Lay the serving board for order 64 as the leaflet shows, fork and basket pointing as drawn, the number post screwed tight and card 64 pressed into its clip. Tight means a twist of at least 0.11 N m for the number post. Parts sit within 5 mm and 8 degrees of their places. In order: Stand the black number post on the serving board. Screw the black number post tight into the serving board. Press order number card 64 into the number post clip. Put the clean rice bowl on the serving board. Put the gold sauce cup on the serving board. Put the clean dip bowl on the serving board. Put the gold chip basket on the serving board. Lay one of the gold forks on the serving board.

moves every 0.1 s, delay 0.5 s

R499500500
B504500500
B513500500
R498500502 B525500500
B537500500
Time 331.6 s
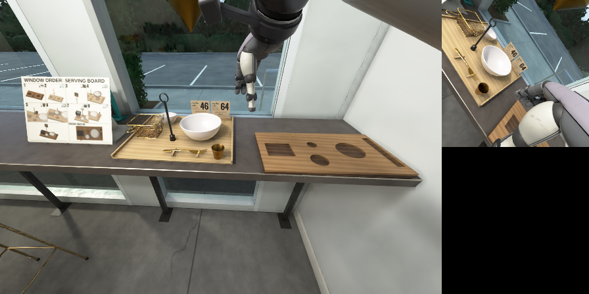C536 R511526326500600500489500599081t513490603i518589604m503589605r489590602e562518256 E493536

B547500500
R498501504 B555500500
B560500500
B563500500
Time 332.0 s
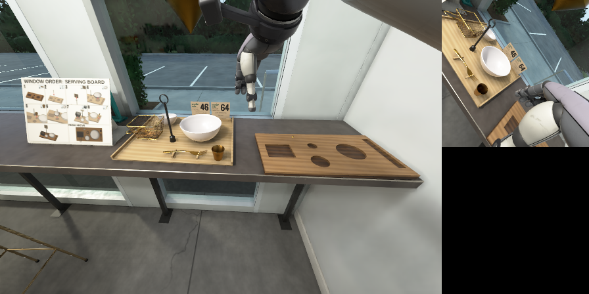C536 R511526326500600501489499599081t513490603i518589604m503589605r489590602e562518258 E493536

B563500500
B560500499
B555500499
B547500500
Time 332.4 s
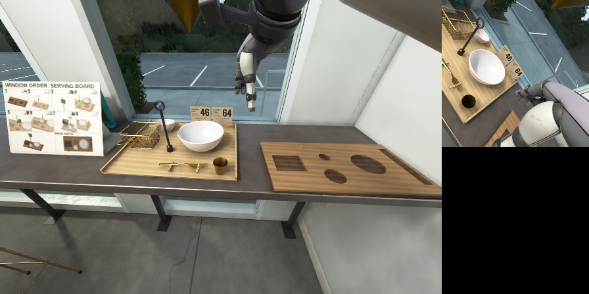C536 R511526326500600500489500599081t513490603i518589604m503589605r489590602e562518256 E493536

B538500500
B527500500
B514500500
hold
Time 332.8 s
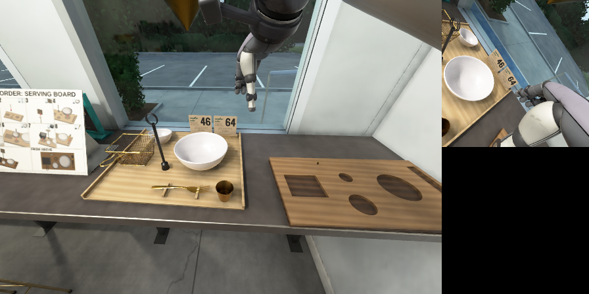C537 R511526326500600500489500599081t513490603i518589604m503589605r489590602e562517255 E493536

hold
hold
hold
hold
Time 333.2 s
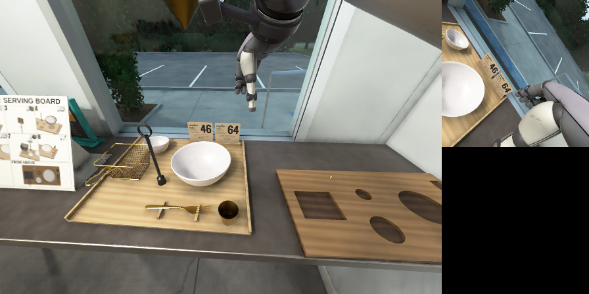C537 R511526325500600500489500599081t513490603i518589604m503589605r489590602e562517254 E493536

hold
hold
hold
R499500499
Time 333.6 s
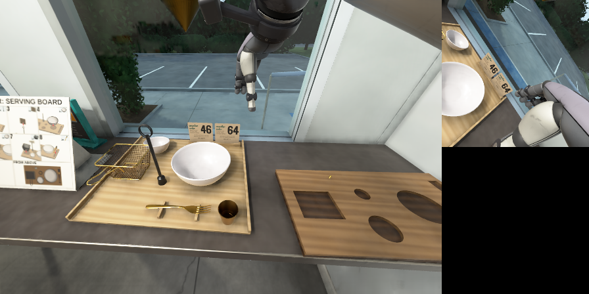C536 R511526326500600500489500599081t513490603i518589604m503589605r489590602e562518256 E493536

Re503497500
Re506493500
Re509489500
Re511485500
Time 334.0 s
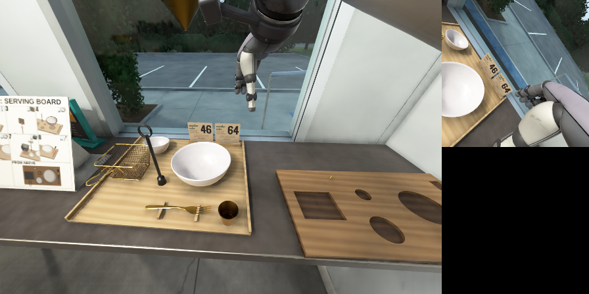C536 R511526326500600500489500599081t513490603i518589604m503589605r489590602e562518256 E493536

Re512483501
Re512482501
Re511482501
Re509483500
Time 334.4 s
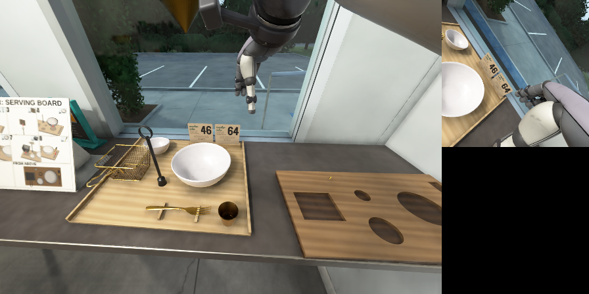C536 R511528326500600500489500599081t513490603i518589604m503589605r489590602e563518256 E493536

Re507485500
R498499500
hold
hold
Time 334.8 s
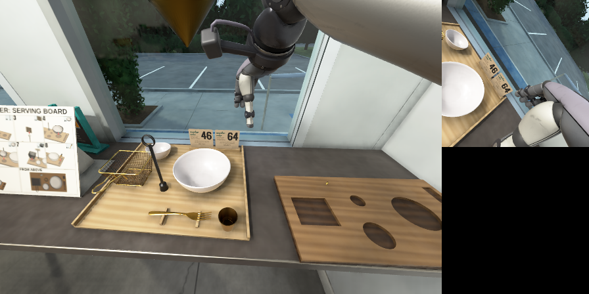C536 R511536326500600500489500599081t513490603i518589604m503589605r489590602e567520256 E493536

hold
E499501
E486512
E467529
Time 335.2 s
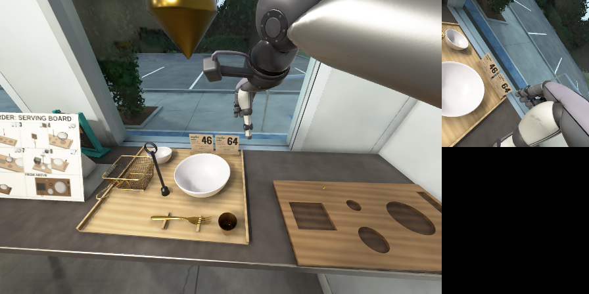C536 R511541326500600500489500599081t513490603i518589604m503589605r489590602e569521256 E493536

E453541
E458537
hold
hold
hold
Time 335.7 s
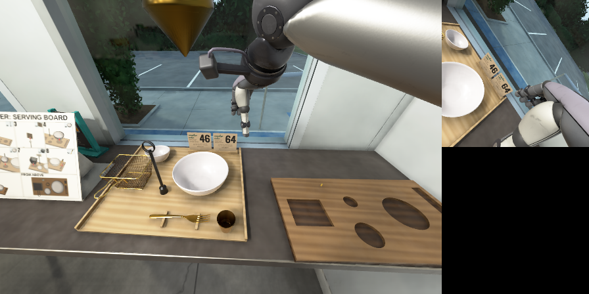C539 R506539327500600500484500599081t513490603i518589604m503589605r489590602e567520260 E490539

hold
hold
hold
hold
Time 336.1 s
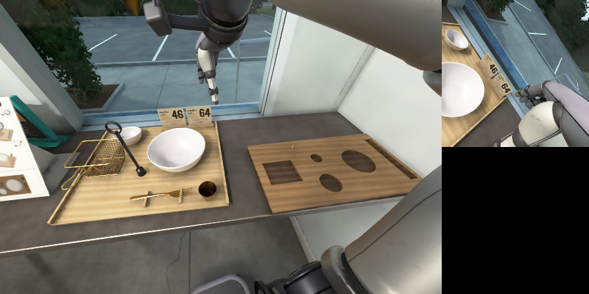C546 R492537328500600500470500595081t513490603i518589604m503589605r489590602e562517271 E482546

hold
Ri501500500r500491501
Rm501500500r500464495
Ri502500500m502500500r502447473
Rr502457456
Rr502481464
Rr501496482
Rr500499494
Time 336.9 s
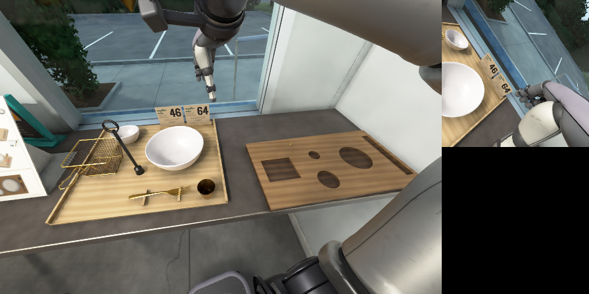C546 R491537328500600500470500595081t513490603i518589604m504589605r489576603e562517271 E482546

Rt500501500i500499500m500499500r500500495
R493500499t500509501i500488501m500491500e498498504
R485501498500501500500t500512501i500485501m500488500r500501498e492498509
R471503498500503500500t500515501i500487500m500488500e482498516
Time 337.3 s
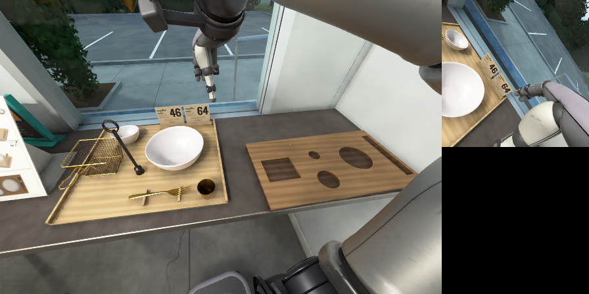C546 R491537328500600500470500595081t513489603i520589604m505589605r491533560e562517271 E482546

R458505498500504500500t500513500i500490500m500488500e471500523
R447506498500505500500t500505500i500495500m500495500e460499523
R440507498500505500500t500504500i500497500m500495500
R438508497500505500500t500505500i500498500m500498500
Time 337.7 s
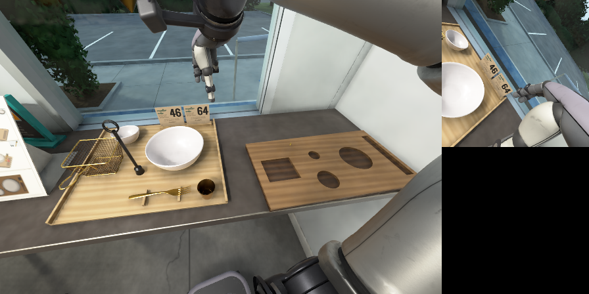C546 R490537328500600500470500595070t513497604i520578605m505582605r491533556e561517272 E482546

R437509496500505500500t501516499i500493500m500493499r500500498
R438510497500505500500t500505500i500497500m500497500r500500499e441500504
R440511499500505500500t500497500i500502500m500499500r500500501
R442513501501505500500i500504500r500500501
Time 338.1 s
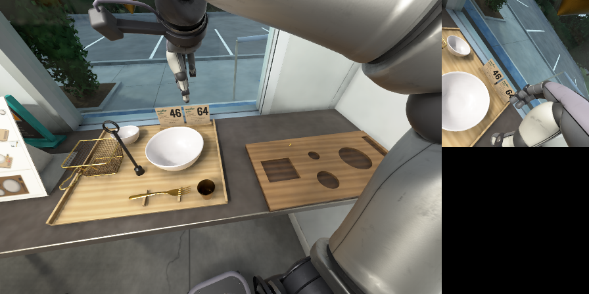C546 R475539327500600500475500597051t513508605i520569605m505572605r491534555e549516278 E482546

R444516501501505501500m500501500
R446520501501505501500
R447523501500505501500t500499500
R454521502500505500500
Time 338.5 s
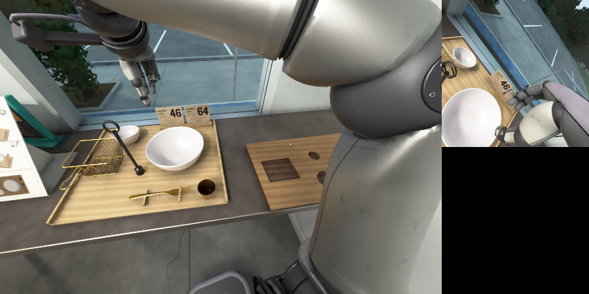C546 R455542327501600499481501598039t513515604i520566605m505568605r492534555e530516280 E482546

R464517501
R478511500501502500500
R489505499
hold
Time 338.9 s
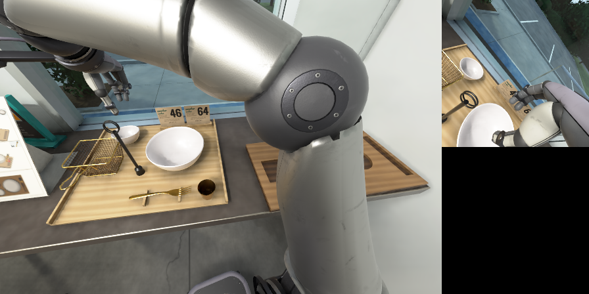C546 R437548328500600500487500599045t513511605i520569605m505568605r491534555e511520280 E482546

hold
hold
hold
hold
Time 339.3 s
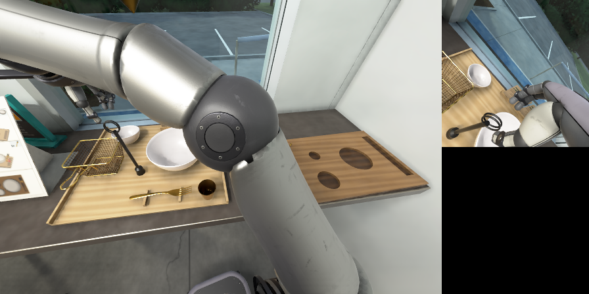C546 R428553328501600500490500599045t513510605i520569605m505568605r491534555e501526279 E482546

hold
R501498499
hold
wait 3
R500500499t500497500i500504500m500502500r500500501
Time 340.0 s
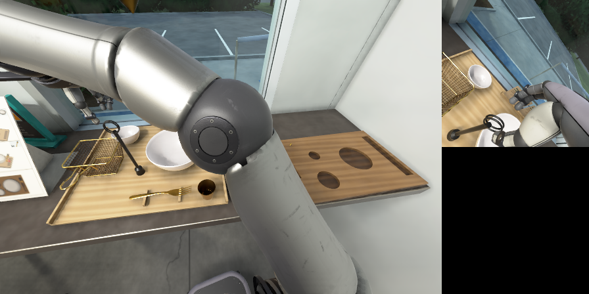C546 R427553328500600500490500599045t513510605i520569605m505568605r491534555e500526279 E482546

Rt500490501i499510501m500507501r500498513
Rt500484500i498516500m499515501r499508534
Rt500483498i498515498m498518500r498541544
Ri499510498m498514499r498553532
Rm499507499
Rr500523500
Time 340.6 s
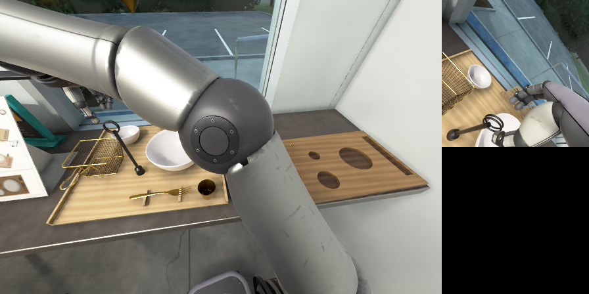C546 R427553328500600500490500599049t513509605i520571606m505569605r492533556e500526279 E482546

Rr500510498
Rt500499500
R500501499t500513501i500493501m500493500r500493499e501502504
R500506499t500517501i500488501m500488500r500488500
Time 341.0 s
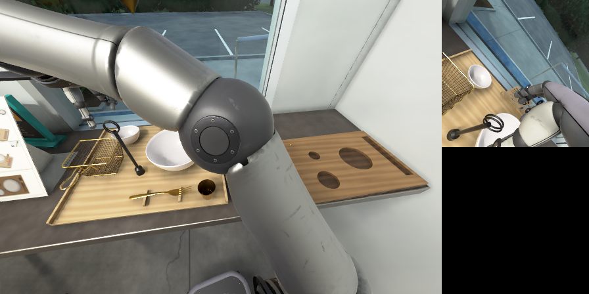C546 R427553328500600500490500599081t513491603i518589604m503588606r489575604e500526279 E482546

R500513500t500515501i500486501m500488500r500488500
R501520501t500512500i500488500m500488500r500488500
R501526500i500488500m500488500r500488500
R501529499t500506500i500489500m500488500r500488500
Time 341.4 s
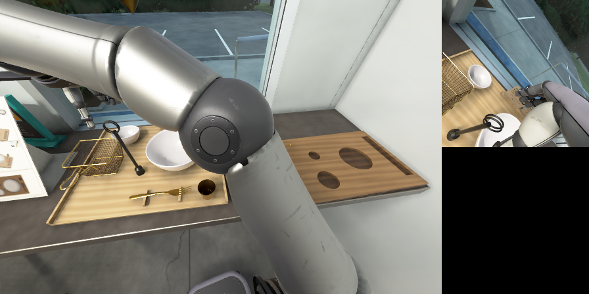C546 R427553328500600500490500599081t513490603i518589604m503589605r489589602e500526279 E482546

R501530499t500505500i500495500m500495500r500495500
R501530499i500496500m500495500r500496500
R500527499t500503500
R500521499t500506499i500494499m500497499
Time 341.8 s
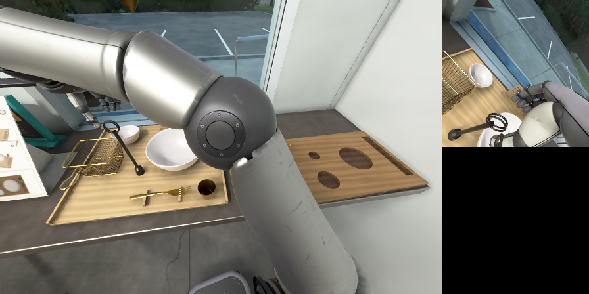C546 R427557328500600500490500599051t513509605i518572606m503574605r489573602e502526281 E482546

R500514499t500501500i500499500m500499500
R500507499500501500500
hold
hold
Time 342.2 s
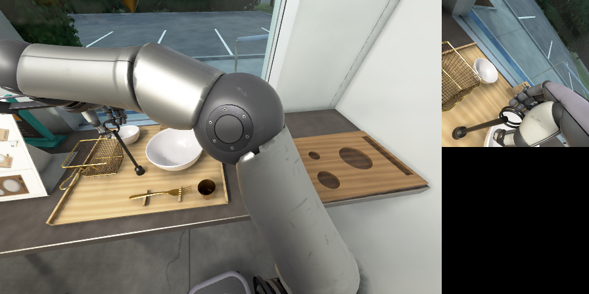C546 R428567328500600500490500599037t513514605i518564606m503564605r489564602e503526282 E482546

hold
Rt500503500i500496500m500496500r500497500
Rt500505500i500494500m500495500r500495500
Ri500494500m500495500r500495500
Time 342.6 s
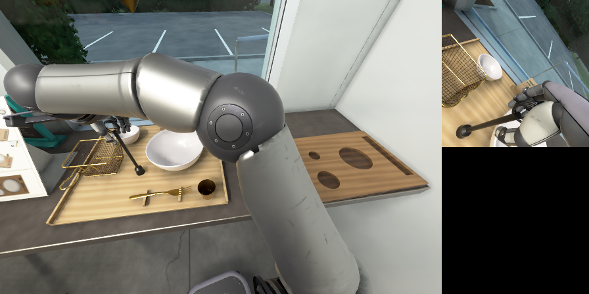C546 R428572328500600500490500600033t513516604i518562605m503563605r489563602e503526282 E482546

Rt500504500i500494500m500495500r500495500
Rt500504500i500494500m500495500r500495500
Rt500504500i500494500m500495500r500495500
Rt500504500i500494500m500495500r500495500
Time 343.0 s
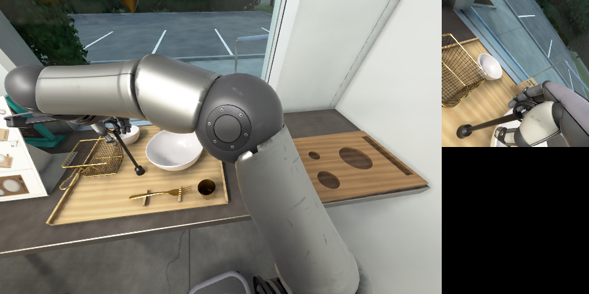C546 R428572328500600500491500600028t513518605i518559606m503560605r490560602e503526282 E482546

Rt500504500i500494500m500495500r500495500
Rt500505500i500493500m500494500r500495500
Rt500505500i500493500m500494500r500495500
Rt500505500m500494500r500495500
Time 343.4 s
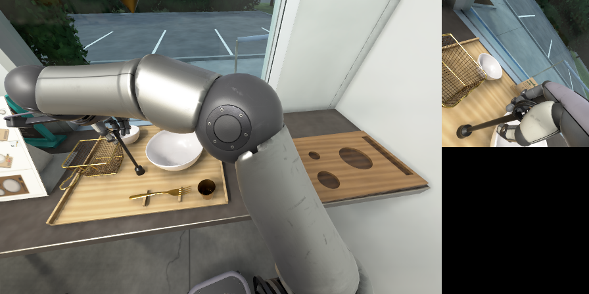C546 R428572328500600500491500600017t513523605i518552606m503554605r490554602e503526282 E482546

Rt500502500m500497500r500494500
R500500499t501511496i499494498m500498498r500492500
Rt503522490i498489495m500495496
Rt504530485i498484492m501492495
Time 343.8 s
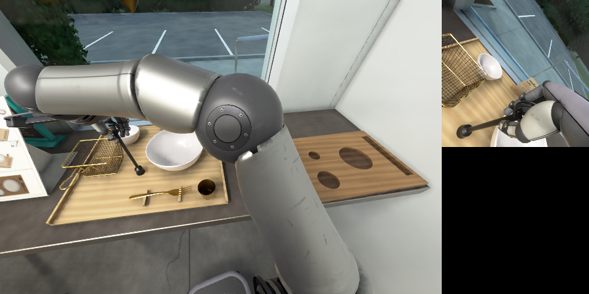C546 R428572328500600500491500600005t513528605i518545606m503547606r489548602e503526282 E482546

Rt504527486i499484492m501491495
Rt502524488i500484492m501489494
Rt500521490i499485492m501488494
Rt499517492i498487493m501489495
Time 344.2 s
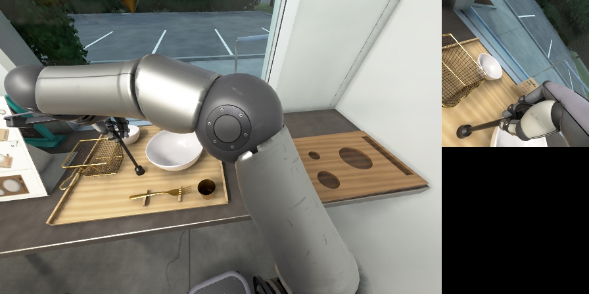C546 R428572328500600500491500600000t513531604i517541605m503546605r489540603e503526282 E482546

Rt499518492i498486493m501489495
Ri498487494
R500497499
R499491499t500521491m502489495
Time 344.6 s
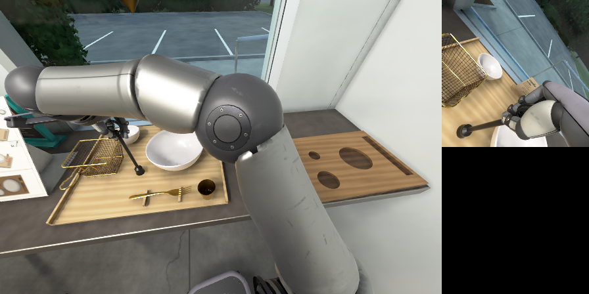C546 R428572328500600500491500600000t515535603i518539604m503546605r489539602e503526282 E482546

R499482499e501500501
R500472499
R501464498
R503460497t501525487i498487493m500486492
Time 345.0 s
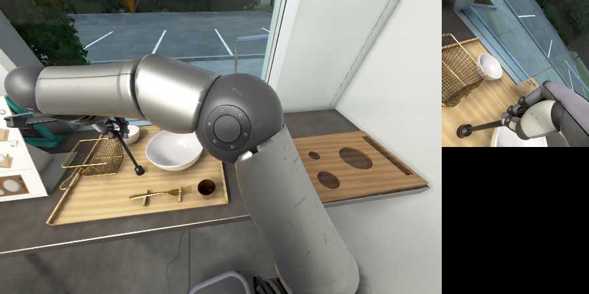C546 R428572328501600500491500600000t514533604i518537604m502545605r489538602e503526282 E482546

R504459495t502528485i497485492m500485491
R506458494t502531483i497484491m500484491
R507462494i497483490
R506471495m500483490
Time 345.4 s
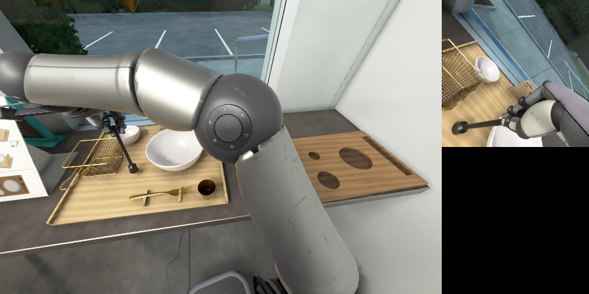C546 R428565328500600500491500600000t514533604i518537604m504546607r489538602e503526282 E482546

R504481497t504529484m502482490
R502490498t505530482m502485492
Rr501495497
hold
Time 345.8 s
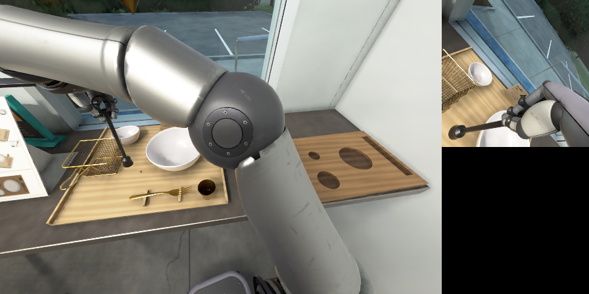C546 R429552327500600500491500600000t512535603i517535603m502546607r489538602e502524279 E482546

hold
R507498499500498499500t507524485m499488493
R514498499501496497500i499490493r500503500
R525498498501493495500i498487492r501500500e528488504
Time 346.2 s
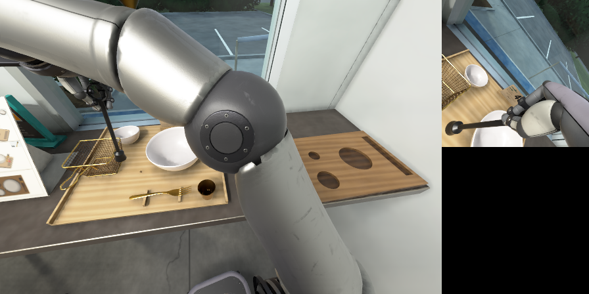C546 R430547326500600500491500600000t512536603i517535603m505547607r489538602e502524278 E482546

R533498497502491493500t507523486
R539498496502489492500r500499500
R542498496502489491500i499490494r499502500
R545499497502488492500m502491495e547488502
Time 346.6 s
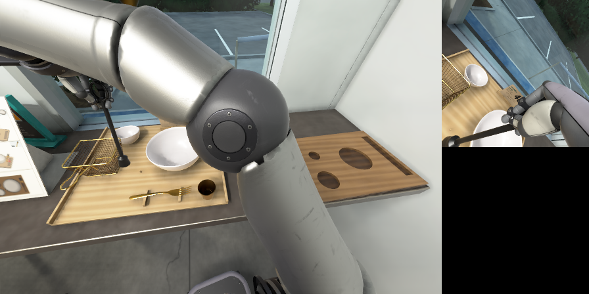C546 R432547326502600500489500599000t510542601i517532601m502544606r490534600e504523278 E482546

R547500499502488493500r500503500
R550501501501488495500t505519488m501490495
R552501504501488496500e557500505
R553501507500488498500
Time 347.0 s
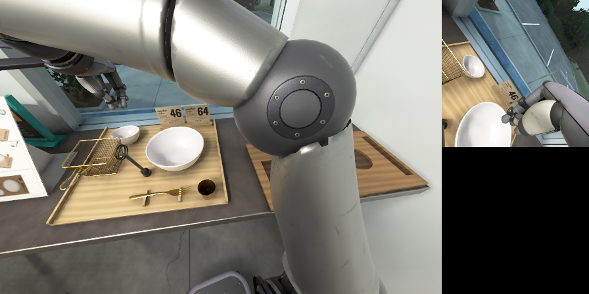C546 R444546325510599503478499598000t511544600i517533602m502541604r490535600e516518279 E482546

R554501509500488499500
R555501510500488499500
R555501510500487499500e559522509
R555501509500487499500e558529512
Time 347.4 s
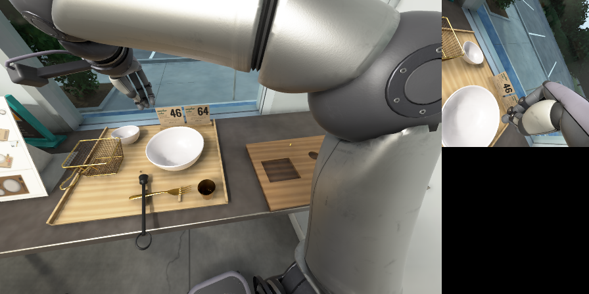C546 R460547326515599507465499594000t512545600i517533602m504541605r490538600e534515279 E482546

R555501510500488500500
R556501511500488500500t505519488
R555500511500488500500
R554500510500487499500e542536502
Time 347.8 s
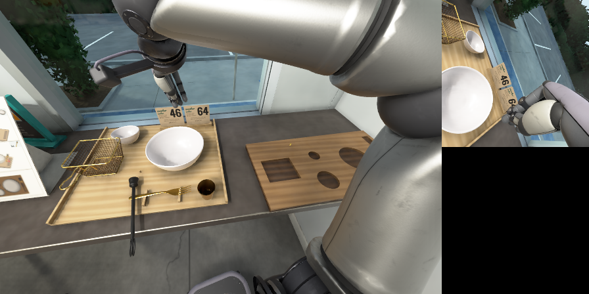C546 R478547329515598510452499588000t512545600i517533602m504540605r490538600e553519281 E482546

R554501511500487499500e538539504
R554501512500488499500
R554501513500488500500
R555502514500488500500
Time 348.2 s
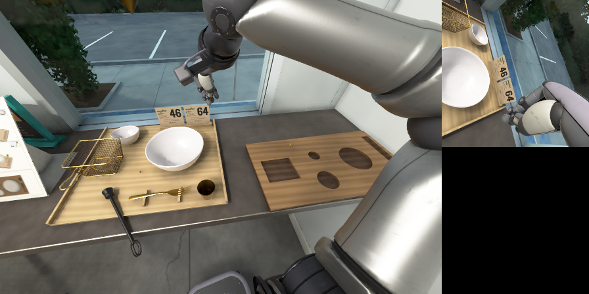C546 R497547333513598512440498580000t512545600i517533602m504540605r490538600e571529283 E482546

R555503515500488500500
R555505517500488499500
R554507519500489499500
R552508519500489499500
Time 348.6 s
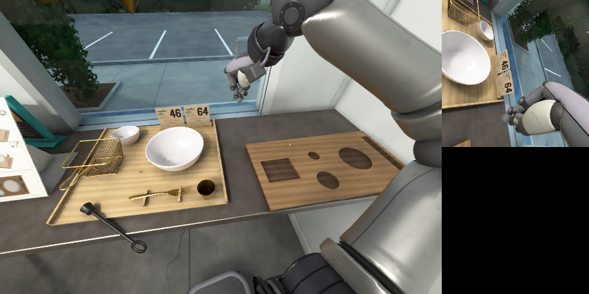C546 R515548337512598514429498570000t512545600i517533602m504540605r490538600e583542283 E482546

R552508520500489499500
R551508519500489500500
R551509518500489500500
R551510518500489500500e501509504
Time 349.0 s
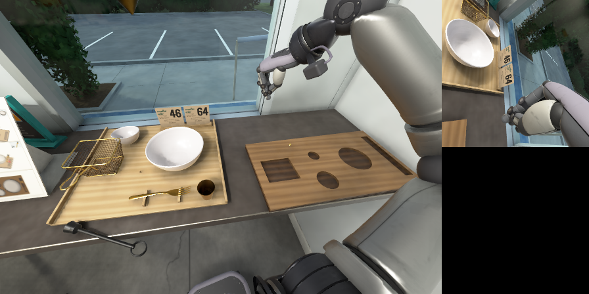C546 R533549342510598515420498560000t512545600i517533602m504540605r490538600e589550281 E482546

R550510518500489499500
R541508515500491499500
R530505511500493499500
R516502506
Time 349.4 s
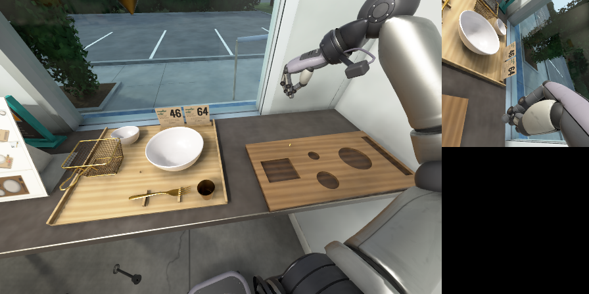C546 R550552349507598516413498549000t512545600i517533602m504540605r490538600e592555280 E482546

R507500502
hold
hold
hold
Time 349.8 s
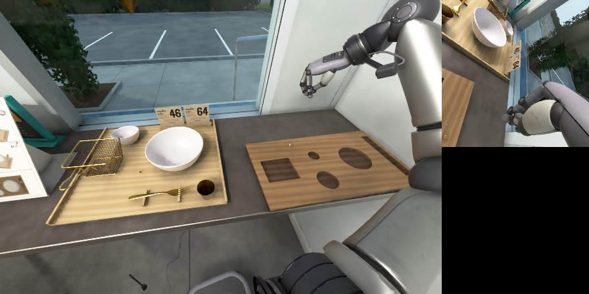C546 R565555354506598517408499539000t512545600i517533602m504540605r490538600e591556282 E482546

hold
hold
R498499499
hold
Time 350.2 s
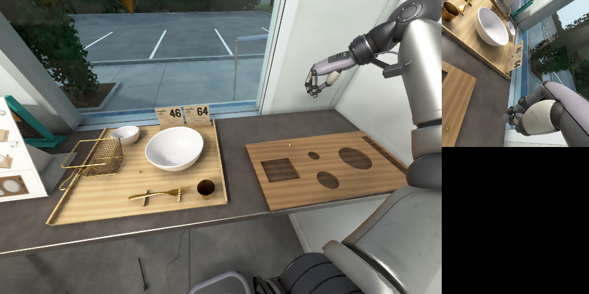C546 R567555355506598517407499538000t512545600i517533602m504540605r490538600e590555282 E482546

R498499500
R498499500
hold
hold
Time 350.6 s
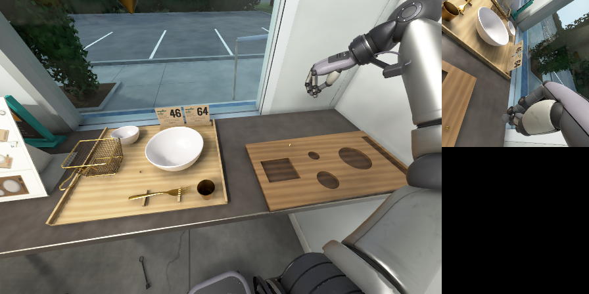C546 R567555355506598517408499538000t512545600i517533602m504540605r490538600e590555282 E482546

hold
hold
hold
hold
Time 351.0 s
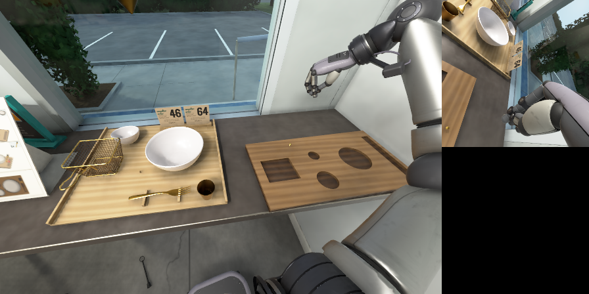C546 R567555355506598517408499538000t512545600i517533602m504540605r490538600e590555282 E482546

Rt504515491i499491495
Rt503508497i500504502m500498498r500499499
Rt500486506i502527507m499512503r501492489
Rt500462507i503546505m500530504r502489472
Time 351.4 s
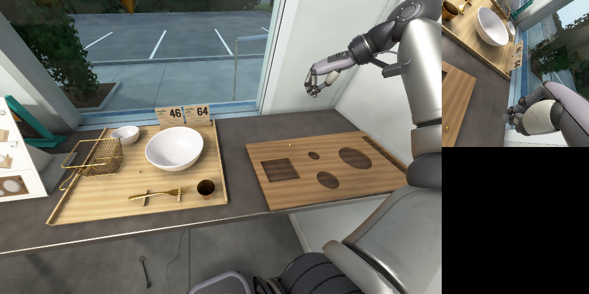C546 R567555355506598517408499538000t512545600i517533602m504540605r490538600e590555282 E482546

Rt497448504i504551502m501544500r501495465
Rt501452502i502539499m502534500r500504470
Rt502473496
Ri500509498m501509498
Rr500501498
hold
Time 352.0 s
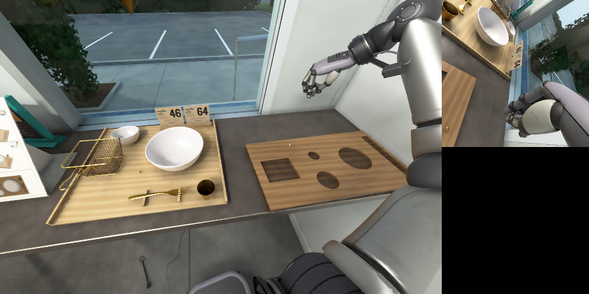C546 R567555355506598517408499538041t510516607i520572608m503568609r492527572e590555282 E482546

R497500498500502500500t500513501i500491500m500493499
R495501495500505501500t500517502i500488501m500488500
R491503491499510502500t500515501i500489500m500488500
R487505487499516502500t500512500i500489500m500488500
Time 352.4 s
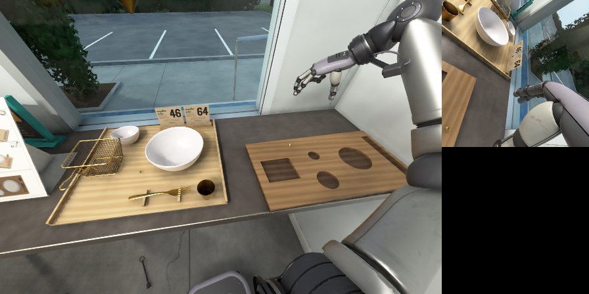C546 R567555355506598517408499538081t512490603i520588605m505588606r492533556e590555282 E482546

R483507484498520503500t500505500i500489500m500488500
R480508483498523503500t500506500i500496500m500493500
R479508483497523504500t500503500i500496500m500495500
R479508483497524504500t500505500m500499500r500500499
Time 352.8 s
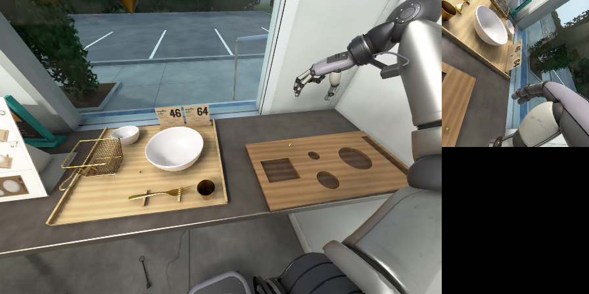C546 R566556354506599516410498543060t512505605i520577606m505579605r492533556e592556281 E482546

R480508484497524504500t501515498i499492499m500493499r500500498
R480508484497524503500t501505499i500497499m500496499r500500499
R480509484497523503500t500496500i500501500m501500500r500500501
R480509483497523503500
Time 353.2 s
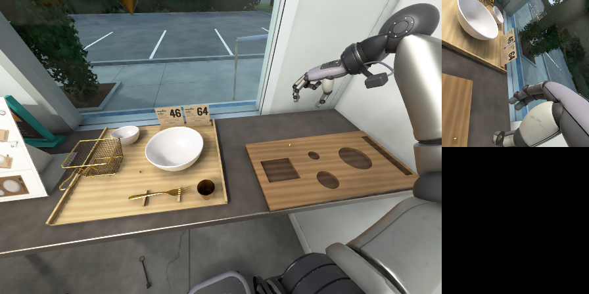C546 R560559349506599512422497563043t512512605i520568606m505568605r492533556e595562277 E482546

R480509483497523504500
R480509482497524504500m500501500
R480509483497524503500
R479508483497524503500
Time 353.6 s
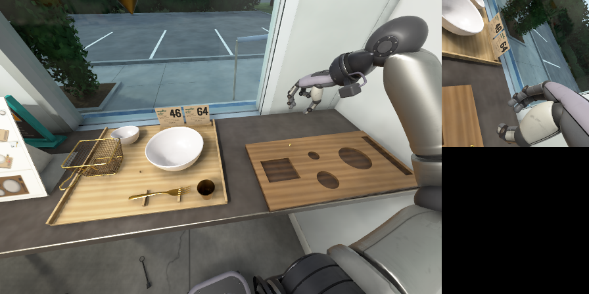C546 R554561343505600507442497582032t513519604i520563605m505564605r492533555e597566275 E482546

R480508484498524503500
R480508483498524502500
R482509483499524502500e496494506
R482510483499524501500
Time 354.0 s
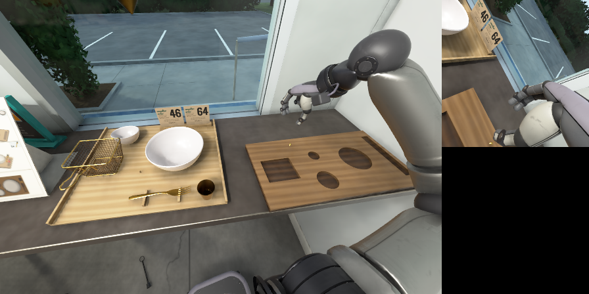C546 R547565338503600503466498594040t512513604i520565605m506566605r492533556e598567274 E482546

R483510483500524500500
R483510482500524500500
R483510481500524500500
R483511481500524500500
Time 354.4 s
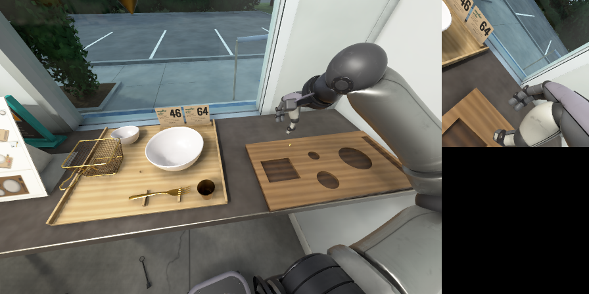C546 R541568332500600500493500600040t512513604i520565605m506566605r492533556e597564275 E482546

R483511481500524500500
R483511482500524500500
R483510482500524500500
R483510482500524500500
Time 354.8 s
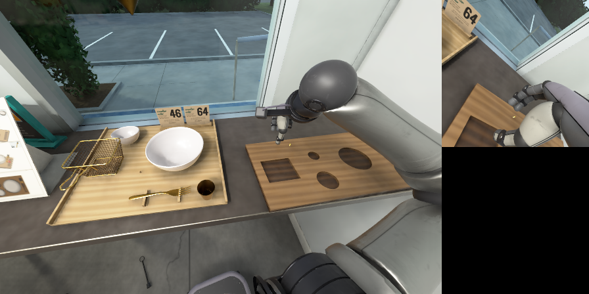C546 R536571327500600500520500598040t512513604i520565605m506566605r492533556e595561278 E482546

R483510482500524500500e479472508
R483511482499524500500
R483510482500524500500
R483510482500524500500e474472506
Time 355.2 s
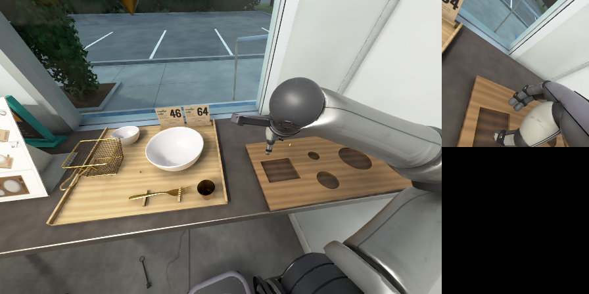C546 R530575321500600500546500589040t512513604i520565605m506566605r492533556e590553282 E482546

R485510484500522500500
R488507488500517500500
R492505492500511500500e487486500
hold
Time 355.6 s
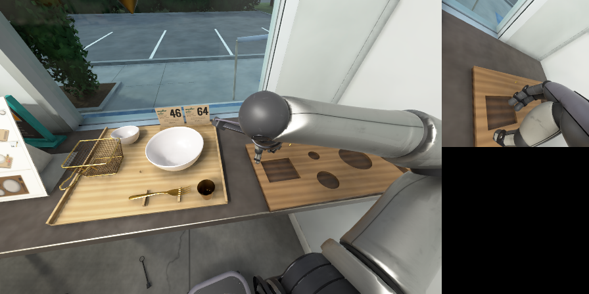C546 R525578315500600500568500573040t512513604i520565605m506566605r492533556e583544285 E482546

hold
hold
R499499499
hold
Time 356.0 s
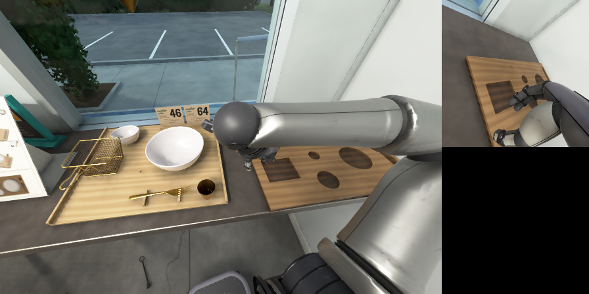C546 R521581311500600500582500557040t512513604i520565605m506566605r492533556e576537286 E482546

hold
B499504500
B497511500
B496519500
B494526500
B492533500
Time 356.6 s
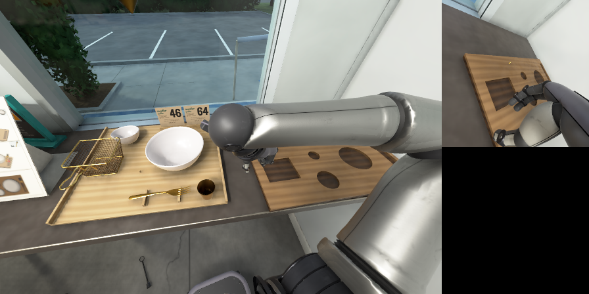C546 R521581311500600500583500556040t512513604i520565605m506566605r492533556e576536285 E482546

B490540500
B489546500
B488551501
B487556501
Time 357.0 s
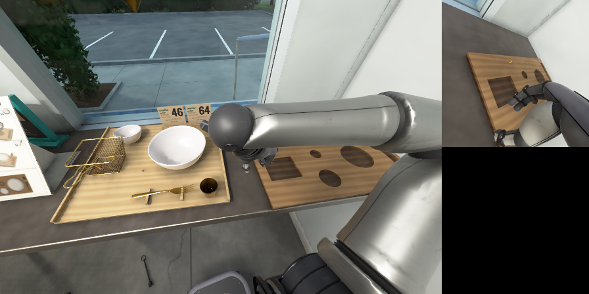C546 R520581310500600500583500556040t512513604i520565605m506566605r492533556e573535284 E482546

B486561500
B485564500
B484566500
B484568500
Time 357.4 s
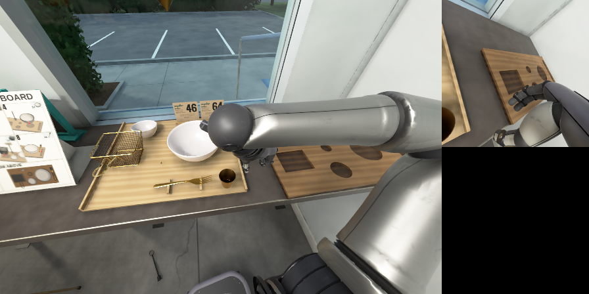C546 R521581310500600500583500556040t512513604i520565605m506566605r492533556e572535284 E482546

B484569500
B484568501
B484567501
B485566500
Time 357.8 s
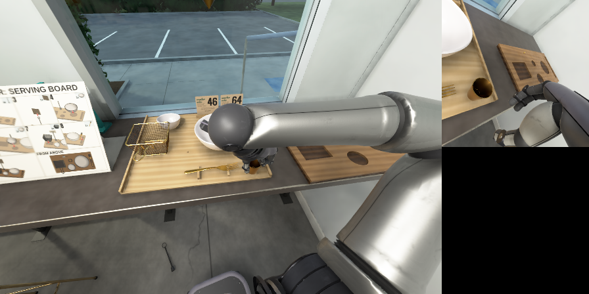C546 R521581310500600500583500556040t512513604i520565605m506566605r492533556e572536283 E482546

B485563500
B486559500
B487555500
B488551500
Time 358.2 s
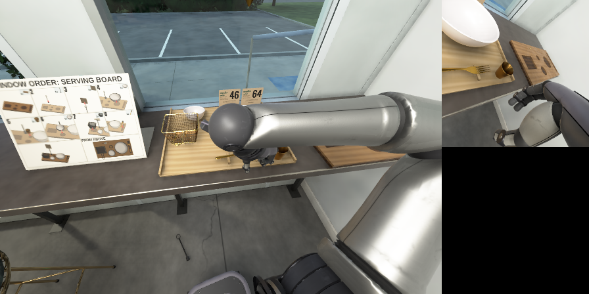C546 R521581311500600500583500556040t512513604i520565605m506566605r492533556e573536284 E482546

B489545500
B491538500
B493531501
B495524501
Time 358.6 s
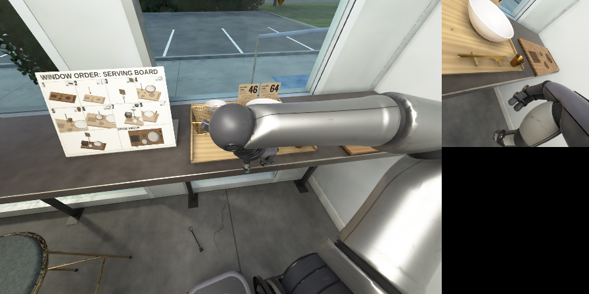C546 R521581311500600500583500556040t512513604i520565605m506566605r492533556e574536284 E482546

B496517500
B498509500
hold
hold
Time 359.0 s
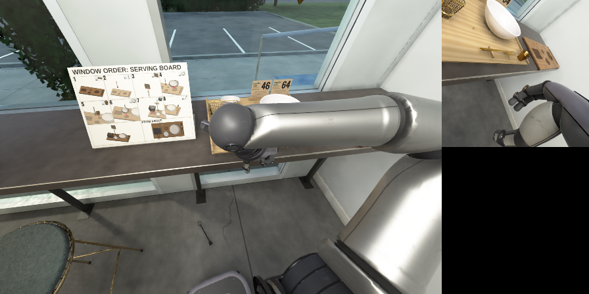C546 R521581311500600500583500556040t512513604i520565605m506566605r492533556e575536285 E482546

hold
R499501500
R497503498e500504500
R498508499e500508500
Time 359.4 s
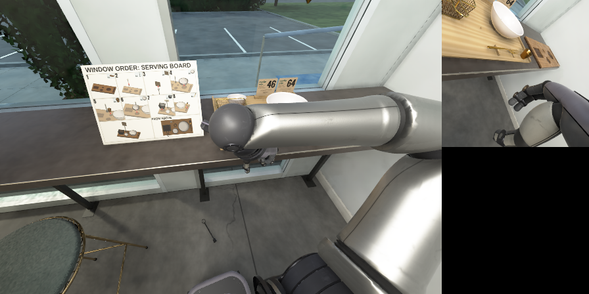C546 R521581311500600500583500556040t512513604i520565605m506566605r492533556e576536286 E482546

R499512499e500513500
R500516500e500518500
R499520500e500522500
R498524499e500525500
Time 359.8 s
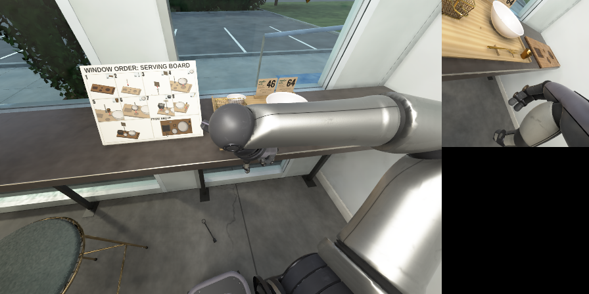C546 R521582311500600500583500556040t512513604i520565605m506566605r492533556e575536285 E482546

R498528499e500527500
R499531499e500528500
R499532500e500529501
R499531500e500529501
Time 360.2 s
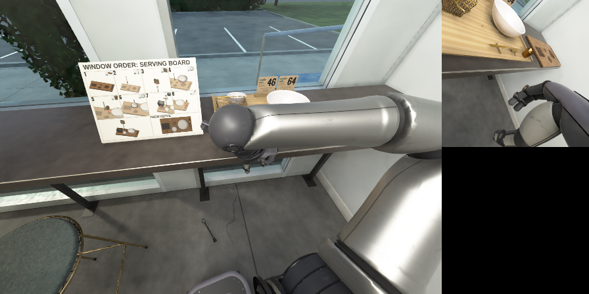C546 R521582310500600500583500556040t512513604i520565605m506566605r492533556e576537286 E482546

R499529500e500528500
R499527499e501528500
R499526499e501527500
R499525499e500527500
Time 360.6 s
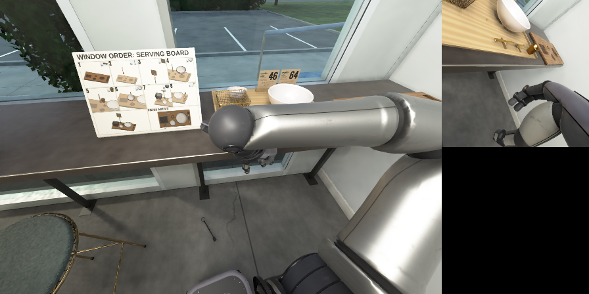C546 R521582310500600500583500556040t512513604i520565605m506566605r492533556e576537286 E482546

R499526500e500527500
R499527500e500527500
R499527500e500527500
R499526499e500527500
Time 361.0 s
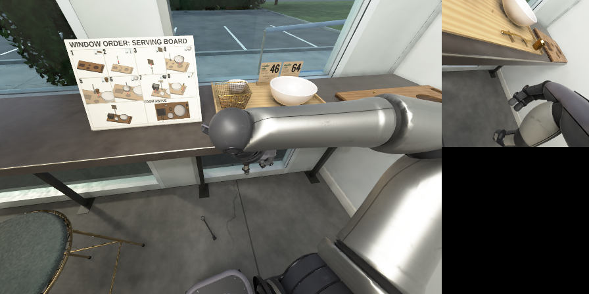C546 R521583311500600500583500556040t512513604i520565605m506566605r492533556e576537286 E482546

R499525499e500527499
R499527499e500528500
R499527500e500528500
R499528500e500528500
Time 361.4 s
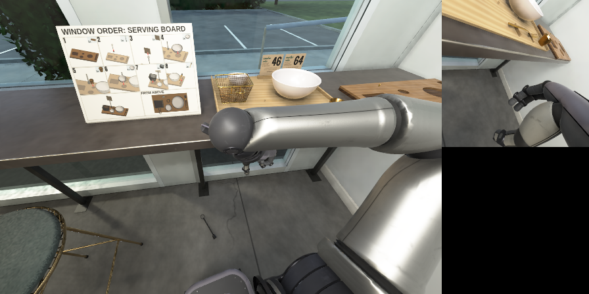C546 R521583311500600500583500556040t512513604i520565605m506566605r492533556e576537286 E482546

R499528500e501528500
R499527499e501528500
R499526499e501528500
R499527499e500528500
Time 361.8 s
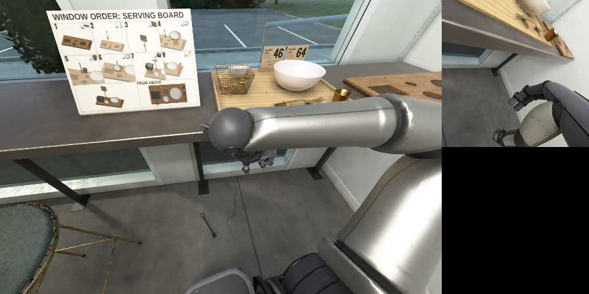C546 R521583310500600500583500556040t512513604i520565605m506566605r492533556e576537286 E482546

R499527500e500528500
R499527500e500528500
R499527500e500528500
R499527499e501528499
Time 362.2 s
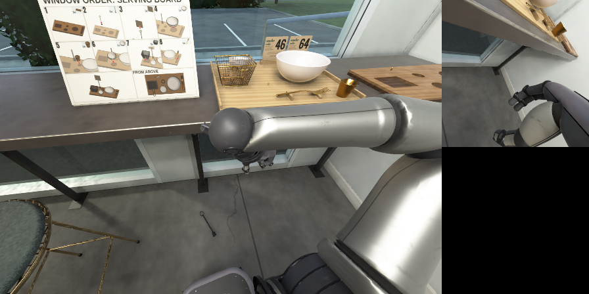C546 R521583311500600500583500556040t512513604i520565605m506566605r492533556e576537286 E482546

R500527499e501528499
R500528499e501528500
R499527500e500527500
R499527500e500527500
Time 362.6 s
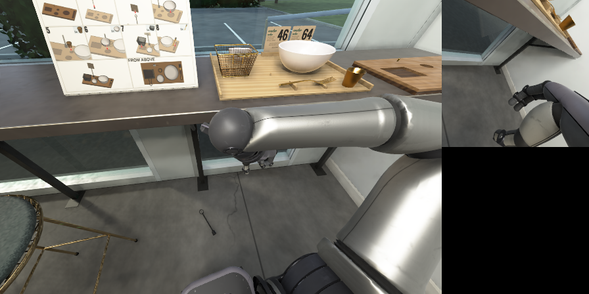C546 R521583311500600500583500556040t512513604i520565605m506566605r492533556e576537286 E482546

R499526500e500527500
R499526499e500527500
R499527499e500527500
R499526500e500527500
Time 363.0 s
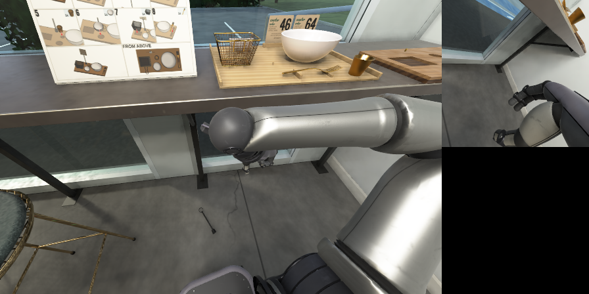C546 R521583310500600500583500556040t512513604i520565605m506566605r492533556e576537286 E482546

R499526500e500527500
R499526500e500527500
R499526499e500527500
R499526499e500527500
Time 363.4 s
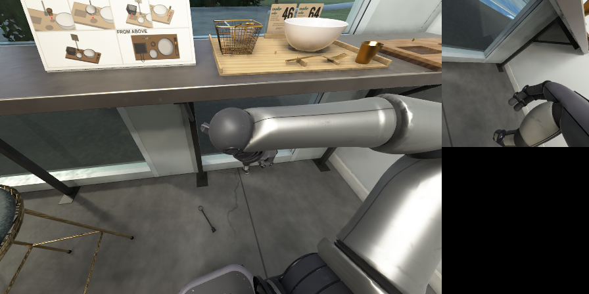C546 R521583310500600500583500556040t512513604i520565605m506566605r492533556e576537286 E482546

R500526500e501527500
R500525500e501526500
R500522500e501525499
R499518499e500524498
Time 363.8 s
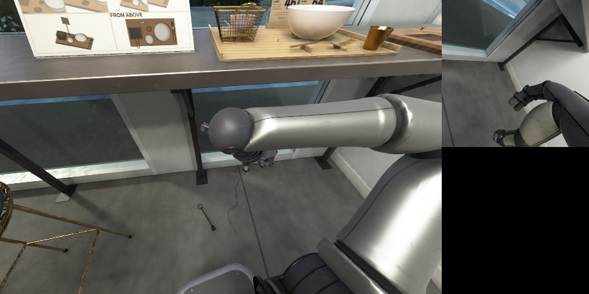C546 R521583311500600500583500556040t512513604i520565605m506566605r492533556e576537286 E482546

R499513499
R499509500e500512499
hold
hold
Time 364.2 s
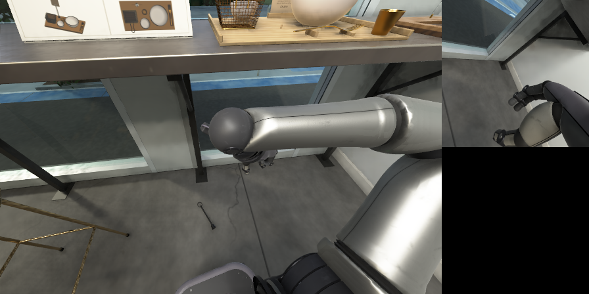C546 R521583311500600500583500556040t512513604i520565605m506566605r492533556e576537286 E482546

hold
hold
hold
R499502499
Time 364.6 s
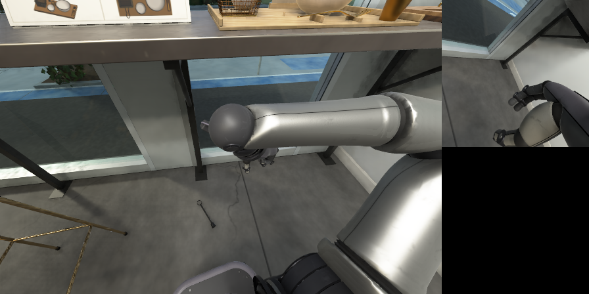C546 R521581311500600500583500556040t512513604i520565605m506566605r492533556e576536285 E482546

R499505499e500506500
R499509499e500510500
R499513500e500515500
R499517500e500518500
R499521500e500522500
R500525500e500526500
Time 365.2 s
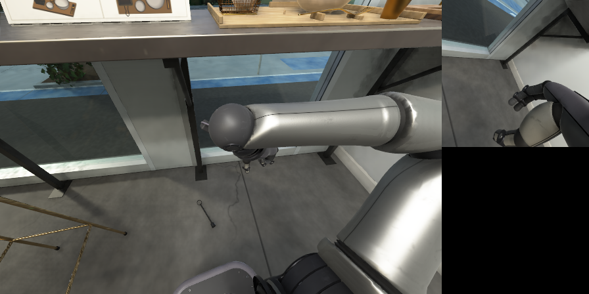C546 R521582311500600500583500556040t512513604i520565605m506566605r492533556e576536286 E482546

R500529500e501528501
R500533499e500528501
R499532499e500528501
R499529499e500528500
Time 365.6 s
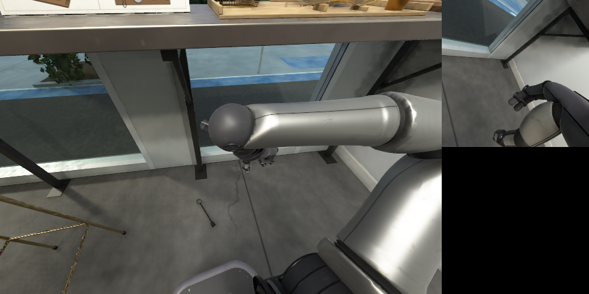C546 R521581311500600500583500556040t512513604i520565605m506566605r492533556e576536286 E482546

R499528500e500528500
R499527500e500528500
R499527500e500528500
R499527500e500528500
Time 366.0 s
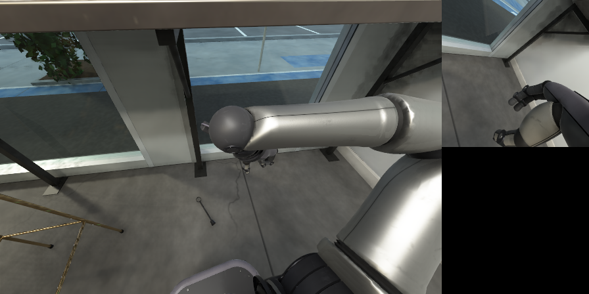C546 R521583310500600500583500556040t512513604i520565605m506566605r492533556e576536286 E482546

R500528500e500529500
R500529500e500529500
R500528499e501529500
R499526499e500528500
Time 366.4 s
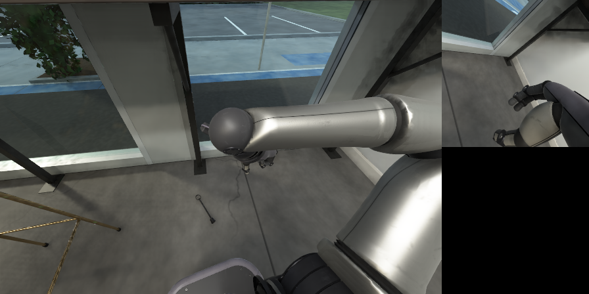C546 R521583311500600500583500556040t512513604i520565605m506566605r492533556e576536286 E482546

R499527499e500528500
R499527500e500528500
R499528500e500528500
R500528500e500528500
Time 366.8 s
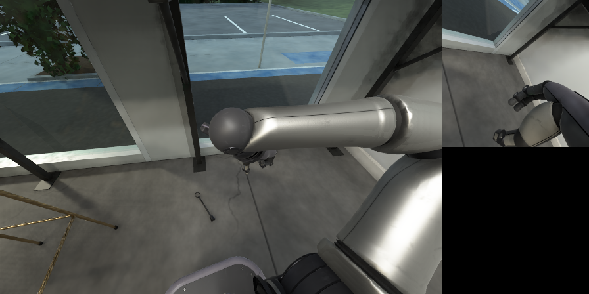C546 R521583311500600500583500556040t512513604i520565605m506566605r492533556e576536286 E482546

R500527500e500528500
R500526500e500528500
R499527500e500528500
R499527499e500528500
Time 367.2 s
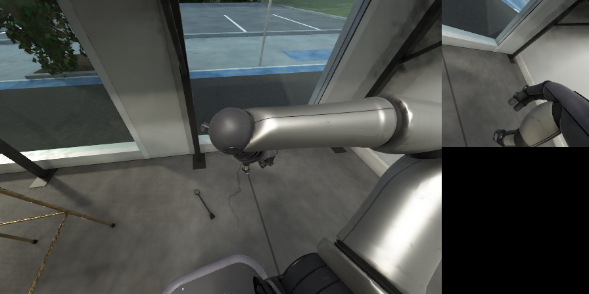C546 R521583311500600500583500556040t512513604i520565605m506566605r492533556e576536286 E482546

R499528499e500528500
R500527499e500528500
R500526500e500527500
R500525500e500526500
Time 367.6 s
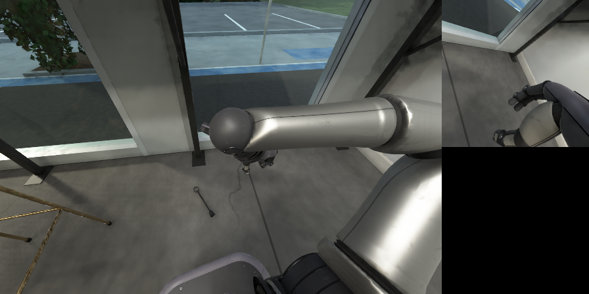C546 R521583311500600500583500556040t512513604i520565605m506566605r492533556e576536286 E482546

R499525500e500526500
R499527500e500527500
R499528500e500528500
R500528500e500528500
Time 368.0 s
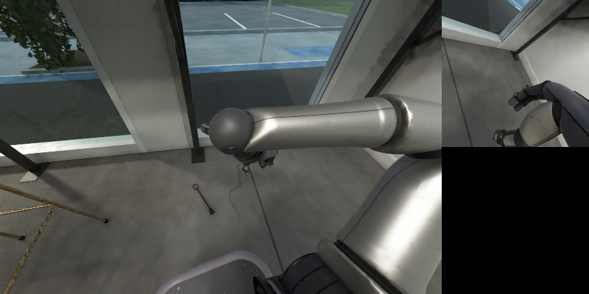C546 R521583310500600500583500556040t512513604i520565605m506566605r492533556e576536286 E482546

R500527500e500527500
R500525500e500526500
R499524500e500526500
R499526499e500527500
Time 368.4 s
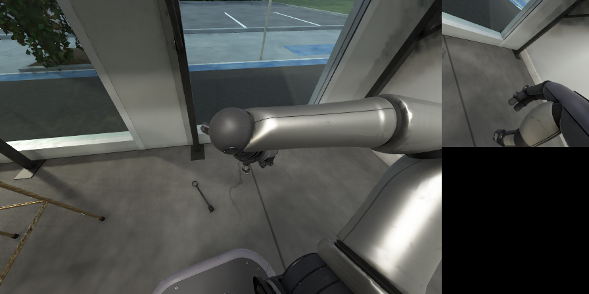C546 R521583311500600500583500556040t512513604i520565605m506566605r492533556e576536286 E482546

R499527499e500528500
R500528500e500528500
R500527500e500527500
R500525500e500526500
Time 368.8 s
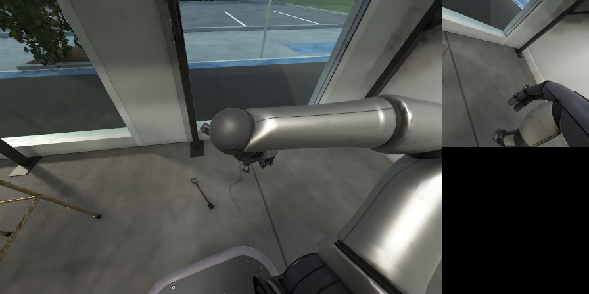C546 R521583311500600500583500556040t512513604i520565605m506566605r492533556e576536286 E482546

R500523500e500525499
R499520500e500525499
R499516500e500522499
R499512499
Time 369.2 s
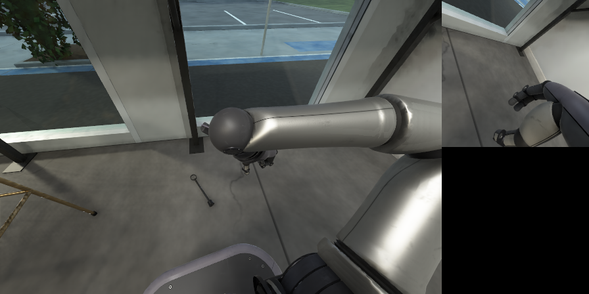C546 R521583311500600500583500556040t512513604i520565605m506566605r492533556e576536286 E482546

hold
hold
R500502500
hold
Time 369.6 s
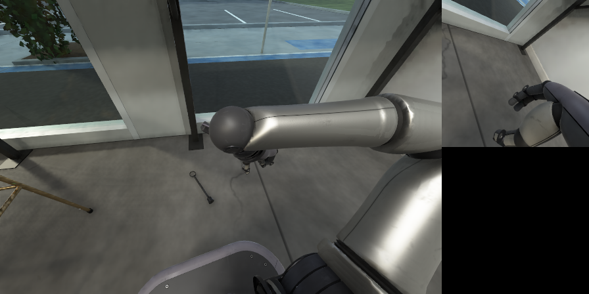C546 R521582311500600500583500556040t512513604i520565605m506566605r492533556e576536286 E482546

hold
hold
R494506504t500504500i500496500m500496500e493496500
R487513508t500505500i500495500m500495500
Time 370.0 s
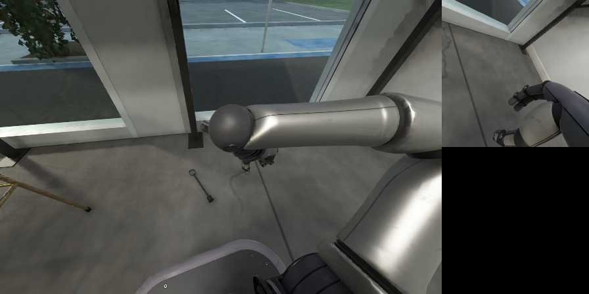C546 R521582310500600500583500556040t512513604i520565605m506566605r492533556e576536286 E482546

R478524515t500501500i500499500m500498500e474488509
R471533520t501509498i500496499m500496499r500500499e462484513
R466541525t500502500i500499500m500499500
R465544528t501509498i499495499m500496499
R465546529t500498501i500501501m500500501
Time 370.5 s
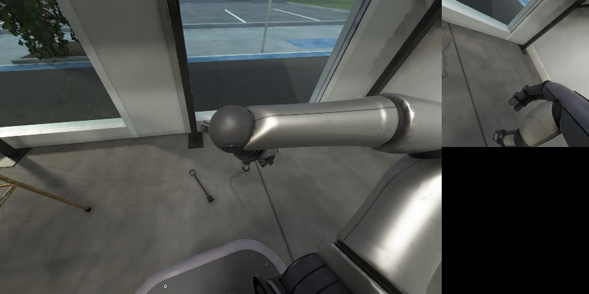C546 R520583311500600500583500556037t513515604i520563605m506564605r492533556e574535286 E482546

R466545528
R466545527r500500501
R465545527e455521526
R465545527
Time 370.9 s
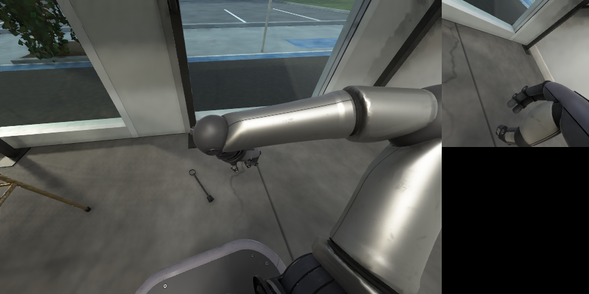C546 R511593318500600500583500555028t513520604i520560605m506561605r492533555e561530292 E482546

R466545528
R468547529e459532521
R470549529
R471551529
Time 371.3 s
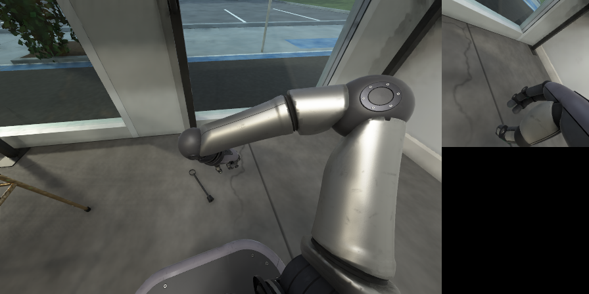C546 R500608327501600500583500555029t513519605i520561606m506561606r492533555e545534301 E482546

R472551528e463542513
R473552527
R474553526
R477554522
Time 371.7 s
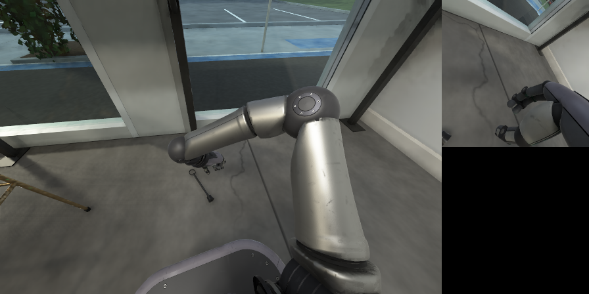C546 R489623337501600499583500555030t513519605i520561606m506561606r492533556e531544308 E482546

R481555517e471549501
R487558511
R493558506
R497549503
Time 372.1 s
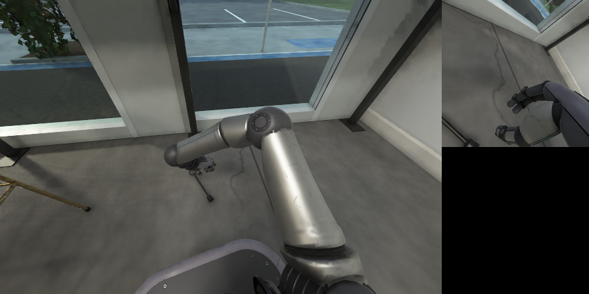C546 R480640346501600499583500555030t513519605i520561606m506561606r492533556e519558312 E482546

R499535501
R500520500
hold
hold
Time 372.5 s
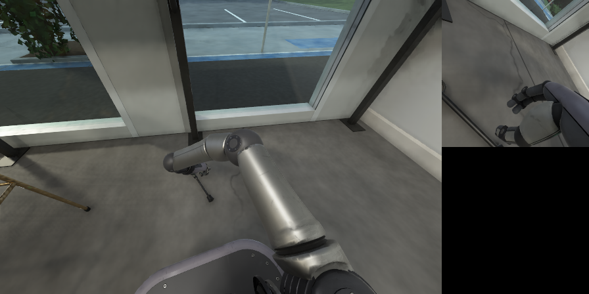C546 R474658351500600499583500556030t513519605i520561606m506561606r492533556e510573312 E482546

hold
hold
hold
hold
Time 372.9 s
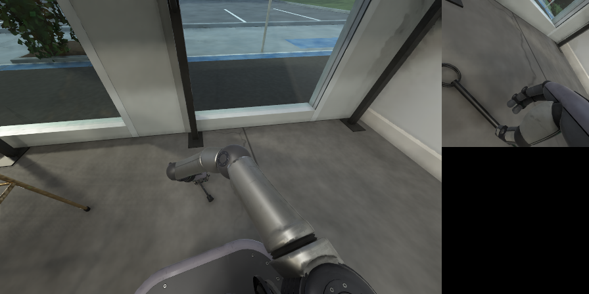C546 R474669352500600500583500556030t513519605i520561606m506561606r492533556e507580311 E482546

hold
R501499500
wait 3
R500502499
R501505498e502506500
R502509497
R503512495
R503514494
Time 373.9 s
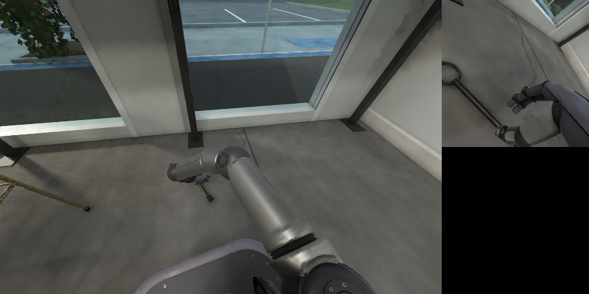C546 R474670352500600500583500556030t513519605i520561606m506561606r492533556e508580311 E482546

R502514493
R502512494
R501509496
R501505498
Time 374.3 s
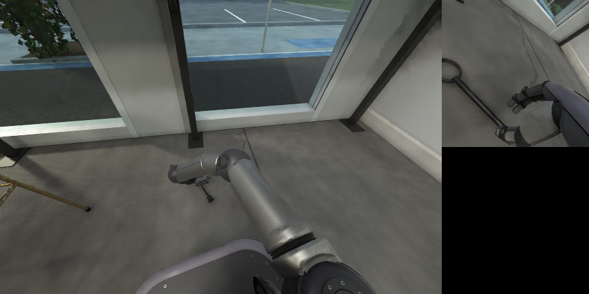C546 R475674351500600500583500556030t513519605i520561606m506561606r492533556e508583311 E482546

hold
hold
hold
Rt500505500i500493500m500495500
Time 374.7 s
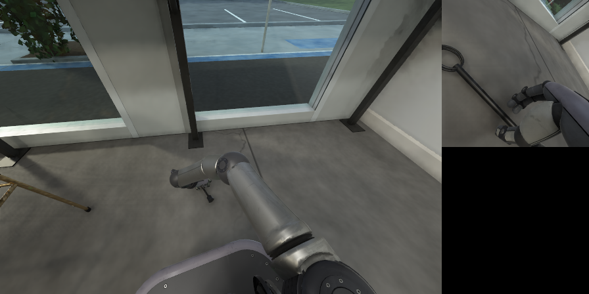C546 R475678349500600500583500556030t513519605i520561606m506561606r492533556e507586310 E482546

Rt500506500m500494500
Ri500492500m500494500
Rt500505500i500492500m500494500
Rt500504500i500492500m500494500
Rt500505500i500492499m500494500
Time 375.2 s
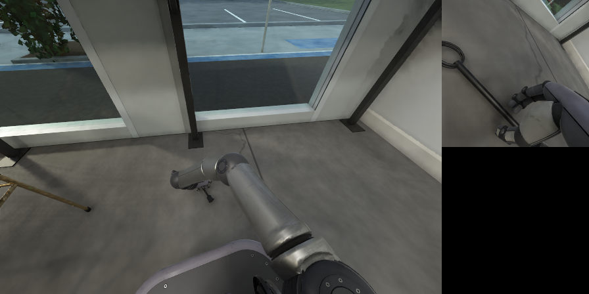C546 R475679349500600500583500556028t513519605i520560606m506560606r492533556e507586310 E482546

Rt499505500i500495499m500494500
Rt499501500i500499499m500494499
Rm500494499
Rt501511496i498493497m499496497r500500499
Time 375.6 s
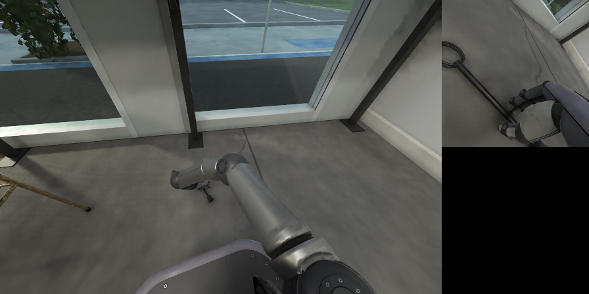C546 R475679349500600500583500556012t513526605i520550606m506551606r492533556e507586310 E482546

Rt502522492i497489497m499493496r500500497
Rt503528488i497486495m499490494
Rm499489494r500500497
Ri497485493m499488493r500500498
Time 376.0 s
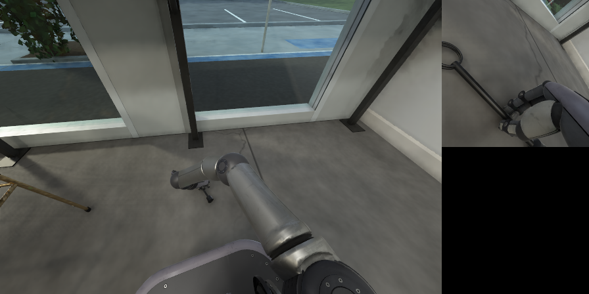C546 R475679349500600500583500556007t513527605i520547606m506546606r492533556e507586310 E482546

Rr500500498
R500498500i494488494r500500498
R499496500
R499493501t507527488i494491496m496487493r500500498
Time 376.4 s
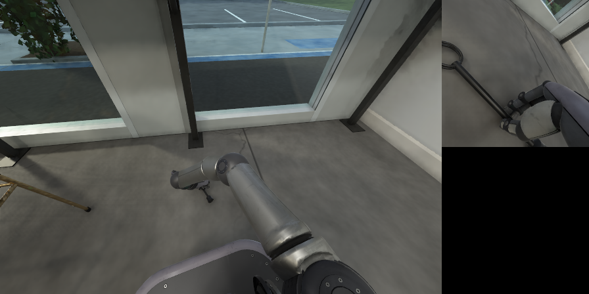C546 R475679349500600500583500556004t513529605i521545606m506546605r492533553e507586310 E482546

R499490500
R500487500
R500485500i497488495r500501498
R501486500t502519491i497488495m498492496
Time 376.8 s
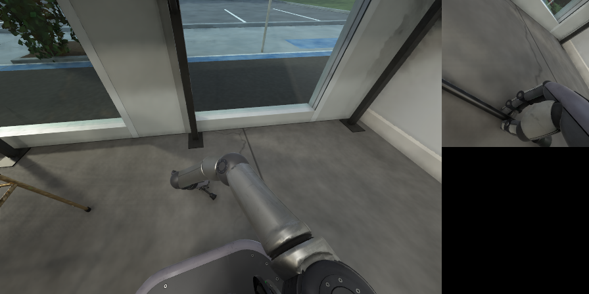C546 R475679349500600500583500556003t510529605i522542605m508547605r492534550e507586310 E482546

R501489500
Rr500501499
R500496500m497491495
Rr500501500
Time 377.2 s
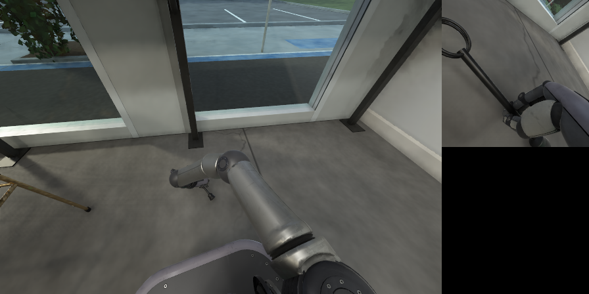C546 R475675349500600500583500556000t514537602i520542605m507542603r492534549e508583311 E482546

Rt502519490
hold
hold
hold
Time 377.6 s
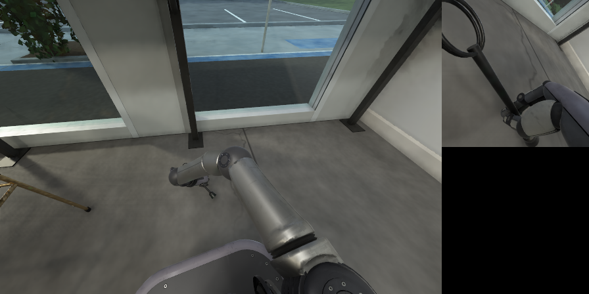C546 R475673349500600500583500556000t513537603i521540604m507542604r492535547e509581311 E482546

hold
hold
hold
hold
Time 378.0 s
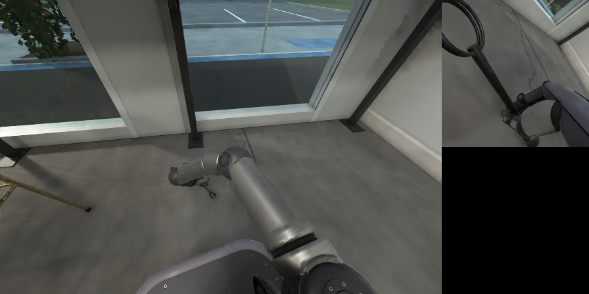C546 R475672349500600500583500556000t513537602i521540604m507541603r492536547e509581311 E482546

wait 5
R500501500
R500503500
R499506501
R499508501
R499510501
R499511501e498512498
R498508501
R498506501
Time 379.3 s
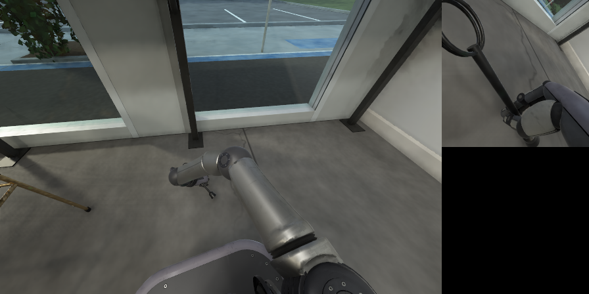C546 R475673349500600500583500556000t513537602i521540604m507541603r492536547e508582311 E482546

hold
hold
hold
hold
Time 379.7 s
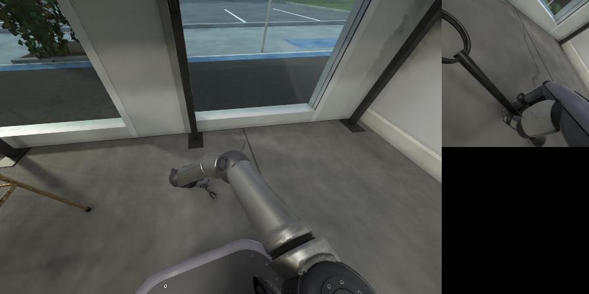C546 R475676349500600500583500556000t513538602i521540604m506541603r492536547e507585310 E482546

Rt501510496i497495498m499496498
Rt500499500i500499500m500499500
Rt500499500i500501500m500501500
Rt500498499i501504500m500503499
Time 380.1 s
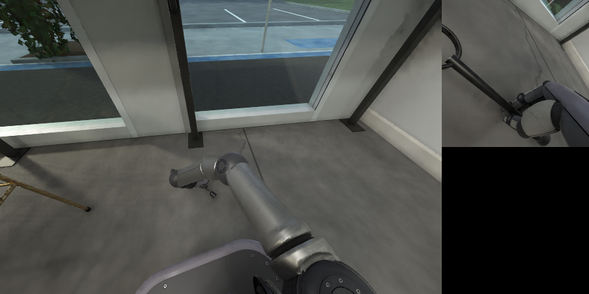C546 R474678349500600500583500556000t513538602i521540604m506541603r492536547e507586310 E482546

Rt500498500m500504500
Rt500492501i501510500m501510501r500499502
Rt499482501i501515500m501517501r500499504
Rt499475501i499524500m499526500r500499505
Rt499480500m498521500r500499505
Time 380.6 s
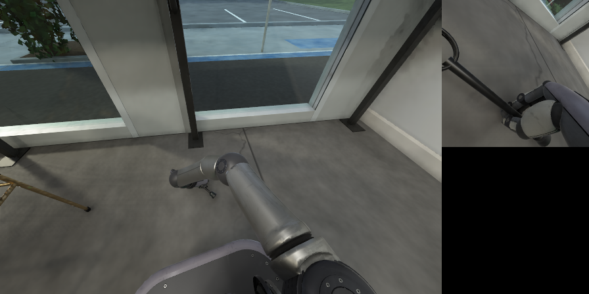C546 R474678349500600500583500556000t513534603i522542605m507543603r492536547e507586310 E482546

Rt500489500i498513500m498511500r500499504
Rt500496500i498505500m499503501
hold
Ri499501500r500500501
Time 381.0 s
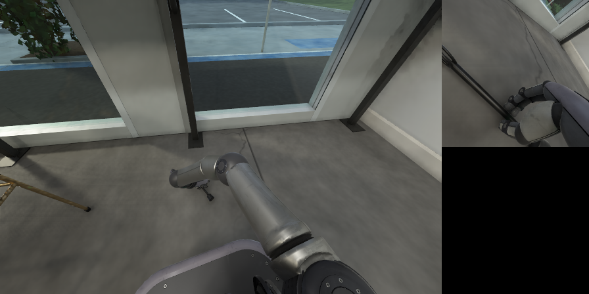C546 R474678349500600500583500556029t513519604i523559605m508561605r492534551e507586310 E482546

hold
hold
hold
R500488500
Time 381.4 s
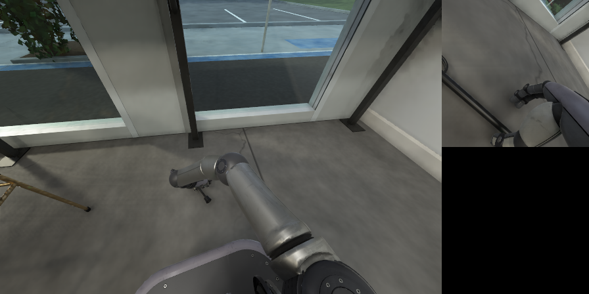C546 R474677349500600500583500556052t512507604i520571605m506572605r492533555e507586310 E482546

R499477500
R499468500
R500468499e509476505
R501476499
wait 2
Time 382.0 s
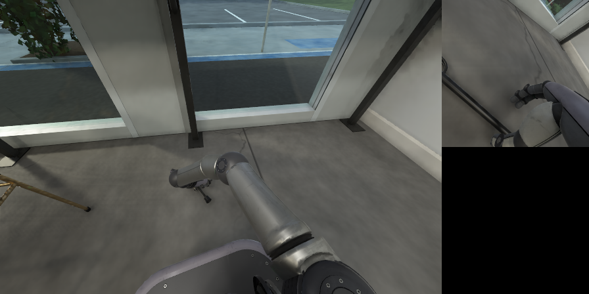C546 R474675349500600500583500556052t512507604i520571605m506572605r492534555e507583310 E482546

hold
hold
hold
R501499500 B501501500
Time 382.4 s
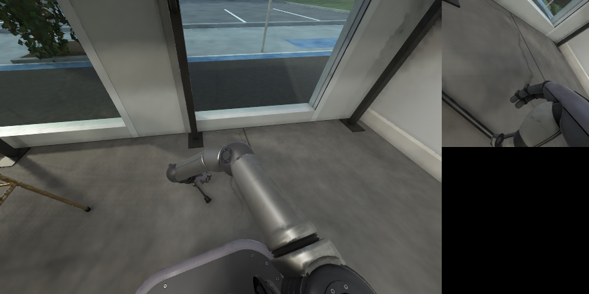C546 R474666349500600500583500556052t512507604i520571605m506572605r492534555e510577312 E482546

R503499499 B502503500
R505499497 B504504500
R507499495 B506504500
R509500494 B507505500
R511500493 B508507500
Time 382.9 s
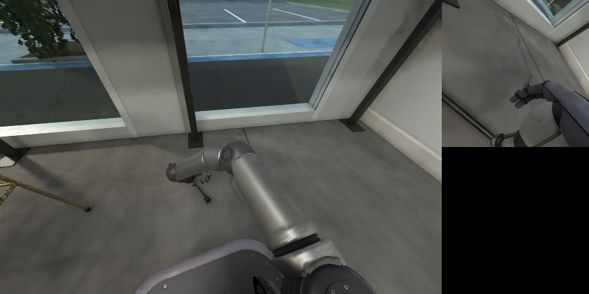C546 R474666349500600500583500556052t512507604i520571605m506572605r492534555e510576312 E482546

R512499491 B510508500
R514499490 B511508500
R516499490 B511509500
R517499489 B512510500
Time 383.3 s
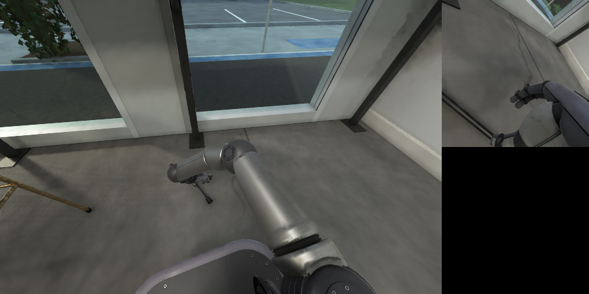C546 R477666348500600500583500556052t512507604i520571605m506572605r492534555e511575312 E482546

R517499489 B512510500
R517500488e513494503 B512509500
R517499488 B512509500
R517499489 B512509500
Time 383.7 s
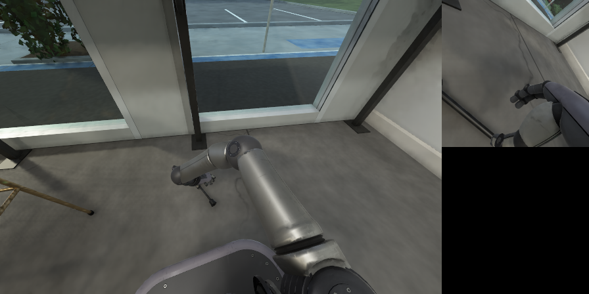C546 R481666345500600500583500556052t512507604i520571605m506572605r492534555e514572313 E482546

R516499490 B511509500
R515500490 B510509500
R514499491 B510508500
R512499492 B509506500
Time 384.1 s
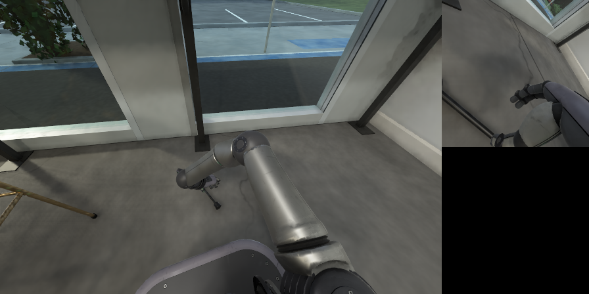C546 R487666341500600500583500556052t512507604i520571605m506572605r492534555e519570314 E482546

R510499493 B507505500
R508499494 B505504500
R506499496 B503503499
hold
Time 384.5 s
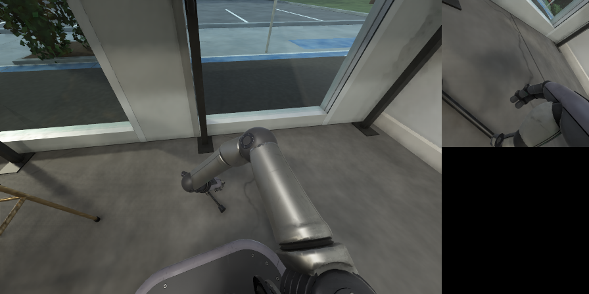C546 R492666338500600500583500556052t512507604i520571605m506572605r492534555e522567314 E482546

R502499499
hold
hold
hold
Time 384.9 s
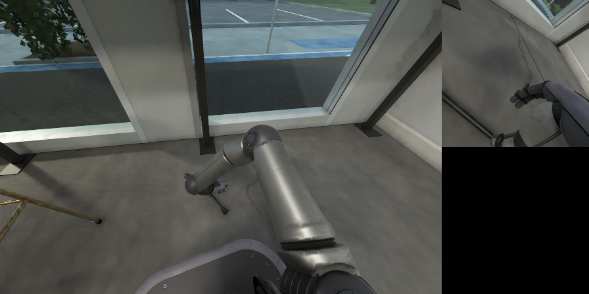C546 R495666336500600500583500556052t512507604i520571605m506572605r492534555e524566314 E482546

R500500499498500498500t500502500i500499500
R500501498495500496500t501509500i500496500m500496499r500500499
R501502496491499494500t500504500m500497500r500501500
R501503494488499491500t500507500i500497500m500497500
R501503493485498490500t500498500i500499500m500498500r500500501
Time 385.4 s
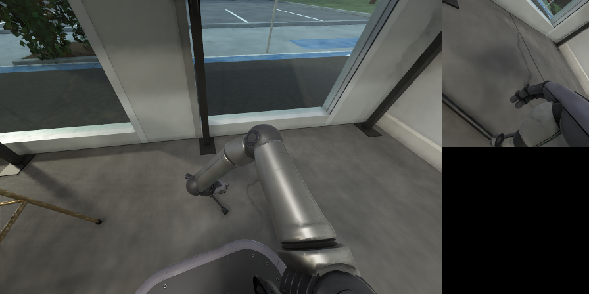C546 R495666336500600500583500556052t512507604i520571605m506572605r492534555e524566315 E482546

R501504492484498489500t500498500
R501504492484499489500
R502504492484499488500
R502504492484499488500e489520499
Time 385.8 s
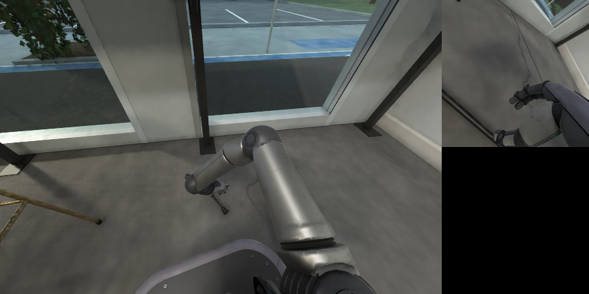C546 R496667334506599492583500556043t513513604i520568605m506569605r492534555e523567315 E482546

R502505492484498488500
R502505492485498489500
R502505492485498489500
R502505492485499489500
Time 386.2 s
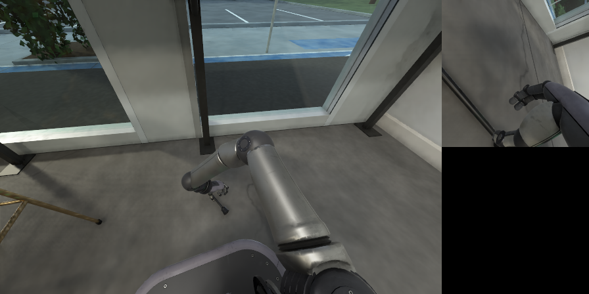C546 R496668331519595474582500557044t513511604i520568605m506568605r492534556e519572314 E482546

R502505492485499489500
R502504493487499491500
R501503495491499493500
R500501497495499496500
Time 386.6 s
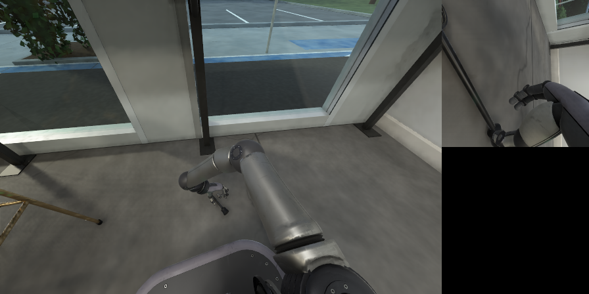C546 R497671328531585458581499559044t513511604i520568605m506568605r492534556e515579313 E482546

hold
R500500500
hold
hold
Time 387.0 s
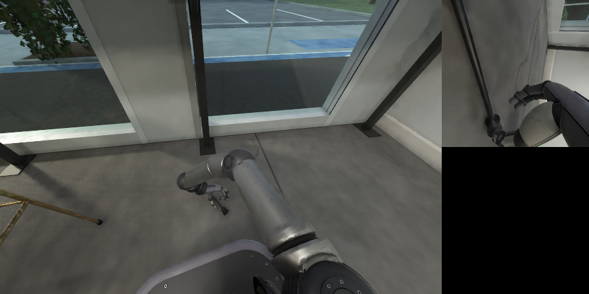C546 R498672326540574447580500560044t513511604i520568605m506568605r492534556e511585311 E482546

hold
hold
R501501498t500503500i500497500m500497500
R503503497t500506500r500500499
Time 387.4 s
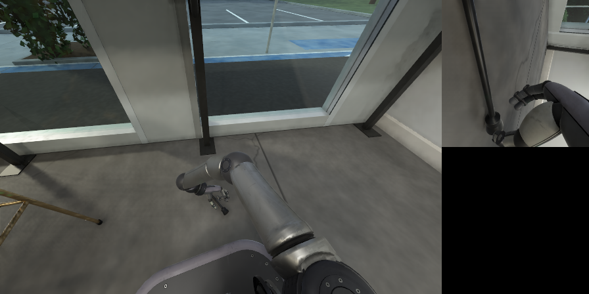C546 R498672325542572445580500561044t513511604i520568605m506568605r492534556e510586311 E482546

R505506494t500502500
R507509492t500508499i500496499m500496499
R507511490501499501500t500499500i500499500m500499500
R507511490i500501500
R506509492m500502501
R504506494i500501500
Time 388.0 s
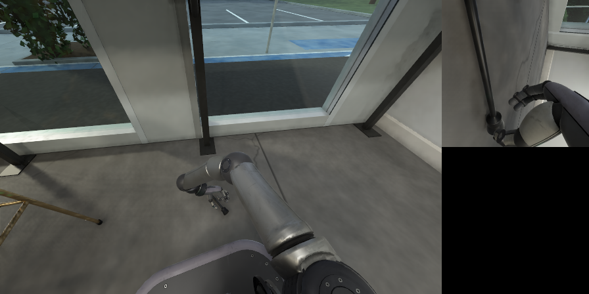C546 R499673324542572445579500561037t513515604i520565605m506565605r492534555e510587311 E482546

hold
R501501498
hold
hold
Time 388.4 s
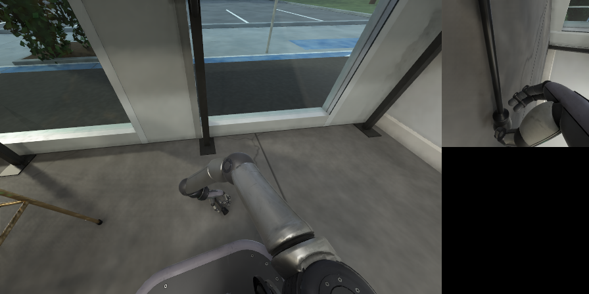C546 R501677321542573446579500561037t513515604i520565605m506564605r492534555e511587311 E482546

hold
R499501501
R499502502
hold
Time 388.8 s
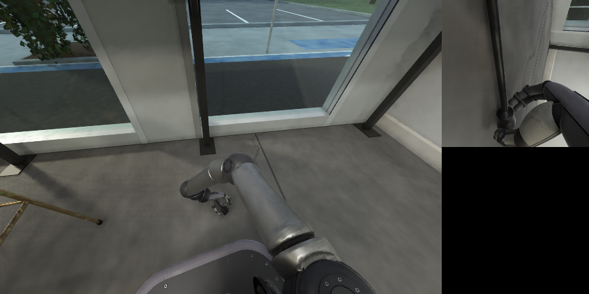C546 R502678320542573446579500561038t513514604i520565605m506565605r492534555e512588311 E482546

R499501501
hold
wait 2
Rt500505500i500496500m500495500
hold
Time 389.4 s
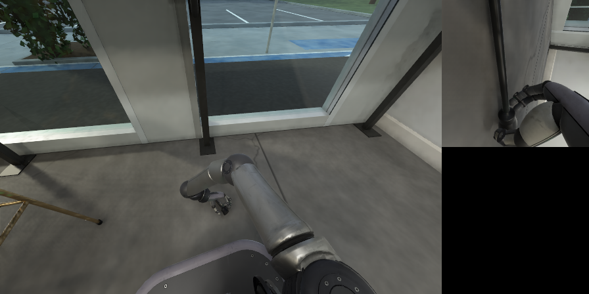C546 R502679321542573446579500561038t513514604i520565605m506565605r492534555e511589311 E482546

Rt500505500i500496500m500494500
Rt500504500i500496500m500494500
Rt500503500i500496500m500494500
Rt500503500i500496500m500494500
Rt500504500i500496500m500499499
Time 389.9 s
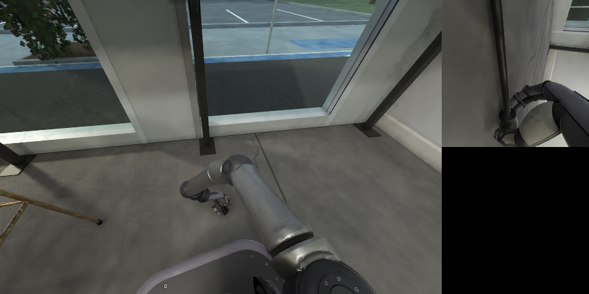C546 R502679321542573446579500561032t513517604i520562605m506561606r492534555e511589311 E482546

Rt500499500i500496500m500500499
Ri500496500
Rt500506499i500499500m500496499
Rt501515496i499496498m499493498r500500498
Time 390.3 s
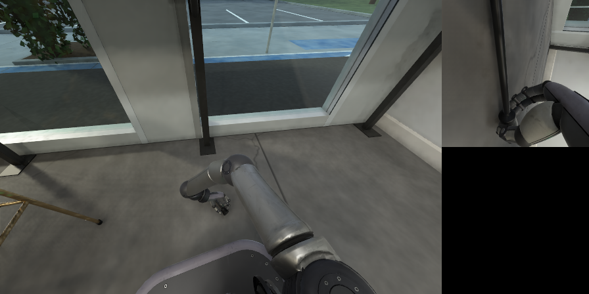C546 R502679321542573446579500561023t513521604i520557605m506555606r492534555e511589311 E482546

Rt502522493i499493497m499490496
Rt502522493i499491497m499490496r500500497
Rt502520493m500489496
Rt501515496i499493498m500492497
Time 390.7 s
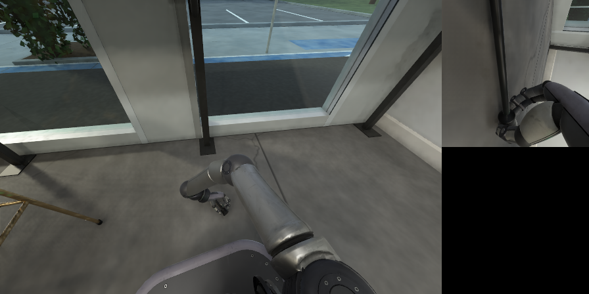C546 R502679321542573446579500561022t513520605i520555605m506555605r492534555e511589311 E482546

Rt500505499i499498499m500497499r500500501
Rt500499500i500501500m500501500
Rt500498500i500502500m500502500
Rt500497500i500503500m500503500
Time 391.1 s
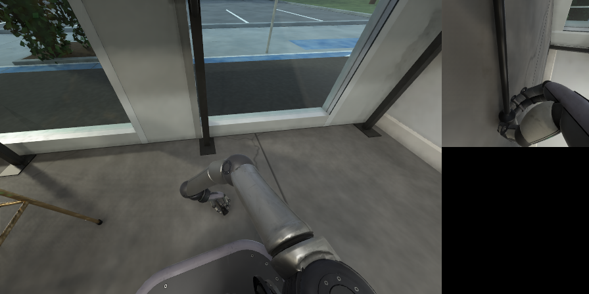C546 R502679321542573446579500561019t513523604i520555605m505554605r492534552e511589311 E482546

Rt500496500i500504500m500504500
Ri500503500
Ri500502500m500504500r500500501
Ri500501500r500500502
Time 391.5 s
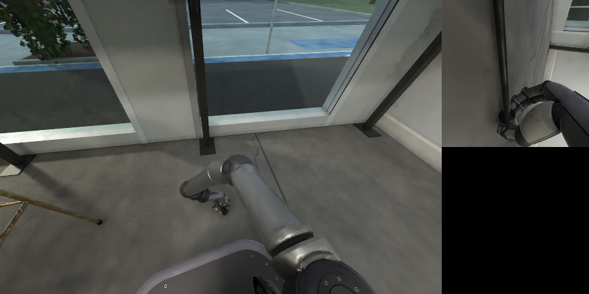C546 R502679321542573446579500561023t513521604i520557605m505556605r492534553e511589311 E482546

Rt500499500i500501500
hold
Ri500501500r500500501
hold
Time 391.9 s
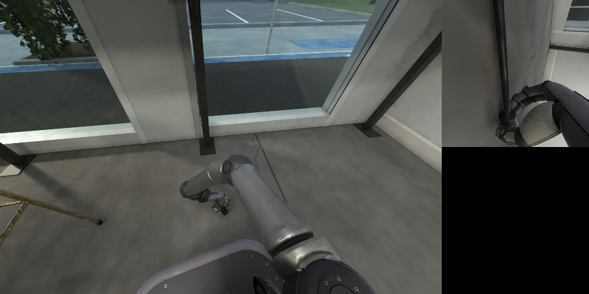C546 R502679321542573446579500561030t513518604i520561605m505561605r492534553e511589311 E482546

hold
R501499499
R502499498
R502499498
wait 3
Rt500505500i500496500m500495500
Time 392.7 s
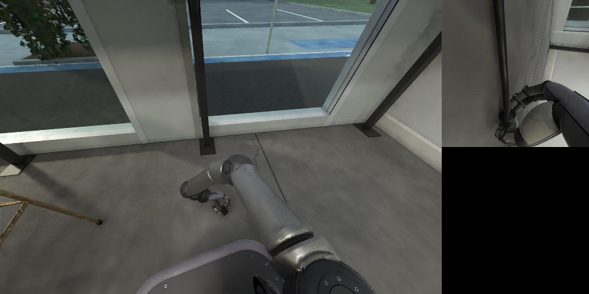C546 R502679320542573446579500561032t512517604i520562605m505562605r492534555e511589311 E482546

hold
Ri500496500m500495500
Rt500504500i500496500m500495500
Ri500496500m500495500
Rt500499500i500496500m500501500
Rt500505499i500499500m500497499
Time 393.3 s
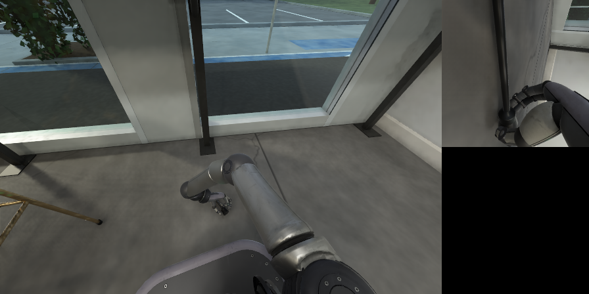C546 R502679320542573446579500561028t513519604i520560605m505560605r492534555e511588311 E482546

Rt501515496i499495499m500493497r500500498
Rt502524492i499491497m499488495
Rt503525491i498489496m499488495r500500497
Rt503525491i498488496m499487495
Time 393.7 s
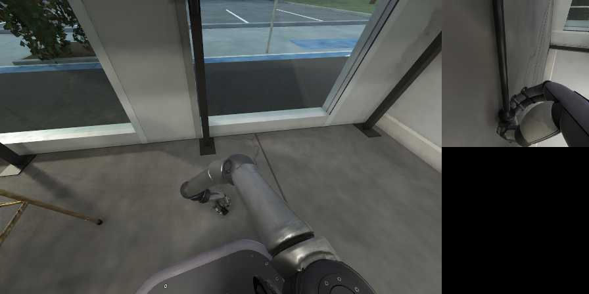C546 R502679320542573446579500561022t513521605i520556605m505556606r492534555e511588311 E482546

Rr500500498
Rr500500498
R500497500r500500498
R500494499
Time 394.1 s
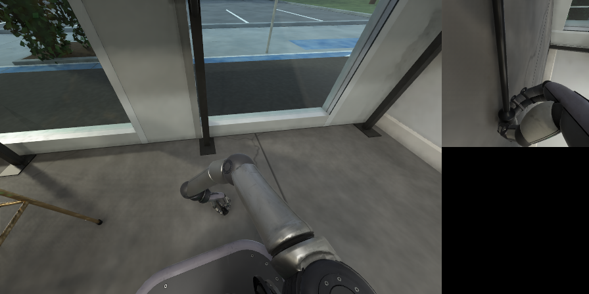C546 R502679320542573446579500561019t512524604i520555605m505555605r492534554e511588311 E482546

R500489499r500500498
R500485499
R500484500
R500484500i499488496r500501498e506489503
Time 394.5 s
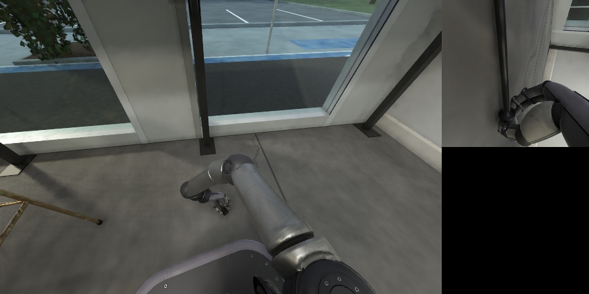C546 R502679320542573446579500561019t512524604i519555605m505555605r492534551e511588311 E482546

R500486500
R500490500
R500494500
Rr500501500
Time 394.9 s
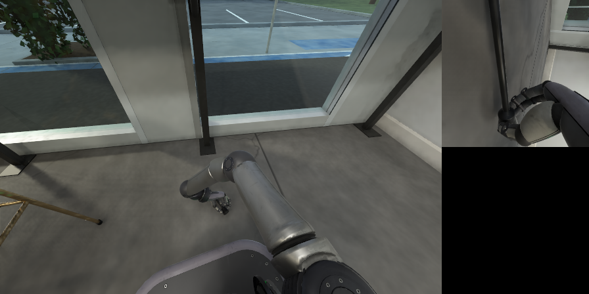C546 R502675320542573446579500562019t513524604i519555605m505555605r492534549e512585312 E482546

hold
hold
hold
hold
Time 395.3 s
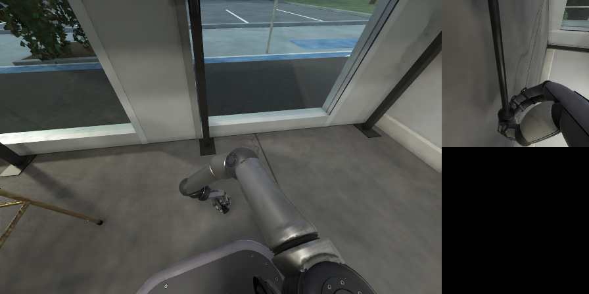C546 R502672320542573446579500561019t513524604i519555605m505555605r492535547e514583313 E482546

hold
R500499500
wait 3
Rt501524491
hold
hold
R499492502
R498483504
R498473506502498503500
R499467507503497506500
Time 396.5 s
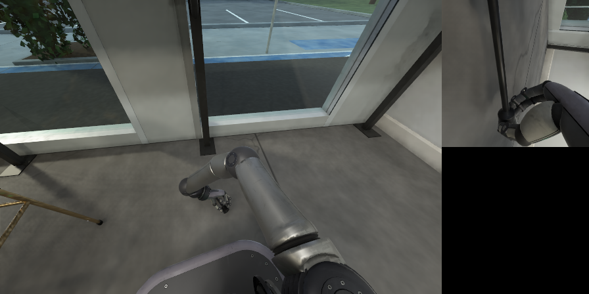C546 R502672320542573446579500561019t512524604i519555605m505555605r492536547e514583313 E482546

R500465508504495509500e522463504
R501467508505494512500
R502469508506493514500
R502470508506492515500
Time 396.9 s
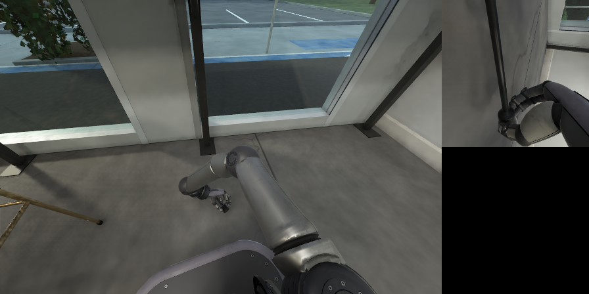C546 R502669321542573446579500562019t512524604i519555605m505555605r492536547e514579313 E482546

R502471507506492516500
R502472506506492516500e536470496
R503473506506492516500
R504474506507492516500
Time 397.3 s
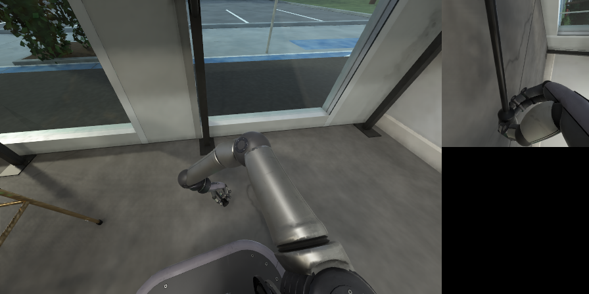C546 R502658323537580452575505566019t512524604i519555605m505555605r492536547e522566314 E482546

R504474506507492516500
R503473506507492516500
R503473506506492516500
R503473506506492516500e544488485
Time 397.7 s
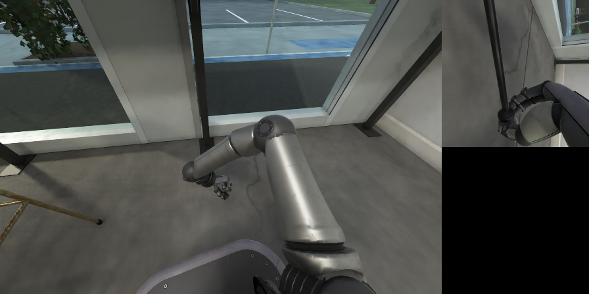C546 R502649326525589461567513573019t512524604i519555605m505555605r492536547e533556313 E482546

R503473506506492516500
R503473506507492516500
R503473506507491516500
R503473506507491517500
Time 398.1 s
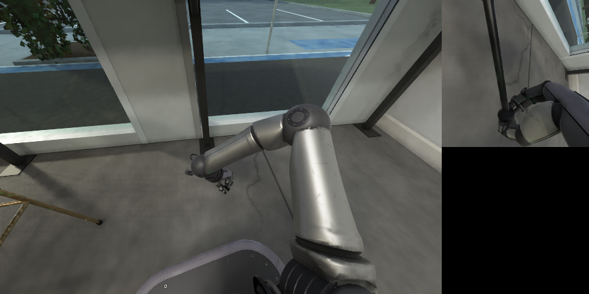C546 R503641328512595470557518580018t512524604i519555605m505555605r492536547e546548309 E482546

R503473506507491517500
R503473506507492516500
R504474506506492516500
R505475507506492516500
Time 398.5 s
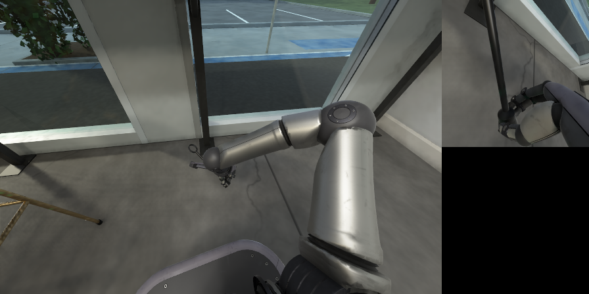C546 R504632331496597477545522586018t512524604i519555605m505555605r492536547e560546303 E482546

R505475507507492516500
R505474507507492516500
R504474507507492516500
R503474507507492517500
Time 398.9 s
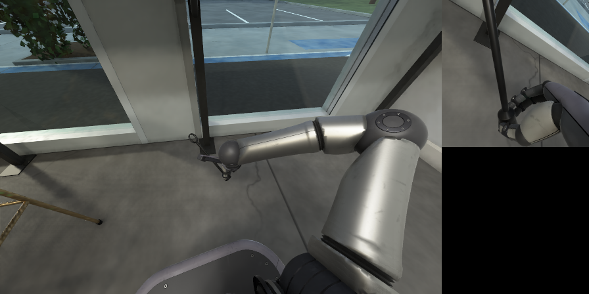C546 R504623333480597484532522592018t511524604i519555605m505555605r492536547e574547296 E482546

R502474507507492517500
R503474507507492516500
R503475507507492516500t504523491i499487496
R503475507506492516500
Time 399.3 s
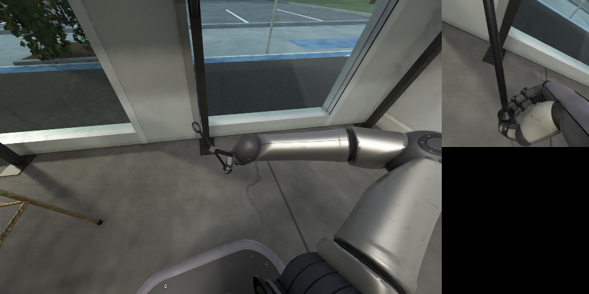C546 R505615335464592488520520596018t511524604i519555605m505555605r492536547e587554288 E482546

R503476508506492516500
R502476508506491516500
R502477508507491516500
R503477508507492516500
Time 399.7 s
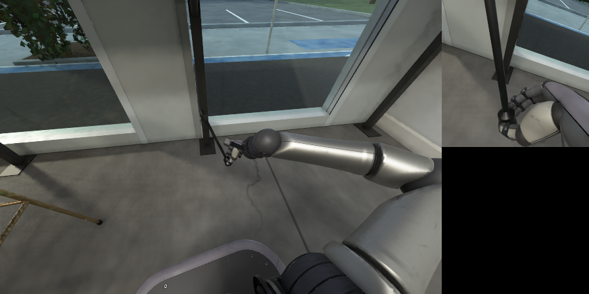C546 R506606338448585491507515599018t511524604i519555605m505555605r492536547e594564281 E482546

R503480507506494513500
R502485505504496510500
R501491503
R501495501501499503500
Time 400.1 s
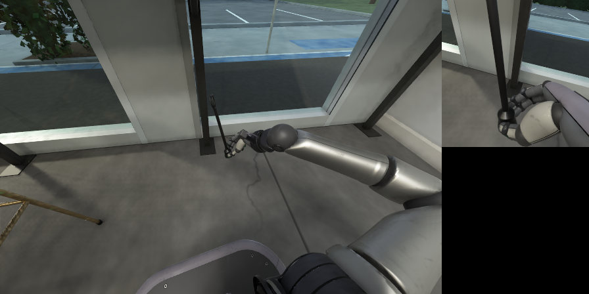C546 R506598340434575491495508600018t512525604i520555605m505554605r492536547e598572276 E482546

hold
R500499500
hold
hold
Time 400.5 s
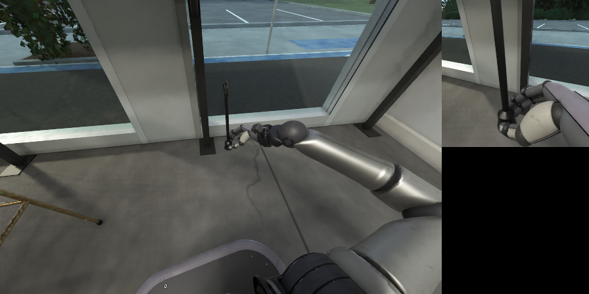C546 R507592342425565490488501599017t512525604i520555605m505554605r492536547e599575274 E482546

Rt505523491i497487495
hold
R499500500
hold
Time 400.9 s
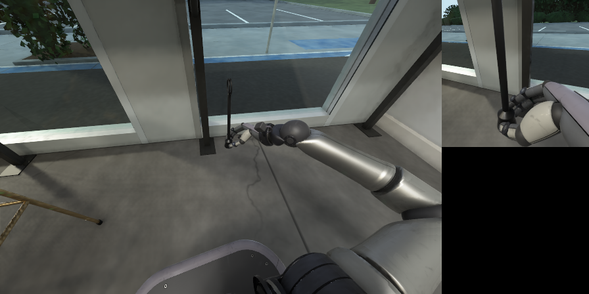C546 R507591342424564490487500599017t511525604i520555605m505554605r492536547e599576274 E482546

hold
hold
B499499500
B497494500
Rt502523491m500490496 B494487500
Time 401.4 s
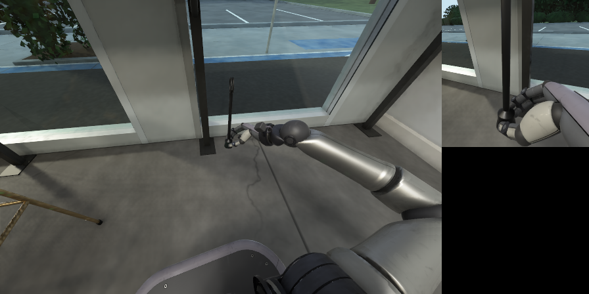C546 R507592342424564490487500599017t513525604i519555605m505554605r492536547e599576274 E482546

B490480500
B486474500
B483467500
B481461500
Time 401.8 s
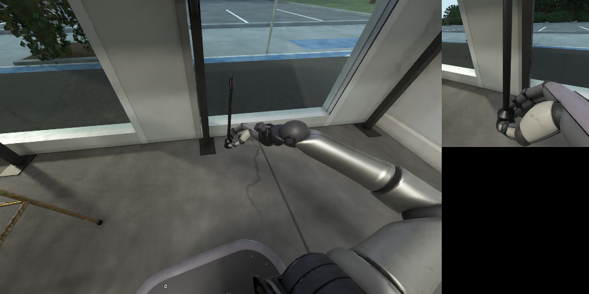C546 R507592343424564490487500599017t514525604i519555605m505553605r492536547e600576274 E482546

B478456500
Rt501522491 B475452500
B473448500
B472444500
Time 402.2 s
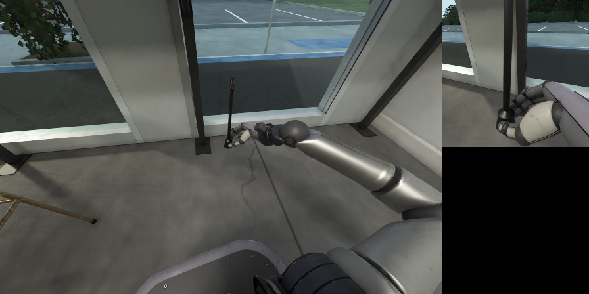C546 R507592343424564490487500599017t513525604i519555605m505554605r492536547e602576274 E482546

B470441500
B469439500
B468438500
B468437500
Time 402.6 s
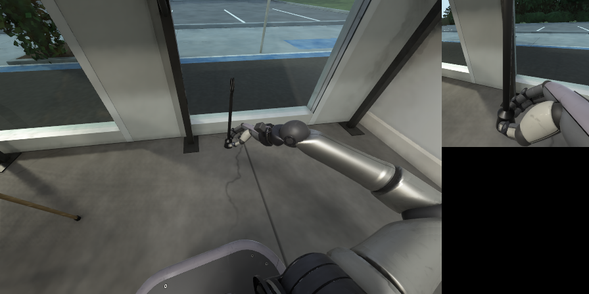C546 R507592343424564490487500599017t512525604i519555605m505554605r492536547e603576274 E482546

B468437500
B469438501
B469439501
B470441500
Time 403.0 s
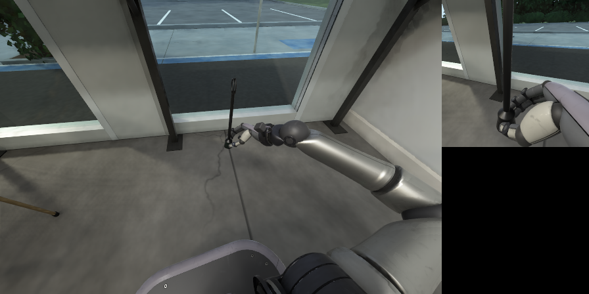C546 R507592343424564490487500599017t511525604i519555605m505554605r492536547e603576273 E482546

B472444500
B474448500
B476453500
B478458500
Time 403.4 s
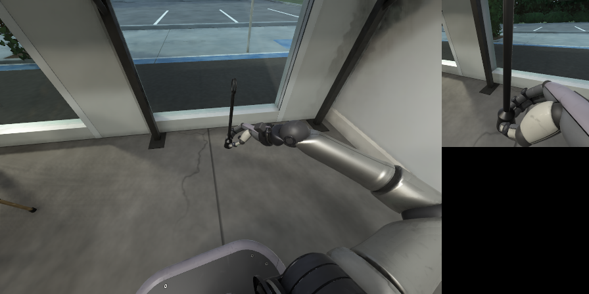C546 R507592343424564490487500599017t511525604i519555605m505554605r492536547e603576274 E482546

B481463500
B484468500
Rt504522492m500489495 B487474500
B490481500
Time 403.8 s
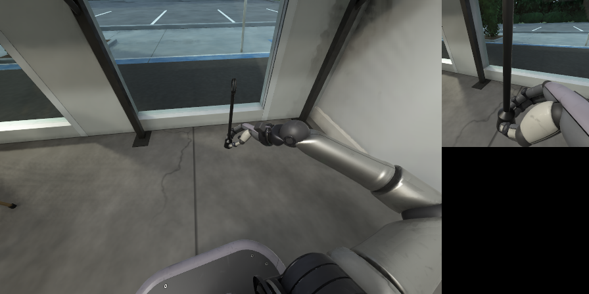C546 R507592343424564490487500599017t511525604i519555605m505554605r492536547e602576274 E482546

B494488500
B497495500
hold
hold
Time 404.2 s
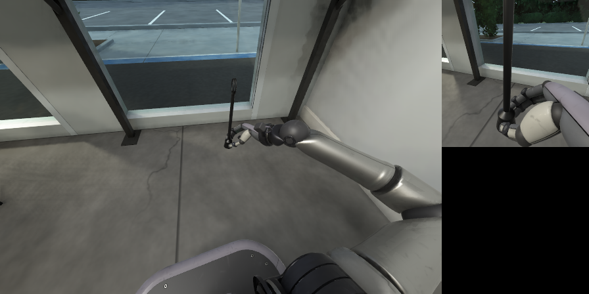C546 R507592343424564490487500599017t511525604i519555605m505554605r492536547e600576274 E482546

hold
hold
Rt503519494i500489497m500491496
Rt502516495i500491497m500492496
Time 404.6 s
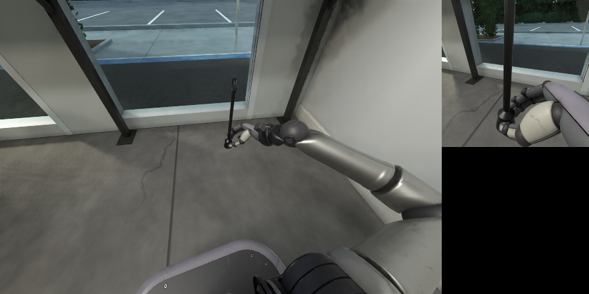C546 R507592342424564490487500599017t512525604i519555605m505554605r492536547e599576274 E482546

Rt502514496m500493497
Rt502513497i499492498
Rt502512497i499493498m499494498
Ri499494498m499495498
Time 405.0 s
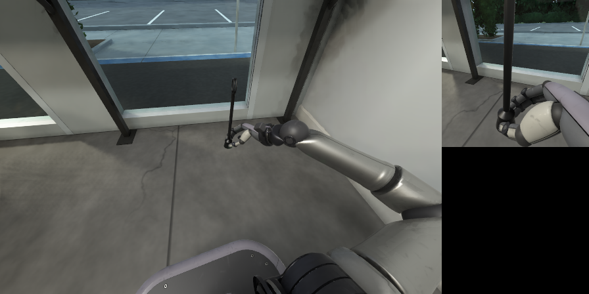C546 R507592343424564490487500599017t512525604i519555605m505554605r492536547e599576274 E482546

hold
Rt502511497m500496498
hold
Ri499494499
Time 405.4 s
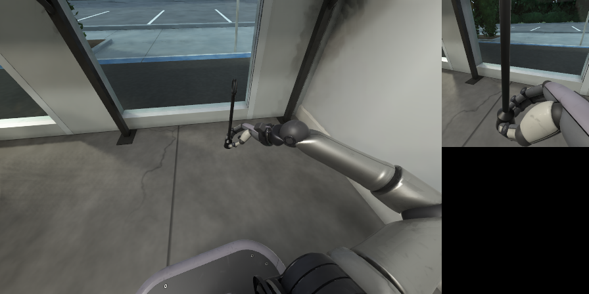C546 R507592343424564490487500599018t512523604i520554605m506553605r492536547e599576274 E482546

Rm500496499
hold
Rt502510497
hold
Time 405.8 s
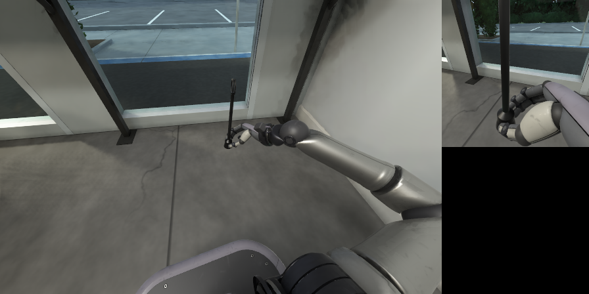C546 R507592343424564490487500599018t512524604i520555605m505554605r492536547e599576274 E482546

hold
hold
hold
hold
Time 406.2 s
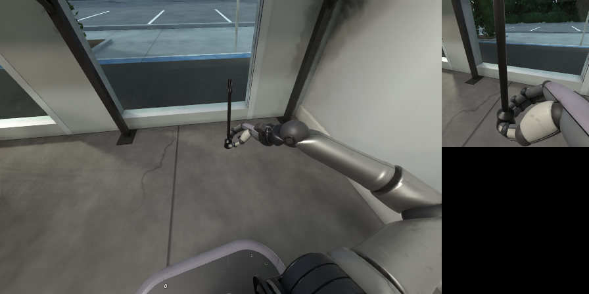C546 R507592343424564490487500599018t512524604i519555605m505554605r492536547e599576274 E482546

hold
hold
hold
hold
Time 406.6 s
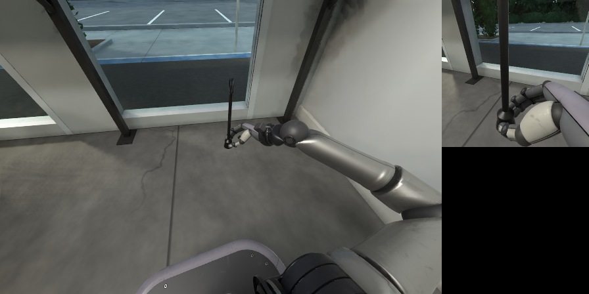C546 R507592343424564490487500599018t512524604i519555605m505554605r492536547e599576274 E482546

hold
hold
hold
R500496500
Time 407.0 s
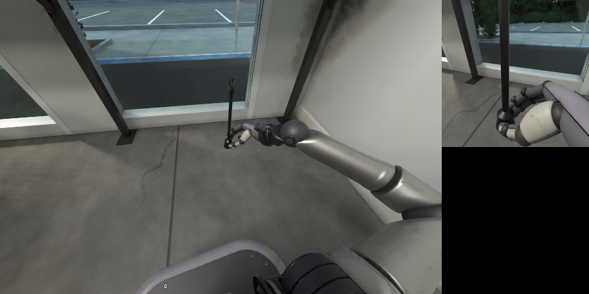C546 R507592343424564490487500599018t512524604i519555605m505553605r492536547e599576274 E482546

R500492500e500493500
R500488500e500488500
R499484500e500484500
R499481499e500481500
R499477499e500477500
R500472500e500474500
R500469500e500472500
R500466500e500471500
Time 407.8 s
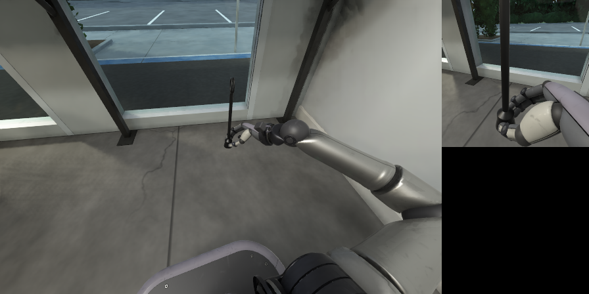C546 R507592343424564490487500599018t512524604i519555605m505553605r492536547e599576274 E482546

R500467500e500471500
R500468500e500471500
R499471500e500472500
R499472499e500473500
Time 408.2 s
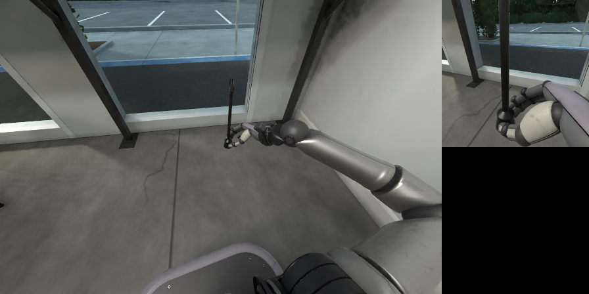C546 R507591343424564490487500599018t512524604i519555605m505553605r492536547e599576274 E482546

R499472499e500473500
R500471500e500473500
R500472500e500473500
R500472500e500473500
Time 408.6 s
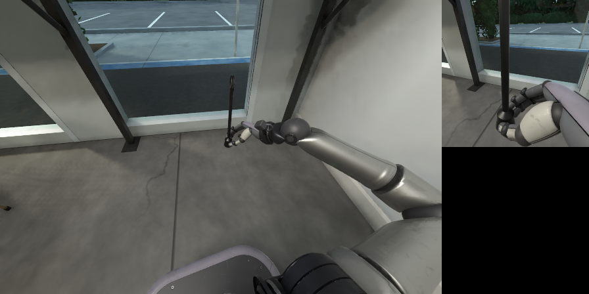C546 R507590343424564490487500599018t512524604i519555605m505553605r492536547e599575274 E482546

R499472500e500473500
R499473500e500474500
R499475500e500475500
R500475499e500476499
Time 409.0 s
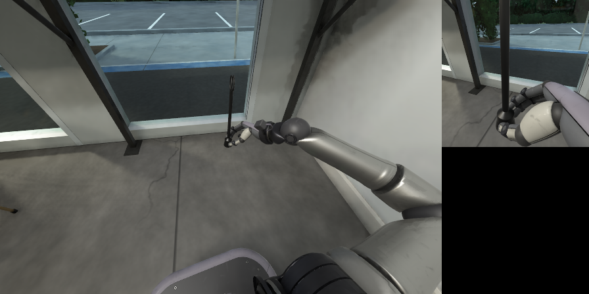C546 R507590343424564490487500599018t512524604i519555605m505553605r492536547e599575274 E482546

R500473499e500474499
R500472499e500473499
R499470500e500471500
R499471500e500472500
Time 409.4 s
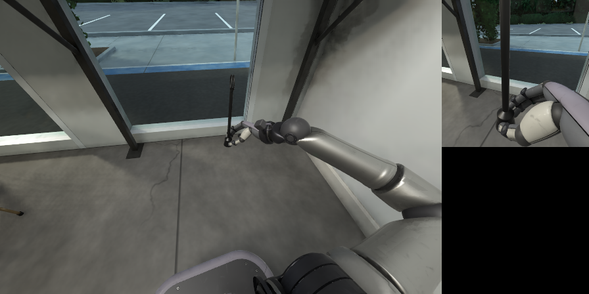C546 R507590343424564490487500599018t512524604i519555605m505553605r492536547e599575274 E482546

R499472500e500473500
R500473500e500474500
R500473500e500474500
R500473500e500474500
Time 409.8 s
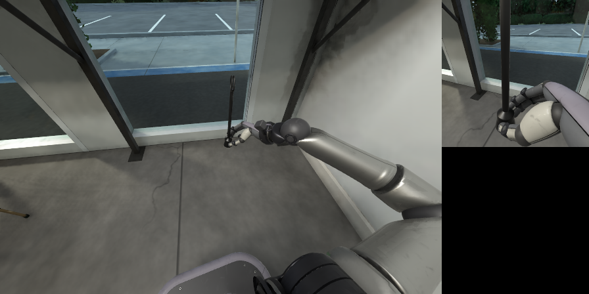C546 R507590342424564490487500599018t512524604i519555605m505553605r492536547e599575274 E482546

R499472500e500474500
R499474499e500475500
R499473499e500474500
R500472499e500473499
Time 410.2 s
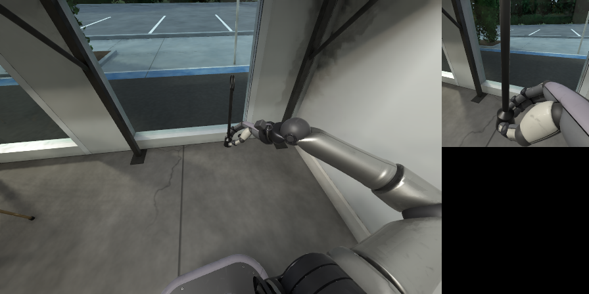C546 R507590343424564490487500599018t512524604i519555605m505553605r492536547e599575274 E482546

R500471500e500472500
R500471500e500472500
R499472500e500472500
R499473500e500473500
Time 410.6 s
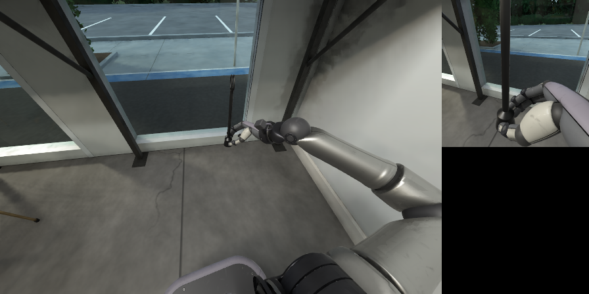C546 R507590342424564490487500599018t512524604i519555605m505553605r492536547e599575274 E482546

R499472500e500474500
R499474499e500476500
R499474499e500476500
R500475499e500476499
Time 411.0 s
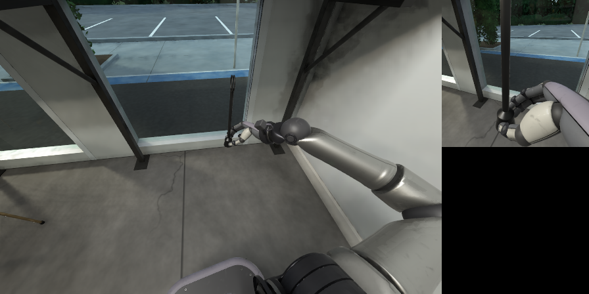C546 R507590343424564490487500599018t512524604i519555605m505553605r492536547e599575274 E482546

R500473500e500474500
R500474500e500474500
R499473500e500473500
R499475500e500474500
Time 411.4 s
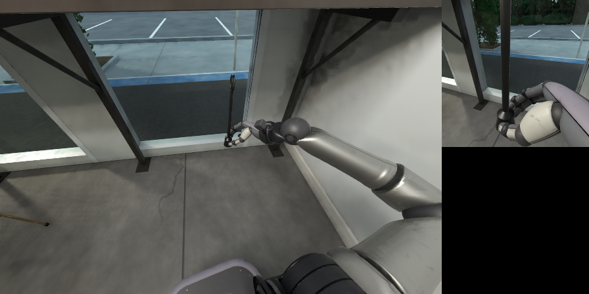C546 R507590342424564490487500599018t512524604i519555605m505553605r492536547e599575274 E482546

R499477499e500475499
R499481499e500478499
R499485499
R499490500e500490500
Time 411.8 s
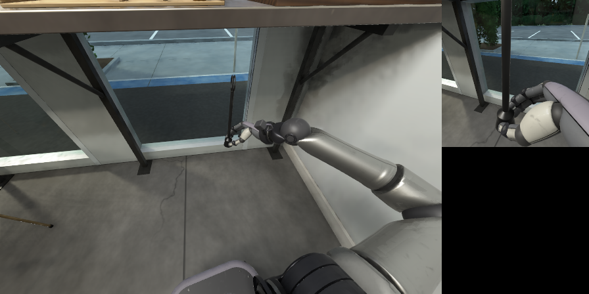C546 R507590343424564490487500599018t512524604i519555605m505553605r492536547e599575274 E482546

hold
hold
hold
hold
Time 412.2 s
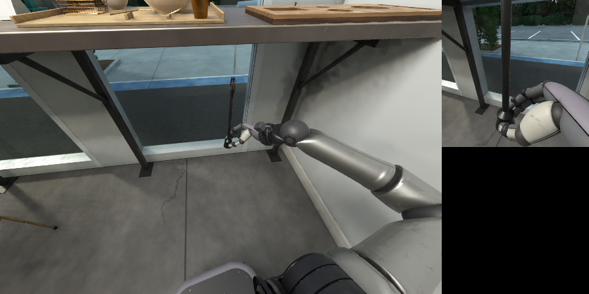C546 R507592342424564490487500599018t512524604i519555605m505553605r492536547e599576274 E482546

R500498500
R500496500e500497499
R500492499e500493499
R499488499e500488499
R499484499e500484500
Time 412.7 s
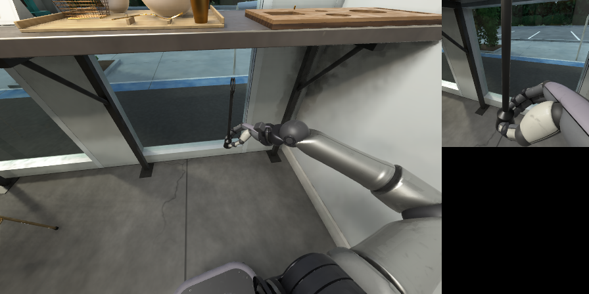C546 R507591342424564490487500599018t512524604i519555605m505553605r492536547e599575274 E482546

R499480500e500481500
R499475500e500477500
R499471500e500475500
R499467499e500473500
R499468499e500473500
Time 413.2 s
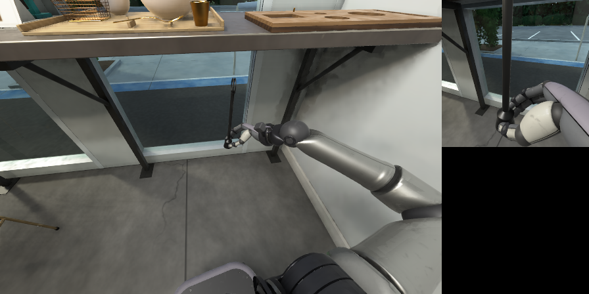C546 R507592342424564490487500599018t512524604i519555605m505553605r492536547e599575274 E482546

R499470499e500473500
R499471500e500473500
R500473500e500474500
R500472500e500474500
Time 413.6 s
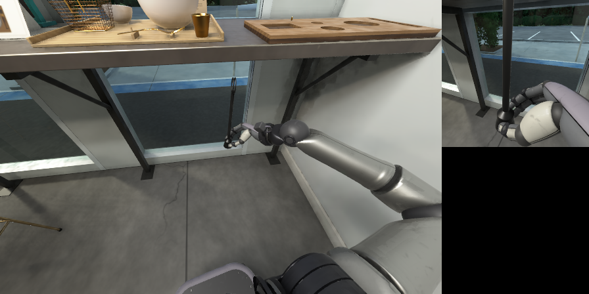C546 R507591343424564490487500599017t512524604i519555605m505553605r492536547e599574274 E482546

R500473499e500474499
R499471499e500473500
R499472499e500473500
R499471500e500472500
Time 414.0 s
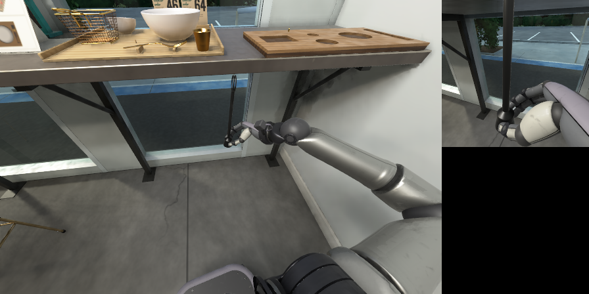C546 R507590342424564490487500599017t512524604i519555605m505553605r492536547e599574274 E482546

R499472500e500473500
R499473500e500474500
R499473499t502509498i500494498m500497499e500475500
R499473499e500475500
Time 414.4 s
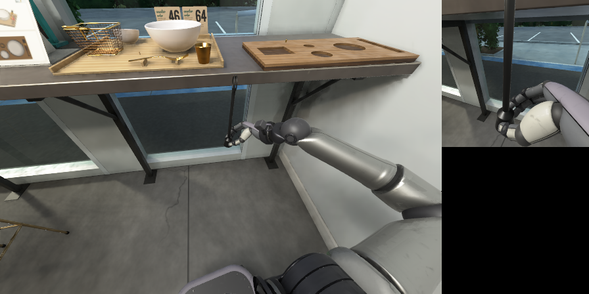C546 R507590342424564490487500599017t512524604i519555605m505553605r492536547e599574274 E482546

R499473499e500475500
R499475500e500475500
R499475500e500475500
R499475500e500475500
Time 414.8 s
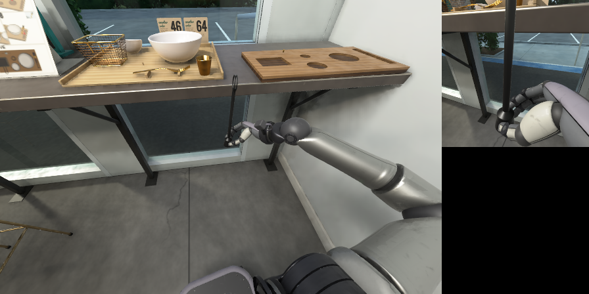C546 R507590343424564490487500599017t512524604i519555605m505553605r492536547e599574274 E482546

R499474499e500475500
R499473499e500475499
R499473499e500475499
R499473500e500475500
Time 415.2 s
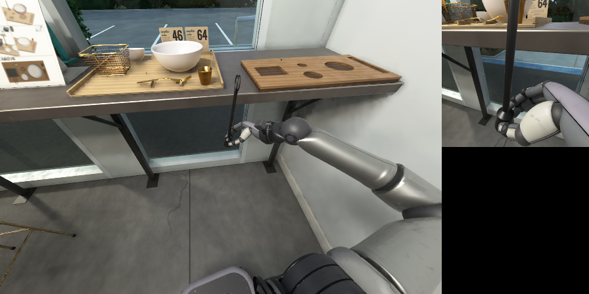C546 R507590342424564490487500599017t513524604i520554605m505553605r492536547e599574274 E482546

R499475500e500476500
R499476500e500477500
R499477499e500478499
R499475499e500477499
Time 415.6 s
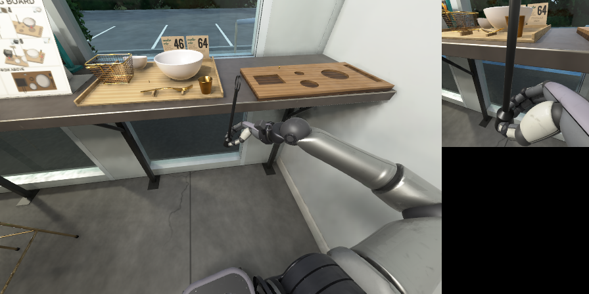C546 R507590342424564490487500599017t513524604i520554605m505553605r492536547e599574274 E482546

R499474499e500476499
R499475500t502510498i499493498m499496499e500475499
R499474500e500475499
R499475500e500476499
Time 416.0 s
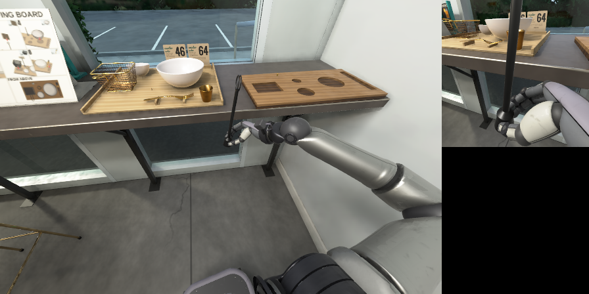C546 R507590343424564490487500599017t513524604i520554605m505553605r492536547e599574274 E482546

R499475499e500477499
R499475499e500477499
R499475499m501499499e500477499
R499476499e500477499
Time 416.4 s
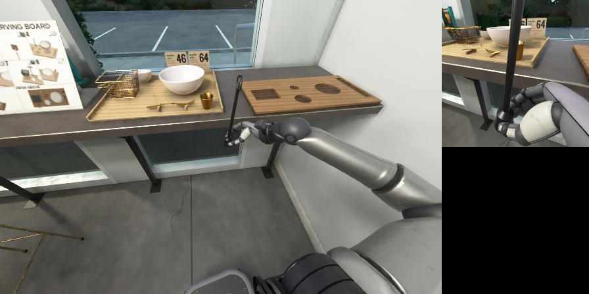C546 R507590342424564490487500599017t513524604i520554605m505552605r492536547e599574274 E482546

R499475500e500476500
R499476500e500477500
R499476500e500477500
R499476499e500477499
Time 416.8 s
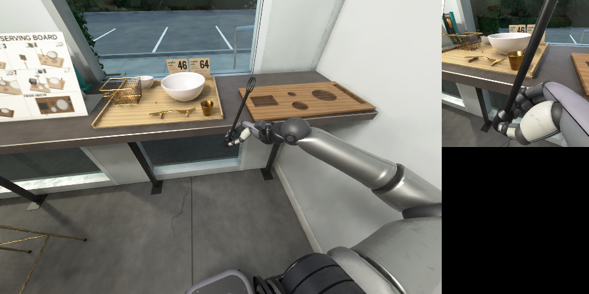C546 R507590342424564490487500599016t513525604i520554605m504551605r492536547e599574274 E482546

R499476499e500476499
R499478499e501476499
R499481499e500479499
R499486500e500484499
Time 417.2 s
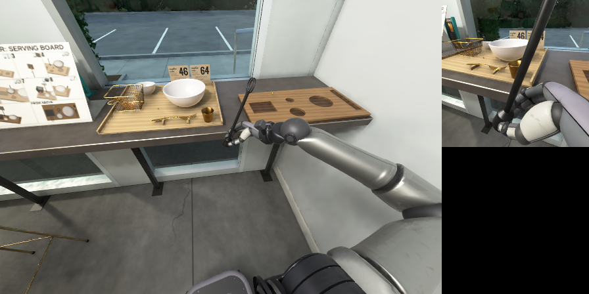C546 R507590343424564490487500599016t513525604i520554605m505552605r492536547e599574274 E482546

R499490500
hold
hold
hold
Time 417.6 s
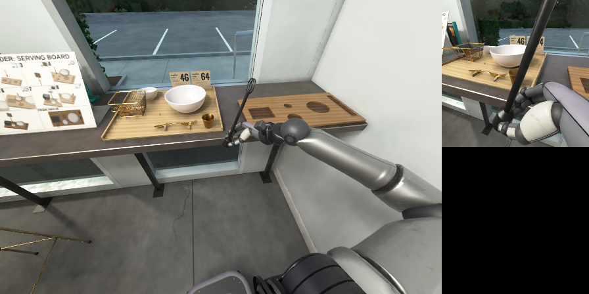C546 R507591342424564490487500599016t513525604i520554605m505552605r492536547e599574274 E482546

hold
hold
R499499499 B503499500
B511497500
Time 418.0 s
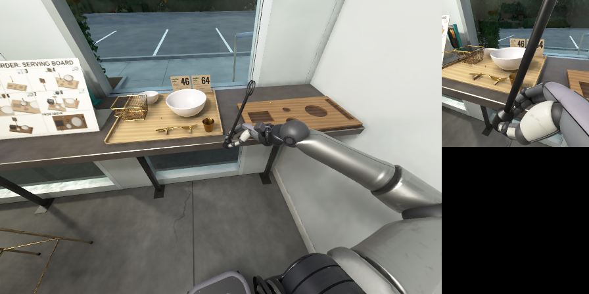C546 R507591343424564490487500599016t513525604i520554605m505552605r492536547e599575274 E482546

B522493500
B533490500
B543487500
B551485500
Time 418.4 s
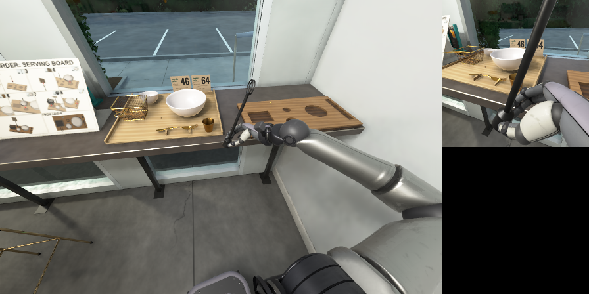C546 R507591343424564490487500599016t513525604i520554605m505552605r492536547e599575275 E482546

B556483500
B560482500
B562481500
B562481500
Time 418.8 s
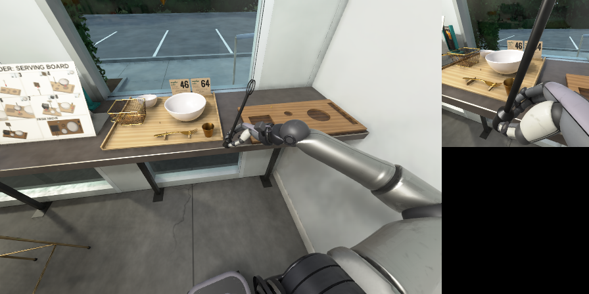C546 R507591343424564490487500599016t513525604i520554605m505552605r492536547e599575275 E482546

B560482500
B555484500
B549486500
B541488500
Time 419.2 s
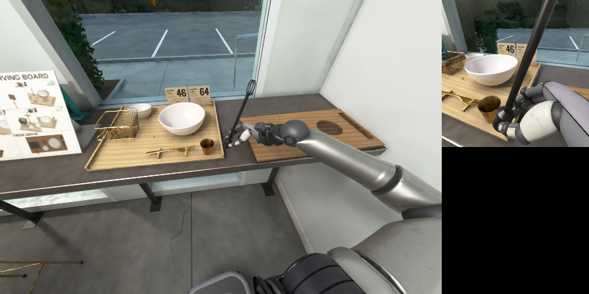C546 R507591342424564490487500599016t513525604i520554605m505552605r492536547e599576274 E482546

B532490500
B521493500
B510497500
hold
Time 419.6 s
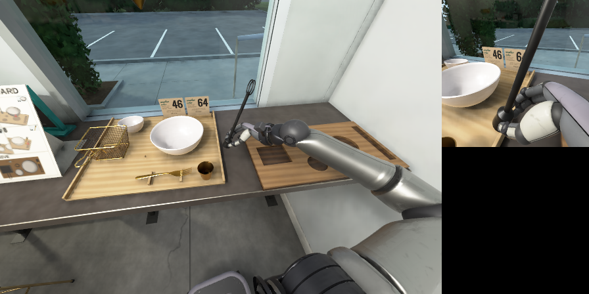C547 R507591342424564490487500599016t513525604i520554605m505552605r492536547e599575273 E482546

hold
hold
hold
R507500504501499498500
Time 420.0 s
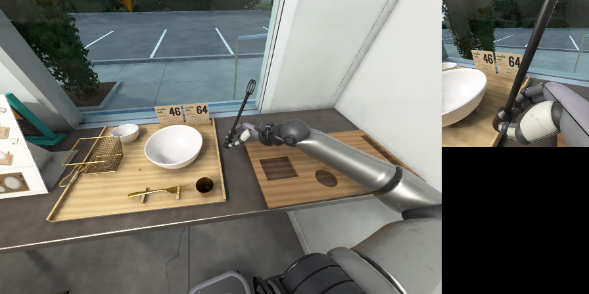C547 R507592342424564490487500599016t513525604i520554605m505552605r492536547e599576272 E482546

R516499505502498495500
R530500508503496491500
R541501511504495488500e504514492
R548502514505494487500
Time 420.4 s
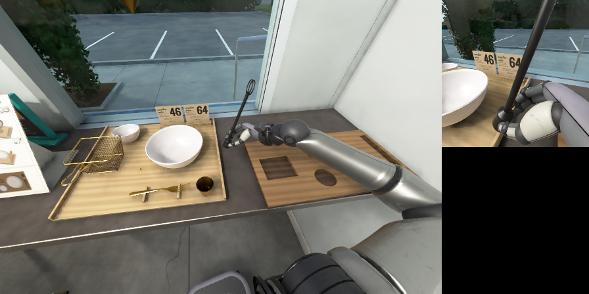C546 R507591342424564490487500599016t513525604i520554605m505552605r492536547e599575274 E482546

R551502515505493486500
R552503516505493487500
R553504516505493488500
R553506517504492490500
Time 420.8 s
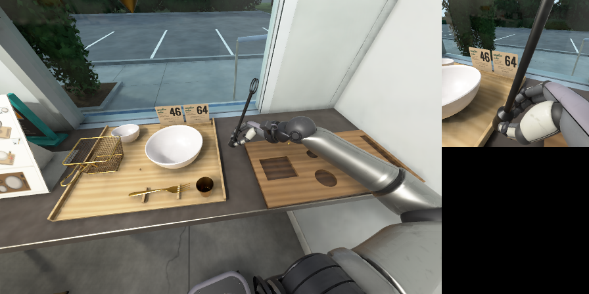C546 R515592345430570490484498599016t513525604i520554605m505552605r492536547e600579272 E482546

R554508518503492493500
R554510518502491496500
R554511517501491498500
R554511516500491499500
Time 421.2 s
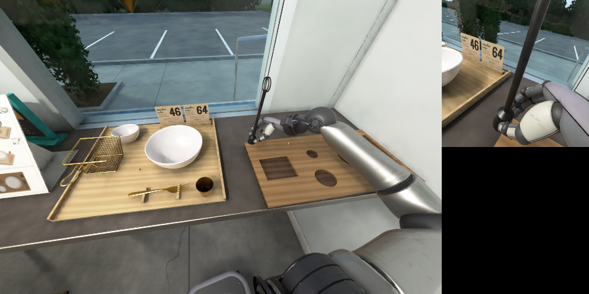C546 R533593350442580489476496597016t513525604i520554605m505552605r492536547e600582270 E482546

R552510516500492499500
R543508513501493499500
R531505509501495499500
R518503505
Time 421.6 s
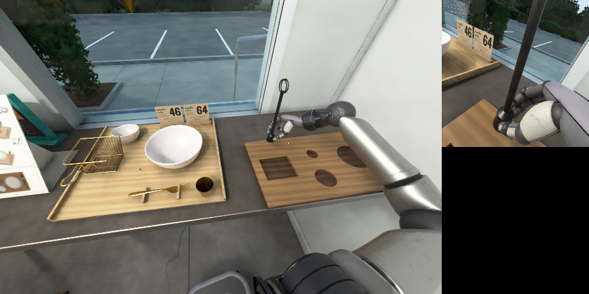C546 R551597356447584486466495594016t513525604i520554605m505552605r492536547e600581271 E482546

R508500502
hold
hold
hold
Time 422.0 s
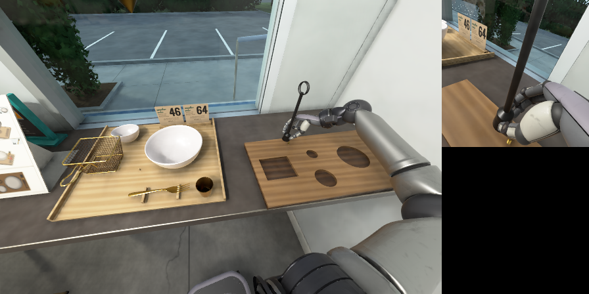C546 R567600360449584481458495591016t513525604i520554605m505552605r492536547e598574275 E482546

hold
hold
R498498499
hold
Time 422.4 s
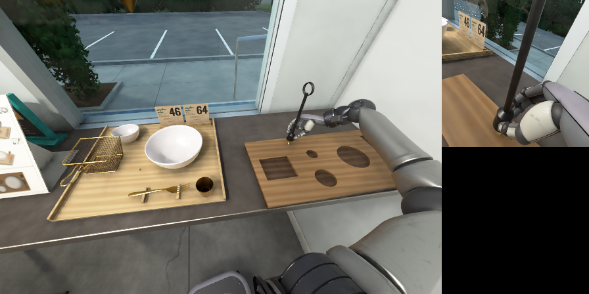C546 R569600361450584481458495590016t513525604i520554605m505552605r492536547e598573276 E482546

hold
R498499498
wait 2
R499499499
hold
R500500499500500501500
R500501499
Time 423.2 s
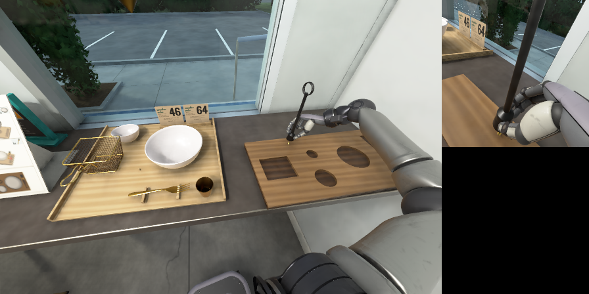C546 R569600361450584481458495590016t513525604i520554605m505552605r492536547e598573276 E482546

R500503499500500502500t502511497i498492498m500499501
R501505499500500503500
R501507499501500503500
R502507499501500503500
R501506498501500503500
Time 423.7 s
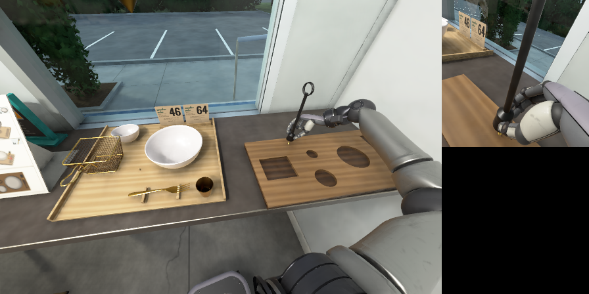C546 R569600361449584481458495590016t513525604i520554605m505552605r492536547e598573276 E482546

hold
R499502499
R499500499
hold
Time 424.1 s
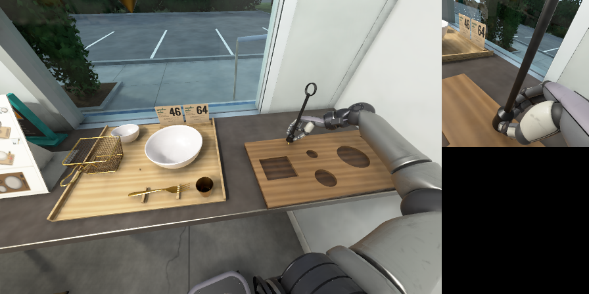C546 R569602361447583482458493590016t513525604i520555605m505552606r492536547e598574275 E482546

hold
hold
R499500500
R499501500
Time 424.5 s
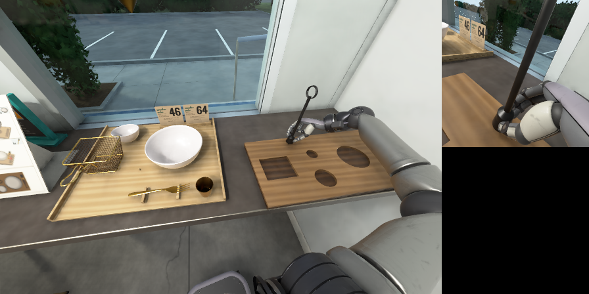C546 R570604361445582482458492590016t513525604i520555605m505552606r492536547e598575275 E482546

R499502500
R499503500
R499503500
hold
R499501499
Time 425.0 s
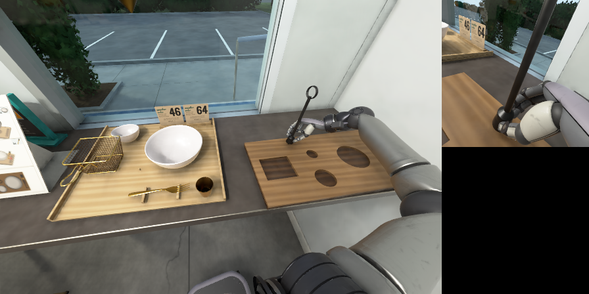C546 R570604361445582482458492590016t513525604i520555605m505552606r492536547e598575275 E482546

hold
R499500499
hold
hold
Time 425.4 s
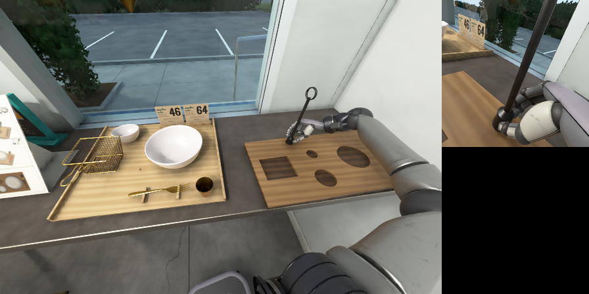C546 R570605361445582482458492590016t513525604i520555605m505552606r492536547e598574275 E482546

hold
R498499499501500499500
R498500498502500499500t501510497m500499499
R498500498503500498500
R498500497503500498500
R498499497503500498500
R498499497503500498500
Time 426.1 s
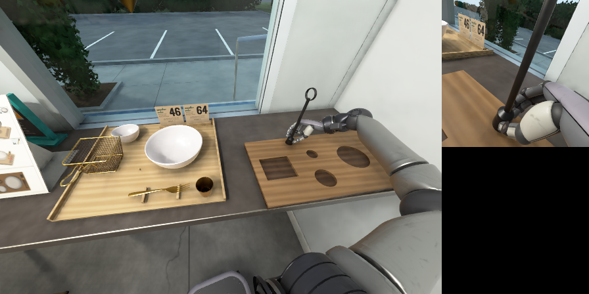C546 R570606361445582482458492590016t513525604i520555605m505552606r492536547e598575275 E482546

hold
hold
hold
hold
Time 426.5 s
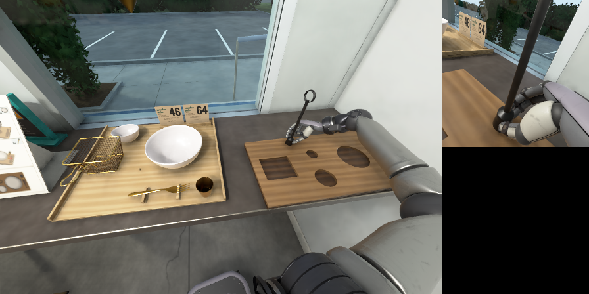C546 R569606361447583484458490590016t512525604i520555605m505552605r492536547e599577274 E482546

hold
hold
R499499498500503500500t504511497i499490497m500497499
R499499497500507500500t504515495i499488496m499495498
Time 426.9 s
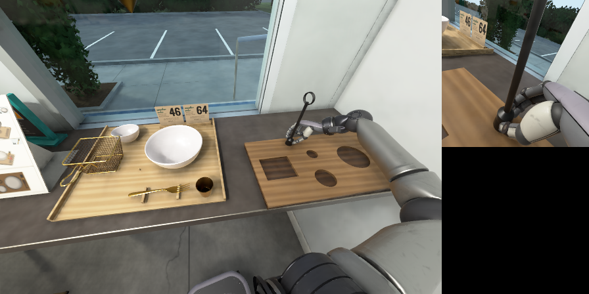C546 R569606360448584486458489590016t512526604i520555605m505552605r492536547e599578273 E482546

R499499497500513500500t504516495
R499499496500518500500t504517495i498487496m500493498
R499499496500521500500m500493498
R498499496500523500500t505516495
R498499496500523500500i498486495
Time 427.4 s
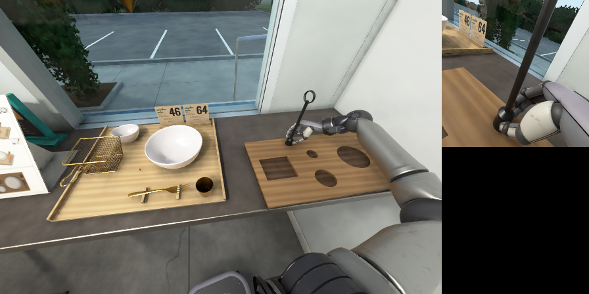C546 R569606360448584487460489591015t512526604i520555605m505552605r492536547e599580272 E482546

R498499496500523500500
R498499496500522500500
R498499496500522500500
R497500496500523500500
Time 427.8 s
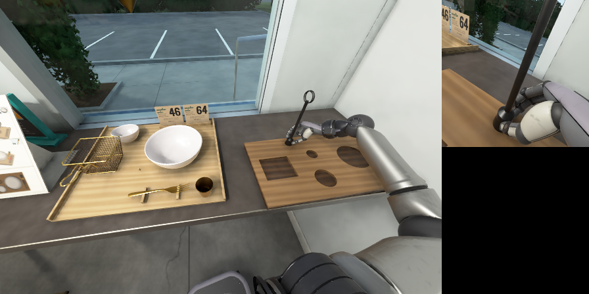C546 R569606360446584499480489597014t511527604i520555606m505552606r492536547e600588266 E482546

R497500496501523500500
R497500496501523500500
R497500496500522500500
R496500496500522500500
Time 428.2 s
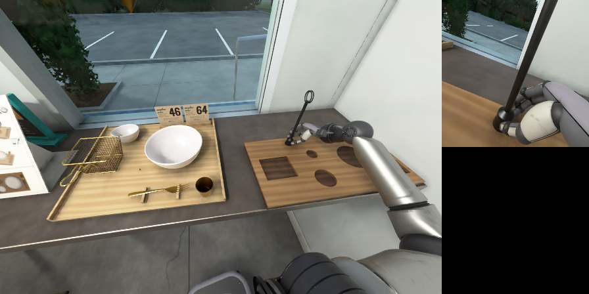C546 R569606359448585512506489599014t511527604i521555605m505552606r492536547e601593260 E482546

R496500496500522500500t506516495i497486495
R496500496500523500500
R496500496500522501500
R496500497500519500500
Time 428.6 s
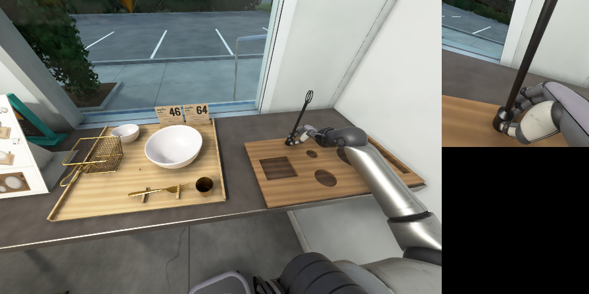C546 R569606359453585525531489594014t512527604i521555605m505552606r492536547e601595256 E482546

R496500498500515500500
R496500498500509500500
R497500499500505500500
hold
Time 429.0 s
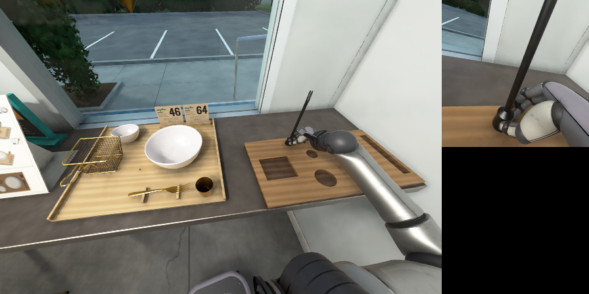C546 R569606359461585536554489584015t513527604i520555605m505552606r492536547e601595256 E482546

hold
hold
hold
R497500499500503500500
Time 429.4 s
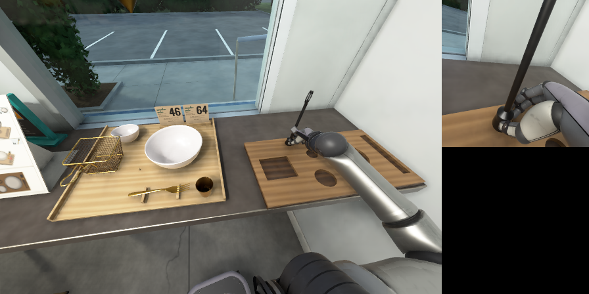C546 R569606358466584542564489576015t513526604i520555605m505552606r492536547e601594257 E482546

R496500499500508500500
R496500498500514500500
R495500498499519500500
R494500498499523500500
R494500498500524500500
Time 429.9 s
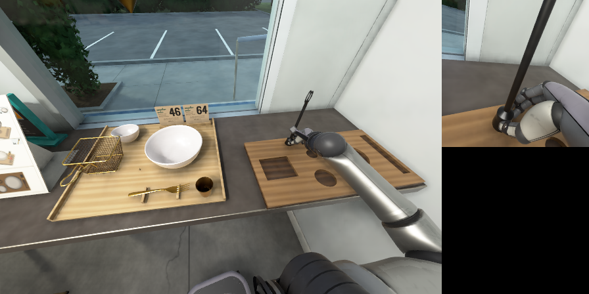C546 R569606358467584542566489575015t513526604i520555605m505552606r492536547e601593257 E482546

R493500498500524500500
R493500499500524500500
R493500500500525500500
R494500500500525500500t503515495m500493497
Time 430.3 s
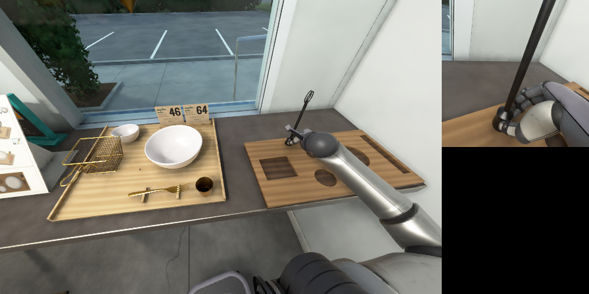C546 R568606358475585547578489561015t513526604i520555605m505552606r492536547e601590261 E482546

R493500500500525500500
R493500501500524500500
R493501501500524500500
R493501501500524500500
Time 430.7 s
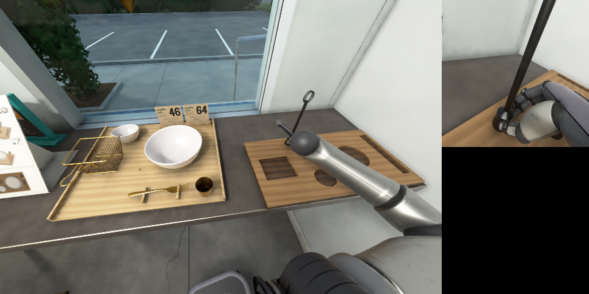C546 R568606358489584552592489537015t513527604i520555605m505552606r492536547e600582270 E482546

R493501502500525500500
R493501502499525499500
R493501503499525499500
R493501503500524500500
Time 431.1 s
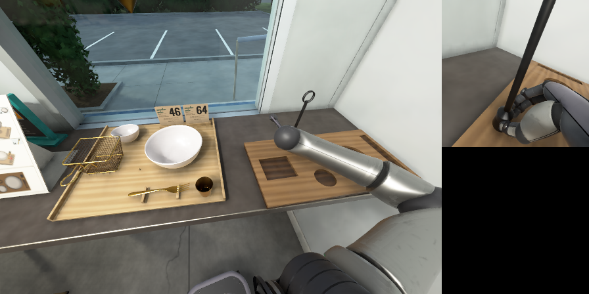C546 R567606358503584554599490510014t512527604i520555605m505552606r492536547e595571280 E482546

R494501503500520500500
R494501502500516500500
R495501502500510500500
hold
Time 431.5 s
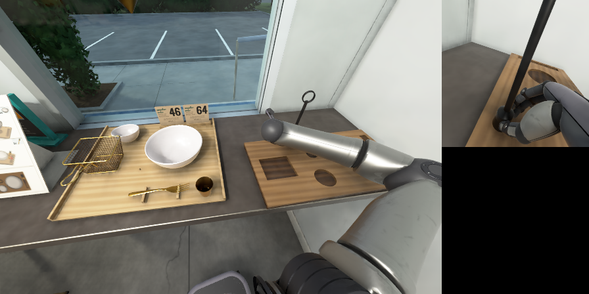C546 R567606359518584550598489482014t513527604i520555605m505552606r492536547e588563289 E482546

hold
hold
hold
Rt502507498i499492498m500496498
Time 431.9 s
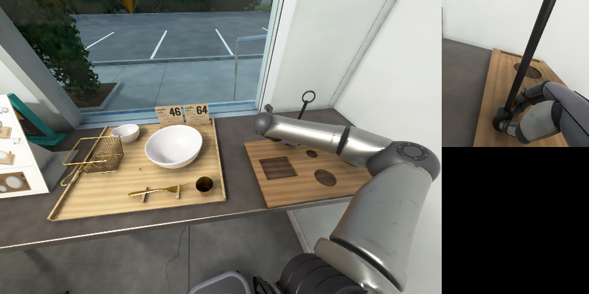C546 R566606359528584546592489463014t513527604i520556606m505553606r492536547e582560295 E482546

Rt500499500i500499500m500499500
Rt500498500i500501500m500501500
Rt500497500i500502500m500503500
Rt500496500i499502499m500504499
Rt500492500i499506499m500509499r500499502
Rt500488500i500511499m500514499r500499504
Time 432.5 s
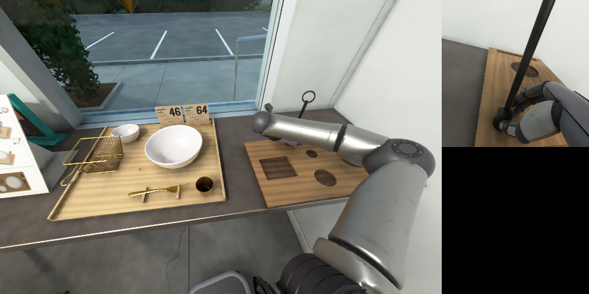C546 R566606359529584545592489461016t513527604i520557606m505553606r492536547e581560295 E482546

Rr500499504
Ri501502500m500504500r500499505
Rm500499500r500499504
Ri500497500
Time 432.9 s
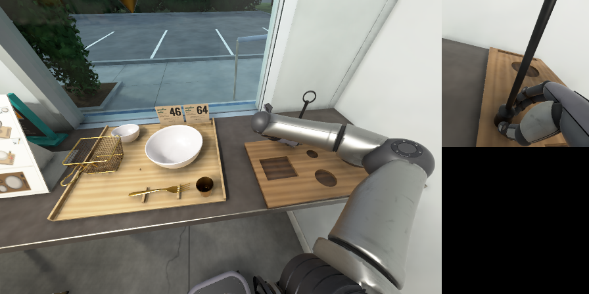C546 R566607359529584545592489462026t513522604i519562605m505559605r492536548e582560295 E482546

Rr500500502
R500499499500498500500
R500499499501494500500
R501499499501488501500
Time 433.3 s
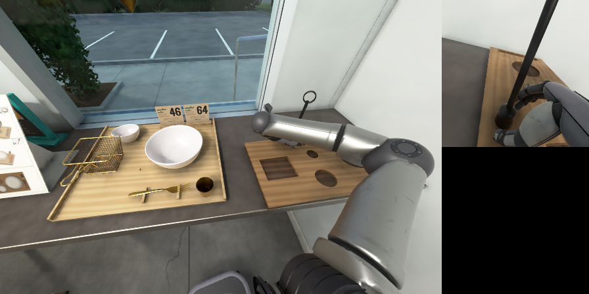C546 R566607359529584545592489462043t513513604i520568605m505568605r492534554e582560295 E482546

R501499499502483502500
R502498498502478502500
R502499498502476502500
R502499499502475503500
R501499499502475503500
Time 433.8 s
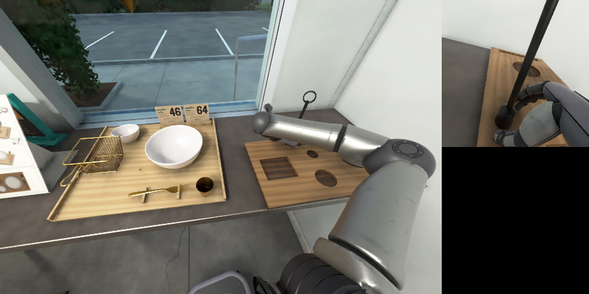C546 R566607359527584547593490465042t513512604i520567605m505567605r492534555e584560293 E482546

R502499500502475503500
R502500500502475503500
R502500501501475503500
R502500501501475503500
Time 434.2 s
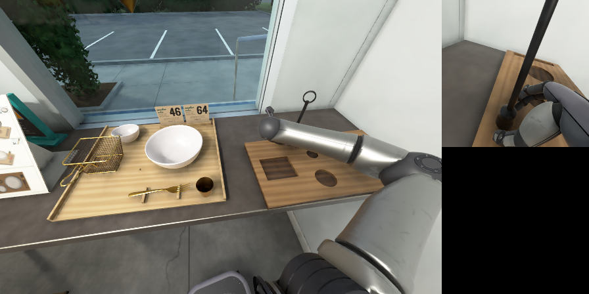C546 R566607359513584553599492488042t513512604i520567605m505567605r492534555e591565285 E482546

R502499501501475503500
R502499501501475503500
R502499501501475502500
R502499501500475502500
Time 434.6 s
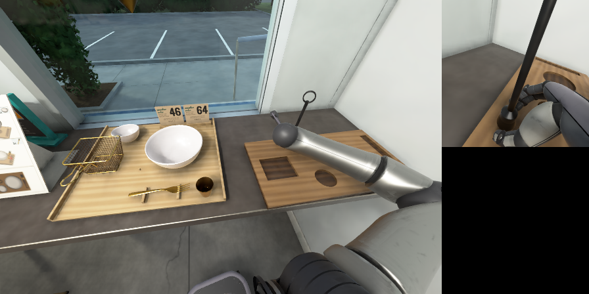C546 R567607359494583555599496517042t513512604i520567605m505567605r492534555e598576275 E482546

R502499501500476501500e502517480
R502499501500476500500
R501499501501476500500
R501499501501476500500
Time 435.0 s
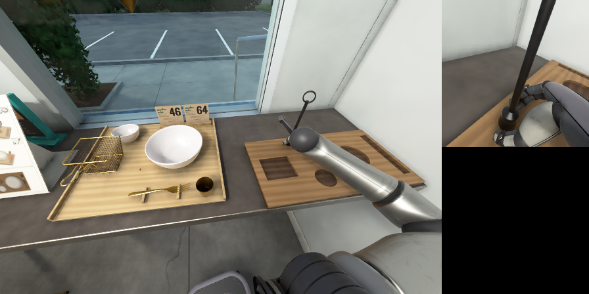C546 R567607359475582551590500544042t513512604i520567605m505567605r492534555e601587265 E482546

R501499501501476500500
R501499501500476500500
R500499502500476500500
R500499502500476500500
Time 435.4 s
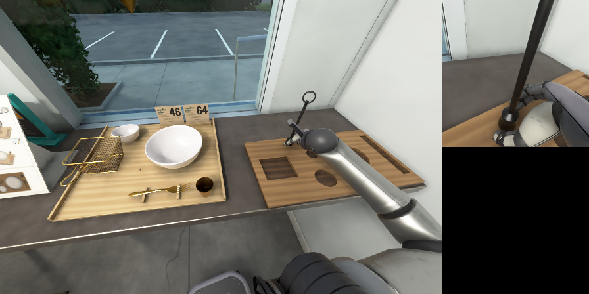C546 R567607359462582542574501567042t513512604i520567605m505567605r492534555e601592260 E482546

R500499502500476500500
R500498502501476500500
R500498502501476500500
R500498502501476500500
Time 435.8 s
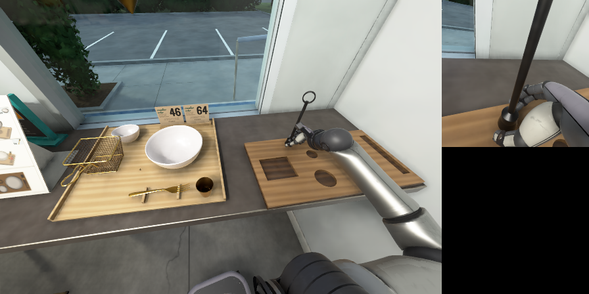C546 R568607359451582530553501585042t513512604i520567605m505567605r492534555e601594258 E482546

R500499501500476500500
R499499501500476500500
R499499501500475500500
R499499502500475500500
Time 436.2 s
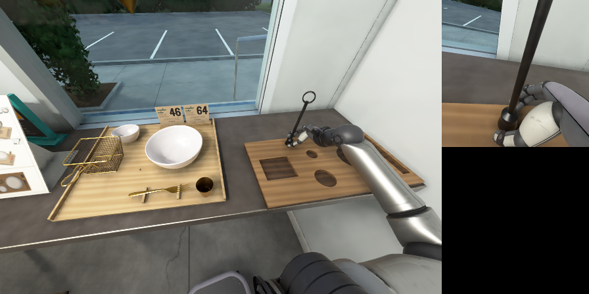C546 R568607360445582516529501596042t513512604i520567605m505567605r492534555e601592260 E482546

R499499502501476500500
R499498502501476500500
R499498501501476500500
R498498501500476500500
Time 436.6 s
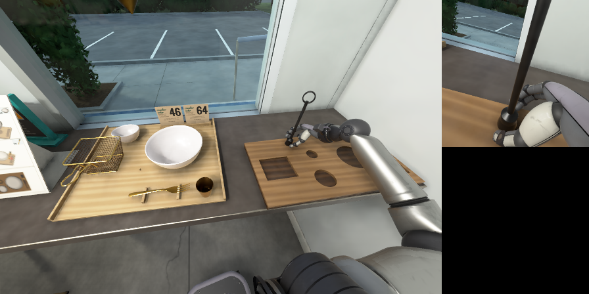C546 R568607360442582500501501600042t513512604i520567605m505567605r492534555e601588265 E482546

R498499501500476500500
R498498501501476500500
R498498501501476500500
R498498501501476500500
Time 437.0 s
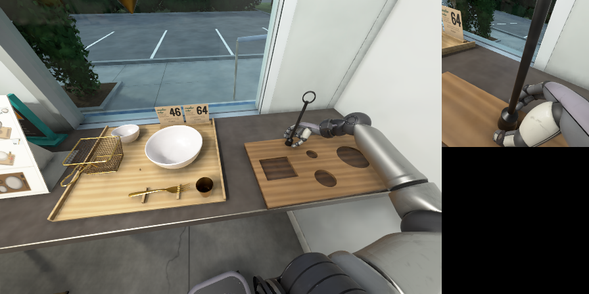C546 R568607360444582484474500596042t513512604i520567605m505567605r492534555e599579272 E482546

R497498501501478500500
R496498501501482500500
R497499500500487500500
R498499499
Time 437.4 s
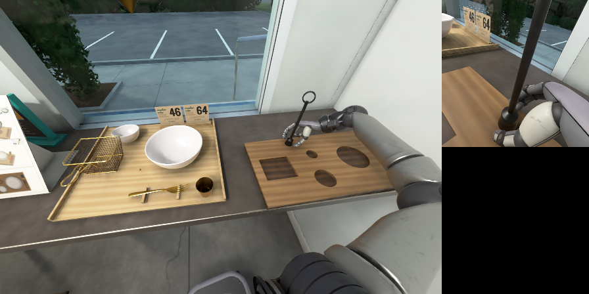C546 R568607360451582470448501586042t513512604i520567605m505567605r492534555e594569282 E482546

hold
hold
R499499499
hold
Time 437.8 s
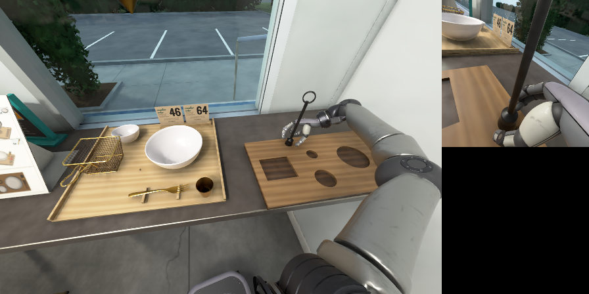C546 R568606360459582460430500571042t513512604i520567605m505567605r492534555e586566292 E482546

Rt500504500i500496500m500496500
R499500500t500505500i500495500m500495500
Ri500495500m500495500
R498500500t500504500i500496500m500495500
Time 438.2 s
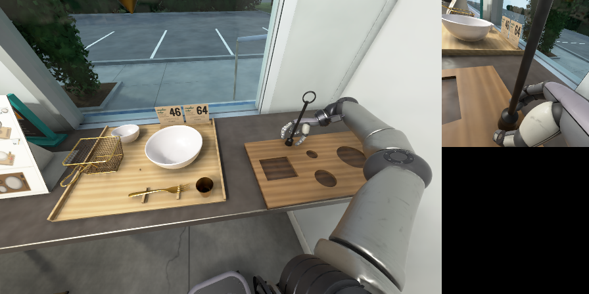C546 R568606360461582458427500568042t513512604i520567605m505567605r492534555e585566293 E482546

Rt500503500i500496500m500495500
Rt500503500i500496500m500495500
R499499499t500503500i500496500m500495500
Rt500503500i500496500m500495500
Rt500503500i500496500m500495500
R499499499500502500500t500501500i500496500m500501500
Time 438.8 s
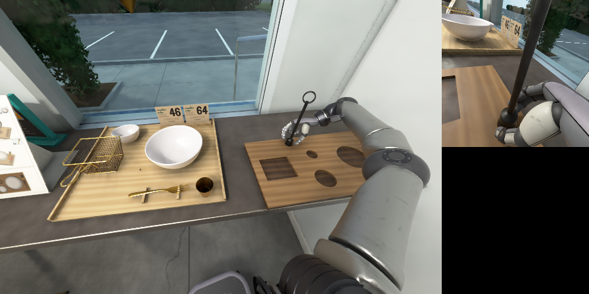C546 R568607360461582458427500568030t513518604i520561605m505560605r492534555e584566294 E482546

R499500498500505500500t500499500i500496500
R500500497500511500500t499500500i500499500m500498499
R501500496500517499500t500509498i499498499m500494498r500500499
R501499496500522500500t501515496i499494498m500491497r500500497
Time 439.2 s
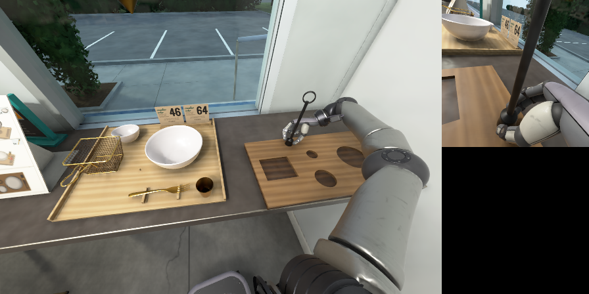C546 R568607360461582458427500568022t513520604i520555605m505555606r492534555e584566294 E482546

R501499496500524500500t502517495i499492497m499490496
R501499497500525500500t502517495i499491497m499489496
R500500497500525500500t502518494i498490496m499487495r500500498
R500500497501525500500i498490497r500500498
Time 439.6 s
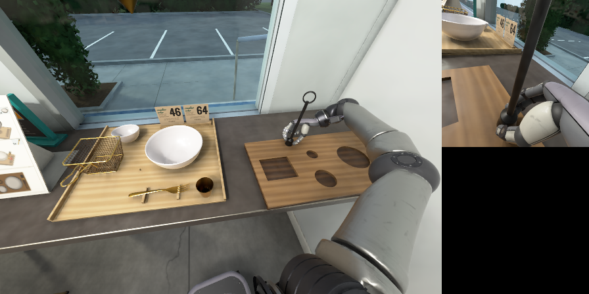C546 R568607360457582462434500575021t512521604i520554605m506555605r492534555e589566289 E482546

R500500497501525500500r500500498
R500500497500525500500r500500498
R500500497500525500500
R499500497500525500500t502517495r500500498
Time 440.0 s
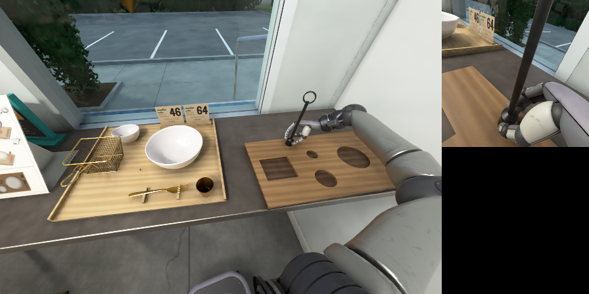C546 R568607360449582475457501590018t512523604i520553605m505555605r492534552e597572277 E482546

R499500497500525501500
R499500497500525501500
R499500497500525500500r500501499
R499500497500525500500
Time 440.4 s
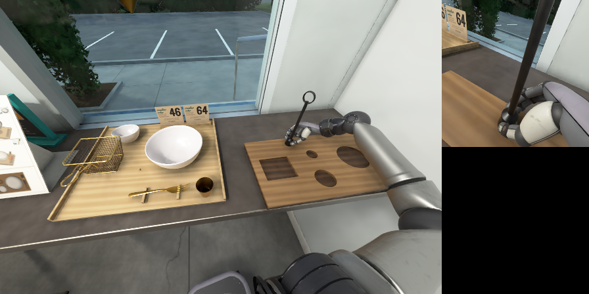C546 R568607360444582490483500599018t512524604i520553605m505555605r492534550e600585268 E482546

R499500497500525500500
R498500497500525500500
R498500497500525500500t502518494r499501499
R498500497500525500500
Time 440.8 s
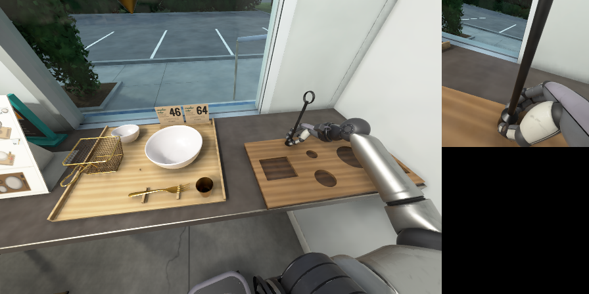C546 R568607360443582507512500599018t512523604i520553605m505555605r492534548e601592262 E482546

R497501497500525500500
R497501497500525500500
R496501497500525500500
R496501497499525500500
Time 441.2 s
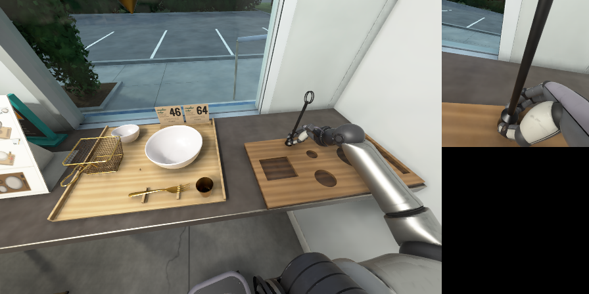C546 R568607360447582522539500592018t513523604i520553605m505555605r492535548e601594259 E482546

R496501497499525500500
R496501498499525500500
R496501498500525500500
R496501498500525500500
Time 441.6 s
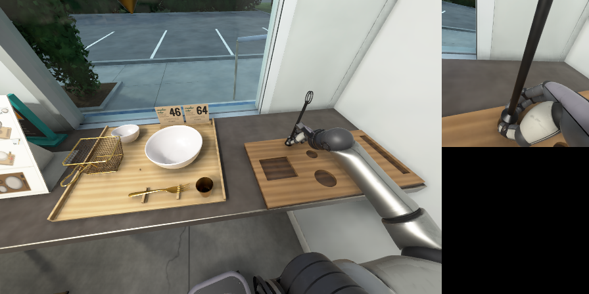C546 R568607360456582537563500578018t513523604i520553605m505555605r491536547e601594258 E482546

R496501498500525500500
R495501499499525500500
R495501499499525500500
R495501499499525500500
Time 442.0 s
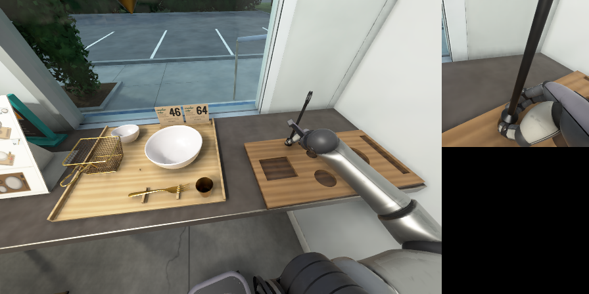C546 R567607360467582547582500557018t512524604i520553605m505555605r491536547e601590262 E482546

R495501500499525500500
R495501500499525500500
R495501500499525500500
R495501500500525500500
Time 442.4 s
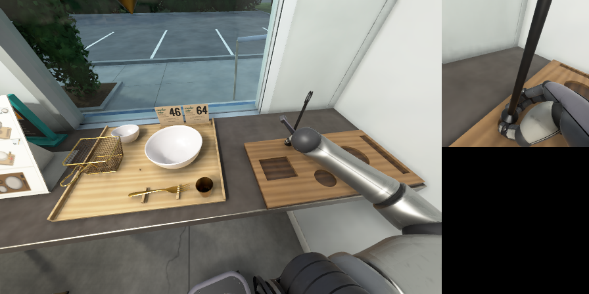C546 R567607360482582555595500532018t512524604i520553605m505555605r491536547e600581270 E482546

R494501500500526500500
R494502500499523500500
R495502501499519500500
R495502501499514500500
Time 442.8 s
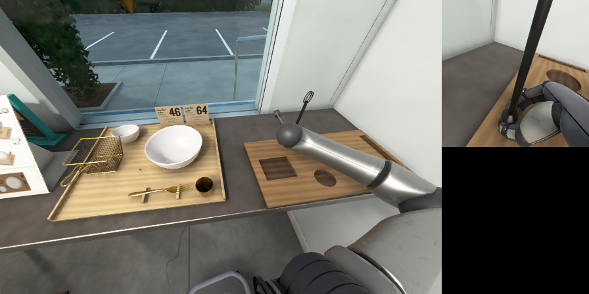C546 R567607360497582558600501504018t512524604i520553605m505555605r491536547e596571279 E482546

hold
hold
hold
hold
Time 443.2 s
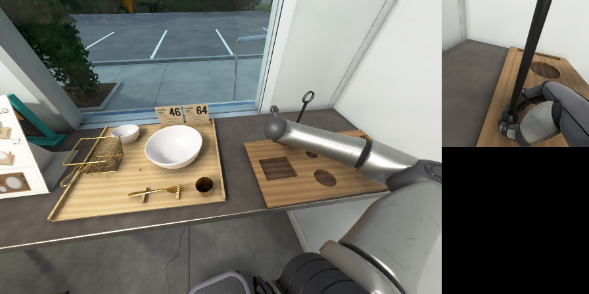C546 R567607360512582557598501478018t512524604i520553605m505556605r491536547e589563287 E482546

Rt502512497i499492498m499489496
Rt501504499i500497499m500496499
Rt500499500i500501500m500501500
Rt500498500i499502500m500502500
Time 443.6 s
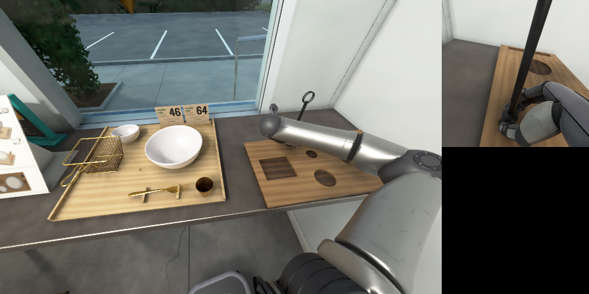C546 R567607360516582555596500471018t512524603i520553605m505556605r491536547e587561290 E482546

Rt500496500i499502500m500502500
R498501500t500495500i499503500m500503500
Rt500491500i500509499m500507499r500499504
Rt500493501i500510499m500507499r501498505
Rt500495501i500506500r501498506
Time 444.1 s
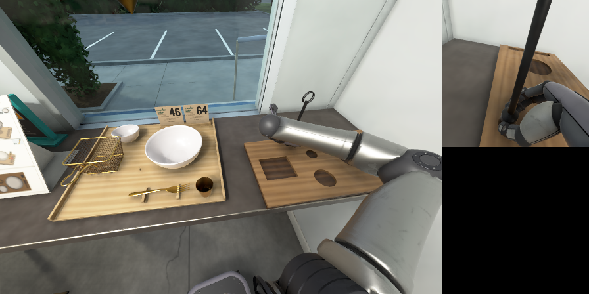C546 R567607360516582555596501471021t513524604i521556606m506558606r491536547e587561290 E482546

Ri500501500m500501500r500499505
Rt500499500
Rm500499500
R499499500500499500500
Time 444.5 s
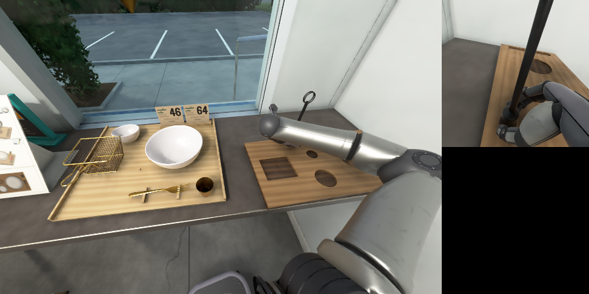C546 R567607360516582555596501471034t513517604i520563605m506564605r491535549e587561289 E482546

R499499499500496500500
R500499499500492500500
R501499498500486500500
R501499498500480500500
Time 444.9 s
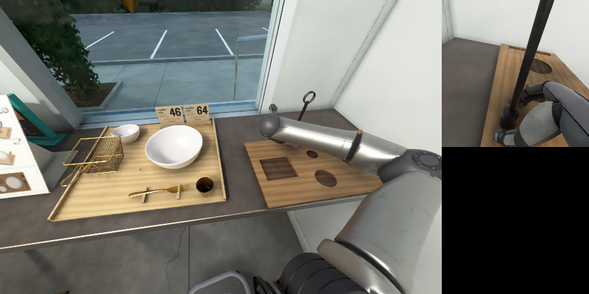C546 R567607360516582555596501471040t512513604i520566605m506566605r491534555e587561289 E482546

R501499498500477500500
R501499498501476500500
R501499499501475500500
R501500499501475499500
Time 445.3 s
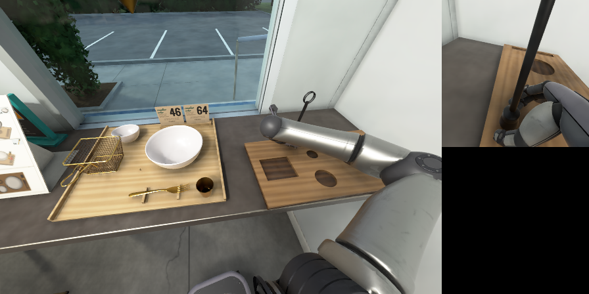C546 R567607360512582556598501479040t512513604i520566605m506566605r491534555e590563287 E482546

R501500499500475499500
R501499499500475500500
R501499500500475500500
R502499500501476500500
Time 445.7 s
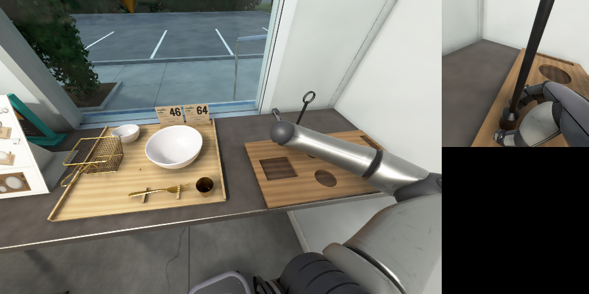C546 R567607360496582557600501505040t512513604i520566605m506566605r491534555e596571279 E482546

R501499500501476500500
R501499500501476500500
R501499500501475500500
R502499501500475500500
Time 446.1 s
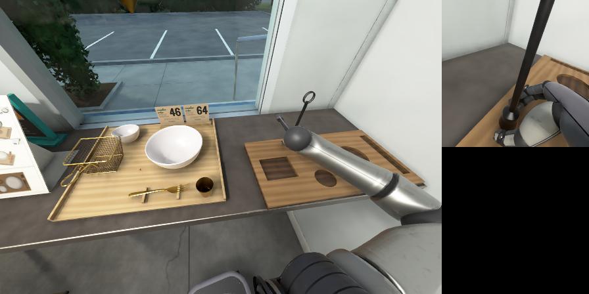C546 R567607359480582554594501533040t512513604i520566605m506566605r491534555e600582270 E482546

R502499501500475500500
R501499501500475500500
R501500501501475500500
R501499502501475500500
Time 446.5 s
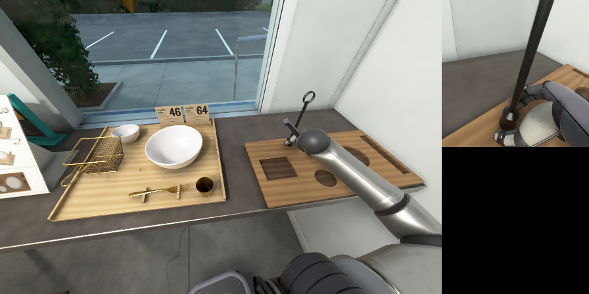C546 R567607359466582547582501558040t512513604i520566605m506566605r491534555e601591262 E482546

R501499502501476500500
R501498502501476499500
R500498502501475500500
R500498502500475500500
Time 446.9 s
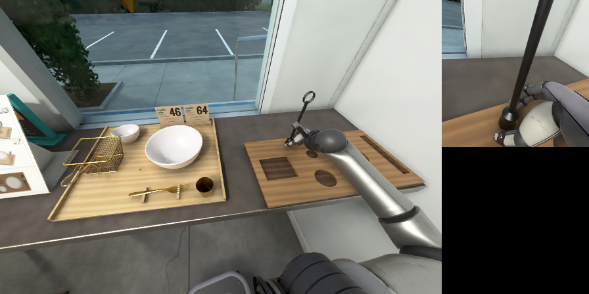C546 R567607359454582535562501579040t512513604i520566605m506566605r491534555e601595259 E482546

R499499502500475500500e499495511
R499499502500475500500
R499499502501475500500
R499499502501475499500
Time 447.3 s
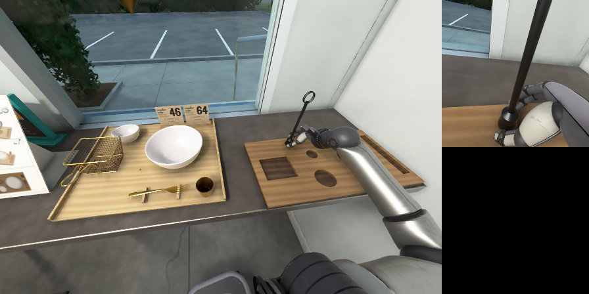C546 R568607360447582522538500593040t512513604i520566605m506566605r491534555e601595259 E482546

R499499502500475499500
R499498501500475500500
R499498501500476500500
R499498501501476500500
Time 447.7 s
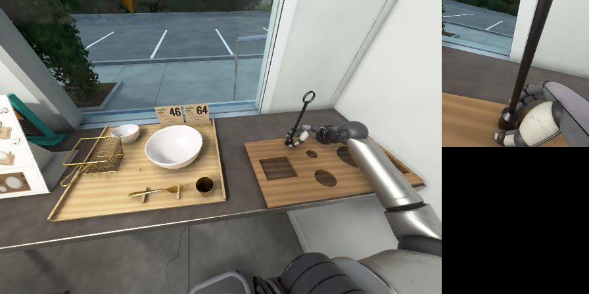C546 R568607360442582505510501599040t512513604i520566605m506566605r491534555e601592263 E482546

R499498502501476500500
R500498502500475500500
R499498502500475500500
R498498502501476500500
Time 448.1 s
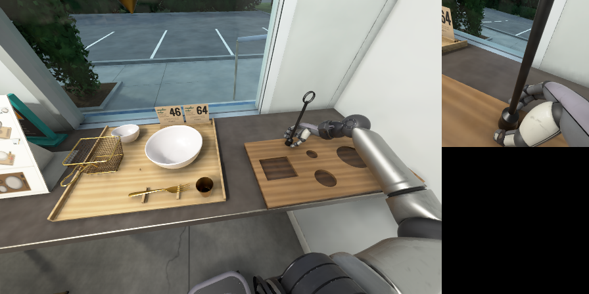C546 R568607360443582489482501598040t512513604i520566605m506566605r491534555e600585269 E482546

R497498502501476500500
R497499502501476500500
R496499502501479500500
R496499501501483500500
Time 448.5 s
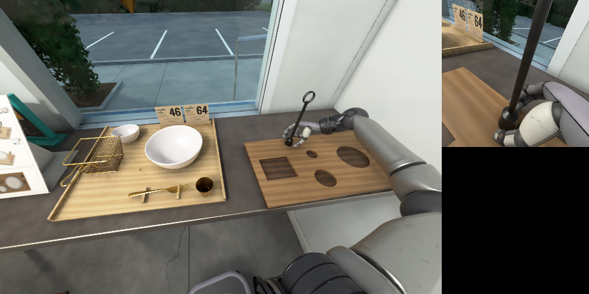C546 R568607360449582473455501589040t512513604i520566605m506566605r491534555e596571278 E482546

R497499500500489500500
hold
hold
hold
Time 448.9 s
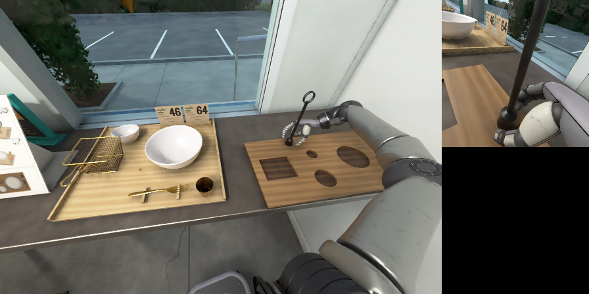C546 R569607360458582462433500574040t512513604i520566605m506566605r491534555e588565290 E482546

hold
hold
hold
Rt500505500i500495500m500496500
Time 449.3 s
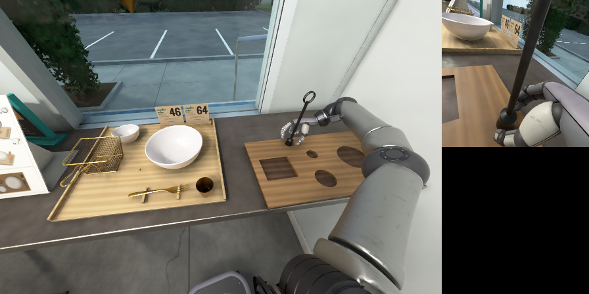C546 R568607360461582458426500568040t512513604i520566605m506566605r491534555e584565294 E482546

hold
Ri500495500m500495500
Rt500504500i500495500m500496500
Ri500495500m500496500
Rt500504500i500495500m500496500
Rt500504500i500495500m500496500
Rt500504500i500495500m500496500
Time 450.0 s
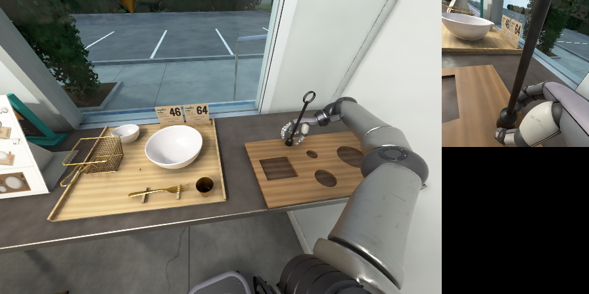C546 R568607360461582458426500568033t512517604i520562605m506563605r491534555e584565294 E482546

Rt500499500i500499500m500496500
Ri500501500m500498500
Rt501509498i499496499m500498499
Rt502518495i499491497m499495497r500500498
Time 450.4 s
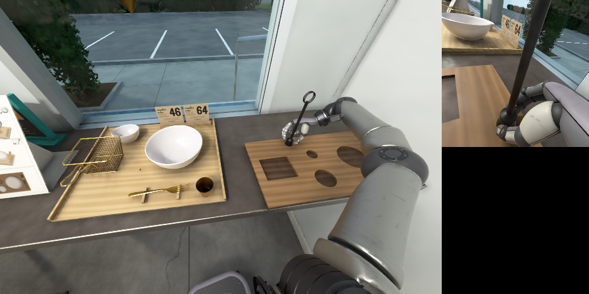C546 R568607360461582458426500568024t513520604i520556605m506558605r491534555e584565294 E482546

Rt501516496m499494498
Rm500493498r500500497
Ri498492498m500493498
Rt501515496r500500498
R499499498500501500500r500500498
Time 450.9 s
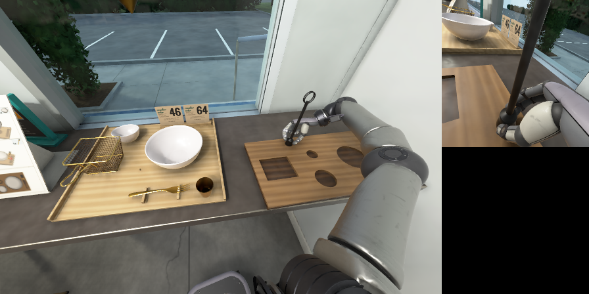C546 R568607360461582458426500568020t513522604i520554605m505555605r491534555e584565294 E482546

R499499498500504500500
R500499498500509500500r500501498
R501499497500515500500
R501499497500520500500
R501499496500523500500t502517495i499491497m500492497r500501498
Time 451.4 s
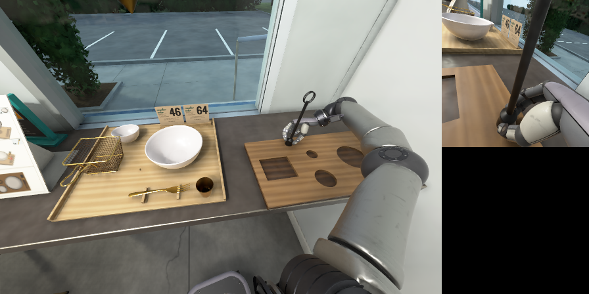C546 R568607360461582458427500568019t512522604i520554605m505555605r491534551e584565294 E482546

R500499496500524500500t503518494i499489496m500491496
R499500496500524501500t503520494m499490496
R498500497500524501500t503519494i498488496m499489495r500501499
R498500497501525501500e515546470
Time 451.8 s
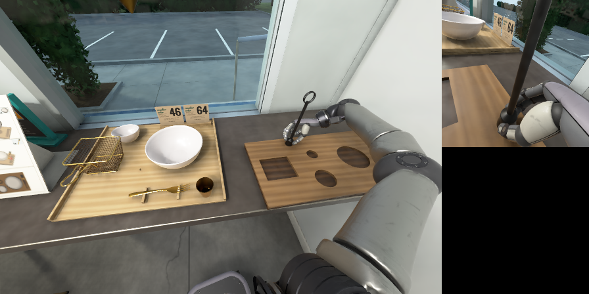C546 R569607360456582464437501578019t512523604i520554606m505555605r491535549e590565287 E482546

R498500497501525500500
R498499497500525500500
R498499497500525500500
R498500497500526500500
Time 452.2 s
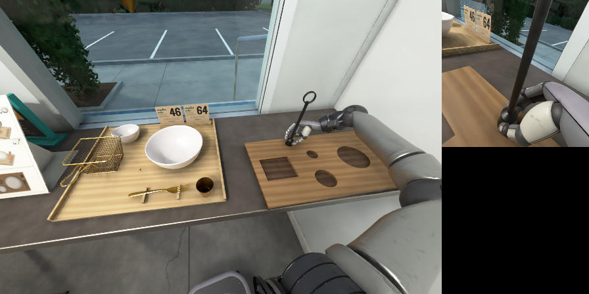C546 R568607360448582477460501592018t512524604i521554605m505556605r491536547e598573275 E482546

R498500497500526500500
R498500497500525500500
R498500497500525500500
R498501497500525500500t505519494
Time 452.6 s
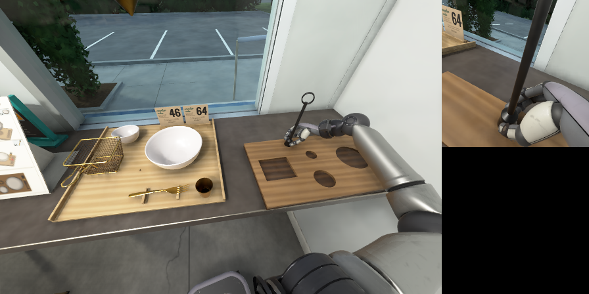C546 R568608360443582492487500599018t511524604i521553605m505555605r491536547e600587268 E482546

R497501497500525500500
R497501497500525500500
R497501497500525500500
R496501498500525500500
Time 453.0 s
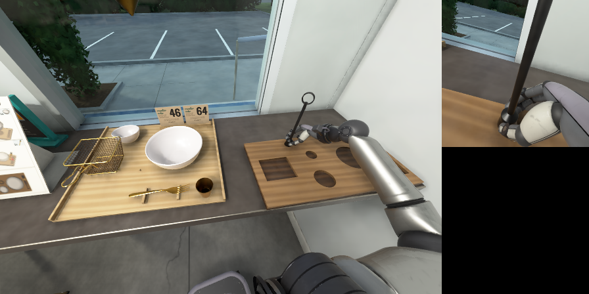C546 R568608360443582509515500599018t511524604i521553605m505555605r491536547e601593261 E482546

R496501498500525500500
R496501498500525500500
R496501498500525500500
R495501498500525500500
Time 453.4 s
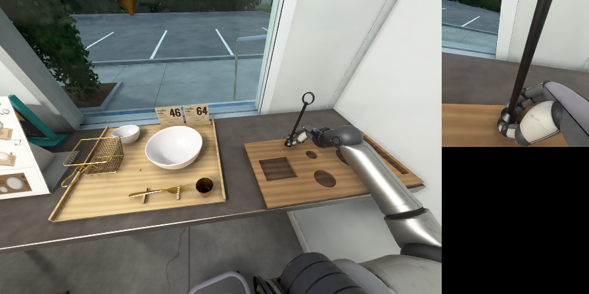C546 R568608360448582524542500591018t513524604i521553605m505555605r491536547e601594258 E482546

R495501498500525500500
R495501498500525500500
R496502498499525500500
R495502499499525500500
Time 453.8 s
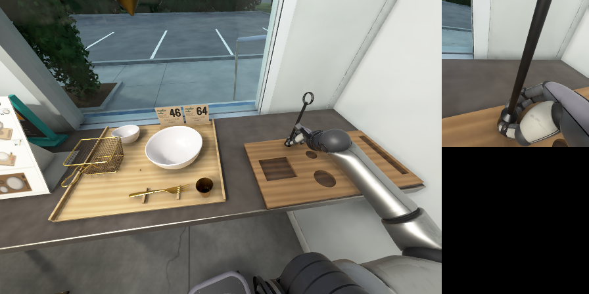C546 R568608360457582538566500575018t513524604i521553605m505555605r491536547e601593259 E482546

R495502499499525500500
R495502499499525500500
R495502499499525500500
R495502499499525500500
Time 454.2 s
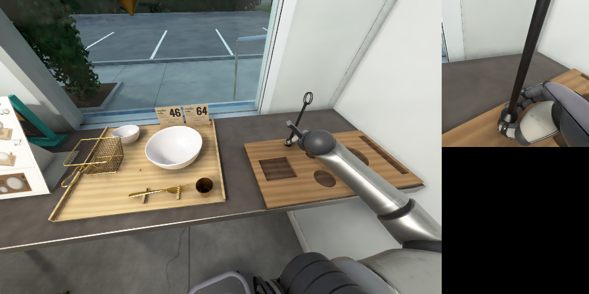C546 R567608359469581549584500554018t513524604i521553605m505556605r491536547e601589263 E482546

R494502499500525500500t502518494i497488496m499489496
R494502499500525500500
R494502500499525499500
R495502500499526499500
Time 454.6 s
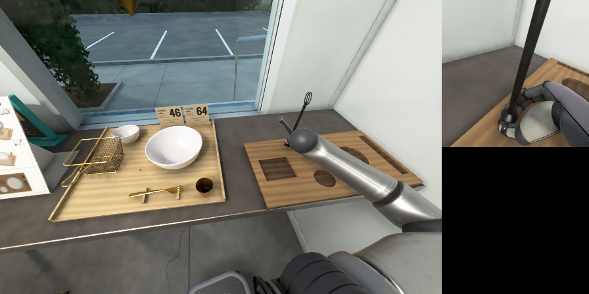C546 R567608360483582555596501528018t513525604i521554605m505556605r491536547e600580271 E482546

R495502500499525500500
R495502500499521500500
R495502500499517500500
hold
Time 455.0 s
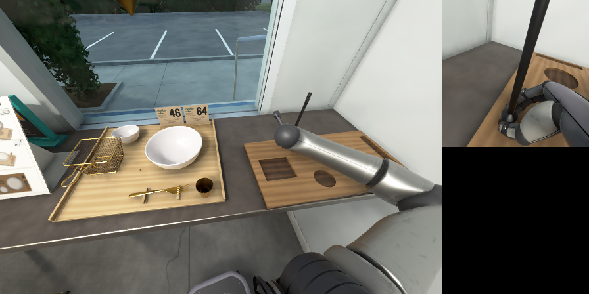C546 R567608360499581558600501501018t513525604i520554606m505556605r491536547e595570280 E482546

hold
hold
hold
hold
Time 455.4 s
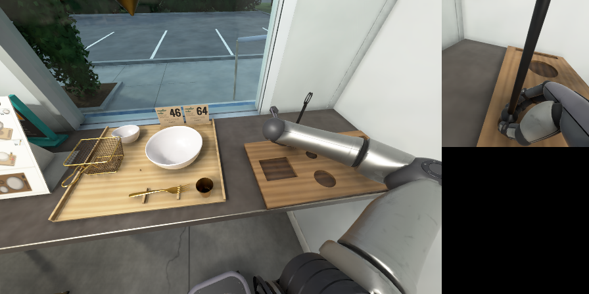C546 R567608360514581556597501476018t513525604i520554606m505556605r491536547e589563288 E482546

Rt501509497i499493498m500494498
Rt499500500i500499500m500499500
Rt500498500i500501500m500501500
Rt500497500i500502500m500503500
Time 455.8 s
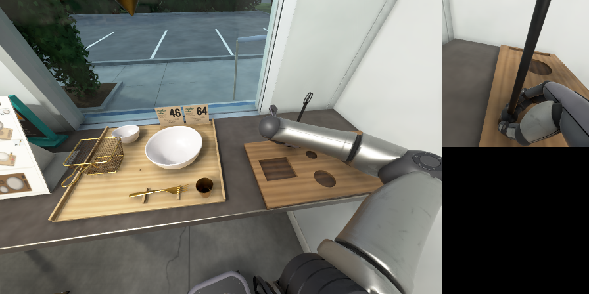C546 R567608360516582556596500471018t513525604i520554606m505556605r491536547e587562289 E482546

Rt500496500i499503500m500503500
Rt500492500i499508499m500507500r500499502
Rt500492500i499510499m500509500r500498505
R499500500500501500500t500493500i500507499r500498506
Ri500502500m500501500r500499505
Rm500498500r500500504
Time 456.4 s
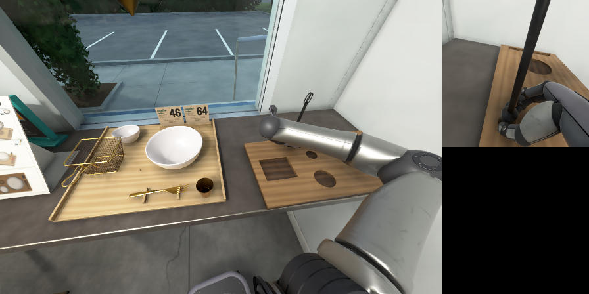C546 R567608360516582555596500472024t513522604i521558606m505560605r491536547e587562289 E482546

R499499499
Ri500499500
R500499499500498500500
R500499499500494500500
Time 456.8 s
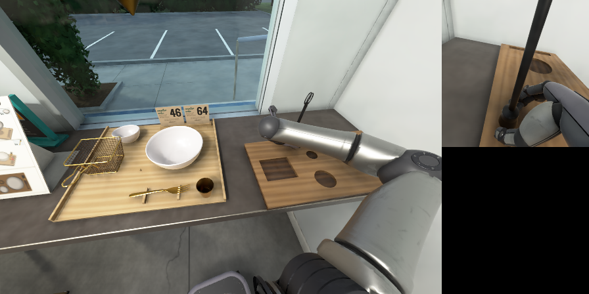C546 R566609360516582555596500471041t513514604i520567605m505568605r491534552e587562290 E482546

R500499498500488500500
R500499498500482500500
R501499498500479500500
R502499499500477500500
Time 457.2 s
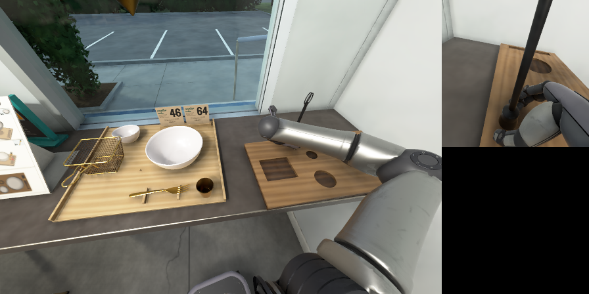C546 R566609360516582555596500471040t513513604i520566605m505566605r491534555e587562289 E482546

R502498500500476500500
R501498500501475500500
R501499500501475500500
R501499499501475500500
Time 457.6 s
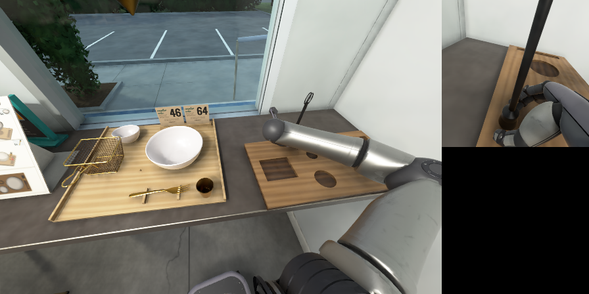C546 R567609360506582557599501488040t513513604i520566605m505566605r491534555e592565284 E482546

R502499500501475500500
R502499500500475499500
R502499500500475499500
R501499501501475500500
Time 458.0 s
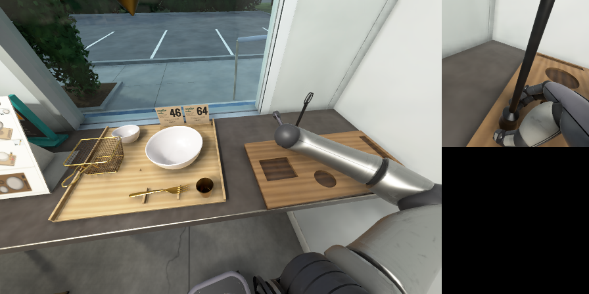C546 R567608360490582556599501516040t513513604i520566605m505566605r491534555e598575275 E482546

R501499501501476500500
R501499501501476500500
R501499500500475500500
R501499500500475500500
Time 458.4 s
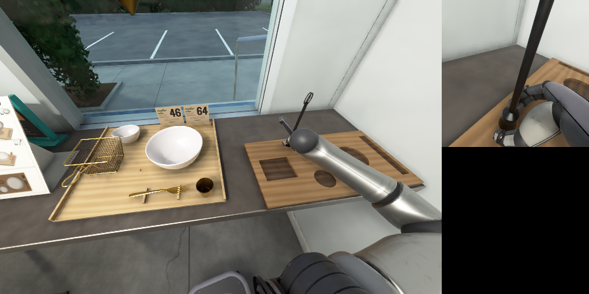C546 R567608360475582551590501543040t513513604i520566605m505566605r491534555e601586266 E482546

R501499501500475500500
R501499502501475500500
R500499502501475500500
R500499502501476500500
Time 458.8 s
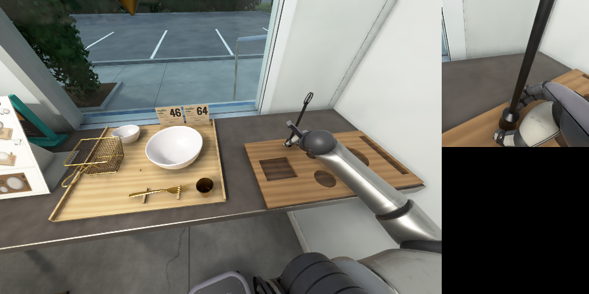C546 R567608360462582543575501566040t513513604i520566605m505566605r491534555e601593260 E482546

R500499501501476500500
R500499501500475500500
R500499501500475500500
R500499502500475500500
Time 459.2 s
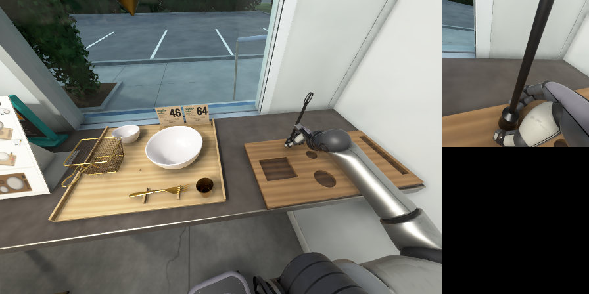C546 R567608360451582530553501585040t513513604i520566605m505566605r491534555e601595258 E482546

R500499502501475499500
R500499502501475499500
R499498502501475500500
R499499502500475500500
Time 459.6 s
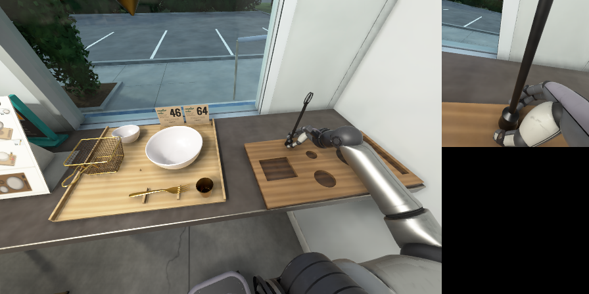C546 R568608359444582515528501596040t513513604i520566605m505566605r491534555e601594259 E482546

R499498502500475500500
R499499501500475500500
R499498501500476500500
R499498501501476500500
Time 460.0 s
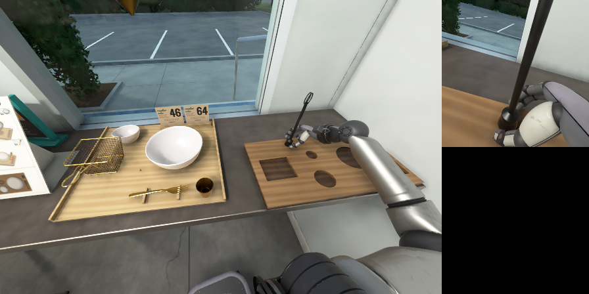C546 R568608360443582500500500600040t513513604i520566605m505566605r491534555e601589264 E482546

R499498501501476500500
R499498502501476500500
R498498502501475500500
R497498502500475500500
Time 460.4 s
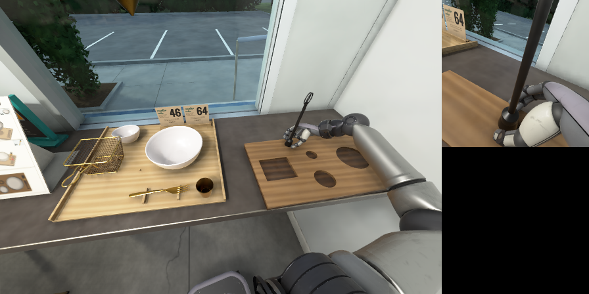C546 R568608360445582483471501596040t513513604i520566605m505566605r491534555e600580272 E482546

R496499502501477500500
R496499502501481500500
R497499501500487500500
R498499500500492500500
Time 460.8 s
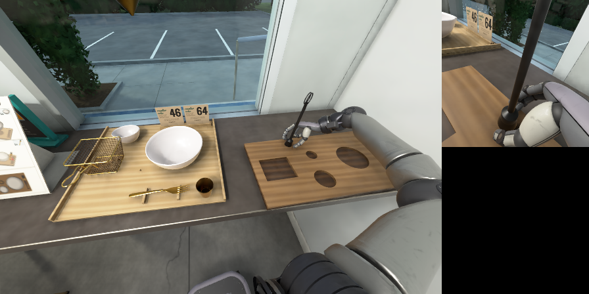C546 R569608360452582469446500584040t513513604i520566605m505566605r491534555e594568282 E482546

hold
hold
hold
hold
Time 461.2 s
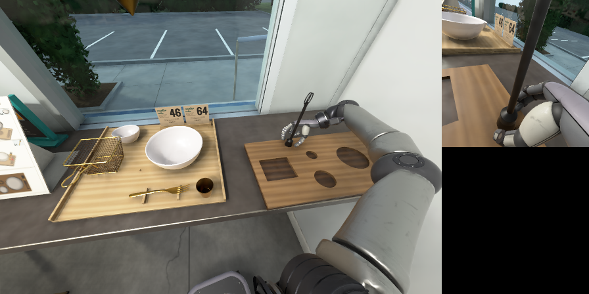C546 R568608360460582459429500570040t513513604i520566605m505566605r491534555e585565292 E482546

Rt500504500i500496500m500496500
Rt500505500i500495500m500495500
Ri500495500m500495500
Rt500504500i500495500m500495500
Ri500495500m500495500
Rt500503500i500495500m500495500
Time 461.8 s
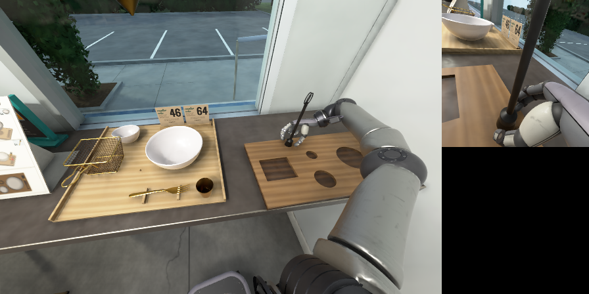C546 R568608360461582458426500568040t513513604i520566605m505566605r491534555e584566294 E482546

Rt500503500i500495500m500495500
Rt500503500i500495500m500495500
Rt499503500m500501500
Rt500503499i500498499m500498499
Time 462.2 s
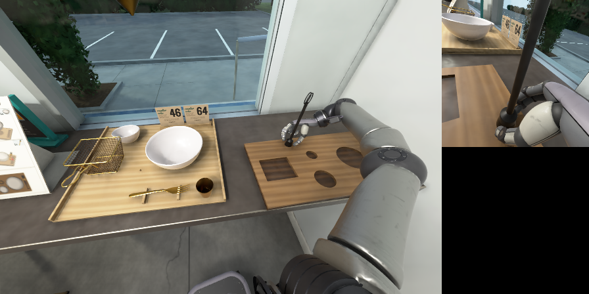C546 R568608360461582458426500568028t513518604i520559605m505559605r491534555e584566294 E482546

Rt501511497i499495498m500494497r500500499
Rt502518495i499491497m500490496r500500498
Rt502519494i498489497m500490496
Rt502519494m499489496r500500498
Rr500500498
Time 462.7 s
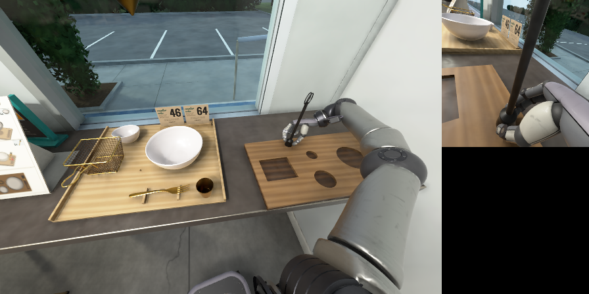C546 R568608360461582458426500568021t513521604i520554606m505555605r491534555e584566294 E482546

Ri499489496r500500498
Rt502519494r500500498
hold
Rt502520494r500501498
R500499498500502500500
R500499498500506500500
R500499498500511500500r500501498
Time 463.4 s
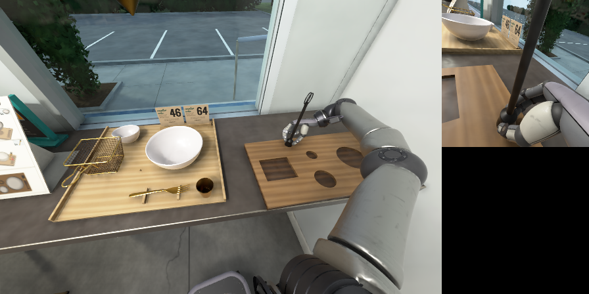C546 R568608360461582458426500568019t513522604i520553605m505554605r491534551e584566294 E482546

R501499497500516500500
R501499497500520500500
R500499496500522500500
R500499496500523500500
R499500496500523500500
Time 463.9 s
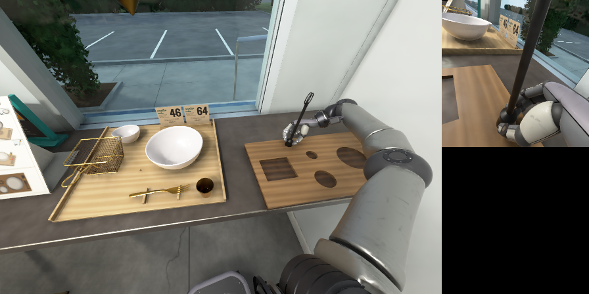C546 R568608360459582460430500572019t512523604i520553605m505554605r491535549e586565292 E482546

R498500497500523500500
R498500497500523500500
R498500497500523500500t504518494m500488495r500500499e509540475
R499500497500523500500
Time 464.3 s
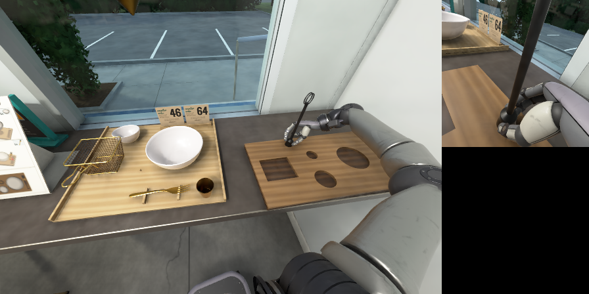C546 R569608360451582471449500586018t512523604i521553605m505555605r491536548e595568281 E482546

R499500497500523500500
R499500496500523500500
R498500496500523501500
R498500496500523501500
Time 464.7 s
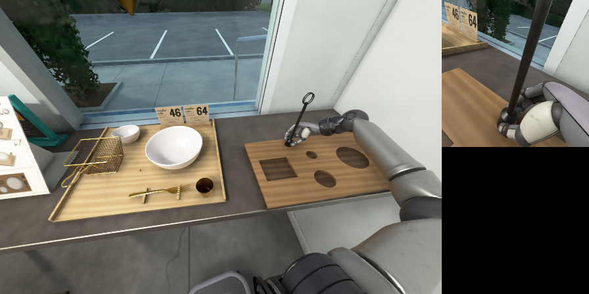C546 R568608360445582484473500596018t512523604i521553605m505555605r491536547e599581271 E482546

R498500497500521500500
R497500497500518500500
R497500498500513500500
hold
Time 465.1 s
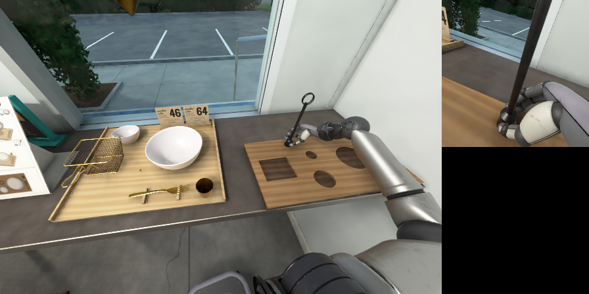C546 R568608360443582499498500600018t513523604i521553605m505555605r491536547e600590265 E482546

hold
hold
hold
Rt504519493
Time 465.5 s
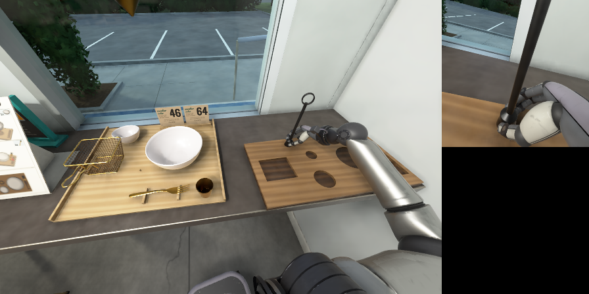C546 R568608360444582511519500598018t513523604i521553605m505555605r491536547e601593260 E482546

R497500499499501500500
R497500498499504500500
R497500498499508500500
R497500498499514500500
R497500497500518500500
R496500497500522500500
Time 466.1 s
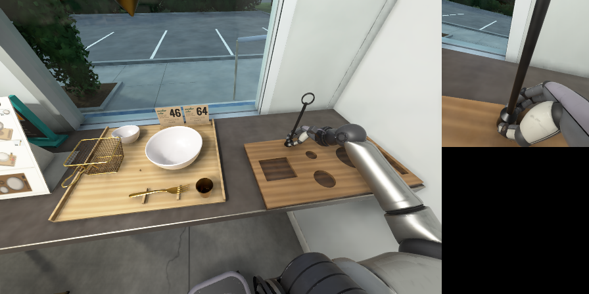C546 R568608360444582513522500598018t513523604i521553605m505555605r491536547e601594260 E482546

R496500497500523500500
R496500498499524500500t505519494i497489496
R496500498499524500500e500500503
R495500498500524500500
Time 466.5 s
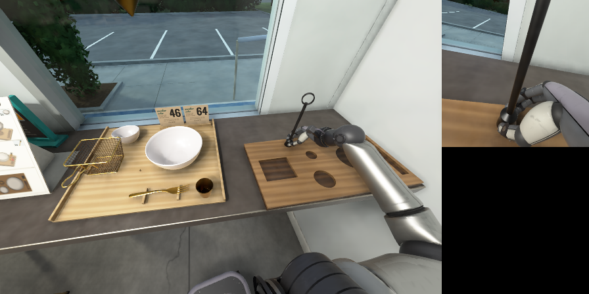C546 R568608360446582518532500595018t513523604i521553605m505555605r491536547e601594258 E482546

R495500498500524500500
R495500498500524500500
R495500499500524501500
R495501499500525501500
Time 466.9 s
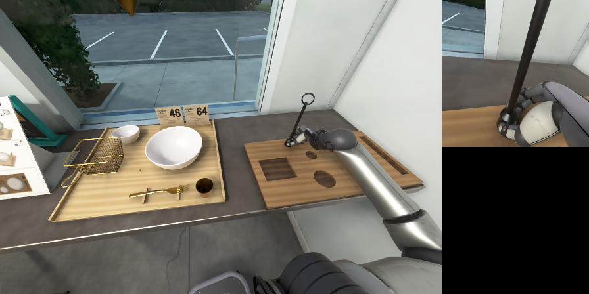C546 R568608360452582532555500583018t513523604i520553605m505555605r491536547e601594258 E482546

R495501499499525500500
R494501499499524500500
R494501499499524500500
R494501499500524500500
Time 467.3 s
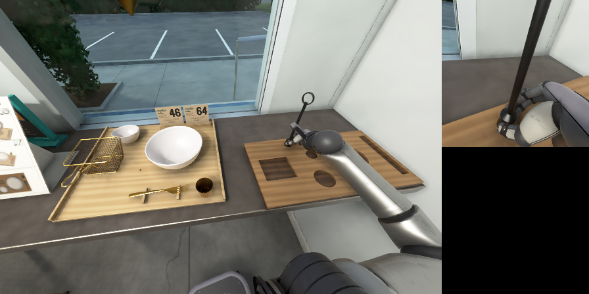C546 R567608360463582544576500565019t513523604i519554605m505555605r491536547e601592261 E482546

R494501500500524500500
R494501500500524500500
R494501500500524500500
R494501500499524500500
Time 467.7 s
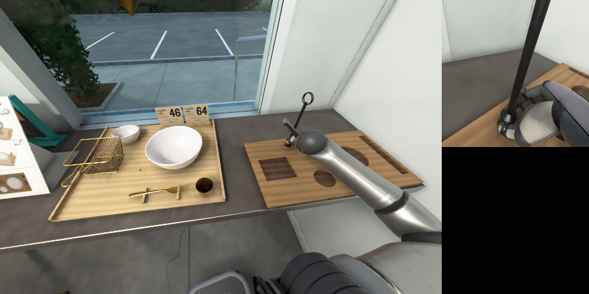C546 R567608360476582552591500542019t513523604i519554605m505555605r491536547e600585267 E482546

R494501500499524500500
R494501500499525500500
R494501501500524500500
R494501501500521500500
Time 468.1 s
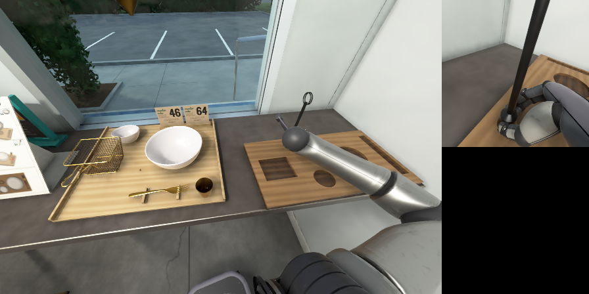C546 R567608360490582557599500516019t513523604i519554605m505555605r491536547e597574276 E482546

R494501501500516501500
R495501501500510501500
hold
Rt503518494i499487496m499487495
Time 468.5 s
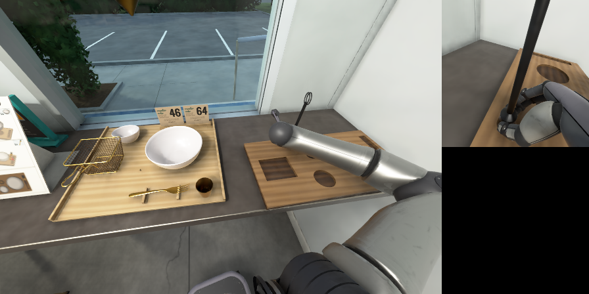C546 R567608360506582557599500489019t514524604i519554605m505555605r491536547e591565285 E482546

hold
hold
Rt501509498i499494498m500493498
Rt501500500i499500500m500499500
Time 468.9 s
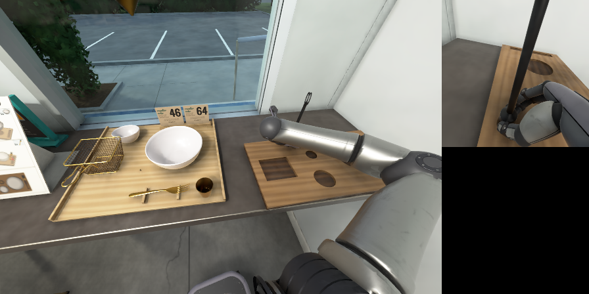C546 R567608360516582556596500472019t514524604i519554605m505556605r491536547e587561289 E482546

Rt500499500i499502500m500502500
Rt500497500i499502500m500503500
Rt500496500i500503500m500503500
Rt500492500i500507499m500507499r500499502
Rt499492500i500509499m500508499r500498505
Ri500506500r500498505
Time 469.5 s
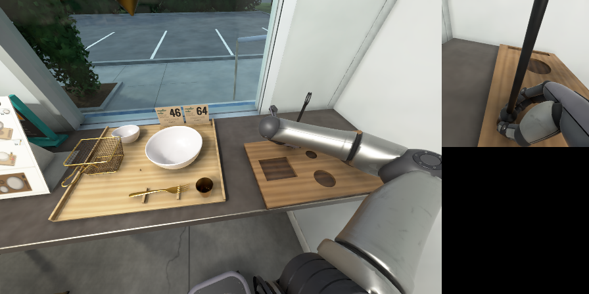C546 R567608360516582556596501471021t514523604i520556606m506557606r491536547e587561290 E482546

Ri500502500m500502500r500499505
Rr500500504
Rm500499501
Rr500500502
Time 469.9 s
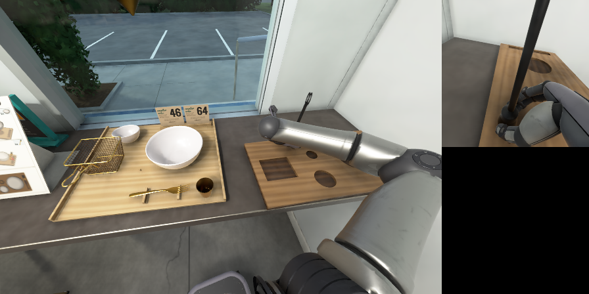C546 R566608360516582555596501471033t514517604i520562605m506563605r491535548e587561289 E482546

R499500499500498500500
R500500499500494500500
R500499499500489500500
R501499498500483500500
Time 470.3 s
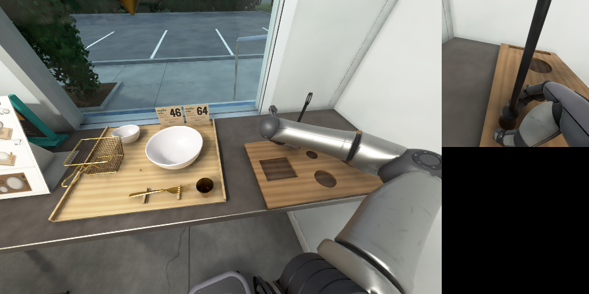C546 R566608360516582555596501471041t513513604i520566605m506567605r491534554e587561289 E482546

R501499498500479499500
R501499499500476499500
R501499500500475500500
R501499500500475500500
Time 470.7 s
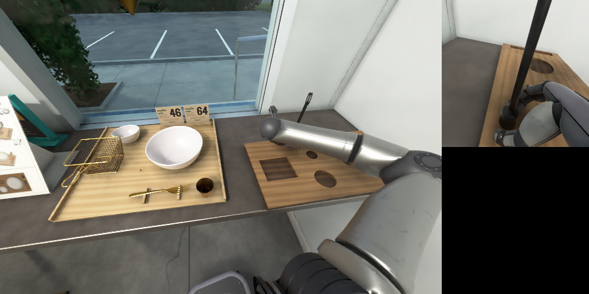C546 R567609360513582556597501476040t513513604i520566605m506566606r491534555e589562288 E482546

R502499500500475500500
R502499499501475500500
R502499500501476500500
R501499500501476500500
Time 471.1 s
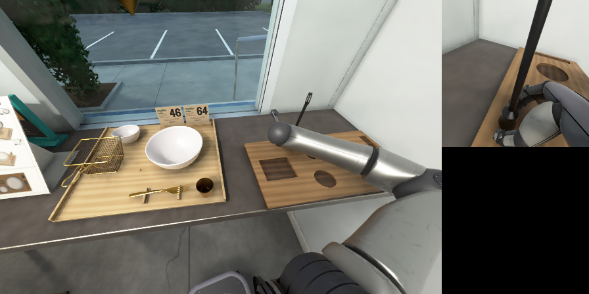C546 R567609360498582557600501502040t513513604i520566605m506566606r491534555e595569280 E482546

R501498501501476499500
R501499501501475499500
R502499501500475500500
R502499500500475500500
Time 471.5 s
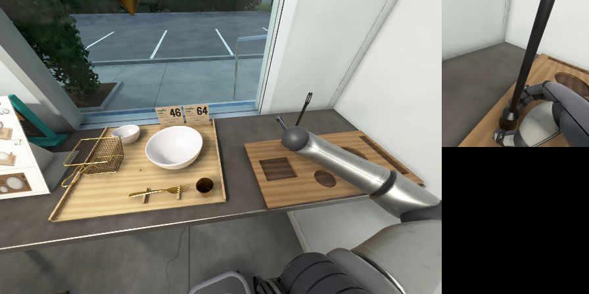C546 R567609359482582554595501530040t513513604i520566605m506566606r491534555e600581270 E482546

R502499500500475500500
R501499501501475500500
R501499501501475500500
R501498502501475500500
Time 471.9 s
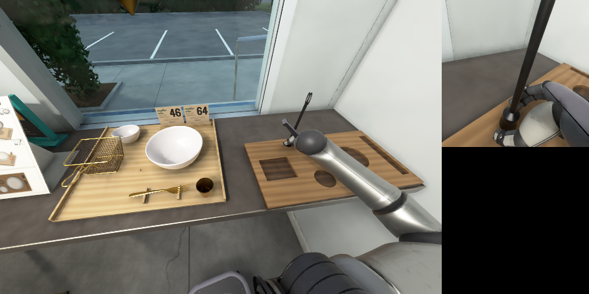C546 R567608360468582548584501555040t513513604i520566605m506566606r491534555e601591263 E482546

R501499501500476500500
R500498501500476500500
R500499501500475500500
R500498502501475500500
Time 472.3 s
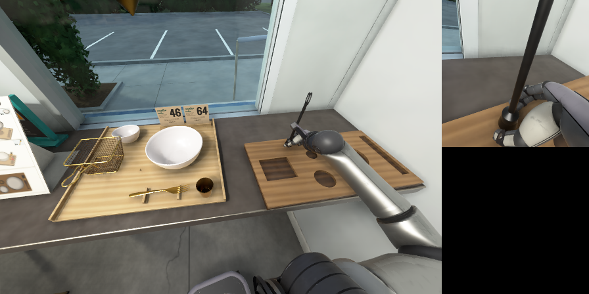C546 R567608360456582537565501576040t513513604i520566605m506566606r491534555e601595259 E482546

R500498502501475500500
R500499502501475500500
R499499502501475499500
R499499501500475499500
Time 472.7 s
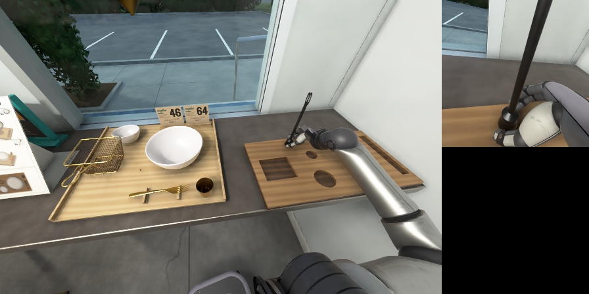C546 R568608359447582523541501591040t513513604i520566605m506566606r491534555e601595258 E482546

R499499501500475500500
R499499502500475500500
R499499502500476500500
R499498502500476500500
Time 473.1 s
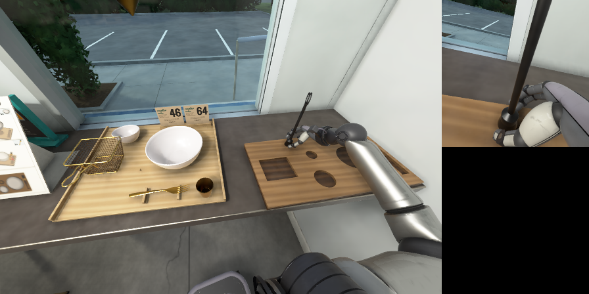C546 R568608360443582508514500599040t513513604i520566605m506566606r491534555e601593262 E482546

R499498501500476500500
R499498501501475500500
R499498501501475500500
R499498502501475500500
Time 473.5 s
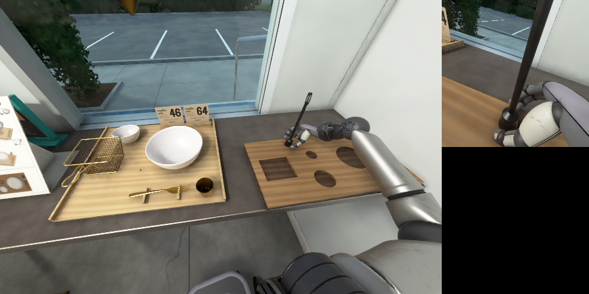C546 R568608360443582491485501599040t513513604i520566605m506566606r491534555e600586268 E482546

R498498502501476500500
R497499503501476500500
R496499502501477500500
R496499502501481500500
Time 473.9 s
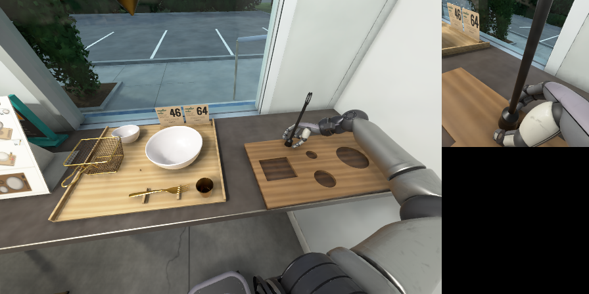C546 R568608360448582475458501591040t513513604i520566605m506566606r491534555e597573276 E482546

R496499501500486500500
hold
hold
hold
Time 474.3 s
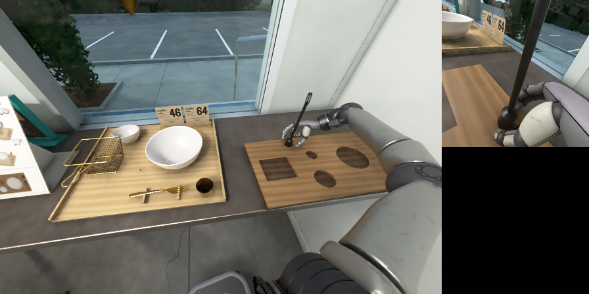C546 R569608360457582463435500576040t513513604i520566605m506566606r491534555e589565288 E482546

hold
hold
Rt499504500i500496500m500495499
Rt499505500i500495500
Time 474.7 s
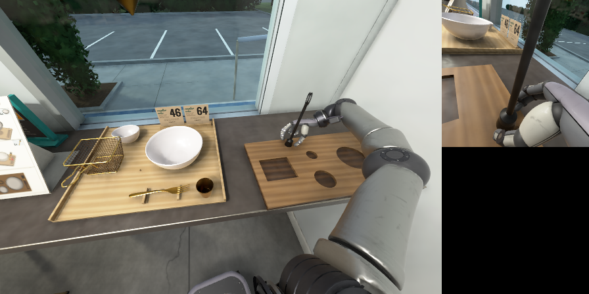C546 R568608360461582458427500568040t513513604i520566605m506566606r491534555e584565294 E482546

Rm500495500
Rt500503500i500496500m500496500
Rt500503500i500496500m500496500
Ri500496500m500495500
Rt500503500i500496500m500496500
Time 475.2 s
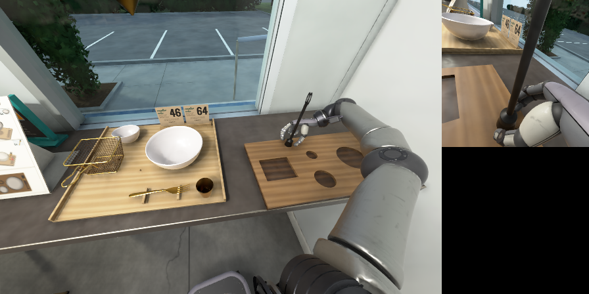C546 R568608360461582458427500568034t513516604i520563605m506563605r491534555e584565294 E482546

Rt500503500i500496500m500495500
Rt500503500i500496500m500495500
Rt500498500i500496500m500501500
Rt500499500i500499500m500499499
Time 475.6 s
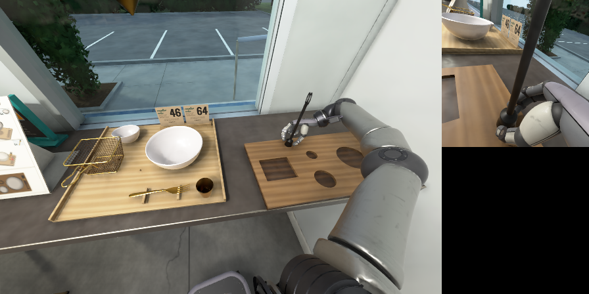C546 R568608360461582458427500568026t512519604i520558605m506558605r491534555e584565294 E482546

Rt501508498i499497499m499495498r500500499
Rt501516496i499494498m499491497r500500497
Ri499493498
Rt501514497
Rr500500498
Rr500500498
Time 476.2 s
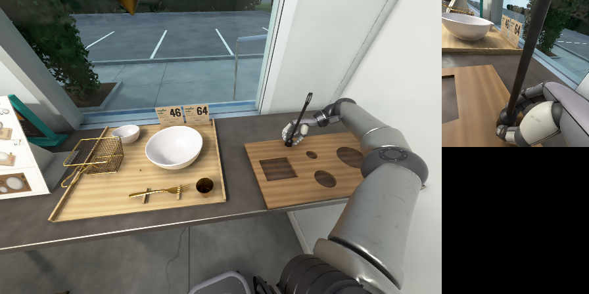C546 R568608360461582458427500568021t513521604i520554605m505554605r491534555e584565294 E482546

Rr500500498
Rr500500498
R500500498
Rr500501498
hold
Rt501515496i499492498m500491497r500501498
Rt501517495i499491497m500490496r500501499
Rt501519494i499490497m500489496r500501499
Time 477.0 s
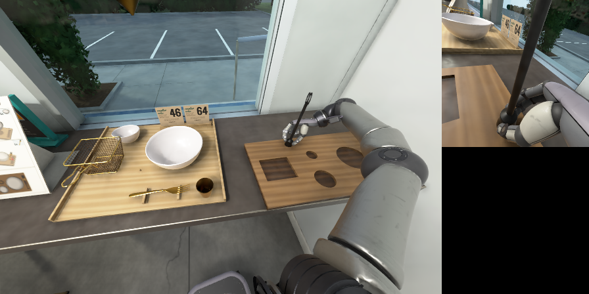C546 R568608360461582458427500568019t513522604i520553605m505554605r491534549e584565294 E482546

Rr500501499
R501499498500502500500
R501499498500506500500
R501499497500511500500
R501499497500517500500
R501500497500521500500
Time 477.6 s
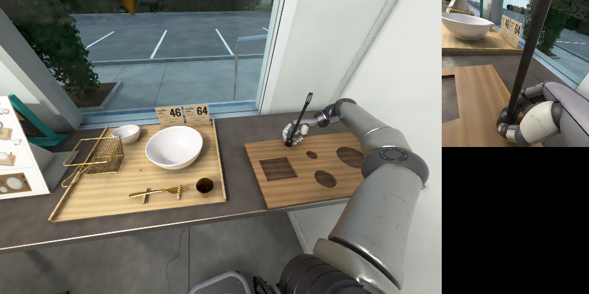C546 R568608360461582458427500568019t513522604i521553605m506554605r491536547e584565294 E482546

R501500496500523500500m499487494
R501500496500523500500
R500500496500523500500
R499500497500524501500
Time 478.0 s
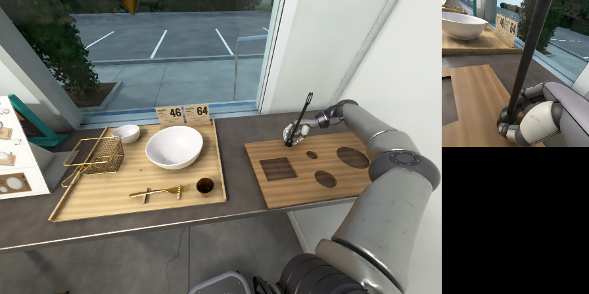C546 R569608360457582462434500575019t512523604i521553605m506555606r491536547e589565289 E482546

R499500497500524501500e513546472
R499500497500524501500t503517495i497489496
R499500497500524500500
R499500497500525500500
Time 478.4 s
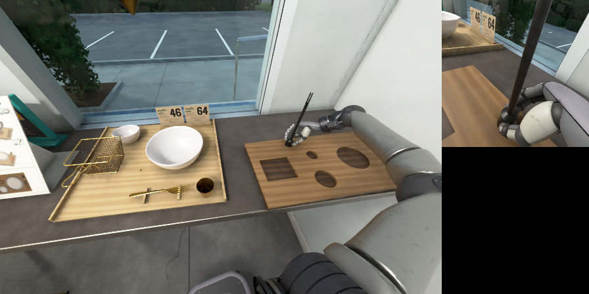C546 R569608360449582474455501589018t512524604i521554606m506556606r491536547e597571277 E482546

R499500497500525500500
R500500497500525500500
R499500497500524500500
R499501497500524500500
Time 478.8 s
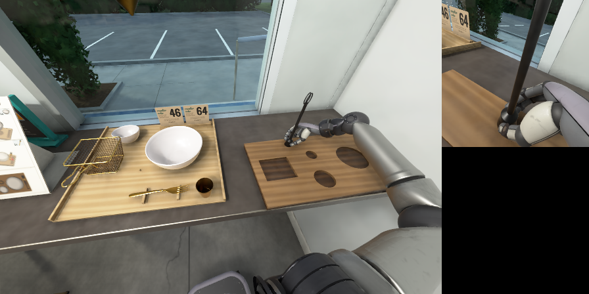C546 R568608360444582488480500598018t512523604i520553605m506555605r491536547e600585269 E482546

R499501497500524500500
R499501497500522500500
R498501497500519500500
R498501498500513501500
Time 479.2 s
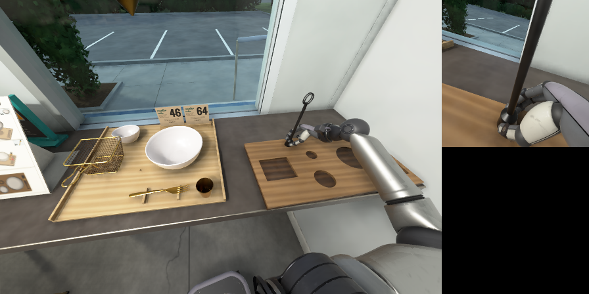C546 R568608360443582504508500600018t512523604i520553605m506555605r491536547e601592263 E482546

hold
hold
hold
hold
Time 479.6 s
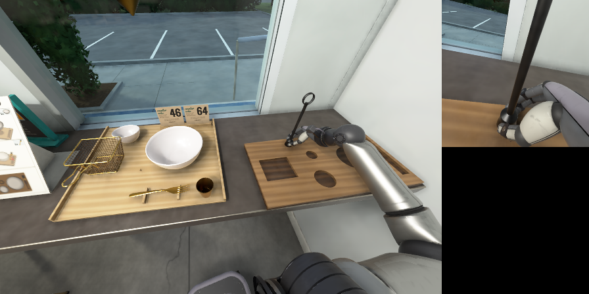C546 R568608360446582519533500595018t513523604i520553605m506554605r491536547e601595259 E482546

hold
R498500498499503500500
R498500498500506500500
R498500498500510500500
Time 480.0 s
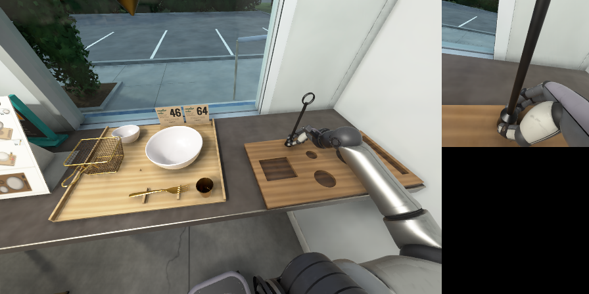C546 R568608360447582522538500592018t513523604i520553605m506554605r491536547e601595258 E482546

R498500498500512500500
R498500498499514500500
R498500498499515500500
R498500498500513500500
R498500498500510500500
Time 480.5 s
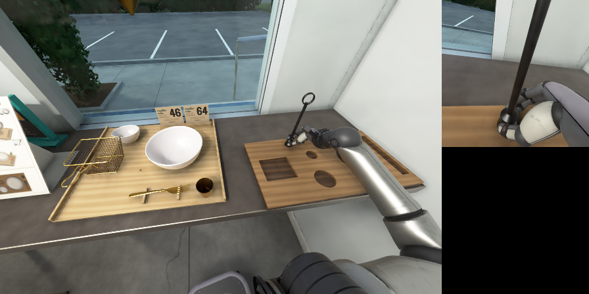C546 R568608360448582525543500590018t512523604i520553605m506554605r491536547e601595258 E482546

R498500498500506500500
hold
hold
Rt503518494i499491496m499488495
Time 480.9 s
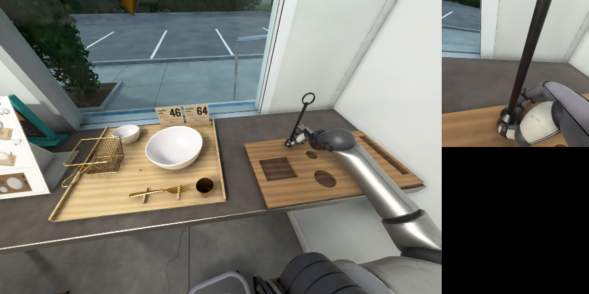C546 R568608360453582533557500582018t512523604i520553605m506554605r491536547e601595258 E482546

hold
hold
R498500498500504500500
R498500498499508500500
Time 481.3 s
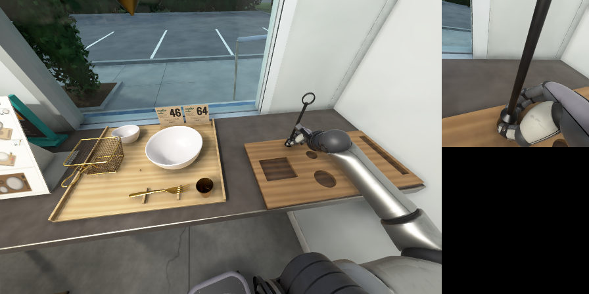C546 R568608359455582535561500579018t513523604i520553605m506554605r491536547e601595258 E482546

R497501498499514501500
R496501498499519501500
R496501498500522501500
R495501498500523500500
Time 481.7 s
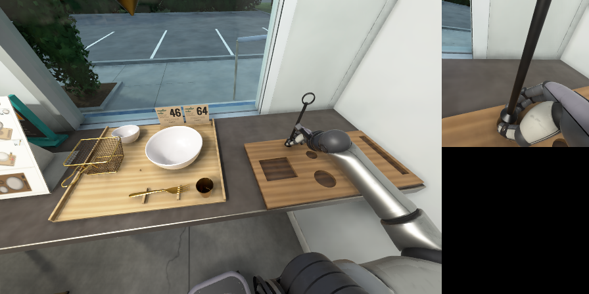C546 R568608359455582536562500579018t513523604i520553605m506554605r491536547e601595258 E482546

R495500498500523500500
R495501498500523500500
R495501498500523500500
R495501498500524500500
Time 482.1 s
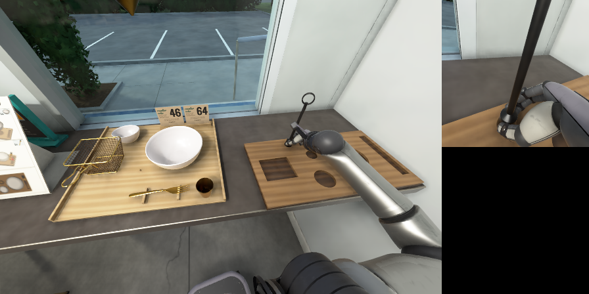C546 R568608360462582543575500566019t513523604i520553605m506555605r491536547e601592260 E482546

R495501499500524500500
R495500499500524501500
R495500499500524501500
R495500499499523500500
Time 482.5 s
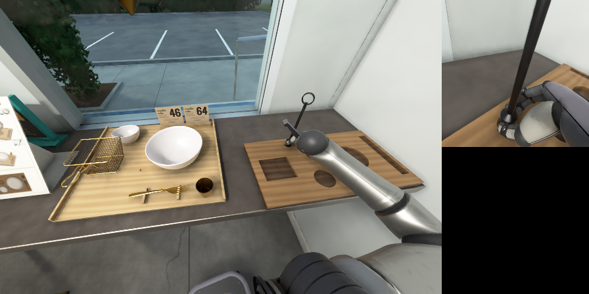C546 R567608359475582552590500544018t513523604i520553605m506555605r491536547e601586266 E482546

R494501499499523500500
R494501500499523500500
R494501500500524501500
R495501500500523501500
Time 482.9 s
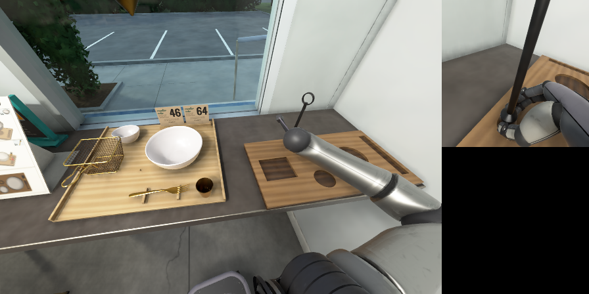C546 R567608359489581557598500518018t513523604i521553605m506555605r491536547e598577274 E482546

R495500500500520501500
R495500500500516500500
R496500500500510500500t501517495i498490498
hold
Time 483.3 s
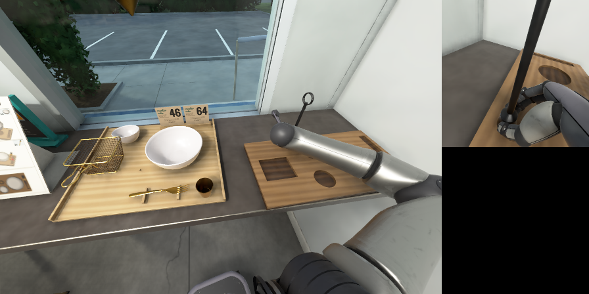C546 R567608360505582557600500492018t514523604i521554605m506555605r491536547e593567283 E482546

hold
hold
hold
Rt500509498i499495499m499493498
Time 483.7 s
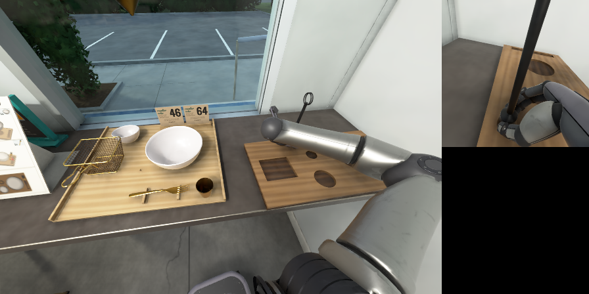C546 R567608359516582556596500473019t514523604i521554605m506555605r491536547e588562289 E482546

Rt500500499i500499500m500499500
Rt500499500i500501500m500501500
R497501500t500497500i500503500m500503500
Rt500496500i500503499m500504499
Rt500492500i500509499m500508500r500499502
Ri500511499m500509500r500498505
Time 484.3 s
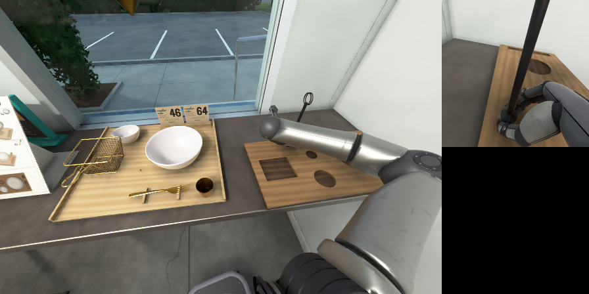C546 R567608360517582555596500471020t513523604i521554606m506555605r491536547e587561289 E482546

Ri499508499m500506500r500498506
Rt499498500i499503500m499502500r500499505
Ri499499500r500500504
hold
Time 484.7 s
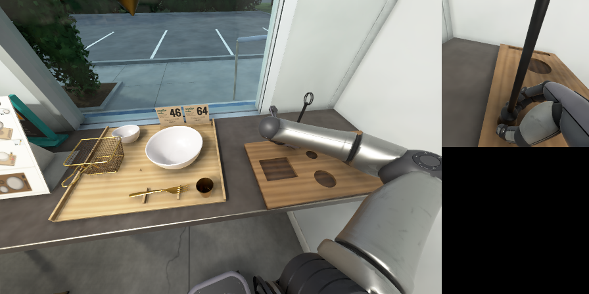C546 R567609359516582555596500471029t513518604i521559605m506561605r491536547e588561289 E482546

Rm500499500
R499499499500498500500
R500499499500494500500
R500499499500489500500
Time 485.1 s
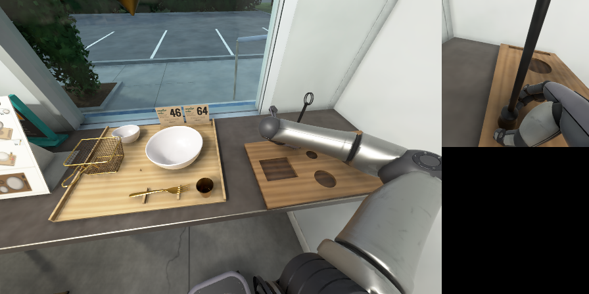C546 R567609360516582555596500471041t513513604i520567605m505566605r491534554e587561289 E482546

R501499499500483500500
R501499499500479500500
R501499499500476500500
R501499499500475500500
R501499499501475500500
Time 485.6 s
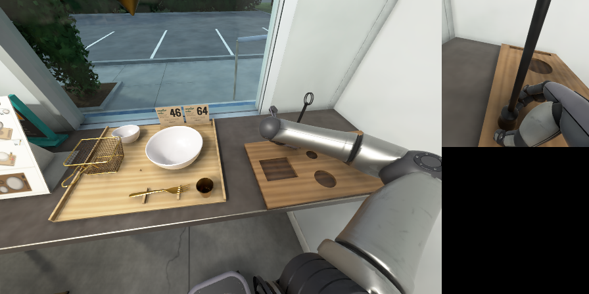C546 R567609359514582556597501475040t512513604i520566605m505566605r491534555e589562287 E482546

R502499500501475500500
R501499500501475500500
R501499500500476499500
R501499500500476499500
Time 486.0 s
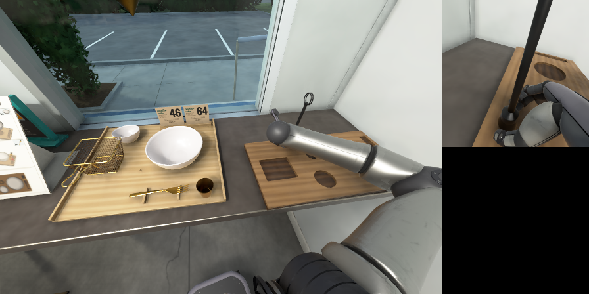C546 R567609359500582557600501498040t512513604i520566605m505566605r491534555e596570280 E482546

R502499500500476499500
R502499500501475500500
R502499501501475500500
R501499501501475500500
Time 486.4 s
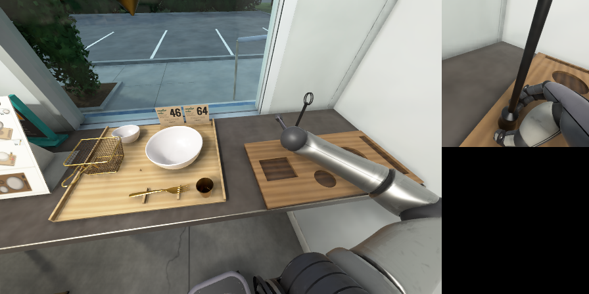C546 R567608359484582555596501526040t512513604i520566605m505566605r491534555e600581270 E482546

R501499501500475500500
R501499502500475500500
R501499502500475500500
R501499501501475500500
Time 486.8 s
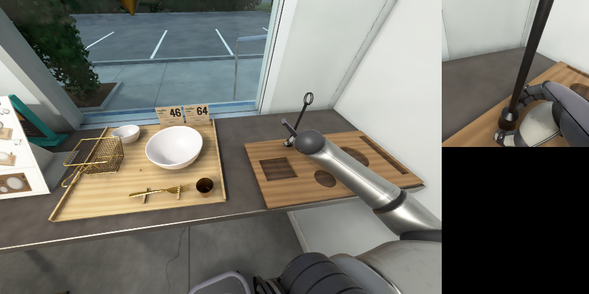C546 R567608359470582549585501552040t512513604i520566605m505566605r491534555e601591263 E482546

R501499501501476500500
R501499501501476500500
R500498502500475500500
R500498502500475500500
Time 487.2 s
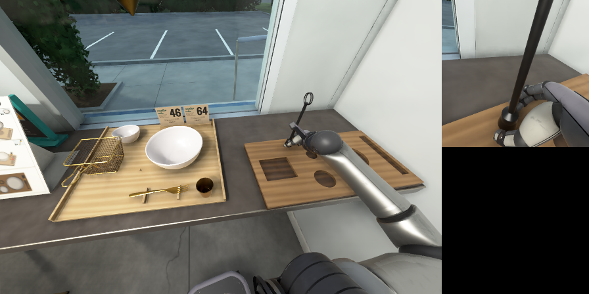C546 R568608360457582538567501574040t512513604i520566605m505566605r491534555e601595259 E482546

R499498502500475500500
R500499501501475500500
R499498502501475500500
R500498502501475500500
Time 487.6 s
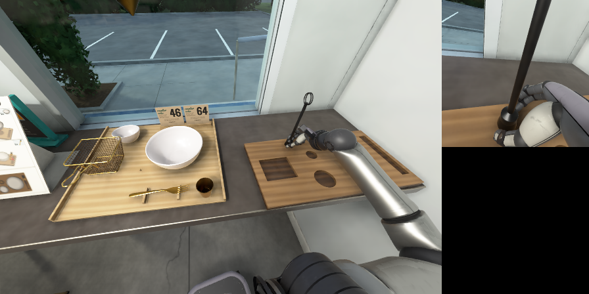C546 R568609359448582525544500590040t512513604i520566605m505566605r491534555e601595258 E482546

R499498502500475500500
R499499501500476500500
R499499501500476499500
R499499501501475499500
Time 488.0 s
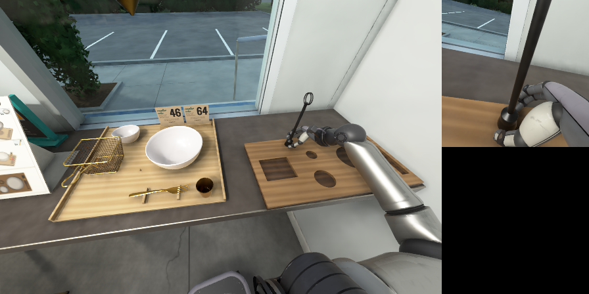C546 R568608360443582509517501599040t512513604i520566605m505566605r491534555e601592261 E482546

R499499501501475500500
R499499501500475500500
R499499502500476500500
R499498502500476500500
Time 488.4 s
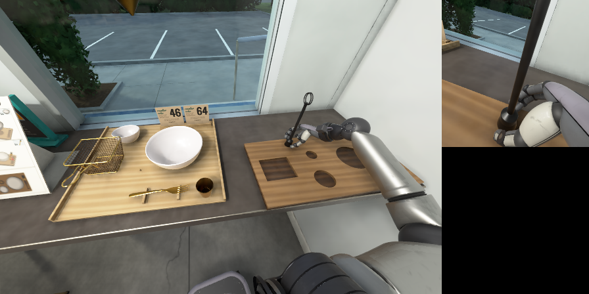C546 R568608360443582493489501599040t512513604i520566605m505566605r491534555e600586267 E482546

R498498502501476500500
R497498503501475500500
R496499503501477500500
R496499502501481500500
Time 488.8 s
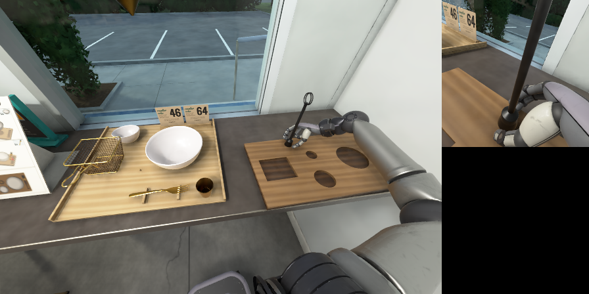C546 R568608359447582477461501592040t512513604i520566605m505566605r491534555e597573276 E482546

R496499501500486501500
hold
hold
hold
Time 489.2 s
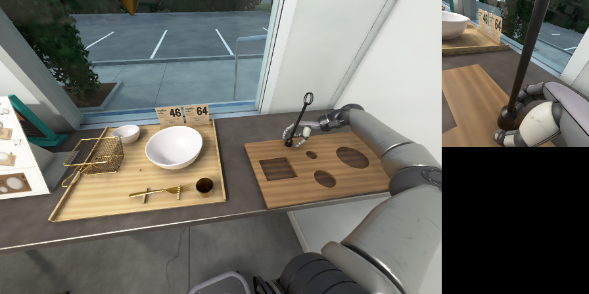C546 R569608360455582464438501578040t512513604i520566605m505566605r491534555e589565289 E482546

hold
hold
Rt500505500i500496500m500495500
hold
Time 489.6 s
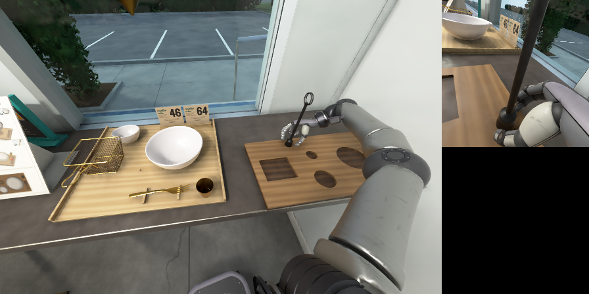C546 R568608360461582458427500568040t512513604i520566605m505566605r491534555e584566294 E482546

Ri500496500m500495500
Rt500503500i500496500m500495500
Rt500503500m500495500
Ri500496500m500495500
Rt500503500i500496500m500495500
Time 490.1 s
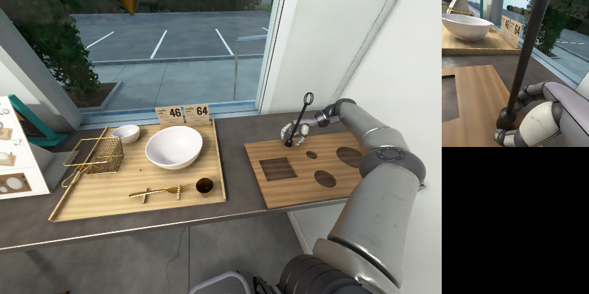C546 R568608360461582458427500568035t512515604i520564605m505563605r491534555e583566295 E482546

Rt500503500m500495500
Rt500503501i500496501m500501500
Rt500499500i500496500
Ri500495500
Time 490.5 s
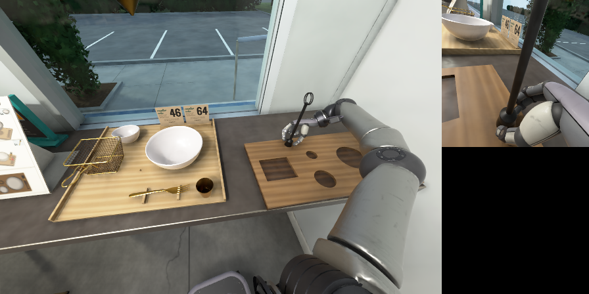C546 R568608360461582458427500568026t513519604i520559605m505557605r491534555e584566295 E482546

Rt500506499i500497499m500495499
Rt501514497i499494498m500492498r500500498
hold
Rt501514496i499493498m500493497r500500498
Rt501515496m499492497r500500498
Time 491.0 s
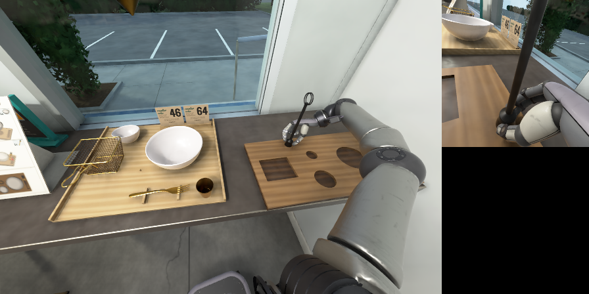C546 R568608360461582458427500568023t513520604i520554606m505556605r491534555e584566295 E482546

Rr500500498
R500499498500504499500r500500498
R500500497500508499500m500492497r500500498
R501500497500514499500
R501500496500519500500i498492498r500501498
R501500496500522500500t503517495i498491497m500490496r500501498
R500500495500523500500t503519494i498490496m499489495r500501498
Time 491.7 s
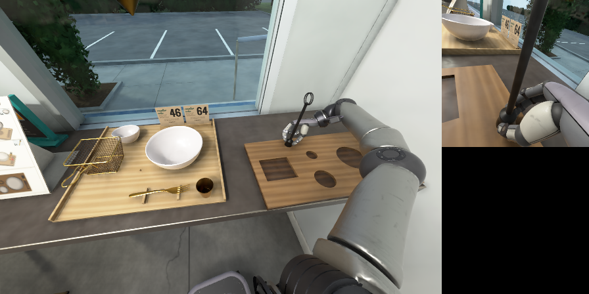C546 R568608360461582458427500568019t512523604i520554605m505554605r491534551e584565294 E482546

R500500496500523500500t503519493i498489496m499488495r500501498
R499500496500523500500
R499501496500524501500m500487495
R499501496500524500500e511546472
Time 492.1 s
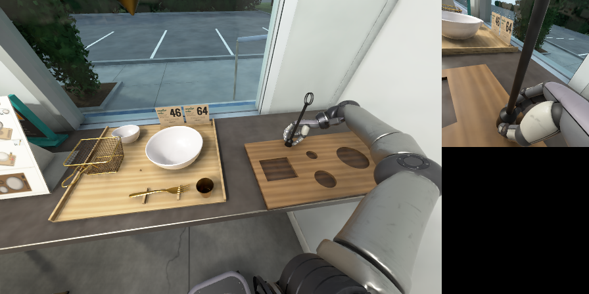C546 R569608360455582464439501579019t512523604i520554606m505555606r491535549e592566285 E482546

R499501496500524500500
R498500496500524500500
R498500496500524500500
R498500496500524500500
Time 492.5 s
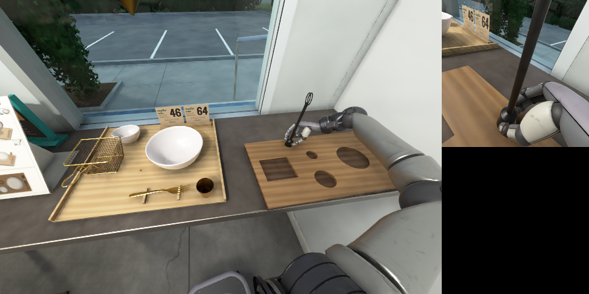C546 R569608360448582477461501592018t512524604i519555605m505556606r491536547e599576274 E482546

R498501497500524500500
R498501497500524500500
R498501497499524501500
R498501497499524501500
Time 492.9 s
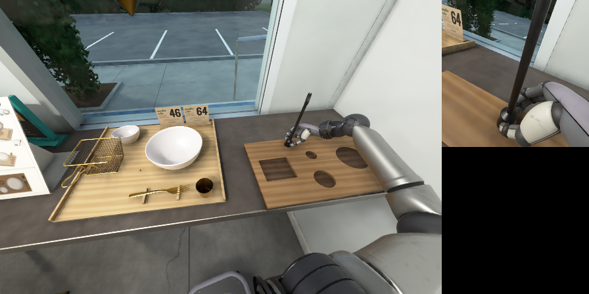C546 R568608360443582492487500599018t511524604i520555605m505556605r491536547e600589266 E482546

R498501497499524500500
R497501497500524500500
R497501498500524500500
R497501498500524500500t505518494
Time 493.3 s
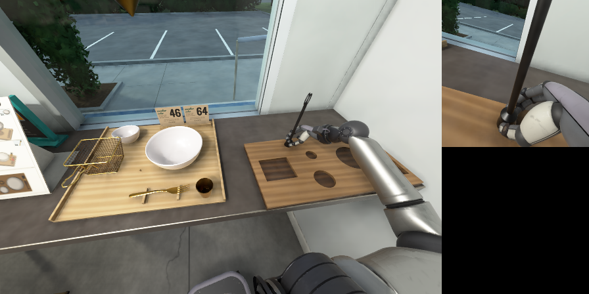C546 R568608360444582508514500599018t511524604i519555605m505555605r491536547e601594261 E482546

R497501498499523500500
R496501498499523500500e500500503
R496502498499524500500
R496502499500524501500
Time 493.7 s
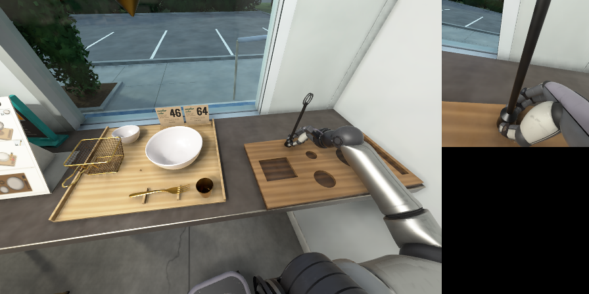C546 R568608359448582523540500592018t512524604i520555605m505555605r491536547e601595258 E482546

R496502499500520501500
R496502499500516500500
hold
R497501500499505500500
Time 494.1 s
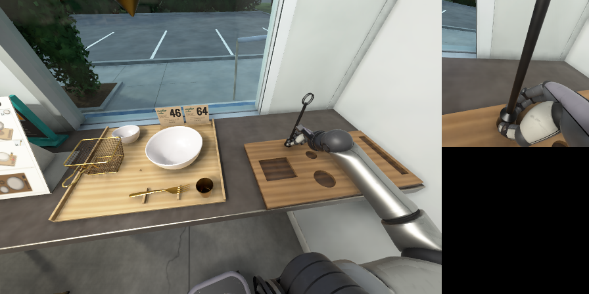C546 R568608359455582536562500578019t513524604i519555605m505555605r491536547e601595258 E482546

hold
hold
hold
R497502500499504500500
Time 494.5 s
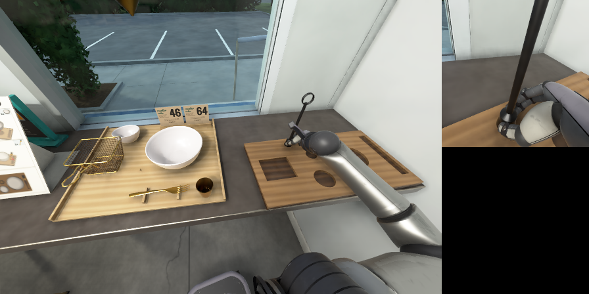C546 R568608359464582545578500563019t513524604i519554605m506555605r491536547e601593261 E482546

R497502500500508500500
R496502500500514500500
R495501500499519501500
R495501500499522501500
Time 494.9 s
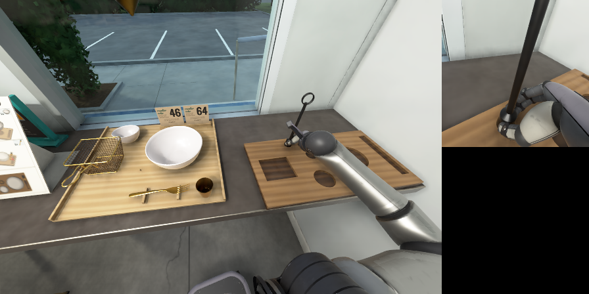C546 R568608359465582546580500561019t513524604i519554605m505555605r491536547e601592261 E482546

R495501500499523500500
R495501500500524500500
R495501500500524500500t503519494i499490497m499487494
R495501500500524500500
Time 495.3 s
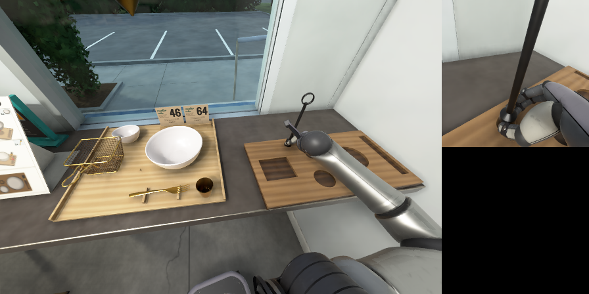C546 R568608360471582550587500550019t513524604i519555605m506555605r491536547e601589264 E482546

R495501500500524500500
R495501500499524500500
R495501501499524500500
R495501501499524500500
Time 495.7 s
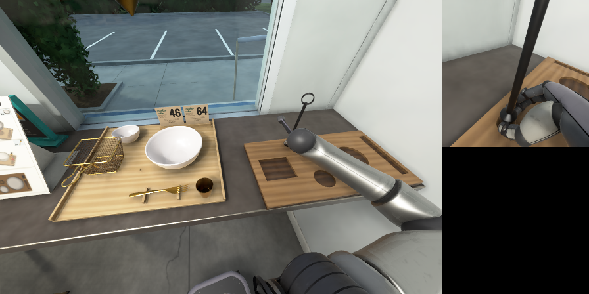C546 R567608359485582556597500525019t513524604i520555605m505555605r491536547e599580272 E482546

R495501501500523500500
R495502501500520500500
R496502501500516500500
hold
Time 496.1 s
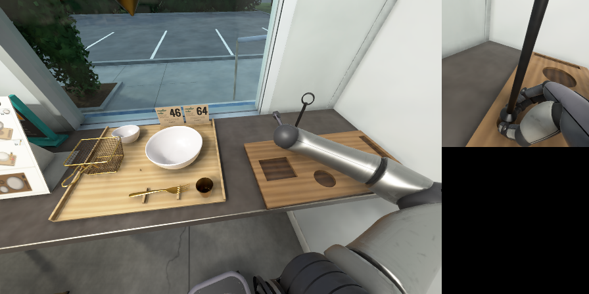C546 R567608359500582558600500499019t513524604i520555605m505555605r491536547e595569281 E482546

R497501501499505501500
hold
hold
R497502501500501500500
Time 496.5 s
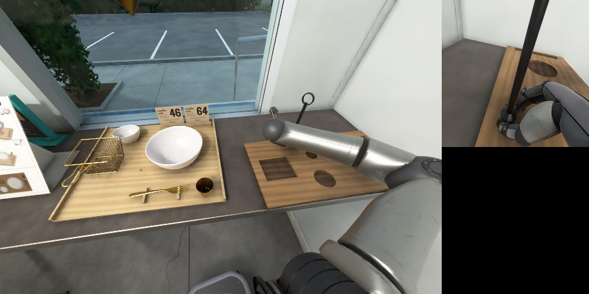C546 R567608360514582556597500476019t513524604i520555605m505555605r491536547e588562288 E482546

hold
hold
hold
Rt501509498i499495499m500493498
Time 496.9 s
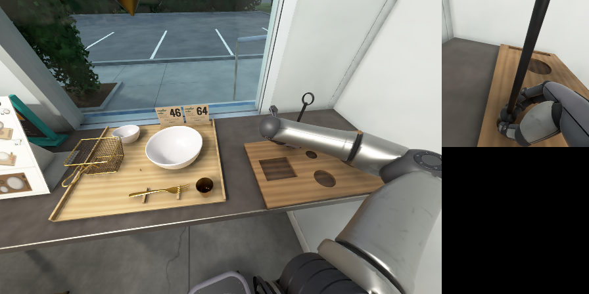C546 R567608360516582555596501471019t513524604i520555605m505556605r491536547e587561289 E482546

Rt499500500i500499500m500499500
Rt500499500i500501500m500502500
Rt500497500i500502500m500503500
R498501501t500496500i500503500m500504500
Rt500492500i500508499m500507500r500499502
Rt500492500i499509499m500508499r500499504
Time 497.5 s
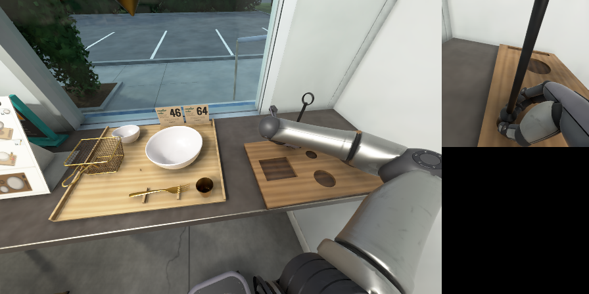C546 R567608360517582555596500471020t513523604i520556606m505556605r491536547e587561290 E482546

Ri499506500m500506500r500499504
Ri500502500m500502500r500499505
Rr500499504
Rm500499500r500499504
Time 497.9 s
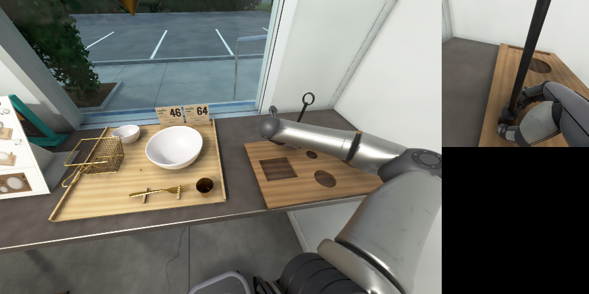C546 R567609360516582555596501471029t513519604i520560606m505561605r491536547e587561289 E482546

hold
R500499499500498500500
R500499499500494500500
R500499498500488500500
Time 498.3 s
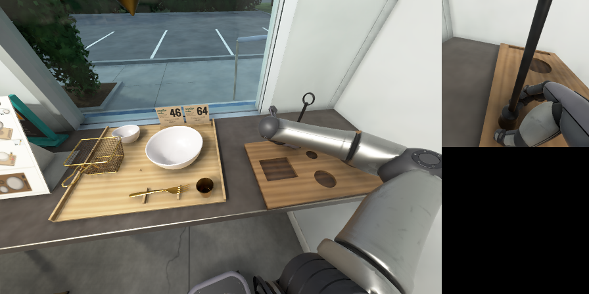C546 R567609360516582555596501471040t512513604i520566605m505567605r491534553e587561289 E482546

R501499498500482500500
R501499498500478500500
R501499499500476500500
R501499499501476500500
R501499500501476500500
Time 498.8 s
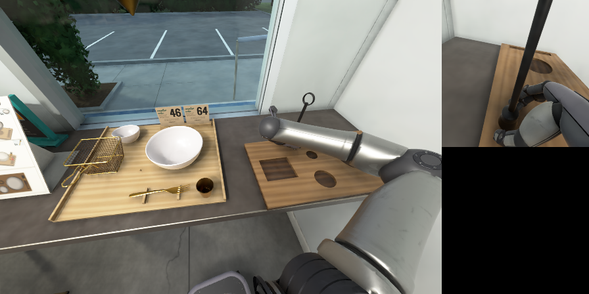C546 R567609360514582555597501474040t513513604i520566605m505566605r491533555e589562288 E482546

R501498500501476500500
R501498500500475500500
R501499500500475499500
R501499500501475499500
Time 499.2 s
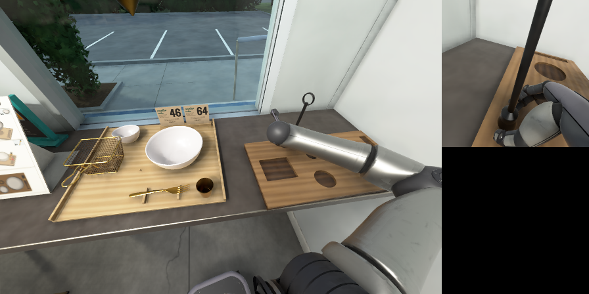C546 R567609359500582557600501498040t513513604i520566605m505566605r491533555e596569280 E482546

R502499500501475500500
R502499500501475500500
R502499501500475500500
R501499501500476500500
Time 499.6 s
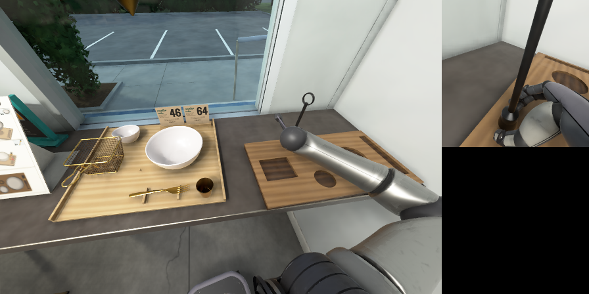C546 R567608359484582555597501526040t513513604i520566605m505566605r491533555e600581271 E482546

R501500501500476500500
R501500501501475500500
R501499501501475500500
R501499501501475500500
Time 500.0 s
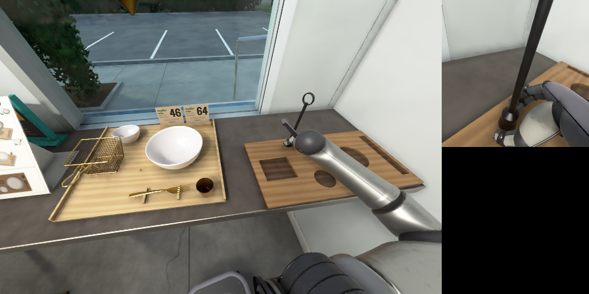C546 R567608359469582549585501552040t513513604i520566605m505566605r491533555e601592263 E482546

R500499502501476500500
R500499502500476500500
R500499502500475500500
R501498502500475499500
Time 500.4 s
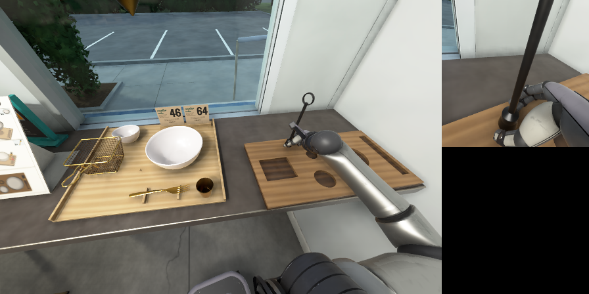C546 R567609359457582538567501574040t513513604i520566605m505566605r491533555e601596259 E482546

R500498502501475500500
R500499501501475500500
R500499501501475500500
R500498502501475500500
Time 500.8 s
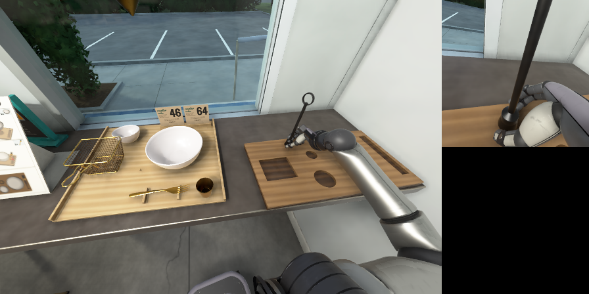C546 R568609359448582525544501590040t513513604i520566605m505566605r491533555e601596258 E482546

R500499502500475500500
R499499502500476500500
R499499501500476499500
R499499501500475499500
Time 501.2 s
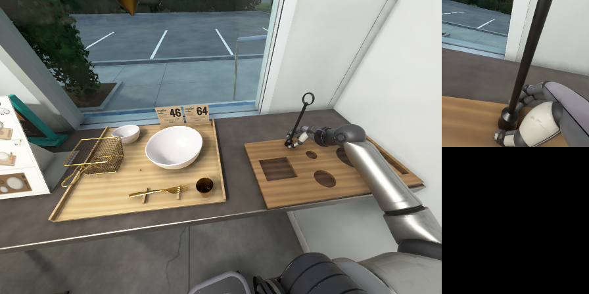C546 R568608360443582510517500599040t513513604i520566605m505566605r491533555e601593261 E482546

R499498501500475500500
R499498502501475500500
R499498502501476500500
R498498502501476500500
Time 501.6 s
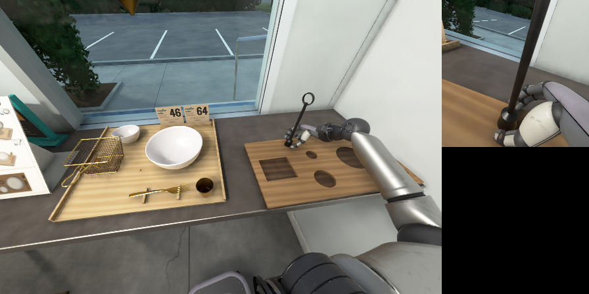C546 R568609360443582493489501599040t513513604i520566605m505566605r491533555e600586268 E482546

R498498502501476500500
R497498502500475500500
R496498502501477500500
R495499501501481500500
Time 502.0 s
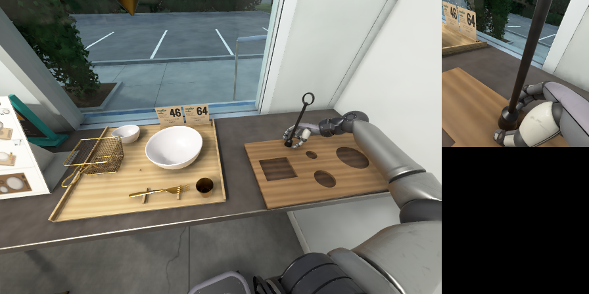C546 R568609360447582477461501592040t513513604i520566605m505566605r491533555e597573276 E482546

R496499500501486501500
hold
hold
hold
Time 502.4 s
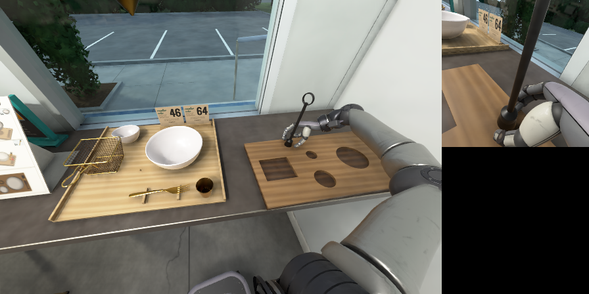C546 R569608360456582464438501578040t513513604i520566605m505566605r491533555e589565289 E482546

hold
hold
Rt500505500i500495500m500495500
hold
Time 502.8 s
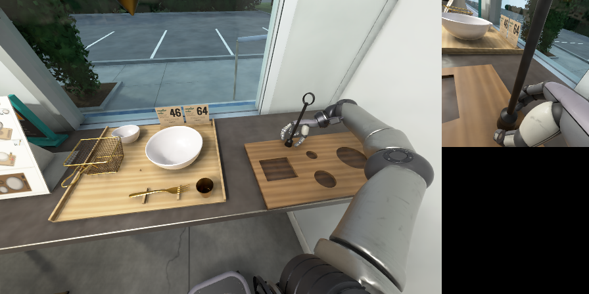C546 R568608360461582458427499568040t513513604i520566605m505566605r491533555e584565294 E482546

Rm500495500
Rt500504500i500496500m500495500
Ri500496500m500495500
Rt500503500i500496500m500495500
Rt500503500i500496500m500495500
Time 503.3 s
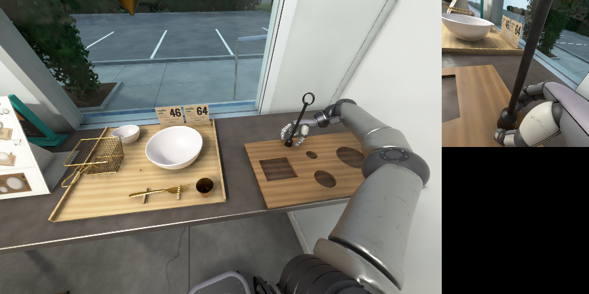C546 R568608360461582458426499568033t513516604i520562605m505562605r491533555e584565294 E482546

Rt500503500i500496500m500501500
Rt500503500i500496500m500501499
Rt500499500
Rt500506499i499497499m500495499r500500499
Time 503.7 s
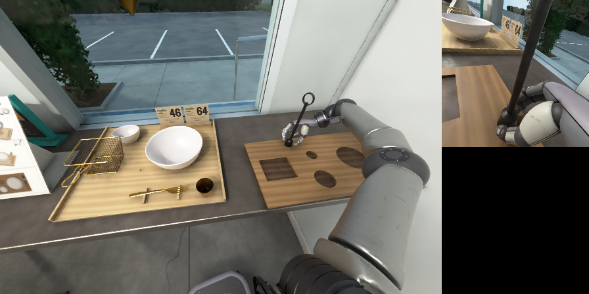C546 R568608360461582458427499568023t513521604i520557605m505556606r491533555e584565294 E482546

Rt501513497i499494498m500491498r500500498
Rt502518494i498491497m499490497r500500497
Rt501514496i499493498m499493498
Rt501513496i499494498r500500498
Rr500500498
R500499499499501499500r500500498
R500499499499504499500
R501499499500508499500r500501498
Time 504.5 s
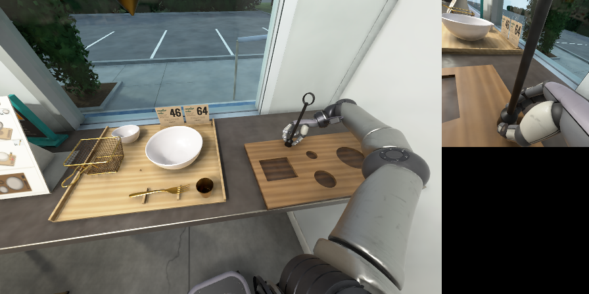C546 R568608360461582458426499568019t513523604i520554605m505555605r491534552e584565294 E482546

R501499498500514500500
R501499497500519500500t501514496i499493498m500492497r500501498
R501500497500522500500t501516495i499492497m500490496r500501498
R501500496500524500500t502518494i498490497m500489496
R501500497500524500500r500501499
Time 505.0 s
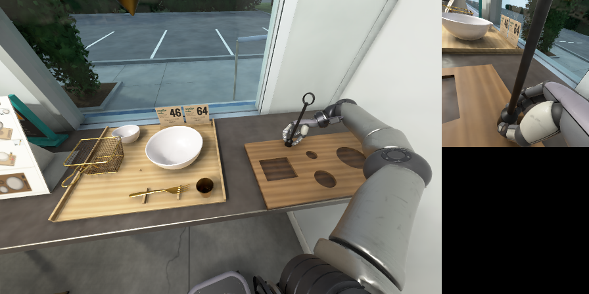C546 R569608360460582459429500570019t513523604i520554605m505555605r491534550e586565292 E482546

R500500497500524500500r500501499
R500500497500524501500e515546470
R500500497500524501500
R500500497500524500500
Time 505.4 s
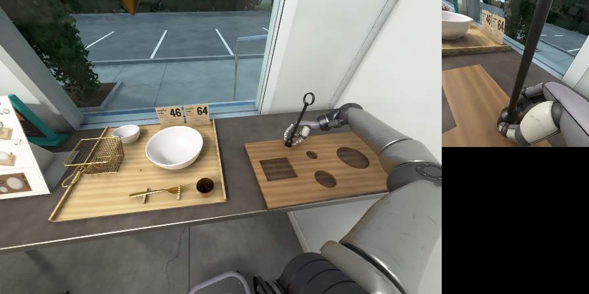C546 R569608360452582469447501585019t512524604i520554605m505556605r491535548e594567282 E482546

R500500497500525500500
R500500497500525500500
R500500497500525500500
R500500497500524500500
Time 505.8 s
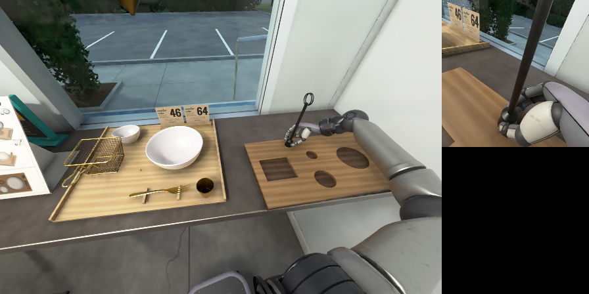C546 R568609360445582483471500596018t512524604i520554605m505556605r491536547e600581272 E482546

R499501497500524500500
R499501497500524500500
R499501497500524500500
R499501497499524500500
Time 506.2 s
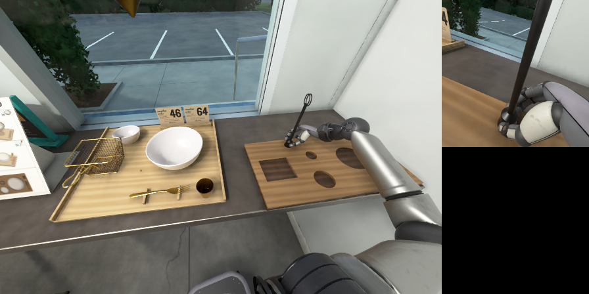C546 R568609360443582499498500600018t512524604i520554605m505556605r491536547e601591265 E482546

R499501498499524500500
R498501498499524500500
R498501498500524500500
R498501498500524500500
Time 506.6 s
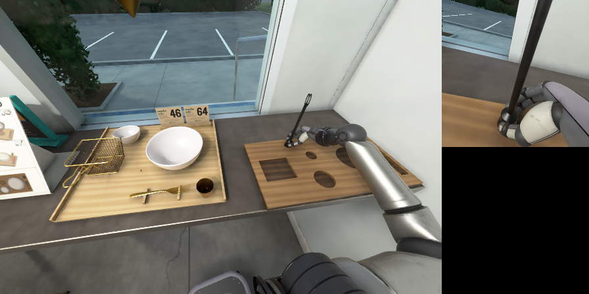C546 R568609360445582515525500597018t513524604i520554605m505556605r491536547e601595260 E482546

R497501498500525501500
R497501498500525501500
R496501498500524500500i499491497m499488495
R496501498499524500500
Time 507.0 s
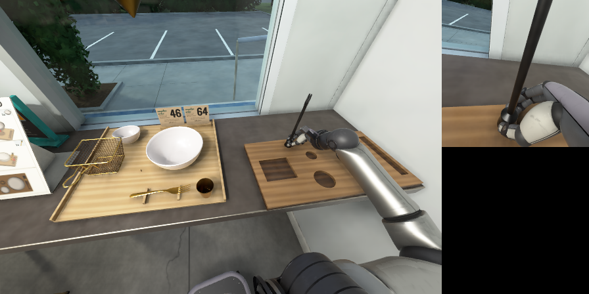C546 R568609360451582529550500587018t513524604i520554605m505556605r491536547e601595258 E482546

R496501498499524500500
R496501498499524500500
R496501498500524500500
R496501498500524500500
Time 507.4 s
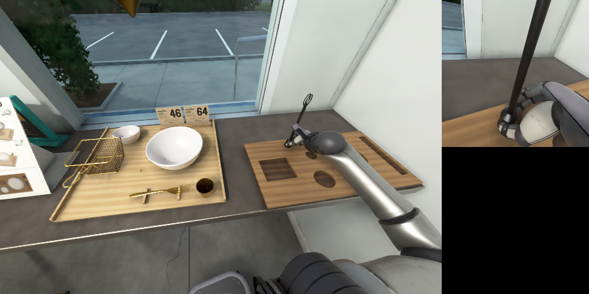C546 R568609360460582542572500570018t513524604i520554605m505556605r491536547e601594259 E482546

R496501499499524500500
R496501499499521500500
R496501499499516500500
R497501499500510500500
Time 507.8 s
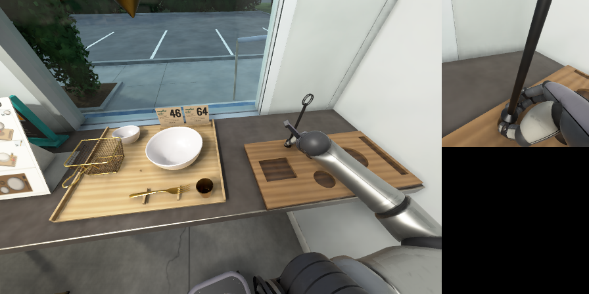C546 R567609359472582551588500548018t512524604i520554605m504556605r491536547e601588264 E482546

hold
hold
hold
hold
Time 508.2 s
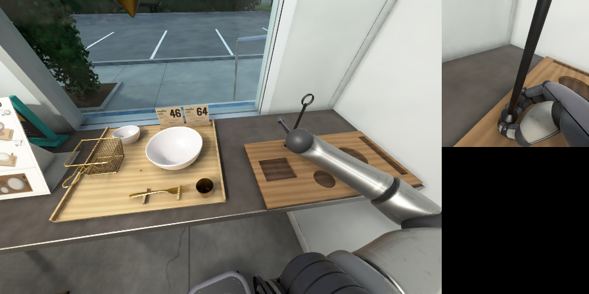C546 R567609360485582556597500526018t512524604i520554605m504556605r491536547e600580272 E482546

R497501499499503500500
R497501499499506500500
R496501499499511500500
R496501499499514500500
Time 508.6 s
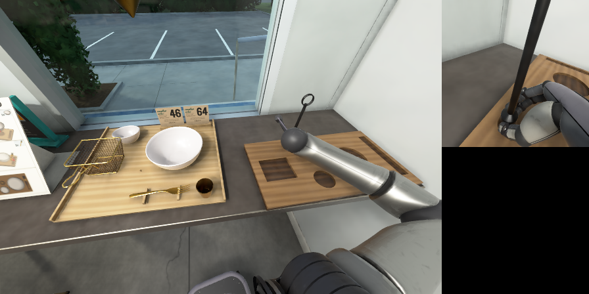C546 R567609359488581557598500521018t512524604i520554605m504556605r491536547e599578273 E482546

R496501499499516501500
R496501499500517501500t501516495m500487494
R496501499500518500500
R495501499499518500500
R495501499499518500500
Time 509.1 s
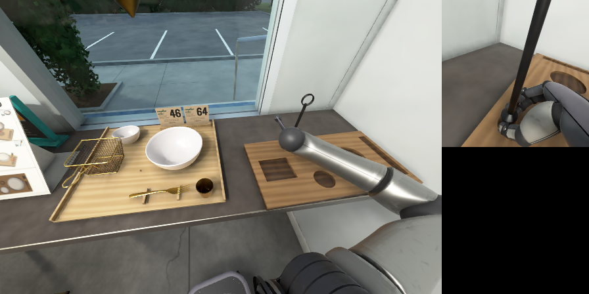C546 R567609360492582557599500513018t512524604i520554605m504556605r491536547e597574277 E482546

R495501499499517500500
R496501499500515500500
R496501500500512500500
hold
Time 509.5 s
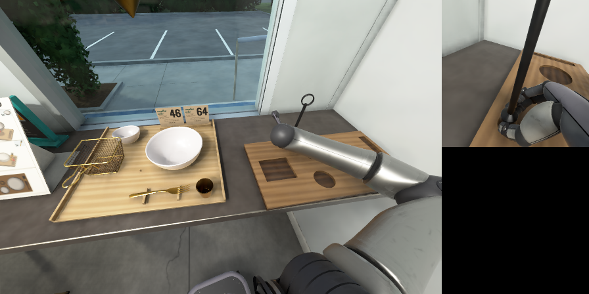C546 R567609360503581558600500494018t512524604i520554605m505556605r491536547e593567283 E482546

hold
hold
hold
Rt501513496i498493498m500490496
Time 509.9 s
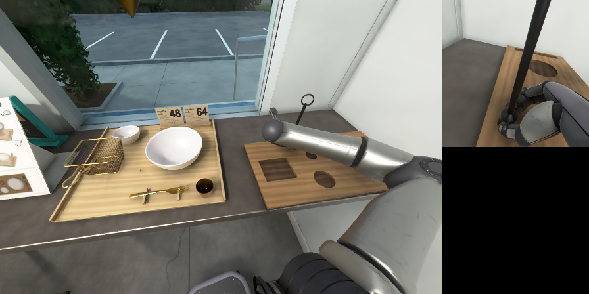C546 R567609360514581556597500476018t513524604i521554605m505556605r491536547e588562288 E482546

Rt500504499i499498499m500497499
Rt500499500i500501500m500501500
R497501499t500498500i500502500m500502500
Rt500496500i500502500m500503500
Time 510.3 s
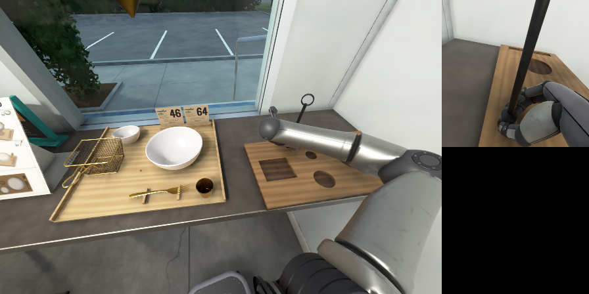C546 R567609360516581556596500471019t513524604i520555605m505556605r491536547e587561289 E482546

Rt500495500i500503500m500503500
Rt500492500i500508500m500508500r500499504
Rt500493501i499509500
Ri499505500m500504500r500499504
Rr500499504
Rt500499500r500499504
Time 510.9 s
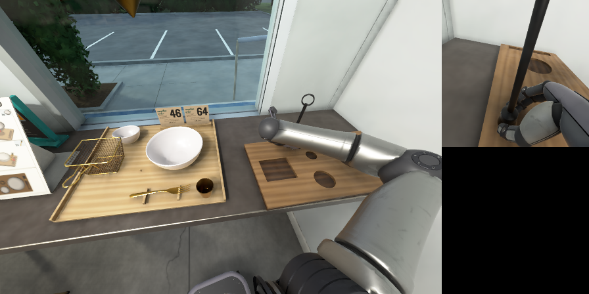C546 R567609359516582556596500472027t513520604i521559605m505560605r491536547e587561289 E482546

Rr500499504
hold
R500499499500497500500
R500499499500492500500
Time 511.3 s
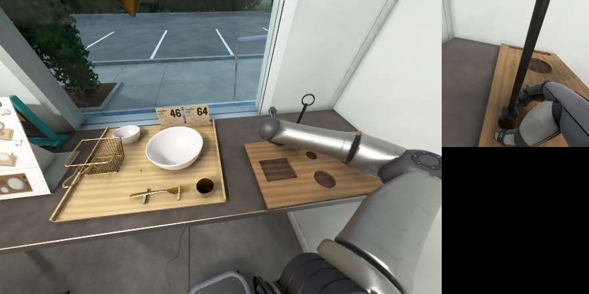C546 R567609359516582555596500472040t512513605i520566605m505566605r491535552e587561289 E482546

R501499499500486500500
R501499499500480500500
R502499499500477500500
R502499499500476500500
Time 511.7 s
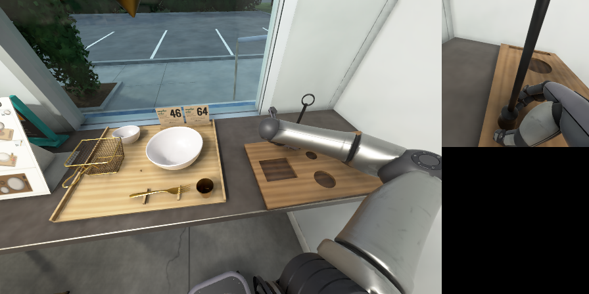C546 R567609359516582555596500472040t512513604i520566605m505566605r491534555e588562289 E482546

R501499499500475500500
R501499500500475500500
R501499500501475500500
R501499500501475500500
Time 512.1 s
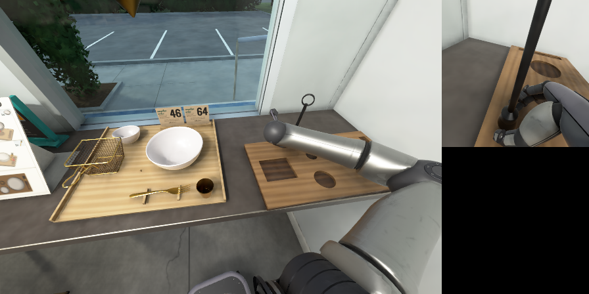C546 R567609359505582557600501491040t512513604i520566605m505566605r491534556e593566283 E482546

R501499500501475500500
R502498500501475499500
R502499500501476499500
R501499500500476500500
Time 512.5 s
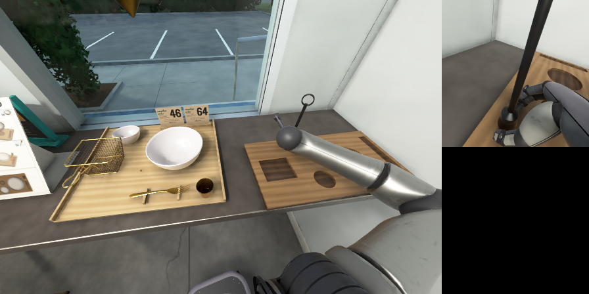C546 R567609359488582556598501519040t512513604i520566605m505566605r491534556e599577274 E482546

R501499501500476500500
R501499501500475500500
R501499501501475500500
R501498501501475500500
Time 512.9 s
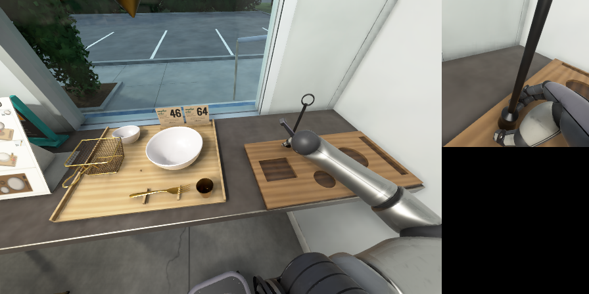C546 R567609359473582551589500546040t512513604i520566605m505566605r491534556e601589265 E482546

R501499502501475500500
R501499502500475500500
R500499502500475500500
R500499501500475500500e500502503
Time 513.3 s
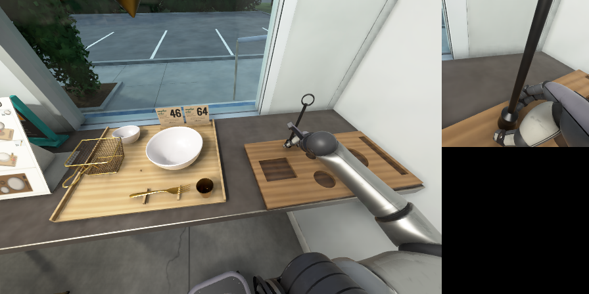C546 R568609359460582541572501569040t512513604i520566605m505566605r491534556e601594259 E482546

R500499501501476500500
R500498502501476500500
R500498502501475500500
R500498502500475499500
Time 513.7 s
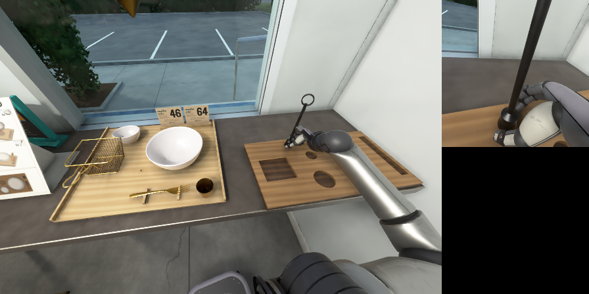C546 R568609359450582528550501586040t512513604i520566605m505566605r491534556e601596258 E482546

R499499501500475499500
R499499501500475500500
R499499502500475500500
R500499502501475500500
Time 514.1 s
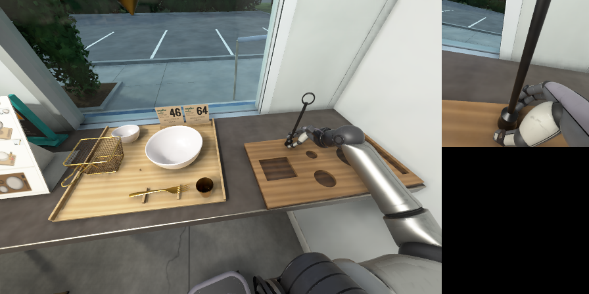C546 R568608360444582514524500597040t512513604i520566605m505566605r491534556e601594260 E482546

R499498502501475500500
R499499501501475500500
R499498501500476500500
R500498501500476500500
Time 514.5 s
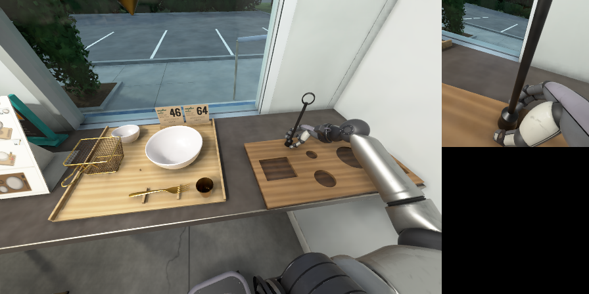C546 R568608359443582497496501600040t512513604i520566605m505566605r491534556e601589265 E482546

R499498502500476500500
R499498502501476500500
R497499503501475500500
R496499502501476500500
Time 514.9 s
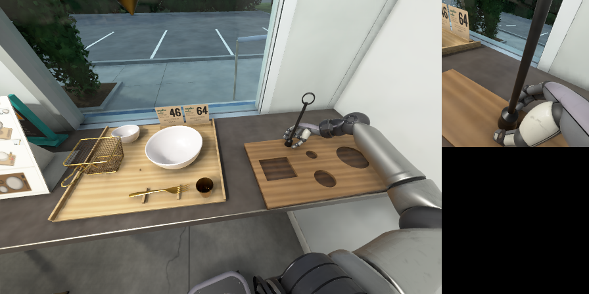C546 R568608359446582481468501595040t512513604i520566605m505566605r491534556e599579273 E482546

R495499502501479500500
R496499501501483500500
R497499500
R498499499500495500500
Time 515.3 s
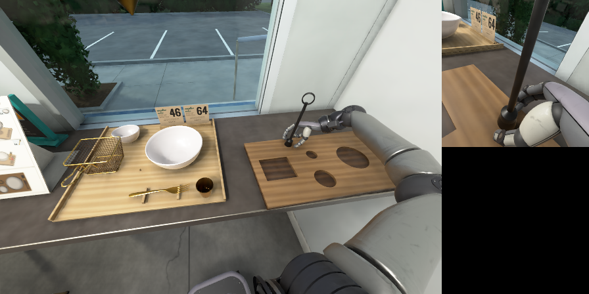C546 R569608360453582467444501583040t512513604i520566605m505566605r491534556e593567284 E482546

hold
R499499499
hold
hold
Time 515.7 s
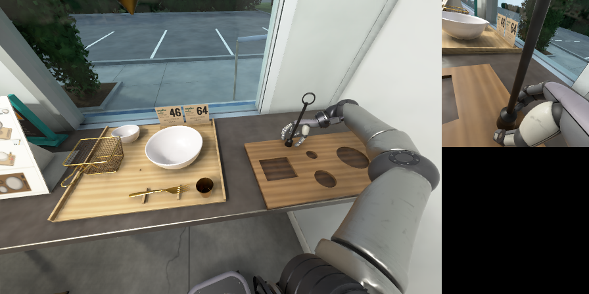C546 R569608360461582459428500569040t512513604i520566605m505566605r491534556e585565293 E482546

hold
Rt500505500i500495500m500495500
hold
Rt500505500i500495500
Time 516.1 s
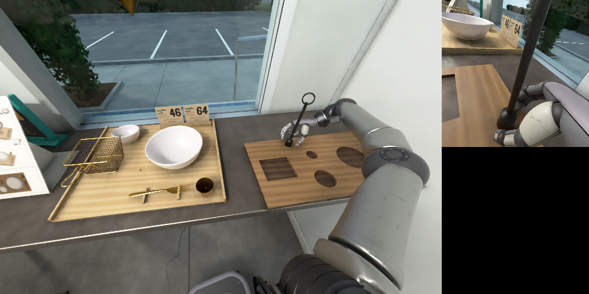C546 R568608360461582458427500568040t512513604i520566605m505566605r491534556e584565294 E482546

Rt500504500i500495500m500496500
Rt500504500i500495500m500496500
Rt500504500i500495500m500496500
Rt500504500i500495500m500496500
Rt500505500i500495500m500496500
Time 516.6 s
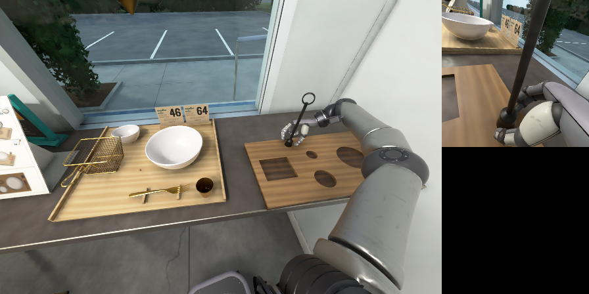C546 R568608360461582458427500568032t513517605i520562605m505562605r491534556e584565294 E482546

Rt500499500i500499500m500496500
Rt500504499i500497499m500499500
Rt501513496i499493498m500496498r500500498
Rt502521493i499490496m500492496
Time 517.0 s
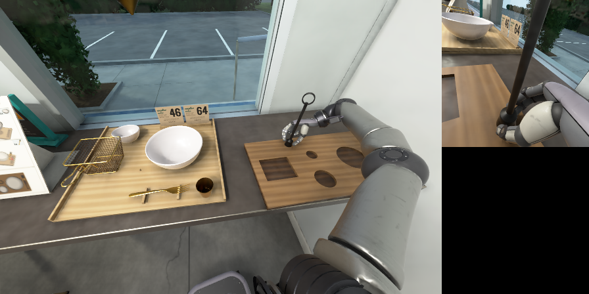C546 R568608360461582458427500568023t513521605i520556605m505557605r491534556e584565294 E482546

Rt502522492i498489496m500491496r500500497
Rt502521493i498488496
Rr500500498
Rr500500498
Rr500500498
hold
Rr500501498
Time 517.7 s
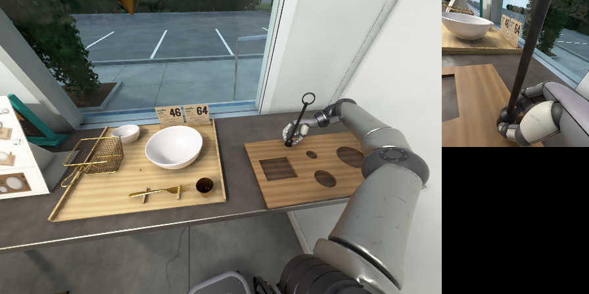C546 R568608360461582458427500568019t512523604i520554605m505555605r491534552e584565294 E482546

R500499498500503500500
R501499498500508500500
R501499497500514500500t503521493r500501498
R501499497500519500500
R501499496500522500500
R501499496500523500500
R500500496500524500500
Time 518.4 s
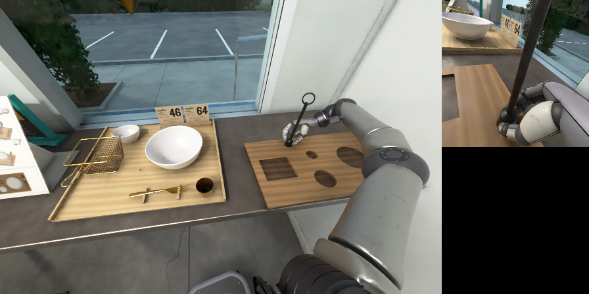C546 R568608360460582459428500569019t512523604i520554605m505555605r491535549e586565292 E482546

R499500497500524501500t503519493m499489496r500501499
R499500497500524501500e516545470
R499500497500524500500
R499500497500525500500t506519494
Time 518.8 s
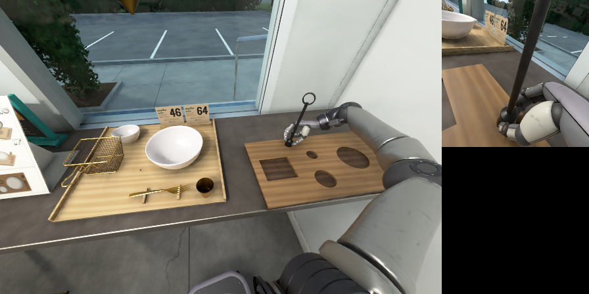C546 R569608360453582468444501583018t512524604i520555605m505556605r491535547e594567282 E482546

R499500498500525500500
R500500498500525500500
R500500497500524500500
R500500497500524500500
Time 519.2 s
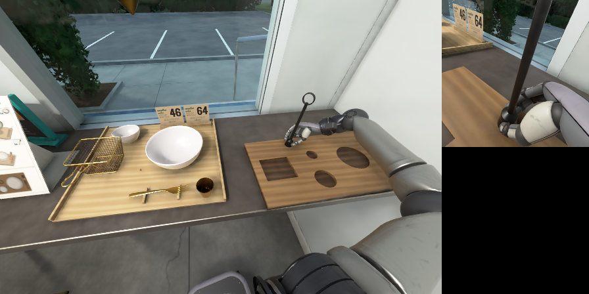C546 R568608360446582481467500595018t510525604i520554605m505557605r491536546e599580272 E482546

R500500497500525500500t508519494m500488495
R499500497500525500500
R499500498500524500500
R499500498500521500500t510518494i497487496
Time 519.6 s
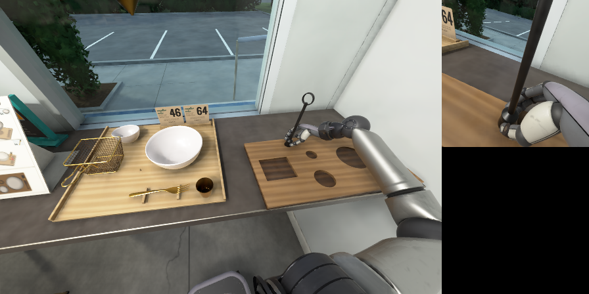C546 R568608360443582496494500600018t510525604i520554605m505556605r491536546e601590265 E482546

R499500498500516500500
R500500499501511500500
hold
hold
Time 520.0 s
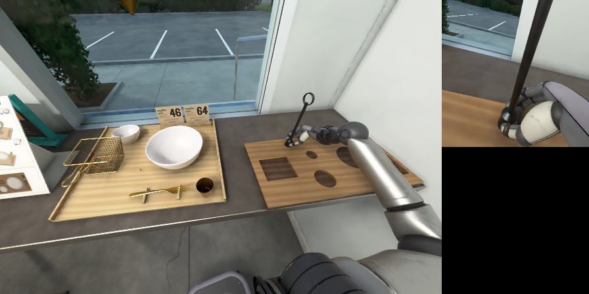C546 R568608359444582512521500598018t509525604i521554606m505557605r491536546e601594260 E482546

Rt510519494m499486494
hold
hold
Rt510527489i498485494m499483492
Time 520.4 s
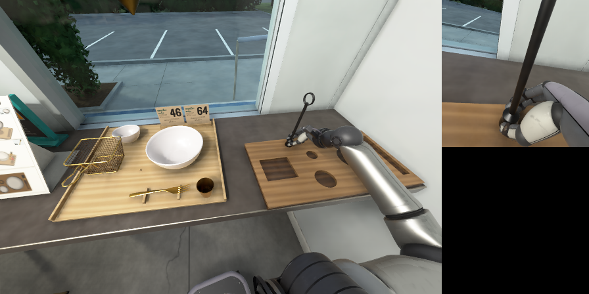C546 R568608359447582521537500593018t511525604i520553606m505557605r491536546e602595258 E482546

Rt510529487i497484493m499482491
R502500498499503500500t506528487
R502500498499506500500
R502500498499510500500
R502500497500513500500
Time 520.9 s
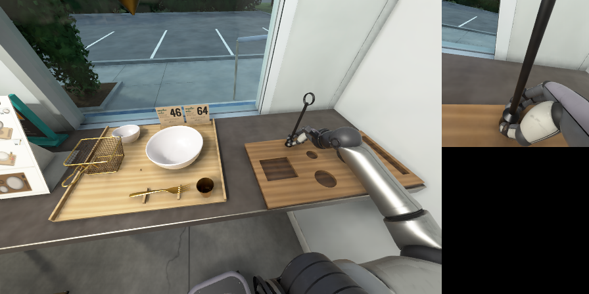C546 R568608359447582522538499592017t513525604i520553606m505557605r491536546e602595258 E482546

R502500497500515500500
R501500497499516501500t503526488i499488495
R500499496499516501500t497523488i500490496m500486495
R500499497499515500500
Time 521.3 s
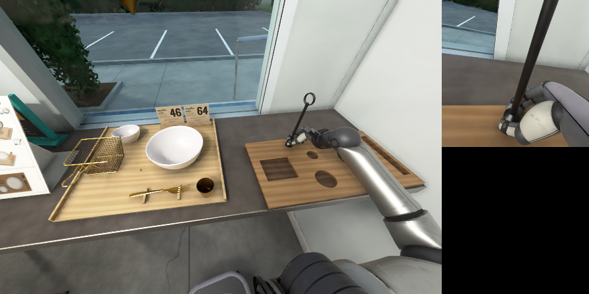C546 R568608359448582524541500591016t514526604i519552605m505556605r491536546e602595258 E482546

R500499497499513500500
R501500497499510500500t497520490i499494498m500483493
R501500497500507500500
Rt498521490i499494498m500482492
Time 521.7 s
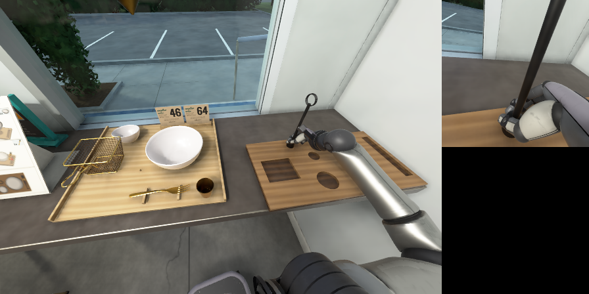C546 R568608359452582532555500583006t519532602i518547603m504554603r491536546e602595257 E482546

hold
Rm501481491
Ri499492496
hold
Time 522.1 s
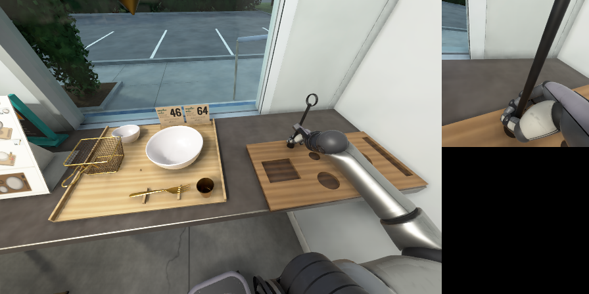C546 R568608359457582539566500575002t518534601i519543602m504555605r491536546e602594258 E482546

R502500498t499511496i499496499m496491497
Rt501499500i500501500m497502500
Rt500498500i499502500m498504501
Rt500497500i500503500m499505500
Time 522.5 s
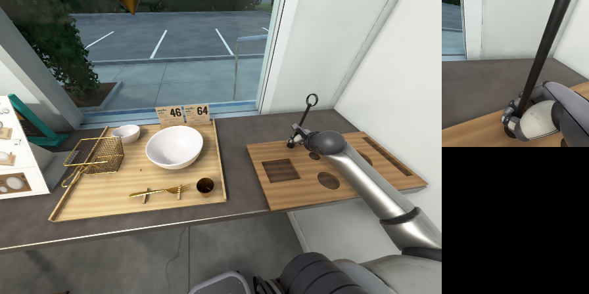C546 R568608359458582540568499573001t517535602i519543603m508553605r491536546e602594258 E482546

Rt500496500i500504500m499504500
Rt498490501i500511501m499508500r500499502
Rt495479501i501519502m499513500r500499504
Rt494477501i501517502m499509500r500499504
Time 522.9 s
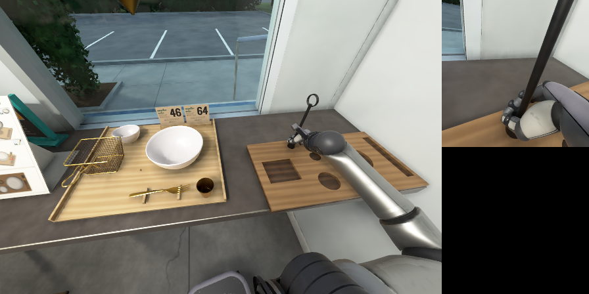C546 R568608359458582540568499573002t517534602i519543603m507553605r491536546e602594258 E482546

Rt496487501i501511501r500499505
Rt498497501i500505500r500499504
Rr500499504
hold
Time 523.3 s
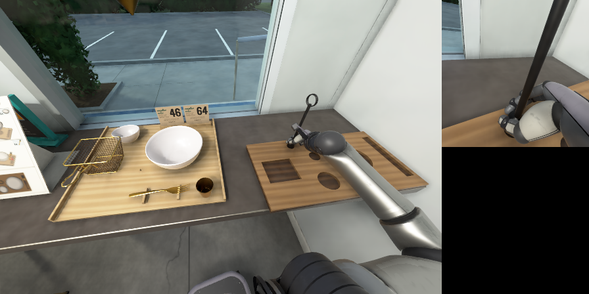C546 R568608359458582540568500573018t517526603i519552604m506561605r491536547e601594258 E482546

Ri500501500
R500500499
R501500498499500500500
R502501496
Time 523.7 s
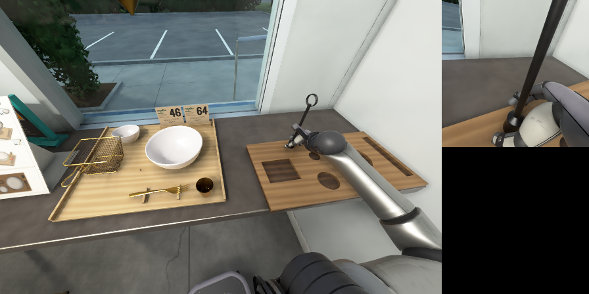C546 R568608359458582539568500573045t512510604i520566605m505568605r491534553e601594258 E482546

R502501495
R502501496
R501500497
hold
hold
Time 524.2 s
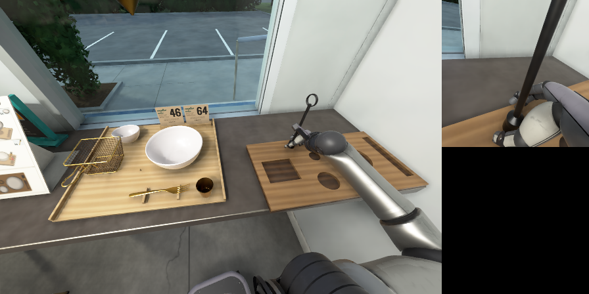C546 R568608359458582539568500573044t512511605i520567605m505568605r491534555e601594258 E482546

hold
hold
hold
hold
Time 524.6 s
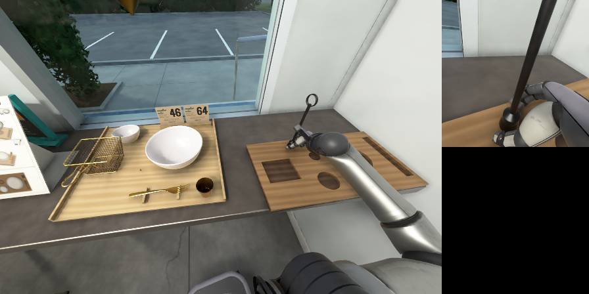C546 R569609358458582539568500573044t512511605i520567605m505568605r491534555e601595257 E482546

R498500501
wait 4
Rt500505500i500495500m500495500
hold
Rt500505500
Rt500504500i500496500m500496500
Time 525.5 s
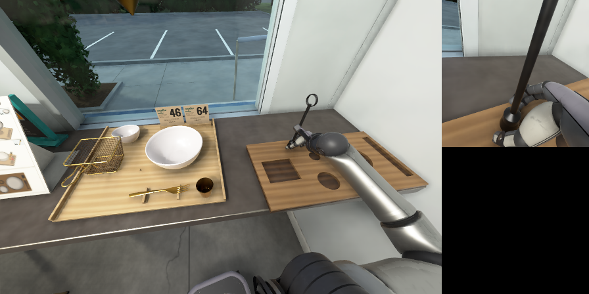C546 R569609358458582539568500573044t512511605i520567605m505568605r491534555e601595257 E482546

Rt500504500i500496500m500496500
Rt500504500i500496500m500496500
Rt500505500i500496500m500496500
Rt500505500i500496500m500496500
Rt500505500i500496500m500496500
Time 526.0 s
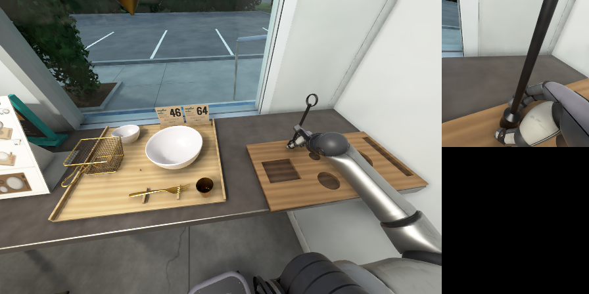C546 R569609358458582539568500573033t512517605i520562605m505563605r491534555e601595257 E482546

Rt500502500i500496500m500501500
Rt500499500i500496501
Ri500496501
Rt500506498i500499499m500497499
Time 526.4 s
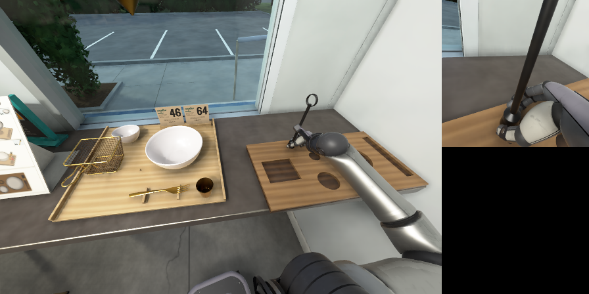C546 R569609358458582539568500573023t512522605i520557605m505558605r491534555e601595257 E482546

Rt501514497i499496498m500494499r500500498
Rt501515496i499495498m500493498
Rt501516496i499494498m500493498r500500498
Rt502519494i499491497m500490497r500500498
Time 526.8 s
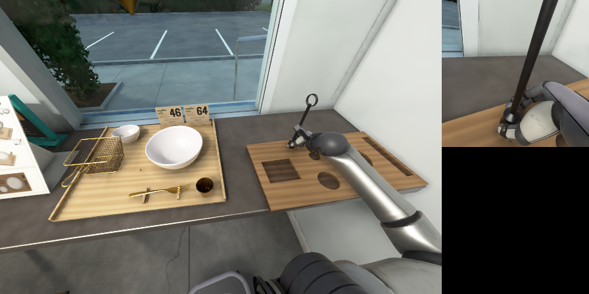C546 R569609358458582539568500573022t512521605i520553606m505559605r491534555e601595257 E482546

R499499500500502500500r500500498
R499498500500505500500t502520493m499489496r500500498
R499498499501510500500r500500498
R499499499501513500500
R499499499500515500500i498492497r500501498
R499499499500516500500t503522492i498491497m500488496r500501498
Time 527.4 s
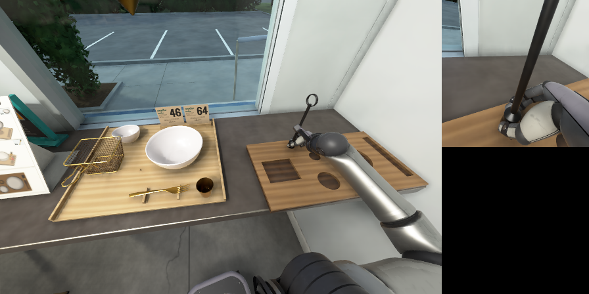C546 R569609358458582539568500573017t513525604i520552605m505558605r491534552e601595257 E482546

R499499498500514500500t503524490i498490496m500486494r500501498
R500499498500512500500t504526489i498489496m500485494r500501498
R500499498
R501499498500504500500m499484493r500501499
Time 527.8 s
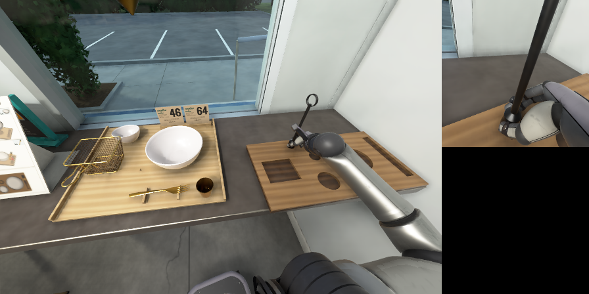C546 R569609358462582543575500566017t512525604i520552605m505558605r491534550e602594258 E482546

Ri498490496
hold
hold
Rt502513496i499495498m499492497
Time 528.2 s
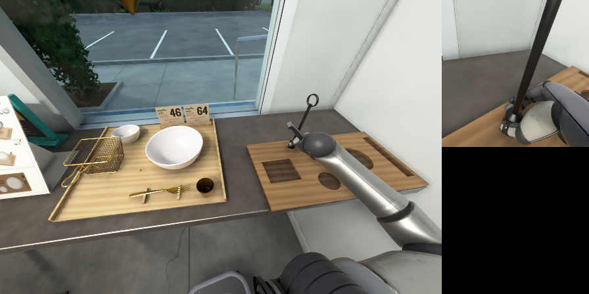C546 R569609358469582548584500554015t512527604i520550605m506558605r491536547e602591261 E482546

Rt500499500i500499500m500499500
Rt500499500i500501500m500501500
Rt500498500i500503500m500503500
R500499498t500498500i500504500m500504500
Rt500492500i500509500m500507500r500499502
Rt500489500i500513500m500507500r500499504
Ri500510500m499503500r500499504
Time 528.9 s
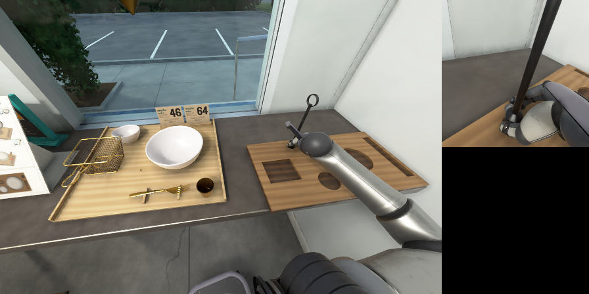C546 R569609358470582549585500552018t511524604i520551605m506559606r491536547e602591261 E482546

Rt501496500i499505500r500499505
Rr500499504
Rr500499504
hold
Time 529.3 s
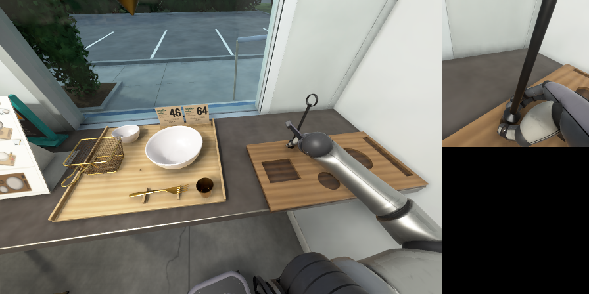C546 R569609358470582549586500552030t512519604i520558605m506564606r491536548e601591261 E482546

R501497496
R505493489
R509486479
R511479470499499500500
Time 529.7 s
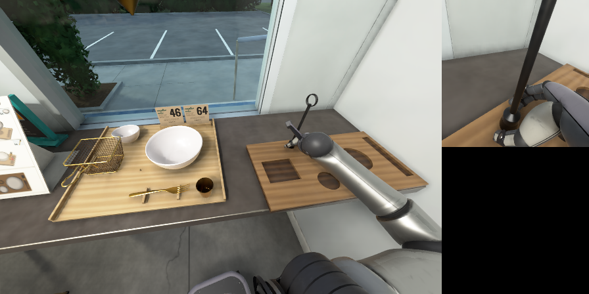C546 R569609358470582549586500552041t513513604i520566605m505566606r491534554e601591261 E482546

R504474467498496498500
R489470471496492497500
R471469478495489496500
R457469484494486495500
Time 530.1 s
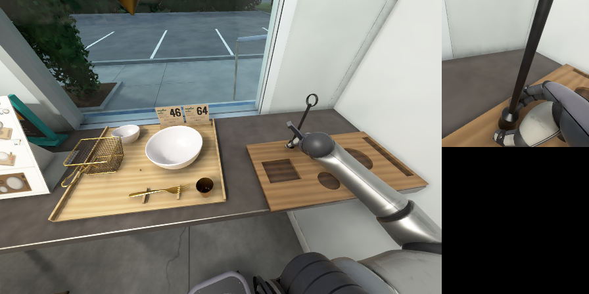C546 R570608356470582549586500552041t513513604i519566605m505566606r491534555e601593259 E482546

R450471490493484494500
R448472496493483493500
R447474504493482492500
R446477513494481491500
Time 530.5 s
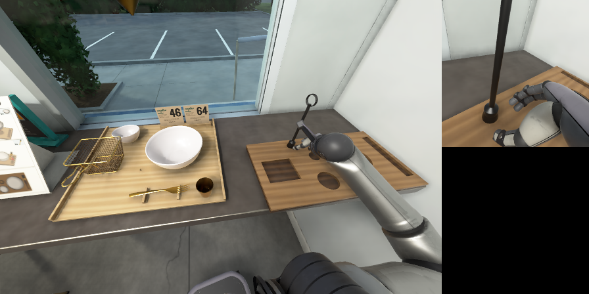C546 R570599346469583546583500556041t513513604i519566605m505566606r491534555e601596256 E482546

R446479520494480491500
R446480525495480491500
R447480527495480491500
R447479528495480491500
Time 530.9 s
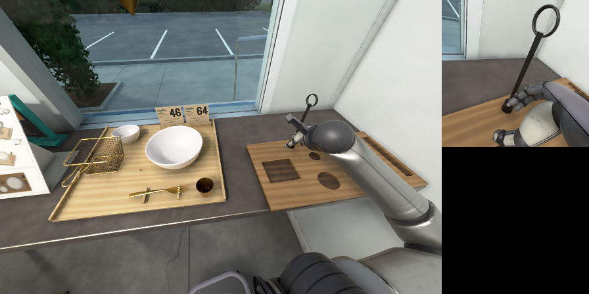C546 R555590343468588534572499570041t513513604i519566605m505566606r491534555e601584266 E482546

R447479528495480491500
R447480528495480491500
R446482530496481491500
R446486532497482492500
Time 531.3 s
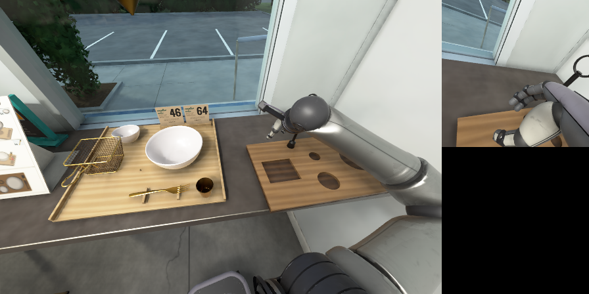C546 R538583349472594520554498584041t513513604i519566605m505566606r491534555e595565279 E482546

R447491534498484492500
R448496536499486493500
R449500537500487494500
R449501537501487494500
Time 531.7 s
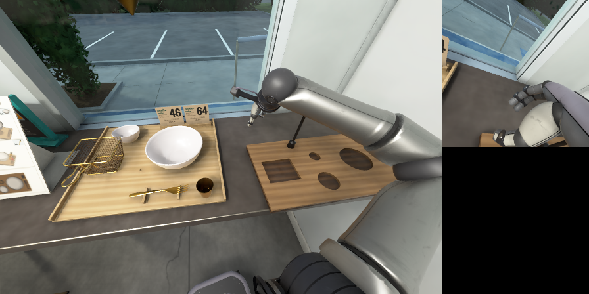C546 R521577358479597508534499594041t513513604i519566605m505566606r491534555e581550290 E482546

R449502538501488494500
R449501538501488494500
R451500537501489494500
R455500534501490495500
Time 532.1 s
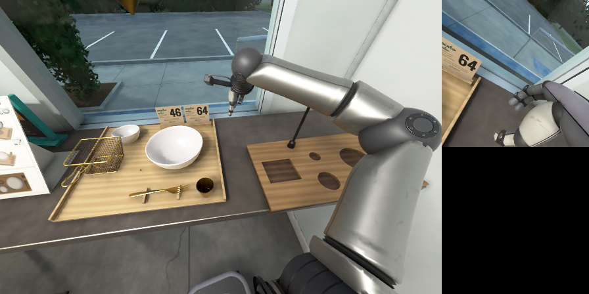C546 R504574369487599502516500599041t513513604i519566605m505566606r491534555e564542300 E482546

R460500531501491495500
R468500525501492496500
R475501518501494497500
R485502510
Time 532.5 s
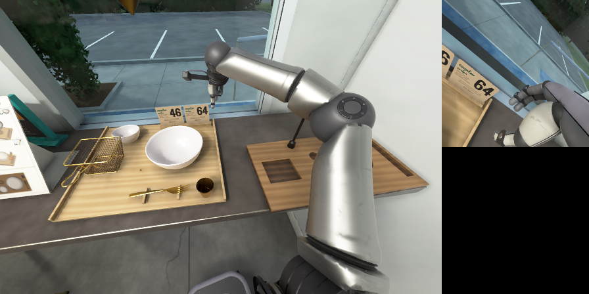C546 R488575382493600500502500600041t513513604i519566605m505566606r491534555e542543307 E482546

hold
hold
R501500499500500500500
hold
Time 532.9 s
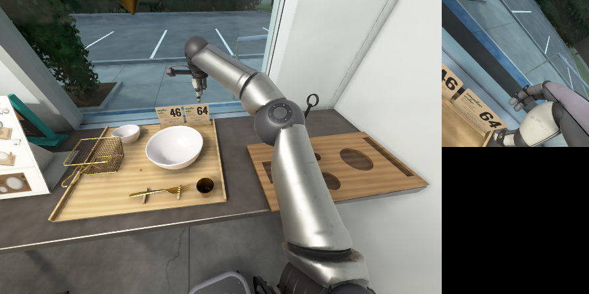C546 R476575392499600500491500600041t513513604i519566605m505566606r491534555e518550308 E482546

hold
hold
R499503500t500505500i500495500m500494499
R499509501e509502504
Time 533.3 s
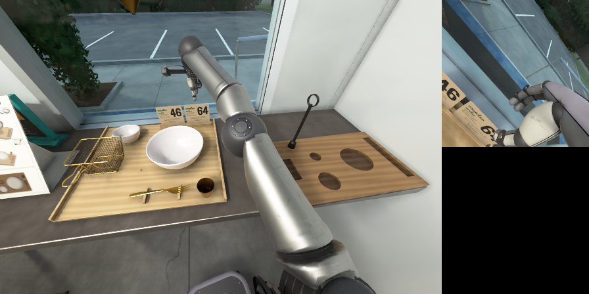C546 R473575394500600500490500599041t513513604i519566605m505566606r491534555e510554307 E482546

R499519501t500505500m500495500
R500527500t500501500m500499500
R500533499t500507499i500497500m500497500
R499533498t500502500m500498500
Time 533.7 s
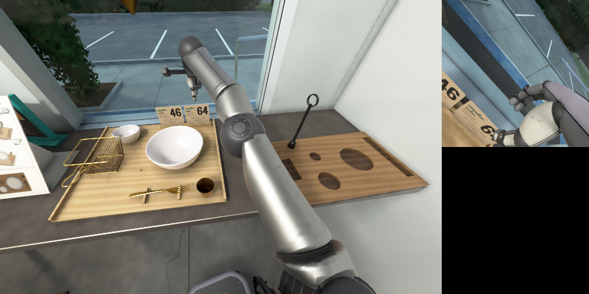C546 R473576394500600500489500599040t513513604i519566605m505566606r491534555e510554307 E482546

R498528498t500508499i500496500m500495499r500500499
R498520499t500499500i501500500m501500500r501500500
R499511499m500501500
Ri500501500r500500501
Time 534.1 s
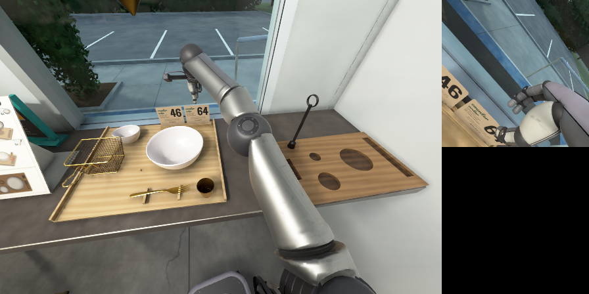C546 R473583395500600500489500599030t513518604i519561605m505560605r491534555e517555310 E482546

hold
hold
hold
hold
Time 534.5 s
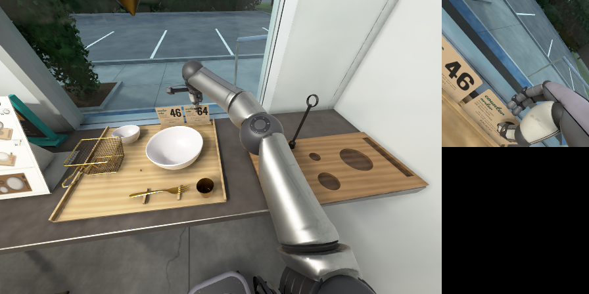C546 R472592395500600500489500599023t513522604i520558605m506557605r492534555e521557312 E482546

hold
R499498497
hold
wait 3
Rt500504500i500496500m500496500
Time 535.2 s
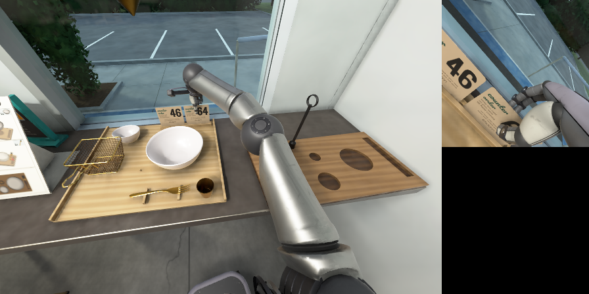C546 R472593395500600500489500599026t513520604i520559605m505559605r492534556e521557312 E482546

hold
Rt500504500i500496500m500496500
Rt500503500i500496500m500496500
Rt500503500i500496500m500496500
Rt500503500i500495500m500496500
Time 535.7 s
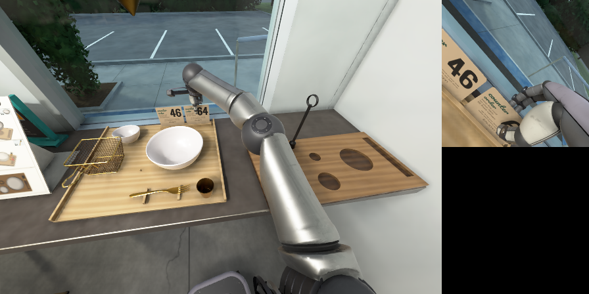C546 R472593394500600500489500599025t513521604i520558605m505558605r492534556e521557312 E482546

Rt500503500i500495500m500495500
Rt500503500i500495500m500495500
Rt500503500i500495500m500495500
Rt500503500i500495500m500495500
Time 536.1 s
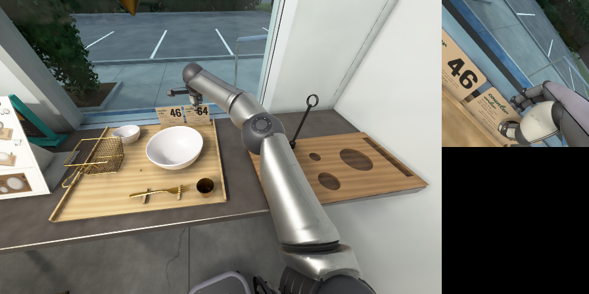C546 R472593394500600500489500599015t513525604i520553605m505552605r492534556e521557312 E482546

Rt499503500i500495500m500495500
Rt499504500
hold
Rt501504499i499497499m500498499
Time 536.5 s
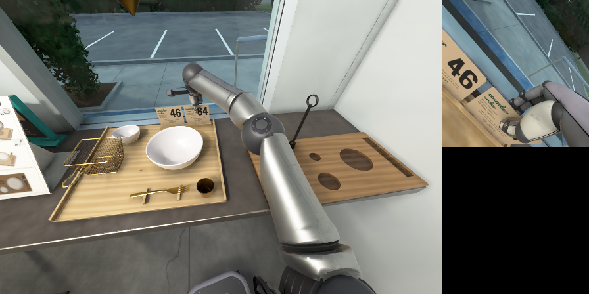C546 R472593394500600500489500599005t513529604i520547605m505547605r492534556e521557312 E482546

Rt502511495i498493497m500494496r500500498
Rt502518492i497490496m499491495
Rt502519491i497490495m499491494r500500497
Rt502519492m499491495
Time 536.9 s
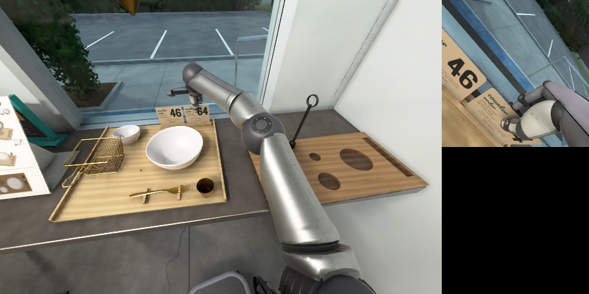C546 R472592394500600500489500599000t513531605i520543606m505543606r492534556e521557312 E482546

R500498498r500500498
R500495499r500500498
R500491499r500500498
R499486498
R499481497i498491496r500500498
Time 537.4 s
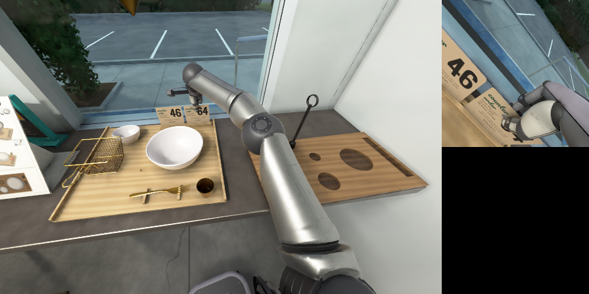C546 R472593394500600500489500599000t513533604i519541605m507541604r492534553e521557312 E482546

R499478497
R499478497
R500482498r500501498
R499486498
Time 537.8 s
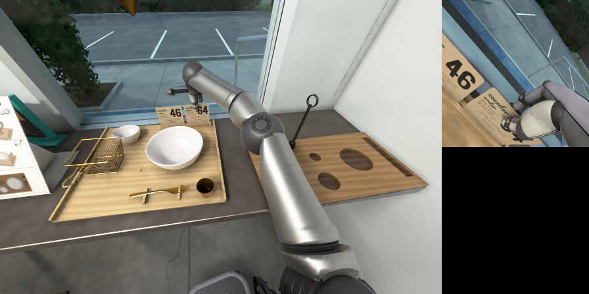C546 R473591395500600500490500599000t513533604i519541605m507541604r492534551e521556311 E482546

hold
hold
Rm497491495r500501499
R500498499
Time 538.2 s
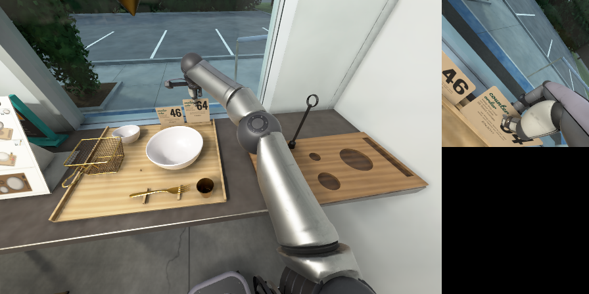C546 R472584394500600500489500599000t513533604i518542605m507541604r492534549e518555310 E482546

hold
hold
hold
R503491497500501500500
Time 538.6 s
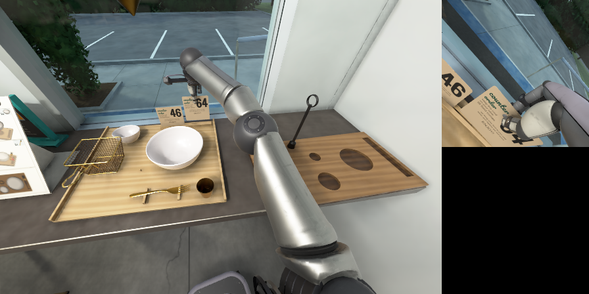C546 R472582394500600500489500599000t513533604i518542605m507541604r492536547e517554310 E482546

R507482495500503500500
R515469493501506500500
R522460491501509500500
R530455489501511500500
R534455488500513499500
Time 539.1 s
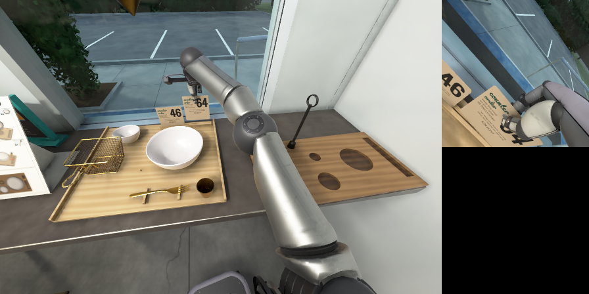C546 R473582394500600500490500599000t513533604i518542605m507541604r492536547e516554309 E482546

R538458486500514499500
R541461484500516500500i499491496m497490494e528479492
R544464482500517500500
R547466481501517500500
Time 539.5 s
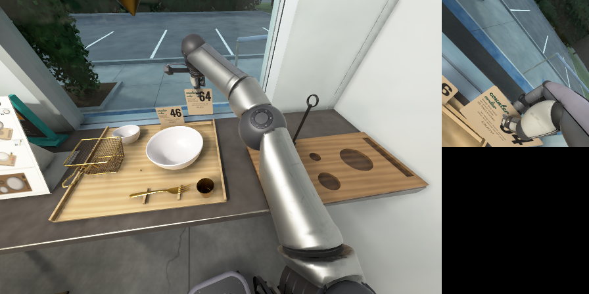C546 R479570392500600501498499600000t513533604i518542605m507541604r492536547e521548308 E482546

R548468482501517500500i498492497
R548469482500517500500
R549469482500517499500
R549469483500517499500
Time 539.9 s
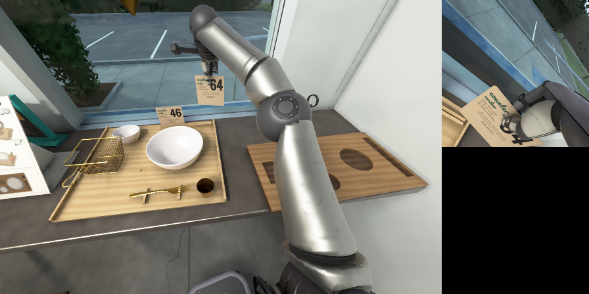C546 R492557388500600501515499599000t513533604i519542605m507541604r492536547e529540305 E482546

R550469483500517499500
R550468484500518500500
R549468483501518500500e512492491
R548469481501518500500
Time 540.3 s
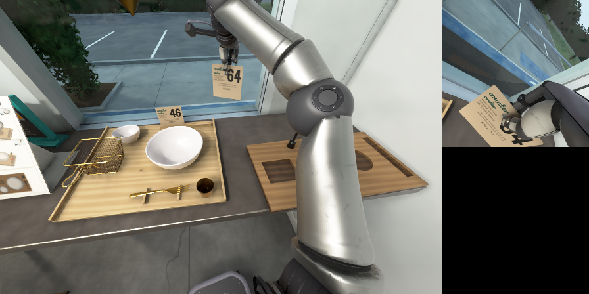C546 R508547383500600502534498594000t513533604i520542605m507541604r492536547e539534301 E482546

R547471480501517499500
R547474480500518499500
R548479478500518499500
R549485476500519500500
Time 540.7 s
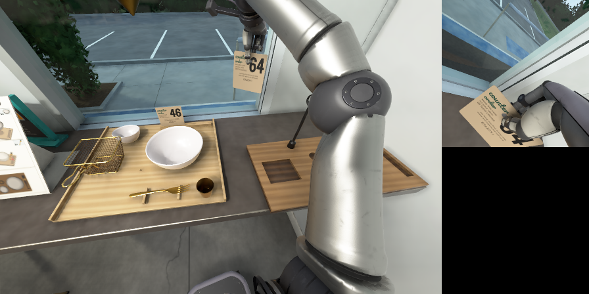C546 R525537378501600502552498585000t513533604i520542605m507541604r492536547e544530297 E482546

R551492474501519500500
R552497473501519500500
R552501473500519500500
R550504474500517499500e535506486
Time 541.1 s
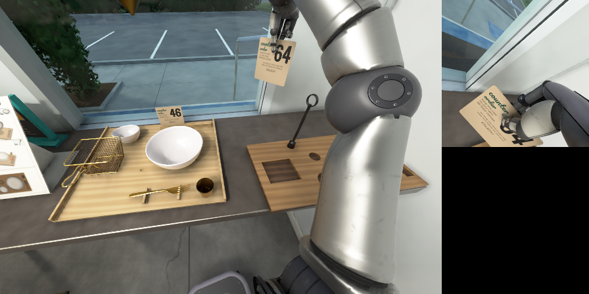C546 R541528372501600502568497573000t513533604i520542605m507541604r492536547e547527294 E482546

R539506479500513499500
R527507485
R514505492
hold
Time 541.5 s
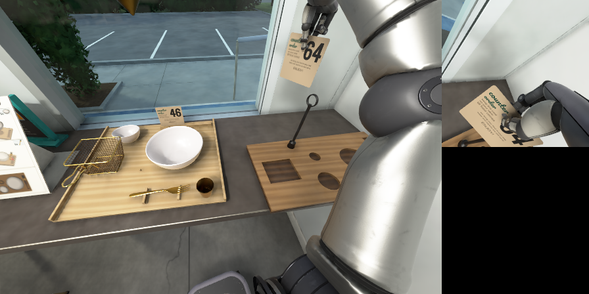C546 R558527363502600503582497557000t513533604i520542605m507541604r492536547e558526289 E482546

hold
R499500499
hold
hold
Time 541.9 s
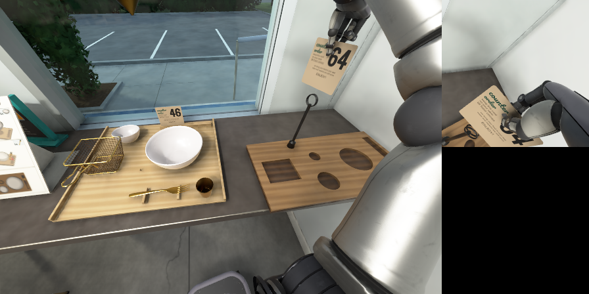C546 R569529358503600503588496547000t513533604i520542605m507541604r492536547e567528285 E482546

R499503500501500500500
R499506501
R499508501502500500500
R499508501502500499500
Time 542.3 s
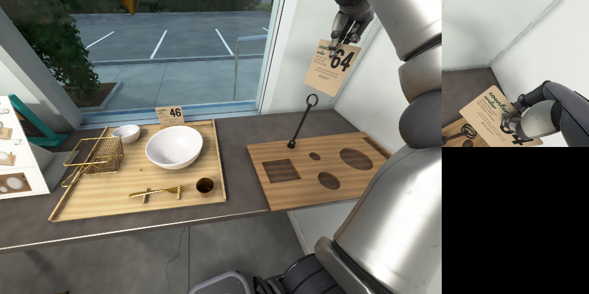C546 R570529358503600503588496547000t513533604i520542605m507541604r492536547e567529285 E482546

hold
R499502500501500500500
hold
hold
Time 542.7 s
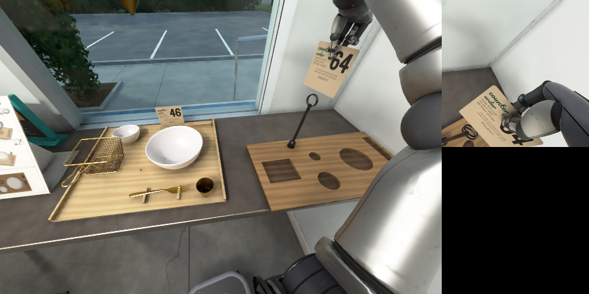C546 R570531358503600504588496547000t513533604i520542605m507541604r492536547e569529285 E482546

Ri498493497
hold
Rt503519492
R499499500
hold
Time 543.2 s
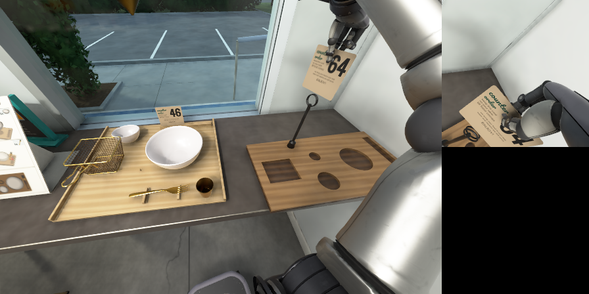C546 R570532359503600505588495547000t513533604i520542605m507541604r492536547e570530284 E482546

hold
Ri498491496
hold
hold
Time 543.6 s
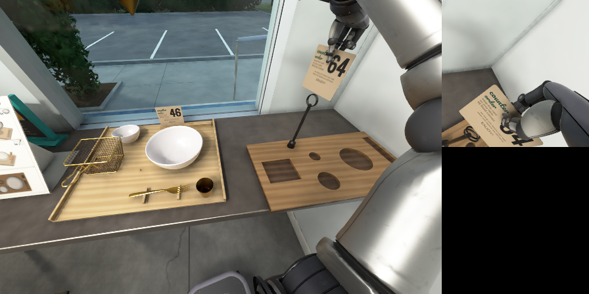C546 R570532359503600505588495547000t514533604i520542606m507541604r492536547e570530284 E482546

R499501498501497497500t502519491i498493497
R498502497502495495500
hold
R499501498
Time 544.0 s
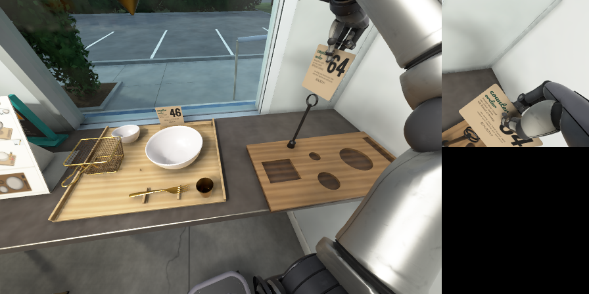C546 R570532359503600505588495547000t514533604i520542605m507541604r492536547e570530284 E482546

hold
hold
hold
hold
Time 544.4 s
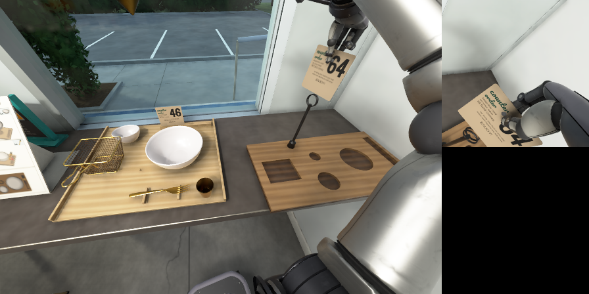C546 R570533359506600507586491550000t514534604i521542605m507541604r492536547e572531283 E482546

hold
R499500498499499499500
R499501498
R499502498499500499500
R499503498
R499505499499500500500
R498506499
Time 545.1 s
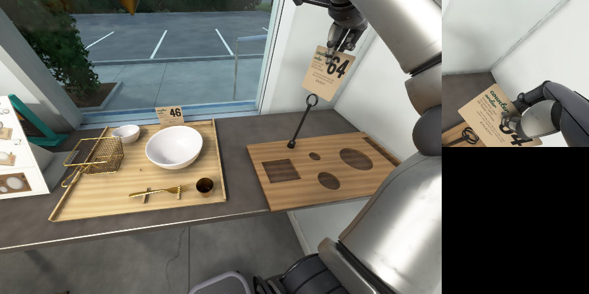C546 R570533359507599507586490551000t514534603i521542605m507541604r492536547e573531283 E482546

R498507499
R498506499
R499505499
R499504499
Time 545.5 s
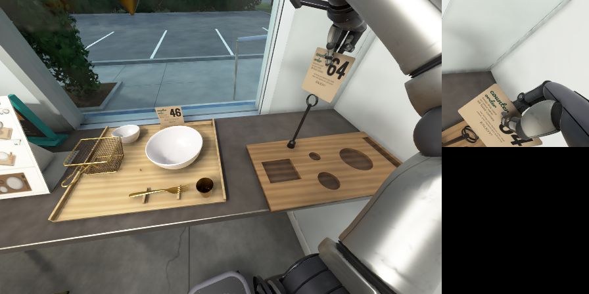C546 R570534358508600506586490551000t514534603i521542605m507541604r492536547e573531283 E482546

R499503499
R499502500
hold
hold
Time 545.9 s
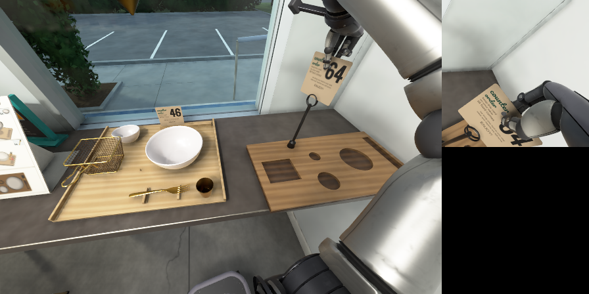C546 R570537358508600506585491551000t514534603i521542605m507541604r492536547e574532283 E482546

hold
R499501499
R499502499
R499504499
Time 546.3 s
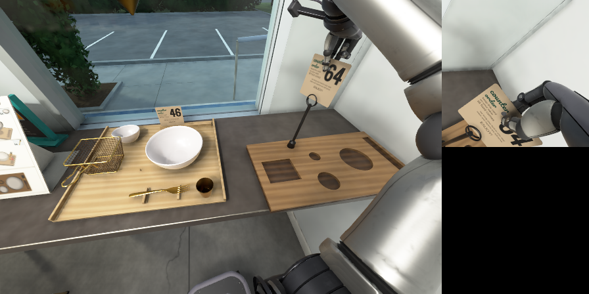C546 R570538358508600506585491551000t514534603i521542605m507541604r492536547e575533283 E482546

R499505499
R499506499
R498506499
R498506499
R499506499i497492497m498491495
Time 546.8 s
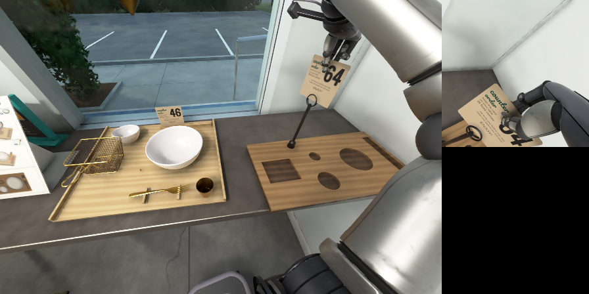C546 R570539358508600506585491551000t514534603i521542605m507541604r492536547e575533283 E482546

R499505499
R500504499m499493497
R500504499t502518492m503497499
R500504499
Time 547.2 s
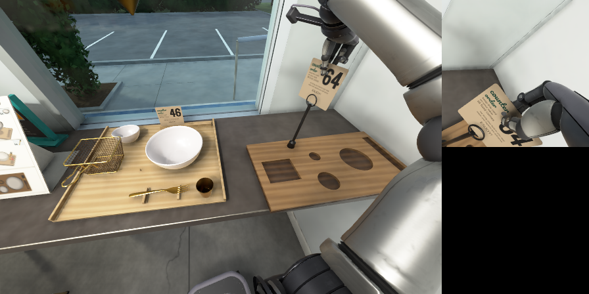C546 R570541358508600506585491551000t514534603i521542605m507541604r492536547e576534282 E482546

R500504500t501517492i496491496m501494497
Ri496490496m500492496
hold
Ri497489495
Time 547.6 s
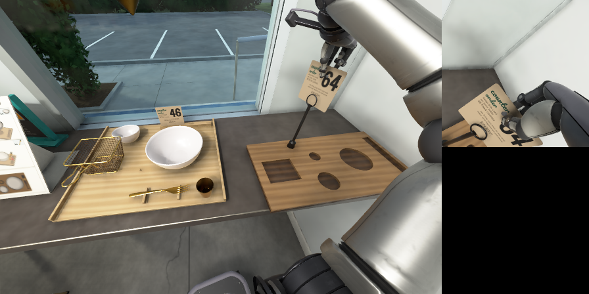C546 R570542358508600506585490551000t514534603i521543606m503542605r492536547e577535282 E482546

Rm499491495
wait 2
R499502500
R499501500t499512495i499492497m498493496
R499500500t498509497i500494498m498495498
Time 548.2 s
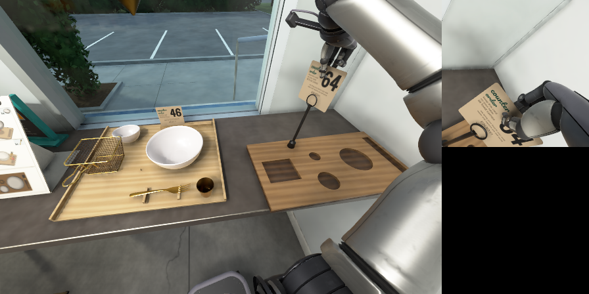C546 R570542358508600506585490551000t514534603i519543606m506542605r492536547e578535283 E482546

R499500499t498506498i500495498m498496498
R499500499t498505499i499496499m498497499
Rt498504499i499497499m499499499r500500501
R500499499t498503499m500499500r500500502
R500498499i499497499m500499500r500499503
R500496499t498502499
R499495499i500499499r500499502
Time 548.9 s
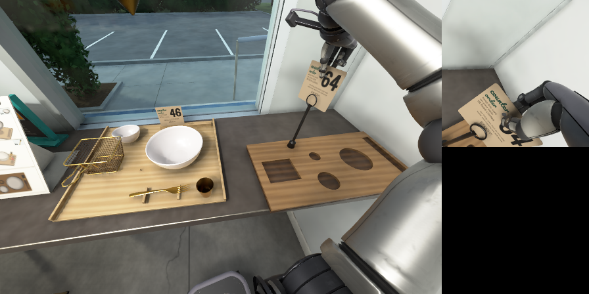C546 R570542358508600506585490551000t514533604i521542606m505541605r492536547e577535282 E482546

R499494499m500500499r500499502
hold
R498496499t499503499r500500502
hold
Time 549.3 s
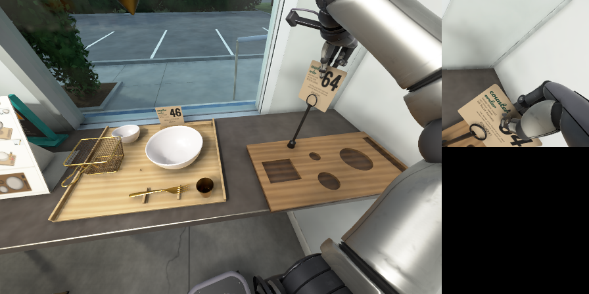C546 R570542358508600506585491551000t513531604i520542606m505542605r492535549e577534282 E482546

R499498499
Ri500501500
hold
hold
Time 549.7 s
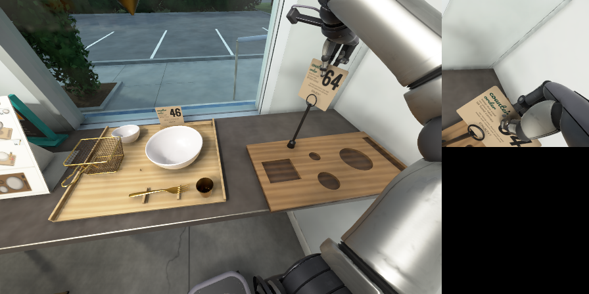C546 R570540358508600505585491551000t512530604i520541605m505542605r492534551e576534282 E482546

Rt501511497i499498500m500497499
Rt502521492i498493497m499492496r500500499
Rt503529486i496488494m499488493r500500498
Rt503528485i496485493m499487492
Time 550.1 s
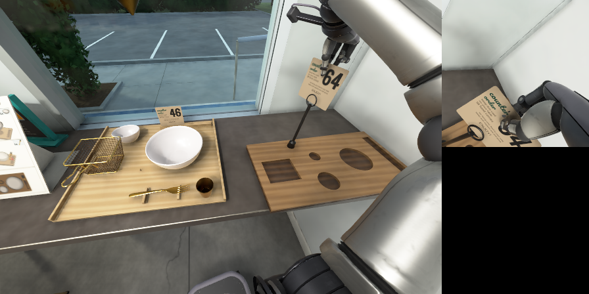C546 R570540358508600505585491551000t512530604i520541605m505542604r492534552e576534282 E482546

R499498499m500487492r500500498
R498496499i494486493r500500498e500501502
R498492498
R498490498r500501498
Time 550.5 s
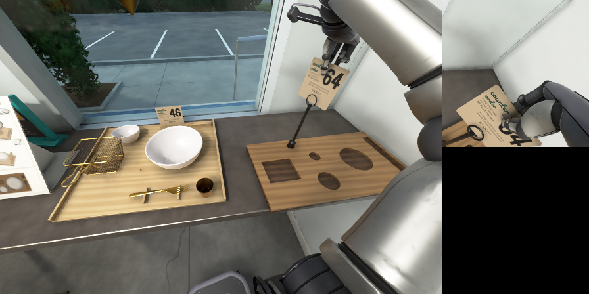C546 R570540358508600506585491551000t513533604i521542605m504541604r492535552e576534282 E482546

R499488498
R498487499
R498487499
R498488499
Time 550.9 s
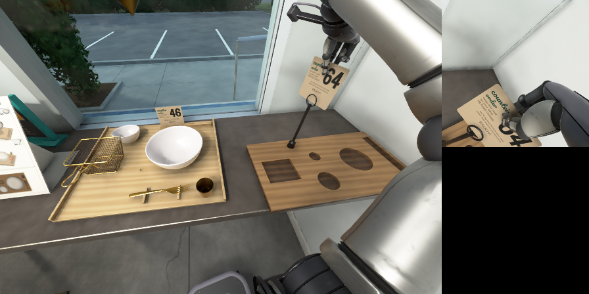C546 R570539358508600506585491551000t513534604i520542605m505541604r492535549e576534283 E482546

R499490499
R499493499
R499495499
hold
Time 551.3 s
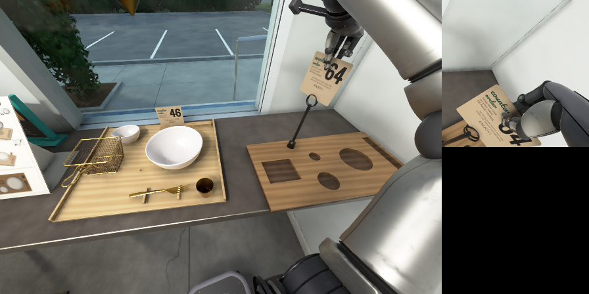C546 R570536358508600506585491551000t513534604i520542605m505541605r492536548e574532283 E482546

hold
hold
R498500501498503497500
R498501502497504494500
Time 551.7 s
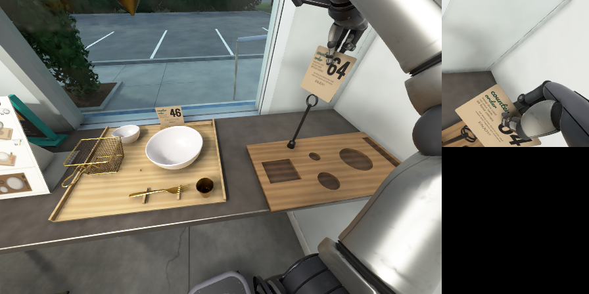C546 R570533358508600506585491551000t513534604i520542605m505541605r492536548e572531283 E482546

R498501502497504494500
R498501501
Rm498486491r500501499
hold
hold
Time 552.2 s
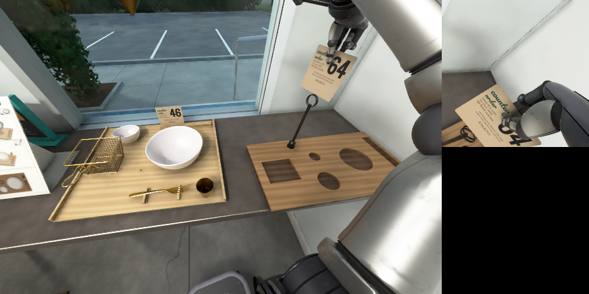C546 R570533358509599504586490550000t513534604i520542605m505541605r492536548e570530284 E482546

hold
hold
R499500499
R499501499
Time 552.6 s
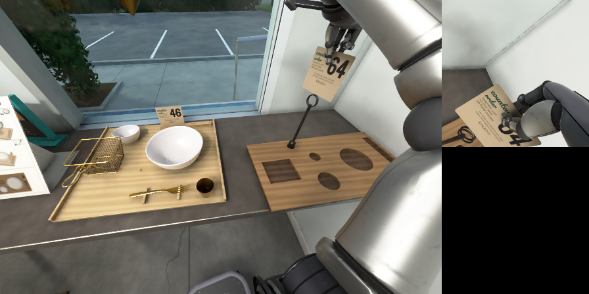C546 R570533359513599502587487548000t513534604i520542605m505541605r492536547e569530284 E482546

R499503499
R499505499
R499507499
R498508499
R498509499
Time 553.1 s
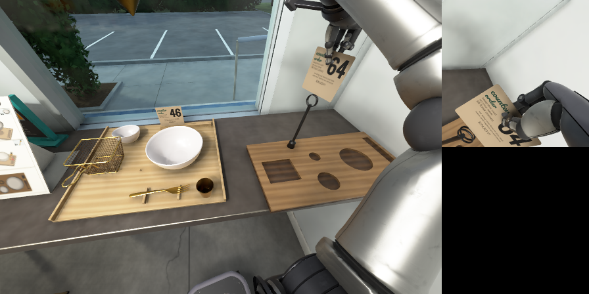C546 R570534359513599502587487548000t513534604i520542605m505541604r492536547e569530284 E482546

R498510499
R499510499
R499509499
R499507499
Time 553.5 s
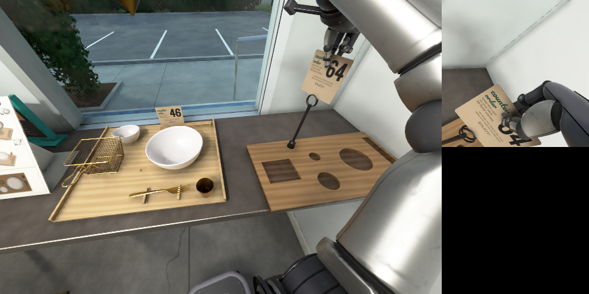C546 R570536359514599502587487548000t513533604i520542605m505541604r492536547e571531284 E482546

R499506499
R499505498
hold
hold
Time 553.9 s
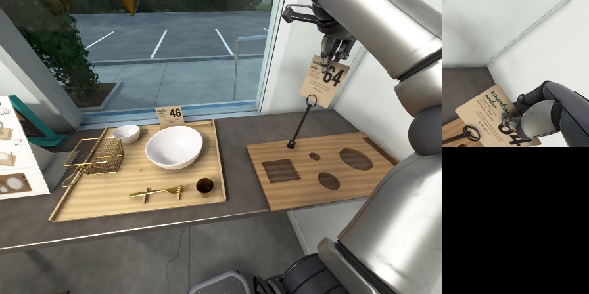C546 R570539359514599502587487548000t513533604i520542605m505541604r492536547e573532284 E482546

hold
hold
R499500500t502526486i496486493m498485490
R499501500e502504503
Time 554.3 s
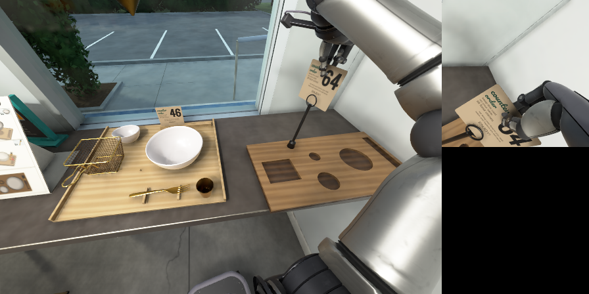C546 R570541358513599502587487548000t513533604i520542605m505541605r492536547e574533284 E482546

R499503499
R499504499
R499505499
R499506499
R500507499
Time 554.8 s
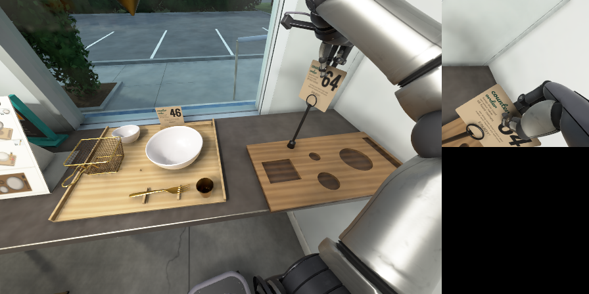C546 R570542359513599502587487548000t513534604i518542605m505541604r492536547e574533284 E482546

R500508499
R500509499
R500510499
Rt504526486i497484492m499487492
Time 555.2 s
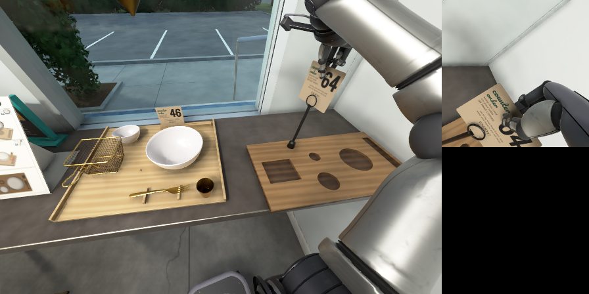C546 R570542359514599503587487548000t513534603i518542605m505541604r492536547e575534284 E482546

hold
hold
hold
R500507501
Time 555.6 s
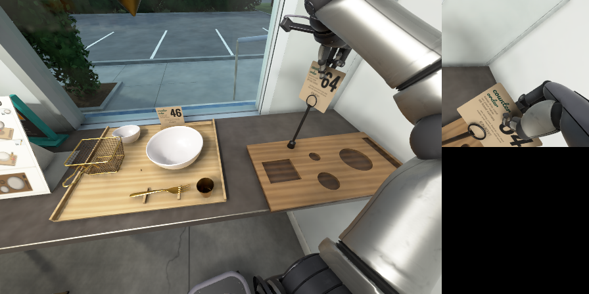C546 R570543359514599503587486548000t513535603i518543606m505541604r492536547e576534284 E482546

R500505501
R500503501
R500502501
R500501501
R500500500
R499500500
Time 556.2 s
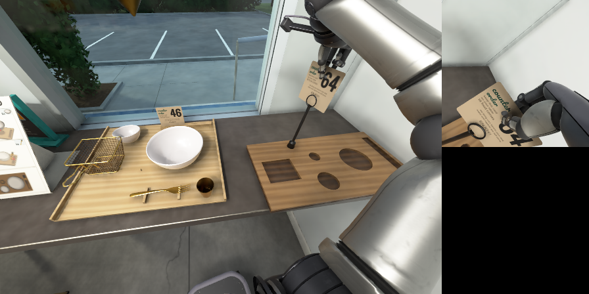C546 R570543359514599503587487548000t514535603i521542606m505541604r492536547e576534284 E482546

hold
hold
Rt502520490i496488495m500490494
Rt500507497i498496498m500497498
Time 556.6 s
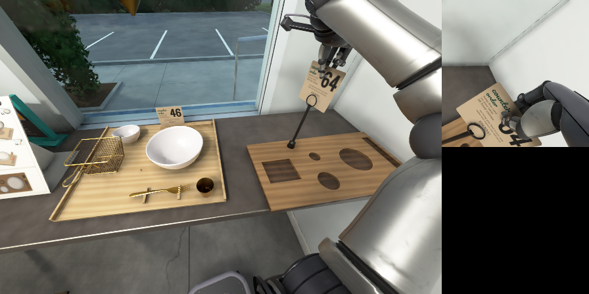C546 R570542359513599502587487548000t514534603i521542605m505541604r492536547e575534284 E482546

Rt500499500i499501500m500501500
Rt499499500i499504501m501503501
Rt500498500i500504500m500504500
Rt500497500i501506501m500504500
Rt499492500i500509499m500509500r500499504
Rr500497505
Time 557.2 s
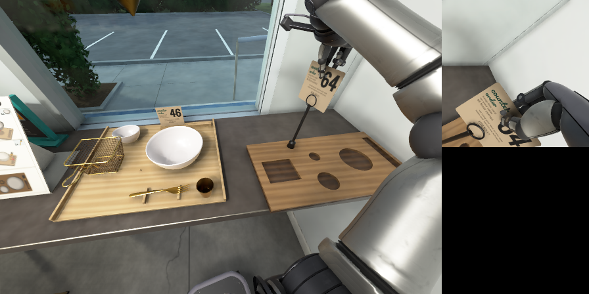C546 R570542359513599502587487548000t515532604i522542605m504541604r492536547e575534284 E482546

Rt499497500i498504499m501506500r500498506
Rt499500501m501503501r500499504
Rr500500503
Rr500500502
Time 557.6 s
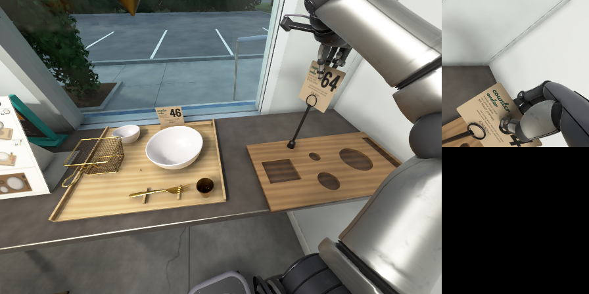C546 R570543359513599502587487548005t514530604i522548606m504546604r492536547e575534284 E482546

hold
Rr500500501
hold
hold
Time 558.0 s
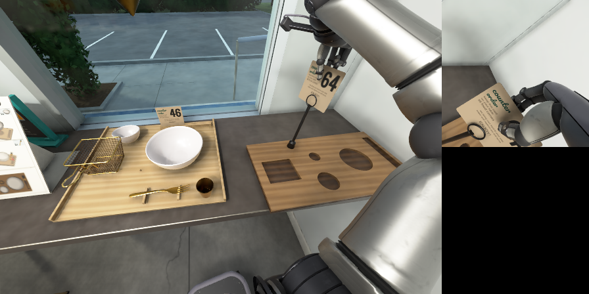C546 R570543359513599502587487548016t513525604i520553605m505553605r492534554e575534284 E482546

Rt500506500i500496500m500494500
hold
Rt500506499i500495500m500494499
Rt500506499i500495500m500494499
Rt500504500i500495500m500495500
Rt500499500i500495500m500495500
Rt500501500m499500500
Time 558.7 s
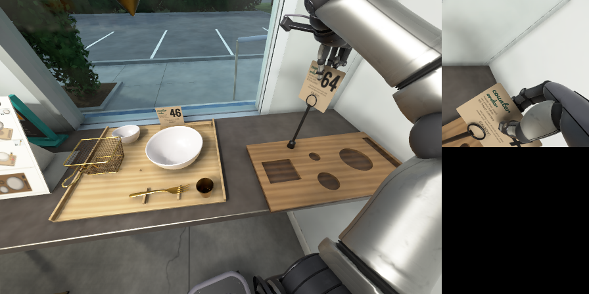C546 R570543359513599502587487548008t513529605i520551605m505549606r492534555e575534284 E482546

Rt500502499i499500499m500501499r500500499
Rt500504499m500500499
Ri500501500m500499500
hold
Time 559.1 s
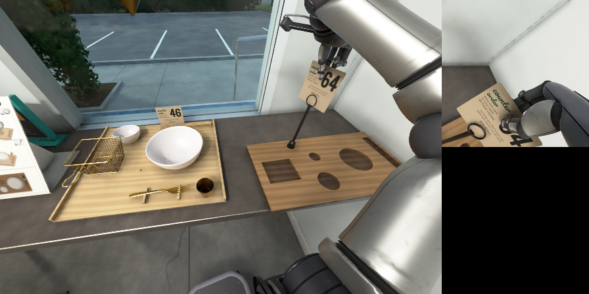C546 R570543359513599502587487548000t513532605i520545605m505543605r492534555e575534284 E482546

Ri500499500
hold
hold
R499498499
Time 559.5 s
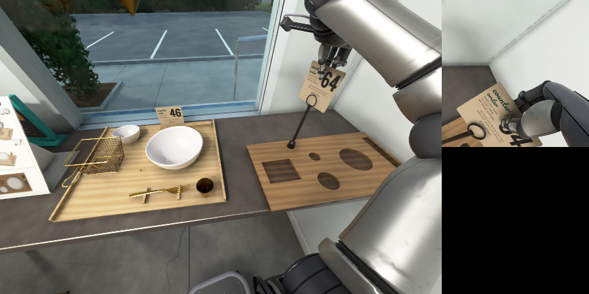C546 R570543359513599502587487548000t513532605i520545605m505543605r492534555e575534284 E482546

R499497499
R499496499
R499496499
R499496499
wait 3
Rt500505499i500498500m500498499
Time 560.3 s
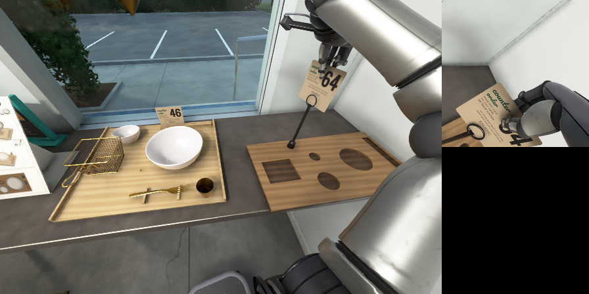C546 R570542358513599502587487548000t513532605i520545605m505543605r492534555e574533284 E482546

Rt501514495i499494498m500494497r500500498
Rt503523489i497489495m499489494
Rt504529484i496486493m498486491r500500498
R499497499m498486491r500500498
R499495499t503527485m497485491r500500498
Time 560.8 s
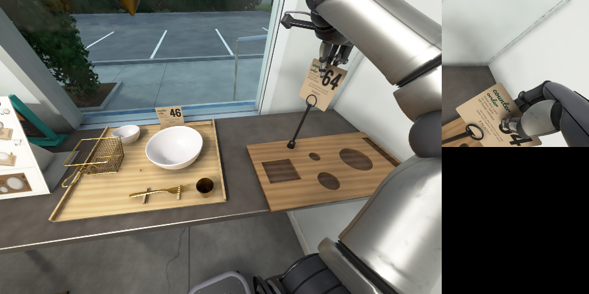C546 R570541358513599502587487548000t513532605i520545605m505543605r492534555e574533284 E482546

R499491499t503528485m498486491r500500498
R498488498r500500498
R498486498
R499485498r500501498
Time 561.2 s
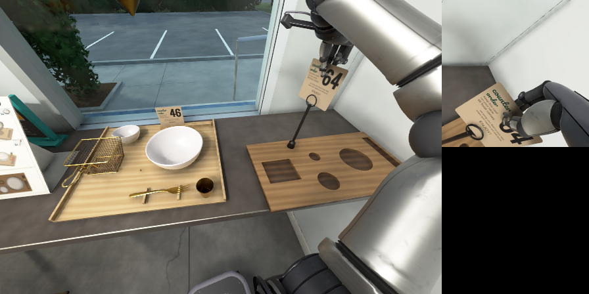C546 R570541358513599502587487548000t513535604i522543605m506543605r492534552e574533284 E482546

R499486499
R500488499
R500490500r500501499
R500493500
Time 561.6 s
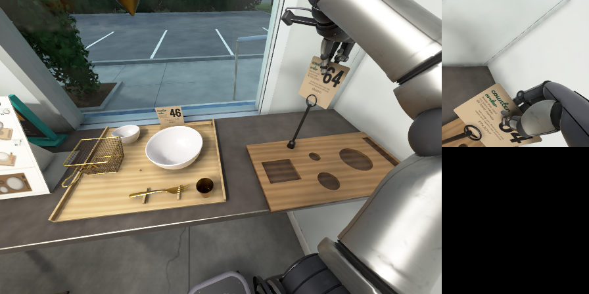C546 R570539358513599502587487548000t513535604i523542605m505542605r492534550e572532284 E482546

R499495499
hold
hold
R499499499
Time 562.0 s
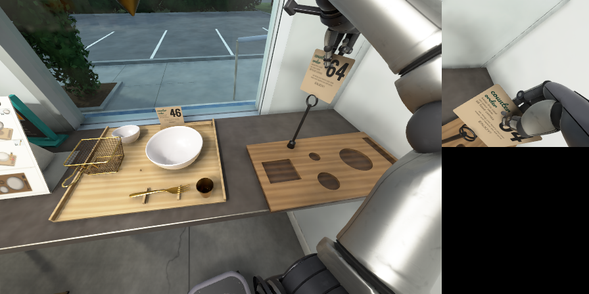C546 R570535358513599502587487548000t513535604i523542604m505543605r492535548e570530284 E482546

Rt504529484i493487493r500501499
hold
R498500499499503500500
R498501500498508500500
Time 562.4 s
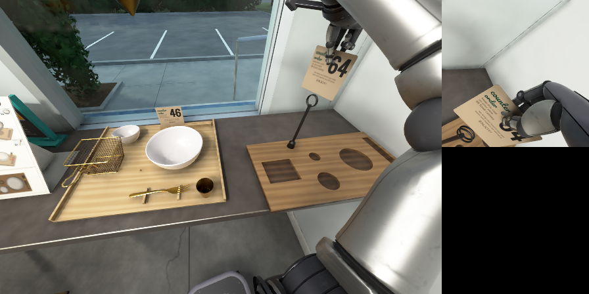C546 R570533358513599502587487548000t513535604i523542604m505543605r492536548e569530284 E482546

R497501500498510500500
hold
hold
hold
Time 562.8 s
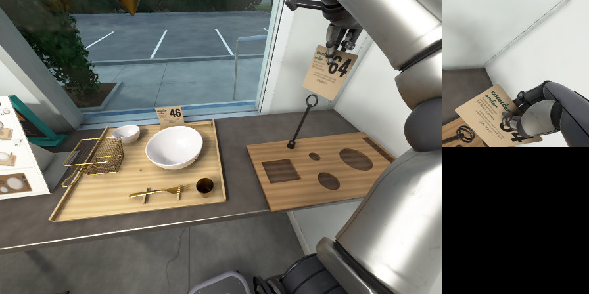C546 R570533358513599502587487547000t513535604i521543605m505543605r492537547e569530284 E482546

hold
hold
R499500499500499500500
R499501499
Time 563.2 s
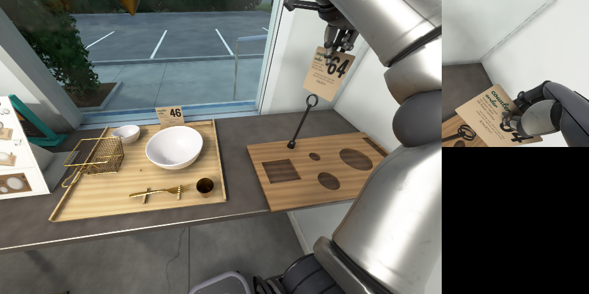C546 R569534359513599499591488540000t513535604i521543605m505543605r492537547e566529286 E482546

R499502498501498501500
R499504498502497501500
R499505498
R499507498
R498508499
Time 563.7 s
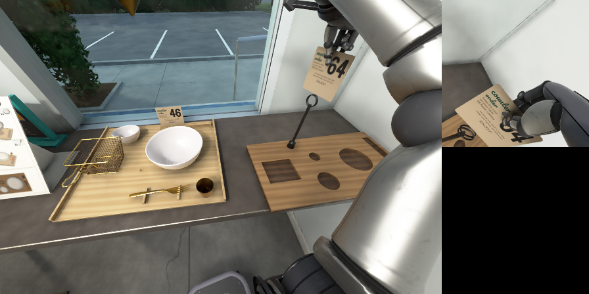C546 R569534359513599499591488540000t513535604i521543605m505543605r492537547e566529286 E482546

R498509500
R498509500e506507502
R499509500
R499509500
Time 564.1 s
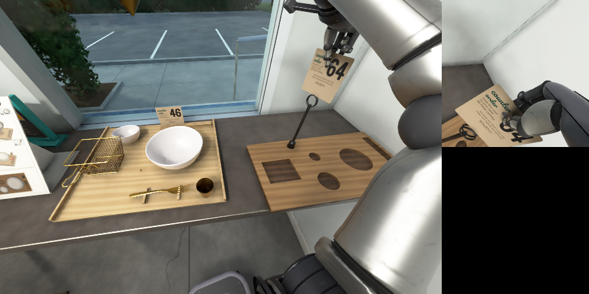C546 R569535358513599501590488542000t513535604i521543605m505543605r492537547e569530285 E482546

R499508499
R498507499
R498505499
R499503499
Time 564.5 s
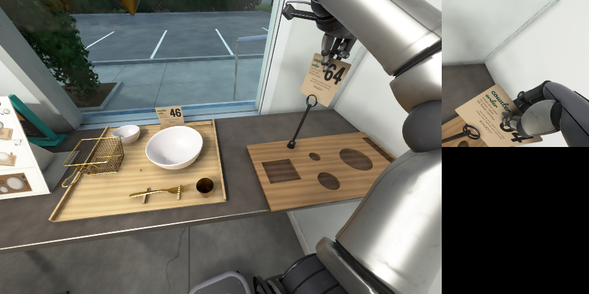C546 R569539358512599501590488543000t513535604i521543605m505543605r492537547e571532285 E482546

hold
Rt505528484i495485492
hold
hold
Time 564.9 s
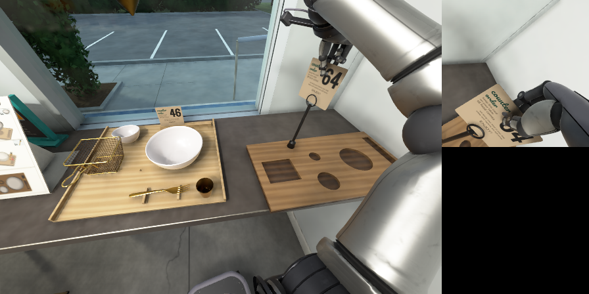C546 R569541358512599501590488543000t513535604i521543605m505543605r492537547e572533285 E482546

R499501499
R499502499
R499504499
R499504499
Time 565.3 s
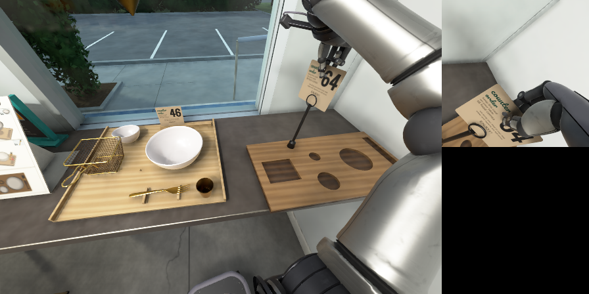C546 R569542359512599501590488543000t513535604i520543605m505543605r492537547e573533285 E482546

R499505499
R499507499
R499508500
R499510500
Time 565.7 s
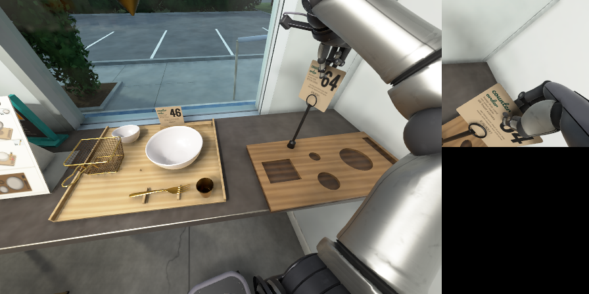C546 R569543358512599501590488543000t513535604i519543605m505543605r492537547e573533285 E482546

Rt505526486m499485491
R500511500t504527485i497487493m499486492
R500511501
hold
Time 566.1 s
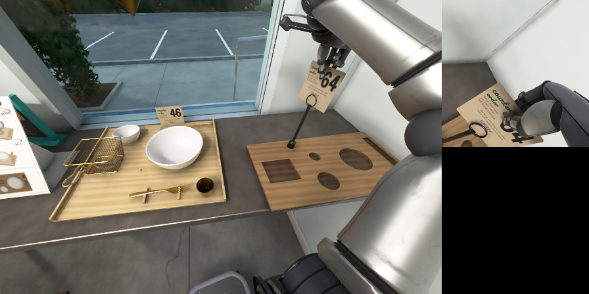C546 R569543358513599502590488543000t513536604i519543605m505543605r492537547e574534285 E482546

hold
R500508500
R500506500
R500504500
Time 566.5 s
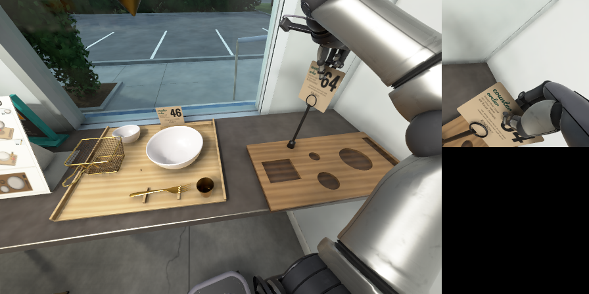C546 R569543359513599502590488543000t513536603i518544605m505543605r492537547e574534285 E482546

R500502500
R500501500
hold
hold
R499501499
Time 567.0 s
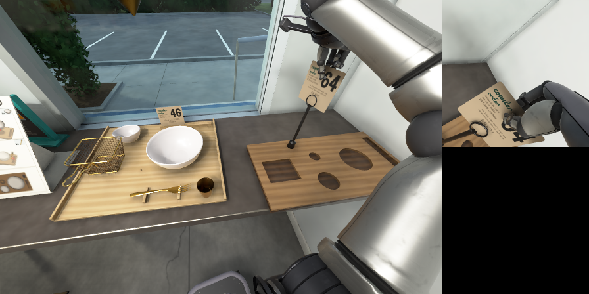C546 R569543358513599502590488543000t513537603i517544604m506544605r492537547e574534285 E482546

hold
hold
Rt502514494i500492497m499492496
Rt500499500i500499500m500499500
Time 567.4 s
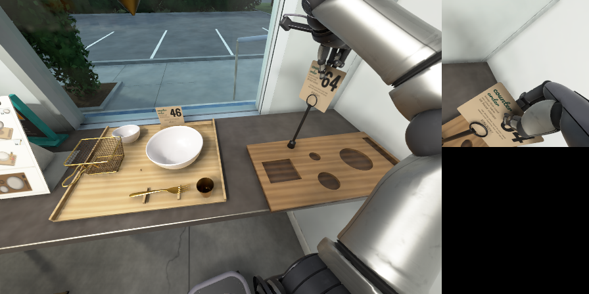C546 R569543358512599501590488543000t513536603i517544605m506544605r492537547e574533285 E482546

Rt500499500i500502500m500501500
Rt500498500i500503500m500503500
Rt500497500i500504500m500504500
Rt500492500i500509500m500510500r500499502
Rt500482500i500517500m500517500r500498505
R499499499t500484501i501513501r500498505
Ri502508500r500498505
Rr500499504
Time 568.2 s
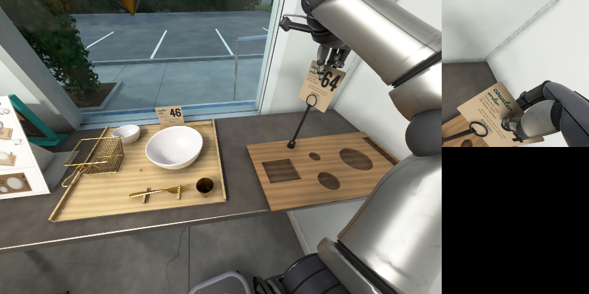C546 R569543358512599501590489543002t513533604i517547605m506547605r492537547e573533285 E482546

hold
Ri501501500r500500502
hold
hold
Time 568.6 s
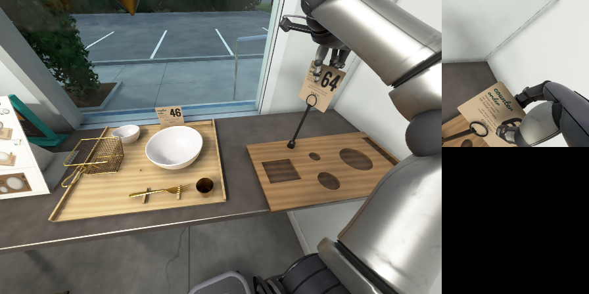C546 R569543358512599501590488543034t512517605i518562605m506563605r492534552e573533285 E482546

hold
R500491500500499501500t500496500i500504500m500504500
R500482500500499503500
R497470499499498507500
R491465497499499509500
R478471495498499510500
R465482493497500511500
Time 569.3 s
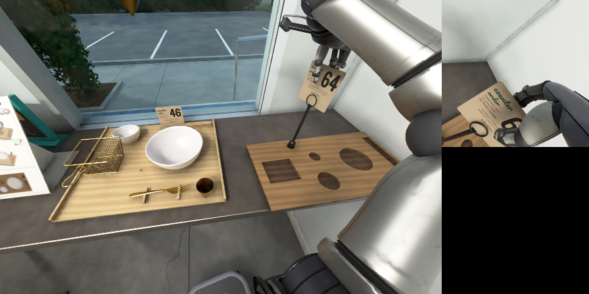C546 R569543358512599501590489543036t512515605i520564605m506564605r492534555e573533285 E482546

R455492491497502511500e476487502
R450498489496503511500e477486498
R450508490496504512500
R451516491496505512500e487494500
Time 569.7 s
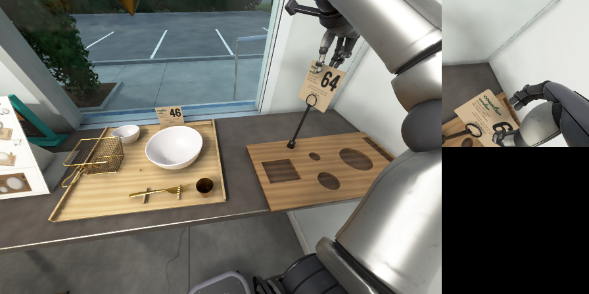C546 R568534358505600500590496544044t512511605i520567605m506568605r492534555e567529286 E482546

R453524492496506512500
R453528492496507512500e493497499
R453530492496508513500
R453530493496508513500
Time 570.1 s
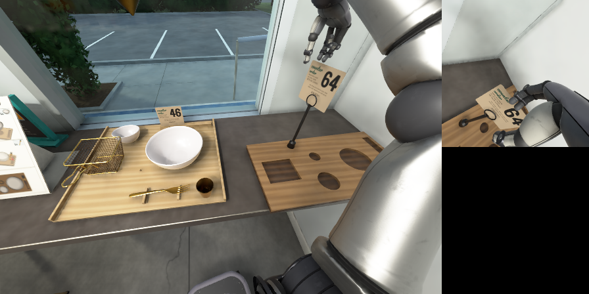C546 R554532355492600496590509542044t512511605i520567605m506568605r492534555e559525286 E482546

R453530494495508513500
R454530495495507512500
R454530495496507512500
R454530493496507512500
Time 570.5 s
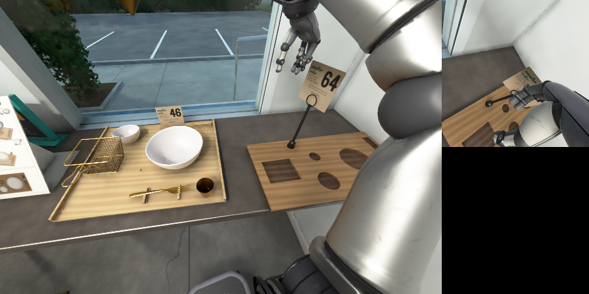C546 R538539353478597493591523535044t512511605i520567605m506568605r492534555e557524286 E482546

R455531493496507512500
R456533493496507512500e498509511
R459536495497506510500
R462540496498506509500
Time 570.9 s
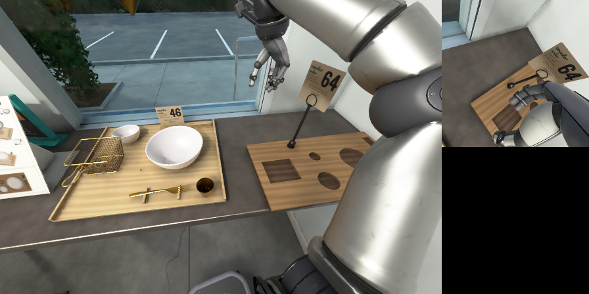C546 R522549352464593491589537526044t512511605i520567605m506568605r492534555e555525288 E482546

R465543496499505508500
R467545496499505508500
R467545497499505508500e498512513
R469543498499505508500
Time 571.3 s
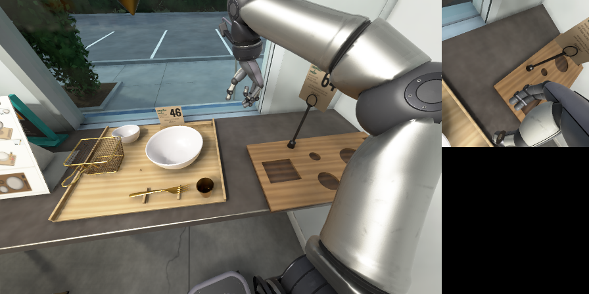C546 R507560350452587490585549517044t512511605i520567605m506568605r492534555e554527292 E482546

R474535499
R480526499500503504500
R488514498
R494506498
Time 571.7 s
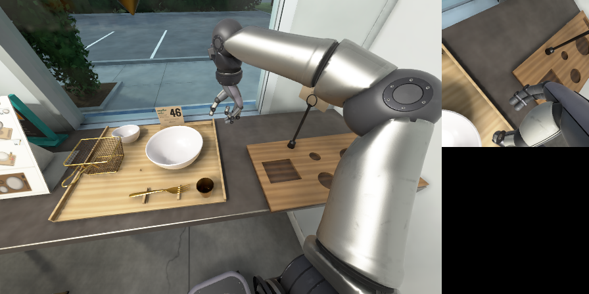C546 R496574349443582492581557511044t512511605i520567605m506568605r492534555e553530295 E482546

R498501498500500501500
R499500499
hold
hold
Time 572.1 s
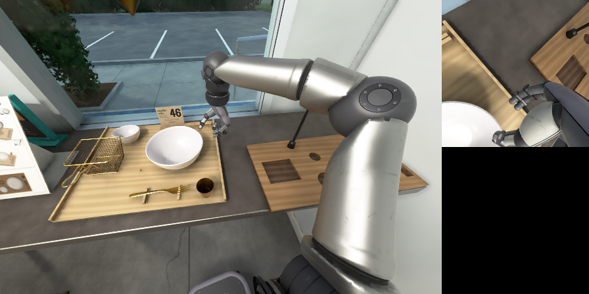C546 R488585349438578494578562507044t512511605i520567605m506568605r492534555e551533298 E482546

R497504499
R495510498
R492519498
R488526498e494509508
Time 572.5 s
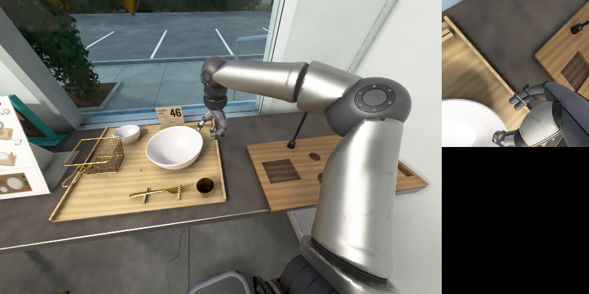C546 R487587349437577494577563507044t512511605i520567605m506568605r492534555e551533298 E482546

R486531498
R486532497
R488526497
R492518497
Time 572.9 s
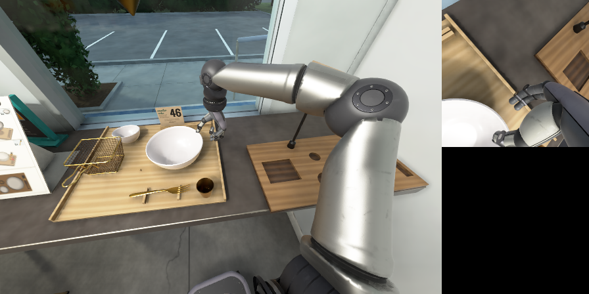C546 R486589349437577494577563507044t512511605i520567605m506568605r492534555e551534299 E482546

R495510498
R497504498
hold
hold
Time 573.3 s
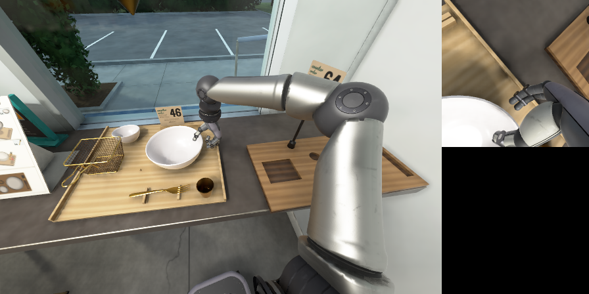C546 R482599349437578494577563507044t512511605i520567605m506568605r492534555e548537302 E482546

hold
Rt500505500i500496500m500496500
Rt500506500i500495500m500495500
Rt500506500m500495500
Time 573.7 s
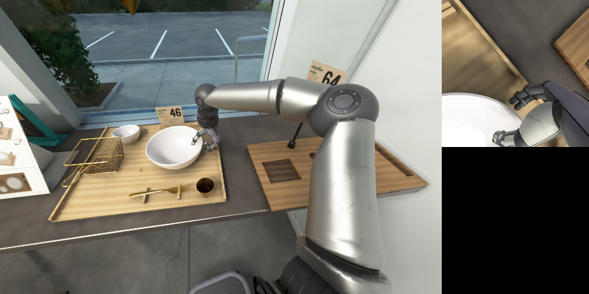C546 R481602348437577494577563507044t512511605i520567605m506568605r492534555e547537302 E482546

Rt500505500i500496500m500495500
Rt500505500i500496500m500495500
Rt500505500i500496500m500495500
Rt500505500i500496500m500495500
Rt500505500i500496500m500495500
Rt500505500i500496500m500495500
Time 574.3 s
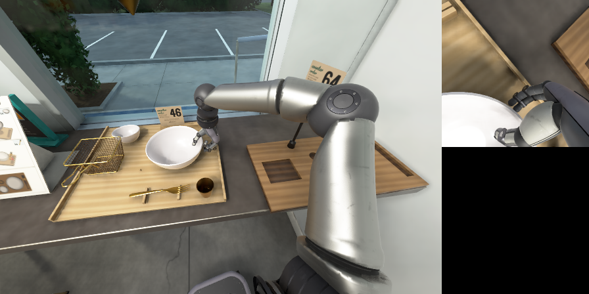C546 R480602348437577494577563507033t512517605i520563605m506563605r492534555e547537302 E482546

Rt500505500i500496500m500495500
Rt500505500i500496500m500495500
Rt500505500i500496500m500495500
Rt500506500i500496500m500495500
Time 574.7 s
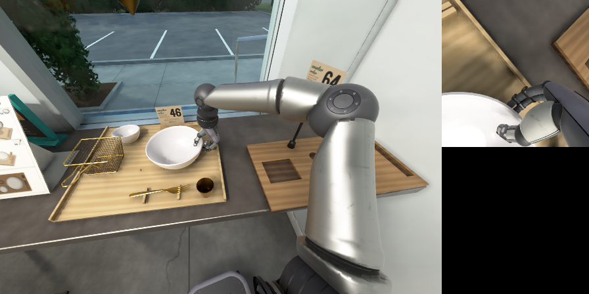C546 R480602348437577494577563507022t512522605i520558605m506556605r492534555e547537302 E482546

Rt500506500i500496500m500495500
Rt500506499i500496500m500499499
Rt500501499i500495500m500500499
Ri500495500
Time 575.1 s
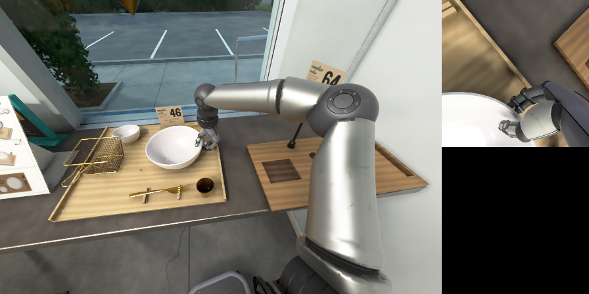C546 R480602348437577494577563507011t513528605i520553605m506550605r492534555e547537302 E482546

Rt501508497i499497498m499495498
Rt502522491i498492496m499489495r500500498
Rt504532483i497487493m498485492
Rt505533481i497485493m498484491r500500497
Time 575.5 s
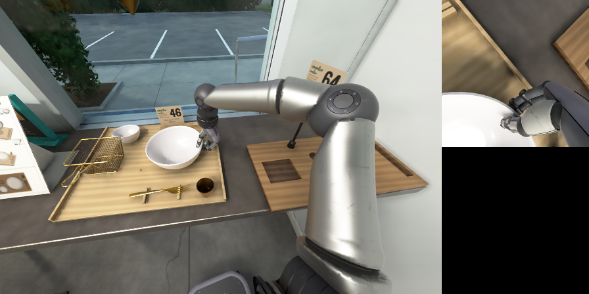C546 R480602348437578494577563507003t513533605i520548605m506548606r492534555e547537302 E482546

Rt504531482m497483490
Rm495482490r500500498
R500497499i493487494r500500498
R500495499
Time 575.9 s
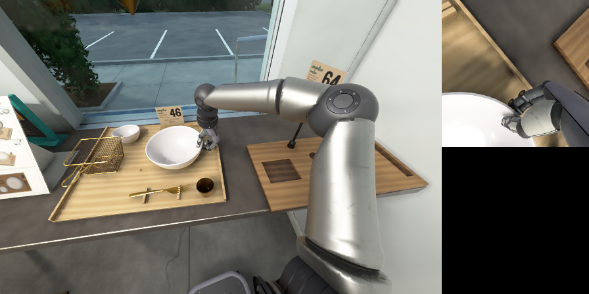C546 R481602348437578494577563507000t513535604i520547605m506547605r492534554e547537302 E482546

R500492499i493486493r500500498
R500488499
R500485498m498482489r500501498
R500484497
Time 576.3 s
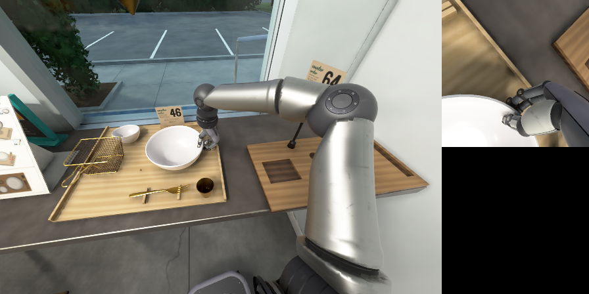C546 R481602348438578494578563507000t513536604i524545604m506547605r492534552e547537302 E482546

R500484497
R500486498500500502500t505530483i496484492r500501499
hold
hold
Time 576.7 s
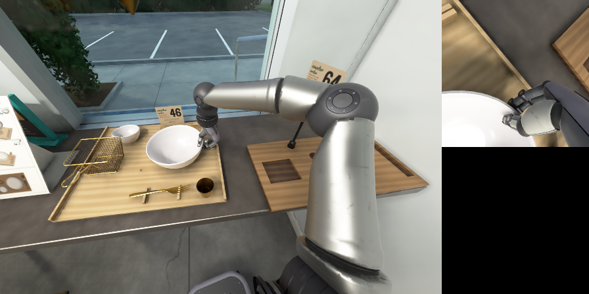C546 R481600348438578494578562507000t513536604i521547605m506548605r492534550e547536301 E482546

R499496499500500502500
hold
R500497498
R500498498500500502500
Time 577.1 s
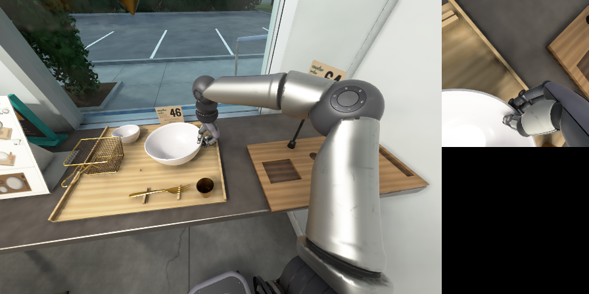C546 R481596348438578494578562507000t513536604i521547605m504548605r492535548e547535301 E482546

R500497498
R500494497
R501490494
R503487489e509497496
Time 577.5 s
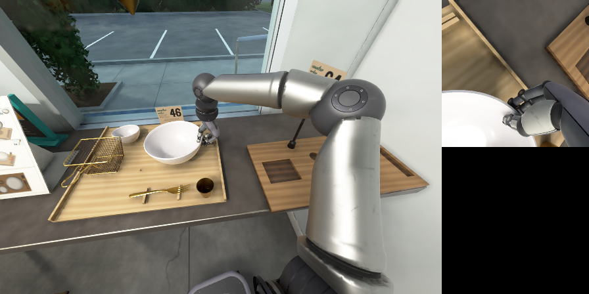C546 R481595348438578494578563507000t513536604i522547605m504548605r492535548e547535301 E482546

R504485484i495483491m499481489r500501499
R506485479
R506487477
R505489480
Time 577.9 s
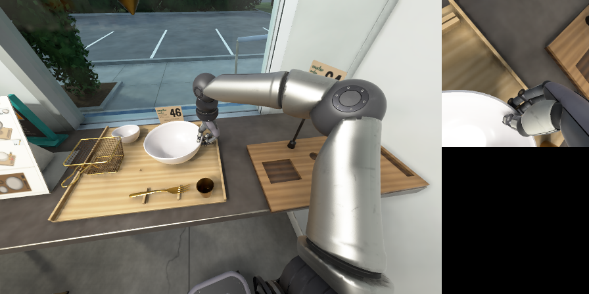C546 R481595348437578494577563507000t513536604i522547605m504548605r492535548e547534300 E482546

R503493485t504529484i499482492m498482489
R501495491
hold
Rt501529484i500481491
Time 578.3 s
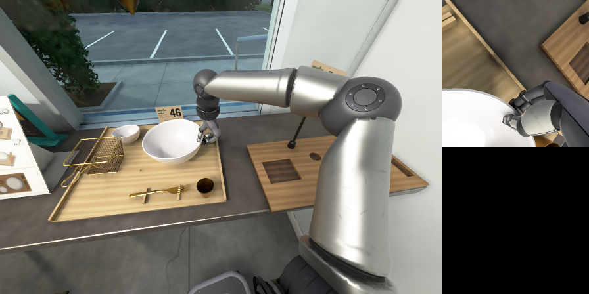C546 R482591343437578494577563507000t513536604i518548605m505548605r492536547e551532297 E482546

hold
hold
Rt499528484i500480491
hold
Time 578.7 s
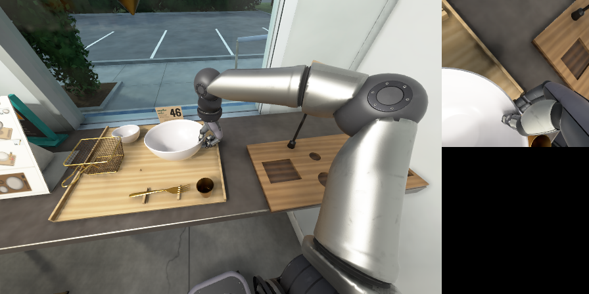C546 R483589339437578494577563507000t515537604i517549605m505546605r492536547e553531296 E482546

hold
R499497497
hold
Rt498528484m498485490
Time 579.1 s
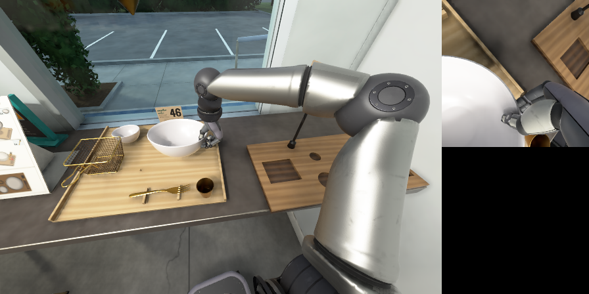C546 R483589339437578494577563507000t515537604i516550605m505545605r492536547e553531296 E482546

R500498498501500502500
hold
Rt497528484
B500500497
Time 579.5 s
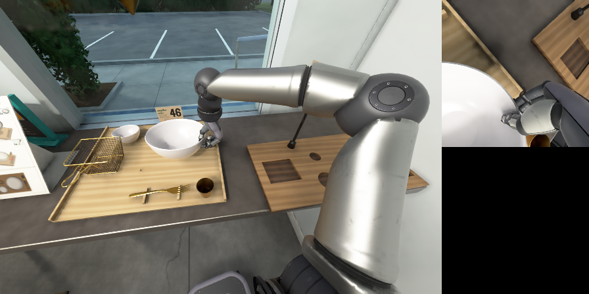C546 R483589339437578494577563507000t515536604i519549605m505545605r492536547e553531296 E482546

B500500487
B500500472
Rt496528484 B500500458
B500500447
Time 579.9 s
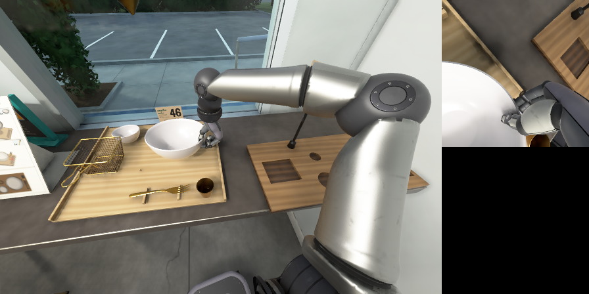C546 R483589339437577494577563507000t515536604i519549605m506546605r492536547e553531295 E482546

B500500438
B500500431
B500500427
Rt495528484 B500500428
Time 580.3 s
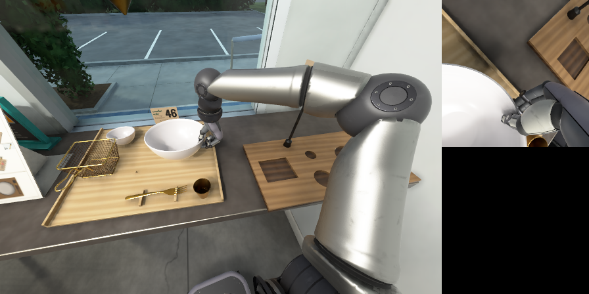C546 R483589339437578494577563507000t515536604i519549605m506546605r492536547e555531294 E482546

B500500431
B500500438
B500500447
B500500458
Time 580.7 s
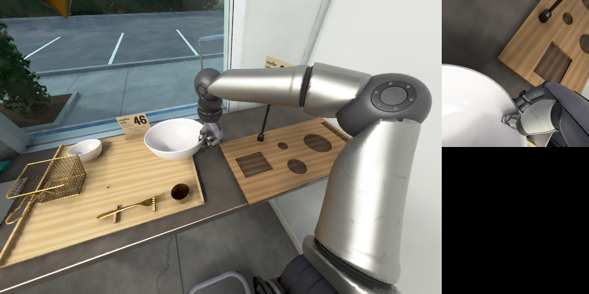C546 R483589339437577494577563507000t515536604i519549605m506546605r492536547e555531294 E482546

B500500471
Rt494528484 B500500486
hold
hold
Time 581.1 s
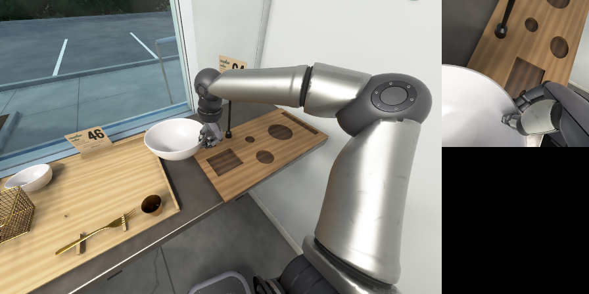C546 R483589339437577494577563507000t514536604i519549605m506546605r492536547e554531294 E482546

hold
hold
R506498496
R513498492501501501500
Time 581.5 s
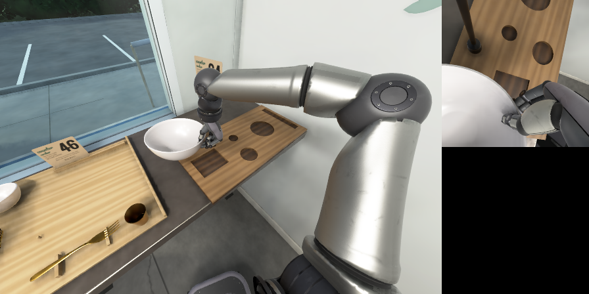C546 R483589339437577494577563507000t514536604i519549605m506546605r492536547e553531296 E482546

R523497487502502501500
R531496483
R537496481502502501500t494527484i497483492m498483490
R538497480502503501500e539507481
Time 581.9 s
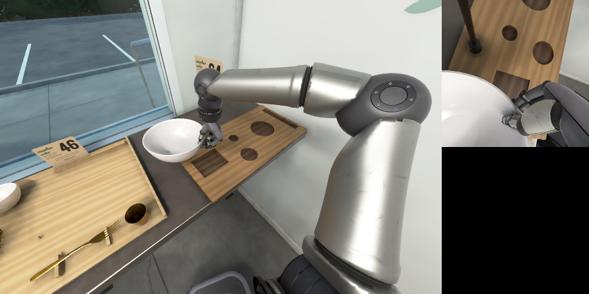C546 R483589339437577494577563507000t513536604i519548605m506546605r492536547e553531295 E482546

R538497481502503501500i496485493
R538498481502503501500t497528485i493491496
R538498484502503501500t500527486i494494497m499481489
R539498488501503501500t505526487i496494497m498478487e538525484
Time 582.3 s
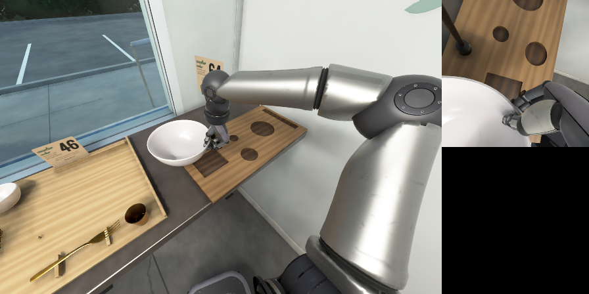C546 R491589335437578496578563506000t513536604i519548605m506547605r492536547e563530290 E482546

R538498493501504501500t508525488i498492496e537534491
R538499498501504501500i498491495m498477486e535542495
R538499503501505501500e531545497
R538500507501505500500t510525488i498493497e526546498
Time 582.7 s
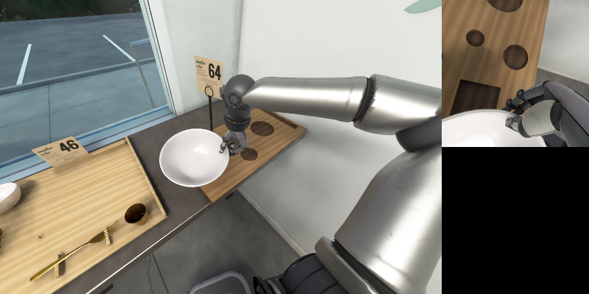C546 R504589330437578501578562506000t504537603i520542603m505550605r492536547e575534284 E482546

R538499510501505500500e520541497
R537499512501505500500t512525487i499492496m498476485
R536499514501505501500
R534499516500505501500t513526487i498493496
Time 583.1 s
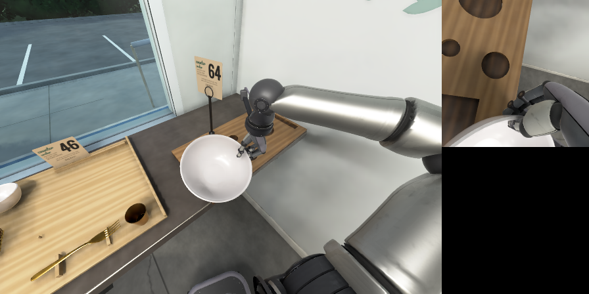C546 R517589328438578505578562504000t504538602i519541603m506550606r492536547e587546281 E482546

R531500520500504501500i497495497
R529501523500504501500
R527500526500503501500t513526486i497494496m497476484
R527499528500503501500
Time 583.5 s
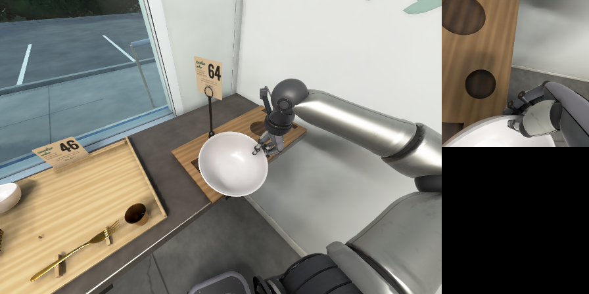C546 R529589332439578510579562501000t504537603i520540603m506550606r492536547e593557279 E482546

R527498529500503501500t514526486i498492496
R527499530500503501500
R526500531499503501500e492494510
R524501531499503501500t515526486m497475483
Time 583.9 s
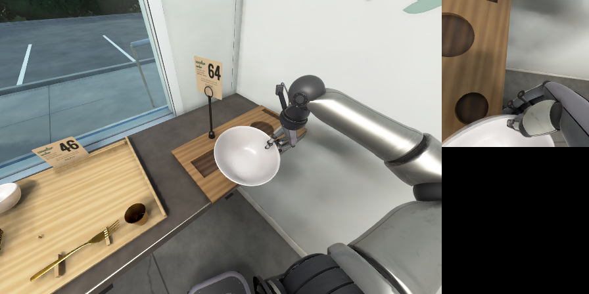C546 R540590339439578513579562498000t505537603i520542603m506550606r492536547e595561278 E482546

R522502533500503501500
R521503534
R520504534500502501500
R520504534500502501500t515527485i496491495
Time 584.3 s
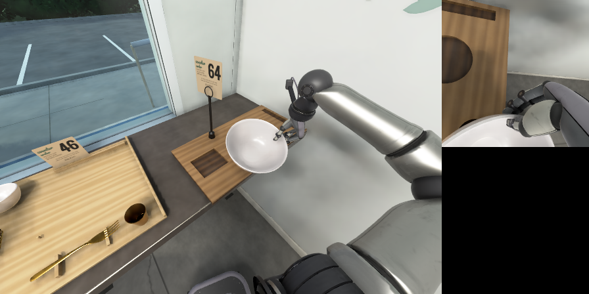C546 R549590349440578515579562495000t506538603i520542603m507550605r492536547e593559280 E482546

R519504534
R518503533501502501500t514527485i496488494
R515501526
R510499518
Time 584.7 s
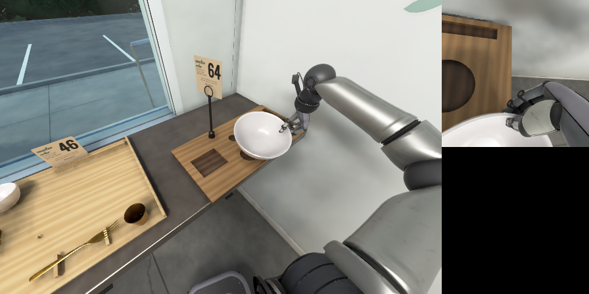C546 R557591360440578516579561493000t508537603i521543603m505550605r492536547e589555284 E482546

R505498509
hold
hold
hold
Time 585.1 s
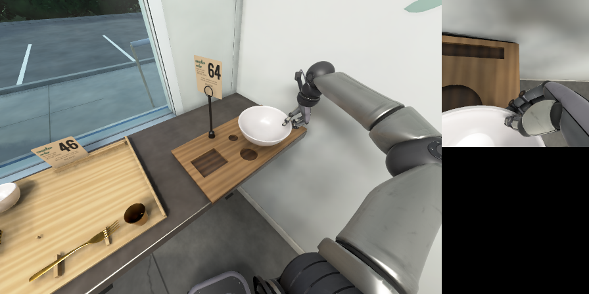C546 R563594372441579517578561491000t509536604i518545604m505549605r492536547e582552291 E482546

hold
R500498500499501502500
R500498502499502502500
R501499504498503502500
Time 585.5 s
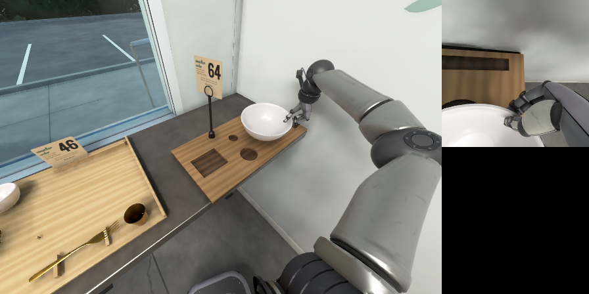C546 R565594376441579518579561491000t510536604i518545604m505548605r492536547e580552293 E482546

R501500507498504502500
R502501508498505502500
R502502509497505502500
R502502509497505502500t514528484
R502501509498505503500
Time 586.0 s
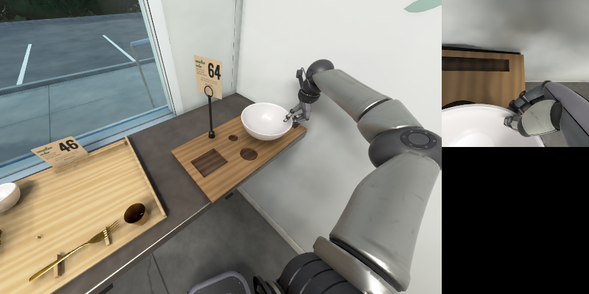C546 R565594376441579518578561489000t510536604i518545604m505548605r492536547e578552295 E482546

R502500509498505503500
R502500508498505503500
R501500506498504502500
R500499503499503502500
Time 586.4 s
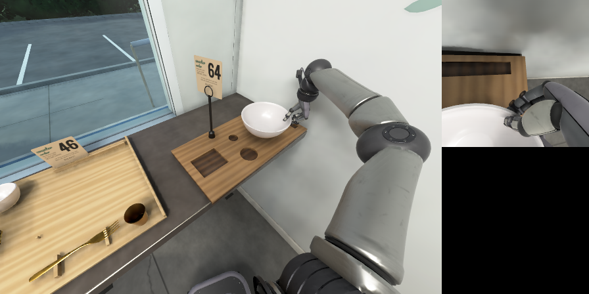C546 R566595380441579519577561483000t510536604i518545604m505548605r492536547e573553299 E482546

hold
hold
hold
Rt506529484i499484493m499481486
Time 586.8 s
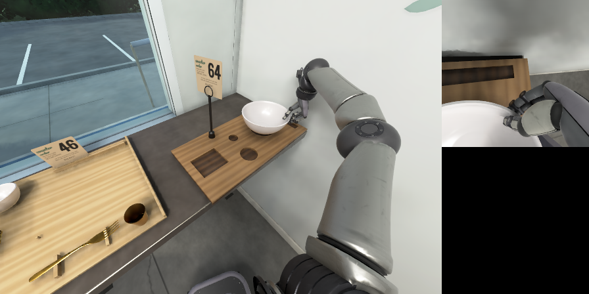C546 R567597383441578520575562477000t511536604i518545604m504548604r492536547e566555304 E482546

R500498498t503529484m499484488
Rt500528485i500484492m499487490
Rt497522489i503485493m499491494
Rt494519491i501487494m500494496
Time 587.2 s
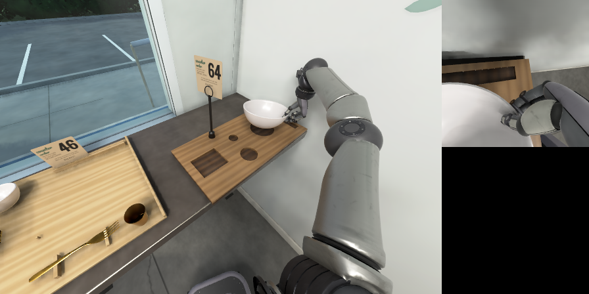C546 R567597384441578520574562475000t517535604i518547604m504544603r492536547e565556305 E482546

Rt489518492i497488495m500499500
R499497497t488517493i498486494m500500501
R499497495t488516493m500501502
R499497493t488516493i499488495
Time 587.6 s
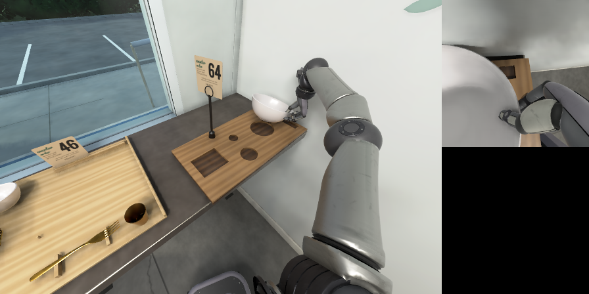C546 R568597384441578520574563475000t523537604i519548605m504536598r492536547e565556306 E482546

R499496492t488516493i498489496m500501502
R498495491t488516493i498489496m500501501
R497495491t487516493
R497495491
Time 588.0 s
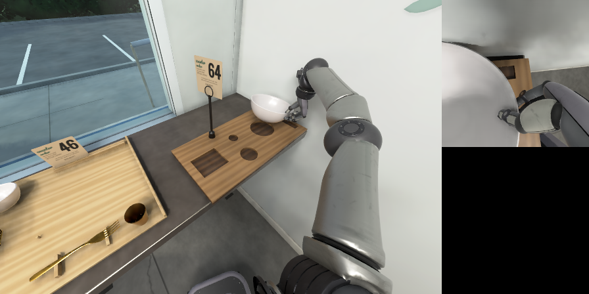C546 R568597384441578520574563475000t522536604i519548605m504536598r492536547e566556305 E482546

R498495491
R498495491502500500500
R498495492t487515492m500500501
R498496493
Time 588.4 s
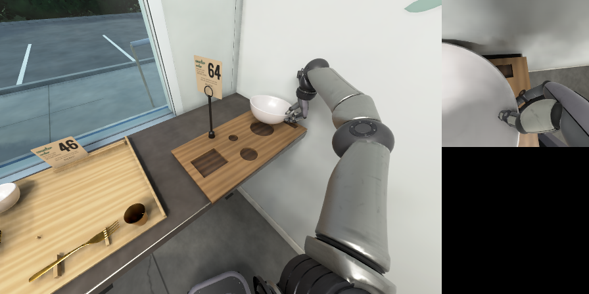C546 R567596382441578520574562475000t521537604i520549606m504538600r492536547e569554302 E482546

hold
hold
hold
hold
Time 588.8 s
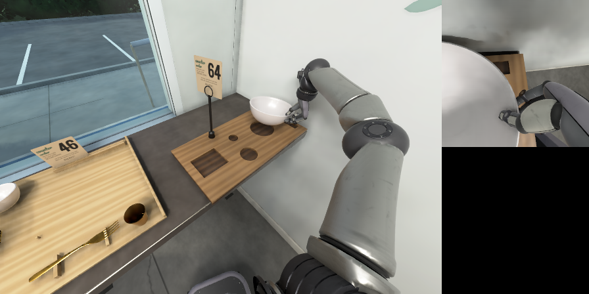C546 R567596380441578520574562475000t521537604i520550606m504539601r492536547e572553300 E482546

Ri498487495m501495497
hold
R500496497
hold
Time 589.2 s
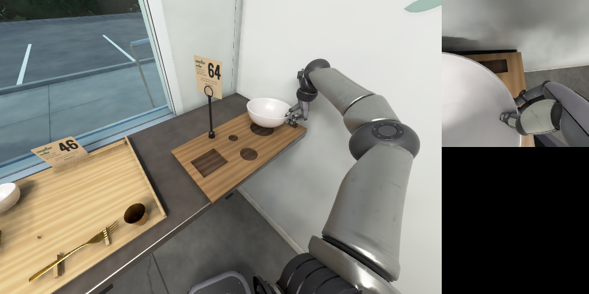C546 R566596379442579520575562475000t518536604i520549606m504543603r492536547e573552299 E482546

Ri498490495
Rt493517493i498490496
hold
Rm498490496
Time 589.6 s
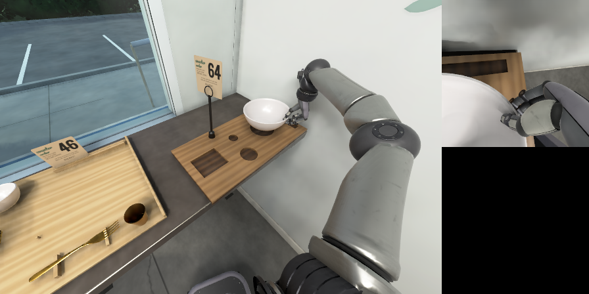C546 R566596379442579520575562475000t515535604i520548605m506546604r492536547e573552299 E482546

hold
R500497498500500502500t501517493i497492496m498488494
R500498498499500503500
R500499499498500503500t503517494m500487494
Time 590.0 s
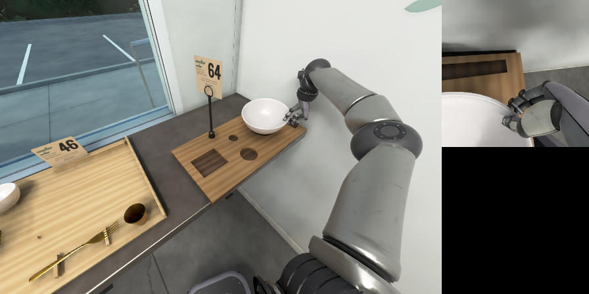C546 R566596379442579521575562475001t510534604i521547605m506548605r492536547e573552298 E482546

R500500499498500504500
R500501499497500505500t503517494i499490496
R500501499496500505500
R500501500496500505500
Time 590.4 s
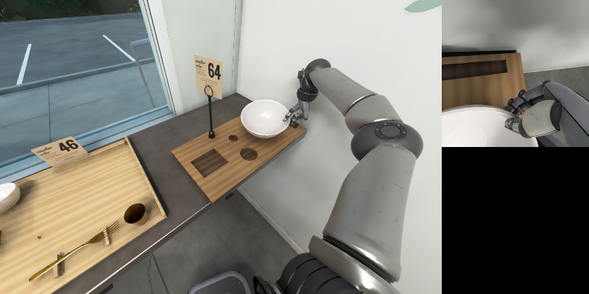C546 R567596379442579520575562475001t507535604i520547605m504549605r492536547e573552299 E482546

R500501500496500505500t504517493
R500501500496500505500
R501501500496500505500
R501501500496500505500
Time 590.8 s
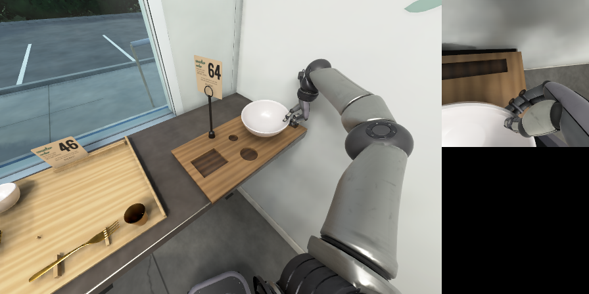C546 R567596379439577518573563473001t508535604i520547604m506549605r492536547e570554301 E482546

R500501499497500504500
R498501497498500504500t503517493e474520515
R498500496
R498499495499500503500
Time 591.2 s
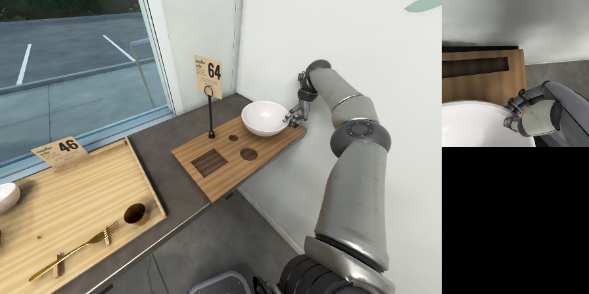C546 R567598380436576513570565469001t510535604i521547605m507549605r492536547e565557306 E482546

hold
Rt504517493m498487493
hold
hold
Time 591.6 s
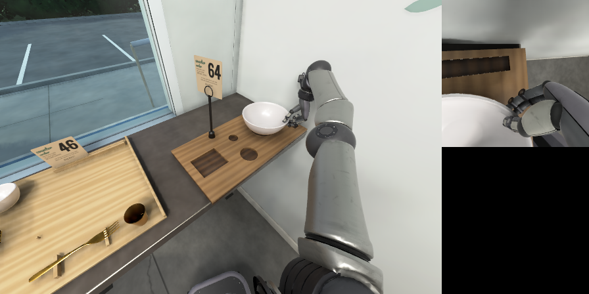C547 R567599380434574511568565467001t511535604i521548605m507549605r492536547e556564311 E482546

R500498498501500501500
hold
hold
hold
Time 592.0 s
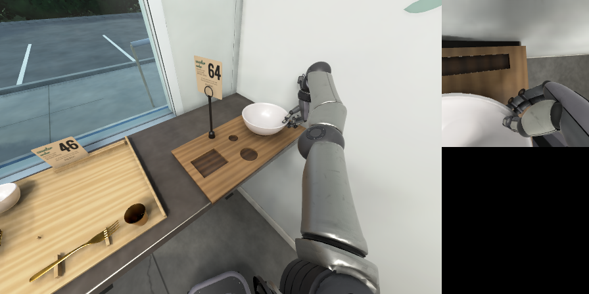C546 R567599380433573510567566466001t512535604i521548605m507549605r492536547e555564311 E482546

R499496497e506496497
Re510493495
R498496496t504517493i496489495m497486493
R498497495
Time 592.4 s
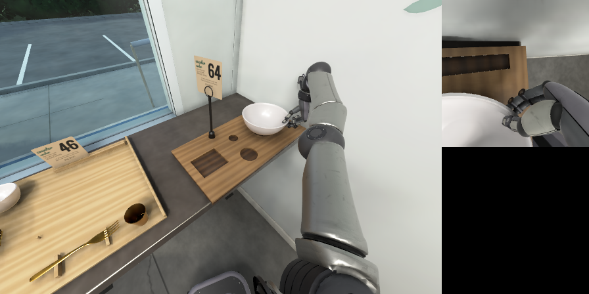C546 R567600380433574510567566466001t512535604i521548605m507548605r492536547e556564311 E482546

hold
R498498495
R498500497
R499500498
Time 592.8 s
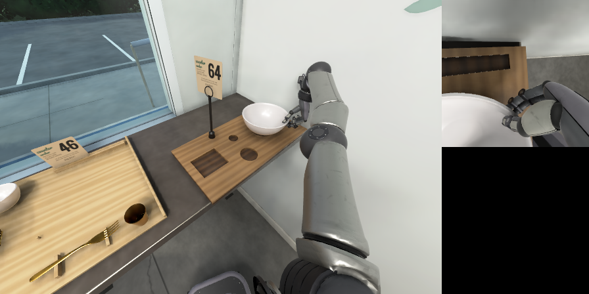C546 R567599380433574510567566466001t512535604i521548605m507548605r492536547e558563310 E482546

hold
hold
Rt502517493i498488495
hold
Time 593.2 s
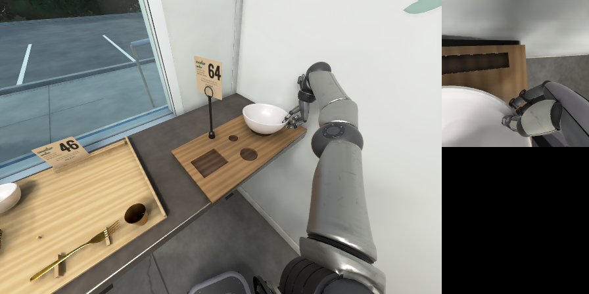C546 R567599379433573510567566466000t513535604i519548604m502546604r492536547e562560308 E482546

hold
R498500498500500499500t501513495i499490497m502490495
Rt500505498i500496499m501496498
R499499498500500500500t500499500i500501500m500501500
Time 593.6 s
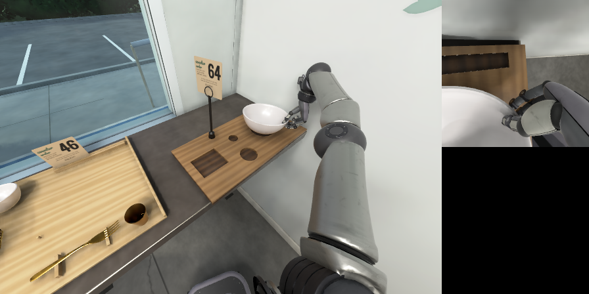C546 R567600379433573510567566466000t512535604i519548604m502546604r492536547e562560308 E482546

R499499498t500498500i500502500m499502500
Rt501498500i500504500m499503500
Rt501497500i500504500m499503500
Rt501486500i500512500m500511500r500498503
Rt501484500i500513500m501515500r500499504
Ri500508500m503511500r500499504
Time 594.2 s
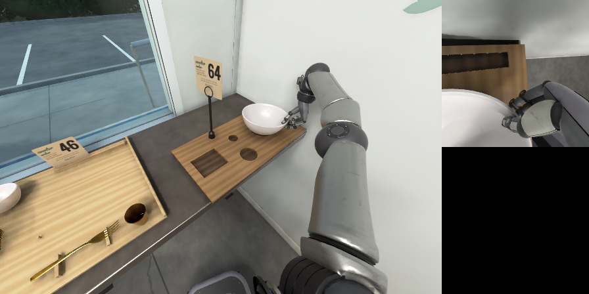C546 R567600379433574510568565467004t511532604i519549605m502548605r492536547e562560308 E482546

Rt500494500i501503500m503505500r500499505
Rr500499504
Rm501500500r500499504
Rm501500500
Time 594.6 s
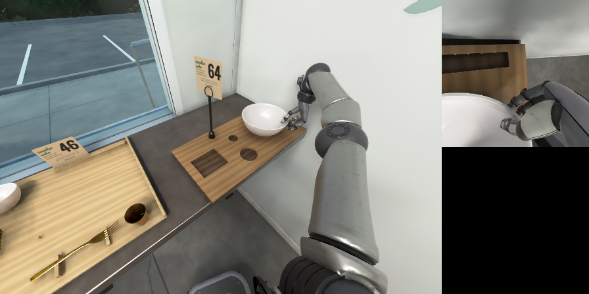C546 R566600379433573510567566466020t512524605i519558605m501556605r492535548e562560308 E482546

hold
hold
hold
hold
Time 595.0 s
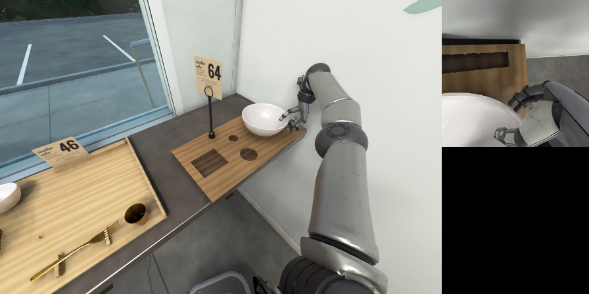C546 R567600379433573510567566466036t513515605i520563605m504564605r492534554e562560308 E482546

R499499499
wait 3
R500490496502499498500t500497500i500503500m500503500
R501480493504497496500t500488500i500512500m500511500
R502466489506495492500t500482500i500517500m500517500
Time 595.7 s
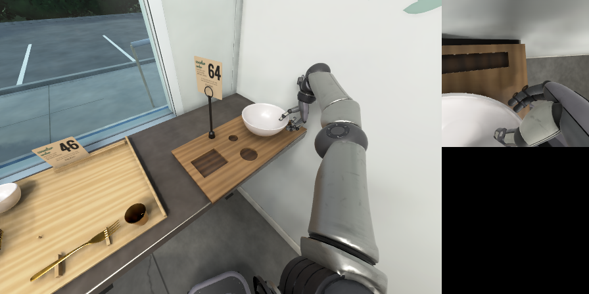C546 R567600379433573510567566466036t513515605i520563605m505564605r492534556e562560308 E482546

R500460485508492490500i500514500m500514500
R490465481507487490500e526475472
R480476477506483491500
R471486476504480491500
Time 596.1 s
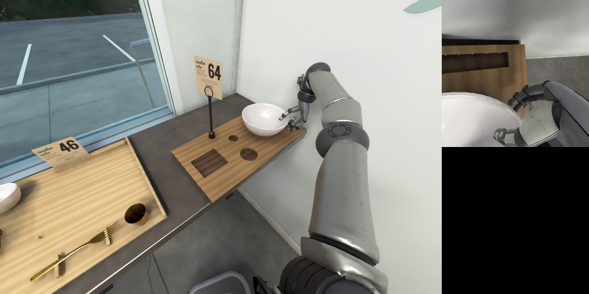C546 R567598379434575510569565468043t513512605i520567605m505568605r492534556e564558306 E482546

R466491475503479492500
R464494474502478492500
R463494473502478492500
R464495473502478492500
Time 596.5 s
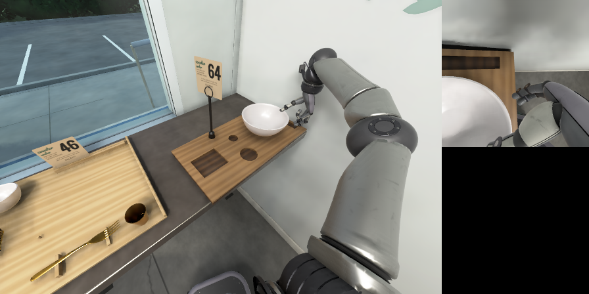C546 R565587374441580509579559482072t513497605i520581605m505581605r492534556e573549298 E482546

R463496473502478493500e505496491
R462498472502478493500
R460499472503478494500
R458500471503478494500
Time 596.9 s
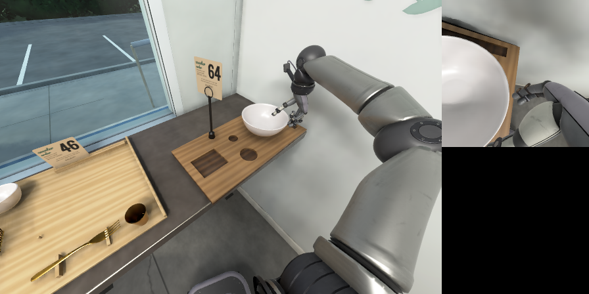C546 R554585365449586498586551504072t513497605i520581605m505581605r492534556e577545292 E482546

R457501470504478495500
R456502470504477495500e498494498
R457502471504477495500
R457502471504477495500
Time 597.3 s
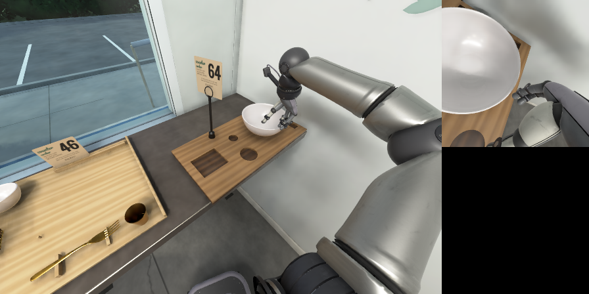C546 R542584356458590489586544527072t513497605i520581605m505581605r492534556e579543289 E482546

R458502471504478495500
R458502470504478495500
R459502470504478495500e487490502
R459503470504478495500
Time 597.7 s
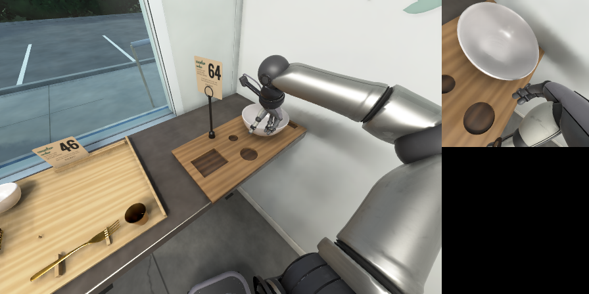C546 R528585347467593483578537550072t513497605i520581605m505581605r492534556e578541288 E482546

R458503470504478495500
R457503470504478495500
R456502470504477495500e475486505
R455502469504477496500
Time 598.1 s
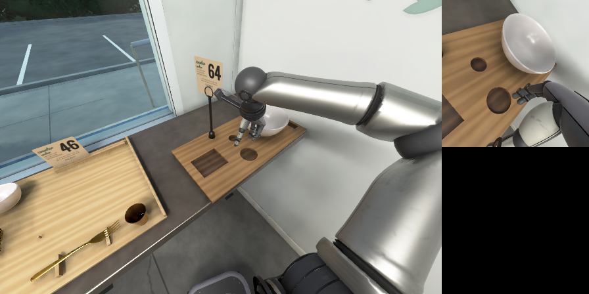C546 R515586337478596481565529570072t513497605i520581605m505581605r492534556e574537288 E482546

R454503469504477497500
R454504469505478498500
R454504469505478499500e471489504
R453503469505477500500
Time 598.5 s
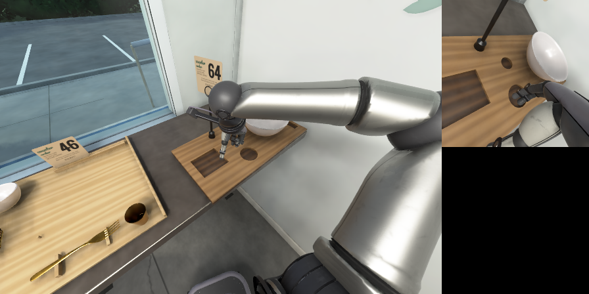C546 R502587327489598481546522586072t513497605i520581605m505581605r492534556e567532289 E482546

R452503468505477501500
R453503468505477501500
R453504468505477501500e466492501
R453504468506477500500
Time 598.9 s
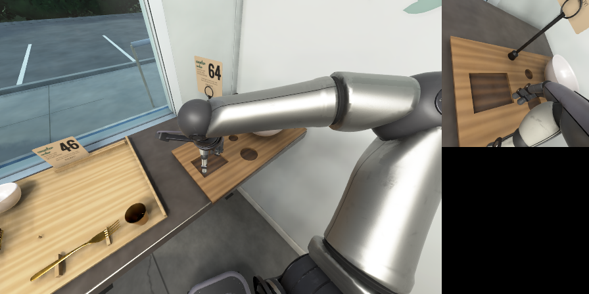C546 R487589318497599485523515596072t513497605i520581605m505581605r492534556e557527290 E482546

R453505468506477500500
R452506467505478500500e461497498
R452507467505478501500
R453509467505479501500
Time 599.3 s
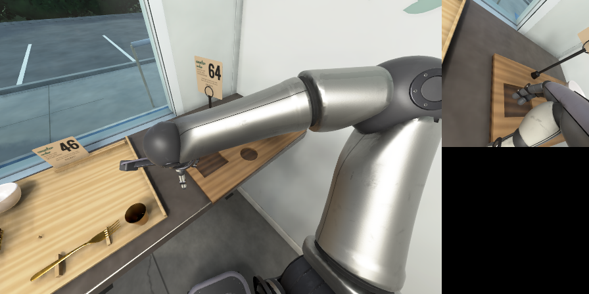C546 R472590308499600490498510600072t513497605i520581605m505581605r492534556e547524290 E482546

R456512469504482501500e459501496
R465514474503488500500
R475513481
R486509490
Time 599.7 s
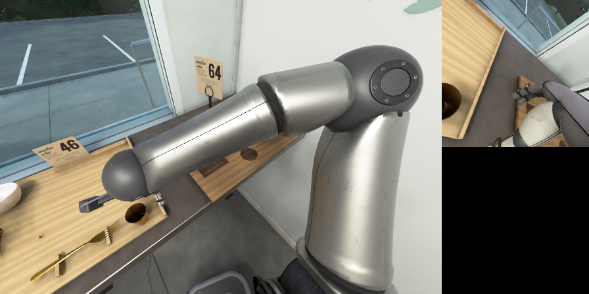C546 R457592298501600497472503596072t513497605i520581605m505581605r492534556e534522290 E482546

R494505495
hold
hold
hold
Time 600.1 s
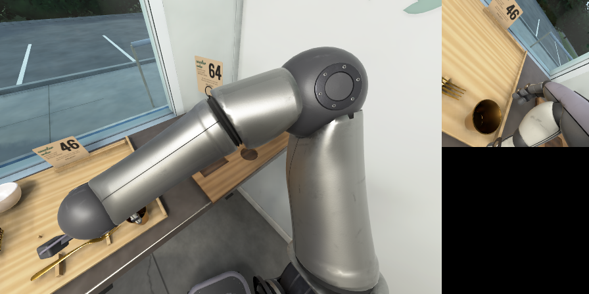C546 R445596289502600501457499590072t513497605i520581605m505581605r492534556e521522288 E482546

hold
hold
R500500501
hold
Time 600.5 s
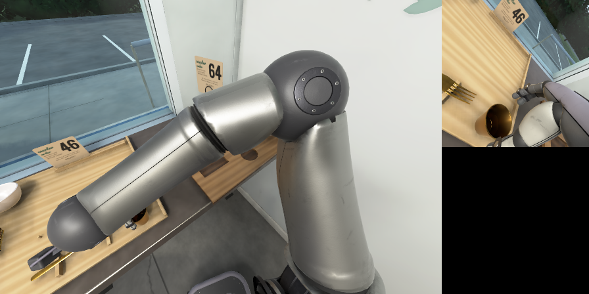C546 R443597288501600501457499590072t513497605i520581605m505581605r492534556e519523288 E482546

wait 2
R500502500
R500505500
R500510500499499501500
R499514500
R499516500
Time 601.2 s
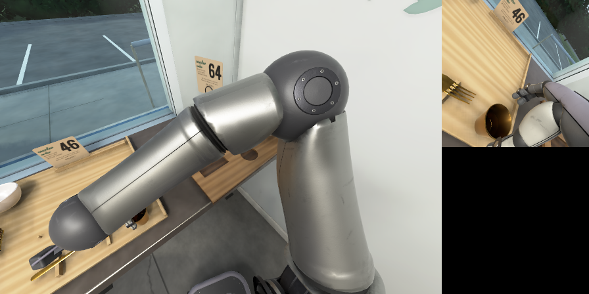C546 R443597288501600501457499590072t513497605i520581605m505581605r492534556e519523288 E482546

R499516500
R500513500499500501500e496506505
R499509499
hold
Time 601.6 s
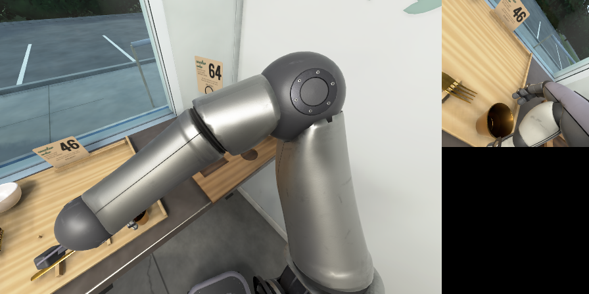C546 R443600288501600501456500590072t513497605i520581605m505581605r492534556e518523288 E482546

R500502500
hold
hold
hold
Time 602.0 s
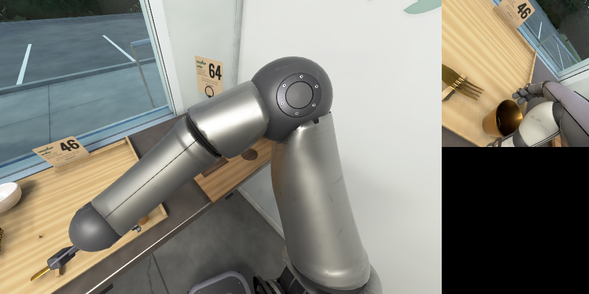C546 R443605288500600500456500590072t513497605i520581605m505581605r492534556e517525290 E482546

Rt500504500i500495500m500495500
hold
Rt500504500i500495500m500495500
Rt500504500i500495500m500495500
Rt500504500i500495500m500495500
Rt500504500i500495500m500495500
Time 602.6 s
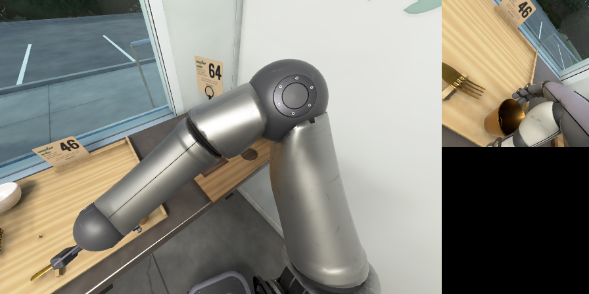C546 R443605289500600500456500590072t513497605i520581605m505581605r492534556e517525290 E482546

Rt500504500i500495500m500495500
Rt500504500i500495500m500495500
Rt500504500i500495500m500495500
Rt500504500i500495500m500495500
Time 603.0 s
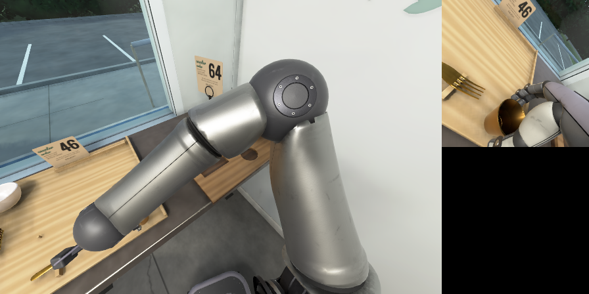C546 R443605289500600500456500590059t513502605i520574605m505574605r492534556e517525290 E482546

Rt500504500i500495500m500495500
Rt500504500i500495500m500495500
Rt500502500i500499500m500499500
Rt500507500i499498500m500498499r500500499
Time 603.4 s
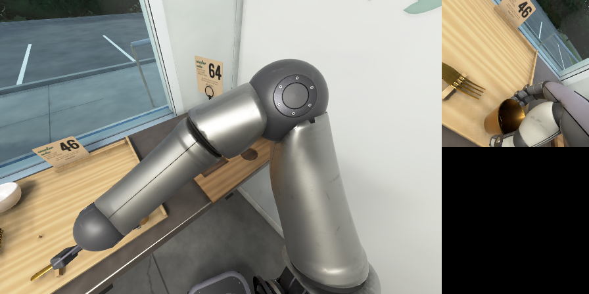C546 R443605289500600500456500590048t513507605i520568605m505568605r492534556e517525290 E482546

Rt501513498i499496499m500496498r500500497
Rt501514498i499495499m500494498
Rt501514498i500492499m500492498
Rr500500498
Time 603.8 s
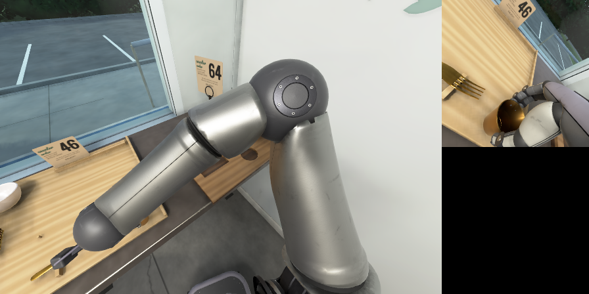C546 R443605289500600500456500590043t513508605i520563605m505564606r492534556e517525290 E482546

Rr500500498
R499497499r500500498
R499494499
R500490499r500500498
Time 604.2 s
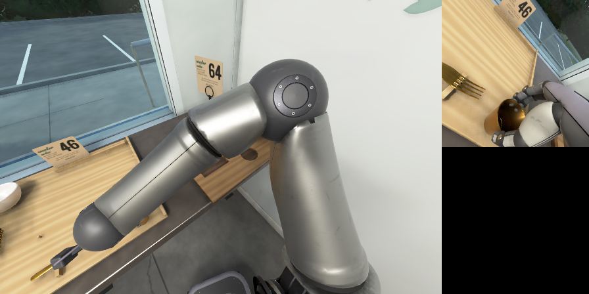C546 R443605289500600500456500590041t513511604i520564605m505564605r492534553e517525290 E482546

R500487499
R500485499
R500485500r500501498
R500487500
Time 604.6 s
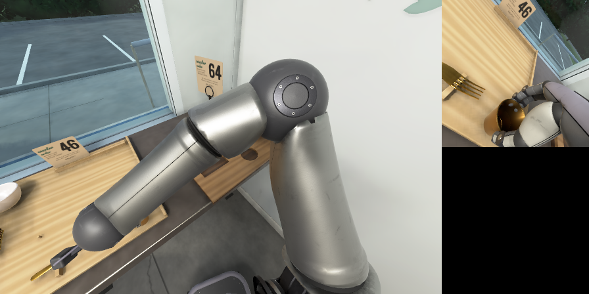C546 R443605288500600500456500590041t513510604i520563605m505564605r492534551e517525290 E482546

R500490500
hold
Rr500501499
hold
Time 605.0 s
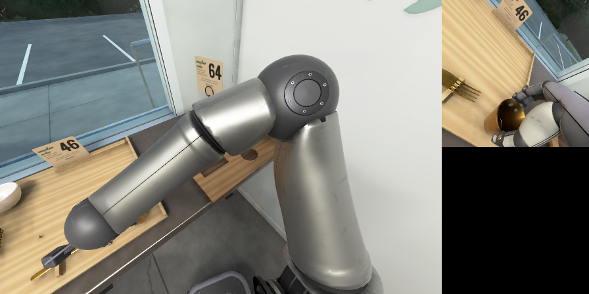C546 R443600288500600500456500590041t513510604i520563606m505564605r492534549e519524289 E482546

hold
R504499505
R510498510
R520497519e525503510
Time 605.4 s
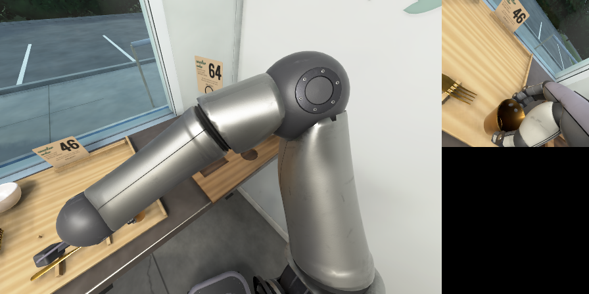C546 R443598288500600500456500590041t513510604i520563606m505564605r492535547e520523289 E482546

R528496525
R535496530
R538496532
R539496533e549509509
R539495534
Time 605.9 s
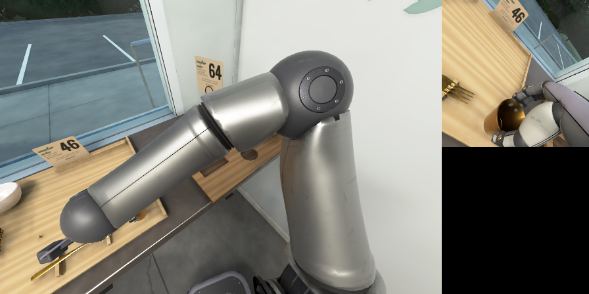C546 R445598291500600500456500590041t513510604i520563606m505564605r492536547e524523290 E482546

R537496535500500499500
R536497536
R535499537e543519503
R534500537500499500500
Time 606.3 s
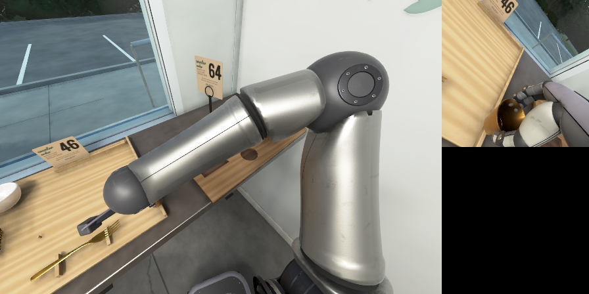C546 R456596300499600500456500590041t513510604i520563606m505564605r492536547e538525293 E482546

R534501537
R533500538
R534500537500499499500
R534501538
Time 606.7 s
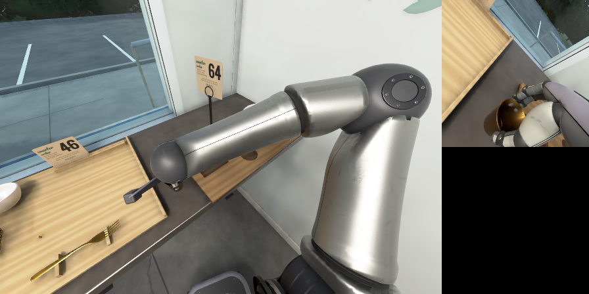C546 R468595312500600499456500590041t513510604i520563606m505564605r492536547e553530294 E482546

R534501538501499499500e528522498
R533501539501499500500
R532502539
R531502539500499500500
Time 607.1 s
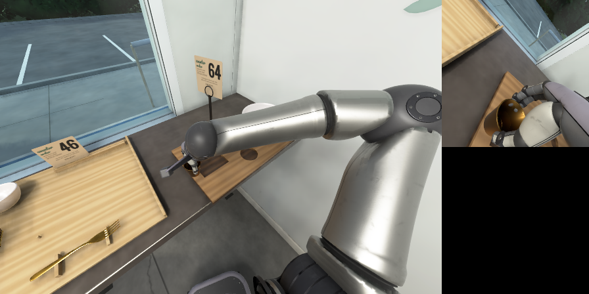C546 R480595325499600499455500589040t513510604i520563605m505564605r492536547e566536294 E482546

R530503539
R529503540500499500500
R527505542501498500500
R524507544
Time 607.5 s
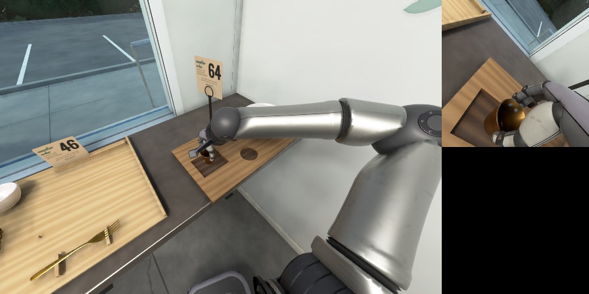C546 R491596337500600499454500589040t513510604i521563605m505564605r492536547e574544293 E482546

R521508545501498500500
R519507544501498499500e493511512
R516505536
R512503525500499500500
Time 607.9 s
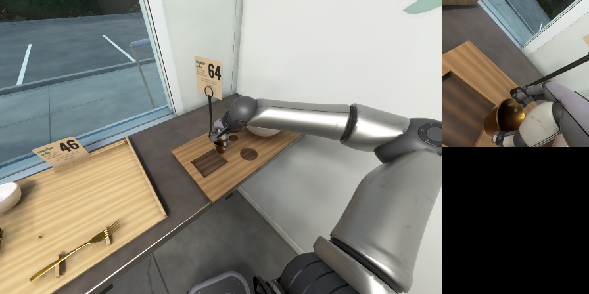C546 R501597351500600499453501588040t513510604i521563605m505564605r492536547e578548293 E482546

R507501513
hold
R500500501501500500500
hold
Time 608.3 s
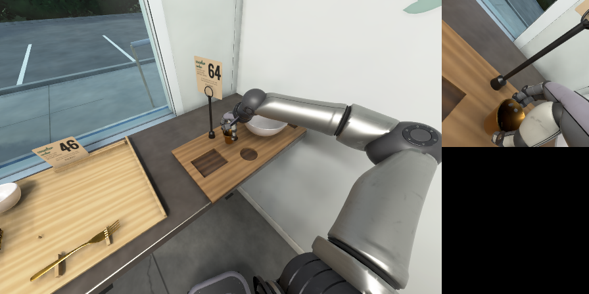C546 R508600365500600499451501587040t513510604i521563605m505564605r492536547e576551296 E482546

hold
R499499499
hold
hold
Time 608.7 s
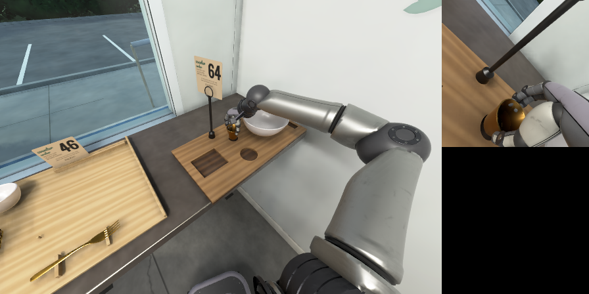C546 R511600370500600499450501587040t513510604i521563605m505564605r492536547e575552297 E482546

R498498498
hold
hold
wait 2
R500499499
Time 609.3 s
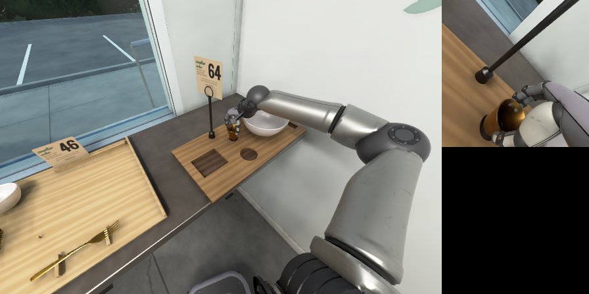C546 R511601371500600500450500587040t513510604i521563605m505564605r492536547e575552297 E482546

R501499499
R502501499
R502502499
R501504499
R501504498
R500505498
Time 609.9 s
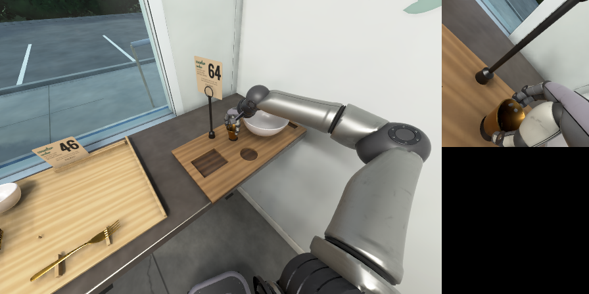C546 R511600370500600500450500587040t513510604i521563605m505564605r492536547e575552297 E482546

R499505498
R499505498
R499504499
R499503499
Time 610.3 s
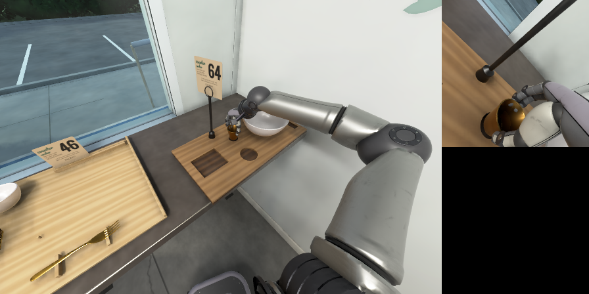C546 R512602370500600500450500587040t513510604i521563605m505564605r492536547e576553297 E482546

R500502499
hold
hold
hold
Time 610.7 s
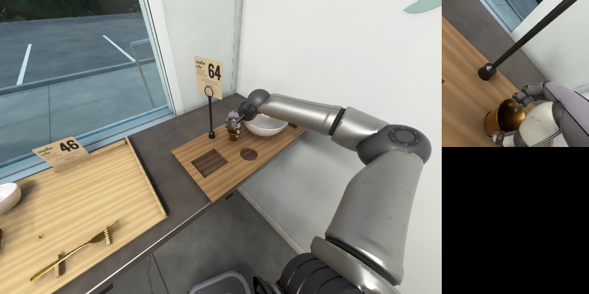C546 R512603370500600500450500587040t513510604i521563605m505564605r492536547e576553297 E482546

hold
Ri498492498m500494499r500501500
Rt500507500i499496500m500497500
Rt500501500i501500500m500499500r500499500
Rt500499500i501502500m500501500r500499500
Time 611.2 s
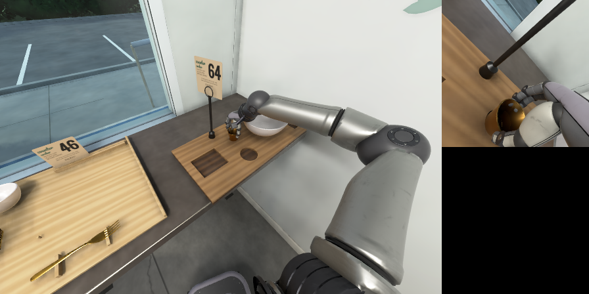C546 R512604370500600500450500587040t513510604i521563605m505564605r492536547e576553297 E482546

Rt500497500i500503500m500503500
Rt500496500i500504500m500504500
Rt500493500i500510500m500509500r500499502
Rt500493500i500512500m500511500r500499504
Rt500496500r500498505
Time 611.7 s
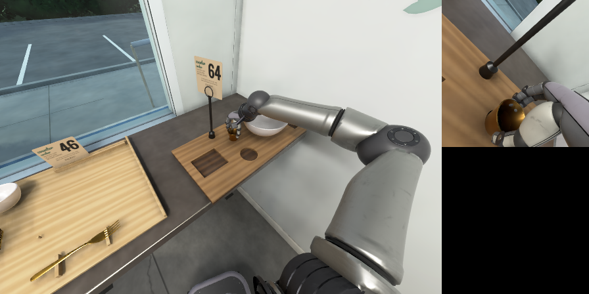C546 R512604370500600500450500587042t513509605i521564606m505564606r492536547e576553297 E482546

Rr500499505
Ri499501500r500500505
hold
hold
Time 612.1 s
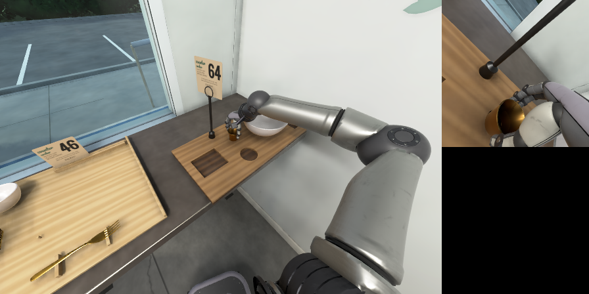C546 R512604370500600500450500587055t513504605i521572606m505572606r492535548e576553297 E482546

R499492498
R499483497
R501471495500498500500
R503463492500496500500
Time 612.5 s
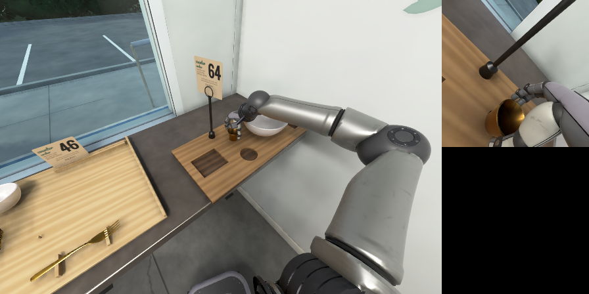C546 R512604370500600500450500587064t513501605i520578606m505578606r492534554e576553297 E482546

R508460485500492500500
R513461478500488500500
R517467473500485500500
R519474472500482500500
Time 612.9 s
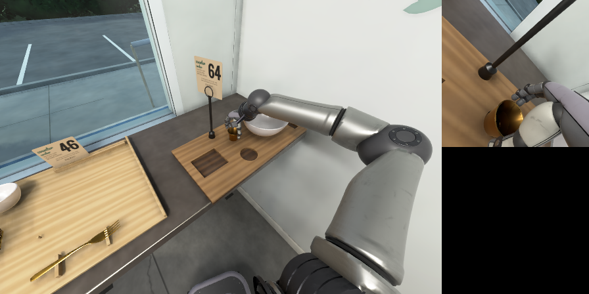C546 R512601370500600500450500587064t513501605i520578606m505578606r492534555e576552296 E482546

R521482472500480500500
R522489473500479500500
R523493474499478500500
R523495475499479500500
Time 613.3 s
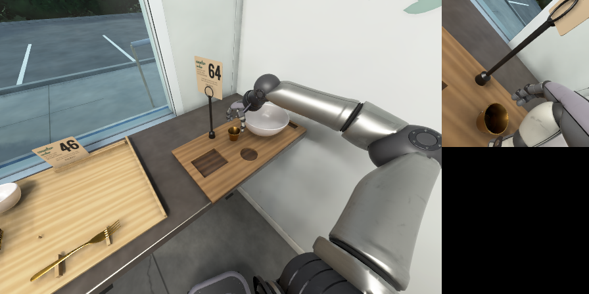C546 R515589365500600500442500581064t513501605i520578606m505578606r492534555e581551292 E482546

R518496479499483499500
R513497485500487499500
hold
R502499496
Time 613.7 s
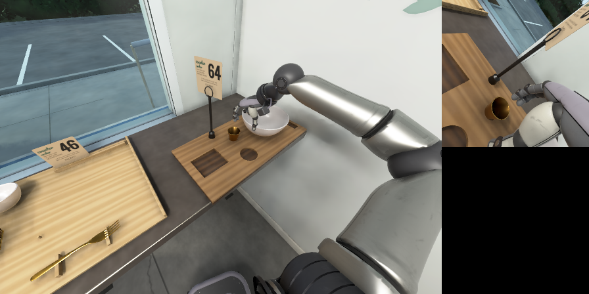C546 R522583356500600500425499567064t513501605i520578606m505578606r492534555e588556286 E482546

hold
hold
hold
hold
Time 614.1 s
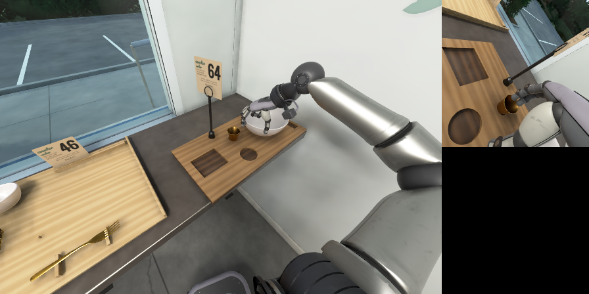C546 R528582350500600500414500551064t513501605i520578606m505578606r492534555e591560283 E482546

R499500500
R499501500
hold
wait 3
B500502503
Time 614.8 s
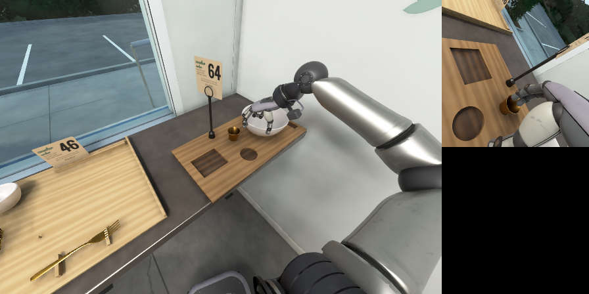C546 R529582350500600500413500550064t513501605i520578606m505578606r492534555e591560283 E482546

B501507511
R498499499 B502514523
B502521535
B503527546
B503533556
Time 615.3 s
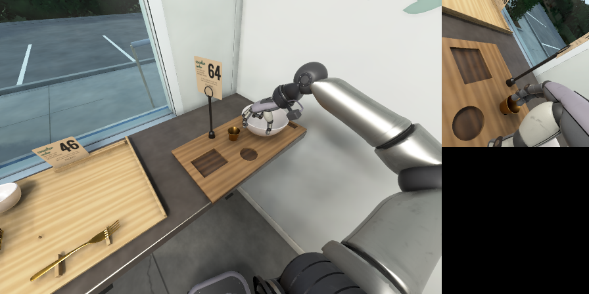C546 R529583350500600500413500550064t513501605i520578606m505578606r492534555e591560283 E482546

B503538564
B503542570
B504544574
B504545575
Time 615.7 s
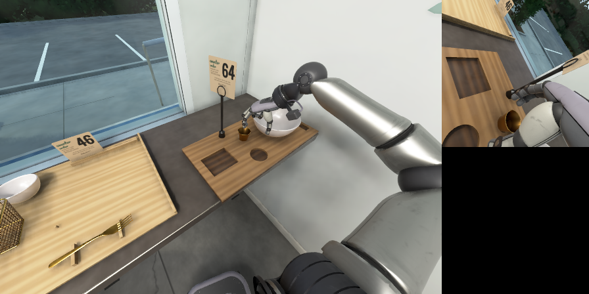C546 R528583349500600500413500550064t513501605i520578606m505578606r492534555e587560285 E482546

B503545575
B503543573
B503540569
B503537562
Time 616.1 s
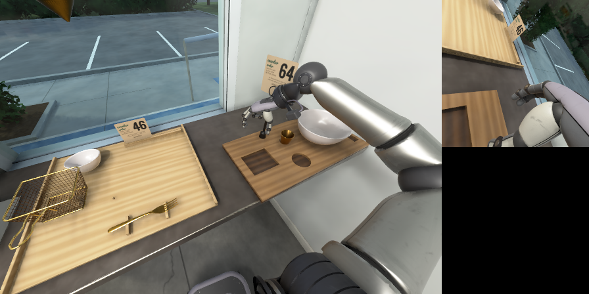C546 R529583349500600500413500550064t513501605i520578606m505578606r492534555e587560285 E482546

B503532554
B503526545
B502520534
B501513521
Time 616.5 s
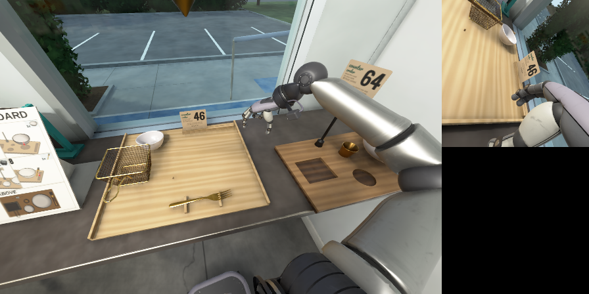C546 R529583350500600500413501550064t513501605i520578606m505578606r492534555e588560285 E482546

B501505509
hold
hold
hold
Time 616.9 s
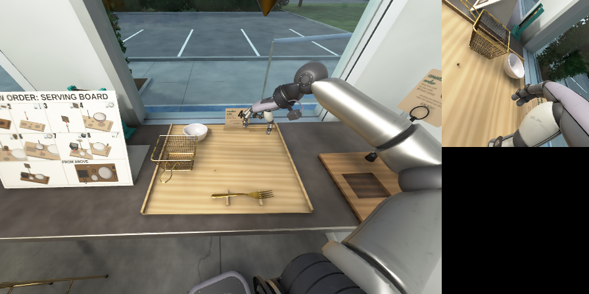C546 R529583350501600500413501550064t513501605i520578606m505578606r492534555e591560284 E482546

hold
hold
hold
hold
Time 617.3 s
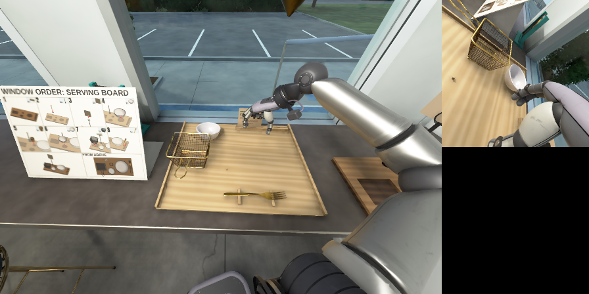C546 R529583350500600500413500550064t513501605i520578606m505578606r492534555e592560283 E482546

hold
Rt500497500i500504499m500501500r500500501
Rt500487498i500515495m500510498r499500511
Rt500476492i499525489m499517495r498518534
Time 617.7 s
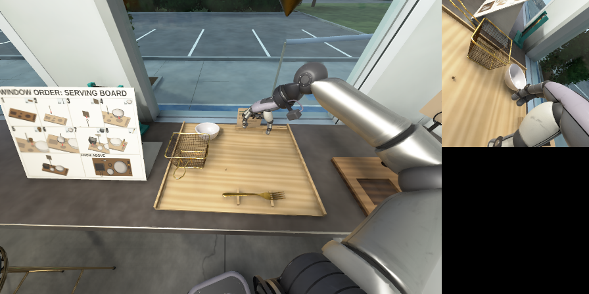C546 R529582350500600500413500550064t513501605i520578606m505578606r492534555e592560283 E482546

Rt499474487i498525487m498525490r497555538
Rt499481488i498518489m498523488r499572520
Rt500490491r500554500
Rm500508494
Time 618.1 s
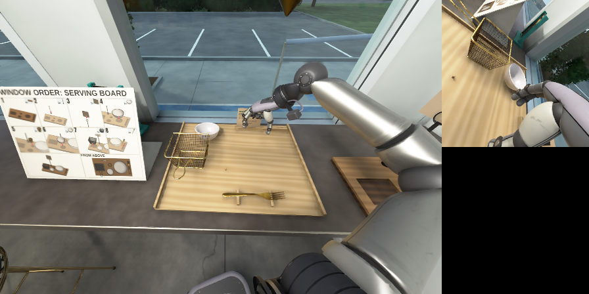C546 R529583350500600500413500550068t513499605i520580605m505579605r492534556e591560283 E482546

Rt501498497r500512494
R498499500t500502501i500497502m500498501r500504499
R493500502500499500500i500496502m500498501
R486501507t500501502i500497502m500498502r500499501
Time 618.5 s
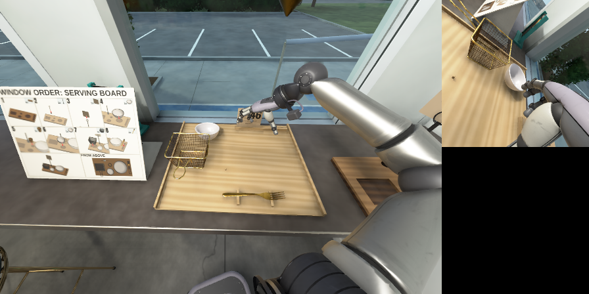C546 R529583350500600500413500550081t512472593i518608592m504606595r489593596e591560283 E482546

R475503513500497500500t500502501i500498501m500499500
R466505518500496500500t500500501i500501500m500499501
R458507522500495500500t500502501i500499500
R454507523501495500500t500505503i500497502m500498501
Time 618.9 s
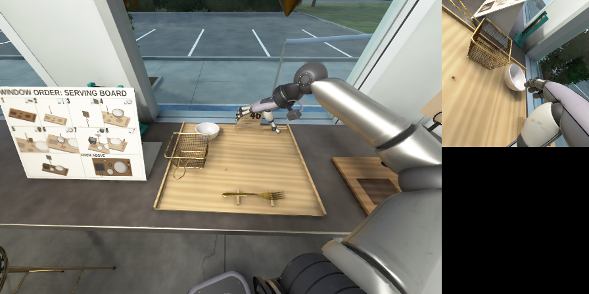C546 R529582350500600500413500550081t513470590i518609591m504609592r490609590e591560284 E482546

R453507524501495500500t500499500i500501500m500500501
R453506524501495500500t500498499i500502499
R454506524500495500500m500501500
R454506525500495500500
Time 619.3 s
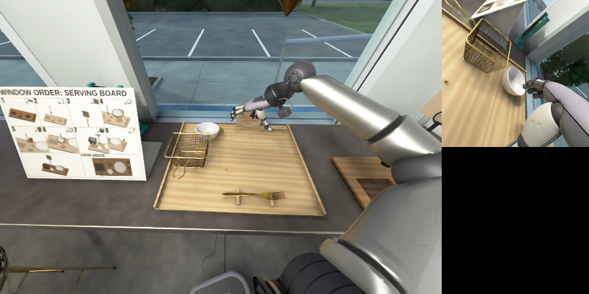C546 R521584354500600499412500547081t513472592i518607592m504608593r490608590e584554290 E482546

R455508524501495501500
R457511522501495501500
R463518519501496501500
R470526516501497500500
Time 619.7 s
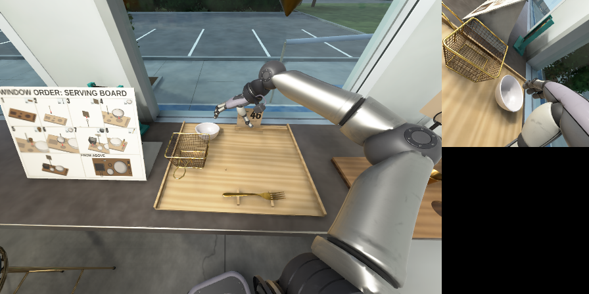C546 R506586362501600500409501542081t513472592i518607592m504608594r490608590e572550299 E482546

R479536511e481519513
R486542507
R493538503
R496529500
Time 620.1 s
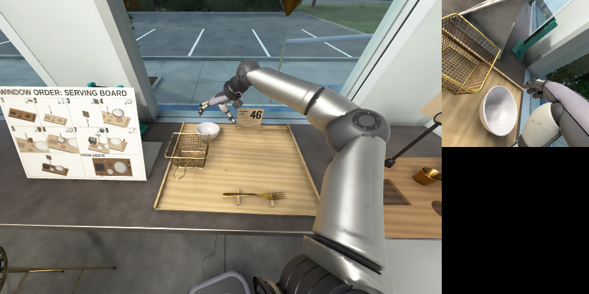C546 R492589371500600500407500536081t513471592i518607592m504608594r490608590e557550307 E482546

R498517498
hold
hold
hold
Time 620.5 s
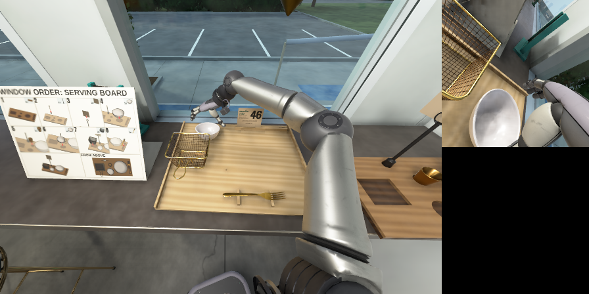C546 R486601375500600500406500534081t513471592i518607592m504608594r490608590e552556310 E482546

hold
Rt500503502i500497503m500496503r500497503
Rt500509507i500488509m500487509r500488509
Rt500511508i500487509r500487509
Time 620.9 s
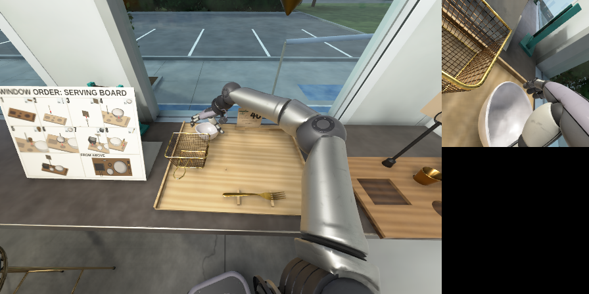C546 R485607375500600500406500534081t513471592i518607592m504608594r490608590e552558311 E482546

Rt500510507i500485509m500487508r500486508
R499500499t500498499i500492504m500488505r500487505
Rt501498497i500495502m500501499r500496502
Rt501502499i500493502
Rt500506502i500497500m500505497
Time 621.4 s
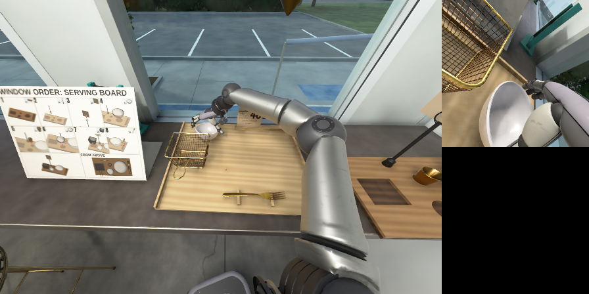C546 R485607375500600500406500534081t512475595i518601598m504600599r490601596e552558311 E482546

Rt500507504i500498500
Ri500498500
Rt500503501
Rt499500500i500496501
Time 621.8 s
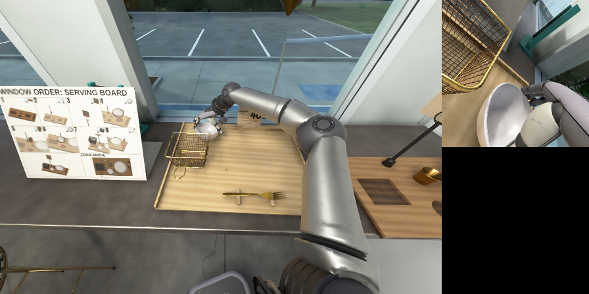C546 R485606375500600501406500534081t513473594i518596601m504592604r490589602e553558311 E482546

hold
hold
R499500500
R499498500
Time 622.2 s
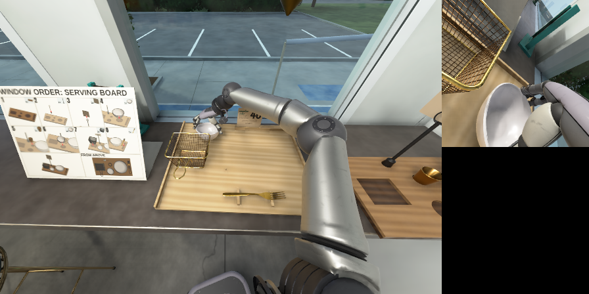C546 R485606375500600501406499534081t513479597i518597601m504595602r490591602e552558311 E482546

R500495500
R500493499
R500490499t500504502i500494502m500495502r500498500
R500488499t500507504r500496500
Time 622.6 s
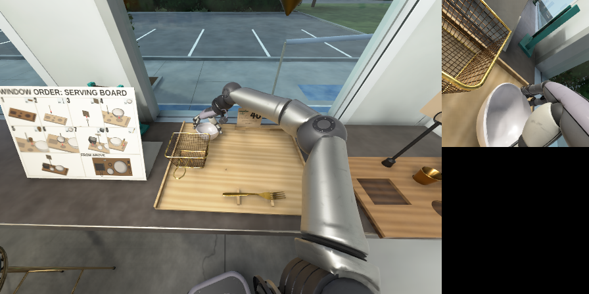C546 R485606375500600501406499534081t512478597i518597601m504595602r490591602e552558311 E482546

R500488499t501507503m500496502
R499489498t500507503i500498501m500497502r500497500
R499492498i500496502m500496502
R499494498t500505502i500495502m500495502
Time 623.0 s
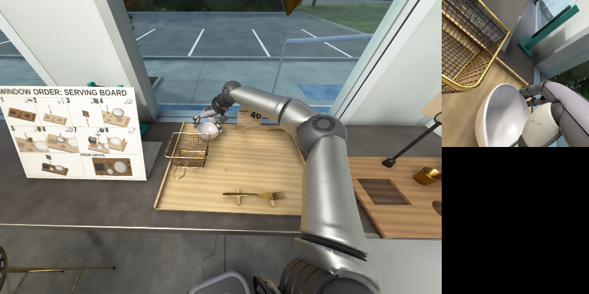C546 R485604375500600500406500534081t512479597i518593603m504594602r490590602e552557311 E482546

Rt500506502i500493502m500495501
Rt500507502i500494501m500496500
Rt500506502m500497500r500495500
Rt500505502i500497500m500497500r500494500
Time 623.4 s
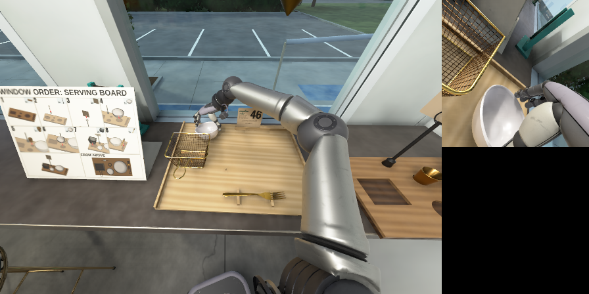C546 R485601375500600500406500534081t512487601i518587605m504589605r490586602e552556310 E482546

Rt500505502i500498500m500497500r500494500
Rt500505501i500498500r500496500
Rt500501501i500504499m500503500r500502501
Rt500498500i500509498m500505499r500505500
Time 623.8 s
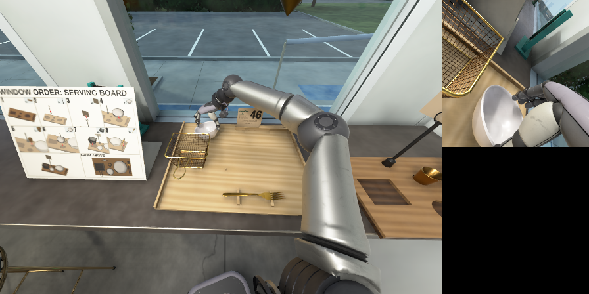C546 R485600375500600500406500534076t513492603i517578607m504583606r490584602e552555310 E482546

Rr500506500
Rt500498499r500504500
Rt501495498i500505499m500504500r500505500
R499500499t500487495i500512495m500512496r500513495
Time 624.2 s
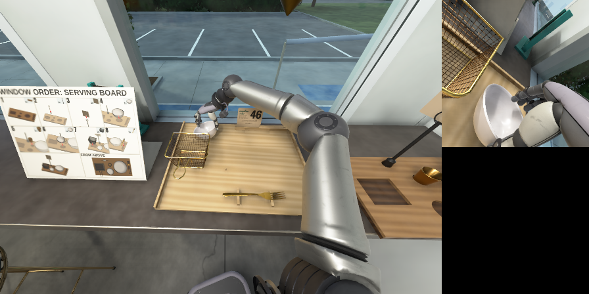C546 R485600375500600500406500534071t512496604i517577607m504581606r490579602e552555310 E482546

R500501499t500483492i500519489m500515493r500518491
R500502499t501483490m500516490
Rt499490492i500511491m500511492r500509494
R501501498t499495495i500505496m500507495r500506495
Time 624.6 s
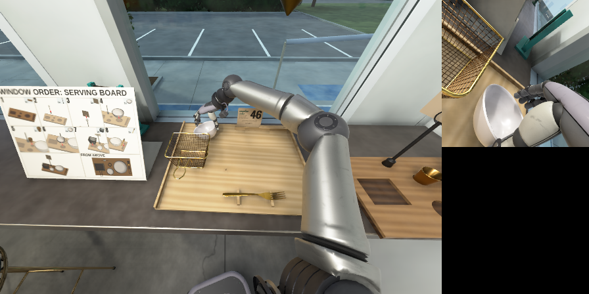C546 R485600375500600500406500534081t513492604i518586605m504586605r490586602e552555310 E482546

R502498498t499498498
R502493498
R502487498
R503480497500502500500
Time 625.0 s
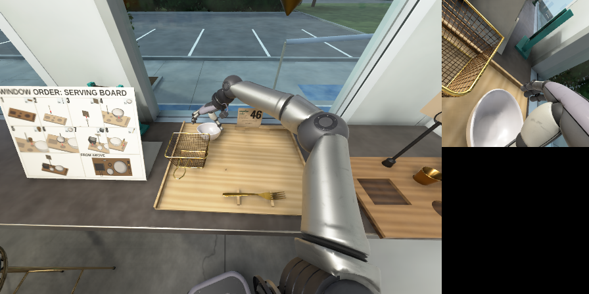C546 R485601375500600500406500534081t513473594i518605594m504604595r490604593e552556310 E482546

R504475496499505499500
R506476495499510498500
R508479495498514497500
R509482495498517496500e507484492
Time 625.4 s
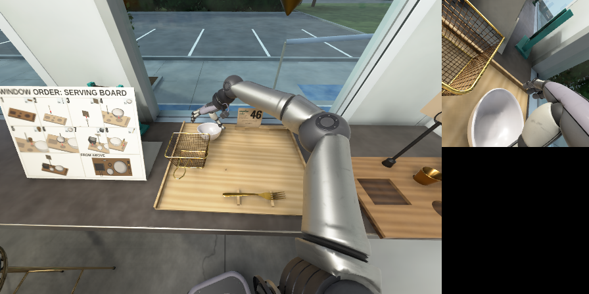C546 R486600375500600500406500534081t512471592i518607592m504607593r490608590e552555310 E482546

R509484495498518496500
R507487496499516497500
R505491497499511498500
R502495498499506498500
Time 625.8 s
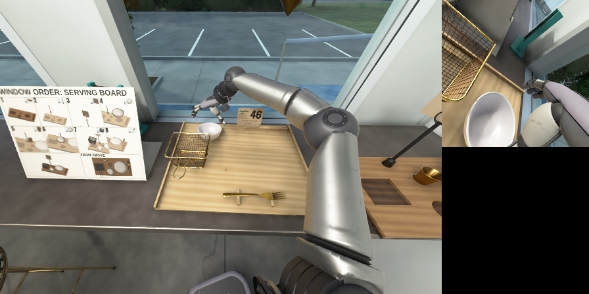C546 R488593374502600499410502543081t512471592i518607592m504607593r490608590e554550308 E482546

R501497499500503499500
hold
hold
hold
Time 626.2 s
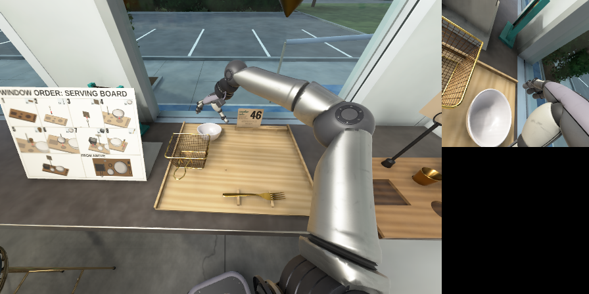C546 R491589373505600496419506558081t512471592i518607592m504607593r490608590e555546305 E482546

hold
hold
hold
Rt501502502i501497503m500499501r500498502
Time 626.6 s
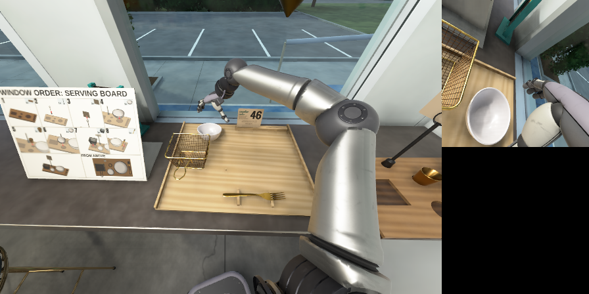C546 R491588373506600496421507560081t512471592i518607592m504607593r490608590e555545305 E482546

Rt501507506i501492507m500494505r499481507
Rt501513509i502489509m501488509r500442498
Rt502515509i502488508m502487509r502433475
Rt500512506i501488506m501488507r503452460
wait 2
Rr500499495
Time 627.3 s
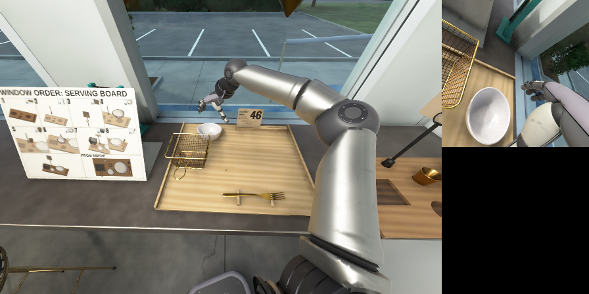C546 R491588373506600496421507560081t513478598i519601598m504602598r489582597e555545305 E482546

R499499498t499505501i500495500m500494500
R499499498499503499500t499512501i500488500m500488500
R500498497498508498500m500488500r500500499
R501497496497514497500t500512500i500493499m500488500
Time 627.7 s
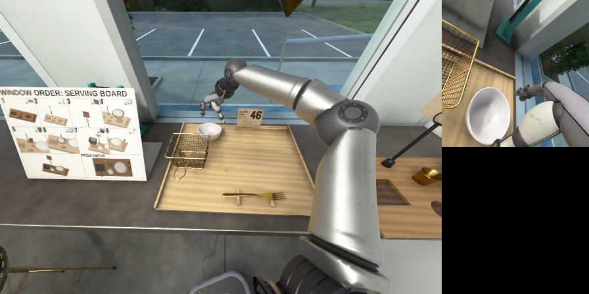C546 R491588373506600496421507560081t513489603i520588605m505590605r492534558e555546305 E482546

R502496495496518497500t500512500i500492499m500488500
R503496494496521496500t500513500i500488500m500488500
R503496494495522496500t500502500i500496500m500496500
R503496494495523495500t501506500i500499500m500498500r500500499
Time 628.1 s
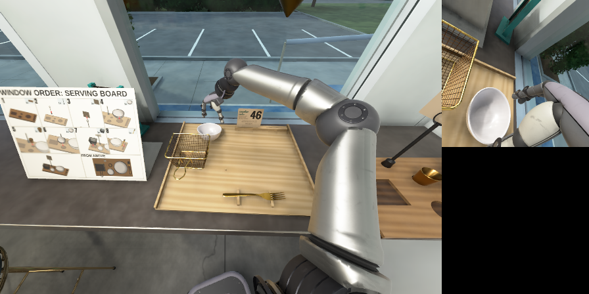C546 R491588373506600495423508563066t512499605i519576606m505580605r492534556e555545305 E482546

R502496494495523496500t500502500i500496500m500496500r501500500
R502496494495523496500t500504500r500500501
R503497495494522497500t500501500i500499500m500499500r500500501e489493497
R503497496494522498500t500506499i500498499m500498499r500500499
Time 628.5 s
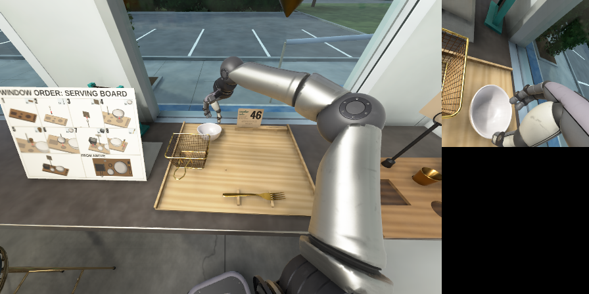C546 R493588371508599488438514578042t512512605i520566605m505567605r492534555e553540303 E482546

R503498496494522498500t500499500i500499500m501500500r500500499
R503498496494523498500t500503500i500497500m500497500
R503498495494523498500t500507499i500495500m500496500r500500498
R503498495494523498500t500501500i501500500m500499500r500500501
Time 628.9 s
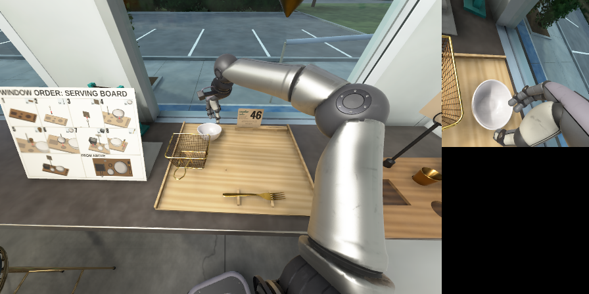C546 R494586369508598480461522590037t513514605i520564605m505564605r492534556e549536301 E482546

R504498495493522499500t500498500i500502500m500501500r500500501
R504498496493522500500
R503499497493522501500i500501500
R503499498494523501500e493503503
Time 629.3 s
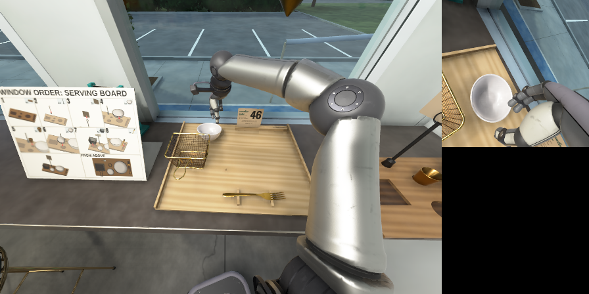C546 R495586368504596471486529595030t513518604i520561605m505561605r492534554e545534301 E482546

R503499497494523501500
R503499497494523501500
R503500497494523501500
R503501497494522502500
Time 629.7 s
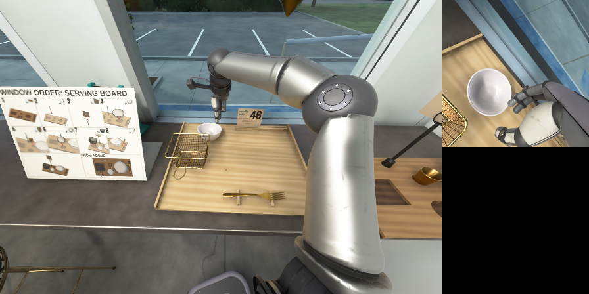C546 R496585367496593464510537593033t513517604i520562605m505562605r492534555e542533300 E482546

R503501497494522502500
R504502497495523503500
R504502497496523503500
R504501498496523503500
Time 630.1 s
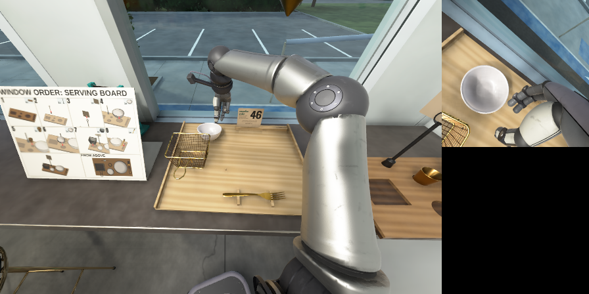C546 R497585366484590460533543584033t513516604i520562605m505562605r492534555e540534301 E482546

R503501498496523503500
R502501497496523503500
R503502497497523503500e505501500
R503502497498523503500
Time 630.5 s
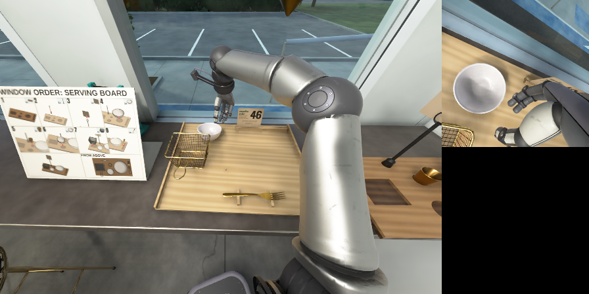C546 R498586366471587460551549570033t513516604i520562605m505562605r492534555e539534301 E482546

R503503497499523502500
R502503498499523501500
R501504498500523500500
R501503498500524500500
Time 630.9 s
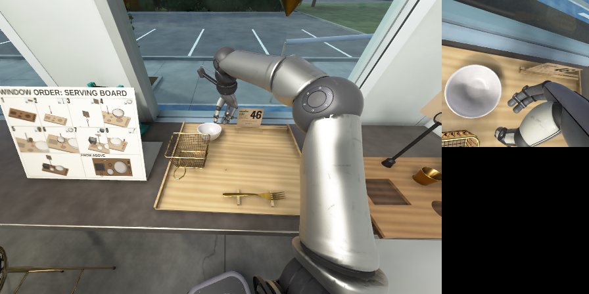C546 R499587366458584466566554552033t513516604i520562605m505562605r492534555e539534301 E482546

R502503498500524500500
R502504498500524500500
R502504499500523500500
R502505499500523500500e500498499
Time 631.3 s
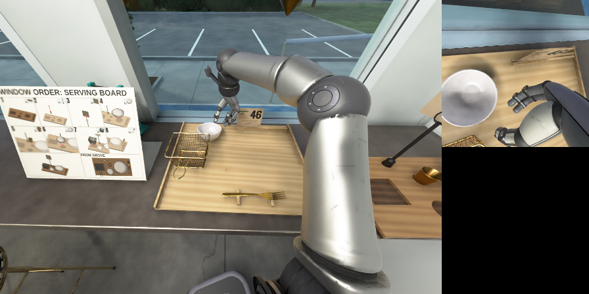C546 R499588366449583477576556533033t513516604i520562605m505562605r492534555e540533301 E482546

R502505500500523500500
R502505500500524500500
R501505501500524499500
R500505501500524499500
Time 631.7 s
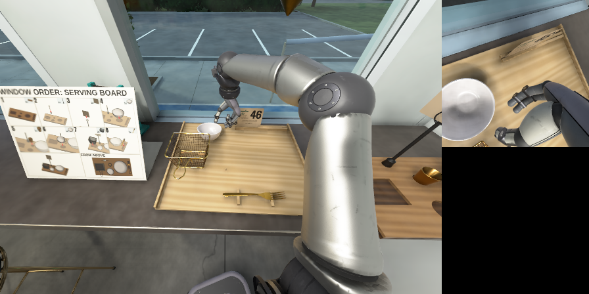C546 R500589366444583492582556511033t513516604i520562605m505562605r492534555e540532299 E482546

R500505500500522500500
R500504500500518500500
R500503499500513500500
R499504500
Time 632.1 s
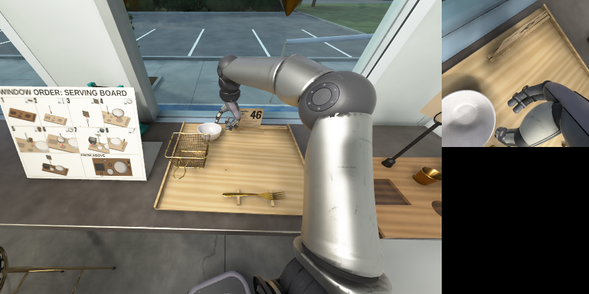C546 R501591367444583507582556489033t513516604i520562605m505562605r492534555e539531299 E482546

R497507500
R495511501
R494515502
R494518502e498509507
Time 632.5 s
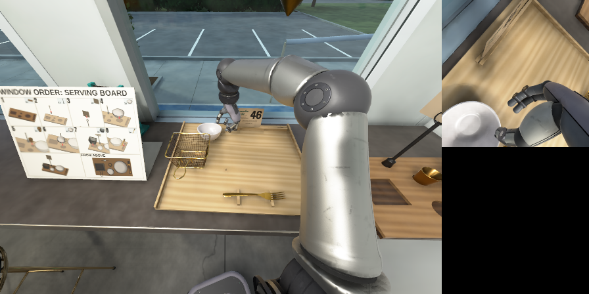C546 R502593368447583519578556471033t513516604i520562605m505562605r492534555e537531299 E482546

R495519503
R495519503
R495518503
R496514502
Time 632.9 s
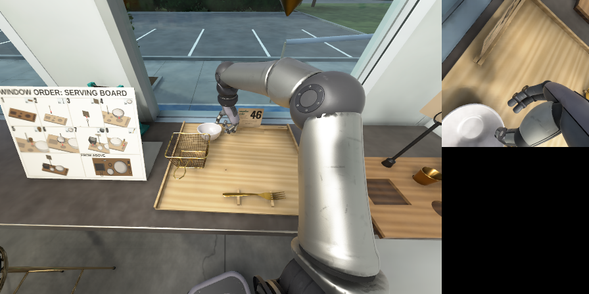C546 R500596369448583520577556469033t513516604i520562605m505562605r492534555e536532300 E482546

R497510501
R498505500
hold
hold
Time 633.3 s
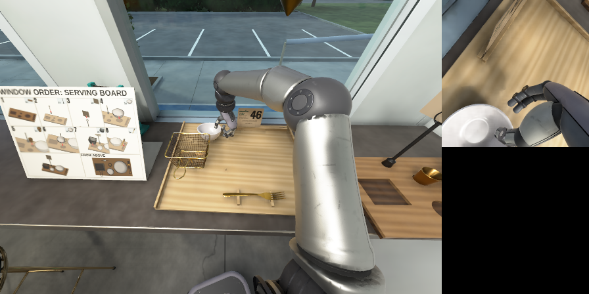C546 R499603370448583520577556469033t513516604i520562605m505562605r492534555e535535302 E482546

hold
Rt500505500i500495500m500495500
hold
Ri500495500
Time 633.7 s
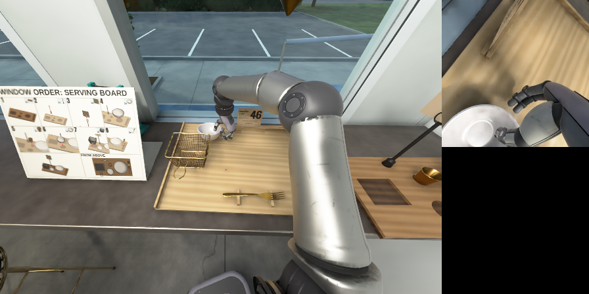C546 R498606371448583520577556469033t513516604i520562605m505562605r492534555e534537303 E482546

Rt500504500i500495500m500495500
Ri500495500
Rt500503500i500495500m500495500
Rt500503500i500495500m500495500
Rt500504500i500495500m500495500
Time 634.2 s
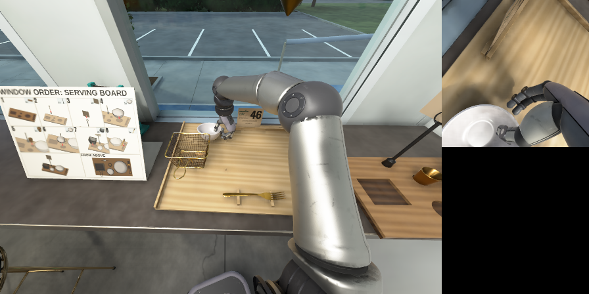C546 R498606371448583520577556469024t513521604i520558605m505558605r492534555e534537303 E482546

Rt500504500i500495500m500495500
Rt500504500i500495500m500495500
Rt500504500i500495500m500495500
Rt500504500i500494500m500495500
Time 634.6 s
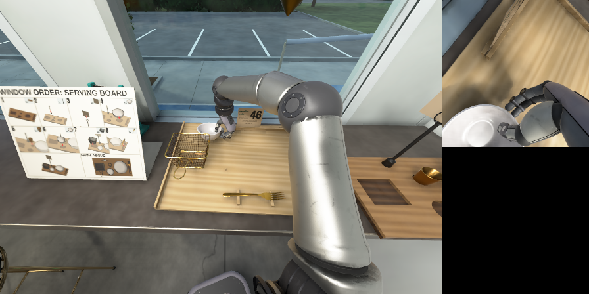C546 R498606371448583520577556469015t513524604i520552605m505552605r492534555e534537303 E482546

Rt500504500m500496500
Ri499500499
Rt500505498i499497498m500498498
Rt501510496i498495497m500496497r500500498
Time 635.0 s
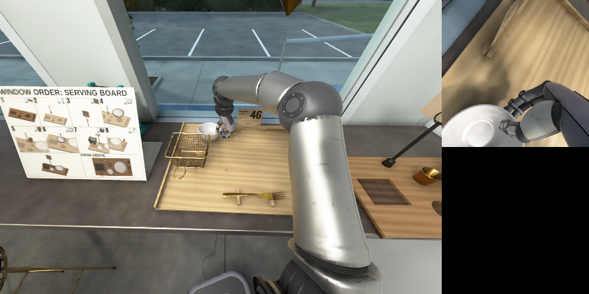C546 R498606371448583520577556469005t513529604i520546606m505546605r492534555e534537303 E482546

Rt501514495i499494498m500495497
Ri499496498r500500497
hold
Rr500500498
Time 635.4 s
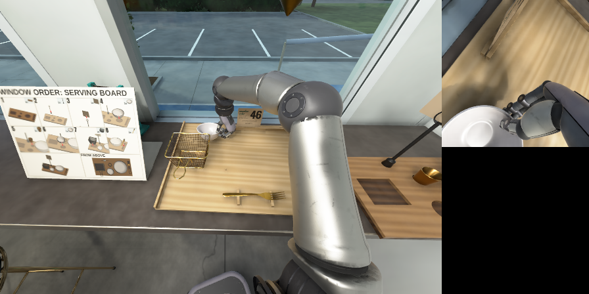C546 R498606371448583520577556469001t513530605i520543606m505543606r492534555e534537303 E482546

Rt502513495r500500498
hold
Rr500500498
hold
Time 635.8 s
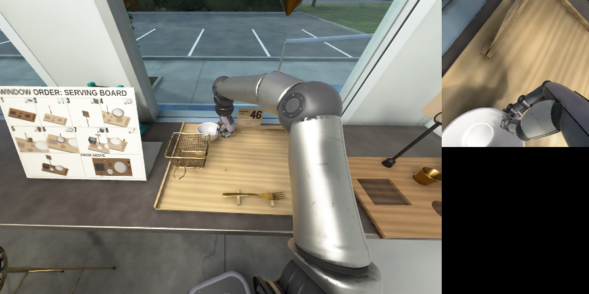C546 R498606371448583520577556469000t512530604i520541605m506543605r492534552e534537303 E482546

Rr500500498
R499498498
hold
Rr500501499
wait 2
R500496498
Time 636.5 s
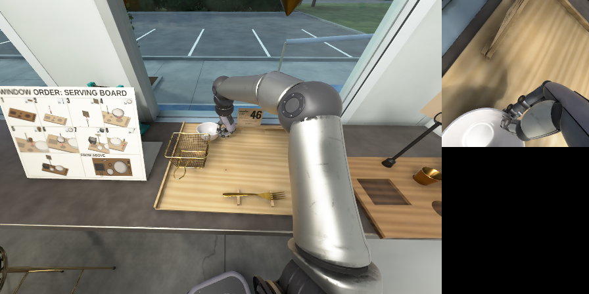C546 R498606371448583520577556469000t512530604i520541605m506543605r492534549e534537303 E482546

R500493498i499497498r500501499
R501490499
R502487500t502511496i499498499m499496498
R502485500t502509497i500500499m499497498
R503484500t502510497
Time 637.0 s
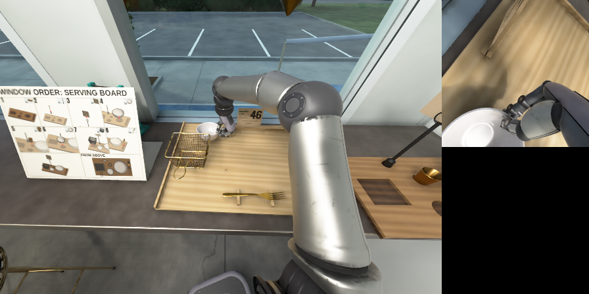C546 R498606371448583520577556469000t512530604i520541605m506543605r492535548e534536303 E482546

R503484500t503512496i500499499
R504484501t503513495m499496498
R504484501t503514495i499498499m499495498
R504485501
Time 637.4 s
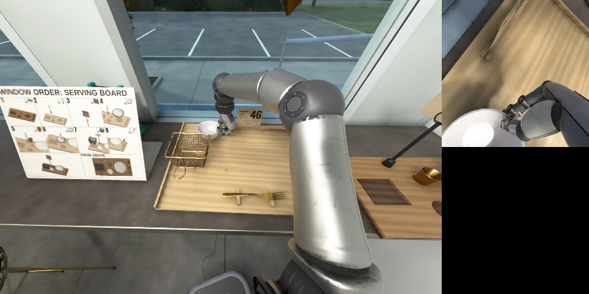C546 R499602371448583520577556469000t512530604i520541605m506543605r492536547e535536302 E482546

R503488500
R503491500
hold
hold
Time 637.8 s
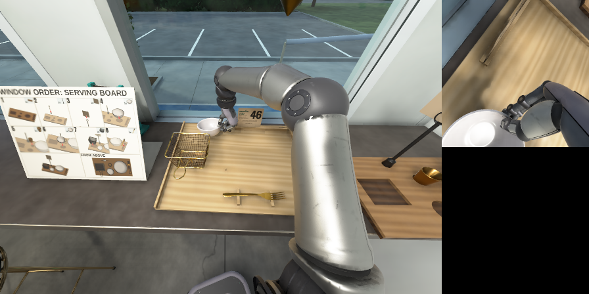C546 R500598372448583520577556469000t512530604i520541605m505543605r492536547e535535302 E482546

hold
R499498498
hold
hold
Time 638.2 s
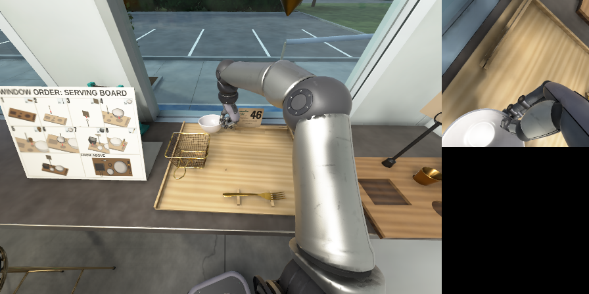C546 R502595372448583520577556469000t512530604i519542605m505543605r492536547e535534301 E482546

hold
Re488494496
Re478491492
Re470490490
Re468492490
Re467495490
Re466498491
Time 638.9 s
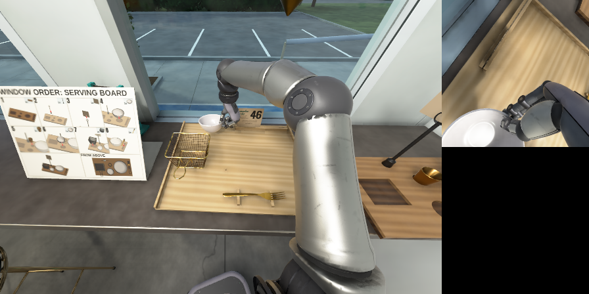C546 R502595372448583520577556469000t512530604i519542605m505543605r492536547e534534301 E482546

Re465502491
Re465505492
Re466508493
Re467511495
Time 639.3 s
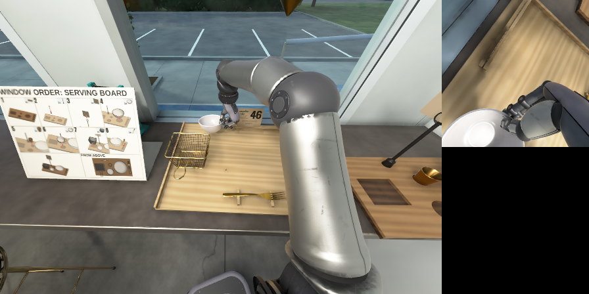C546 R502595372448583520577556468000t512530604i519542605m505543605r492536547e524531298 E482546

Re468514496
Re469517497
Re471520498
R502498498501499501500e479516499
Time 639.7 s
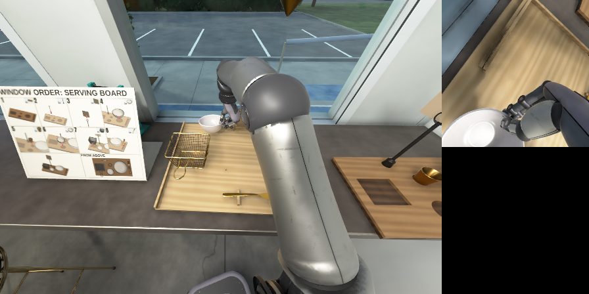C546 R502595372448583520577556468000t512530604i519542605m505543605r492536547e513532295 E482546

R508497497500496502500
R519497496500492503500e510491500
R531497494499487504500
R540496493499484505500
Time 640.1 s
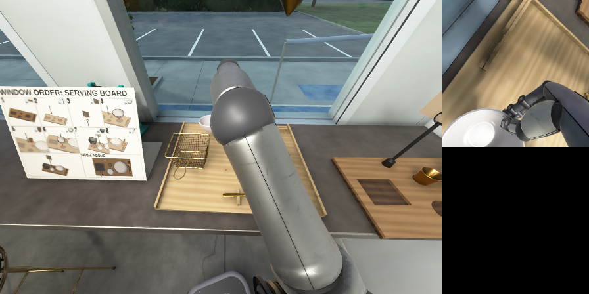C546 R502595372448583520577556468000t513530604i519542605m505543605r492536547e503538294 E482546

R543496492499481506500
R543495492499480505500
R543495492499480503500t502514495m500496498
R543495492499480502500
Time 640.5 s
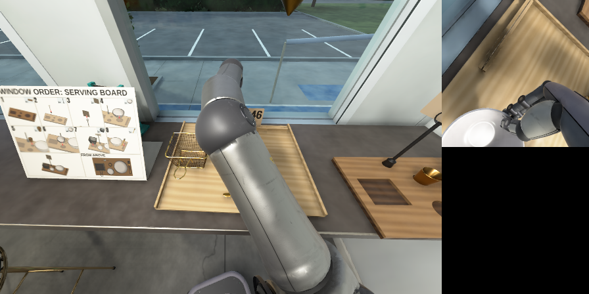C546 R506594372446582517577557473000t513530604i519542605m505543605r492536547e504537294 E482546

R542495491500480501500
R540495489500479500500
R539495487500479500500
R537495486500479500500
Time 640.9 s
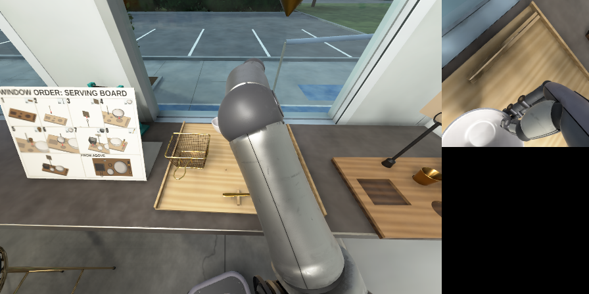C546 R519593369439579504578561488000t513531604i520542605m505543605r492536547e513533296 E482546

R537494486500480500500
R537495486500480500500
R537495485500479500500
R537496484500479500500
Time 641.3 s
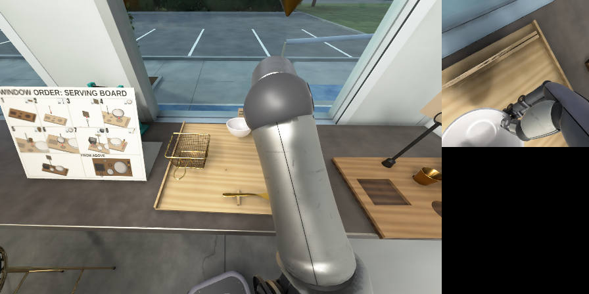C546 R533592366439578489578562506000t512531604i520542606m505543605r492536547e521530296 E482546

R536496484500479500500
R535496483500479500500
R534496482500479500500
R533496481500480500500e518496494
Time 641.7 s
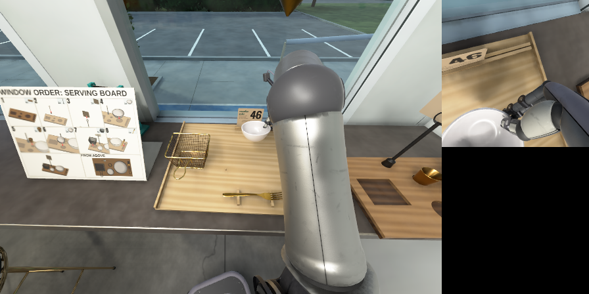C546 R545591361443578475574562524000t513531604i520542606m505543605r492536547e529527295 E482546

R533497481500480500500
R532498480500480500500
R531498480500479500500
R530498480500479500500
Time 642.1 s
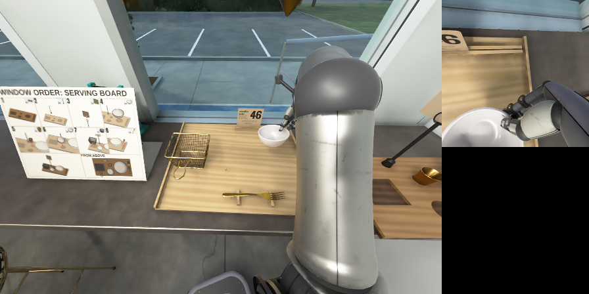C546 R558590356450578462566562541000t513531604i520542606m505543605r492536547e536525293 E482546

R530498480499479500500
R529499479499479500500
R529499478500479500500
R529499478500479500500
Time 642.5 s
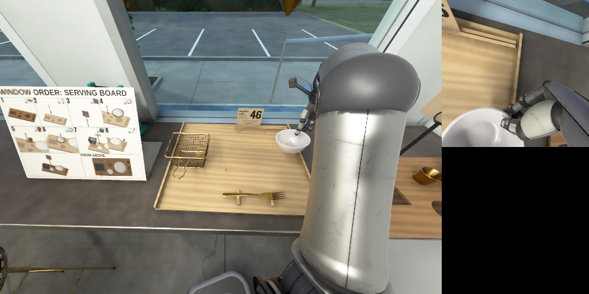C546 R569589350460578452555562556000t513531604i520543606m505543605r492536547e542524291 E482546

R529499477500479500500
R528499476499479500500
R528500476500480499500
R528501475500480499500e512497489
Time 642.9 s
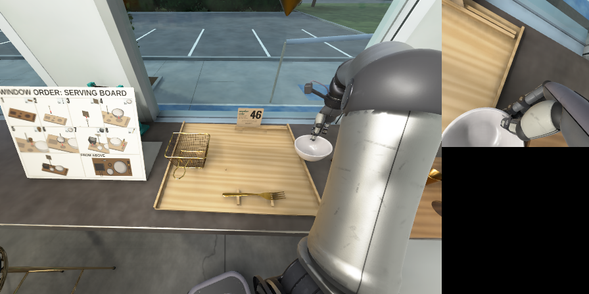C546 R579589343473578443540562567000t513531604i520543606m505543605r492536547e549522287 E482546

R528501475500479500500e506498494
R528501476499479500500e502499498
R528500476499479500500e500499499
R528499476500479500500e500499499
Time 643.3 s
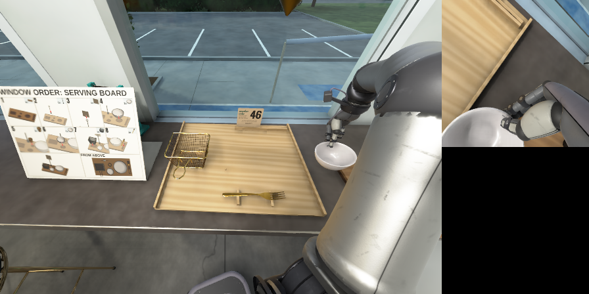C546 R590589335487578439523562575000t513531604i520543606m505543605r492536547e555521282 E482546

R528500475500479500500e500500499
R527500475500479499500t501513495e501501500
R527501475499480499500e502502501
R527501476499480499500e504502501
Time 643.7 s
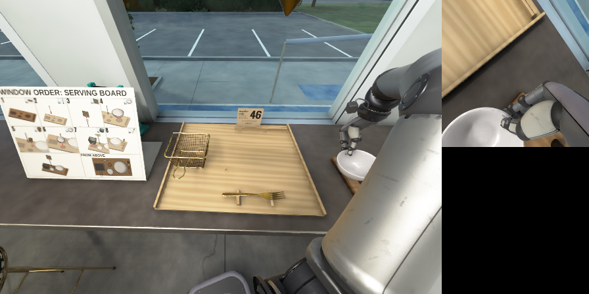C546 R600590327502578438505562578000t513531604i520543606m505543605r492536547e557520281 E482546

R527501476499479500500e506502500
R527502477500479500500e509502498
R526503477500479500500e510503497
R526503478500479499500e511504497
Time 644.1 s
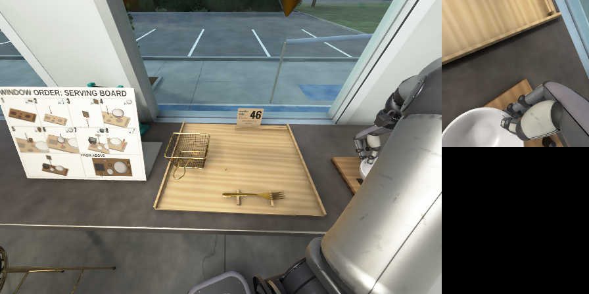C546 R610591320516578440486562577000t512531604i520543606m505543605r492536547e557520280 E482546

R527503479500479499500e512505498
R528503480500479500500e514506499
R529503479499479500500e516507499
R530503479499479500500e517508498
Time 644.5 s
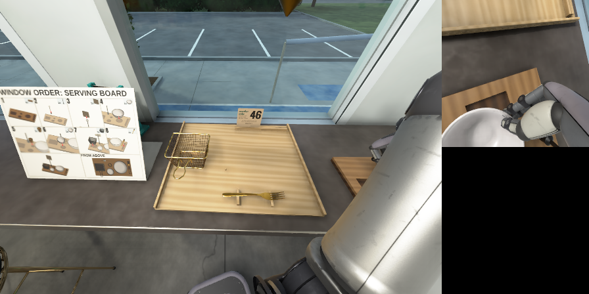C546 R619592312530578445469562572000t512531604i520543606m505544605r492536547e559521279 E482546

R530502480500480499500e517509498
R530503481500480499500e517510498
R530503482500479499500e518511499
R527504484499481499500
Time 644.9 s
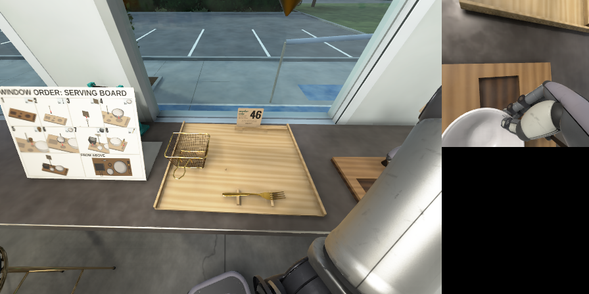C546 R629593305542578454453562563000t512531604i520543606m505544605r492536547e564522279 E482546

R521503487499485499500e514510500
R513501491500490499500
R506499496
hold
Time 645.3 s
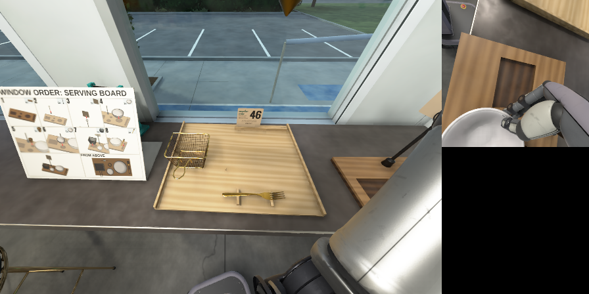C546 R640594299551578465439562550000t512531604i520543606m505544605r492536547e569525278 E482546

hold
hold
hold
hold
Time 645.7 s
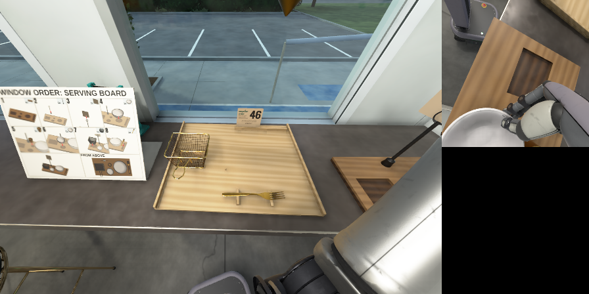C546 R647596296557578474432562539000t512531604i520543606m505544605r492536547e572527277 E482546

hold
R498499501
hold
hold
hold
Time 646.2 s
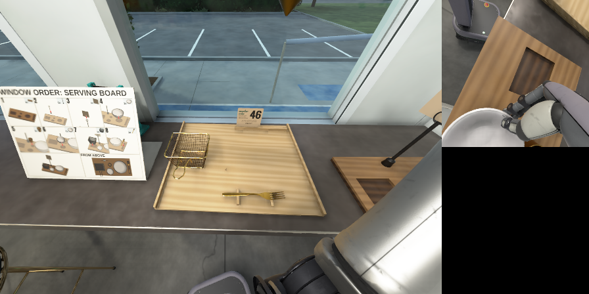C546 R648595295557578475432562539000t512531604i520543606m505544605r492536547e573527277 E482546

hold
R497498499500499500500e498501504
R495496499500497500500
R491494498500495501500t503512495e493497505
R488493498501493501500
R487492498501492501500e489494503
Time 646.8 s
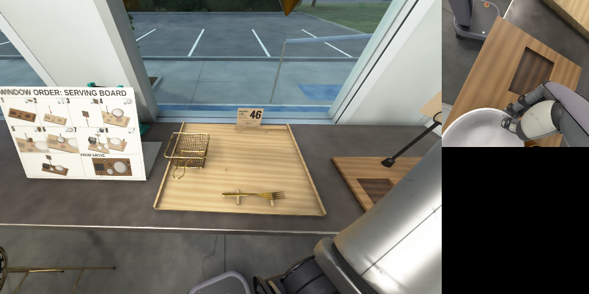C546 R648596296557578475432562539000t512531604i520543606m505544605r492536547e573527277 E482546

R487492498501491501500
R487492498501491501500e489494502
R487492499501491501500
R487492498501491501500
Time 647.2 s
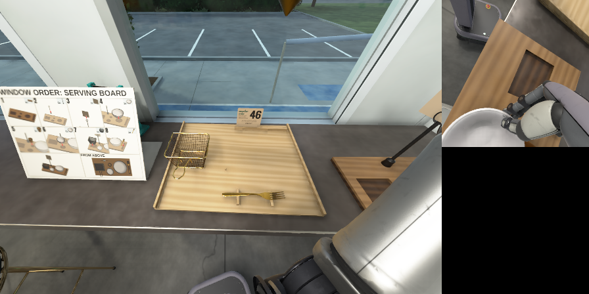C546 R646595295557579477430562536000t512531604i520543606m505544605r492536547e571526278 E482546

R487491498501491501500
R487492497501492501500
R488494498501493501500e492494497
R491499498500494500500
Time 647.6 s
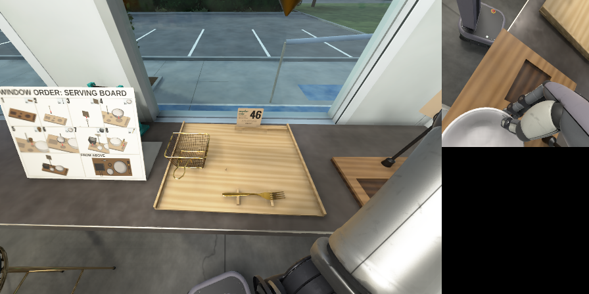C546 R642592295558580484426560529000t513531604i520543606m505544605r492536547e567524278 E482546

R494503499500496500500
R496505499
R498504500
R498502500
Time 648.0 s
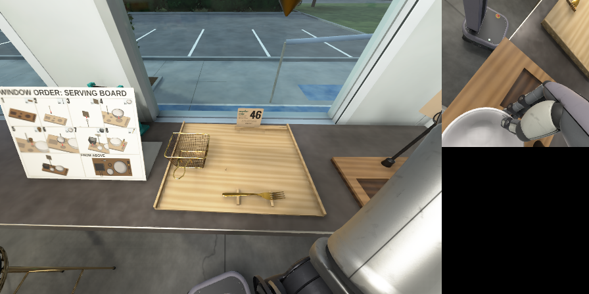C546 R638590295558581491422559523000t513531604i520543606m505544605r492536547e564521276 E482546

R498501500
hold
hold
hold
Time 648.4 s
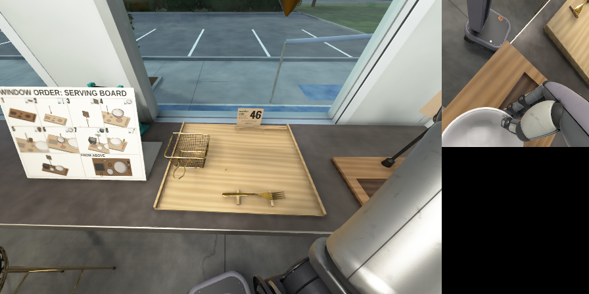C546 R637592295558581493421558520000t513531604i520543606m505544605r492536547e563520276 E482546

R501500499
R504501499
R508503499500500499500
R512505499
R514506499
R514507498500500499500
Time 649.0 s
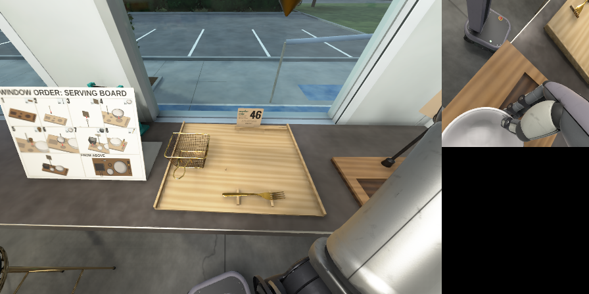C546 R637592295558581493421558520000t513531604i520543606m505544605r492536547e563521276 E482546

R514507498500500498500
R513507498
R512509498
R511511498t501512496i499496498m500495497
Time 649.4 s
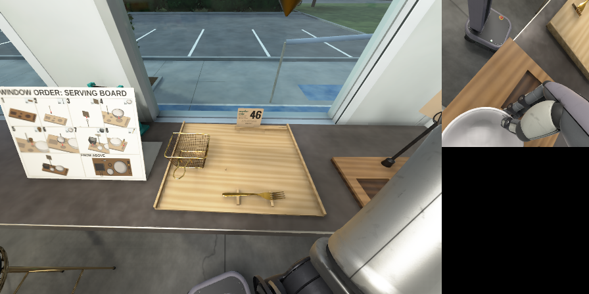C546 R640594294559581493422559520000t513531604i520543606m505544605r492536547e567523276 E482546

R508513499500500499500
R505513499
R502511500
R500508500
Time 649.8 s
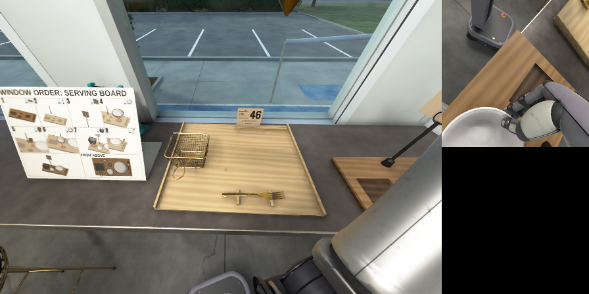C546 R645597294559580493422560520000t513532604i520543606m505544605r492536547e571525276 E482546

hold
hold
hold
hold
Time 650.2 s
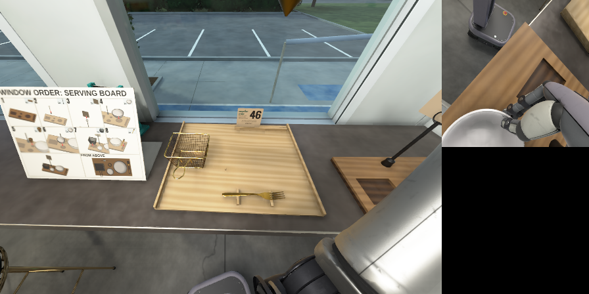C546 R648601293560580493423560520000t512531604i520542605m505544605r492536547e574528277 E482546

R499500499
hold
R499501499t503513496i500498499
R499502499
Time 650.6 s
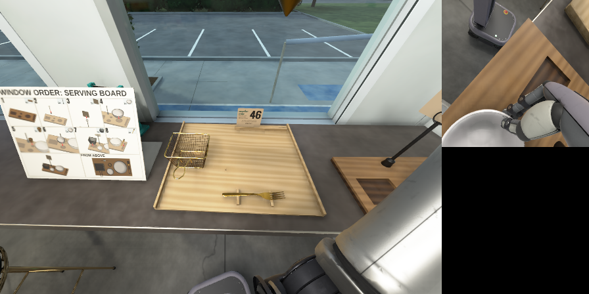C546 R648603294560580493423560520000t512531604i520542605m505544605r492536547e574528277 E482546

R499502499
R499502500
R499501500
R499501500
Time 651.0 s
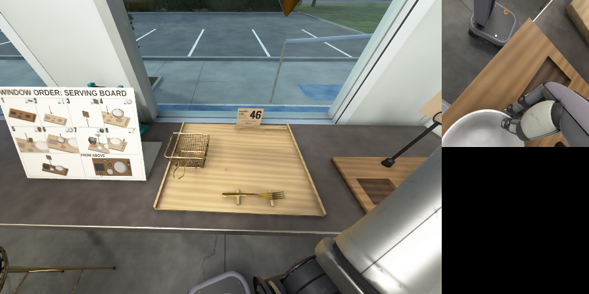C546 R649603293560580493423560520000t512531604i520542605m505544605r492536547e575528277 E482546

hold
hold
hold
Rt502510496i499498499m500495498
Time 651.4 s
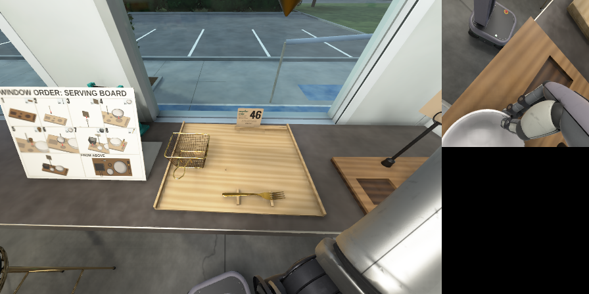C546 R649605293560580493423560520000t512531604i520542605m505544605r492536547e575529277 E482546

Rt501504499i500499500m500498499
Rt500499500i500501500m500501500
Rt500498500i500502501m500502500
Rt500497500i500504501m500504500
Rt500497500i500505501m500505500
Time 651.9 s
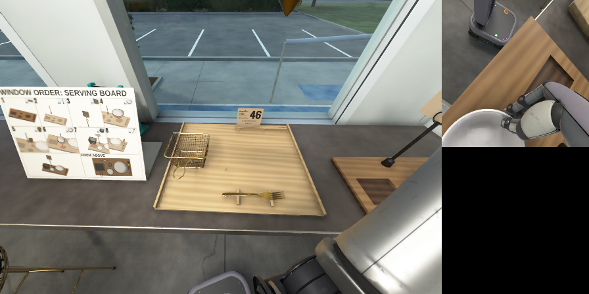C546 R649605293560580493423560520000t512531604i520542605m505544605r492536547e575529277 E482546

Rt500490500i501519500m500512500r500499503
Rt500488500i500520500m500514501r500498505
Rt500492500i500514499r500498506
Ri499505499m500506500r500499505
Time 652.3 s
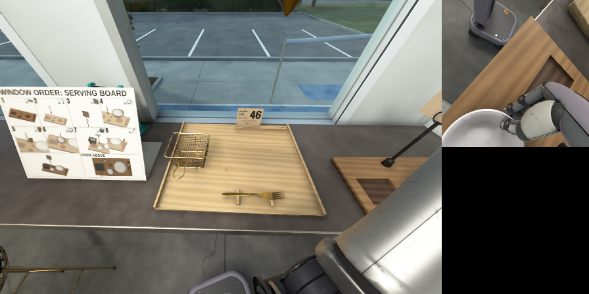C546 R649605293560580493423560520003t512529605i520543606m505545605r492536547e575529277 E482546

hold
Ri500500499r500500502
hold
hold
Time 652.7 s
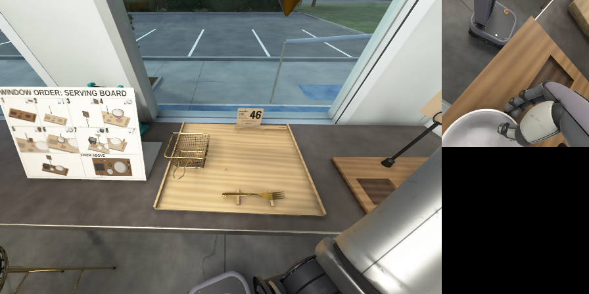C546 R649605293560580493423560520028t512519605i520559606m505558605r492534551e575529277 E482546

hold
R498497500
R497493500
R496487500
R494482500e493495501
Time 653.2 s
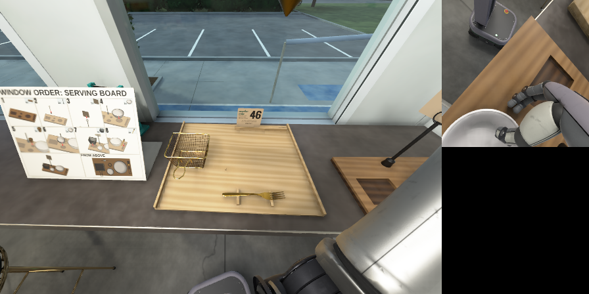C546 R649605293560580493423560520032t512517605i520562605m505562605r492534555e575529277 E482546

R493479501
R492478501
R493481502
R495486501
R497492501
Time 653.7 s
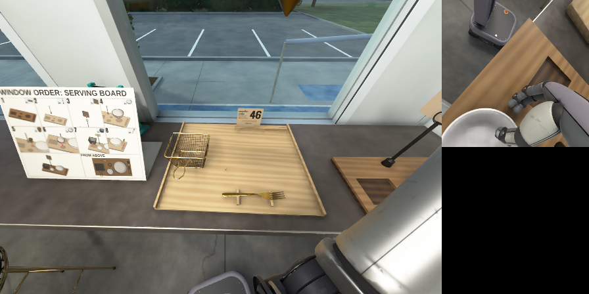C546 R648602293560580493423560520032t512517605i520562605m505562605r492534555e574527276 E482546

hold
R499498500
hold
hold
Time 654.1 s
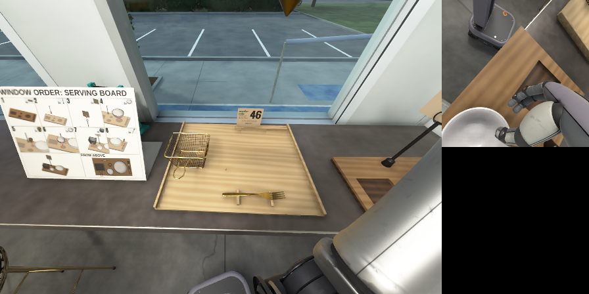C546 R646596294560579493423560520032t512517605i520562605m505562605r492534555e571525276 E482546

hold
Re504499494
Re506497488
R494499502500501500500
R486498505499503501500e492496502
R473496511498506501500e478495517
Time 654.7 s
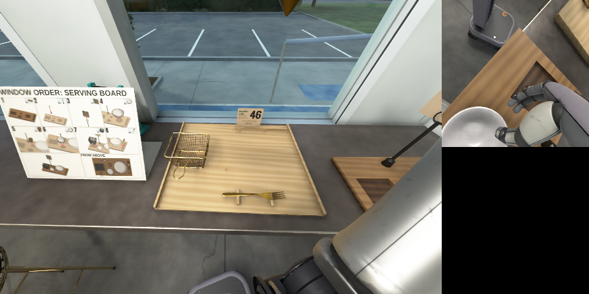C546 R646595294560580493423560520032t512517605i520562605m505562605r492534555e571525276 E482546

R457494519497509502500
R445493525496512502500e456492525
R438494526496514502500
R436495525497514502500
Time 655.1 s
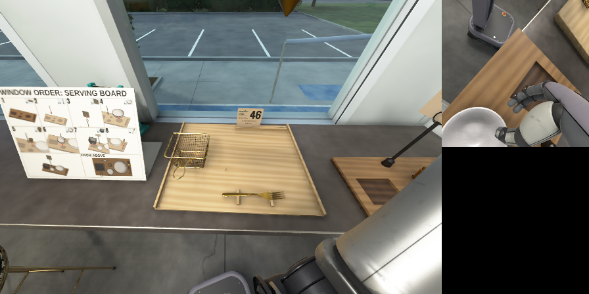C546 R645595295560580492423560521032t512517605i520562605m505562605r492534555e570524274 E482546

R436496524499514502500e450495514
R436496523500515502500
R436496523500515502500
R436495523501515502500
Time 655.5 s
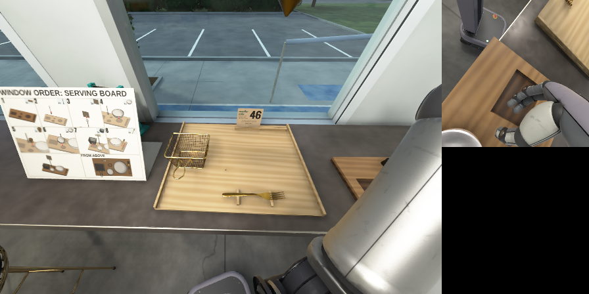C546 R629593301557580482425560528032t512517605i520562605m505562605r492534555e558521281 E482546

R437495523501514502500e452502504
R438495523501515501500
R437496523501515501500
R437497523501515501500
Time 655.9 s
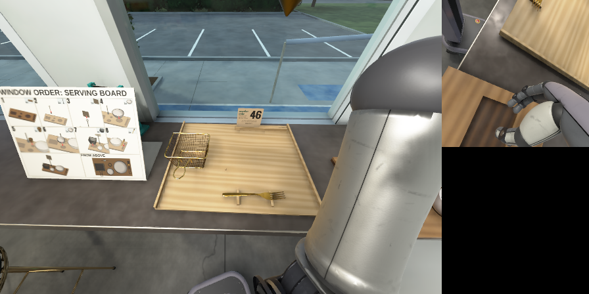C546 R609592309552581472429559539032t512517605i520562605m505562605r492534555e541519285 E482546

R438497523501514502500
R439496523501514502500
R438495524501515502500e467507491
R437495524501515501500e475502486
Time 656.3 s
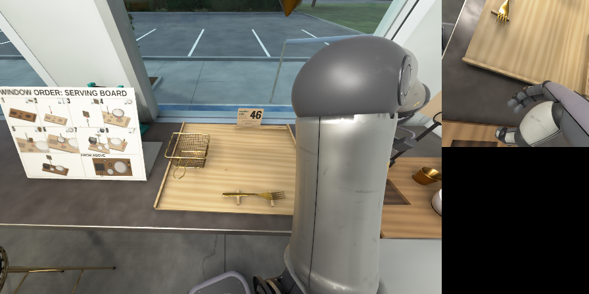C546 R588590317546582465436558551032t512517605i520562605m505562605r492534555e525520286 E482546

R437495524501515501500e483496482
R436495523501515501500e490493482
R436496524501515501500e494493485
R436497524501515501500e497495488
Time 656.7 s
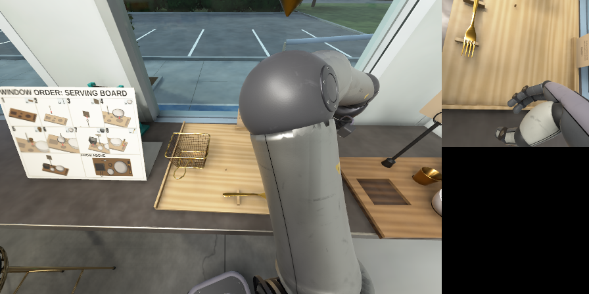C546 R568589325538583459445556562032t512517605i520562605m505562605r492534555e512523284 E482546

R436497524501515501500e498497492
R436497524501515501500e500498496
R436498523501515501500e501500501
R436498523501515500500e502501505
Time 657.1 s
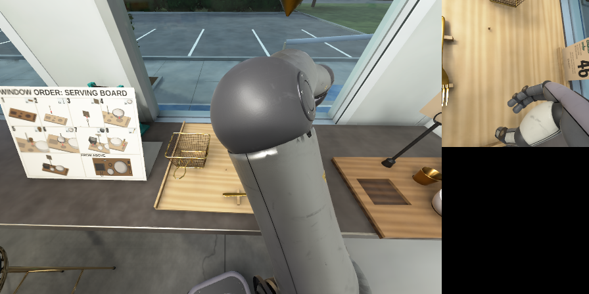C546 R547588333530583453456556570032t512517605i520562605m505562605r492534555e507521279 E482546

R437497522501515500500e503504509
R437497522500515500500e503506513
R438497522500515501500e503509517
R438497523501515501500e502513521
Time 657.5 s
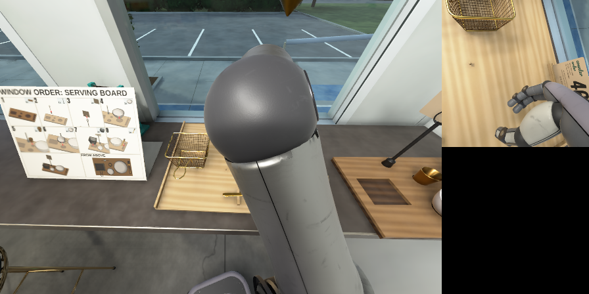C546 R526587341522583449468555577032t512517605i520562605m505562605r492534555e506521277 E482546

R437499523501515501500e501518525
R436499523501516501500
R437499523501516501500
R443499520500514500500
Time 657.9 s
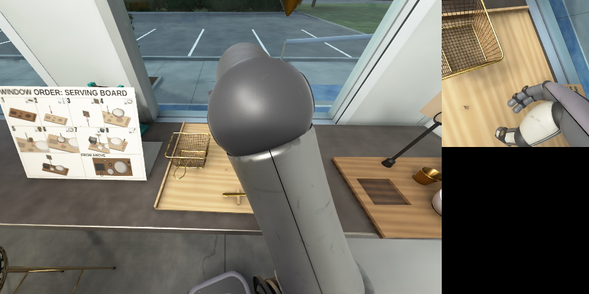C546 R505587349514583446481555581032t512517605i520562605m505562605r492534555e507523281 E482546

R454500514500511500500
R469501508500507500500
R483504503
R493508499
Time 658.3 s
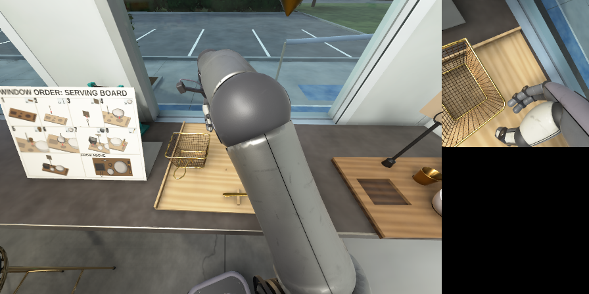C546 R484586357504584445496555584032t512517605i520562605m505562605r492534555e505530290 E482546

R498514495e500496497
R499519494
R499521493e504492496
R499522493
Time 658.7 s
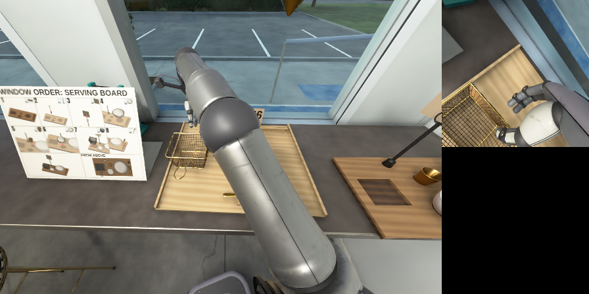C546 R472587361499584445504555583032t512517605i520562605m505562605r492534555e502540296 E482546

R499522493e505494498
R499520493
R499515495
R500510496
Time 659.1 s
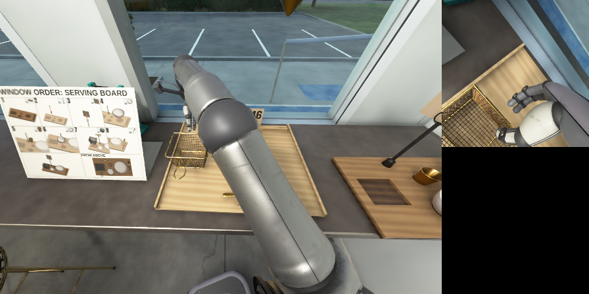C546 R471593360498584445504555583032t512517605i520562605m505562605r492534555e502539295 E482546

hold
hold
hold
hold
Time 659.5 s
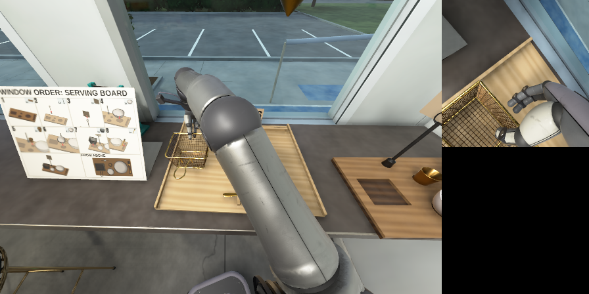C546 R471600358498584445504555583032t512517605i520562605m505562605r492534555e503538295 E482546

hold
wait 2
R500499498
hold
hold
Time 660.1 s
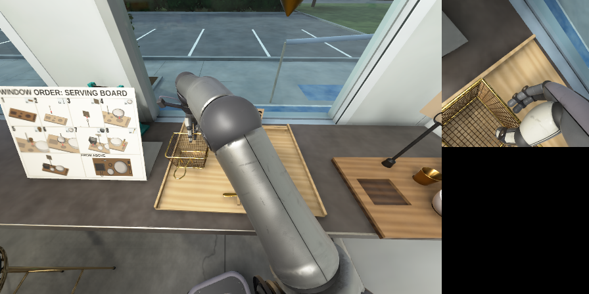C546 R471601358498584445504555584032t512517605i520562605m505562605r492534555e502538294 E482546

hold
Rt501504500i500497500m500497500
Rt501506500i500496500m500495500
Ri500496500
Rt500505500i500496500m500495500
Rt500504500i500496500m500495500
Rt500504500i500496500m500495500
Rt500504500i500496500m500495500
Rt500504500i500496500m500495500
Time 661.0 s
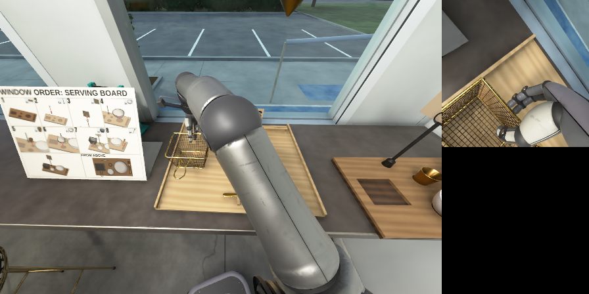C546 R471601357498584445504555584025t513521605i520559605m505558605r492534555e502538294 E482546

Rt500504500i500496500m500495500
Rt500505500i500495500m500495500
Rt499505500i500495500m500495500
Rt499505500i500495500m500499500
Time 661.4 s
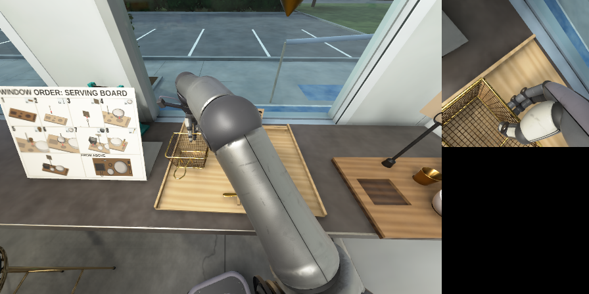C546 R471601357498584445504555584015t513526605i520554605m505553605r492534555e502538294 E482546

Rt500500499i500495500
Rt500504499i500499500m500497499
R500500499t501509497i499496498m499494498r500500499
Rt501516494i498495497m499492496r500500498
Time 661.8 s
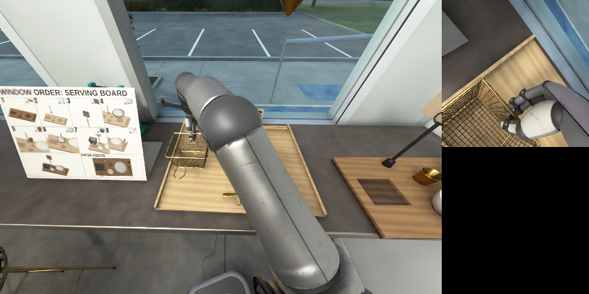C546 R471601357498584445504555584004t513531605i520549605m506547606r492534555e502538294 E482546

Rt502517494i498493497m499491496r500500497
hold
Rr500500498
R500498498i498492497r500500498
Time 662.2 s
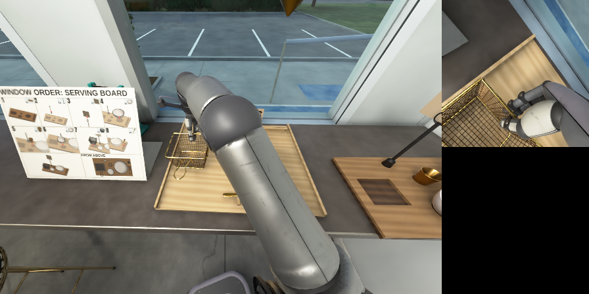C546 R471601357498584445504555584002t513531605i520546606m506546606r492534555e502538294 E482546

R500496498r500500498
R501492498
R502488499t501515494r500500498
R504486499
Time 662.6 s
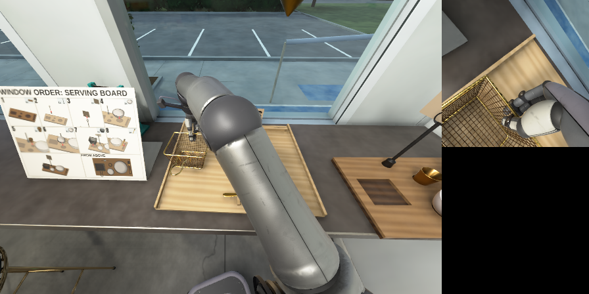C546 R471601357498584445504555584000t513534604i520546605m505545606r492534552e502538294 E482546

R506486498
R507486498r500501499
R508486497
R508486498
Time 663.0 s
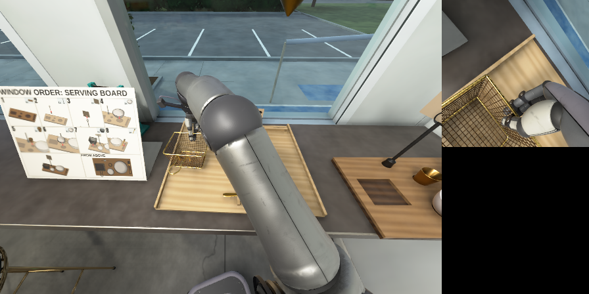C546 R472600357498584445504555584000t513534604i519546605m505545606r492534550e503537294 E482546

R509486498
R508487498t501514494r500501499
R507490499
R505493499
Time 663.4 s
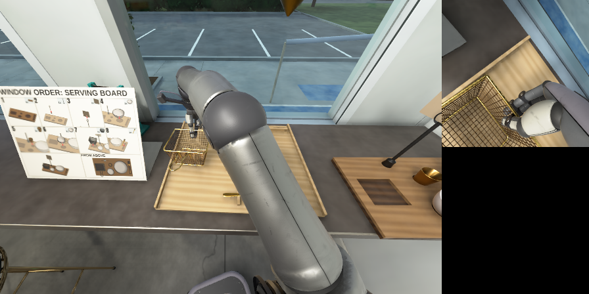C546 R474596357498584445504555584000t513534604i519546605m505545606r492534548e504535293 E482546

hold
hold
hold
R507498497
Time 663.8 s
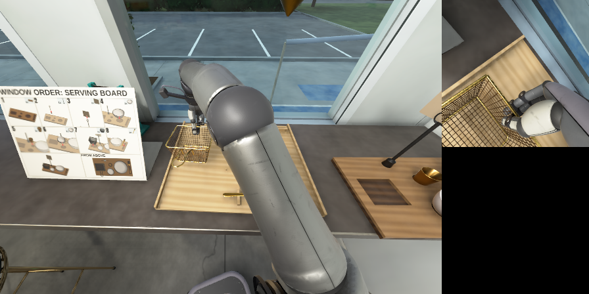C546 R476592357498584445504555584000t513534604i519546605m505545606r492535548e506533292 E482546

R516497496
R529495494
R540494493501499500500
R548494490
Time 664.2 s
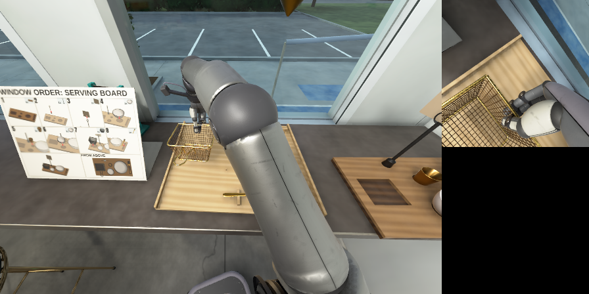C546 R477591357498584445504555584000t513534604i519546605m505545606r492535547e506533292 E482546

R551494488501498500500
R551494488
R551494488501498500500
R551495488t500514494i499493497r499501500
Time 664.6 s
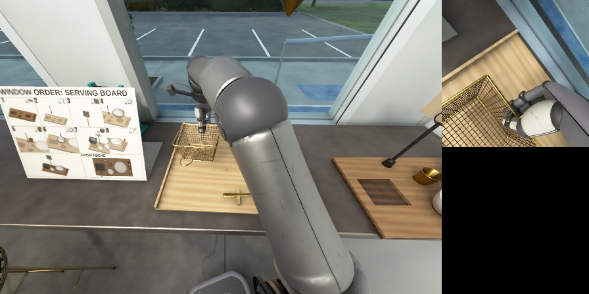C546 R485590356498584446504554584000t513534604i519546605m505545606r492535547e510528290 E482546

R551495487501498500500
R551495487
R550495486
R549496486500499500500
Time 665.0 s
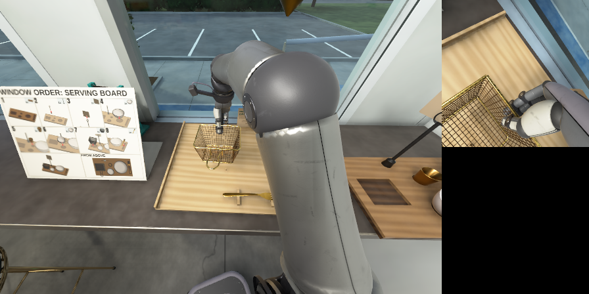C546 R502588353499585447502553585000t513534604i519546605m505545606r492535547e518521285 E482546

R548497486500498500500
R549498486501498500500
R550499485
R551500486501499500500
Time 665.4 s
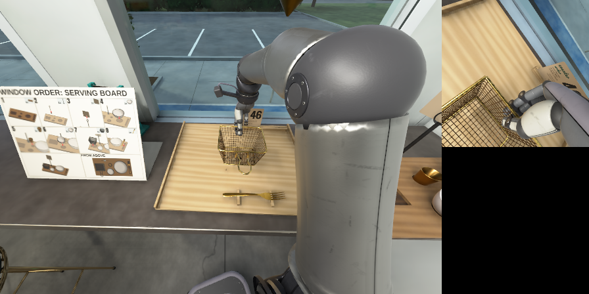C546 R519587349500585448501552585000t512533604i520545605m505545606r491536547e528516281 E482546

R550500486
R550499486501498499500
R549498485
R548497485e518499490
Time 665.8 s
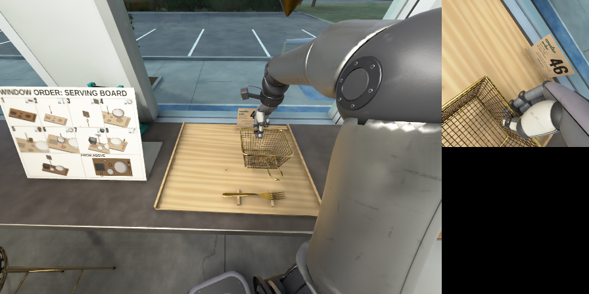C546 R535586345500586449499551586000t512533604i520545605m505545606r491536547e537514276 E482546

R548498485500499500500e510499494
R547499485500499500500e504500497
R547499486501498500500e502501500
R548499486e502502503
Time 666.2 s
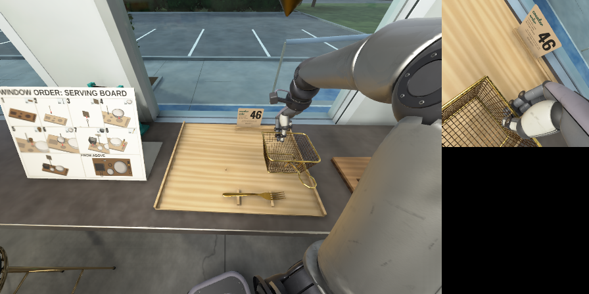C546 R552587340501587450498550586000t512533604i520545605m505545606r491536547e546513272 E482546

R549499486e504503505
R549500485500499499500e505504508
R549501485500499499500e507506510
R549502486e508508513
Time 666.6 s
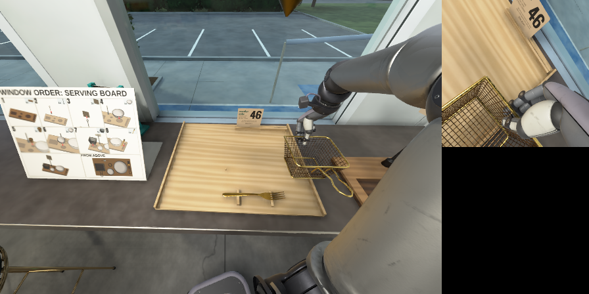C546 R568587336501587450496550587000t512533604i520545605m505545606r491536547e549513271 E482546

R550503487500499500500e511511516
R550504487e513513518
R550505487e515515518
R550506486e517517519
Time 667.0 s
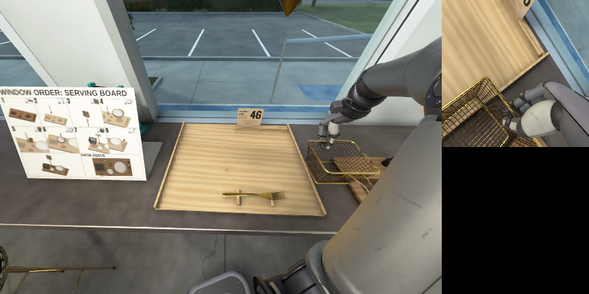C546 R585587331502587451495549587000t512533604i520545605m505545606r491536547e550514273 E482546

R550507487500500499500
R550508488t500514495m499492495
R547510489e533521506
R538509491
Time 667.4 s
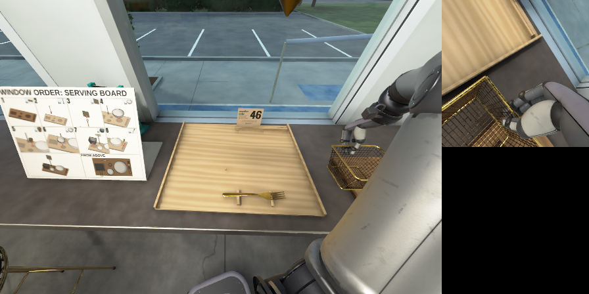C546 R601588327502587451494549587000t512533604i520545605m505545606r491536547e554518278 E482546

R527506493
R514503496
hold
hold
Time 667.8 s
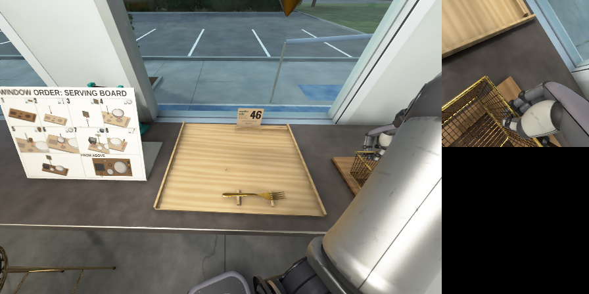C546 R618591323502587452494548587000t512533604i520545605m504544605r491536547e563524282 E482546

hold
R499500500
R499502501
R498505501500501499500
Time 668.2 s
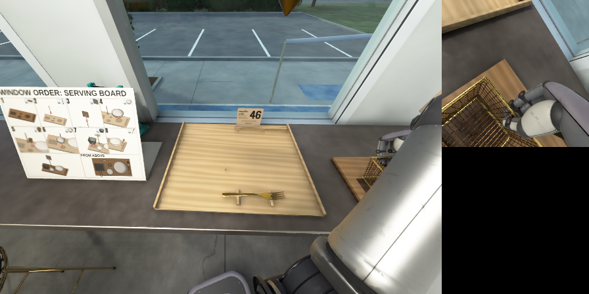C546 R625593321502587452495548587000t512533604i520545605m504544605r491536547e568527282 E482546

R498506501500502499500
R498507501
R498507501500502499500
R498506501
R498504501
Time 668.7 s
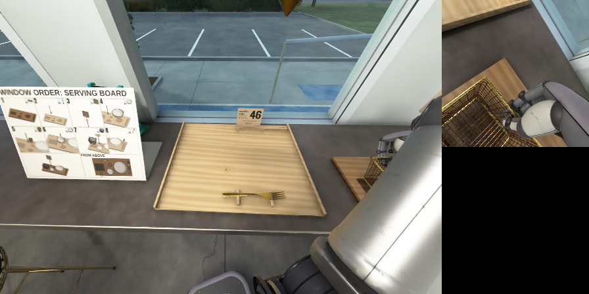C546 R625594322503587452495549587000t512533604i520545605m504544605r491536547e568528282 E482546

hold
hold
hold
hold
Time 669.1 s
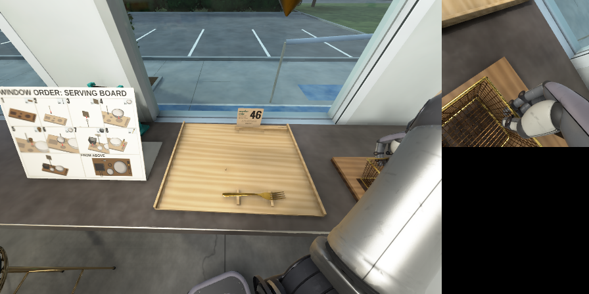C546 R625596322502587452497549587000t512533604i520545605m504544605r491536547e568528283 E482546

hold
hold
R498499500
hold
hold
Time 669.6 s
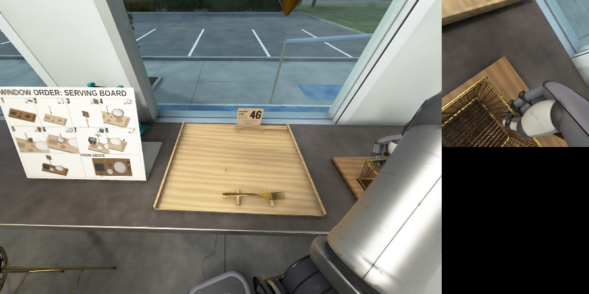C546 R625598323502588452498548587000t512533604i520545605m504544605r491536547e568528283 E482546

R498500499
hold
R498501498
R498502499
R498503499
R498504499
R499504499
R499503500
hold
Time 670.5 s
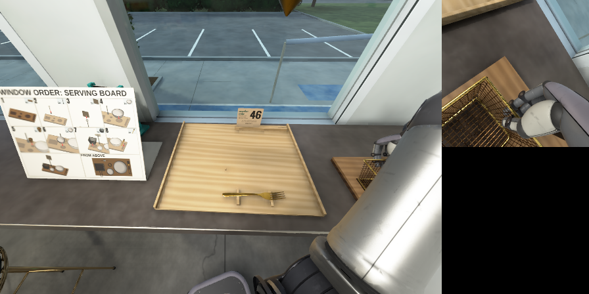C546 R625598322503588452498548587000t512533604i520545605m504544605r491536547e568528283 E482546

hold
R498500499
hold
hold
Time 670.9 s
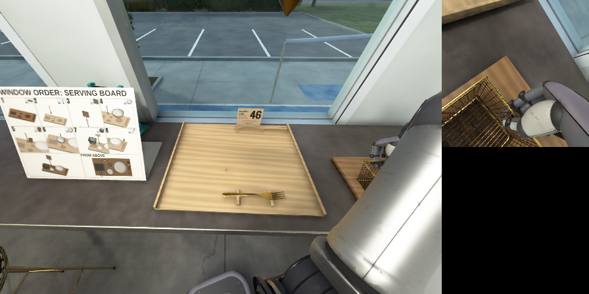C546 R624600322502587452498548587000t512533604i520545605m504544605r491536547e568528283 E482546

hold
Rt500508498i499497499m500496499
Rt501500500i500500501m500500501
Rt500499500i500502500m500502500
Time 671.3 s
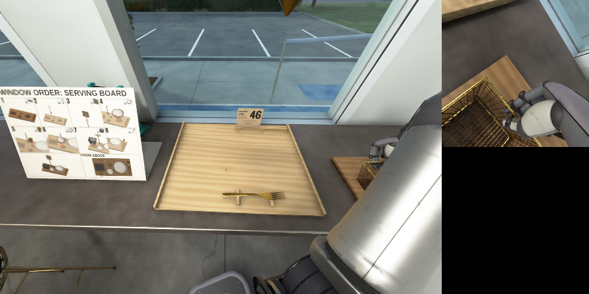C546 R624600322503588452498548587000t511533604i519545605m504544605r491536547e568528284 E482546

Rt500498499i500503499m500503499
Rt500497499i500504499m500504499
Rt500492500i500508500m500508500r500499502
Rt501487500i501512501m500513501r500498505
Rt501490501m501511501r501498506
Rt501494500r501499505
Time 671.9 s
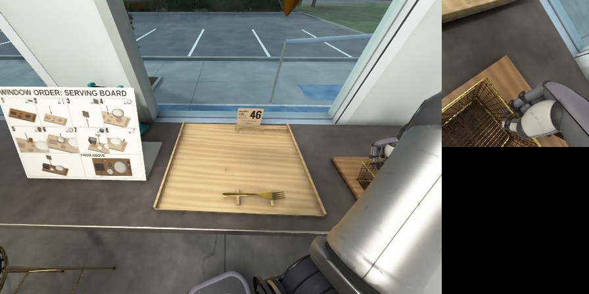C546 R624600322502587452498548587003t511531605i519546605m504546605r491536547e568528284 E482546

Ri500503500m501502500r500499503
Rr500500502
hold
Rr500500501
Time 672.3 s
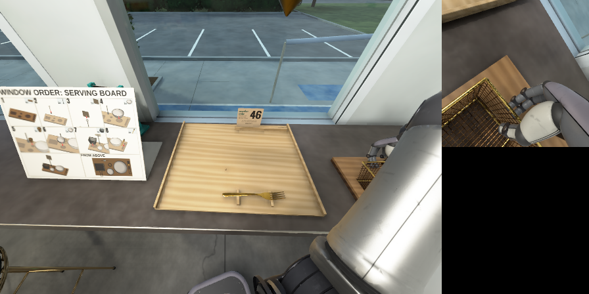C546 R624600322502587451498549587026t512520604i520558605m504558606r491534552e568528284 E482546

hold
R499498500
R499495500
R499490501
R499485503
R498481504
R497479504
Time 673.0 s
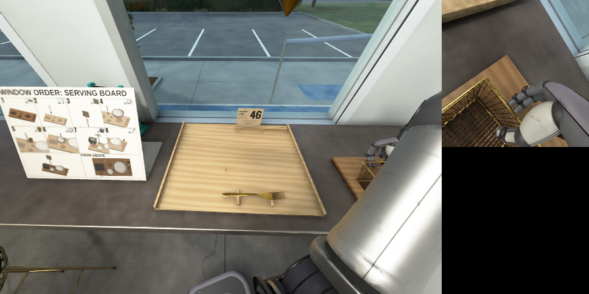C546 R624600322503587451498549587030t512518604i520561605m505560606r492534555e568528284 E482546

R497478504
R497478504
R497480503
R498485502
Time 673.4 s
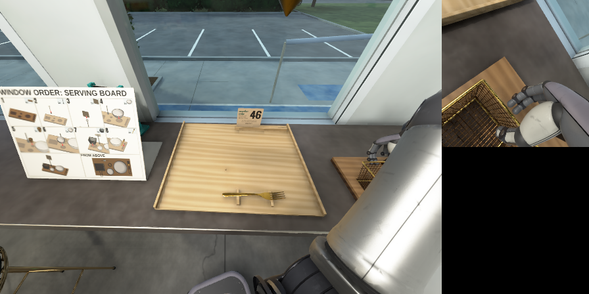C546 R624596323503587452498549587030t512518604i520561605m505560606r492534555e568528283 E482546

R498490501
hold
hold
hold
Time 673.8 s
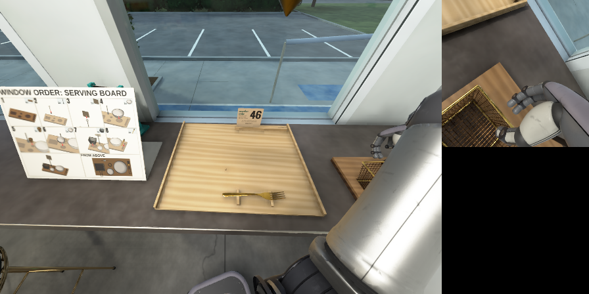C546 R624590325503587452498549587030t512518604i520561605m505560606r492534555e567527283 E482546

hold
R493498499501497501500t501503500i500499500m500498499
R486498499501493501500t501508499i499497500m500496499r500500499e492494498
R477496498502487501500t501503500i500499500m500498500r501500500e485488496
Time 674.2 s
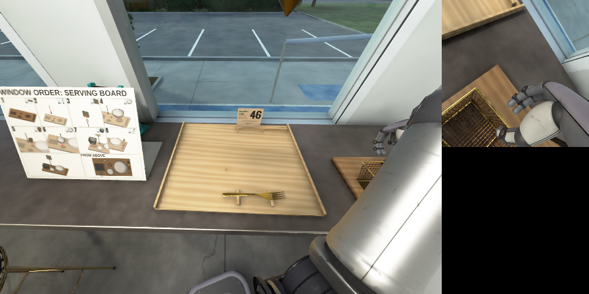C546 R624587325503587451498549587030t512518604i520561605m505560606r492534555e567527283 E482546

R469495497503482501500t501507498i500496499m500496499r500500499e478485496
R464494497504479502500t500497500i501500500m500501500r500500501e475484494
R461494496504477503500e473485494
R460495496504477503500i500501501e472487496
R460496496504477504500e470489499
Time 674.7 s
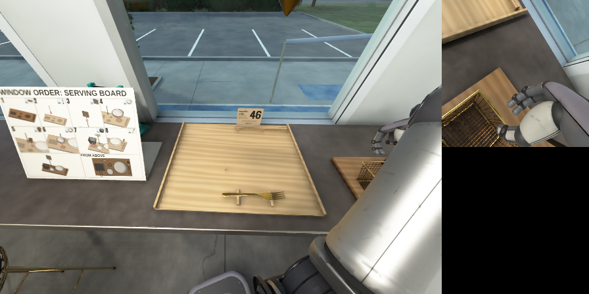C546 R620587325505588453491548588023t513523604i520559605m505557605r492534555e564525282 E482546

R460497496504477504500e469491501
R461497495504477504500e470493501
R460498494503477504500e472493499
R460499494503477504500e473495498
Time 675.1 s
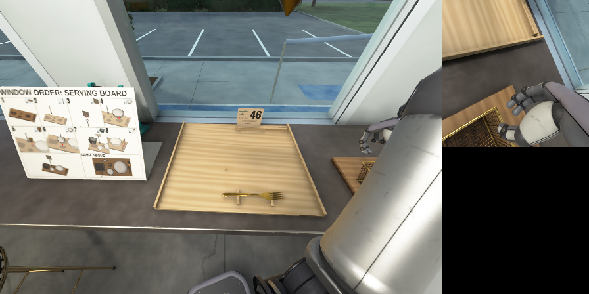C546 R609585324514590459469543585025t513521604i520559605m505558605r492534556e555519280 E482546

R460500493503477504500e474495497
R460500492503477505500e473497497
R460500492502477505500
R460500493502477505500e476497496
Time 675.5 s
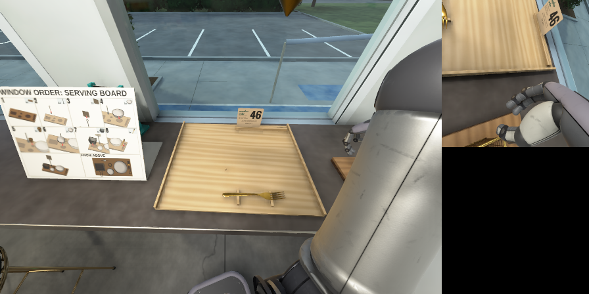C546 R597585323520592468446538575026t513520604i520558606m505558605r492534556e545517280 E482546

R461501493501477505500e476499497
R461502493501477505500
R461503493501477505500e480499495
R462503493501477505500e478501498
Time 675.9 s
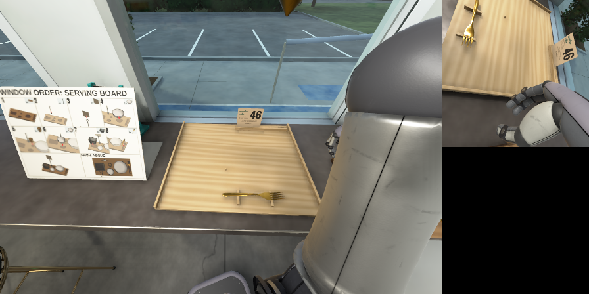C546 R584585321523594476426533559026t513520604i520558606m505558605r492534556e536515279 E482546

R462504492500477505500
R461505492499477505500e481501496
R461505492499477505500
R461505492499477505500
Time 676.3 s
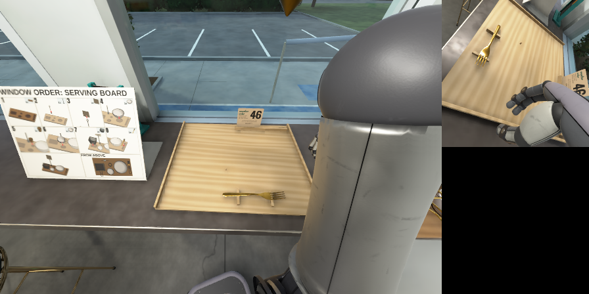C546 R571586319523596484412528538026t513520604i520558606m505558605r492534556e529514277 E482546

R463506491499477506500
R464507491499477506500
R465506492498477505500
R465505492498477505500
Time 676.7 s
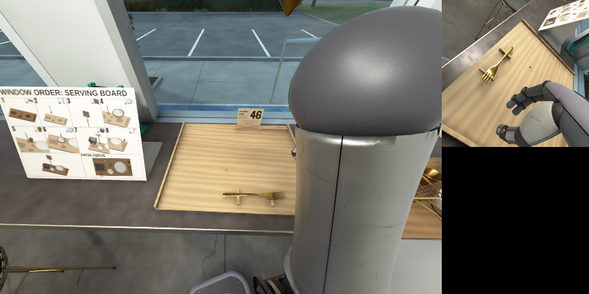C546 R559588317521597490403523513026t513520604i520558606m505558605r492534556e522514276 E482546

R466505492498477505500
R467506492498477505500
R468508492497477504500
R468509492497477504500
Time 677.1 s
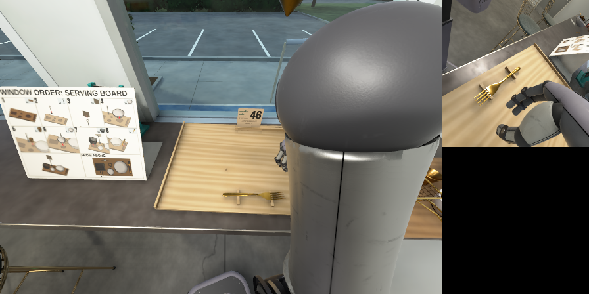C546 R547590315518598494402517487026t513520604i520558606m505558605r492534556e519514273 E482546

R469510492496477504500
R470510492496477504500e502500501
R472510493496477503500e508499502
R473510494496477503500e511498504
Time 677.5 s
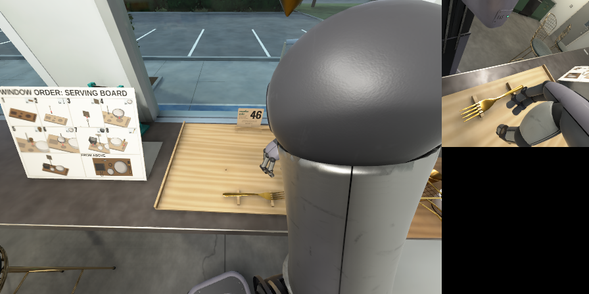C546 R537592313514599495408511461026t513520604i520558606m505558605r492534556e517514271 E482546

R474510494496477503500
R475510494497477502500e506502507
R476511494498477501500e505502507
R478511494498477500500
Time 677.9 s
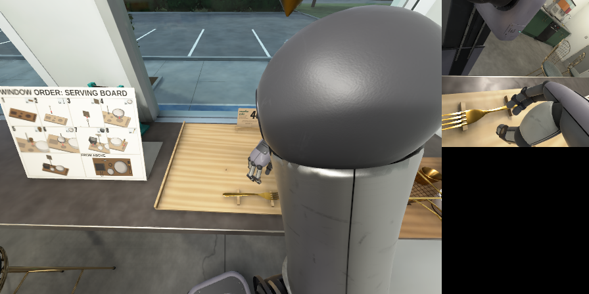C546 R527596311511599494421505438026t513520604i520558606m505558605r492534556e517514271 E482546

R480511494499476500500e500503507
R480511494499476499500e502503507
R482512494500476499500e505503508
R484512495500477499500e506504510
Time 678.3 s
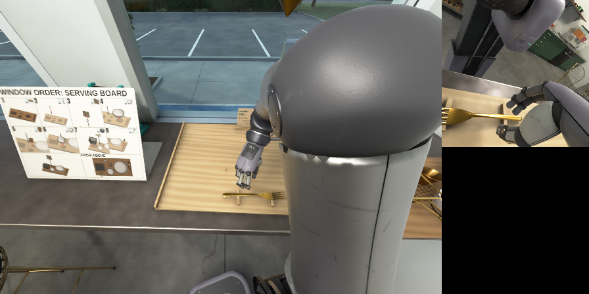C546 R519599309511599493440501420026t513520604i520558606m505558605r492534556e519514273 E482546

R485512495500477499500e505504511
R486512495500477499500e505505512
R489509496500481499500
R492506498500486500500e504504508
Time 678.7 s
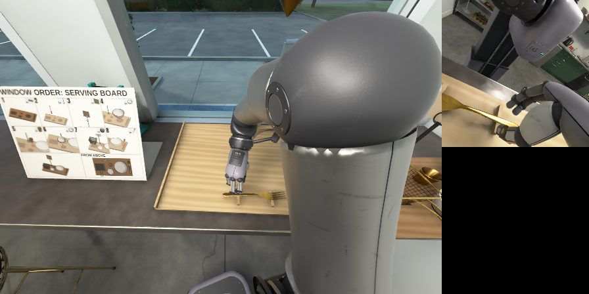C546 R512603307514599495464500407026t513520604i520558606m505558605r492534556e519515276 E482546

R495503498
hold
R499500499
hold
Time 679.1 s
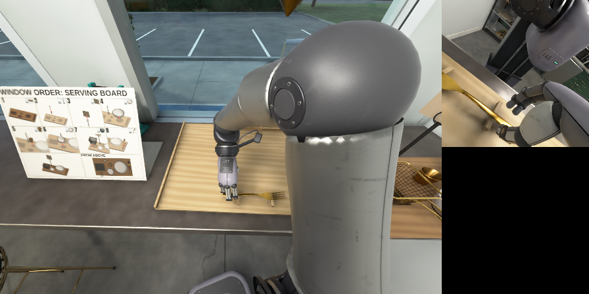C546 R508607306516599499489500401026t513520604i520558606m505558605r492534556e521517279 E482546

hold
R500501500500500501500e505500503
R500502500500500502500e510501505
R500504500500500504500e515501507
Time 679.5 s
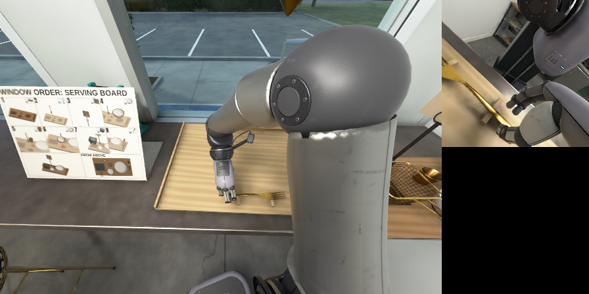C546 R507608306515599499496500400026t513520604i520558606m505558605r492534556e521517280 E482546

R500506500500500505500e518502508
R501507499500500506500
R501507499500500506500e520503509
R500506499501500505500e519503508
R500504499
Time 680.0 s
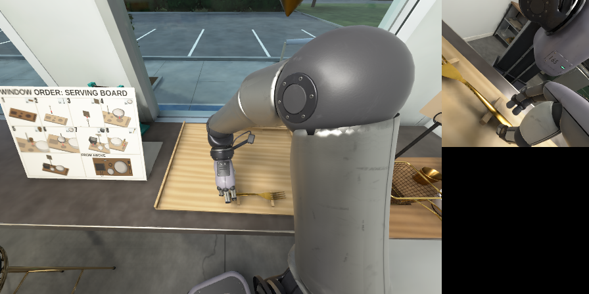C546 R507609306513599499496500400026t513520604i520558606m505558605r492534556e524517282 E482546

R500502499500501502500
hold
R499500499
R499500499500500500500
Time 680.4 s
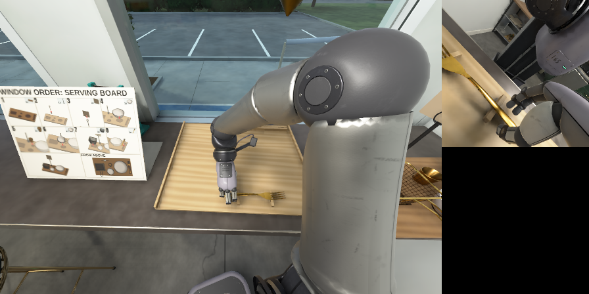C546 R507611306507600500496500400026t513520604i520558606m505558605r492534556e530518284 E482546

hold
hold
Rt500504501i500494500m500496501
hold
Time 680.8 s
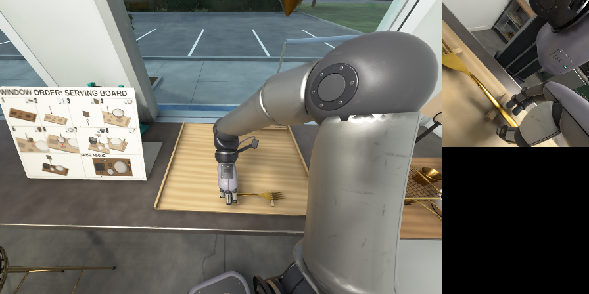C546 R507612306505600499495500400026t513520604i520558606m505558605r492534556e532519285 E482546

Rt500504500i500493499m500495500
Rt500505500i500493500m500494500
Rt500505500i500494500m500494500
Rt500505500i500495500m500495500
Rt500505500i500493500m500494500
Rt500500499i499498499m500494499
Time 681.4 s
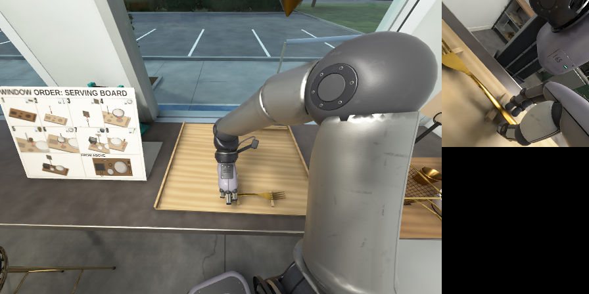C546 R507612306505600500495500400017t513524605i520553606m505554606r492534556e532519285 E482546

Rt500505498i499497498m500498498r500500499
Rt501511497i498496498m500498498r500500498
Rt501515496i499496498m500498498r500500497
Rt501511497i499496499m500496498
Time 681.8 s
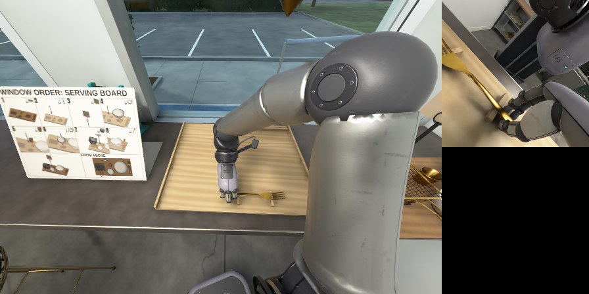C546 R507612306505600500495500400008t513527605i521547606m505548606r492534556e532519285 E482546

Rt500505498i500497499r500500498
Rr500500498
Rt500501500i500499500m500499500
R499500499t500497502i500503501m500502501r500500502
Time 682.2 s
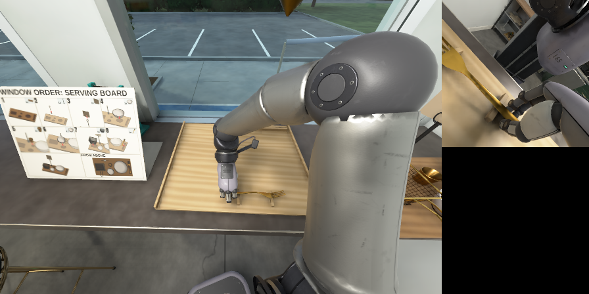C546 R507612306505600500495500400000t513534603i519544604m505546604r492534554e532519285 E482546

R499501499t499490502i501509501m500507501r500500503
R500502499t499482502i500513501m500514501r500500503
Ri500514500m500513501r500500502
Rt500491500
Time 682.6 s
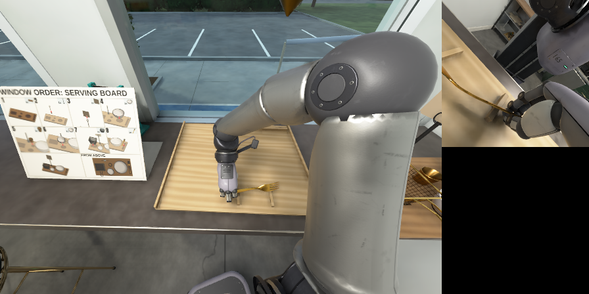C546 R507612306505600500495500400000t514537602i520542604m505544604r492534551e532519285 E482546

Ri500505500
R499498500t500499500
R499496500
R499492500e508499499
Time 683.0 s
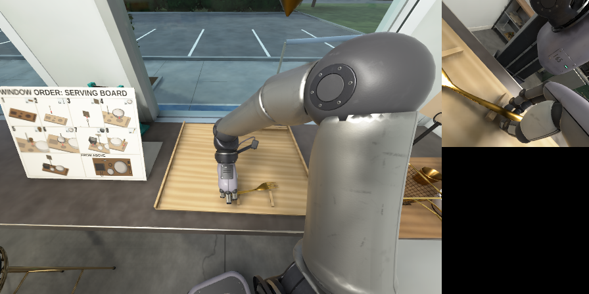C546 R507613306505600500495500400020t513523604i520554605m505556605r492534555e532519285 E482546

R500489499
R503487499e516498497
R507487498
R513489499
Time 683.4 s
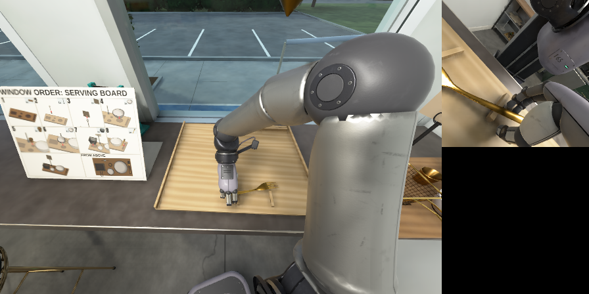C546 R507612306505600500495500400027t513519604i520559605m505559605r492534555e532519285 E482546

R517491499
R517494499
R514496499
R509498499
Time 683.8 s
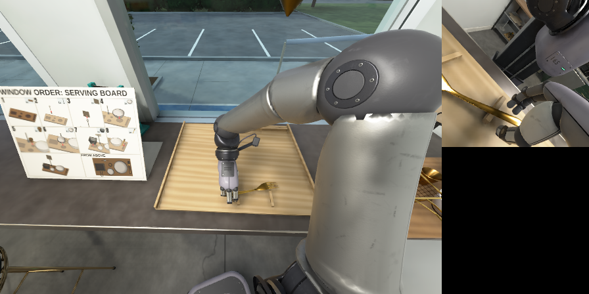C546 R508609306505600500495500400028t513519604i520559605m505559605r492534555e536518284 E482546

hold
hold
hold
R499496499500502500500t500503500i500497500m500497500
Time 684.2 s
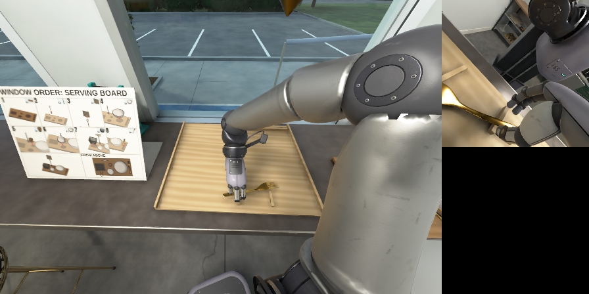C546 R514606306505600500495500400028t513519604i520559605m505559605r492534555e541517282 E482546

R499492497500504500500t500505499i500498499m500498499
R499485496500507500500t500502500i500498500m500498500
R499480495500509500500t500503500i500499500m500498500
R498477494500511500500t500500501m500499500
R498476494500512500500t500503500i500499500m500498500
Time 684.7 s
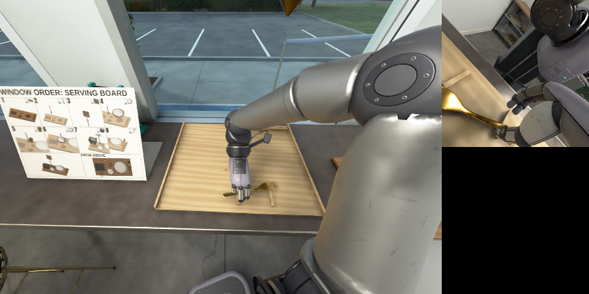C546 R515606306505600499495500400027t513520604i520559605m505559605r492534555e541517282 E482546

R498480495500510500500t500499500m500501500
R498485496500507500500m500501500
hold
Ri500501500
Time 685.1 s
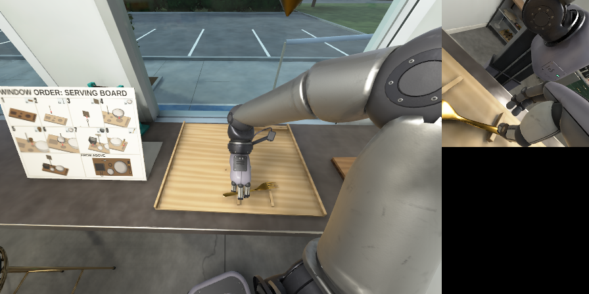C546 R515600305505600499486500401021t513523604i520557605m505556605r492534555e544515278 E482546

hold
hold
B498498501
B492493505
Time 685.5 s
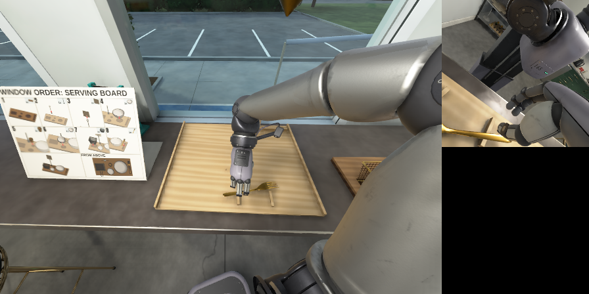C546 R515595304505600499477500403021t513522604i520556605m505557605r492534555e546513274 E482546

B484485511
B476477516
B469470520
B463464524
R502499499500501500500 B459459528
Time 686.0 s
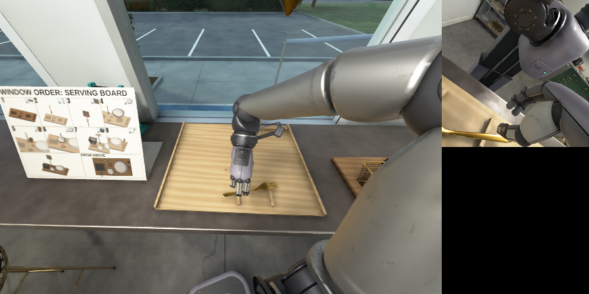C546 R515595303505600499476500403022t513522604i520557605m505557605r492534555e547513273 E482546

B456456531
B454455532
B454455531
B455455530
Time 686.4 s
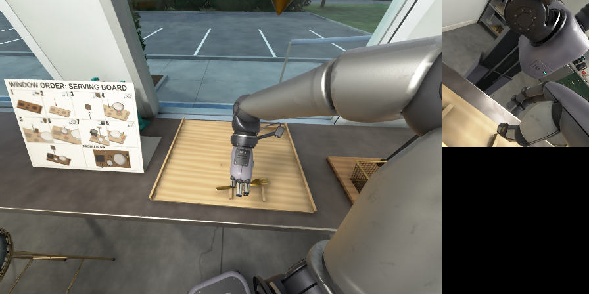C546 R515595303505600499476500403022t513522604i520557605m505557605r492534555e549513272 E482546

R498500500 B458458529
B462462526
B467468522
B473475518
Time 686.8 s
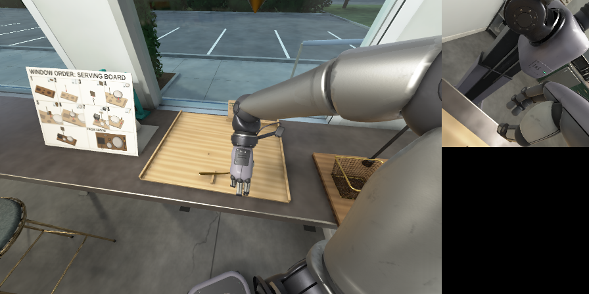C546 R515595304505600498475500403022t513522604i520557605m505557605r492534555e548513272 E482546

B481482513
B489489507
hold
hold
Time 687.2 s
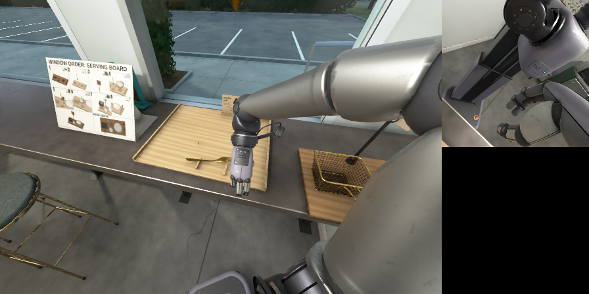C546 R514595304505600499475500403022t513522604i520557605m505557605r492534555e546513273 E482546

hold
hold
hold
hold
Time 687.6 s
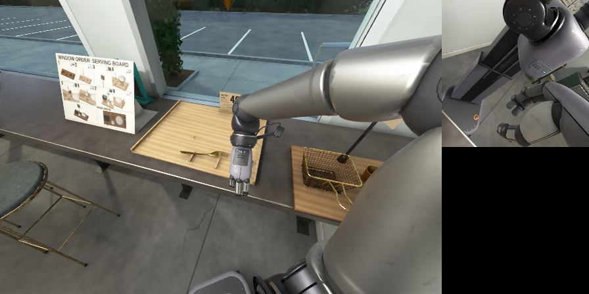C546 R514595304505600499475500403022t513522604i520557605m505557605r492534555e545513274 E482546

hold
hold
R495499501500503500500
R493499503499507500500
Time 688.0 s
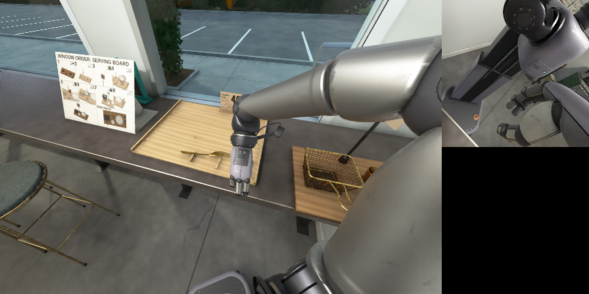C546 R515595304505600498475500403022t513522604i520557605m505557605r492534555e546513274 E482546

R487499506499513501500
R483498508498518501500
R480498509498522502500
R479497510498523502500
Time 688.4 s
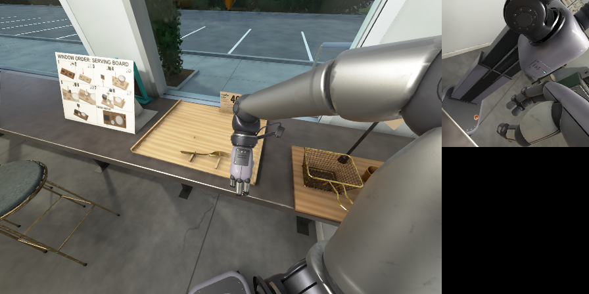C546 R515595304505600498475500403022t513522604i520557605m505557605r492534555e546513274 E482546

R478497510498524502500
R478497510498523502500e494500502
R478497510498523502500
R478497510498523502500
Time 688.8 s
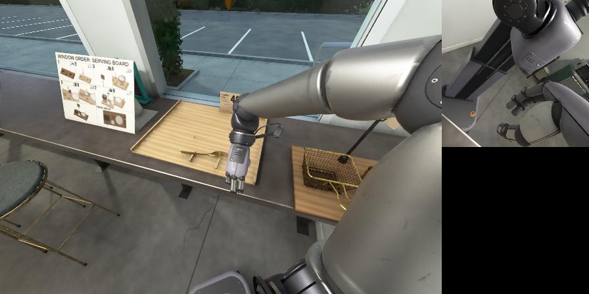C546 R511595306504600496461498408022t513522604i520557605m505557605r492534555e545514275 E482546

R479497510498523502500
R479497510498524502500
R480497510499524502500
R480497509499523502500e496497495
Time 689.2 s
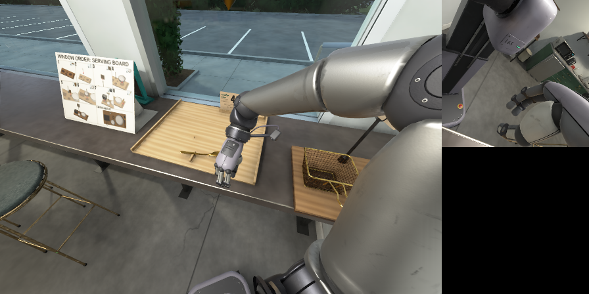C546 R504594309500600493438495421022t513522604i520557605m505557605r492534555e543514276 E482546

R480498509499523503500
R481499509499523504500
R482500509499523505500
R484500508499523506500
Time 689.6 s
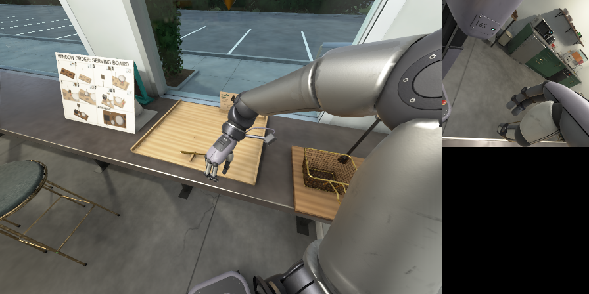C546 R497593312496600491420492441022t513522604i520557605m505557605r492534555e542514276 E482546

R486500508500522506500e506498494
R486499507500522507500
R486499508501522507500
R486500508501522507500
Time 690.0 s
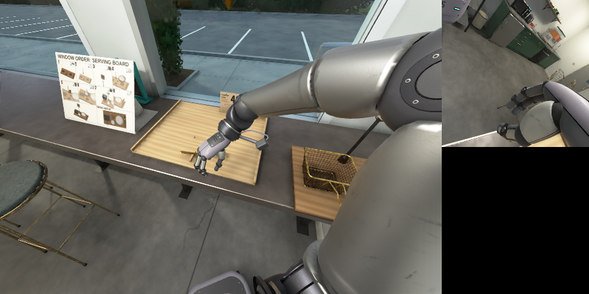C546 R491593316491599492407488464022t513522604i520557605m505557605r492534555e542513275 E482546

R486500508501522507500
R486501508501523507500e513502499
R485501508500523507500
R485501508500523507500
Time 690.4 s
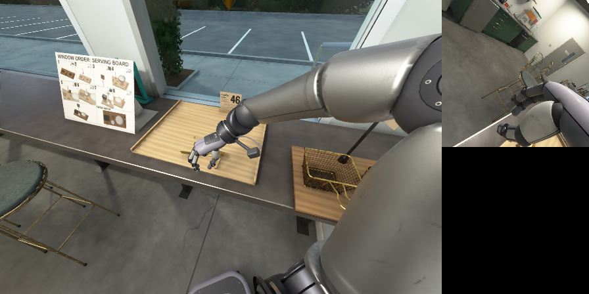C546 R486593318482598495402481488022t513522604i520557605m505557605r492534555e544513273 E482546

R485501508501522508500
R486503506500521507500
R488505503499519505500e564554538
R490503505500519505500e564570544
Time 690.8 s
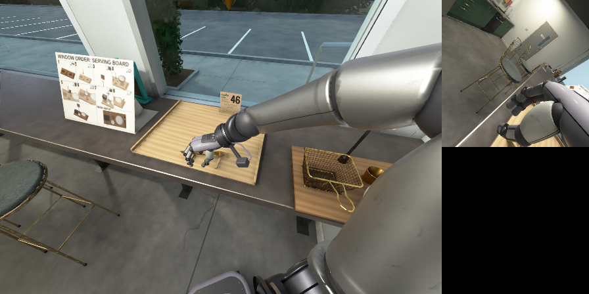C546 R481593321473596501405473513022t513522604i520557605m505557605r492534555e549513272 E482546

R491500509502521506500
R492498513505523507500
R492500512506524507500
R492501511506523506500
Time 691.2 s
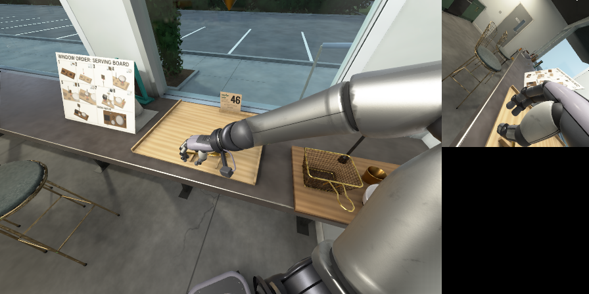C546 R476594324466594509413465536022t513522604i520557605m505557605r492534555e562522280 E482546

R492503509507523506500
R492505508507522506500e481513521
R492506507508522506500
R492507507508522505500
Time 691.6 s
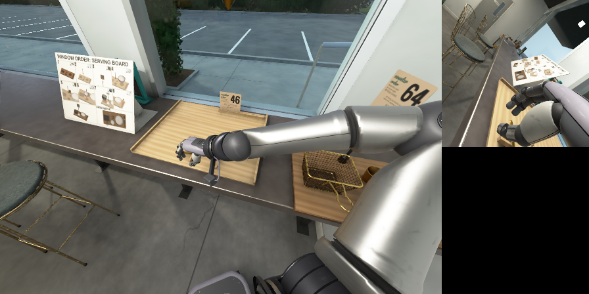C546 R472595326464592518425461554022t513522604i520557605m505557605r492534555e574542292 E482546

R492507507508522505500
R492507507508522505500
R492507508508522505500
R493507508507522504500
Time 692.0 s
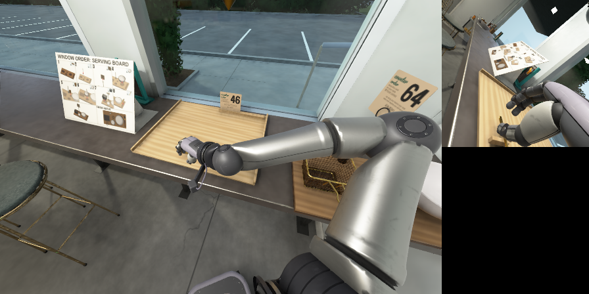C546 R470596330465588534444452568022t513522604i520557605m505557605r492534555e569547299 E482546

R493507507507522504500e454507516
R493508507507522504500
R492508508508522504500
R492507508508522504500
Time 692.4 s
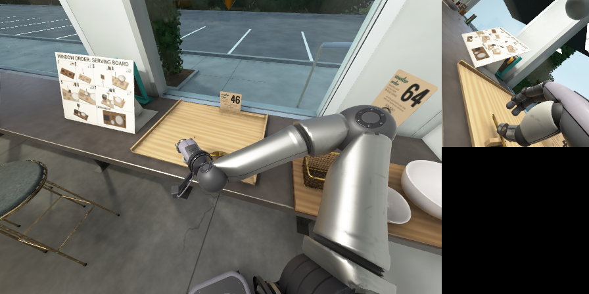C546 R468599334471582549465443575022t513522604i520557605m505557605r492534555e557547306 E482546

R493506507507519504500
R495505504505515503500
R497503501504509502500
hold
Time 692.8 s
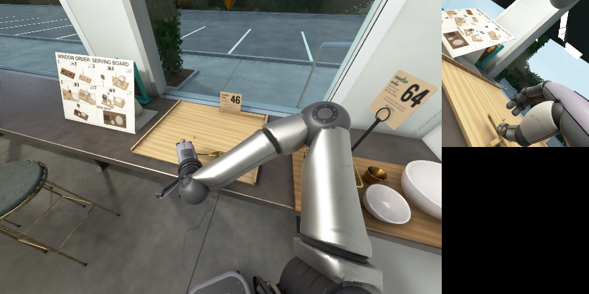C546 R466601337481577561487436576022t513522604i520557605m505557605r492534555e542550310 E482546

R499500499501502500500
hold
hold
hold
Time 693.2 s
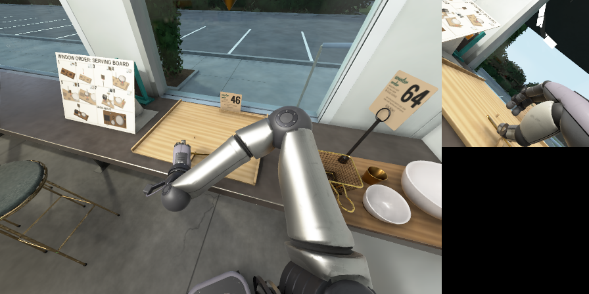C546 R465603340491571569505431572022t513522604i520557605m505557605r492534555e531554312 E482546

R500500501
R500502503
R501505506
R501507509
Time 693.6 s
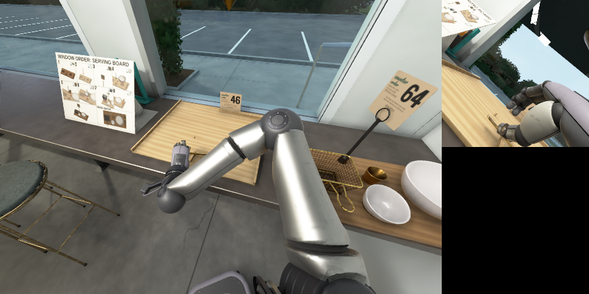C546 R464604340493571571507430571022t513522604i520557605m505557605r492534555e530554312 E482546

R501509510
R501509510
R501509510500501500500
R501509510
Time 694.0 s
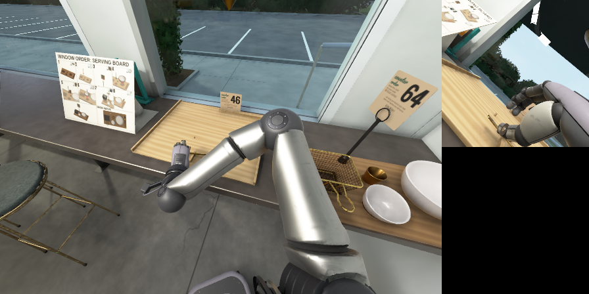C546 R464604341493571571507430571022t513522604i520557605m505557605r492534555e530554312 E482546

R500507509
R499505506
hold
hold
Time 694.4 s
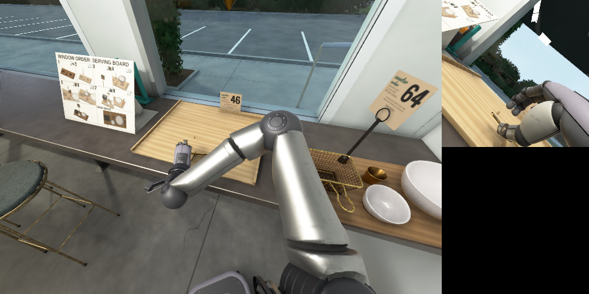C546 R465608344493571570507430571022t513522604i520557605m505557605r492534555e530556313 E482546

hold
hold
hold
hold
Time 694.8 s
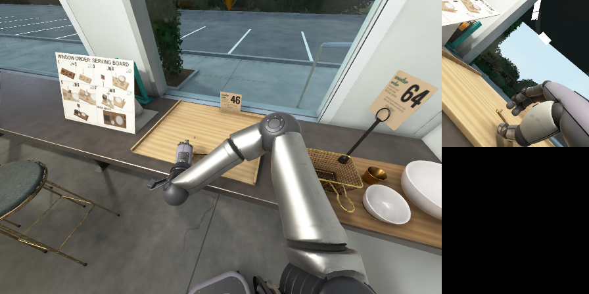C546 R465610347494571571508430571022t513522604i520557605m505557605r492534555e530557313 E482546

R500500499
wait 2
Rt500505500i500496500m500495500
R500499499
Rt500505500i500496500m500495500
Rt500504500i500496500m500495500
Rt500504500i500496500m500495500
Rt500504500i500496500m500495500
Rt500505500i500495500m500495500
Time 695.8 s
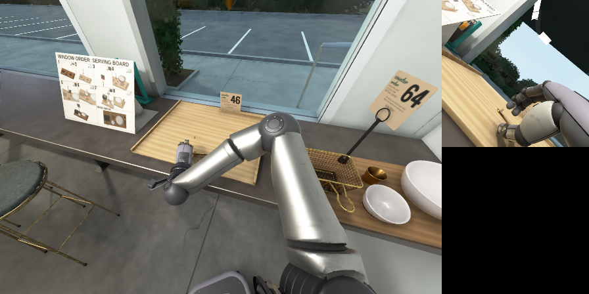C546 R465610347494571571508430571018t513524604i520555605m505554605r492534555e530557313 E482546

Rt500505500i500495500m500495500
Rt500505500i500495500m500496500
Rt500504500i500495500
Rt500505498i499498499m500498499
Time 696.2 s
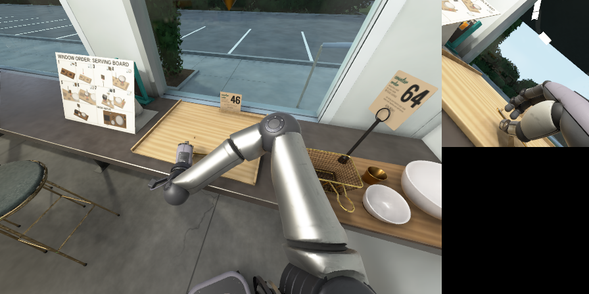C546 R465610347494571570508430571007t513529605i520550605m505548605r492534555e530557313 E482546

Rt501510497i499495498m500495498r500500498
Rt501511496i499495498m500494497
Rr500500497
hold
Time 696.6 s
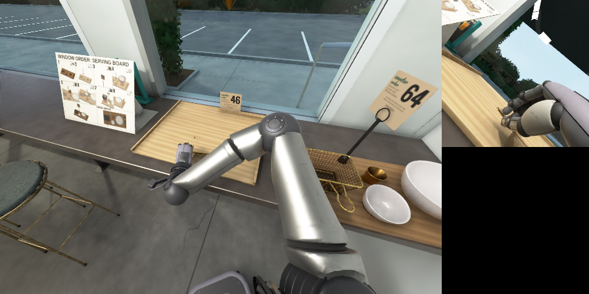C546 R465610347494571571508430571000t513534605i520545606m505543606r492534555e530557313 E482546

Rr500500498
Rt500508497i498496498m499496498r500500498
R499499498502501500500t500503498i499500499m499500499r500500499
R499499497504501500500t499493500i500508500m500508500r500500503
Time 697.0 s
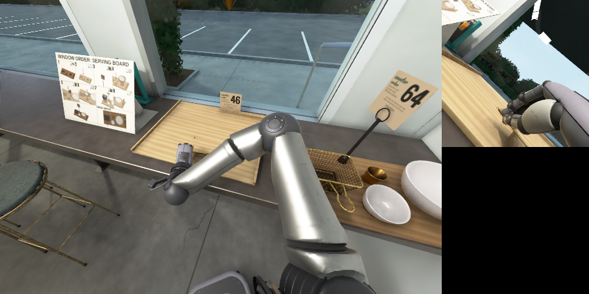C546 R465610347494571571508430571000t513537604i520543605m506542605r492534554e530557313 E482546

R499499497507502500500t499487501i501511501m501512501r500500505
R500499496510503501500t499486501i501511501m500512501
R500499496511503501500t500491500i500507500
R499498496512503502500
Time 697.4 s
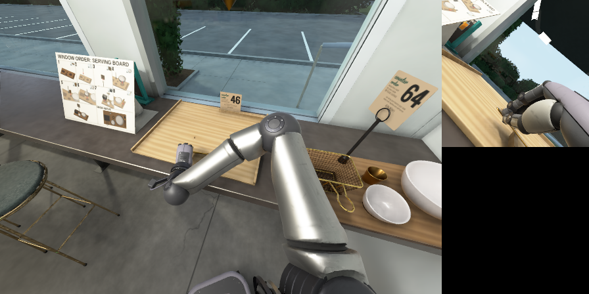C546 R465610347494570571508430571000t513537604i520543605m506542605r492534551e530557313 E482546

R499498496512503502500
R499499495512503502500e480503497
R498499495512504501500e466487488
R499498495512504501500e456476480
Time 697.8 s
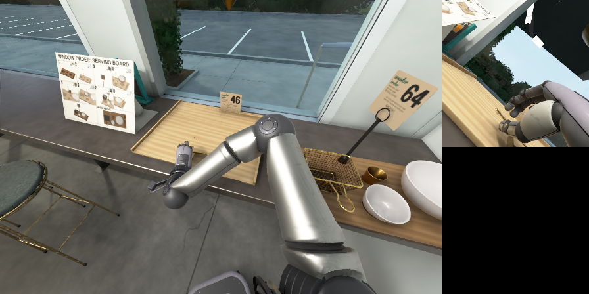C546 R465609346495563577510423564018t512524605i521555606m506555606r492534556e526558313 E482546

R499497496510503501500e459476478
R500497497508502501500e470484483
hold
R501499500502501500500
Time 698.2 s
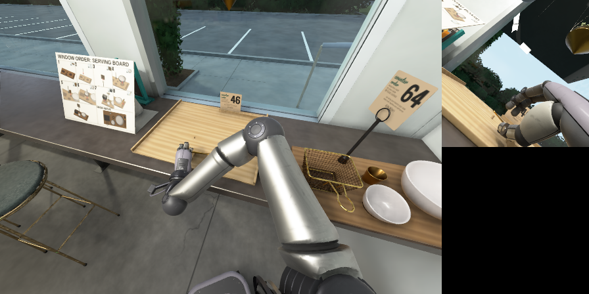C546 R465609345497553585514416552020t513523604i520556605m505556606r492534556e519559312 E482546

hold
hold
hold
R499500500e496498497
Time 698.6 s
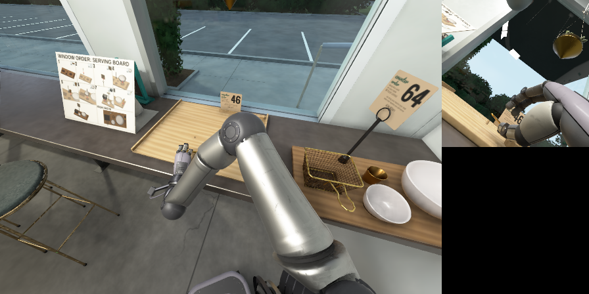C546 R465608345499544590516411543021t513523604i520556605m505556606r492534556e509552306 E482546

R500501502
R500502505e493496495
R500503508
R499503509e493497495
R500503509e493497495
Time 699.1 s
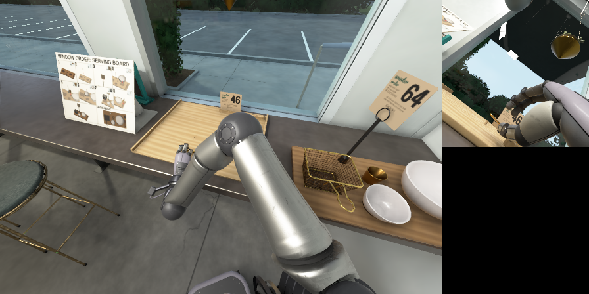C546 R465608345499543590516411543021t513523604i520556605m505556606r492534556e508552306 E482546

R500502507
R500501505e493497495
hold
hold
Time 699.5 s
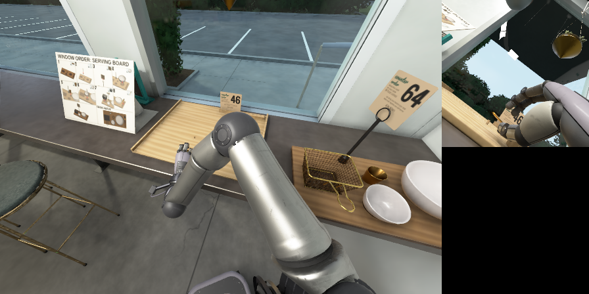C546 R465609347499543590516411543021t513523604i520556605m505556606r492534556e506551305 E482546

hold
hold
Rt500505500i500495500m500494499
hold
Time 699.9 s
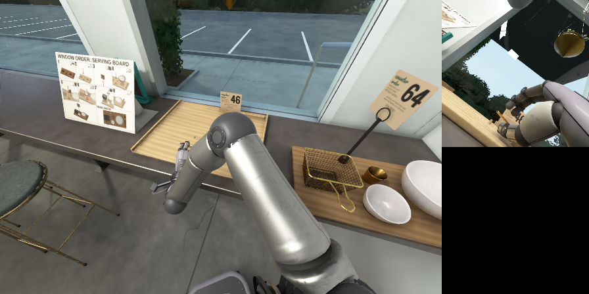C546 R465610350499543590516411543021t513523604i520556605m505556606r492534556e504550303 E482546

Ri500495500m500494500
Rt500504500i500495500m500495500
Rt500504500i500495500m500495500
Rt500504500i500494500m500495500
Rt500504500i500494500m500495500
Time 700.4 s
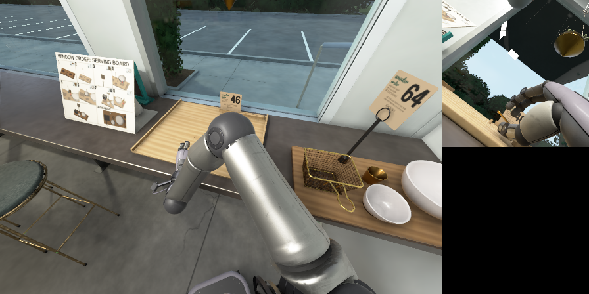C546 R465610350499543590516411543014t513526604i520553605m505551605r492534556e504550303 E482546

Rt500504500i500495500
Rt500503499i499498499m500499499
Rt501507497i499498498m499497498r500500498
Rt501509496i498497497m499496497
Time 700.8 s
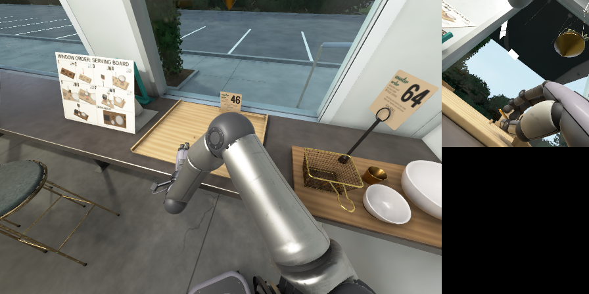C546 R465610350499544590516411543004t513530604i520547606m505546605r492534556e504550303 E482546

Rr500500497
Rt501511497i499495498m500495498
Rt501510497r500500498
Rt501511497i499494498m500494498r500500498
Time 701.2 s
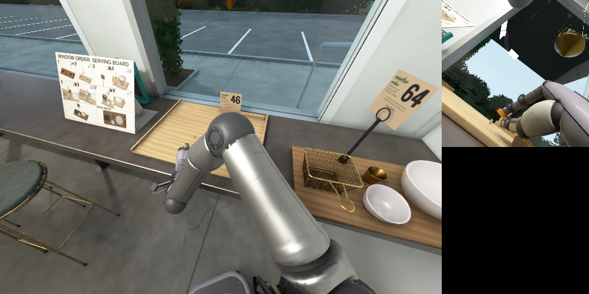C546 R465610350499544590516411543000t513531604i520543606m505543605r492534555e504550303 E482546

Rt501516494i498492496m499492496r500500498
Rm499492496r500500498
R499499499r500500498
R499498500499500500500r500500498
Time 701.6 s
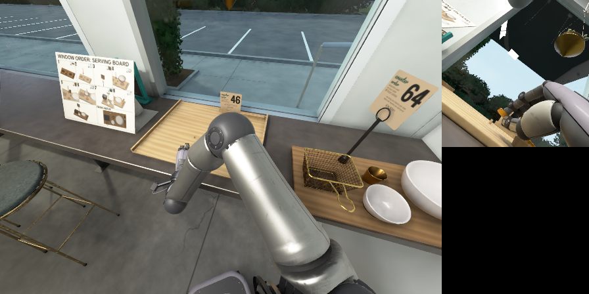C546 R465610350499544590516411543000t513533604i520543606m505543605r492534552e504550303 E482546

R500496500496498500500
R501495500494497500500
R501494499492496500500m498491495r500501499
R501494498491495499500
R501494498490495499500
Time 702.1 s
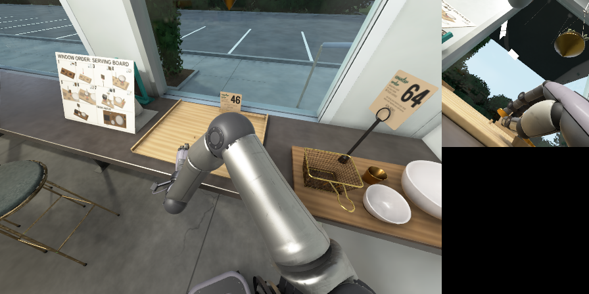C546 R465610350499544590516411543000t513533604i520543605m506543605r492534549e504550303 E482546

R501494498490495499500
R501495499492496500500t502517493i498493497r500501499
R500496499495497500500
R500498499497498500500
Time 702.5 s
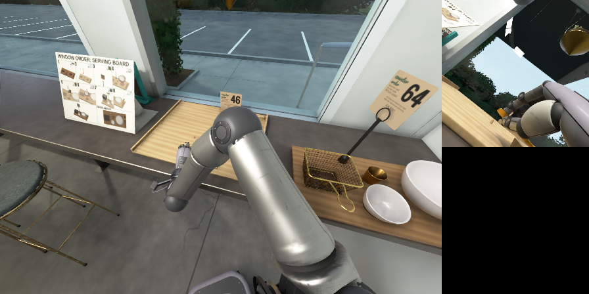C546 R465609350496551586514415551000t512533604i520543605m503542605r492535548e507546303 E482546

hold
hold
hold
R500499499498498499500
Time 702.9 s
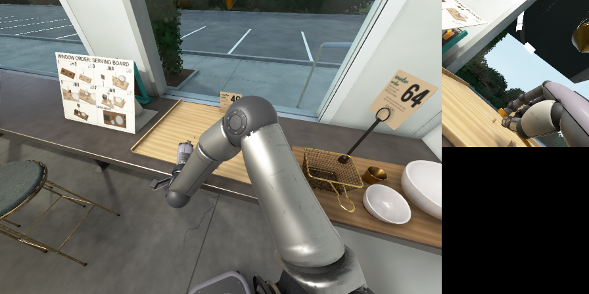C546 R466607349492559581511420559000t512533604i519543605m502542605r492536547e512541302 E482546

R501498498496496499500t501517493i499492497
R503497497493492498500
R505496496491489497500
R505495496489487496500
R505495495488486496500
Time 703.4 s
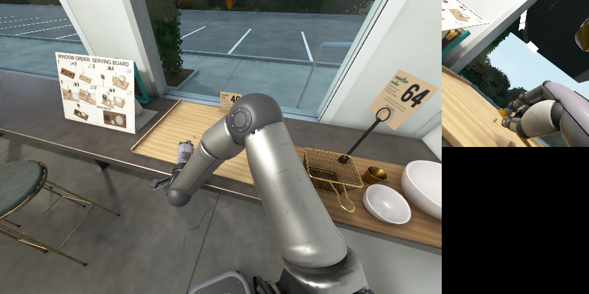C546 R466607349492560580510421561000t512533604i519543605m502542605r492536547e513540302 E482546

R504496495488485496500
R504496495488485495500t499517493
R504495496488485495500
R504495496488486496500
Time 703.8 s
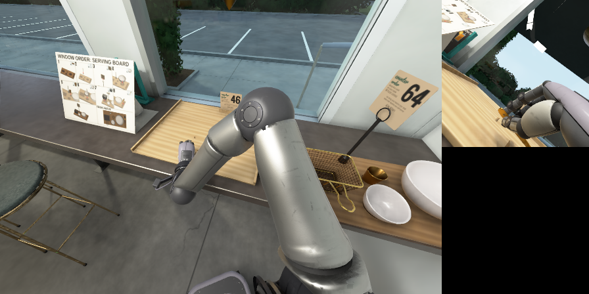C546 R467607348486566574503426567000t512533604i521543605m502541605r492536547e520536301 E482546

R504495496488486496500
R505496496488486495500
R505496496488485494500
R505496494489485494500i497491496m502491495
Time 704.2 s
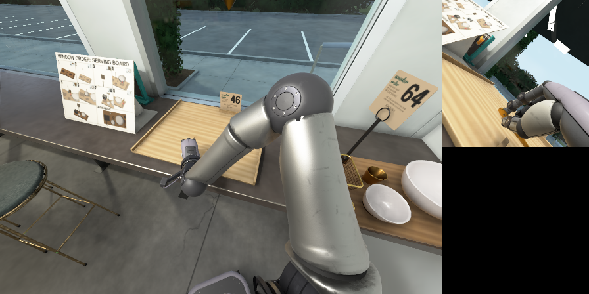C546 R468606347478576561487436576000t512533604i521543605m502541605r492536547e530530298 E482546

R506495494489486494500
R506496493490486493500
R506496493490486492500
R505496492490486492500
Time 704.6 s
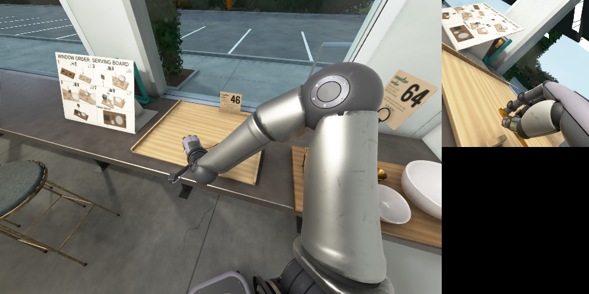C546 R469605346474585546472448581000t512533604i521543605m502541605r492536547e540527295 E482546

R505496492490486492500
R506497492490486492500
R506497492490486492500
R506497492489486492500
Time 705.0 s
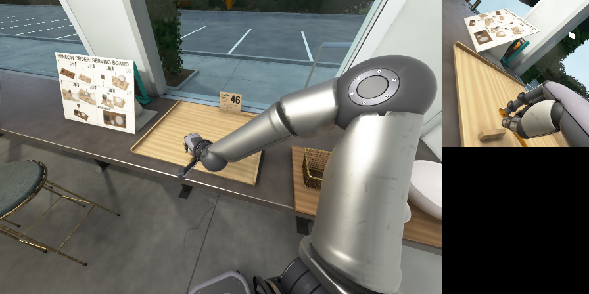C546 R471604343474592531455461580000t511533604i520543605m501541605r492536547e546524290 E482546

R506496492490486491500
R506496492490487490500
R506497492490487489500
R505496493490488489500
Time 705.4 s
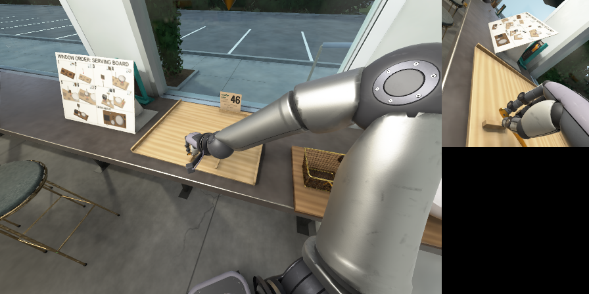C546 R474603340479596516439474575000t511533604i520543605m501542605r492536547e545520285 E482546

R505496493490489488500
R505496493491490487500
R505496493491491486500
R505496492491491485500
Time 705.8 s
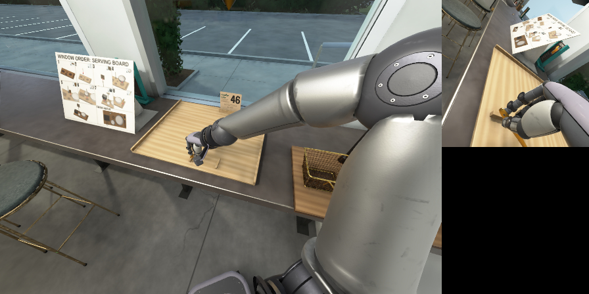C546 R476603338487599502427489567000t511533604i520543605m501542605r492536547e540516281 E482546

R505496492491491485500t499517493i497490496m503490494
R505497492491491485500
R505497492491491486500
R505497493492491486500
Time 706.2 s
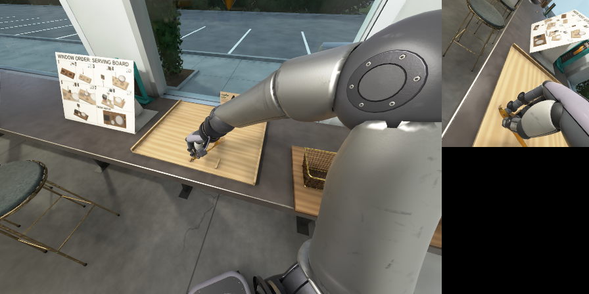C546 R479601335501599490418507557000t511533604i520543605m501542605r492536547e531514278 E482546

R503497494493492489500
R502498495495494491500
hold
hold
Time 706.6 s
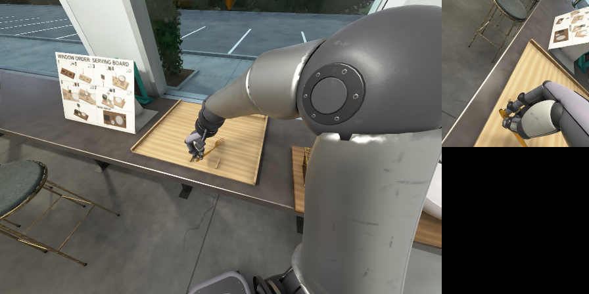C546 R481600333519596481416526547000t510533604i520542605m502542605r492536547e523515277 E482546

Rt501517493i498493497
hold
hold
R500500499499499498500
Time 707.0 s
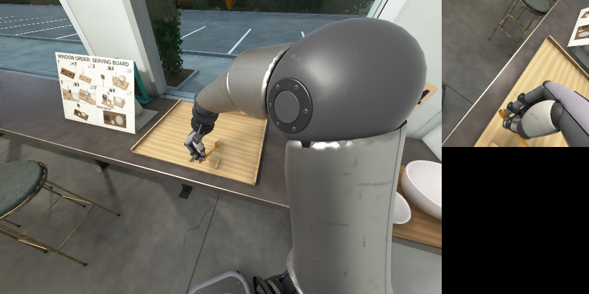C546 R483599331532591476416540537000t510533604i520541605m502542605r492536547e518516277 E482546

R500500499498497495500e490503500
R500501499497494491500
R500502498496492488500
R501502498495491486500
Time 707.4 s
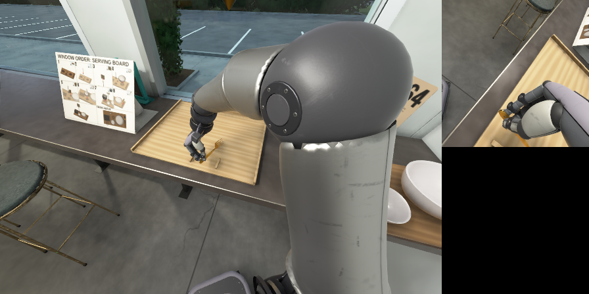C546 R483599331534591475416541536000t510533604i519541605m502542605r492536547e518516277 E482546

R502502498495490485500
R502502498494490485500
R502502497495490485500e488512510
R502503497495490485500e493511512
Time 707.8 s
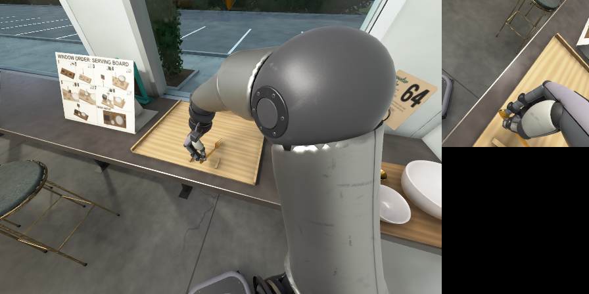C546 R483600331540588475418547532000t510533604i519542605m502542605r492536547e514518278 E482546

R502502497495490485500t502517493e495511513
R502502497495490485500e495512513
R502503497495490485500e494512512
R502503497496490484500e494513512
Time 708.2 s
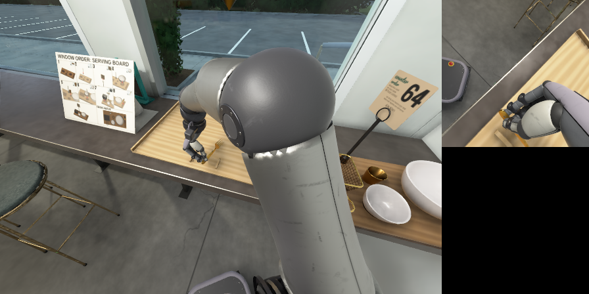C546 R485600330557578475424562520000t510533604i519542605m502542605r492536547e508522280 E482546

R503502497496489484500e494512511
R503502497496490484500e494513511
R503501497496490485500e494512510
R503501497496490485500e494512509
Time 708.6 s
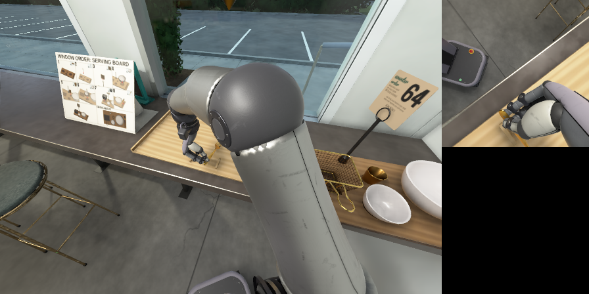C546 R486601329572566478434575507000t510533604i519542605m502542605r492536547e506525284 E482546

R504500497497489485500e494512508
R504500497497489485500
R504499497497489485500e492511505
R504498497498490485500t503518493e493509504
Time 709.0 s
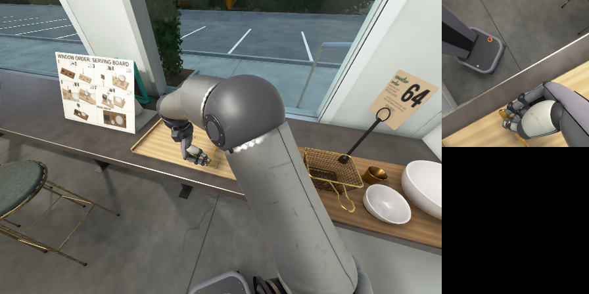C546 R487601329585551484448585496000t510533604i519542605m502542605r492536547e505529288 E482546

R504496496500491485500e496506503
R504495497503493488500
R502494497504495492500e500500500
hold
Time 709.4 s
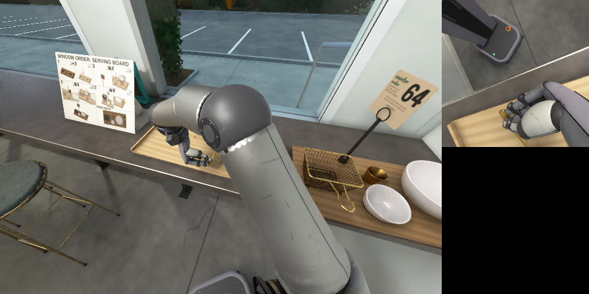C546 R489601329593535493464592487000t510533604i519541605m502542605r492536547e502533290 E482546

hold
hold
hold
R502495498501501499500
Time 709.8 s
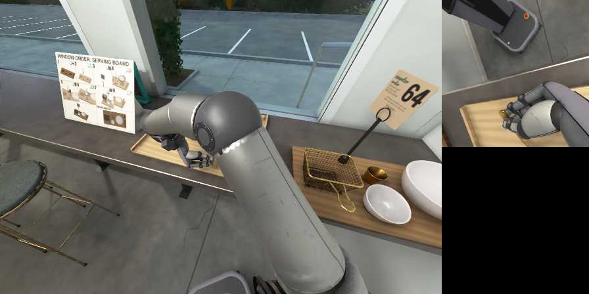C546 R491600328598520502480597485000t510533604i519541605m502542605r492536547e501534290 E482546

R505490496502502499500
R510483492504503498500
R516480489505505498500
R520478487506505498500
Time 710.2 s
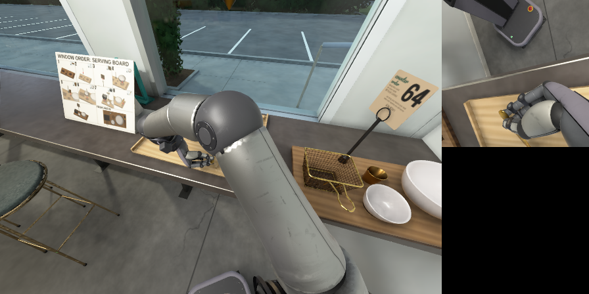C546 R491599328598518504483597486000t510533604i519541605m502542605r492536547e502534291 E482546

R523479486506506498500t504518493m502489493
R524481484506505498500
R525483483506505498500
R526484482505505498500
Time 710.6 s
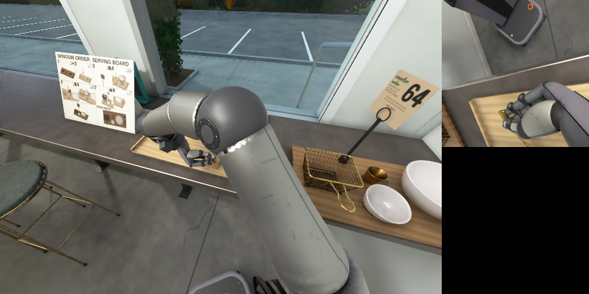C546 R493595326599516502484598490000t510533604i519541605m502542605r492536547e503530288 E482546

R527485482505505498500m500489494
R528486483505505498500
R528486483505505498500t504518492i498494497m499490494
R527486482505505498500m498491495
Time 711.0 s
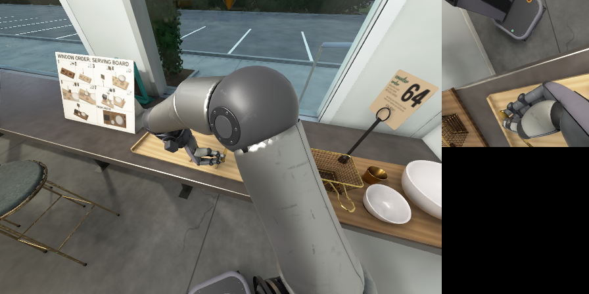C546 R501588321599514497486599498000t510533604i519541605m504543606r492536547e508523282 E482546

R526487483504505498500t505518492i499496498
R521489485504504499500m498489494
R515492489
R508495493
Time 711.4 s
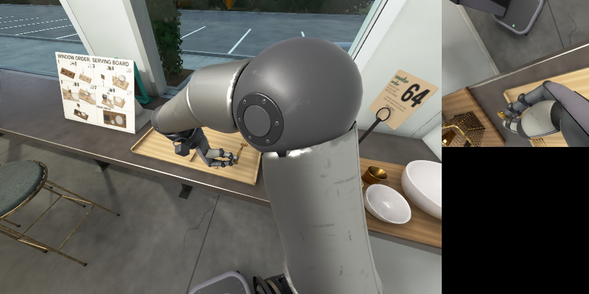C546 R510584316599512493488599504000t510533604i519540604m507544606r492536547e514517276 E482546

hold
R501499499500500499500
Rt506517493m497487492
hold
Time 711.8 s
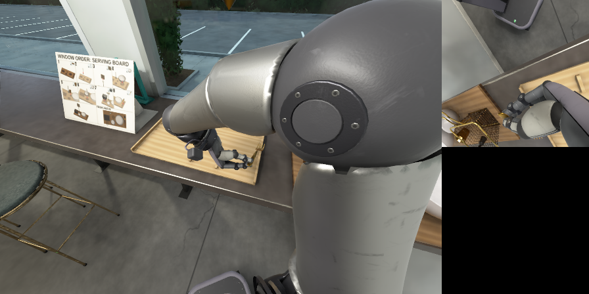C546 R518580311599512489489599509000t511534604i519540604m508545606r492536547e519513270 E482546

hold
R500498499501500500500
R500496500503500500500
R501493501504500500500
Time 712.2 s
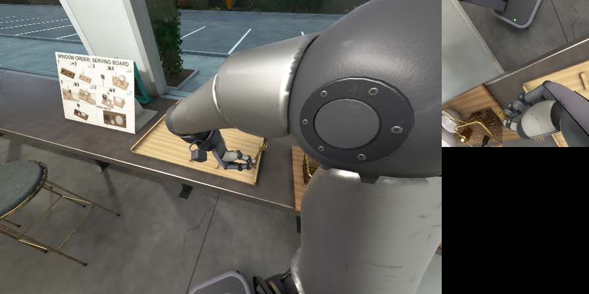C546 R519579310599511489490599509000t511534604i519541604m506545606r492536547e520512269 E482546

R502491501506500500500e506496494
R502490501506500501500
R503490501507500501500m501487493
R503490501507500501500
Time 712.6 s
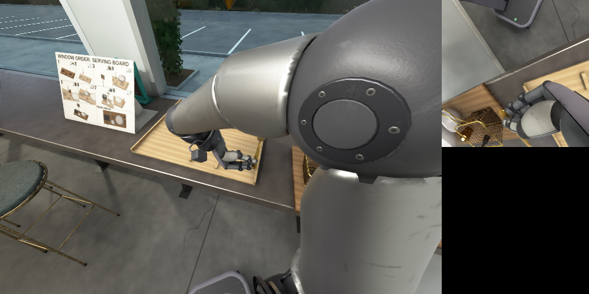C546 R519579310599511489490599510000t511534604i520542605m503543605r492536547e520512269 E482546

R502490500507499500500
R501491500505499500500
R501493500504499500500
hold
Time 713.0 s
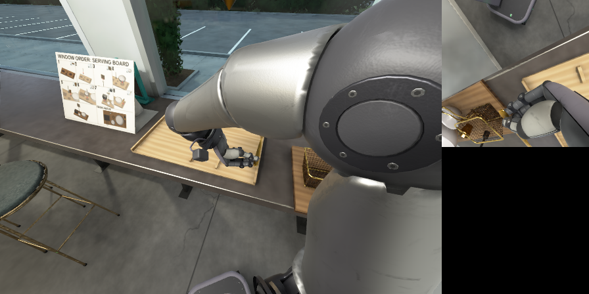C546 R520576311599513489489598516000t511534604i520542605m503543605r492536547e522511266 E482546

hold
hold
hold
hold
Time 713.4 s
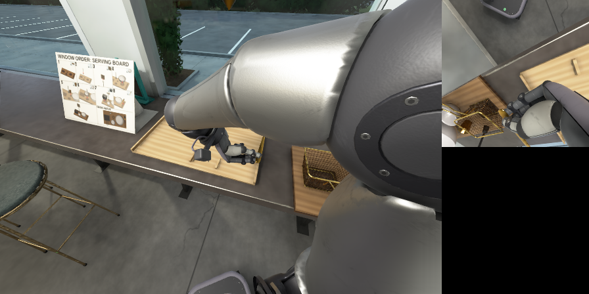C546 R521574311599514491489597522000t512533604i520542605m504543605r492536547e523510263 E482546

Re508501507
hold
hold
hold
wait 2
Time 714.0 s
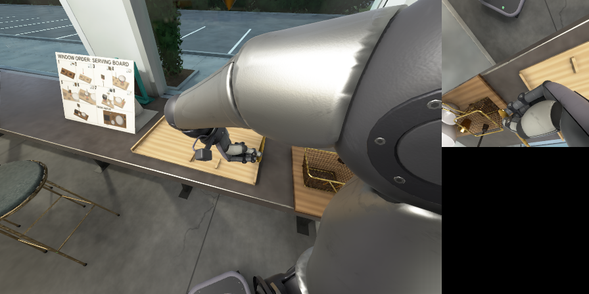C546 R521573311599514491489597523000t512533604i520542605m504543605r492536547e524510263 E482546

B500500496
B500500488
B501500480
B501500472
B501500465
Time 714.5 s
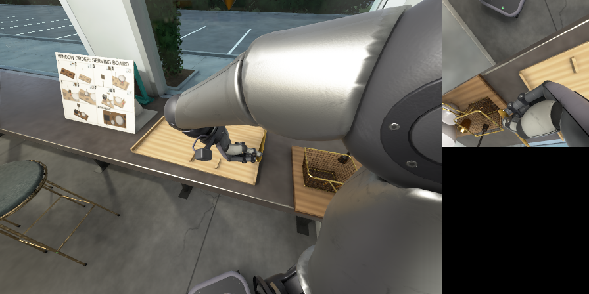C546 R521573311599514491489597523000t512533604i520542605m504543605r492536547e525510265 E482546

B502500457
B502500450
B502500444
B502500438
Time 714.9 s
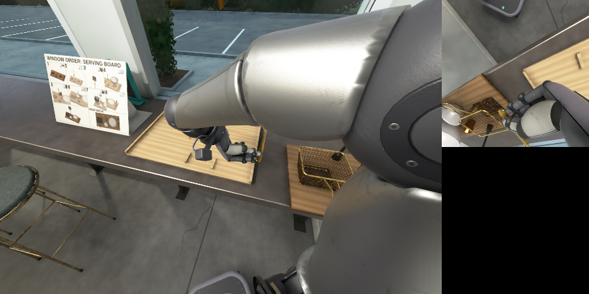C546 R521573311599514491489597523000t512533604i520542605m504543605r492536547e525510265 E482546

B502500433
B502500428
B503500425
B503500422
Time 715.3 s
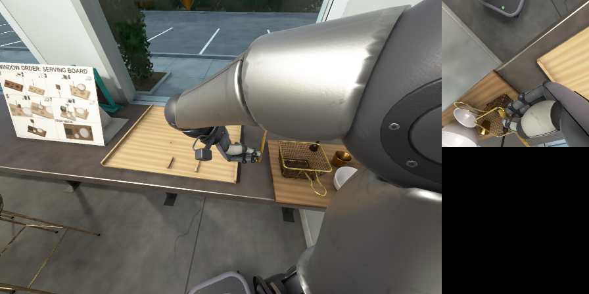C546 R521573311599514491489597523000t512533604i520542605m504543605r492536547e525510264 E482546

B503500420
B502500418
B502500418
B503500419
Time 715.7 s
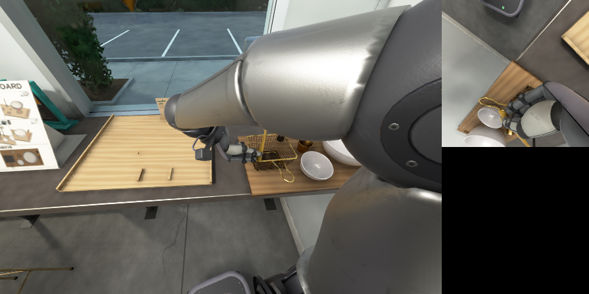C546 R521573311599514491489597523000t512533604i520542605m504543605r492536547e525510265 E482546

B503500420
B503500422
B502500425
B502500428
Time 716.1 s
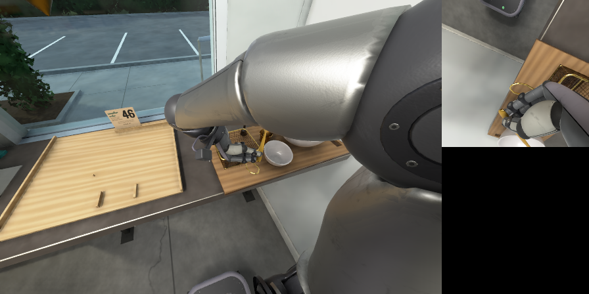C546 R521573311599514491489597523000t512533604i520542605m504543605r492536547e525510264 E482546

B502500433
B502501438
B502501444
B502500450
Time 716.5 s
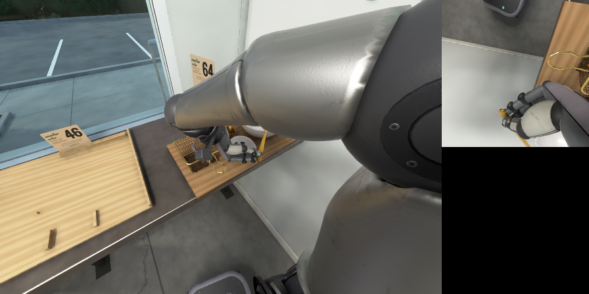C546 R521573311599514491489597523000t512533604i520542605m504543605r492536547e525510264 E482546

B502500457
B501500465
B501500472
B501500480
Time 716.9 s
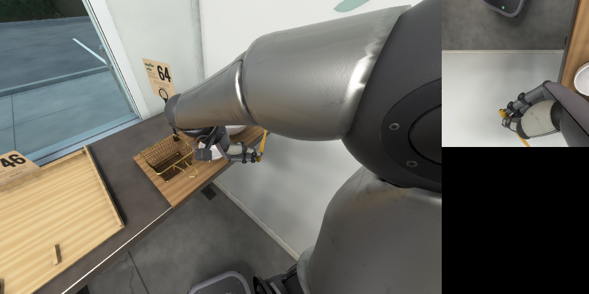C546 R521573311599514491488597523000t512533604i520542605m504543605r492536547e525510265 E482546

B500500488
hold
hold
hold
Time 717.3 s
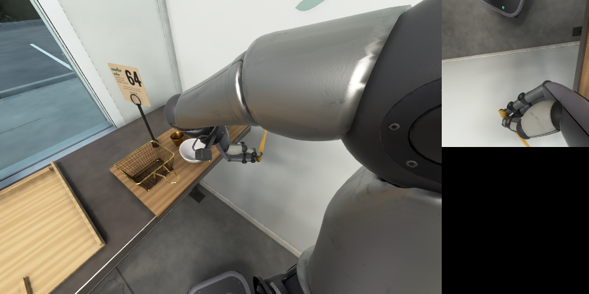C546 R521573311599514491488597523000t512533604i520542605m504543605r492536547e525510264 E482546

hold
R500501503500498500500
R502502507500495500500
R504503513500491500500
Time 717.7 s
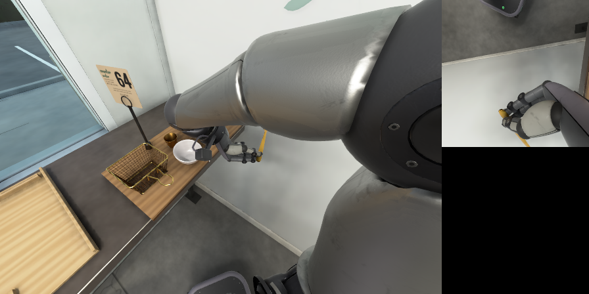C546 R521573311599514491489597523000t512533604i520542605m504543605r492536547e525510265 E482546

R506504518499488499500
R506505521499486499500
R506506523499485499500
R506506524499485500500
R507507524499485500500i499495498m499487492
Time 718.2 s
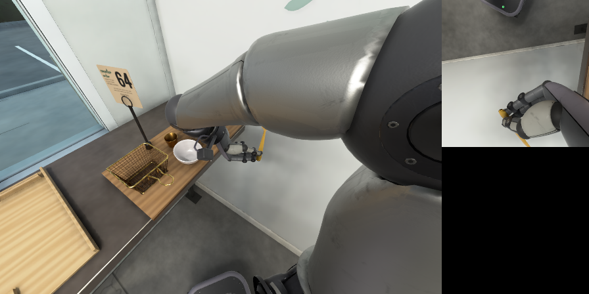C546 R522574313599514496487597523000t512533604i520542605m504543605r492536547e526510265 E482546

R507507524500485500500
R508507524500485499500
R508507524499485499500
R507507523499485499500
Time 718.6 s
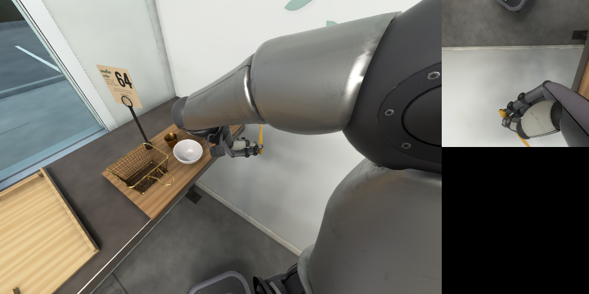C546 R524576321598513512485597519000t512533604i520542605m504543605r492536547e528510268 E482546

R507506524499485500500
R507506524500485500500
R507507525500484500500e514504509
R507508525500484499500
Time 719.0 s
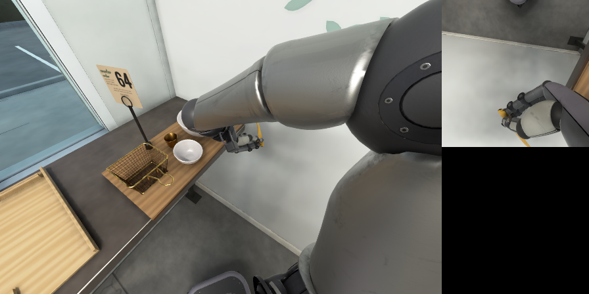C546 R527578330595513528482597515000t513533604i520542605m507543605r492536547e530511270 E482546

R507509524499485499500
R507509524499485499500
R507509525500485499500
R507509526500485499500
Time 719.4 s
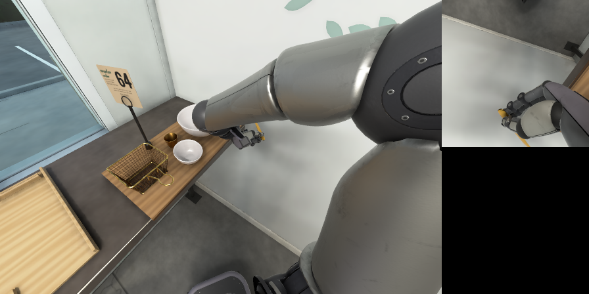C546 R529581339589513544480597511000t513533604i520542605m507543605r492536547e534512273 E482546

R507509526500485499500
R507509526500484500500
R508509526500484500500
R508509526500485499500e516508511
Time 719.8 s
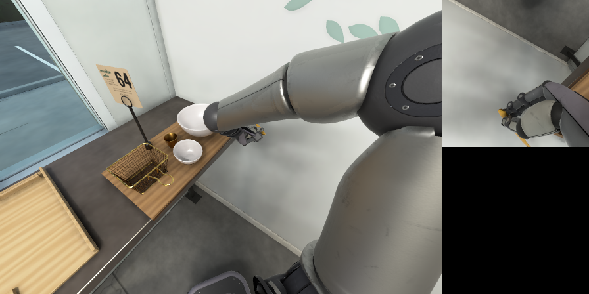C546 R532584348581513558480598507000t513533604i520542605m507543605r492536547e537513276 E482546

R507510526500485499500
R506511527500485499500
R504513527500485499500t505518492i498496498m497487491
R503514526500485499500
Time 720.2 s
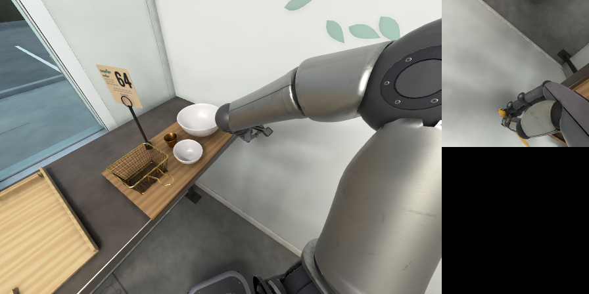C546 R534587357569513571479598503000t513533604i520542605m507543605r492536547e541515279 E482546

R501515526501485499500
R500516527501485498500
R496517527501486498500
R492517526500488498500e500516520
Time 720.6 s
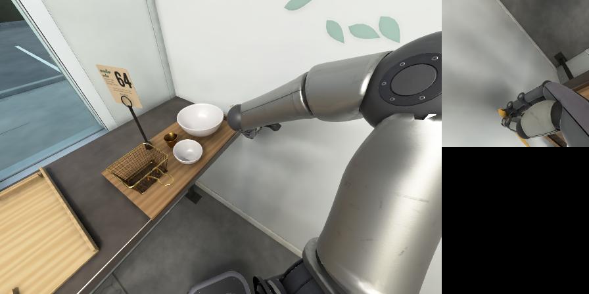C546 R536591366557512582480598499000t513533604i520542605m506543605r492536547e545518283 E482546

R487517525500491498500
R484516523500493498500
R484512519501495498500
R486508513501496499500
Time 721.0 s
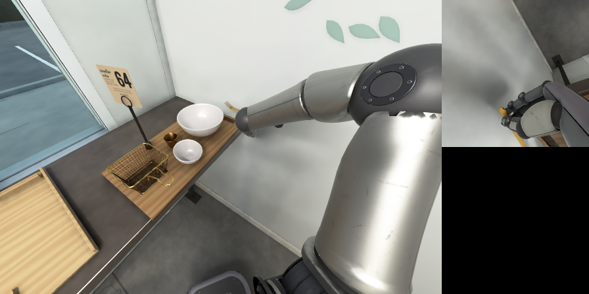C546 R536596376542511590482598497000t513534604i519544605m505542604r492536547e547522288 E482546

R492503507
hold
hold
hold
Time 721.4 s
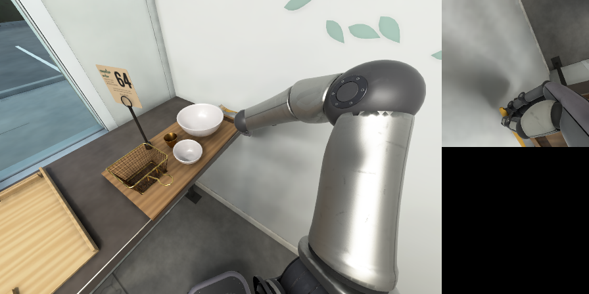C546 R531602384534510593485599495000t513534604i519544605m505542604r492536547e544528295 E482546

R498500499500500499500t503517493i499494498m499488493
R498501499499501498500
R499502499499502496500
R499503500499503495500
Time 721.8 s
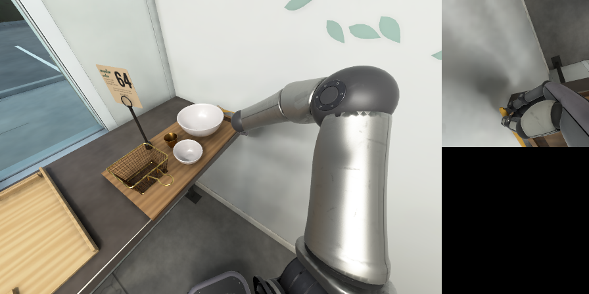C546 R530603386533509594485599495000t513534604i519544605m505542604r492536547e543529297 E482546

R499504500499503494500
R498504500499503494500
R498505499499503493500
R498505499499502493500
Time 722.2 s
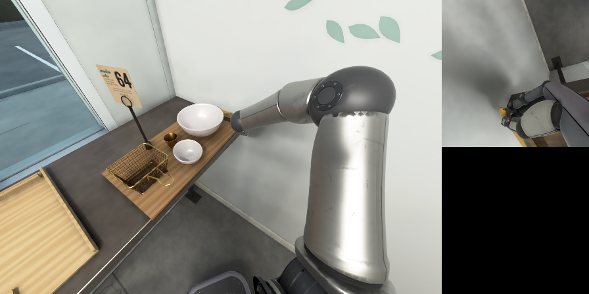C546 R530604386534510594487599494000t513533604i520543605m505542605r492536547e541529297 E482546

R498506500498501493500
R498506500498501493500
R498505500
R498503499499500496500
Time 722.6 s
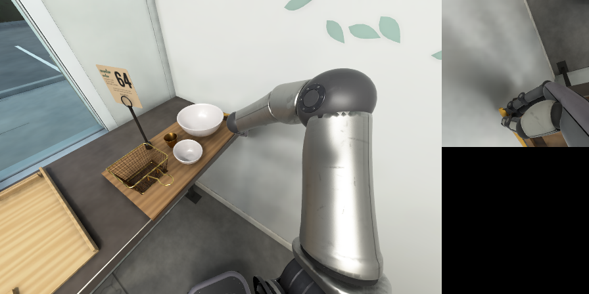C546 R530605387537508592494600493000t513533604i520543605m505542605r492536547e537531299 E482546

hold
hold
hold
hold
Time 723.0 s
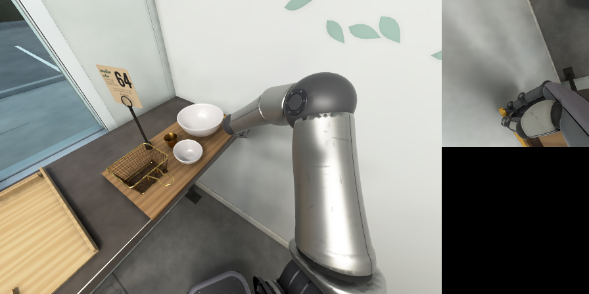C546 R529607387539508592502600491000t513533604i520543605m505542605r492536547e534533300 E482546

hold
R499500499
R499501499
R499503500
R499504500
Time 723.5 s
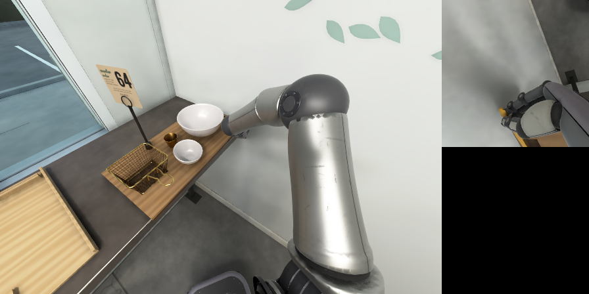C546 R529608387539507592504599491000t513533604i520543605m505542605r492536547e533533301 E482546

R499506499501500501500e503504504
R499506499502500502500
R499507499502500503500
R499506499502500504500t502518492m499489493
R499506498503500504500
R499505498503500504500
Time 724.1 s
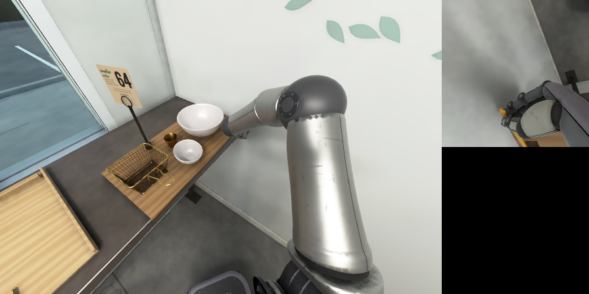C546 R529609387539507592503599491000t513533604i520543605m505542605r492536547e533534301 E482546

R500504498
R500503498502500502500
hold
hold
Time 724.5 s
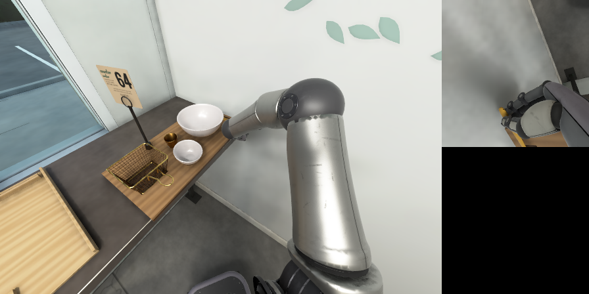C546 R529612387539507592500600493000t513533604i520543605m504542604r492536547e534535302 E482546

hold
hold
Rt502513495i499496499m501491495
Rt501505499i500499500m501497499
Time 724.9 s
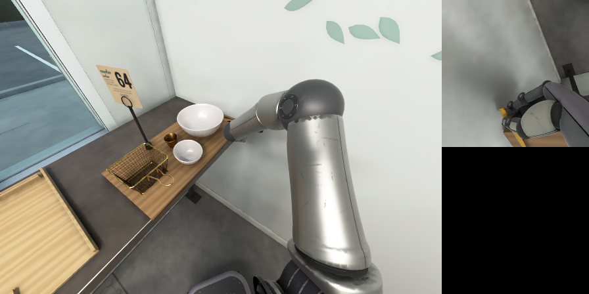C546 R529614387539506592497600495000t512534604i520543605m503542604r492536547e534536303 E482546

Rt500499500i500501500m500501500
Rt500498500i500503500m499502500
Rt500497499i500503499m499503499
Rt500496500i500504500m499504500
Rt500488500i500513500m500513500r500499504
Rt500481501i500518500m501518501
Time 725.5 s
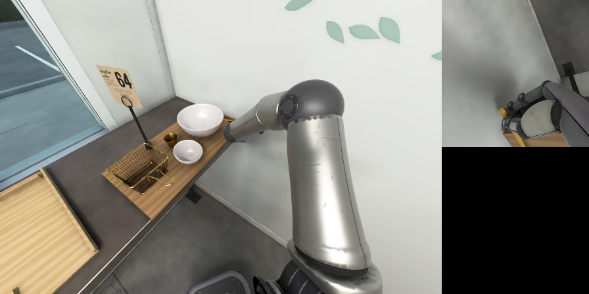C546 R529614387539505592497600496000t512532604i520544606m504543605r492536547e534536303 E482546

Rt501478500i500522500m502521501r500499505
Ri500517500m502518501r500499505
Rm502511500
Rt500497500
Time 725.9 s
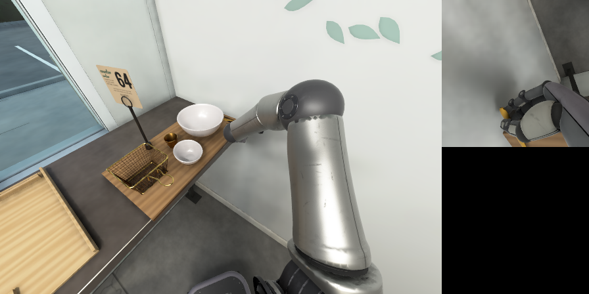C546 R529614387539505592497600496010t512527604i520550606m502549605r492535548e534536303 E482546

Rr500500501
hold
hold
hold
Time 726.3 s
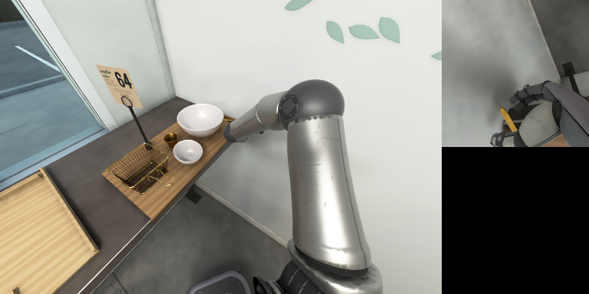C546 R529614387539505592496600496054t513506604i520573606m505572606r492534554e534536303 E482546

R498498495500501501500
R498498491500502502500
R498497486499503504500
R500497482499504506500
R502496481499506509500
R504496483499508511500
R506495487498510514500
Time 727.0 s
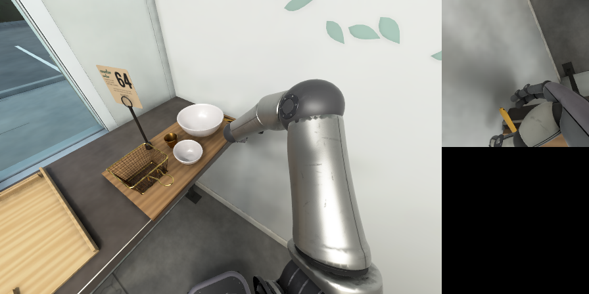C546 R529614386540506592495600496056t513505605i520574606m505573605r492534555e534535302 E482546

R508495491497512515500
R509494493497513517500
R510495494497513517500
R510495493498513518500e528500494
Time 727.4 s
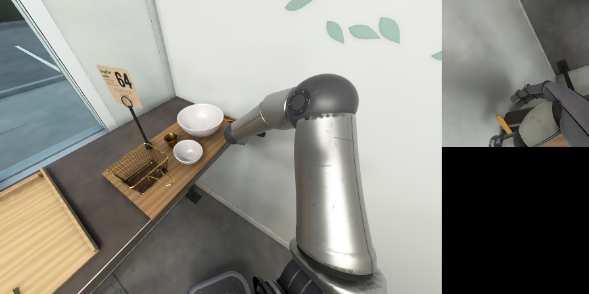C546 R530613381544511589486599495056t513505605i520574606m505573605r492534555e537532300 E482546

R510495493498513518500
R510495493498513518500
R510495493497513517500
R509495493497513517500
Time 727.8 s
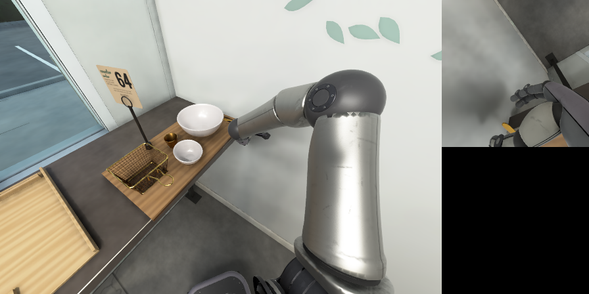C546 R533612378553522582468595495056t513505605i520574606m505573605r492534555e543530298 E482546

R509496494497513517500
R509497495498513518500
R509497497498513518500
R508498498497513518500
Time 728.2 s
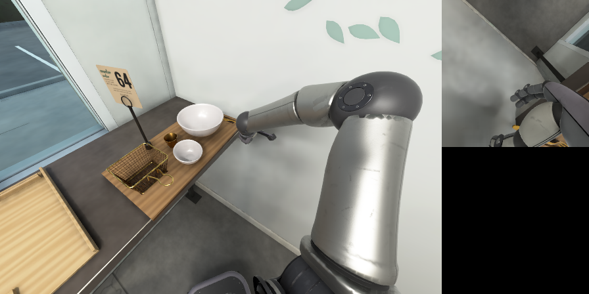C546 R537611375559536573449586499056t513505605i520574606m505573605r492534555e552531296 E482546

R507498499497513518500
R507498500497513518500
R506498500497513517500
R506498500498513517500
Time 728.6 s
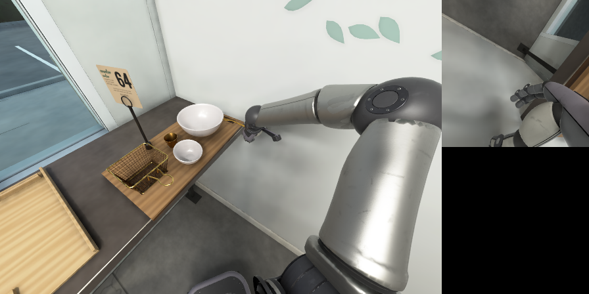C546 R540611374560550562433574506056t513505605i520574606m505573605r492534555e560532293 E482546

R505498499498513517500
R505498499498513518500e521514495
R505498499497513518500
R505499500497513518500
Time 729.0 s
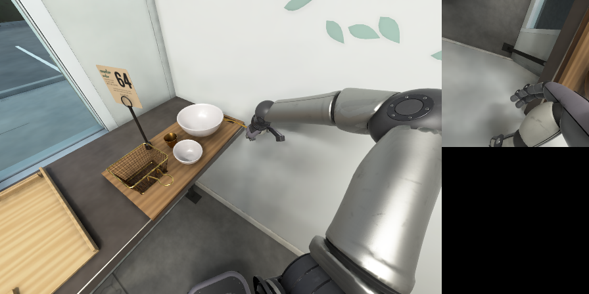C546 R542611373557564552421559514056t513505605i520574606m505573605r492534555e567535292 E482546

R505499499497513518500
R504499500498513518500
R503499499498514518500
R503500500497514517500
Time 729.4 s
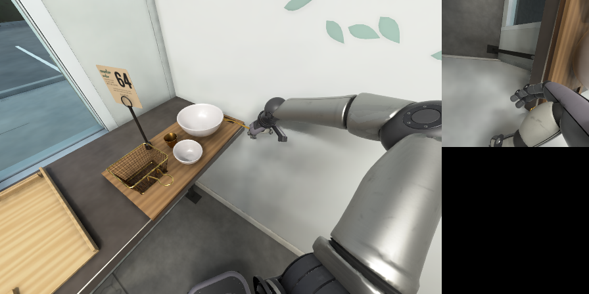C546 R544611373550576542413543525056t513505605i520574606m505573605r492534555e574539290 E482546

R502500500497513517500
R501500502497513518500
R500500503498513518500
R499501504498513518500
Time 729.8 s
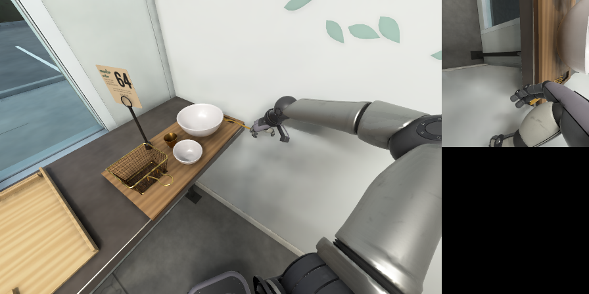C546 R545611373539586533411526538056t513505605i520574606m505573605r492534555e579543288 E482546

R498501504497513517500
R498501504497513517500
R497501504497513518500
R497500504498513518500
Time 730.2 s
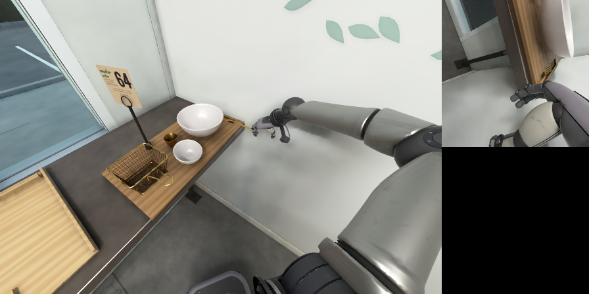C546 R546612373525594525414509551056t513505605i520574606m505573605r492534555e583547287 E482546

R497500504498513517500
R497500503498511514500
R498501502499508510500
R498501501499504506500
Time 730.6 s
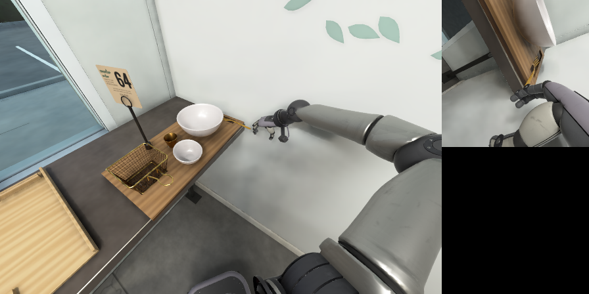C546 R545612375509598519422495563056t513505605i520574606m505573605r492534555e585551287 E482546

hold
hold
hold
hold
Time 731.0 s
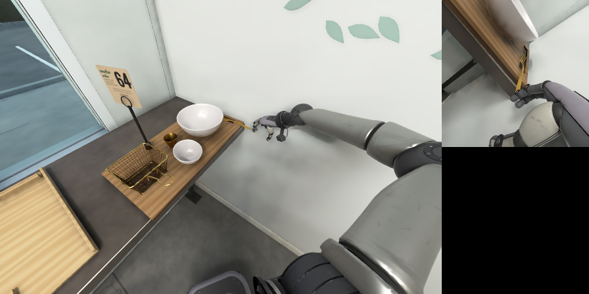C546 R543613376494598517433484572056t513505605i520574606m505573605r492534555e587554286 E482546

R498499500
R496500500
R494500501
R493501502501500499500
R492501503
R491501503
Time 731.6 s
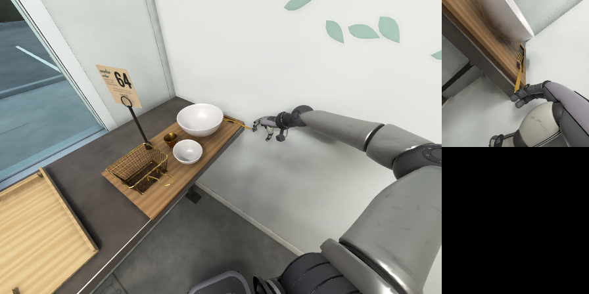C546 R543613376492598516434483573056t513505605i520574606m505573605r492534555e587555286 E482546

R491500504
R491500504
R492499504
R492498504
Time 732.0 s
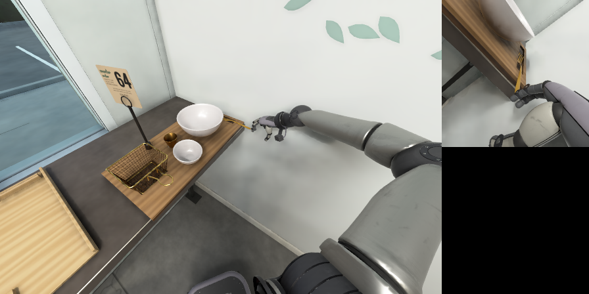C546 R542613377492598517434483573056t513505605i520574606m505573605r492534555e586554288 E482546

R492499504
R491499504
R491499504
R491499504
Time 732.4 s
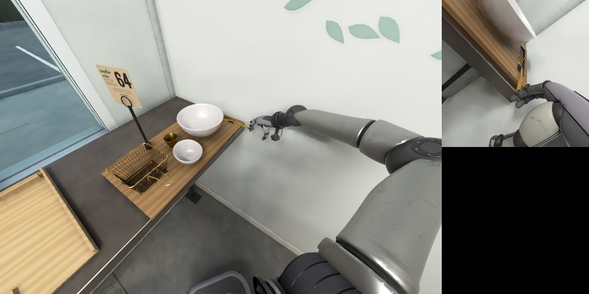C546 R539614378493598517434483573056t513505605i520574606m505573605r492534555e584553290 E482546

R492499504
R492499504
R492499504
R492499504
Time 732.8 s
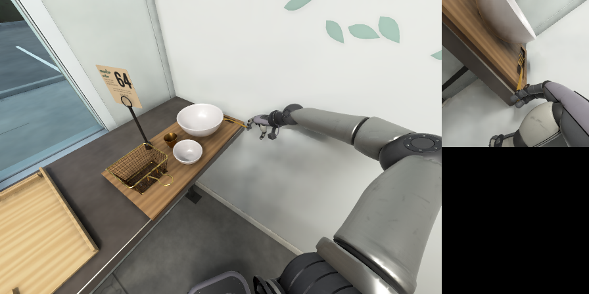C546 R537614380493598517434483573056t513505605i520574606m505573605r492534555e582553292 E482546

R493498504
R493497504
R493495503
R493494503
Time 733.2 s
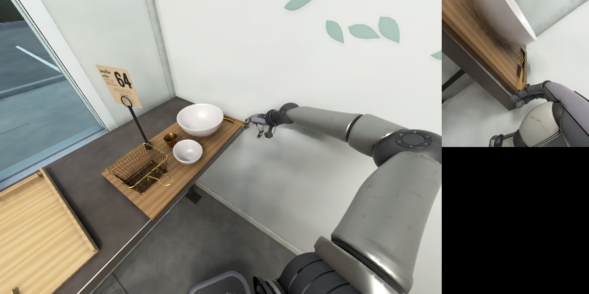C546 R534614382493598517434483573056t513505605i520574606m505573605r492534555e580552293 E482546

R493494503
R492495503
R492497504
R492498504
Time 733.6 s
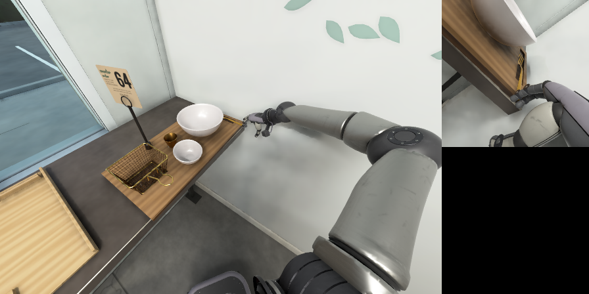C546 R532613383493598517434483573056t513505605i520574606m505573605r492534555e578552295 E482546

R492498504
R492498504
R493498503
R495499502
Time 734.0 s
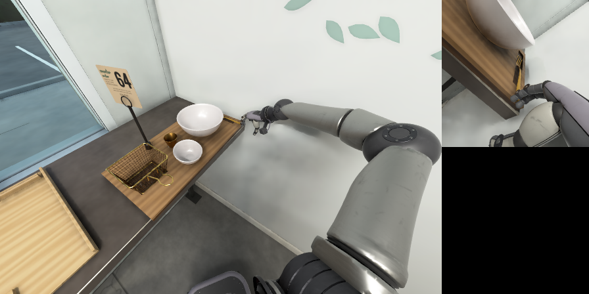C546 R530612384493598517434483573056t513505605i520574606m505573605r492534555e576551296 E482546

hold
hold
hold
R498499499
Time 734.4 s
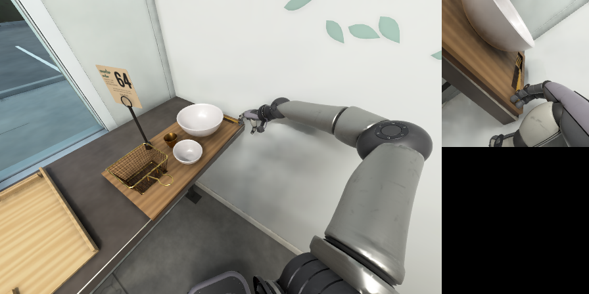C546 R528611386493598517434483573056t513505605i520574606m505573605r492534555e574551298 E482546

R497499500
R495499500
R494499501
R493499501
R493499501
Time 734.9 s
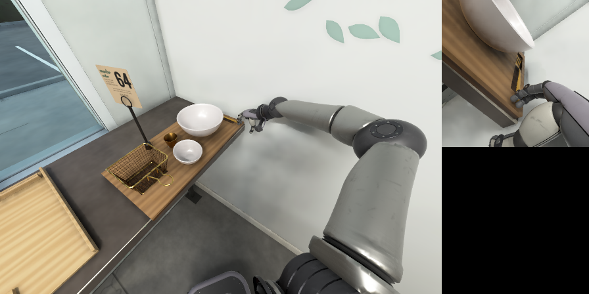C546 R527611387493598517434482573056t513505605i520574606m505573605r492534555e573551298 E482546

R493499501
R493499501
R493499501
R493499502
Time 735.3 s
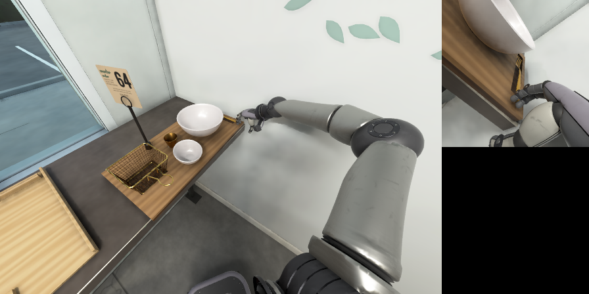C546 R525611387493598517434483573056t513505605i520574606m505573605r492534555e572551299 E482546

R493499502
R494499502
R495499501
R496499501
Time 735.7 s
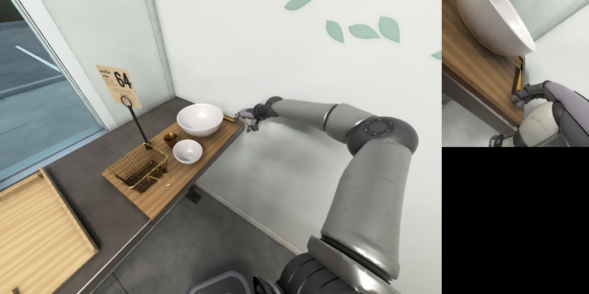C546 R523611388493598517434482573056t513505605i520574606m505573605r492534555e571551300 E482546

hold
hold
hold
hold
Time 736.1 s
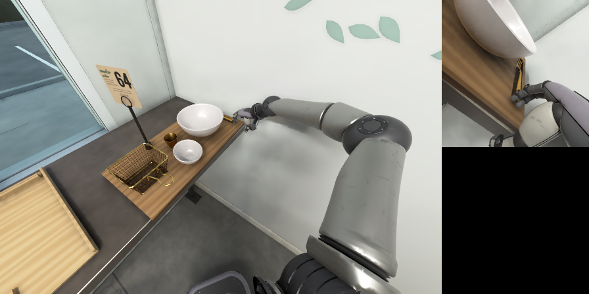C546 R522611389493598517434483573056t513505605i520574606m505573605r492534555e569551301 E482546

R498499500
hold
hold
hold
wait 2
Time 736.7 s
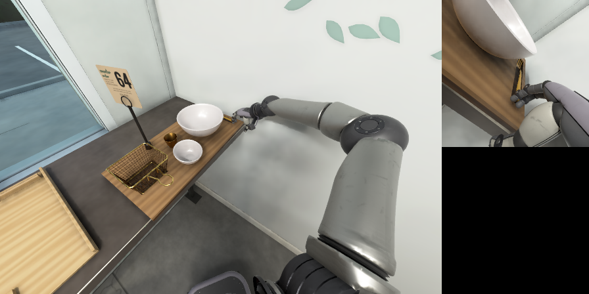C546 R521611389493598517434482573056t513505605i520574606m505573605r492534555e569551301 E482546

R500499498
R501499498
R502498497
R504498496
R505497495
R506495495
R507494494
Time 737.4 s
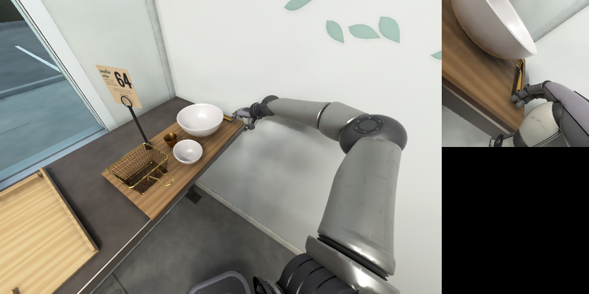C546 R521612390493598517434482573056t513505605i520574606m505573605r492534555e568551301 E482546

R507493493
R507492493
R505493494
R503495496
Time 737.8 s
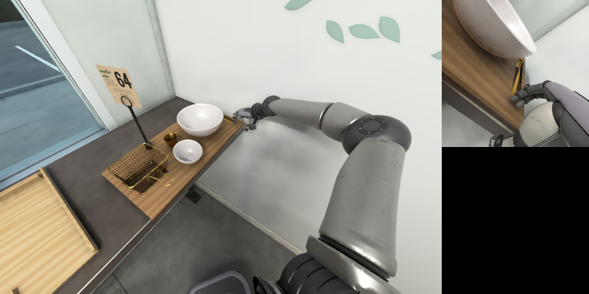C546 R522611389493598517434482573056t513505605i520574606m505573605r492534555e570550300 E482546

hold
hold
hold
R498499500501500498500
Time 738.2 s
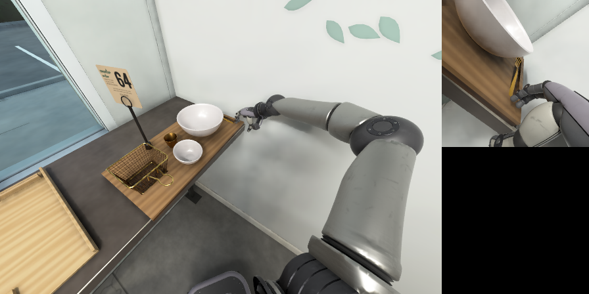C546 R525609387493598517434482573056t513505605i520574606m505573605r492534555e572549298 E482546

R497498502503499496500
R494498504506499493500
R492497505509498491500e490491502
R491497505511498490500
R491497506511497489500
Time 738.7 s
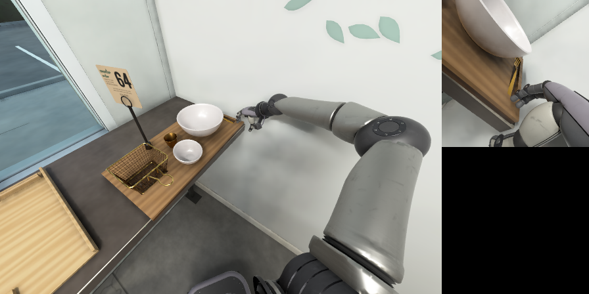C546 R526608386493598517434483573056t513505605i520574606m505573605r492534555e573549298 E482546

R491499506511497488500
R491500507511498488500
R490502507511498489500
R491503507510498489500
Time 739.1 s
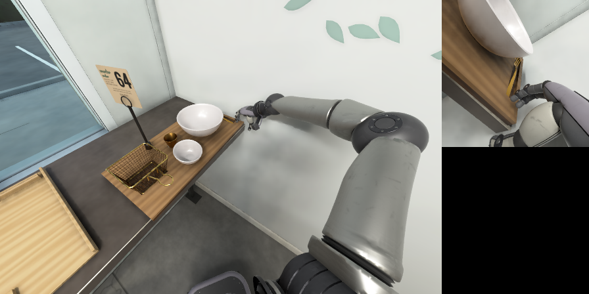C546 R524608388500597524432483571056t513505605i520574606m505573605r492534555e569546298 E482546

R493502505508498491500
R495501503506498493500
R497500501
hold
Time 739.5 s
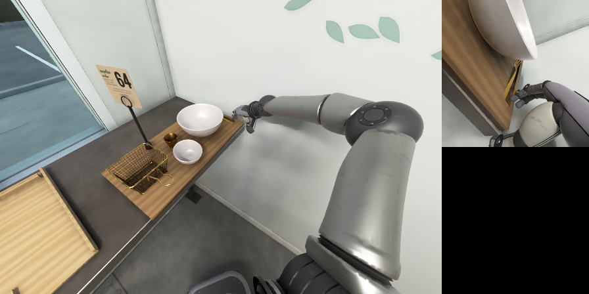C546 R522608391512593536428483567056t513505605i520574606m505573605r492534555e561540300 E482546

hold
R499499499
hold
hold
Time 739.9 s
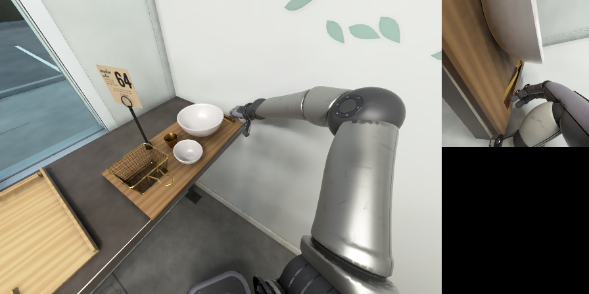C546 R520609393520588544425485564056t513505605i520574606m505573605r492534555e554537300 E482546

R499501499
R499503500
R498505500
R498506500
R499506499
R499505499
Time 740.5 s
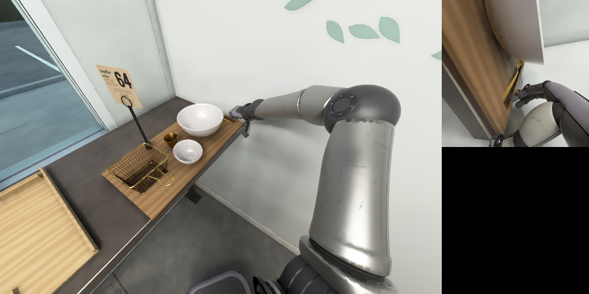C546 R520609394520587545424485564056t513505605i520574606m505573605r492534555e553537300 E482546

R499504499
hold
R500502499
R501501500
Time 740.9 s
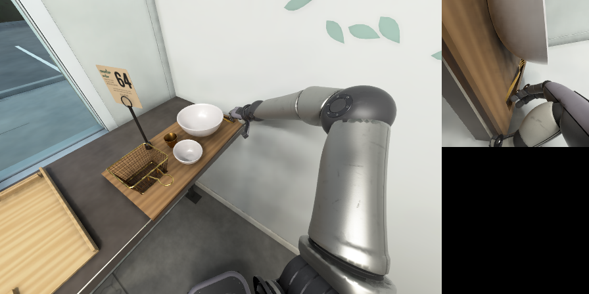C546 R520611394520587545424485564056t513505605i520574606m505573605r492534555e552538301 E482546

R501501501i500499500
hold
R501501502
hold
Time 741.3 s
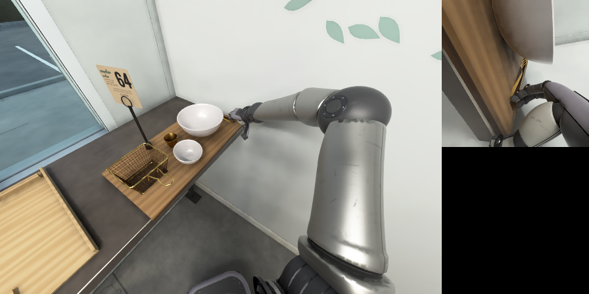C546 R520612394520587545424484564056t513505605i520574606m505573605r492534555e551538302 E482546

R501500501
R500498500i501499499
R499494499
R499491498
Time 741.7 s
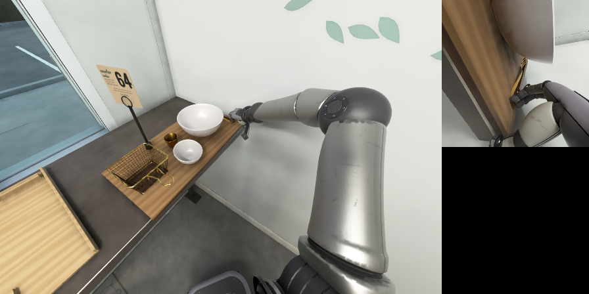C546 R520612395520587545424484563056t513505605i520574606m505573605r492534555e552539302 E482546

R501489496i500501501
R503488494i500501501
R505489493
R505490493
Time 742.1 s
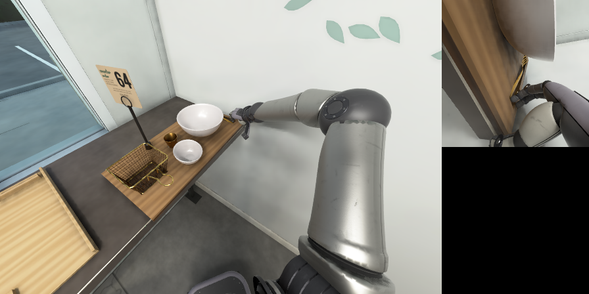C546 R521612395520587545424485564056t513505605i520573605m505573605r492534555e553539302 E482546

hold
hold
hold
hold
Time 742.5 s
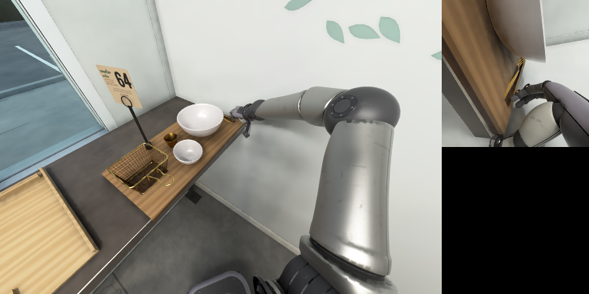C546 R521609394520587545424485564056t513505605i520574606m505573605r492534555e554537300 E482546

R499498499498501501500
R498498499496502502500
R496498499492503503500
R494498500489503505500
R494498500486503506500
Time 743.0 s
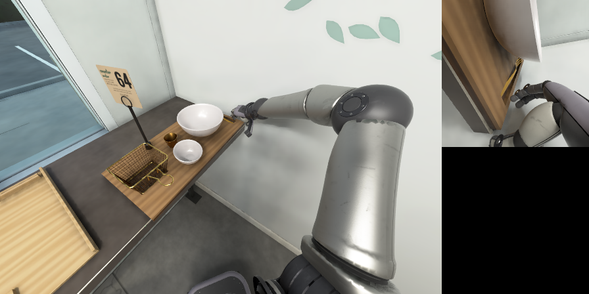C546 R522607393520587545424485564056t513505605i520574606m505573605r492534555e555536299 E482546

R493497500486503506500
R493497500485504506500
R492497500485504506500
R491498502486504506500
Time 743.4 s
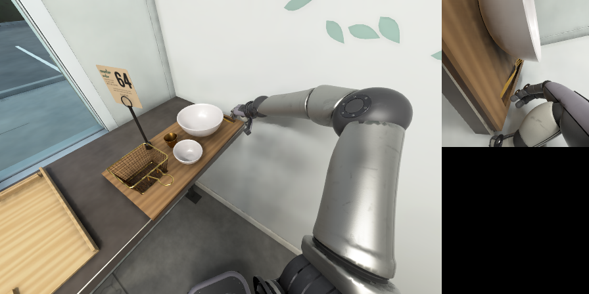C546 R521607393518591537427487567056t513505605i520574606m505573605r492534555e557539300 E482546

R490499503487503505500
R489499506488503505500
R488499507489503504500
R487499508491503504500
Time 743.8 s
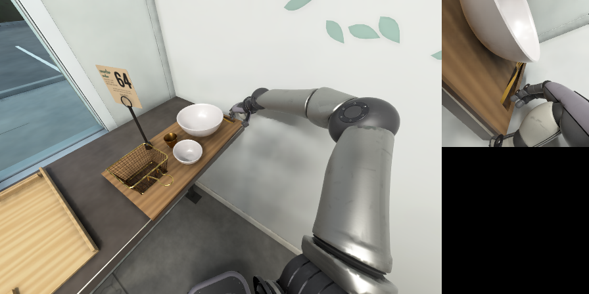C546 R519607393513597521430494571056t513505605i520574606m505573605r492534555e558544303 E482546

R487499508494502503500
R487500508496501502500
R487500507
R486500507
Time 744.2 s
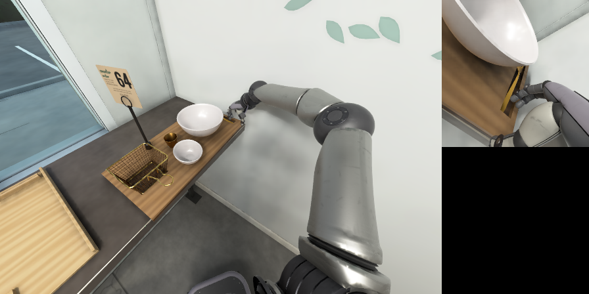C546 R516607394508599506433501574056t513505605i520574606m505573605r492534555e554549307 E482546

R486500507
R487500508
R487501508
R489501506
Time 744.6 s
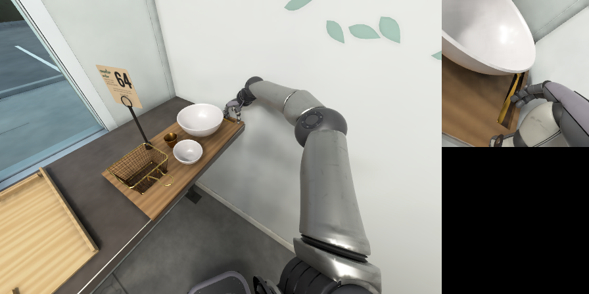C546 R512607397505600500434504575056t513505605i520574606m505573605r492534555e548553311 E482546

R492500504
R495500501
hold
R499499499
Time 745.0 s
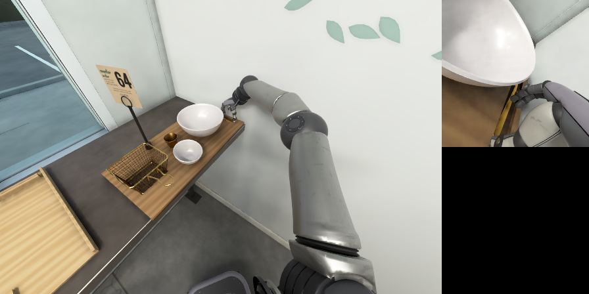C546 R508607400505600500434504575056t513505605i520574606m505573605r492534555e541557313 E482546

hold
hold
hold
R498500498
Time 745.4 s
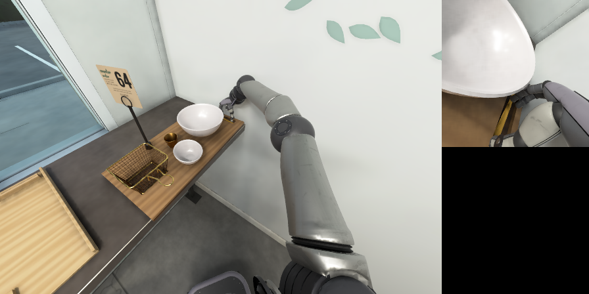C546 R506608401505600500434504575056t513505605i520574606m505573605r492534555e538560314 E482546

R498502498
R498503498
R498504499
R499504499
R499503499
hold
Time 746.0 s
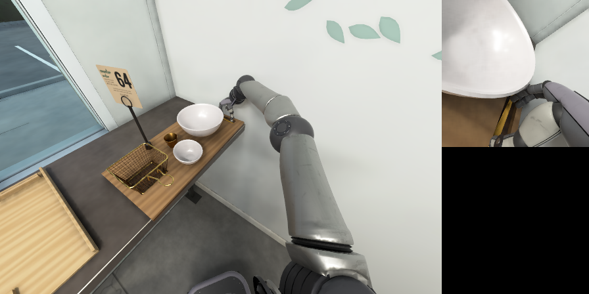C546 R506608401505600500434504575056t513505605i520574606m505573605r492534555e538560314 E482546

hold
hold
hold
R500500500i499500500
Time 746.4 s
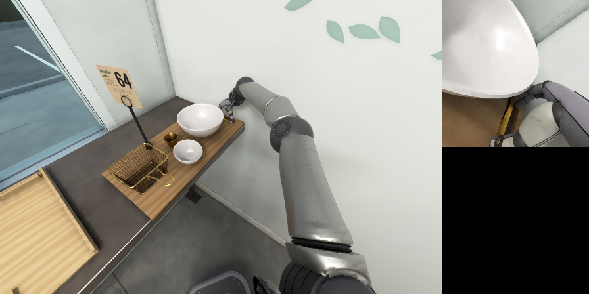C546 R505609401505600500434504575056t513505605i520574606m505573605r492534555e538560314 E482546

R500501501
R501501501
R501501501m500501500
R501500501i499500499
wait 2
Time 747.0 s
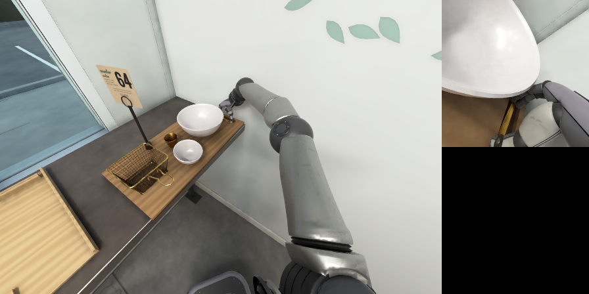C546 R506610401505600500434503575056t513505605i520574606m505573605r492534555e538561314 E482546

Ri499500500
R499500499
hold
hold
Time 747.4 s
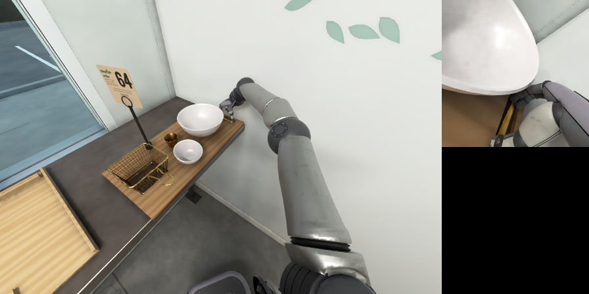C546 R506610402505600500434503575056t513505605i520574605m505574605r492534555e537562314 E482546

R499498499i499500501m501500500
R499497499
R499495499
R500493499
R500491497i501500500
R501490496
R503492495
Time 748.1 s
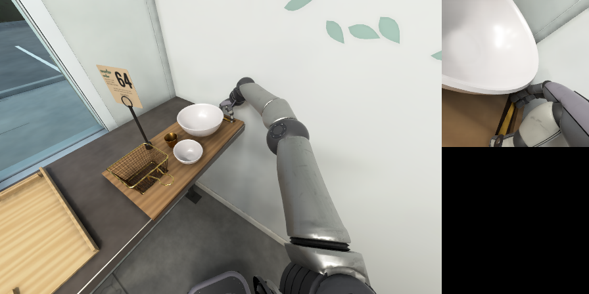C546 R506610402505600500434503575056t513505605i519573606m505574605r492534555e537562314 E482546

R506494493
R509496490
R514496487
R515496484
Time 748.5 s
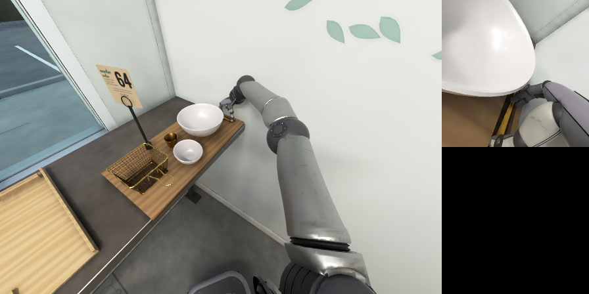C546 R506608402505600500434504575056t513505605i520573606m506574605r492534555e537561314 E482546

R516496483501500501500
R517498482503500502500
R517499483504500503500
R518500483505500504500
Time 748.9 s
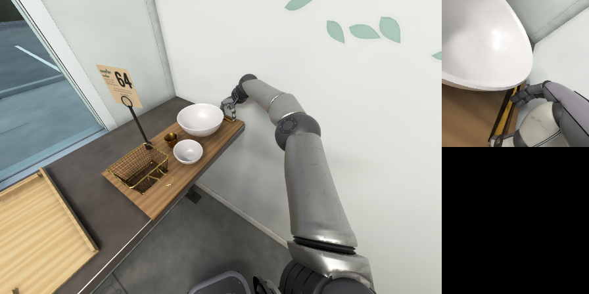C546 R509606399505600500434504575056t513505605i520573606m506574605r492534555e543556312 E482546

R519501483506500505500e538494483
R519501483507499505500
R519500483507499505500
R518500484507499505500
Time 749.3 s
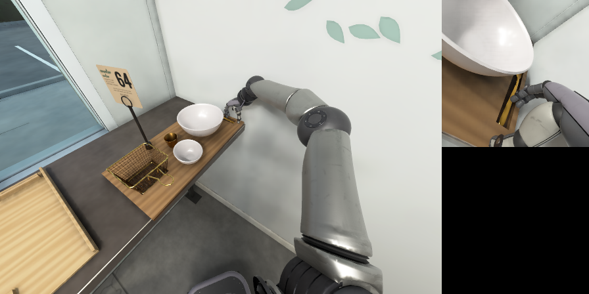C546 R515606395504600503434500575056t513505605i520573606m506574605r492534555e553550308 E482546

R517501484506500505500
R513501487505500504500
R510501490503500503500
hold
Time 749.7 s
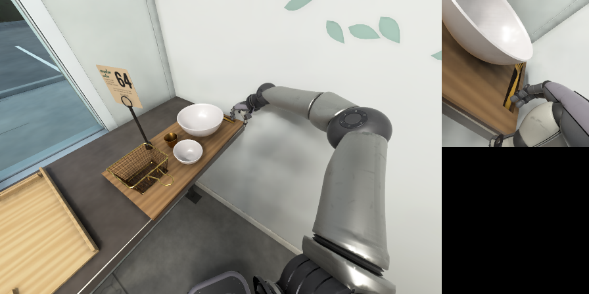C546 R521606390498599510434491575056t513505605i520573606m506574605r492534555e565548302 E482546

hold
hold
hold
R504498494t500491500i500509500m499509500
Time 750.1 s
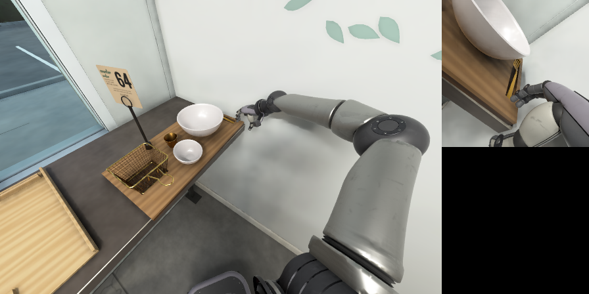C546 R526607386493598516435483574056t513505605i520573606m506574605r492534555e573549297 E482546

R509496488t500485499i500515499m499516500
R517493479
R523491471i500507499
R526490466
R526490464t500499500
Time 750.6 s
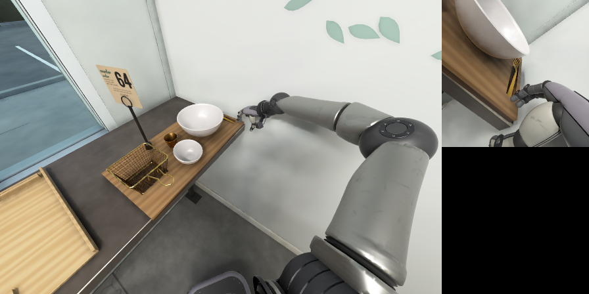C546 R527607385493598517435483574057t513505605i520574606m506574605r492534555e575549296 E482546

R521491468e527506468
R515492473
R508494477499498500500e519513480
R502495479499497500500e526545486
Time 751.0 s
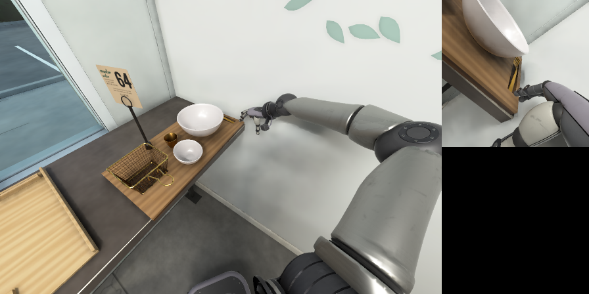C546 R533605379493598517435483574081t513490603i520588605m505589605r492534555e582548288 E482546

R509494477500499500500
R519492473
R523490472501503499500
R518491475e507561486
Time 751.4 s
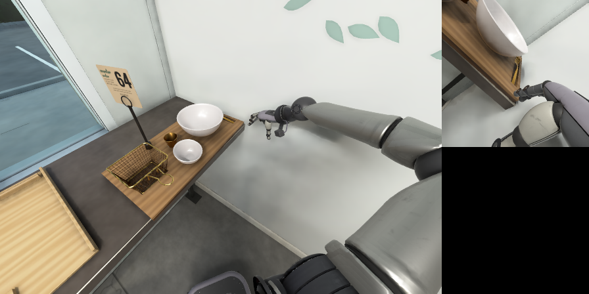C546 R539602369492598517435482574081t512489603i520587605m505590605r492534555e590549279 E482546

R511493482
hold
hold
hold
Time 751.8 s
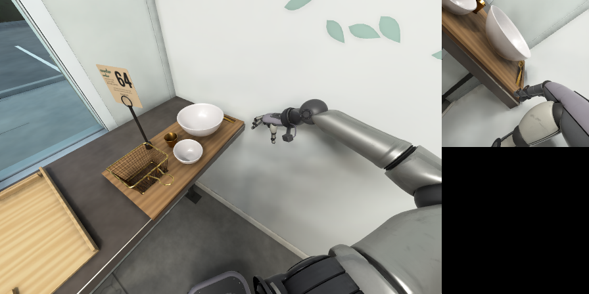C546 R543600361491598517433482572081t513490603i520587605m505590605r492534555e599576274 E482546

hold
hold
hold
hold
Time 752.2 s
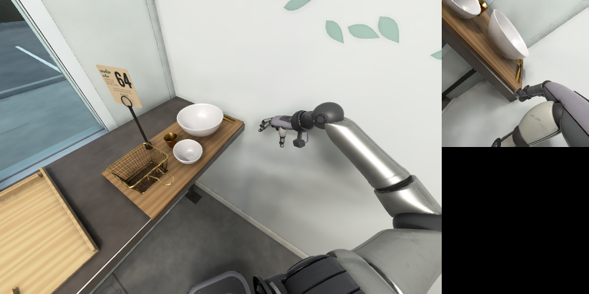C546 R547598355493598517435482574081t513490603i520587605m505590605r492534555e599585271 E482546

hold
hold
hold
hold
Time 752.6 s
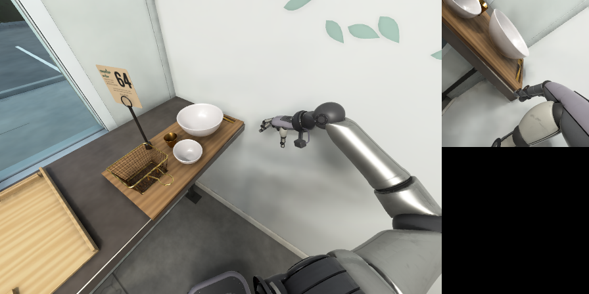C546 R547598355493598517435483574081t513490603i520587605m505590605r492534555e599585271 E482546

hold
hold
hold
hold
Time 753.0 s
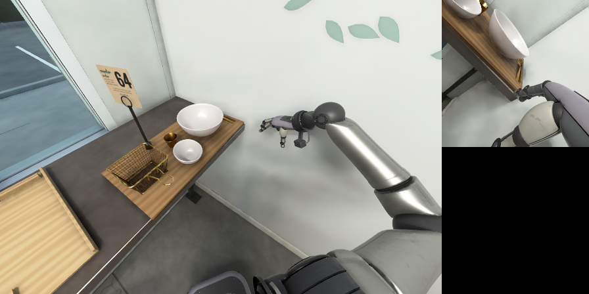C546 R547598355493598517434483574081t513490603i520587605m505590605r492534555e599585271 E482546

done
